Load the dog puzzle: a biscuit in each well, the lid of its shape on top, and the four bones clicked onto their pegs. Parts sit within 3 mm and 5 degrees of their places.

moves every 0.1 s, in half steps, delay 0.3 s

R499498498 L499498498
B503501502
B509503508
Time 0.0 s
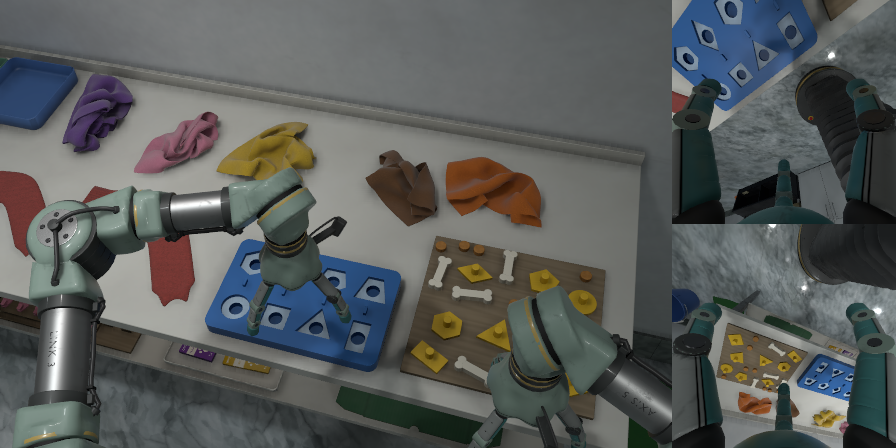C551 R543724341500600500408500539142t500418647i571541647m429541647e593686296 L469734398500600500592500461142t500582647i571459647m429459647e399681387

R498498501 B519505516
B528508525
B537511532
L495502505 B543513537
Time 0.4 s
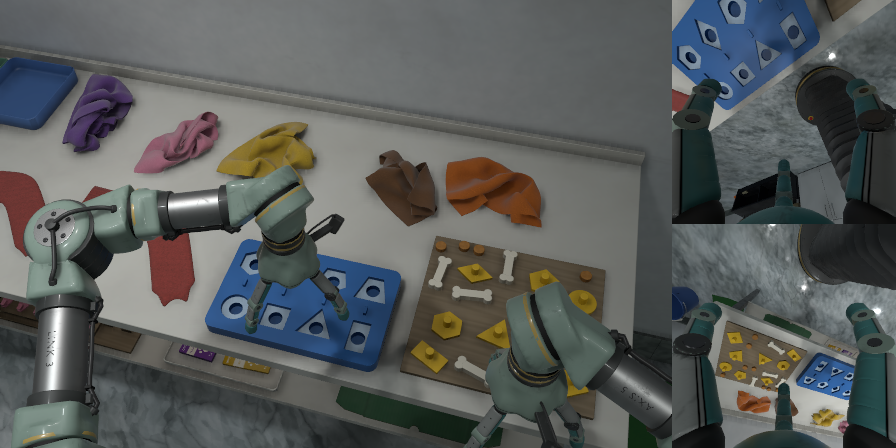C551 R542723346500600500407500537142t500418647i571541647m429541647e592686303 L467734401500600500593500463142t500582647i571459647m429459647e398681389

B547514541
B549515543
B550516544
B549515542
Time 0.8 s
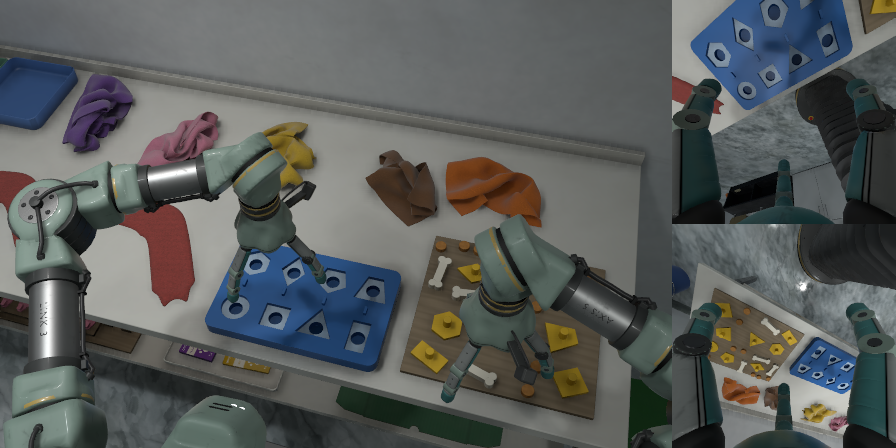C551 R536724373500600499404500527142t500418647i571541647m429541647e590686334 L454735420500600500596500473142t500582647i571459647m429459647e387681400

B545514539
B540512535
B533510529
B524507521
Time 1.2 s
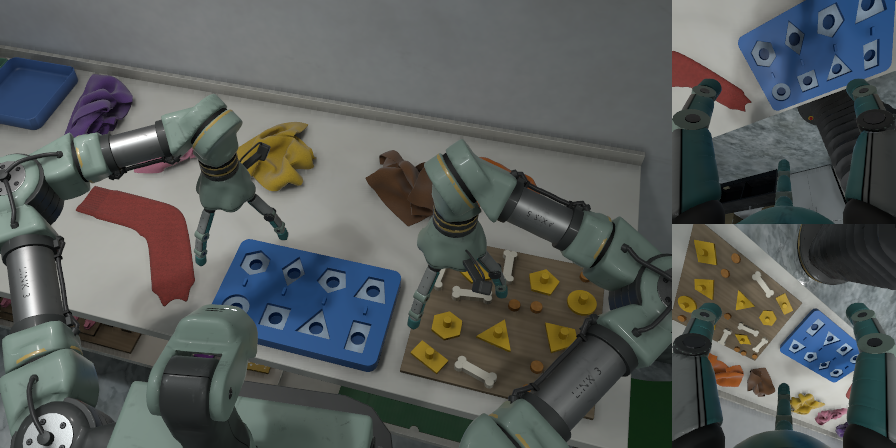C551 R525724399500600500401500516142t500418647i571541647m429541647e584686362 L439735437500600500599500484142t500582647i571459647m429459647e376681409

B514504513
hold
hold
hold
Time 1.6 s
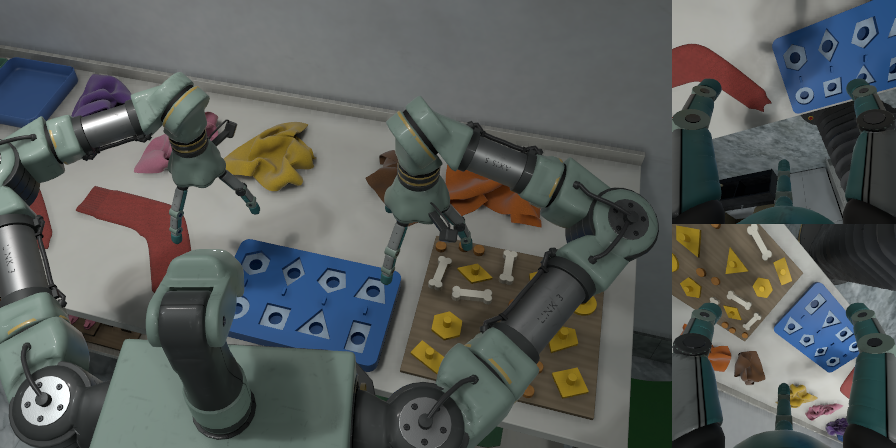C551 R515724418500600499400500508142t500418647i571541647m429541647e576685390 L427735449500600500600500492142t500582647i571459647m429459647e364681417

hold
hold
hold
hold
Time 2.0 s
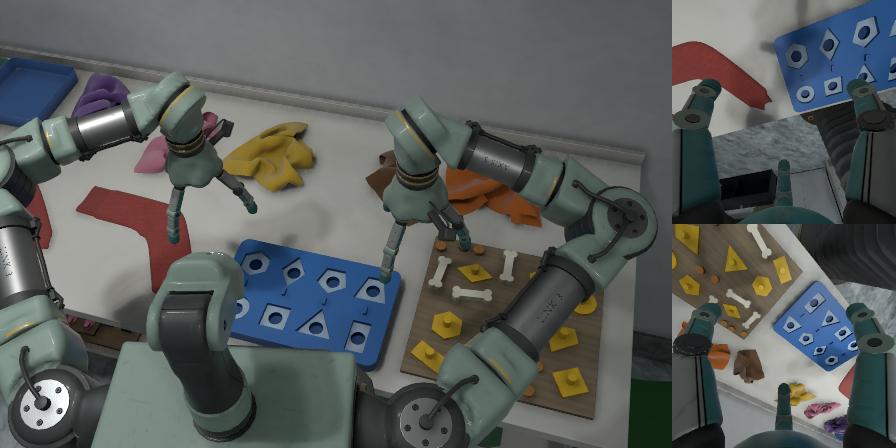C551 R516723417500600500400500508142t500418647i571541647m429541647e576685390 L427734448500600500600500492142t500582647i571459647m429459647e364681417

hold
hold
hold
hold
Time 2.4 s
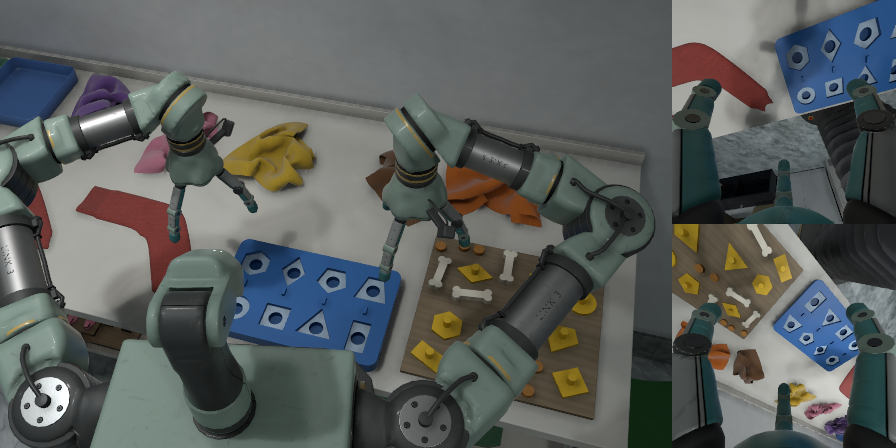C551 R515724418500600500400500508142t500418647i571541647m429541647e576686390 L427735449500600500600500492142t500582647i571459647m429459647e364681417

hold
R505502495t500506500i495497500m505497500 L495498497
R511506489t500512500i490494500m510494500 L488498495
R525516478t500511500i490494500m510494500 L476496494
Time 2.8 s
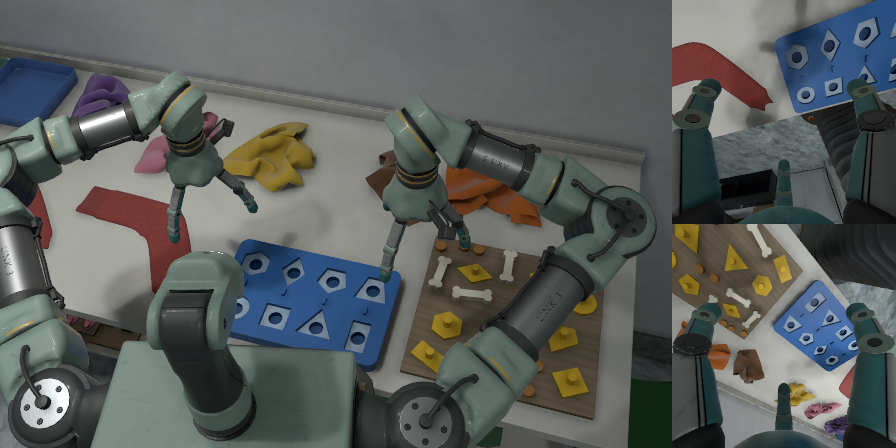C551 R515723418500600500400500508142t500418647i571541647m429541647e576686390 L427734449500600500600500492142t500582647i571459647m429459647e364681417

R539526468t500509499i491495499m509495499 L463496494
R557540457t500506500i491495500m509495500 L448496492
R570552447t500505500i490495500m510495500 L437498491
R579560441t500506500i490494500m510494500 L429498491
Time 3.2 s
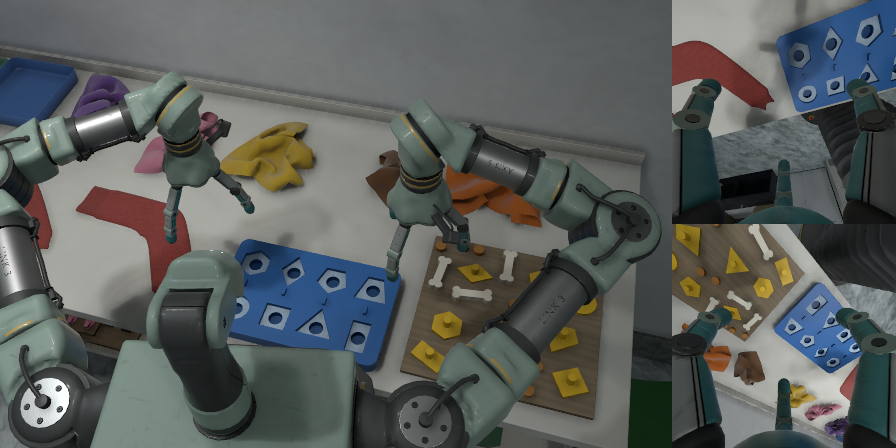C551 R519726415500600500400500508121t500431647i559534647m441534647e579687387 L424734448500600500600500492142t500582647i571459647m429459647e362681415

R585562439t500507500i490494500m510494500 L425496492
R585562439t500508500i490494500m510494500 L423496490
R585562439t500508500i490494500m510494500 L423496490
R582562438t500508500i490494500m510494500 L423498490
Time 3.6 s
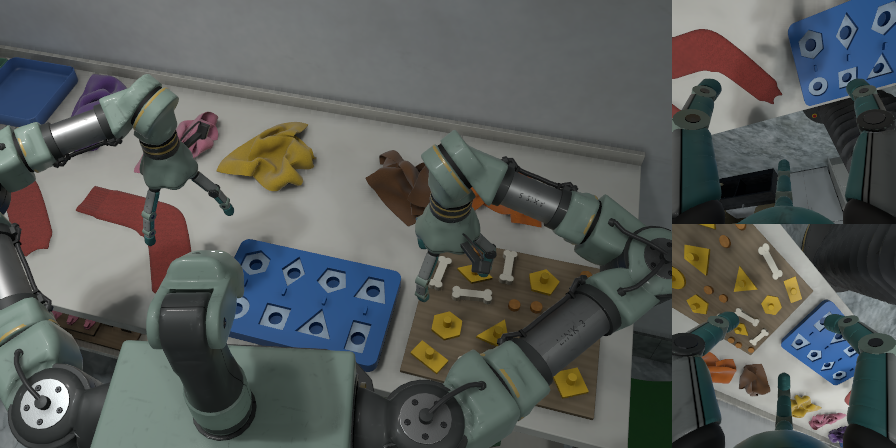C551 R531735407500600500400500508097t500439647i547527647m453527647e590694374 L413734447500600500600500492142t500582647i571459647m429459647e353681410

R582564438t500508500i490494500m510494500 L423498490
R580568438t500508500i489494500m511494500 L423496490
R579572441t500511500i489494500m511494500 L423496490
R575576442t500512500i489494500m511494500 L423498490
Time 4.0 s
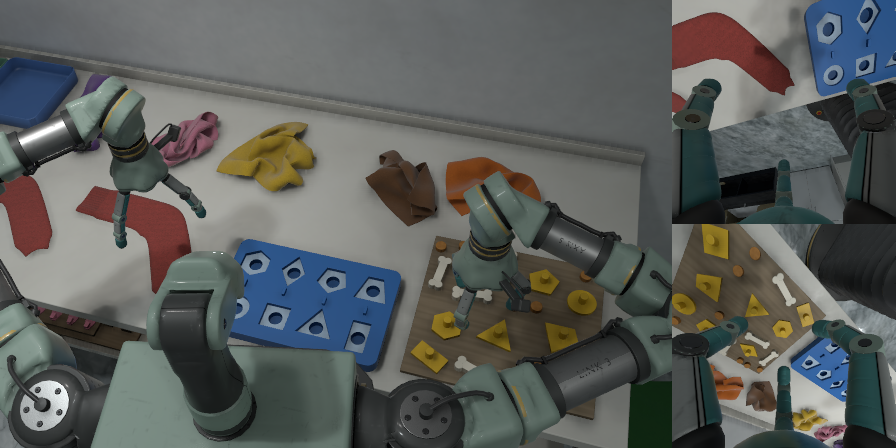C551 R542744399500600500400500508075t500448647i537521647m463521647e597698360 L403734446500600500600500492142t500582647i571459647m429459647e347681406

R572580447t500512500i495497500m505497500 L423498492
R565586451t500512500i495497500m505497500 L423496492
R557590457t500513500 L425496492
R539588468t500504499i493496498m507496498 L431498492
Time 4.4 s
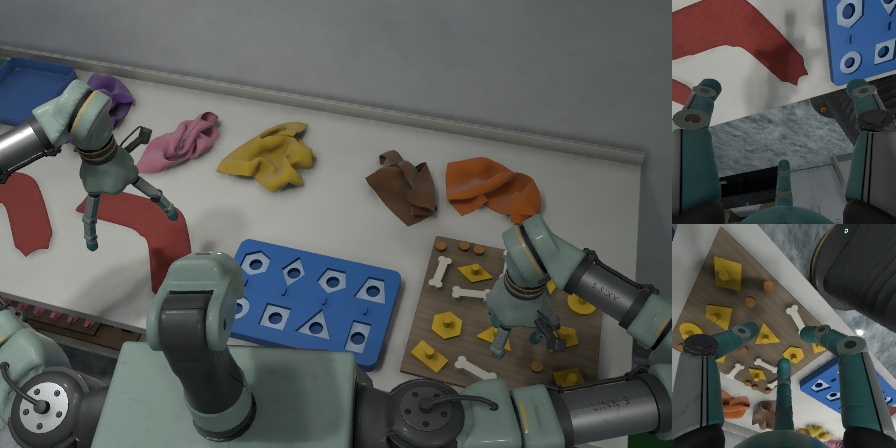C551 R557758388500600500400500508045t500463647i524514647m476514647e602700335 L389734445500600500600500492142t500582647i571459647m429459647e337682397

R524576481t500511495i483490492m517490492 L443498491
R510558491t500504499i496498499m504498499 L459498493
R505538495t500509498i493496497m507496497 L472498495
R501520498t500498503i510505504m490505504
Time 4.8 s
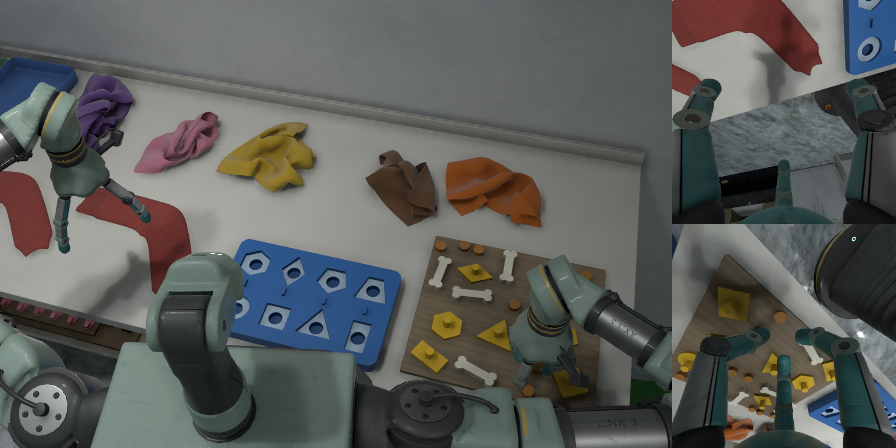C551 R564771383500600500400500508031t500473646i519511646m481511646e603700326 L379734444500600500600500492142t500582647i571459647m429459647e333682392

R499508498t500497502
Ri508505503m492505503
hold
R499498498
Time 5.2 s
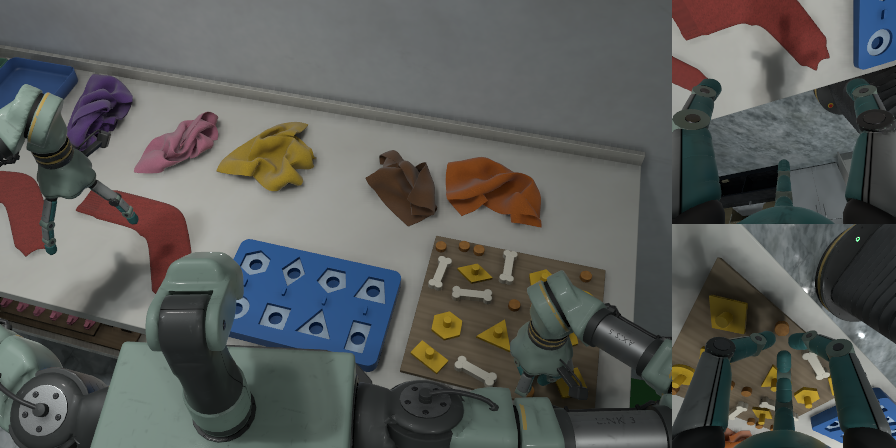C551 R565778382500600500400500508021t500479646i515509645m485509645e603701326 L374734444500600500600500492142t500582647i571459647m429459647e331682389

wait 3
R499496496 L499496496
hold
hold
R499496498 L499496496
hold
hold
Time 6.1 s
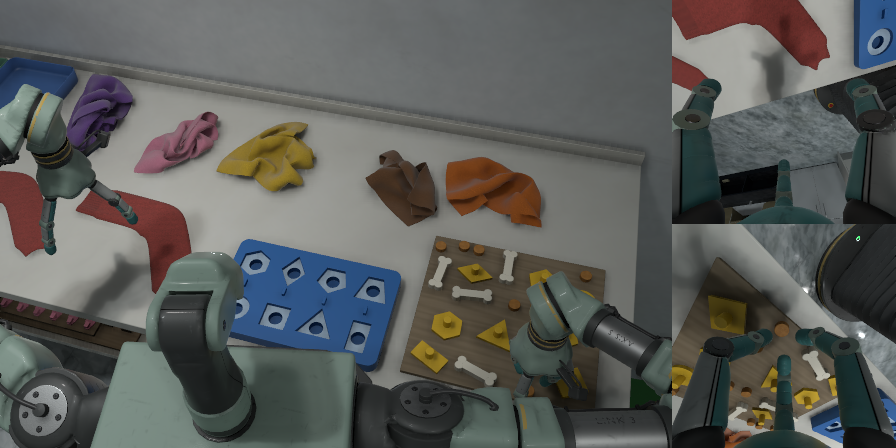C551 R565778382500600500400500508031t500476647i520512647m480512647e603701326 L374734444500600500600500492142t500582647i571459647m429459647e330682389

R499500498
R499504498
R502508499
R502510499
R502512499
R502514499502502499500
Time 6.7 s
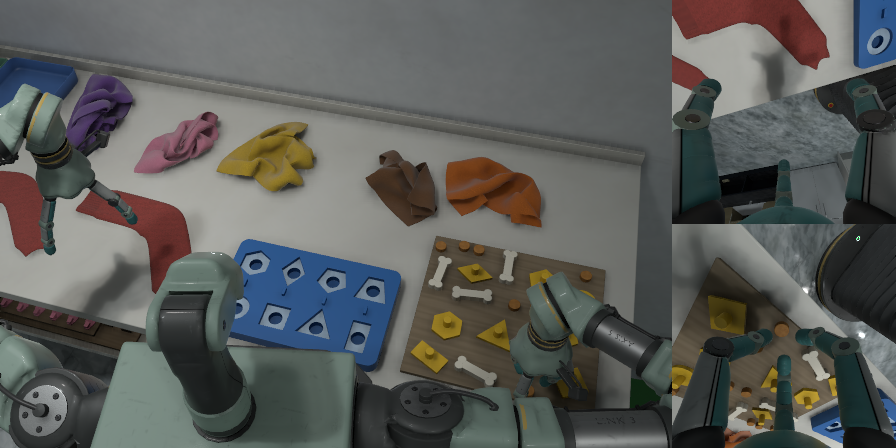C551 R565778382500600500400500508031t500476647i520512647m480512647e603701326 L374734444500600500600500492142t500582647i571459647m429459647e330682389

R500514500
R499514498
R499514498500500500500
R499514498
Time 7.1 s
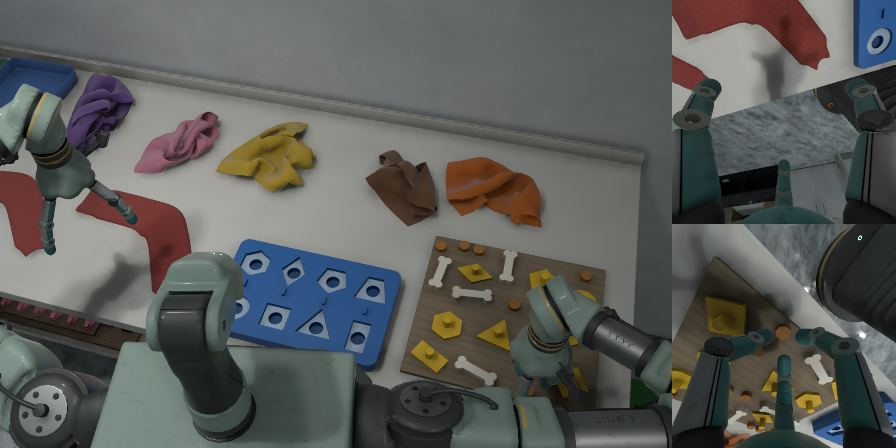C551 R565781383500600500400500509031t500476647i520512647m480512647e603701326 L374734444500600500600500492142t500582647i571459647m429459647e330682389

R499514498
R499512498
R499512498
R499510498
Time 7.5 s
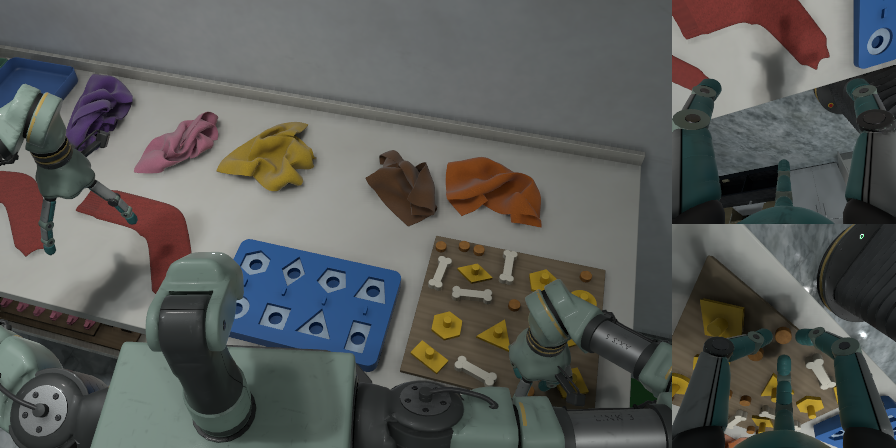C551 R565783383500600500400500509031t500476647i520512647m480512647e603702327 L374734444500600500600500492142t500582647i571459647m429459647e330682389

R499510498
R499508498
hold
R499502498
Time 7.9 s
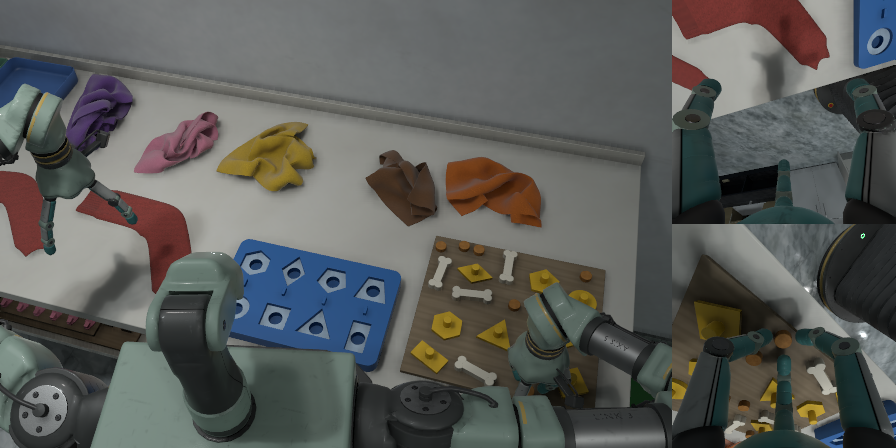C551 R565785383500600500400500509031t500476647i520512647m480512647e603703328 L374734444500600500600500492142t500582647i571459647m429459647e330682389

hold
R499500498
R499500498
R499502498
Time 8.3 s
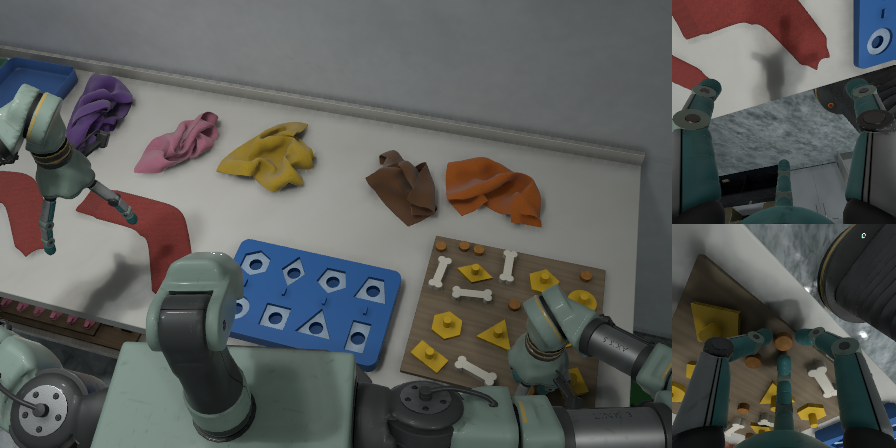C551 R565786383500600500400500509031t500476647i520512647m480512647e603703328 L374734444500600500600500492142t500582647i571459647m429459647e330682389

hold
hold
R499500498
R499500498
R499502496
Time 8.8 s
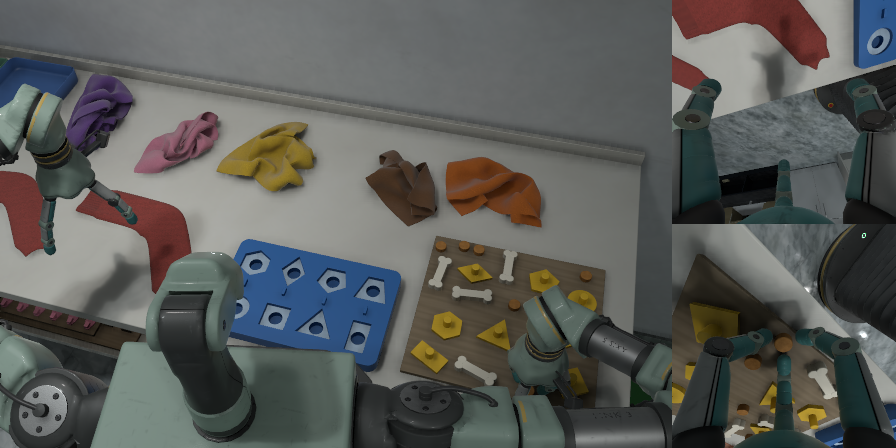C551 R565787383500600500400500509031t500476647i520512647m480512647e603703328 L374734444500600500600500492142t500582647i571459647m429459647e330682389

hold
R499502496
R499498498
hold
hold
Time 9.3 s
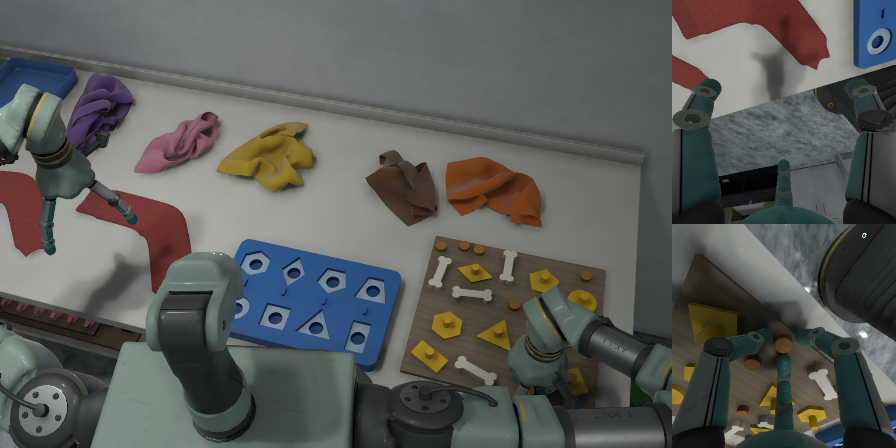C551 R565787383500600500400500509031t500476646i520512647m480512646e603703328 L374734444500600500600500492142t500582647i571459647m429459647e330682389

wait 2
Rm499500500
Rt500505500i496497500m504498500
hold
Rt500505500i496497500m504498500
Rt500505500i499500500m504497500
Rt500505500m504497500
Rt500505500m504497500
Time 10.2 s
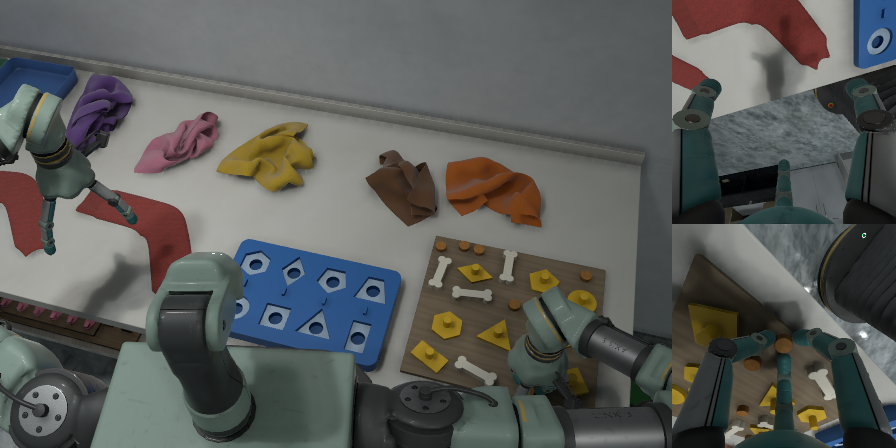C551 R565787383500600500400500509025t500480646i518510647m482510647e603703328 L374734444500600500600500492142t500582647i571459647m429459647e330682389

Rt500501500i498499499m501499500
R499498498t500503498i493496497m505497497
R499496498t500506496i488493494m508495495
R499488498m508496495
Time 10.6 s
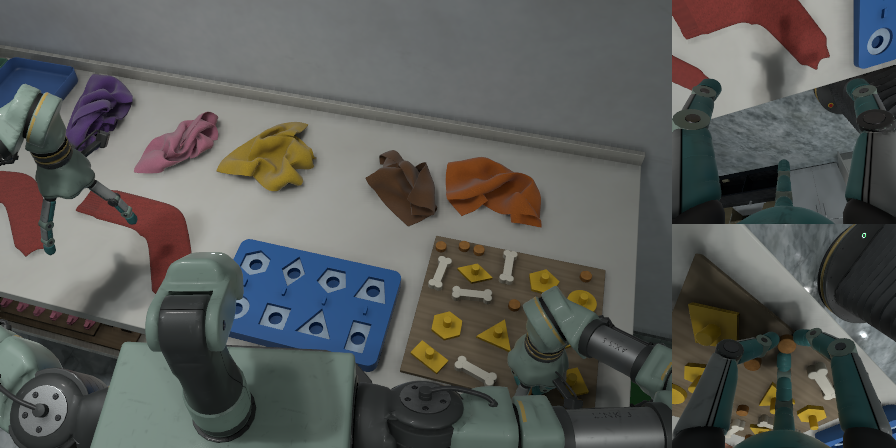C551 R565787383500600500400500509019t500485647i518511647m485509647e603703328 L374734444500600500600500492142t500582647i571459647m429459647e330682389

R499478498t500504498i491494496m505498498
R496458499
R486442502i493495497
R460430513m505499498
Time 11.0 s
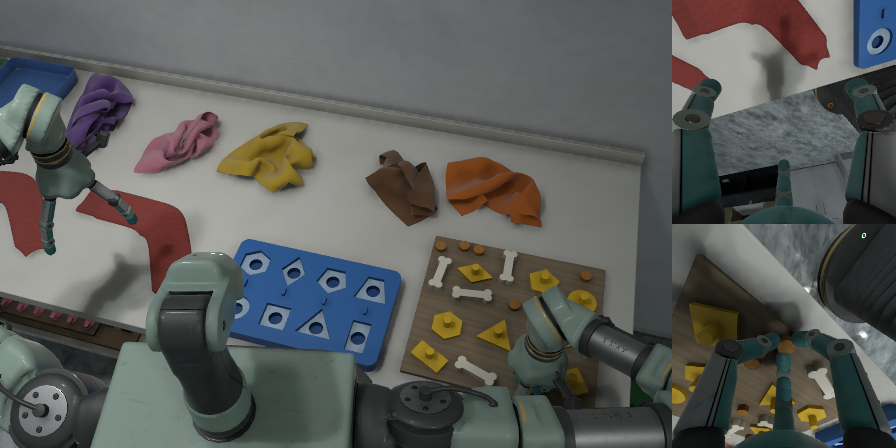C551 R565786383500600500400500509015t500486646i516509646m488507645e603703328 L374734444500600500600500492142t500582647i571459647m429459647e330682389

R430430524
R404446535
R388466539t500505498i491494496m506498497
R379482544t500504498i493494496m505499498
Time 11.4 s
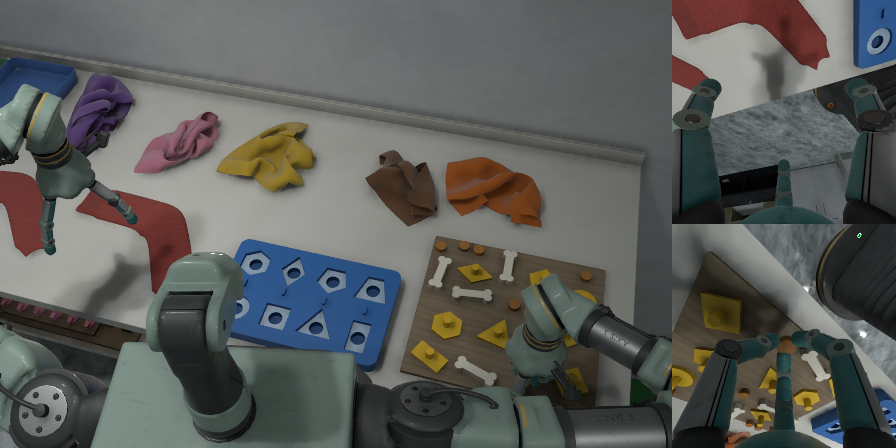C551 R560777384500600500400500509016t500486646i516509646m487507645e603702330 L374733443500600500600500492142t500582647i571459647m429459647e330682389

R376492547
R374496547e442542657
R374498546
R375498543
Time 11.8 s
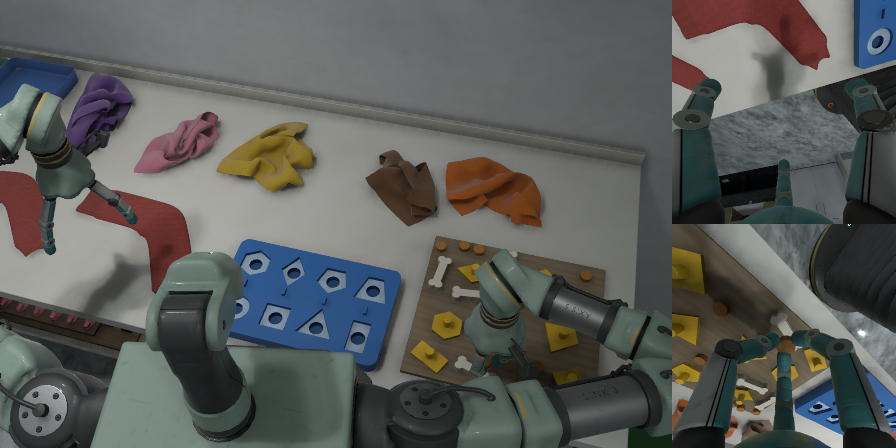C551 R542773392500600500400500509015t500486646i516509646m488508645e599710351 L374734444500600500600500492142t500582647i571459647m429459647e330682389

R376498545
R376498545
R375500543
R377504543
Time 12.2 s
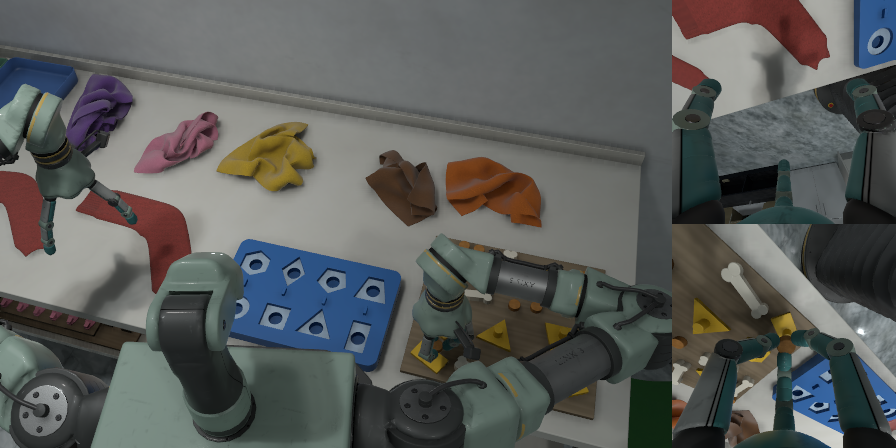C551 R522773400500600500400500509015t500486646i516508646m488508645e587715375 L374734444500600500600500492142t500582647i571459647m429459647e330682389

R380512540
R401526534
R426538525i492496496m504497498
R458540514
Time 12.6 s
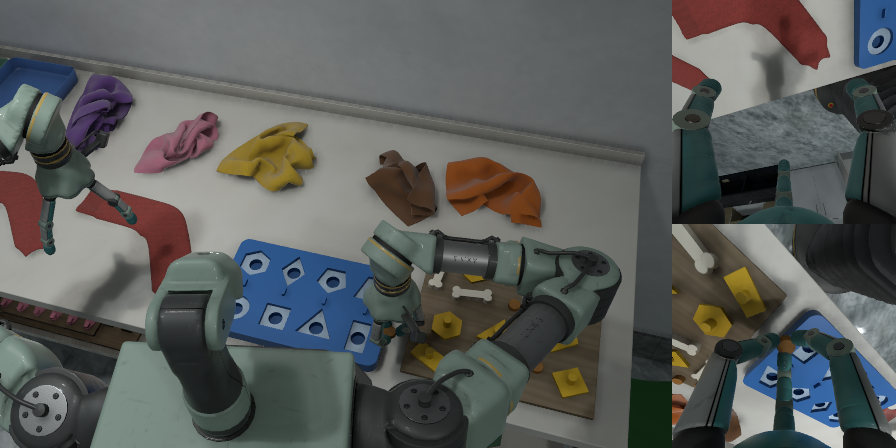C551 R502773407501600500400501509015t500486646i516508646m488508645e570720394 L374734444500600500600500492142t500582647i571459647m429459647e330682389

R481534505501498502500
hold
hold
R501502498
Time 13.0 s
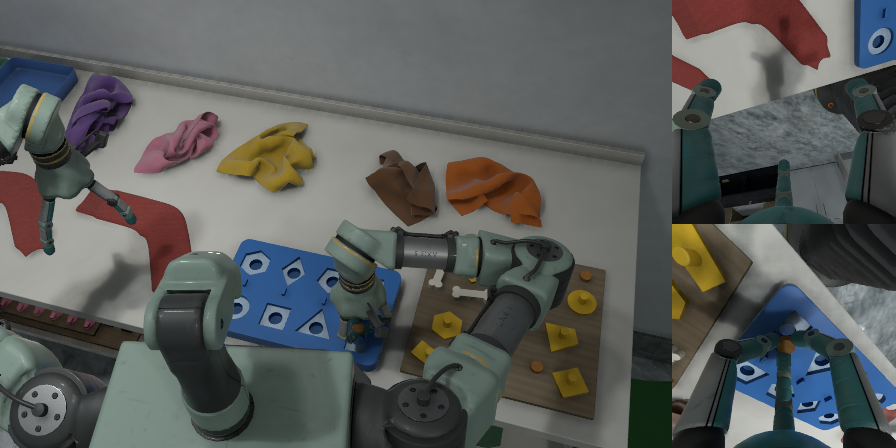C551 R492780411500600500400501509015t500486646i516509646m487507646e561725399 L374734444500600500600500492142t500582647i571459647m429459647e330682389

hold
hold
hold
hold
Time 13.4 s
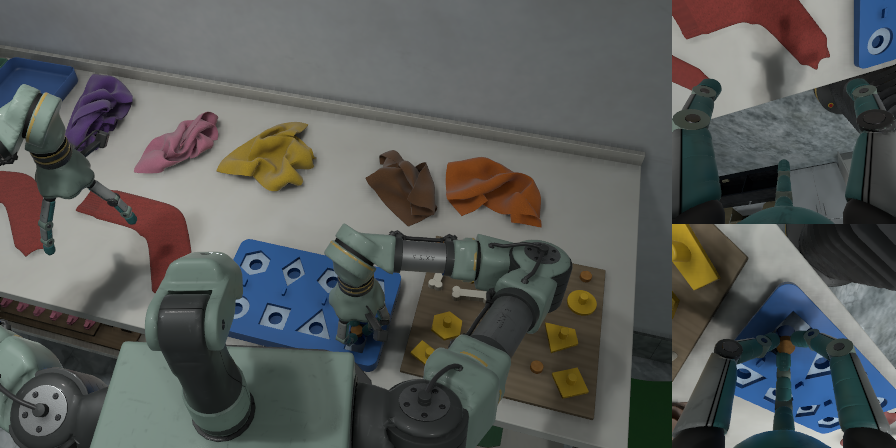C551 R492781411500600500400500508015t500486646i516509646m487507646e561726399 L374734444500600500600500492142t500582647i571459647m429459647e330682389

hold
R503498497
hold
hold
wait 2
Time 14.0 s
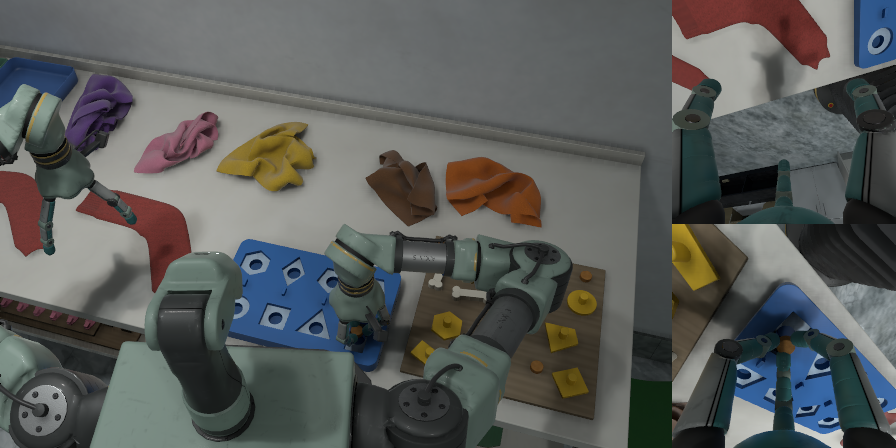C551 R492781411500600500400500508015t500486646i516509646m487507646e561726399 L374734444500600500600500492142t500582647i571459647m429459647e330682389

R503500497
R503506497
R503510497
R503510497
Ri493495497m505499498
R501502498
R501500498
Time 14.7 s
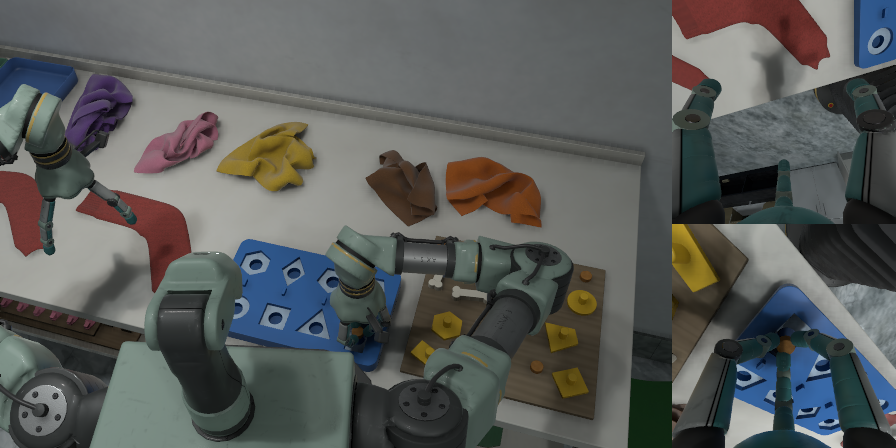C551 R493782410500600500400500508015t500486646i516509646m487507646e562727398 L374734444500600500600500492142t500582647i571459647m429459647e330682389

hold
hold
Rt500503499i495496498m504499499
Rt500501499i498499499m501500499
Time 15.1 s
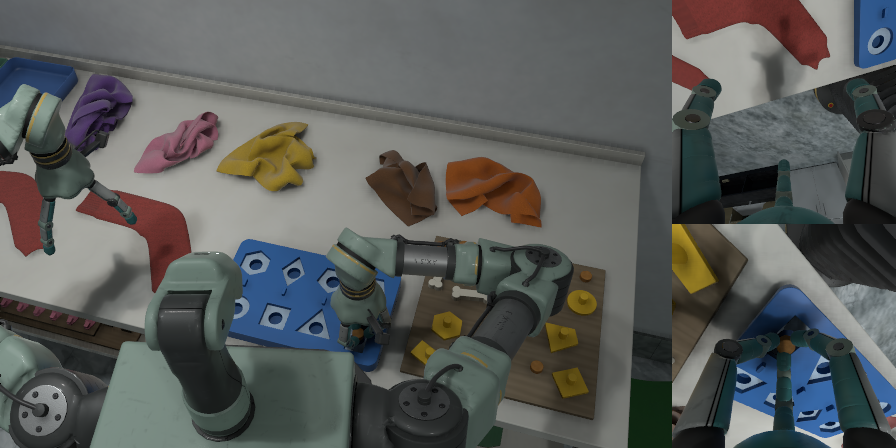C551 R493783410500600500400500508015t500486646i516508646m487507646e562727398 L374734444500600500600500492142t500582647i571459647m429459647e330682389

Rt500499500i501500500m499500500
Rt500498500i502501500m498501500
Rt500497500i503502500m497502500
Rt500496500i503502500m496502500
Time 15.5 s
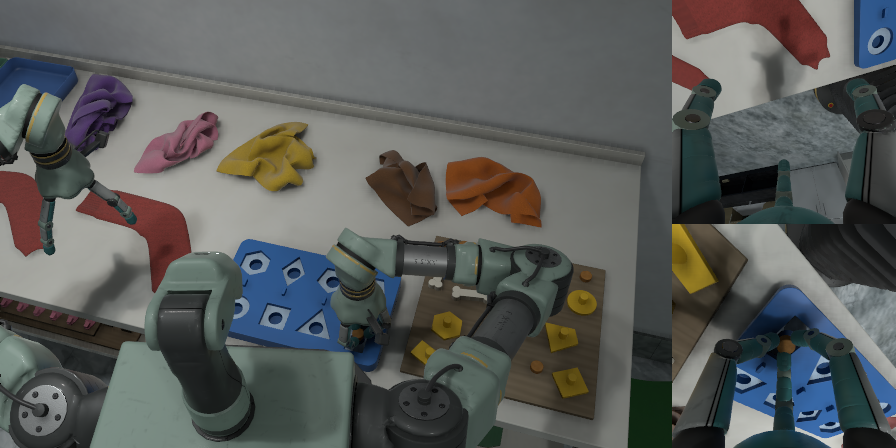C551 R493783410500600500400500508017t500485646i517509646m486508646e562727398 L374734444500600500600500492142t500582647i571459647m429459647e330682389

Rt500494500m496503500
Rt500495501m496502501
Ri500501500
Rt500498501
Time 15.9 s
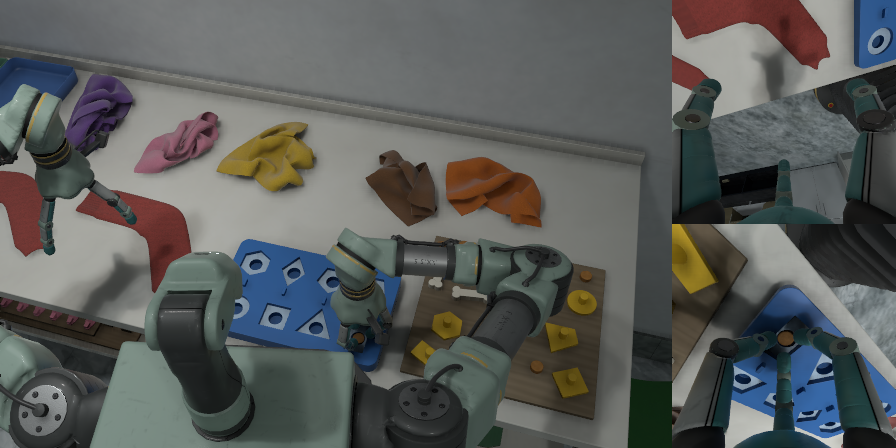C551 R493783410500600500400500508026t500480646i520510646m483510646e562727398 L374734444500600500600500492142t500582647i571459647m429459647e330682389

hold
Rt500498501
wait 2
R501492498t500498500
R503482497
R512462497
R525448493
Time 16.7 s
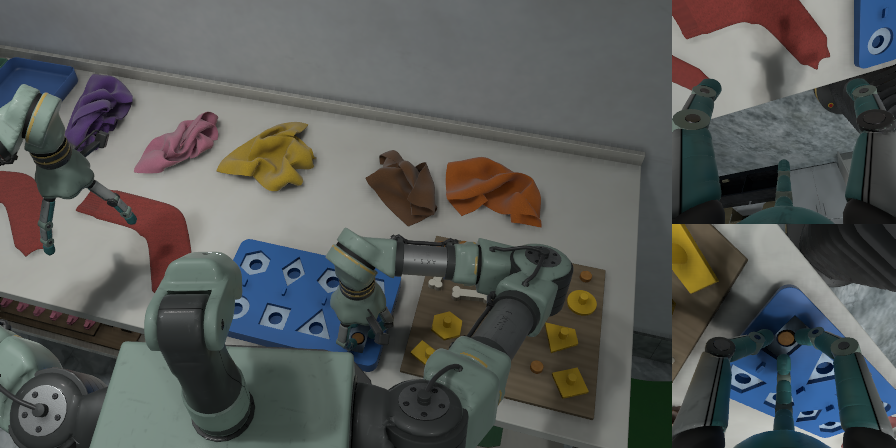C551 R493783410500600500400500508030t500477647i520511647m480511647e562727398 L374734444500600500600500492142t500582647i571459647m429459647e330682389

R556444486500496500500t500501500
R588452480500488500500
R614466477500482500500
R624480474500478500500
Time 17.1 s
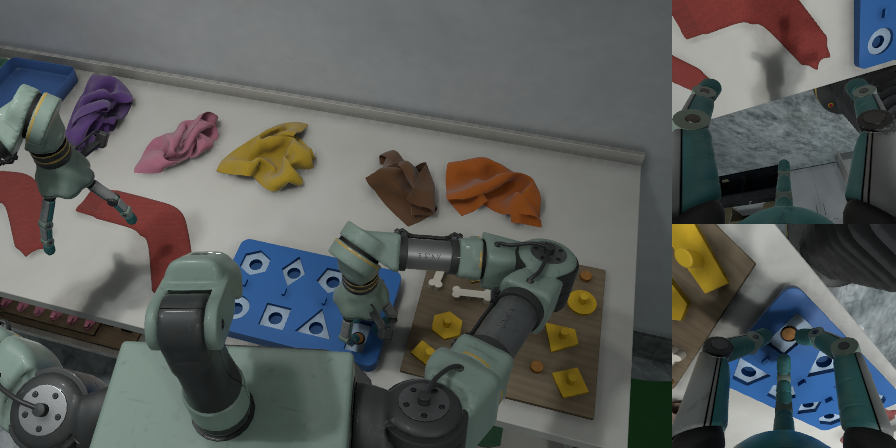C551 R495777410500600500400500508031t500476647i520511647m480511647e563724398 L374734444500600500600500492142t500582647i571459647m429459647e330682389

R627490473500476500500
R627496473499476498500
R627498473499476498500
R625498473500476500500e575460382
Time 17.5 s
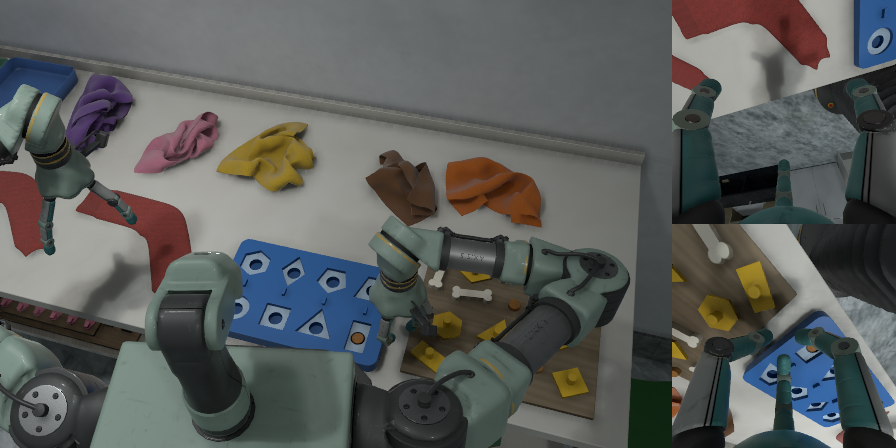C551 R515772406500600500400500497030t500477647i520511647m480511647e581716384 L374734444500600500600500492142t500582647i571459647m429459647e330682389

R625498473500476500500
R625498473500476500500
R627498473500476500500
R630498474500476500500
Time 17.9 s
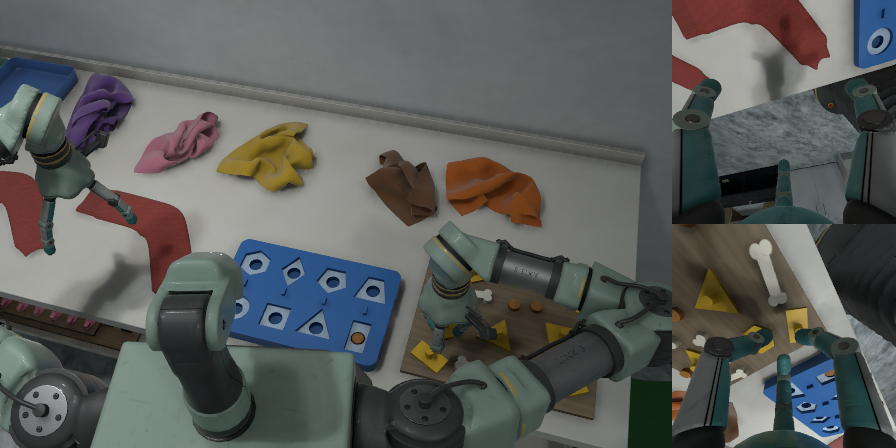C551 R535772402500600500401500483030t500477647i520511647m480511647e594710364 L374734444500600500600500492142t500582647i571459647m429459647e330682389

R630502474500476500500
R624508474499476498500
R606520477501482498500
R581528479
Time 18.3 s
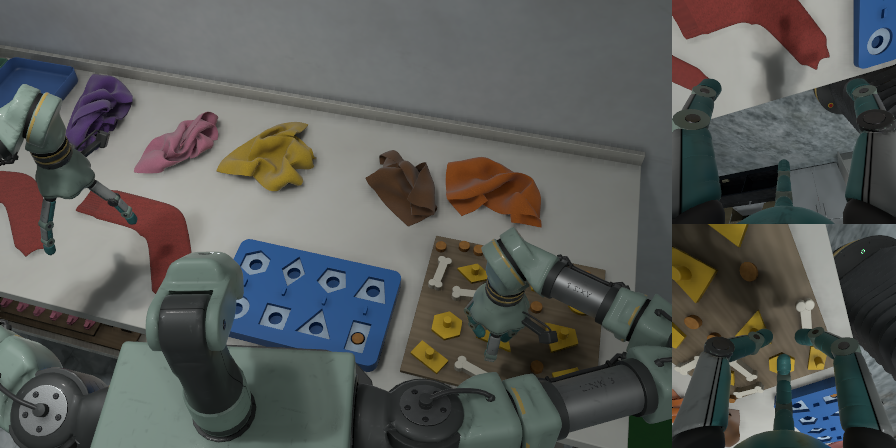C551 R553772398500600500404500472030t500477647i520511647m480511647e600706349 L374734444500600500600500492142t500582647i571459647m429459647e330682389

R552532486
R526528491500498500500
R509518495
hold
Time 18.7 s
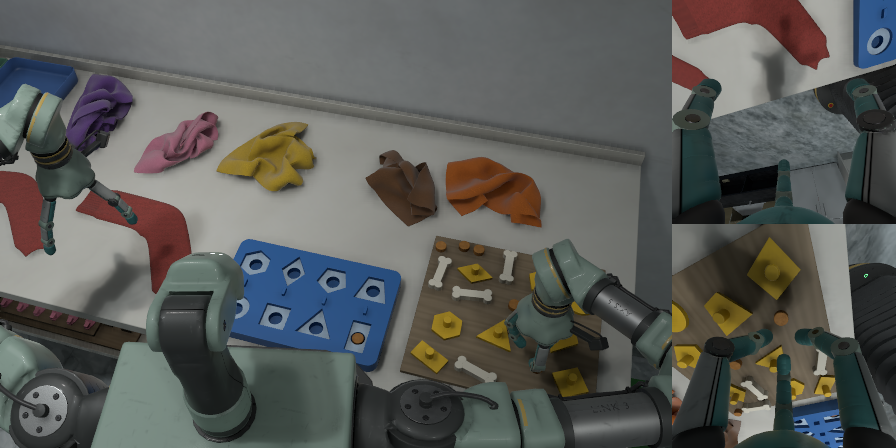C551 R570776395500600500407500463030t500477647i520511647m480511647e603703334 L374733444500600500600500492142t500582647i571459647m429459647e330682389

hold
hold
hold
hold
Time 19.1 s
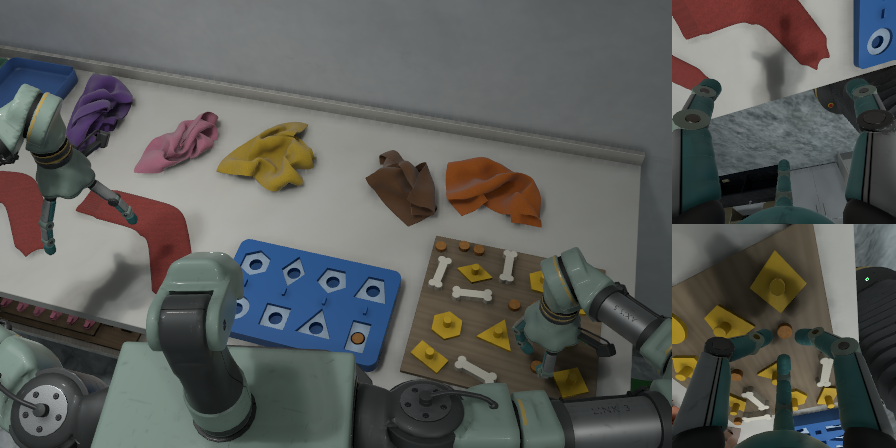C551 R572779394500600500407500462030t500477647i520511647m480511647e603703333 L374734444500600500600500492142t500582647i571459647m429459647e330682389

hold
R496496499
hold
hold
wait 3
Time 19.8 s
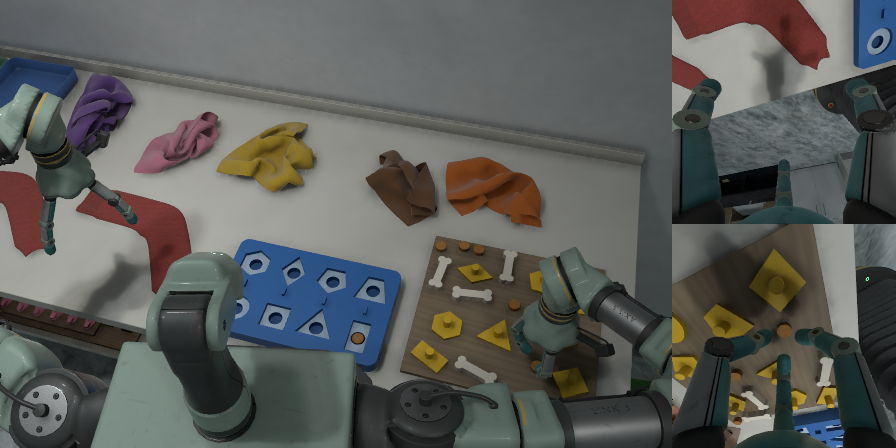C551 R571779394500600500407500462030t500477647i520511647m480511647e603703333 L374734444500600500600500492142t500582647i571459647m429459647e330682389

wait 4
R499504498
R499512498
R499520496
R501526496
R501528496
R499526498
R499522498
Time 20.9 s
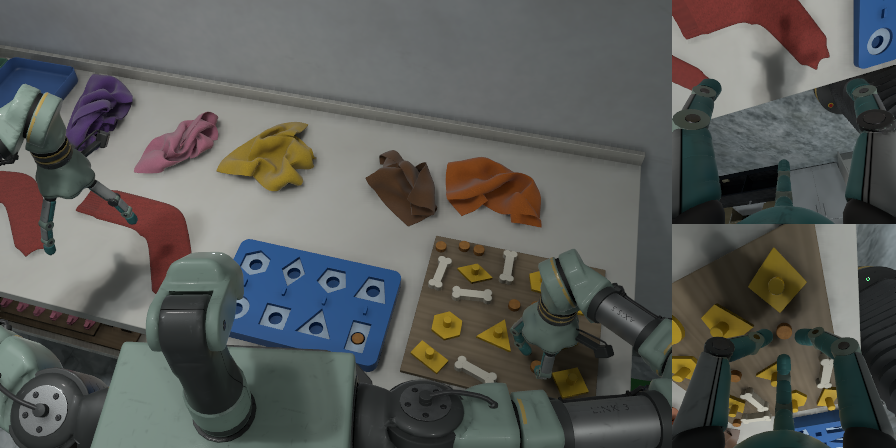C551 R571781394500600500407500462030t500477647i520511647m480511647e602704334 L374734444500600500600500492142t500582647i571459647m429459647e330682389

R499516498
R499512498
R499506498
hold
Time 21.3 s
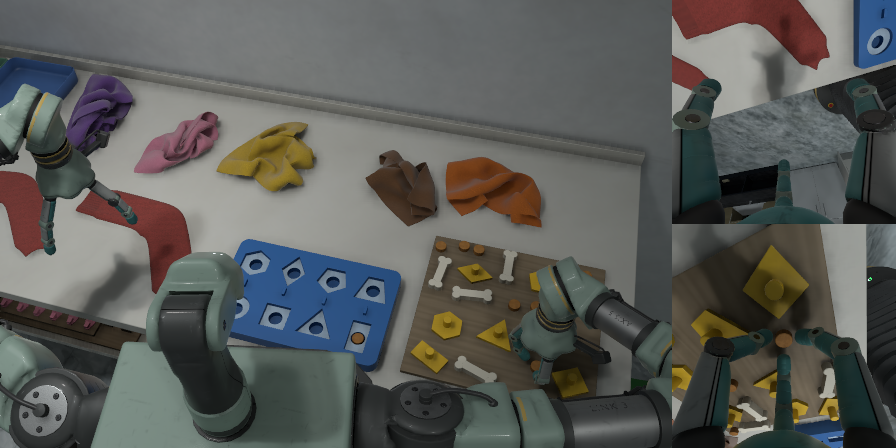C551 R571786394500600500407500462030t500477647i520511647m480511647e602705335 L374734444500600500600500492142t500582647i571459647m429459647e330682389

hold
R499498498
hold
hold
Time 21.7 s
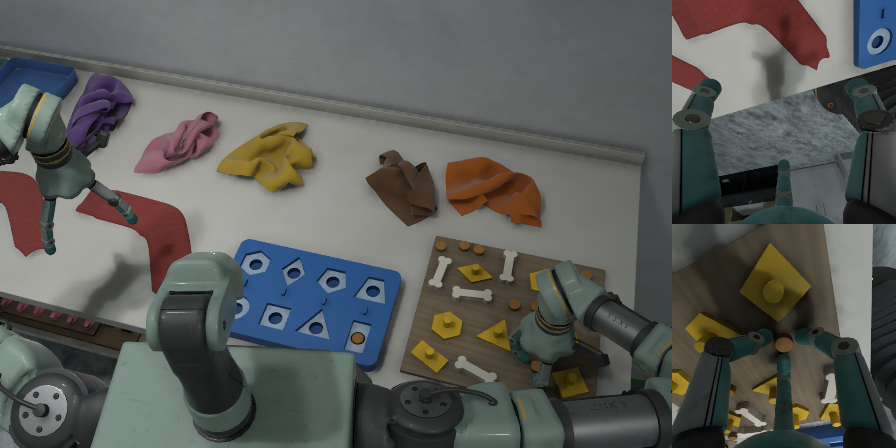C551 R571787394500600500407500462030t500477647i520511647m480511647e602705335 L374734444500600500600500492142t500582647i571459647m429459647e330682389

Rt500505500i496498500m505498500
hold
Rt500505500i496498500m505497500
Rt500505500i496498500m505497500
Rt500505500i496497500m505497500
Rt500502499i497498499m503498498
Rt500505497i493496496m507496496
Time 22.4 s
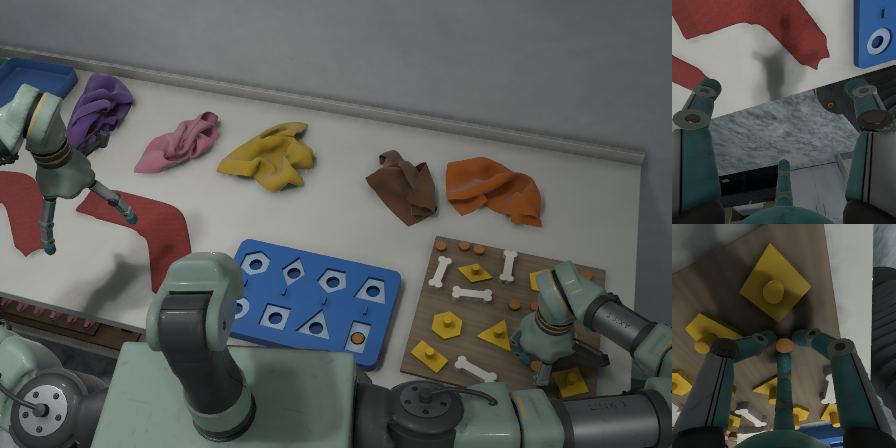C551 R571787394500600500407500462021t500481647i517510647m484509647e602705335 L374734444500600500600500492142t500582647i571459647m429459647e330682389

Rt500508495i489494493m511493493
Ri489494494
hold
hold
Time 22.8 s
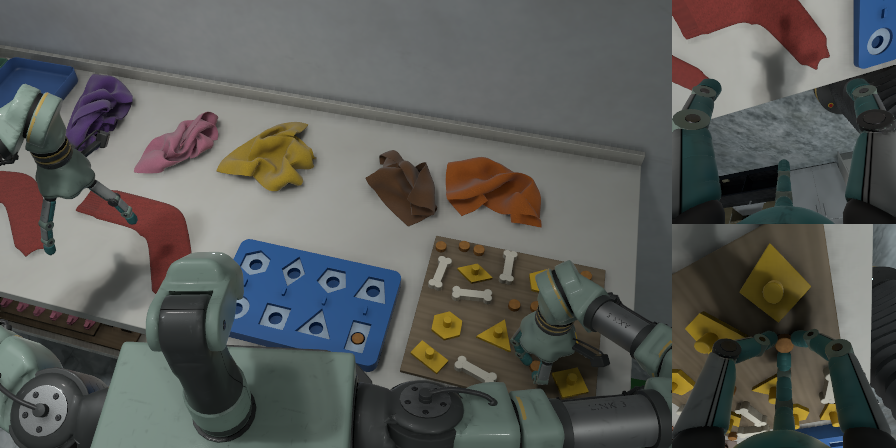C551 R571787394500600500407500462018t500483646i515509646m486508647e602705335 L374734444500600500600500492142t500582647i571459647m429459647e330682389

R499488498
R498478499m511495494
R496460499
R485444500
R460434505
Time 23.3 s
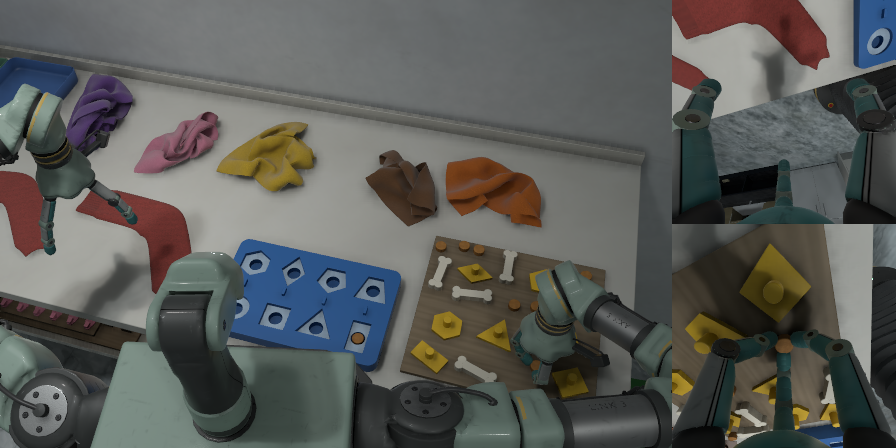C551 R571787394500600500407500462017t500483646i515509646m486508646e602705335 L374734444500600500600500492142t500582647i571459647m429459647e330682389

R431430513
R404446521e488506576
R388464523
R378482524
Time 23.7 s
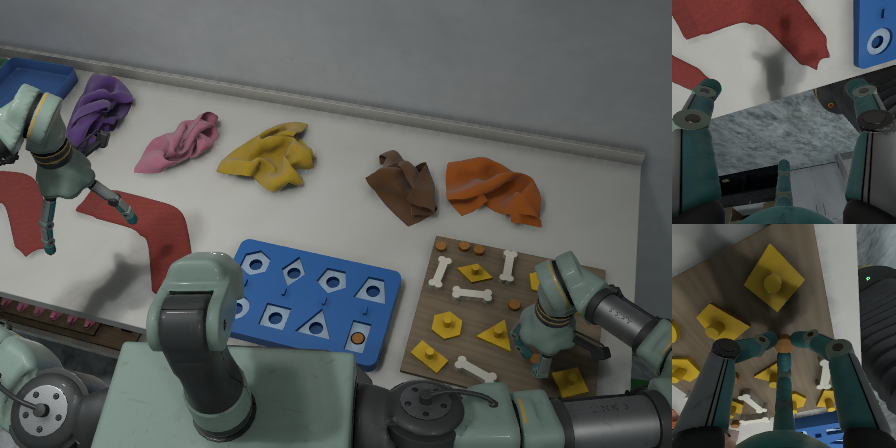C551 R568778395500600500407500462017t500483646i515509646m486508646e602704336 L374733444500600500600500492142t500582647i571459647m429459647e330682389

R374490525
R372494525
R372496525
R372498525
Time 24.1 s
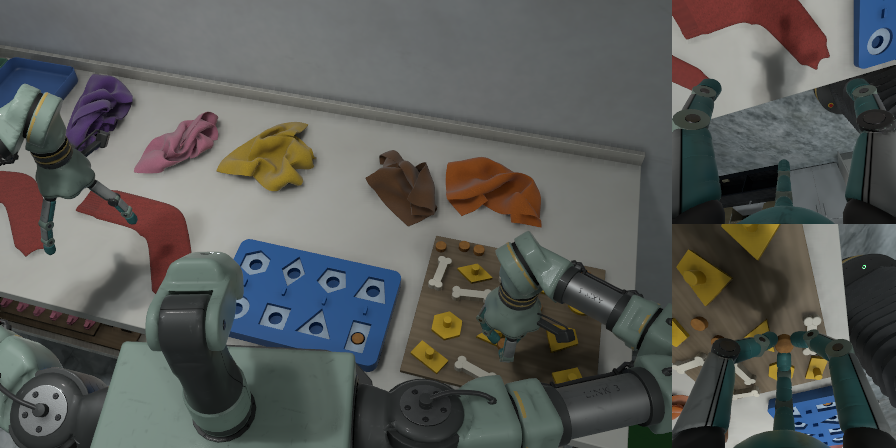C551 R550773399500600500407500462017t500483646i515509646m486508646e599707352 L374734444500600500600500492142t500582647i571459647m429459647e330682389

R374500525
R373500523e416522623
R374498525i491493495m510494495
R372498525
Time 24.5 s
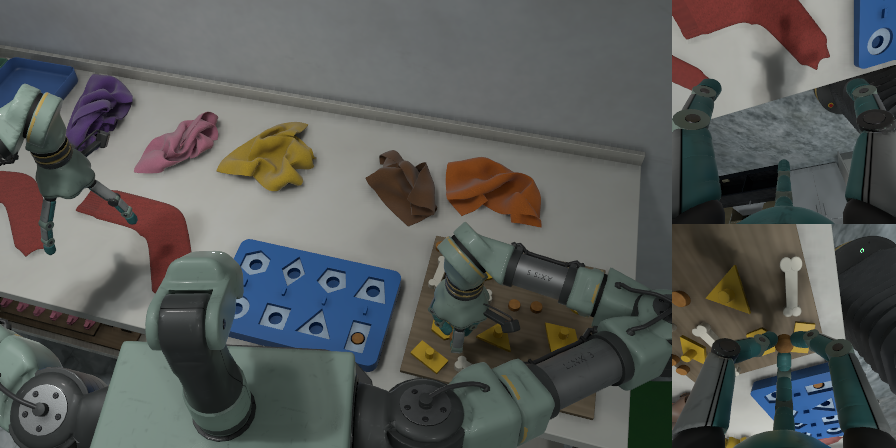C551 R530773403500600500407500462017t500483646i515509646m487508646e590712372 L374734444500600500600500492142t500582647i571459647m429459647e330682389

R374498525
R375500527
R374498525
R374500525
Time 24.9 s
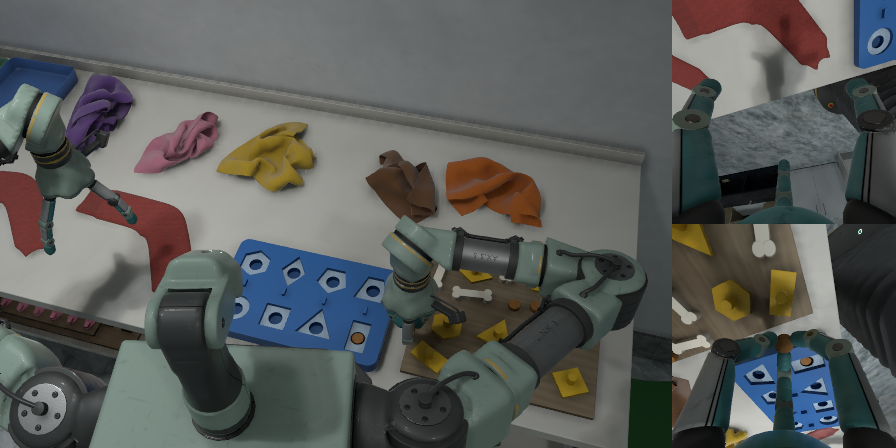C551 R510773408500600500407500462017t500483646i515508646m487508646e575715391 L374734444500600500600500492142t500582647i571459647m429459647e330682389

R376502524
R389510520
R407518518
R434526510
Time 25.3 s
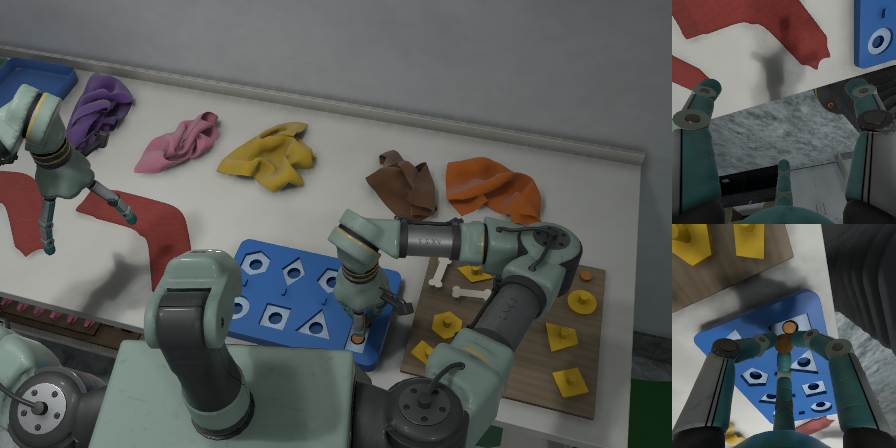C551 R489773413500600500407500462017t500483646i515508646m487508646e556718404 L374734444500600500600500492142t500582647i571459647m429459647e330682389

R458530507
R478528502
R490524501
R498516499
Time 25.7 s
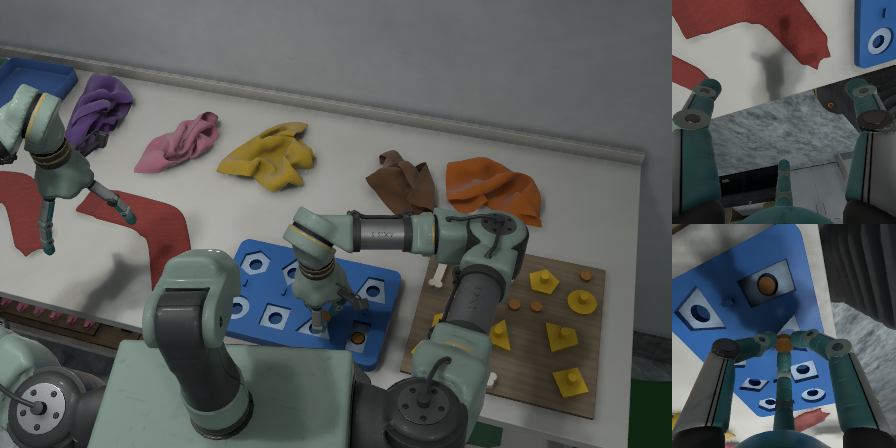C551 R475776416501600500407500462017t500483646i515508646m487508646e544721409 L374734444500600500600500492142t500582647i571459647m429459647e330682389

R499510498
Ri490495495m509493495
hold
hold
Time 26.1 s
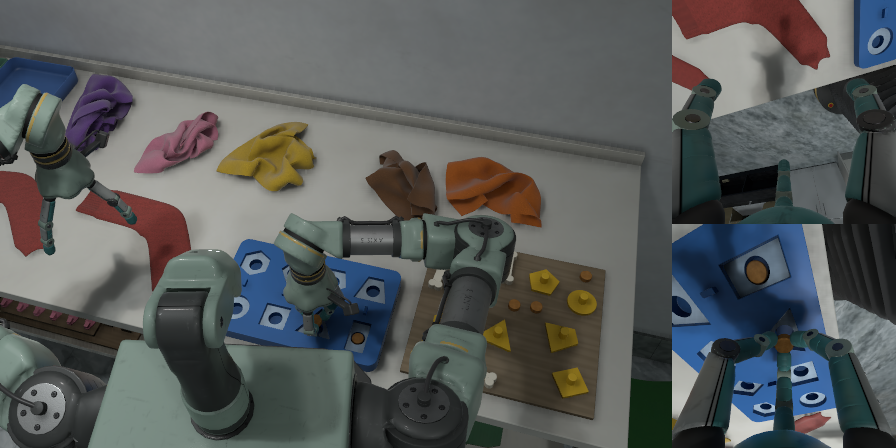C551 R472780416500600500407500462017t500483646i515508646m487508646e542723409 L374734444500600500600500492142t500582647i571459647m429459647e330682389

hold
hold
R503498497
R505498496
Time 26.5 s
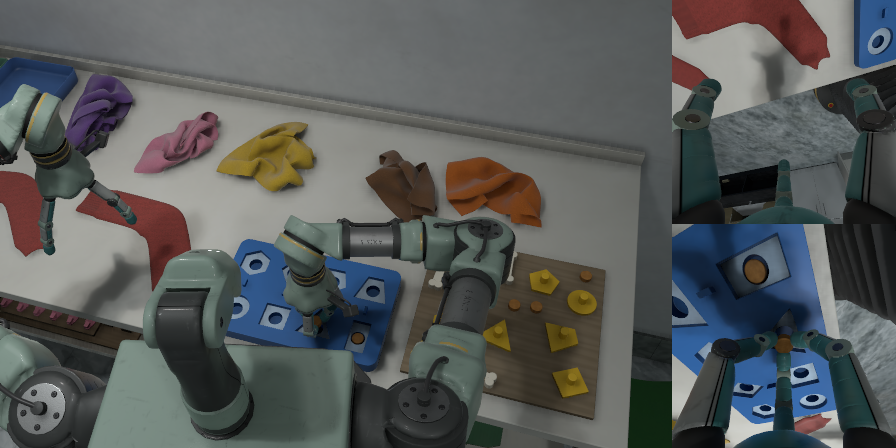C551 R472781416500600500407500462017t500483646i515508646m486507646e542723409 L374734444500600500600500492142t500582647i571459647m429459647e330682389

hold
hold
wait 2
R500502500
R498504501
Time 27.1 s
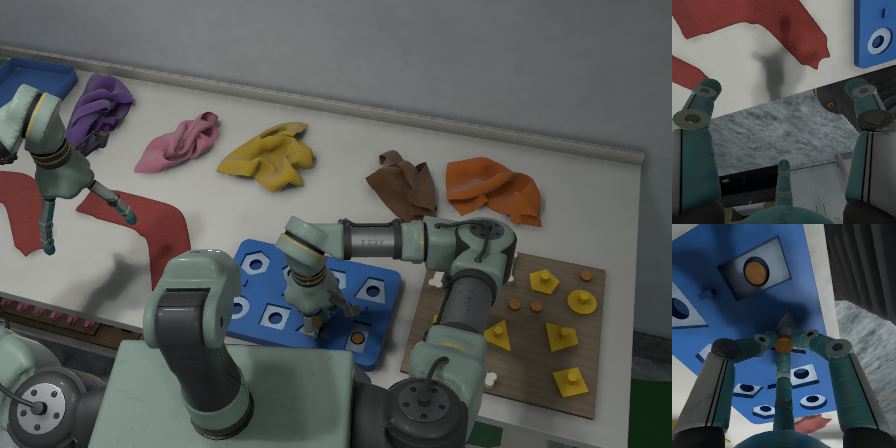C551 R473781416500600500407500462017t500483646i515508646m486507646e543724409 L374734444500600500600500492142t500582647i571459647m429459647e330682389

R498508501
R498510499t500508496i491493495
R499508498
R499506498
hold
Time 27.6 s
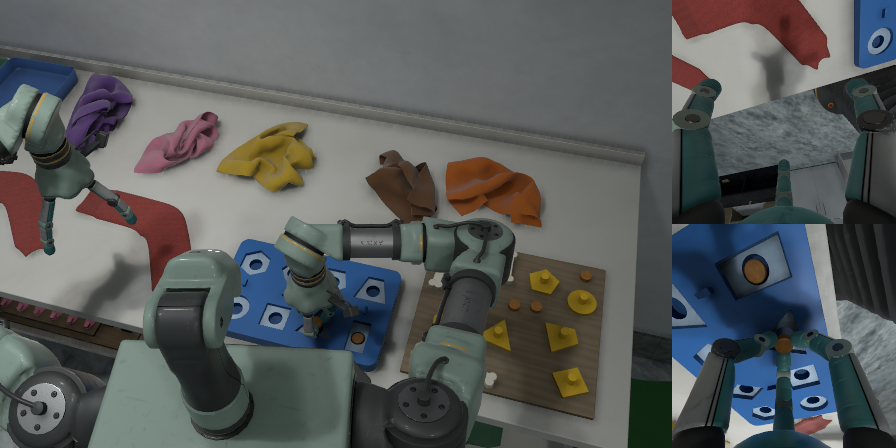C551 R472782417500600500407500462017t500483646i515508646m486507646e542724409 L374734444500600500600500492142t500582647i571459647m429459647e330682389

R501500498
hold
hold
Rt500504499i495497498m505497498
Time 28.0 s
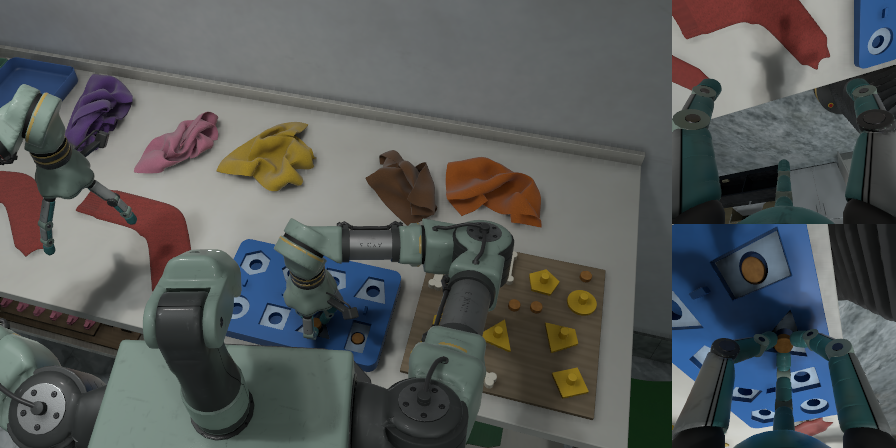C551 R472783417500600500407500462017t500483646i515508646m486507646e542725409 L374734444500600500600500492142t500582647i571459647m429459647e330682389

Rt500500501i499500500m501500500
Rt500499500i501501500m499501500
Rt500497500i502501500m498501500
Rt500496499i503501499m497501499
hold
Rt500496500i502501500
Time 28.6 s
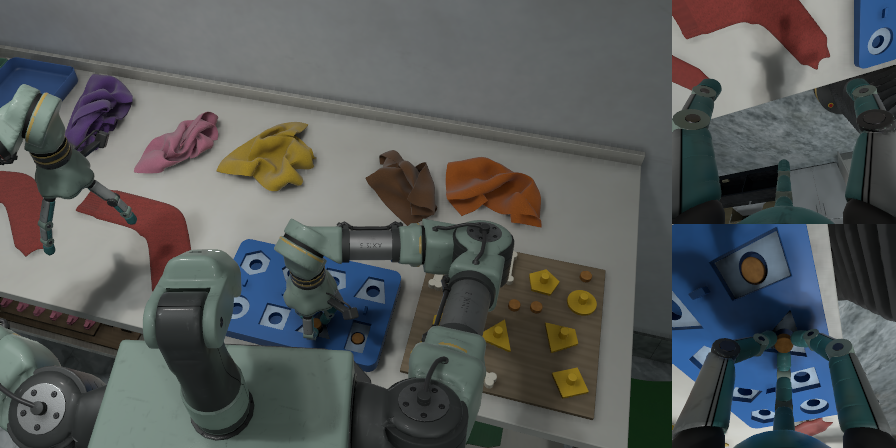C551 R472783416500600500407500462020t500481647i516509647m485509647e542725409 L374734444500600500600500492142t500582647i571459647m429459647e330682389

hold
Rt500497501
Rt500497501
hold
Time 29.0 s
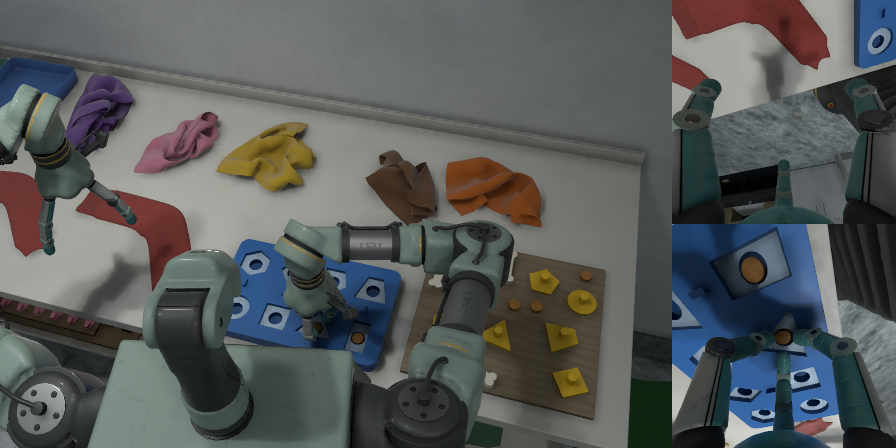C551 R472783417500600500407500462027t500478646i519510646m482510646e542725409 L374734444500600500600500492142t500582647i571459647m429459647e330682389

hold
R501490498
R504478499
R512462499t500500501m498501500
R525450499t500501500i501501500m498502500
R557448503500504500500m498502501
R587452507500508500500
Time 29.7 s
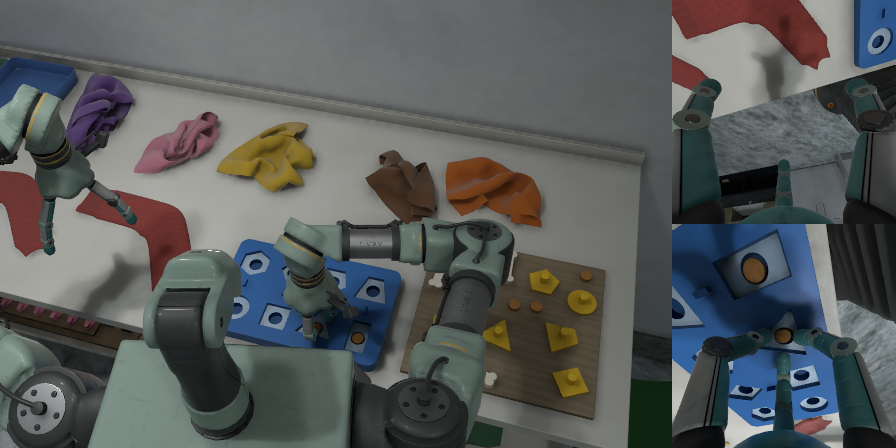C551 R472781417500600500407500462028t500476646i519510646m482510646e542723409 L374734444500600500600500492142t500582647i571459647m429459647e330682389

R613466510500512500500
R623480509500514500500
R627490510500516500500
R627494510500518500500
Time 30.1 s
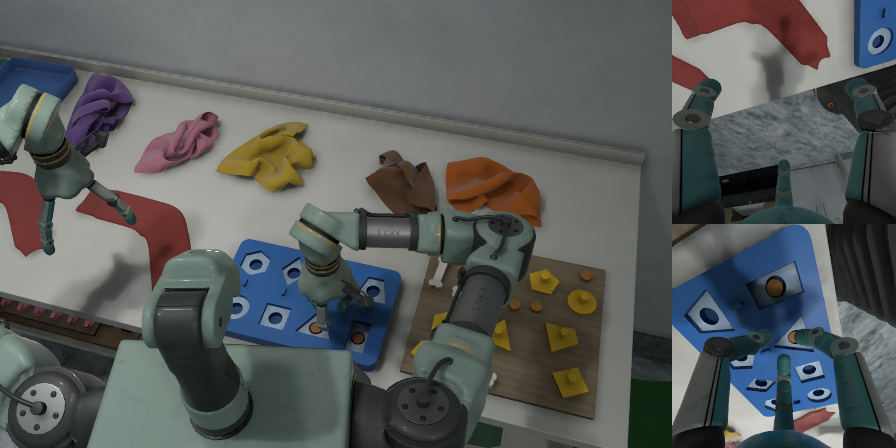C551 R484773418500600500406500465030t500477646i520511646m480512647e553718406 L374734444500600500600500492142t500582647i571459647m429459647e330682389

R628496512500518500500
R630498512500518500500
R632498511499518498500
R631498509499518498500
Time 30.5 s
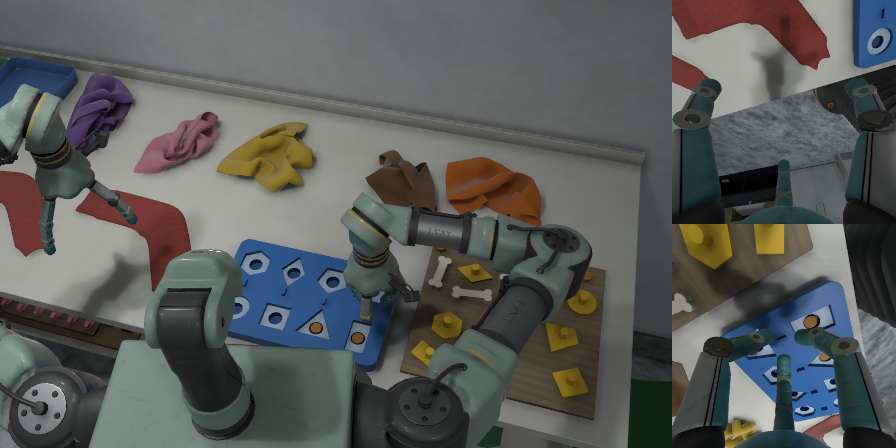C551 R504772420500600500403500474030t500477646i520511646m480512647e570715395 L374734444500600500600500492142t500582647i571459647m429459647e330682389

R631496509500518500500
R631496507500518500500
R631496509500518500500
R630498512500516500500
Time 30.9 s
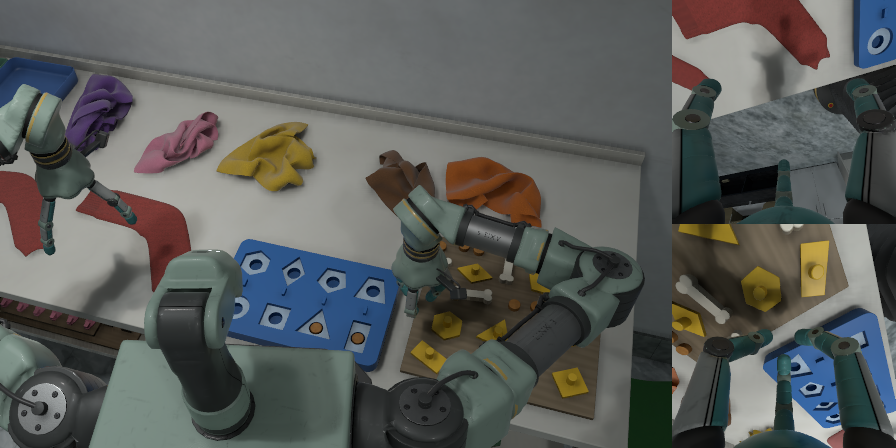C551 R525772421500600500401500484030t500477646i520511646m480512647e583713382 L374734444500600500600500492142t500582647i571459647m429459647e330682389

R630498512500516500500
R628498512500518500500
R629500510501518498500
R627502510501518498500
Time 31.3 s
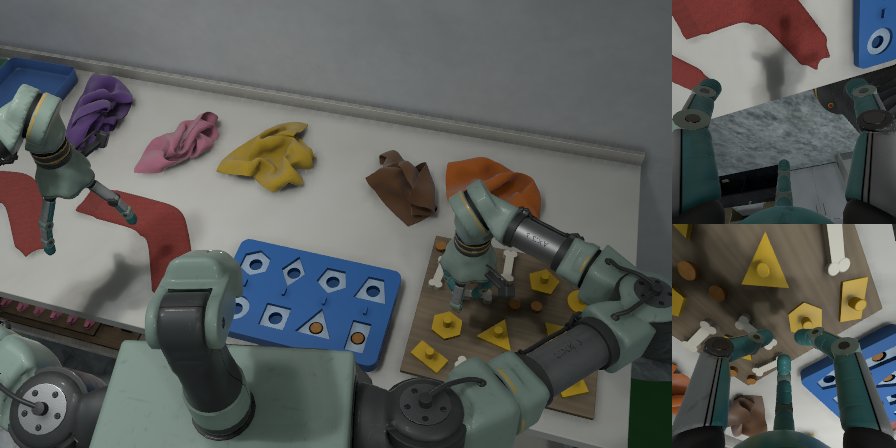C551 R543772423500600499400500492030t500477646i520511646m480512647e590711372 L374734444500600500600500492142t500582647i571459647m429459647e330682389

R614506508
R597512506500508500500
R572520505
R551524503
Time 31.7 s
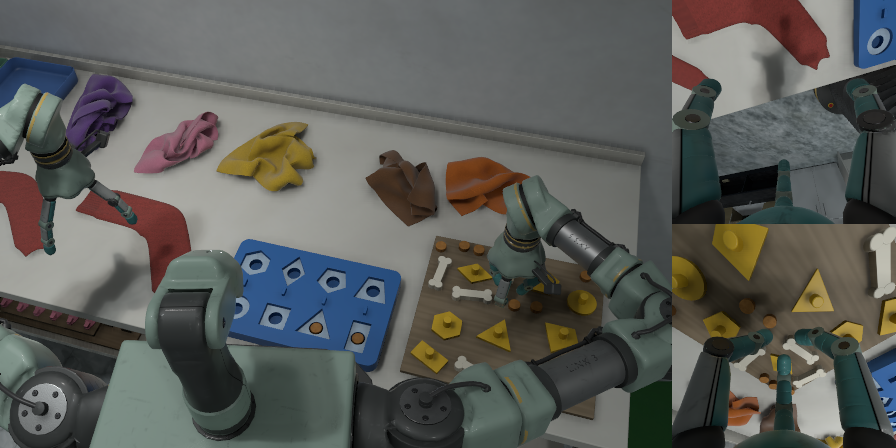C551 R564773425500600500400500502030t500477646i520511646m480512647e595709363 L374734444500600500600500492142t500582647i571459647m429459647e330682389

R529524500
R514520498
R503514497
R499508498
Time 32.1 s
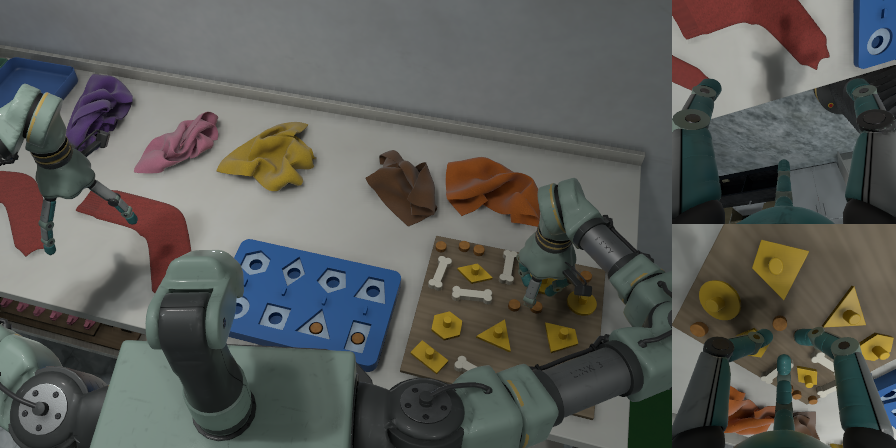C551 R576777426499600499400499504030t500477646i520511646m480512647e596709359 L374734444500600500600500492142t500582647i571459647m429459647e330682389

R499504498
hold
hold
hold
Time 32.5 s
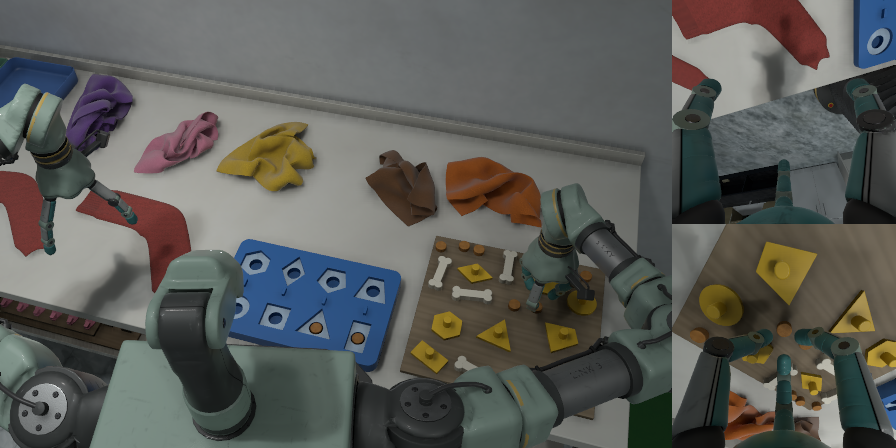C551 R577779426500600499400500504030t500477646i520511646m480512647e596710359 L374734444500600500600500492142t500582647i571459647m429459647e330682389

hold
hold
R498496499
R496496499
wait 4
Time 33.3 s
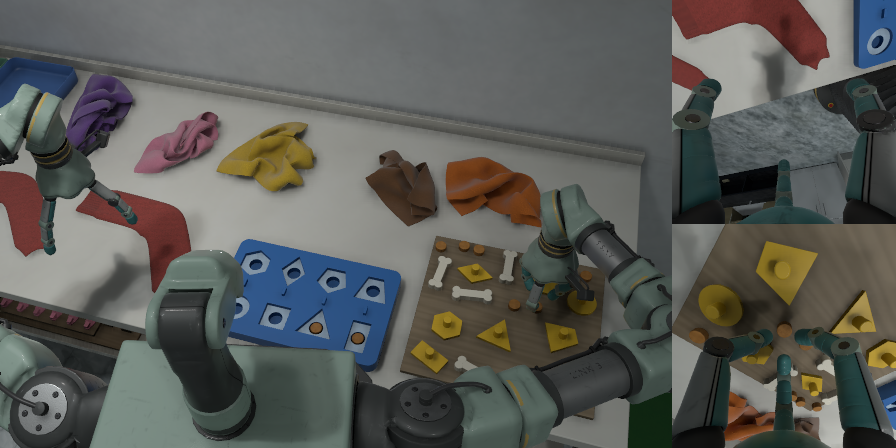C551 R576779426500600499400500504030t500477646i520511646m480512647e596710359 L374734444500600500600500492142t500582647i571459647m429459647e330682389

R499504496
R499512496
R498520494
R500524494502500499500
R501526496
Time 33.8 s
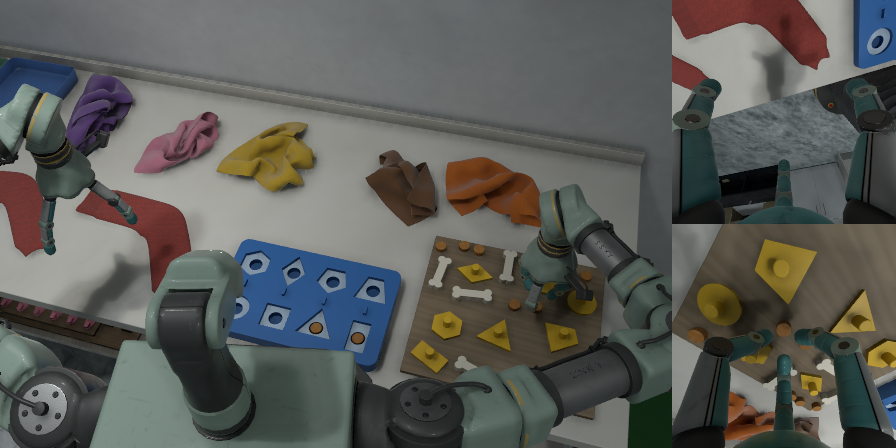C551 R576780426500600499400500504030t500477646i520511646m480512647e596710359 L374734444500600500600500492142t500582647i571459647m429459647e330682389

R499526496
R499522498
R499518498
R499510498
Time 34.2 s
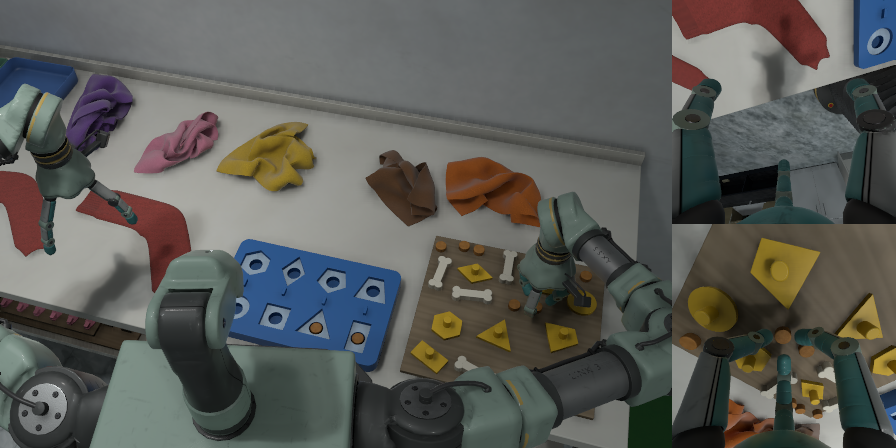C551 R576784425500600500400500504030t500477646i520511646m480512647e596712359 L374734444500600500600500492142t500582647i571459647m429459647e330682389

R499506498
hold
hold
hold
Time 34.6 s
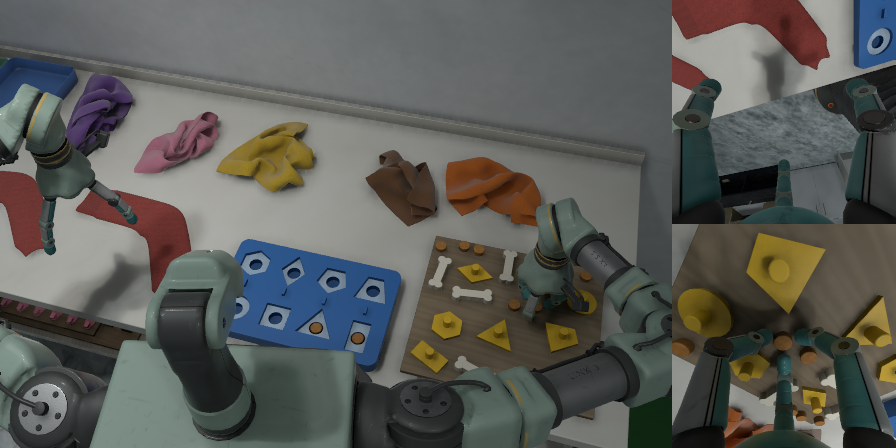C551 R576787425500600500400500504030t500477646i520511646m480512647e596713359 L374734444500600500600500492142t500582647i571459647m429459647e330682389

Rt500503501i497499501m504498500
Rt500504501m505497500
Rt500505500i496498500m505497500
Rt500506500i495497500m505497500
Rt500506500i495497500m505497500
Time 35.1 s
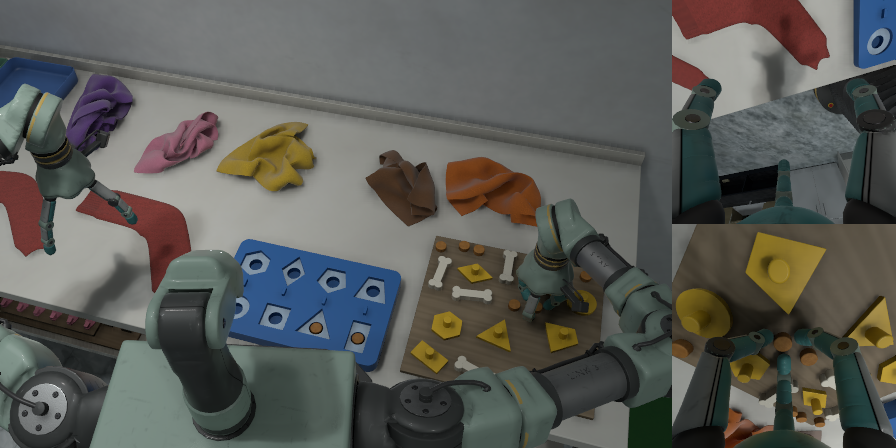C551 R576787425500600500400500504026t500479647i518511647m482510647e596713359 L374734444500600500600500492142t500582647i571459647m429459647e330682389

Rt500501500i500499500m505497500
Rt500504497i495497497m505497497
Rt500507496i491494495m508495495
Rt500508496i490495495
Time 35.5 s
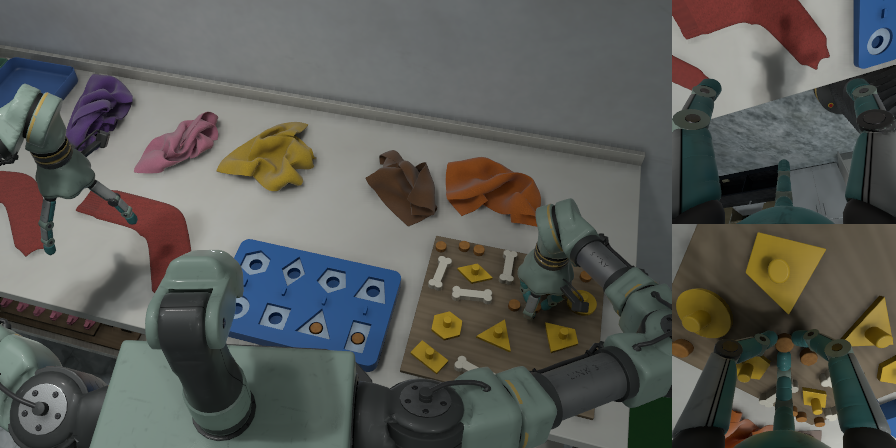C551 R576787425500600500400500504019t500483648i516509648m486508648e596713359 L374734444500600500600500492142t500582647i571459647m429459647e330682389

hold
Rt500507497
Ri492495496
hold
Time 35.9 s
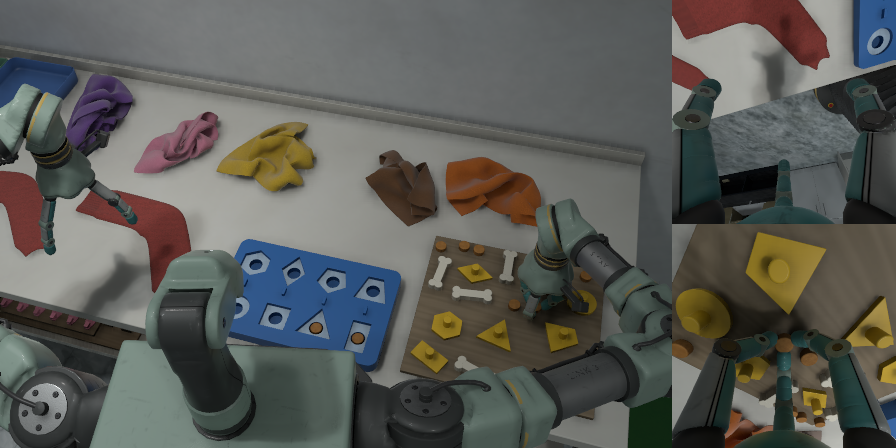C551 R576787425500600500400500504017t500483647i515509647m487508647e596713359 L374734444500600500600500492142t500582647i571459647m429459647e330682389

hold
R499488498
R499478496
R495460497
R487444499
R464432504
R436430508
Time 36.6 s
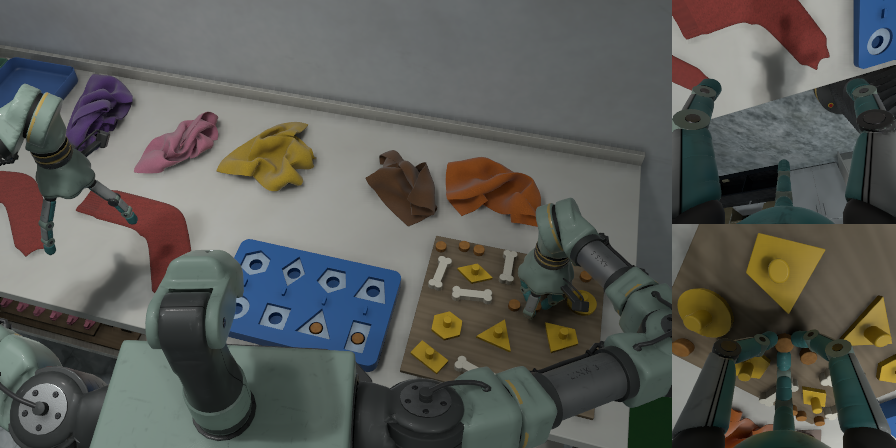C551 R576786425500600500400500504017t500483647i515509647m487508647e596712358 L374734444500600500600500492142t500582647i571459647m429459647e330682389

R406442512
R388460515i492494496m508496496e473494561
R378480515e466502572
R375490514
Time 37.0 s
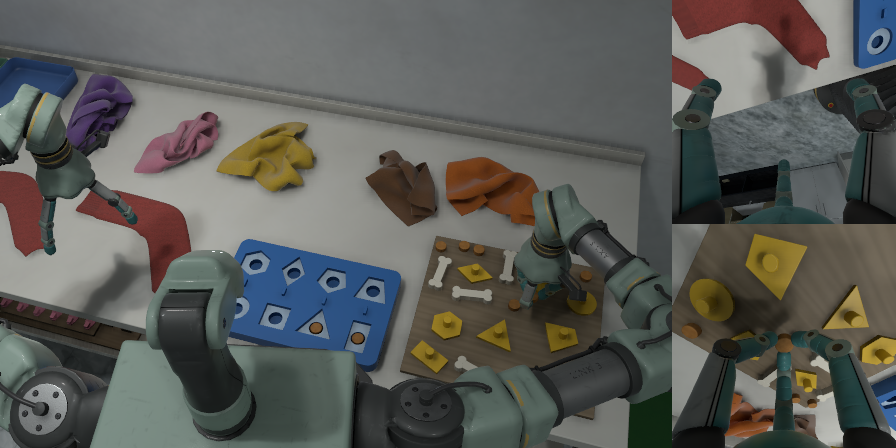C551 R572777426500600500400500504017t500483647i515509647m487508647e596710360 L374733444500600500600500492142t500582647i571459647m429459647e330682389

R373494513
R375496512
R373496515
R375498514
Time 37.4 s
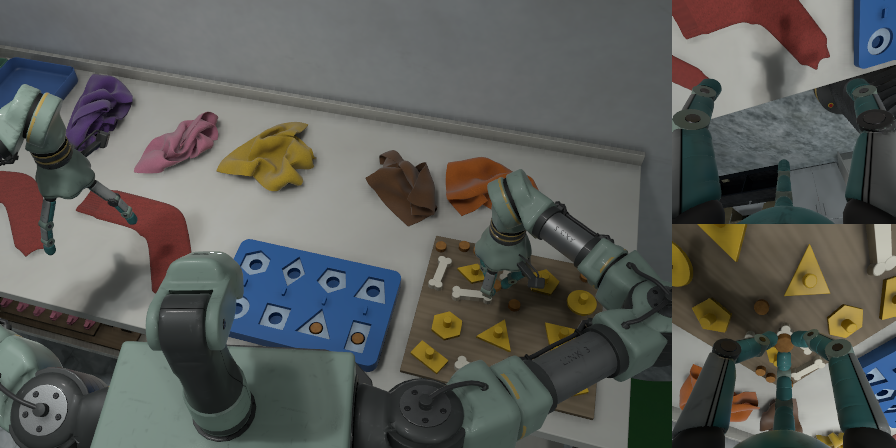C551 R551772429500600500400500504017t500483647i515509647m487508647e590710372 L374734444500600500600500492142t500582647i571459647m429459647e330683389

R373498515
R375500514
R375500514
R379504513
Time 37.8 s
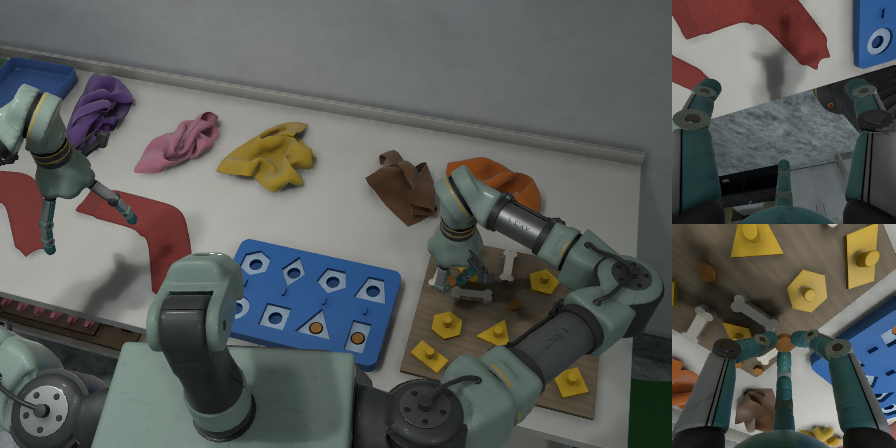C551 R531772432500600500400500504017t500483647i515509647m487508647e581713385 L374734444500600500600500492142t500582647i571459647m429459647e330683389

R391510512
R407518507
R433526504
R457530504
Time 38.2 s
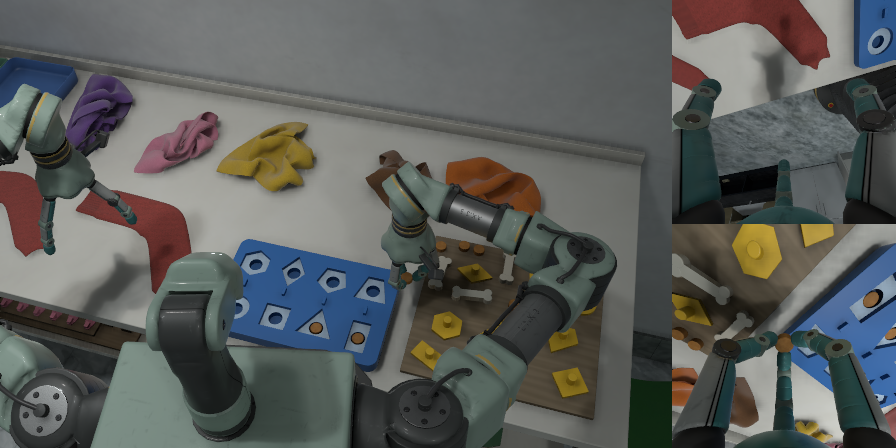C551 R511773435500600500400500504017t500483647i515509647m487508647e568716397 L374734444500600500600500492142t500582647i571459647m429459647e330683389

R480530502
R491524498
R498516499
R499510498
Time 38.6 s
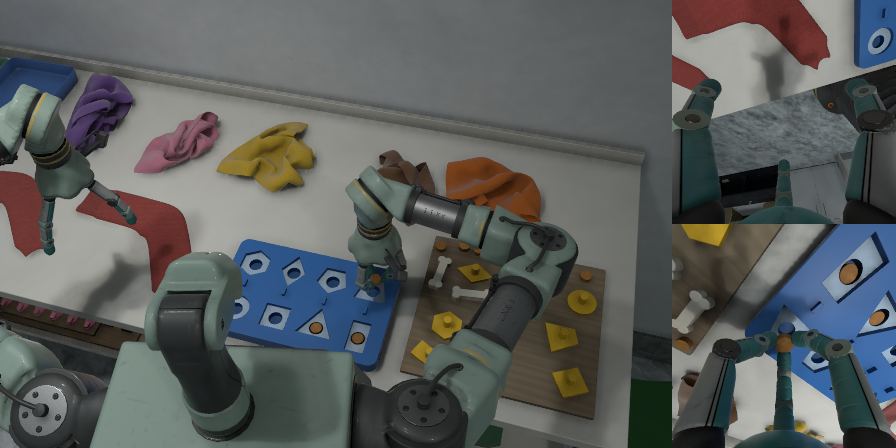C551 R500776436500600500400500504017t500483647i515509647m487508647e561718401 L374734444500600500600500492142t500582647i571459647m429459647e330683388

hold
R501502498
hold
hold
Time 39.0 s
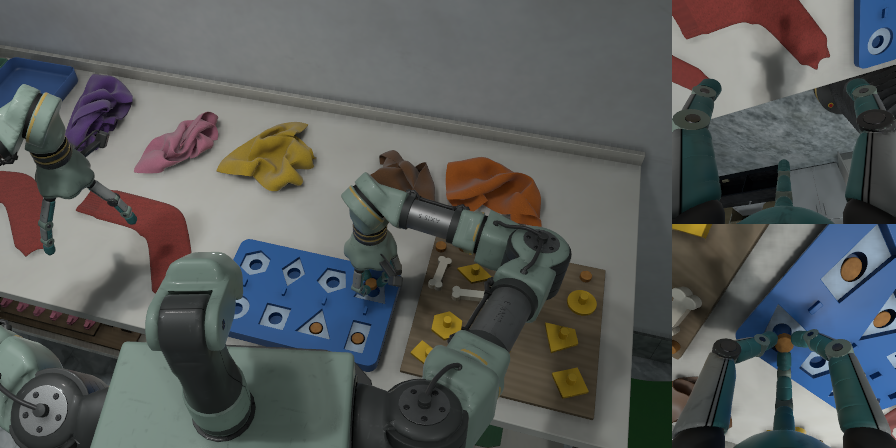C551 R499780436500600500400500504017t500483647i515509647m487508647e560721401 L374734444500600500600500492142t500582647i571459647m429459647e330683388

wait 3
R503498497
R505498496
hold
hold
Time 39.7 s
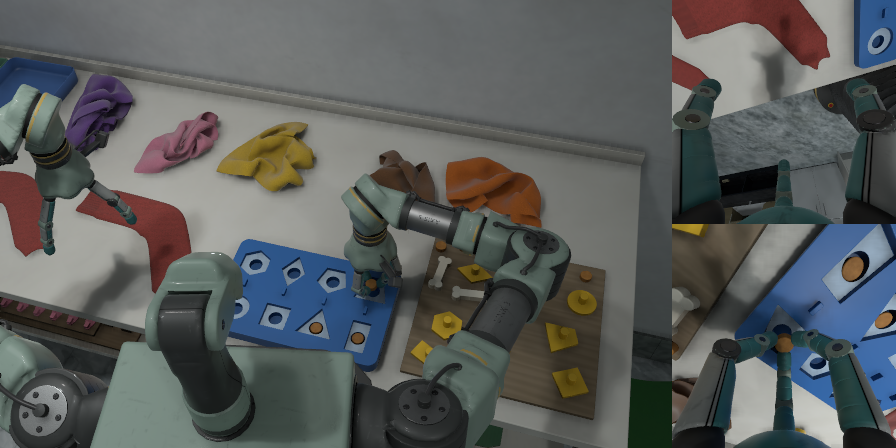C551 R499781436500600500400500504017t500483647i515509647m487508647e560721401 L374734444500600500600500492142t500582647i571459647m429459647e330683388

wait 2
R502502499
R504504501
R504508501
R504510501
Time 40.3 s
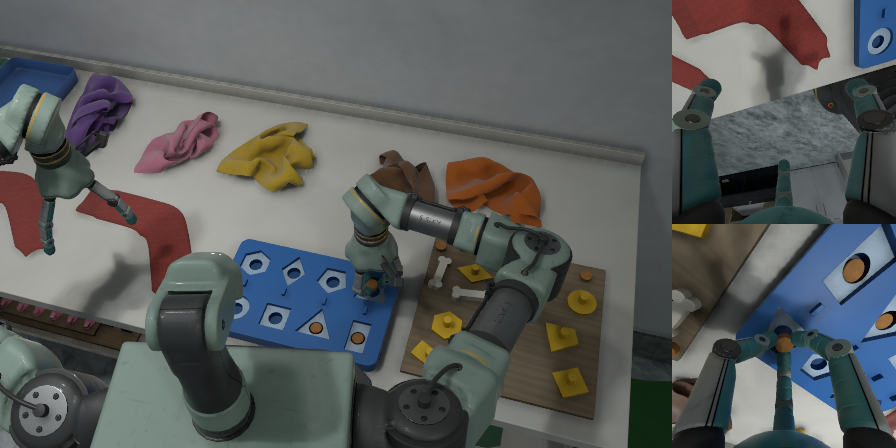C551 R499781436500600500400500504017t500483647i515509647m487508647e561721401 L374734444500600500600500492142t500582647i571459647m429459647e330683388

R504508499
R503506497500502500500t500506498i492493496
R501502498
hold
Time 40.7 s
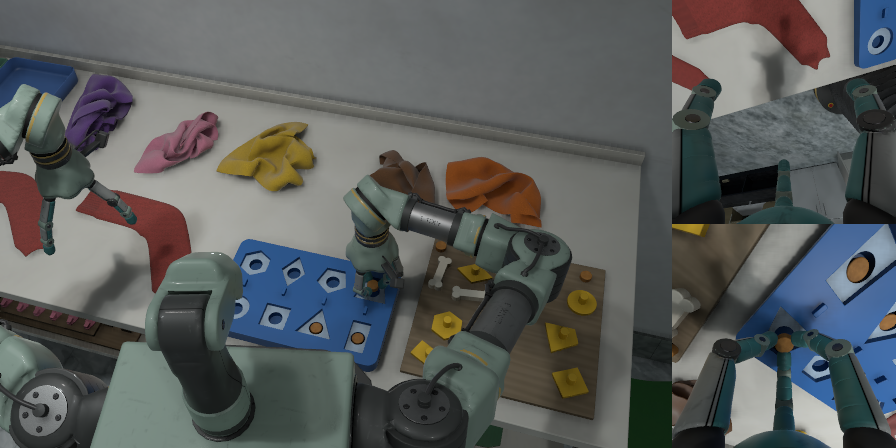C551 R500782436500600500400500504017t500483647i515509647m487508647e561722401 L374734444500600500600500492142t500582647i571459647m429459647e330683388

R501498498500500500500
hold
hold
Rt500504499i496497498m504498498
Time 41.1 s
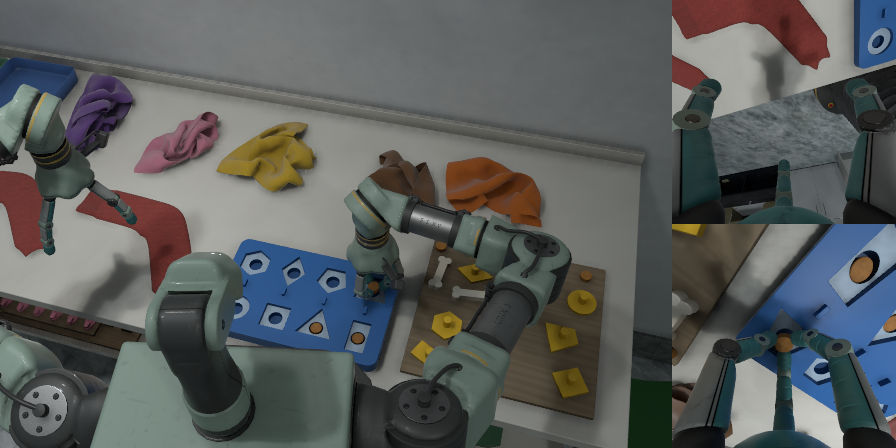C551 R500783436500600500400500505017t500482647i516508647m487508647e560723400 L374734444500600500600500492142t500582647i571459647m429459647e330683388

Rt500500499i499500500m501500500
Rt500499500i501501500m499501500
Rt500497500i502501500m497501500
Rt500496500i503502500m497502500
Rt500495500i504503500m494503500
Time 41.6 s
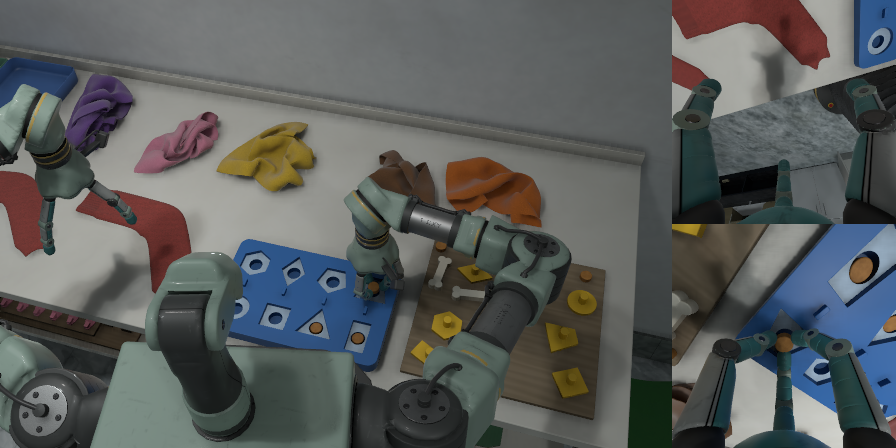C551 R500783436500600500400500505019t500481647i517509647m487508647e561722400 L374734444500600500600500492142t500582647i571459647m429459647e330683388

Rt500495500i503502500
hold
Rt500496500
hold
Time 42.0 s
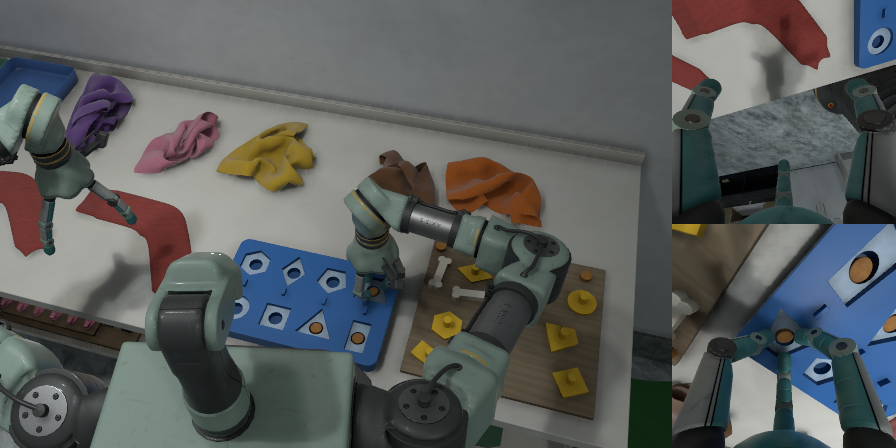C551 R500783436500600500400500505028t500478646i520511647m481511647e560722401 L374734444500600500600500492142t500582647i571459647m429459647e330683388

Rt500498500
Ri499500499
hold
Rt500500501
hold
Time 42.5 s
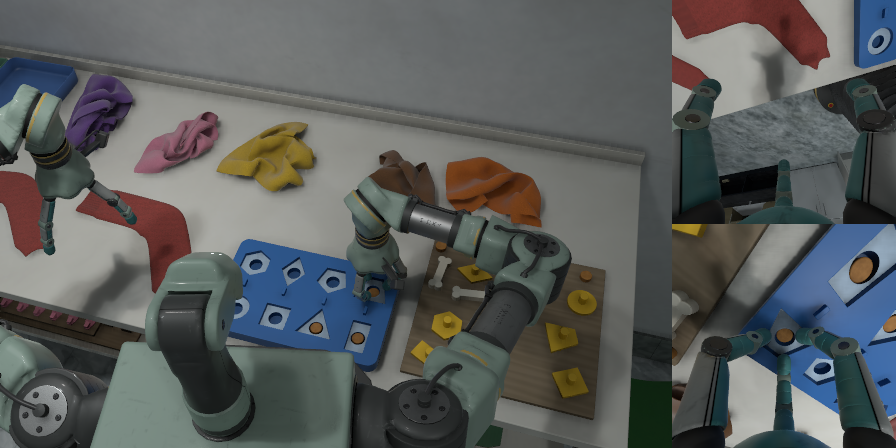C551 R500783436500600500400500505031t500475647i520511646m480512647e561722400 L374734444500600500600500492142t500582647i571459647m429459647e330683388

Rt500501500
R501498498t500501500
R499490498
R501478498t500501500
R512460497t500501500
R528448494500498500500
R561448489500492500500
R593454484500486500500
R619468481500480500500
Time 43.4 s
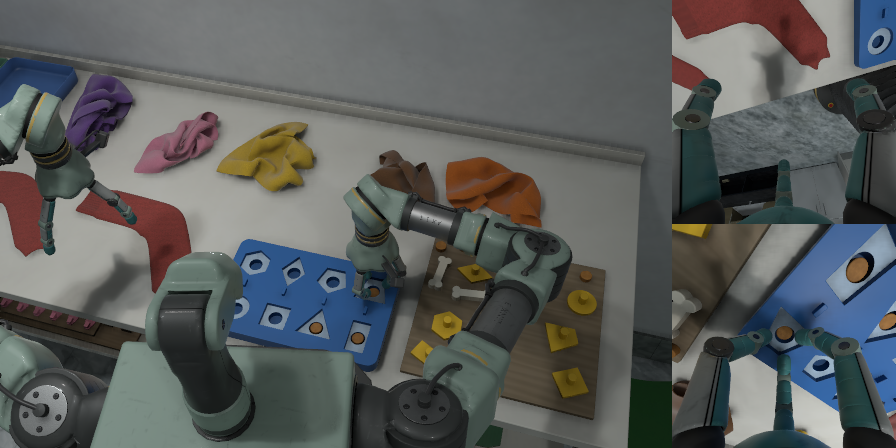C551 R501779436500600500400500505031t500476647i520511646m480512647e562719400 L374734444500600500600500492142t500582647i571459647m429459647e330683388

R632482482500478500500
R636492481500478500500
R636498481500478500500
R636498481500478500500
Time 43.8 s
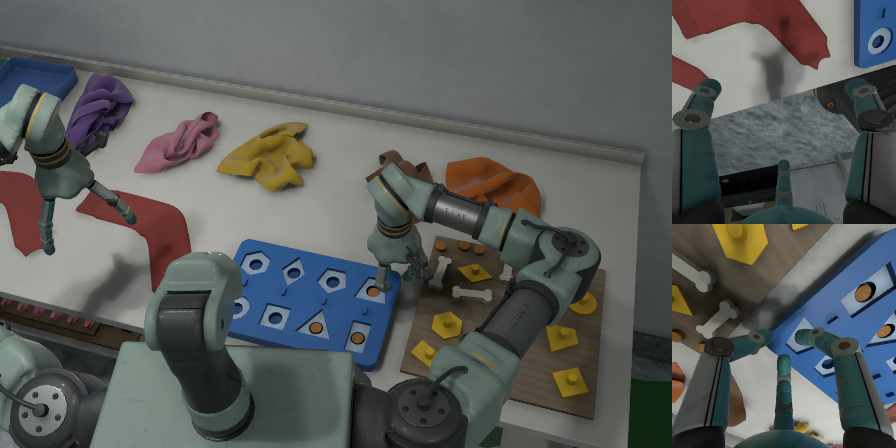C551 R515773434500600500400500497030t500476647i520512646m480512647e574714392 L374734444500600500600500492142t500582647i571459647m429459647e330683388

R636498481500478500500
R638500480500478500500
R634502481500478500500
R622506483500480500500
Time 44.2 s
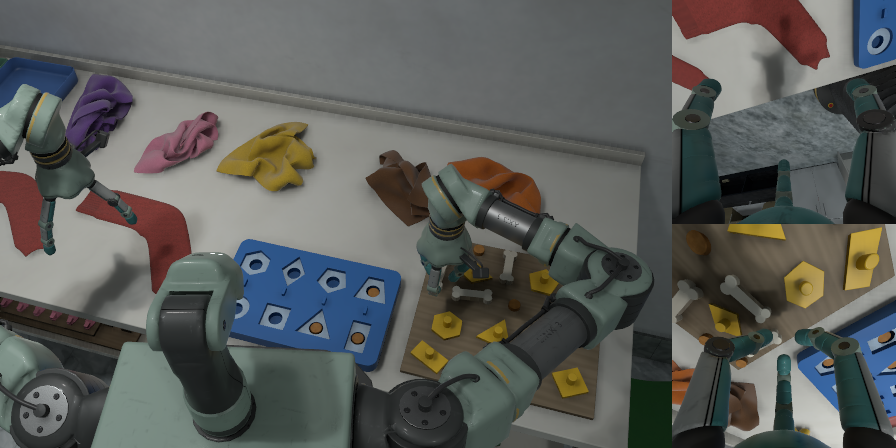C551 R536773431500600500401500485030t500476647i520512646m480512647e586710378 L374734444500600500600500492142t500582647i571459647m429459647e330683388

R603512484500484500500
R577520487
R553524489
R529524494
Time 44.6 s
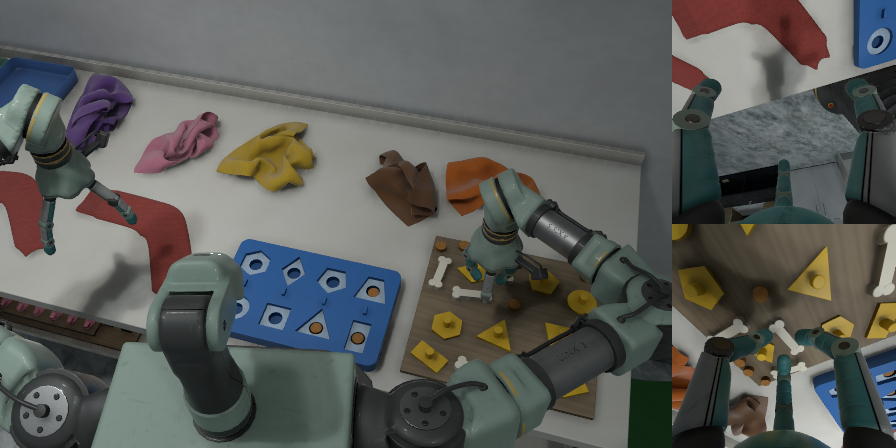C551 R555773429500600500403500474030t500476647i520512646m480512647e592709369 L374734444500600500600500492142t500582647i571459647m429459647e330683389

R513520496
R505514496
R501510498
hold
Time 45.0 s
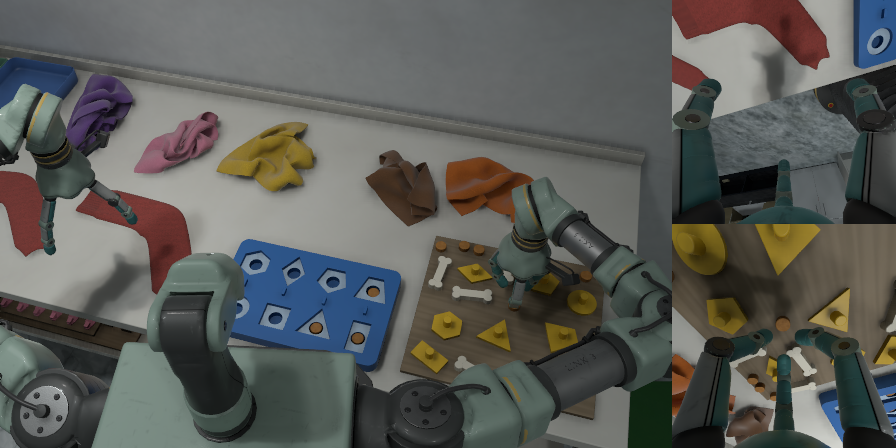C551 R566777427499600500404499470030t500476647i520512646m480512647e595709363 L374734444500600500600500492142t500582647i571459647m429459647e330683389

hold
hold
hold
hold
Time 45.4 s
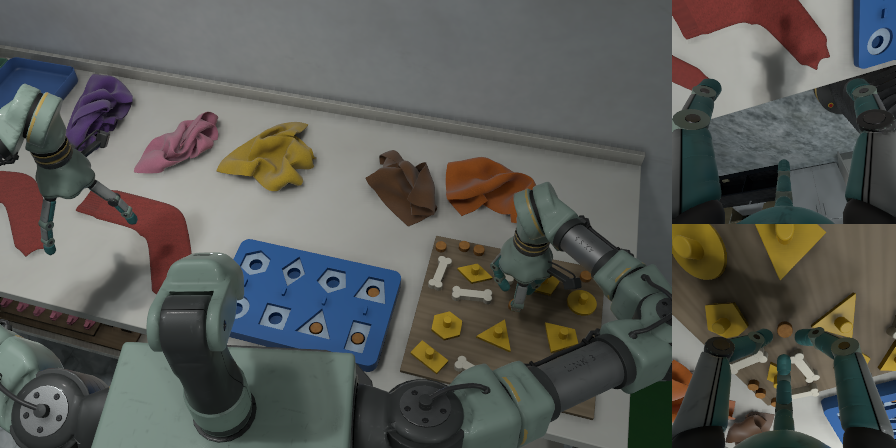C551 R567779427500600500404500470030t500476647i520512646m480512647e595710363 L374734444500600500600500492142t500582647i571459647m429459647e330683389

hold
R498498499
hold
hold
R498496499
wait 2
R499502496
R501510496
R500518494
R502524493
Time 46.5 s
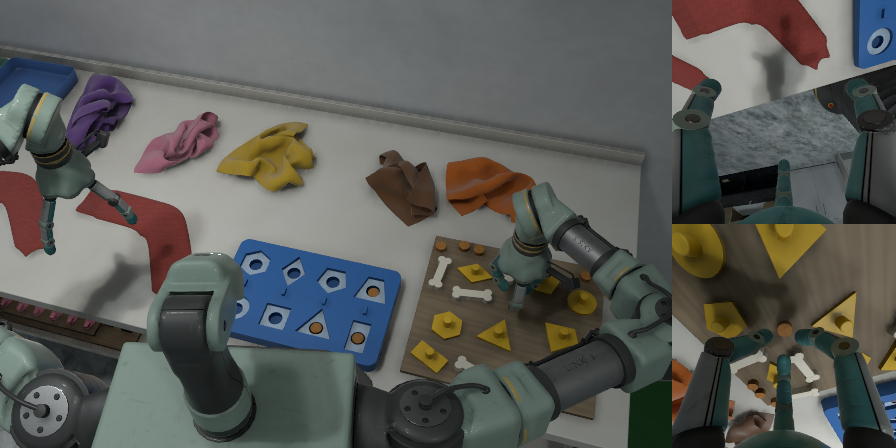C551 R566779427500600500404500471030t500476647i520512646m480512647e595710363 L374734444500600500600500492142t500582647i571459647m429459647e330683389

R500526494
R501526496
R499520498
R499516498
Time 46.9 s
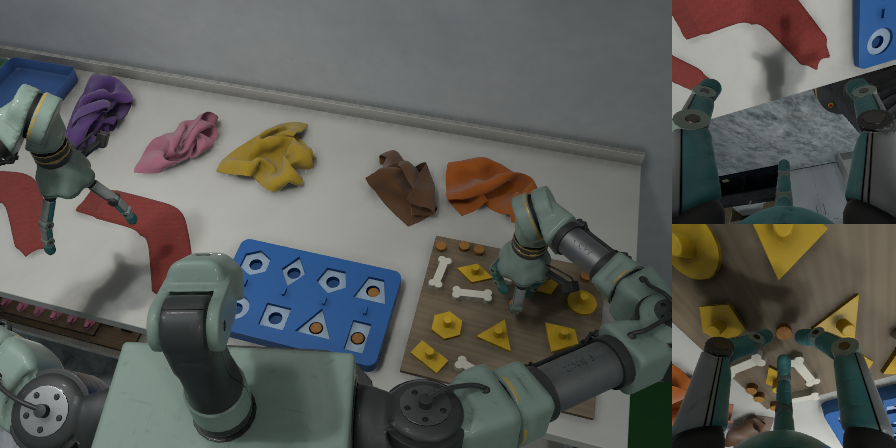C551 R566782427500600500404500471030t500476647i520512646m480512647e595712363 L374734444500600500600500492142t500582647i571459647m429459647e330683389

R499510498
R499506498
hold
hold
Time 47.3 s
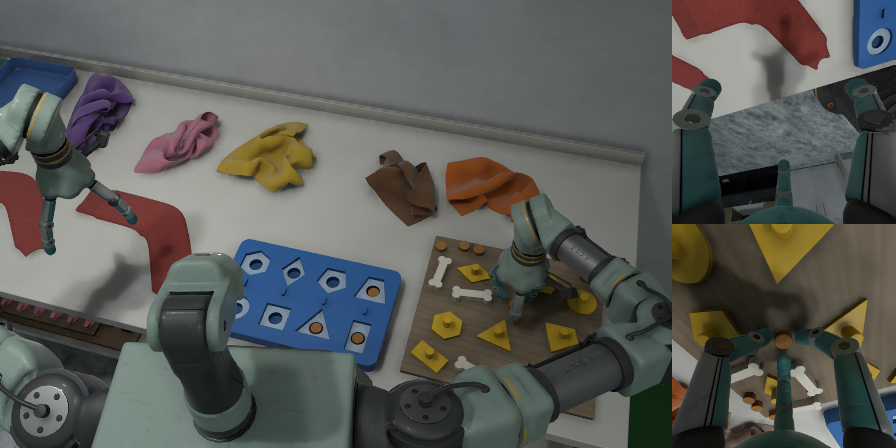C551 R566786427500600500404500471030t500476647i520512646m480512647e594713363 L374734444500600500600500492142t500582647i571459647m429459647e330683389

hold
Rt500505500i497498501m504498500
Rm505497500
Rt500505500i496498500m505497500
Rt500505500i495497500m505497500
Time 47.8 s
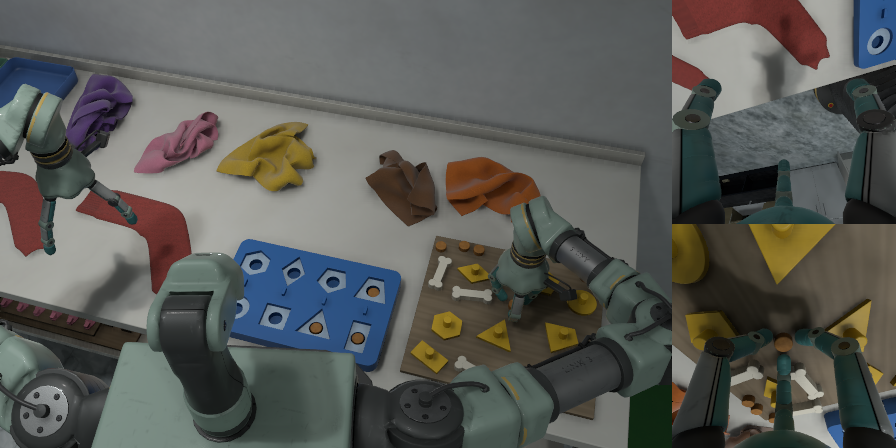C551 R566787427500600500404500471030t500477647i520511646m480512647e594713363 L374734444500600500600500492142t500582647i571459647m429459647e330683389

Rt500505500i495497500m505497500
R499498498t500501499i498499499m502499499
Rt500504497i494496496m506496496
Rt500508496i490494494m510494494
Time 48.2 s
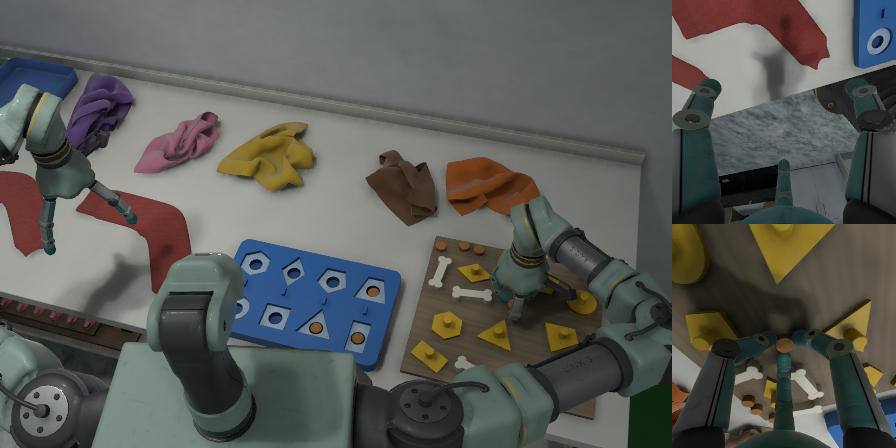C551 R566787427500600500404500471020t500483647i516509647m485509647e594713363 L374734444500600500600500492142t500582647i571459647m429459647e330683389

Rt500509496i488493494m512493494
Ri489494494m511494494
hold
hold
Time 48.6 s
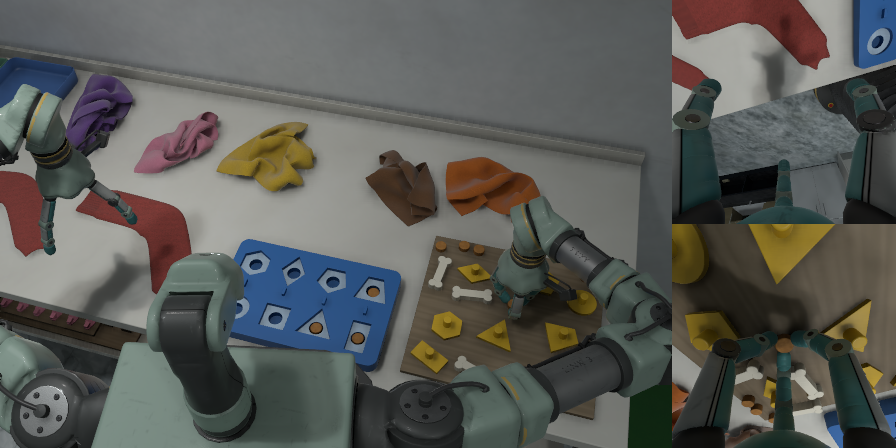C551 R566787427500600500404500471018t500483646i515509647m486508647e594713363 L374734444500600500600500492142t500582647i571459647m429459647e330683389

R499488498
R499478498
R498460499
R492446500
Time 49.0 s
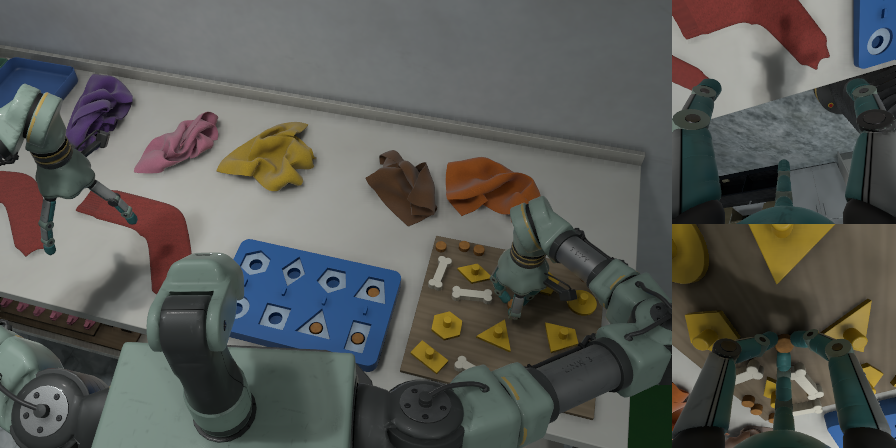C551 R566787427500600500404500471017t500483646i515508646m486508646e594713363 L374734444500600500600500492142t500582647i571459647m429459647e330683389

R464432504
R434428508e484472540
R400442513499498498500
R380462517
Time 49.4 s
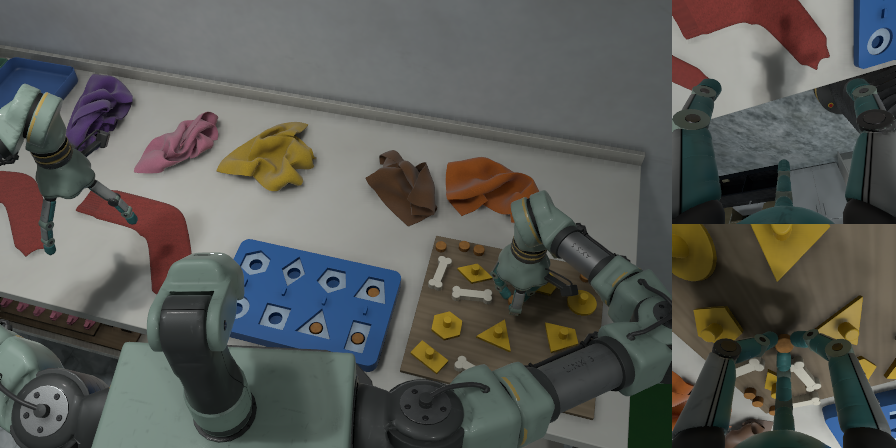C551 R566781427500600500404500471017t500483646i515508646m486508646e594710363 L374734444500600500600500492142t500582647i571459647m429459647e330683389

R370482519
R369492520
R369496522
R369498520501500502500
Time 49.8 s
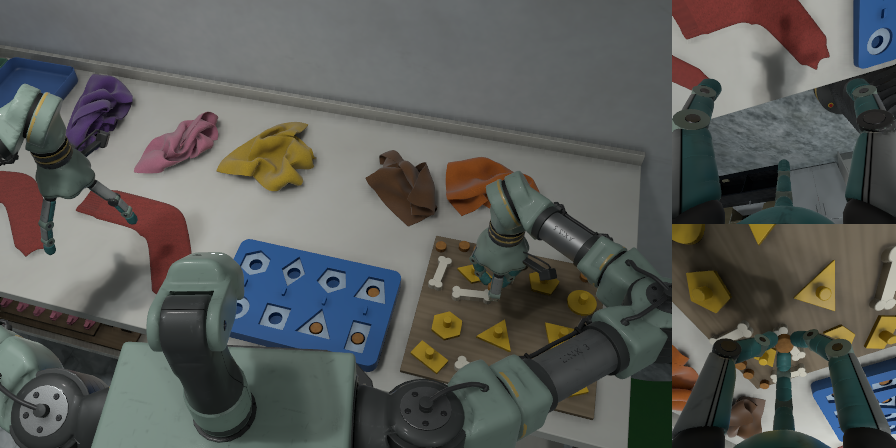C551 R553773429500600500405500470017t500483646i515508646m486508646e591708370 L374733444500600500600500492142t500582647i571459647m429459647e330682389

R368498518
R368498518
R366498519
R369498520
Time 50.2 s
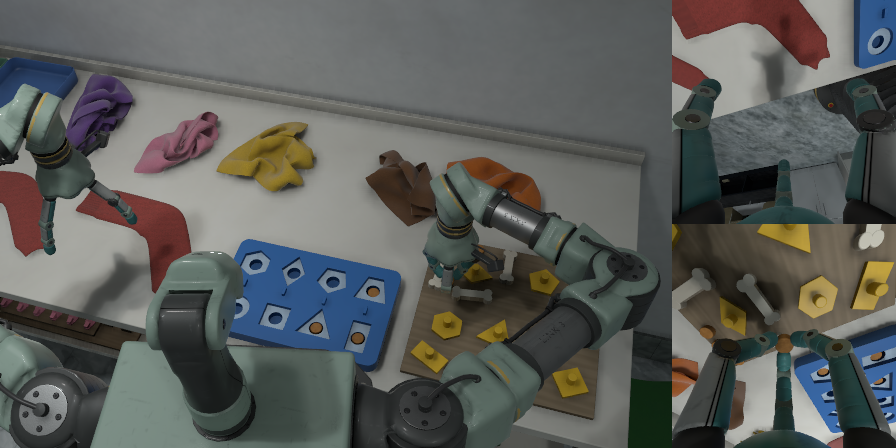C551 R529772433501600500405500470017t500483646i515508646m486508646e579711387 L374734444500600500600500492142t500582647i571459647m429459647e330682389

R369496520
R370496519
R380500515
R392504514
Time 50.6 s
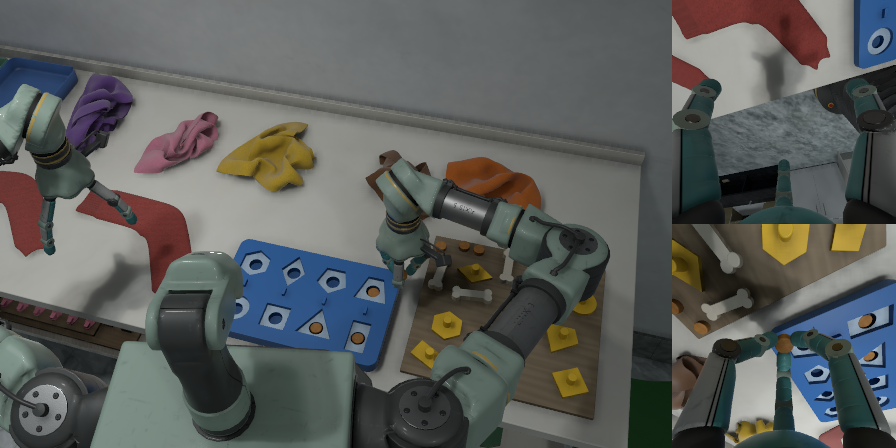C551 R511773436500600500405500470017t500483646i515508646m486508646e569713397 L374734444500600500600500492142t500582647i571459647m429459647e330682389

R410510511
R427514508
R450520506
R468524503
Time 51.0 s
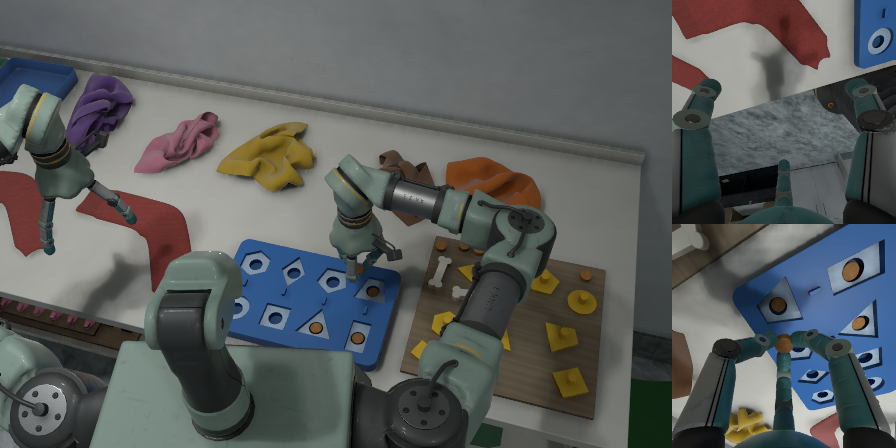C551 R491773440500600500405500470017t500483646i515508646m486508646e553714407 L374734444500600500600500492142t500582647i571459647m429459647e330682388

R484524500
R494522500
R499518498
R501512498
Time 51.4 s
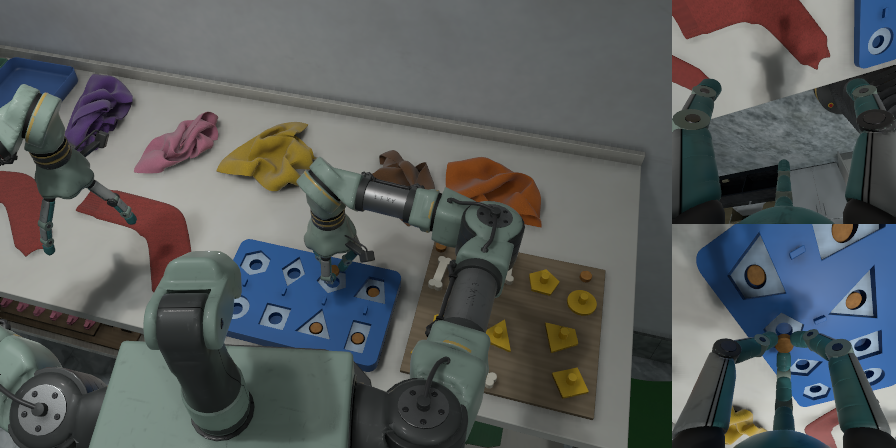C551 R480776442500600500405500470017t500483646i515508646m486508646e543717411 L374734444500600500600500492142t500582647i571459647m429459647e330682389

R501508498
hold
R501502498
hold
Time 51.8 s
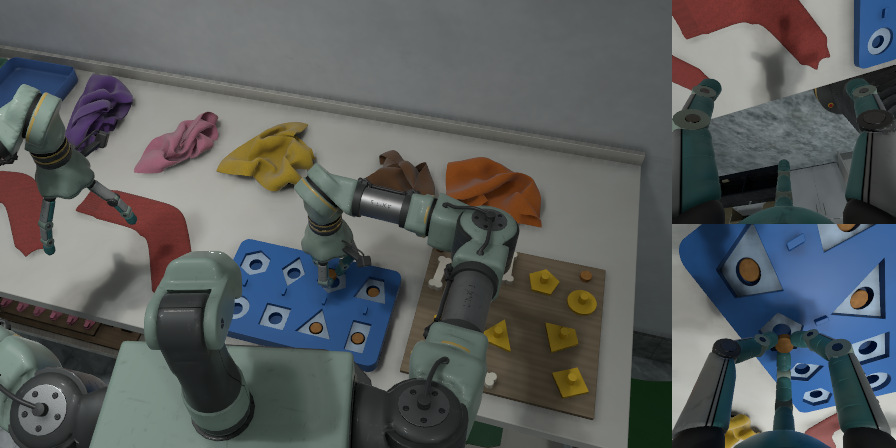C551 R479780442500600500405500470017t500483646i515508646m486508646e543719410 L374734444500600500600500492142t500582647i571459647m429459647e330682389

hold
hold
hold
hold
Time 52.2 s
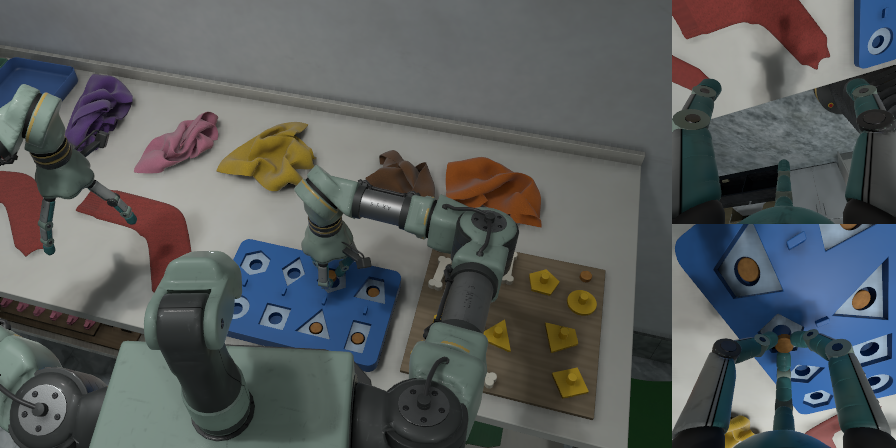C551 R480780442500600500405500470017t500483646i515508646m486508646e543719410 L374734444500600500600500492142t500582647i571459647m429459647e330682389

hold
R503498497
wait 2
R504500501
R505504503
R505508503
R504508501
R504506499
R504504499
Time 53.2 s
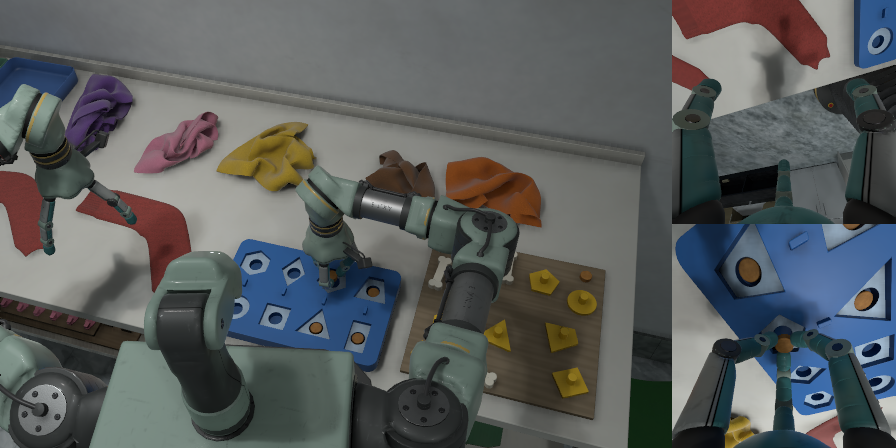C551 R480781442500600500405500470017t500483646i515508646m486508646e543720410 L374734444500600500600500492142t500582647i571459647m429459647e330682389

hold
hold
hold
Rt500507497i492496496m508495496
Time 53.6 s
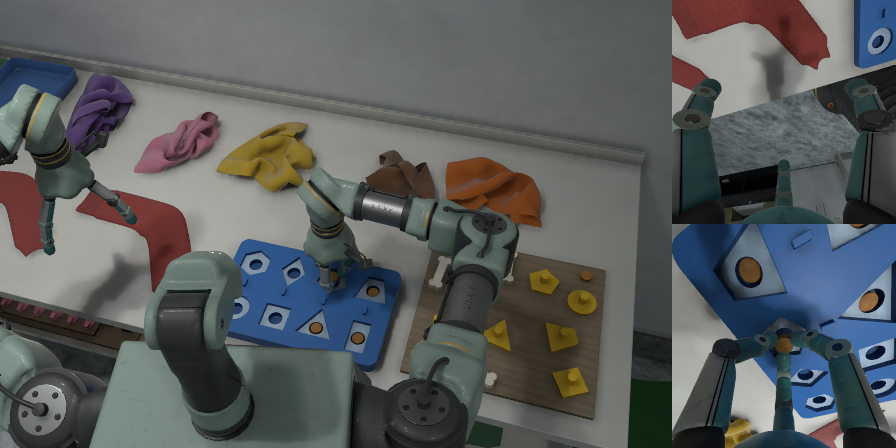C551 R480782442500600500405500470017t500483646i515508646m486508646e543721410 L374734444500600500600500492142t500582647i571459647m429459647e330682389

Rt500502499i497499499m503498499
Rt500499500i501500500m499500500
Rt500498500i502501500m498501500
Rt500497500i503501500m497502500
Rt500496500i503502500m497502500
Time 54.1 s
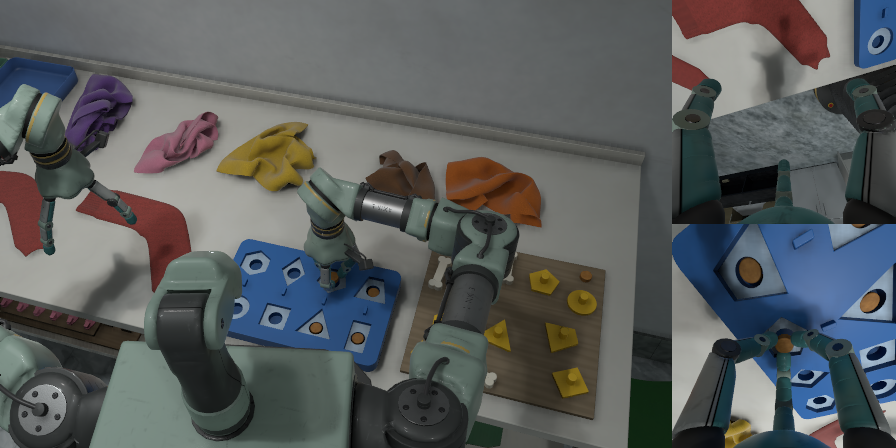C551 R480783442500600500405500470019t500482646i516509647m485508647e543721410 L374734444500600500600500492142t500582647i571459647m429459647e330682389

Rt500496500i503502500m496503500
hold
hold
hold
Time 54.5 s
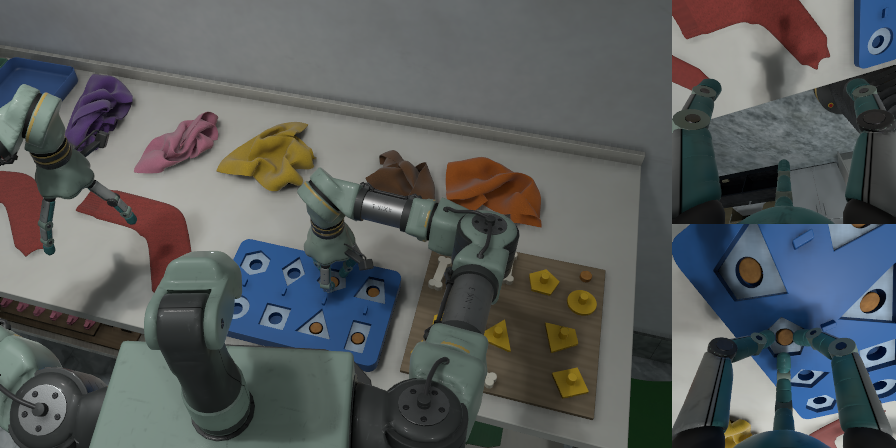C551 R480783442500600500405500470027t500478647i519511647m482510647e543721410 L374734444500600500600500492142t500582647i571459647m429459647e330682389

hold
R501498498
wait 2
R501488498
R501478498
R510460499
R527450499
R562448499500498500500
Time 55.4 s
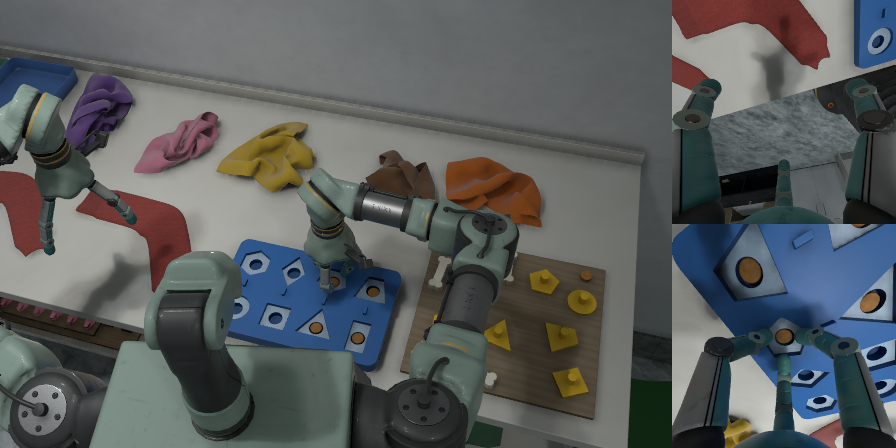C551 R480782442500600500405500470030t500477647i520511647m480512647e543720410 L374734444500600500600500492142t500582647i571459647m429459647e330682389

R599454499500492500500
R628468498500488500500
R641480498500484500500
R645492499498482501500
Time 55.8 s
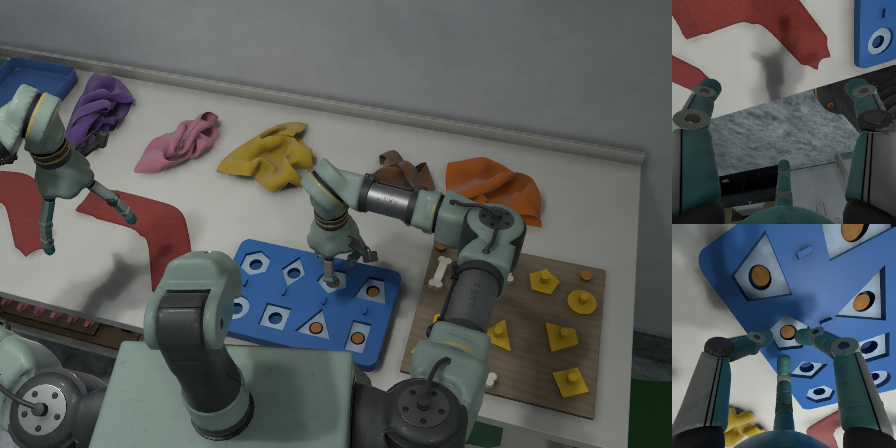C551 R484776443500600500405500470030t500477647i520511647m480512647e546716410 L374734444500600500600500492142t500582647i571459647m429459647e330682389

R645498499498480501500
R645500499500480500500
R647500499500480500500
R646500497500480500500
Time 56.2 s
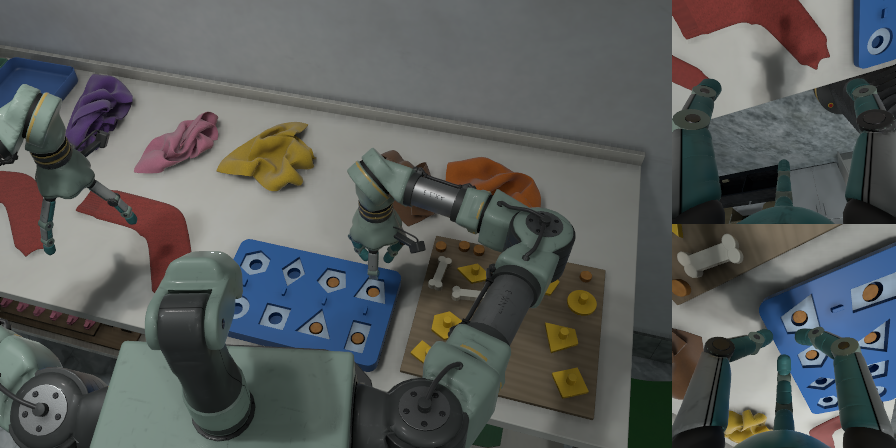C551 R508772443500600500408500461030t500477647i520511647m480512647e566711399 L374734444500600500600500492142t500582647i571459647m429459647e330682388

R646498497500480500500
R644498495500480500500
R645496497500480500500
R645498497500480500500
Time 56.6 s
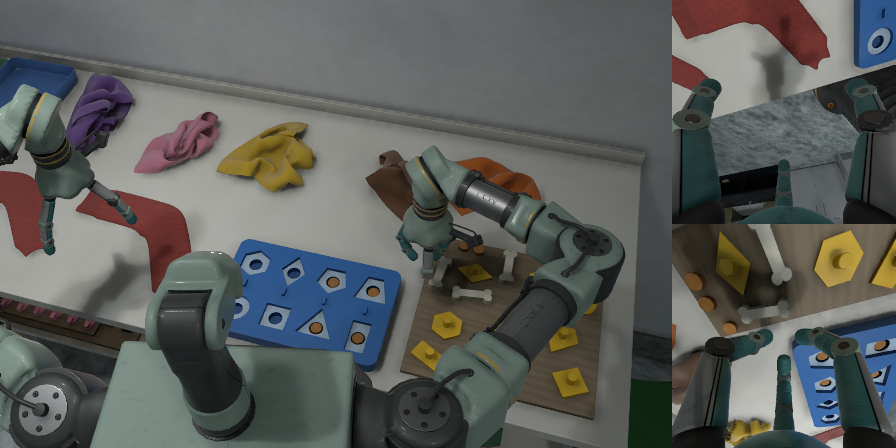C551 R531773443500600499413499451030t500477647i520511647m480512647e579708388 L374734444500600500600500492142t500582647i571459647m429459647e330682388

R645498499501480498500
R645498499501480498500
R645496499499480498500
R645496499500480500500
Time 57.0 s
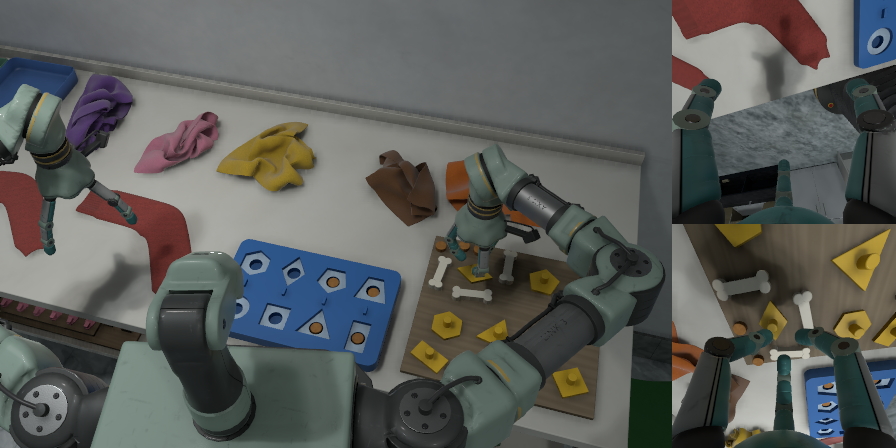C551 R554773442499600499419499441030t500477647i520511647m480512647e587706379 L374734444500600500600500492142t500582647i571459647m429459647e330682388

R641496500500480500500
R632498498502482499500
R617500496502484499500
R598504495
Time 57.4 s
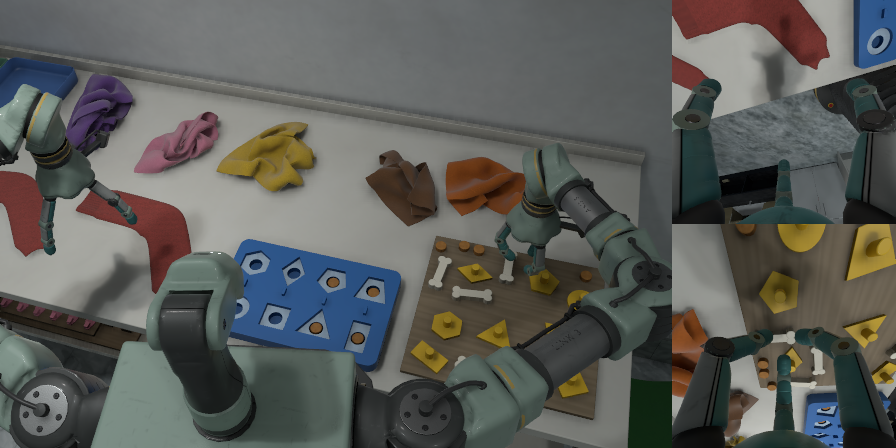C551 R577773442500600499426499433031t500477647i520511647m480512647e590704373 L374734444500600500600500492142t500582647i571459647m429459647e330682389

R582506496
R562512497499498498500
R545518498
R525522499
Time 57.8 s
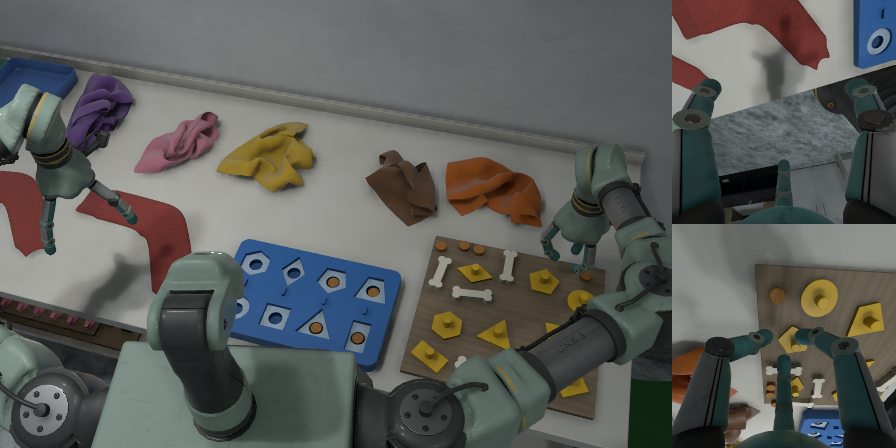C551 R596773442499600500432499427031t500477647i520511647m480512647e591704372 L374734444500600500600500492142t500582647i571459647m429459647e330682389

R512520499
R504516499
R499512496
R499508496
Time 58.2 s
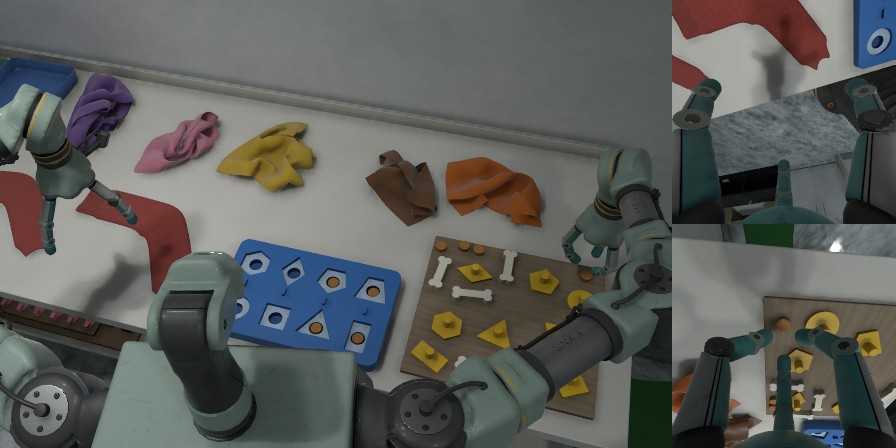C551 R603776442500600499432499427031t500477647i520511647m480512647e589706374 L374734444500600500600500492142t500582647i571459647m429459647e330682389

R497504497
R499502498
hold
hold
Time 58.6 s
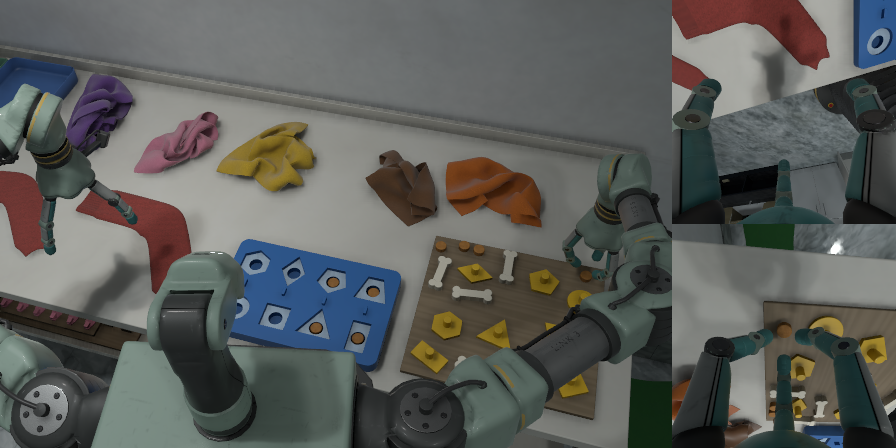C551 R604779442500600499432499427031t500477647i520511647m480512647e589707374 L374734444500600500600500492142t500582647i571459647m429459647e330682389

hold
hold
hold
R497496497
R495496497
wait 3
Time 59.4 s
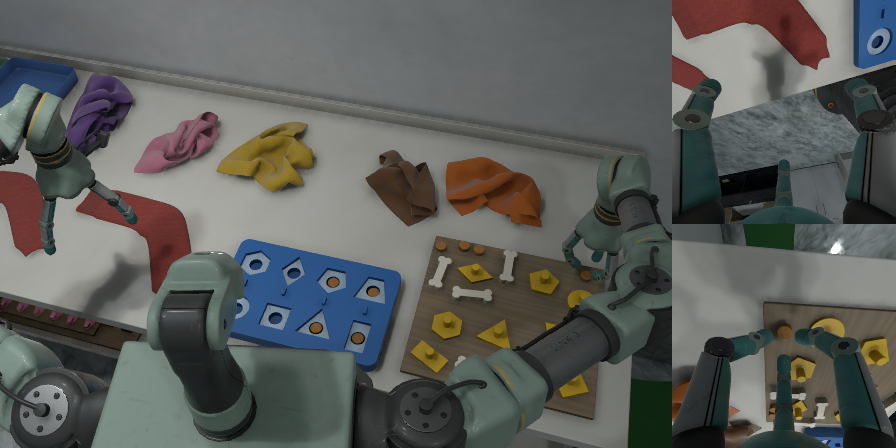C551 R604779442500600499432499427031t500477647i520511647m480512647e589707374 L374734444500600500600500492142t500582647i571459647m429459647e330682389

R499502496
R499510496
R499518496502500499500
R497524497
R497524497
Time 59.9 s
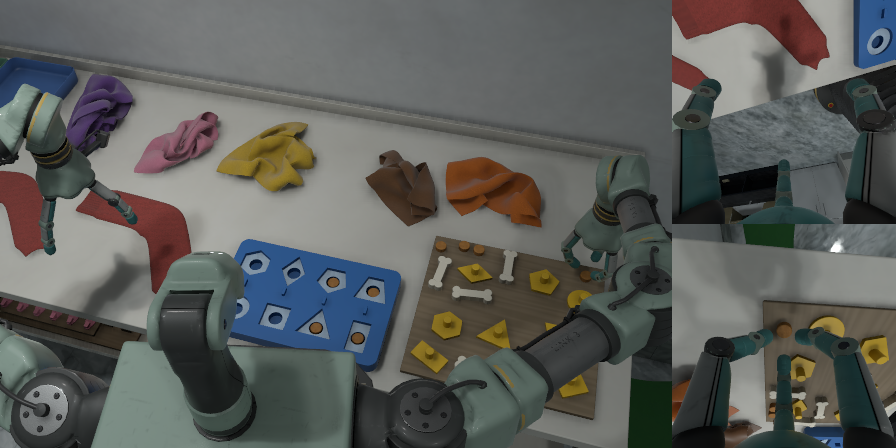C551 R603780442500600499432500427031t500477647i520511647m480512647e589707374 L374734444500600500600500492142t500582647i571459647m429459647e330682389

R499524496
R499520498
R499516498
R498510499
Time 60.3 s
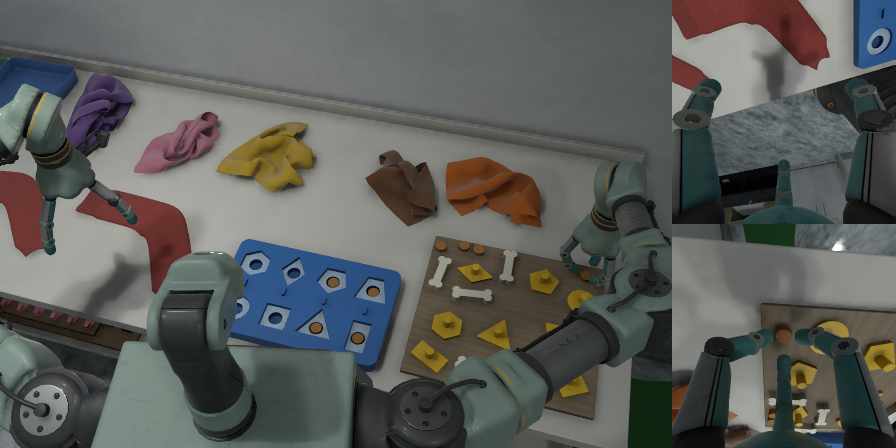C551 R603784442500600500432500427031t500477647i520511647m480512647e589710374 L374734444500600500600500492142t500582647i571459647m429459647e330682389

hold
R498502499
hold
R499498498
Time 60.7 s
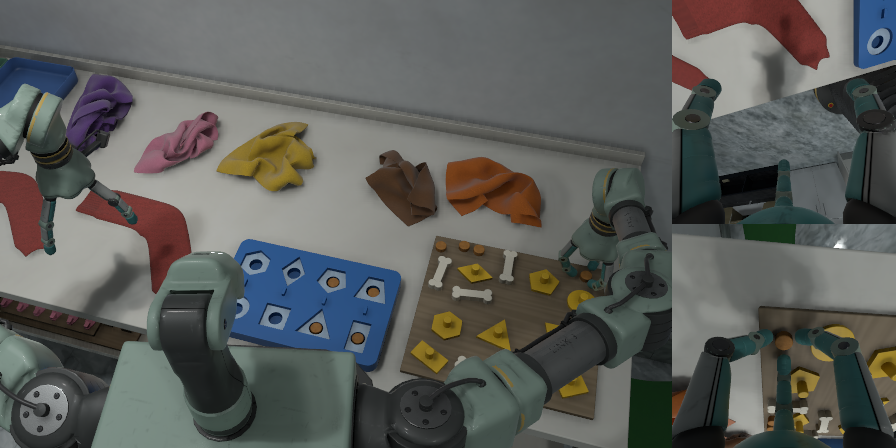C551 R603787442500600500432500427031t500477647i520511647m480512647e589711374 L374734444500600500600500492142t500582647i571459647m429459647e330682389

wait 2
Rt500505500i496498500m505497500
hold
Rt500505500i496498500m505497500
Rt500505500i496498500m505497500
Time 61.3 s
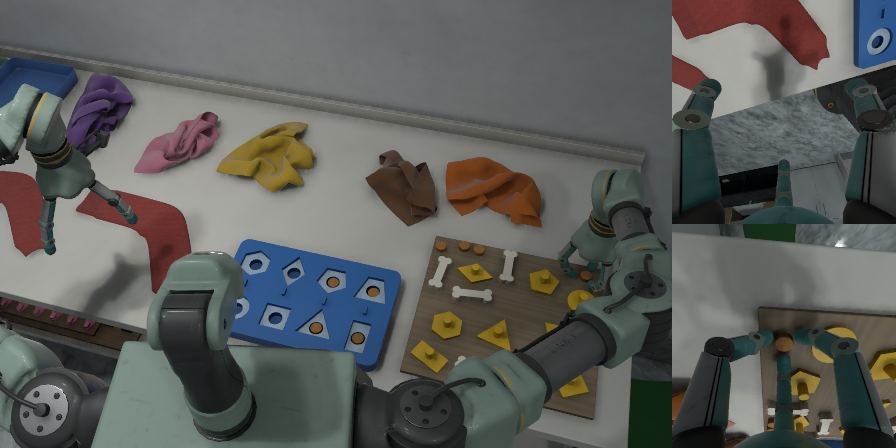C551 R603787442500600500432500427030t500477647i520511647m480512647e589711374 L374734444500600500600500492142t500582647i571459647m429459647e330682389

Rt500505500i496497500m505497500
Rt500501499i498499499m503498498
Rt500504498i494496497m507496496
Rt500507496i490494494m510494494
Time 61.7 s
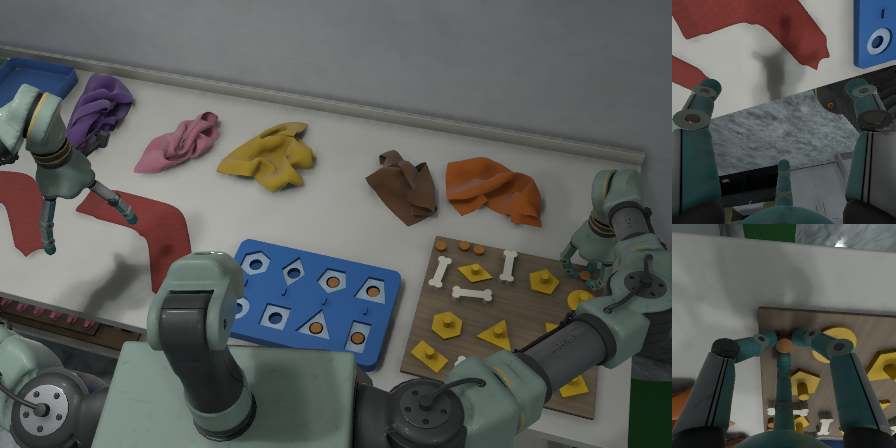C551 R603787442500600500432500427020t500483647i516509647m485509648e589711374 L374734444500600500600500492142t500582647i571459647m429459647e330682389

Rt500509496i488494494m511494494
hold
hold
R498488499
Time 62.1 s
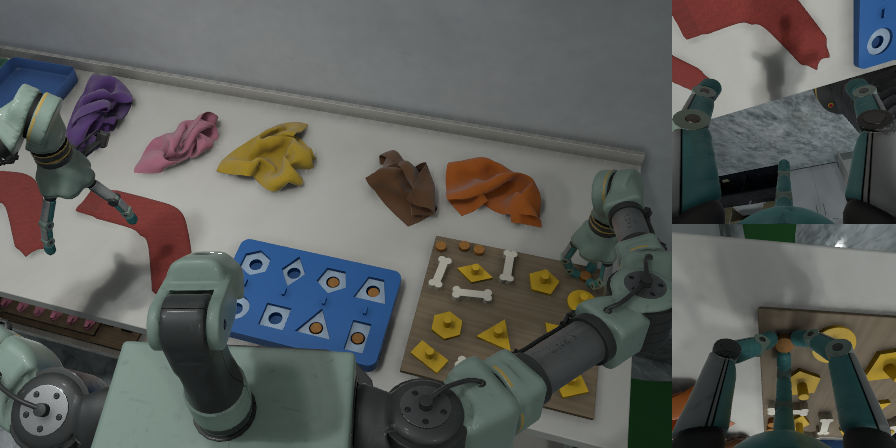C551 R603787442500600500432500427018t500483646i515508646m486508647e589711374 L374734444500600500600500492142t500582647i571459647m429459647e330682389

R497476497
R495456497
R487440497
R456428500
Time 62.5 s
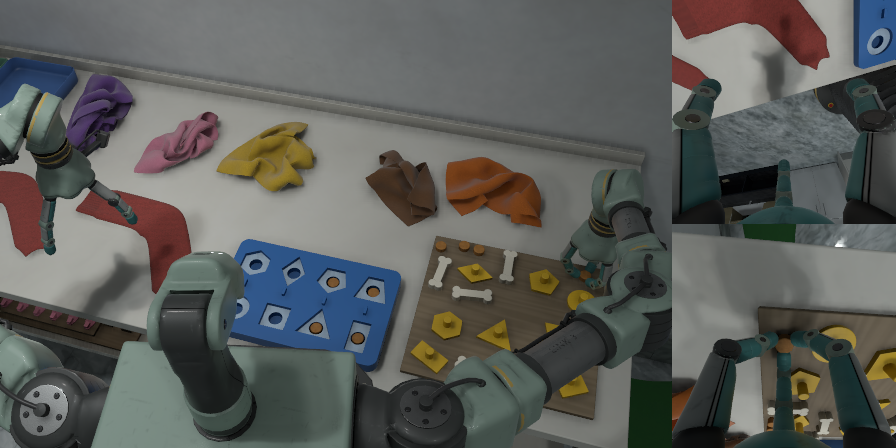C551 R603786442500600500432500427017t500484646i515509646m486508647e589711374 L374734444500600500600500492142t500582647i571459647m429459647e330682389

R421430499
R388446500
R368466502
R357482502
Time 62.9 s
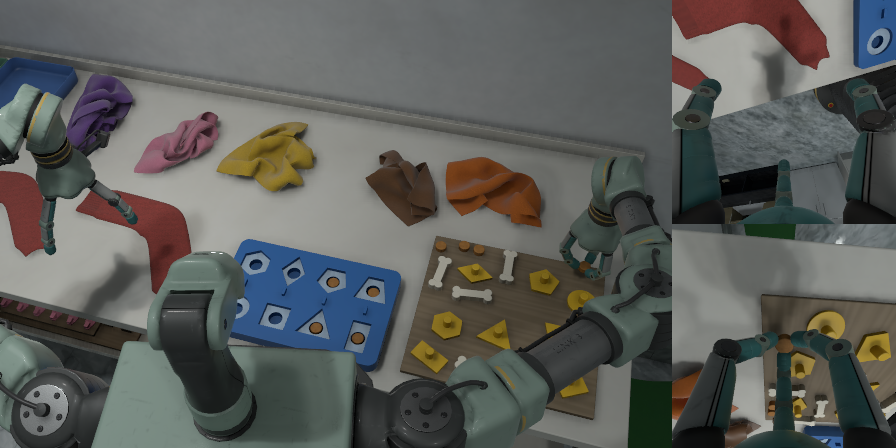C551 R598776442500600500432500427017t500484646i515509646m486508647e590706372 L374733444500600500600500492142t500582647i571459647m429459647e330682389

R354492503
R354496503
R355498501
R355498501
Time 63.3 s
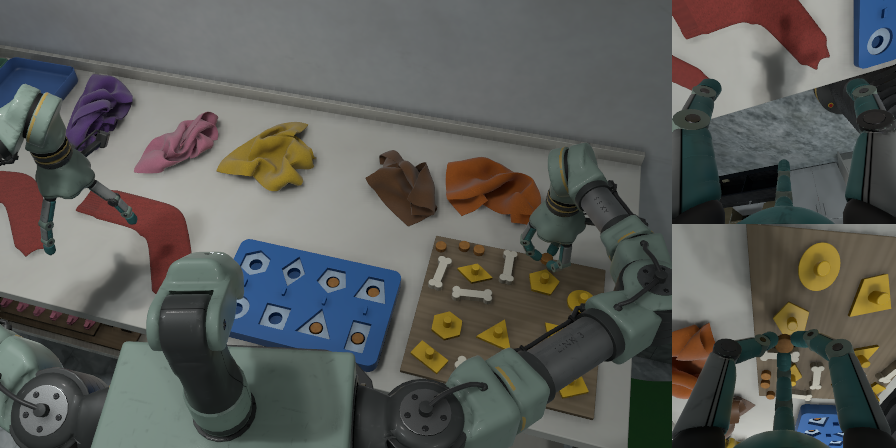C551 R579772443501600500432501427017t500484646i515509646m486508647e590704373 L374734444500600500600500492142t500582647i571459647m429459647e330682389

R356498498
R355496501
R354496499
R355496501
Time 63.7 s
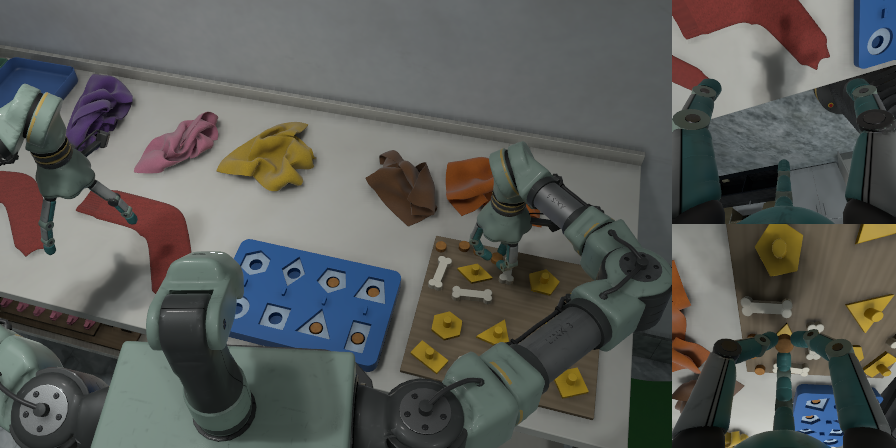C551 R553772444501600500432501427017t500484646i515509646m486508647e585706381 L374734444500600500600500492142t500582647i571459647m429459647e330682389

R355496501
R355496503501498502500
R357496502
R355498503
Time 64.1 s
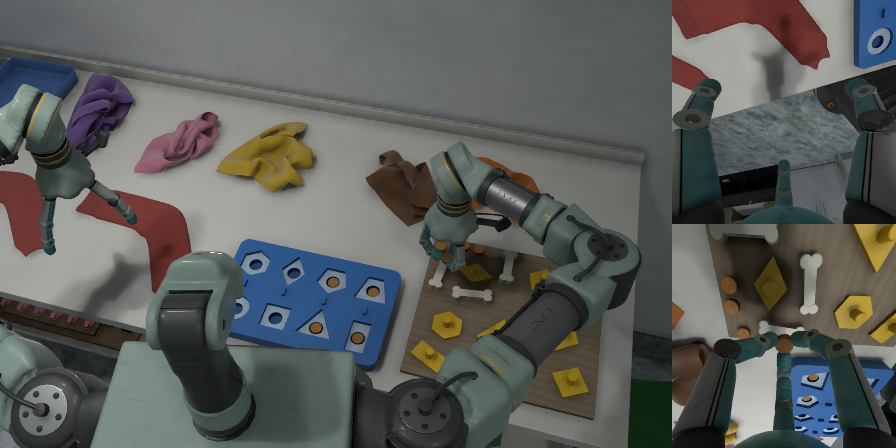C551 R533772445501600500432501427017t500484646i515509646m486508647e578707389 L374734444500600500600500492142t500582647i571459647m429459647e330682389

R357500500
R355498501
R355498501
R353496501
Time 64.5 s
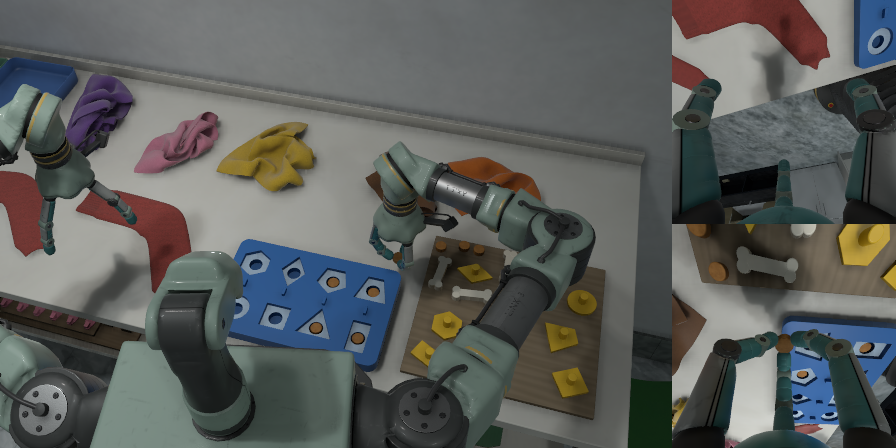C551 R507772446500600500432500426017t500484646i515509646m486508647e562709402 L374734444500600500600500492142t500582647i571459647m429459647e330682388

R355496503
R366498504
R380500502
R401506503
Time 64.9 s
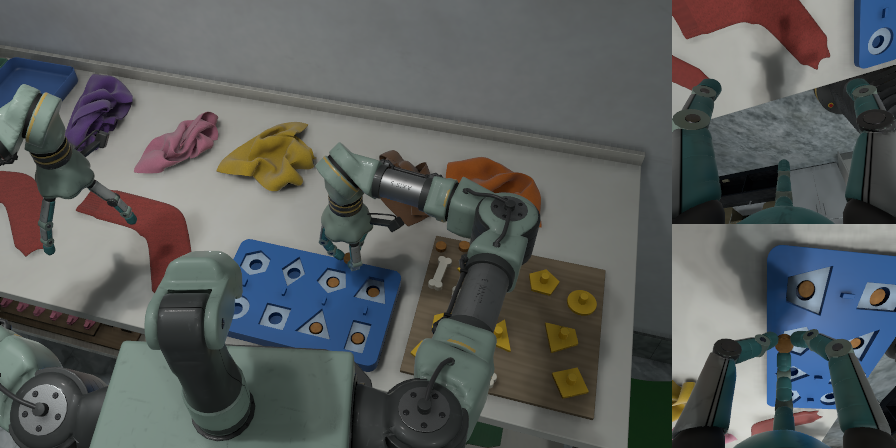C551 R483772447500600500432500426017t500484646i515509646m486508647e544711412 L374734444500600500600500492142t500582647i571459647m429459647e330682388

R419512500
R444520499
R462526498
R481526497
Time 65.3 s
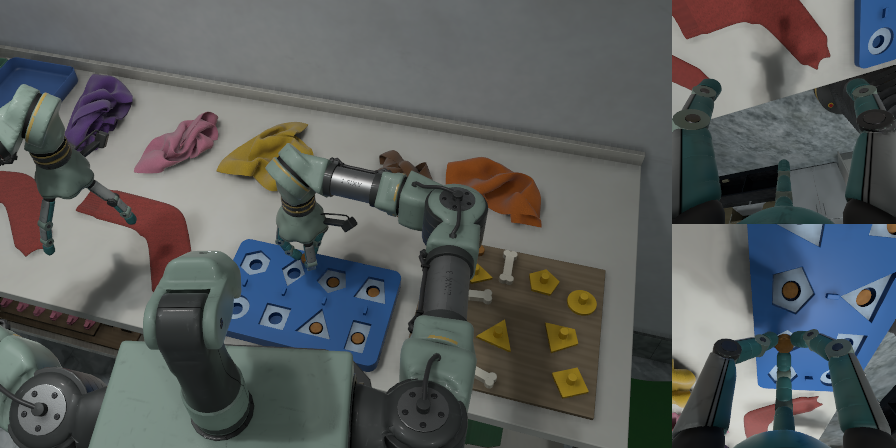C551 R465773448500600500432500426017t500484646i515509646m486508646e528712416 L374734444500600500600500492142t500582647i571459647m429459647e330682389

R491524498
R498518499
R499514498
R501510498
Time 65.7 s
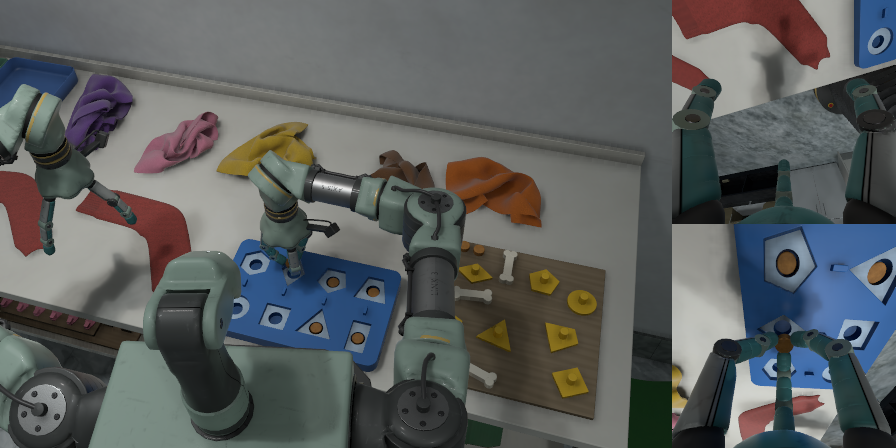C551 R460778448500600500432500426017t500484646i515509646m486508646e523715416 L374734444500600500600500492142t500582647i571459647m429459647e330682389

R501506498
hold
hold
Rt500508496i490493495m510494495
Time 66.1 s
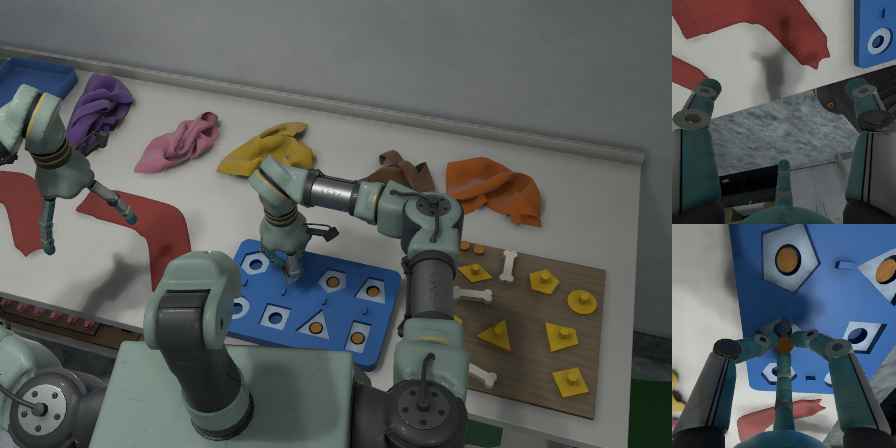C551 R460780448500600500432500426017t500484646i515509646m486508646e523716416 L374734444500600500600500492142t500582647i571459647m429459647e330682389

hold
hold
hold
R503498497
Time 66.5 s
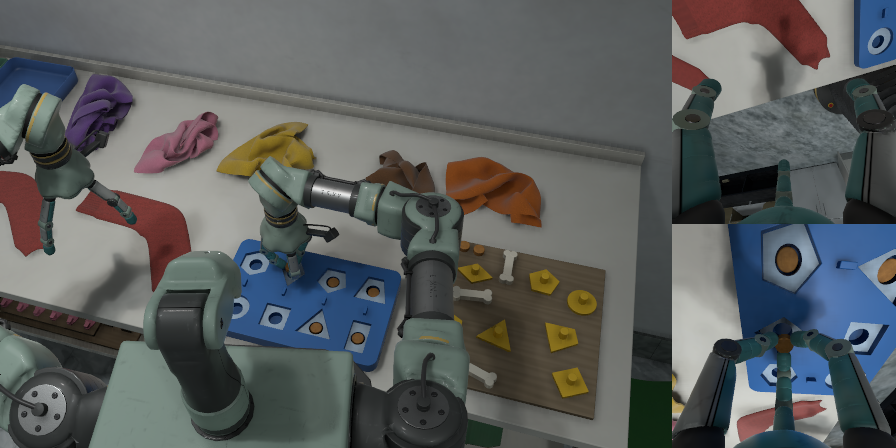C551 R460780448500600500432500426017t500484646i515508646m486508647e523716416 L374734444500600500600500492142t500582647i571459647m429459647e330682389

hold
R506498498
hold
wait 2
R501500498
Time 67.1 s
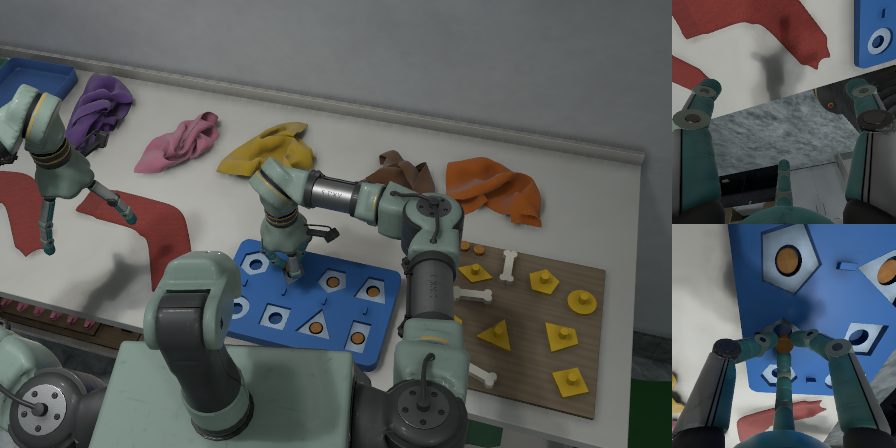C551 R460780448500600500432500426017t500484646i515508646m486508647e523716416 L374734444500600500600500492142t500582647i571459647m429459647e330682389

R502504499
R502508499
R502510499
Ri489494494
R501504498
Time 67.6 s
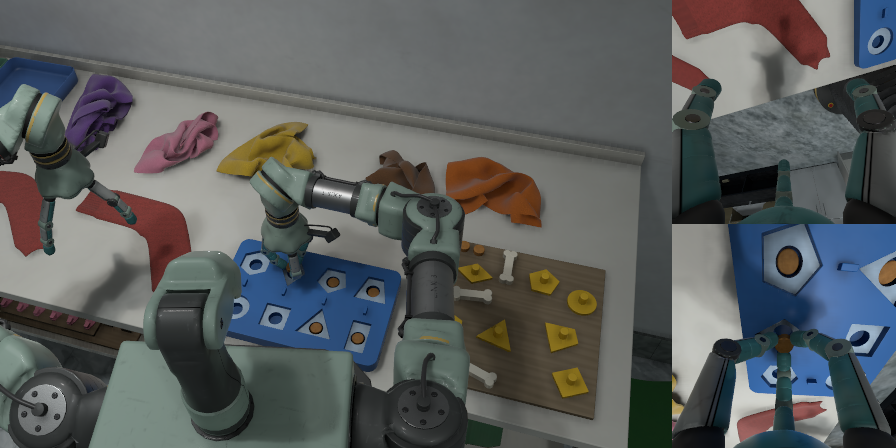C551 R460781448500600500432500426017t500484646i515508646m486508647e523717416 L374734444500600500600500492142t500582647i571459647m429459647e330682389

hold
R501500498
hold
hold
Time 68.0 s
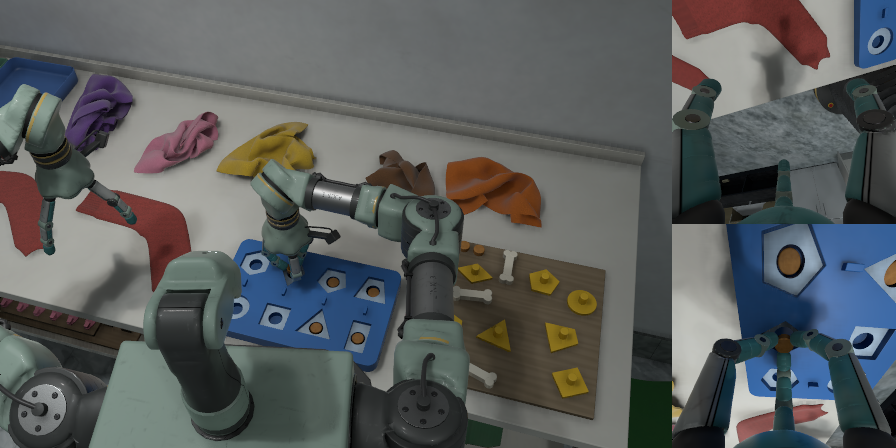C551 R460782448500600500432500426017t500484646i515508646m486508647e523718416 L374734444500600500600500492142t500582647i571459647m429459647e330682389

Rt500504498i495497497m505497497
Rt500501500i499500500m501500500
Rt500499500i501501500m499501500
Rt500497500i502501500m498501500
Rt500496500i503502500m497502500
Rt500495500i504502500m495503500
Ri503502500
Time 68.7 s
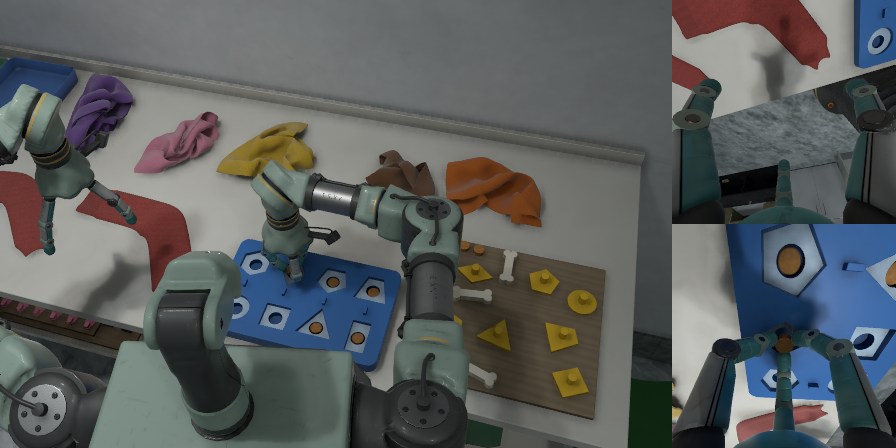C551 R460783448500600500432500426021t500482646i517509646m484509647e523718416 L374734444500600500600500492142t500582647i571459647m429459647e330682389

hold
hold
hold
hold
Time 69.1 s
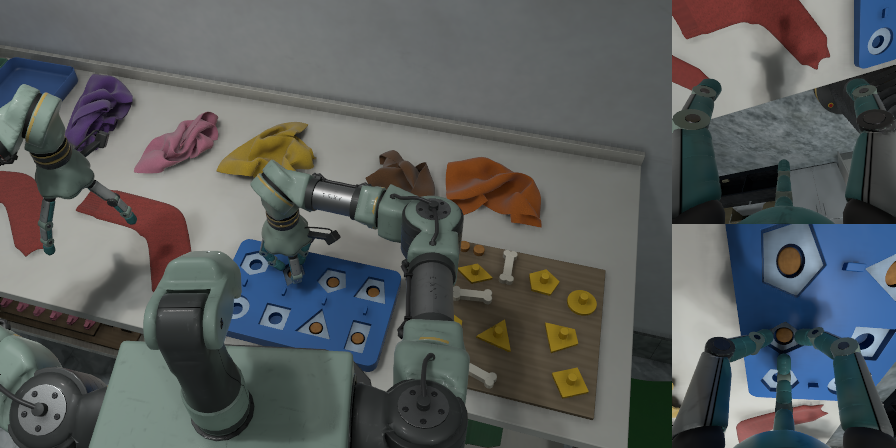C551 R460783448500600500432500426031t500477646i520512646m479512647e523718416 L374734444500600500600500492142t500582647i571459647m429459647e330682389

hold
R503488497
R503478497
R512460499
R526450503
R561448510500490500500
R596456517498480501500
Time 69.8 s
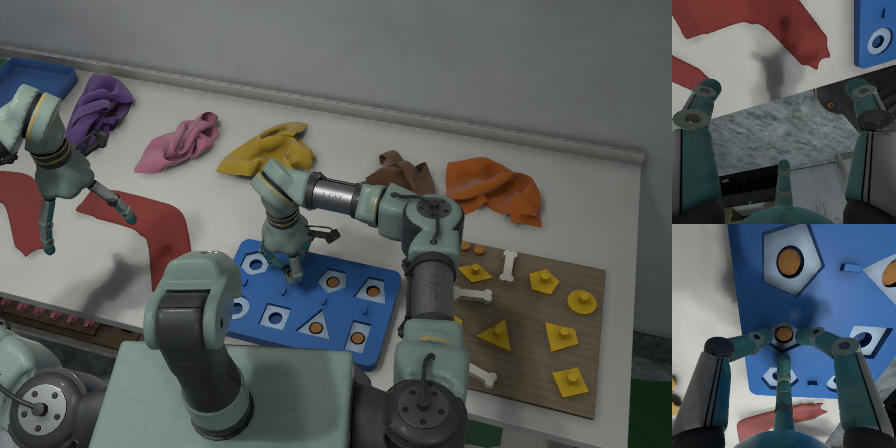C551 R460781448500600500433500426031t500477646i520512646m479512647e523717416 L374734444500600500600500492142t500582647i571459647m429459647e330682389

R622470522498470501500
R636484525498466501500
R640492525500464500500
R642496525500464500500
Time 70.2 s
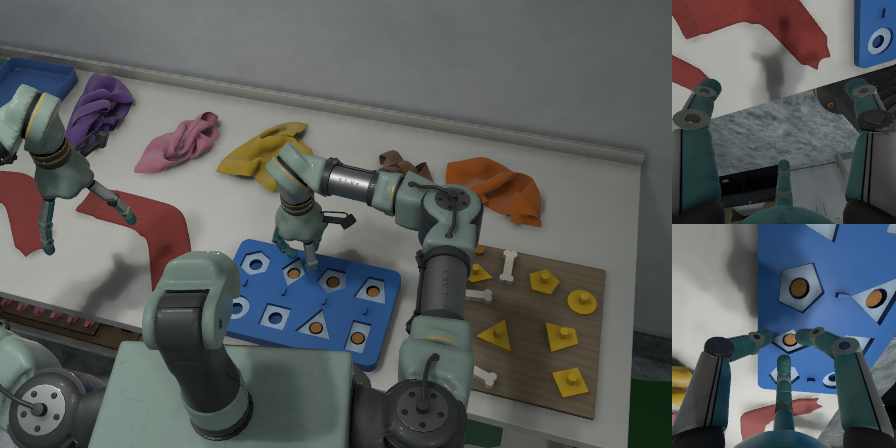C551 R473773451500600500439500421031t500477646i520512646m479512647e534710415 L374734444500600500600500492142t500582647i571459647m429459647e330682389

R642496525500464500500
R642496525500464500500
R644496524500464500500
R642496525500464500500
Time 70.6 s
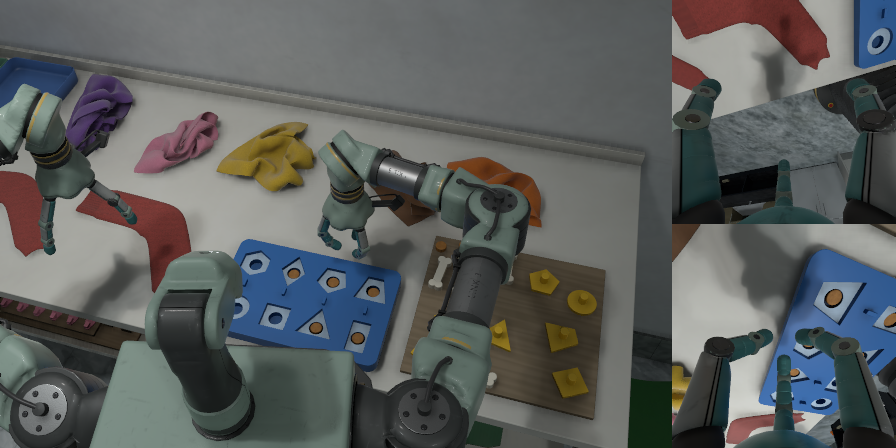C551 R495772455500600500456499410031t500477646i520512646m479512647e549707410 L374734444500600500600500492142t500582647i571459647m429459647e330682388

R631498524500468500500
R617502519500470500500
R598506516500476500500
R582508512502482499500
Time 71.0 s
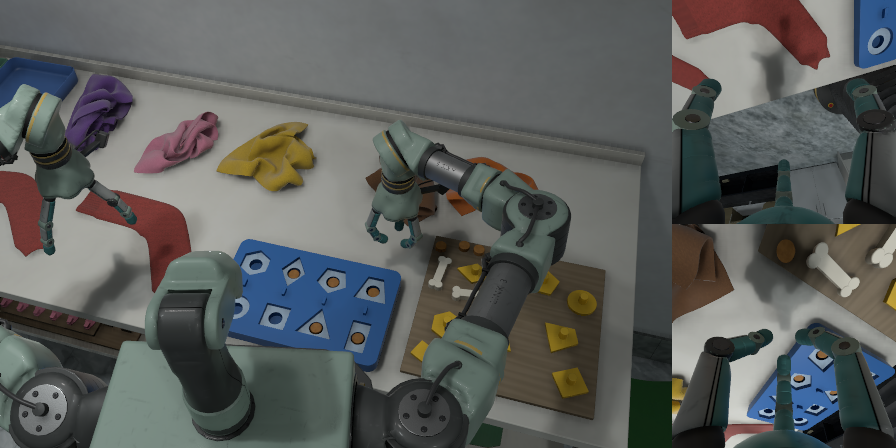C551 R517772459500600499474499403031t500477646i520512646m479512647e561704404 L374734444500600500600500492142t500582647i571459647m429459647e330682388

R563514509
R545518506
R528522503
R515522500
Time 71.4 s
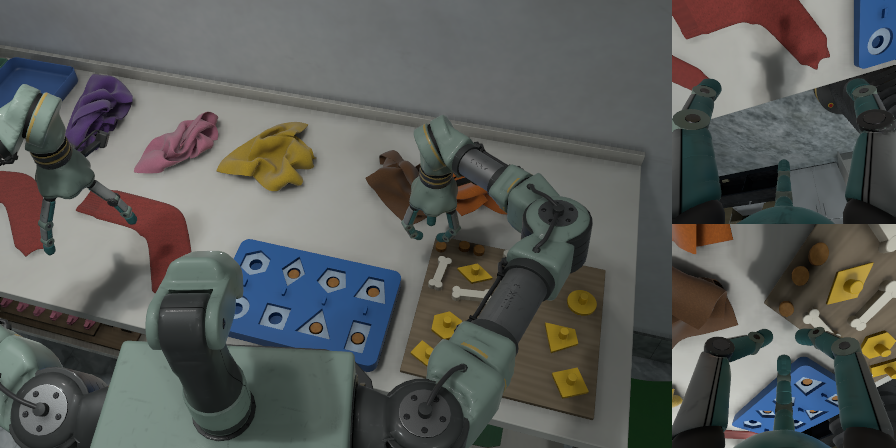C551 R532774462499600499486499401031t500477646i520512646m479512647e566704400 L374734444500600500600500492142t500582647i571459647m429459647e330682388

R506518498
R502512499
R499508498
hold
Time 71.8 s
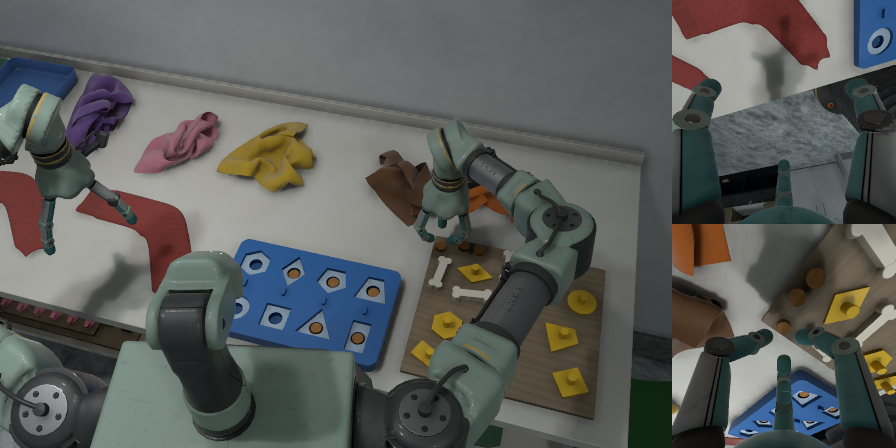C551 R535778462500600499486499401031t500477646i520512646m479512647e566706400 L374734444500600500600500492142t500582647i571459647m429459647e330682388

R499502498
hold
hold
R501498498
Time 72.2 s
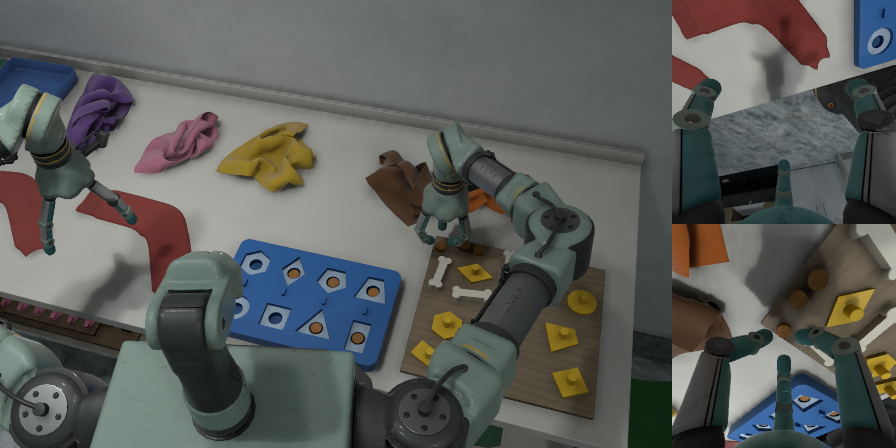C551 R535779462500600500486500401031t500477646i520512646m479512647e566706400 L374734444500600500600500492142t500582647i571459647m429459647e330682388

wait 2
R501504498
R501510498
R501518498499498498500
R501524498
R501526498
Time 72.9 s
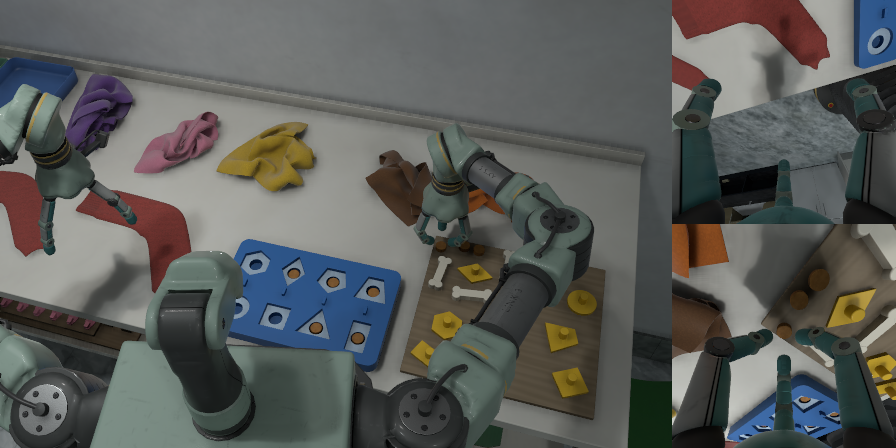C551 R535780463500600500486500401031t500477646i520512646m479512647e566707400 L374734444500600500600500492142t500582647i571459647m429459647e330682388

R501526498
R501522498
R501516498
R501510498
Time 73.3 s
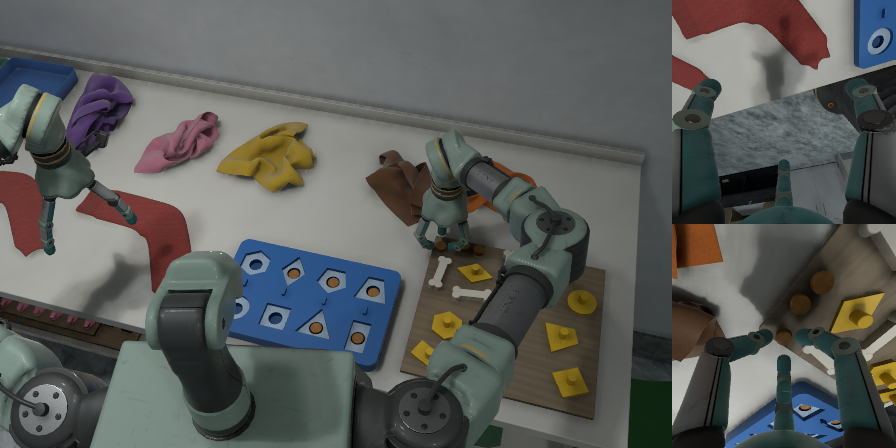C551 R535784463501600499487499401031t500477646i520512646m479512647e565709400 L374734444500600500600500492142t500582647i571459647m429459647e330682388

R501504498
hold
hold
hold
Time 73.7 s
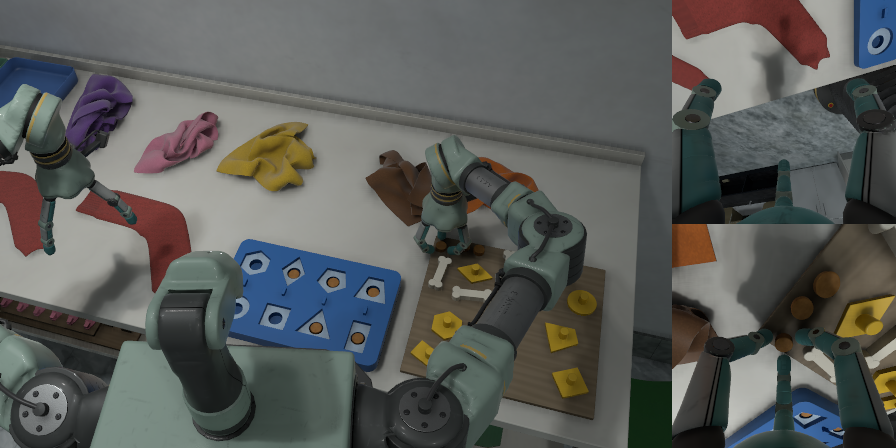C551 R535787463501600499487499401031t500477646i520512646m479512647e564711400 L374734444500600500600500492142t500582647i571459647m429459647e330682388

Rt500505500i496498500m505497500
hold
Rt500505500i496498500m505497499
Rt500505500i496498500m505497499
Rt500505500i496498500m505497500
Rt500501500i499499500m501500500
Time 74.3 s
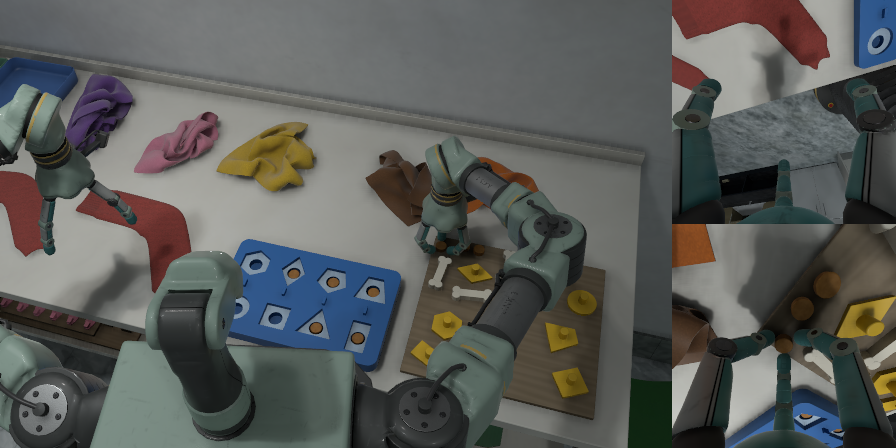C551 R535787463501600499487499401023t500481646i517510646m483510647e565711400 L374734444500600500600500492142t500582647i571459647m429459647e330682388

Rt500503498i495497497m505497497
Rt500507496i491494495m509495494
Rt500509496i489493494m511493494
hold
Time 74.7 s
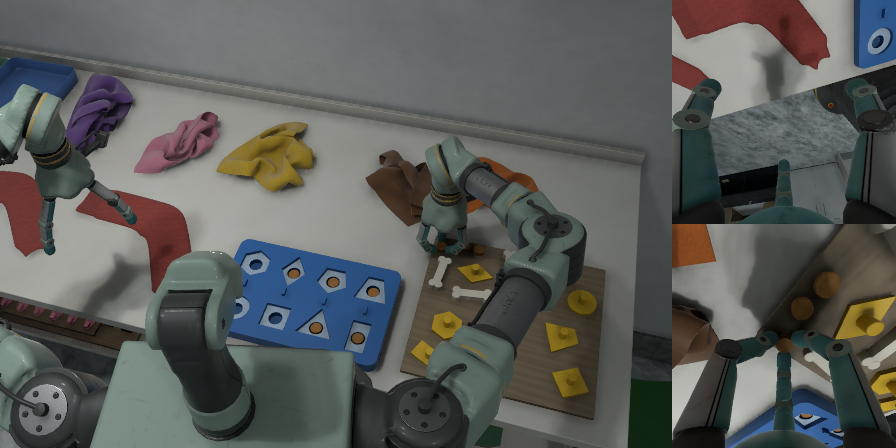C551 R535787463501600499487500401019t500483647i516510647m485509648e565711400 L374734444500600500600500492142t500582647i571459647m429459647e330682388

Rt500508496m510494495
Ri490494495
hold
hold
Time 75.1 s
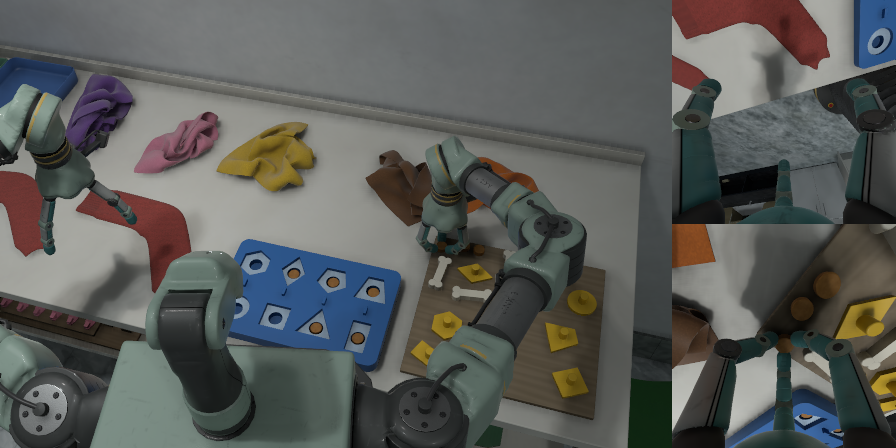C551 R536787463501600499487499401017t500484646i515509646m486508646e565711400 L374734444500600500600500492142t500582647i571459647m429459647e330682388

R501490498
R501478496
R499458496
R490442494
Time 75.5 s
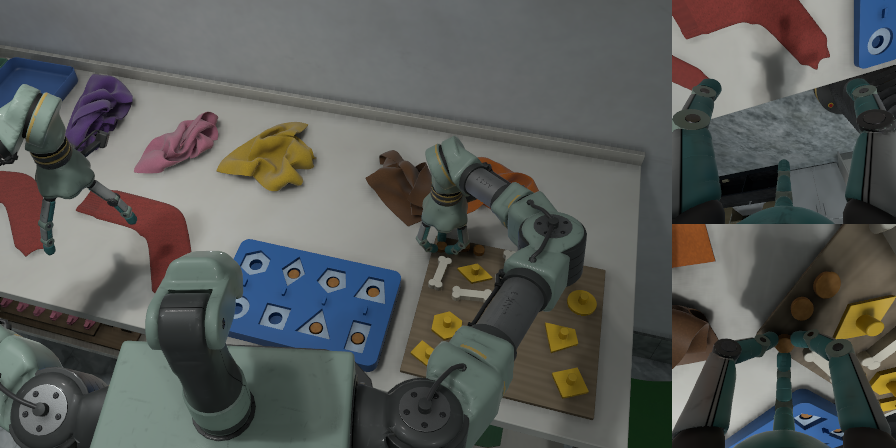C551 R535787463501600499487499401017t500484646i515509646m486508646e565711400 L374734444500600500600500492142t500582647i571459647m429459647e330682388

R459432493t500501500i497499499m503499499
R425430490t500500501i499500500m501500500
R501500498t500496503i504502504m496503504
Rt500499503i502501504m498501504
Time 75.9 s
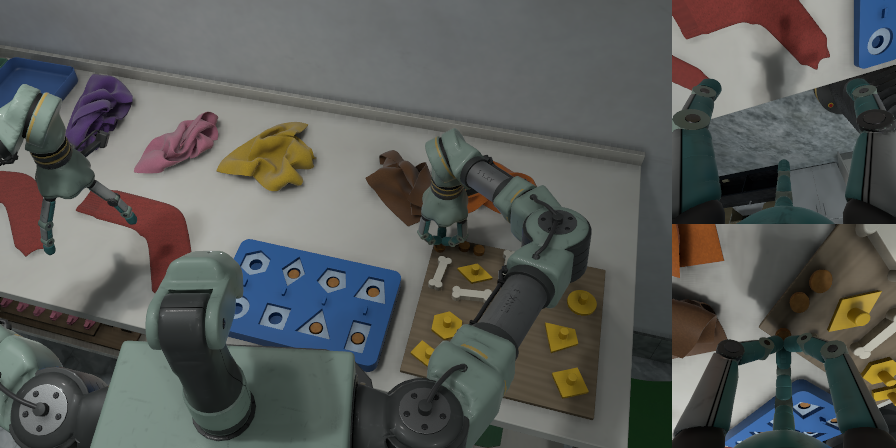C551 R535781462501600500487500401001t500490643i507504642m494503642e565708400 L374734444500600500600500492142t500582647i571459647m429459647e330682388

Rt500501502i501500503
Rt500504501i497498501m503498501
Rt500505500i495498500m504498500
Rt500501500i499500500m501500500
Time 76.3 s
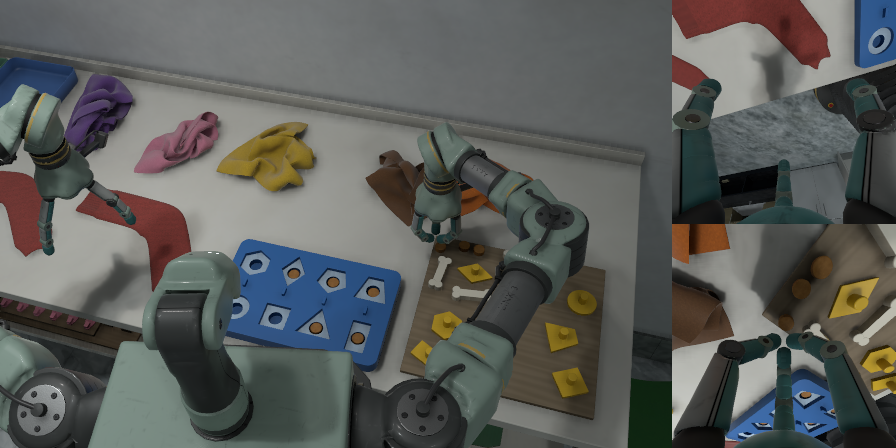C551 R533779462501600499487499401007t500488647i510506647m491505647e565707401 L374734444500600500600500492142t500582647i571459647m429459647e330682388

Rt500489500i509506500m490506500
R501502498t500485499i513507499m487507499
R504506499t500488500
R504512499t500494500
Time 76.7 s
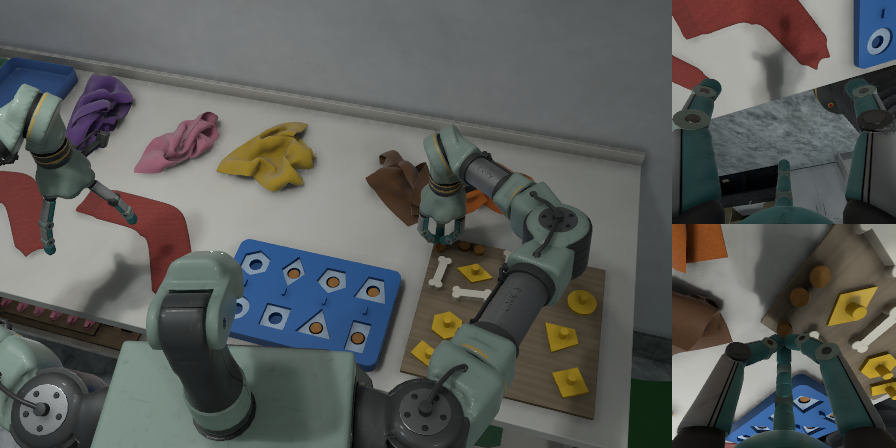C551 R534780462501600499487500401006t500489647i509506647m491505647e565707400 L374734444500600500600500492142t500582647i571459647m429459647e330682388

R504516501502500501500
R504520501
R504522501
R504522499
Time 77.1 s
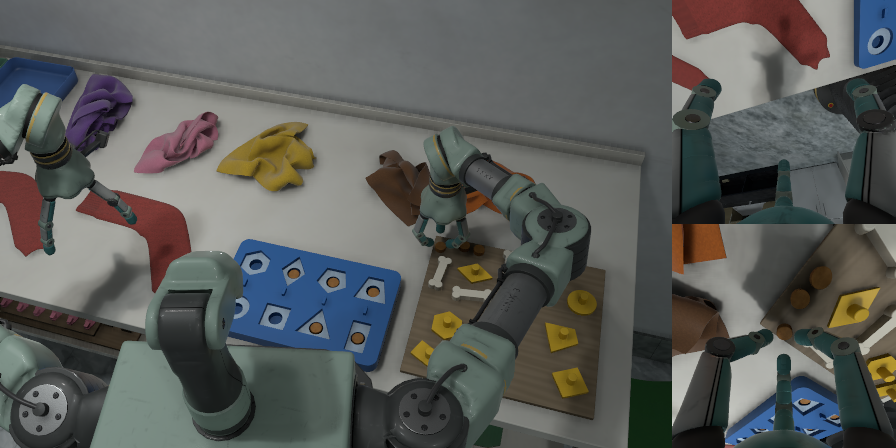C551 R534781462501600499487499401030t500477647i520511646m480511646e565707400 L374734444500600500600500492142t500582647i571459647m429459647e330682388

R501520498
R501516498
R499510498
hold
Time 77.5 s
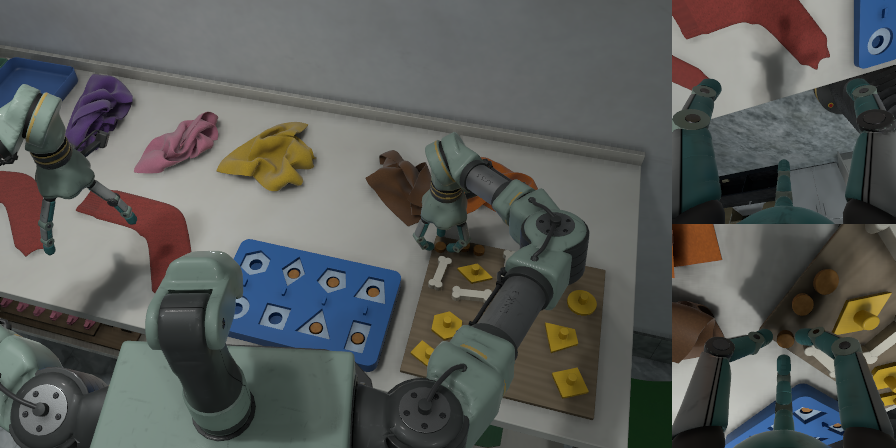C551 R535785463500600500487500401031t500477647i521512646m480511646e565710400 L374734444500600500600500492142t500582647i571459647m429459647e330682388

R499502498
hold
hold
hold
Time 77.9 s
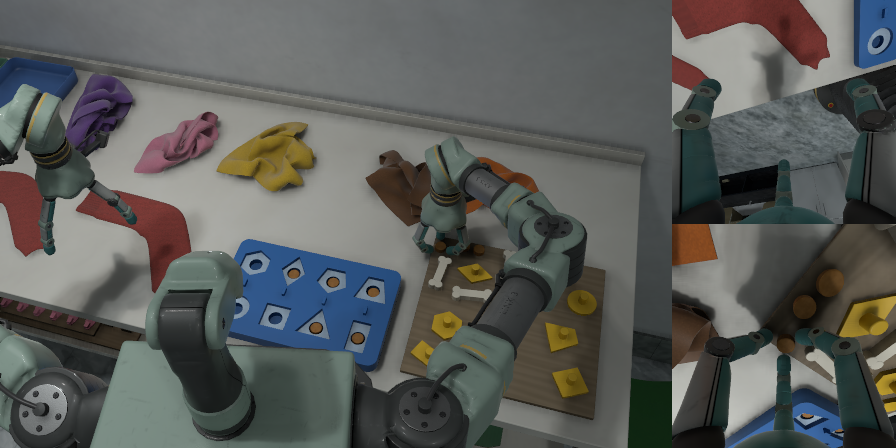C551 R535787463500600500487500401031t500477647i521512646m480511646e565711400 L374734444500600500600500492142t500582647i571459647m429459647e330682388

R501498496500502500500t500502500i499500500m501500500
R500498494t500505500i496498500m504498500
Rt500505500
Rt500505500i496498500m504498500
Rt500505500i496498500m504498500
Rt500505500i496498500m504498500
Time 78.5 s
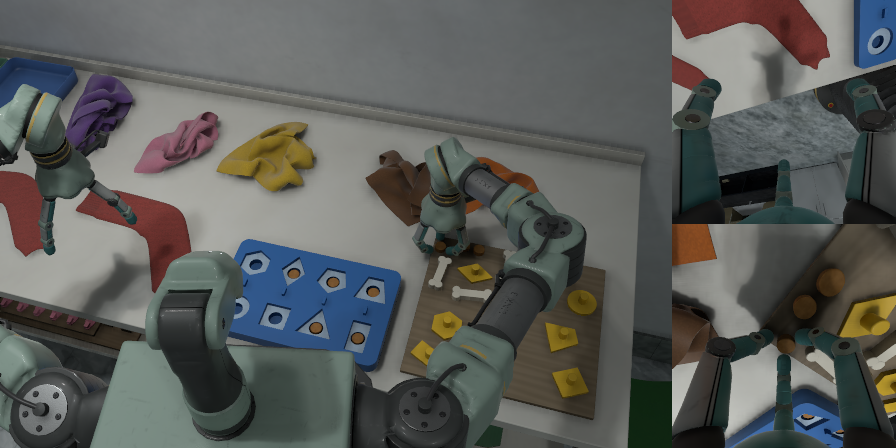C551 R535787463500600500486500401026t500480647i519511646m482511646e565711400 L374734444500600500600500492142t500582647i571459647m429459647e330682388

Rt500501500i499499500m501500500
Rt500504497i495497497m505497497
Rt500507496i491495495m509495495
Rt500508496i490494495m509494495
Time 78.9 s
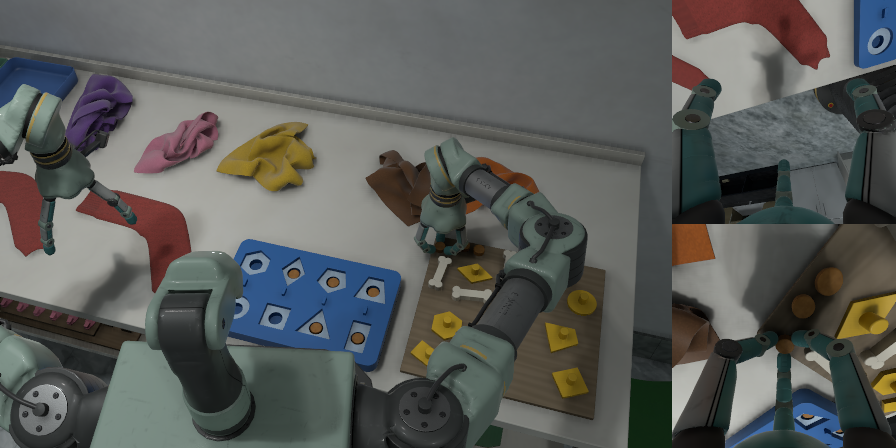C551 R535787463500600500486500401019t500484647i516509647m484509647e565711400 L374734444500600500600500492142t500582647i571459647m429459647e330682388

Rt500507497
hold
Ri491495496
hold
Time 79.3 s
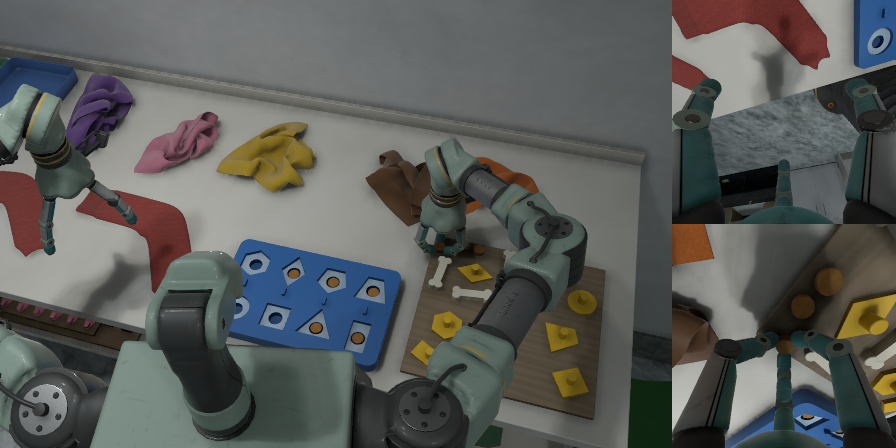C551 R535787462500600500486500401017t500484646i515509646m485508646e565711400 L374734444500600500600500492142t500582647i571459647m429459647e330682388

R499496498
R499490498
R499484498
R501474498
R499462496
R491444496
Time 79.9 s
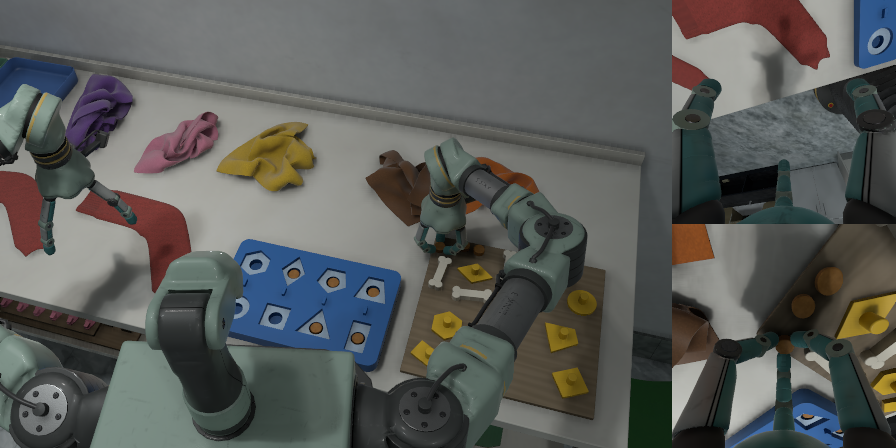C551 R535787463500600500486500401017t500484646i515509646m485508646e565711400 L374734444500600500600500492142t500582647i571459647m429459647e330682388

R467434495
R433434492
R399446489
R375464485
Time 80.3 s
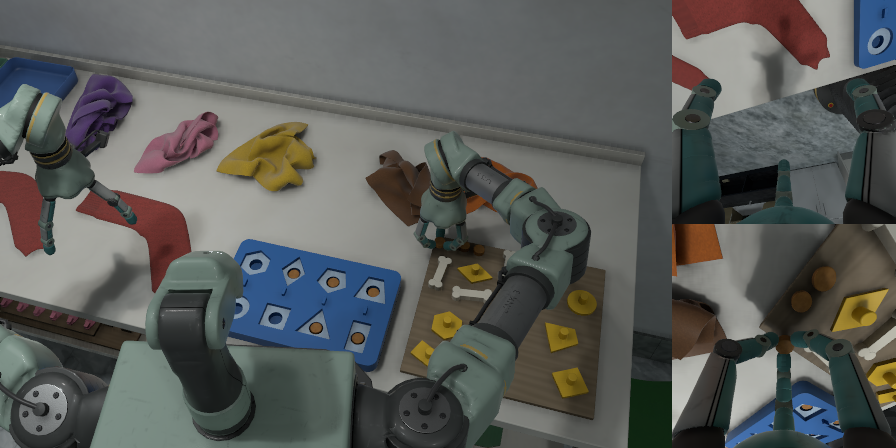C551 R534781462500600500486500401017t500484646i515509646m485508646e565707400 L374734444500600500600500492142t500582647i571459647m429459647e330682388

R367480483
R363490484
R363494484
R365498484
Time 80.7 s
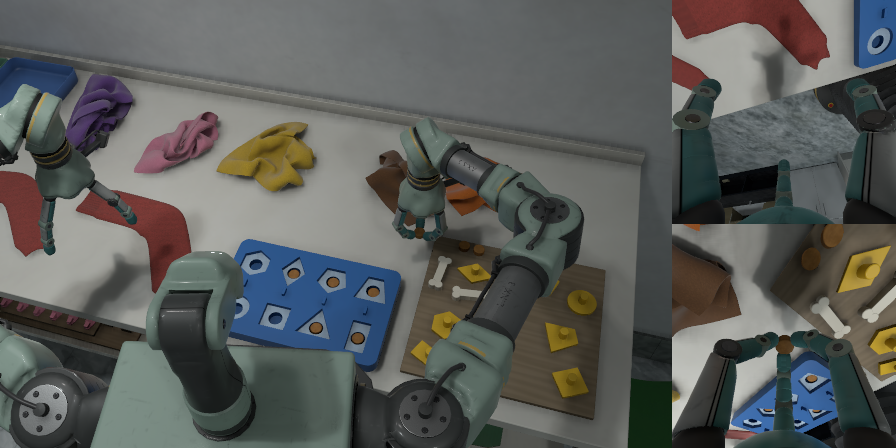C551 R518773461500600500486500401017t500484646i515509646m485508646e559703405 L374734444500600500600500492142t500582647i571459647m429459647e330682388

R364498482
R362498482
R363496484
R363498484m509496495
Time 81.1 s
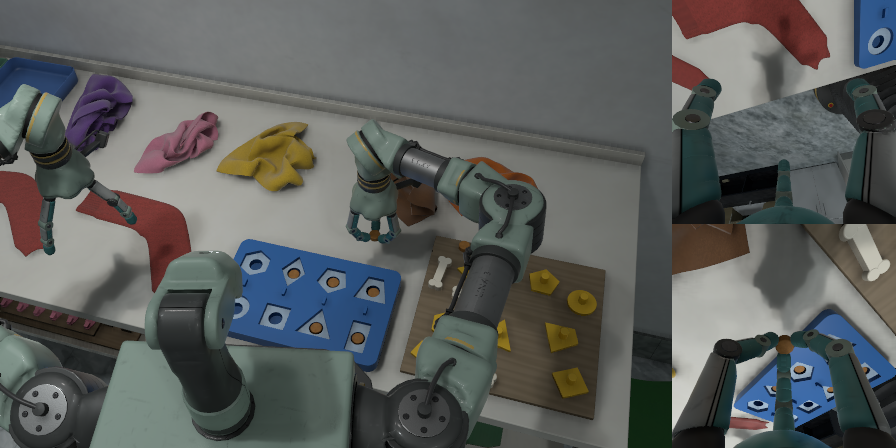C551 R499772459500600500486500401017t500484646i515509646m485508646e549704410 L374734444500600500600500492142t500582647i571459647m429459647e330682388

R365498486
R363500484
R369500485
R379500484
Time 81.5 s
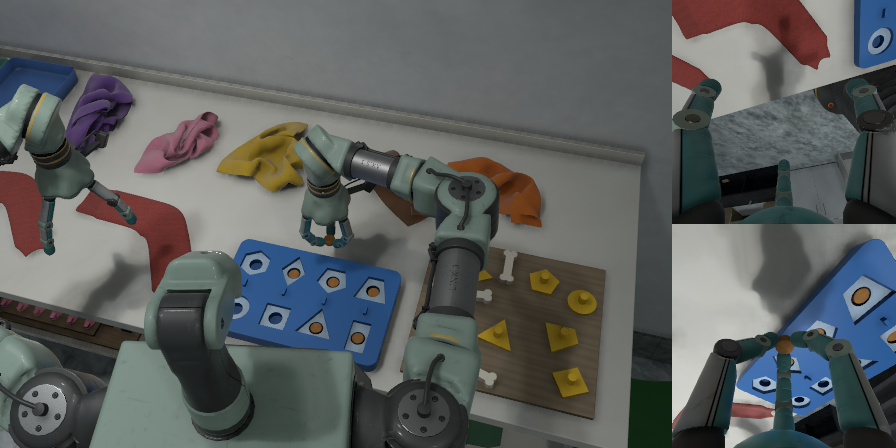C551 R474772457500600500486500401017t500484646i515509646m485508646e528705417 L374734444500600500600500492142t500582647i571459647m429459647e330682388

R396504485
R413508487
R435514489
R455520494
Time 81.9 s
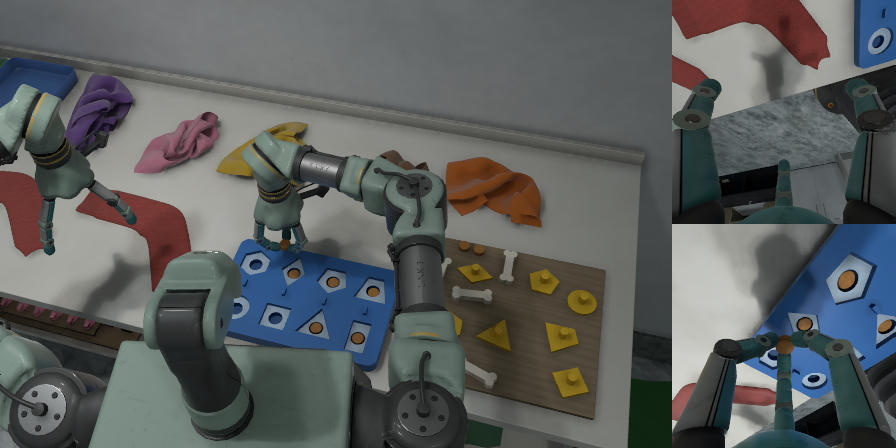C551 R453773455500600500486500401017t500484646i515509646m485509646e510706418 L374734444500600500600500492142t500582647i571459647m429459647e330682389

R474524495
R489524497
R497522497
R501516498
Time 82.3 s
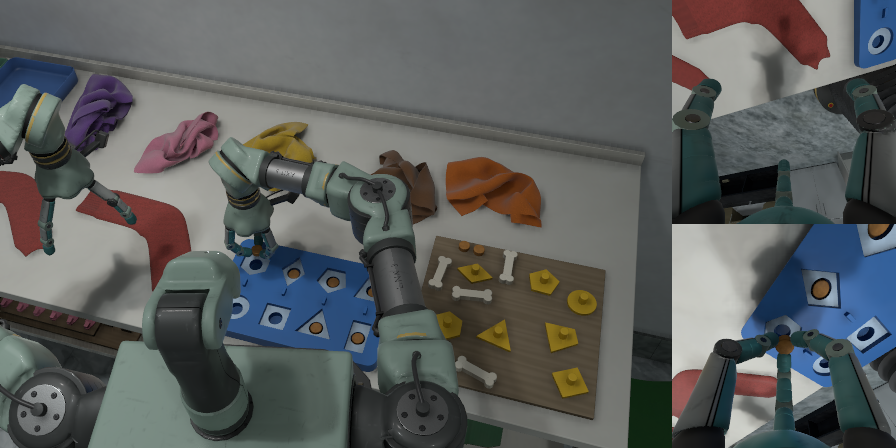C551 R442776454500600500486500401017t500484646i515509646m485509646e501708417 L374734444500600500600500492142t500582647i571459647m429459647e330682389

R501510498
R501506498
hold
hold
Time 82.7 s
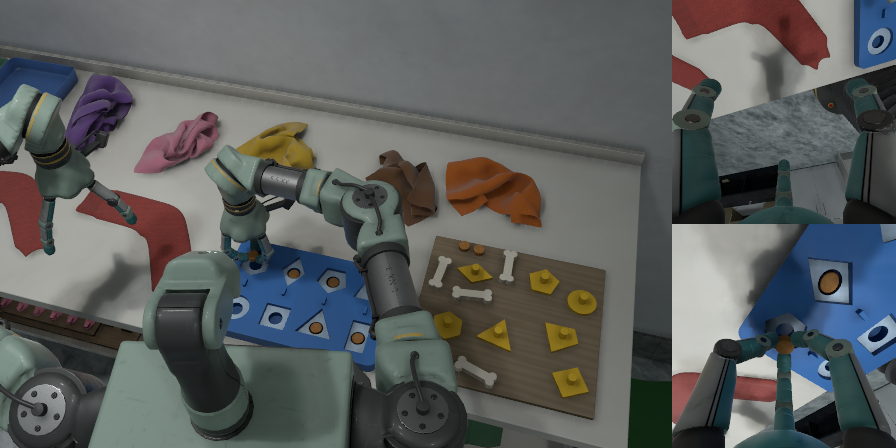C551 R441779454500600500486500401017t500484646i515509646m485509646e500710417 L374734444500600500600500492142t500582647i571459647m429459647e330682389

R503500497
hold
hold
hold
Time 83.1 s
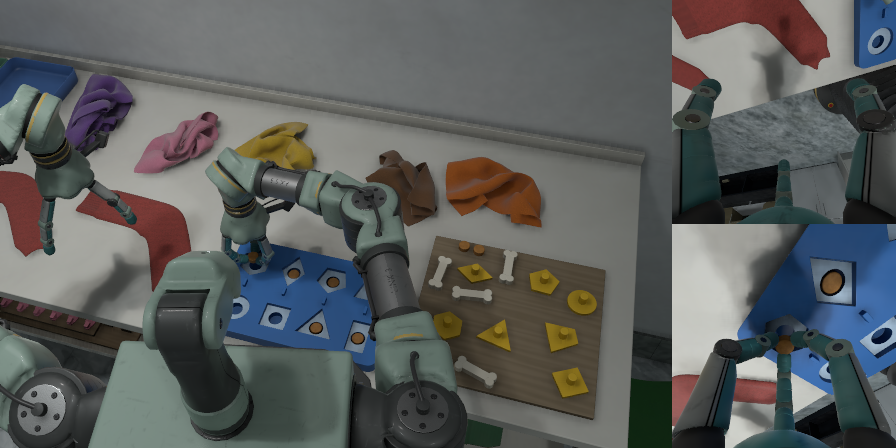C551 R441780454500600500486500401017t500484646i515509646m485509646e500711417 L374734444500600500600500492142t500582647i571459647m429459647e330682389

R501500498
R501504498
R501508498
R503508497i490495495m508496497
R501506498
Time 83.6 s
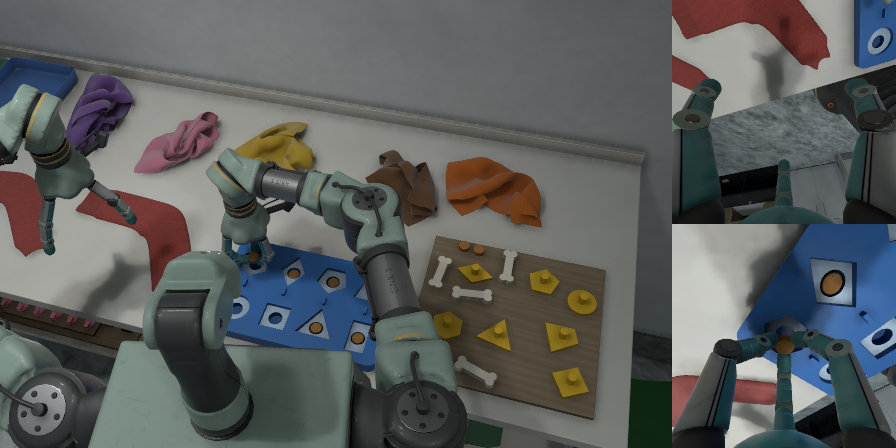C551 R441781454500600500486500401017t500484646i515509646m485509646e500711417 L374734444500600500600500492142t500582647i571459647m429459647e330682389

R501504498
hold
hold
hold
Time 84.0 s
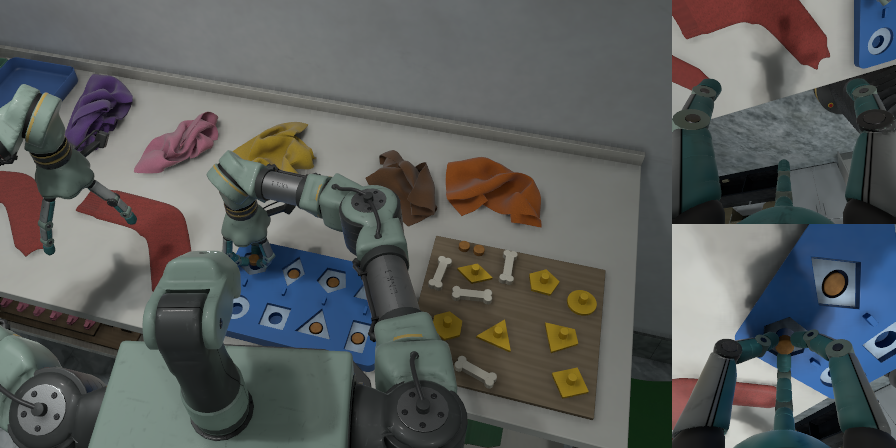C551 R441783454500600500486500401017t500485646i515509646m485509646e500712417 L374734444500600500600500492142t500582647i571459647m429459647e330682389

Rt500505498i493496496m507496497
Rt500502499i498499499m502499499
Rt500499500i501500500m499500500
Rt500498500i502501500m498501500
Rt500497500i503502500m497502500
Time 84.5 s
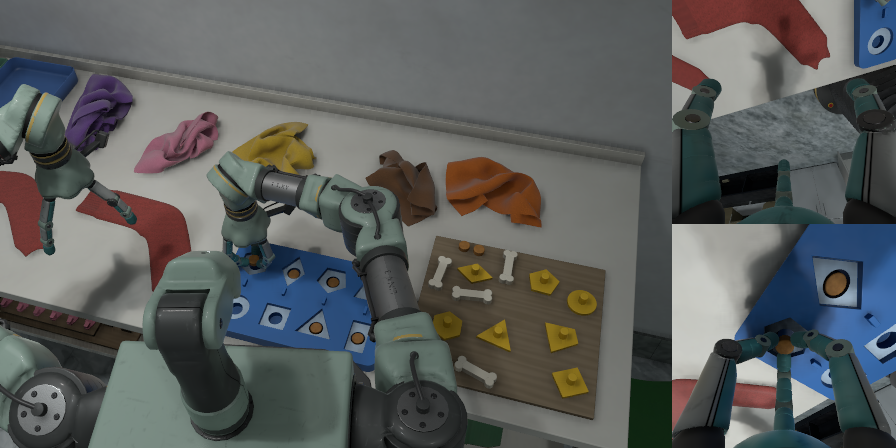C551 R441783455500600500486500401018t500484646i515509646m485509646e500712417 L374734444500600500600500492142t500582647i571459647m429459647e330682389

Rt500496500i503502500m496502500
Rt500495500m498502500
Ri502501500m498501500
hold
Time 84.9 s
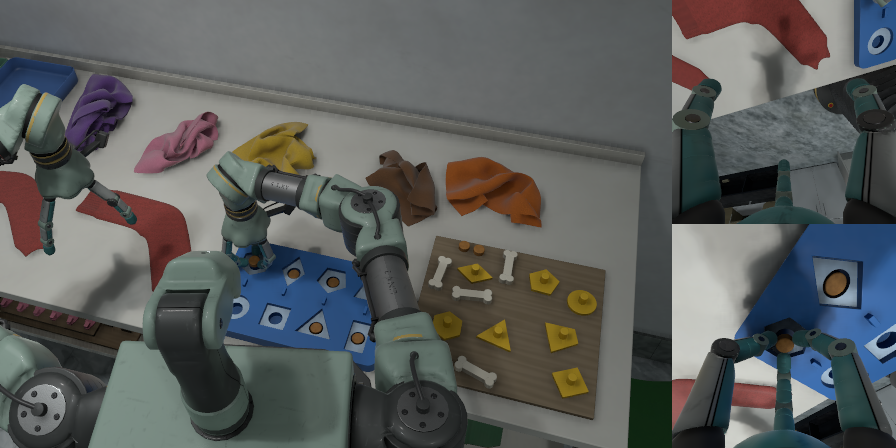C551 R441783454500600500486500401025t500481646i518511646m482511646e500712417 L374734444500600500600500492142t500582647i571459647m429459647e330682389

Rt500499500
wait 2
R503488497
R503476497
R512458499
R527446499e524476506
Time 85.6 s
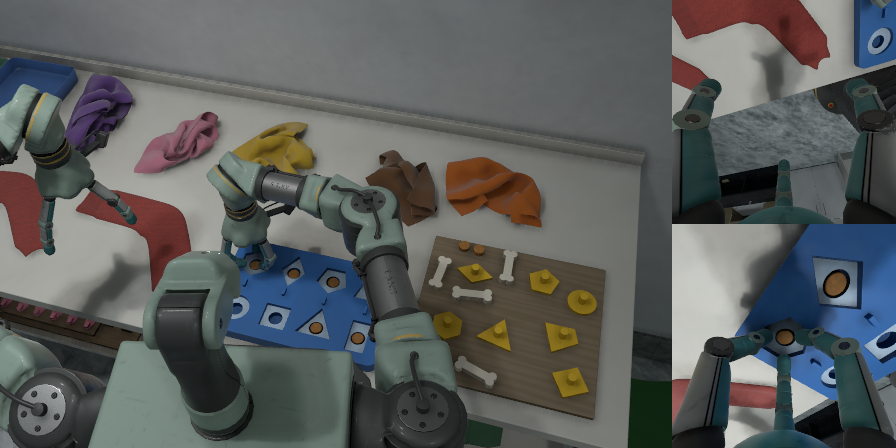C551 R441783454500600500486500401030t500477646i520512646m480512646e500712417 L374734444500600500600500492142t500582647i571459647m429459647e330682389

R565446501498496501500
R602452501498494501500
R632468503498490501500
R644482503500488500500
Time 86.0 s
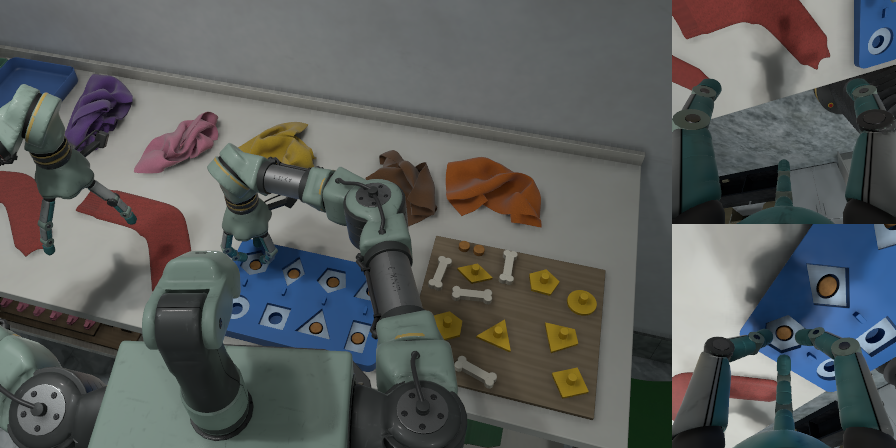C551 R444776455500600500486500401030t500477646i520512646m480512646e504708418 L374734444500600500600500492142t500582647i571459647m429459647e330682389

R649492504500486500500
R647496505500484500500
R645496505500484500500
R645496507500484500500
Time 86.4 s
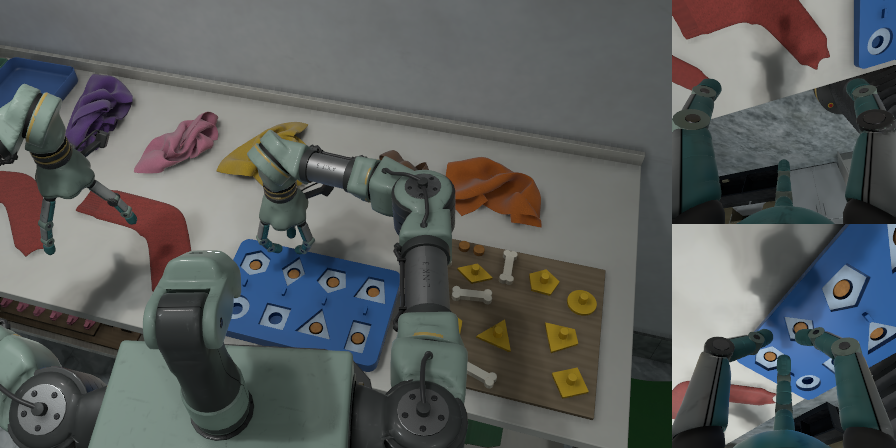C551 R466772456500600500492500400030t500477646i520512646m480512646e525705417 L374734444500600500600500492142t500582647i571459647m429459647e330682389

R647496507500486500500
R649496506500486500500
R649498506499486498500
R649498506499484498500
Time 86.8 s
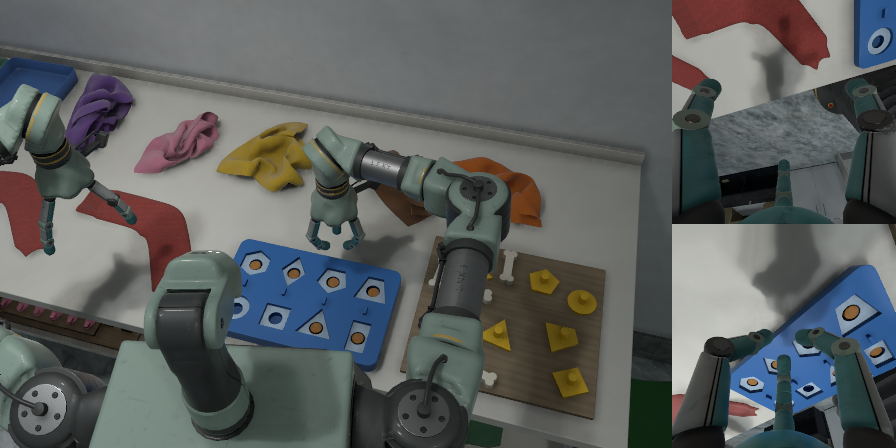C551 R489772457500600500501500400030t500477646i520512646m480512646e544703412 L374734444500600500600500492142t500582647i571459647m429459647e330682388

R647500507498484501500
R649500506500484500500
R647498507500486500500
R645498507500486500500
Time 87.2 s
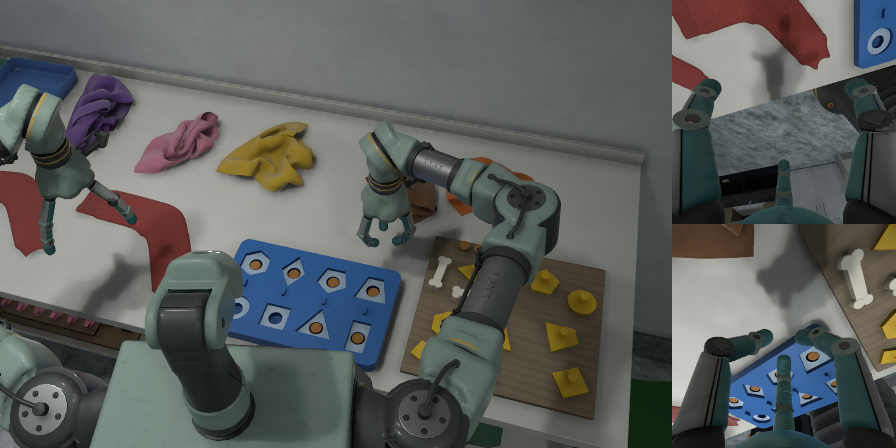C551 R512772458500600500510500400030t500477646i520512646m480512646e558701405 L374734444500600500600500492142t500582647i571459647m429459647e330682388

R637498506500486500500
R623502503500488500500
R604504502
R585508501
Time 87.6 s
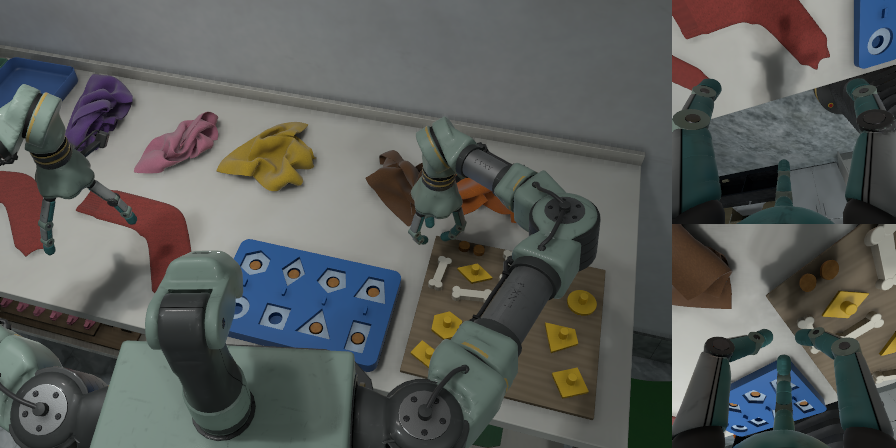C551 R533772459500600500517500401030t500477646i520512646m480512646e567700400 L374734444500600500600500492142t500582647i571459647m429459647e330682388

R565514501
R546518500
R527520499
R514520498
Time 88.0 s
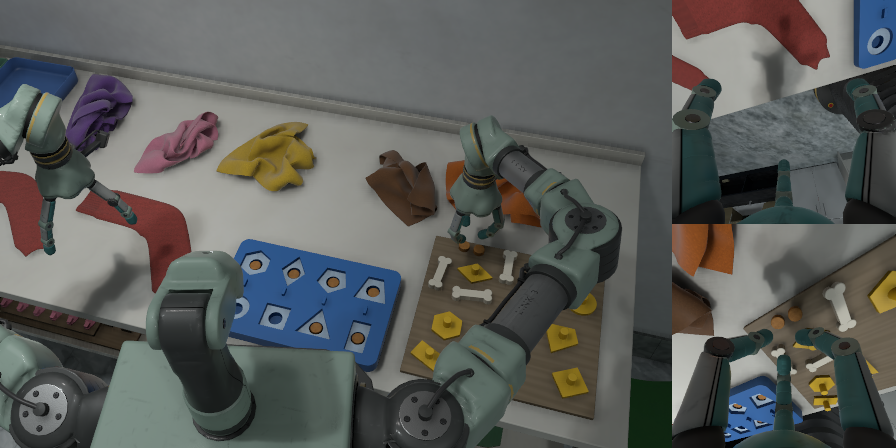C551 R551774460499600499521500402030t500477646i520512646m480512646e573701394 L374734444500600500600500492142t500582647i571459647m429459647e330682388

R504518499
R501514498
R499508498
R499504498
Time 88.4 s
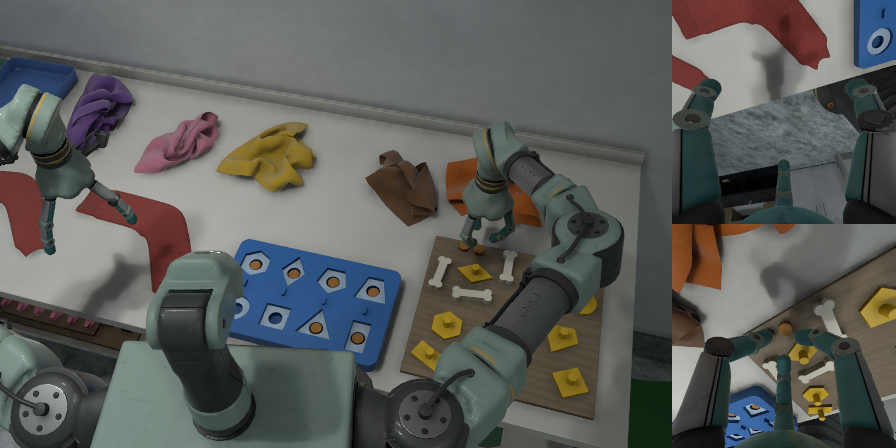C551 R554777460500600499521500402030t500477646i520512646m480512646e574703394 L374734444500600500600500492142t500582647i571459647m429459647e330682388

R499502498
hold
hold
hold
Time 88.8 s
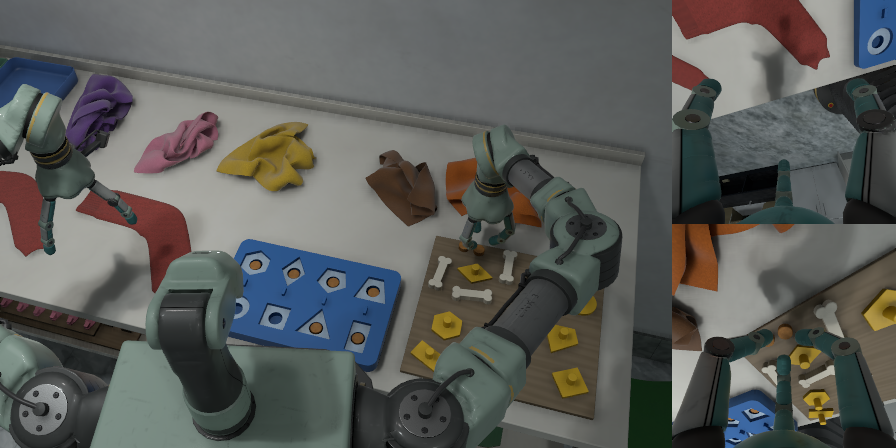C551 R554779460500600500521500402030t500477646i520512646m480512646e573703394 L374734444500600500600500492142t500582647i571459647m429459647e330682388

hold
hold
hold
R499498496
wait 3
R499504496500498500500
R499510496
R498520494
R498524494502500499500
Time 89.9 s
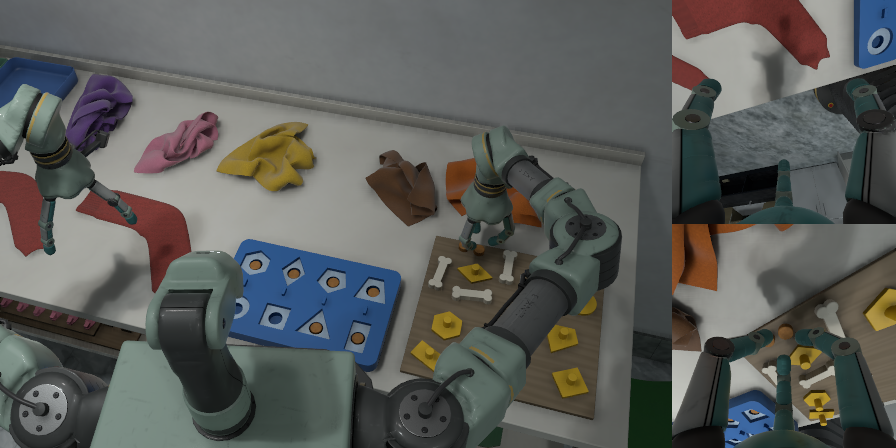C551 R554779460500600500521500402030t500477646i520512646m480512646e573704394 L374734444500600500600500492142t500582647i571459647m429459647e330682388

R498526494
R498526494
R499522496
R499518496
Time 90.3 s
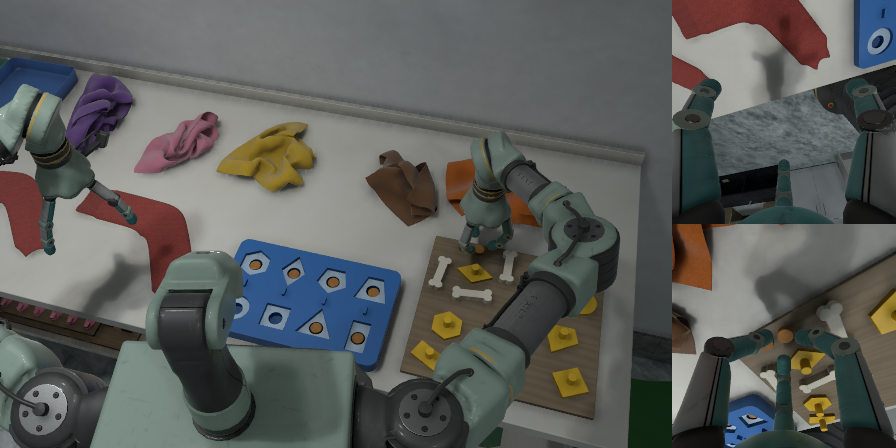C551 R554783460500600500522500402030t500477646i520512646m480512646e573706394 L374734444500600500600500492142t500582647i571459647m429459647e330682388

R499510498
R501506498
hold
hold
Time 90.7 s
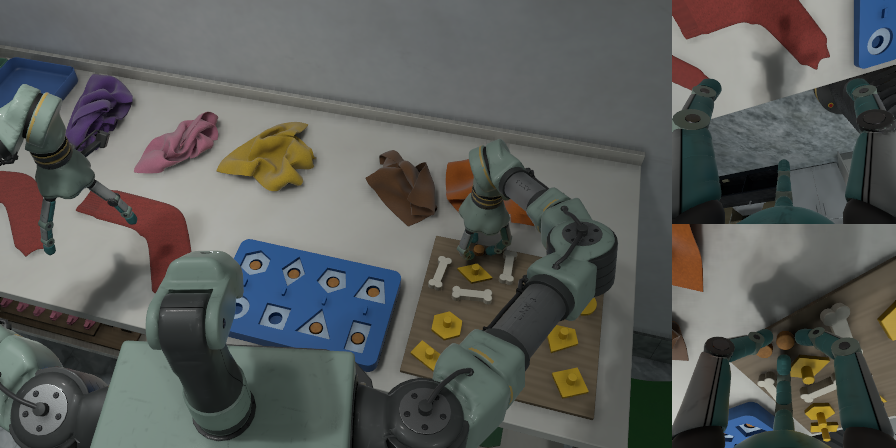C551 R554786460500600500522500402030t500477646i520512646m480512646e573708394 L374734444500600500600500492142t500582647i571459647m429459647e330682388

hold
R501500498t500504500i497498500m503498500
R503502497m504498500
Rt500504500i496498500m504498500
Rt500504500i496498500m504498500
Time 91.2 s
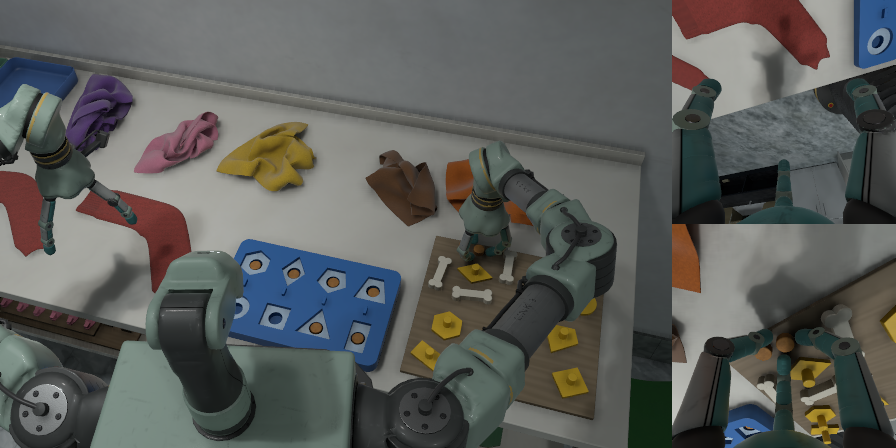C551 R554787460500600500522500402029t500478646i519512646m480511646e573708394 L374734444500600500600500492142t500582647i571459647m429459647e330682388

Rt500504500i496498500m504498500
Rt500502500i499499500m504498500
Rm501500500
Rt500504498i495497498m504498498
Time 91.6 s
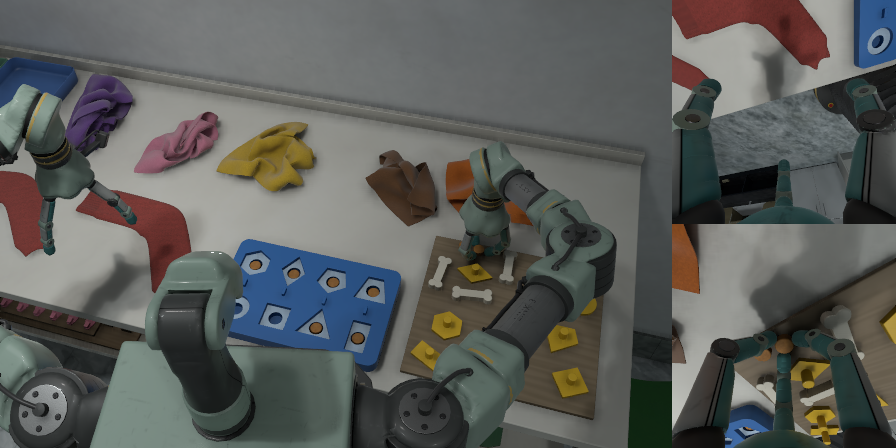C551 R554787460500600500522500402020t500483647i516510647m485509647e573708394 L374734444500600500600500492142t500582647i571459647m429459647e330682388

Rt500507497i491494496m508495496
Rt500508496i490493495m509494495
Rt500507497
hold
Rm508495496
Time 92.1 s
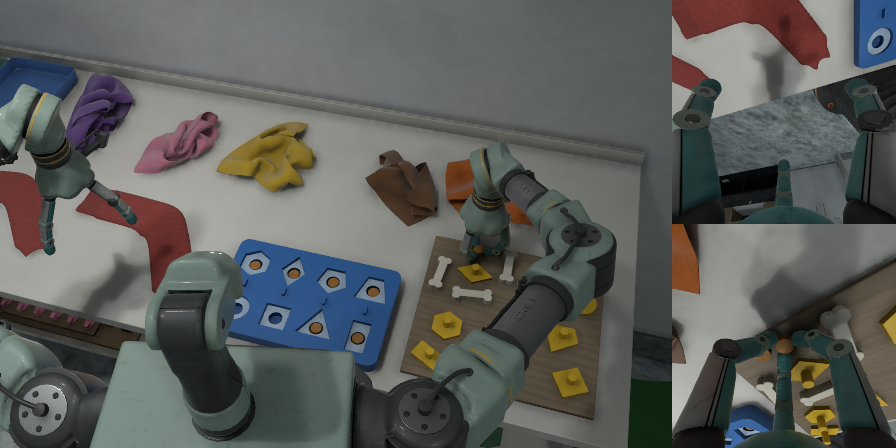C551 R554787460500600500522500402018t500483646i515509646m486508646e573708394 L374734444500600500600500492142t500582647i571459647m429459647e330682389

hold
R499498496
R499492496
R499484498
R499474498
R496460495
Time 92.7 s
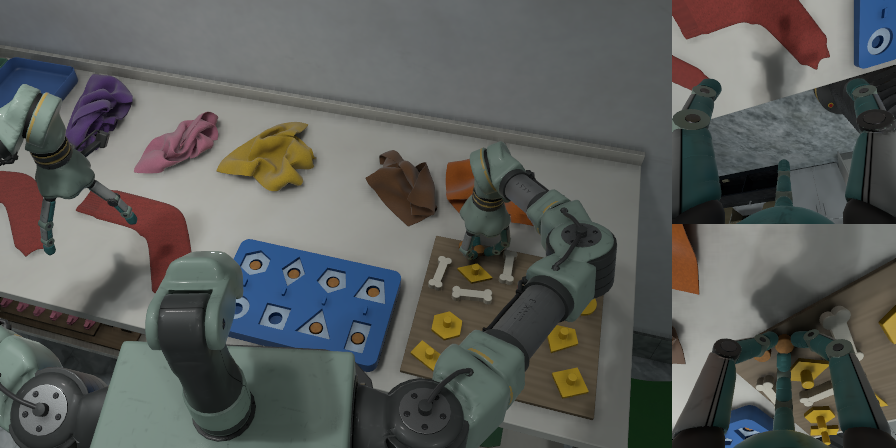C551 R554787459500600500522500402017t500483646i515509646m486508646e573708394 L374734444500600500600500492142t500582647i571459647m429459647e330682389

R490442493
R467434484
R432434473
R402448461
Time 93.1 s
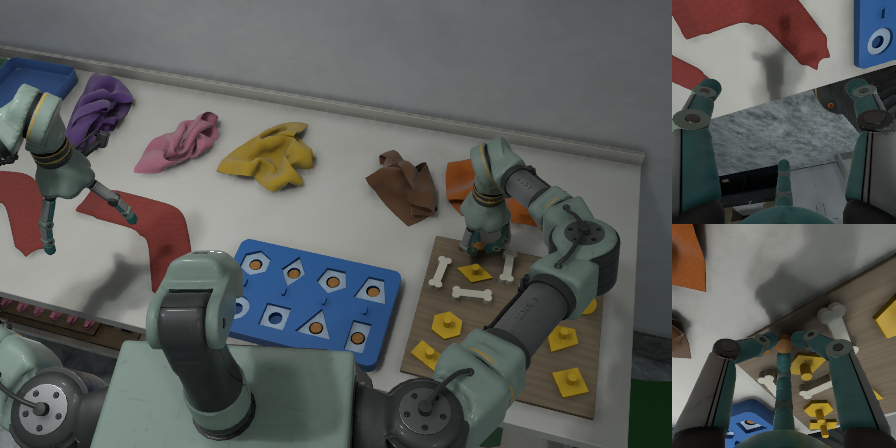C551 R554782459500600500522500402017t500483646i515509646m486508646e574705393 L374734444500600500600500492142t500582647i571459647m429459647e330682388

R381468454
R372484451
R369494447
R369496445
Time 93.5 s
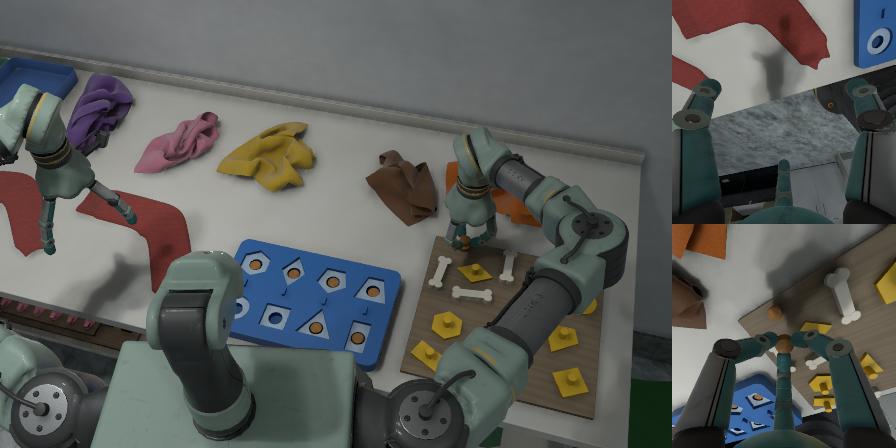C551 R541774455500600501522501402017t500483646i515509646m486508646e574700393 L374734444500600500600500492142t500582647i571459647m429459647e330682388

R369496445
R369496445
R369498445
R369498447
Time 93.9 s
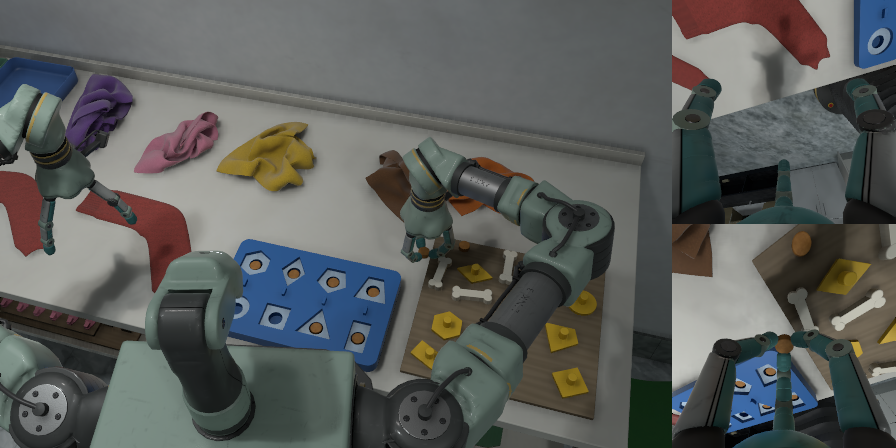C551 R519773447500600501522500402017t500483646i515509646m486508646e569701398 L374734444500600500600500492142t500582647i571459647m429459647e330682388

R367498448e422520547
R367496448e413522547
R367498448
R369498447
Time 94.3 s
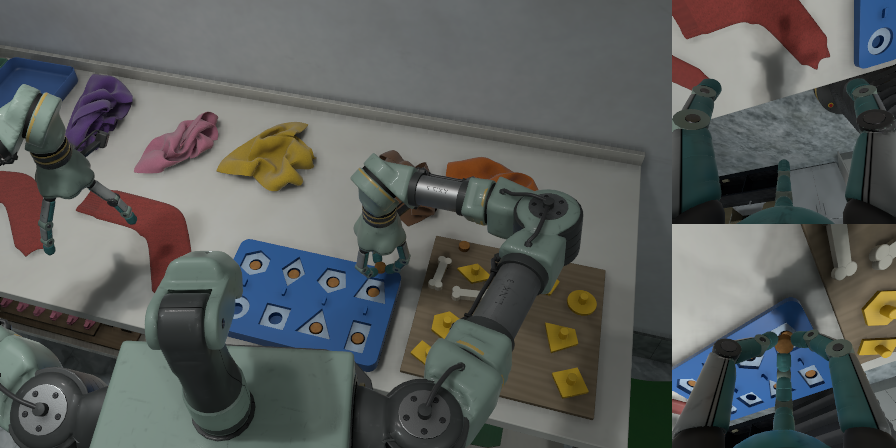C551 R498773439501600500522500402017t500483646i515509646m486508646e559703405 L374734444500600500600500492142t500582647i571459647m429459647e330682389

R371498447
R375498448
R384502449
R400506455
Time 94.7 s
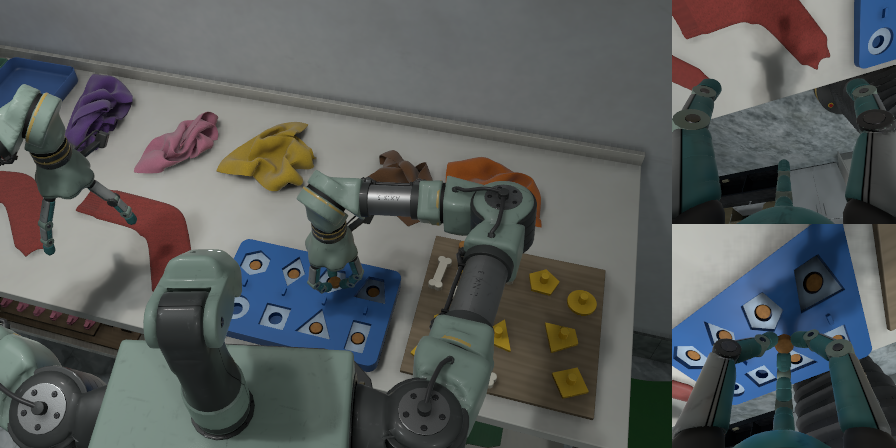C551 R476773431500600500522500402017t500483646i515509646m486508646e544706412 L374734444500600500600500492142t500582647i571459647m429459647e330682388

R415510463
R436516472
R455522481
R474526489
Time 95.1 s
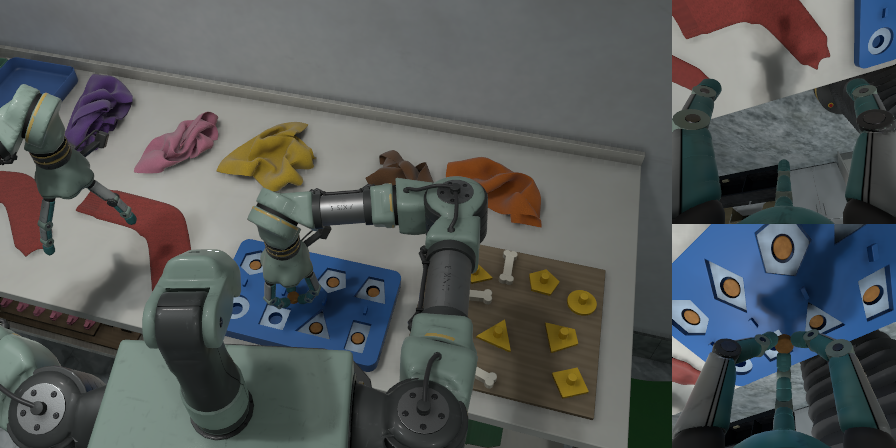C551 R459774424500600500522500402017t500483646i515509646m486508646e528708416 L374734444500600500600500492142t500582647i571459647m429459647e330682389

R488526493
R496522495
R501516498
R502510499
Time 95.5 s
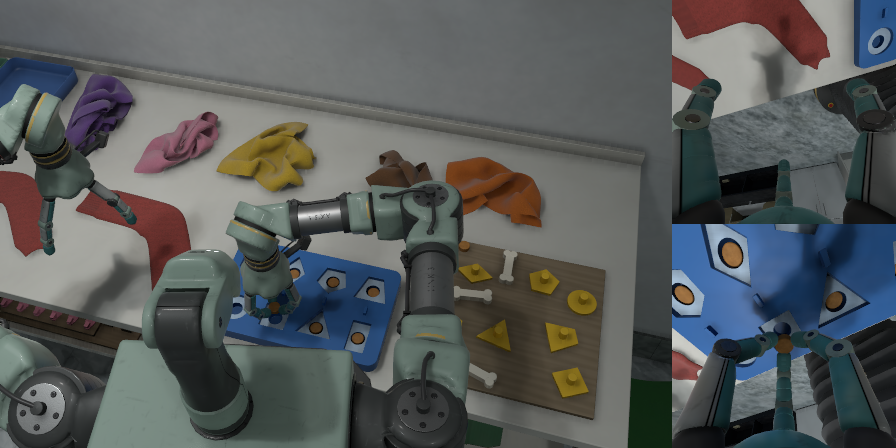C551 R453778422500600500522500402017t500483646i515509646m486508646e522711417 L374734444500600500600500492142t500582647i571459647m429459647e330682389

R502506499
hold
R501500498
hold
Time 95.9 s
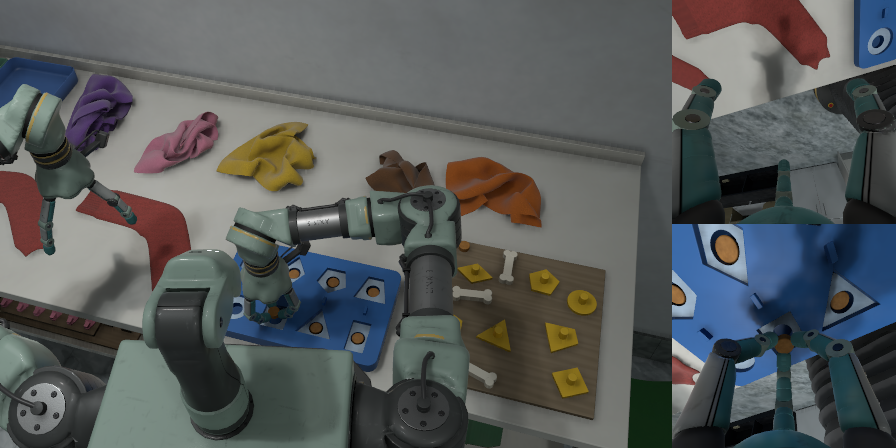C551 R453781422500600500522500402017t500483646i515509646m486508646e522713417 L374734444500600500600500492142t500582647i571459647m429459647e330682389

hold
R499502498
R498506499
R498508501
R500506500
R502504499
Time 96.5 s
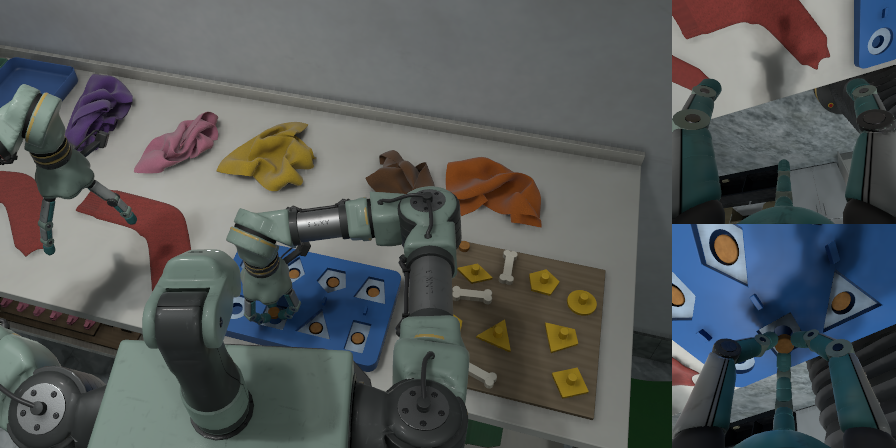C551 R452781422500600500522500402017t500483646i515509646m486508646e522714416 L374734444500600500600500492142t500582647i571459647m429459647e330682389

R501504498
hold
hold
hold
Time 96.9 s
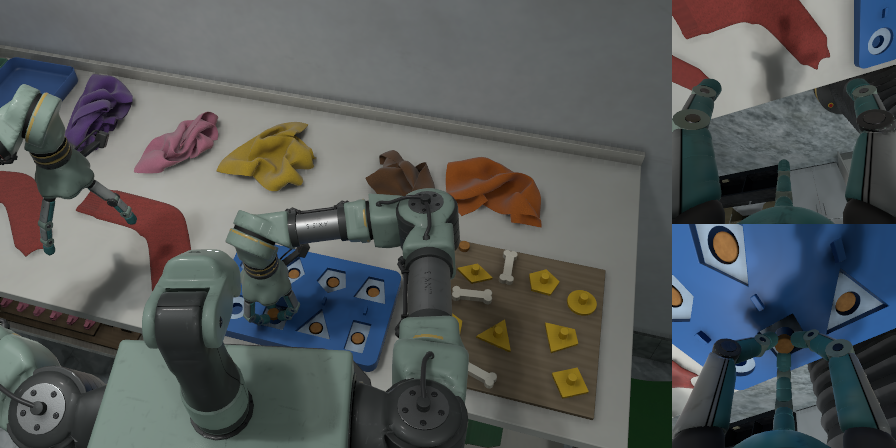C551 R452783422500600500522500402017t500483646i515509646m486508646e522714416 L374734444500600500600500492142t500582647i571459647m429459647e330682389

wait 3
R504496499
hold
hold
Rt500504498i496497498m504498498
Rt500501500i499500500m501500500
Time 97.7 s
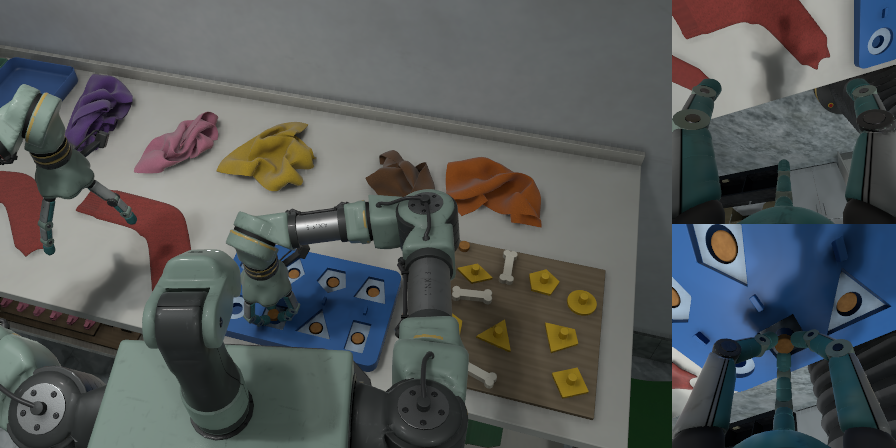C551 R452783422500600500522500402017t500483646i515509646m486508646e522715416 L374734444500600500600500492142t500582647i571459647m429459647e330682389

Rt500498500i501501500m499501500
Rt500497500i502501500m498501500
Rt500496500i503502500m497502500
Rt500496500i503502500m496502500
hold
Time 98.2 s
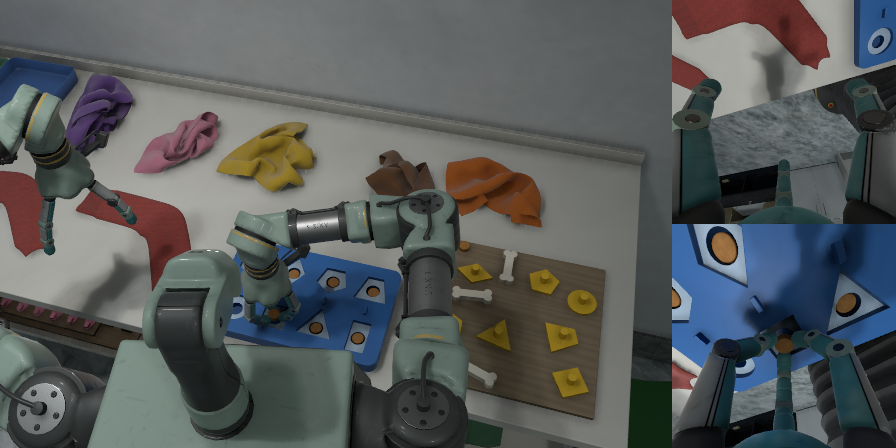C551 R452783422500600500522500402021t500482647i516510647m485509646e522714416 L374734444500600500600500492142t500582647i571459647m429459647e330682389

R501498498t500498500i502500500m497501500
Rm498501500
Ri501500500
hold
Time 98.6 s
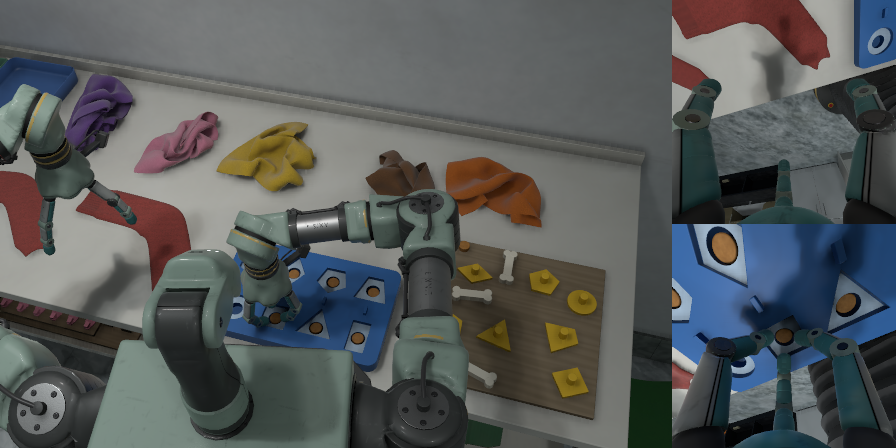C551 R452783422500600500522500402028t500478647i519512647m482511646e522714416 L374734444500600500600500492142t500582647i571459647m429459647e330682389

hold
R501488498
R501476498
R509458502
R523446508
R558446521500502500500
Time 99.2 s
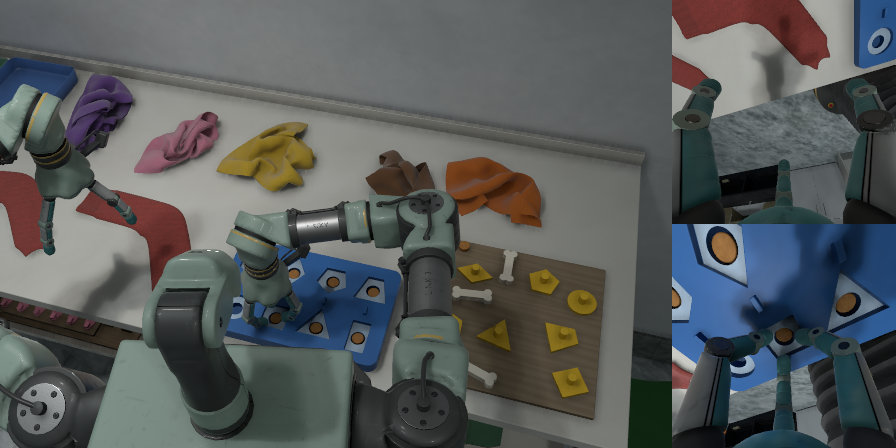C551 R452782422500600500522500402031t500477647i520512647m480511646e522714416 L374734444500600500600500492142t500582647i571459647m429459647e330682389

R593454536500504500500
R621470547500508500500
R631482553500508500500
R636492556500508500500
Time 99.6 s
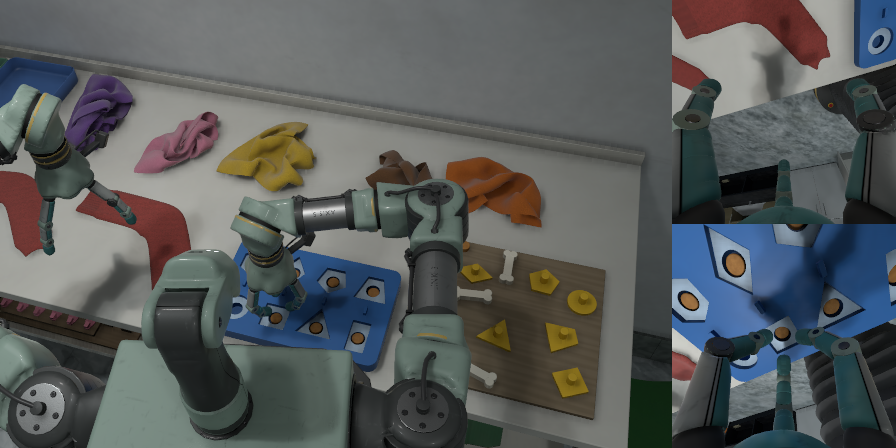C551 R459774425500600500521500402031t500477647i520512647m480511646e529708416 L374734444500600500600500492142t500582647i571459647m429459647e330682389

R636496558500508500500
R636496558500508500500
R638498555500508500500
R638498555500508500500
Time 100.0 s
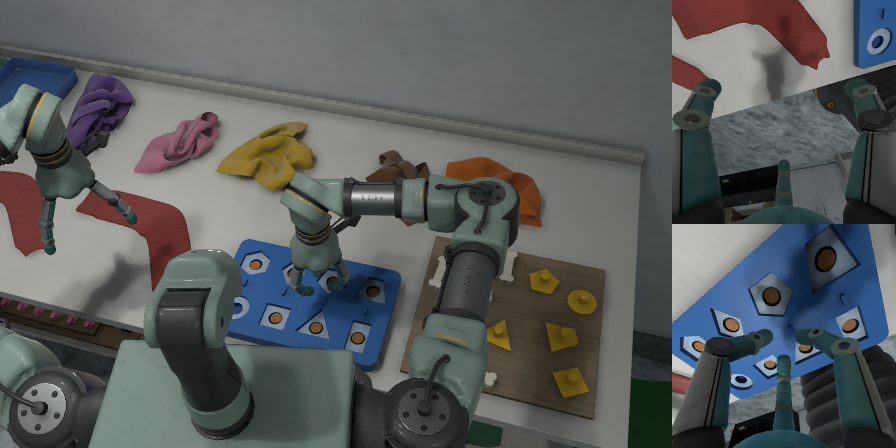C551 R480772434500600500516500401031t500477647i520512647m480511646e546705411 L374734444500600500600500492142t500582647i571459647m429459647e330682389

R638498555500508500500
R638498555500508500500
R638498555500510500500
R638498555
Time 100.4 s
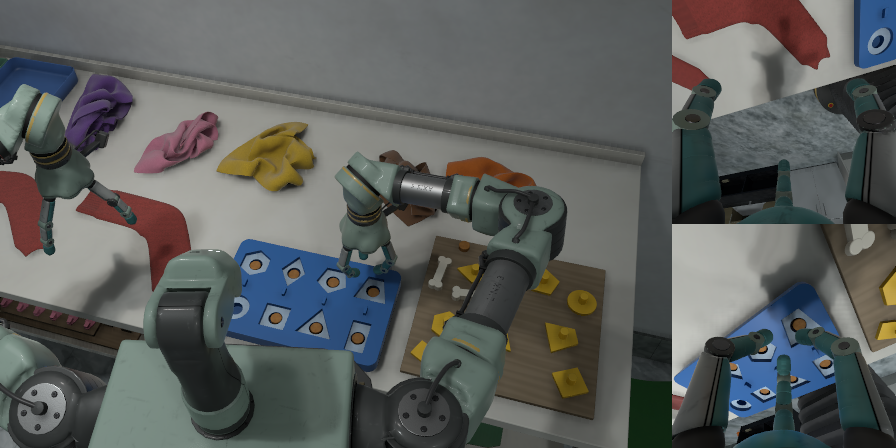C551 R499772442500600500513500401031t500477647i520512647m480511646e557703406 L374734444500600500600500492142t500582647i571459647m429459647e330682388

R635498554502508499500
R626498550501508498500
R614500545501508498500
R596502540
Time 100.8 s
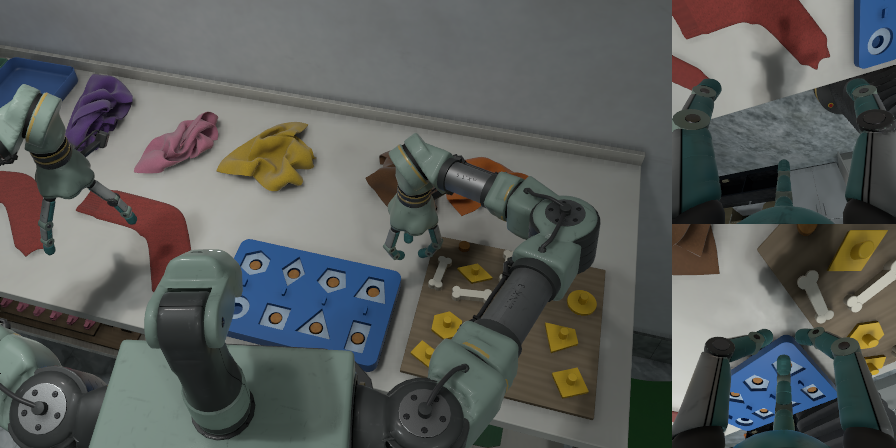C551 R524773452499600500508500400031t500477647i520512647m480511646e568701398 L374734444500600500600500492142t500582647i571459647m429459647e330682388

R579506532
R561512525
R546518516
R527520509
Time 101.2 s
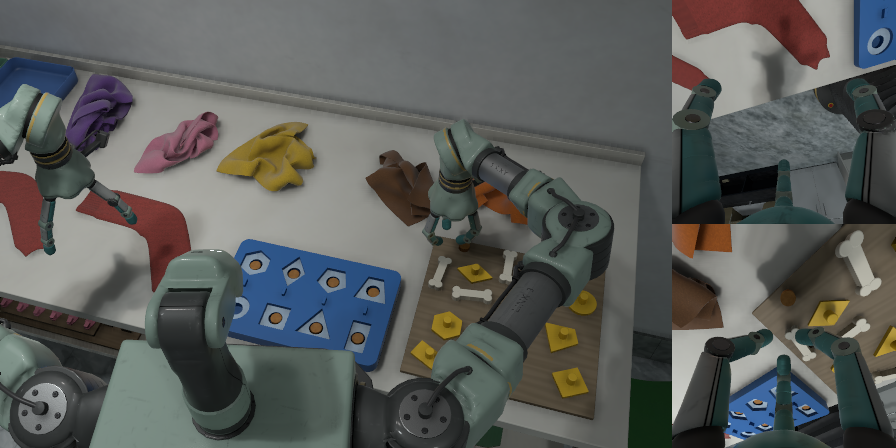C551 R541773460500600500504500400031t500477647i520512647m480511646e571701396 L374734444500600500600500492142t500582647i571459647m429459647e330682388

R515522502
R506518500
R502514499
R499508498
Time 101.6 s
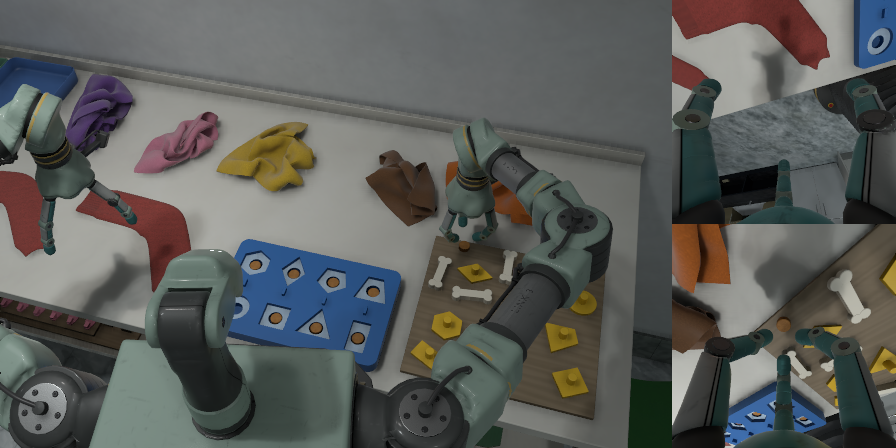C551 R546776462500600500504500400031t500477647i520512647m480511646e571703396 L374734444500600500600500492142t500582647i571459647m429459647e330682388

R499506498
hold
hold
hold
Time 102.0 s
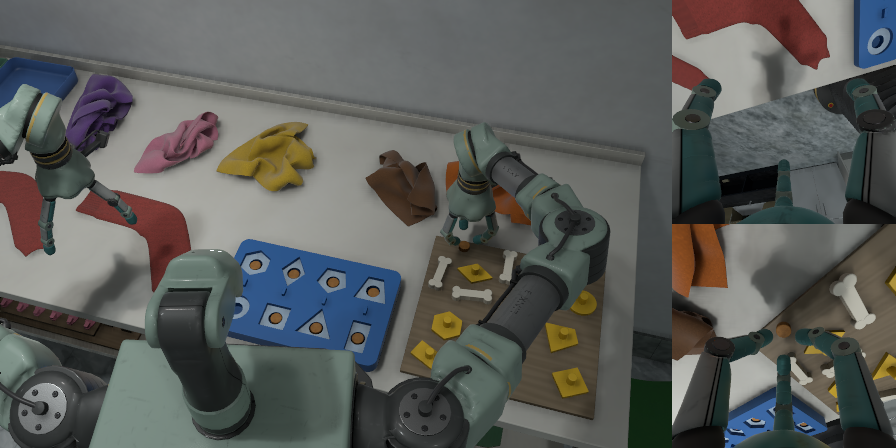C551 R547779462501600500504500400031t500477647i520512647m480511646e570704397 L374734444500600500600500492142t500582647i571459647m429459647e330682388

hold
hold
hold
R499498496
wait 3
R499504498
R499512498
R499520498501500502500
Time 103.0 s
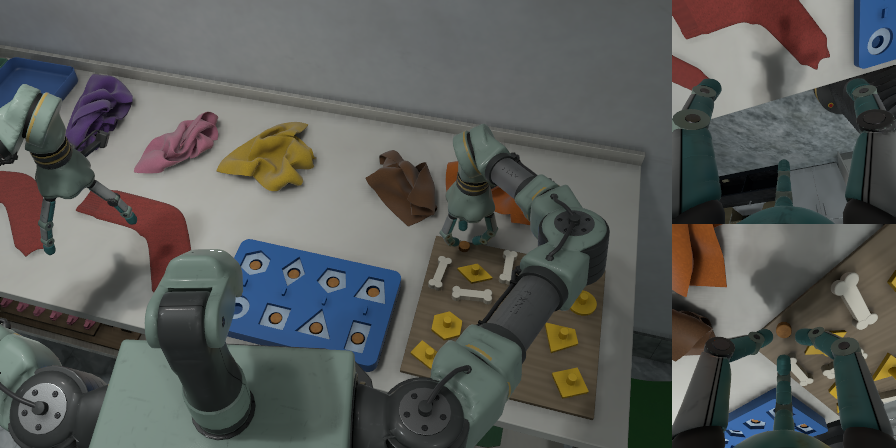C551 R547779462501600500504500400031t500477647i520512647m480511646e570705397 L374734444500600500600500492142t500582647i571459647m429459647e330682388

R501524498
R501526498
R501526498
R499520498
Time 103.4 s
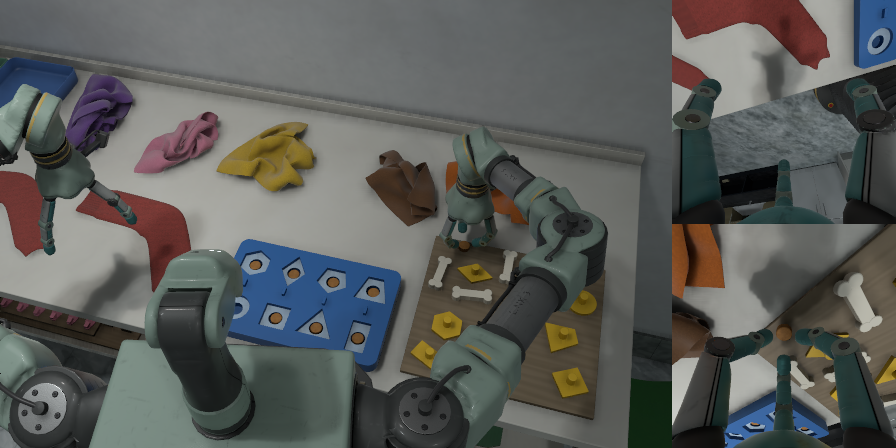C551 R547782462500600500504500400031t500477647i520512647m480511646e570706397 L374734444500600500600500492142t500582647i571459647m429459647e330682388

R499514498
R499510498
hold
hold
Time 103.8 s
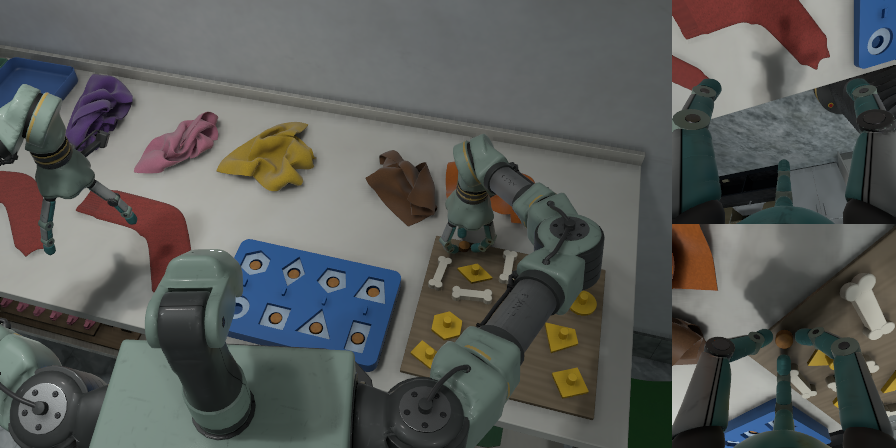C551 R547786462500600500504500400031t500477647i520512647m480511646e569709397 L374734444500600500600500492142t500582647i571459647m429459647e330682388

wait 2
R501500498t500505500i495497500m504498500
R501504498
R501504498500502500500t500505500m504498500
Rt500505500i495497500m504498500
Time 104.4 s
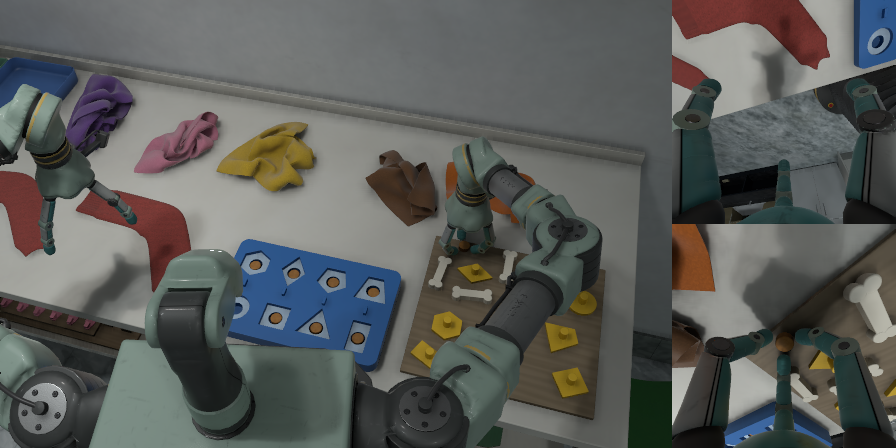C551 R547787462500600500504500400030t500477647i520512647m480511646e569709397 L374734444500600500600500492142t500582647i571459647m429459647e330682388

Rt500505500m504498500
R499502498500500500500t500500499i500499500m504498500
Rt500503499i497498499m502499499
Rt500506497i492495496m506496497
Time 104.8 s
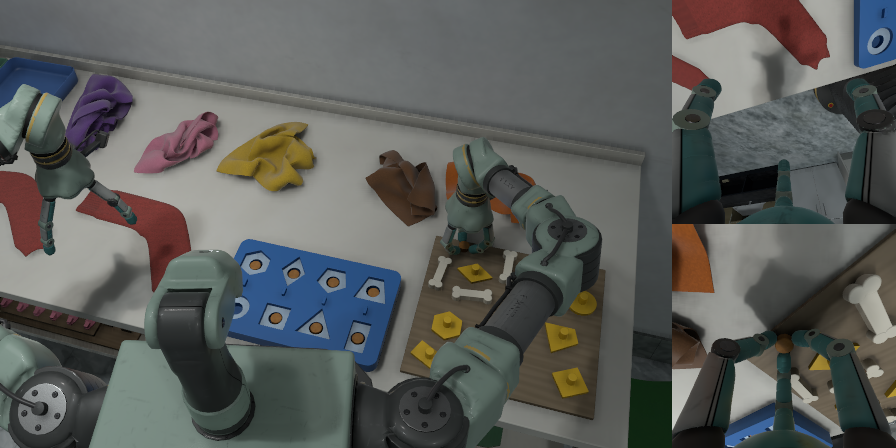C551 R547787462500600500503500400020t500483647i516509647m484509647e569710397 L374734443500600500600500492142t500582647i571459647m429459647e330682388

Rt500510496i488493494m509495495
hold
Ri490493495
hold
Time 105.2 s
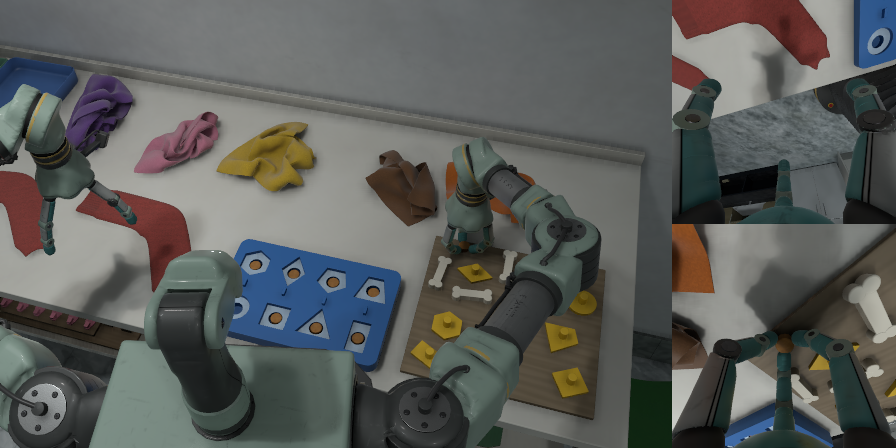C551 R547787462500600500503500400018t500484647i515509647m486508647e569710397 L374734444500600500600500492142t500582647i571459647m429459647e330682389

hold
R499496496
R499492496
R499482498
R501468498
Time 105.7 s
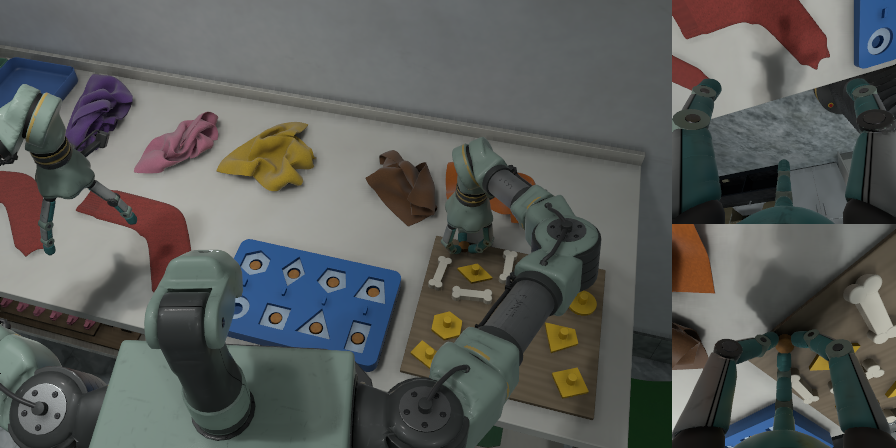C551 R547787462500600500503500400017t500484646i515509646m486508646e569710397 L374734444500600500600500492142t500582647i571459647m429459647e330682389

R495450495
R483438490
R449432481
R417438471
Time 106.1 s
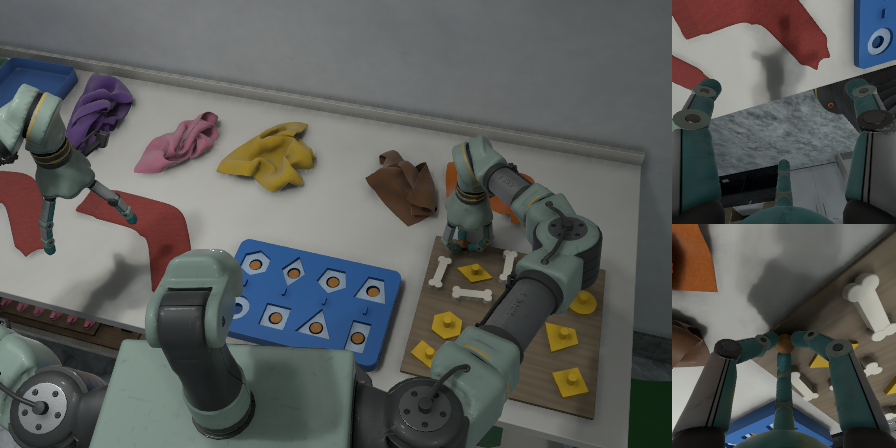C551 R547785463500600500504500400017t500484646i515509647m486508646e569707397 L374734444500600500600500492142t500582647i571459647m429459647e330682388

R388456463
R374474458
R367488456
R365494457e451514534
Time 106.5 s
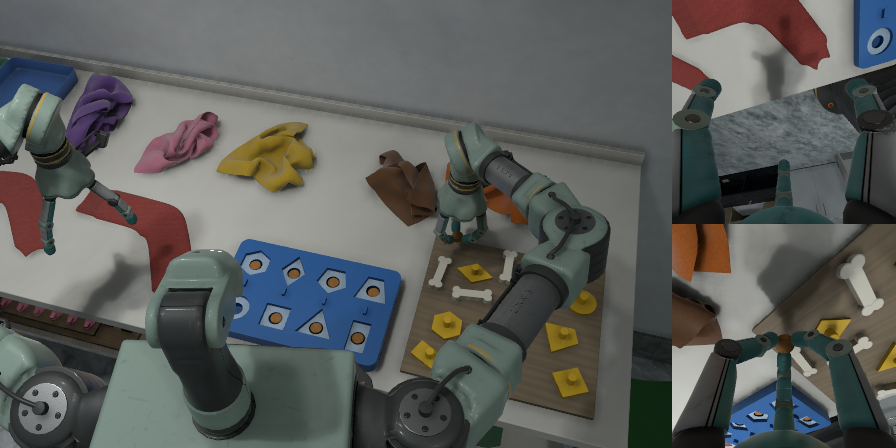C551 R538775460500600500503500400017t500484646i515509647m486508646e569702398 L374734444500600500600500492142t500582647i571459647m429459647e330682388

R365498457
R365500457
R365498457
R365496457
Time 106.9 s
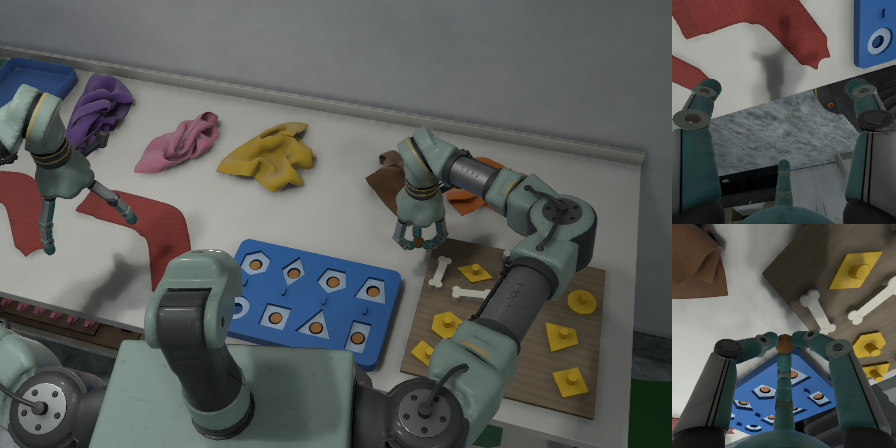C551 R517773454500600501503501400017t500484646i515509647m486508646e563703402 L374734444500600500600500492142t500582647i571459647m429459647e330682388

R365496455
R365498455
R365500455
R365500457
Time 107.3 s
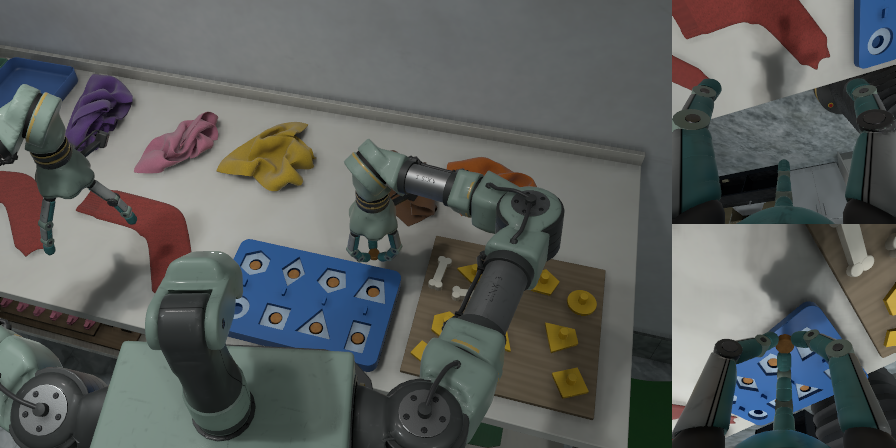C551 R495773447500600500503500400017t500484646i515509647m486508646e552704409 L374734444500600500600500492142t500582647i571459647m429459647e330682388

R366498458
R366498458
R368498458t500508497i490492495m509495495
R370500457
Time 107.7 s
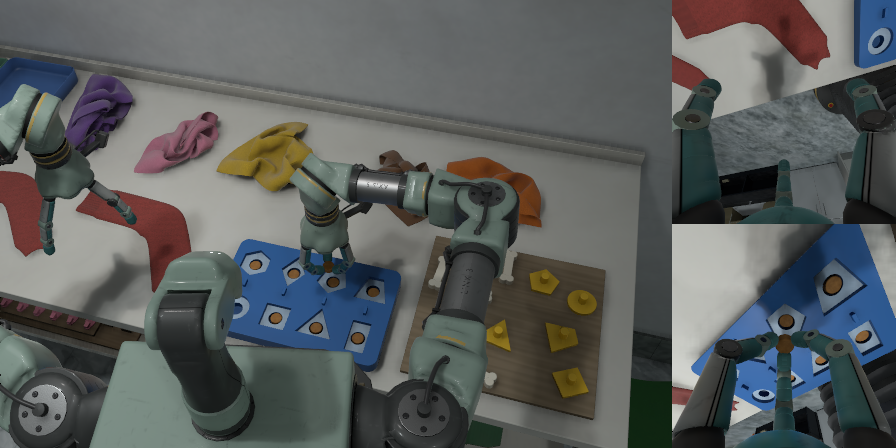C551 R473773441500600500503500400017t500484646i515509647m486508646e536706415 L374734444500600500600500492142t500582647i571459647m429459647e330682388

R377500460
R388502463
R406506468
R424510473
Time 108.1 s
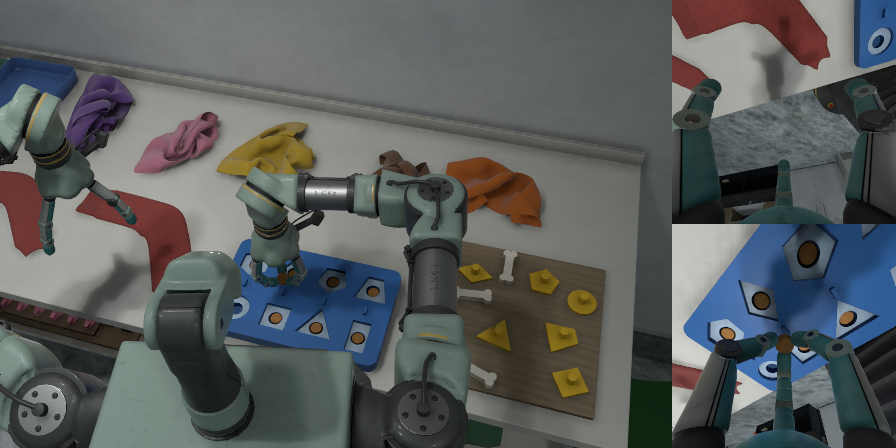C551 R451773435500600500503500400017t500484647i515509647m486508646e517707418 L374734444500600500600500492142t500582647i571459647m429459647e330682389

R447518480
R465522485
R483524490
R494524493
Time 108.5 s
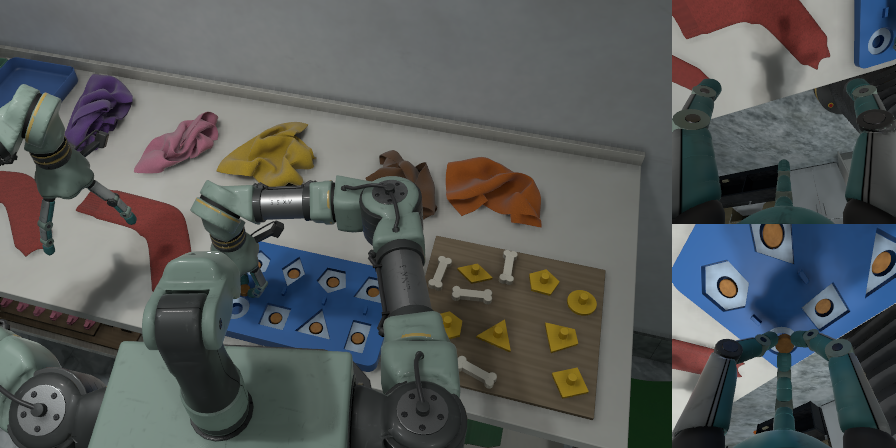C551 R436775430500600500503500400017t500484647i515509647m486508646e504709418 L374734444500600500600500492142t500582647i571459647m429459647e330682389

R501520496
R501514498
R502508499
hold
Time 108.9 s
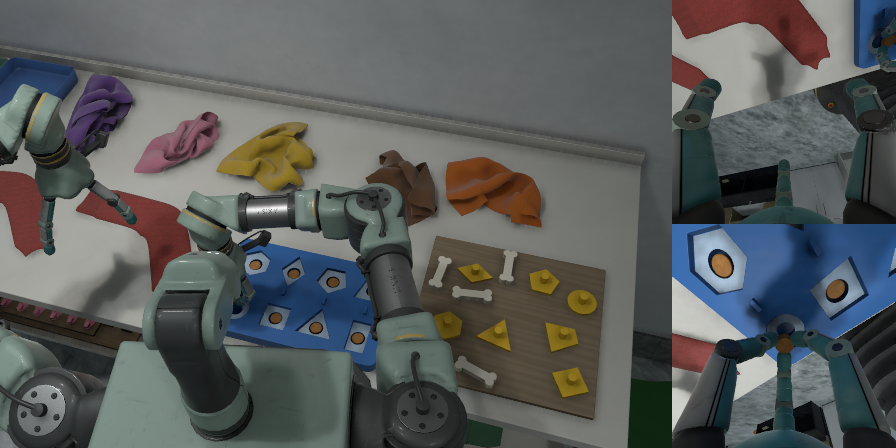C551 R433779429500600500503500400017t500484647i515509647m486508646e502712417 L374734444500600500600500492142t500582647i571459647m429459647e330682389

R501502498
hold
Ri490493495m507495496
R503498497
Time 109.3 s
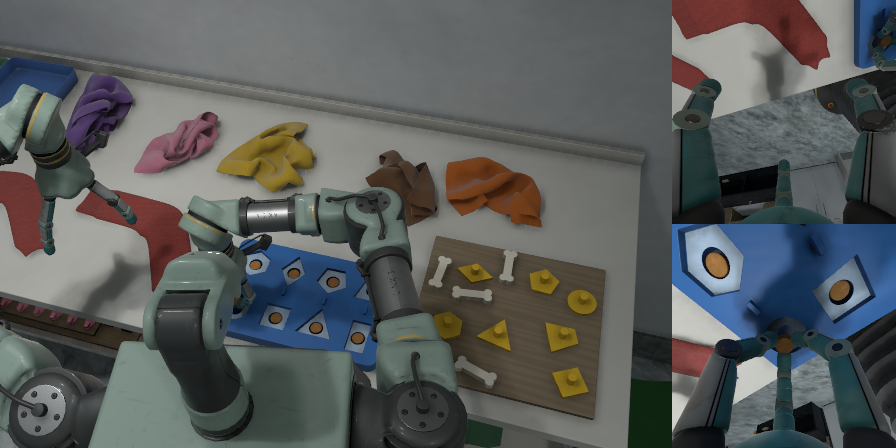C551 R432781429500600500503500400017t500484647i515509647m486508646e502713417 L374734444500600500600500492142t500582647i571459647m429459647e330682389

hold
hold
hold
hold
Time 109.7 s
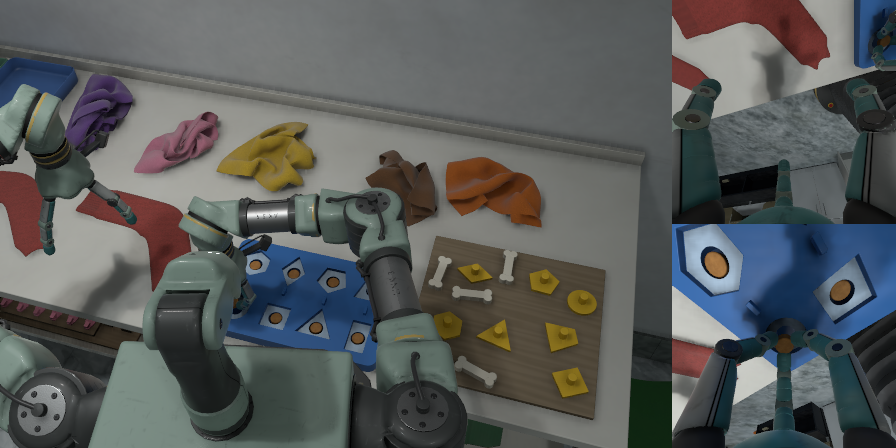C551 R432781429500600500503500400017t500484647i515509647m486508646e501713417 L374734444500600500600500492142t500582647i571459647m429459647e330682389

hold
hold
R504496499
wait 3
R501500496
R501502496
R500504494
R501504496
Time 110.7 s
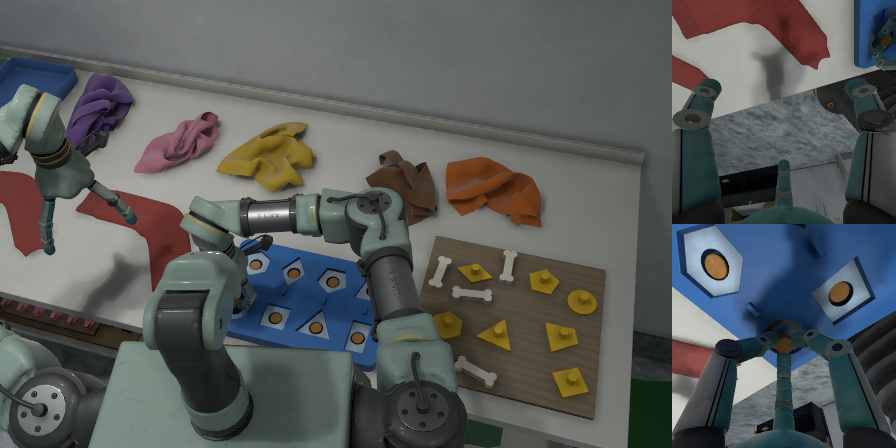C551 R433781429500600500503500400017t500484647i515509647m486508646e502713417 L374734444500600500600500492142t500582647i571459647m429459647e330682389

R501504496
hold
hold
hold
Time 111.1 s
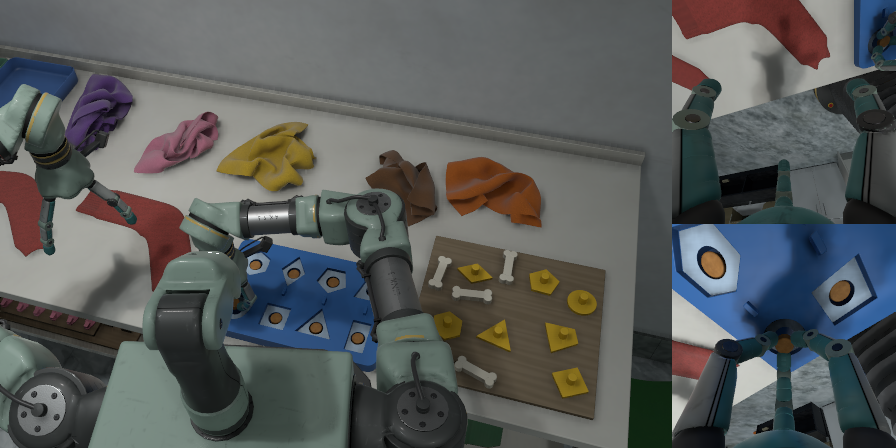C551 R433782428500600500504500400017t500484647i515509647m486508646e502714417 L374734444500600500600500492142t500582647i571459647m429459647e330682389

hold
Rt500504498i495496498m503498499
Rt500501500i499500500m501500500
Rt500498500i501501500m499501500
Rt500497500i502501500m498501500
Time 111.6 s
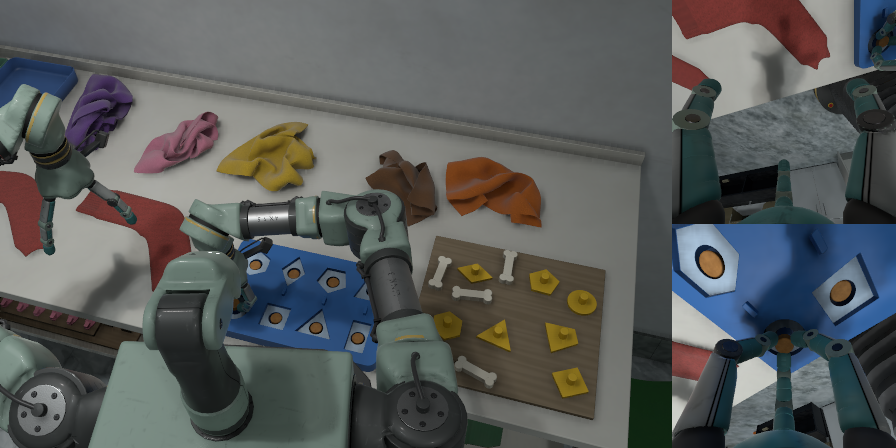C551 R433783428500600500503500400018t500484647i515509647m486508646e502714417 L374734444500600500600500492142t500582647i571459647m429459647e330682389

Rt500496499i503501499m497502499
Rt500495500i505502500m495503500
Rt500496500i503502500m496502500
hold
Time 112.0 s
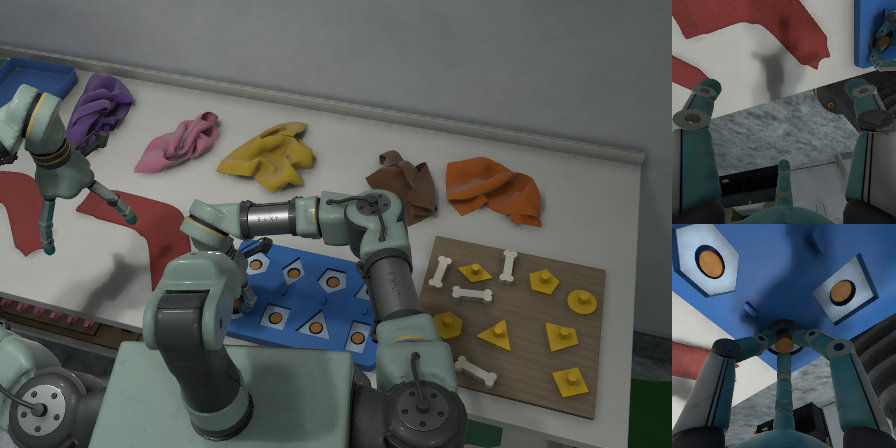C551 R433783428500600500503500400023t500480647i517510647m484509646e502714417 L374734444500600500600500492142t500582647i571459647m429459647e330682389

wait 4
R501488498t500501500i499499500
R504476499
R510458499e507482504
R524446497
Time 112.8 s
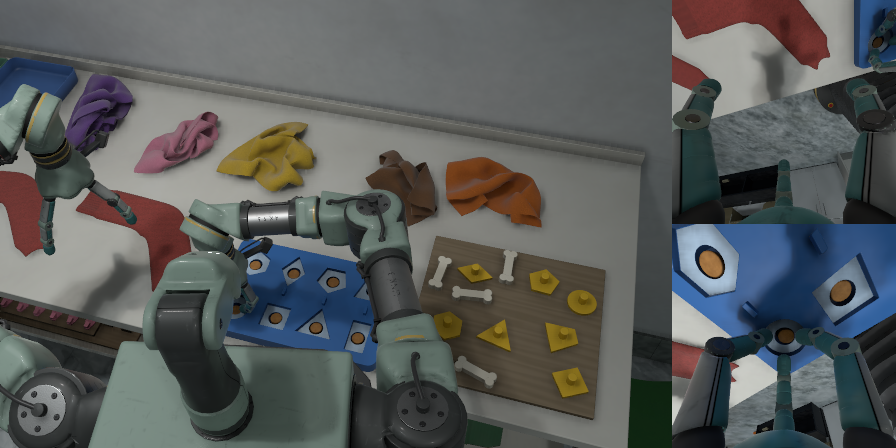C551 R433782428500600500503500400031t500476647i520512647m480511646e502714417 L374734444500600500600500492142t500582647i571459647m429459647e330682389

R559444496
R595448497
R626464496
R640480496
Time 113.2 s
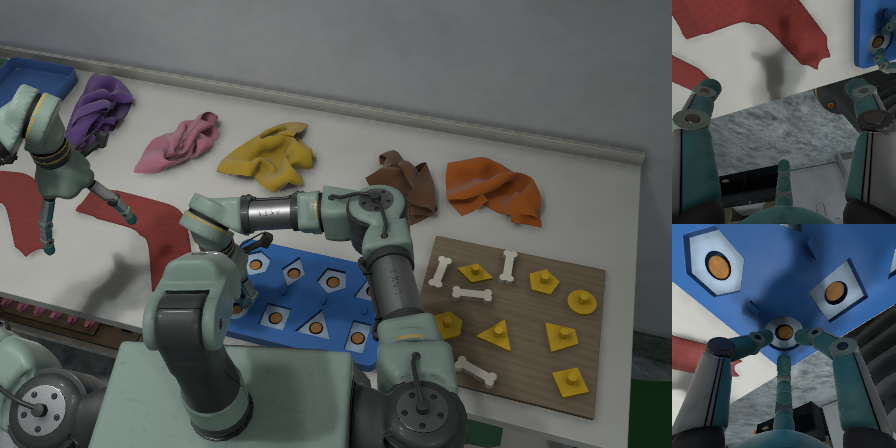C551 R435777428500600500504500400029t500477647i519511647m480511646e505710418 L374734444500600500600500492142t500582647i571459647m429459647e330683389

R645492497
R647496499
R647496499
R647496499
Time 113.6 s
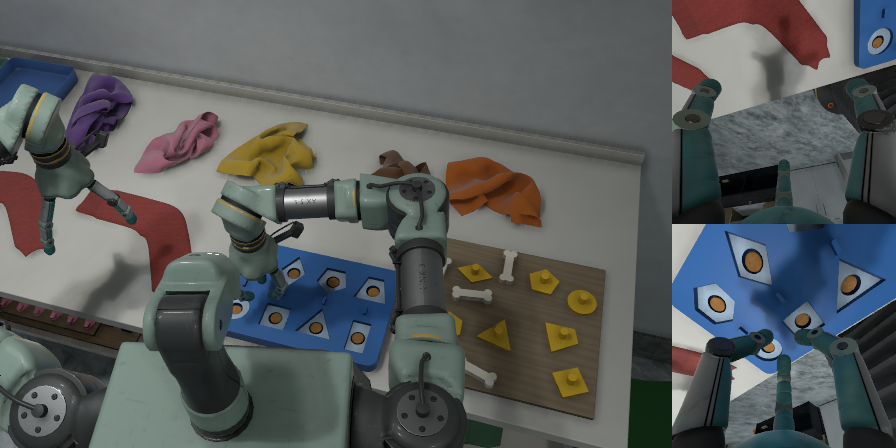C551 R451771428500600501503501400029t500477647i519511647m480511646e520707418 L374734444500600500600500492142t500582647i571459647m429459647e330683389

R647496499
R647496499
R647496499
R647496499
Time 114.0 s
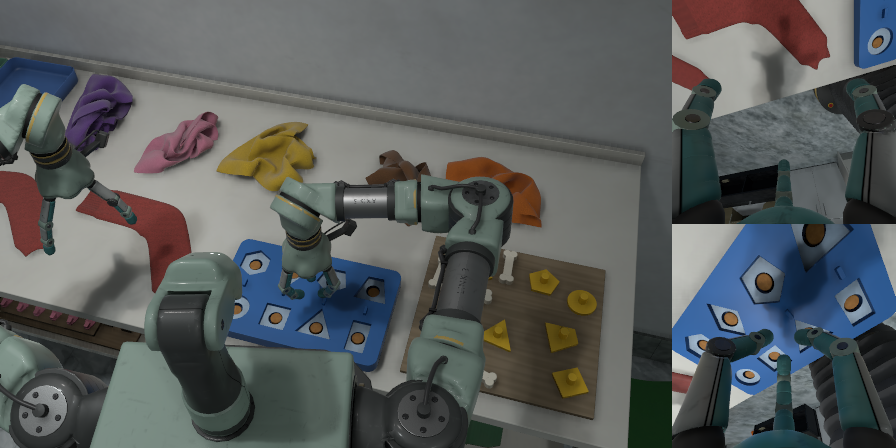C551 R477771428500600501504501400029t500477647i519511647m480511646e548705411 L374734444500600500600500492142t500582647i571459647m429459647e330683389

R647498499
R646498497
R646498497
R646498497
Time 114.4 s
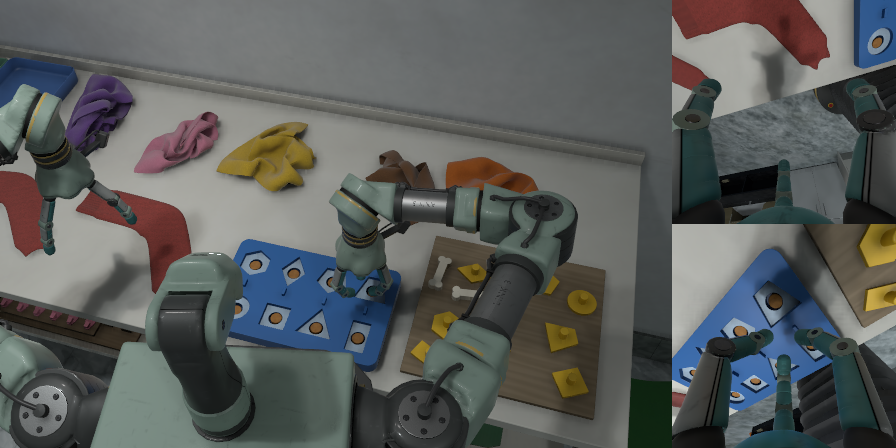C551 R500771428500600500504500400029t500477647i519511647m480511646e567703399 L374734444500600500600500492142t500582647i571459647m429459647e330683388

R646498497
R648498496
R647498499
R647498499
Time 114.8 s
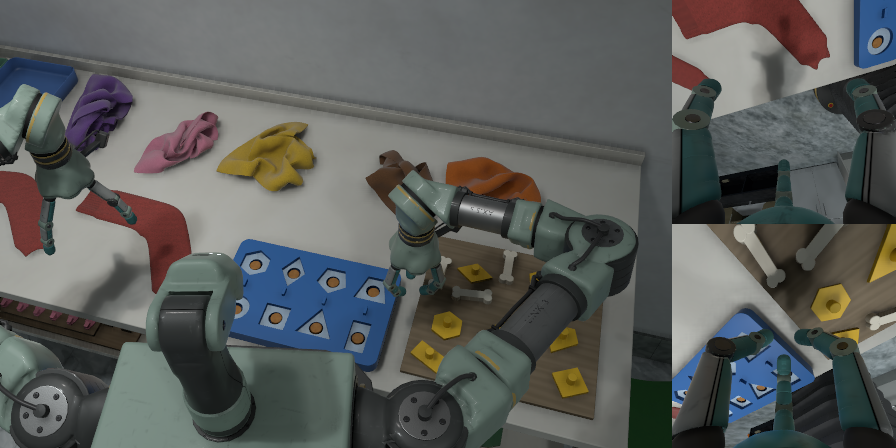C551 R524771428500600500504500400029t500477647i519511647m480511646e582701385 L374734444500600500600500492142t500582647i571459647m429459647e330683388

R647498499
R647498499
R647496499
R645496499
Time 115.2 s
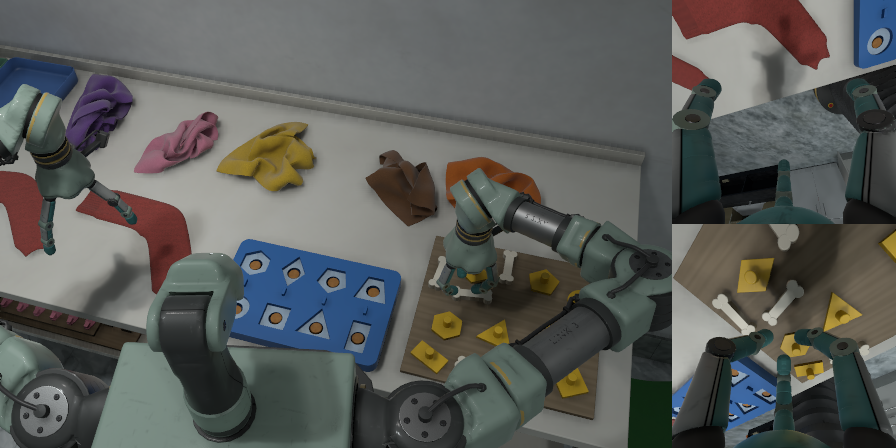C551 R547771428500600500504500400029t500477647i519511647m480511646e591700371 L374734444500600500600500492142t500582647i571459647m429459647e330683389

R645498497
R643500498
R634508496499498498500
R617516496
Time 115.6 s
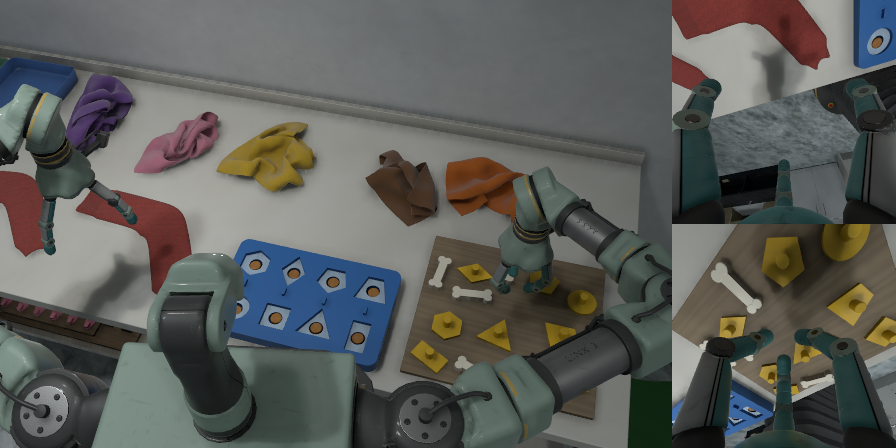C551 R571771428499600500503500400029t500477647i519511647m480511646e596700361 L374734444500600500600500492142t500582647i571459647m429459647e330683389

R593530497
R568540498
R539546498
R518546497
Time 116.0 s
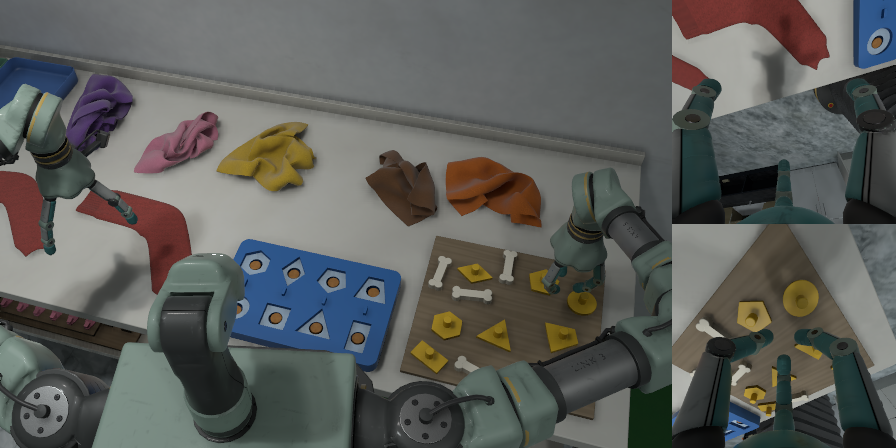C551 R592773427500600500504500400029t500477647i519511647m480511646e597701358 L374734444500600500600500492142t500582647i571459647m429459647e330683389

R504538499
R499530498
R498520499
R499510498
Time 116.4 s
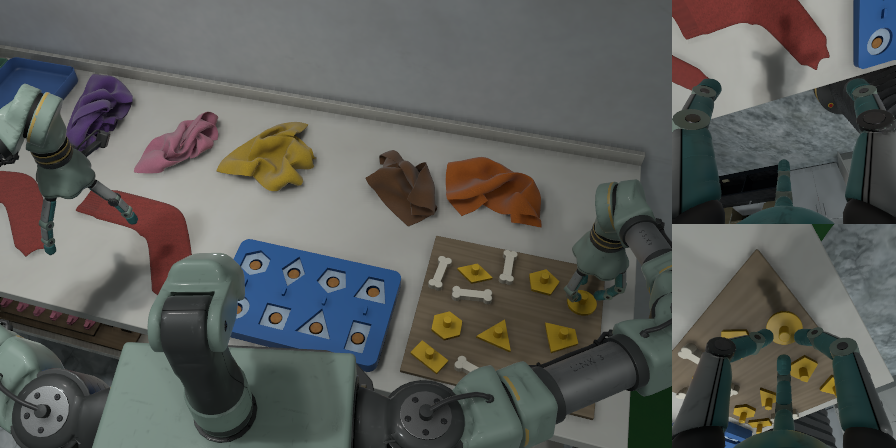C551 R599779427500600499504499400029t500477647i519511647m480511646e597703359 L374734444500600500600500492142t500582647i571459647m429459647e330683389

hold
hold
hold
hold
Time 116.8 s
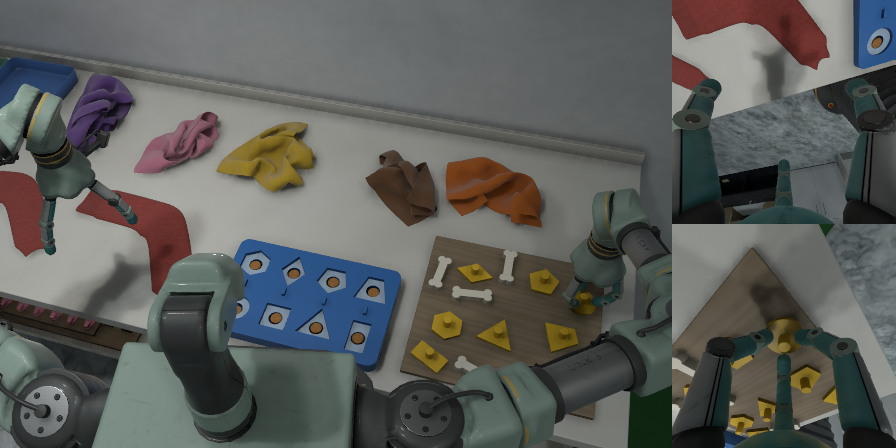C551 R599784427500600500504500400029t500477647i519511647m480511646e597705359 L374734444500600500600500492142t500582647i571459647m429459647e330683389

hold
R497498497
R495498497
hold
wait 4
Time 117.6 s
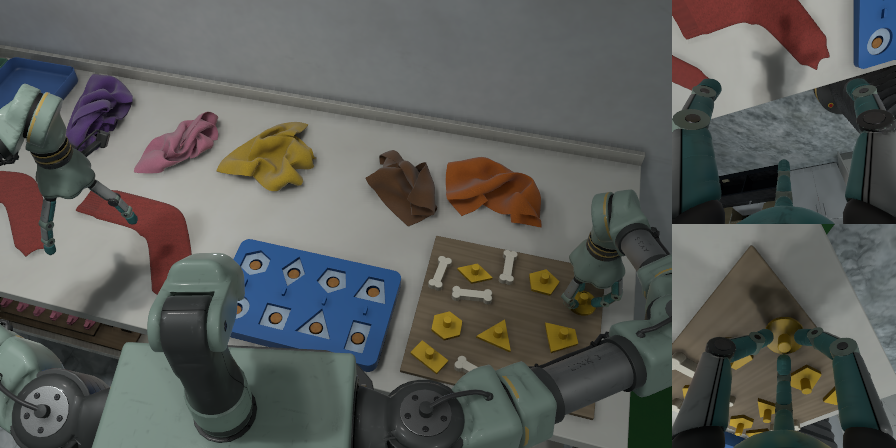C551 R598784427500600500504500400029t500477647i519511647m480511646e597705359 L374734444500600500600500492142t500582647i571459647m429459647e330683389

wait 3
R499500498502502499500t500504500i497498500m502499501
R499502498t500506500i495497500m504498501
Rt500506500i495497500m504498500
Rt500506500i495497500m505497500
Rt500506500i495497500m505497500
Rt500506500i495497500m505497500
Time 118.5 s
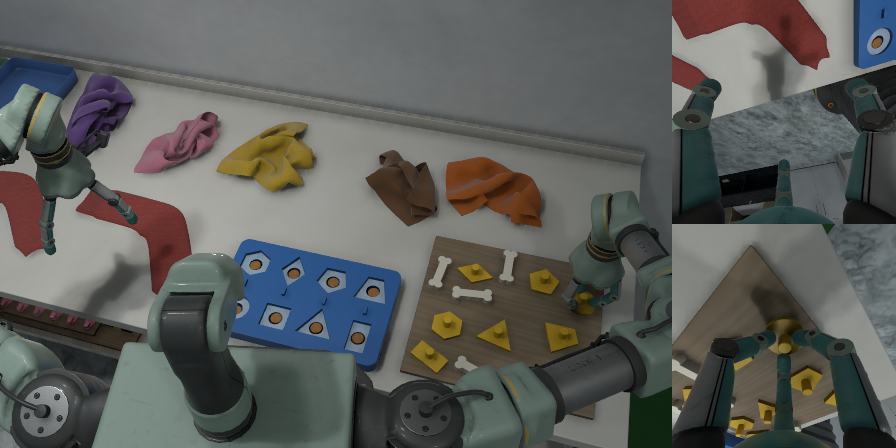C551 R598785427500600500504500400021t500483647i516509647m483510647e597705359 L374734444500600500600500492142t500582647i571459647m429459647e330683389

Rt500500499i499499499m505497499
Rt500503499i497498498m502499499
Rt500508496i490494495m507496496
Rt500512494i486492492m512493493
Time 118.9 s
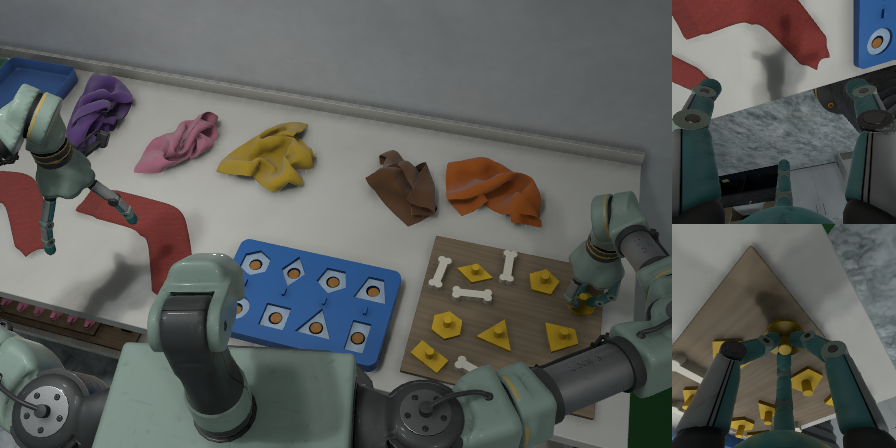C551 R598785427500600500503500400013t500486647i513508648m487507647e597705359 L374734444500600500600500492142t500582647i571459647m429459647e330683389

Ri486491492
Rt500510495
hold
hold
R499490498
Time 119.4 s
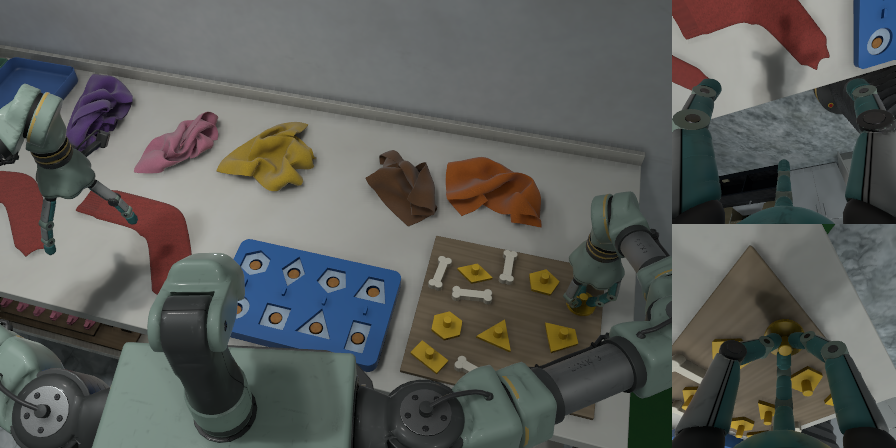C551 R598785427500600500503500400011t500488646i512508647m488507647e597705359 L374734444500600500600500492142t500582647i571459647m429459647e330683389

R499480498
R498462499
R491446498
R462430498
R427422500e501466504
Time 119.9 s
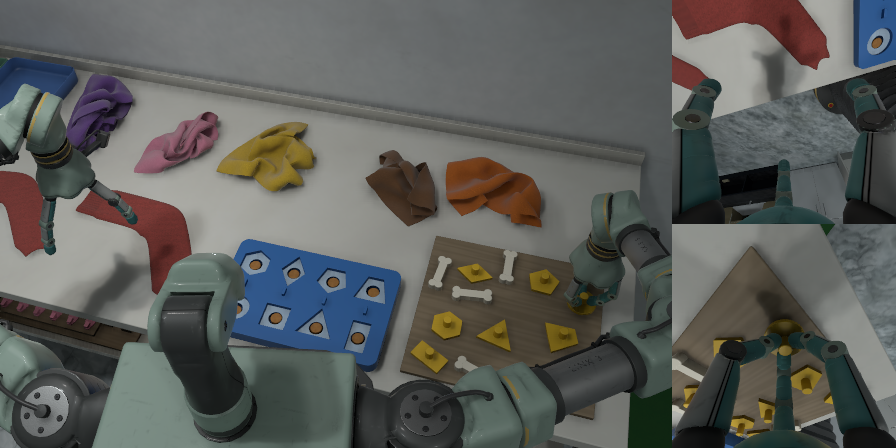C551 R598783427500600501504501400011t500488646i512508647m488507647e597704359 L374734444500600500600500492142t500582647i571459647m429459647e330683389

R392436499
R369458499
R358480496
R354490497
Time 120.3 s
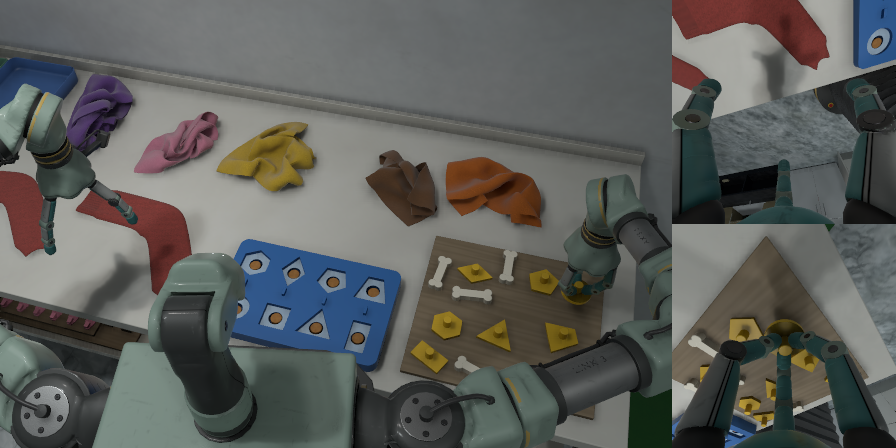C551 R592773428500600501503501400011t500488646i512508647m488507647e598701358 L374733444500600500600500492142t500582647i571459647m429459647e330683389

R353496495
R353496495
R354496497
R354496497m513494493
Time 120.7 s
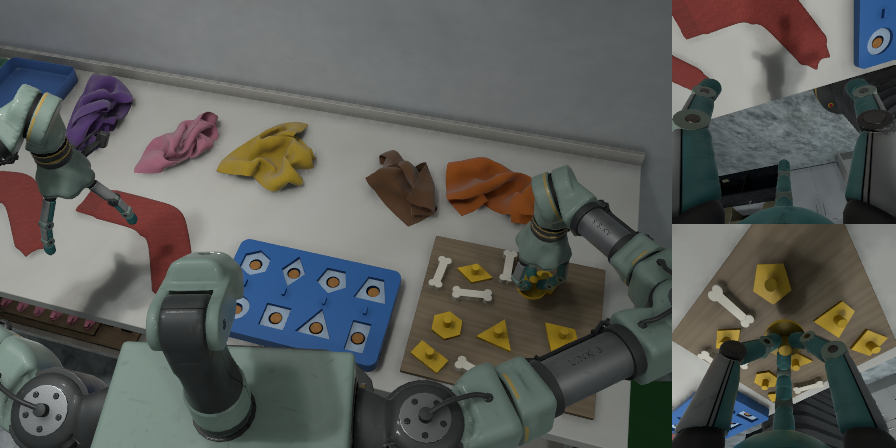C551 R567770428501600501503501400011t500488646i512508647m488507647e595699364 L374734444500600500600500492142t500582647i571459647m429459647e330682389

R354498497e449502585
R354498497
R354496497
R354496497
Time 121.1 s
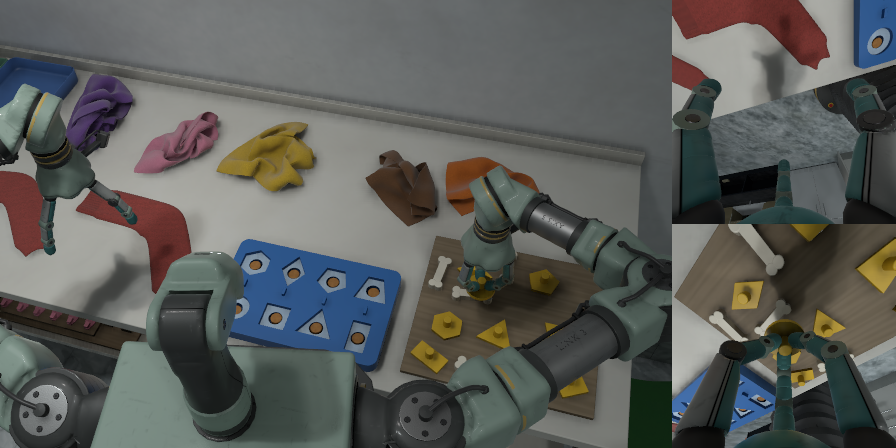C551 R546769428501600501503501400011t500488646i512507647m488507647e591700372 L374734444500600500600500492142t500582647i571459647m429459647e330682389

R354496497
R352498498
R352498498
R351498496
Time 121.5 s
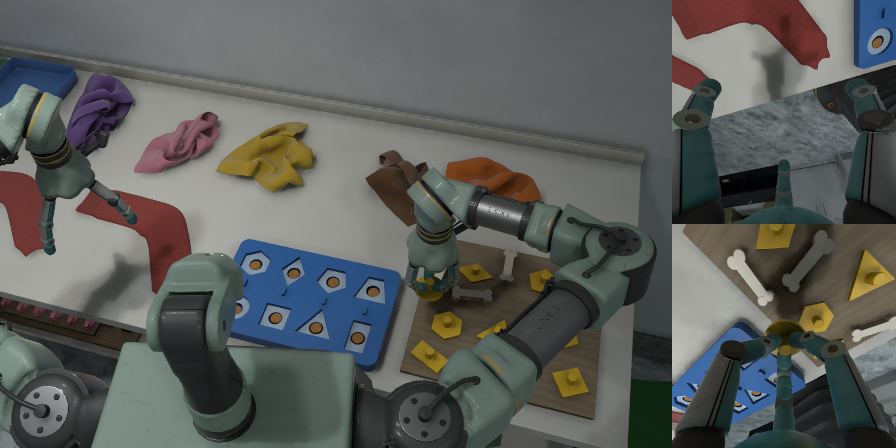C551 R520769428501600500503500400010t500488646i512507647m488507647e578701390 L374734444500600500600500492142t500582647i571459647m429459647e330683389

R351498496
R353498493
R353498495501500502500
R354496497
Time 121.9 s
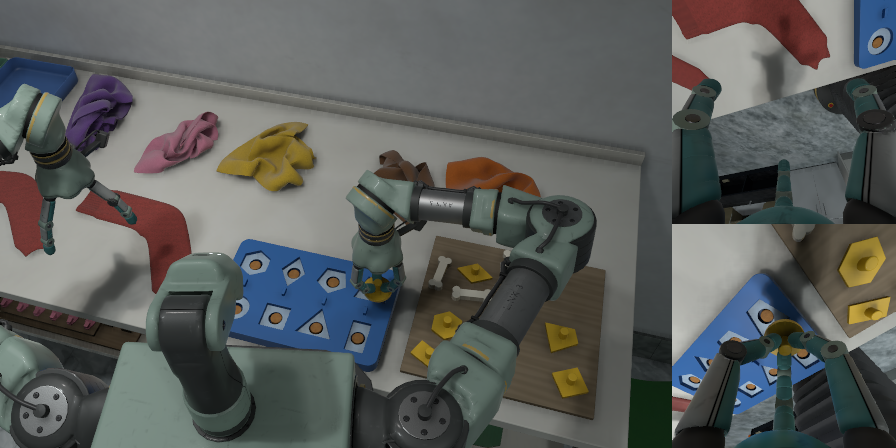C551 R496769428501600500504500400010t500488646i512507647m488507647e561703404 L374734444500600500600500492142t500582647i571459647m429459647e330683389

R356498498
R356498497
R356498497
R355498495
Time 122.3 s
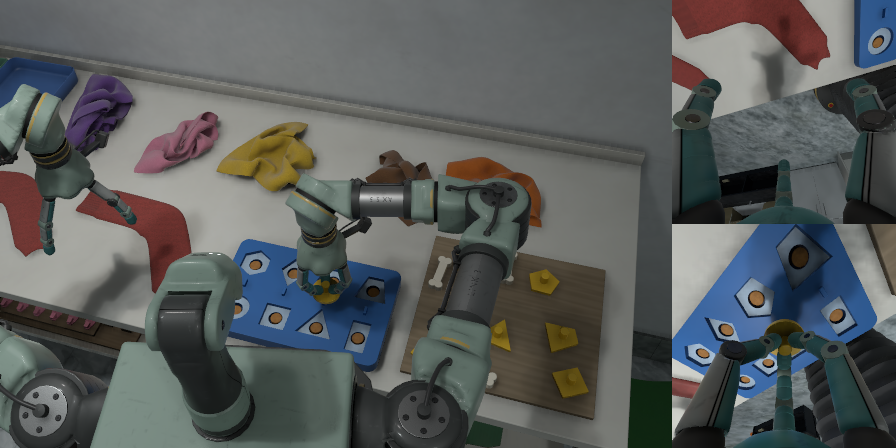C551 R472769428500600500504500400010t500488646i512507647m488507647e540705414 L374734444500600500600500492142t500582647i571459647m429459647e330683388

R366502496
R379508496
R401516496501500502500i486490492m513493493
R422524497t500509496i487491492m512493493
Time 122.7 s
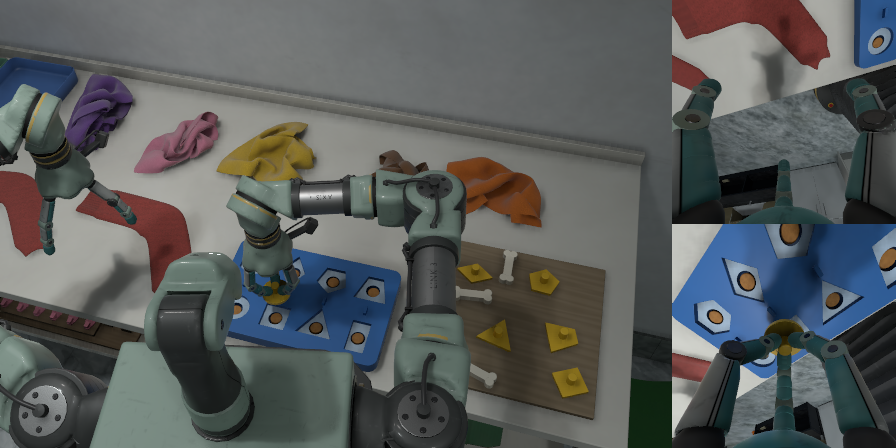C551 R451770428501600500504500400010t500488646i512507647m488507646e523705417 L374734444500600500600500492142t500582647i571459647m429459647e330683389

R451530497
R474534497
R491532498
R498526499
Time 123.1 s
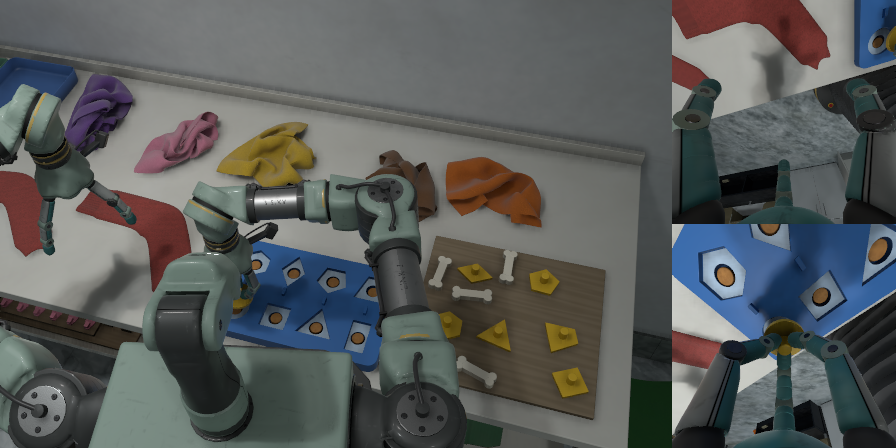C551 R434773428500600500504500400010t500488647i512507647m488507646e504708418 L374734444500600500600500492142t500582647i571459647m429459647e330683389

R499516498
R501508498
hold
hold
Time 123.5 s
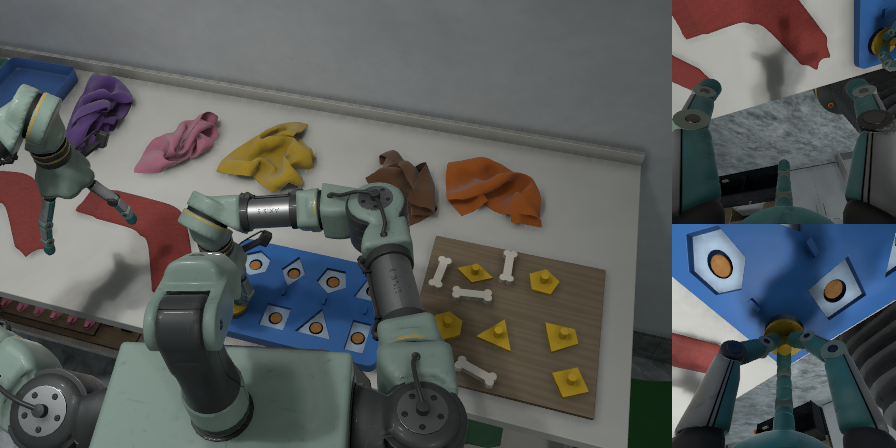C551 R433778428500600500504500400010t500488647i512507647m488507646e502711417 L374734444500600500600500492142t500582647i571459647m429459647e330683389

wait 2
R501498498
R503498497
R503500497
hold
R503498497
hold
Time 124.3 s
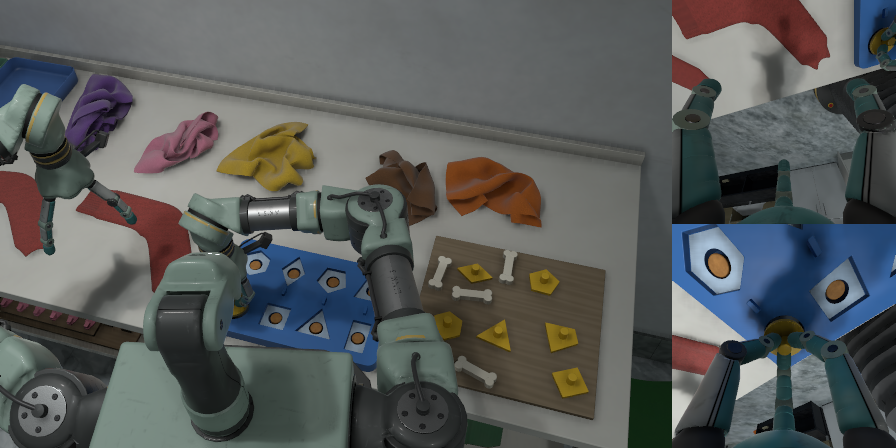C551 R433779428500600500504500400010t500488647i512507647m488507646e502712417 L374734444500600500600500492142t500582647i571459647m429459647e330683389

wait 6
R502500499
R502502499
R502506499
R502506499
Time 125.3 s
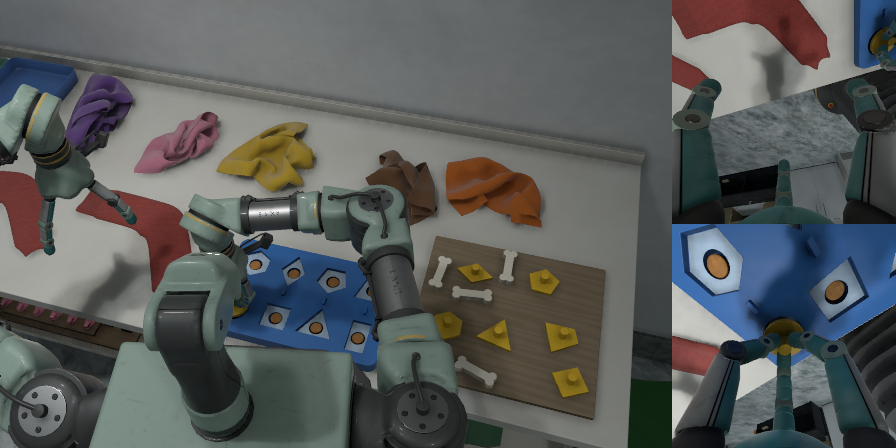C551 R433779428500600500504500400010t500488647i512507647m488507646e503712417 L374734444500600500600500492142t500582647i571459647m429459647e330683389

hold
R501502498
R503502497
R503502497
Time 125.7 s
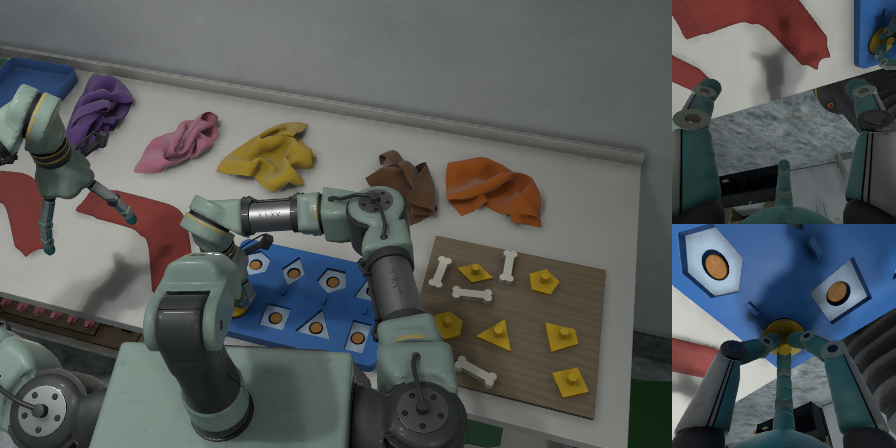C551 R433780429500600500504500400010t500488647i512507647m488507646e502713417 L374734444500600500600500492142t500582647i571459647m429459647e330683389

R503502497
hold
R501502498
hold
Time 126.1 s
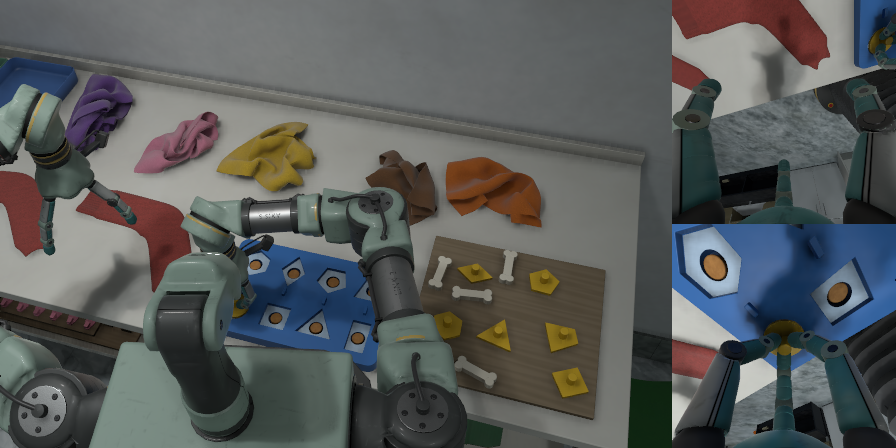C551 R433781429500600500504500400010t500488647i512507647m488507646e503713417 L374734444500600500600500492142t500582647i571459647m429459647e330683389

R501502498
hold
R501502498
hold
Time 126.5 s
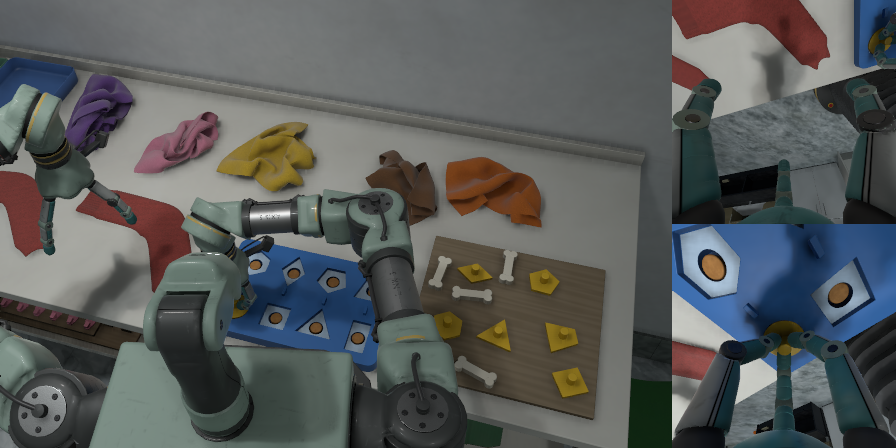C551 R433782429500600500504500400010t500488647i512507647m488507646e503714417 L374734444500600500600500492142t500582647i571459647m429459647e330683389

R501502498
hold
R501502498
Rt501511495i486492492
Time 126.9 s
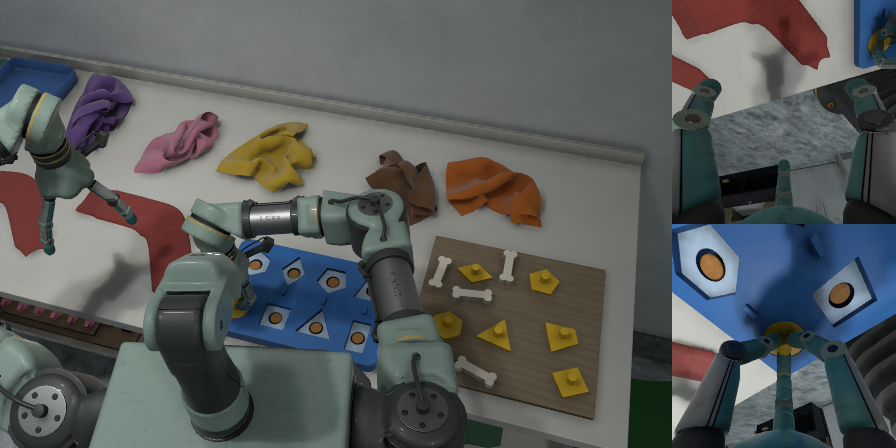C551 R433782429500600500504500400010t500488647i512507647m488507646e502714417 L374734444500600500600500492142t500582647i571459647m429459647e330683389

Rt501511495m513493493
R501496498t501512494i485491491m514492491
Rt501512494
Rt501512494
Rt501512495m514492492
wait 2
Rt500506497i492495496m507496496
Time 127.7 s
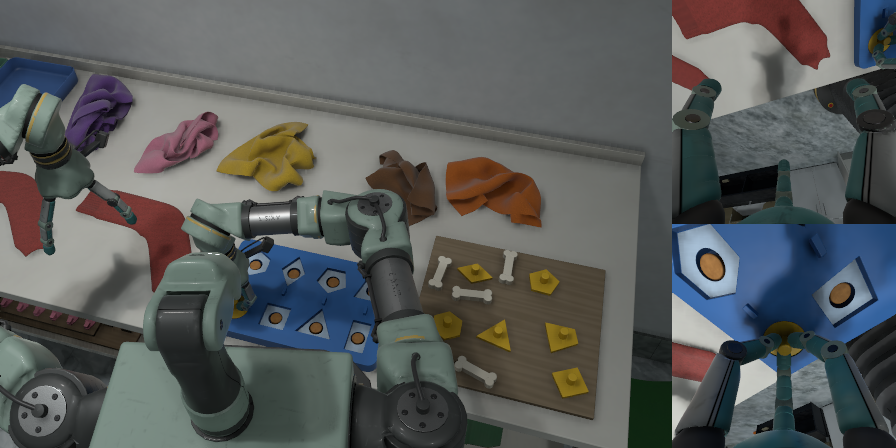C551 R433782429500600500504500400010t500488647i512507647m488507646e502714417 L374734444500600500600500492142t500582647i571459647m429459647e330683389

Rt500500499i500499500m501500500
Rt500498500i501500500m499501500
Rt500497500i502501500m498501500
Rt500497499i503502499m497502499
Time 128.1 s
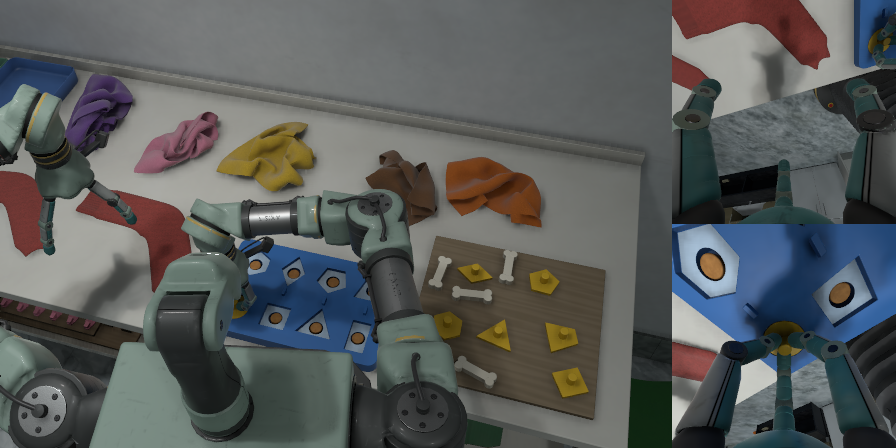C551 R433782429500600500504500400012t500487647i512507647m488507647e502714417 L374734444500600500600500492142t500582647i571459647m429459647e330683389

Rt500492499i507504499m493504499
Ri506503500m494503500
Rt500495500i504502500m496502500
hold
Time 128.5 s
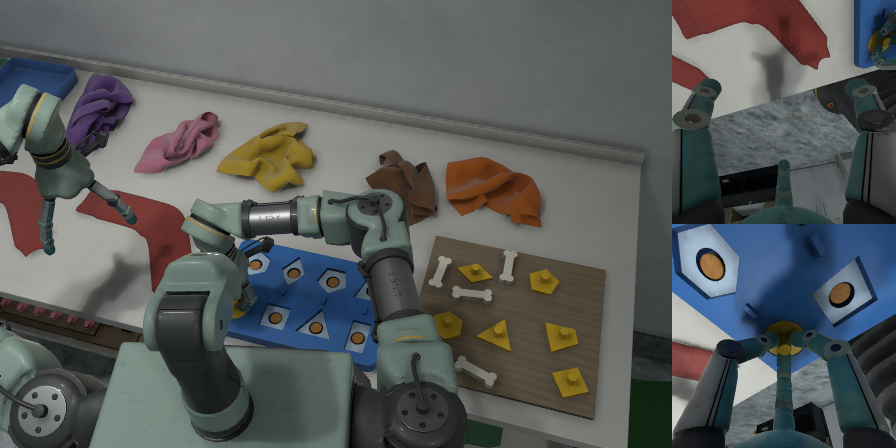C551 R433782429500600500504500400020t500483646i516509646m484509646e502714417 L374734444500600500600500492142t500582647i571459647m429459647e330683389

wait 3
R504490499
R504478499
R510460497
R519446495
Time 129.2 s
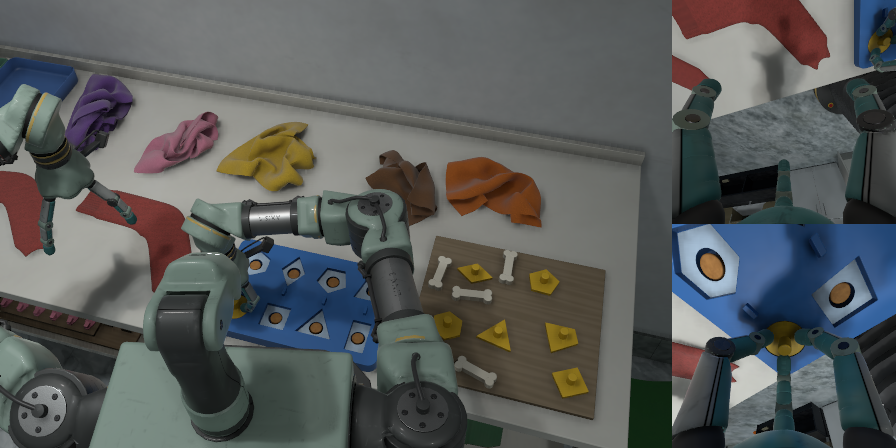C551 R433782429500600500504500400029t500478646i520511647m480511646e502714417 L374734444500600500600500492142t500582647i571459647m429459647e330683389

R554442491
R589448490
R619464488
R633478484
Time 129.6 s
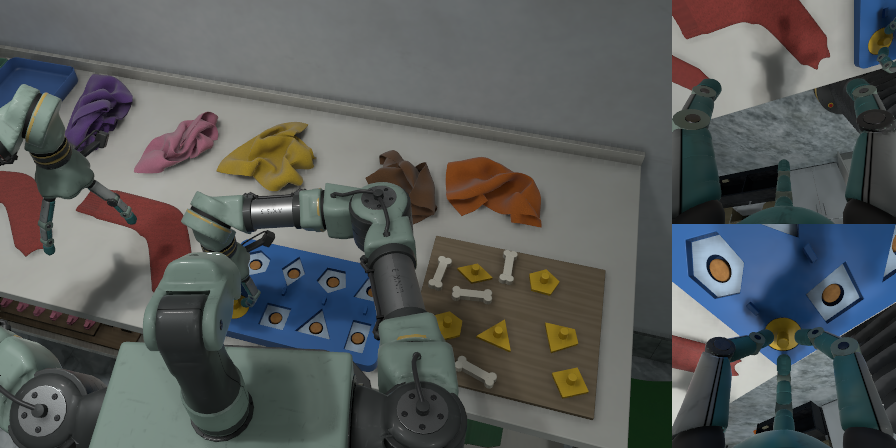C551 R436776428500600500504500400029t500478646i520511647m480511646e506709418 L374734444500600500600500492142t500582647i571459647m429459647e330683389

R638488482
R638492480
R638496480
R638498480
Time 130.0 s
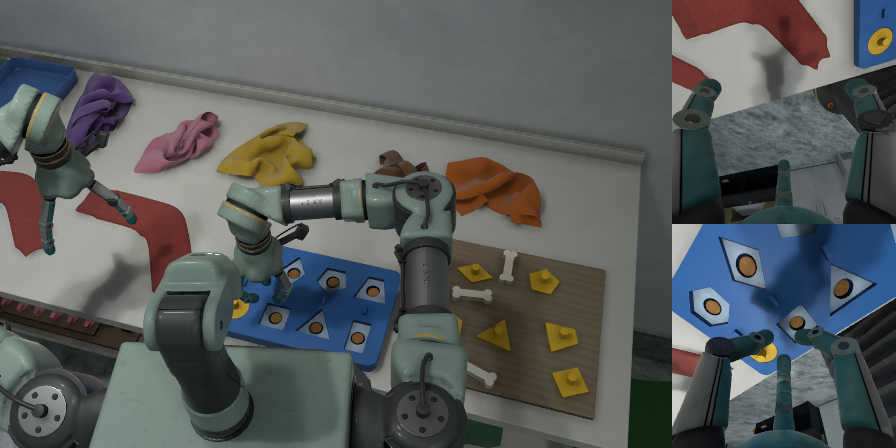C551 R453771427499600501503501400029t500478646i520511647m480511646e520706418 L374734444500600500600500492142t500582647i571459647m429459647e330683389

R640500482
R640498482
R640498482
R638496482499498498500
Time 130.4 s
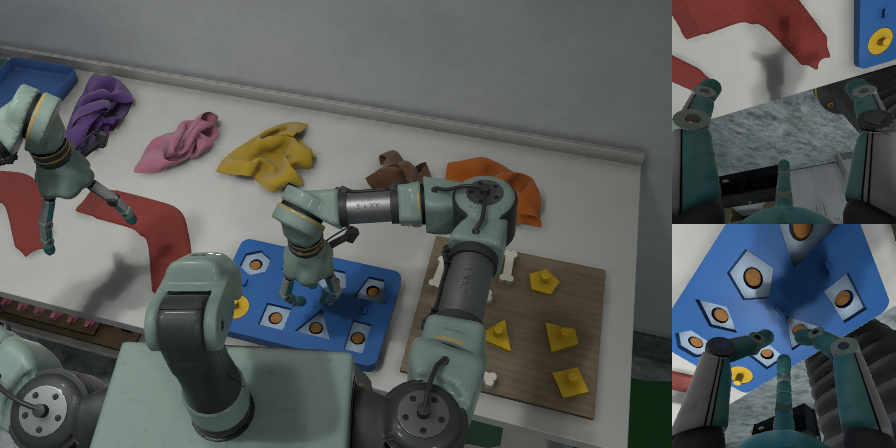C551 R475771424499600501504501400029t500478646i520511647m480511646e541705413 L374734444500600500600500492142t500582647i571459647m429459647e330683389

R638498482
R638498482
R640500482
R638502482
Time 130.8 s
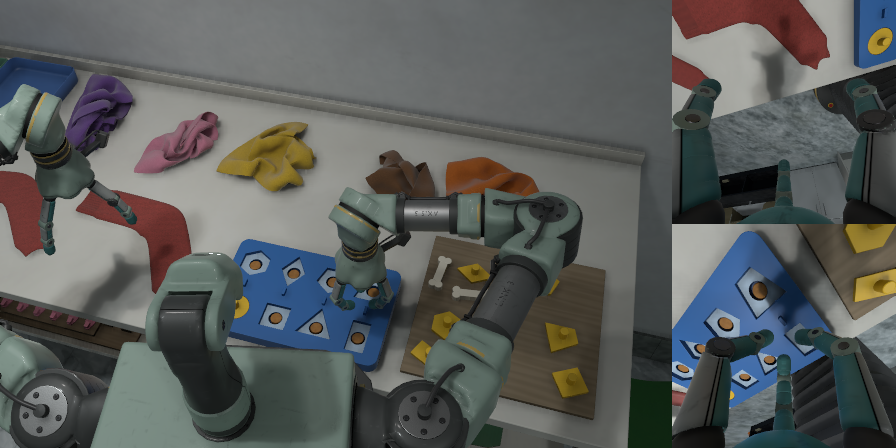C551 R497771421500600500504500400029t500478646i520511647m480511646e562703403 L374734444500600500600500492142t500582647i571459647m429459647e330683388

R626508484
R612518485
R586532488
R560544492
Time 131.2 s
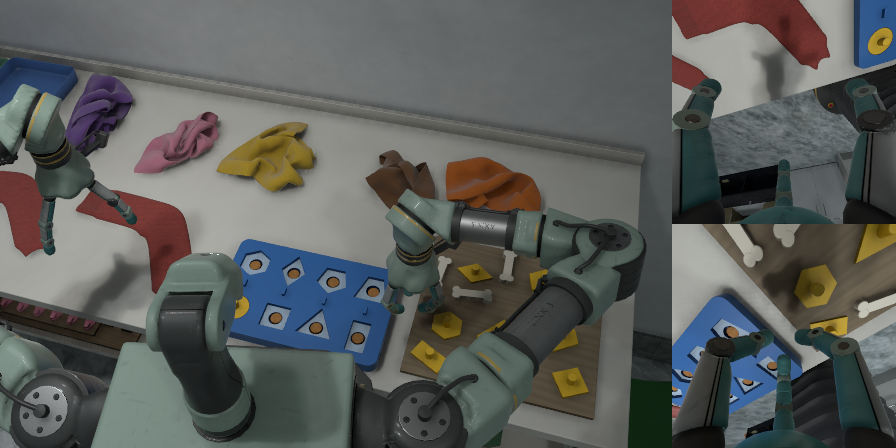C551 R522771418500600500504500400029t500478646i520511647m480511646e583701384 L374734444500600500600500492142t500582647i571459647m429459647e330683388

R534548495
R515548496
R506538498
R501530498
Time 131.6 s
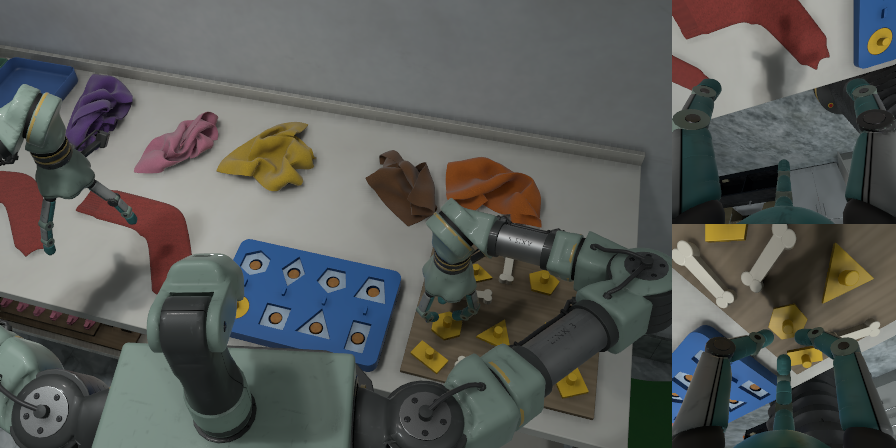C551 R533777417500600500504500400029t500478646i520511647m480511646e588703377 L374734444500600500600500492142t500582647i571459647m429459647e330683389

R499518498
R499510498
R499504498
hold
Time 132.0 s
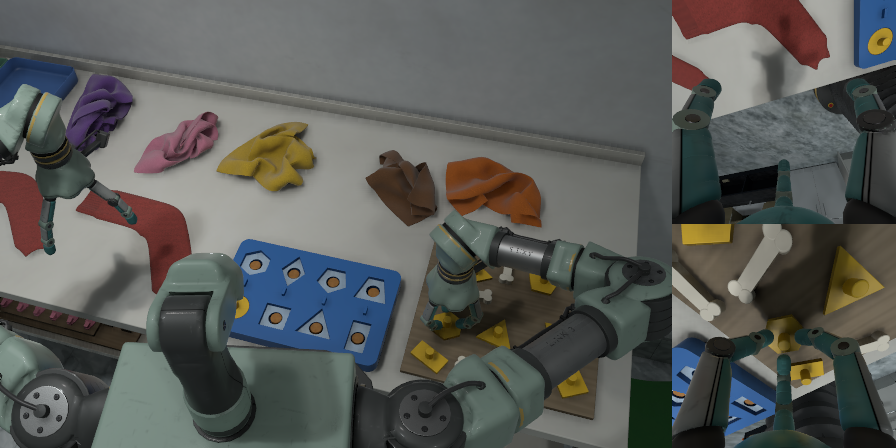C551 R534784417500600500504500400029t500478646i520511647m480511646e588707376 L374734444500600500600500492142t500582647i571459647m429459647e330683389

hold
hold
hold
hold
hold
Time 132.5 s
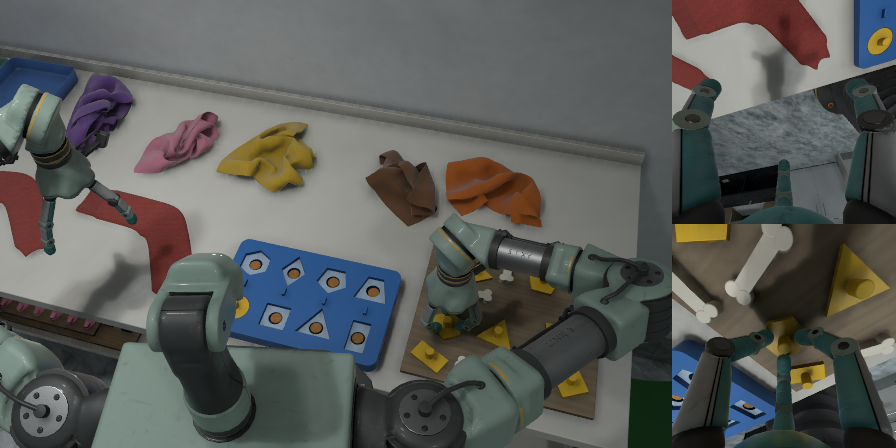C551 R534784417500600500504500400029t500478646i520511647m480511646e588707376 L374734444500600500600500492142t500582647i571459647m429459647e330683389

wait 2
R499500498t500503500i497498500m502499500
R499500498500502500500t500504500i496498500m503498500
Rt500504500i496498500
Rt500504500i496498500m503498500
Rt500504500i496498500m503498500
Rt500504500i496497500m503498500
Rt500504500i496497500m503498500
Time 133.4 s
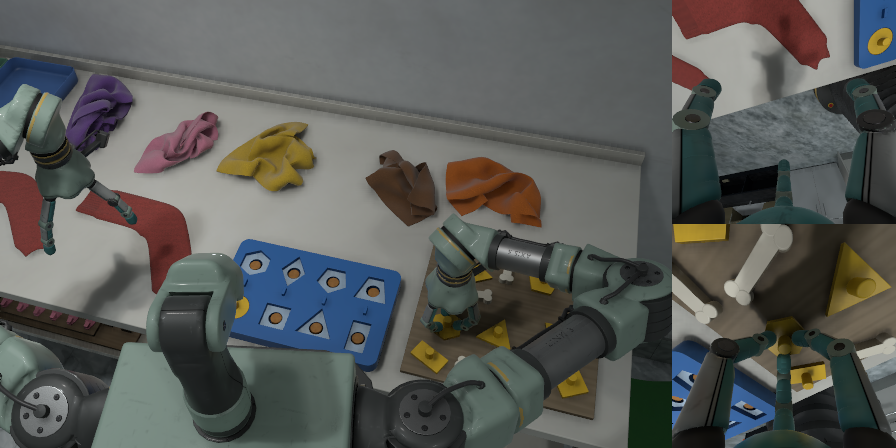C551 R534785417500600500504500400021t500482646i516509647m483509646e588707376 L374734444500600500600500492142t500582647i571459647m429459647e330683389

Rt500505500i495497500m504498501
Rt500499500i500500499
Rt500503498i495497497m503498498
Rt500508496i489493494m509495494
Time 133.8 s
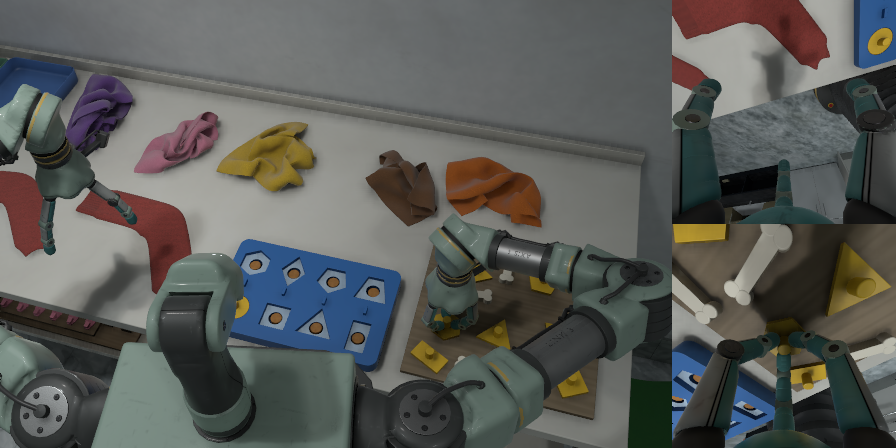C551 R534785417500600500503500400013t500486647i512507647m486508647e588707376 L374734444500600500600500492142t500582647i571459647m429459647e330683389

Rt500510495i487493493m510494493
hold
hold
R499492498
R499482498
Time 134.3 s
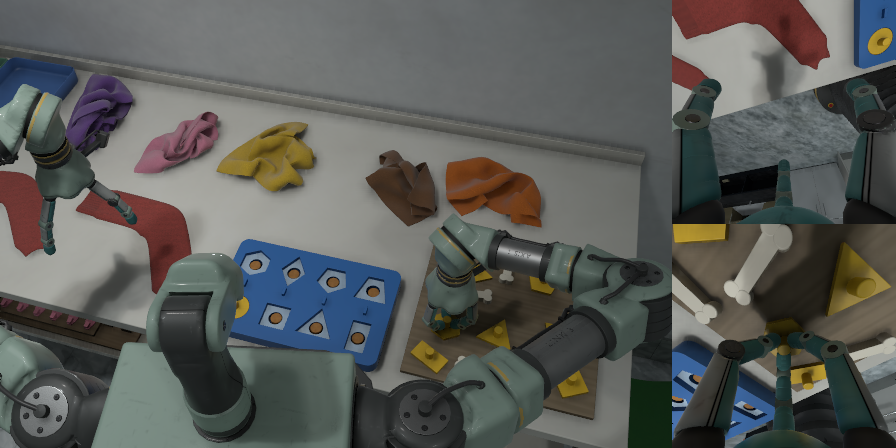C551 R534785417500600500504500400011t500487646i511506647m487507646e588707376 L374734444500600500600500492142t500582647i571459647m429459647e330683389

R499466498
R494450500
R468434511
R438426523
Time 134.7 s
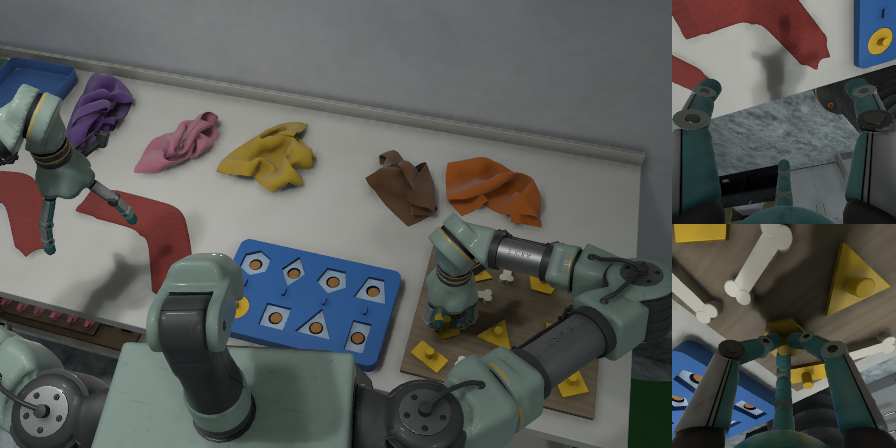C551 R534783417500600500503500400011t500487646i511507646m487507646e588707376 L374734444500600500600500492142t500582647i571459647m429459647e330683389

R406436536
R388456544
R376476547498502501500
R372488548
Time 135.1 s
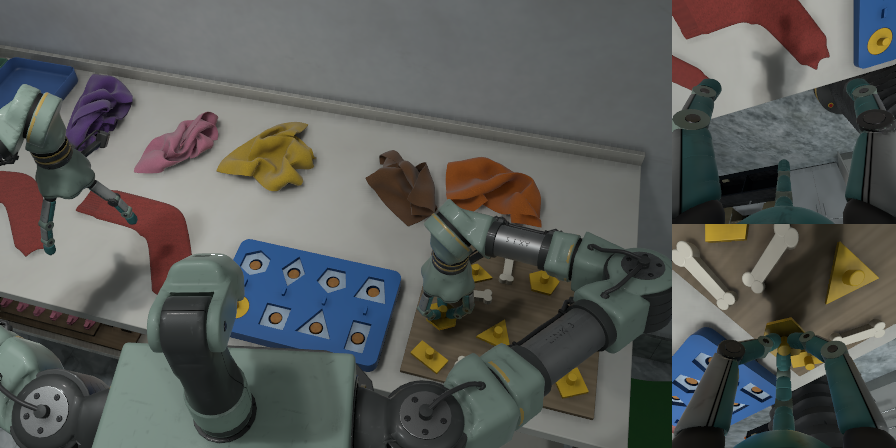C551 R528774419500600500504500400011t500487646i511507646m487507646e584702382 L374733443500600500600500492142t500582647i571459647m429459647e330683389

R372494546
R372498546
R372498546502502501500
R372500548i489492493m511495494
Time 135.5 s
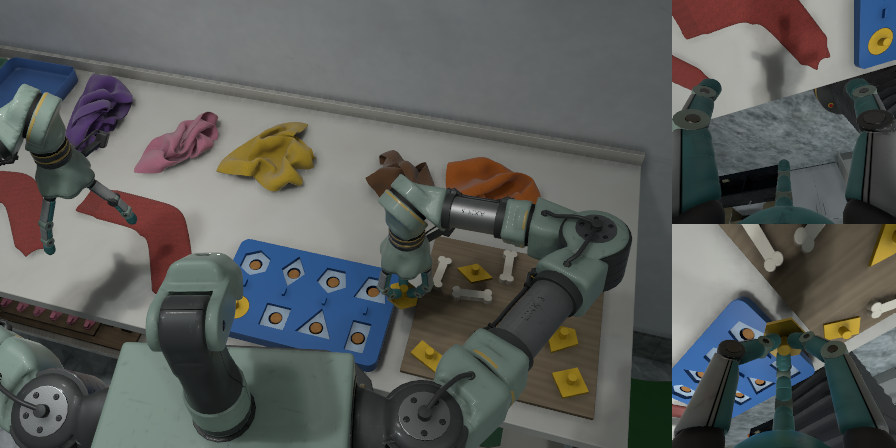C551 R509770427500600499503499400011t500487646i511507646m487507646e569702398 L374734444500600500600500492142t500582647i571459647m429459647e330683389

R372498548
R374498547
R374496547
R374496547501502502500i488492493m511494494
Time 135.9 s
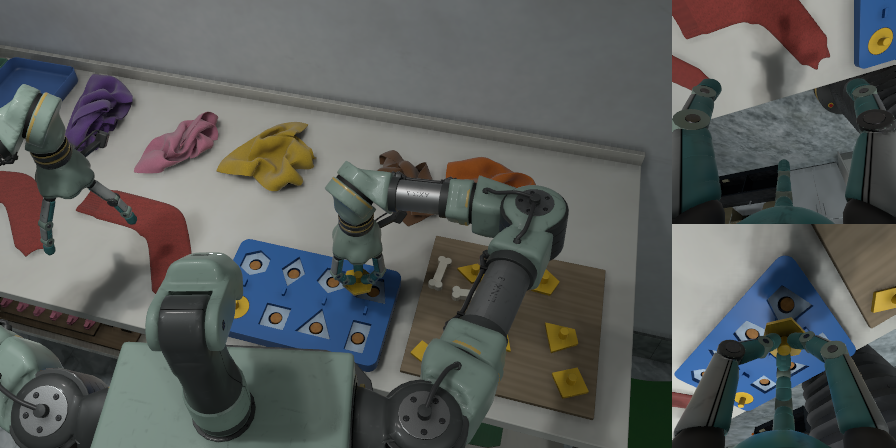C551 R488770435500600500502500400011t500487646i511506646m487507646e550703410 L374734444500600500600500492142t500582647i571459647m429459647e330683388

R372496548t500510495i486492492m512493493
R374498546t500511495i485491491m514492492
R383500541502502501500t500512494i484490490m515492491
R396504535
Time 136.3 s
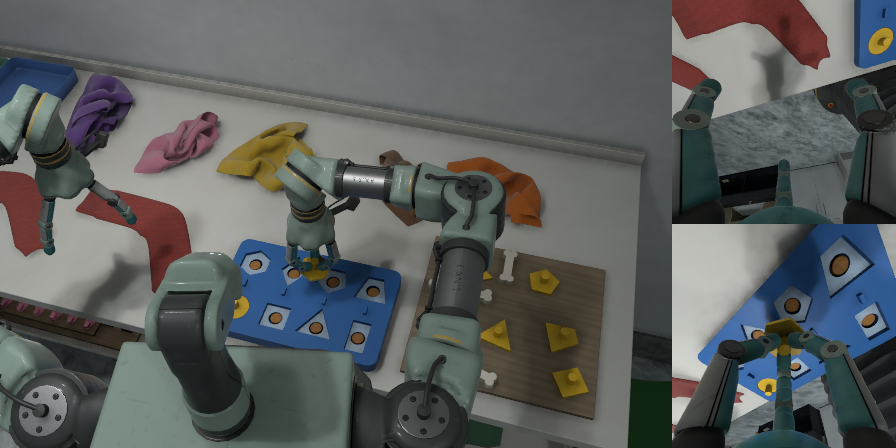C551 R467770444500600499501499400011t500487646i511506646m488507646e529703417 L374734444500600500600500492142t500582647i571459647m429459647e330683388

R415514530
R432524525
R457532516
R479536508t500510495i486491492m513493493
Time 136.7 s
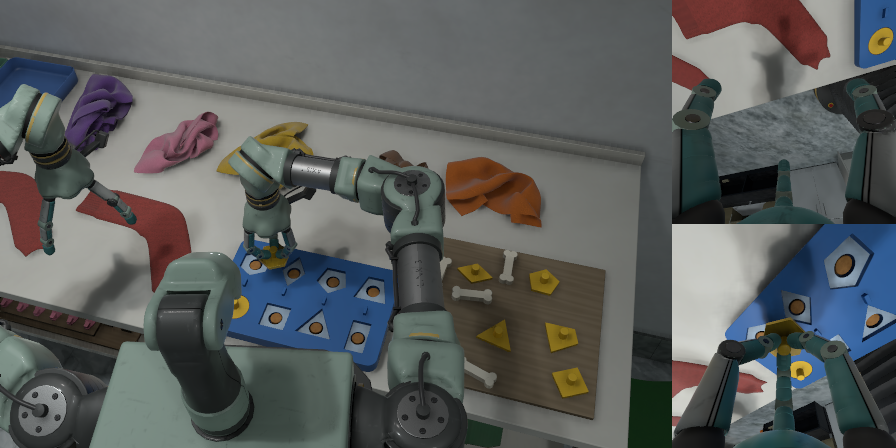C551 R449771451500600499500499400010t500488646i511506646m488507646e509704418 L374734444500600500600500492142t500582647i571459647m429459647e330683389

R494532502t500508497i489493494m510494495
R499524498
R501516498t500508496
hold
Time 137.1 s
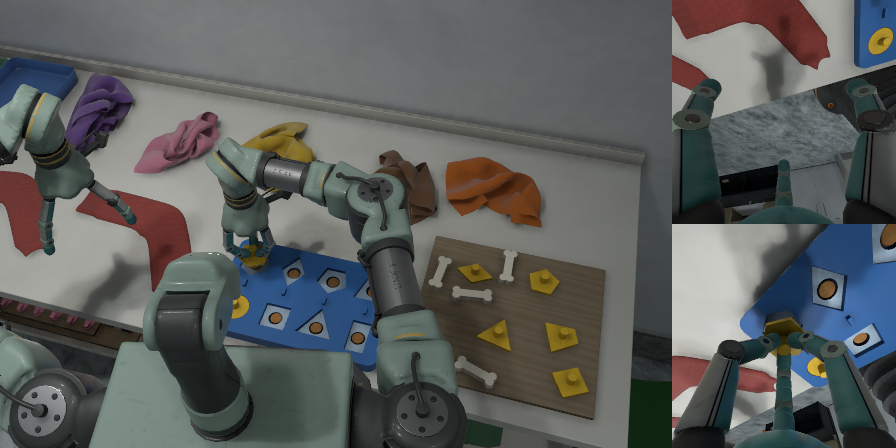C551 R441776454500600500500500400010t500487646i511506646m488507646e502708418 L374734444500600500600500492142t500582647i571459647m429459647e330683389

hold
hold
hold
hold
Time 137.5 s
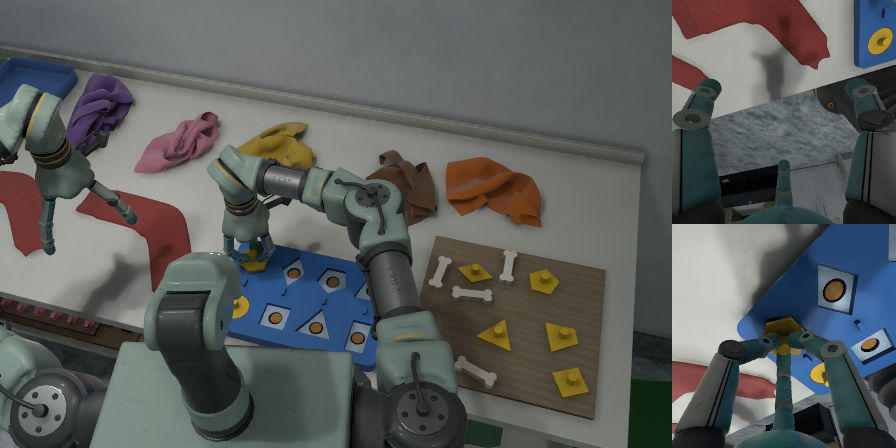C551 R441779454499600500500500400011t500487646i511506646m487507646e501710417 L374734444500600500600500492142t500582647i571459647m429459647e330683389

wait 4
R503500497
R503504497
R504506499500502500500
R504504499
R501502498
R501502498
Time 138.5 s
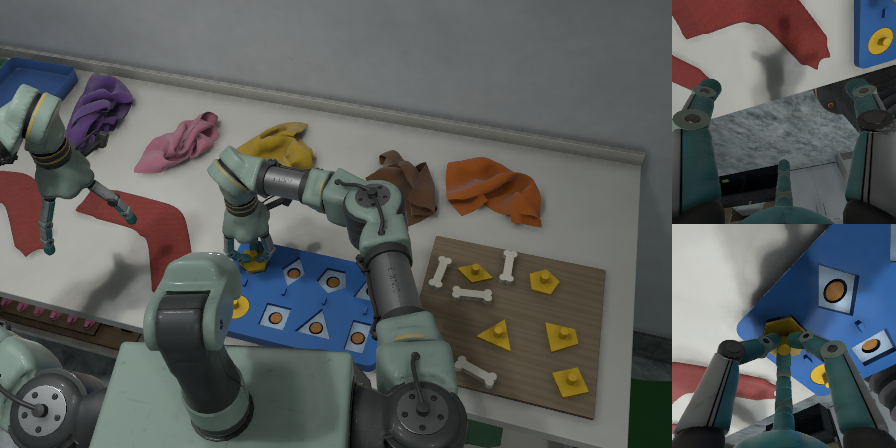C551 R441780454499600500500500400011t500487646i511506646m487507646e502710417 L374734444500600500600500492142t500582647i571459647m429459647e330683389

R501502498
R503502497
hold
R503502497
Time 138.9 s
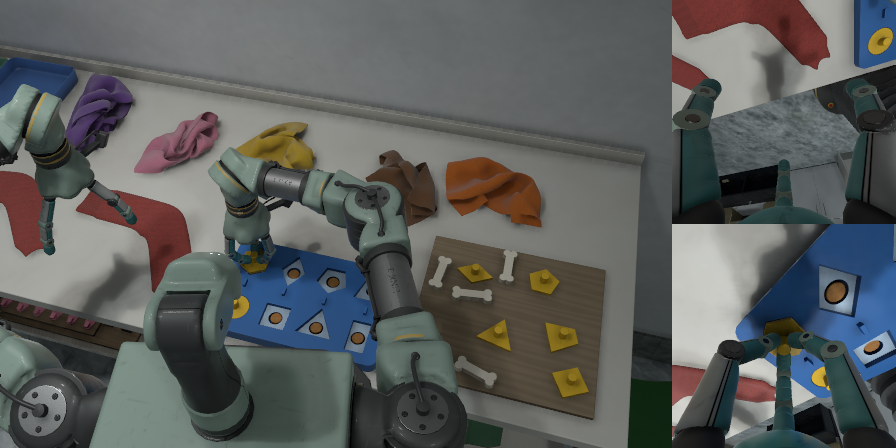C551 R441780454499600500499500400011t500487646i511506646m487507646e501710417 L374734444500600500600500492142t500582647i571459647m429459647e330683389

hold
R501502498
hold
R503502495
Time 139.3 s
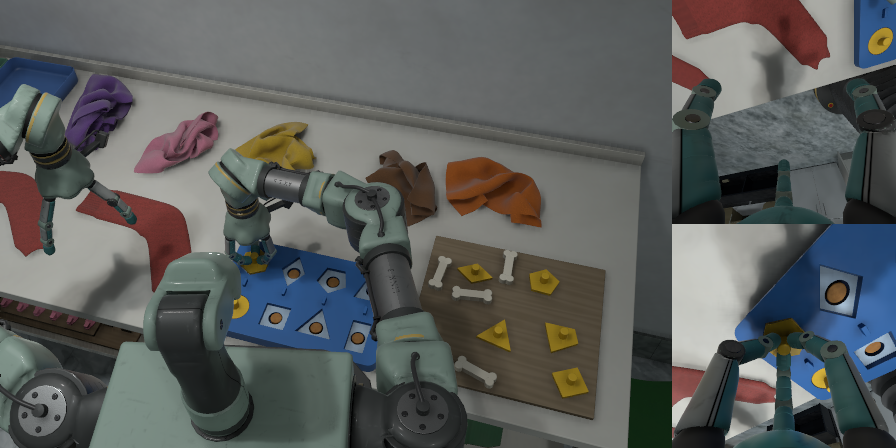C551 R441781454499600500499500400011t500487646i511506646m487507646e501711417 L374734444500600500600500492142t500582647i571459647m429459647e330683389

hold
R503502497
hold
R501502498
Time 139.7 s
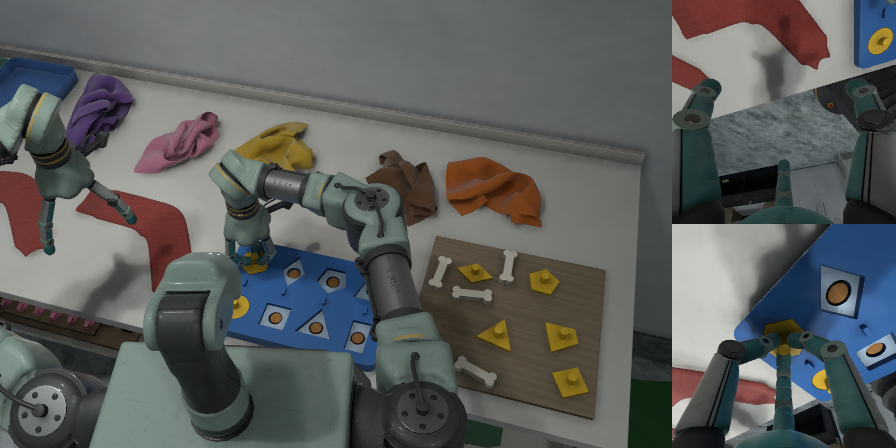C551 R441782454499600500499500400011t500487646i511506646m487507646e501711417 L374734444500600500600500492142t500582647i571459647m429459647e330683389

hold
hold
Rt500505498i494496497m506497497
Rt500501500i499500500m501500500
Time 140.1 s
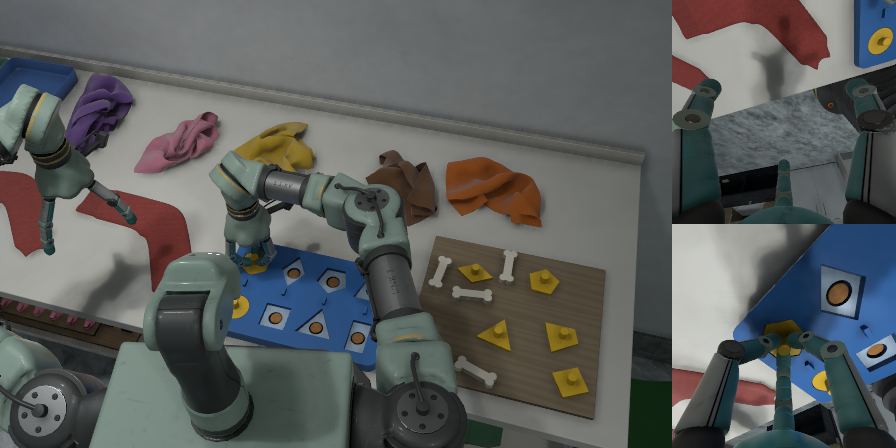C551 R441782454499600500499500400011t500487646i511506646m487507646e501712417 L374734444500600500600500492142t500582647i571459647m429459647e330683389

Rt500499500i501501500m499501500
Rt500497500i502501500m498501500
Rt500496500i503501500m497502500
Rt500493500i507504500m494504500
Rt500494500m495503500
Rm497502500
Rt500498500i502501500
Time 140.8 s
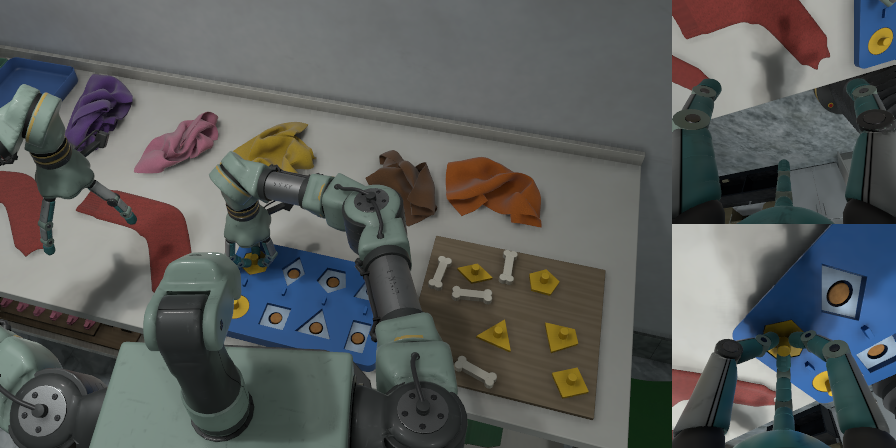C551 R441783454499600500499500400016t500484647i513508647m485508646e501712417 L374734444500600500600500492142t500582647i571459647m429459647e330683389

hold
hold
hold
R503488497
R503476497
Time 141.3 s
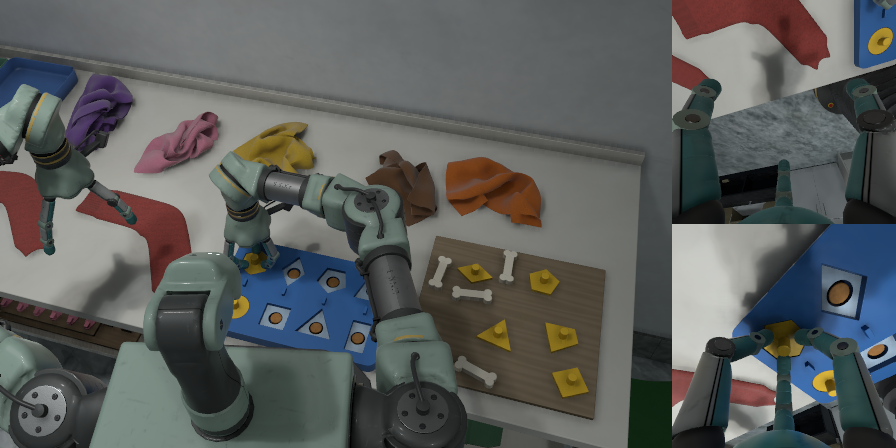C551 R441783454499600500499500400029t500478647i519511647m481511646e501712417 L374734444500600500600500492142t500582647i571459647m429459647e330683389

R510458497
R522444496
R559440494
R597446490
R630462489
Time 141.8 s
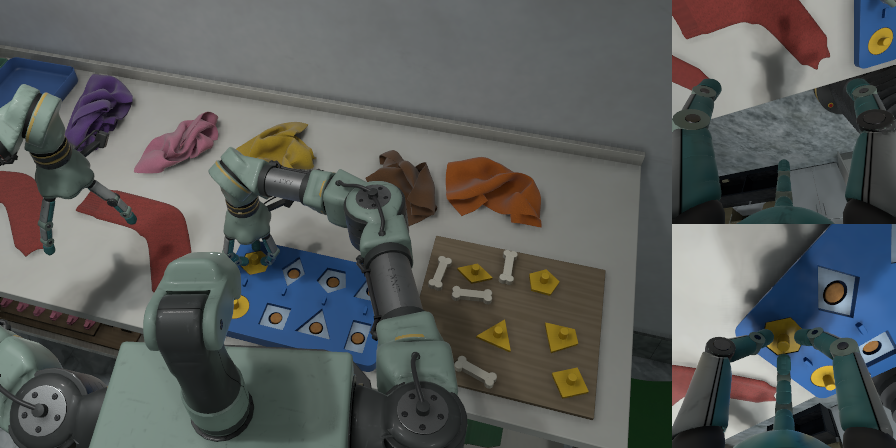C551 R442778454499600500499500400029t500478647i519511647m481511646e503709418 L374734444500600500600500492142t500582647i571459647m429459647e330683389

R644478487
R648490488
R650496487499498498500
R648496488
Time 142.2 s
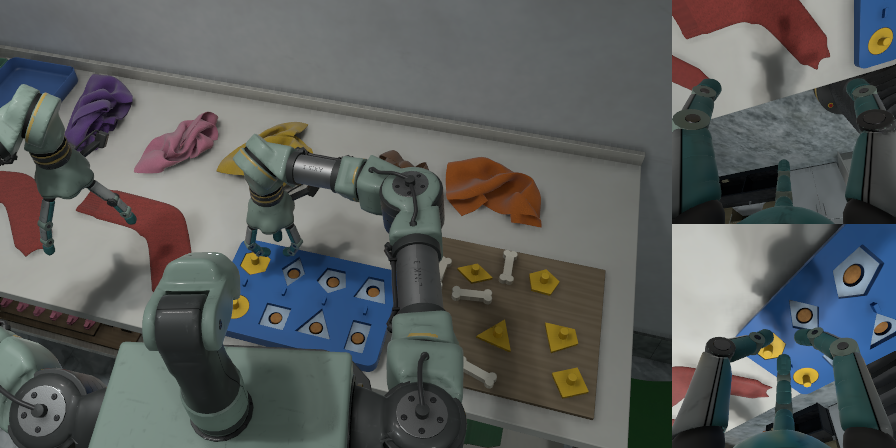C551 R460771453499600501499501400029t500478647i519511647m481511646e521703418 L374734444500600500600500492142t500582647i571459647m429459647e330683389

R648496488
R648496488e616500455
R648498486
R650498485
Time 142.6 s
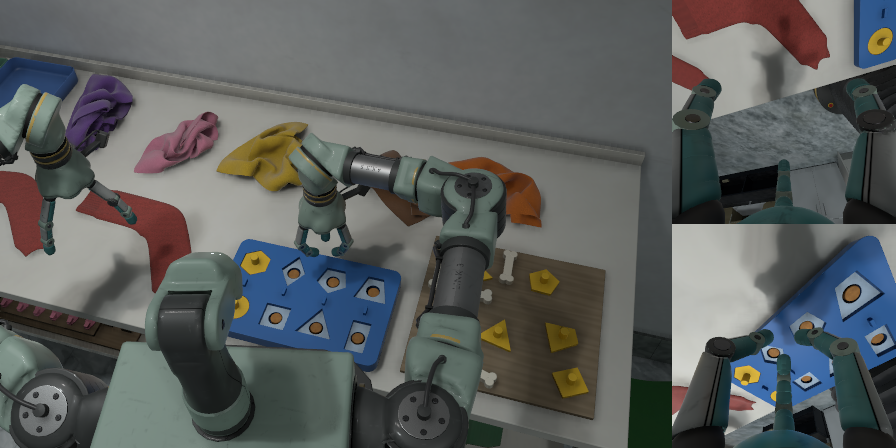C551 R483771451500600501500501400029t500478647i519511647m481511646e542702413 L374734444500600500600500492142t500582647i571459647m429459647e330683388

R650496485
R650494487
R649496490
R649498490
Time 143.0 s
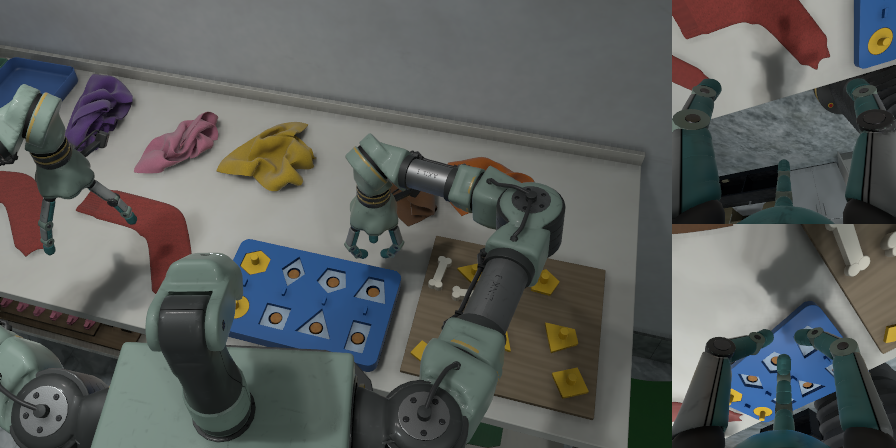C551 R507771449500600500500500400029t500478647i519511647m481511646e561701404 L374734444500600500600500492142t500582647i571459647m429459647e330683388

R649500490
R638506489
R623516488
R597530490
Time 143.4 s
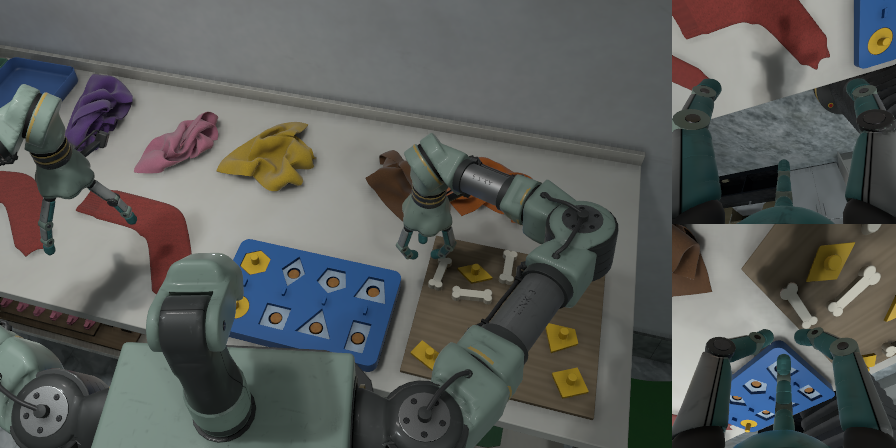C551 R528771448500600500500500400029t500478647i519511647m481511646e572700396 L374734444500600500600500492142t500582647i571459647m429459647e330683388

R571544493499498498500
R540550495
R520550497
R505542496
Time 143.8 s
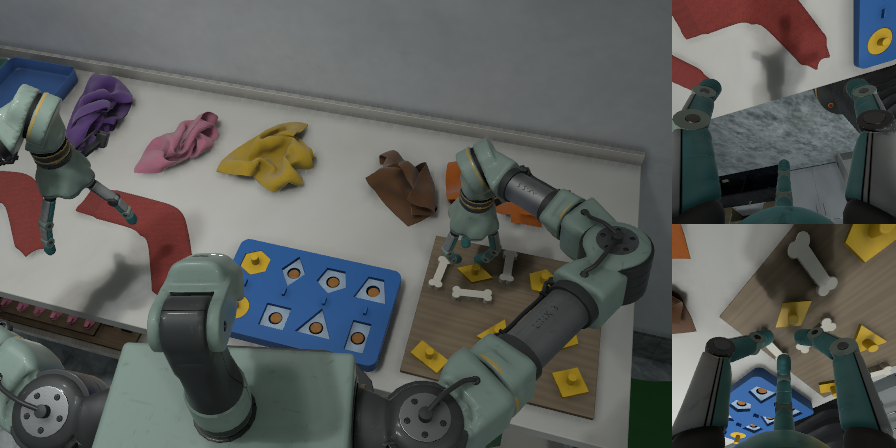C551 R548775446500600500500500400029t500478647i519511647m481511646e582702385 L374734444500600500600500492142t500582647i571459647m429459647e330683388

R499532498
R499520498
R499510498
R499504498
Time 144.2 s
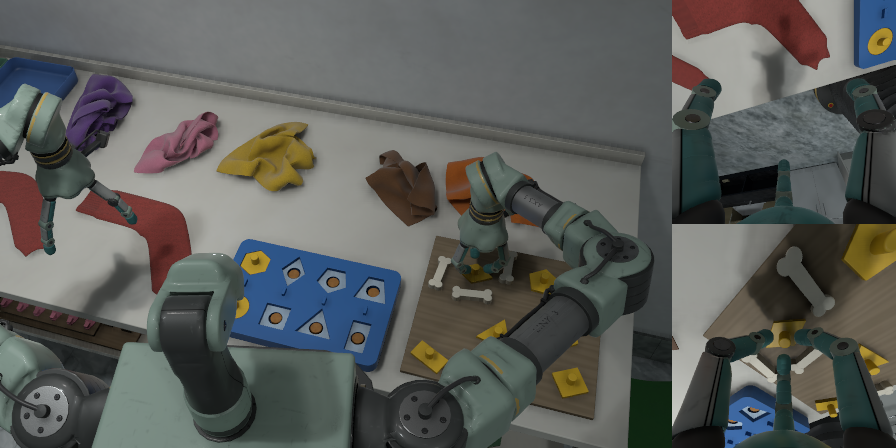C551 R551782446500600500501500400029t500478647i519511647m481511646e582705385 L374734444500600500600500492142t500582647i571459647m429459647e330683389

hold
hold
hold
hold
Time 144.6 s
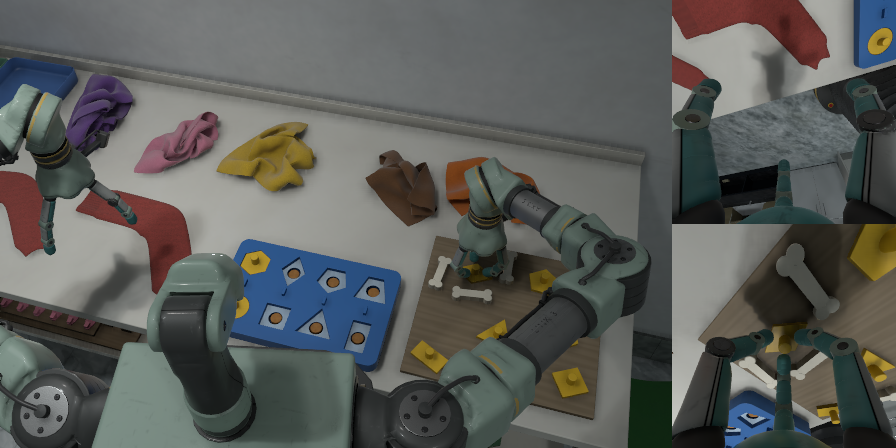C551 R550784446501600500501500400029t500478647i519511647m481511646e581707385 L374734444500600500600500492142t500582647i571459647m429459647e330683388

hold
hold
hold
R499496498
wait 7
R501502498501502502500t500505500i495497500m504498500
R501504498
Rt500505500
Rt500505500i495497500m504498500
Rt500505500i495497500m504498500
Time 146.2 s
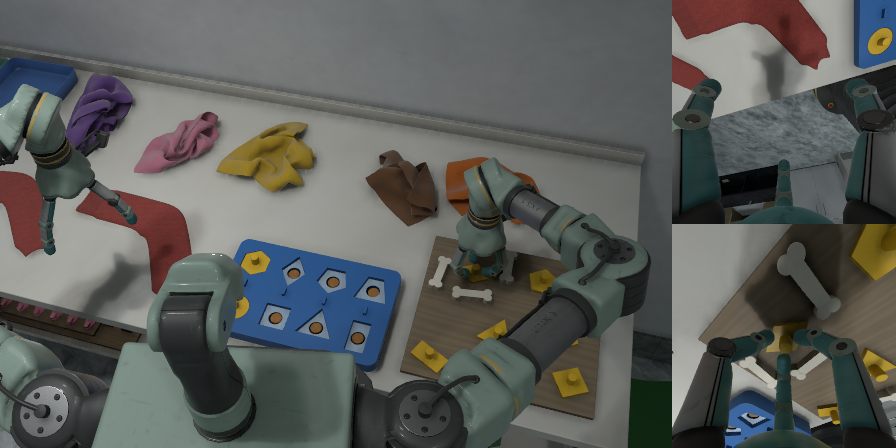C551 R550784446500600500501500400022t500481647i516509647m483510646e582707385 L374734444500600500600500492142t500582647i571459647m429459647e330683388

Rt500505500i495497500m504498500
Rt500503500i499499499m502499500
Rt500504498i493496496m506497497
Rt500509495i487493492m512493493
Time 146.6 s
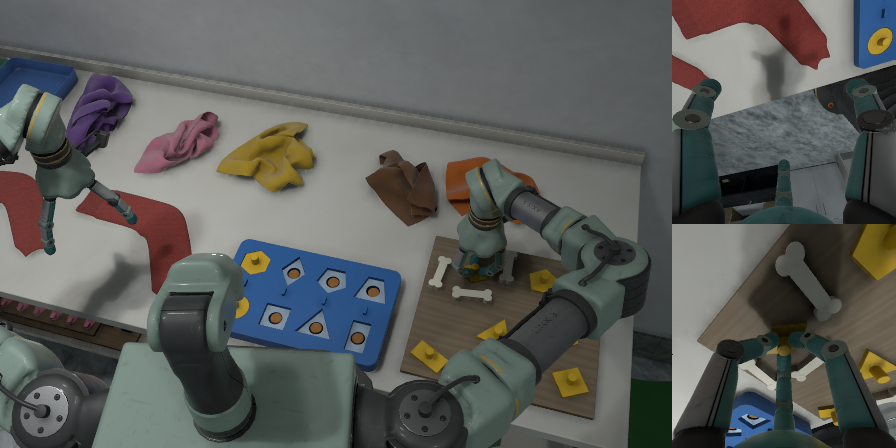C551 R550785446500600500500500400013t500486647i512507647m486508647e582707385 L374734444500600500600500492142t500582647i571459647m429459647e330683388

Rt500513493i483490489m516490490
Rt500512493
hold
Ri485491491
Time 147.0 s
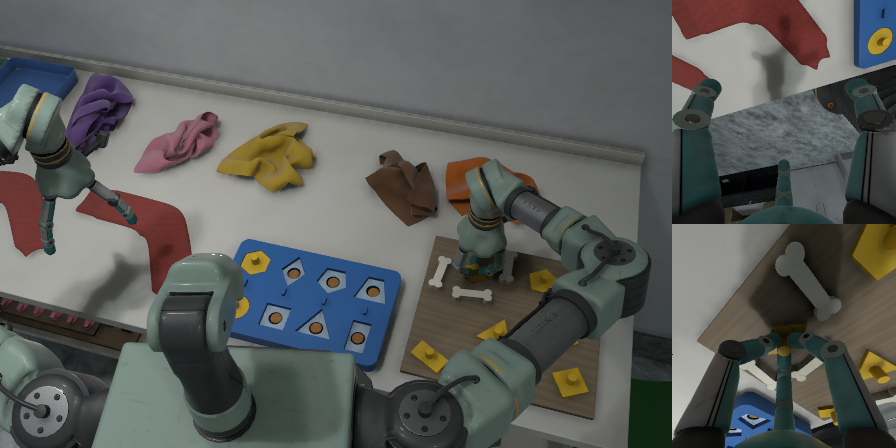C551 R550785446500600500500500400011t500488646i511506646m487508646e582707385 L374734444500600500600500492142t500582647i571459647m429459647e330683388

hold
R499496498
R499490498
R499480498
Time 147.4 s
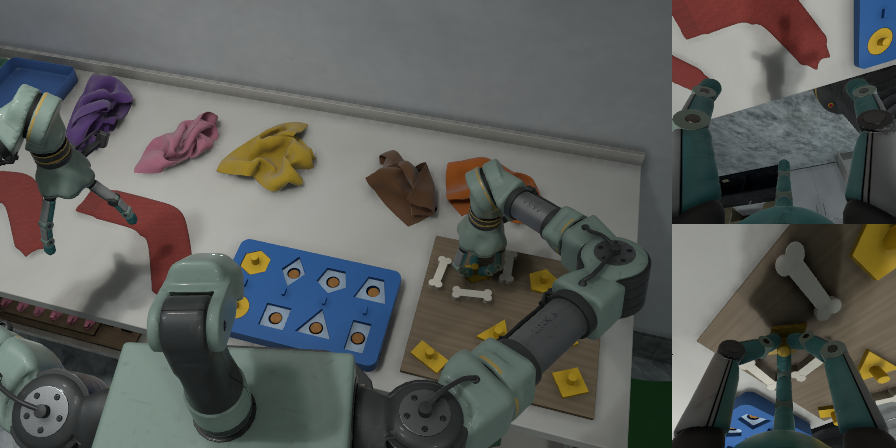C551 R550785446500600500500500400010t500488646i511506646m487507646e582707385 L374734444500600500600500492142t500582647i571459647m429459647e330683388

R499468498
R493454498500502500500
R481436497500506500500
R460430497500516500500
R439438498500530500500
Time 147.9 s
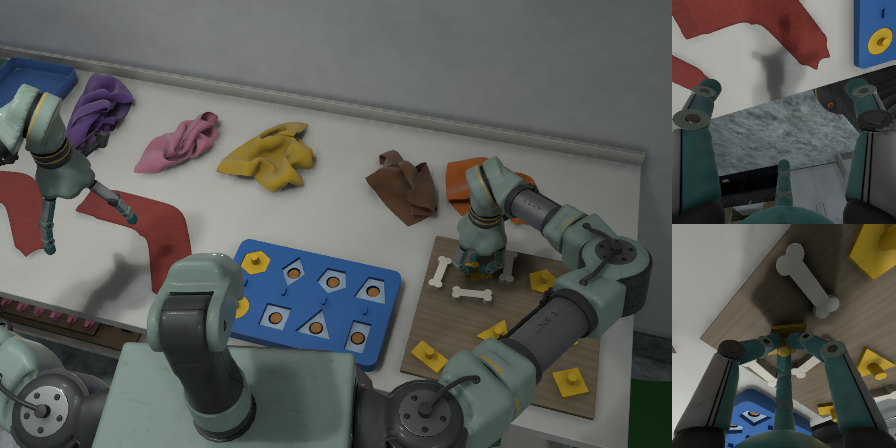C551 R550782446500600500500500400010t500488646i511506646m487507646e582705385 L374734444500600500600500492142t500582647i571459647m429459647e330683388

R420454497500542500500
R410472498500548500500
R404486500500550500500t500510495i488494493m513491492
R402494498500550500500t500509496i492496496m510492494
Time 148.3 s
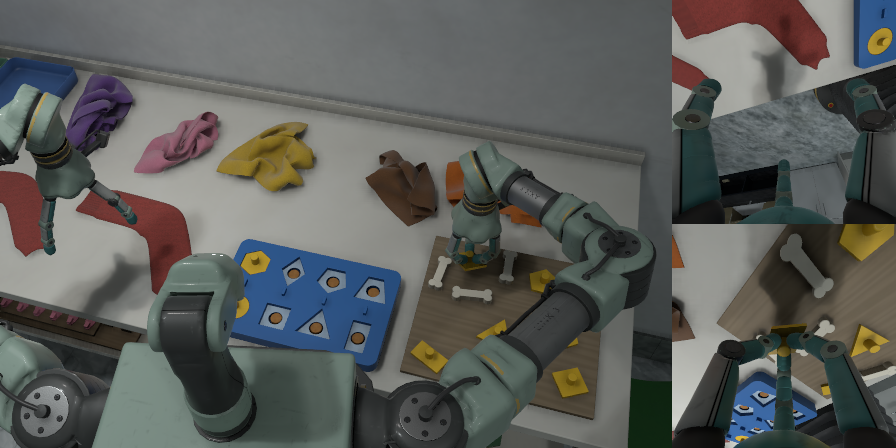C551 R545773446500600500493500400010t500488646i511506646m487507646e581701386 L374734444500600500600500492142t500582647i571459647m429459647e330683388

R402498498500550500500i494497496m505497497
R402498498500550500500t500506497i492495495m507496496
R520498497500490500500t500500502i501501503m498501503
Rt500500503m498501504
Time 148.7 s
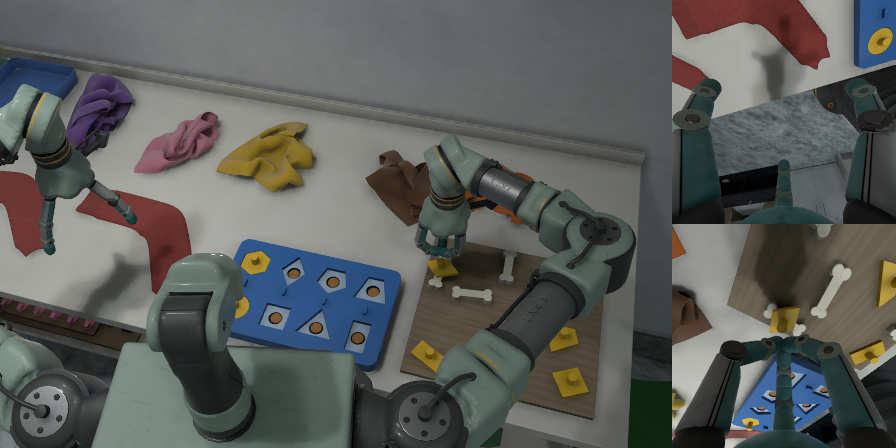C551 R529770447500600500463500407000t500492644i506503643m493504643e573702394 L374734444500600500600500492142t500582647i571459647m429459647e330683389

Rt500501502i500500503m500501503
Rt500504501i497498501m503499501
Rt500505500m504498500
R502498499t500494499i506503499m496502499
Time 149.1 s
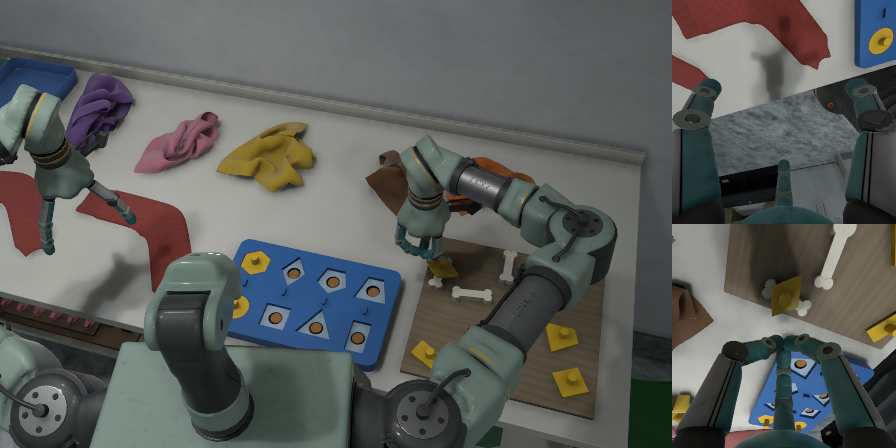C551 R528770447500600500462500408002t500491647i507504646m491505646e574702393 L374734444500600500600500492142t500582647i571459647m429459647e330683388

R508500500t500485499i513507499m489507499
R519504501500502500500t500486499
R529510500i509505500
R532516502
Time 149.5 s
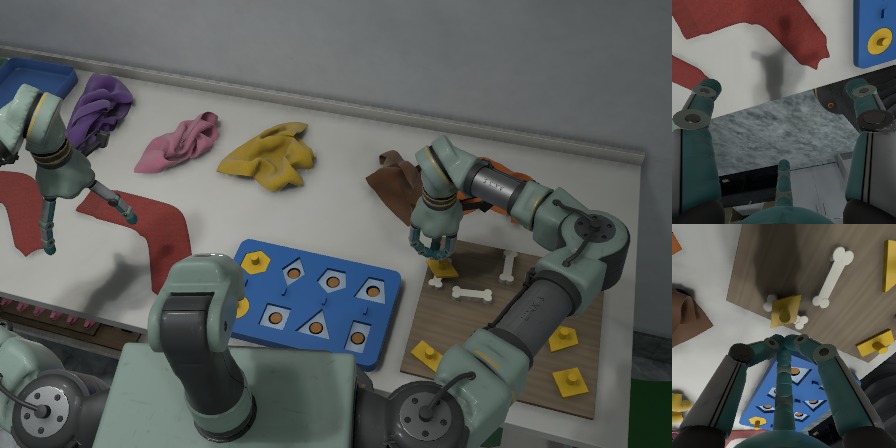C551 R529770447500600500464500407004t500490647i508505647m491505646e575702393 L374734444500600500600500492142t500582647i571459647m429459647e330683388

R527522501
R521526500m499500500
R512530499
R506532498
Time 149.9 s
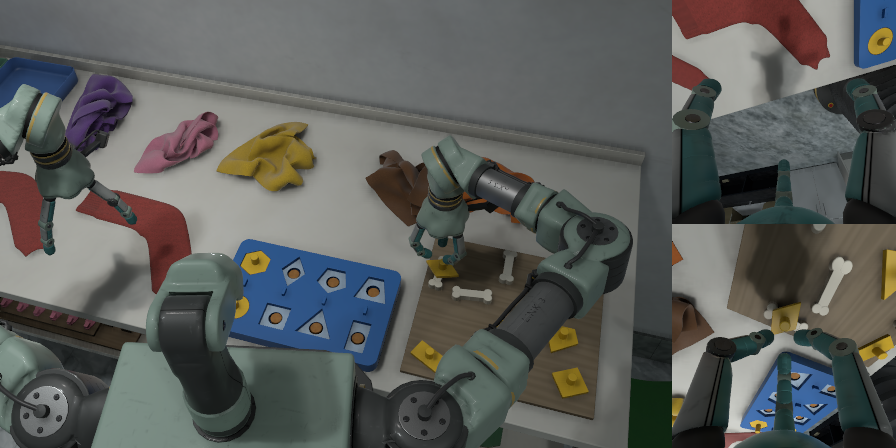C551 R533772447500600500463500407028t500478647i519511647m481511646e576703391 L374734444500600500600500492142t500582647i571459647m429459647e330683388

R501532498
R499528498
R499520498
R499512498
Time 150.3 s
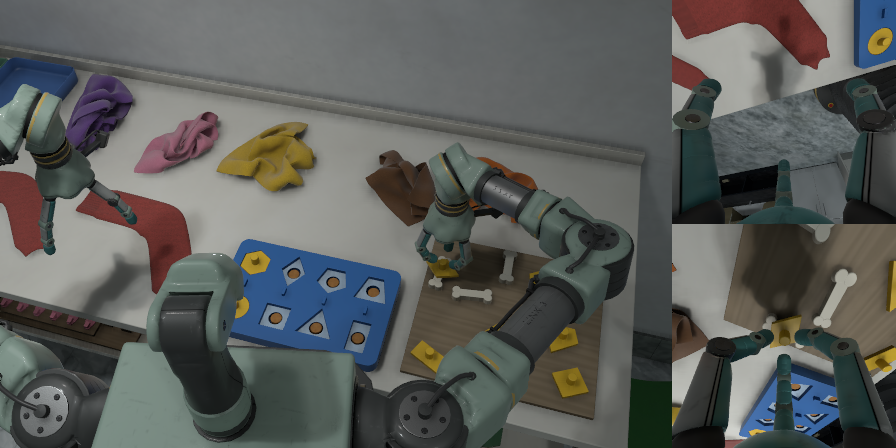C551 R535777447500600500463500407029t500478647i519511647m481511646e576706391 L374734444500600500600500492142t500582647i571459647m429459647e330683388

R499506498
hold
hold
hold
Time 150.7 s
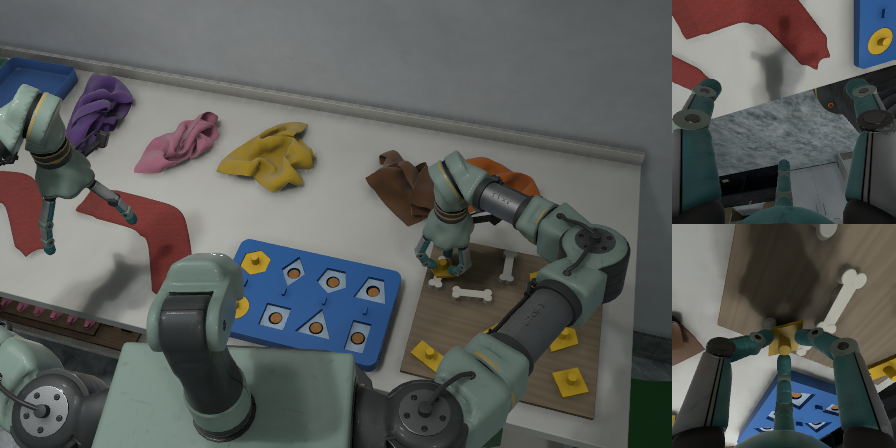C551 R535781447500600500463500407029t500478647i519511647m481511646e576708391 L374734444500600500600500492142t500582647i571459647m429459647e330683388

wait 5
R499500496t500505500i496497500m504498500
R496500495
Rt500505500i496497500m504498500
Rt500505500i495498500m504497500
Rt500505500i495498500m504497500
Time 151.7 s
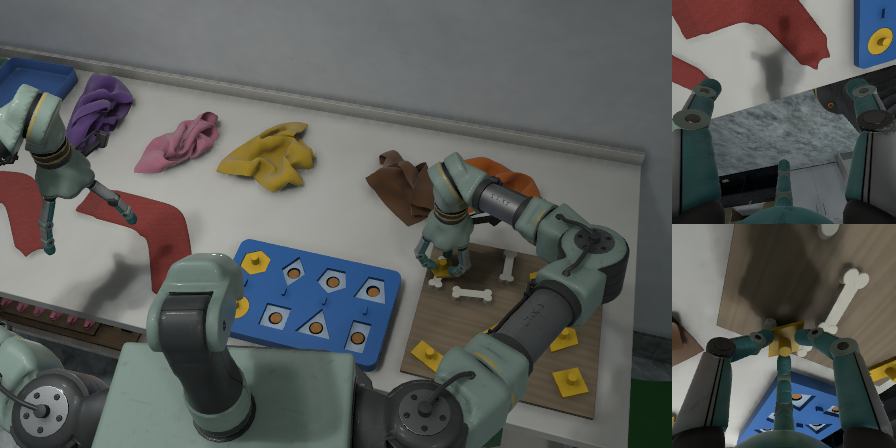C551 R535781447500600500463500407025t500480647i518510647m482510647e576708391 L374734444500600500600500492142t500582647i571459647m429459647e330683388

Rt500505500i495498500m504497500
Rt500501500i495497500m502499500
Rt500503498i496497498m504498498
Rt500507496i492495495m508495495
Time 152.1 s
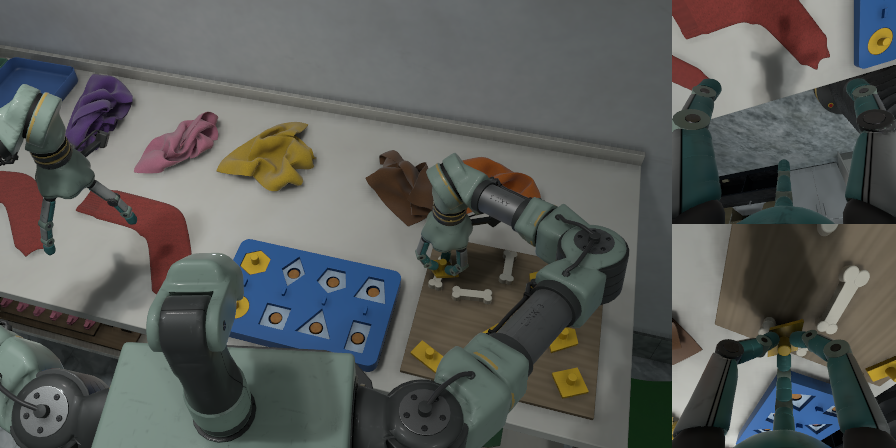C551 R534781447500600500463500407015t500486647i513508647m486508647e576708391 L374734444500600500600500492142t500582647i571459647m429459647e330683388

hold
Rt500505498i494497496m506497497
hold
hold
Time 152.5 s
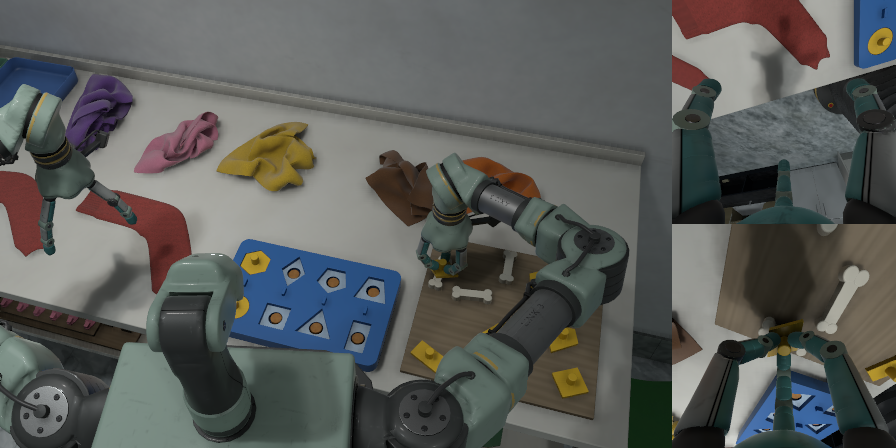C551 R534781447500600500463500407011t500487646i512507647m487507646e576708391 L374734444500600500600500492142t500582647i571459647m429459647e330683388

R499494498
R499490498t500505497i493496496m507496496
R499482498
R499476496t500506497
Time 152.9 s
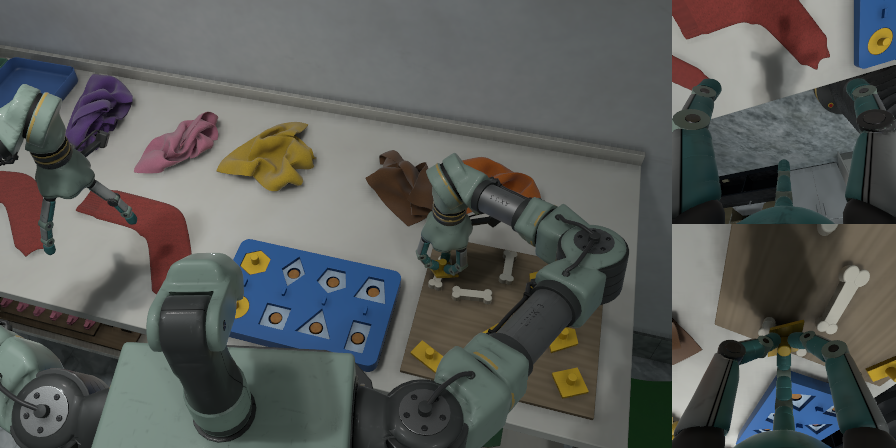C551 R534781447500600500463500407012t500487647i512507646m487507646e576708391 L374734444500600500600500492142t500582647i571459647m429459647e330683388

R491468496
R479462498500502500500
R456464498500514500500i492496496
R435468499500528500500m508496496
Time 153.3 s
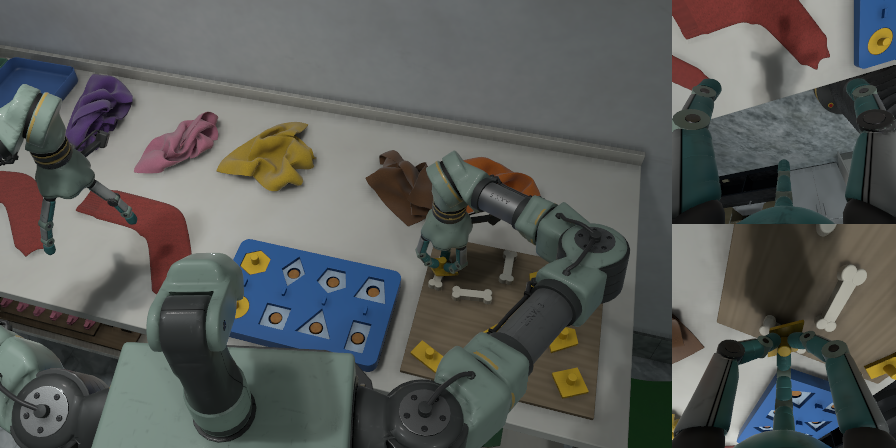C551 R534779447500600500463500407011t500487646i512507646m487507646e576706391 L374734444500600500600500492142t500582647i571459647m429459647e330683388

R421478499500540500500
R416486498500546500500m508495496
R414490497498548501500i492495496
R413494495500550500500
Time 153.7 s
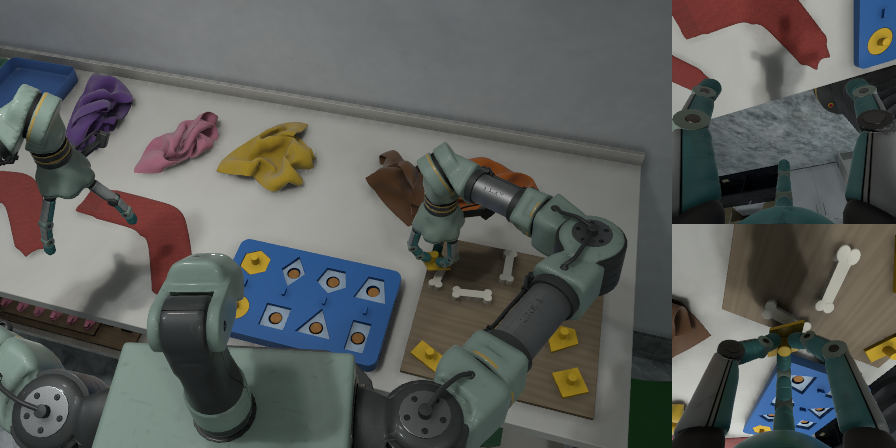C551 R527774447500600500455500411011t500487646i512507646m487507646e572705395 L374734444500600500600500492142t500582647i571459647m429459647e330683388

R414494497501550502500t500507497
R414496497501550502500
R414498497501550502500
R412498497500550500500
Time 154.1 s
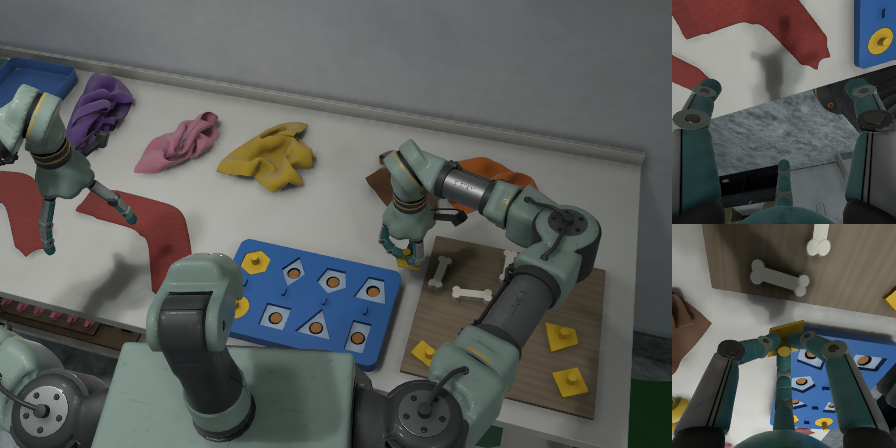C551 R513773447500600500433500426011t500487646i512507646m487507646e565707401 L374734444500600500600500492142t500582647i571459647m429459647e330683388

R414498497500550500500
R414498497500550500500
R413498495500550500500
R413498495500550500500
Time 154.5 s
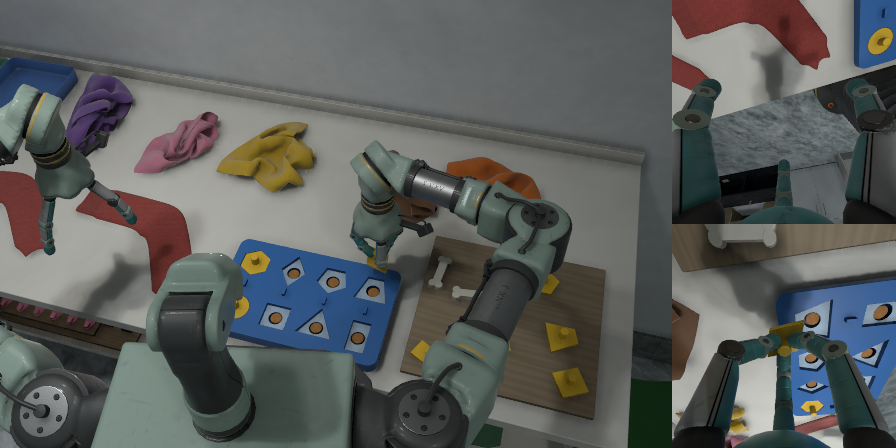C551 R499773447500600500415500447011t500487646i512507646m487507646e555710407 L374734444500600500600500492142t500582647i571459647m429459647e330683388

R414498497501548502500
R415498499501548502500
R415498499501550502500
R414498497500548500500
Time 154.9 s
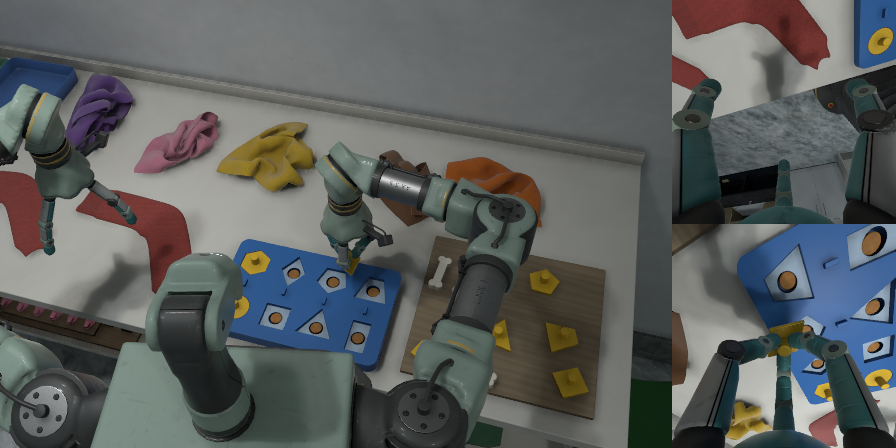C551 R485773447500600500404500472011t500487646i512507646m487507646e544712411 L374734444500600500600500492142t500582647i571459647m429459647e330683388

R420502497500544500500
R431506497500536500500
R443512497
R458518497
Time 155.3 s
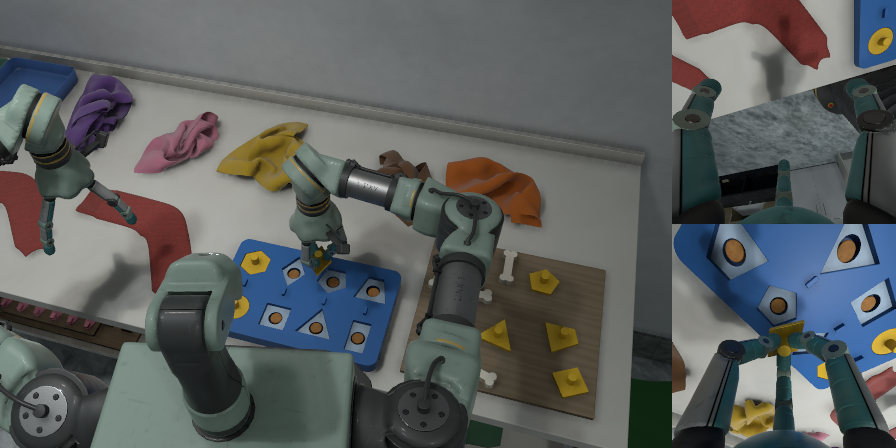C551 R471773447500600500400500499011t500487646i512507646m487507646e532715415 L374734444500600500600500492142t500582647i571459647m429459647e330683388

R472522497502504501500
R487522497
R498520499
R502514499500500500500
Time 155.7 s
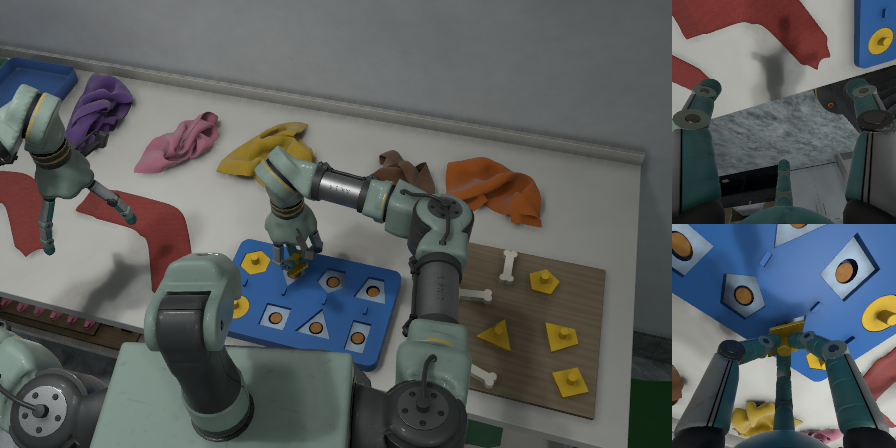C551 R462775447500600499401500512011t500487646i512507646m487507646e524718416 L374734444500600500600500492142t500582647i571459647m429459647e330683389

R502510499
hold
hold
hold
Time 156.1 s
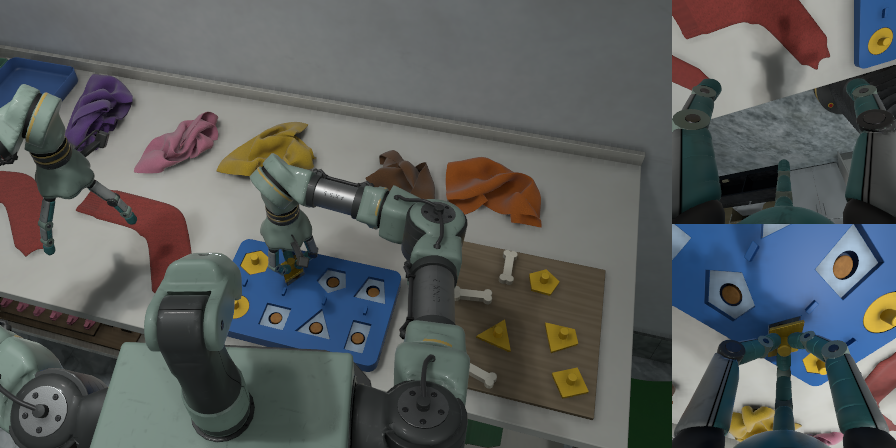C551 R460779447500600500401500512011t500487646i512507646m487507646e524720415 L374734444500600500600500492142t500582647i571459647m429459647e330683389

hold
hold
hold
R503498497
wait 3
R503496497
hold
hold
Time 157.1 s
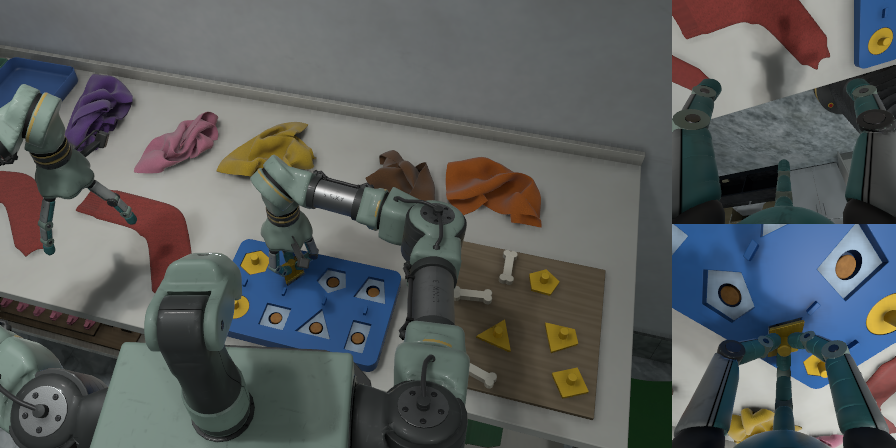C551 R461779447500600500401500512011t500487646i512507646m487507646e524720415 L374734444500600500600500492142t500582647i571459647m429459647e330683389

hold
R502498499t500506497i491496495m509495495
R504502499500496500500
R504506499500494500500
R504506499500494500500
R504504499
R504502499
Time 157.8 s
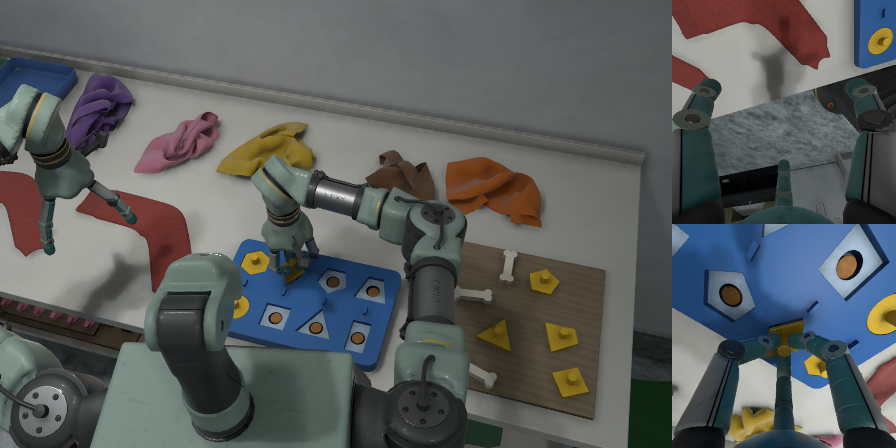C551 R461779448500600500401500512011t500487646i511507646m487507646e524720415 L374734444500600500600500492142t500582647i571459647m429459647e330683389

R501502498
R501502498
R501502498
R501502498
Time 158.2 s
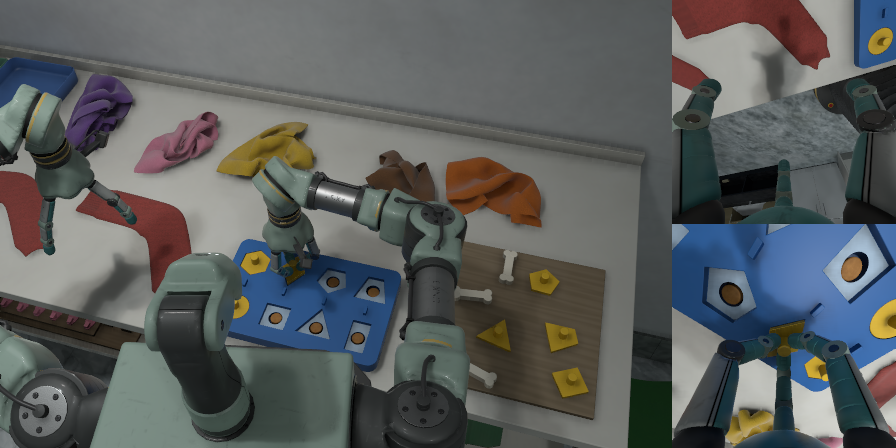C551 R461781448500600500400500509011t500487646i511507646m487507646e524721415 L374734444500600500600500492142t500582647i571459647m429459647e330683389

hold
R501502498
R503502497
R503502495
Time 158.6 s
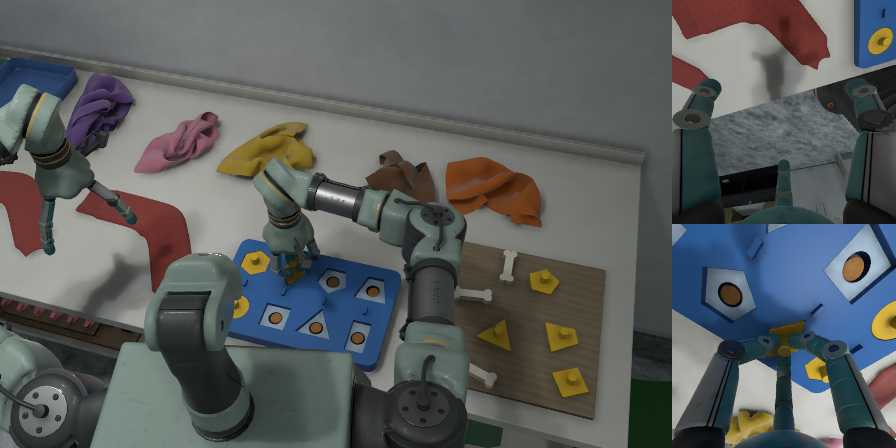C551 R461781448500600500400500509011t500487646i511507646m487507646e524721415 L374734444500600500600500492142t500582647i571459647m429459647e330683389

R503502495
R501496498
R503496497
hold
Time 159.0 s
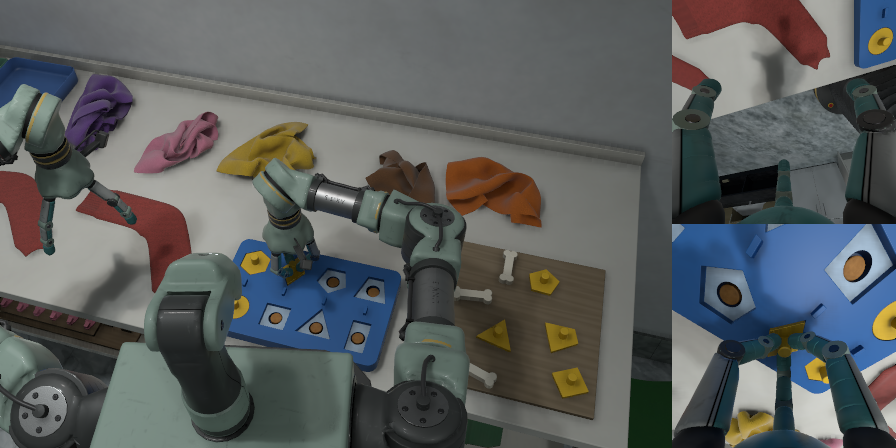C551 R461782448500600500400500509011t500488646i511508646m487507646e524721415 L374734444500600500600500492142t500582647i571459647m429459647e330683389

hold
hold
Rt500505498i492494496m510495495
hold
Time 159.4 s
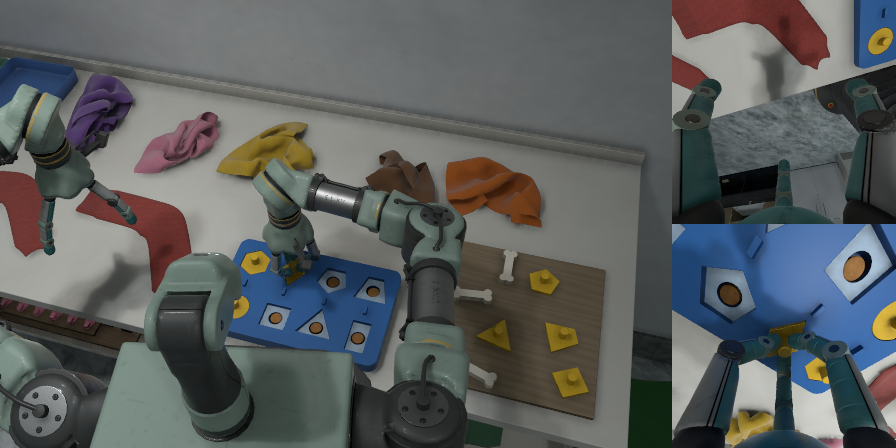C551 R461782448500600500400500509011t500488646i511508646m487507646e524721415 L374734444500600500600500492142t500582647i571459647m429459647e330683389

hold
R501496498
hold
R499498498
hold
R501500498
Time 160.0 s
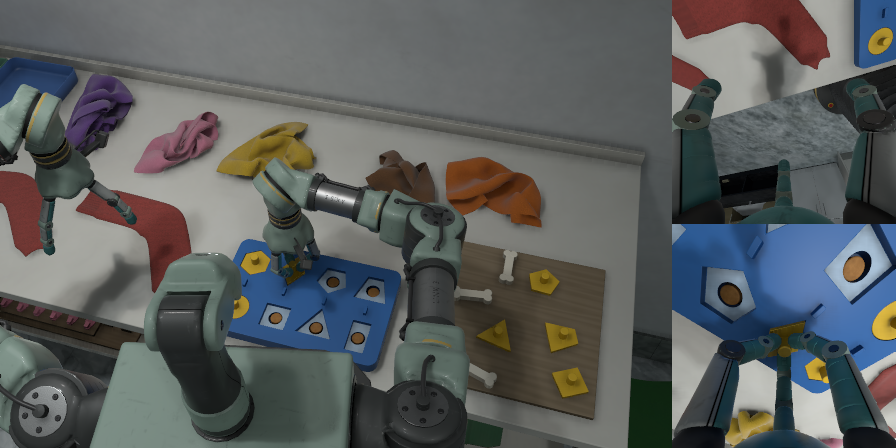C551 R461781448500600500400500509011t500488646i511507646m487507646e524721415 L374734444500600500600500492142t500582647i571459647m429459647e330683389

R501502498
hold
R501502498
hold
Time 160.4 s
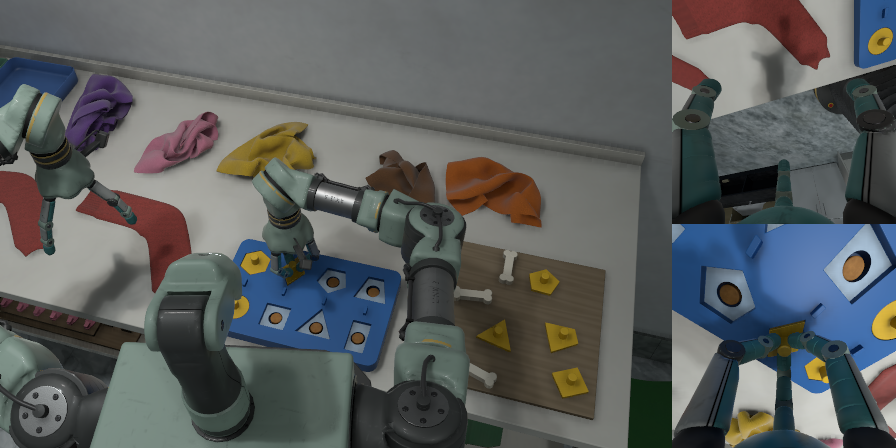C551 R461782448500600500400500509011t500487646i512507646m487507646e524721415 L374734444500600500600500492142t500582647i571459647m429459647e330683389

R501502498
R501502498
R501502498
R501502498
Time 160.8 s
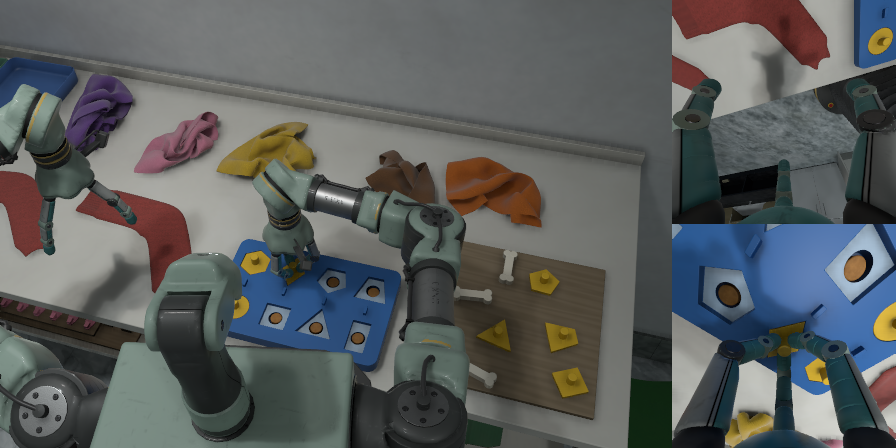C551 R461782448500600500400500509011t500487646i512507646m487507646e524722415 L374734444500600500600500492142t500582647i571459647m429459647e330683389

hold
hold
R501498498
hold
hold
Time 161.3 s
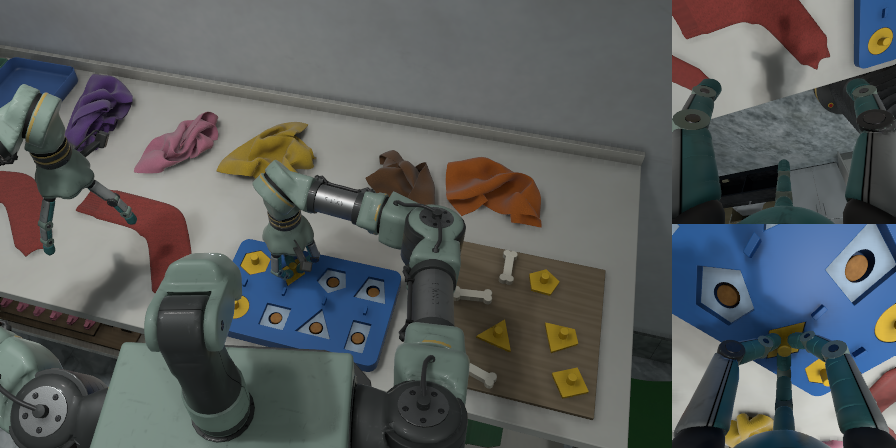C551 R461783448500600500400500509011t500487646i512507646m488507646e523722415 L374734444500600500600500492142t500582647i571459647m429459647e330683389

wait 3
Rt500504498i494497497m507497497
Rt500501499i498499499m502499499
Rt500499500i501500500m499500500
Rt500498500i502501500m498501500
Rt500497500i503502500m497502500
Rt500495500i504503500m496503500
Rt500493500i505503500m495503500
Rm497502500
hold
Rt500498501
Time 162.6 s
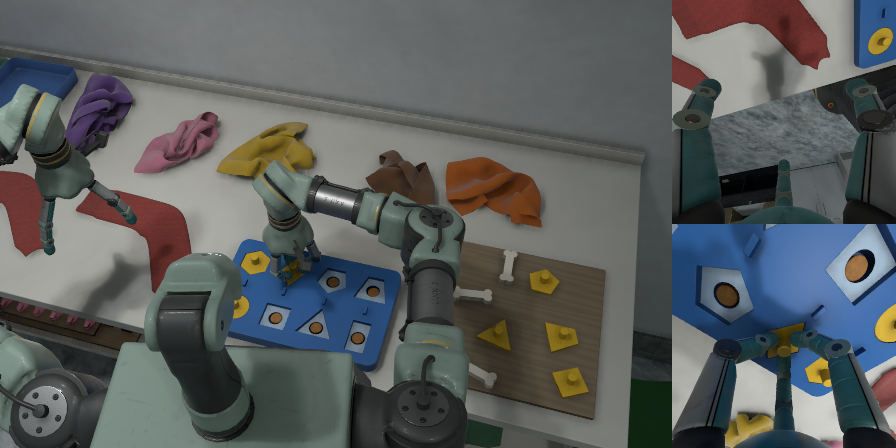C551 R461783448500600500400500509019t500483646i515509646m484509646e523722415 L374734444500600500600500492142t500582647i571459647m429459647e330683389

Rt500498501
hold
Ri501500500
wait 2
R501488498
R503476497
R509458495
R523444492t500500499
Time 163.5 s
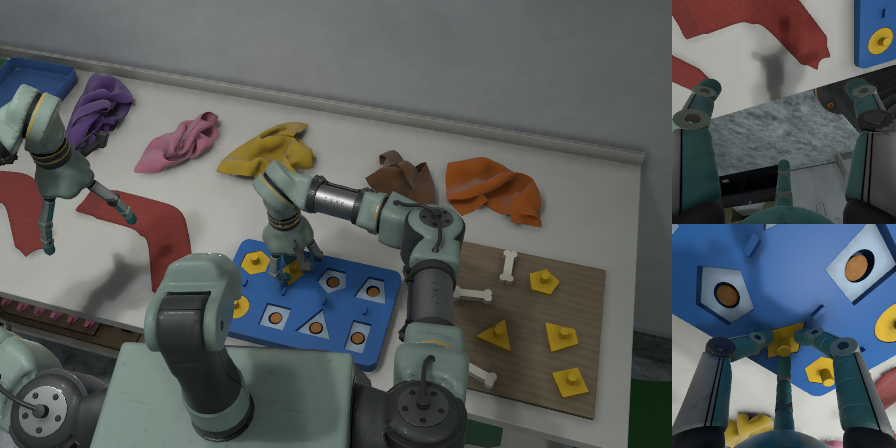C551 R461783448500600500400500509028t500478647i519511646m481511646e523722415 L374734444500600500600500492142t500582647i571459647m429459647e330683389

R555440481
R589446471500498500500t500501500
R620464462
R636480458500496500500
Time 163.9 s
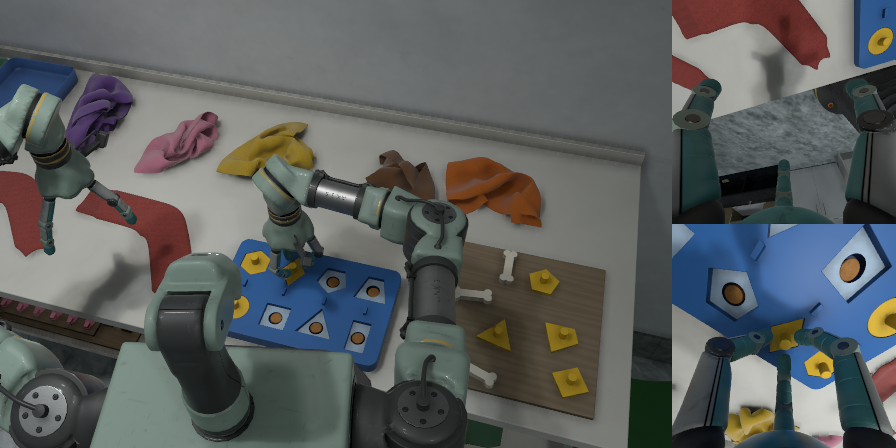C551 R462777447500600500400500509029t500477646i520511646m481511646e527717415 L374734444500600500600500492142t500582647i571459647m429459647e330683389

R642492456500496500500
R641496455500494500500
R639496455
R639496455498494499500
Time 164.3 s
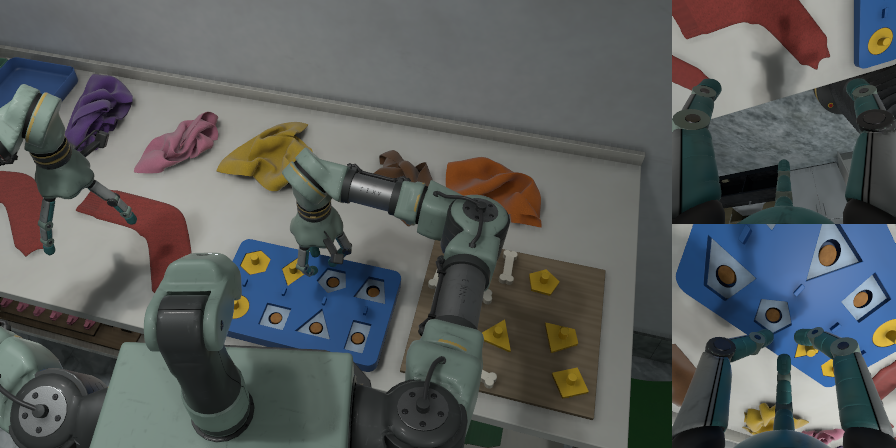C551 R478771443500600500400500508028t500478647i520511646m481511646e542715412 L374734444500600500600500492142t500582647i571459647m429459647e330683389

R640496457
R642498456498494499500
R642500456
R642500456500494500500
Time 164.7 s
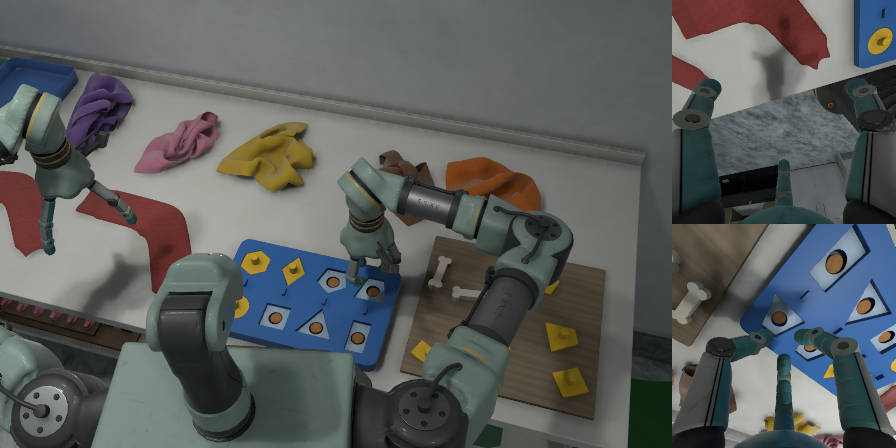C551 R500771436500600501400499506028t500478647i520511646m481511646e562714402 L374734444500600500600500492142t500582647i571459647m429459647e330683388

R642500456
R642498456500496500500
R639498455500496500500
R639498455500496500500
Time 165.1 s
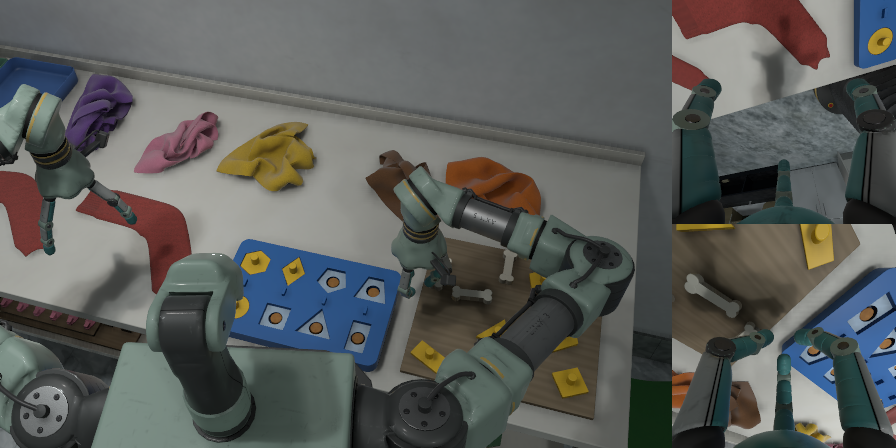C551 R526771428500600500400500502028t500478647i520511646m481511646e583711383 L374734444500600500600500492142t500582647i571459647m429459647e330683388

R639496455500494500500
R641496455
R641498455499496498500
R640500457499496498500
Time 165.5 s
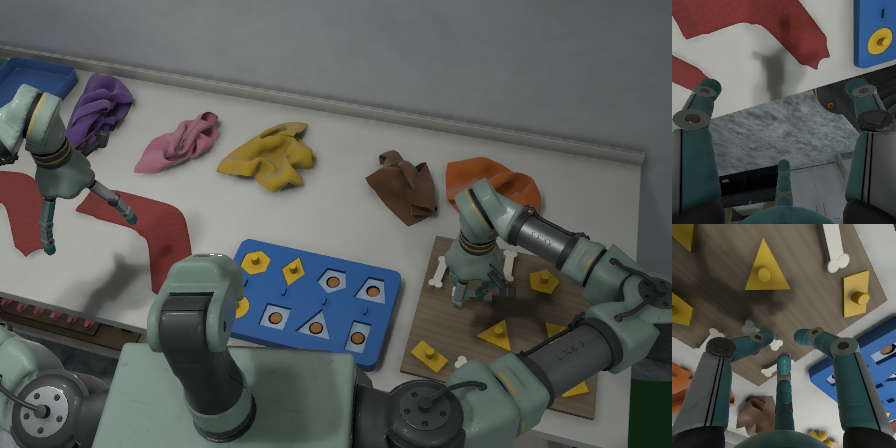C551 R548771421499600500400499500028t500478647i520511646m481511646e594708365 L374734444500600500600500492142t500582647i571459647m429459647e330683389

R628508460499496498500
R615516464500496500500
R589530469
R564542476
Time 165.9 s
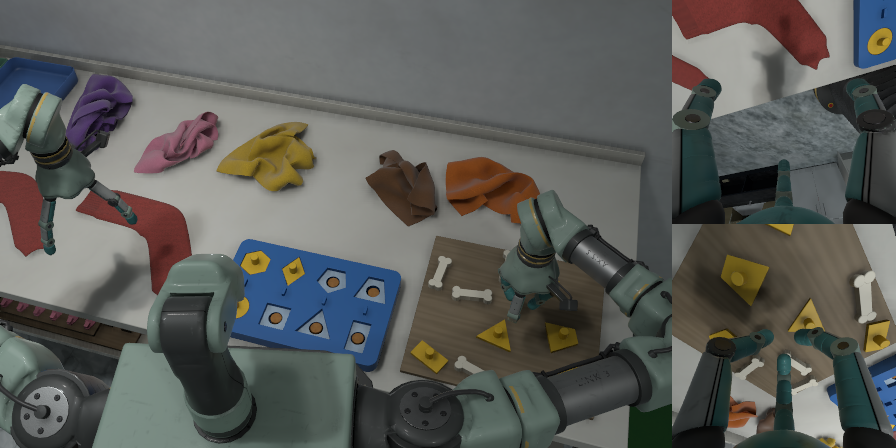C551 R570771414500600500400500497028t500478647i520511646m481511646e600706349 L374734444500600500600500492142t500582647i571459647m429459647e330683389

R537548485
R517548493
R505540496
R499530496
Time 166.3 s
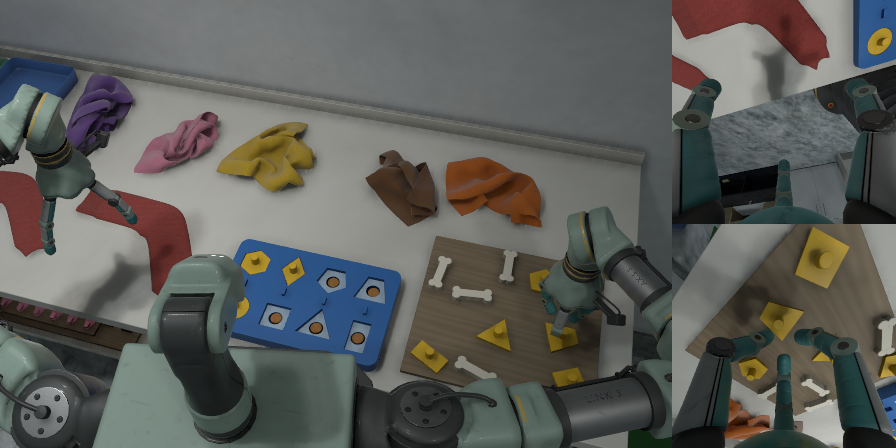C551 R584776410499600500400499496028t500478647i520511646m481511646e601705342 L374733444500600500600500492142t500582647i571459647m429459647e330683389

R499518498
R499510498
hold
hold
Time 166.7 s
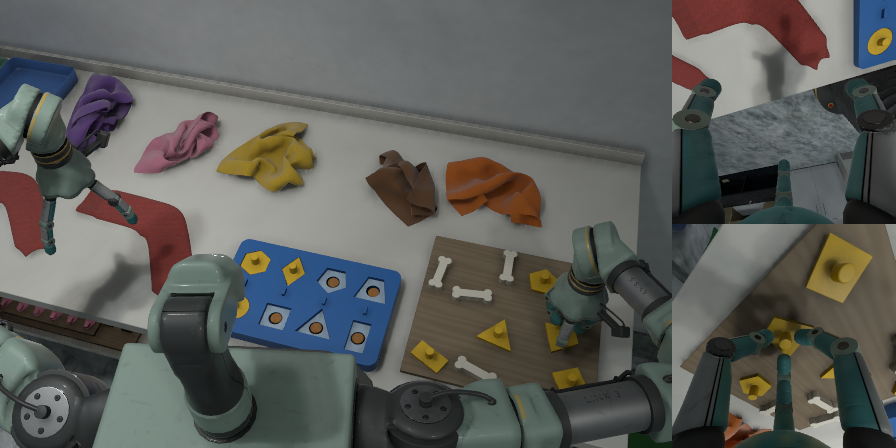C551 R586783409499600500400499496028t500478647i520511646m481511646e601707342 L374734444500600500600500492142t500582647i571459647m429459647e330683389

hold
hold
hold
R498498499
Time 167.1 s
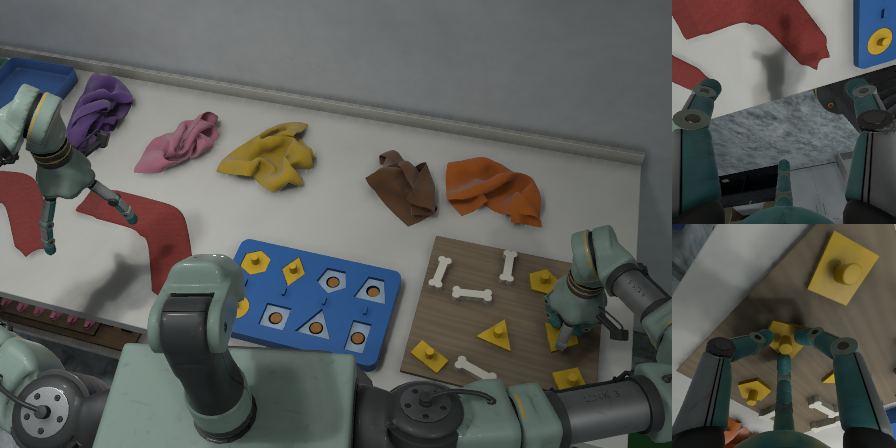C551 R586785409500600500400500496028t500478647i520511646m481511646e601708342 L374734444500600500600500492142t500582647i571459647m429459647e330683389

R496498499
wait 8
R499496496t500504500i497499500m502499500
R498496494501500498500t500505500i496498500m503498500
Rt500505500i496498500
R499498496t500505500i496498500m503498500
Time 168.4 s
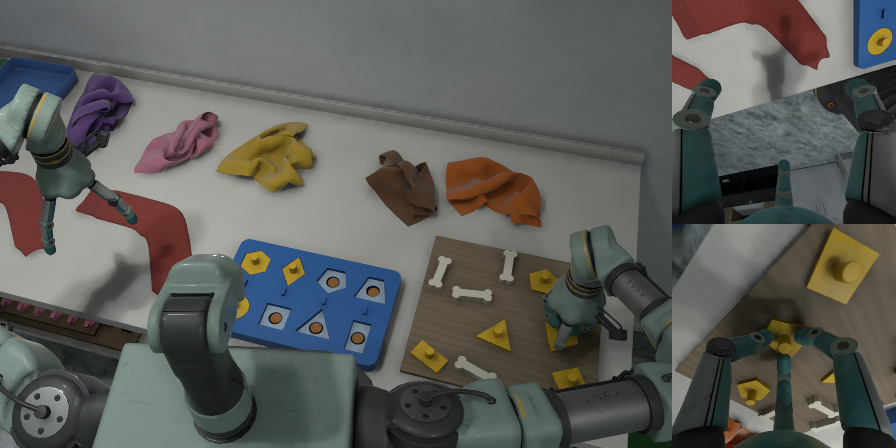C551 R586785409500600500400500496028t500478647i519511646m481511646e601708343 L374734444500600500600500492142t500582647i571459647m429459647e330683389

Rt500505500i496498500m503498500
Rt500505500i496498500m503498500
Rt500505500i496498500m504498500
Rt500501500i500499500
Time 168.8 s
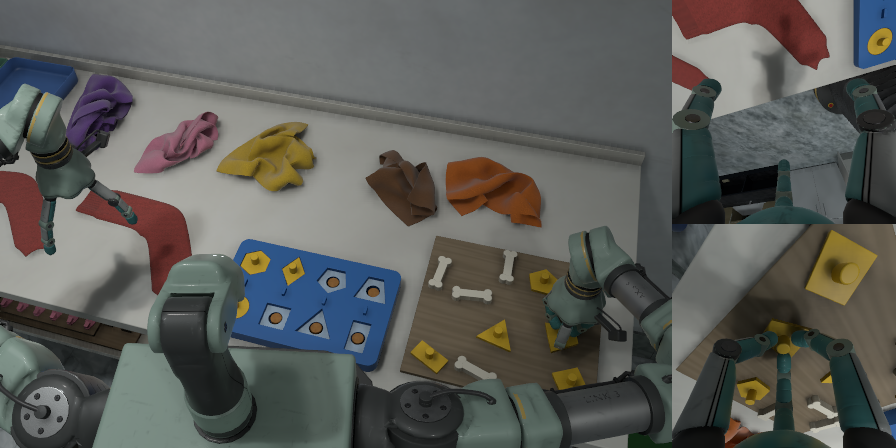C551 R586785409501600500400501496018t500485647i515509647m485509646e601708342 L374734444500600500600500492142t500582647i571459647m429459647e330683389

Rt500503498i496497498m503498498
Rt500507496i492495495m507496496
Rt500506497i493496496m505497497
hold
hold
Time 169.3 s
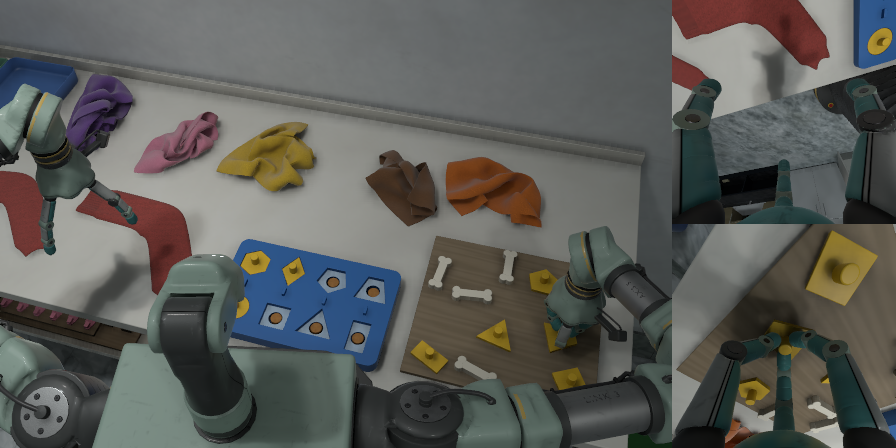C551 R586785409501600500400501496013t500487647i513508647m487508647e601708342 L374734444500600500600500492142t500582647i571459647m429459647e330683389

R499492498
R499488498
R499478498
R498468499
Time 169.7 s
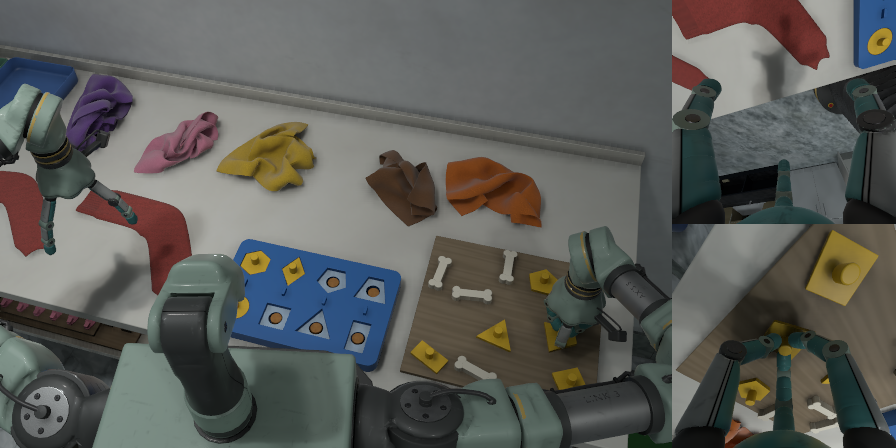C551 R586785409501600500400501496012t500488647i512507646m487507646e601708342 L374734444500600500600500492142t500582647i571459647m429459647e330683389

R490456501
R478448504500498500500
R453448511500488500500
R431454519500474500500
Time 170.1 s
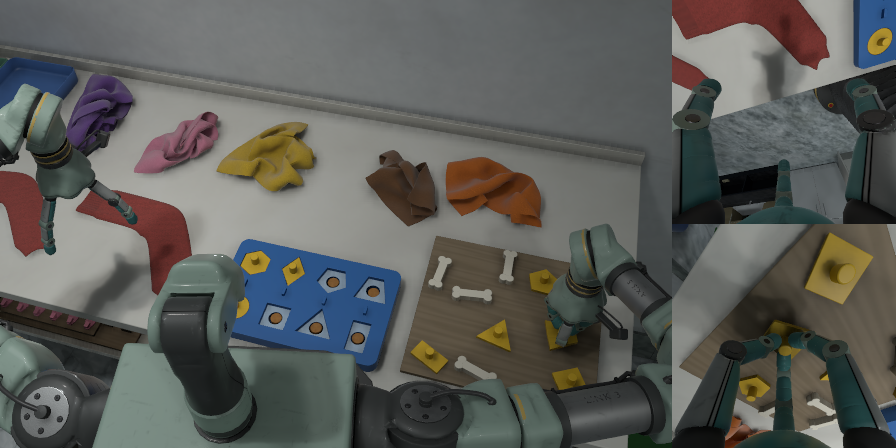C551 R586782409501600500400501496012t500488647i512507646m487507646e601706342 L374734444500600500600500492142t500582647i571459647m429459647e330683389

R409468525500462500500e487498558
R402480527500456500500
R398490528498452501500
R398496528498452501500
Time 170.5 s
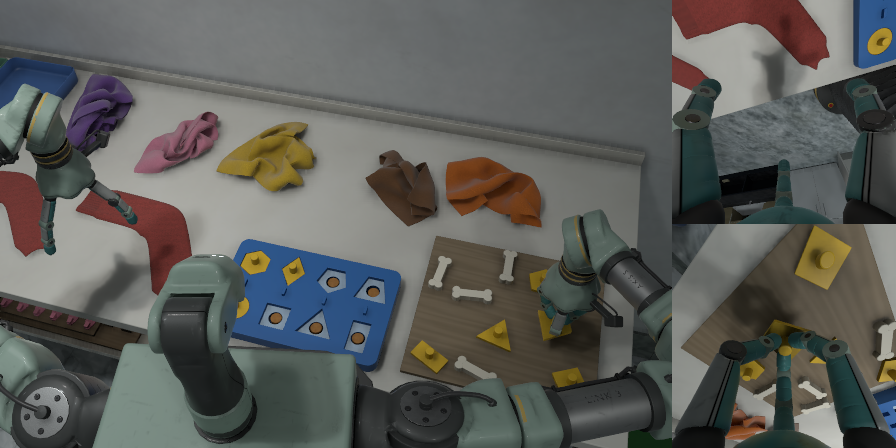C551 R578774411501600500401501488012t500488647i512507646m487507646e601706346 L374733444500600500600500492142t500582647i571459647m429459647e330683389

R398498530500452500500
R398498530500452500500
R398498530501452502500
R398498528501452502500
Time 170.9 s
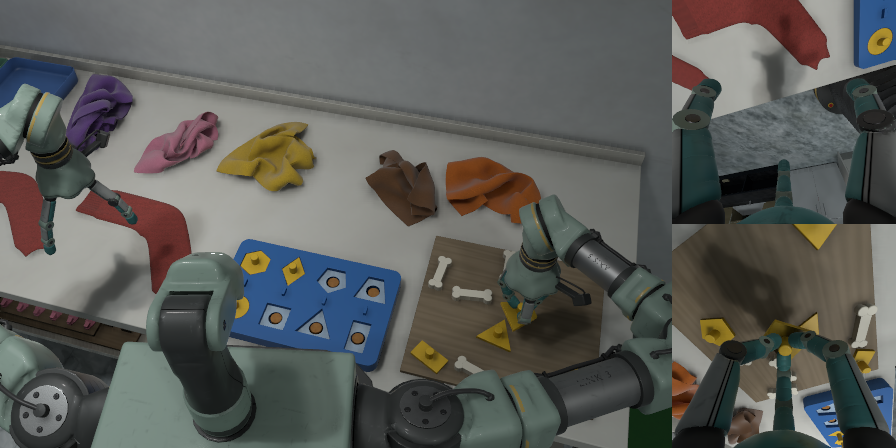C551 R564773416500600500406500466012t500488647i512507646m487507646e598706354 L374734444500600500600500492142t500582647i571459647m429459647e330682389

R398496530501452502500e453502586
R396496531500452500500e451498586
R396496531500452500500
R398498528500452500500
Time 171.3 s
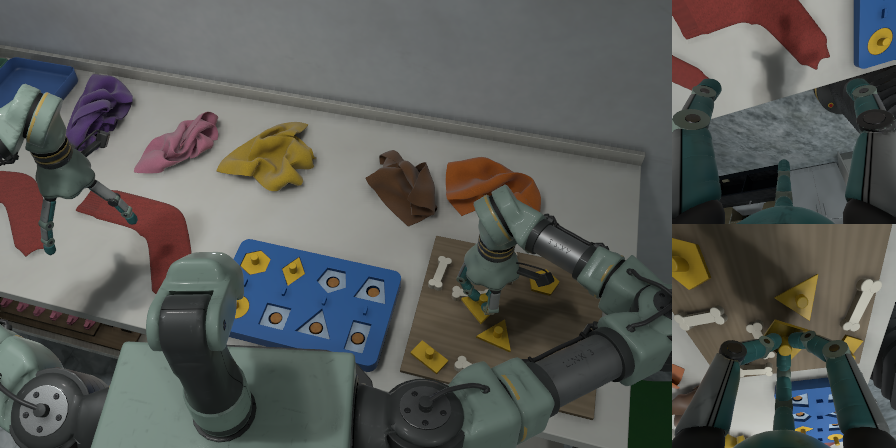C551 R546773422500600500420500439012t500488647i512507646m487507646e591708370 L374734444500600500600500492142t500582647i571459647m429459647e330682389

R398496528500452500500
R398496530502452501500m506497497
R396498529501452502500
R398500528501452502500
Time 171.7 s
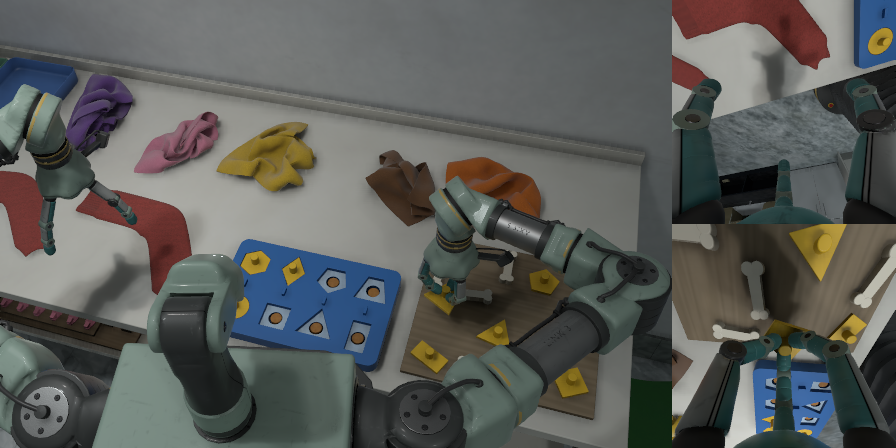C551 R532773426500600500437500423012t500488647i512507646m487507646e585708381 L374734444500600500600500492142t500582647i571459647m429459647e330683389

R406502526500458500500
R415504524502466499500
R431510519502478499500
R444514514
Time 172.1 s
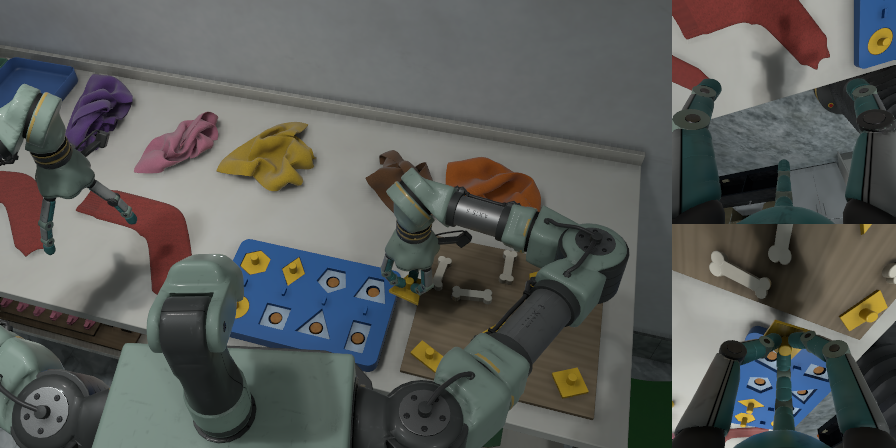C551 R513773432500600500463500407012t500488647i512507646m487507646e571708396 L374734444500600500600500492142t500582647i571459647m429459647e330683389

R463520508
R478524504
R492522500
R499518498
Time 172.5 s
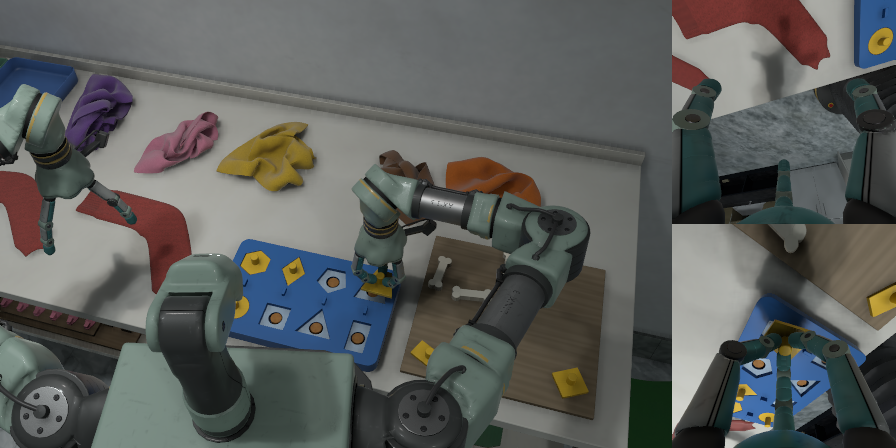C551 R503774436500600500474500403012t500488647i512507646m487507646e564709401 L374734444500600500600500492142t500582647i571459647m429459647e330683389

R504510499
R504506499
hold
R501500498
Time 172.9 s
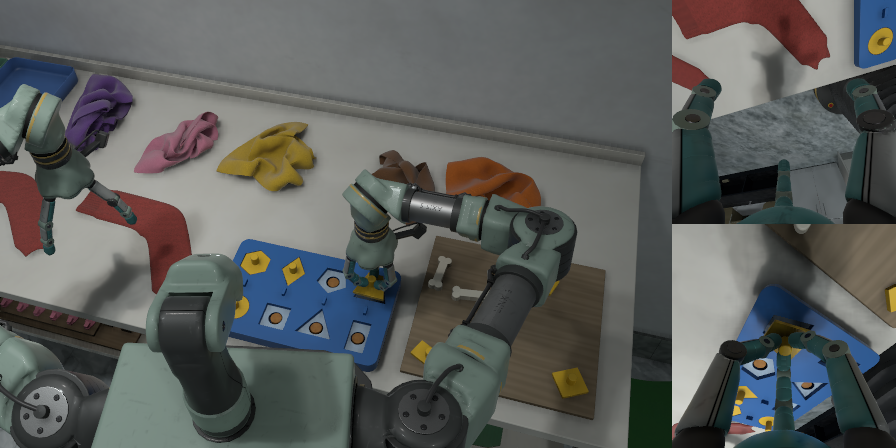C551 R500779436500600500475500403012t500488647i512507646m487507646e561712403 L374734444500600500600500492142t500582647i571459647m429459647e330683388

hold
hold
hold
hold
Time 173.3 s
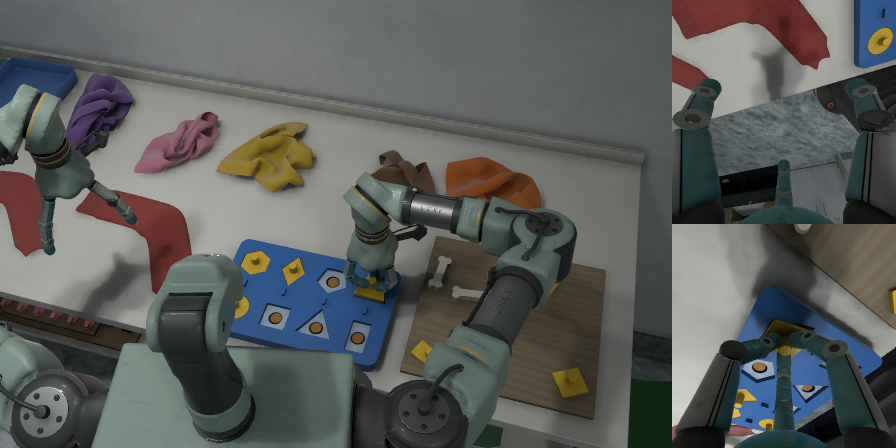C551 R500779436500600500475501403012t500488647i512507646m487507646e561712403 L374734444500600500600500492142t500582647i571459647m429459647e330683388

R503498497
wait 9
R501498498500496500500
R502500499500490500500
R500502500500488500500
R500502500t500504498i495497498m507498497
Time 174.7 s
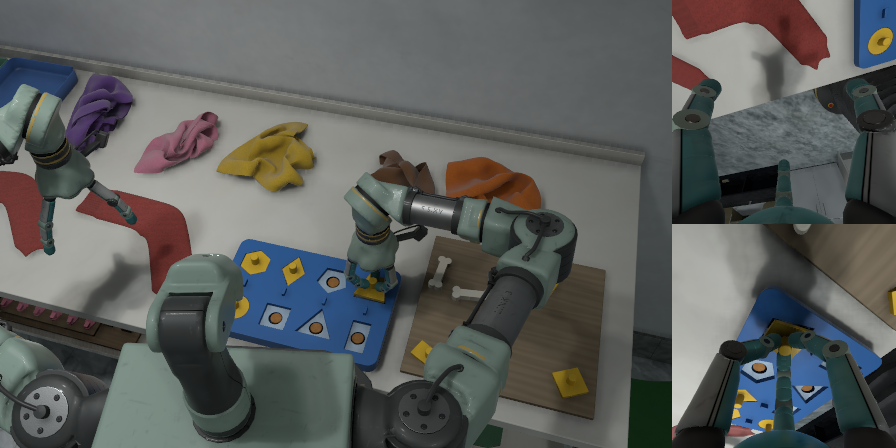C551 R500779436500600500475500403012t500488647i512507646m487507646e562712402 L374734444500600500600500492142t500582647i571459647m429459647e330683388

R502502499
R502502499
R501502498
R501502498
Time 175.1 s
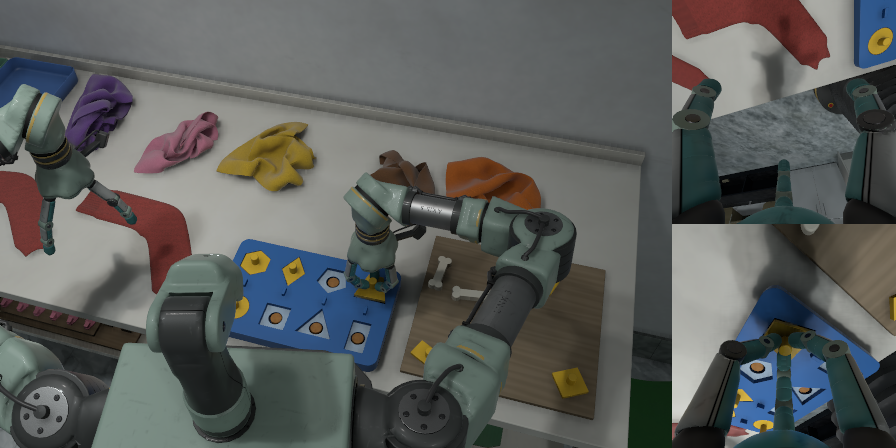C551 R500780437500600500480500402012t500488647i513507647m487508646e561712403 L374734444500600500600500492142t500582647i571459647m429459647e330683388

R501502498
R501502498
R501502498
R501504498
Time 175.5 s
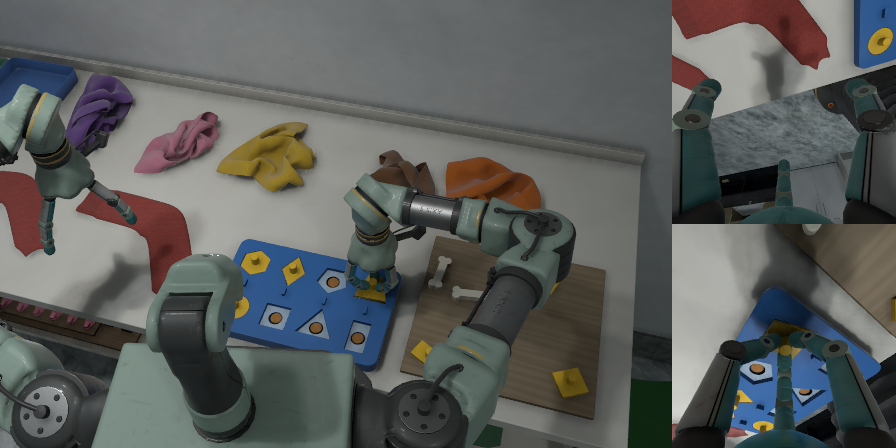C551 R500781437500600500480500402012t500488646i513508647m487508646e561712403 L374734444500600500600500492142t500582647i571459647m429459647e330683388

hold
R501502498
R501502498
hold
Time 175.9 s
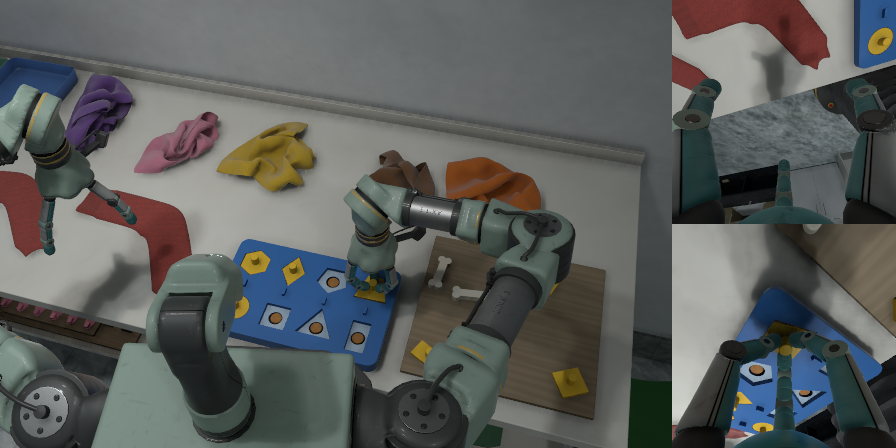C551 R500782437500600500480500402012t500488646i513508647m487508646e561713403 L374734444500600500600500492142t500582647i571459647m429459647e330683388

R501502498i494496497m506496497
R501502498
hold
hold
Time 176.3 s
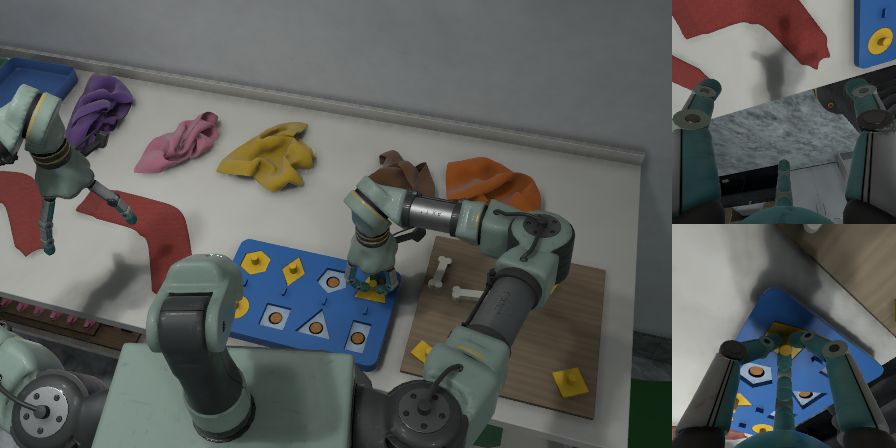C551 R500782437500600500480500402012t500488646i513508647m487508646e561713403 L374734444500600500600500492142t500582647i571459647m429459647e330683388

Rt500502499i497498498m503498498
Rt500501500i499500500m501500500
Rt500499500i501501500m499501500
Rt500497500i502501500m498502500
Rt500496500i503502500m497502500
Rt500491500i506504500m494504500
Rt500493500i505503500m495502500
Rm497501500
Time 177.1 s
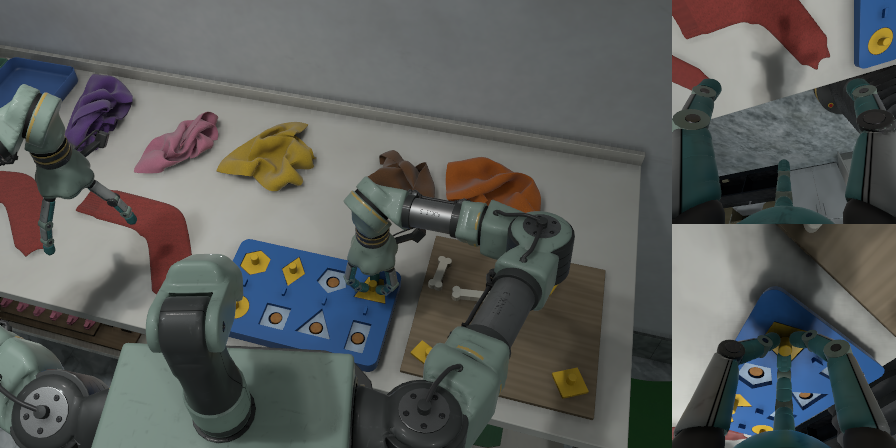C551 R500783437500600500480500402017t500485647i515509647m485509646e561713403 L374734444500600500600500492142t500582647i571459647m429459647e330683389

hold
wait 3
R501490498
R503478497
R507462496
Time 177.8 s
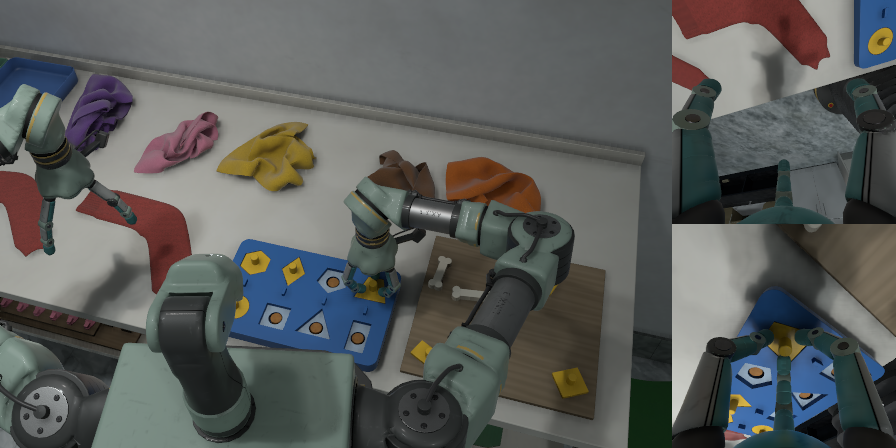C551 R500783437500600500480500402029t500478647i519512647m481511646e561713403 L374734444500600500600500492142t500582647i571459647m429459647e330683388

R516448491
R545444475
R575448456
R599462439
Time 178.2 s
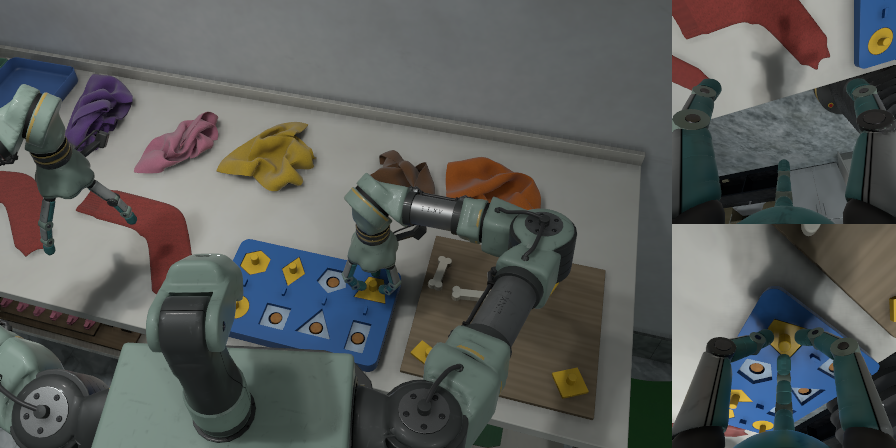C551 R501778436500600500480500402029t500478647i519512647m481511646e562711402 L374734444500600500600500492142t500582647i571459647m429459647e330683388

R612478433
R616490430
R618496432
R618498432
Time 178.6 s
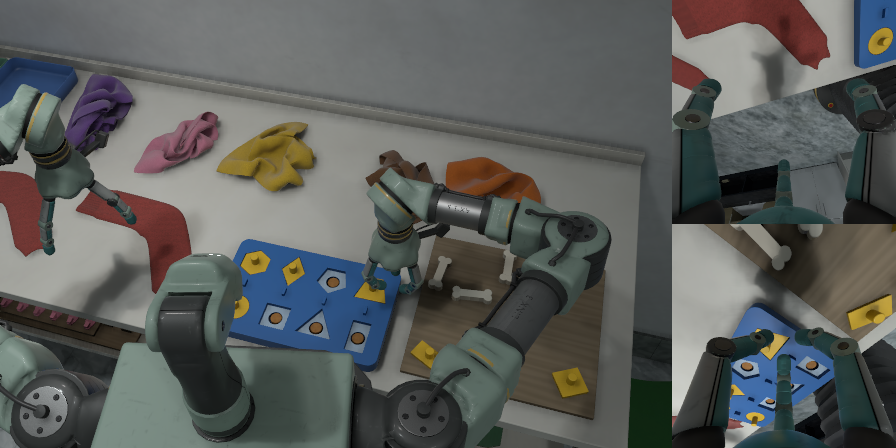C551 R514772429500600501480501402029t500478647i519512647m481511646e575706393 L374734444500600500600500492142t500582647i571459647m429459647e330683388

R618498430
R618498430498502501500
R618498430
R618498430
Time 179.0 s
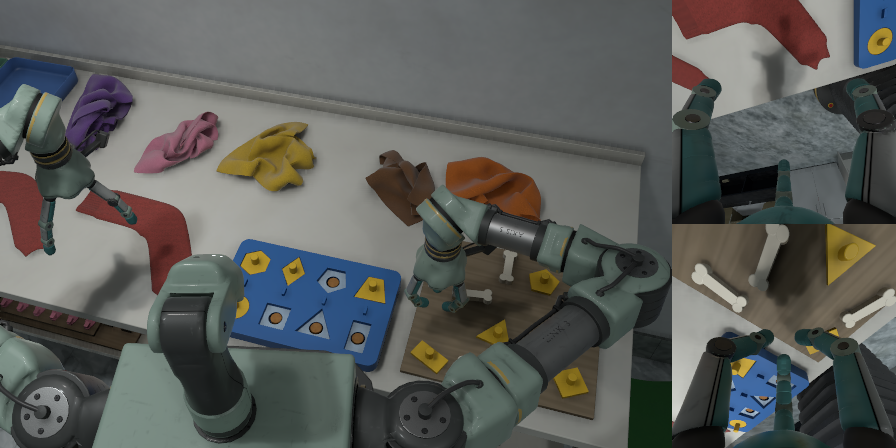C551 R533771418500600501480501402029t500478647i519512647m481511646e589705375 L374734444500600500600500492142t500582647i571459647m429459647e330683389

R618498430
R618496430
R616496430
R616498430
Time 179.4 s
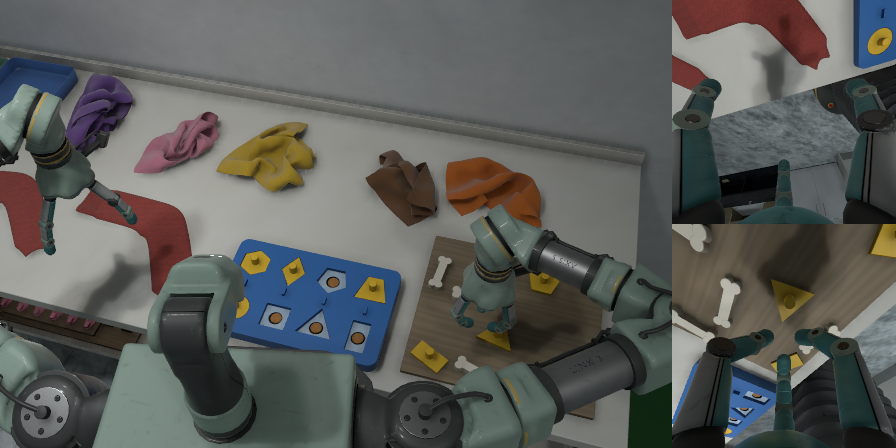C551 R552771407499600500479500402029t500478647i519512647m481511646e599703354 L374734444500600500600500492142t500582647i571459647m429459647e330683389

R614500431
R606508435
R594518443499502498500
R571532455
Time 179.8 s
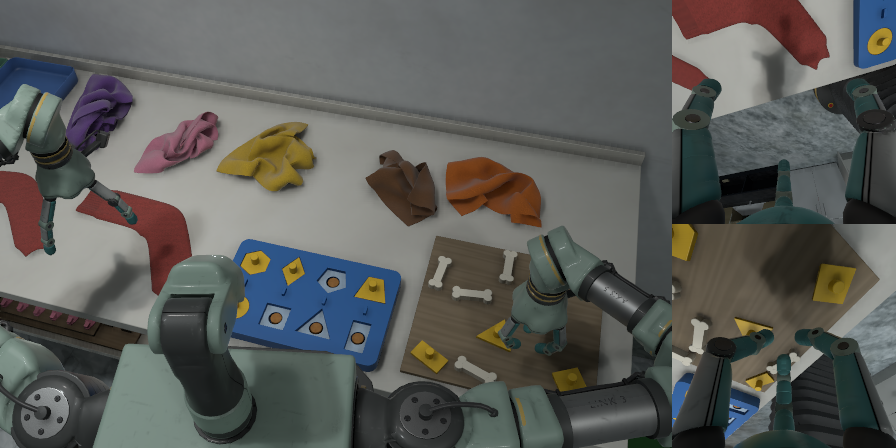C551 R570771396499600500479500402029t500478647i519512647m481511646e603702334 L374734444500600500600500492142t500582647i571459647m429459647e330683389

R549544468
R528548482
R514546490500500500500
R503536495
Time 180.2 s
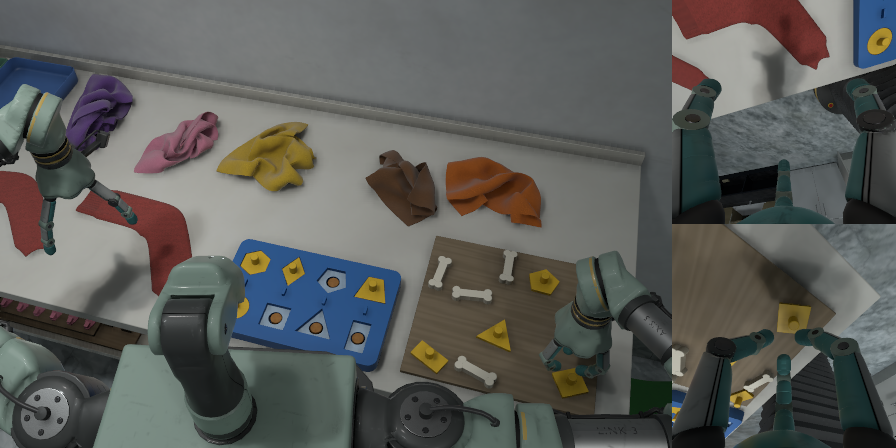C551 R583775388500600500478500402029t500478647i519512647m481511646e603701323 L374733443500600500600500492142t500582647i571459647m429459647e331683389

R499528498
R499518498
R499510498
hold
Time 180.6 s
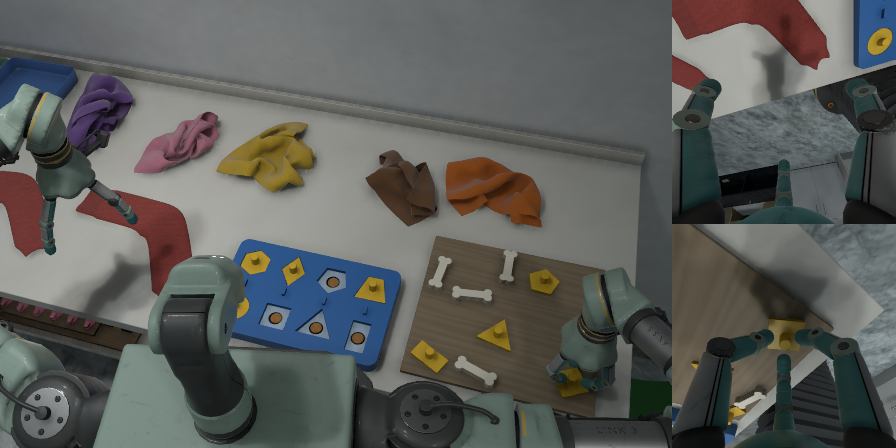C551 R585783387499600500478500402029t500478647i519512647m481511646e603702322 L374734444500600500600500492142t500582647i571459647m429459647e331683389

R498500499
hold
hold
hold
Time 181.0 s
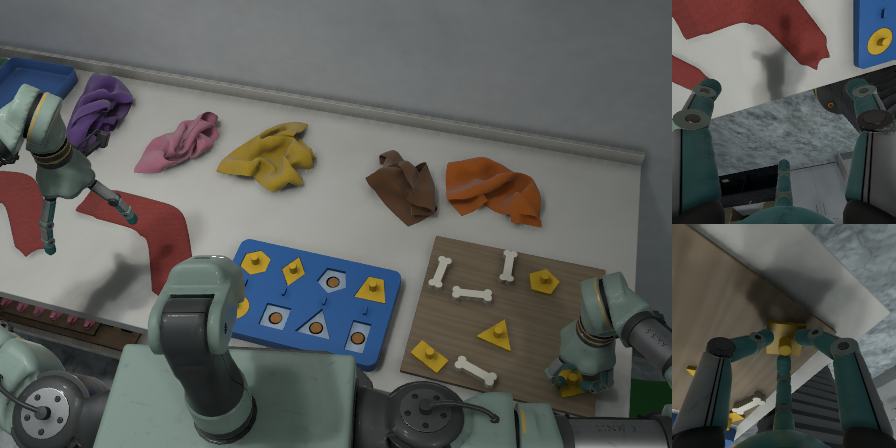C551 R585784387500600500478500402029t500478647i519512647m481511646e603702323 L374734444500600500600500492142t500582647i571459647m429459647e331683389

hold
hold
hold
R498496499
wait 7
R497500497t500505500i496497500m503498501
R496502495
Rt500505500i496497500m504498500
Rt500505500i495497500m505497500
Rt500505500i495498500m505497500
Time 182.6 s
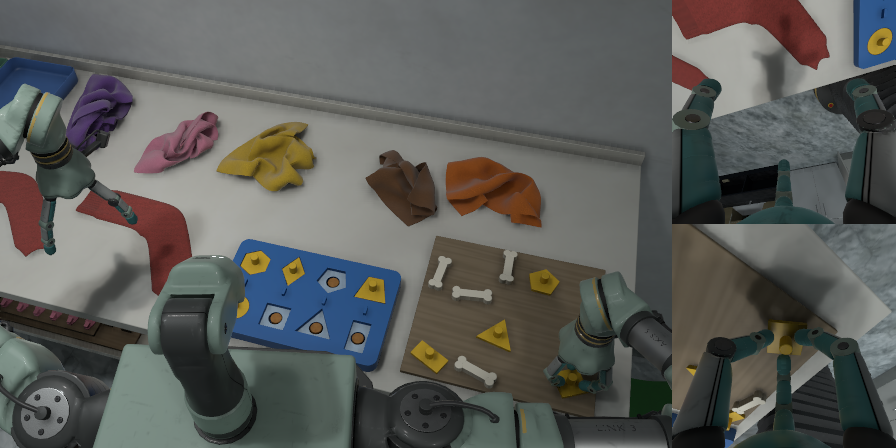C551 R585784387500600500478500402025t500480647i518510647m482510647e603702323 L374734444500600500600500492142t500582647i571459647m429459647e331683389

R499498498t500505500i495498500m505497500
Rt500501500i499500500m505497500
Rt500503499i496497498m504498498
Rt500506496i492495495m508496495
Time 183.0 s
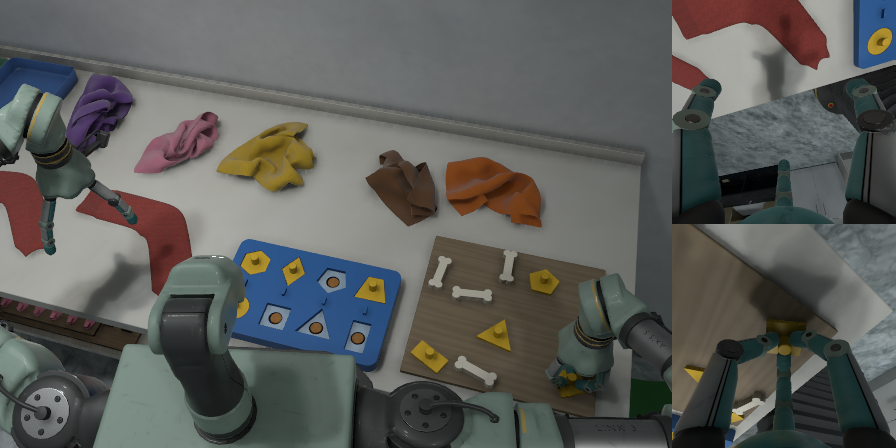C551 R584785387500600500478500402015t500486647i514508647m486508647e603702323 L374734444500600500600500492142t500582647i571459647m429459647e331683389

Rt500506497m507496496
Ri493496496
hold
hold
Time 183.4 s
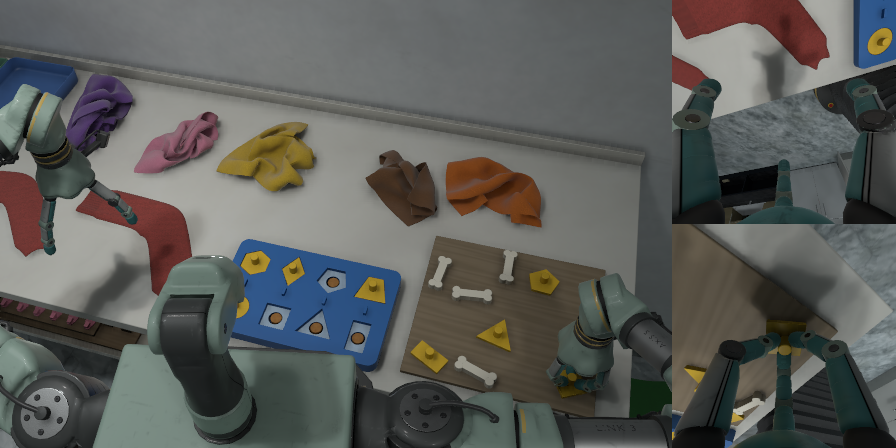C551 R585785387500600500478500402012t500487647i512507647m488507647e603702323 L374734444500600500600500492142t500582647i571459647m429459647e331683389

R499492498
R499486498
R499472498
R494460500501502498500
R478448504
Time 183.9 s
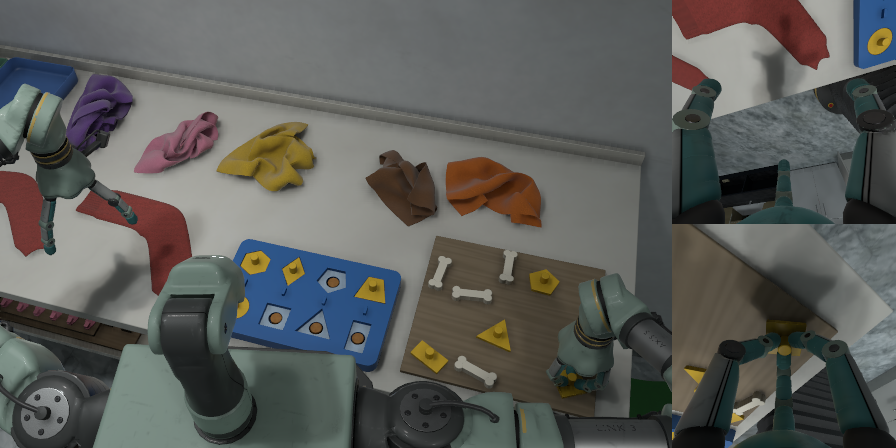C551 R585785387500600500478500402012t500487647i513507647m488507647e603702323 L374734444500600500600500492142t500582647i571459647m429459647e331683389

R457444510
R424450519500504500500
R395462527500508500500
R374478533500512500500e498504596
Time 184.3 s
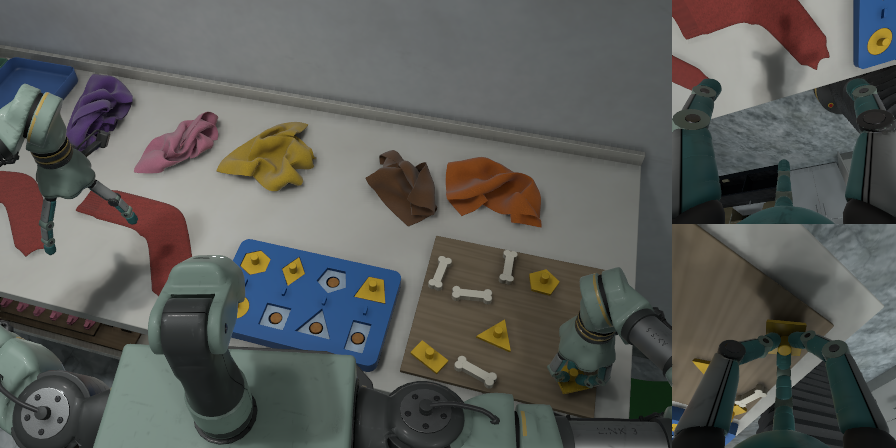C551 R583779387500600500478500403012t500487647i513507647m488507647e603701322 L374733444500600500600500492142t500582647i571459647m429459647e331683389

R364490534500516500500e491506617
R362494534500516500500e483506631
R362498532500518500500
R362498532501518502500
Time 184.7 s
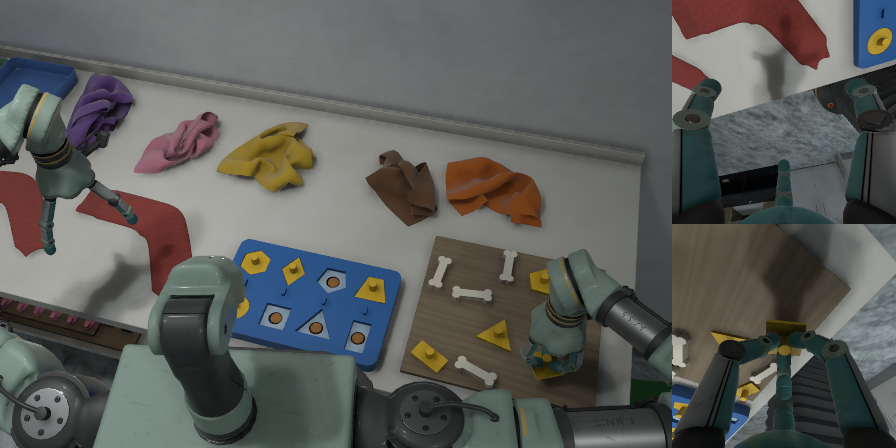C551 R567773392501600500473501404012t500487647i512507647m488507647e602702335 L374734444500600500600500492142t500582647i571459647m429459647e331682389

R362498534501518502500
R360498535501518502500
R360498535500518500500
R358498535500518500500
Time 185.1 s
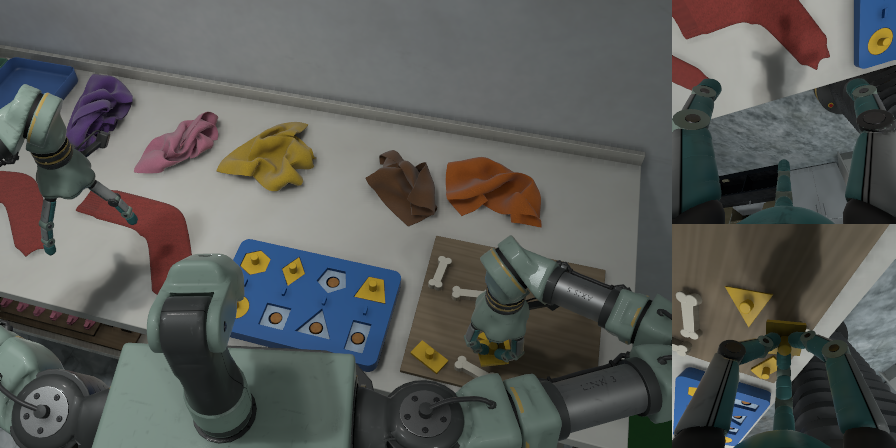C551 R545773398501600500464501407012t500487647i512507647m488507647e598704357 L374734444500600500600500492142t500582647i571459647m429459647e330683389

R358498535500518500500e400522642
R360498533501516502500
R360498535501516502500
R362496534501518502500
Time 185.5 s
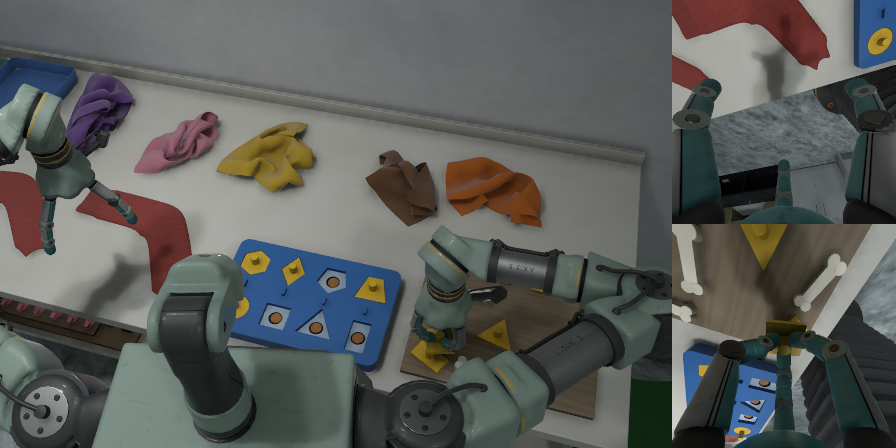C551 R523773404501600500455501411012t500487647i512507646m488507647e585708381 L374734444500600500600500492142t500582647i571459647m429459647e330683389

R360496535501518502500
R362496532500518500500
R362498532502516499500
R362500532502518499500
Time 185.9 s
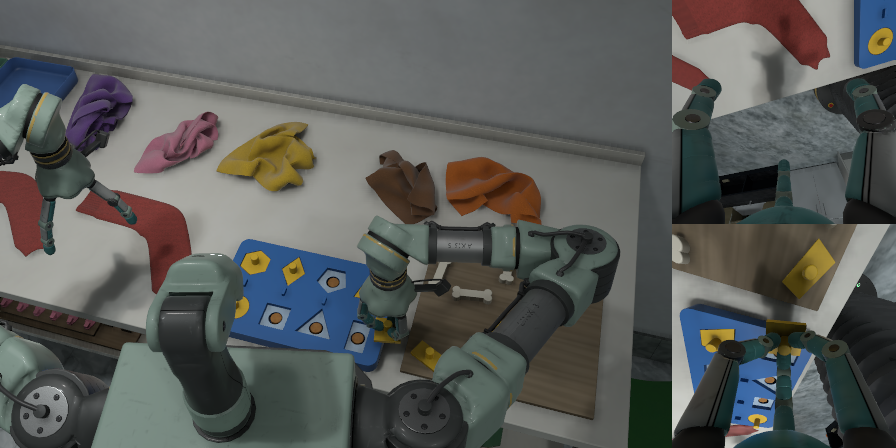C551 R500773410501600500447500415012t500487647i512507646m488507647e566712399 L374734444500600500600500492142t500582647i571459647m429459647e330683389

R364500534502516501500
R374500531501514502500
R387502527501512502500
R405506522
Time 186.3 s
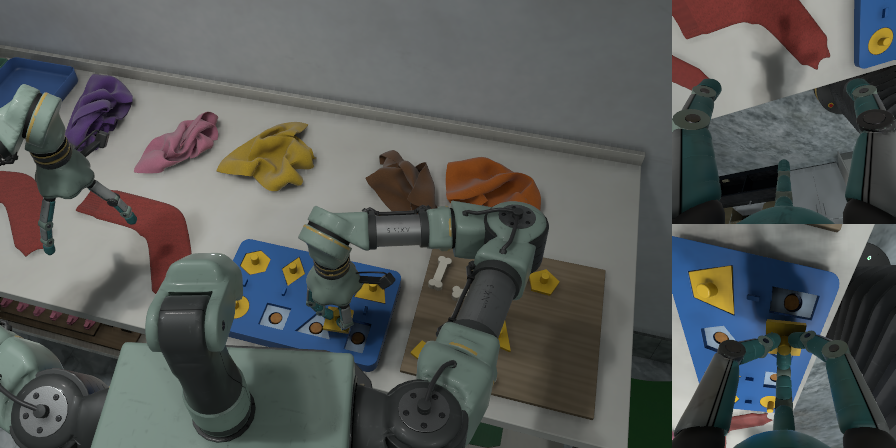C551 R478773416501600500439501421012t500487647i512507646m488507647e544714411 L374734444500600500600500492142t500582647i571459647m429459647e330683389

R420510520t500506497i494495497m507495496
R444518514
R463526508
R482526503
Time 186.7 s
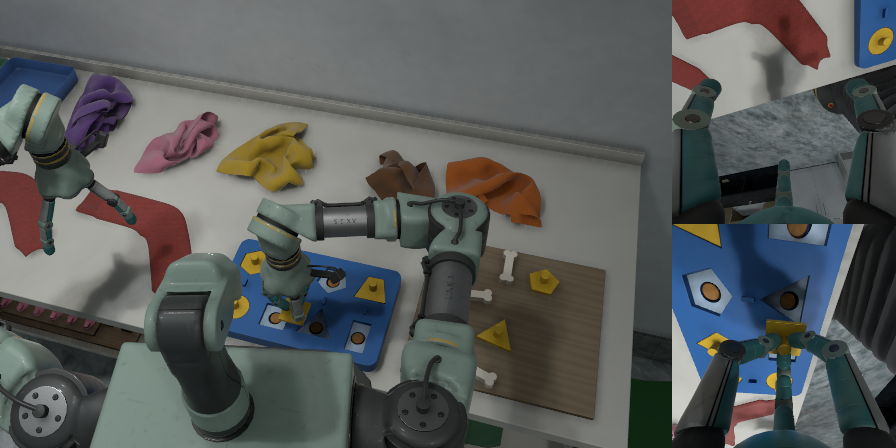C551 R459774421501600500434501425012t500487647i512507646m488507647e527716416 L374734444500600500600500492142t500582647i571459647m429459647e330683389

R494524500i494496497m506496496
R499516498
hold
R501502498t500505498m506496497
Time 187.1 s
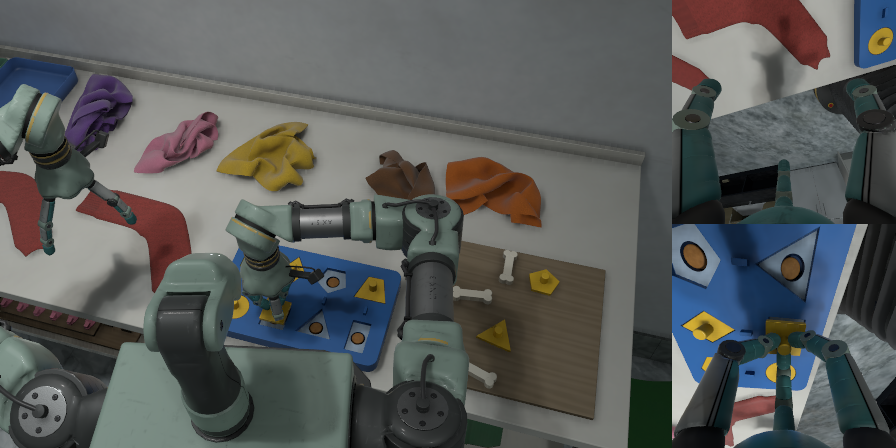C551 R453778423501600500434500425011t500487647i513507647m488506647e523718416 L374734444500600500600500492142t500582647i571459647m429459647e330683389

hold
hold
hold
hold
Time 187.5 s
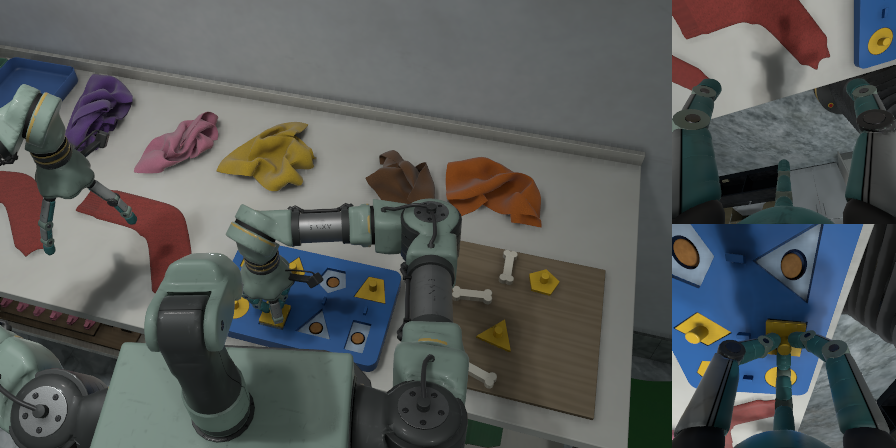C551 R453780423501600500434501425011t500487646i513507647m488507646e522719416 L374734444500600500600500492142t500582647i571459647m429459647e330683389

R505498496
hold
hold
hold
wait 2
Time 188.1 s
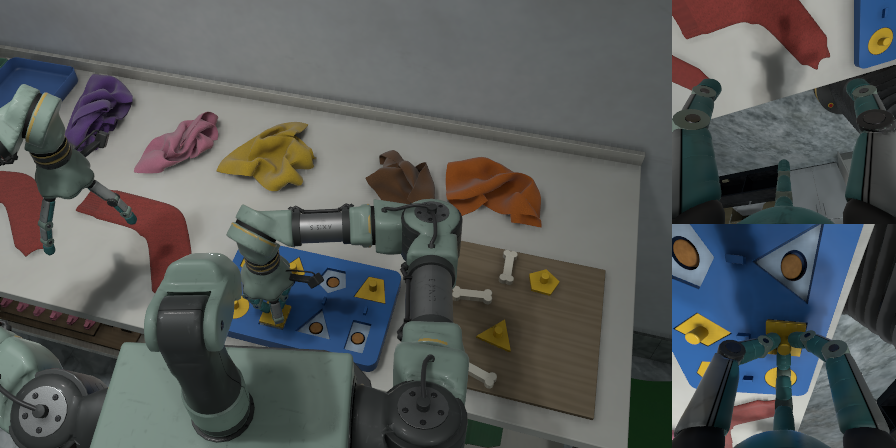C551 R453780423501600500434501425012t500487647i513507647m488507646e523719416 L374734444500600500600500492142t500582647i571459647m429459647e330683389

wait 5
R499498498
R497498497500502500500
hold
hold
R501498498
R501500498
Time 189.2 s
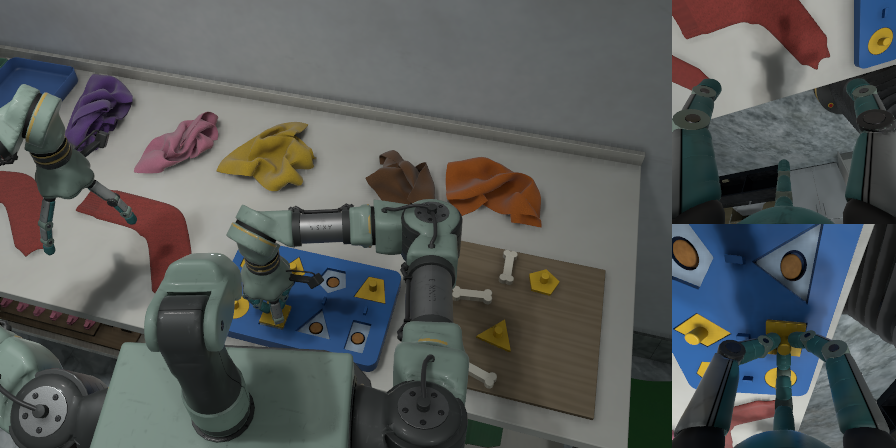C551 R453781423501600500433501426012t500487647i513507647m488507646e522720416 L374734444500600500600500492142t500582647i571459647m429459647e330683389

R501502498
hold
R502504499t501506497m505496497
hold
R503504497
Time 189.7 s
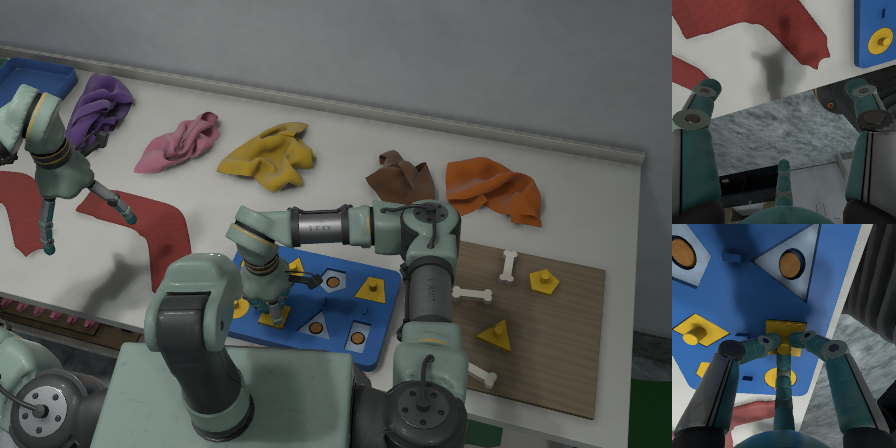C551 R453781423501600500433500426012t500487647i513507647m488507646e522720415 L374734444500600500600500492142t500582647i571459647m429459647e330683389

R503502497
R501502498
R501502498
hold
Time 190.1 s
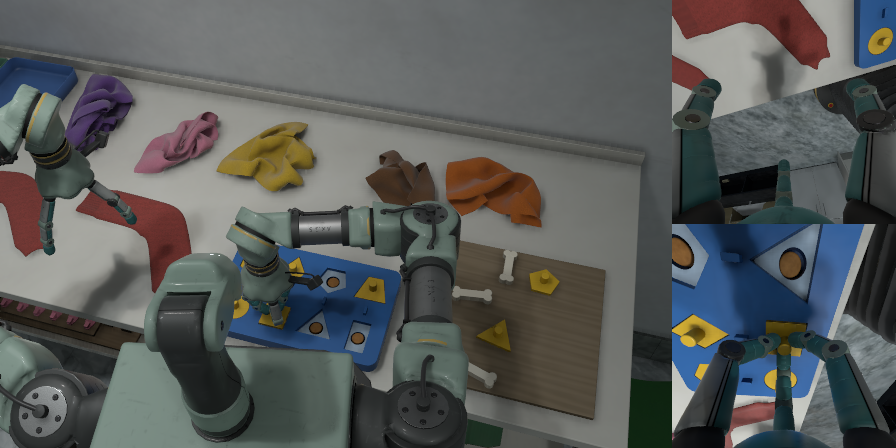C551 R453782423501600500433500426012t500487646i513507647m488507646e522720415 L374734444500600500600500492142t500582647i571459647m429459647e330683389

R501502498
hold
hold
hold
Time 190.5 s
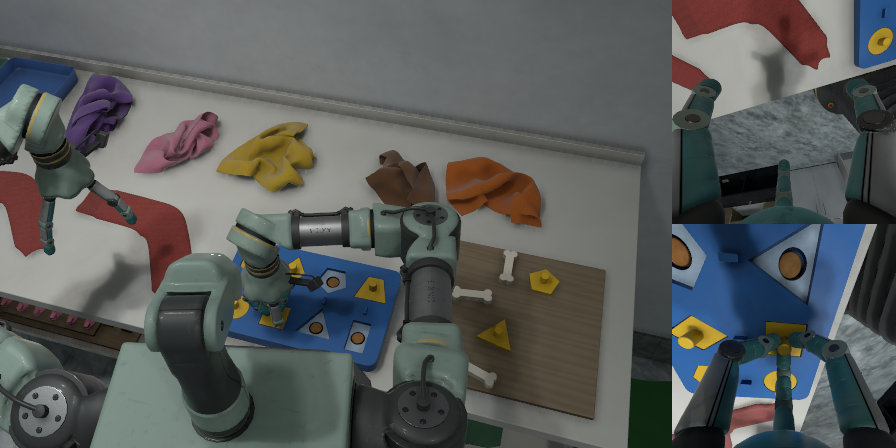C551 R453783423501600500433500426012t500487646i513507647m488507646e522721415 L374734444500600500600500492142t500582647i571459647m429459647e330683389

Rt500503498i496498498m503498498
Rt500501500i499500500m501500500
Rt500499500i501501500m499501500
Rt500497500i503501500m498501500
Rt500496500i504502500m497502500
Rt500493500i506503500m494503500
Rt500494500m495503500
Ri504503500
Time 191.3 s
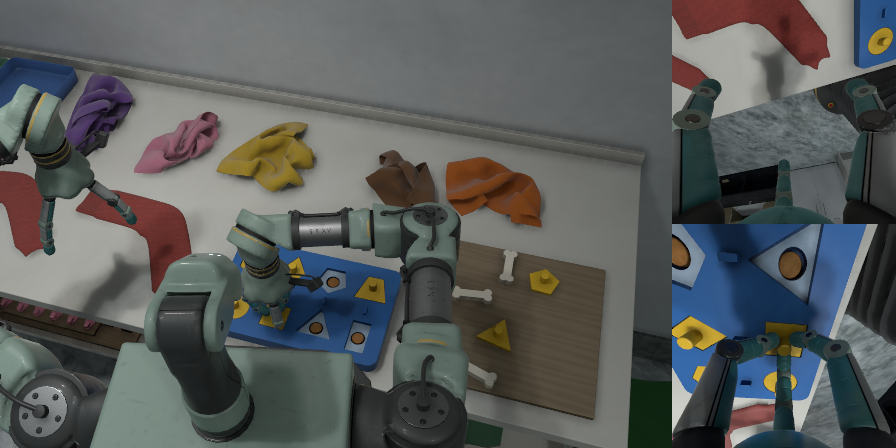C551 R453783423501600500433500426017t500484646i515508647m486508646e522721415 L374734444500600500600500492142t500582647i571459647m429459647e330683389

Ri502501500
hold
hold
hold
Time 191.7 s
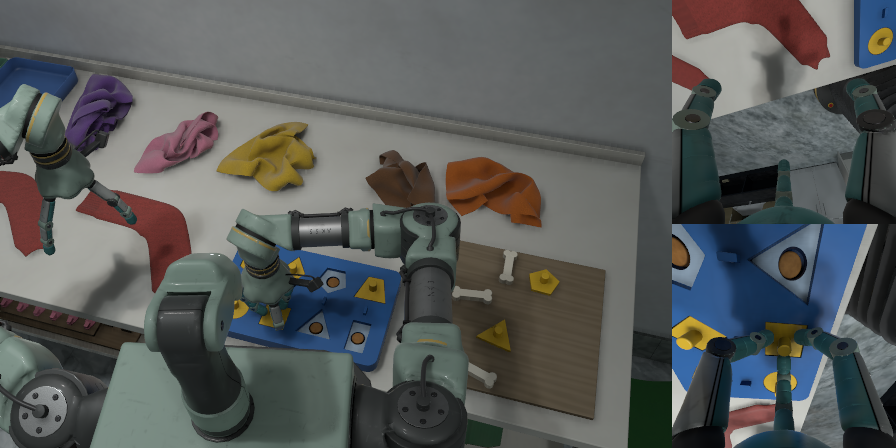C551 R453783423501600500433500426028t500478646i519511646m481511646e522721415 L374734444500600500600500492142t500582647i571459647m429459647e330683389

R502488499
R504476499
R508458500
R521444500
R555442505
R594446511
R627462515
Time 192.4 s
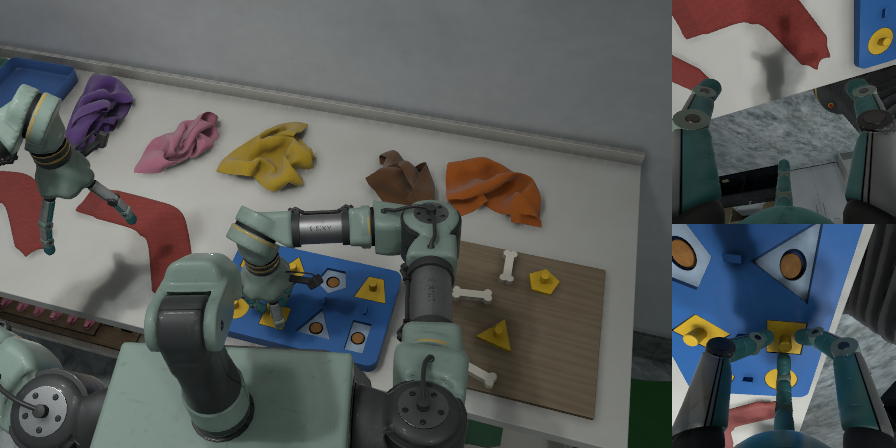C551 R453780423501600500433501426029t500478646i520511647m481511646e523719416 L374734444500600500600500492142t500582647i571459647m429459647e330683389

R642476517
R646490517
R646494517
R647496519
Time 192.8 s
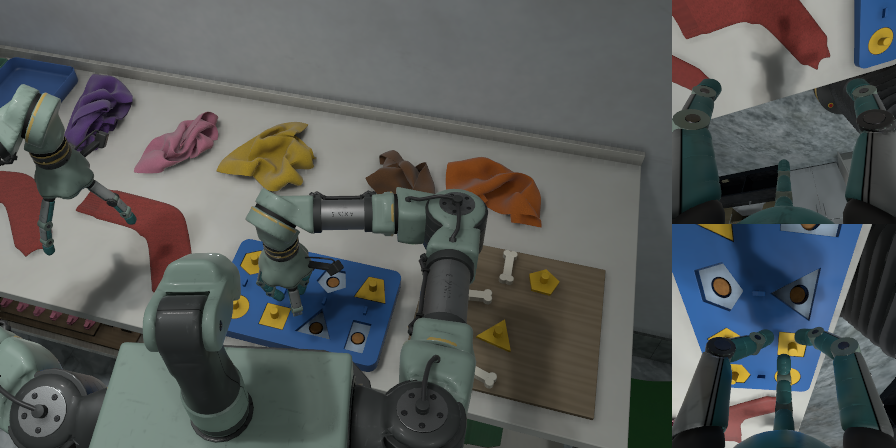C551 R468771425500600500433501426029t500478646i520511647m481511646e540712413 L374734444500600500600500492142t500582647i571459647m429459647e330683389

R645496520
R646498517
R646498517
R647498515
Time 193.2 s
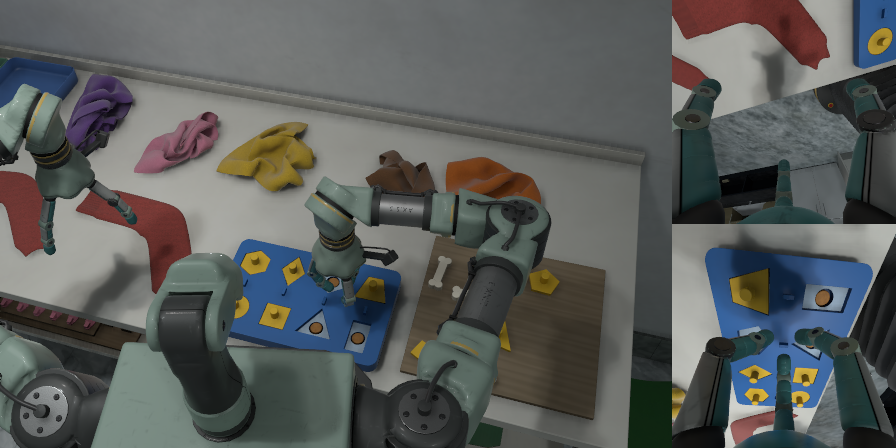C551 R491771428500600500433500426029t500478646i520511647m481511646e560709404 L374734444500600500600500492142t500582647i571459647m429459647e330683388

R648498517
R647498519
R647500519
R647498519
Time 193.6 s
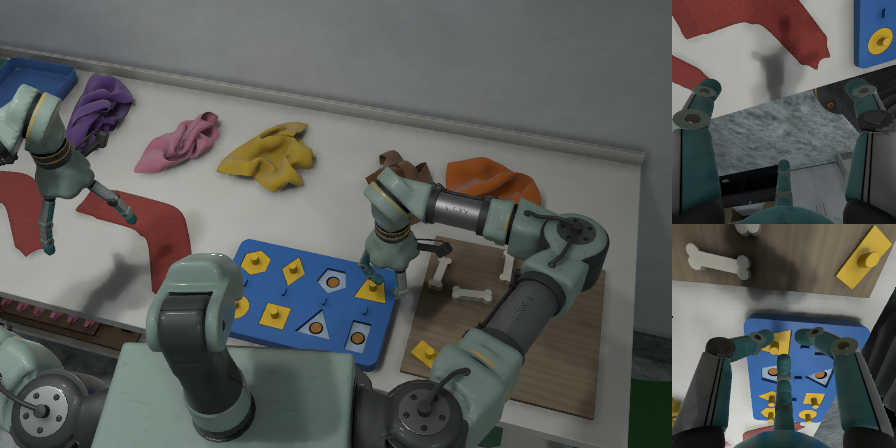C551 R514771431500600500433500426029t500478646i520511647m481511646e575707392 L374734444500600500600500492142t500582647i571459647m429459647e330683388

R648498517
R646496517
R646498517
R644498518
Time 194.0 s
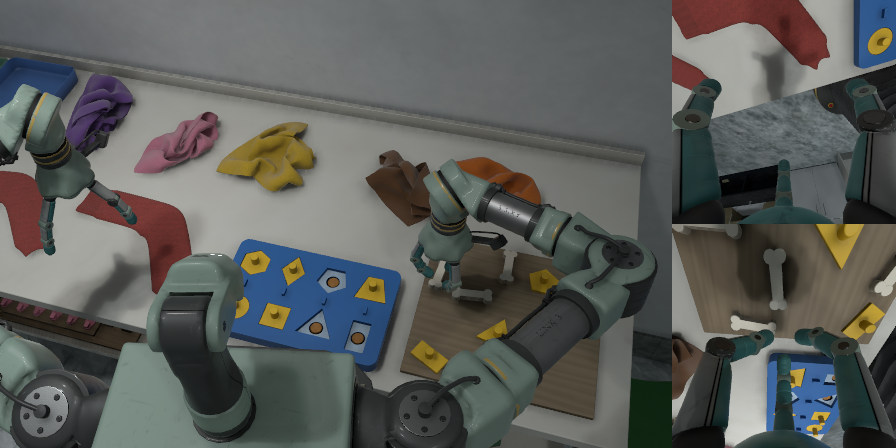C551 R535771434500600500433500426029t500478646i520511647m481511646e583705383 L374734444500600500600500492142t500582647i571459647m429459647e330683388

R644500518
R633506517
R618514513
R592528510
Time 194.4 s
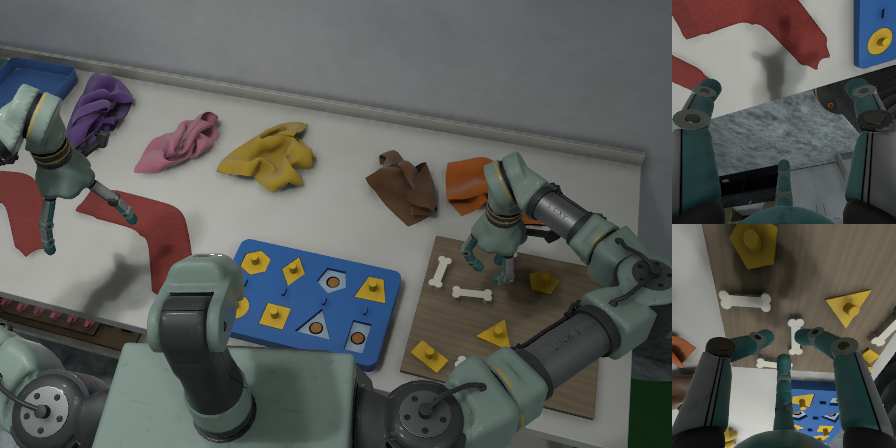C551 R561771437500600500433500426029t500478646i520511647m481511646e591704373 L374734444500600500600500492142t500582647i571459647m429459647e330683389

R566540506
R538548504
R519548501
R504540499
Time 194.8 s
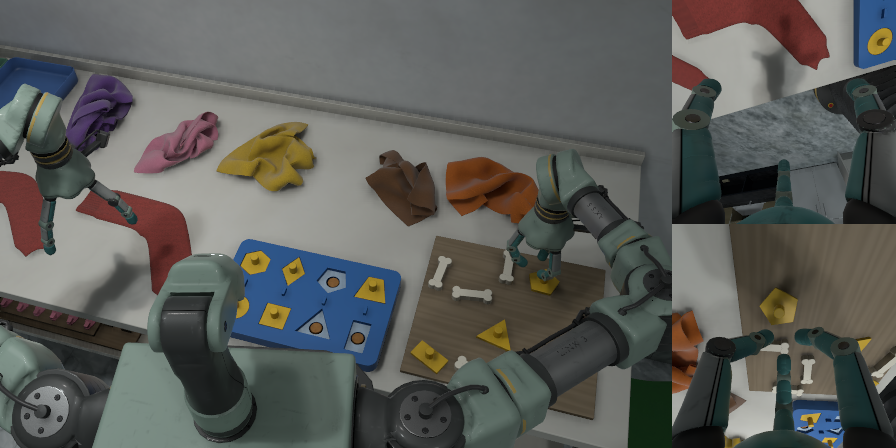C551 R580774440500600500433500426029t500478646i520511647m481511646e592705370 L374734444500600500600500492142t500582647i571459647m429459647e330683389

R499530498
R499518498
R499510498500498500500
R499504498
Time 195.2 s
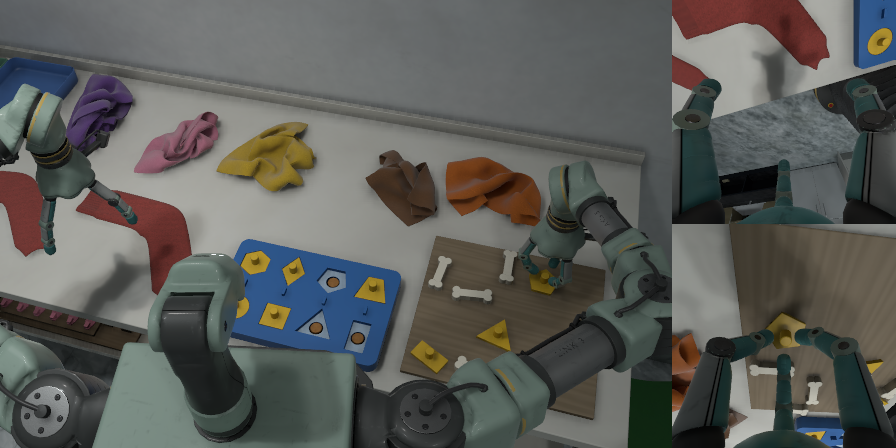C551 R583782440500600500433500426029t500478646i520511647m481511646e591708371 L374734444500600500600500492142t500582647i571459647m429459647e330683389

hold
hold
hold
hold
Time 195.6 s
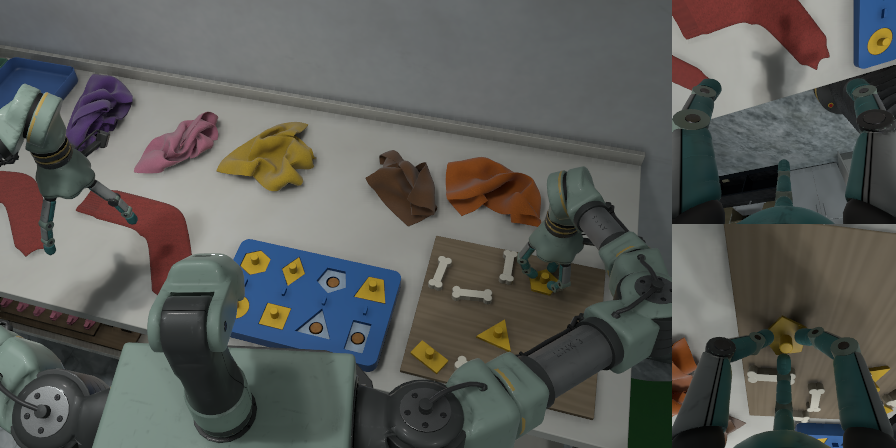C551 R583784440500600500434500425029t500478646i520511647m481511646e591709371 L374734444500600500600500492142t500582647i571459647m429459647e330683389

hold
R498496499
hold
R497496497
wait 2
R499498498
hold
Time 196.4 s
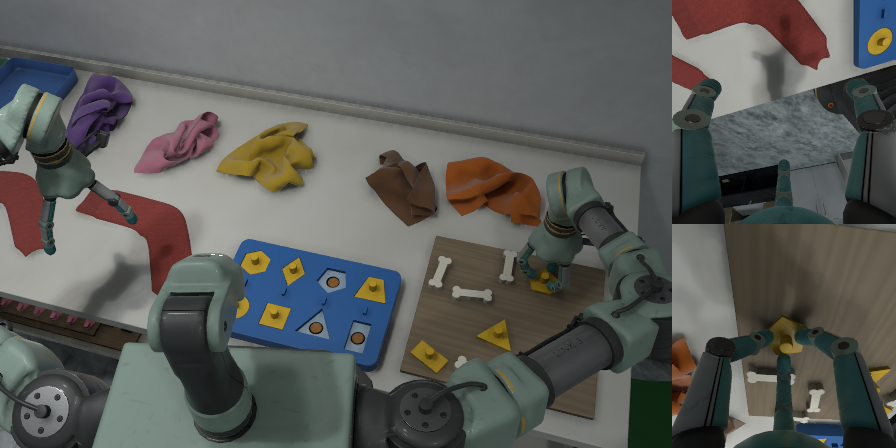C551 R583784440500600500434500425029t500478646i520511647m481511646e591709371 L374734444500600500600500492142t500582647i571459647m429459647e330683389

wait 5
R499498496t500503500i497499500m503499500
R498500494502502501500t500505500i496498500m504498500
Ri496498500m504498500
R500500494t500505500i496498500m504497500
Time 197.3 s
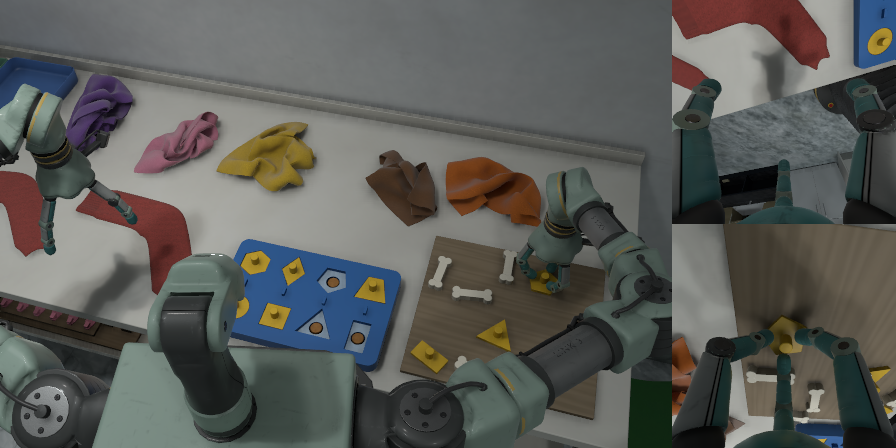C551 R583784440500600500434500425028t500479646i520511647m481511646e591709371 L374734444500600500600500492142t500582647i571459647m429459647e330683389

Rt500505500i496498500m504497500
Rt500505500i496498500m504498500
Rt500505500i496497500m504498500
Rt500501499i498499499m502499499
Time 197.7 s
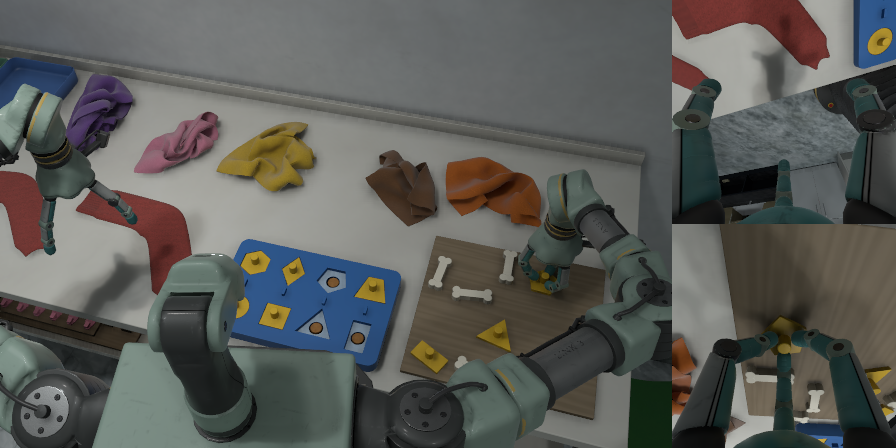C551 R583785440500600501433500426016t500485647i515509647m486508647e591709370 L374734444500600500600500492142t500582647i571459647m429459647e330683389

Rt500504498i494497497m506497497
Rt500507496i490494494m509494494
Ri491495495m509495495
hold
hold
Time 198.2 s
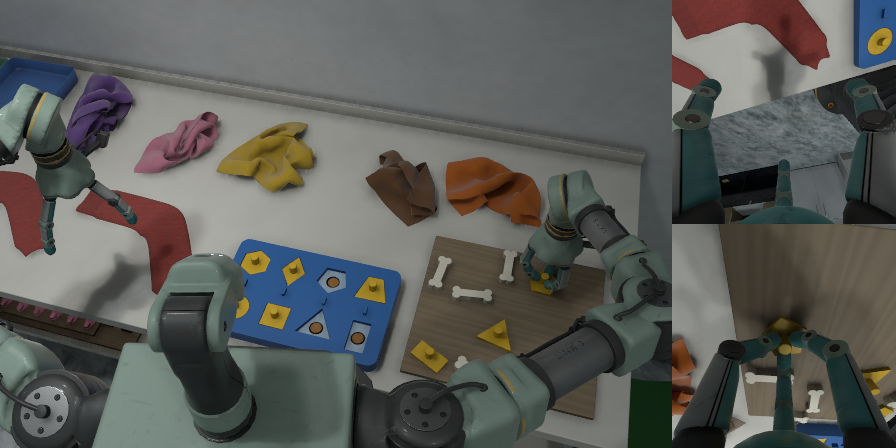C551 R583785439500600501433500426013t500487647i513508647m488507647e591709370 L374734444500600500600500492142t500582647i571459647m429459647e330683389

R498492499
R498484499
R498470499
R497458497
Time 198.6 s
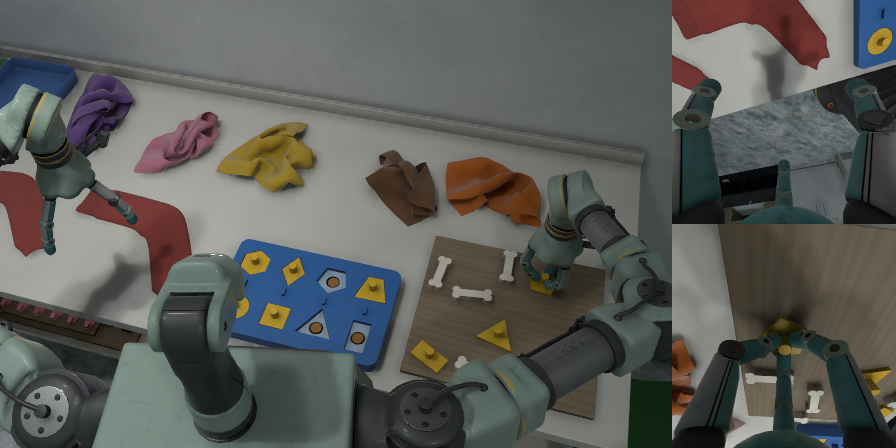C551 R583785439500600501433500426011t500487646i513507646m488506646e591710370 L374734444500600500600500492142t500582647i571459647m429459647e330683389

R483446499
R462438498500496500500
R425444498498488501500
R392454499498480499500
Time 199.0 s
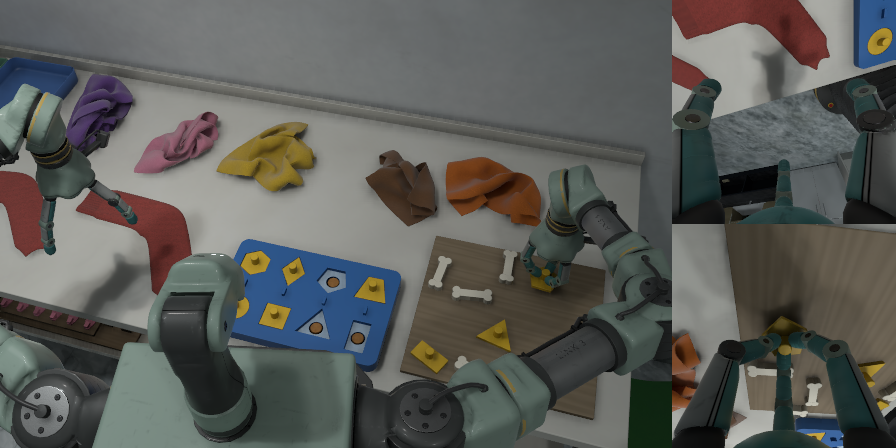C551 R582779439500600501433501426011t500487646i513507646m488506646e592707370 L374734444500600500600500492142t500582647i571459647m429459647e330683389

R365472500498472499500
R354484499500470500500
R352494500500468500500
R352498500500470500500
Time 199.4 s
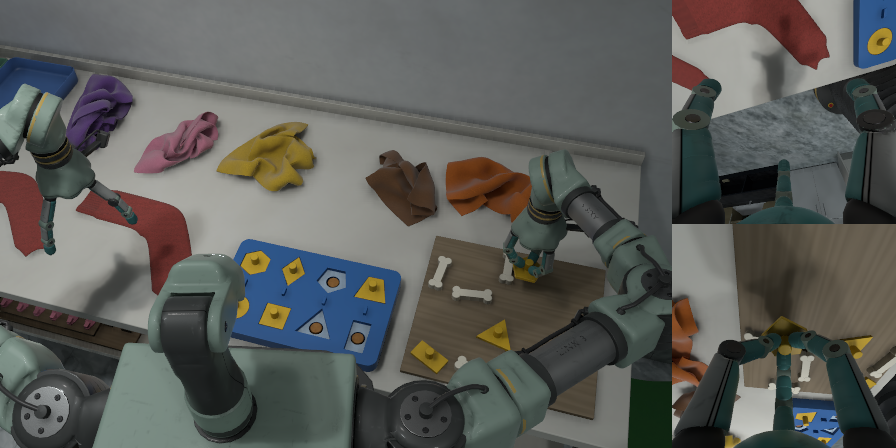C551 R568772440500600500440500420011t500487646i513507646m488506646e590704373 L374733444500600500600500492142t500582647i571459647m429459647e330683389

R354500499500470500500
R354498499500470500500e439502573
R354498499499468502500e434500575
R354498499499468502500
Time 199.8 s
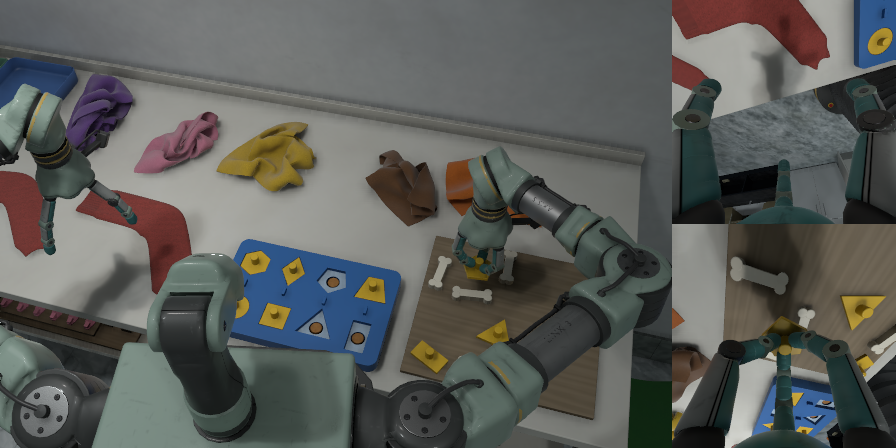C551 R544772440501600500455500411011t500487646i513507646m488507646e584705382 L374734444500600500600500492142t500582647i571459647m429459647e330683389

R354498499499468502500
R355496501500468500500
R353496501500470500500
R355498501500470500500
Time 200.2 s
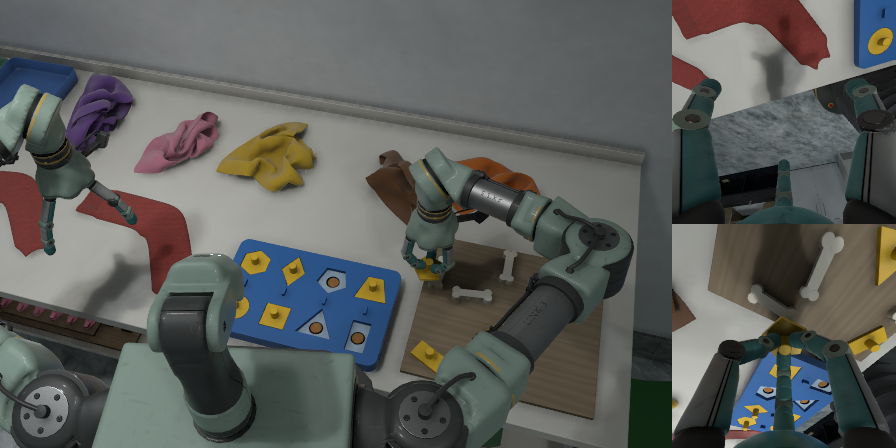C551 R524772441500600500469500405011t500487646i513507646m488507646e576705391 L374734444500600500600500492142t500582647i571459647m429459647e330683389

R365500500500472500500
R378504501500474500500
R398510499501482502500
R416516498
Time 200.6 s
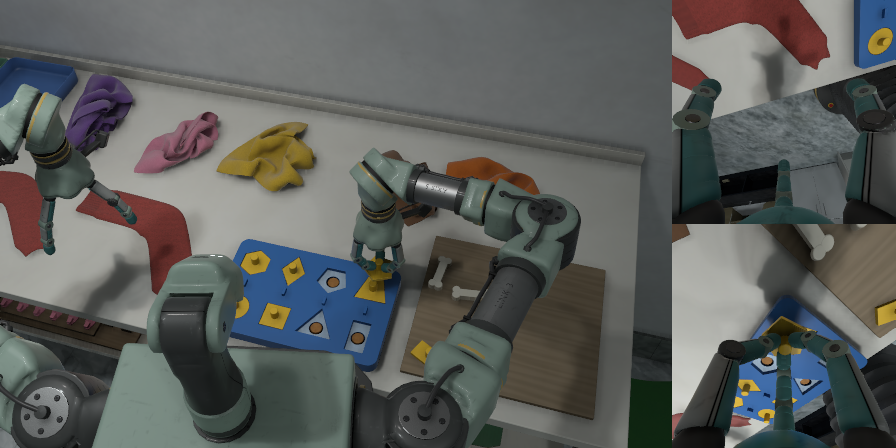C551 R497772442501600499487499401011t500487646i513507646m488507646e557705406 L374734444500600500600500492142t500582647i571459647m429459647e330683388

R444524499
R465530499
R483528499
R493524498
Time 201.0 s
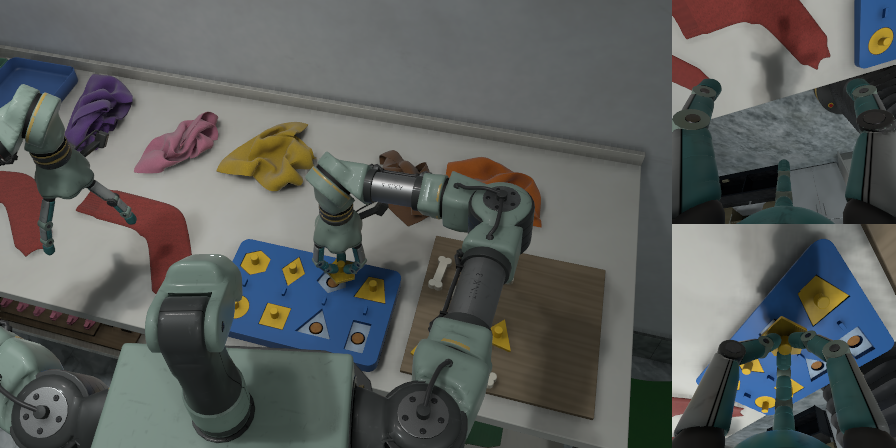C551 R482774442500600499495499400011t500487646i513507646m488507646e545707412 L374734444500600500600500492142t500582647i571459647m429459647e330683388

R499516498
R501510498
hold
hold
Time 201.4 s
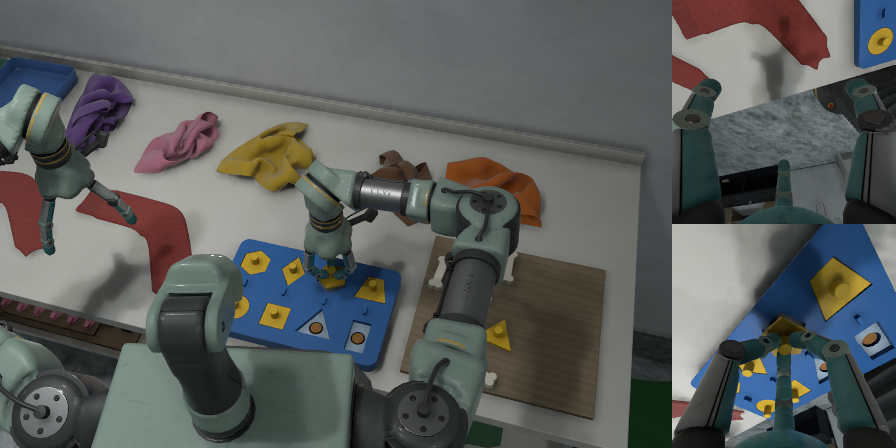C551 R480779442500600499495499400011t500487646i513507646m488507646e543710412 L374734444500600500600500492142t500582647i571459647m429459647e330683389

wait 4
R503498497
hold
hold
R504498499
hold
hold
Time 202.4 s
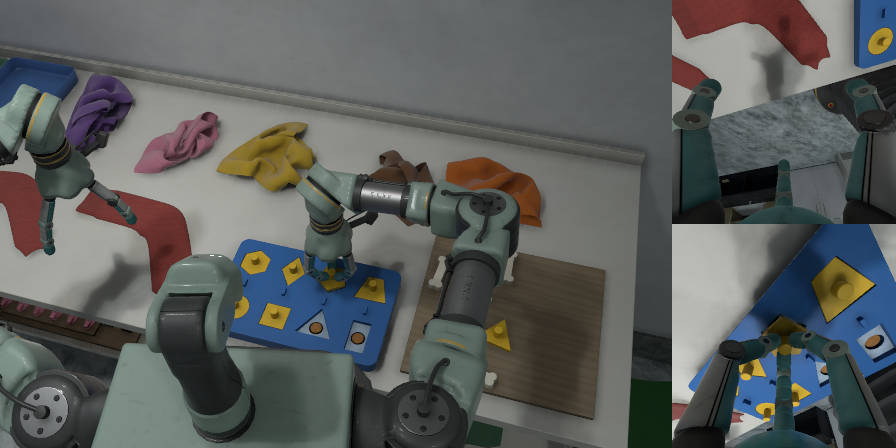C551 R480780442500600499495499400011t500487646i513507646m488507646e543711412 L374734444500600500600500492142t500582647i571459647m429459647e330683388

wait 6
R501498498500498500500
R499498498500494500500i492494496m508496496
R499500498
R499500498502494499500
R501500498
R501500498
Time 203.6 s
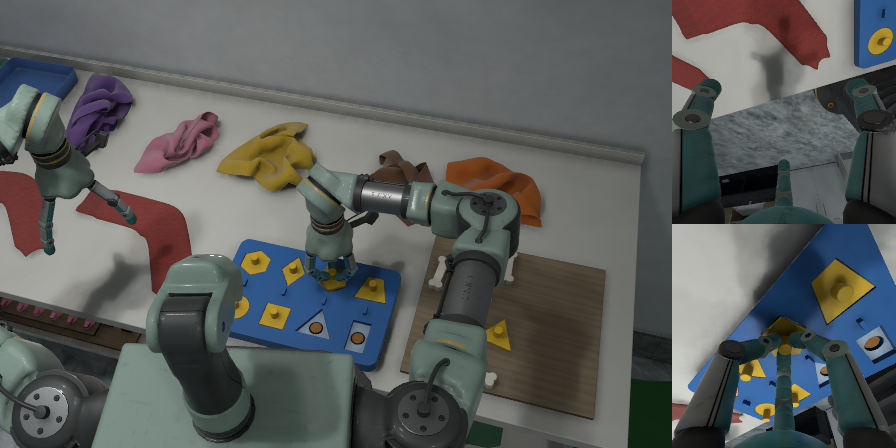C551 R480780442500600499496499400011t500487646i513507646m488507646e543711412 L374734444500600500600500492142t500582647i571459647m429459647e330683388

R501500498500500500500
R501502498
R501504498
hold
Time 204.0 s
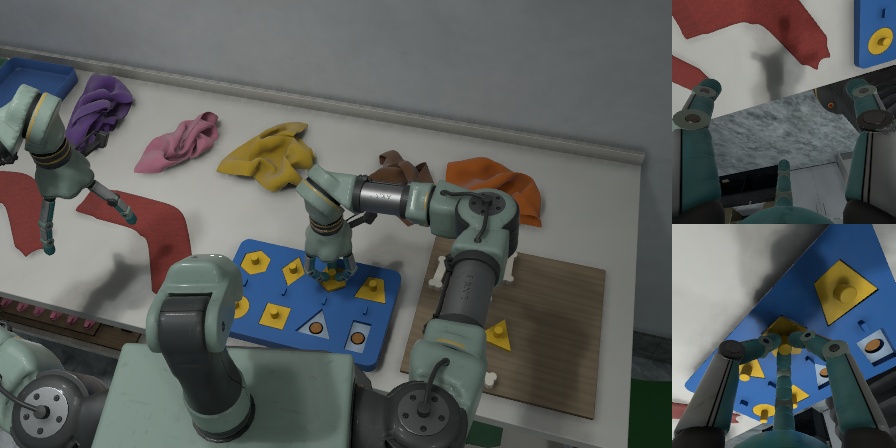C551 R480780442500600500499500400011t500487646i513507646m488507646e543711412 L374734444500600500600500492142t500582647i571459647m429459647e330683388

R501504498
hold
R503504495
hold
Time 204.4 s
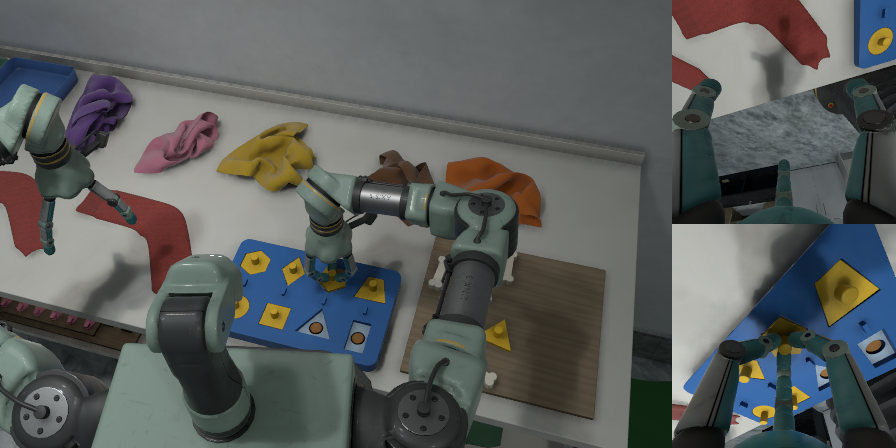C551 R480781443500600500499500400011t500487646i513507646m488507646e543711412 L374734444500600500600500492142t500582647i571459647m429459647e330683388

R503502497
R501502498
hold
hold
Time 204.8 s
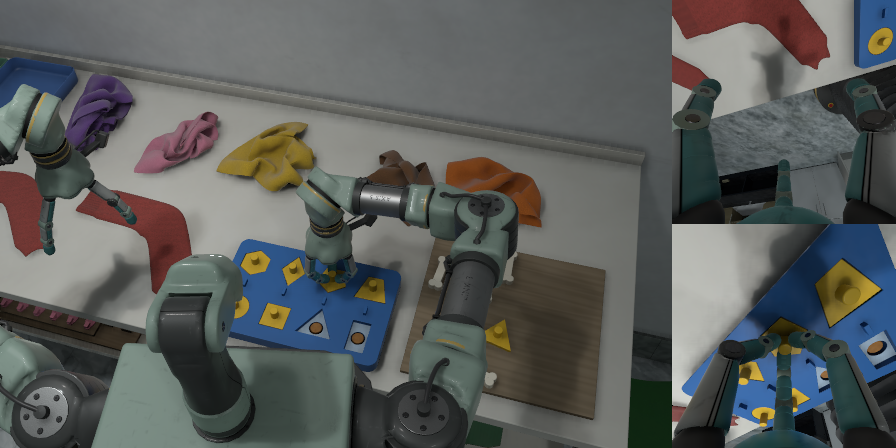C551 R480782442500600500499500400011t500487646i513507646m488507646e543712412 L374734444500600500600500492142t500582647i571459647m429459647e330683388

hold
Ri491495495m507495496
hold
hold
Rt500504498i495497498m504497498
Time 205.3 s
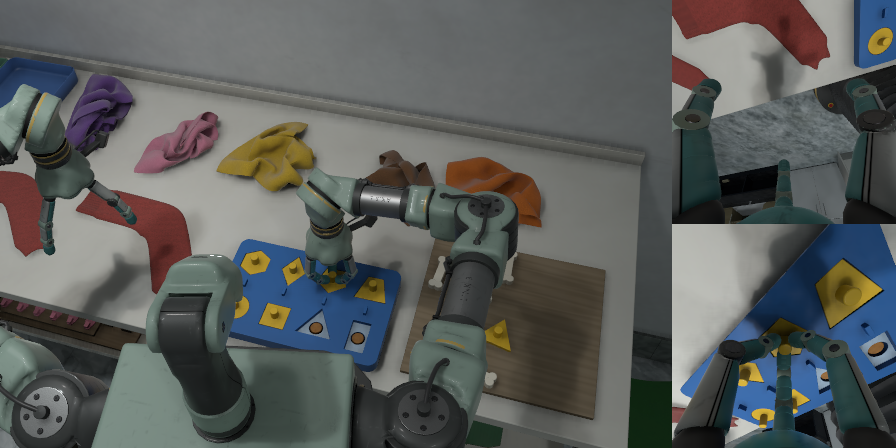C551 R480782442500600500498500400011t500487646i513507646m488507646e543712412 L374734444500600500600500492142t500582647i571459647m429459647e330683388

Rt500501500i500499500m501500500
Rt500499500i501501500m499501500
Rt500497500i502501500m498502500
Rt500496500i503502500m497502500
Rt500492500i506503500m494504500
Ri505503500m495503500
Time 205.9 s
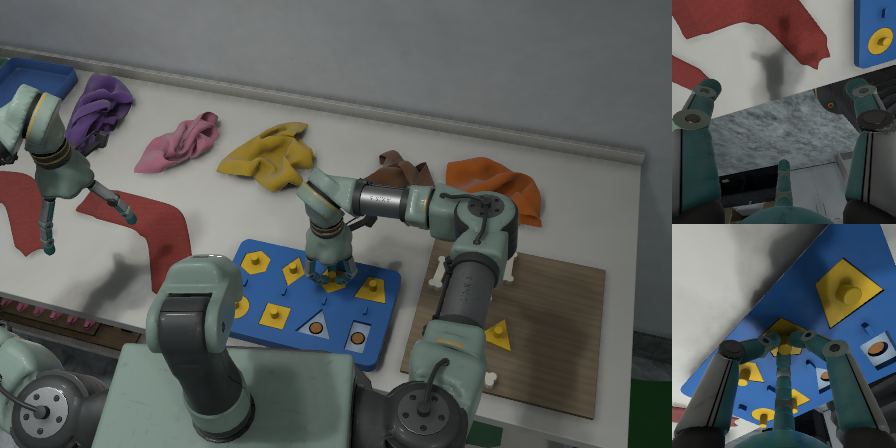C551 R480782442500600500499500400013t500486647i514508647m487507647e543712412 L374734444500600500600500492142t500582647i571459647m429459647e330683388

R501498498i503502500
hold
hold
hold
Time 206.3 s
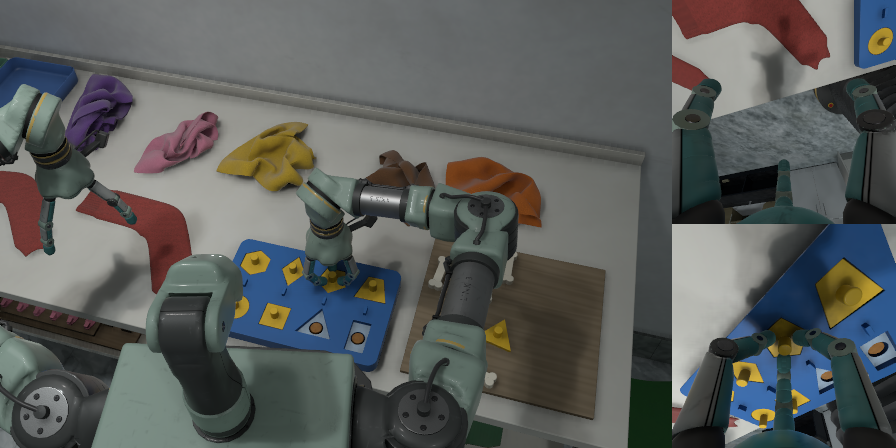C551 R480782442500600500498500400026t500479647i518510647m482510646e543712412 L374734444500600500600500492142t500582647i571459647m429459647e330683389

hold
R501488498
R503476497
R509458495
R522446490
R554442477
R588448465
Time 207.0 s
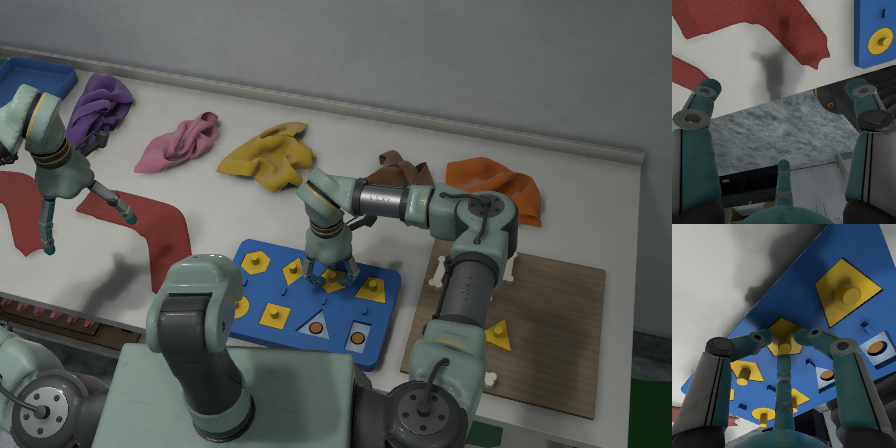C551 R480781442500600500498500400028t500478647i519511647m481511646e543710412 L374734444500600500600500492142t500582647i571459647m429459647e330683388

R614464454500502500500
R629480448
R634490444
R636496444
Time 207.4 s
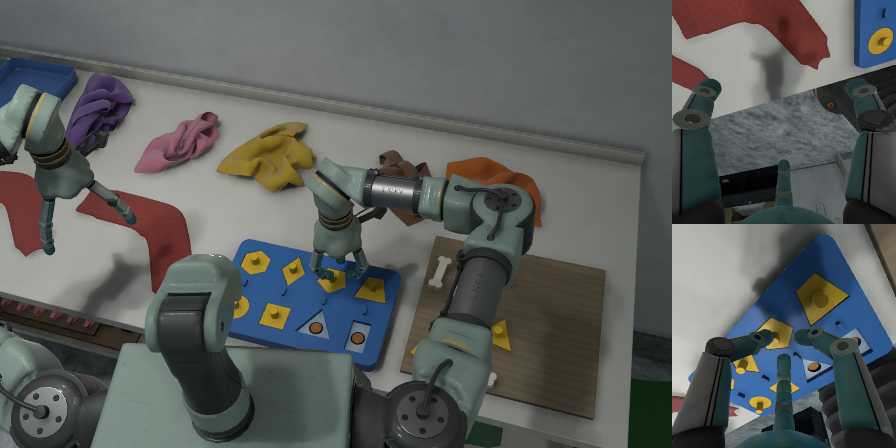C551 R487773440500600500499500400028t500478647i519511647m481511646e550706410 L374734444500600500600500492142t500582647i571459647m429459647e330683388

R634498444500502500500
R633500442
R633498442
R633498442
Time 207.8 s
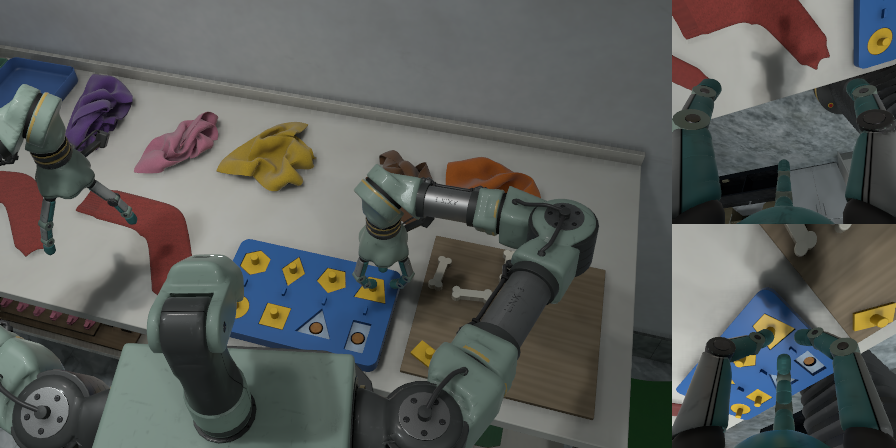C551 R510771430500600500498500400028t500478647i519511647m481511646e573703394 L374734444500600500600500492142t500582647i571459647m429459647e330683388

R633498442498502501500
R632502445
R622508447
R607516453499502498500
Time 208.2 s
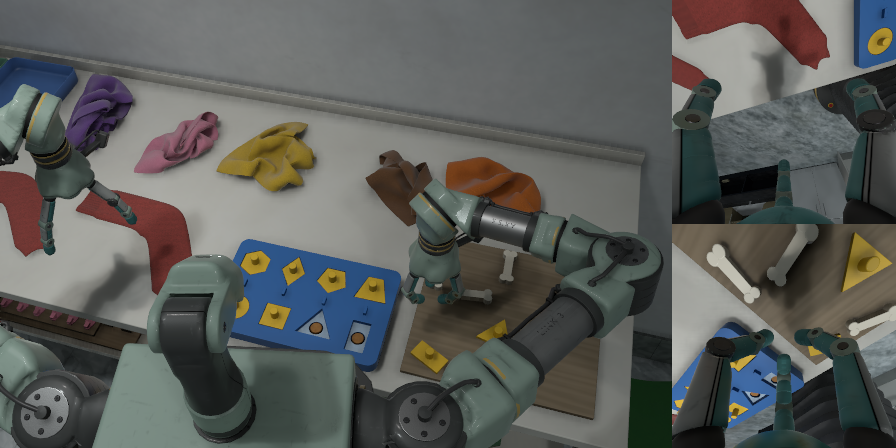C551 R531771421500600500497500400028t500478647i519511647m481511646e588702376 L374734444500600500600500492142t500582647i571459647m429459647e330683388

R583530464
R560542475
R535550484
R516548491
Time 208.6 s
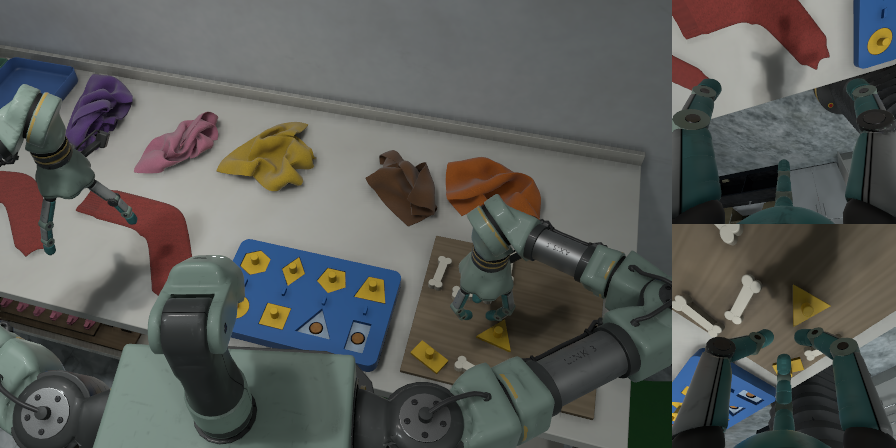C551 R550773413500600500496500400028t500478647i519511647m481511646e597702359 L374733444500600500600500492142t500582647i571459647m429459647e330683389

R505540495
R501528498
R499518498
R499510498
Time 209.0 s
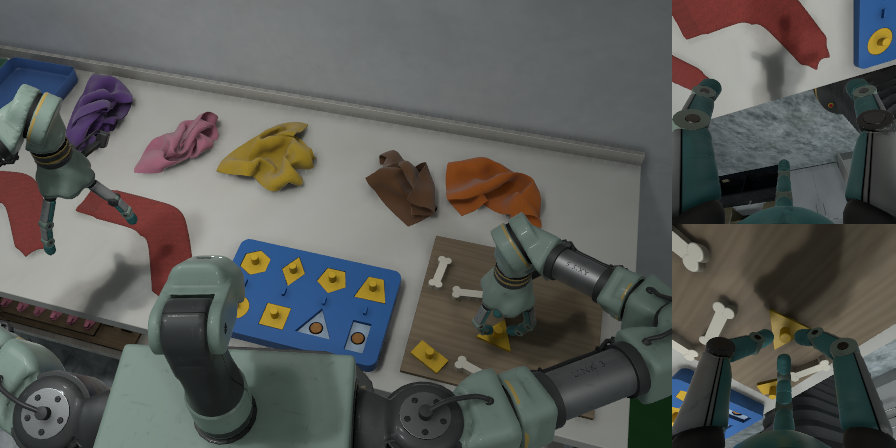C551 R556780411500600499495499400028t500478647i519511647m481511646e598705356 L374734444500600500600500492142t500582647i571459647m429459647e331683389

hold
hold
hold
hold
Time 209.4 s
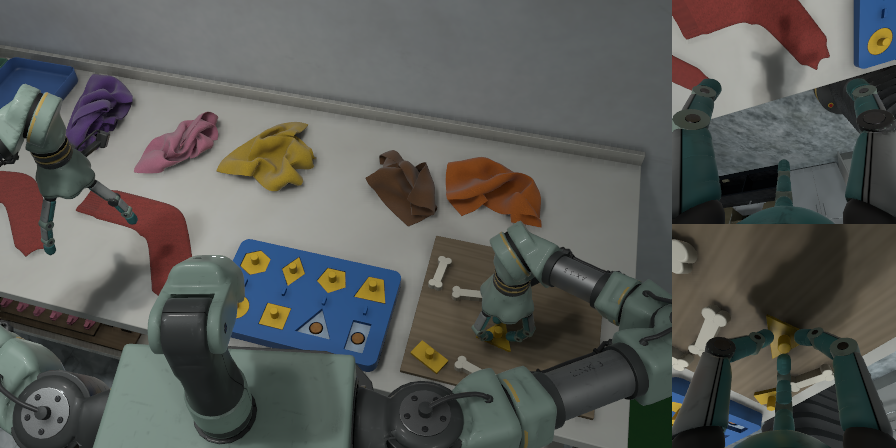C551 R557784411500600500495500400028t500478647i519511647m481511646e598706357 L374734444500600500600500492142t500582647i571459647m429459647e331683389

hold
hold
R498498499
hold
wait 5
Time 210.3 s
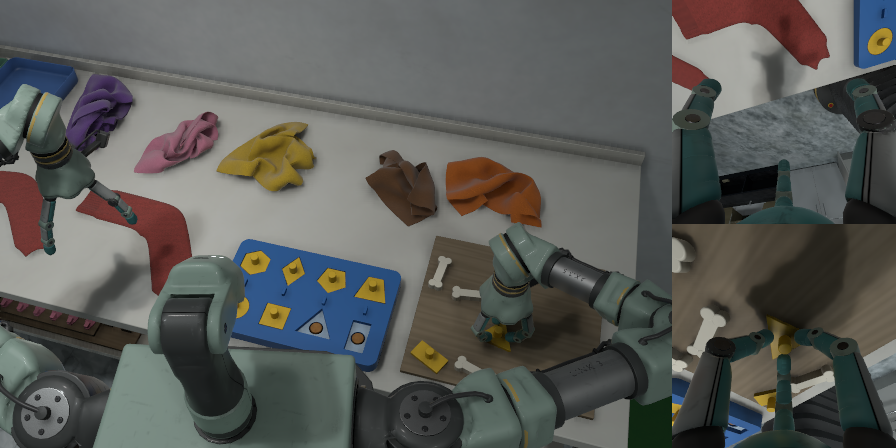C551 R556784411500600500495500400028t500478647i519511647m481511646e598706357 L374734444500600500600500492142t500582647i571459647m429459647e331683389

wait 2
R499498498502500501500t500503500i497498500m503499500
R499500498t500505500i496497500m504498500
Rt500505500i496497500
Rt500505500i495497500m504497500
R501498498t500505500i495498500m504497500
Rt500505500i495498500m504497500
Rt500505500i495497500m505498500
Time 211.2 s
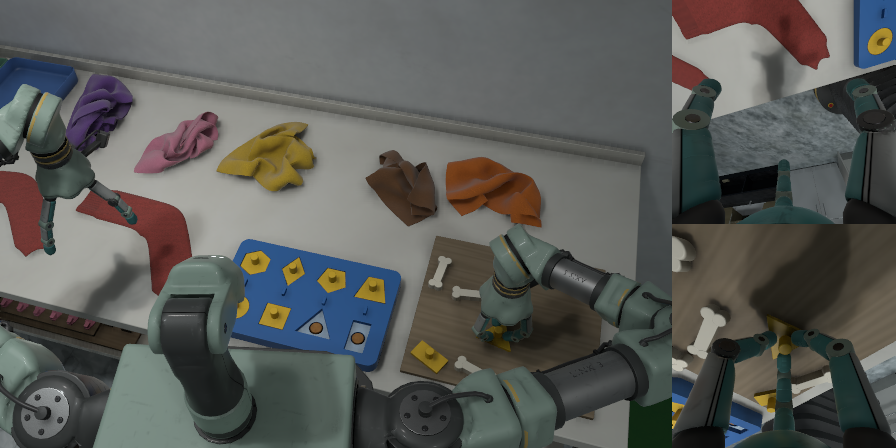C551 R556785411500600501495501400018t500483647i515508647m485509647e598707356 L374734444500600500600500492142t500582647i571459647m429459647e331683389

Rt500502499i496498498m503498498
Rt500505497i493495495m508496495
Rt500507496i490494494m510495494
Rm509495495
Ri491495495
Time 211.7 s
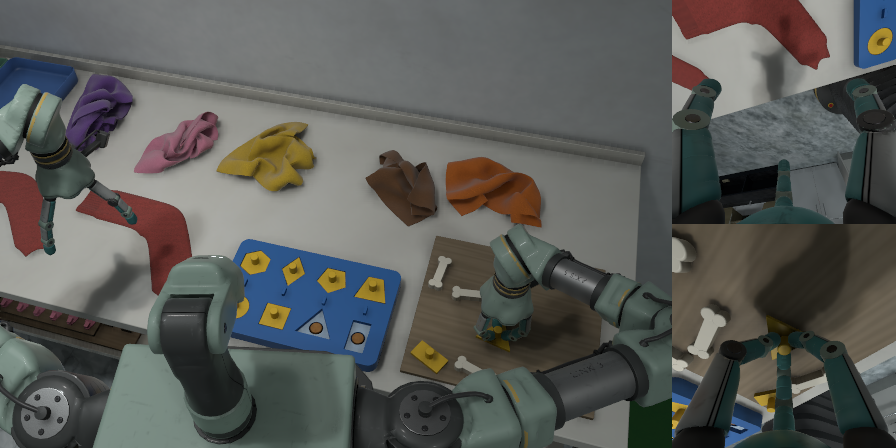C551 R556785411500600501495501400012t500486647i512507647m487507647e598707356 L374734444500600500600500492142t500582647i571459647m429459647e331683389

hold
hold
R499492498
R499486498
R498472499
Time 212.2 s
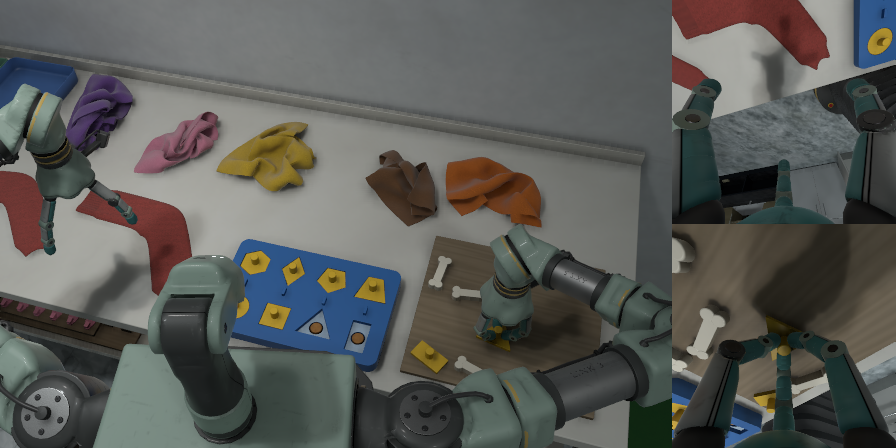C551 R556785411500600501495501400011t500487646i512506647m488507646e598707356 L374734444500600500600500492142t500582647i571459647m429459647e331683389

R495462497
R483448499
R466440499500498500500
R434442502500496500500
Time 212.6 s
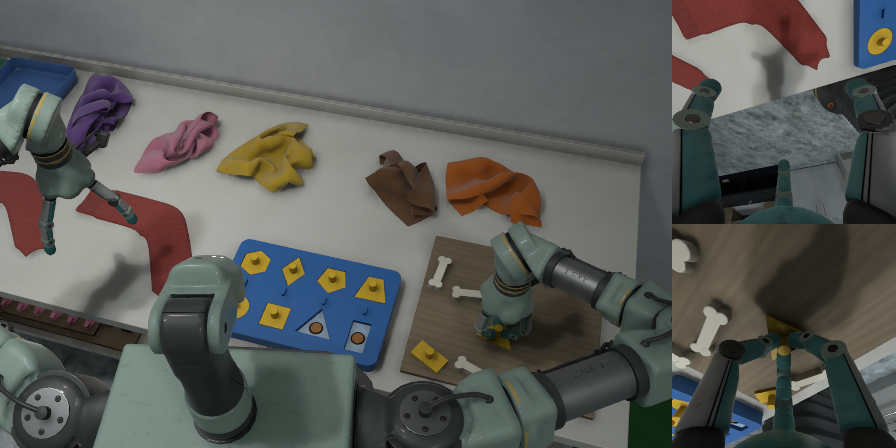C551 R556782411500600501495501400011t500487646i512506647m488507646e598706356 L374734444500600500600500492142t500582647i571459647m429459647e331683389

R404452504500492500500e470482573
R379468507500490500500
R369482507498490501500
R363492507498490501500
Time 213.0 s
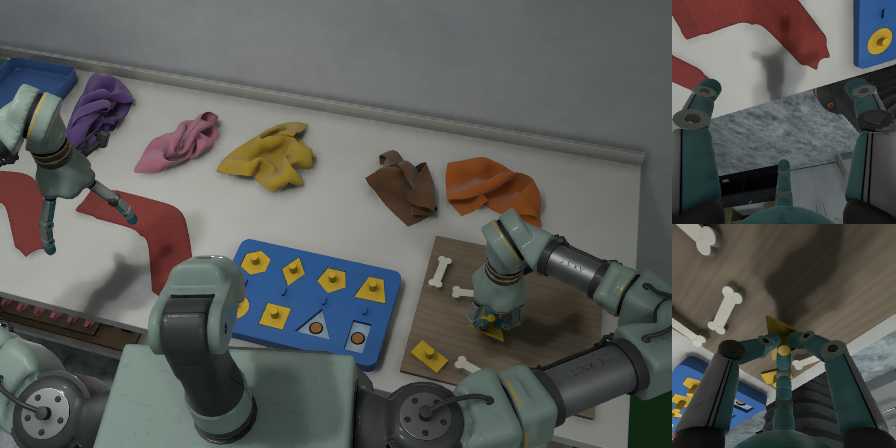C551 R548773411500600501497501400011t500487646i512506647m488507646e596703361 L374733444500600500600500492142t500582647i571459647m429459647e331683389

R362496505500490500500
R362498505500488500500
R364498505500488500500
R362498505500488500500
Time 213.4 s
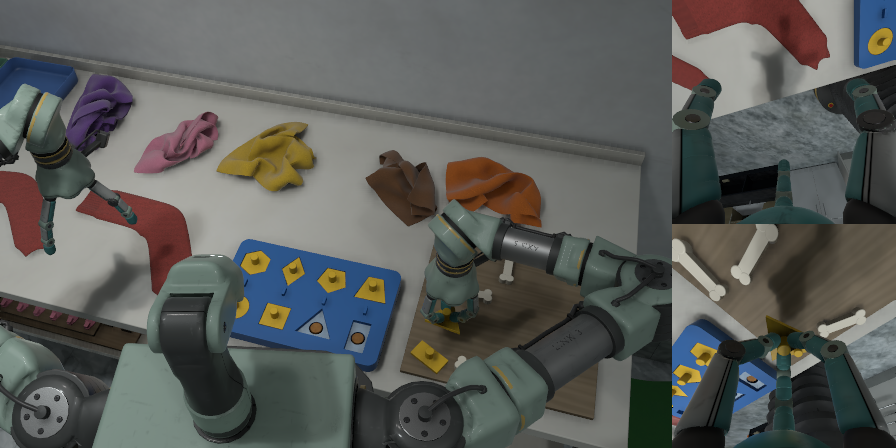C551 R529771413500600500502500400011t500487646i512506647m488507646e590702373 L374734444500600500600500492142t500582647i571459647m429459647e331683389

R362498505500490500500
R362498505501490502500
R364498505501490502500
R374500504501490502500
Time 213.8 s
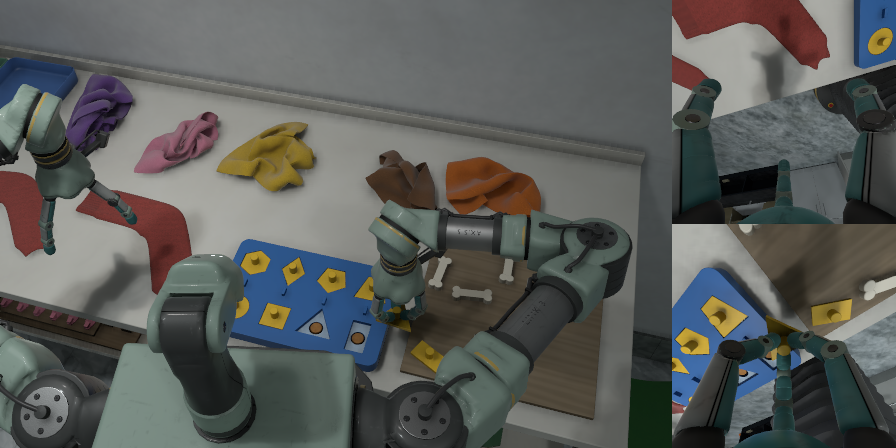C551 R504771414501600500509500400011t500487646i512506647m488507646e571705396 L374734444500600500600500492142t500582647i571459647m429459647e330683389

R387502504500492500500
R405510503500494500500
R424516503
R448524500501498502500
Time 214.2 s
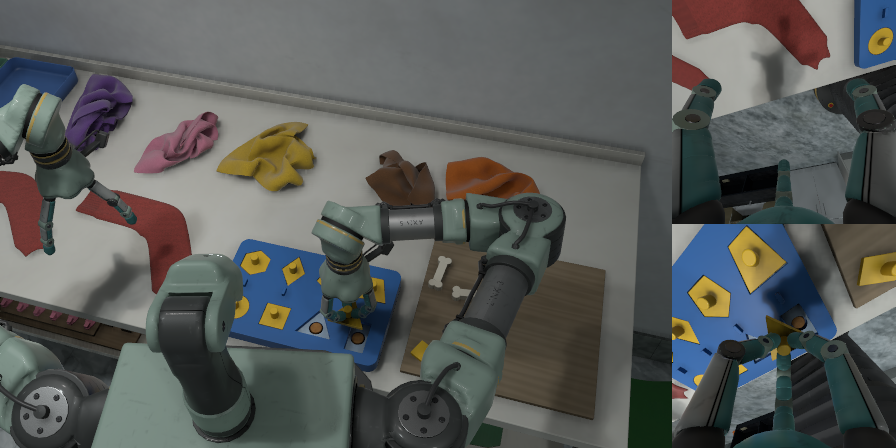C551 R483772416500600500514500401011t500487646i512506647m488507646e553707408 L374734444500600500600500492142t500582647i571459647m429459647e330683389

R469528500
R485528498
R495524497
R499516496
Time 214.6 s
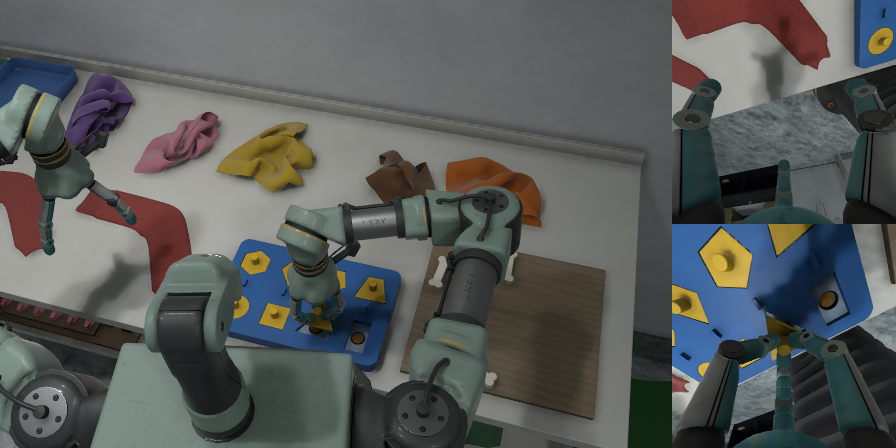C551 R473775416500600500516500401011t500487646i512506647m488507646e543710412 L374734444500600500600500492142t500582647i571459647m429459647e330683389

R501510498
hold
hold
hold
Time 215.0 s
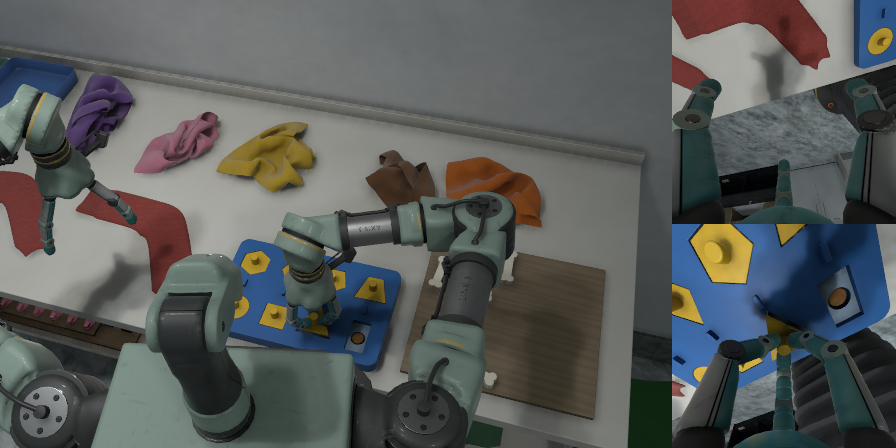C551 R472779416500600500516500401011t500487646i512506647m488507646e542712412 L374734444500600500600500492142t500582647i571459647m429459647e330683389

Ri491496495m508495496
hold
hold
hold
hold
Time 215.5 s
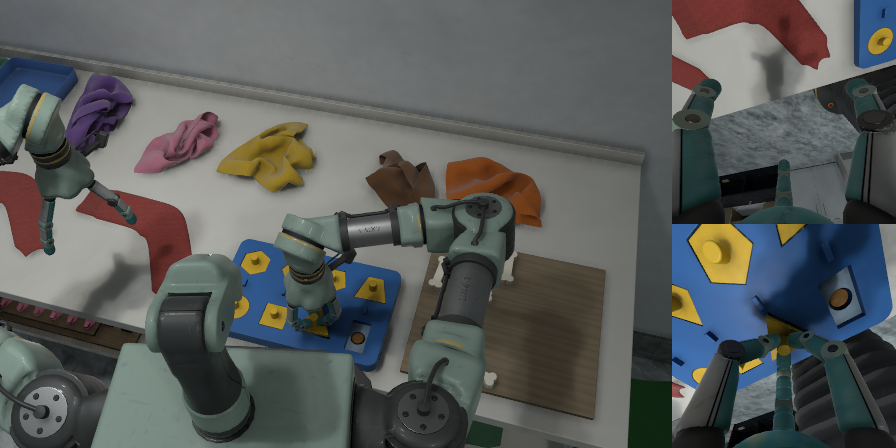C551 R472779417500600500516500401011t500487646i512507646m487507646e542713412 L374734444500600500600500492142t500582647i571459647m429459647e330683389

R503498497
hold
hold
R503498497
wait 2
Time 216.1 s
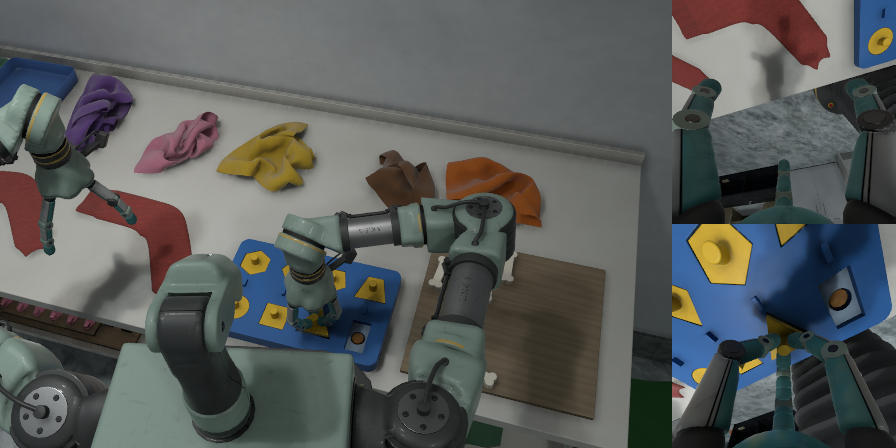C551 R472779416500600500516500401011t500487646i511507646m487507646e542713412 L374734444500600500600500492142t500582647i571459647m429459647e330683389

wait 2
R501498498500498500500
R502502499500494500500
R502504499500492500500
R502506499
R501504498
R501504498
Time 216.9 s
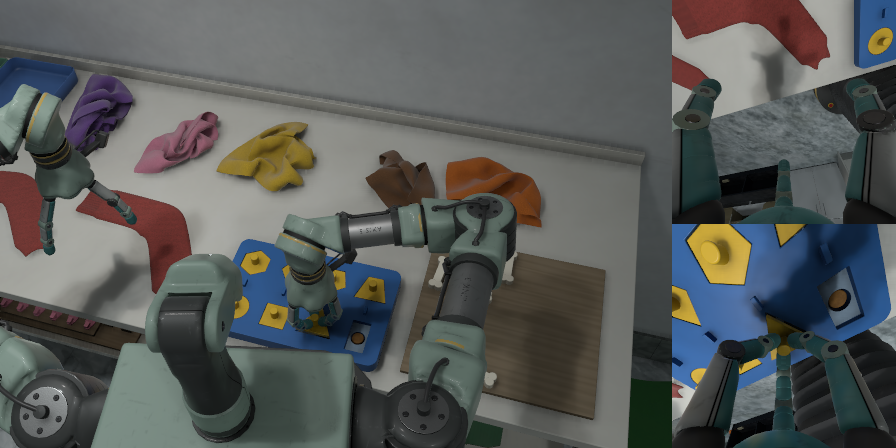C551 R473779416500600500518500402011t500487646i511507646m487507646e542713412 L374734444500600500600500492142t500582647i571459647m429459647e330683389

hold
R501502498t500507496i492496496m509496496
R501502498
R501504498
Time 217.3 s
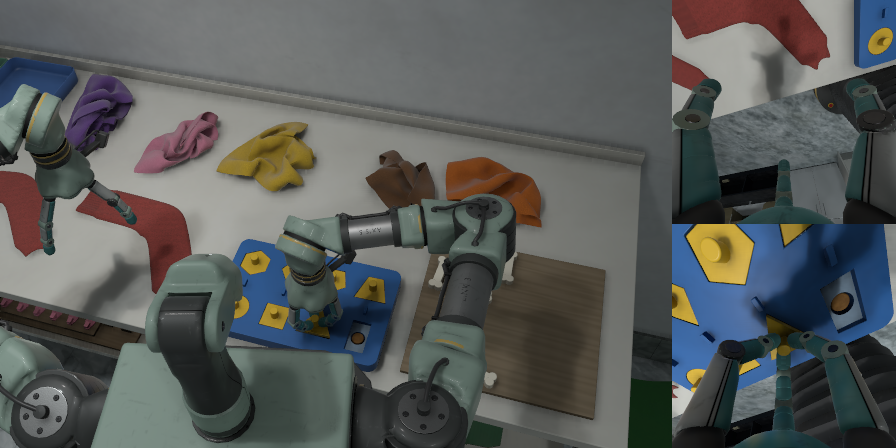C551 R472781417500600500520500402011t500487646i511507646m487507646e542714412 L374734444500600500600500492142t500582647i571459647m429459647e330683389

hold
R501504498
hold
R501504498
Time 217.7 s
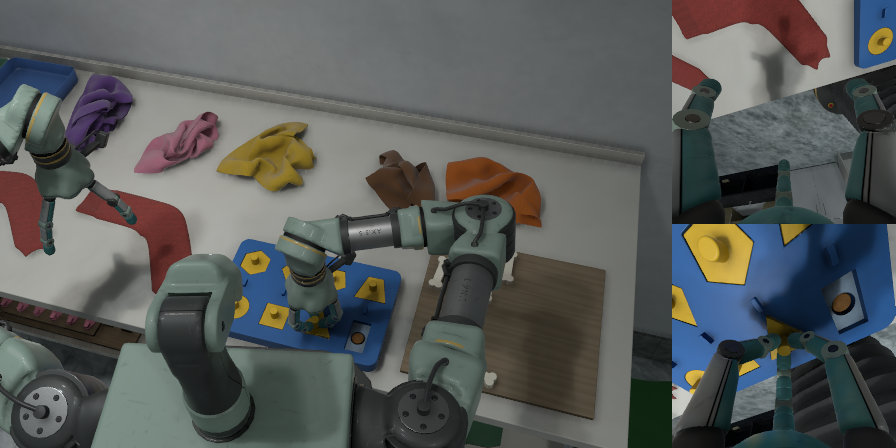C551 R472781416500600500520500402011t500487646i512507646m487507646e542714412 L374734444500600500600500492142t500582647i571459647m429459647e330683389

hold
R501502498
R501502498
hold
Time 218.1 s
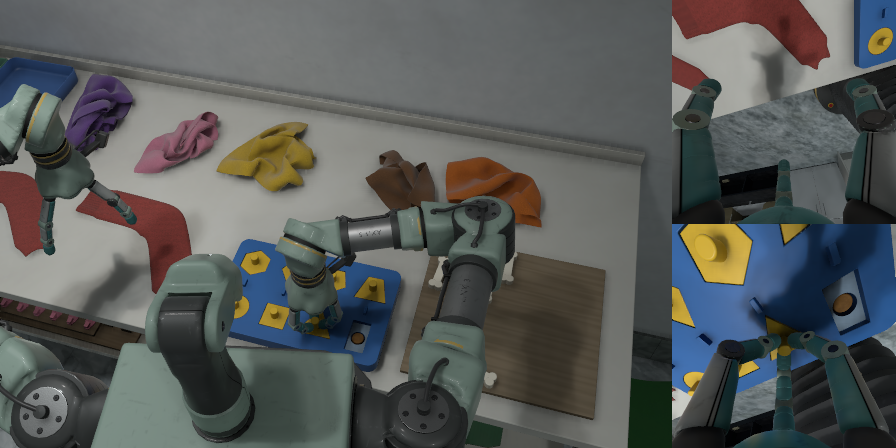C551 R472782416500600500520500402011t500487646i512507646m487507646e542715412 L374734444500600500600500492142t500582647i571459647m429459647e330683389

hold
hold
Rt500503499i496497498m505498498
Rt500501500i499500500m501500500
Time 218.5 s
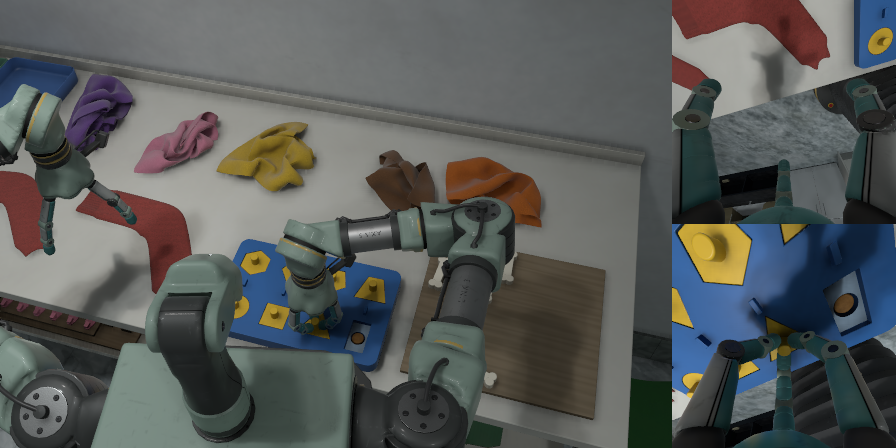C551 R472783416500600500520500402012t500487646i512507647m487507647e542715412 L374734444500600500600500492142t500582647i571459647m429459647e330683389

Rt500499500i501501500m499501500
Rt500497500i502501500m498501500
Rt500496500i503502500m497502500
Rt500493500i506504500m494503500
Rm495503500
Rt500496500i505502500
Ri502501500
hold
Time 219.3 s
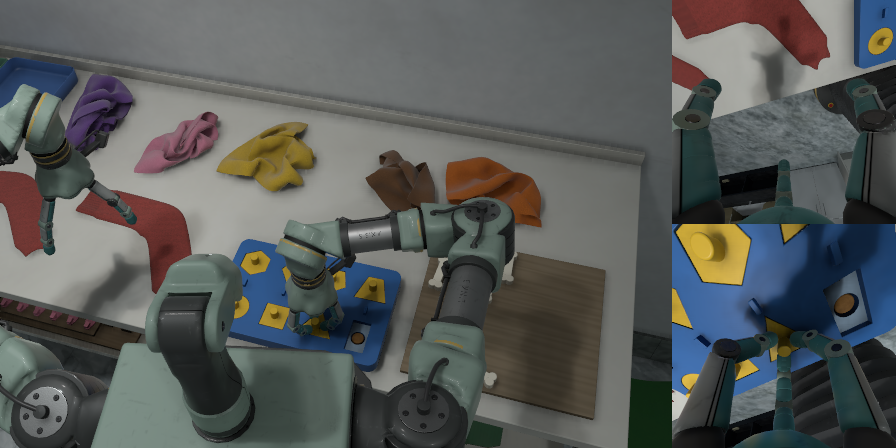C551 R472783416500600500520500402023t500481646i516510647m483510647e542715412 L374734444500600500600500492142t500582647i571459647m429459647e330683389

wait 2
R501488498
R503478497
R507460496
R517448493
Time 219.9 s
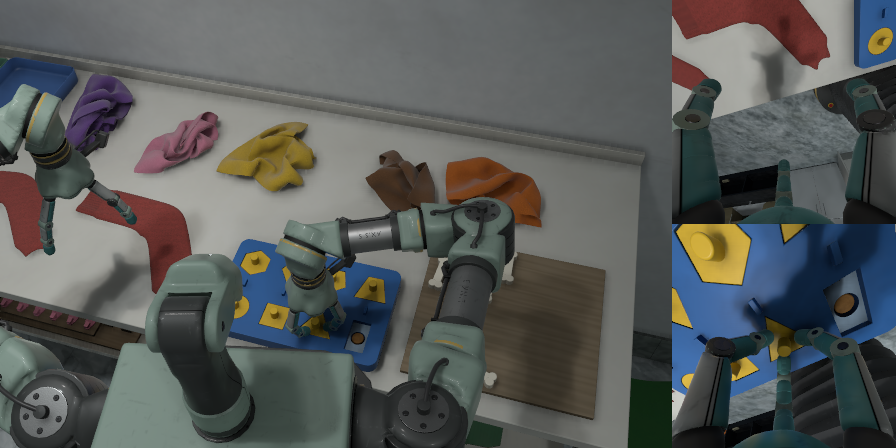C551 R472783416500600500520500402028t500478646i519511647m481511647e542715412 L374734444500600500600500492142t500582647i571459647m429459647e330683389

R546442485
R578444476
R609460467
R624474461
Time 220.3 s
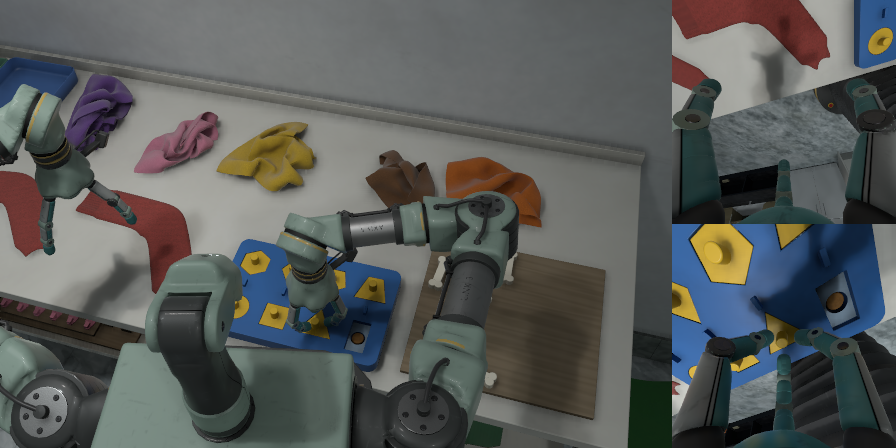C551 R475776416500600500520500402028t500478646i519511647m481511647e545710412 L374734444500600500600500492142t500582647i571459647m429459647e330683389

R630488460
R630494460
R630498460
R628502460
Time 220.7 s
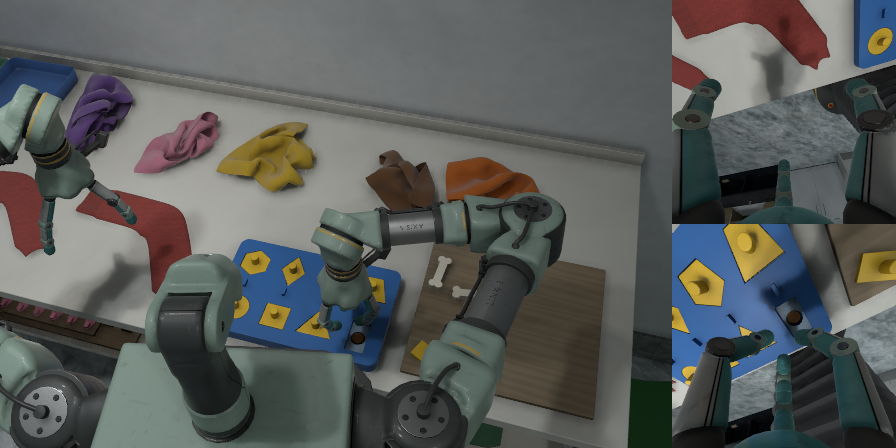C551 R493771410500600500520500402028t500478646i519511647m481511647e562706403 L374734444500600500600500492142t500582647i571459647m429459647e330683389

R620510462
R605520467
R579534472
R555544481
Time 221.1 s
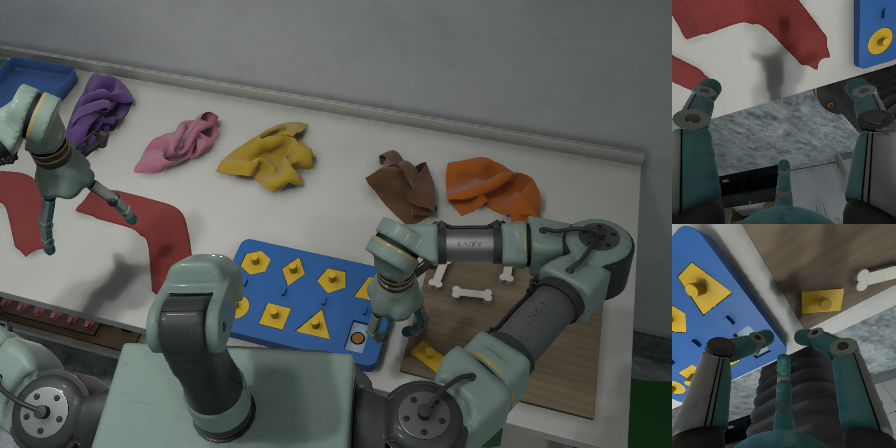C551 R513771404500600500520500402028t500478646i519511647m481511647e581704386 L374734444500600500600500492142t500582647i571459647m429459647e330683389

R532548489
R515546496
R506538498
R501528498
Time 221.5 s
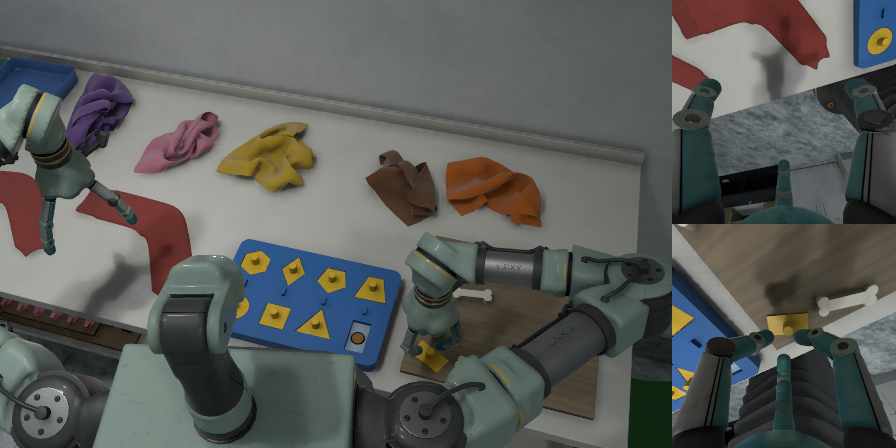C551 R523777401499600500520500402028t500478646i519511647m481511647e588706377 L374733444500600500600500492142t500582647i571459647m429459647e330683389

R499518498
R499510498
R499504498502500499500
hold
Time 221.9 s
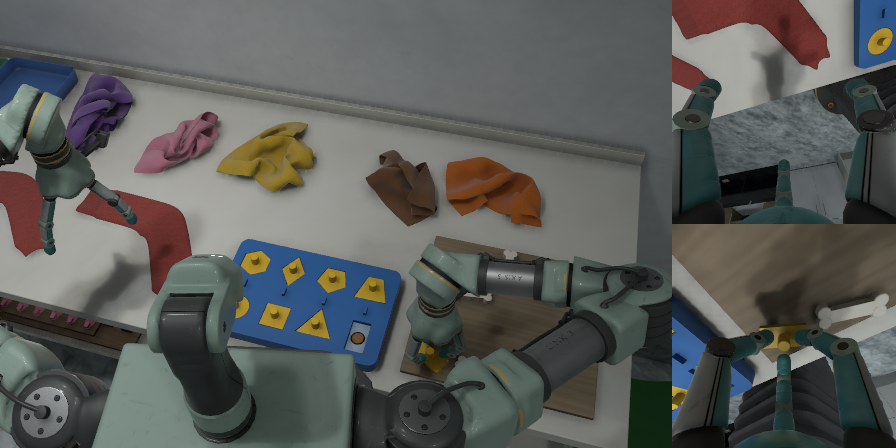C551 R525783401500600500520500402028t500478646i519511647m481511647e589710375 L374734444500600500600500492142t500582647i571459647m429459647e330683389

hold
R499498498
hold
hold
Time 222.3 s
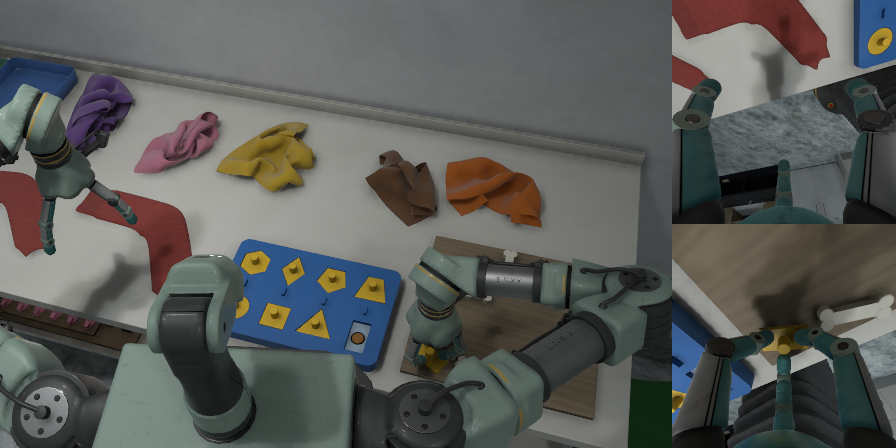C551 R525784401500600500520500402028t500478646i519511647m481511647e588710375 L374734444500600500600500492142t500582647i571459647m429459647e330683389

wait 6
R499500498t500503500i497498500m503498500
R499502496t500504500i496497500m505497500
Rt500504500i496497500
Rt500504500i496497500m505497500
Rt500504500i495498500m505497500
Rt500504500i495498500m505497500
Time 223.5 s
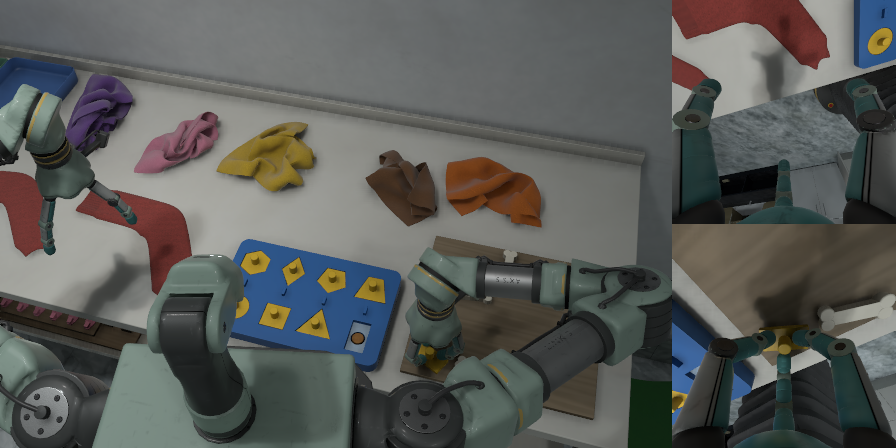C551 R524784401500600500520500402021t500482646i516509647m484509647e588711375 L374734444500600500600500492142t500582647i571459647m429459647e330683389

Rt500504501i495497500m505497500
Rt500501499i497498498m503498498
Rt500504497i493496495m507496495
Rt500507496i490495494m510494494
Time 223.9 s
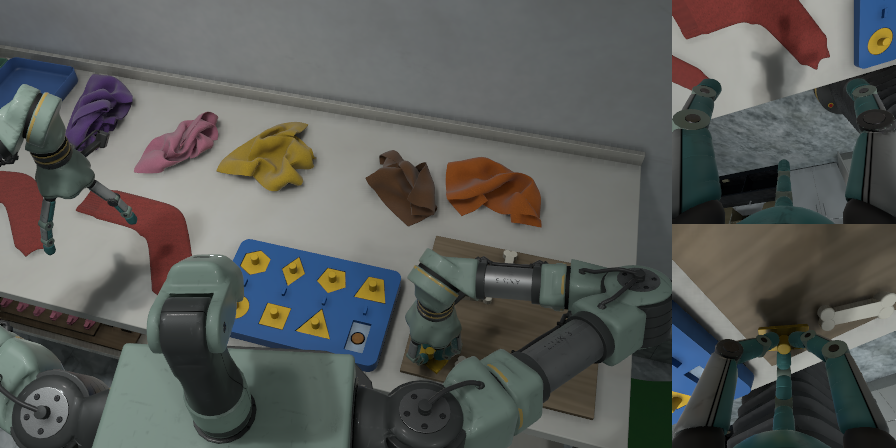C551 R524785401500600500520500402013t500485647i513507647m488507648e588711375 L374734444500600500600500492142t500582647i571459647m429459647e330683389

Rm510495495
Rm509496495
R499498498t500506497
Rm509495495
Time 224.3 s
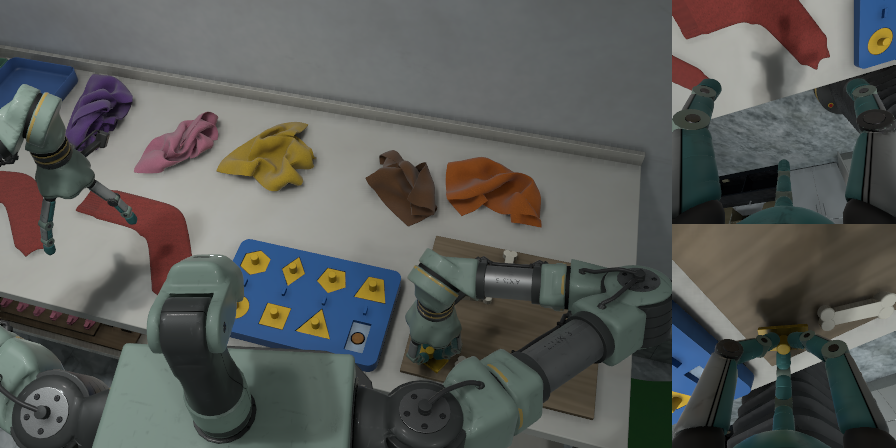C551 R524785401500600500520500402011t500486646i512507646m488506647e588711375 L374734444500600500600500492142t500582647i571459647m429459647e330683389

hold
hold
hold
R501496498
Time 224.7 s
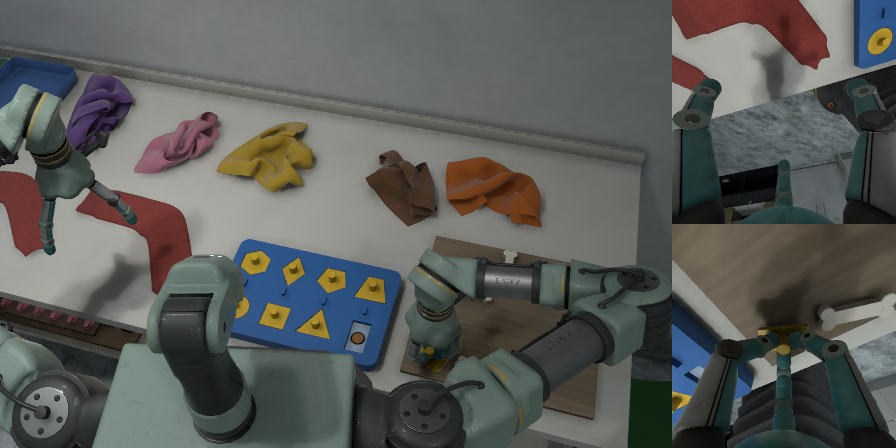C551 R524785401500600500520500402011t500486646i512507646m489506646e588711375 L374734444500600500600500492142t500582647i571459647m429459647e330683389

R501494498
R501488498
R499482498
R499476498500502500500e497482505
R498470499500506500500
R490462501500518500500
R480458503500532500500
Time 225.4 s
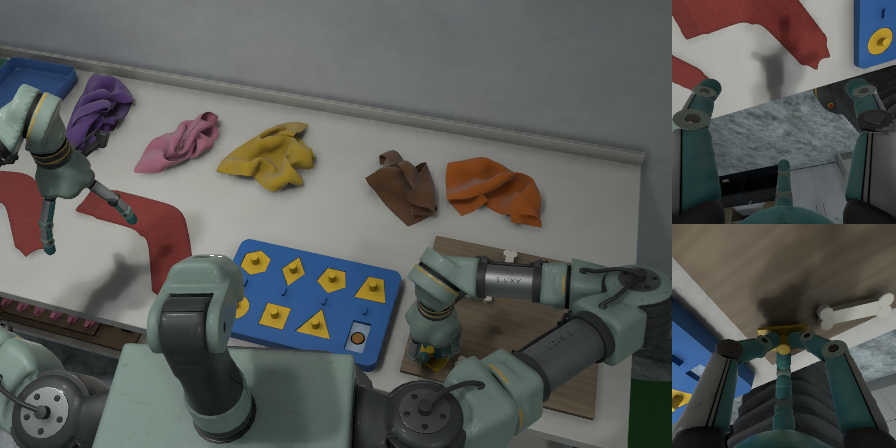C551 R524783401500600501520501402011t500486646i512507646m489506646e588710375 L374734444500600500600500492142t500582647i571459647m429459647e330683389

R469460507500544500500
R459466509500548500500
R451476511500550500500
R449482512498550501500
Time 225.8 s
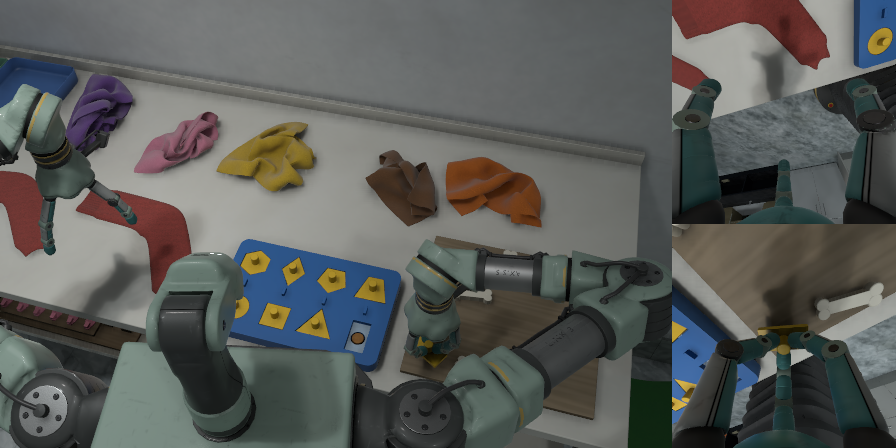C551 R522777401500600501509500400011t500486646i512507646m489506646e587707378 L374734444500600500600500492142t500582647i571459647m429459647e330683389

R448488514500550500500
R448490514500550500500
R446494515500550500500
R446496513500550500500
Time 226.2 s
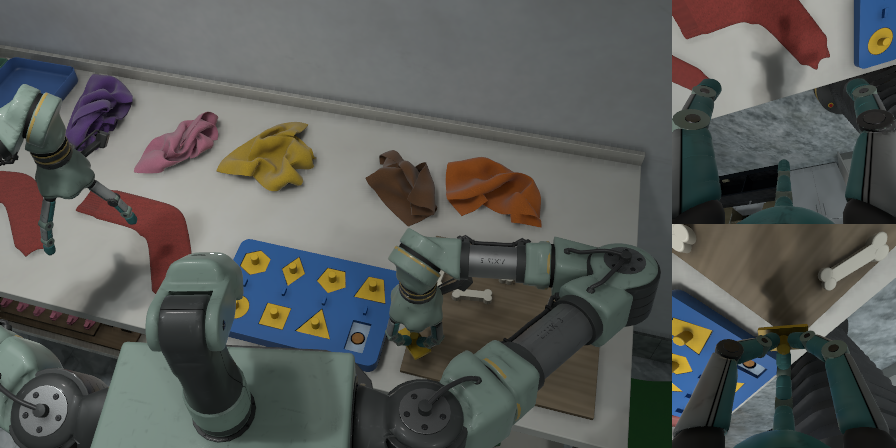C551 R515774403500600500481500402011t500486646i512507646m489506646e581709385 L374734444500600500600500492142t500582647i571459647m429459647e330683389

R446500513500550500500
R446500513501550502500
R447502513501550502500
R447504513501548502500
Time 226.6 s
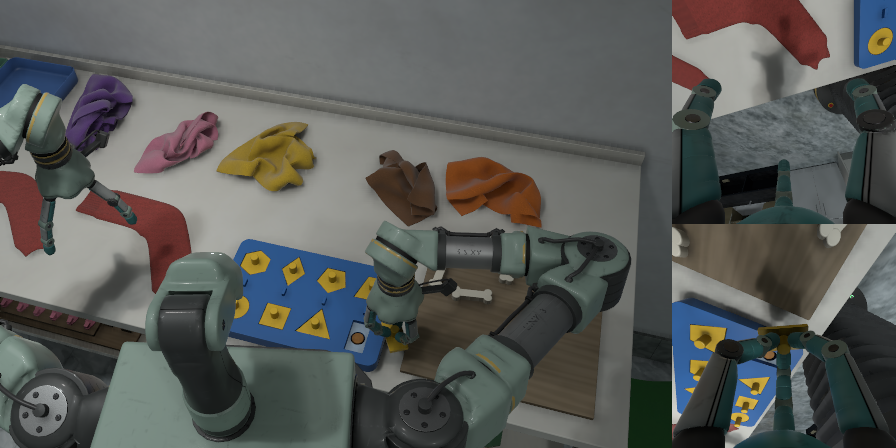C551 R506773406501600500455500411011t500486646i512507646m489506646e574712393 L374734444500600500600500492142t500582647i571459647m429459647e330683389

R453506511500546500500
R458510512500540500500
R469514507500528500500
R480518503
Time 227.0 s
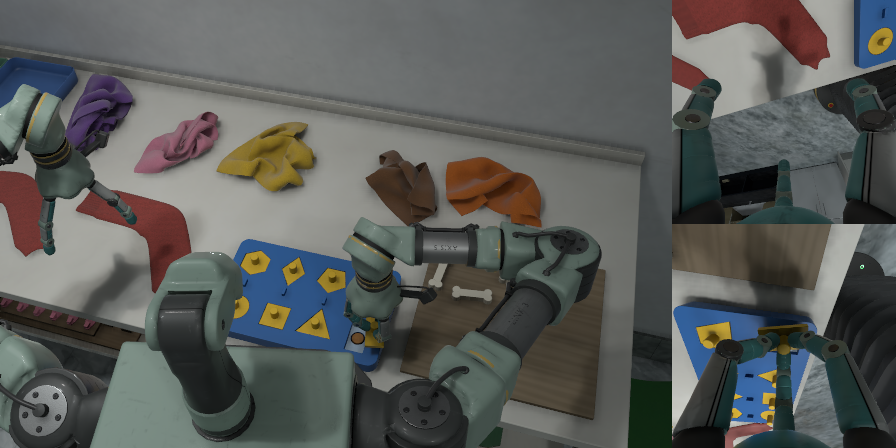C551 R498774408500600500432500427011t500486646i512507646m489506646e566716398 L374734444500600500600500492142t500582647i571459647m429459647e330683389

R492520500
R498518499502502499500
R500514500
R499508498
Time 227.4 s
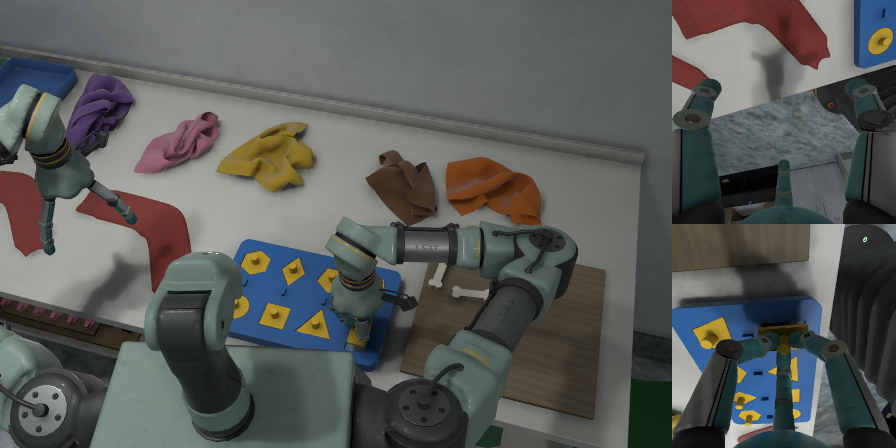C551 R492776410500600500422500438011t500486646i512507646m489506646e562720400 L374734444500600500600500492142t500582647i571459647m429459647e330683389

R499504498
R501502498
hold
hold
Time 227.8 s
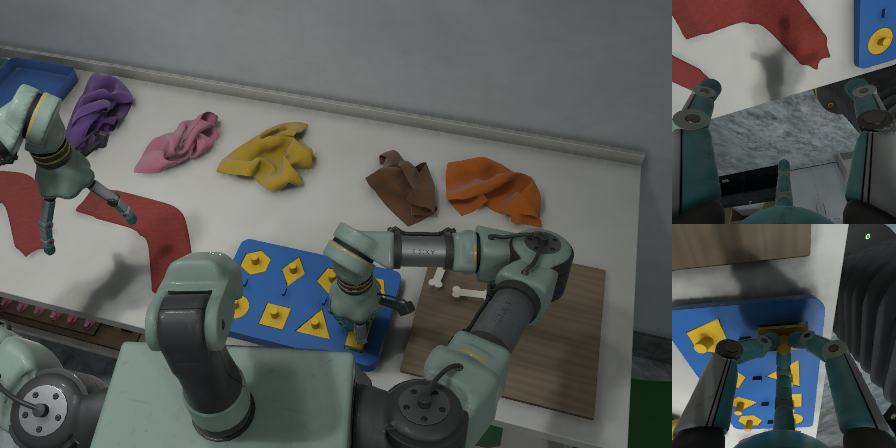C551 R492779410500600500421500438011t500486646i512507646m489506646e561721400 L374734444500600500600500492142t500582647i571459647m429459647e330683389

hold
hold
hold
hold
hold
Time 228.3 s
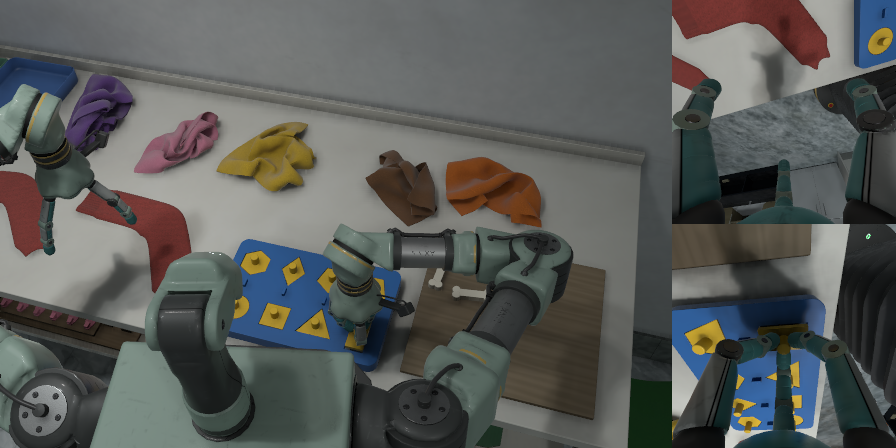C551 R492779410500600500421500438011t500486646i512507646m489506646e561721400 L374734444500600500600500492142t500582647i571459647m429459647e330683389

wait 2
R499500498
R498502499
R498504499
R500504500
R502504499
Ri492495496m509496496
R501502498
R501502498
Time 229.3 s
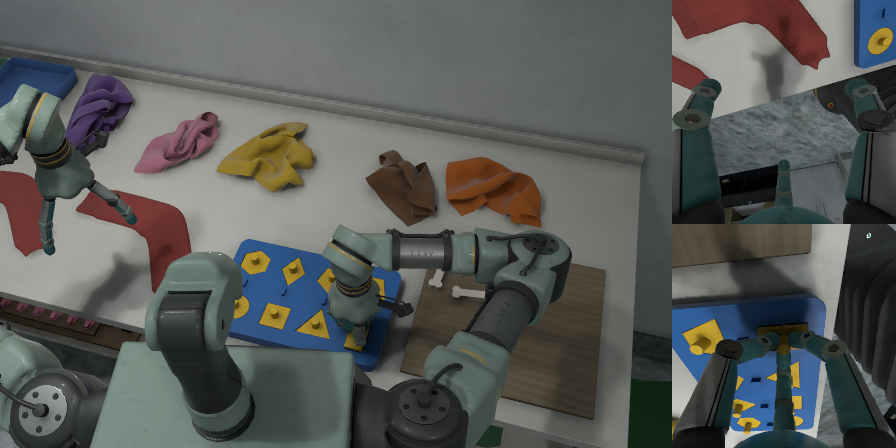C551 R492780410500600500421500438011t500486646i512507646m489506646e561722400 L374734444500600500600500492142t500582647i571459647m429459647e330683389

R501504498
R501504498
R501504498
hold
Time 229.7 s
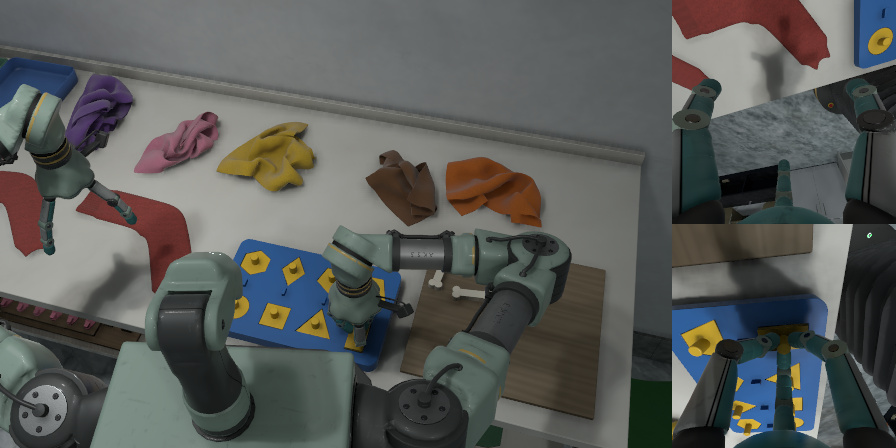C551 R492781410500600500421500438011t500486646i512507647m489506647e561722400 L374734444500600500600500492142t500582647i571459647m429459647e330683389

R502504499i490495495
R502504499
R501504498
hold
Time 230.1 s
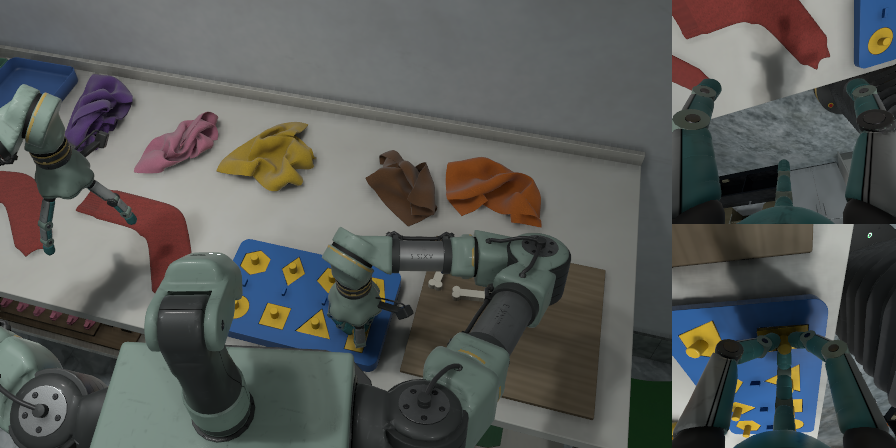C551 R492782410500600500421501438011t500486646i513507647m489507647e561723400 L374734444500600500600500492142t500582647i571459647m429459647e330683389

hold
hold
R499502498
R501498498
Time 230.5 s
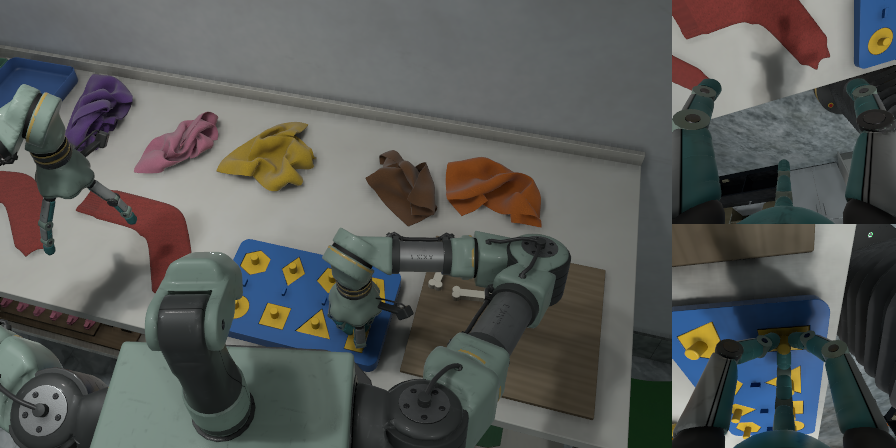C551 R492782410500600500421500438011t500486646i512507646m489506647e561723400 L374734444500600500600500492142t500582647i571459647m429459647e330683389

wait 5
Rt500504498i495497497m505497497
Rt500501500i499499500m501500500
Rt500499500i501501500m499501500
Rt500497500i502501500m498501500
Rt500496500i503502500m497502500
Rt500494500i506504500m493504500
hold
hold
hold
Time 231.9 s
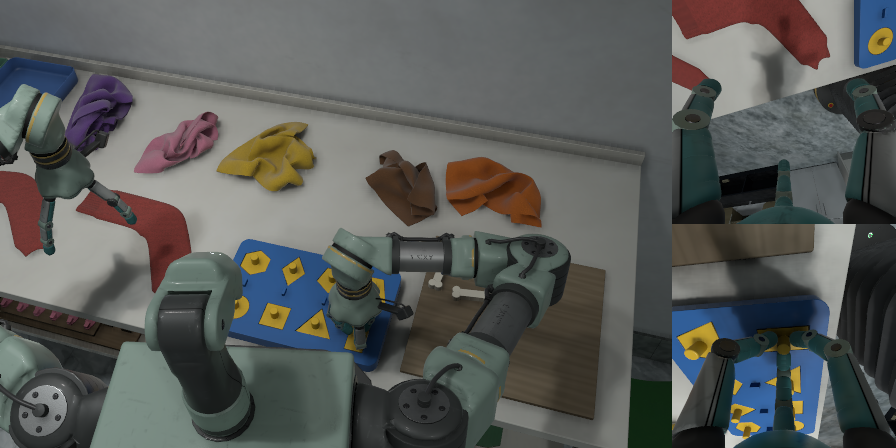C551 R492782410500600500421500438018t500482646i515508647m486508647e561723400 L374734444500600500600500492142t500582647i571459647m429459647e330683389

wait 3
R501490498t500493501i506503500m494504500
R503480497t500487501i511506500m489506500
R509462495
R522452490m494504500
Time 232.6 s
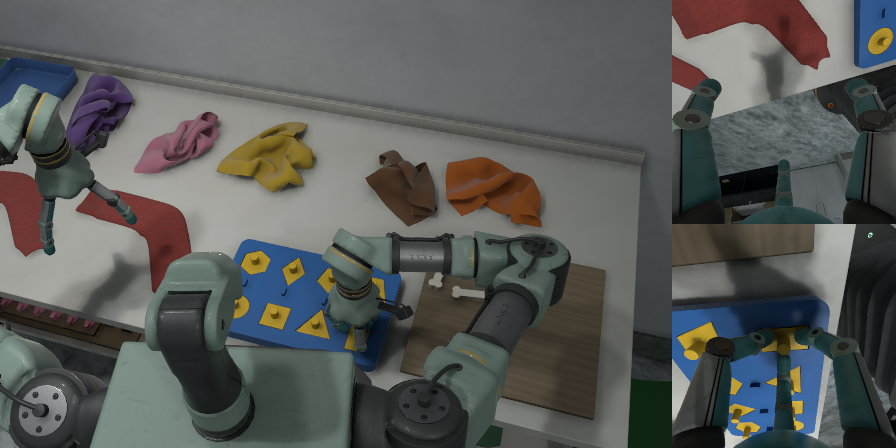C551 R492782410500600500421500438029t500478646i520511647m480511647e561723400 L374734444500600500600500492142t500582647i571459647m429459647e330683389

R550450480500494500500
R582456465498486501500
R608470455498482501500
R621482450500480500500
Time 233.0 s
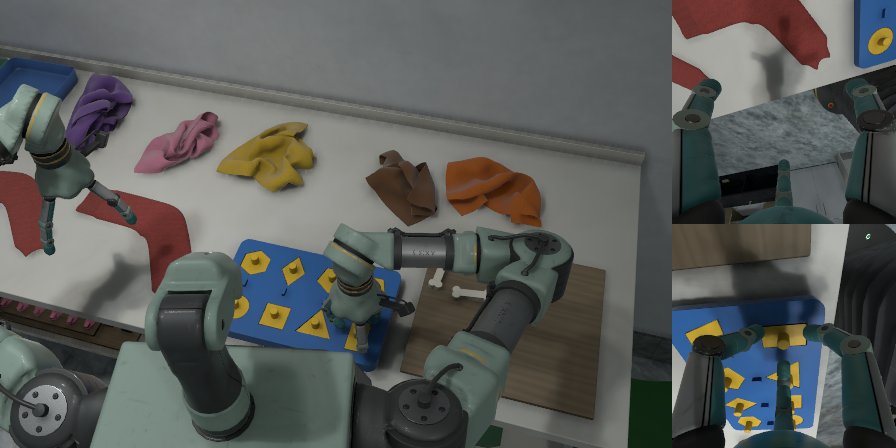C551 R493778410500600500421501438052t500466647i530517647m470517647e562721400 L374734444500600500600500492142t500582647i571459647m429459647e330683389

R623492449500480500500
R622496447500480500500
R623498449500480500500
R621502450500480500500
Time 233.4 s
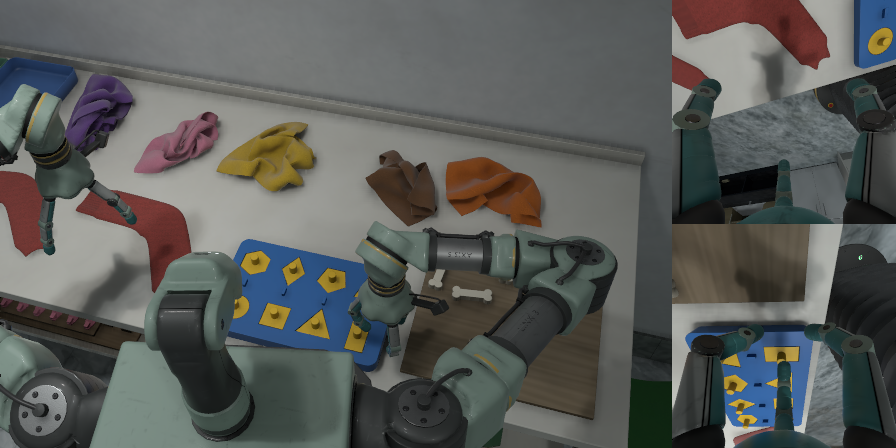C551 R510773403500600500428500431054t500465647i530517647m470518647e580714385 L374734444500600500600500492142t500582647i571459647m429459647e330683389

R611508452500480500500
R598518458500482500500
R576532466500486500500
R554544477499490498500
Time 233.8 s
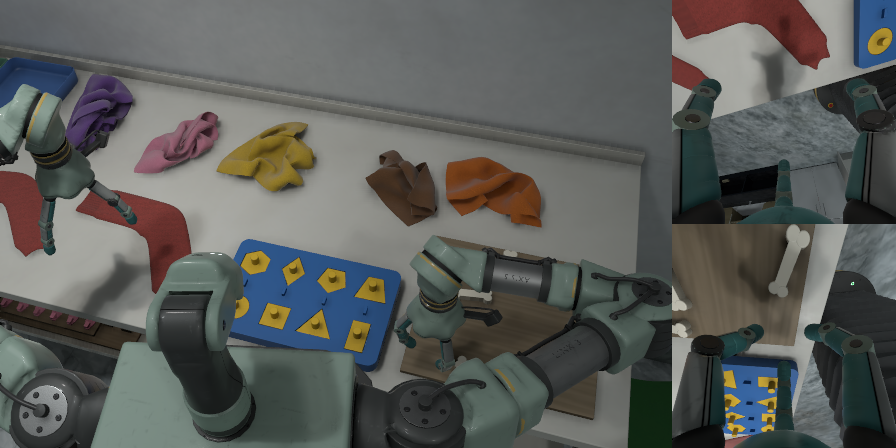C551 R529773395500600500436500423054t500465647i530517647m470518647e595709363 L374734444500600500600500492142t500582647i571459647m429459647e330683389

R529550486499492498500
R513546494
R503538497500498500500
R499528498
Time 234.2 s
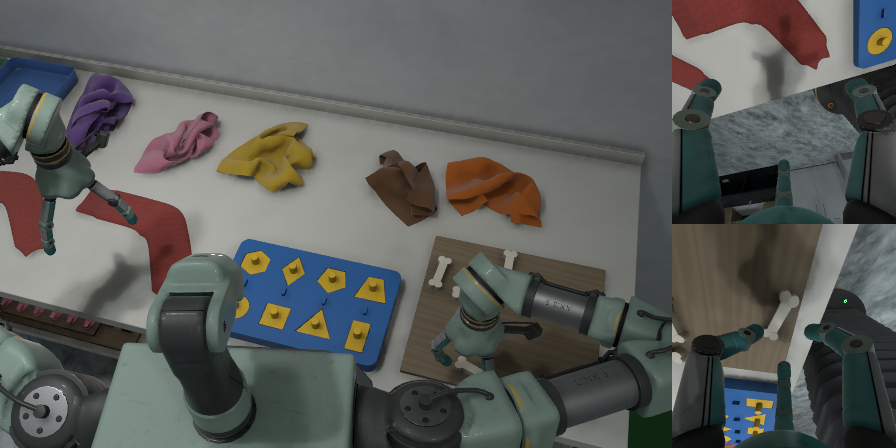C551 R541778390500600500442500418054t500465647i530517647m470518647e599709351 L374733443500600500600500492142t500582647i571459647m429459647e330683389

R499518498
R499510498
hold
hold
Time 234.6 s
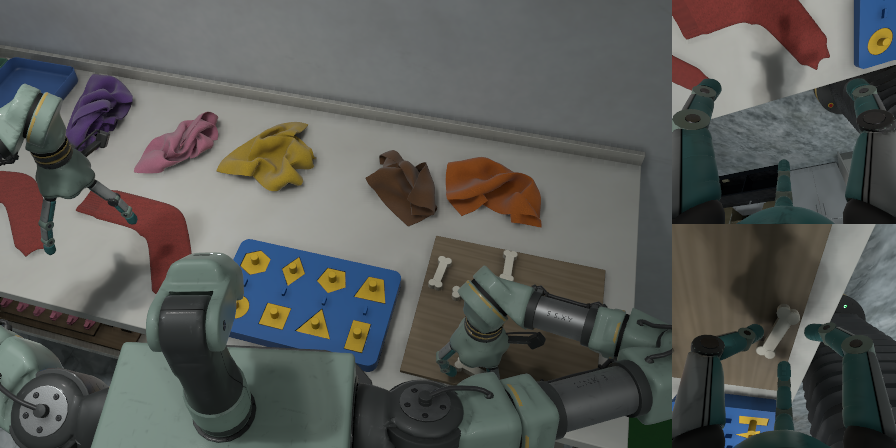C551 R542785390500600500443500418054t500465647i530517647m470518647e599711351 L374734444500600500600500492142t500582647i571459647m429459647e330683389

hold
hold
R499498498
hold
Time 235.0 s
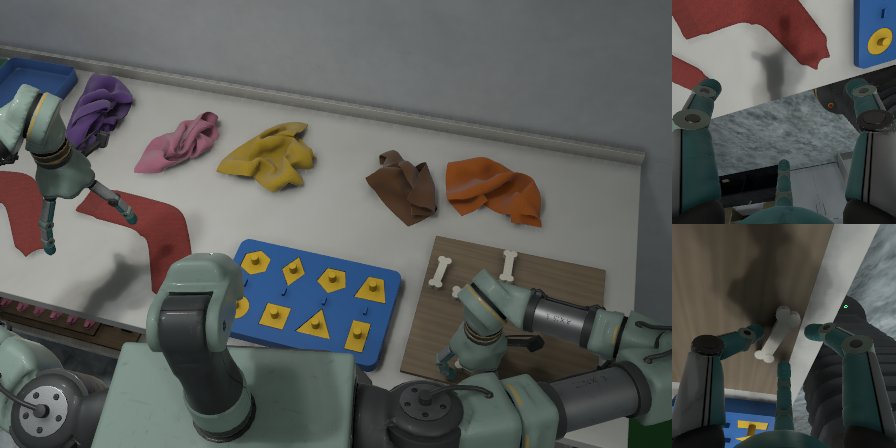C551 R542786390500600500443500418054t500465647i530517647m470518647e599712351 L374734444500600500600500492142t500582647i571459647m429459647e330683389

R498500499
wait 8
R504500501t500505500i497498500m504498500
R507502504t500506500i495497500m505497500
R507502504t500506500m505497500
Rt500506500i495497500m505497500
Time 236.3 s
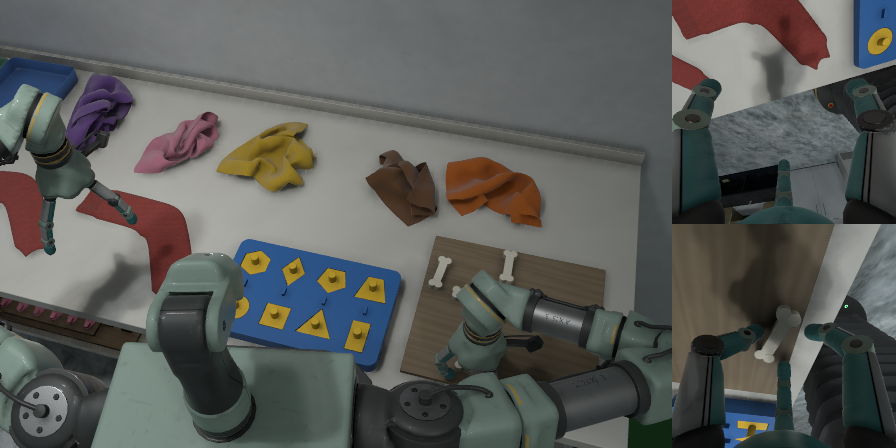C551 R542786390500600500443500418052t500466647i530517647m470517647e599712351 L374734444500600500600500492142t500582647i571459647m429459647e330683389

R502498499t500506500i495497500m505497500
Rt500506500i495497500m505497500
Rt500506500i495497500m505497500
Rt500506500i495497500m505497500
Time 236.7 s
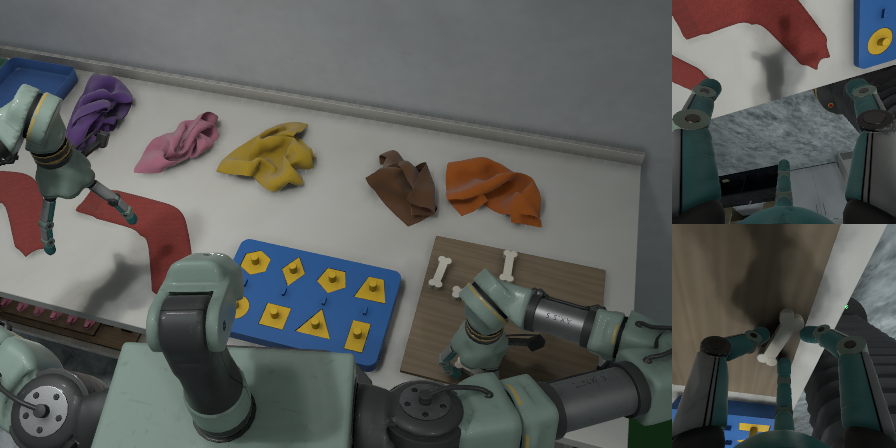C551 R543787391500600500443500418039t500474647i525514647m476514647e599712351 L374734444500600500600500492142t500582647i571459647m429459647e330683389

Rt500502500i495497500m505497500
Rt500500499i495497499m505496499
Ri495497499m505496499
Ri495497499m505496499
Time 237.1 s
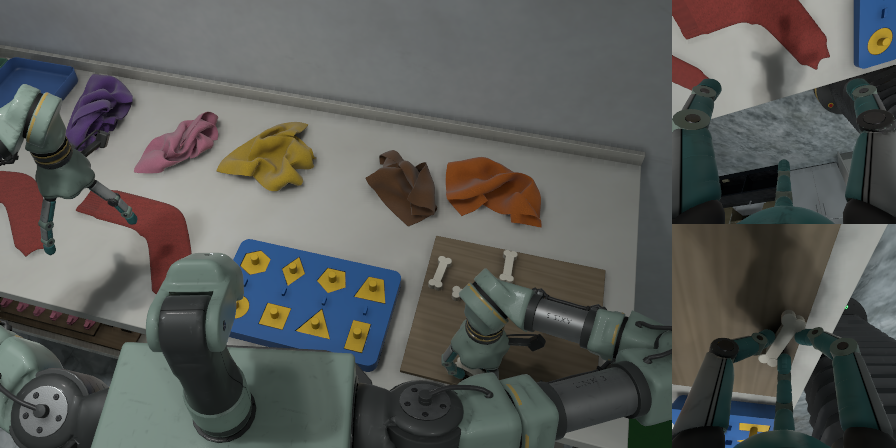C551 R543786391500600500443500418026t500480648i518511647m482511647e599712351 L374734444500600500600500492142t500582647i571459647m429459647e330683389

Ri496497500m501500500
Ri496497500m499500500
Rt500502499i499499499m502499499
Rt500506498i496497497m507496497
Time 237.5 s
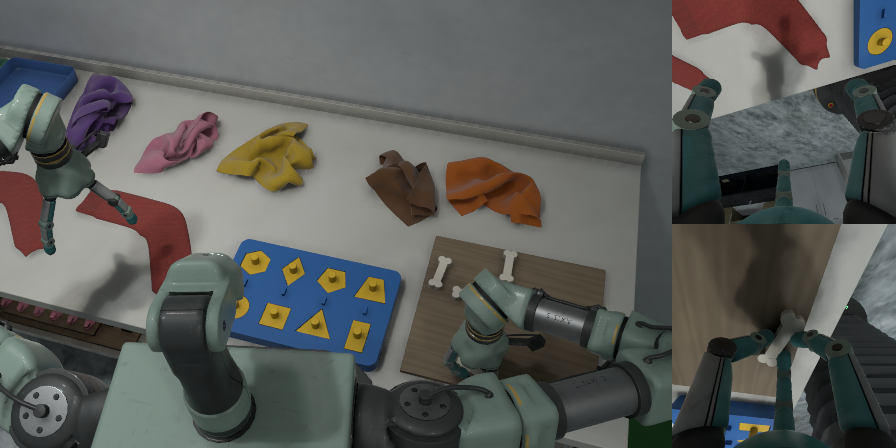C551 R543786391500600500443500418020t500478647i514508647m486508647e599712351 L374734444500600500600500492142t500582647i571459647m429459647e330683389

Rt500509497i492495495m511494495
Rt500510496i491494495m509494495
hold
Rm504494497
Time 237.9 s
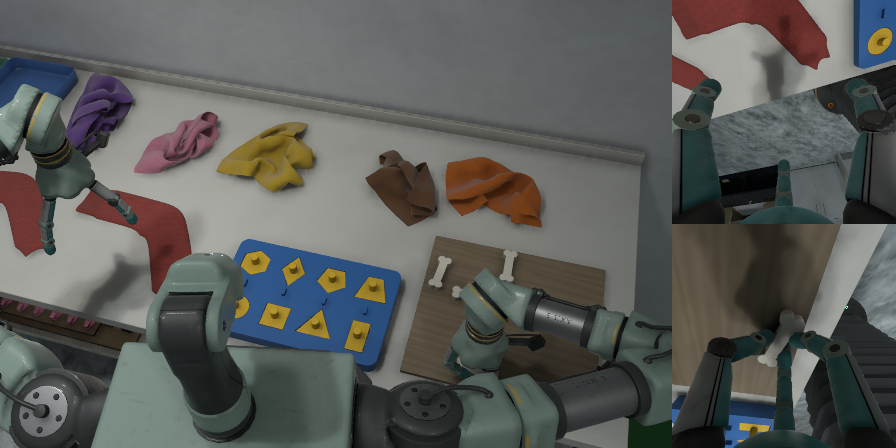C551 R543786391500600500443500418016t500479647i512508646m490508646e599712351 L374734444500600500600500492142t500582647i571459647m429459647e330683389

R499494498i495494496
R499490498i495493497m504493498
R499480498
R499468498i494495497m507494496
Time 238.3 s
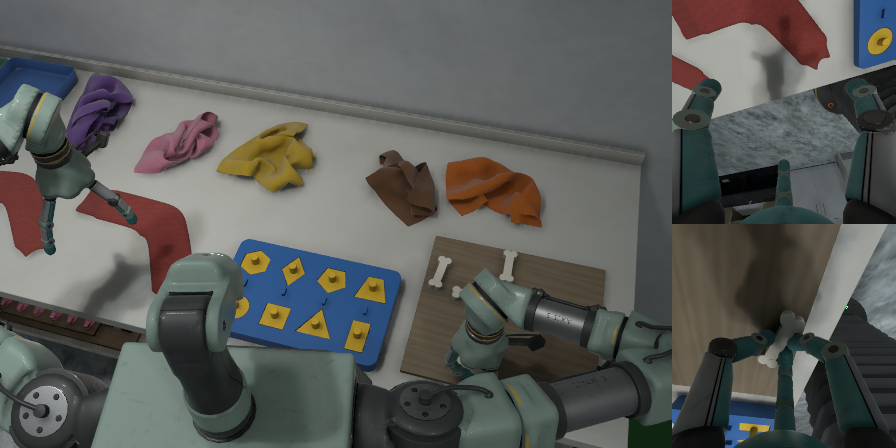C551 R543786391500600500443500418013t500480646i509507645m491507645e599712351 L374734444500600500600500492142t500582647i571459647m429459647e330683389

R494454500
R485440504
R461436515500508500500e485482552
R428442531500520500500
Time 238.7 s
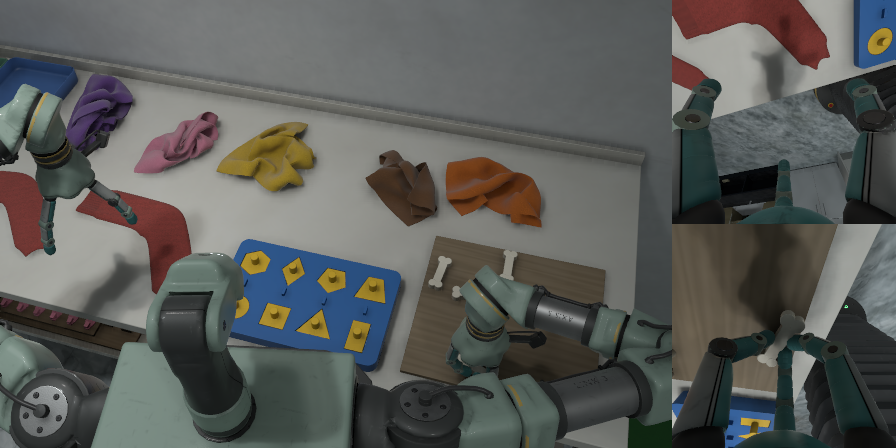C551 R543783391500600500443500418013t500480647i509507645m491507646e599711351 L374734444500600500600500492142t500582647i571459647m429459647e330683389

R400456542500532500500
R383472551500542500500
R376486555500546500500
R374494556500548500500
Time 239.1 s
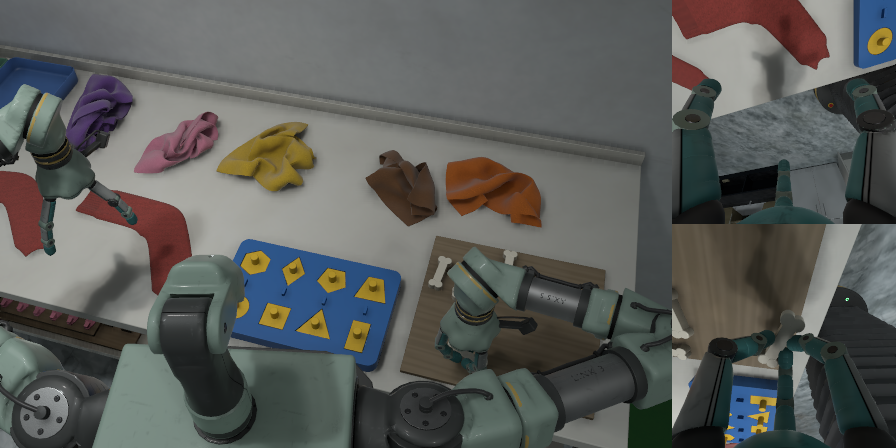C551 R534773395500600500437500423012t500480646i508507645m492507645e595709362 L374734443500600500600500492142t500582647i571459647m429459647e331683389

R374496556500548500500i495494496m505493496
R374496556500548500500
R374496556501548502500
R374498556502548501500
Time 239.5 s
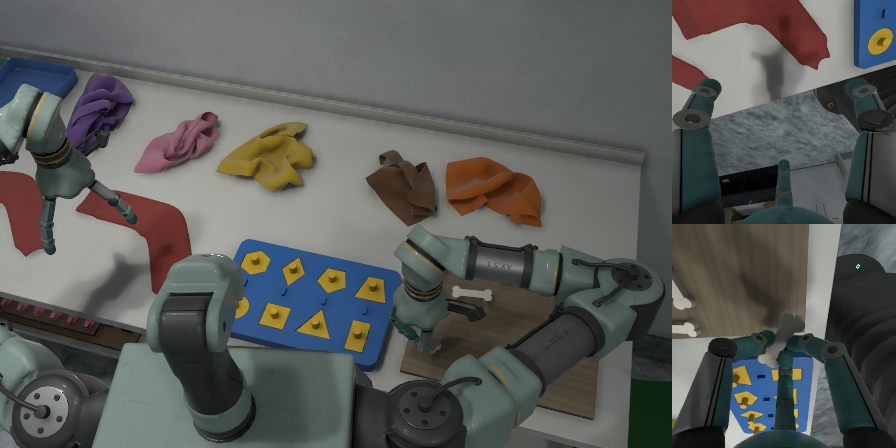C551 R516772403500600500421500439012t500480646i508507645m492507645e585712379 L374734444500600500600500492142t500582647i571459647m429459647e331683389

R374498556502548501500
R374498556502548499500
R374498556500548500500
R375498558501548502500
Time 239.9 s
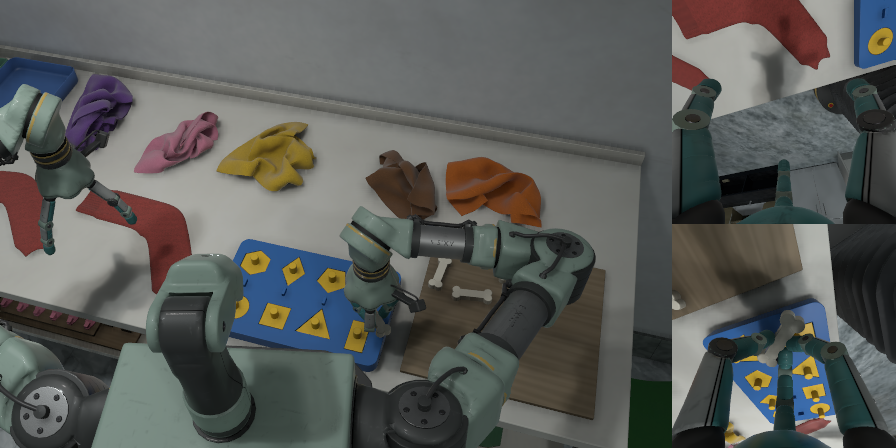C551 R496772413500600500408500462012t500480647i508507644m492507645e567717397 L374734444500600500600500492142t500582647i571459647m429459647e330683389

R377498557501548502500i497494497
R377498557502548501500
R376498555502548501500
R376498555502548501500e366492525
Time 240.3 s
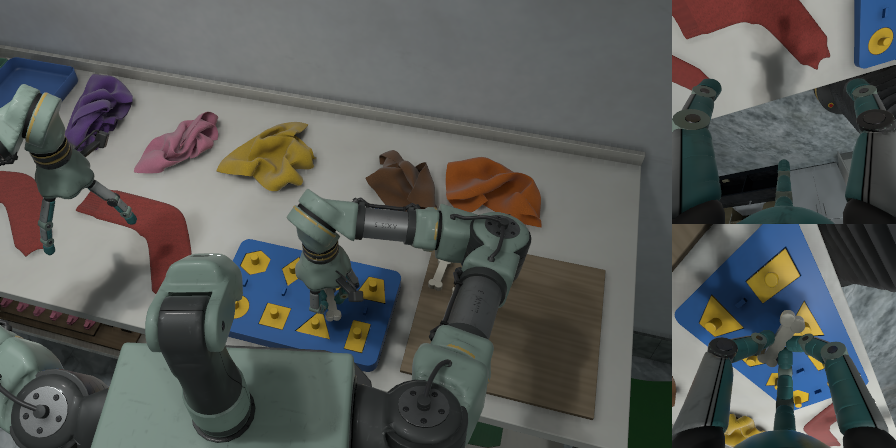C551 R473772424500600500400500491012t500480647i508507644m492507645e542721411 L374734444500600500600500492142t500582647i571459647m429459647e330683389

R380498552502546501500e370486518
R389498550502538501500e378486511
R405504541501528502500
R420508535501516502500i497494497m504493497
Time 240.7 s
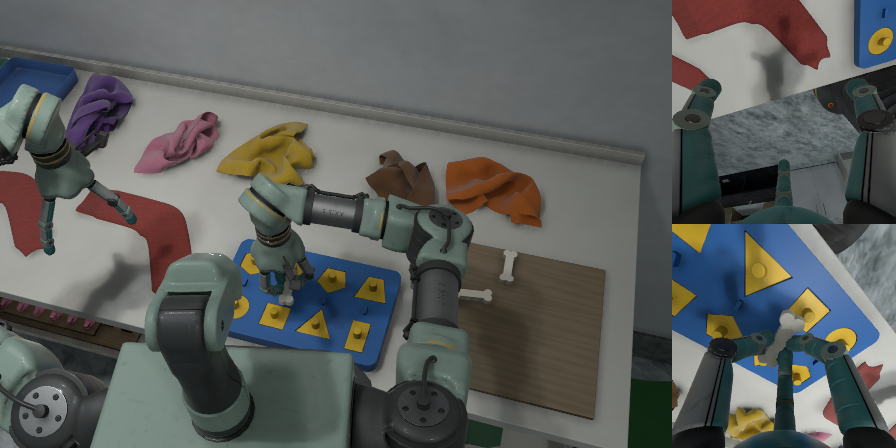C551 R453772433500600500402500518012t500479647i508506644m492507645e521721415 L374734444500600500600500492142t500582647i571459647m429459647e330682389

R439512527
R457518518
R474522511
R488522503502500499500
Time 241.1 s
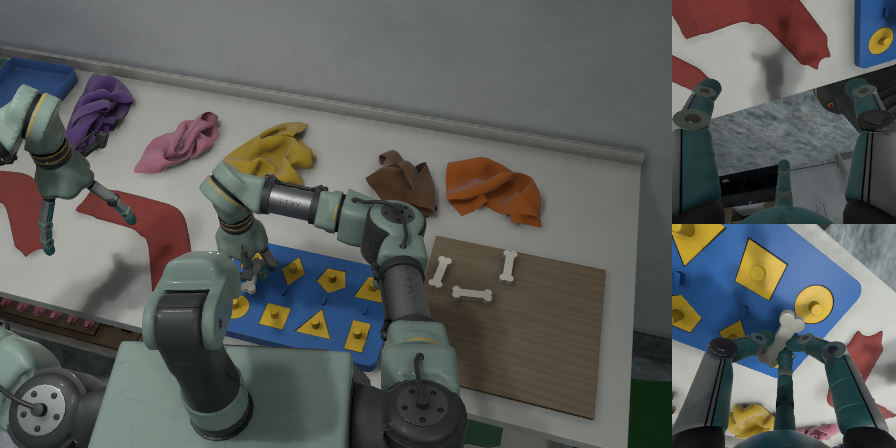C551 R439773440500600500405500530012t500479647i508506644m492507645e505720416 L374734444500600500600500492142t500582647i571459647m429459647e330682389

R496516499
R499510498
R501506498
hold
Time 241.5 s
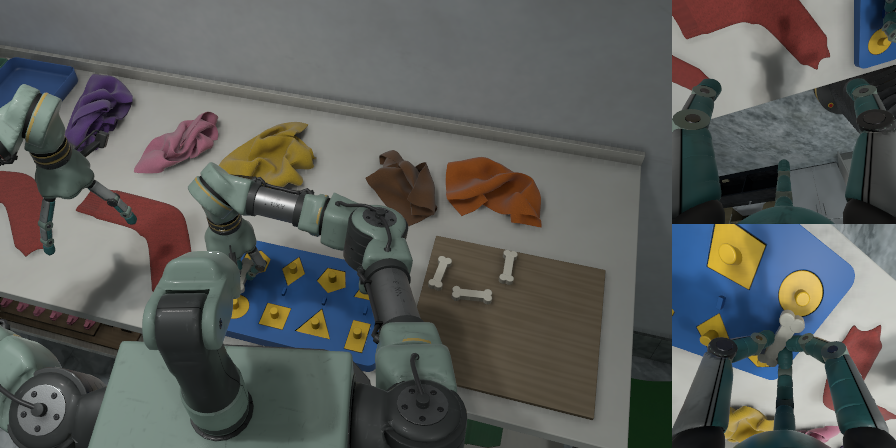C551 R435777442500600500405500530012t500479647i508506644m492507645e501722415 L374734444500600500600500492142t500582647i571459647m429459647e330682389

hold
hold
hold
Ri498494498m503492497
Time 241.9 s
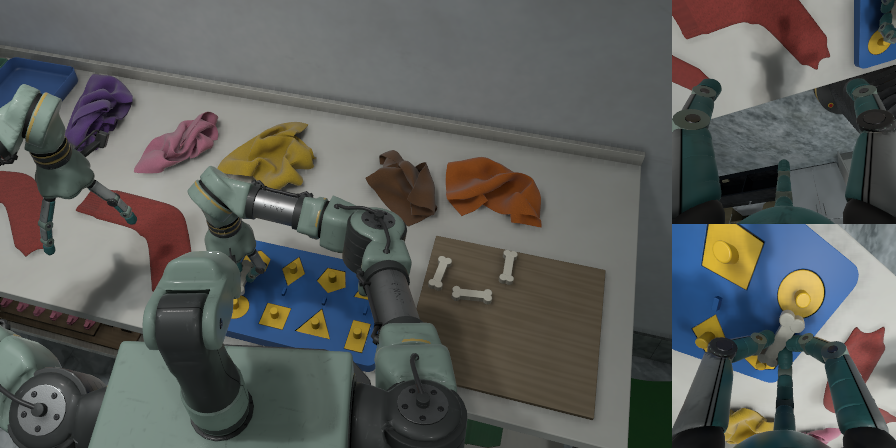C551 R435778442500600500405500530012t500479647i508506644m492507645e501722415 L374734444500600500600500492142t500582647i571459647m429459647e330682389

hold
R503496497
hold
hold
R503496497
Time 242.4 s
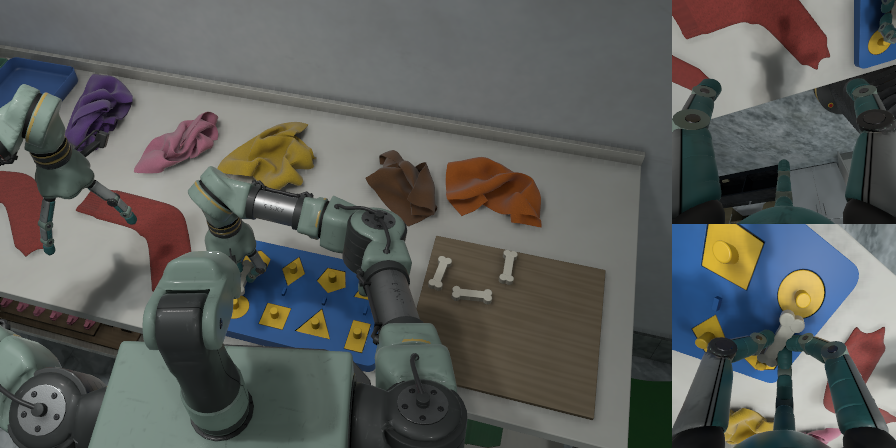C551 R435778441500600500405500530012t500479647i508506644m491506645e501722415 L374734444500600500600500492142t500582647i571459647m429459647e330682389

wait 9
R502502499499500498500
R502504499499500496500e488492501
R502506499e488490501
R502504499e492490502
R501502498
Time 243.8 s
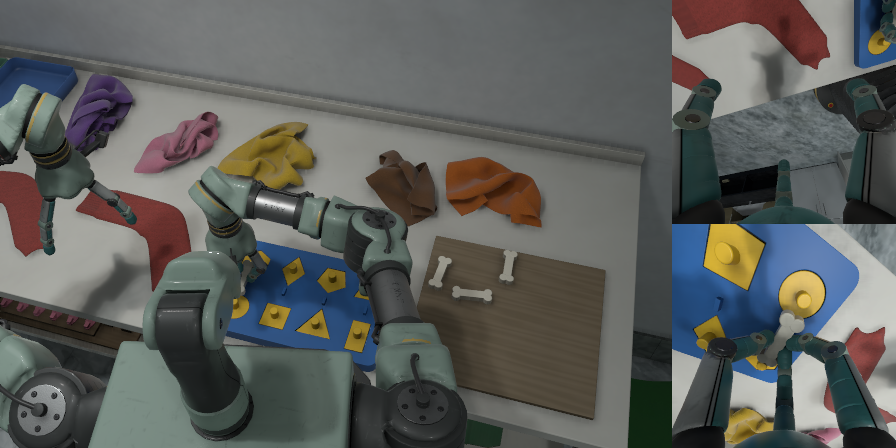C551 R436778442501600500405501530012t500479647i508506644m491506645e500722415 L374734444500600500600500492142t500582647i571459647m429459647e330682389

R501502498
R501502498
R501502498
R501502498i499494498m502493497
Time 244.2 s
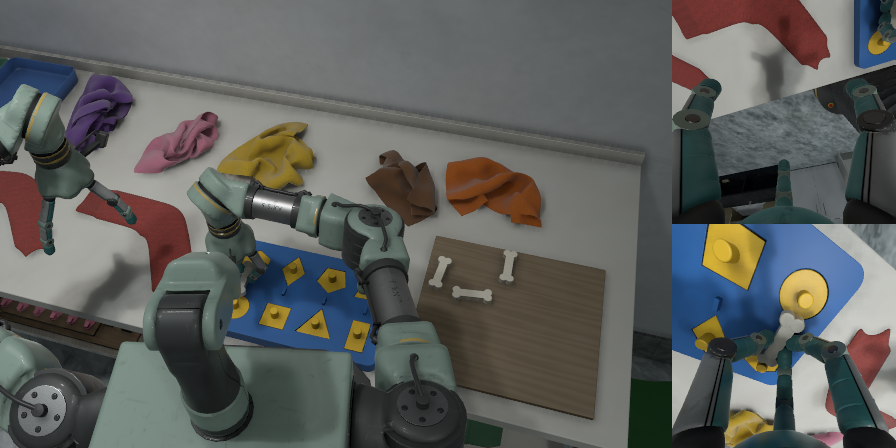C551 R436780442502600500405502530012t500479647i508506644m491506645e500721415 L374734444500600500600500492142t500582647i571459647m429459647e330683389

R501502498
R501502498
R501502498
R501504498
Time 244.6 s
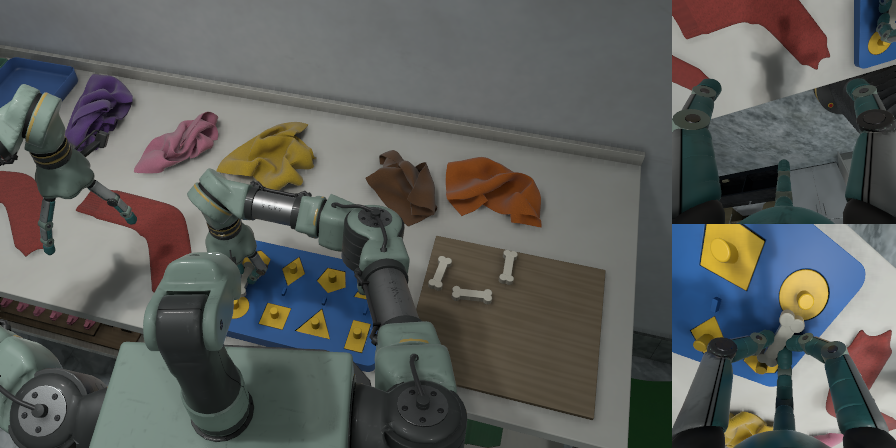C551 R436780442502600500405502530012t500479647i509506644m491506645e500721415 L374734444500600500600500492142t500582647i571459647m429459647e330683389

hold
R503504497
R503502497
R503502497
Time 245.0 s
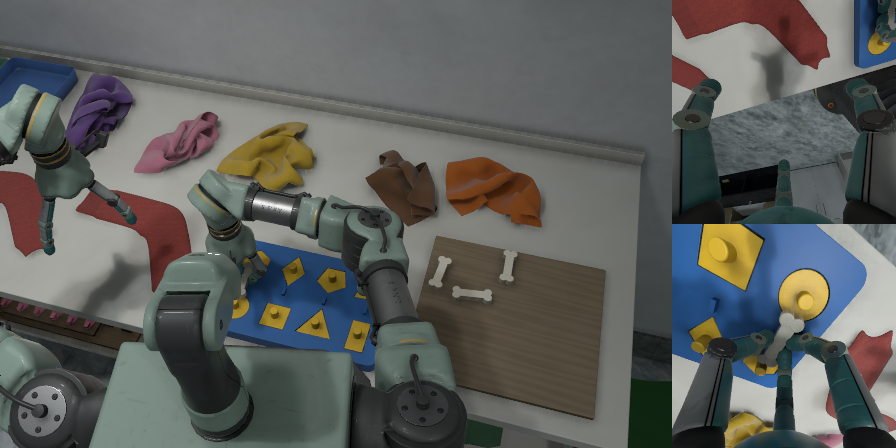C551 R435781442502600500405502530012t500479647i509506644m491506645e500722415 L374734444500600500600500492142t500582647i571459647m429459647e330683389

R503502497
R503502497
R503502497
R503502497
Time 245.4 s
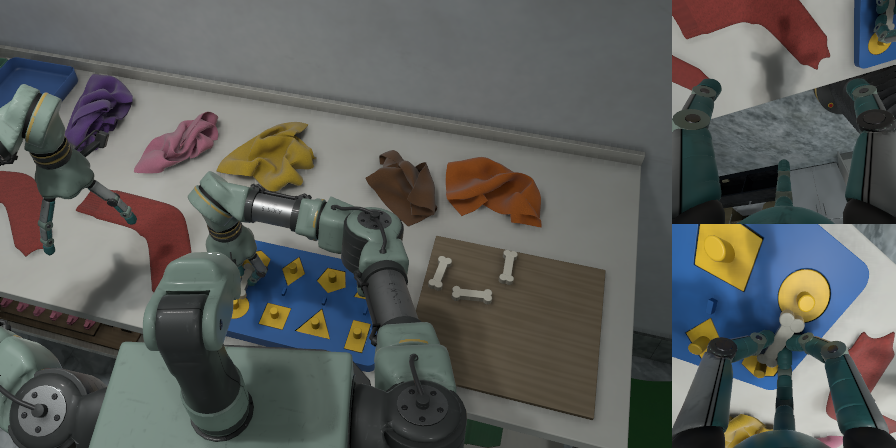C551 R435782442502600500405502530012t500479647i509506644m491506645e500722415 L374734444500600500600500492142t500582647i571459647m429459647e330683389

R503502497t500511495m502493498
R503502497
R503502497
R501502498
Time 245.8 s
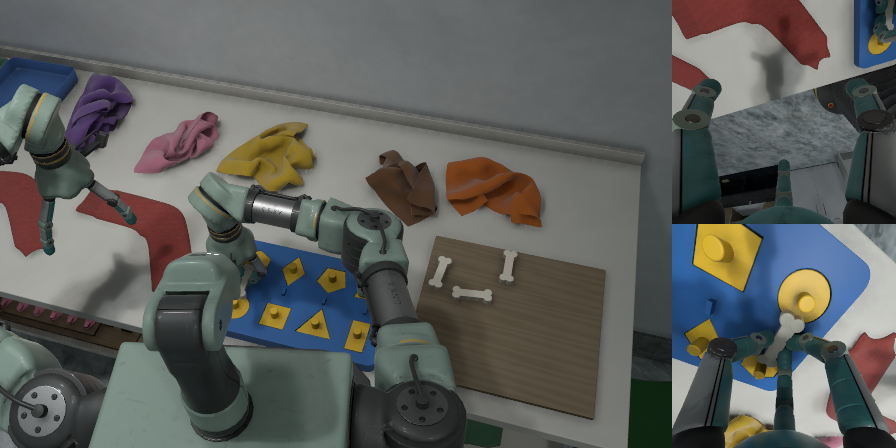C551 R435782442502600500405502530012t500479647i509506644m491506645e500723415 L374734444500600500600500492142t500582647i571459647m429459647e330683389

hold
hold
R503502497
R501498498
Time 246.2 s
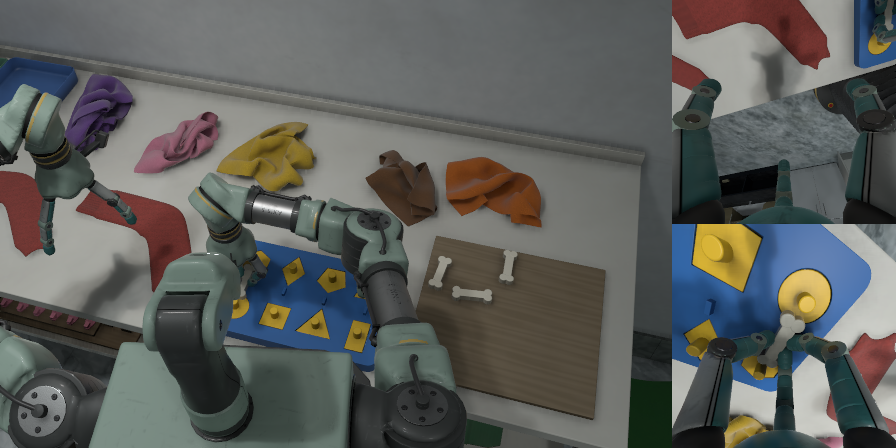C551 R435783442502600500405502530012t500480646i509507644m491507645e500723415 L374734444500600500600500492142t500582647i571459647m429459647e330683389

hold
hold
R503498497
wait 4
R503496497
hold
hold
R503496497
R503494497
hold
hold
R501496498
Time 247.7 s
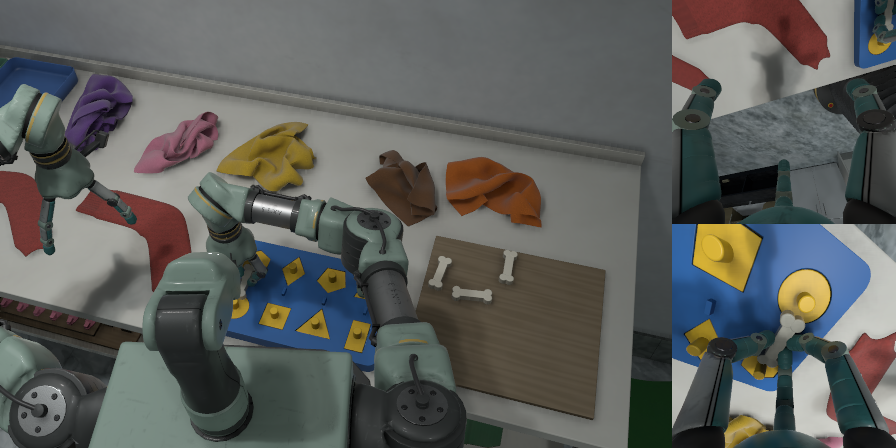C551 R435782442502600500405502530012t500480646i509507645m491507645e500723415 L374734444500600500600500492142t500582647i571459647m429459647e330683389

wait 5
R499496498t500507497i499496499m502495498
Rt500502499i500499499m501498499
R498496499t500499500i501500500m499500500
Rt500498500i502501500m498501500
Rt500497500i503502500m496502500
Rt500497499i505503500m495503500
Rt500487499i515508501m484508501
Rt500486500i517509502m483509501
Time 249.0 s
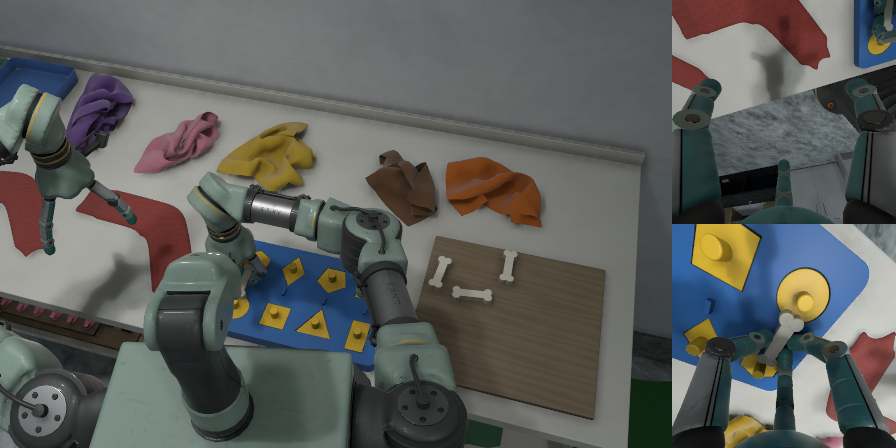C551 R435782442502600500405502530016t500476647i510507645m490508645e499722415 L374734444500600500600500492142t500582647i571459647m429459647e330683389

Rt500491501i514507502m486507501
Rt500500501
Rt500502500i504501500
Rm498500500
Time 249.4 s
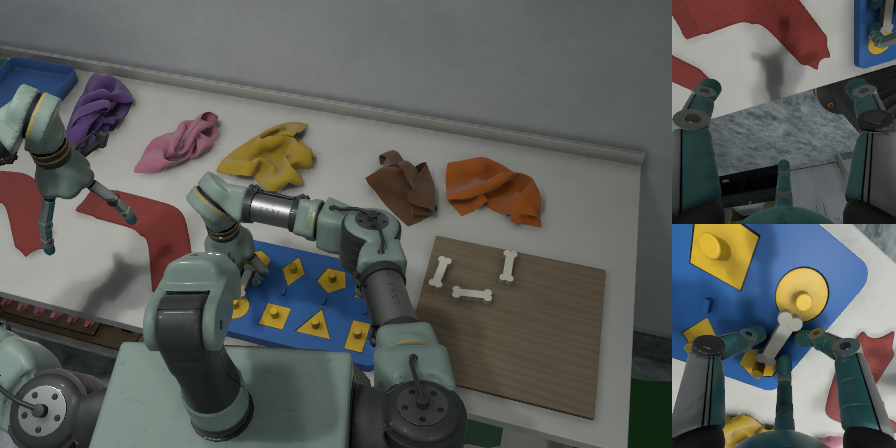C551 R435782442502600500405502530047t500464646i524515646m475515646e499722415 L374734444500600500600500492142t500582647i571459647m429459647e330683389

R503492497
R503484497m499500500
R508468498
R516454498
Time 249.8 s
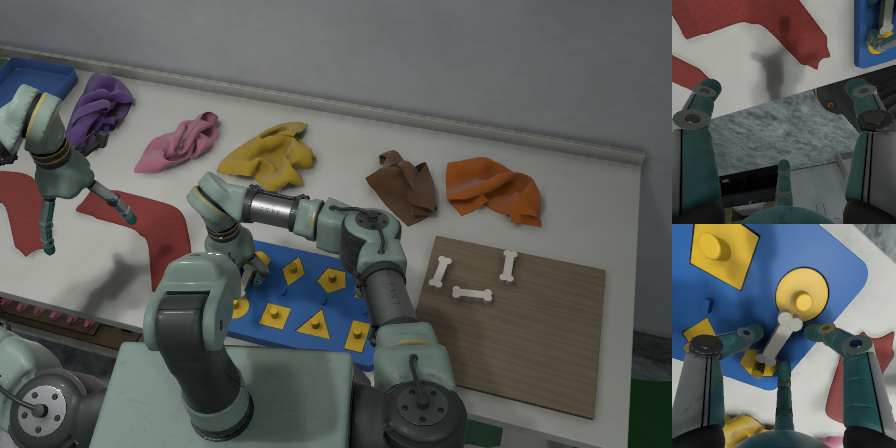C551 R435782442502600500405502530053t500465647i530517646m470517646e499722415 L374734444500600500600500492142t500582647i571459647m429459647e330683389

R544448500
R582452502
R616462505501502502500
R637478506501504502500
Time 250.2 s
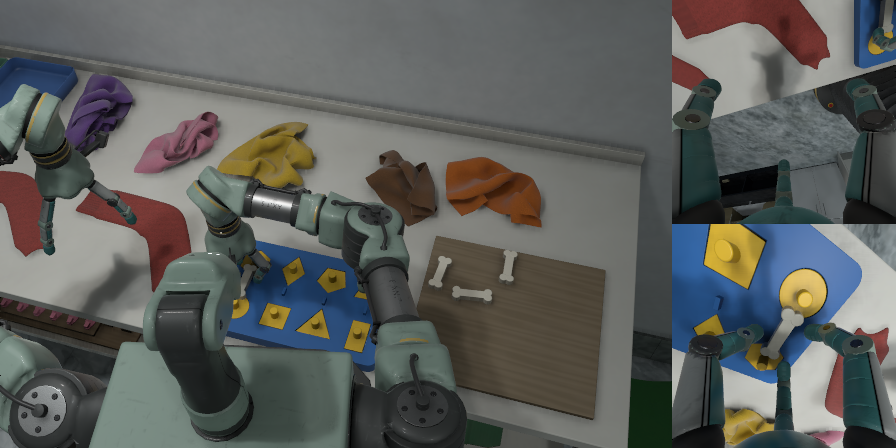C551 R437777442502600500405502530054t500465646i530517646m470517646e502719416 L374734444500600500600500492142t500582647i571459647m429459647e330683389

R645488505
R647494507500506500500
R647496507
R645498507500506500500
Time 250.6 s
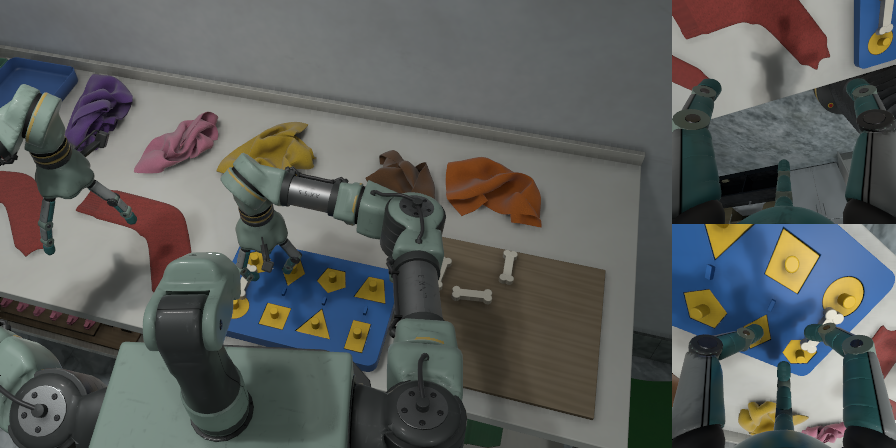C551 R456772443501600501405501532054t500465646i530517646m470517646e521717416 L374734444500600500600500492142t500582647i571459647m429459647e330683389

R647498507
R647498507500504500500
R648496509500504500500
R645498507500506500500
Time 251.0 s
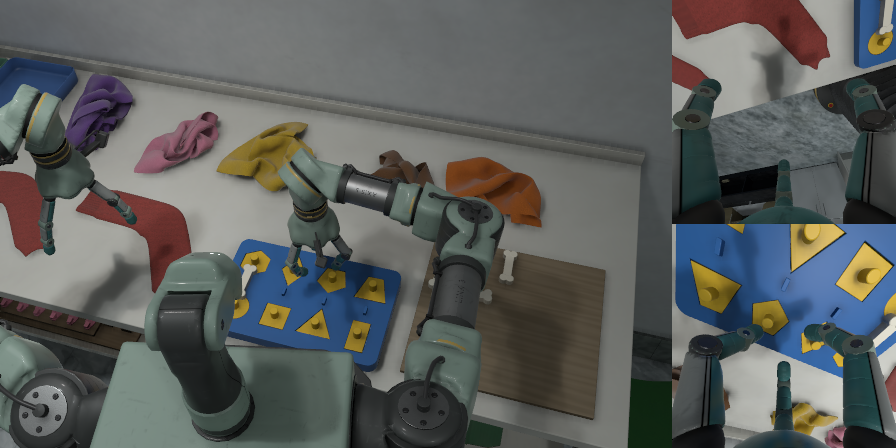C551 R480772444501600501406500534054t500465646i530517646m470517646e542716412 L374734444500600500600500492142t500582647i571459647m429459647e330683388

R645498507
R645500505500506500500
R640504505
R630510505498504501500
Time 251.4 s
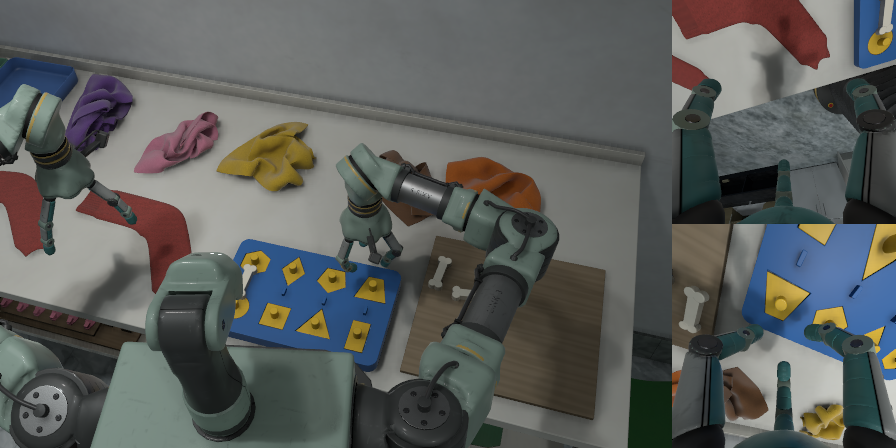C551 R503772446500600501407500537054t500465646i530517646m470517646e559715403 L374734444500600500600500492142t500582647i571459647m429459647e330683388

R607524505
R582538504500502500500
R552548500
R527550499
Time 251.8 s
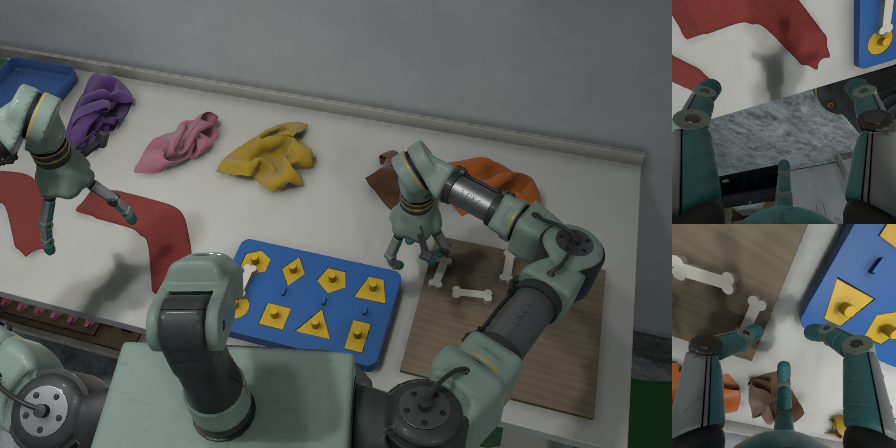C551 R522773447500600500408500538054t500465646i530517646m470517646e569714396 L374734444500600500600500492142t500582647i571459647m429459647e330683388

R512544497
R503536497
R501526498
R499516498
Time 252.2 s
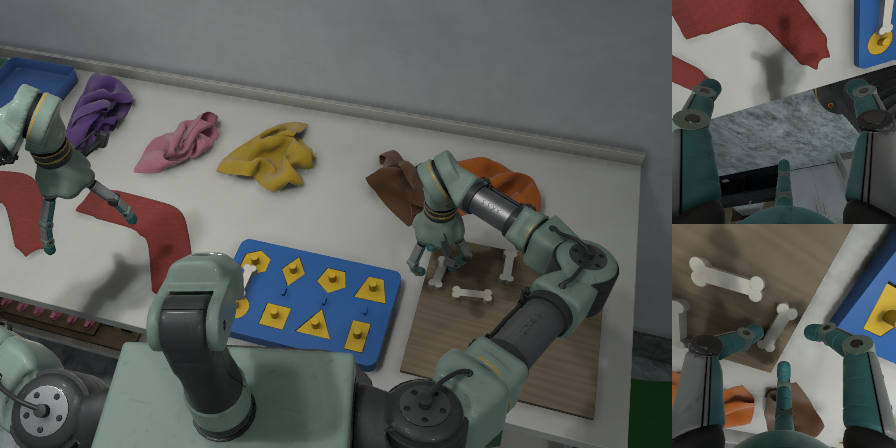C551 R531782447500600500408500539054t500465646i530517646m470517646e574718391 L374734444500600500600500492142t500582647i571459647m429459647e330683388

hold
hold
hold
hold
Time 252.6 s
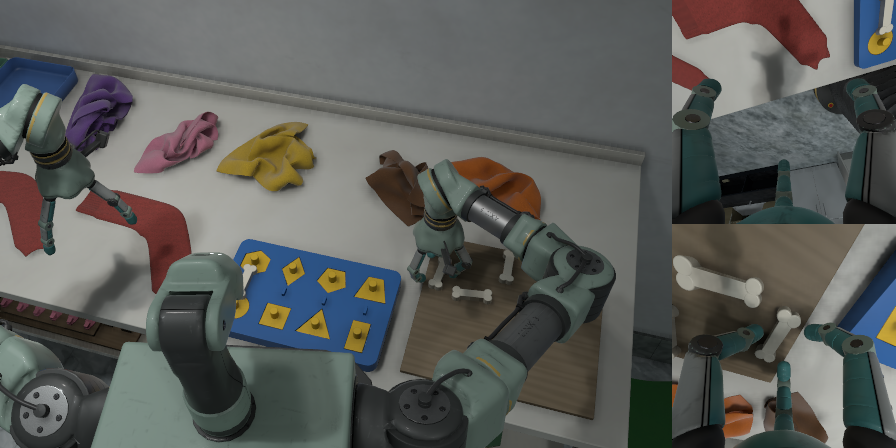C551 R531786447500600500408500539054t500465646i530517646m470517646e573720391 L374734444500600500600500492142t500582647i571459647m429459647e330683388

hold
hold
R499498498
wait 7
R505502495501502502500t500505500i496498500m504498500
R509504493
R510506493t500505500i496498500m504498500
R507502496498500501500t500505500i496498500m504498500
Rt500505500i496498500m504498500
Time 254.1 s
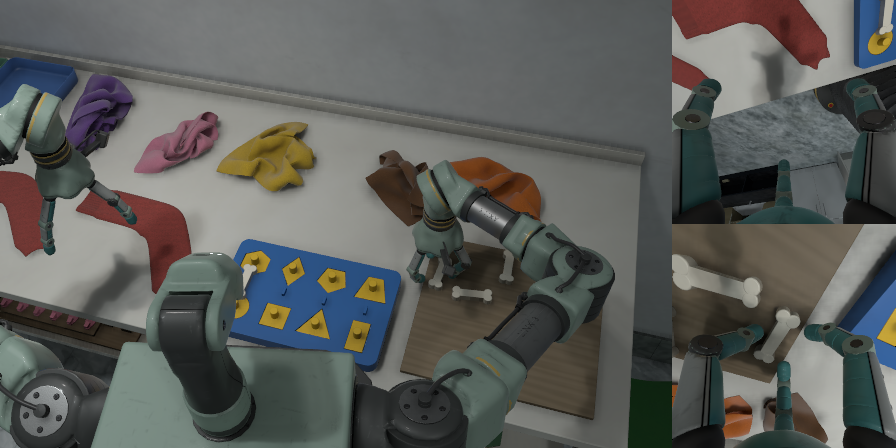C551 R531786447500600500408500539050t500467646i529516646m471516646e574721390 L374734444500600500600500492142t500582647i571459647m429459647e330683388

Rt500505500i496498500m504498500
Rt500505500i496498500m504498500
Rt500505500i496498500m504498500
Rt500505500i496498500m504497500
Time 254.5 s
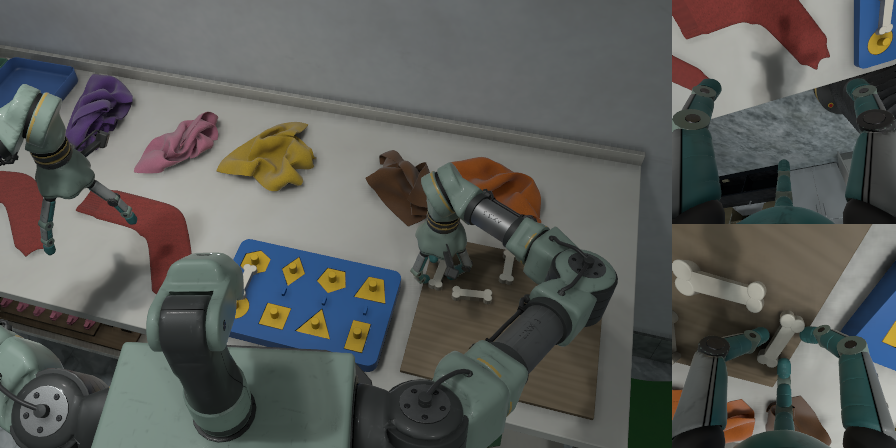C551 R532787447499600500408500540038t500474646i524514646m476514646e574721390 L374734444500600500600500492142t500582647i571459647m429459647e330683388

Rt500505500i496498500m504497500
Rt500499500i496497500m504497500
Rt500499500i496497500m504497500
Ri496497500m504497500
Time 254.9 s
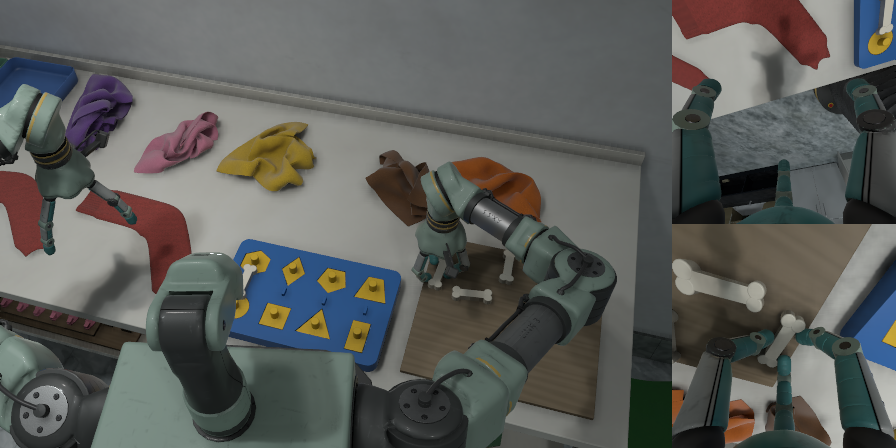C551 R532787447500600499408500540029t500479647i520512646m480512647e574721390 L374734444500600500600500492142t500582647i571459647m429459647e330683388

Ri496497500m505497500
Ri496497500m505497500
Ri495497500m501499500
Ri495497500
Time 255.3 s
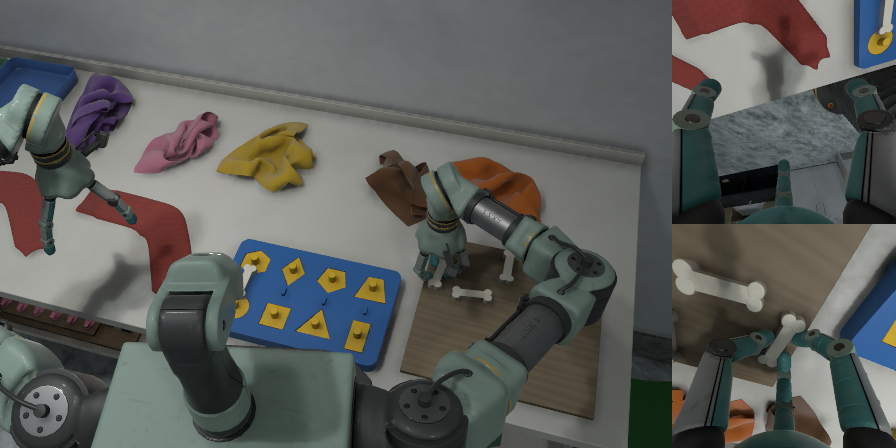C551 R532787447500600499408500540023t500478647i516510647m484509647e574721390 L374734444500600500600500492142t500582647i571459647m429459647e330683388

Ri495496499
Ri494496499
Rt500502499i498498499m502499499
Rt500505498i494496496m506497497
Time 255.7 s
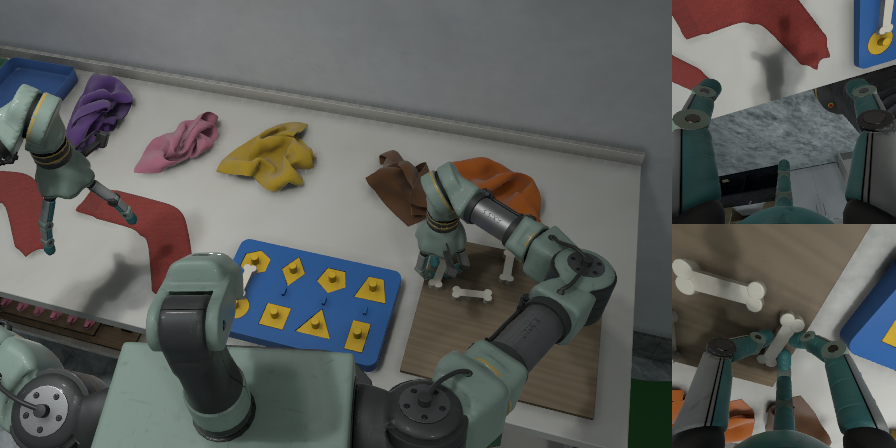C551 R532787447499600499408500540019t500478647i512508648m486508647e574721390 L374734444500600500600500492142t500582647i571459647m429459647e330683388

Rt500509497i491494494m510494495
Rt500510496i489492493m510494494
Rt500510496i491492494m507495496
Ri493492495m505496497
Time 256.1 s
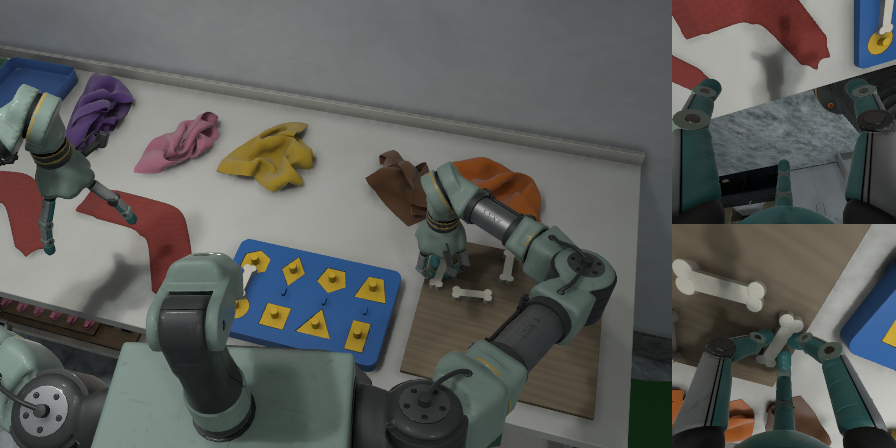C551 R532787447500600499408500540016t500478647i509507647m488507646e574721390 L374734444500600500600500492142t500582647i571459647m429459647e330683388

R499494498i494492495
R499490498
R499480498
R501468498i495492496m504495498
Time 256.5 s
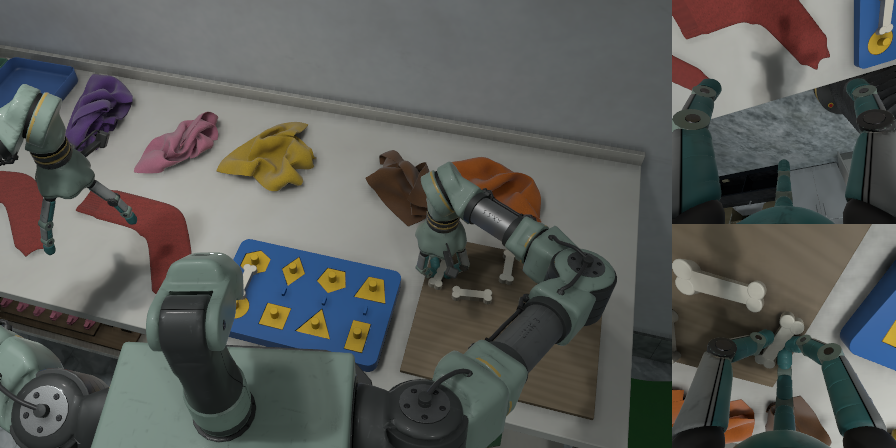C551 R532787447499600499408500540011t500479647i506506646m492506645e574721390 L374734444500600500600500492142t500582647i571459647m429459647e330683388

R495454495
R484438494
R457432489500498500500
R421438485500496500500
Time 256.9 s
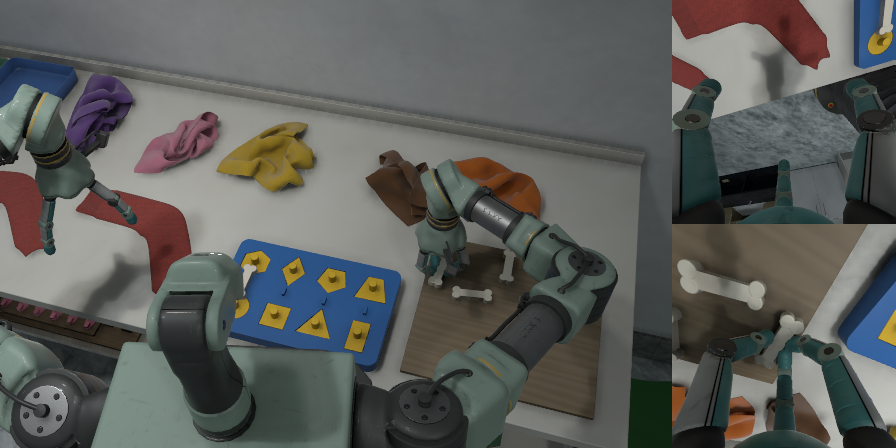C551 R532784447500600499408500540011t500479647i506506646m492506645e574718390 L374734444500600500600500492142t500582647i571459647m429459647e330683388

R388454479500494500500
R367472477500492500500i496491496
R360486475500492500500
R356494476500492500500
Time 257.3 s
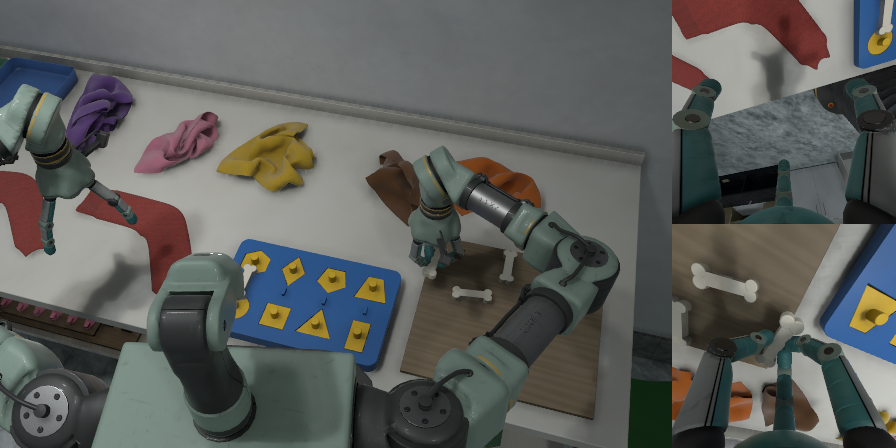C551 R524774445499600500408500539011t500478647i506506646m492506645e571714395 L374734444500600500600500492142t500582647i571459647m429459647e330683388

R356498476500494500500
R356498476501494502500m503495497
R358496475501494502500
R358496475501492502500
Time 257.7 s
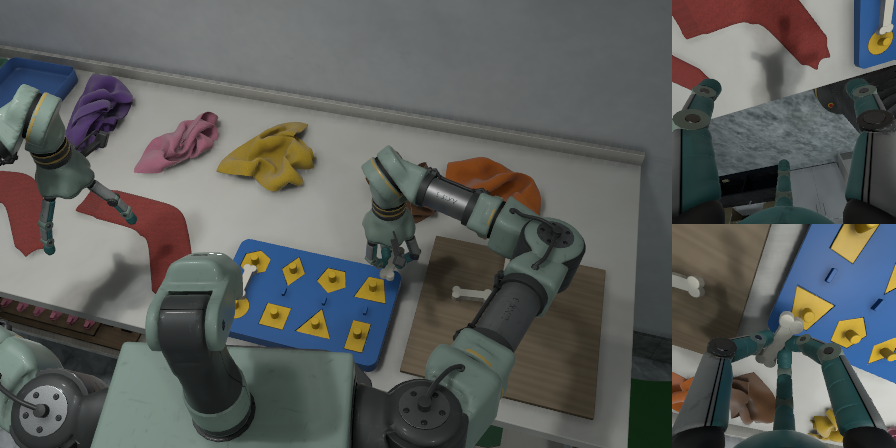C551 R501772442500600500406500535011t500478647i507506646m492506645e558715404 L374734444500600500600500492142t500582647i571459647m429459647e330683389

R364496475
R375498477502494499500t500511495i496491496m502495498
R390502479502494499500
R408506482
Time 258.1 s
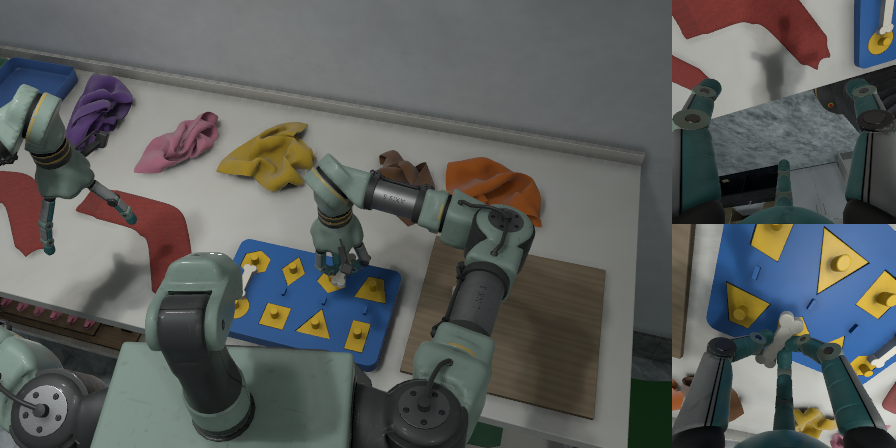C551 R481772439500600500405500532011t500478647i507505646m492505645e545717410 L374734444500600500600500492142t500582647i571459647m429459647e330683388

R427514485
R447520490
R467526493
R484524496
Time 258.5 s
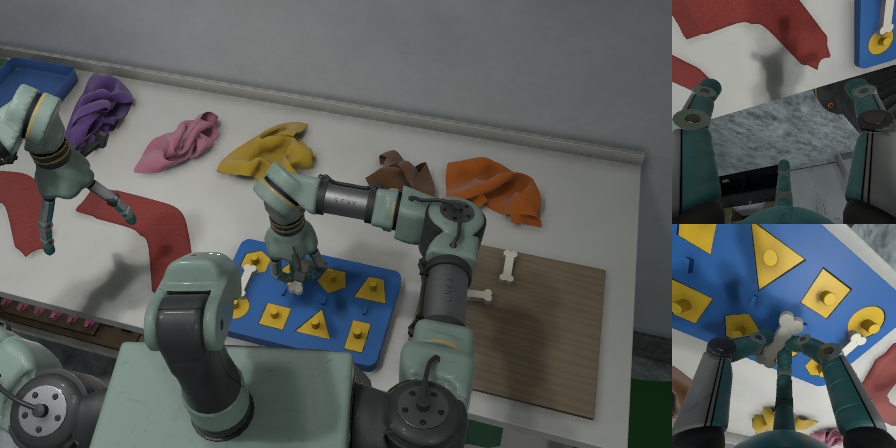C551 R462772436500600500404500529011t500478647i507505646m492505645e529718415 L374734444500600500600500492142t500582647i571459647m429459647e330683389

R495520497i497491496m501494498
R499512498
hold
R501502498
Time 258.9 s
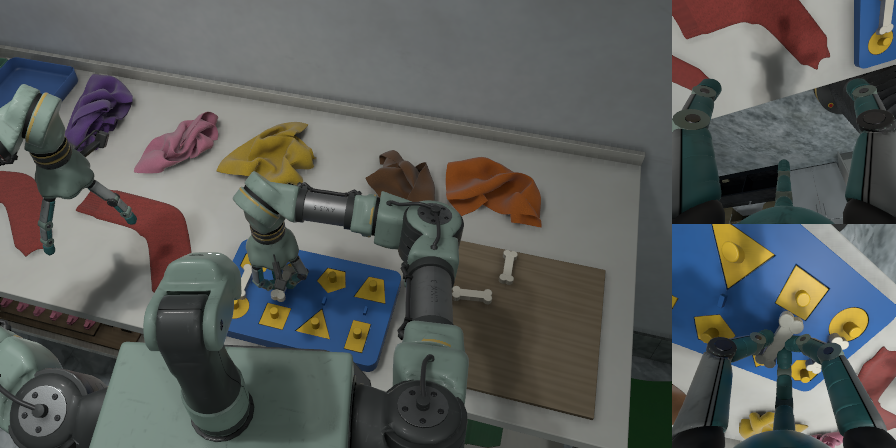C551 R455776435500600500404500528011t500478647i507505646m492505645e522720415 L374734444500600500600500492142t500582647i571459647m429459647e330683389

hold
hold
hold
hold
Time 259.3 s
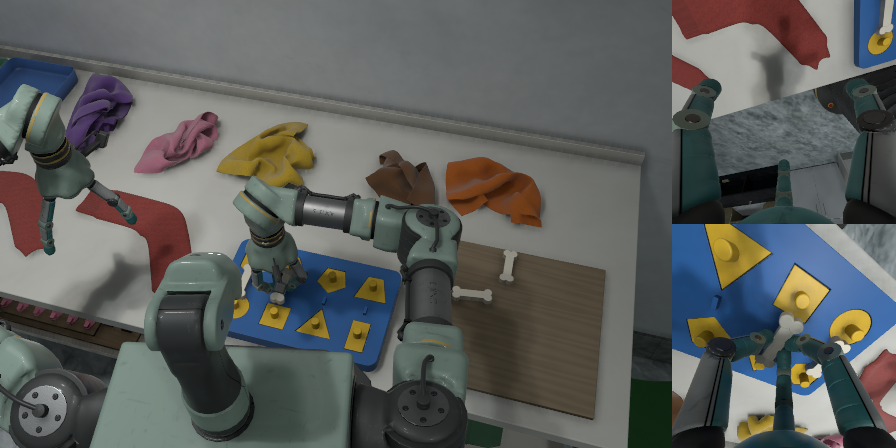C551 R454778435500600500404500528011t500478647i506505645m491505645e522722415 L374734444500600500600500492142t500582647i571459647m429459647e330683389

hold
hold
R504496499
hold
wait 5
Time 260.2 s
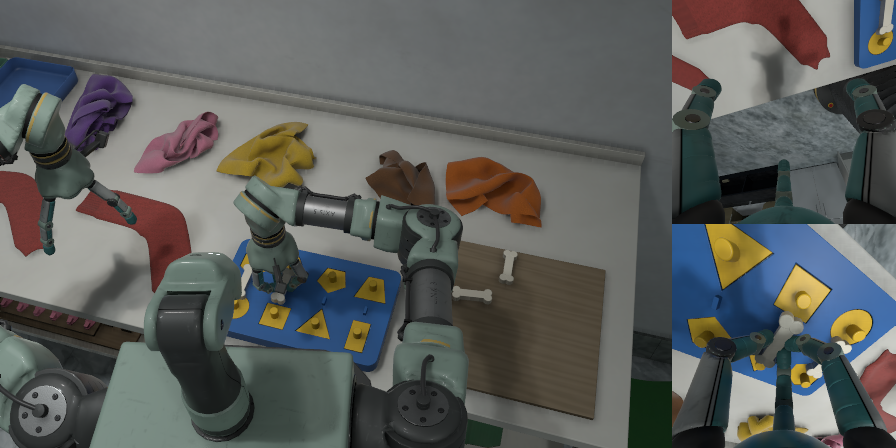C551 R455778436500600500404500528011t500478647i506505645m491505645e522722415 L374734444500600500600500492142t500582647i571459647m429459647e330683389

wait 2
R501498498
R501500498499498498500
R501504496499496496500
R499506496
R501506496499496498500
R501504498
R501502498
R501502498
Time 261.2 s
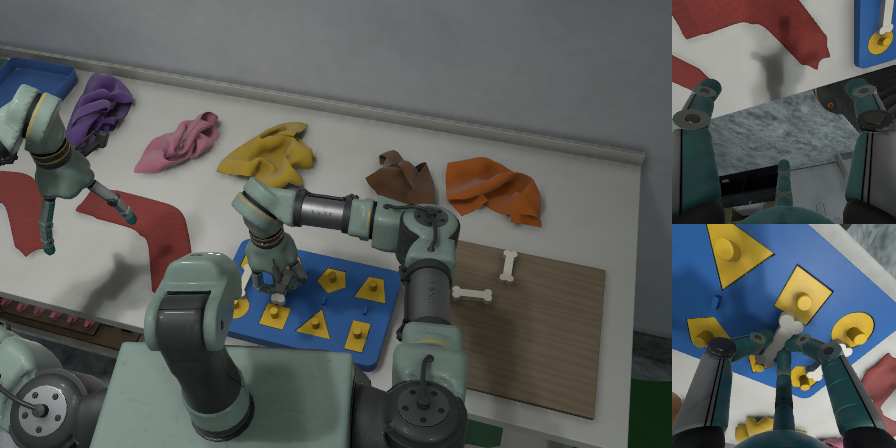C551 R455779435502600500404502526011t500478647i506505645m491505645e521722415 L374734444500600500600500492142t500582647i571459647m429459647e330683389

R501502498
R501502498
R501502498
R503502497
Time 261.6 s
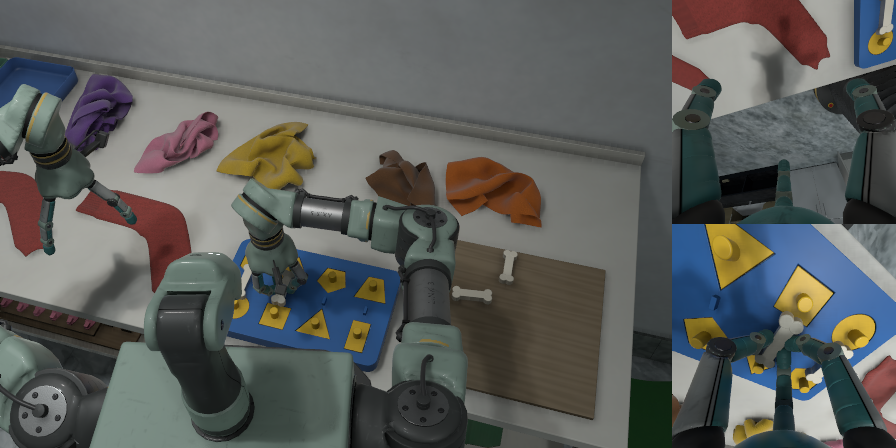C551 R455780435502600500403502526011t500478647i506505645m491505645e521722415 L374734444500600500600500492142t500582647i571459647m429459647e330683389

R503502497
R503502497
R501502498
R501502498
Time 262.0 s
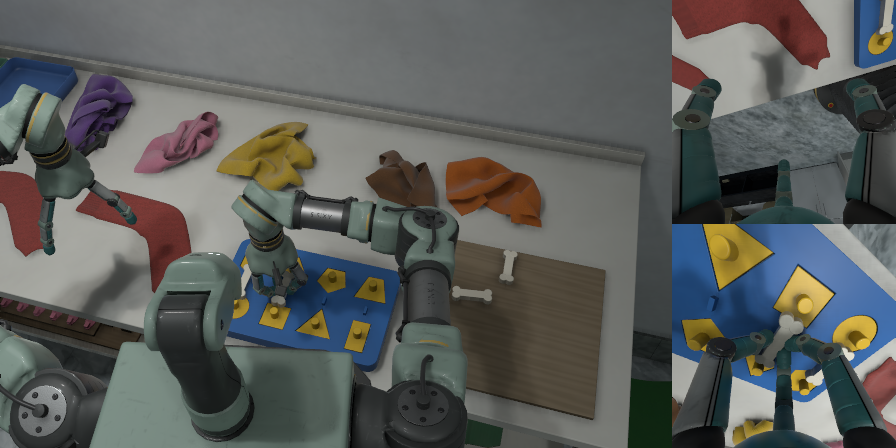C551 R455781435502600500403502526011t500478647i506505645m491505645e521723415 L374734444500600500600500492142t500582647i571459647m429459647e330683389

R501504498
hold
R501502498
R501502498
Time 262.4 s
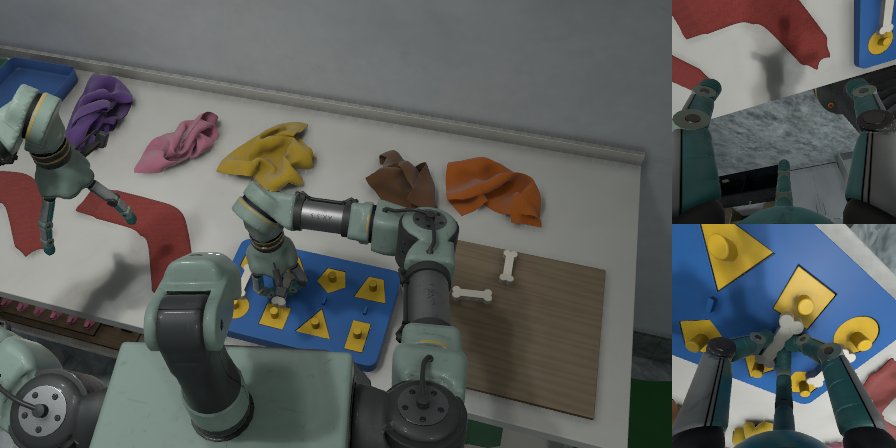C551 R455782435502600500403502526011t500478647i506505645m491505645e521723415 L374734444500600500600500492142t500582647i571459647m429459647e330683389

R501502498
R501502498
R501502498
R503502497
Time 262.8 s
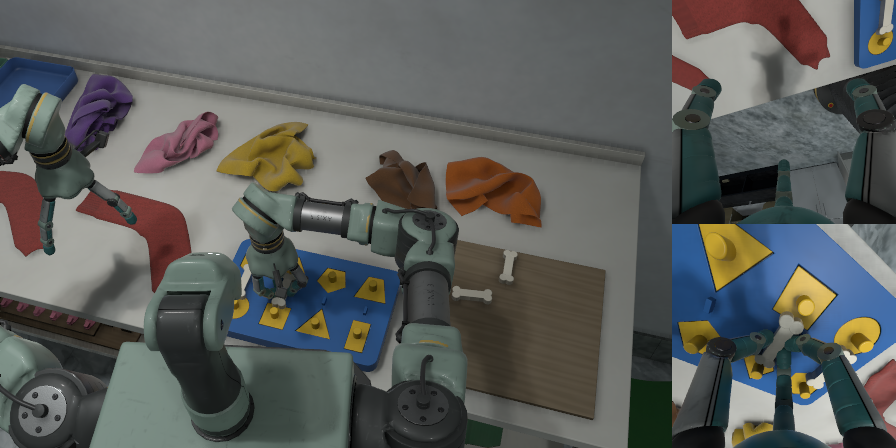C551 R455782435502600500403502526011t500478647i506505645m491505645e521724415 L374734444500600500600500492142t500582647i571459647m429459647e330683389

R503502497
R503502497
hold
R503504497
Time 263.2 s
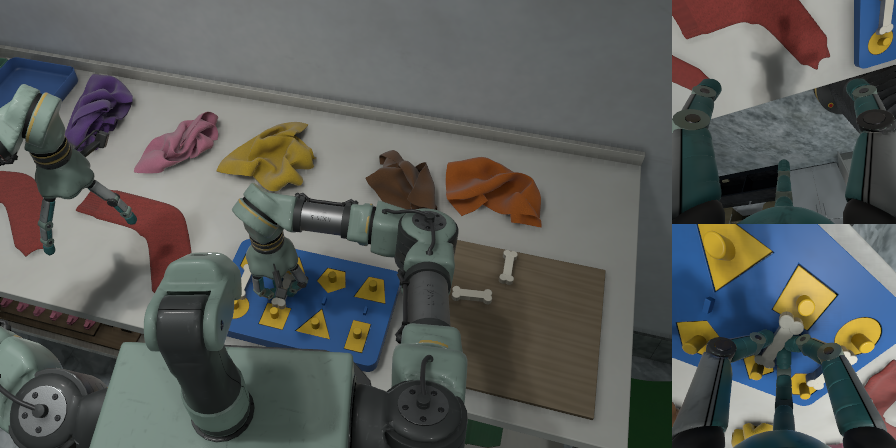C551 R455783435502600500403502526011t500478646i506505645m491505645e521724415 L374734444500600500600500492142t500582647i571459647m429459647e330683389

hold
R501498498
Ri498492497
hold
R503498497
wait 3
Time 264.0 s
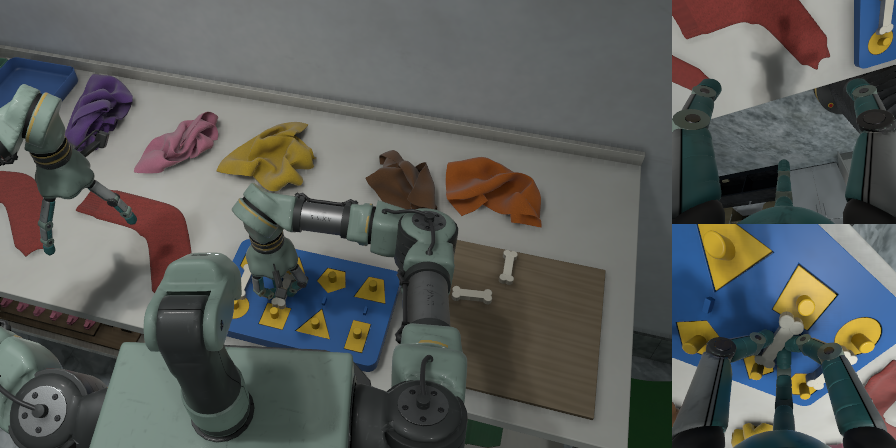C551 R455783435502600500403502526011t500479646i507506645m491505645e521724415 L374734444500600500600500492142t500582647i571459647m429459647e330683389

hold
R503496497
hold
hold
hold
R503494497
hold
R501494498
R501498498
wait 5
R499496498t500507497i498495498m501496499
R498496499t500502500i500499500m500499500
Rt500499500i501501500m499501500
Rt500498500i502501500m498501500
Rt500497499i504502500m496502500
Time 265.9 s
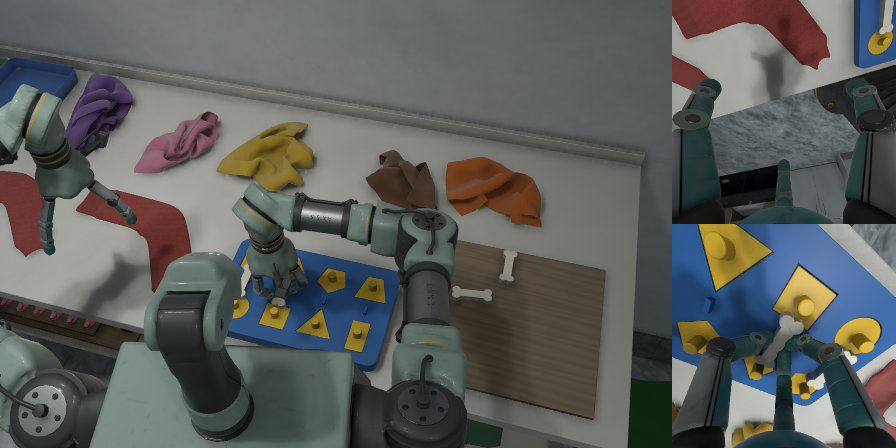C551 R454782435502600500403502526012t500478646i507506645m491506645e521724415 L374734444500600500600500492142t500582647i571459647m429459647e330683389

Rt500496499i507503500m493504500
Rt500486499i518509501m484509501
Rt500486500i519510501m483509501
Rt500493500i515508501m487507501
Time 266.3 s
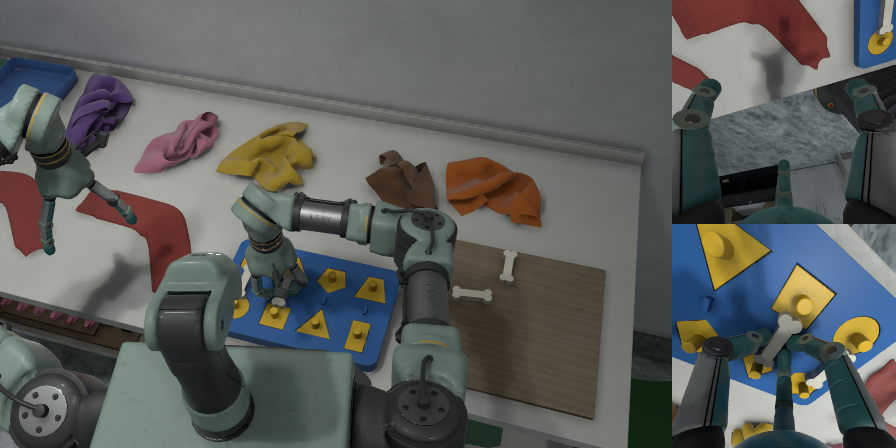C551 R454782435502600500403502526020t500474646i510508645m487508645e520724415 L374734444500600500600500492142t500582647i571459647m429459647e330683389

Rt500501500i508504500
hold
Ri502500500
R501494498
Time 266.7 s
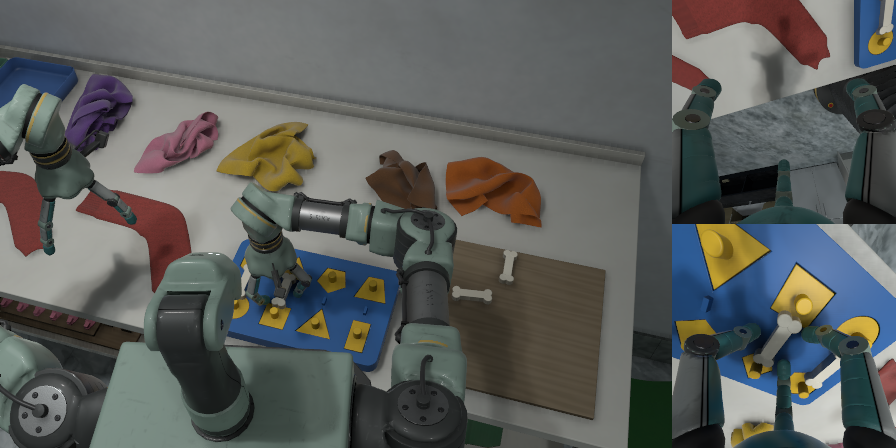C551 R454782435502600500403502526053t500463646i528517647m471517646e520724415 L374734444500600500600500492142t500582647i571459647m429459647e330683389

R501484498
R506470498
R515454500
R540448503
R577452508
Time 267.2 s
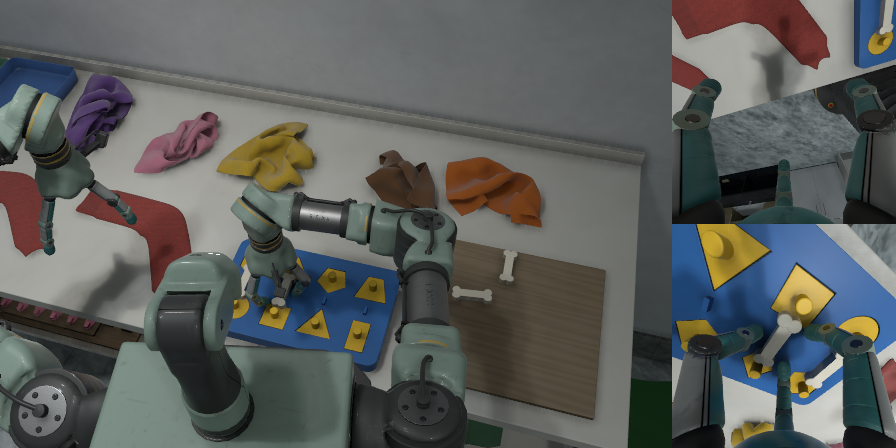C551 R454781435502600500403502526054t500464646i530517647m470517646e521723415 L374734444500600500600500492142t500582647i571459647m429459647e330683389

R609464511
R628478514
R635488514
R637494514500502500500
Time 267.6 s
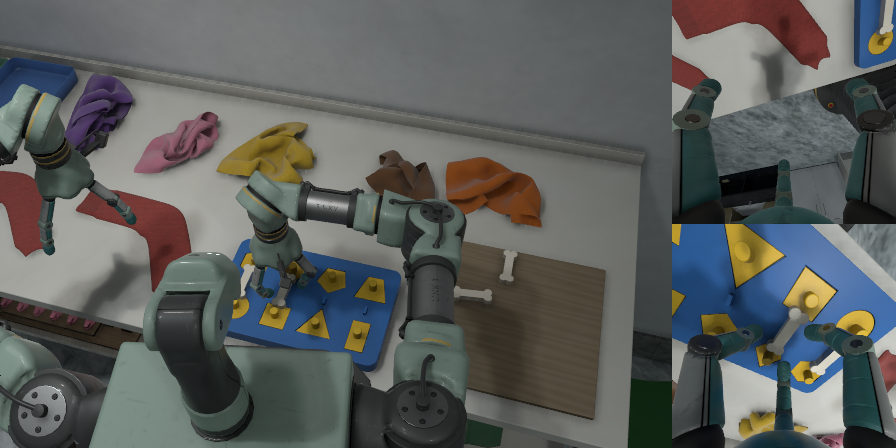C551 R459775436502600500403501526054t500464646i530517647m470517646e525719415 L374734444500600500600500492142t500582647i571459647m429459647e330683389

R637496514
R637496514
R637496514
R635496514
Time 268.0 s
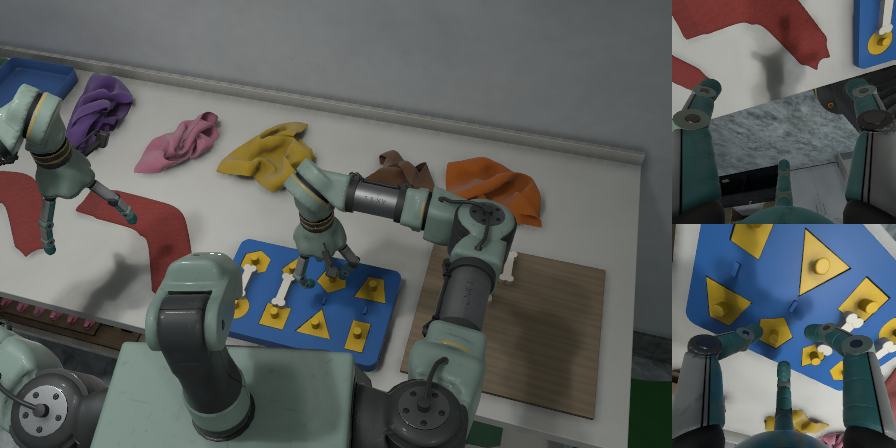C551 R482772439501600500403501526054t500464646i530517647m470517646e548715409 L374734444500600500600500492142t500582647i571459647m429459647e330683389

R635498514501500502500
R635498516
R637498516
R637498516
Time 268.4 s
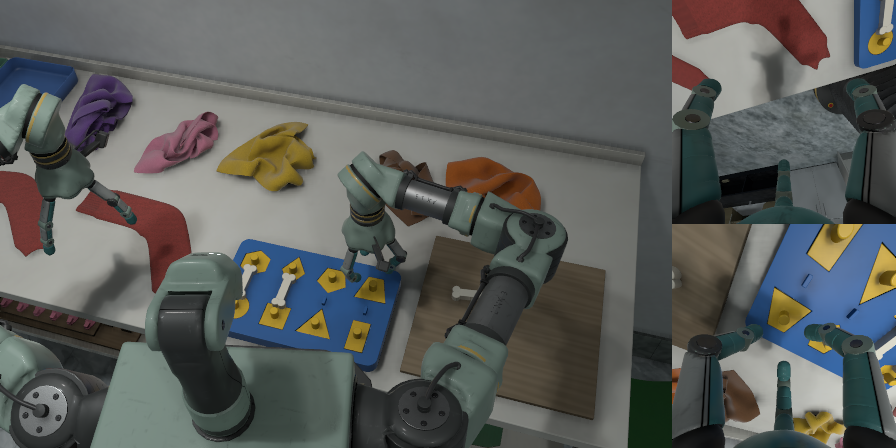C551 R504772441501600500404501527054t500464646i530517647m470517646e564713401 L374734444500600500600500492142t500582647i571459647m429459647e330683388

R637496516500502500500
R635496516
R635498516
R635500516
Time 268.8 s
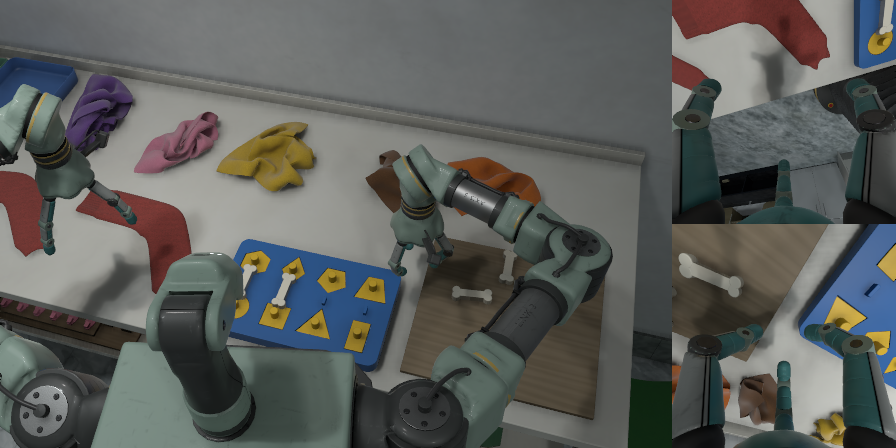C551 R526772444500600500404500527054t500464646i530517647m470517646e575711391 L374734444500600500600500492142t500582647i571459647m429459647e330683388

R630506514
R620514512
R598526510
R571540507
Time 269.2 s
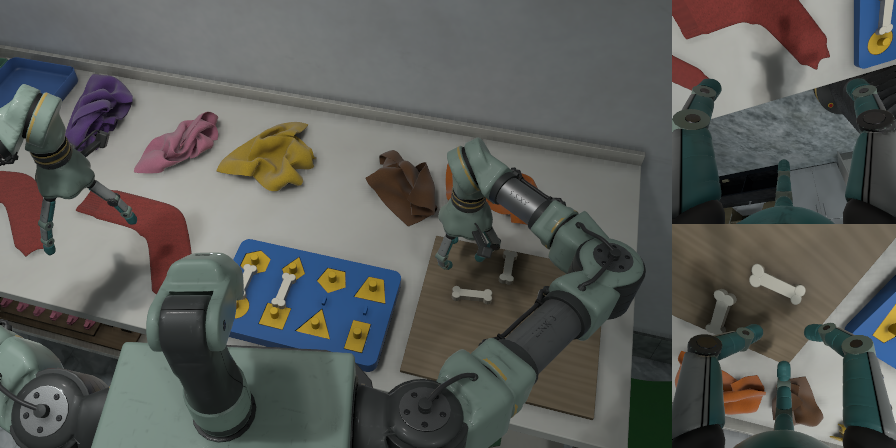C551 R547772447500600500404500527054t500464646i530517647m470517646e582710384 L374734444500600500600500492142t500582647i571459647m429459647e330683388

R545548504
R523550502
R508542500
R501534498
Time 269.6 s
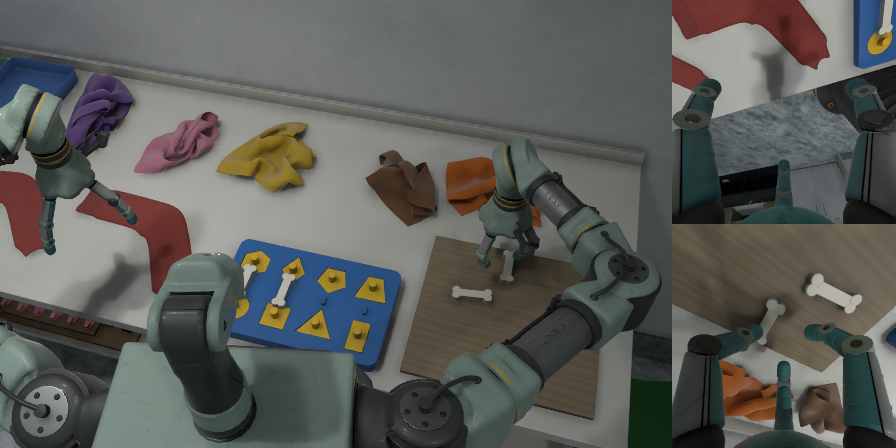C551 R563777449500600500404500527054t500464646i530517647m470517646e584712381 L374734444500600500600500492142t500582647i571459647m429459647e330683388

R499522498
R499514498
R499506498
hold
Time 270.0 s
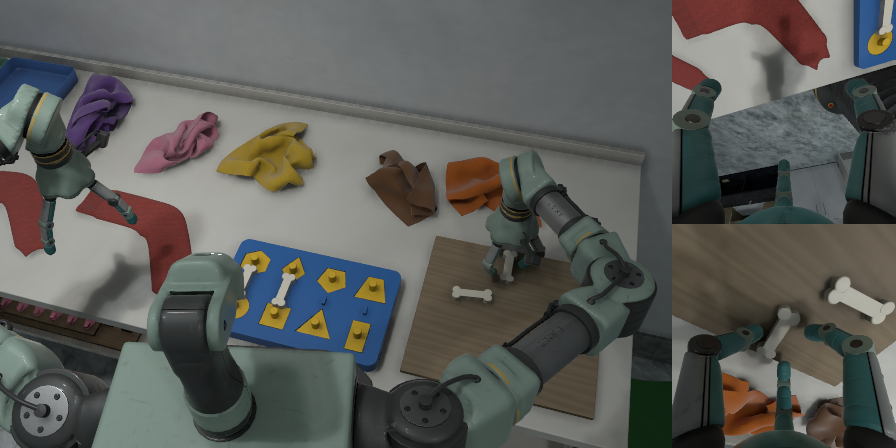C551 R565784449500600500404500527054t500464646i530517647m470517646e583714381 L374734444500600500600500492142t500582647i571459647m429459647e330683388

hold
hold
R499498498
hold
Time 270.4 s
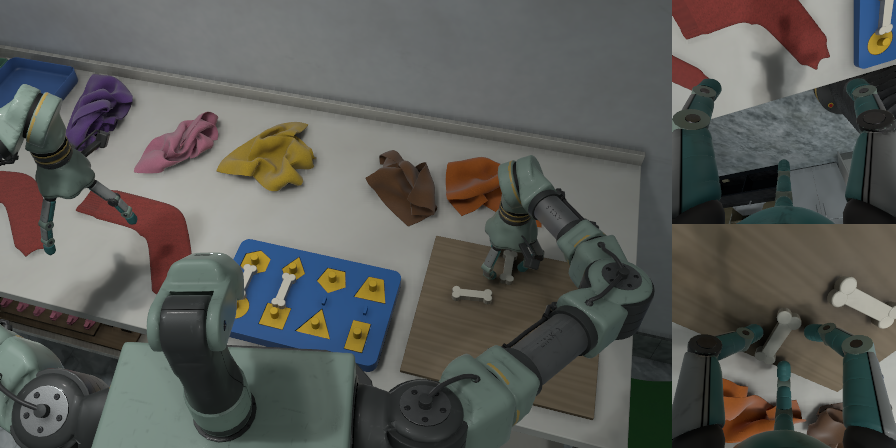C551 R565786449500600500404500527054t500464646i530517647m470517646e583715382 L374734444500600500600500492142t500582647i571459647m429459647e330683388

R498498499
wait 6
R499498498
hold
Rt500502500i497498500m502499500
R503500497t500504500i496498500m504498500
R507502496i496498500
R507502496501502502500t500504500i496498500m504498500
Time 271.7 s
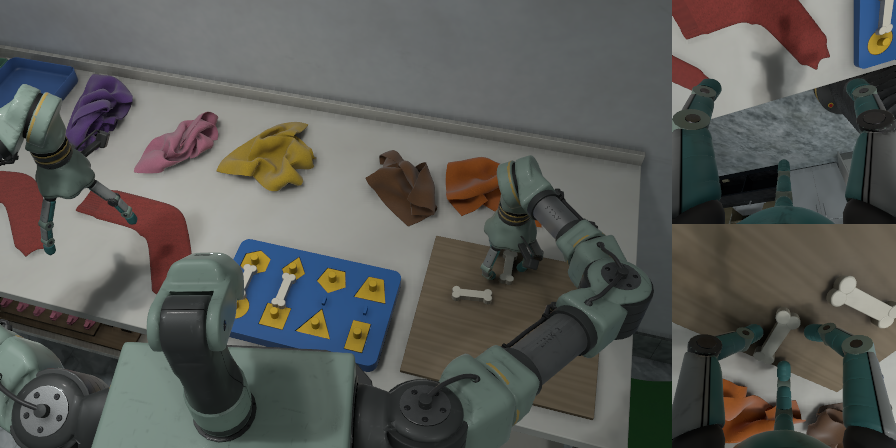C551 R564786449500600500404500527054t500465646i530517647m470517646e583716382 L374734444500600500600500492142t500582647i571459647m429459647e330683388

R505500496t500504500i496498500m504498500
Rt500504500i496498500m504498500
R501498498500500500500t500504500i496497500m504498500
Rt500504500i496497500m504498500
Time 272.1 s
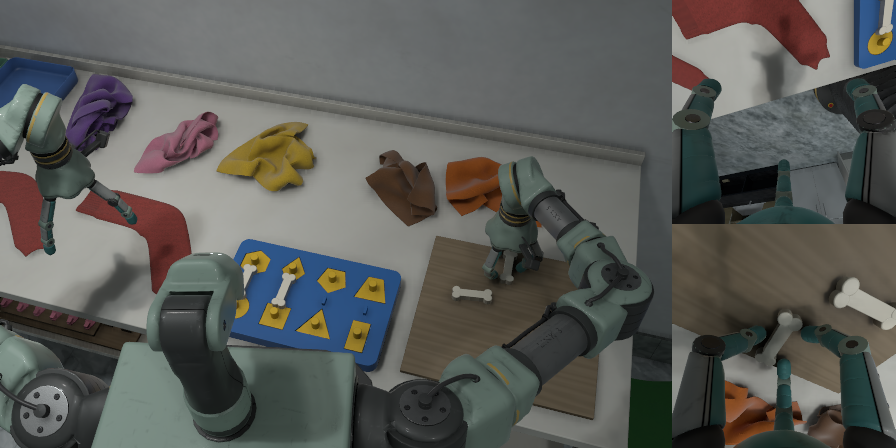C551 R565787449500600500404500528043t500469646i525515647m475515646e583716381 L374734444500600500600500492142t500582647i571459647m429459647e330683388

Rt500504500i496497500m504498500
Rt500504500i496498500m504498500
Rt500504500i496498500m504498500
Rt500504500i496498500m504498500
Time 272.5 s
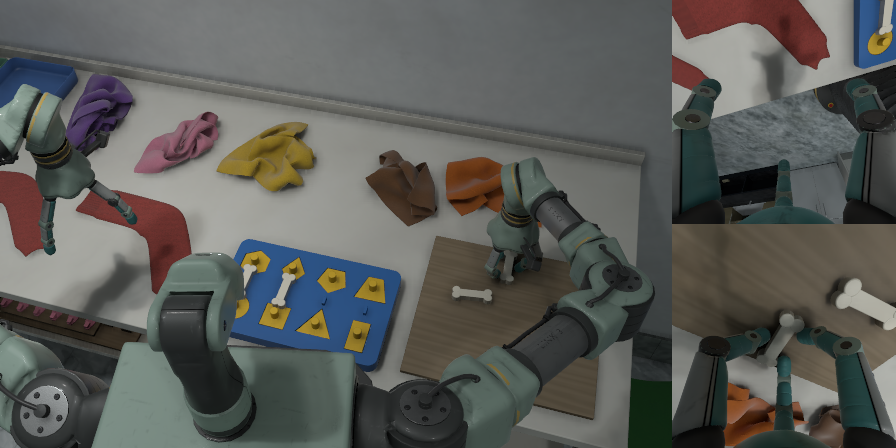C551 R565787449500600500404500528033t500475646i521512647m479512646e583716381 L374734444500600500600500492142t500582647i571459647m429459647e330683388

Rt500504500i496498500m504497500
Rt500499500i496497500m504497500
Ri499499500m504497500
Rm504497500
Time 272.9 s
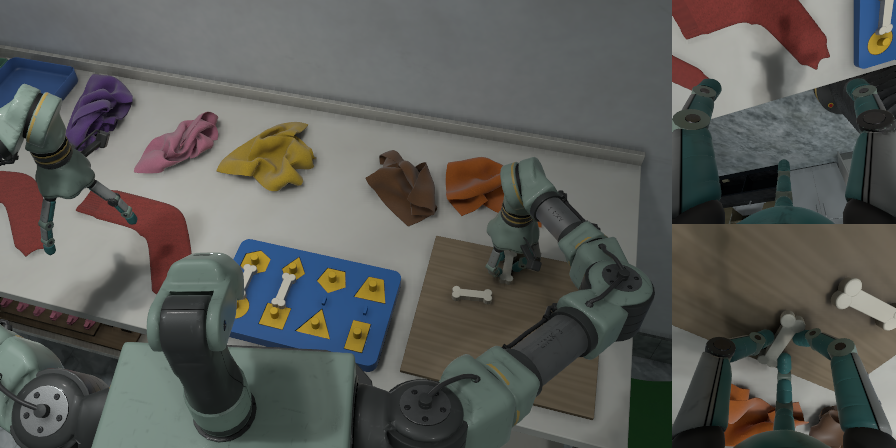C551 R565787449500600500404500528023t500479646i516510647m484510646e583716381 L374734444500600500600500492142t500582647i571459647m429459647e330683388

Rm505497500
Ri498499499m501499499
Rt500504498i494497497m504497497
Rt500508497i490494495m507495495
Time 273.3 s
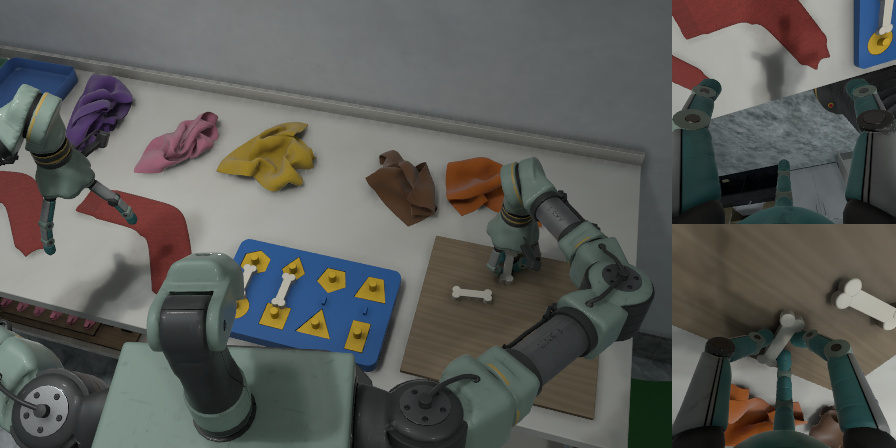C551 R565787449500600500404500528020t500477646i515509647m487508647e583716381 L374734444500600500600500492142t500582647i571459647m429459647e330683388

Rt500509497i490494495m508494495
Rt500508497m508494495
Rm507495496
Ri496495497
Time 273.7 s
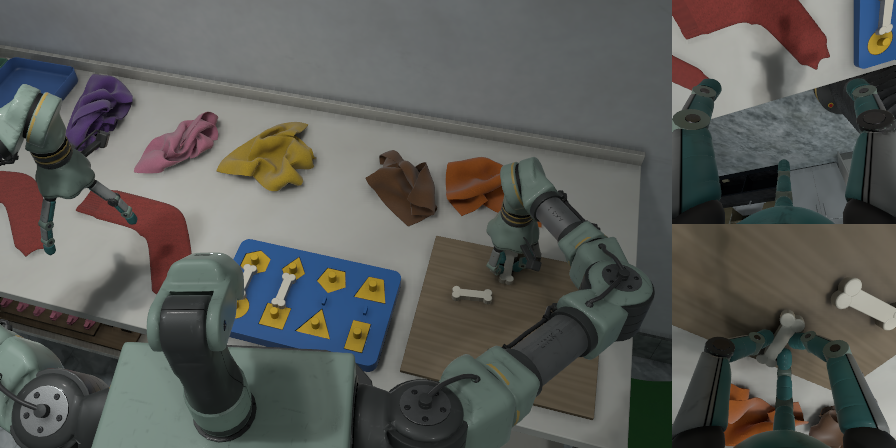C551 R565787449500600500404500528015t500478646i511507645m490507646e583716381 L374734444500600500600500492142t500582647i571459647m429459647e330683388

R499496498i496496497
hold
hold
R499496498
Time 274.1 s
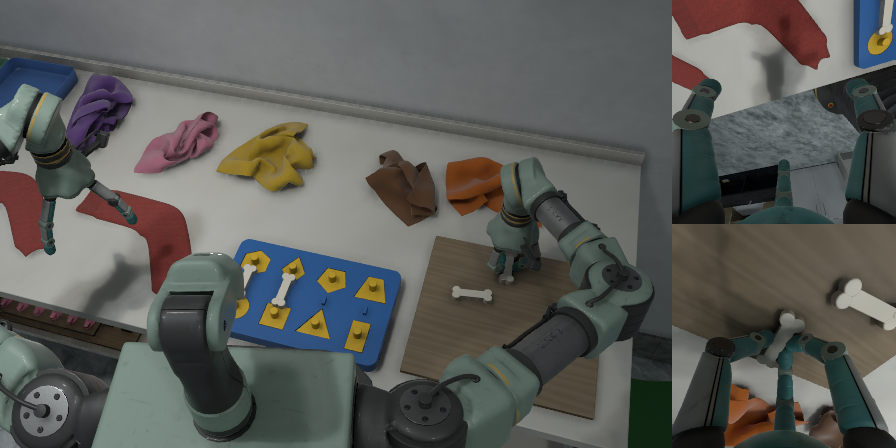C551 R565787449500600500404500528012t500479646i508506644m492507644e583716381 L374734444500600500600500492142t500582647i571459647m429459647e330683388

hold
R499496498
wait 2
R499492498
R499484498
R499474498
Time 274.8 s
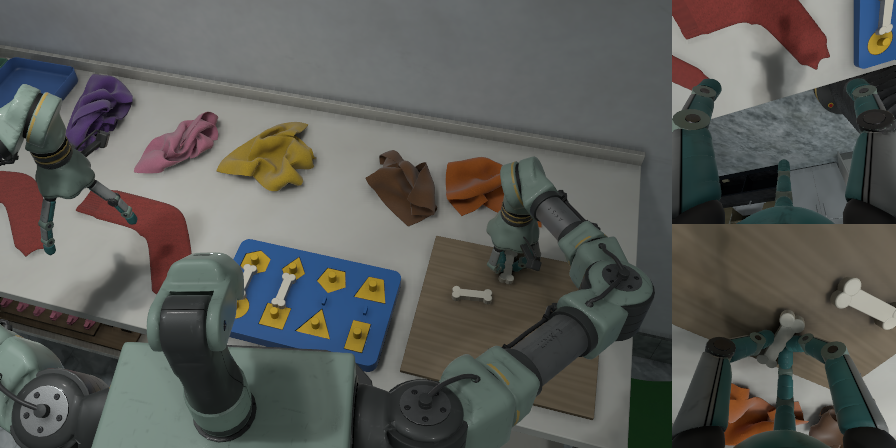C551 R565787449500600500404500528011t500479646i508506644m493507644e583716381 L374734444500600500600500492142t500582647i571459647m429459647e330683388

R497462497
R488448495
R475436492
R444436486
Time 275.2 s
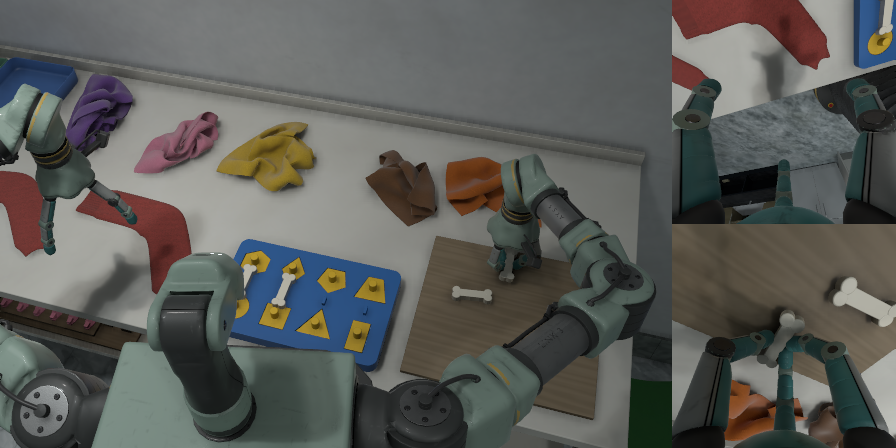C551 R565784449500600500404500528011t500479646i508506644m493507644e583714381 L374734444500600500600500492142t500582647i571459647m429459647e330683388

R413444479
R389462473
R373476469
R369488468i496495497m504494497
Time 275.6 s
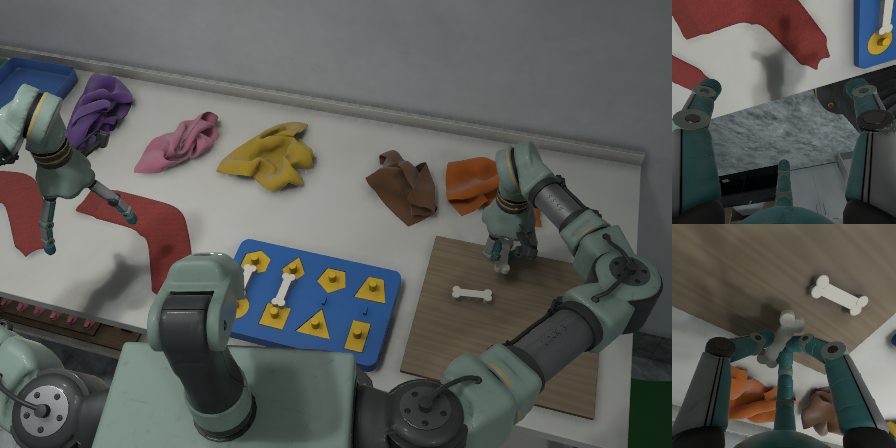C551 R558774448500600500404500528011t500479646i508506644m493507644e584710382 L374734444500600500600500492142t500582647i571459647m429459647e330683388

R369494468
R368496466
R368496466
R368496466m505495496
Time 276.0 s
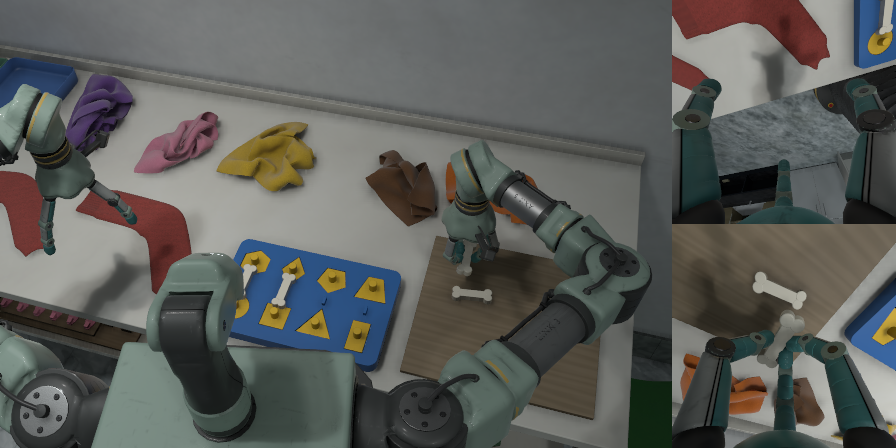C551 R538772443500600500404500528011t500479646i508506644m493506644e580711386 L374734444500600500600500492142t500582647i571459647m429459647e330683389

R369496468
R369496468
R369496468
R369498468500502500500
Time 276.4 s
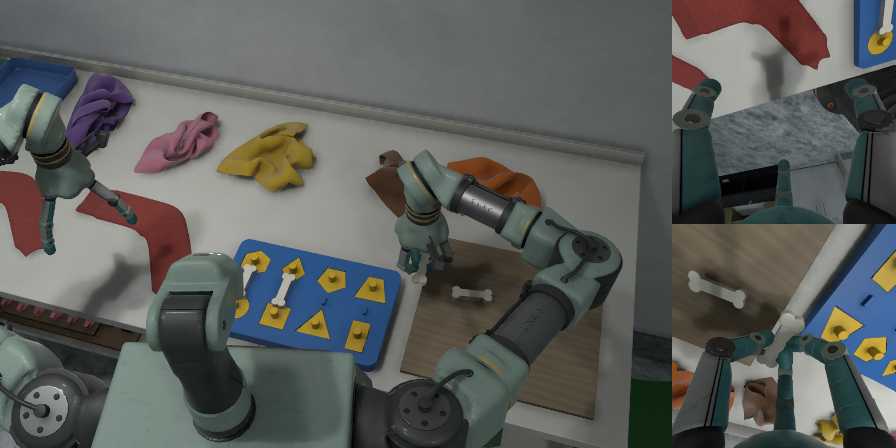C551 R519771439500600500404500528011t500479646i508506644m493506644e574713392 L374734444500600500600500492142t500582647i571459647m429459647e330683389

R371498468
R379500469
R392502472i496496498m503495498
R410506475
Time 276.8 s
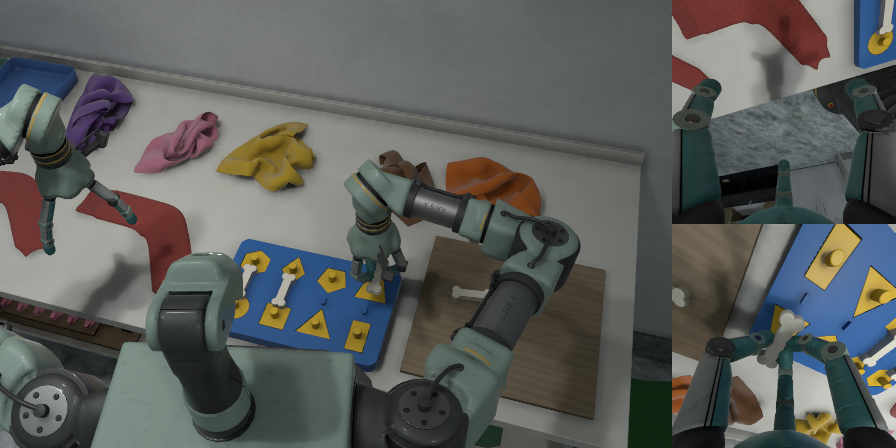C551 R498771435500600500404500528011t500479646i508506644m493506644e562715401 L374734444500600500600500492142t500582647i571459647m429459647e330683389

R426512481
R448520485
R466524489
R483526492
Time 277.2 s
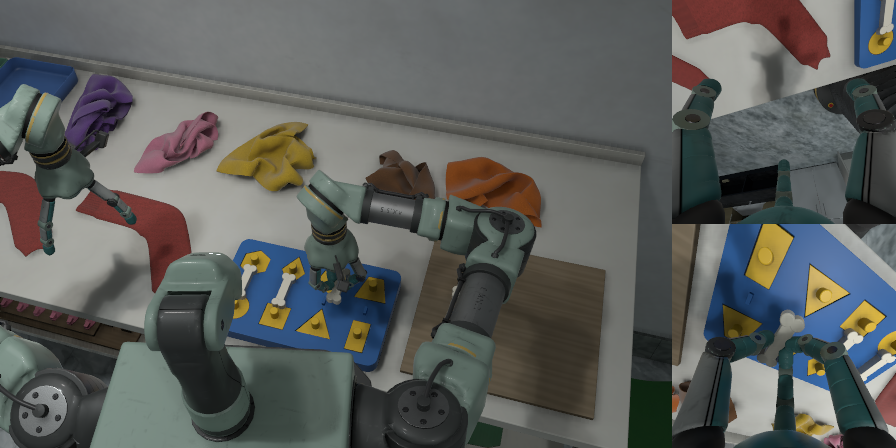C551 R479772430500600500404500529010t500479646i507506644m494506644e546718410 L374734444500600500600500492142t500582647i571459647m429459647e330683389

R495522495
R499516498
hold
hold
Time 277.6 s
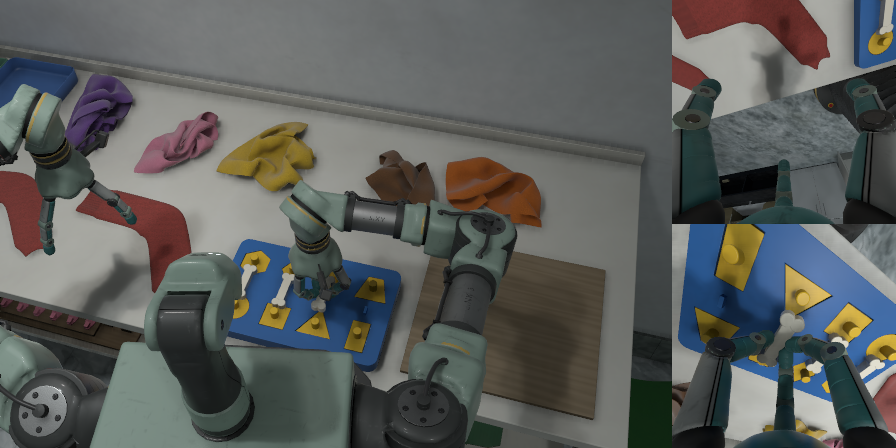C551 R474777429500600500404500529010t500479646i507506644m494506644e542722410 L374734444500600500600500492142t500582647i571459647m429459647e330683389

R501500498
hold
hold
hold
hold
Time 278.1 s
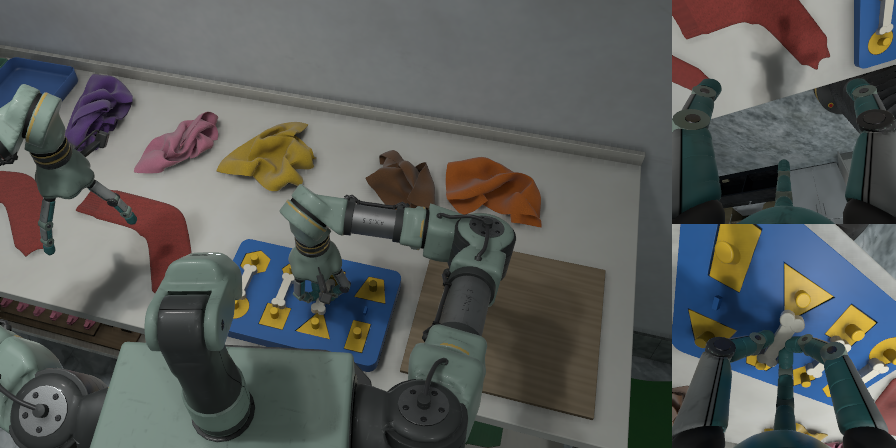C551 R474778429500600500404500529010t500479646i507506644m494506644e542722410 L374734444500600500600500492142t500582647i571459647m429459647e330683389

hold
hold
R503498497
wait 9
R502500501
R502504501
R502506501
R502506499
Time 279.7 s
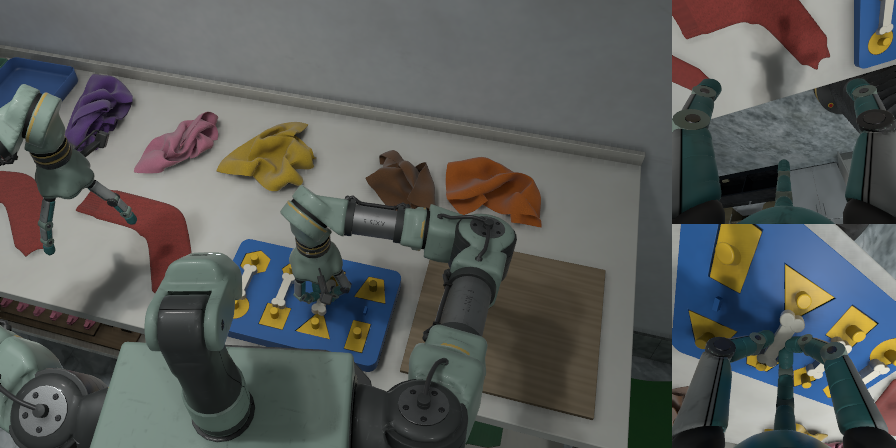C551 R475778429500600500404500529010t500479646i507506644m494506644e542723410 L374734444500600500600500492142t500582647i571459647m429459647e330683389

R502504499
R502504499
R501504498
hold
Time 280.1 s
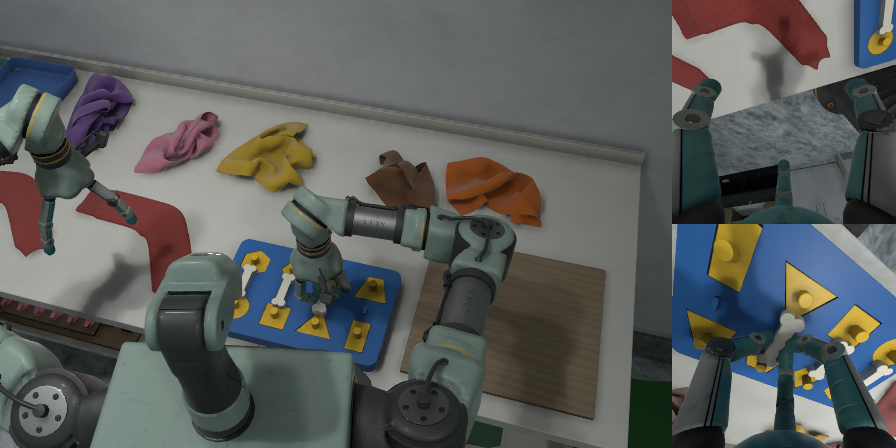C551 R475779430500600500404500529010t500479646i507506644m494506644e542723410 L374734444500600500600500492142t500582647i571459647m429459647e330683389

R501502498
R501502498
R501502498
R501502498
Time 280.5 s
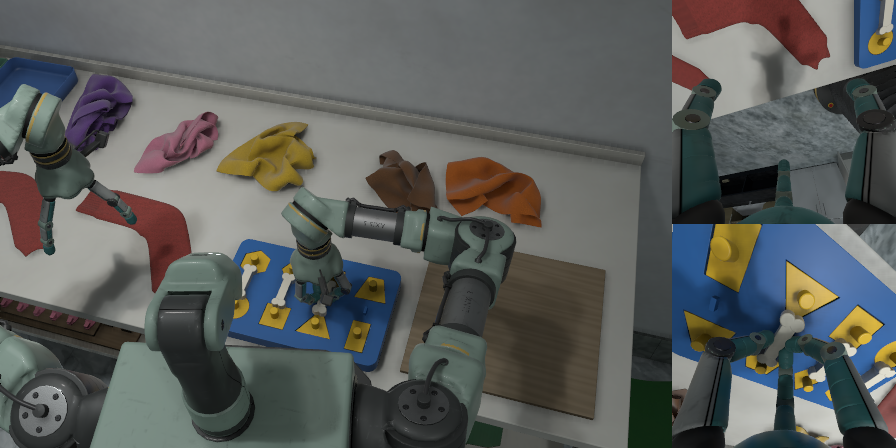C551 R475780430500600500404500529010t500479646i507506644m494506644e542724410 L374734444500600500600500492142t500582647i571459647m429459647e330683389

R501502498
R501504498
Rm504495497
R501504498
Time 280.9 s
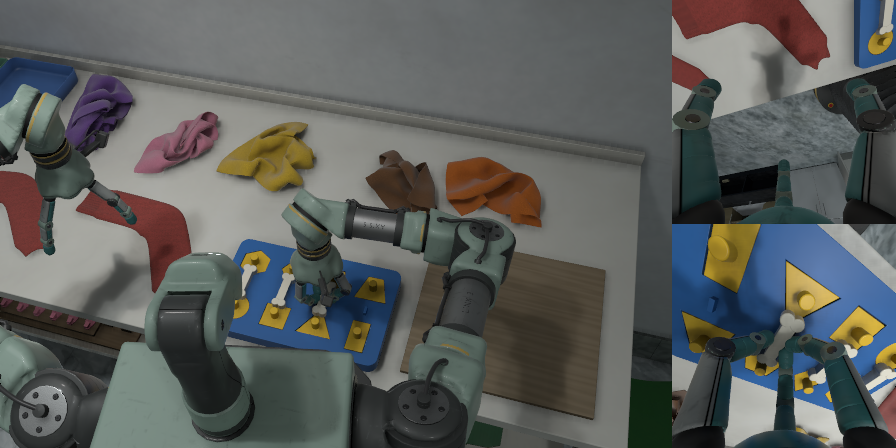C551 R475781430500600500404500529010t500479646i507506644m494506644e542724409 L374734444500600500600500492142t500582647i571459647m429459647e330683389

hold
R502502499
R502502499
R502504499
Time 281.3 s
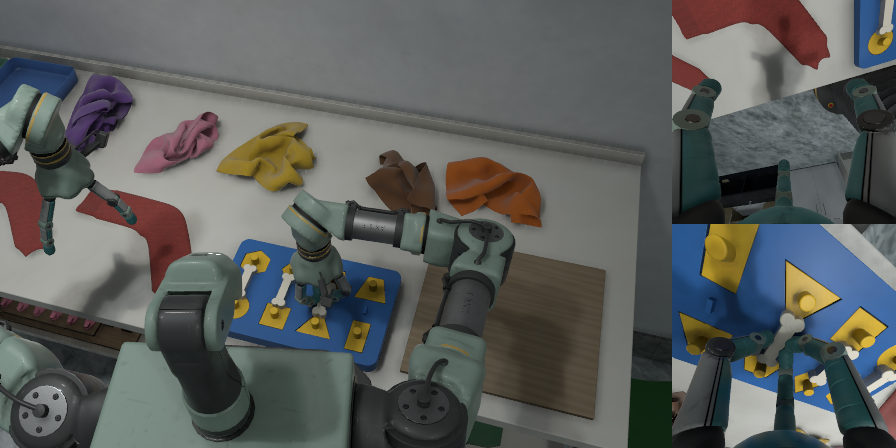C551 R475782430500600500404500529010t500479646i507506644m494506644e542725409 L374734444500600500600500492142t500582647i571459647m429459647e330683389

hold
R501504498
hold
hold
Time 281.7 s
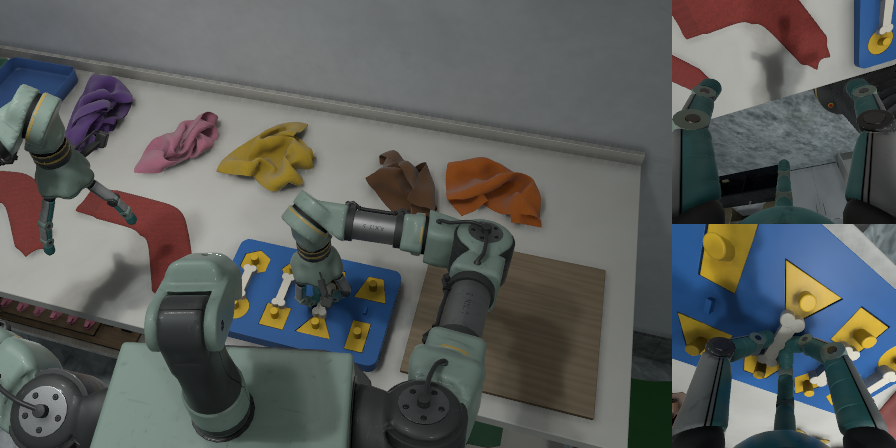C551 R475782430500600500404500529010t500479646i507506644m494506644e542725409 L374734444500600500600500492142t500582647i571459647m429459647e330683389

R502498499
hold
hold
hold
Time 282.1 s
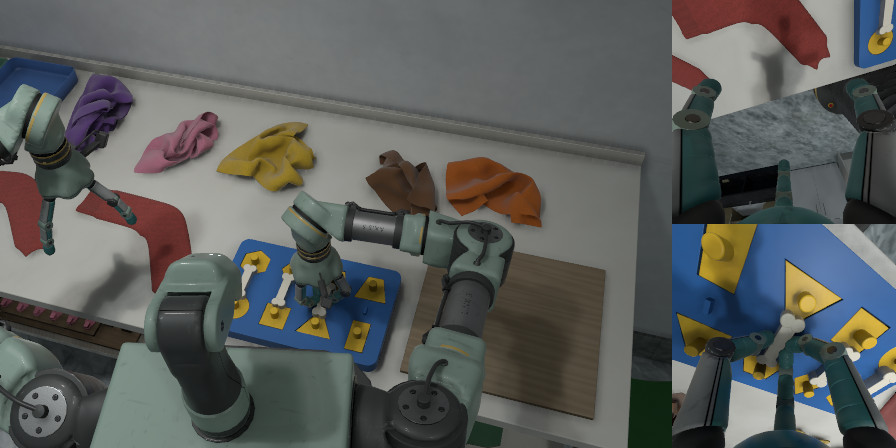C551 R474782430500600500404500529010t500479646i507506644m494506644e542725409 L374734444500600500600500492142t500582647i571459647m429459647e330683389

hold
hold
hold
R502498499500500500500
hold
R501496498
hold
hold
R501496498
hold
R501494498t500506498i496495497
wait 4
Rt500508497
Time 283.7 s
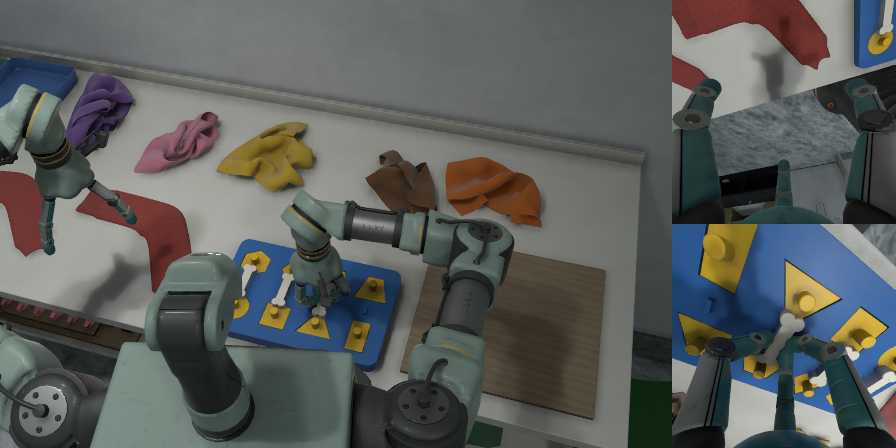C551 R474782430500600500404500529010t500479646i507506644m494506644e542725409 L374734444500600500600500492142t500582647i571459647m429459647e330683389

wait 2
R499494498
R498494499t500502499i504500500m497499500
Rt500493500i515507502m484506502
Rt500487501i522511503m477511503
Rt500488500i520510502m479511502
Ri512506501m488507501
Rt500498500
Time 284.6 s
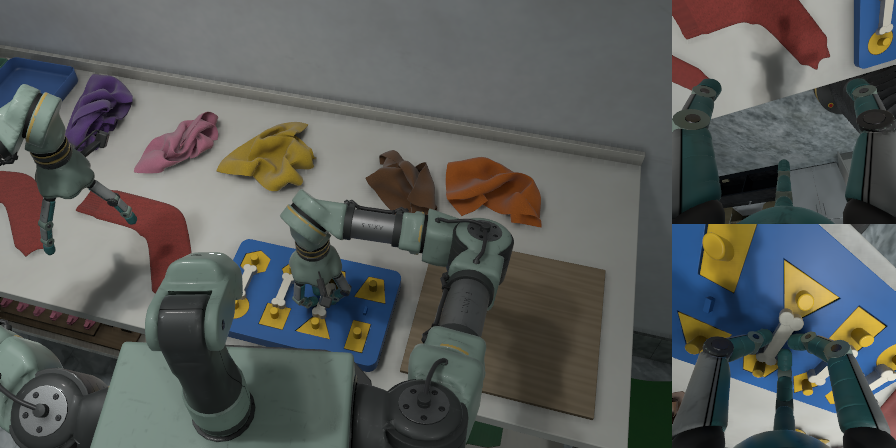C551 R474782430500600500404500529032t500472646i519512646m482511646e541725410 L374734444500600500600500492142t500582647i571459647m429459647e330683389

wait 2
R502494499
R502488499
R504478499
R506470498
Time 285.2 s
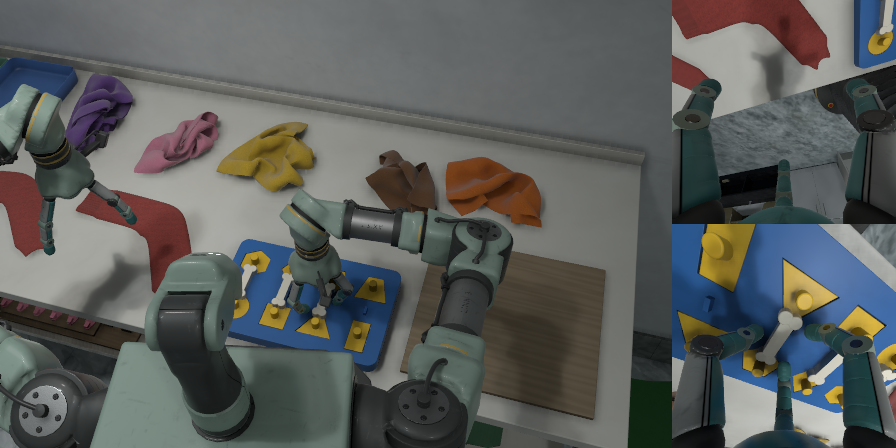C551 R474782430500600500404500529054t500465647i530517647m470518647e541725410 L374734444500600500600500492142t500582647i571459647m429459647e330683389

R518460497500498500500
R535456499500492500500
R551460498500480500500
R562470497500466500500
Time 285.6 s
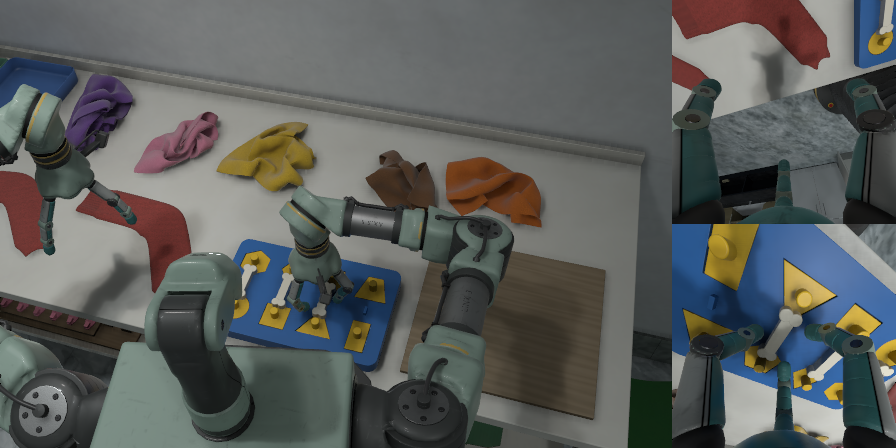C551 R474779430500600500404500529054t500465647i530518647m470518647e542722410 L374734444500600500600500492142t500582647i571459647m429459647e330683389

R568480498500458500500
R570486497500452500500
R570492499500452500500
R570494499500452500500
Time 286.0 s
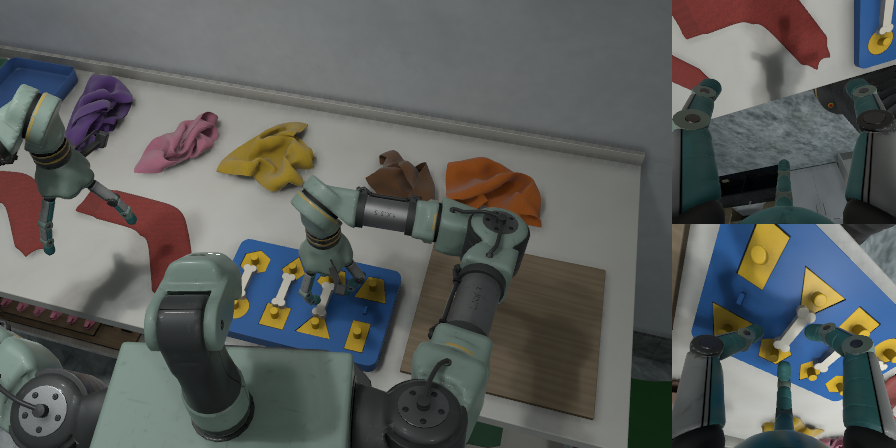C551 R482773430500600500402500517054t500465647i530518647m470518647e550717408 L374734444500600500600500492142t500582647i571459647m429459647e330683389

R572496499500452500500
R572498499500450500500
R572498497500450500500
R572498499500450500500
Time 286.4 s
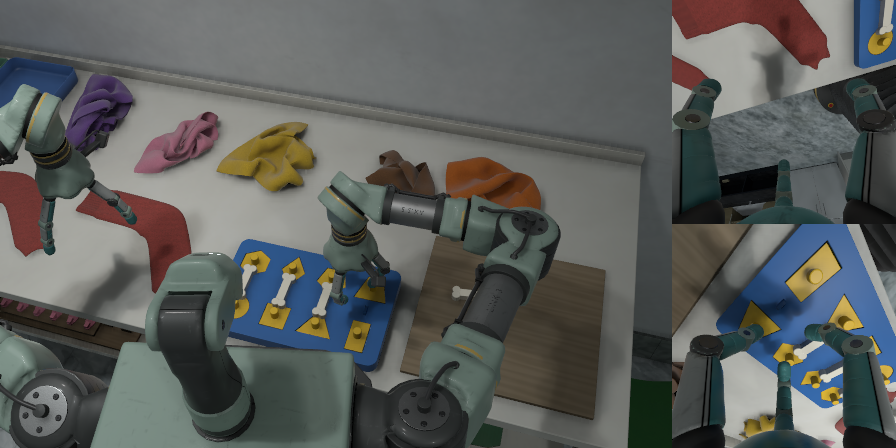C551 R493772430500600500400500491054t500465647i530518647m470518647e559713404 L374734444500600500600500492142t500582647i571459647m429459647e330683388

R572498497500452500500
R572498499500452500500
R572498499500452500500
R572498499500452500500
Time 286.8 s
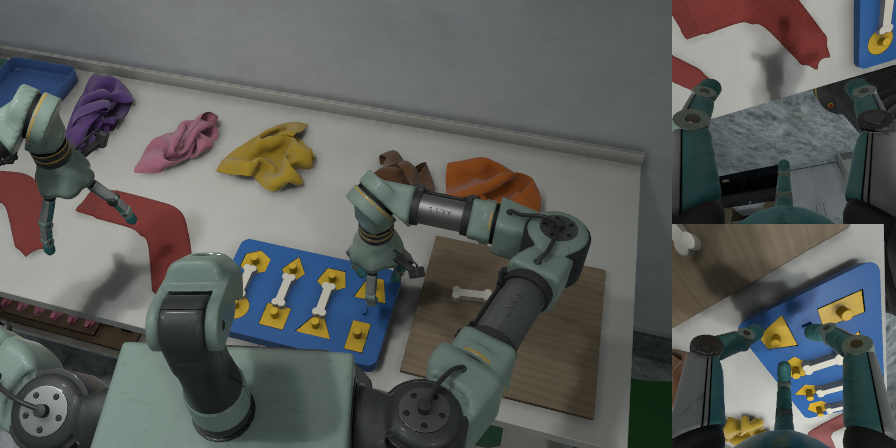C551 R503772430500600500406500467054t500465647i530518647m470518647e566710399 L374734444500600500600500492142t500582647i571459647m429459647e330683388

R572498499500452500500
R572496499500450500500
R572498499500450500500
R572498499500450500500
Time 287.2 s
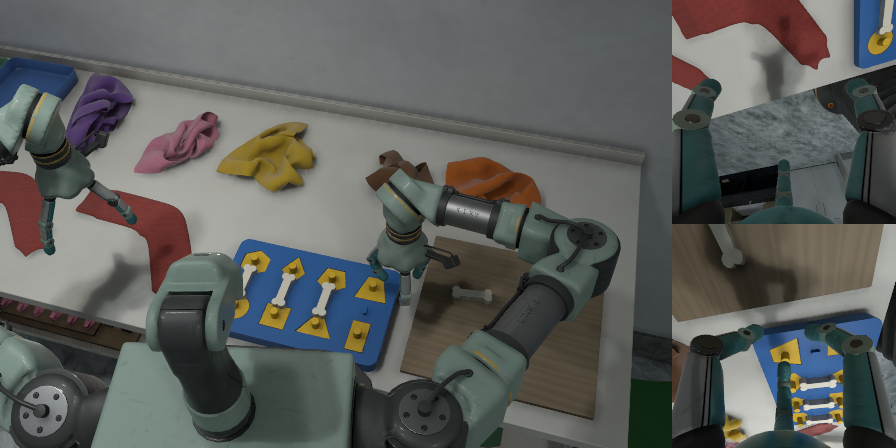C551 R516772430500600500420500440054t500465647i530518647m470518647e576706391 L374734444500600500600500492142t500582647i571459647m429459647e330683388

R572498499500452500500
R572500499500452500500
R572502497500452500500
R570506497500450500500
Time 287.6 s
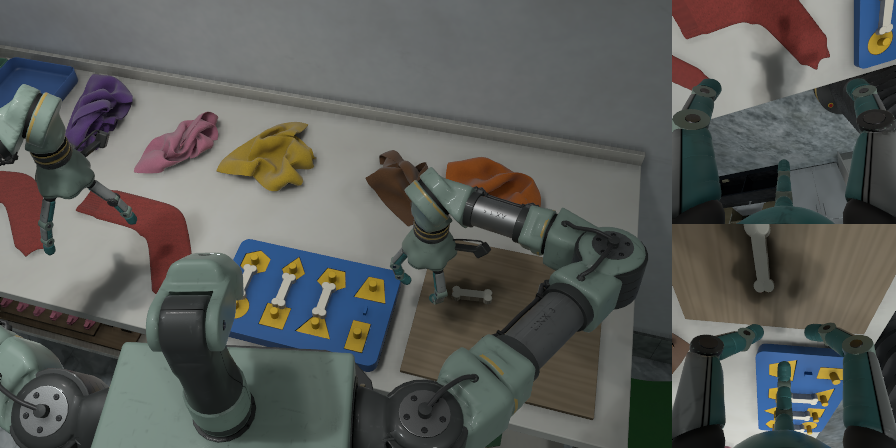C551 R527772430500600500439500421054t500465647i530518647m470518647e582704385 L374734444500600500600500492142t500582647i571459647m429459647e330683388

R568514498500450500500
R562522499500452500500
R550532501502462499500
R535538499502474499500
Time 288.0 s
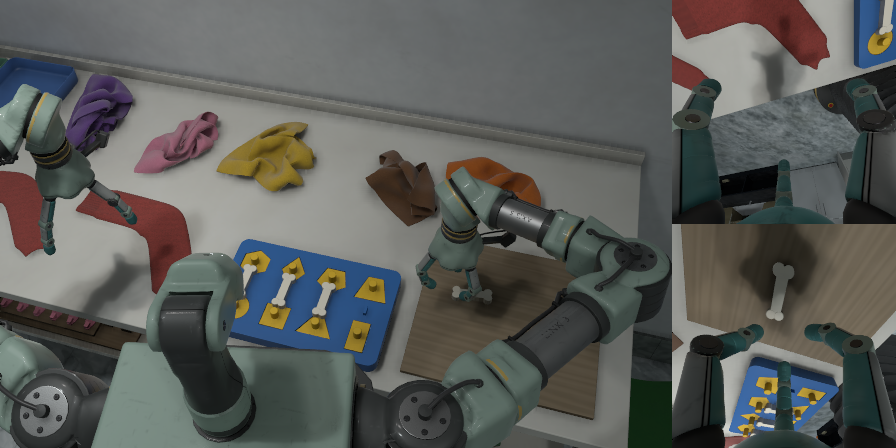C551 R539773430500600500463500407054t500465647i530518647m470518647e587702379 L374734444500600500600500492142t500582647i571459647m429459647e330683389

R520540497500486500500
R510538497
R503532497
R499526498
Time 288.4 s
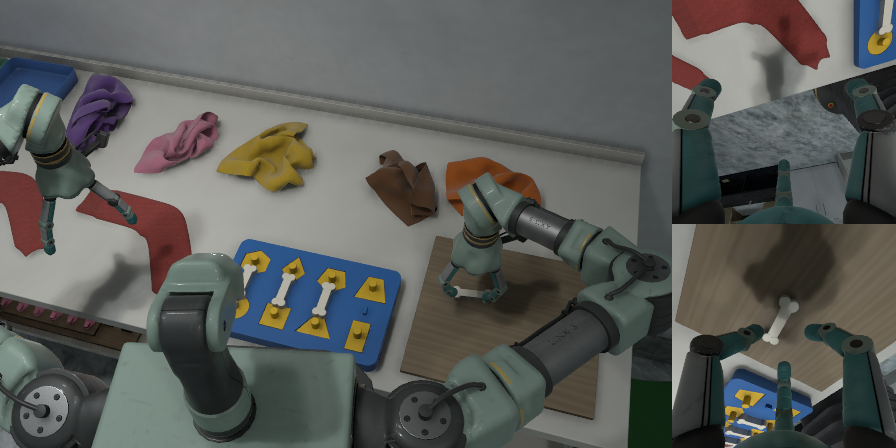C551 R546778430500600500482500402054t500465647i530518647m470518647e589704375 L374734444500600500600500492142t500582647i571459647m429459647e330683389

R499518498
R499514498
R499508498
R499504498
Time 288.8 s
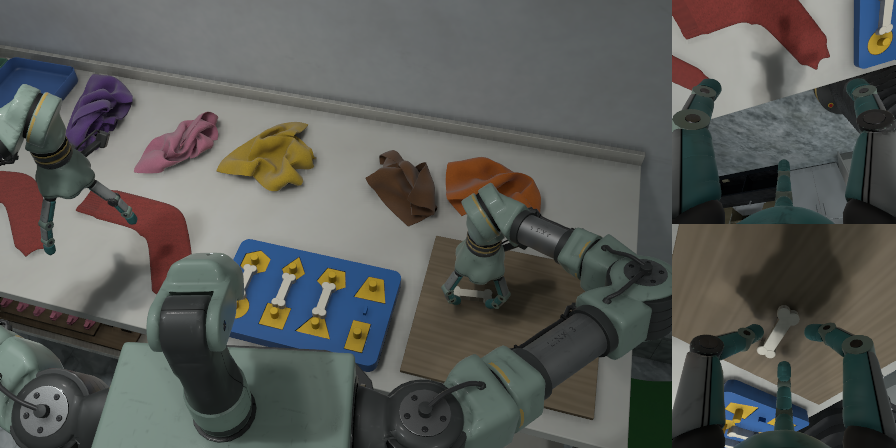C551 R547784430500600500484499401054t500465647i530518647m470518647e588706376 L374734444500600500600500492142t500582647i571459647m429459647e330683389

hold
hold
hold
R499498498
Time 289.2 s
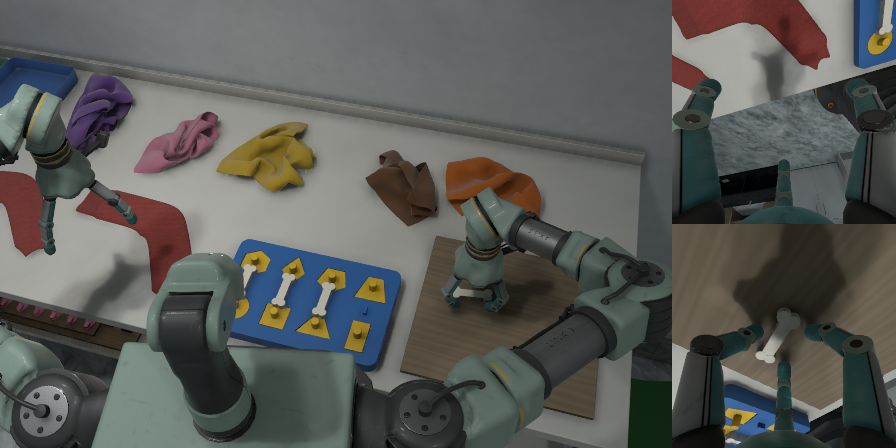C551 R547785430500600500484500401054t500465647i530518647m470518647e588707376 L374734444500600500600500492142t500582647i571459647m429459647e330683389

hold
R498498499
hold
hold
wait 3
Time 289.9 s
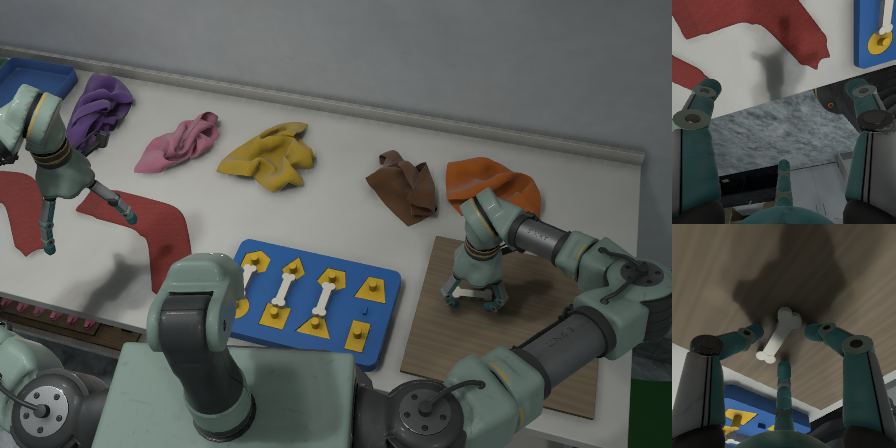C551 R547786430500600500484500401054t500465647i530518647m470518647e588707376 L374734444500600500600500492142t500582647i571459647m429459647e330683389

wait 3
R500502500t500504500i497498500m503498500
R501506502502500499500t500505500i495497500m504497500
R501508504t500505500
Rt500505500i495497500m504498500
Rt500505500i495497500m504498500
Rt500505500i495497500m504498500
Rt500505500i495497500m504498500
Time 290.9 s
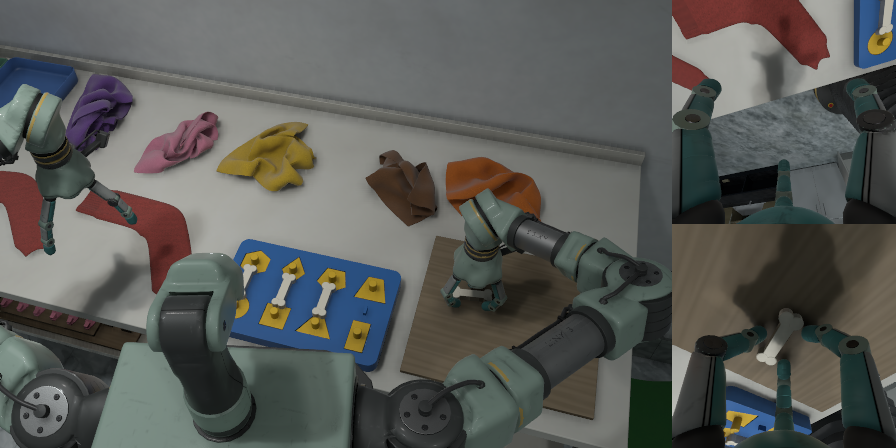C551 R547787431500600500484500401044t500470647i526515647m473515647e588708376 L374734444500600500600500492142t500582647i571459647m429459647e330683389

Rt500505500i495497500m504498500
Rt500505500i495497500m504498500
Rt500505500i495497500m504497500
Rt500500499i495497500m504497500
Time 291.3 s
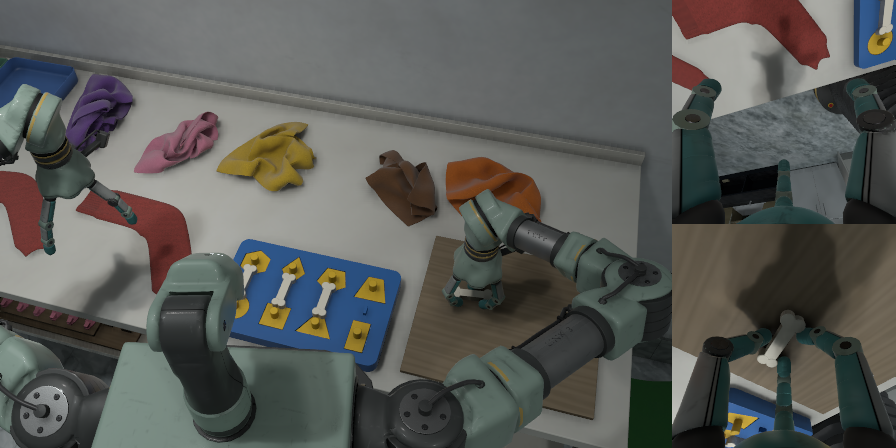C551 R547787431500600500484500401034t500476647i521512647m477513647e588708376 L374734444500600500600500492142t500582647i571459647m429459647e330683389

Ri495497500m504497500
Ri494496500m504497500
Ri494496499m505497500
Rt500499500i499499499m505497500
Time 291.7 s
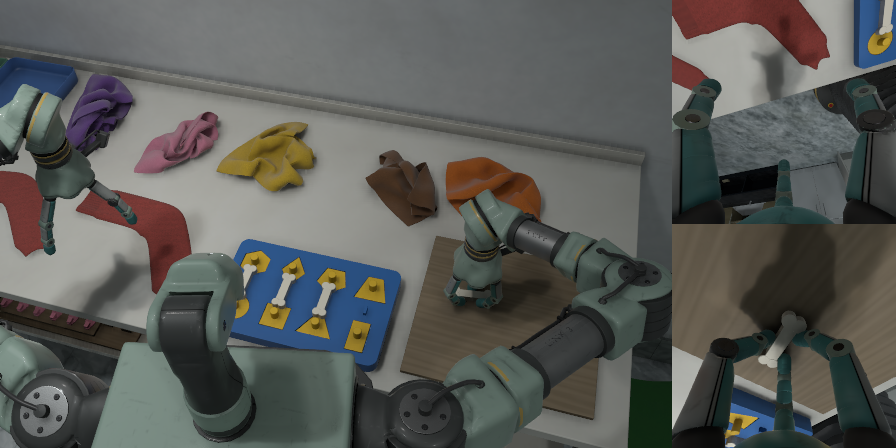C551 R547787431500600500484500401024t500480647i516510647m482511647e588708376 L374734444500600500600500492142t500582647i571459647m429459647e330683389

Rm505497500
Rm505497500
Rm505497499
Rt500503499i495497498m504498497
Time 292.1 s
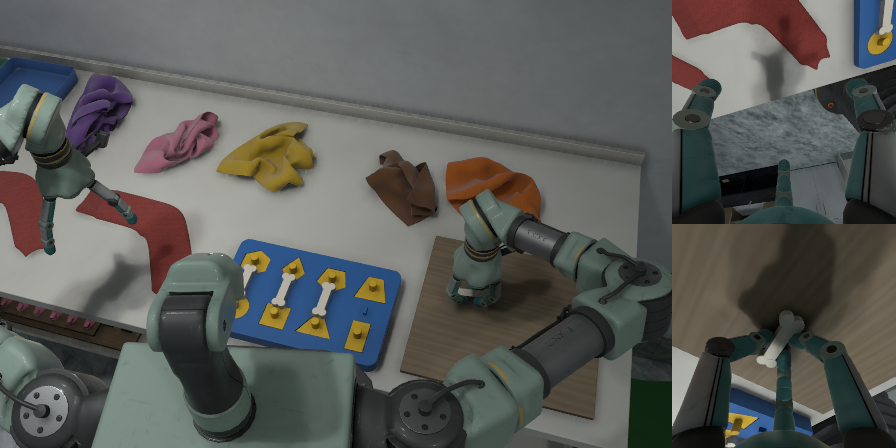C551 R547787431500600500484500401019t500477646i512507647m487508647e588708376 L374734444500600500600500492142t500582647i571459647m429459647e330683389

Rt500507497i491495495m506496495
Rt500509497i489494495m509494494
Ri493495496
Ri495495497
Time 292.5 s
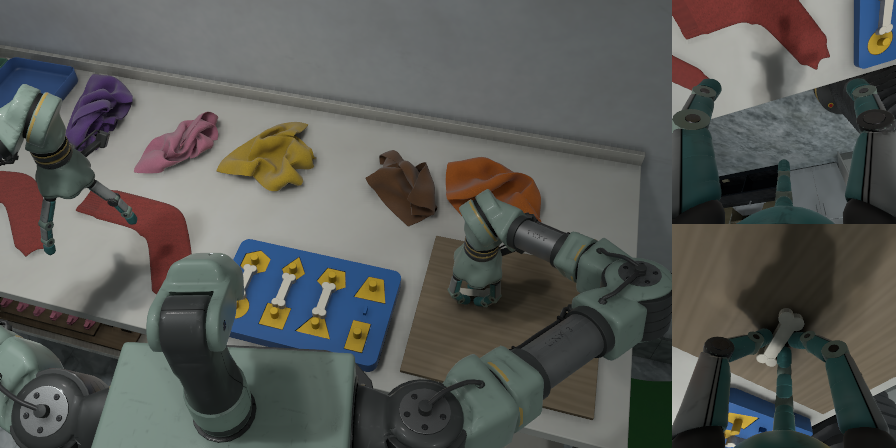C551 R547787431500600500484500401015t500477646i510506646m491506646e588708376 L374734444500600500600500492142t500582647i571459647m429459647e330683389

Rt500508497m506495496
R499496498
R499494498
R499490498
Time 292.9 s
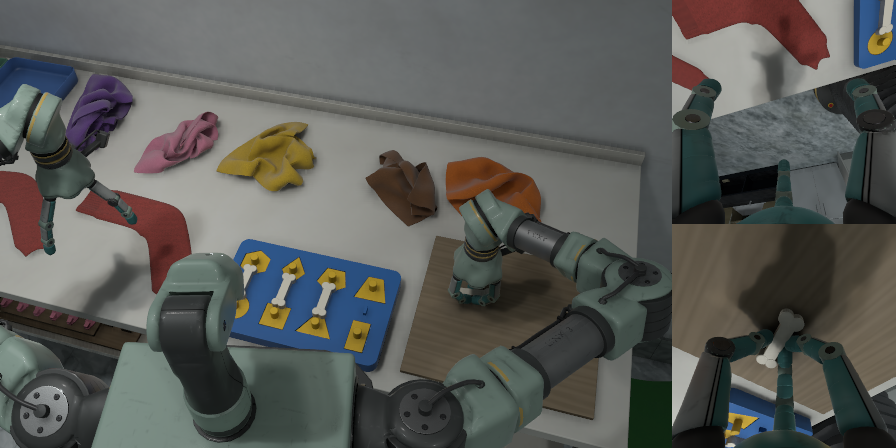C551 R547787431500600500484500401011t500478646i507505645m493505645e588708376 L374734444500600500600500492142t500582647i571459647m429459647e330683389

R499486498
R501480498
R501472498
R499464496500504500500i496495497m505494497
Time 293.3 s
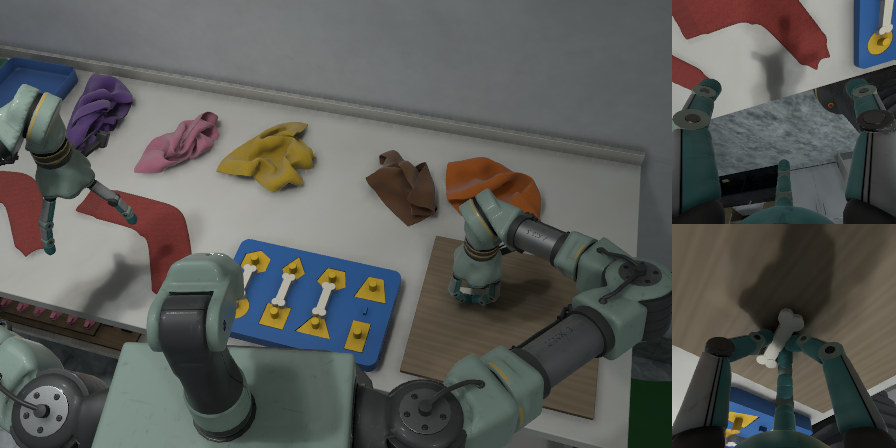C551 R547786431500600500484500401011t500478646i507505645m493506645e588708376 L374734444500600500600500492142t500582647i571459647m429459647e330683389

R495456497500510500500
R486452496500522500500
R478454494500532500500
R469458492500542500500
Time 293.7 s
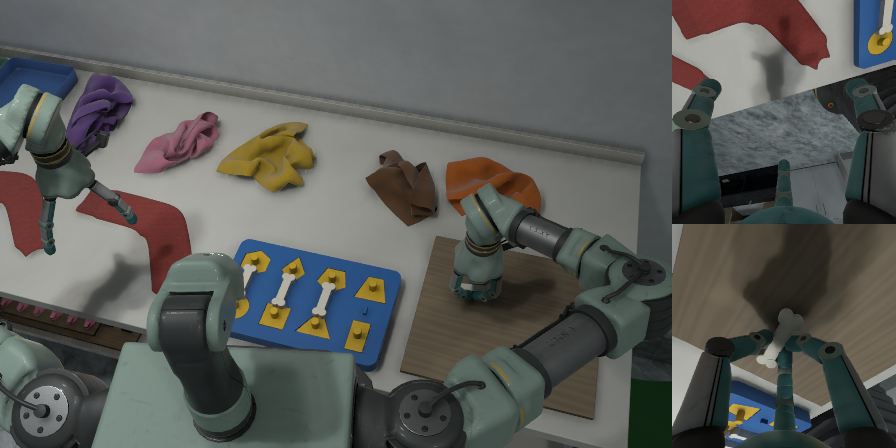C551 R547781431500600501482501402011t500478646i507505645m493505645e588705376 L374734444500600500600500492142t500582647i571459647m429459647e330683389

R460466492500546500500
R456472491498548501500
R452480491498548501500i497494497
R449484489500548500500e479500529
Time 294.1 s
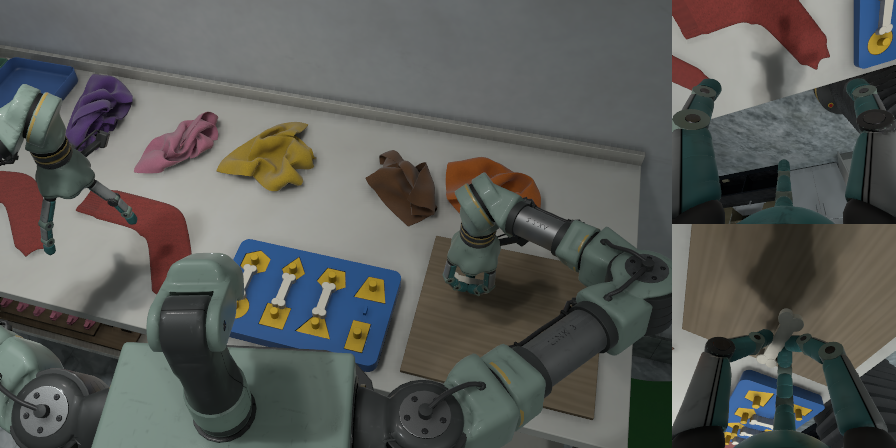C551 R543775430500600501463501407011t500478646i507505645m493505645e588703377 L374734444500600500600500492142t500582647i571459647m429459647e330683389

R449490489500548500500
R449492489500548500500
R447496490500550500500
R447496490500550500500m504494496
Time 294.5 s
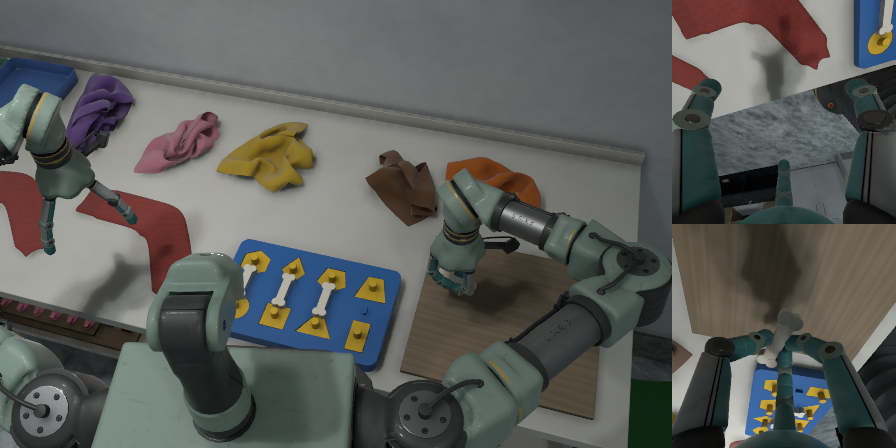C551 R536772429500600500442500418011t500477646i508505645m493505645e586704380 L374734444500600500600500492142t500582647i571459647m429459647e330683389

R447496490500548500500
R449496489500548500500
R447496490500548500500
R449498489500548500500
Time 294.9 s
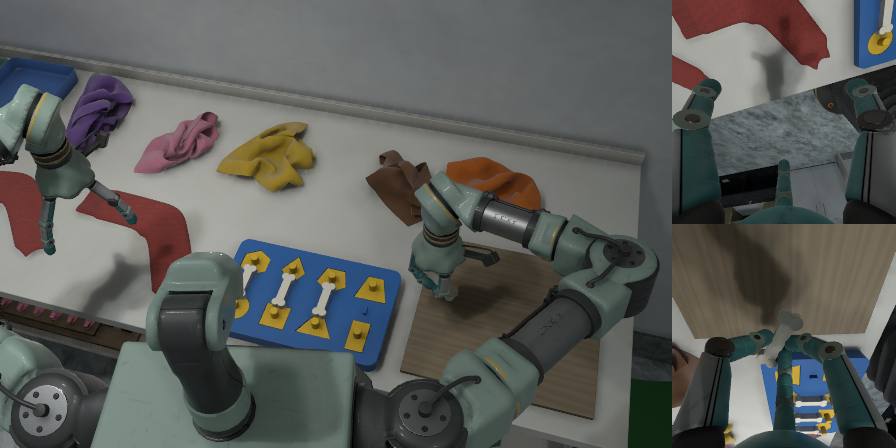C551 R526772428500600500420500440011t500477646i508505645m493505645e582705385 L374734444500600500600500492142t500582647i571459647m429459647e330683389

R447498490501548502500
R449498489500548500500t500509496m503494497
R449498489500550500500
R449498489500550500500
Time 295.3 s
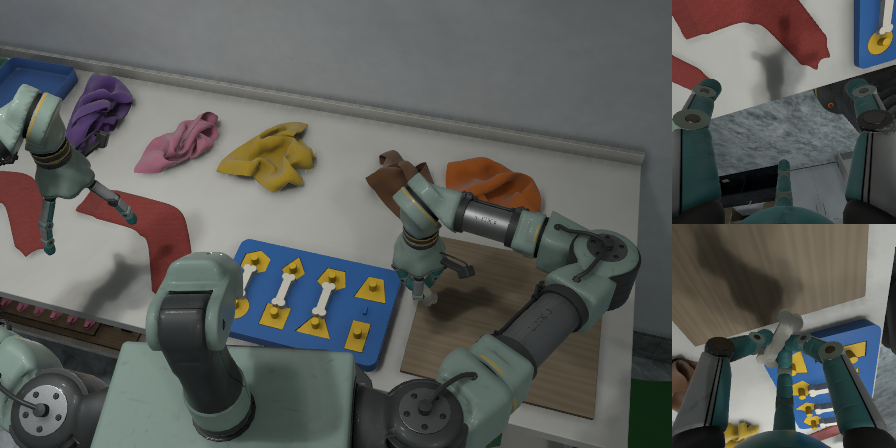C551 R519772427500600500408500460011t500477646i508505645m493505645e578707388 L374734444500600500600500492142t500582647i571459647m429459647e330683389

R449500489500550500500
R447500490501548502500
R449502489500548500500i498495498
R449502489500548500500
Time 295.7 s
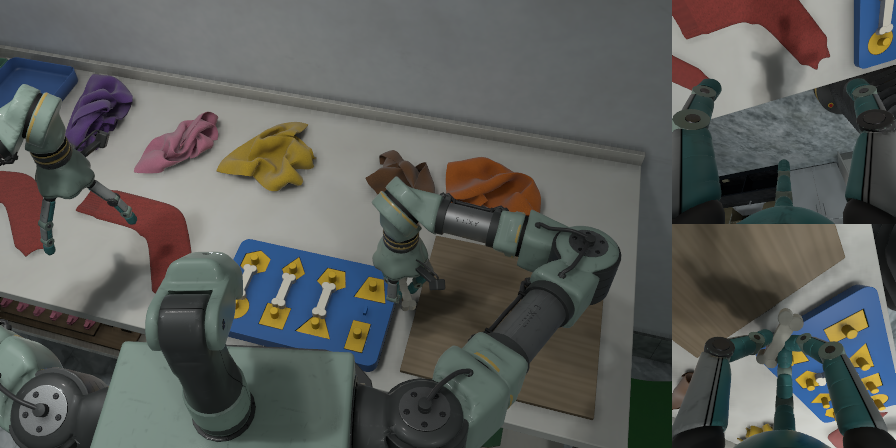C551 R511772425500600500401500487011t500477646i507505645m493505645e574711393 L374734444500600500600500492142t500582647i571459647m429459647e330682389

R450504491500548500500
R452506491500542500500
R456510491501530502500
R467514493500518500500
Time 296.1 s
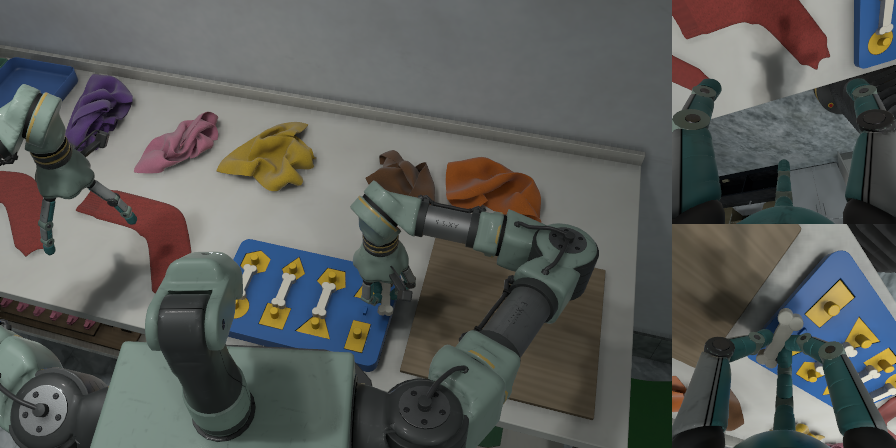C551 R501772424500600500401501517011t500477646i508505645m493505645e566715398 L374734444500600500600500492142t500582647i571459647m429459647e330682389

R479518493
R488518495
R497516497m502493498
R499514498
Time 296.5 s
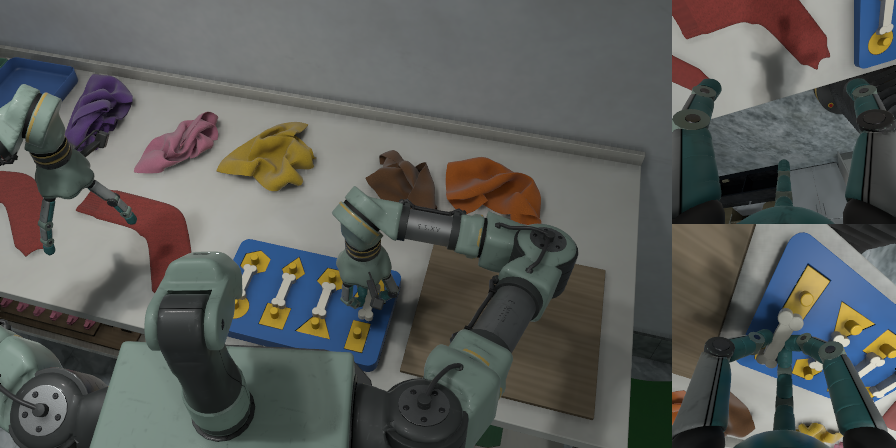C551 R495775423500600499405501530011t500477646i508505645m493505645e561719401 L374734444500600500600500492142t500582647i571459647m429459647e330682388

R501510498
R501508498
hold
hold
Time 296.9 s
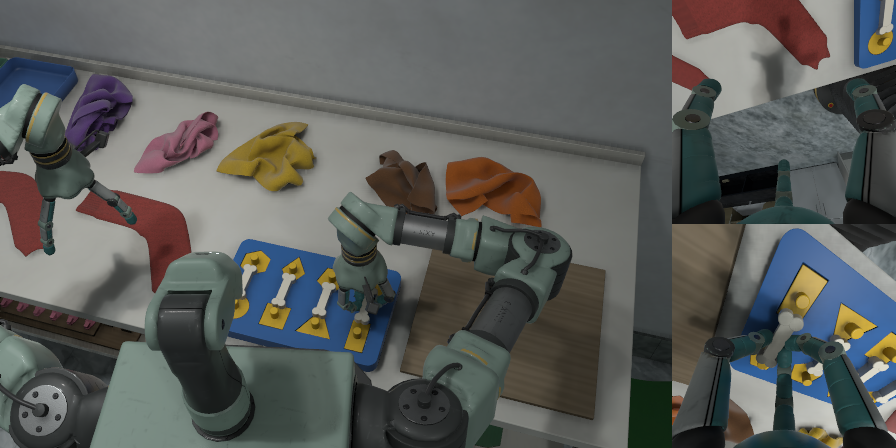C551 R494778423501600499405501531011t500477646i508505645m493505645e560721401 L374734444500600500600500492142t500582647i571459647m429459647e330682388

hold
R501498498
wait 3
Rt500510496i499494498m503494497
hold
hold
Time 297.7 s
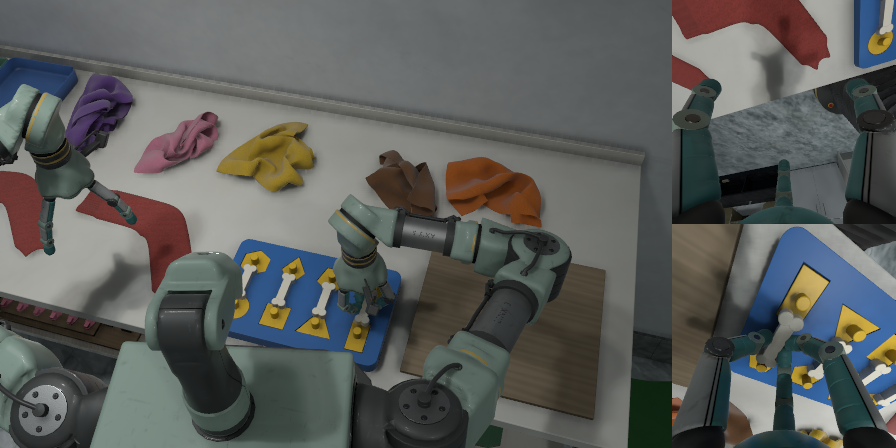C551 R494778423500600499405501530011t500477646i508505645m493505645e560722401 L374734444500600500600500492142t500582647i571459647m429459647e330683389

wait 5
R502498499
R501502502500502500500
R500504506500504500500
R500508506
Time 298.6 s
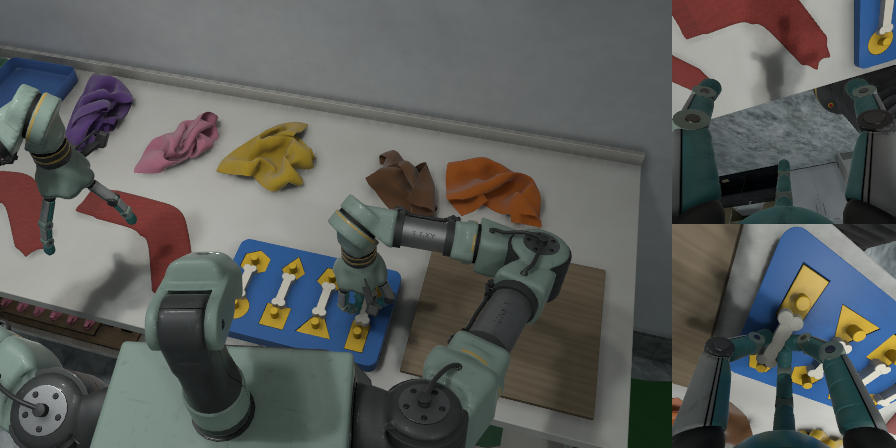C551 R494778423500600499405501530011t500477646i508504645m493505645e560722401 L374734444500600500600500492142t500582647i571459647m429459647e330683389

R501508504
R500508500500502500500
hold
R501504498
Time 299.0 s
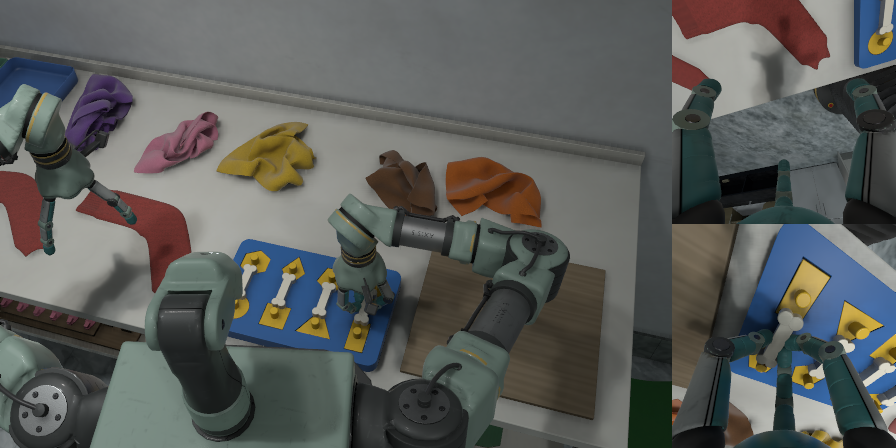C551 R494780424501600499405501532011t500477646i508504645m493505645e560722401 L374734444500600500600500492142t500582647i571459647m429459647e330683388

hold
R501502498
R502502499
R502504499
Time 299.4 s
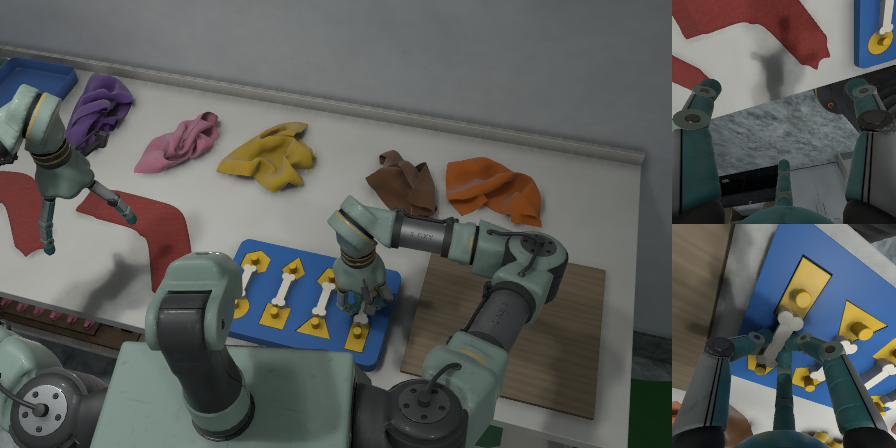C551 R494781424501600499405501533011t500477646i508504645m493505645e560723401 L374734444500600500600500492142t500582647i571459647m429459647e330682388

hold
R501504498
hold
R501504498
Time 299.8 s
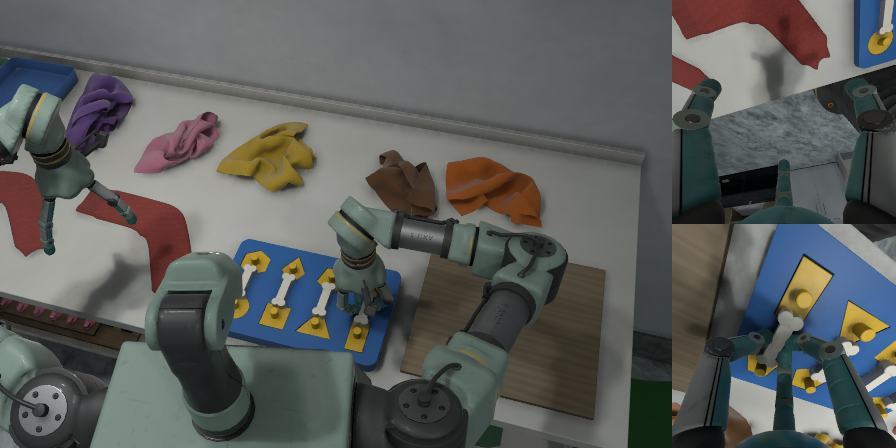C551 R494782424501600499406501533011t500477646i508504645m493505645e560723401 L374734444500600500600500492142t500582647i571459647m429459647e330683389

hold
R501502498
R501502498
R501502498
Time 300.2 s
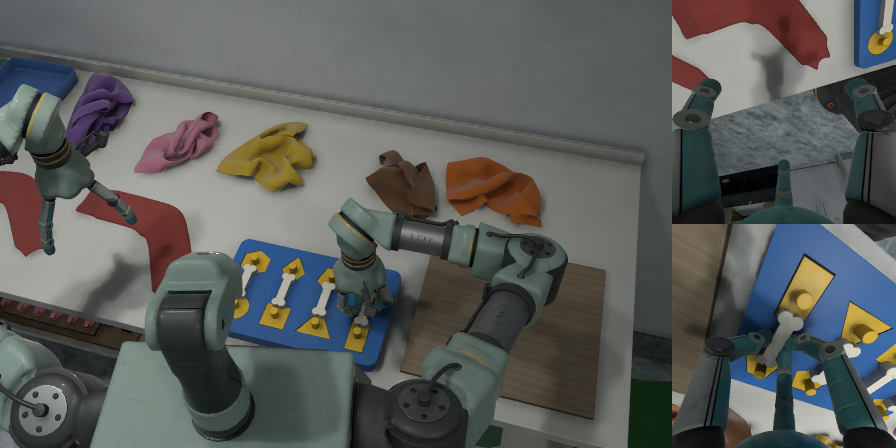C551 R494782424501600499406501533011t500477646i508504645m493505645e560724401 L374734444500600500600500492142t500582647i571459647m429459647e330683389

R502504499
hold
R502504499
hold
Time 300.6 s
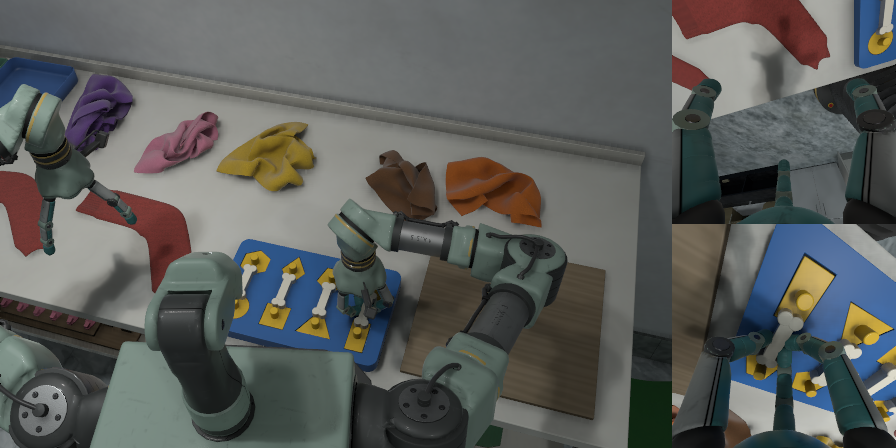C551 R494783424501600499406501533011t500477646i508504645m493505645e559724400 L374734444500600500600500492142t500582647i571459647m429459647e330682388

R502498499
hold
hold
hold
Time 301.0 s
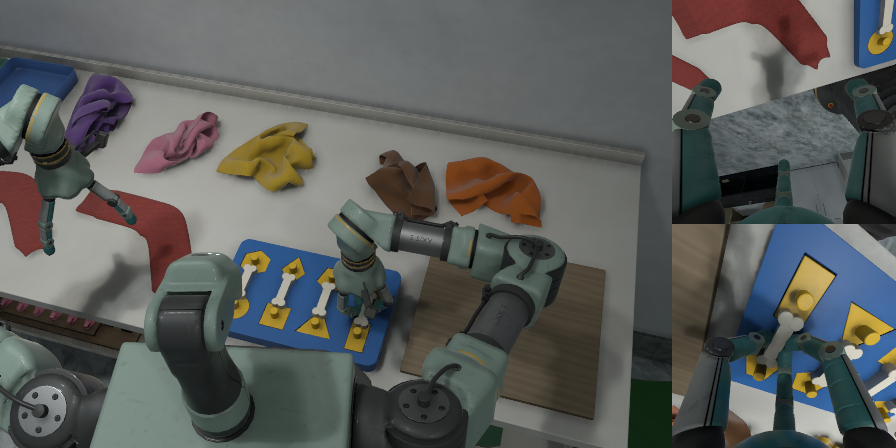C551 R494783424501600499406501533011t500478646i508504645m493505645e559724401 L374734444500600500600500492142t500582647i571459647m429459647e330682389

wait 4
R503498497
R503496497
hold
hold
R501496498
hold
R501494498
hold
hold
hold
R502494499
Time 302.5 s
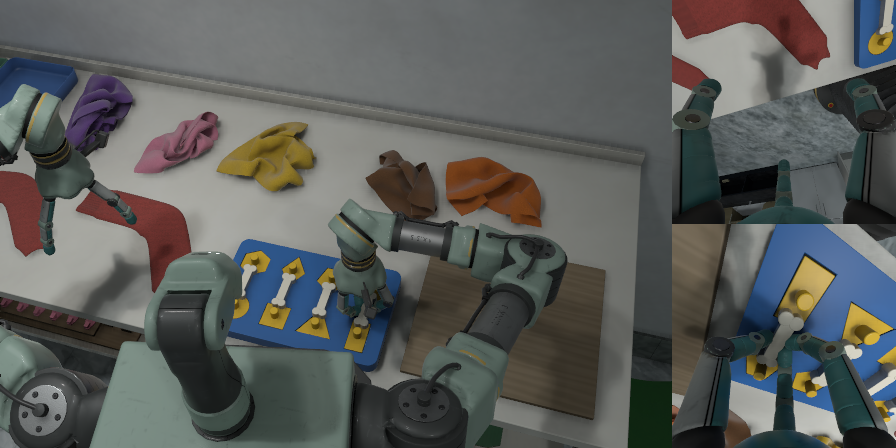C551 R494783424501600499406501533011t500478646i508505645m493505645e560724400 L374734444500600500600500492142t500582647i571459647m429459647e330682389

hold
R501498498
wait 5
Rt500509496i498495498m502495498
R499496498t500504498i499498499m501497499
R498496499t500499500i501500500m499500500
Rt500498500i502501500m499501500
Rt500498500i503501500m497501500
Rt500497500i504502500m496502500
Rt500492500i513507501m487507501
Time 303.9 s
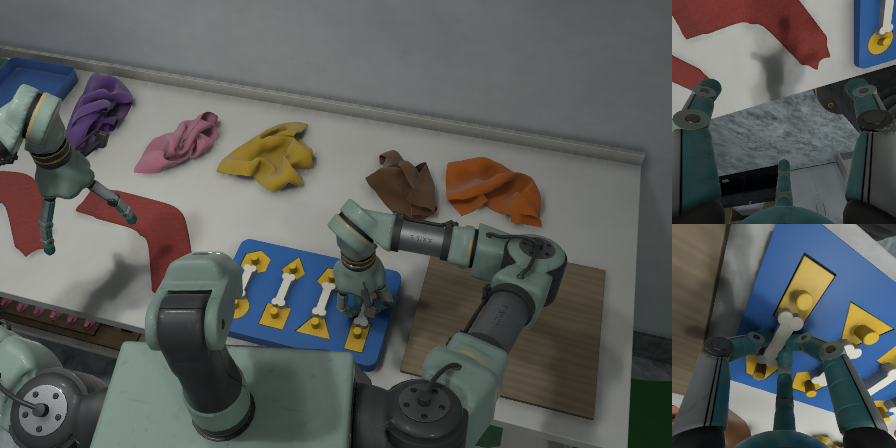C551 R494783424501600499406501533012t500476646i508505645m493506645e559724401 L374734444500600500600500492142t500582647i571459647m429459647e330683389

Rt500485500i518511501m480511501
Rt500490500i516509501
Rt500497500i510506501m489506501
Rt500503500m495502500
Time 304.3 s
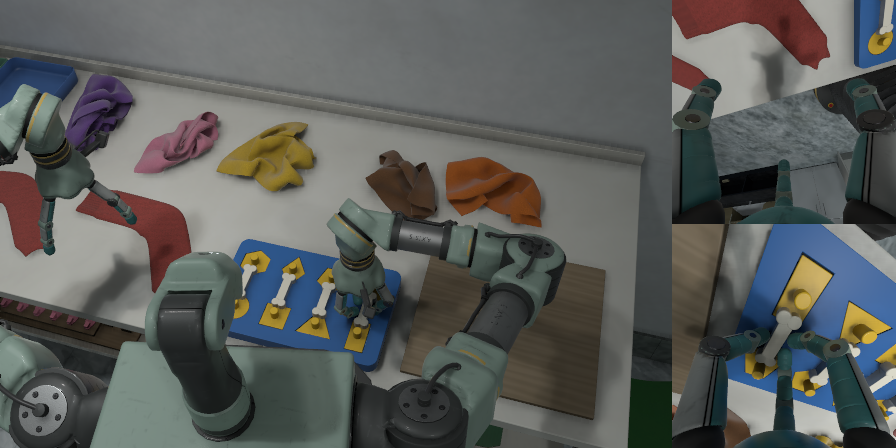C551 R493783424501600499405501533029t500469647i517509646m485510646e559724401 L374734444500600500600500492142t500582647i571459647m429459647e330683389

hold
Rt500502500
R502492499t500492500i508505500m491505500
R502482499t500483500i516509500m484509500
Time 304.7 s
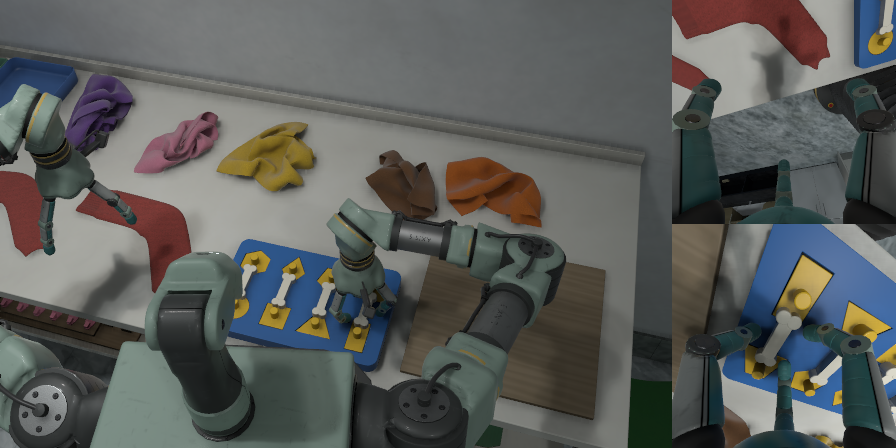C551 R493783424501600499405501533054t500463647i529517647m471517647e559724401 L374734444500600500600500492142t500582647i571459647m429459647e330683389

R501464498t500477500i521512500m479512500
R503444497t500475500i523514500m477513500
R506422490t500476500i524514500m476514500
R511400478t500477499i521512499m479512499
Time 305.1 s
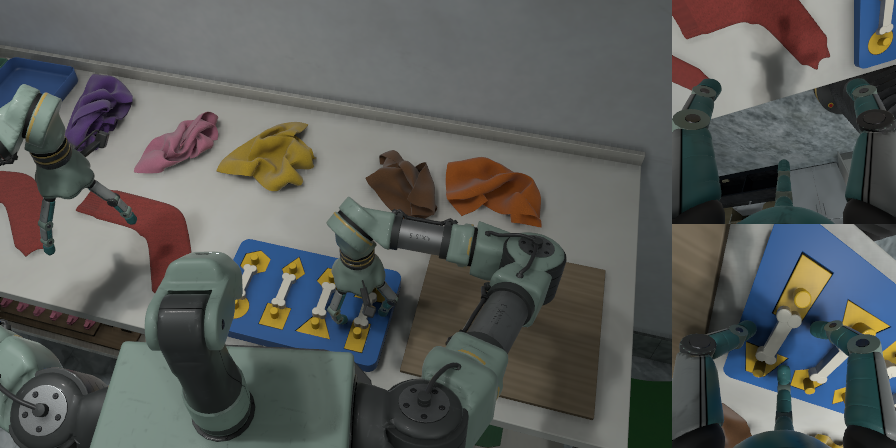C551 R493781425501600499406501533077t500452647i540523647m460523647e559724401 L374734444500600500600500492142t500582647i571459647m429459647e330683389

R518390462t500487500m487507499
R526388445t500494499
R535396430t500498500
R540402420t500499500
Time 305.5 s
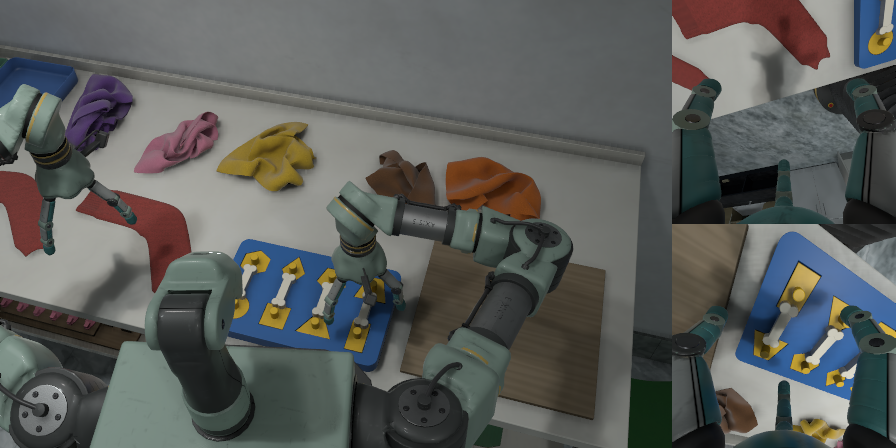C551 R494767422500600500406501533142t500419647i570540647m430540646e561714402 L374734444500600500600500492142t500582647i571459647m429459647e330682388

R541412418
R539424423
R533440433
R525454447
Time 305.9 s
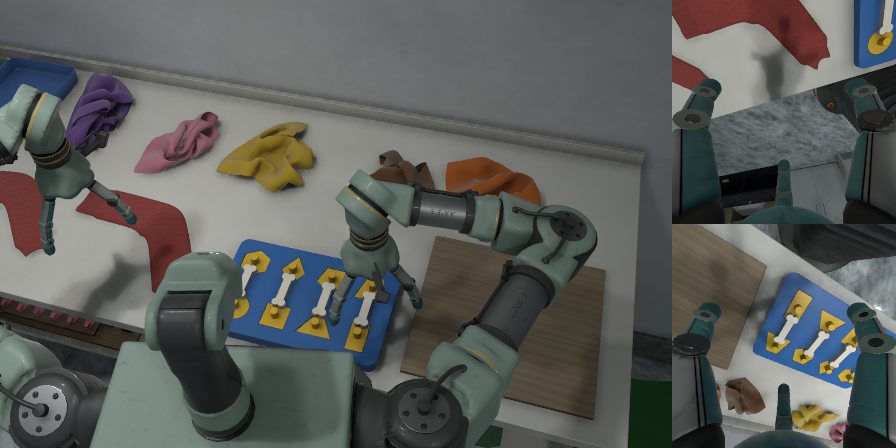C551 R500751411500600500406500533142t500418647i571541646m429541646e567705399 L374734444500600500600500492142t500582647i571459647m429459647e330682389

R518468462
R511478474
R508486483
hold
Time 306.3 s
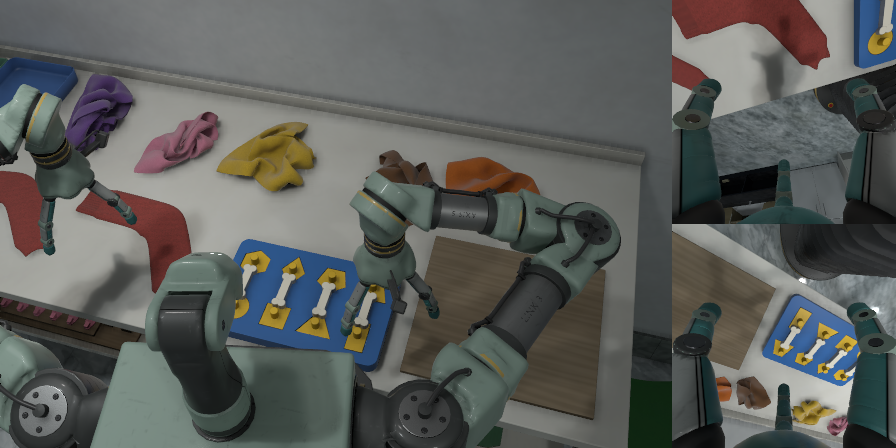C551 R504742402500600500405500533142t500418647i571541646m429541646e571701396 L374734444500600500600500492142t500582647i571459647m429459647e330683389

hold
hold
hold
hold
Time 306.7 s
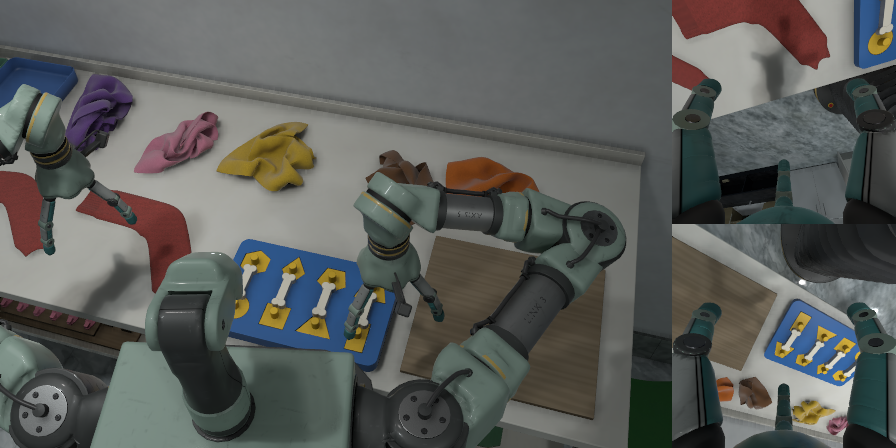C551 R505741400501600499405501533142t500418647i571541646m429541646e572700395 L374734444500600500600500492142t500582647i571459647m429459647e330683389

hold
hold
hold
hold
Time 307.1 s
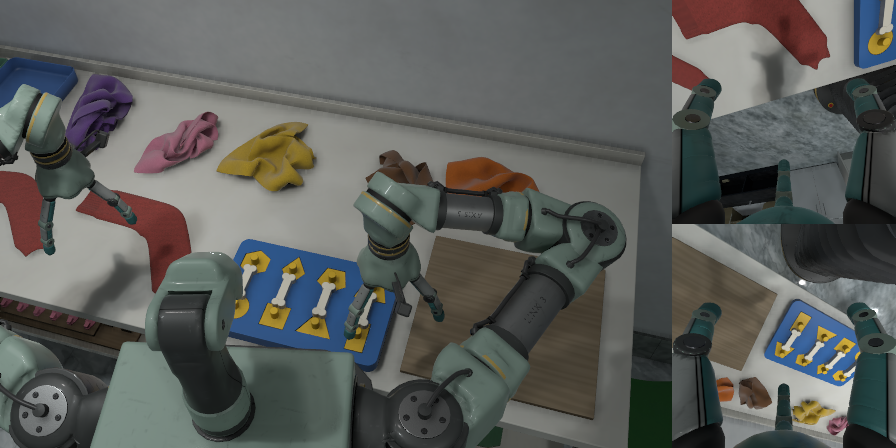C551 R505741400501600499406501533142t500418647i571541646m429541646e572700395 L374734444500600500600500492142t500582647i571459647m429459647e330683389

hold
hold
hold
hold
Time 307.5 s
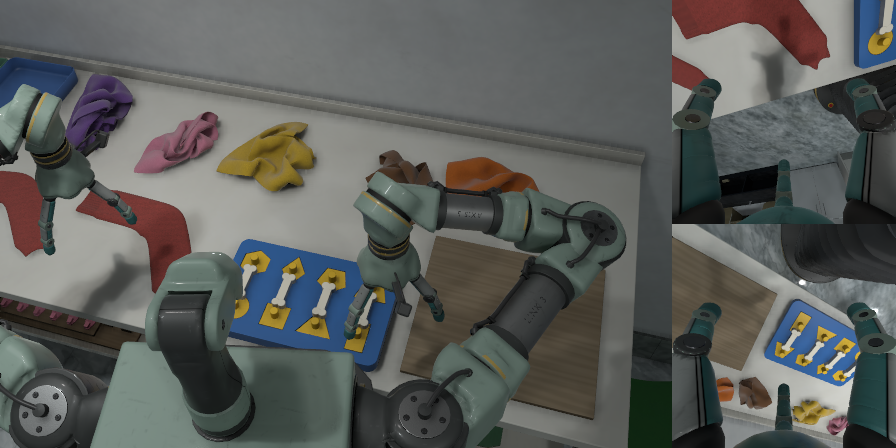C551 R505741400501600499406501533142t500418647i571541646m429541646e572700395 L374734444500600500600500492142t500582647i571459647m429459647e330682389

done
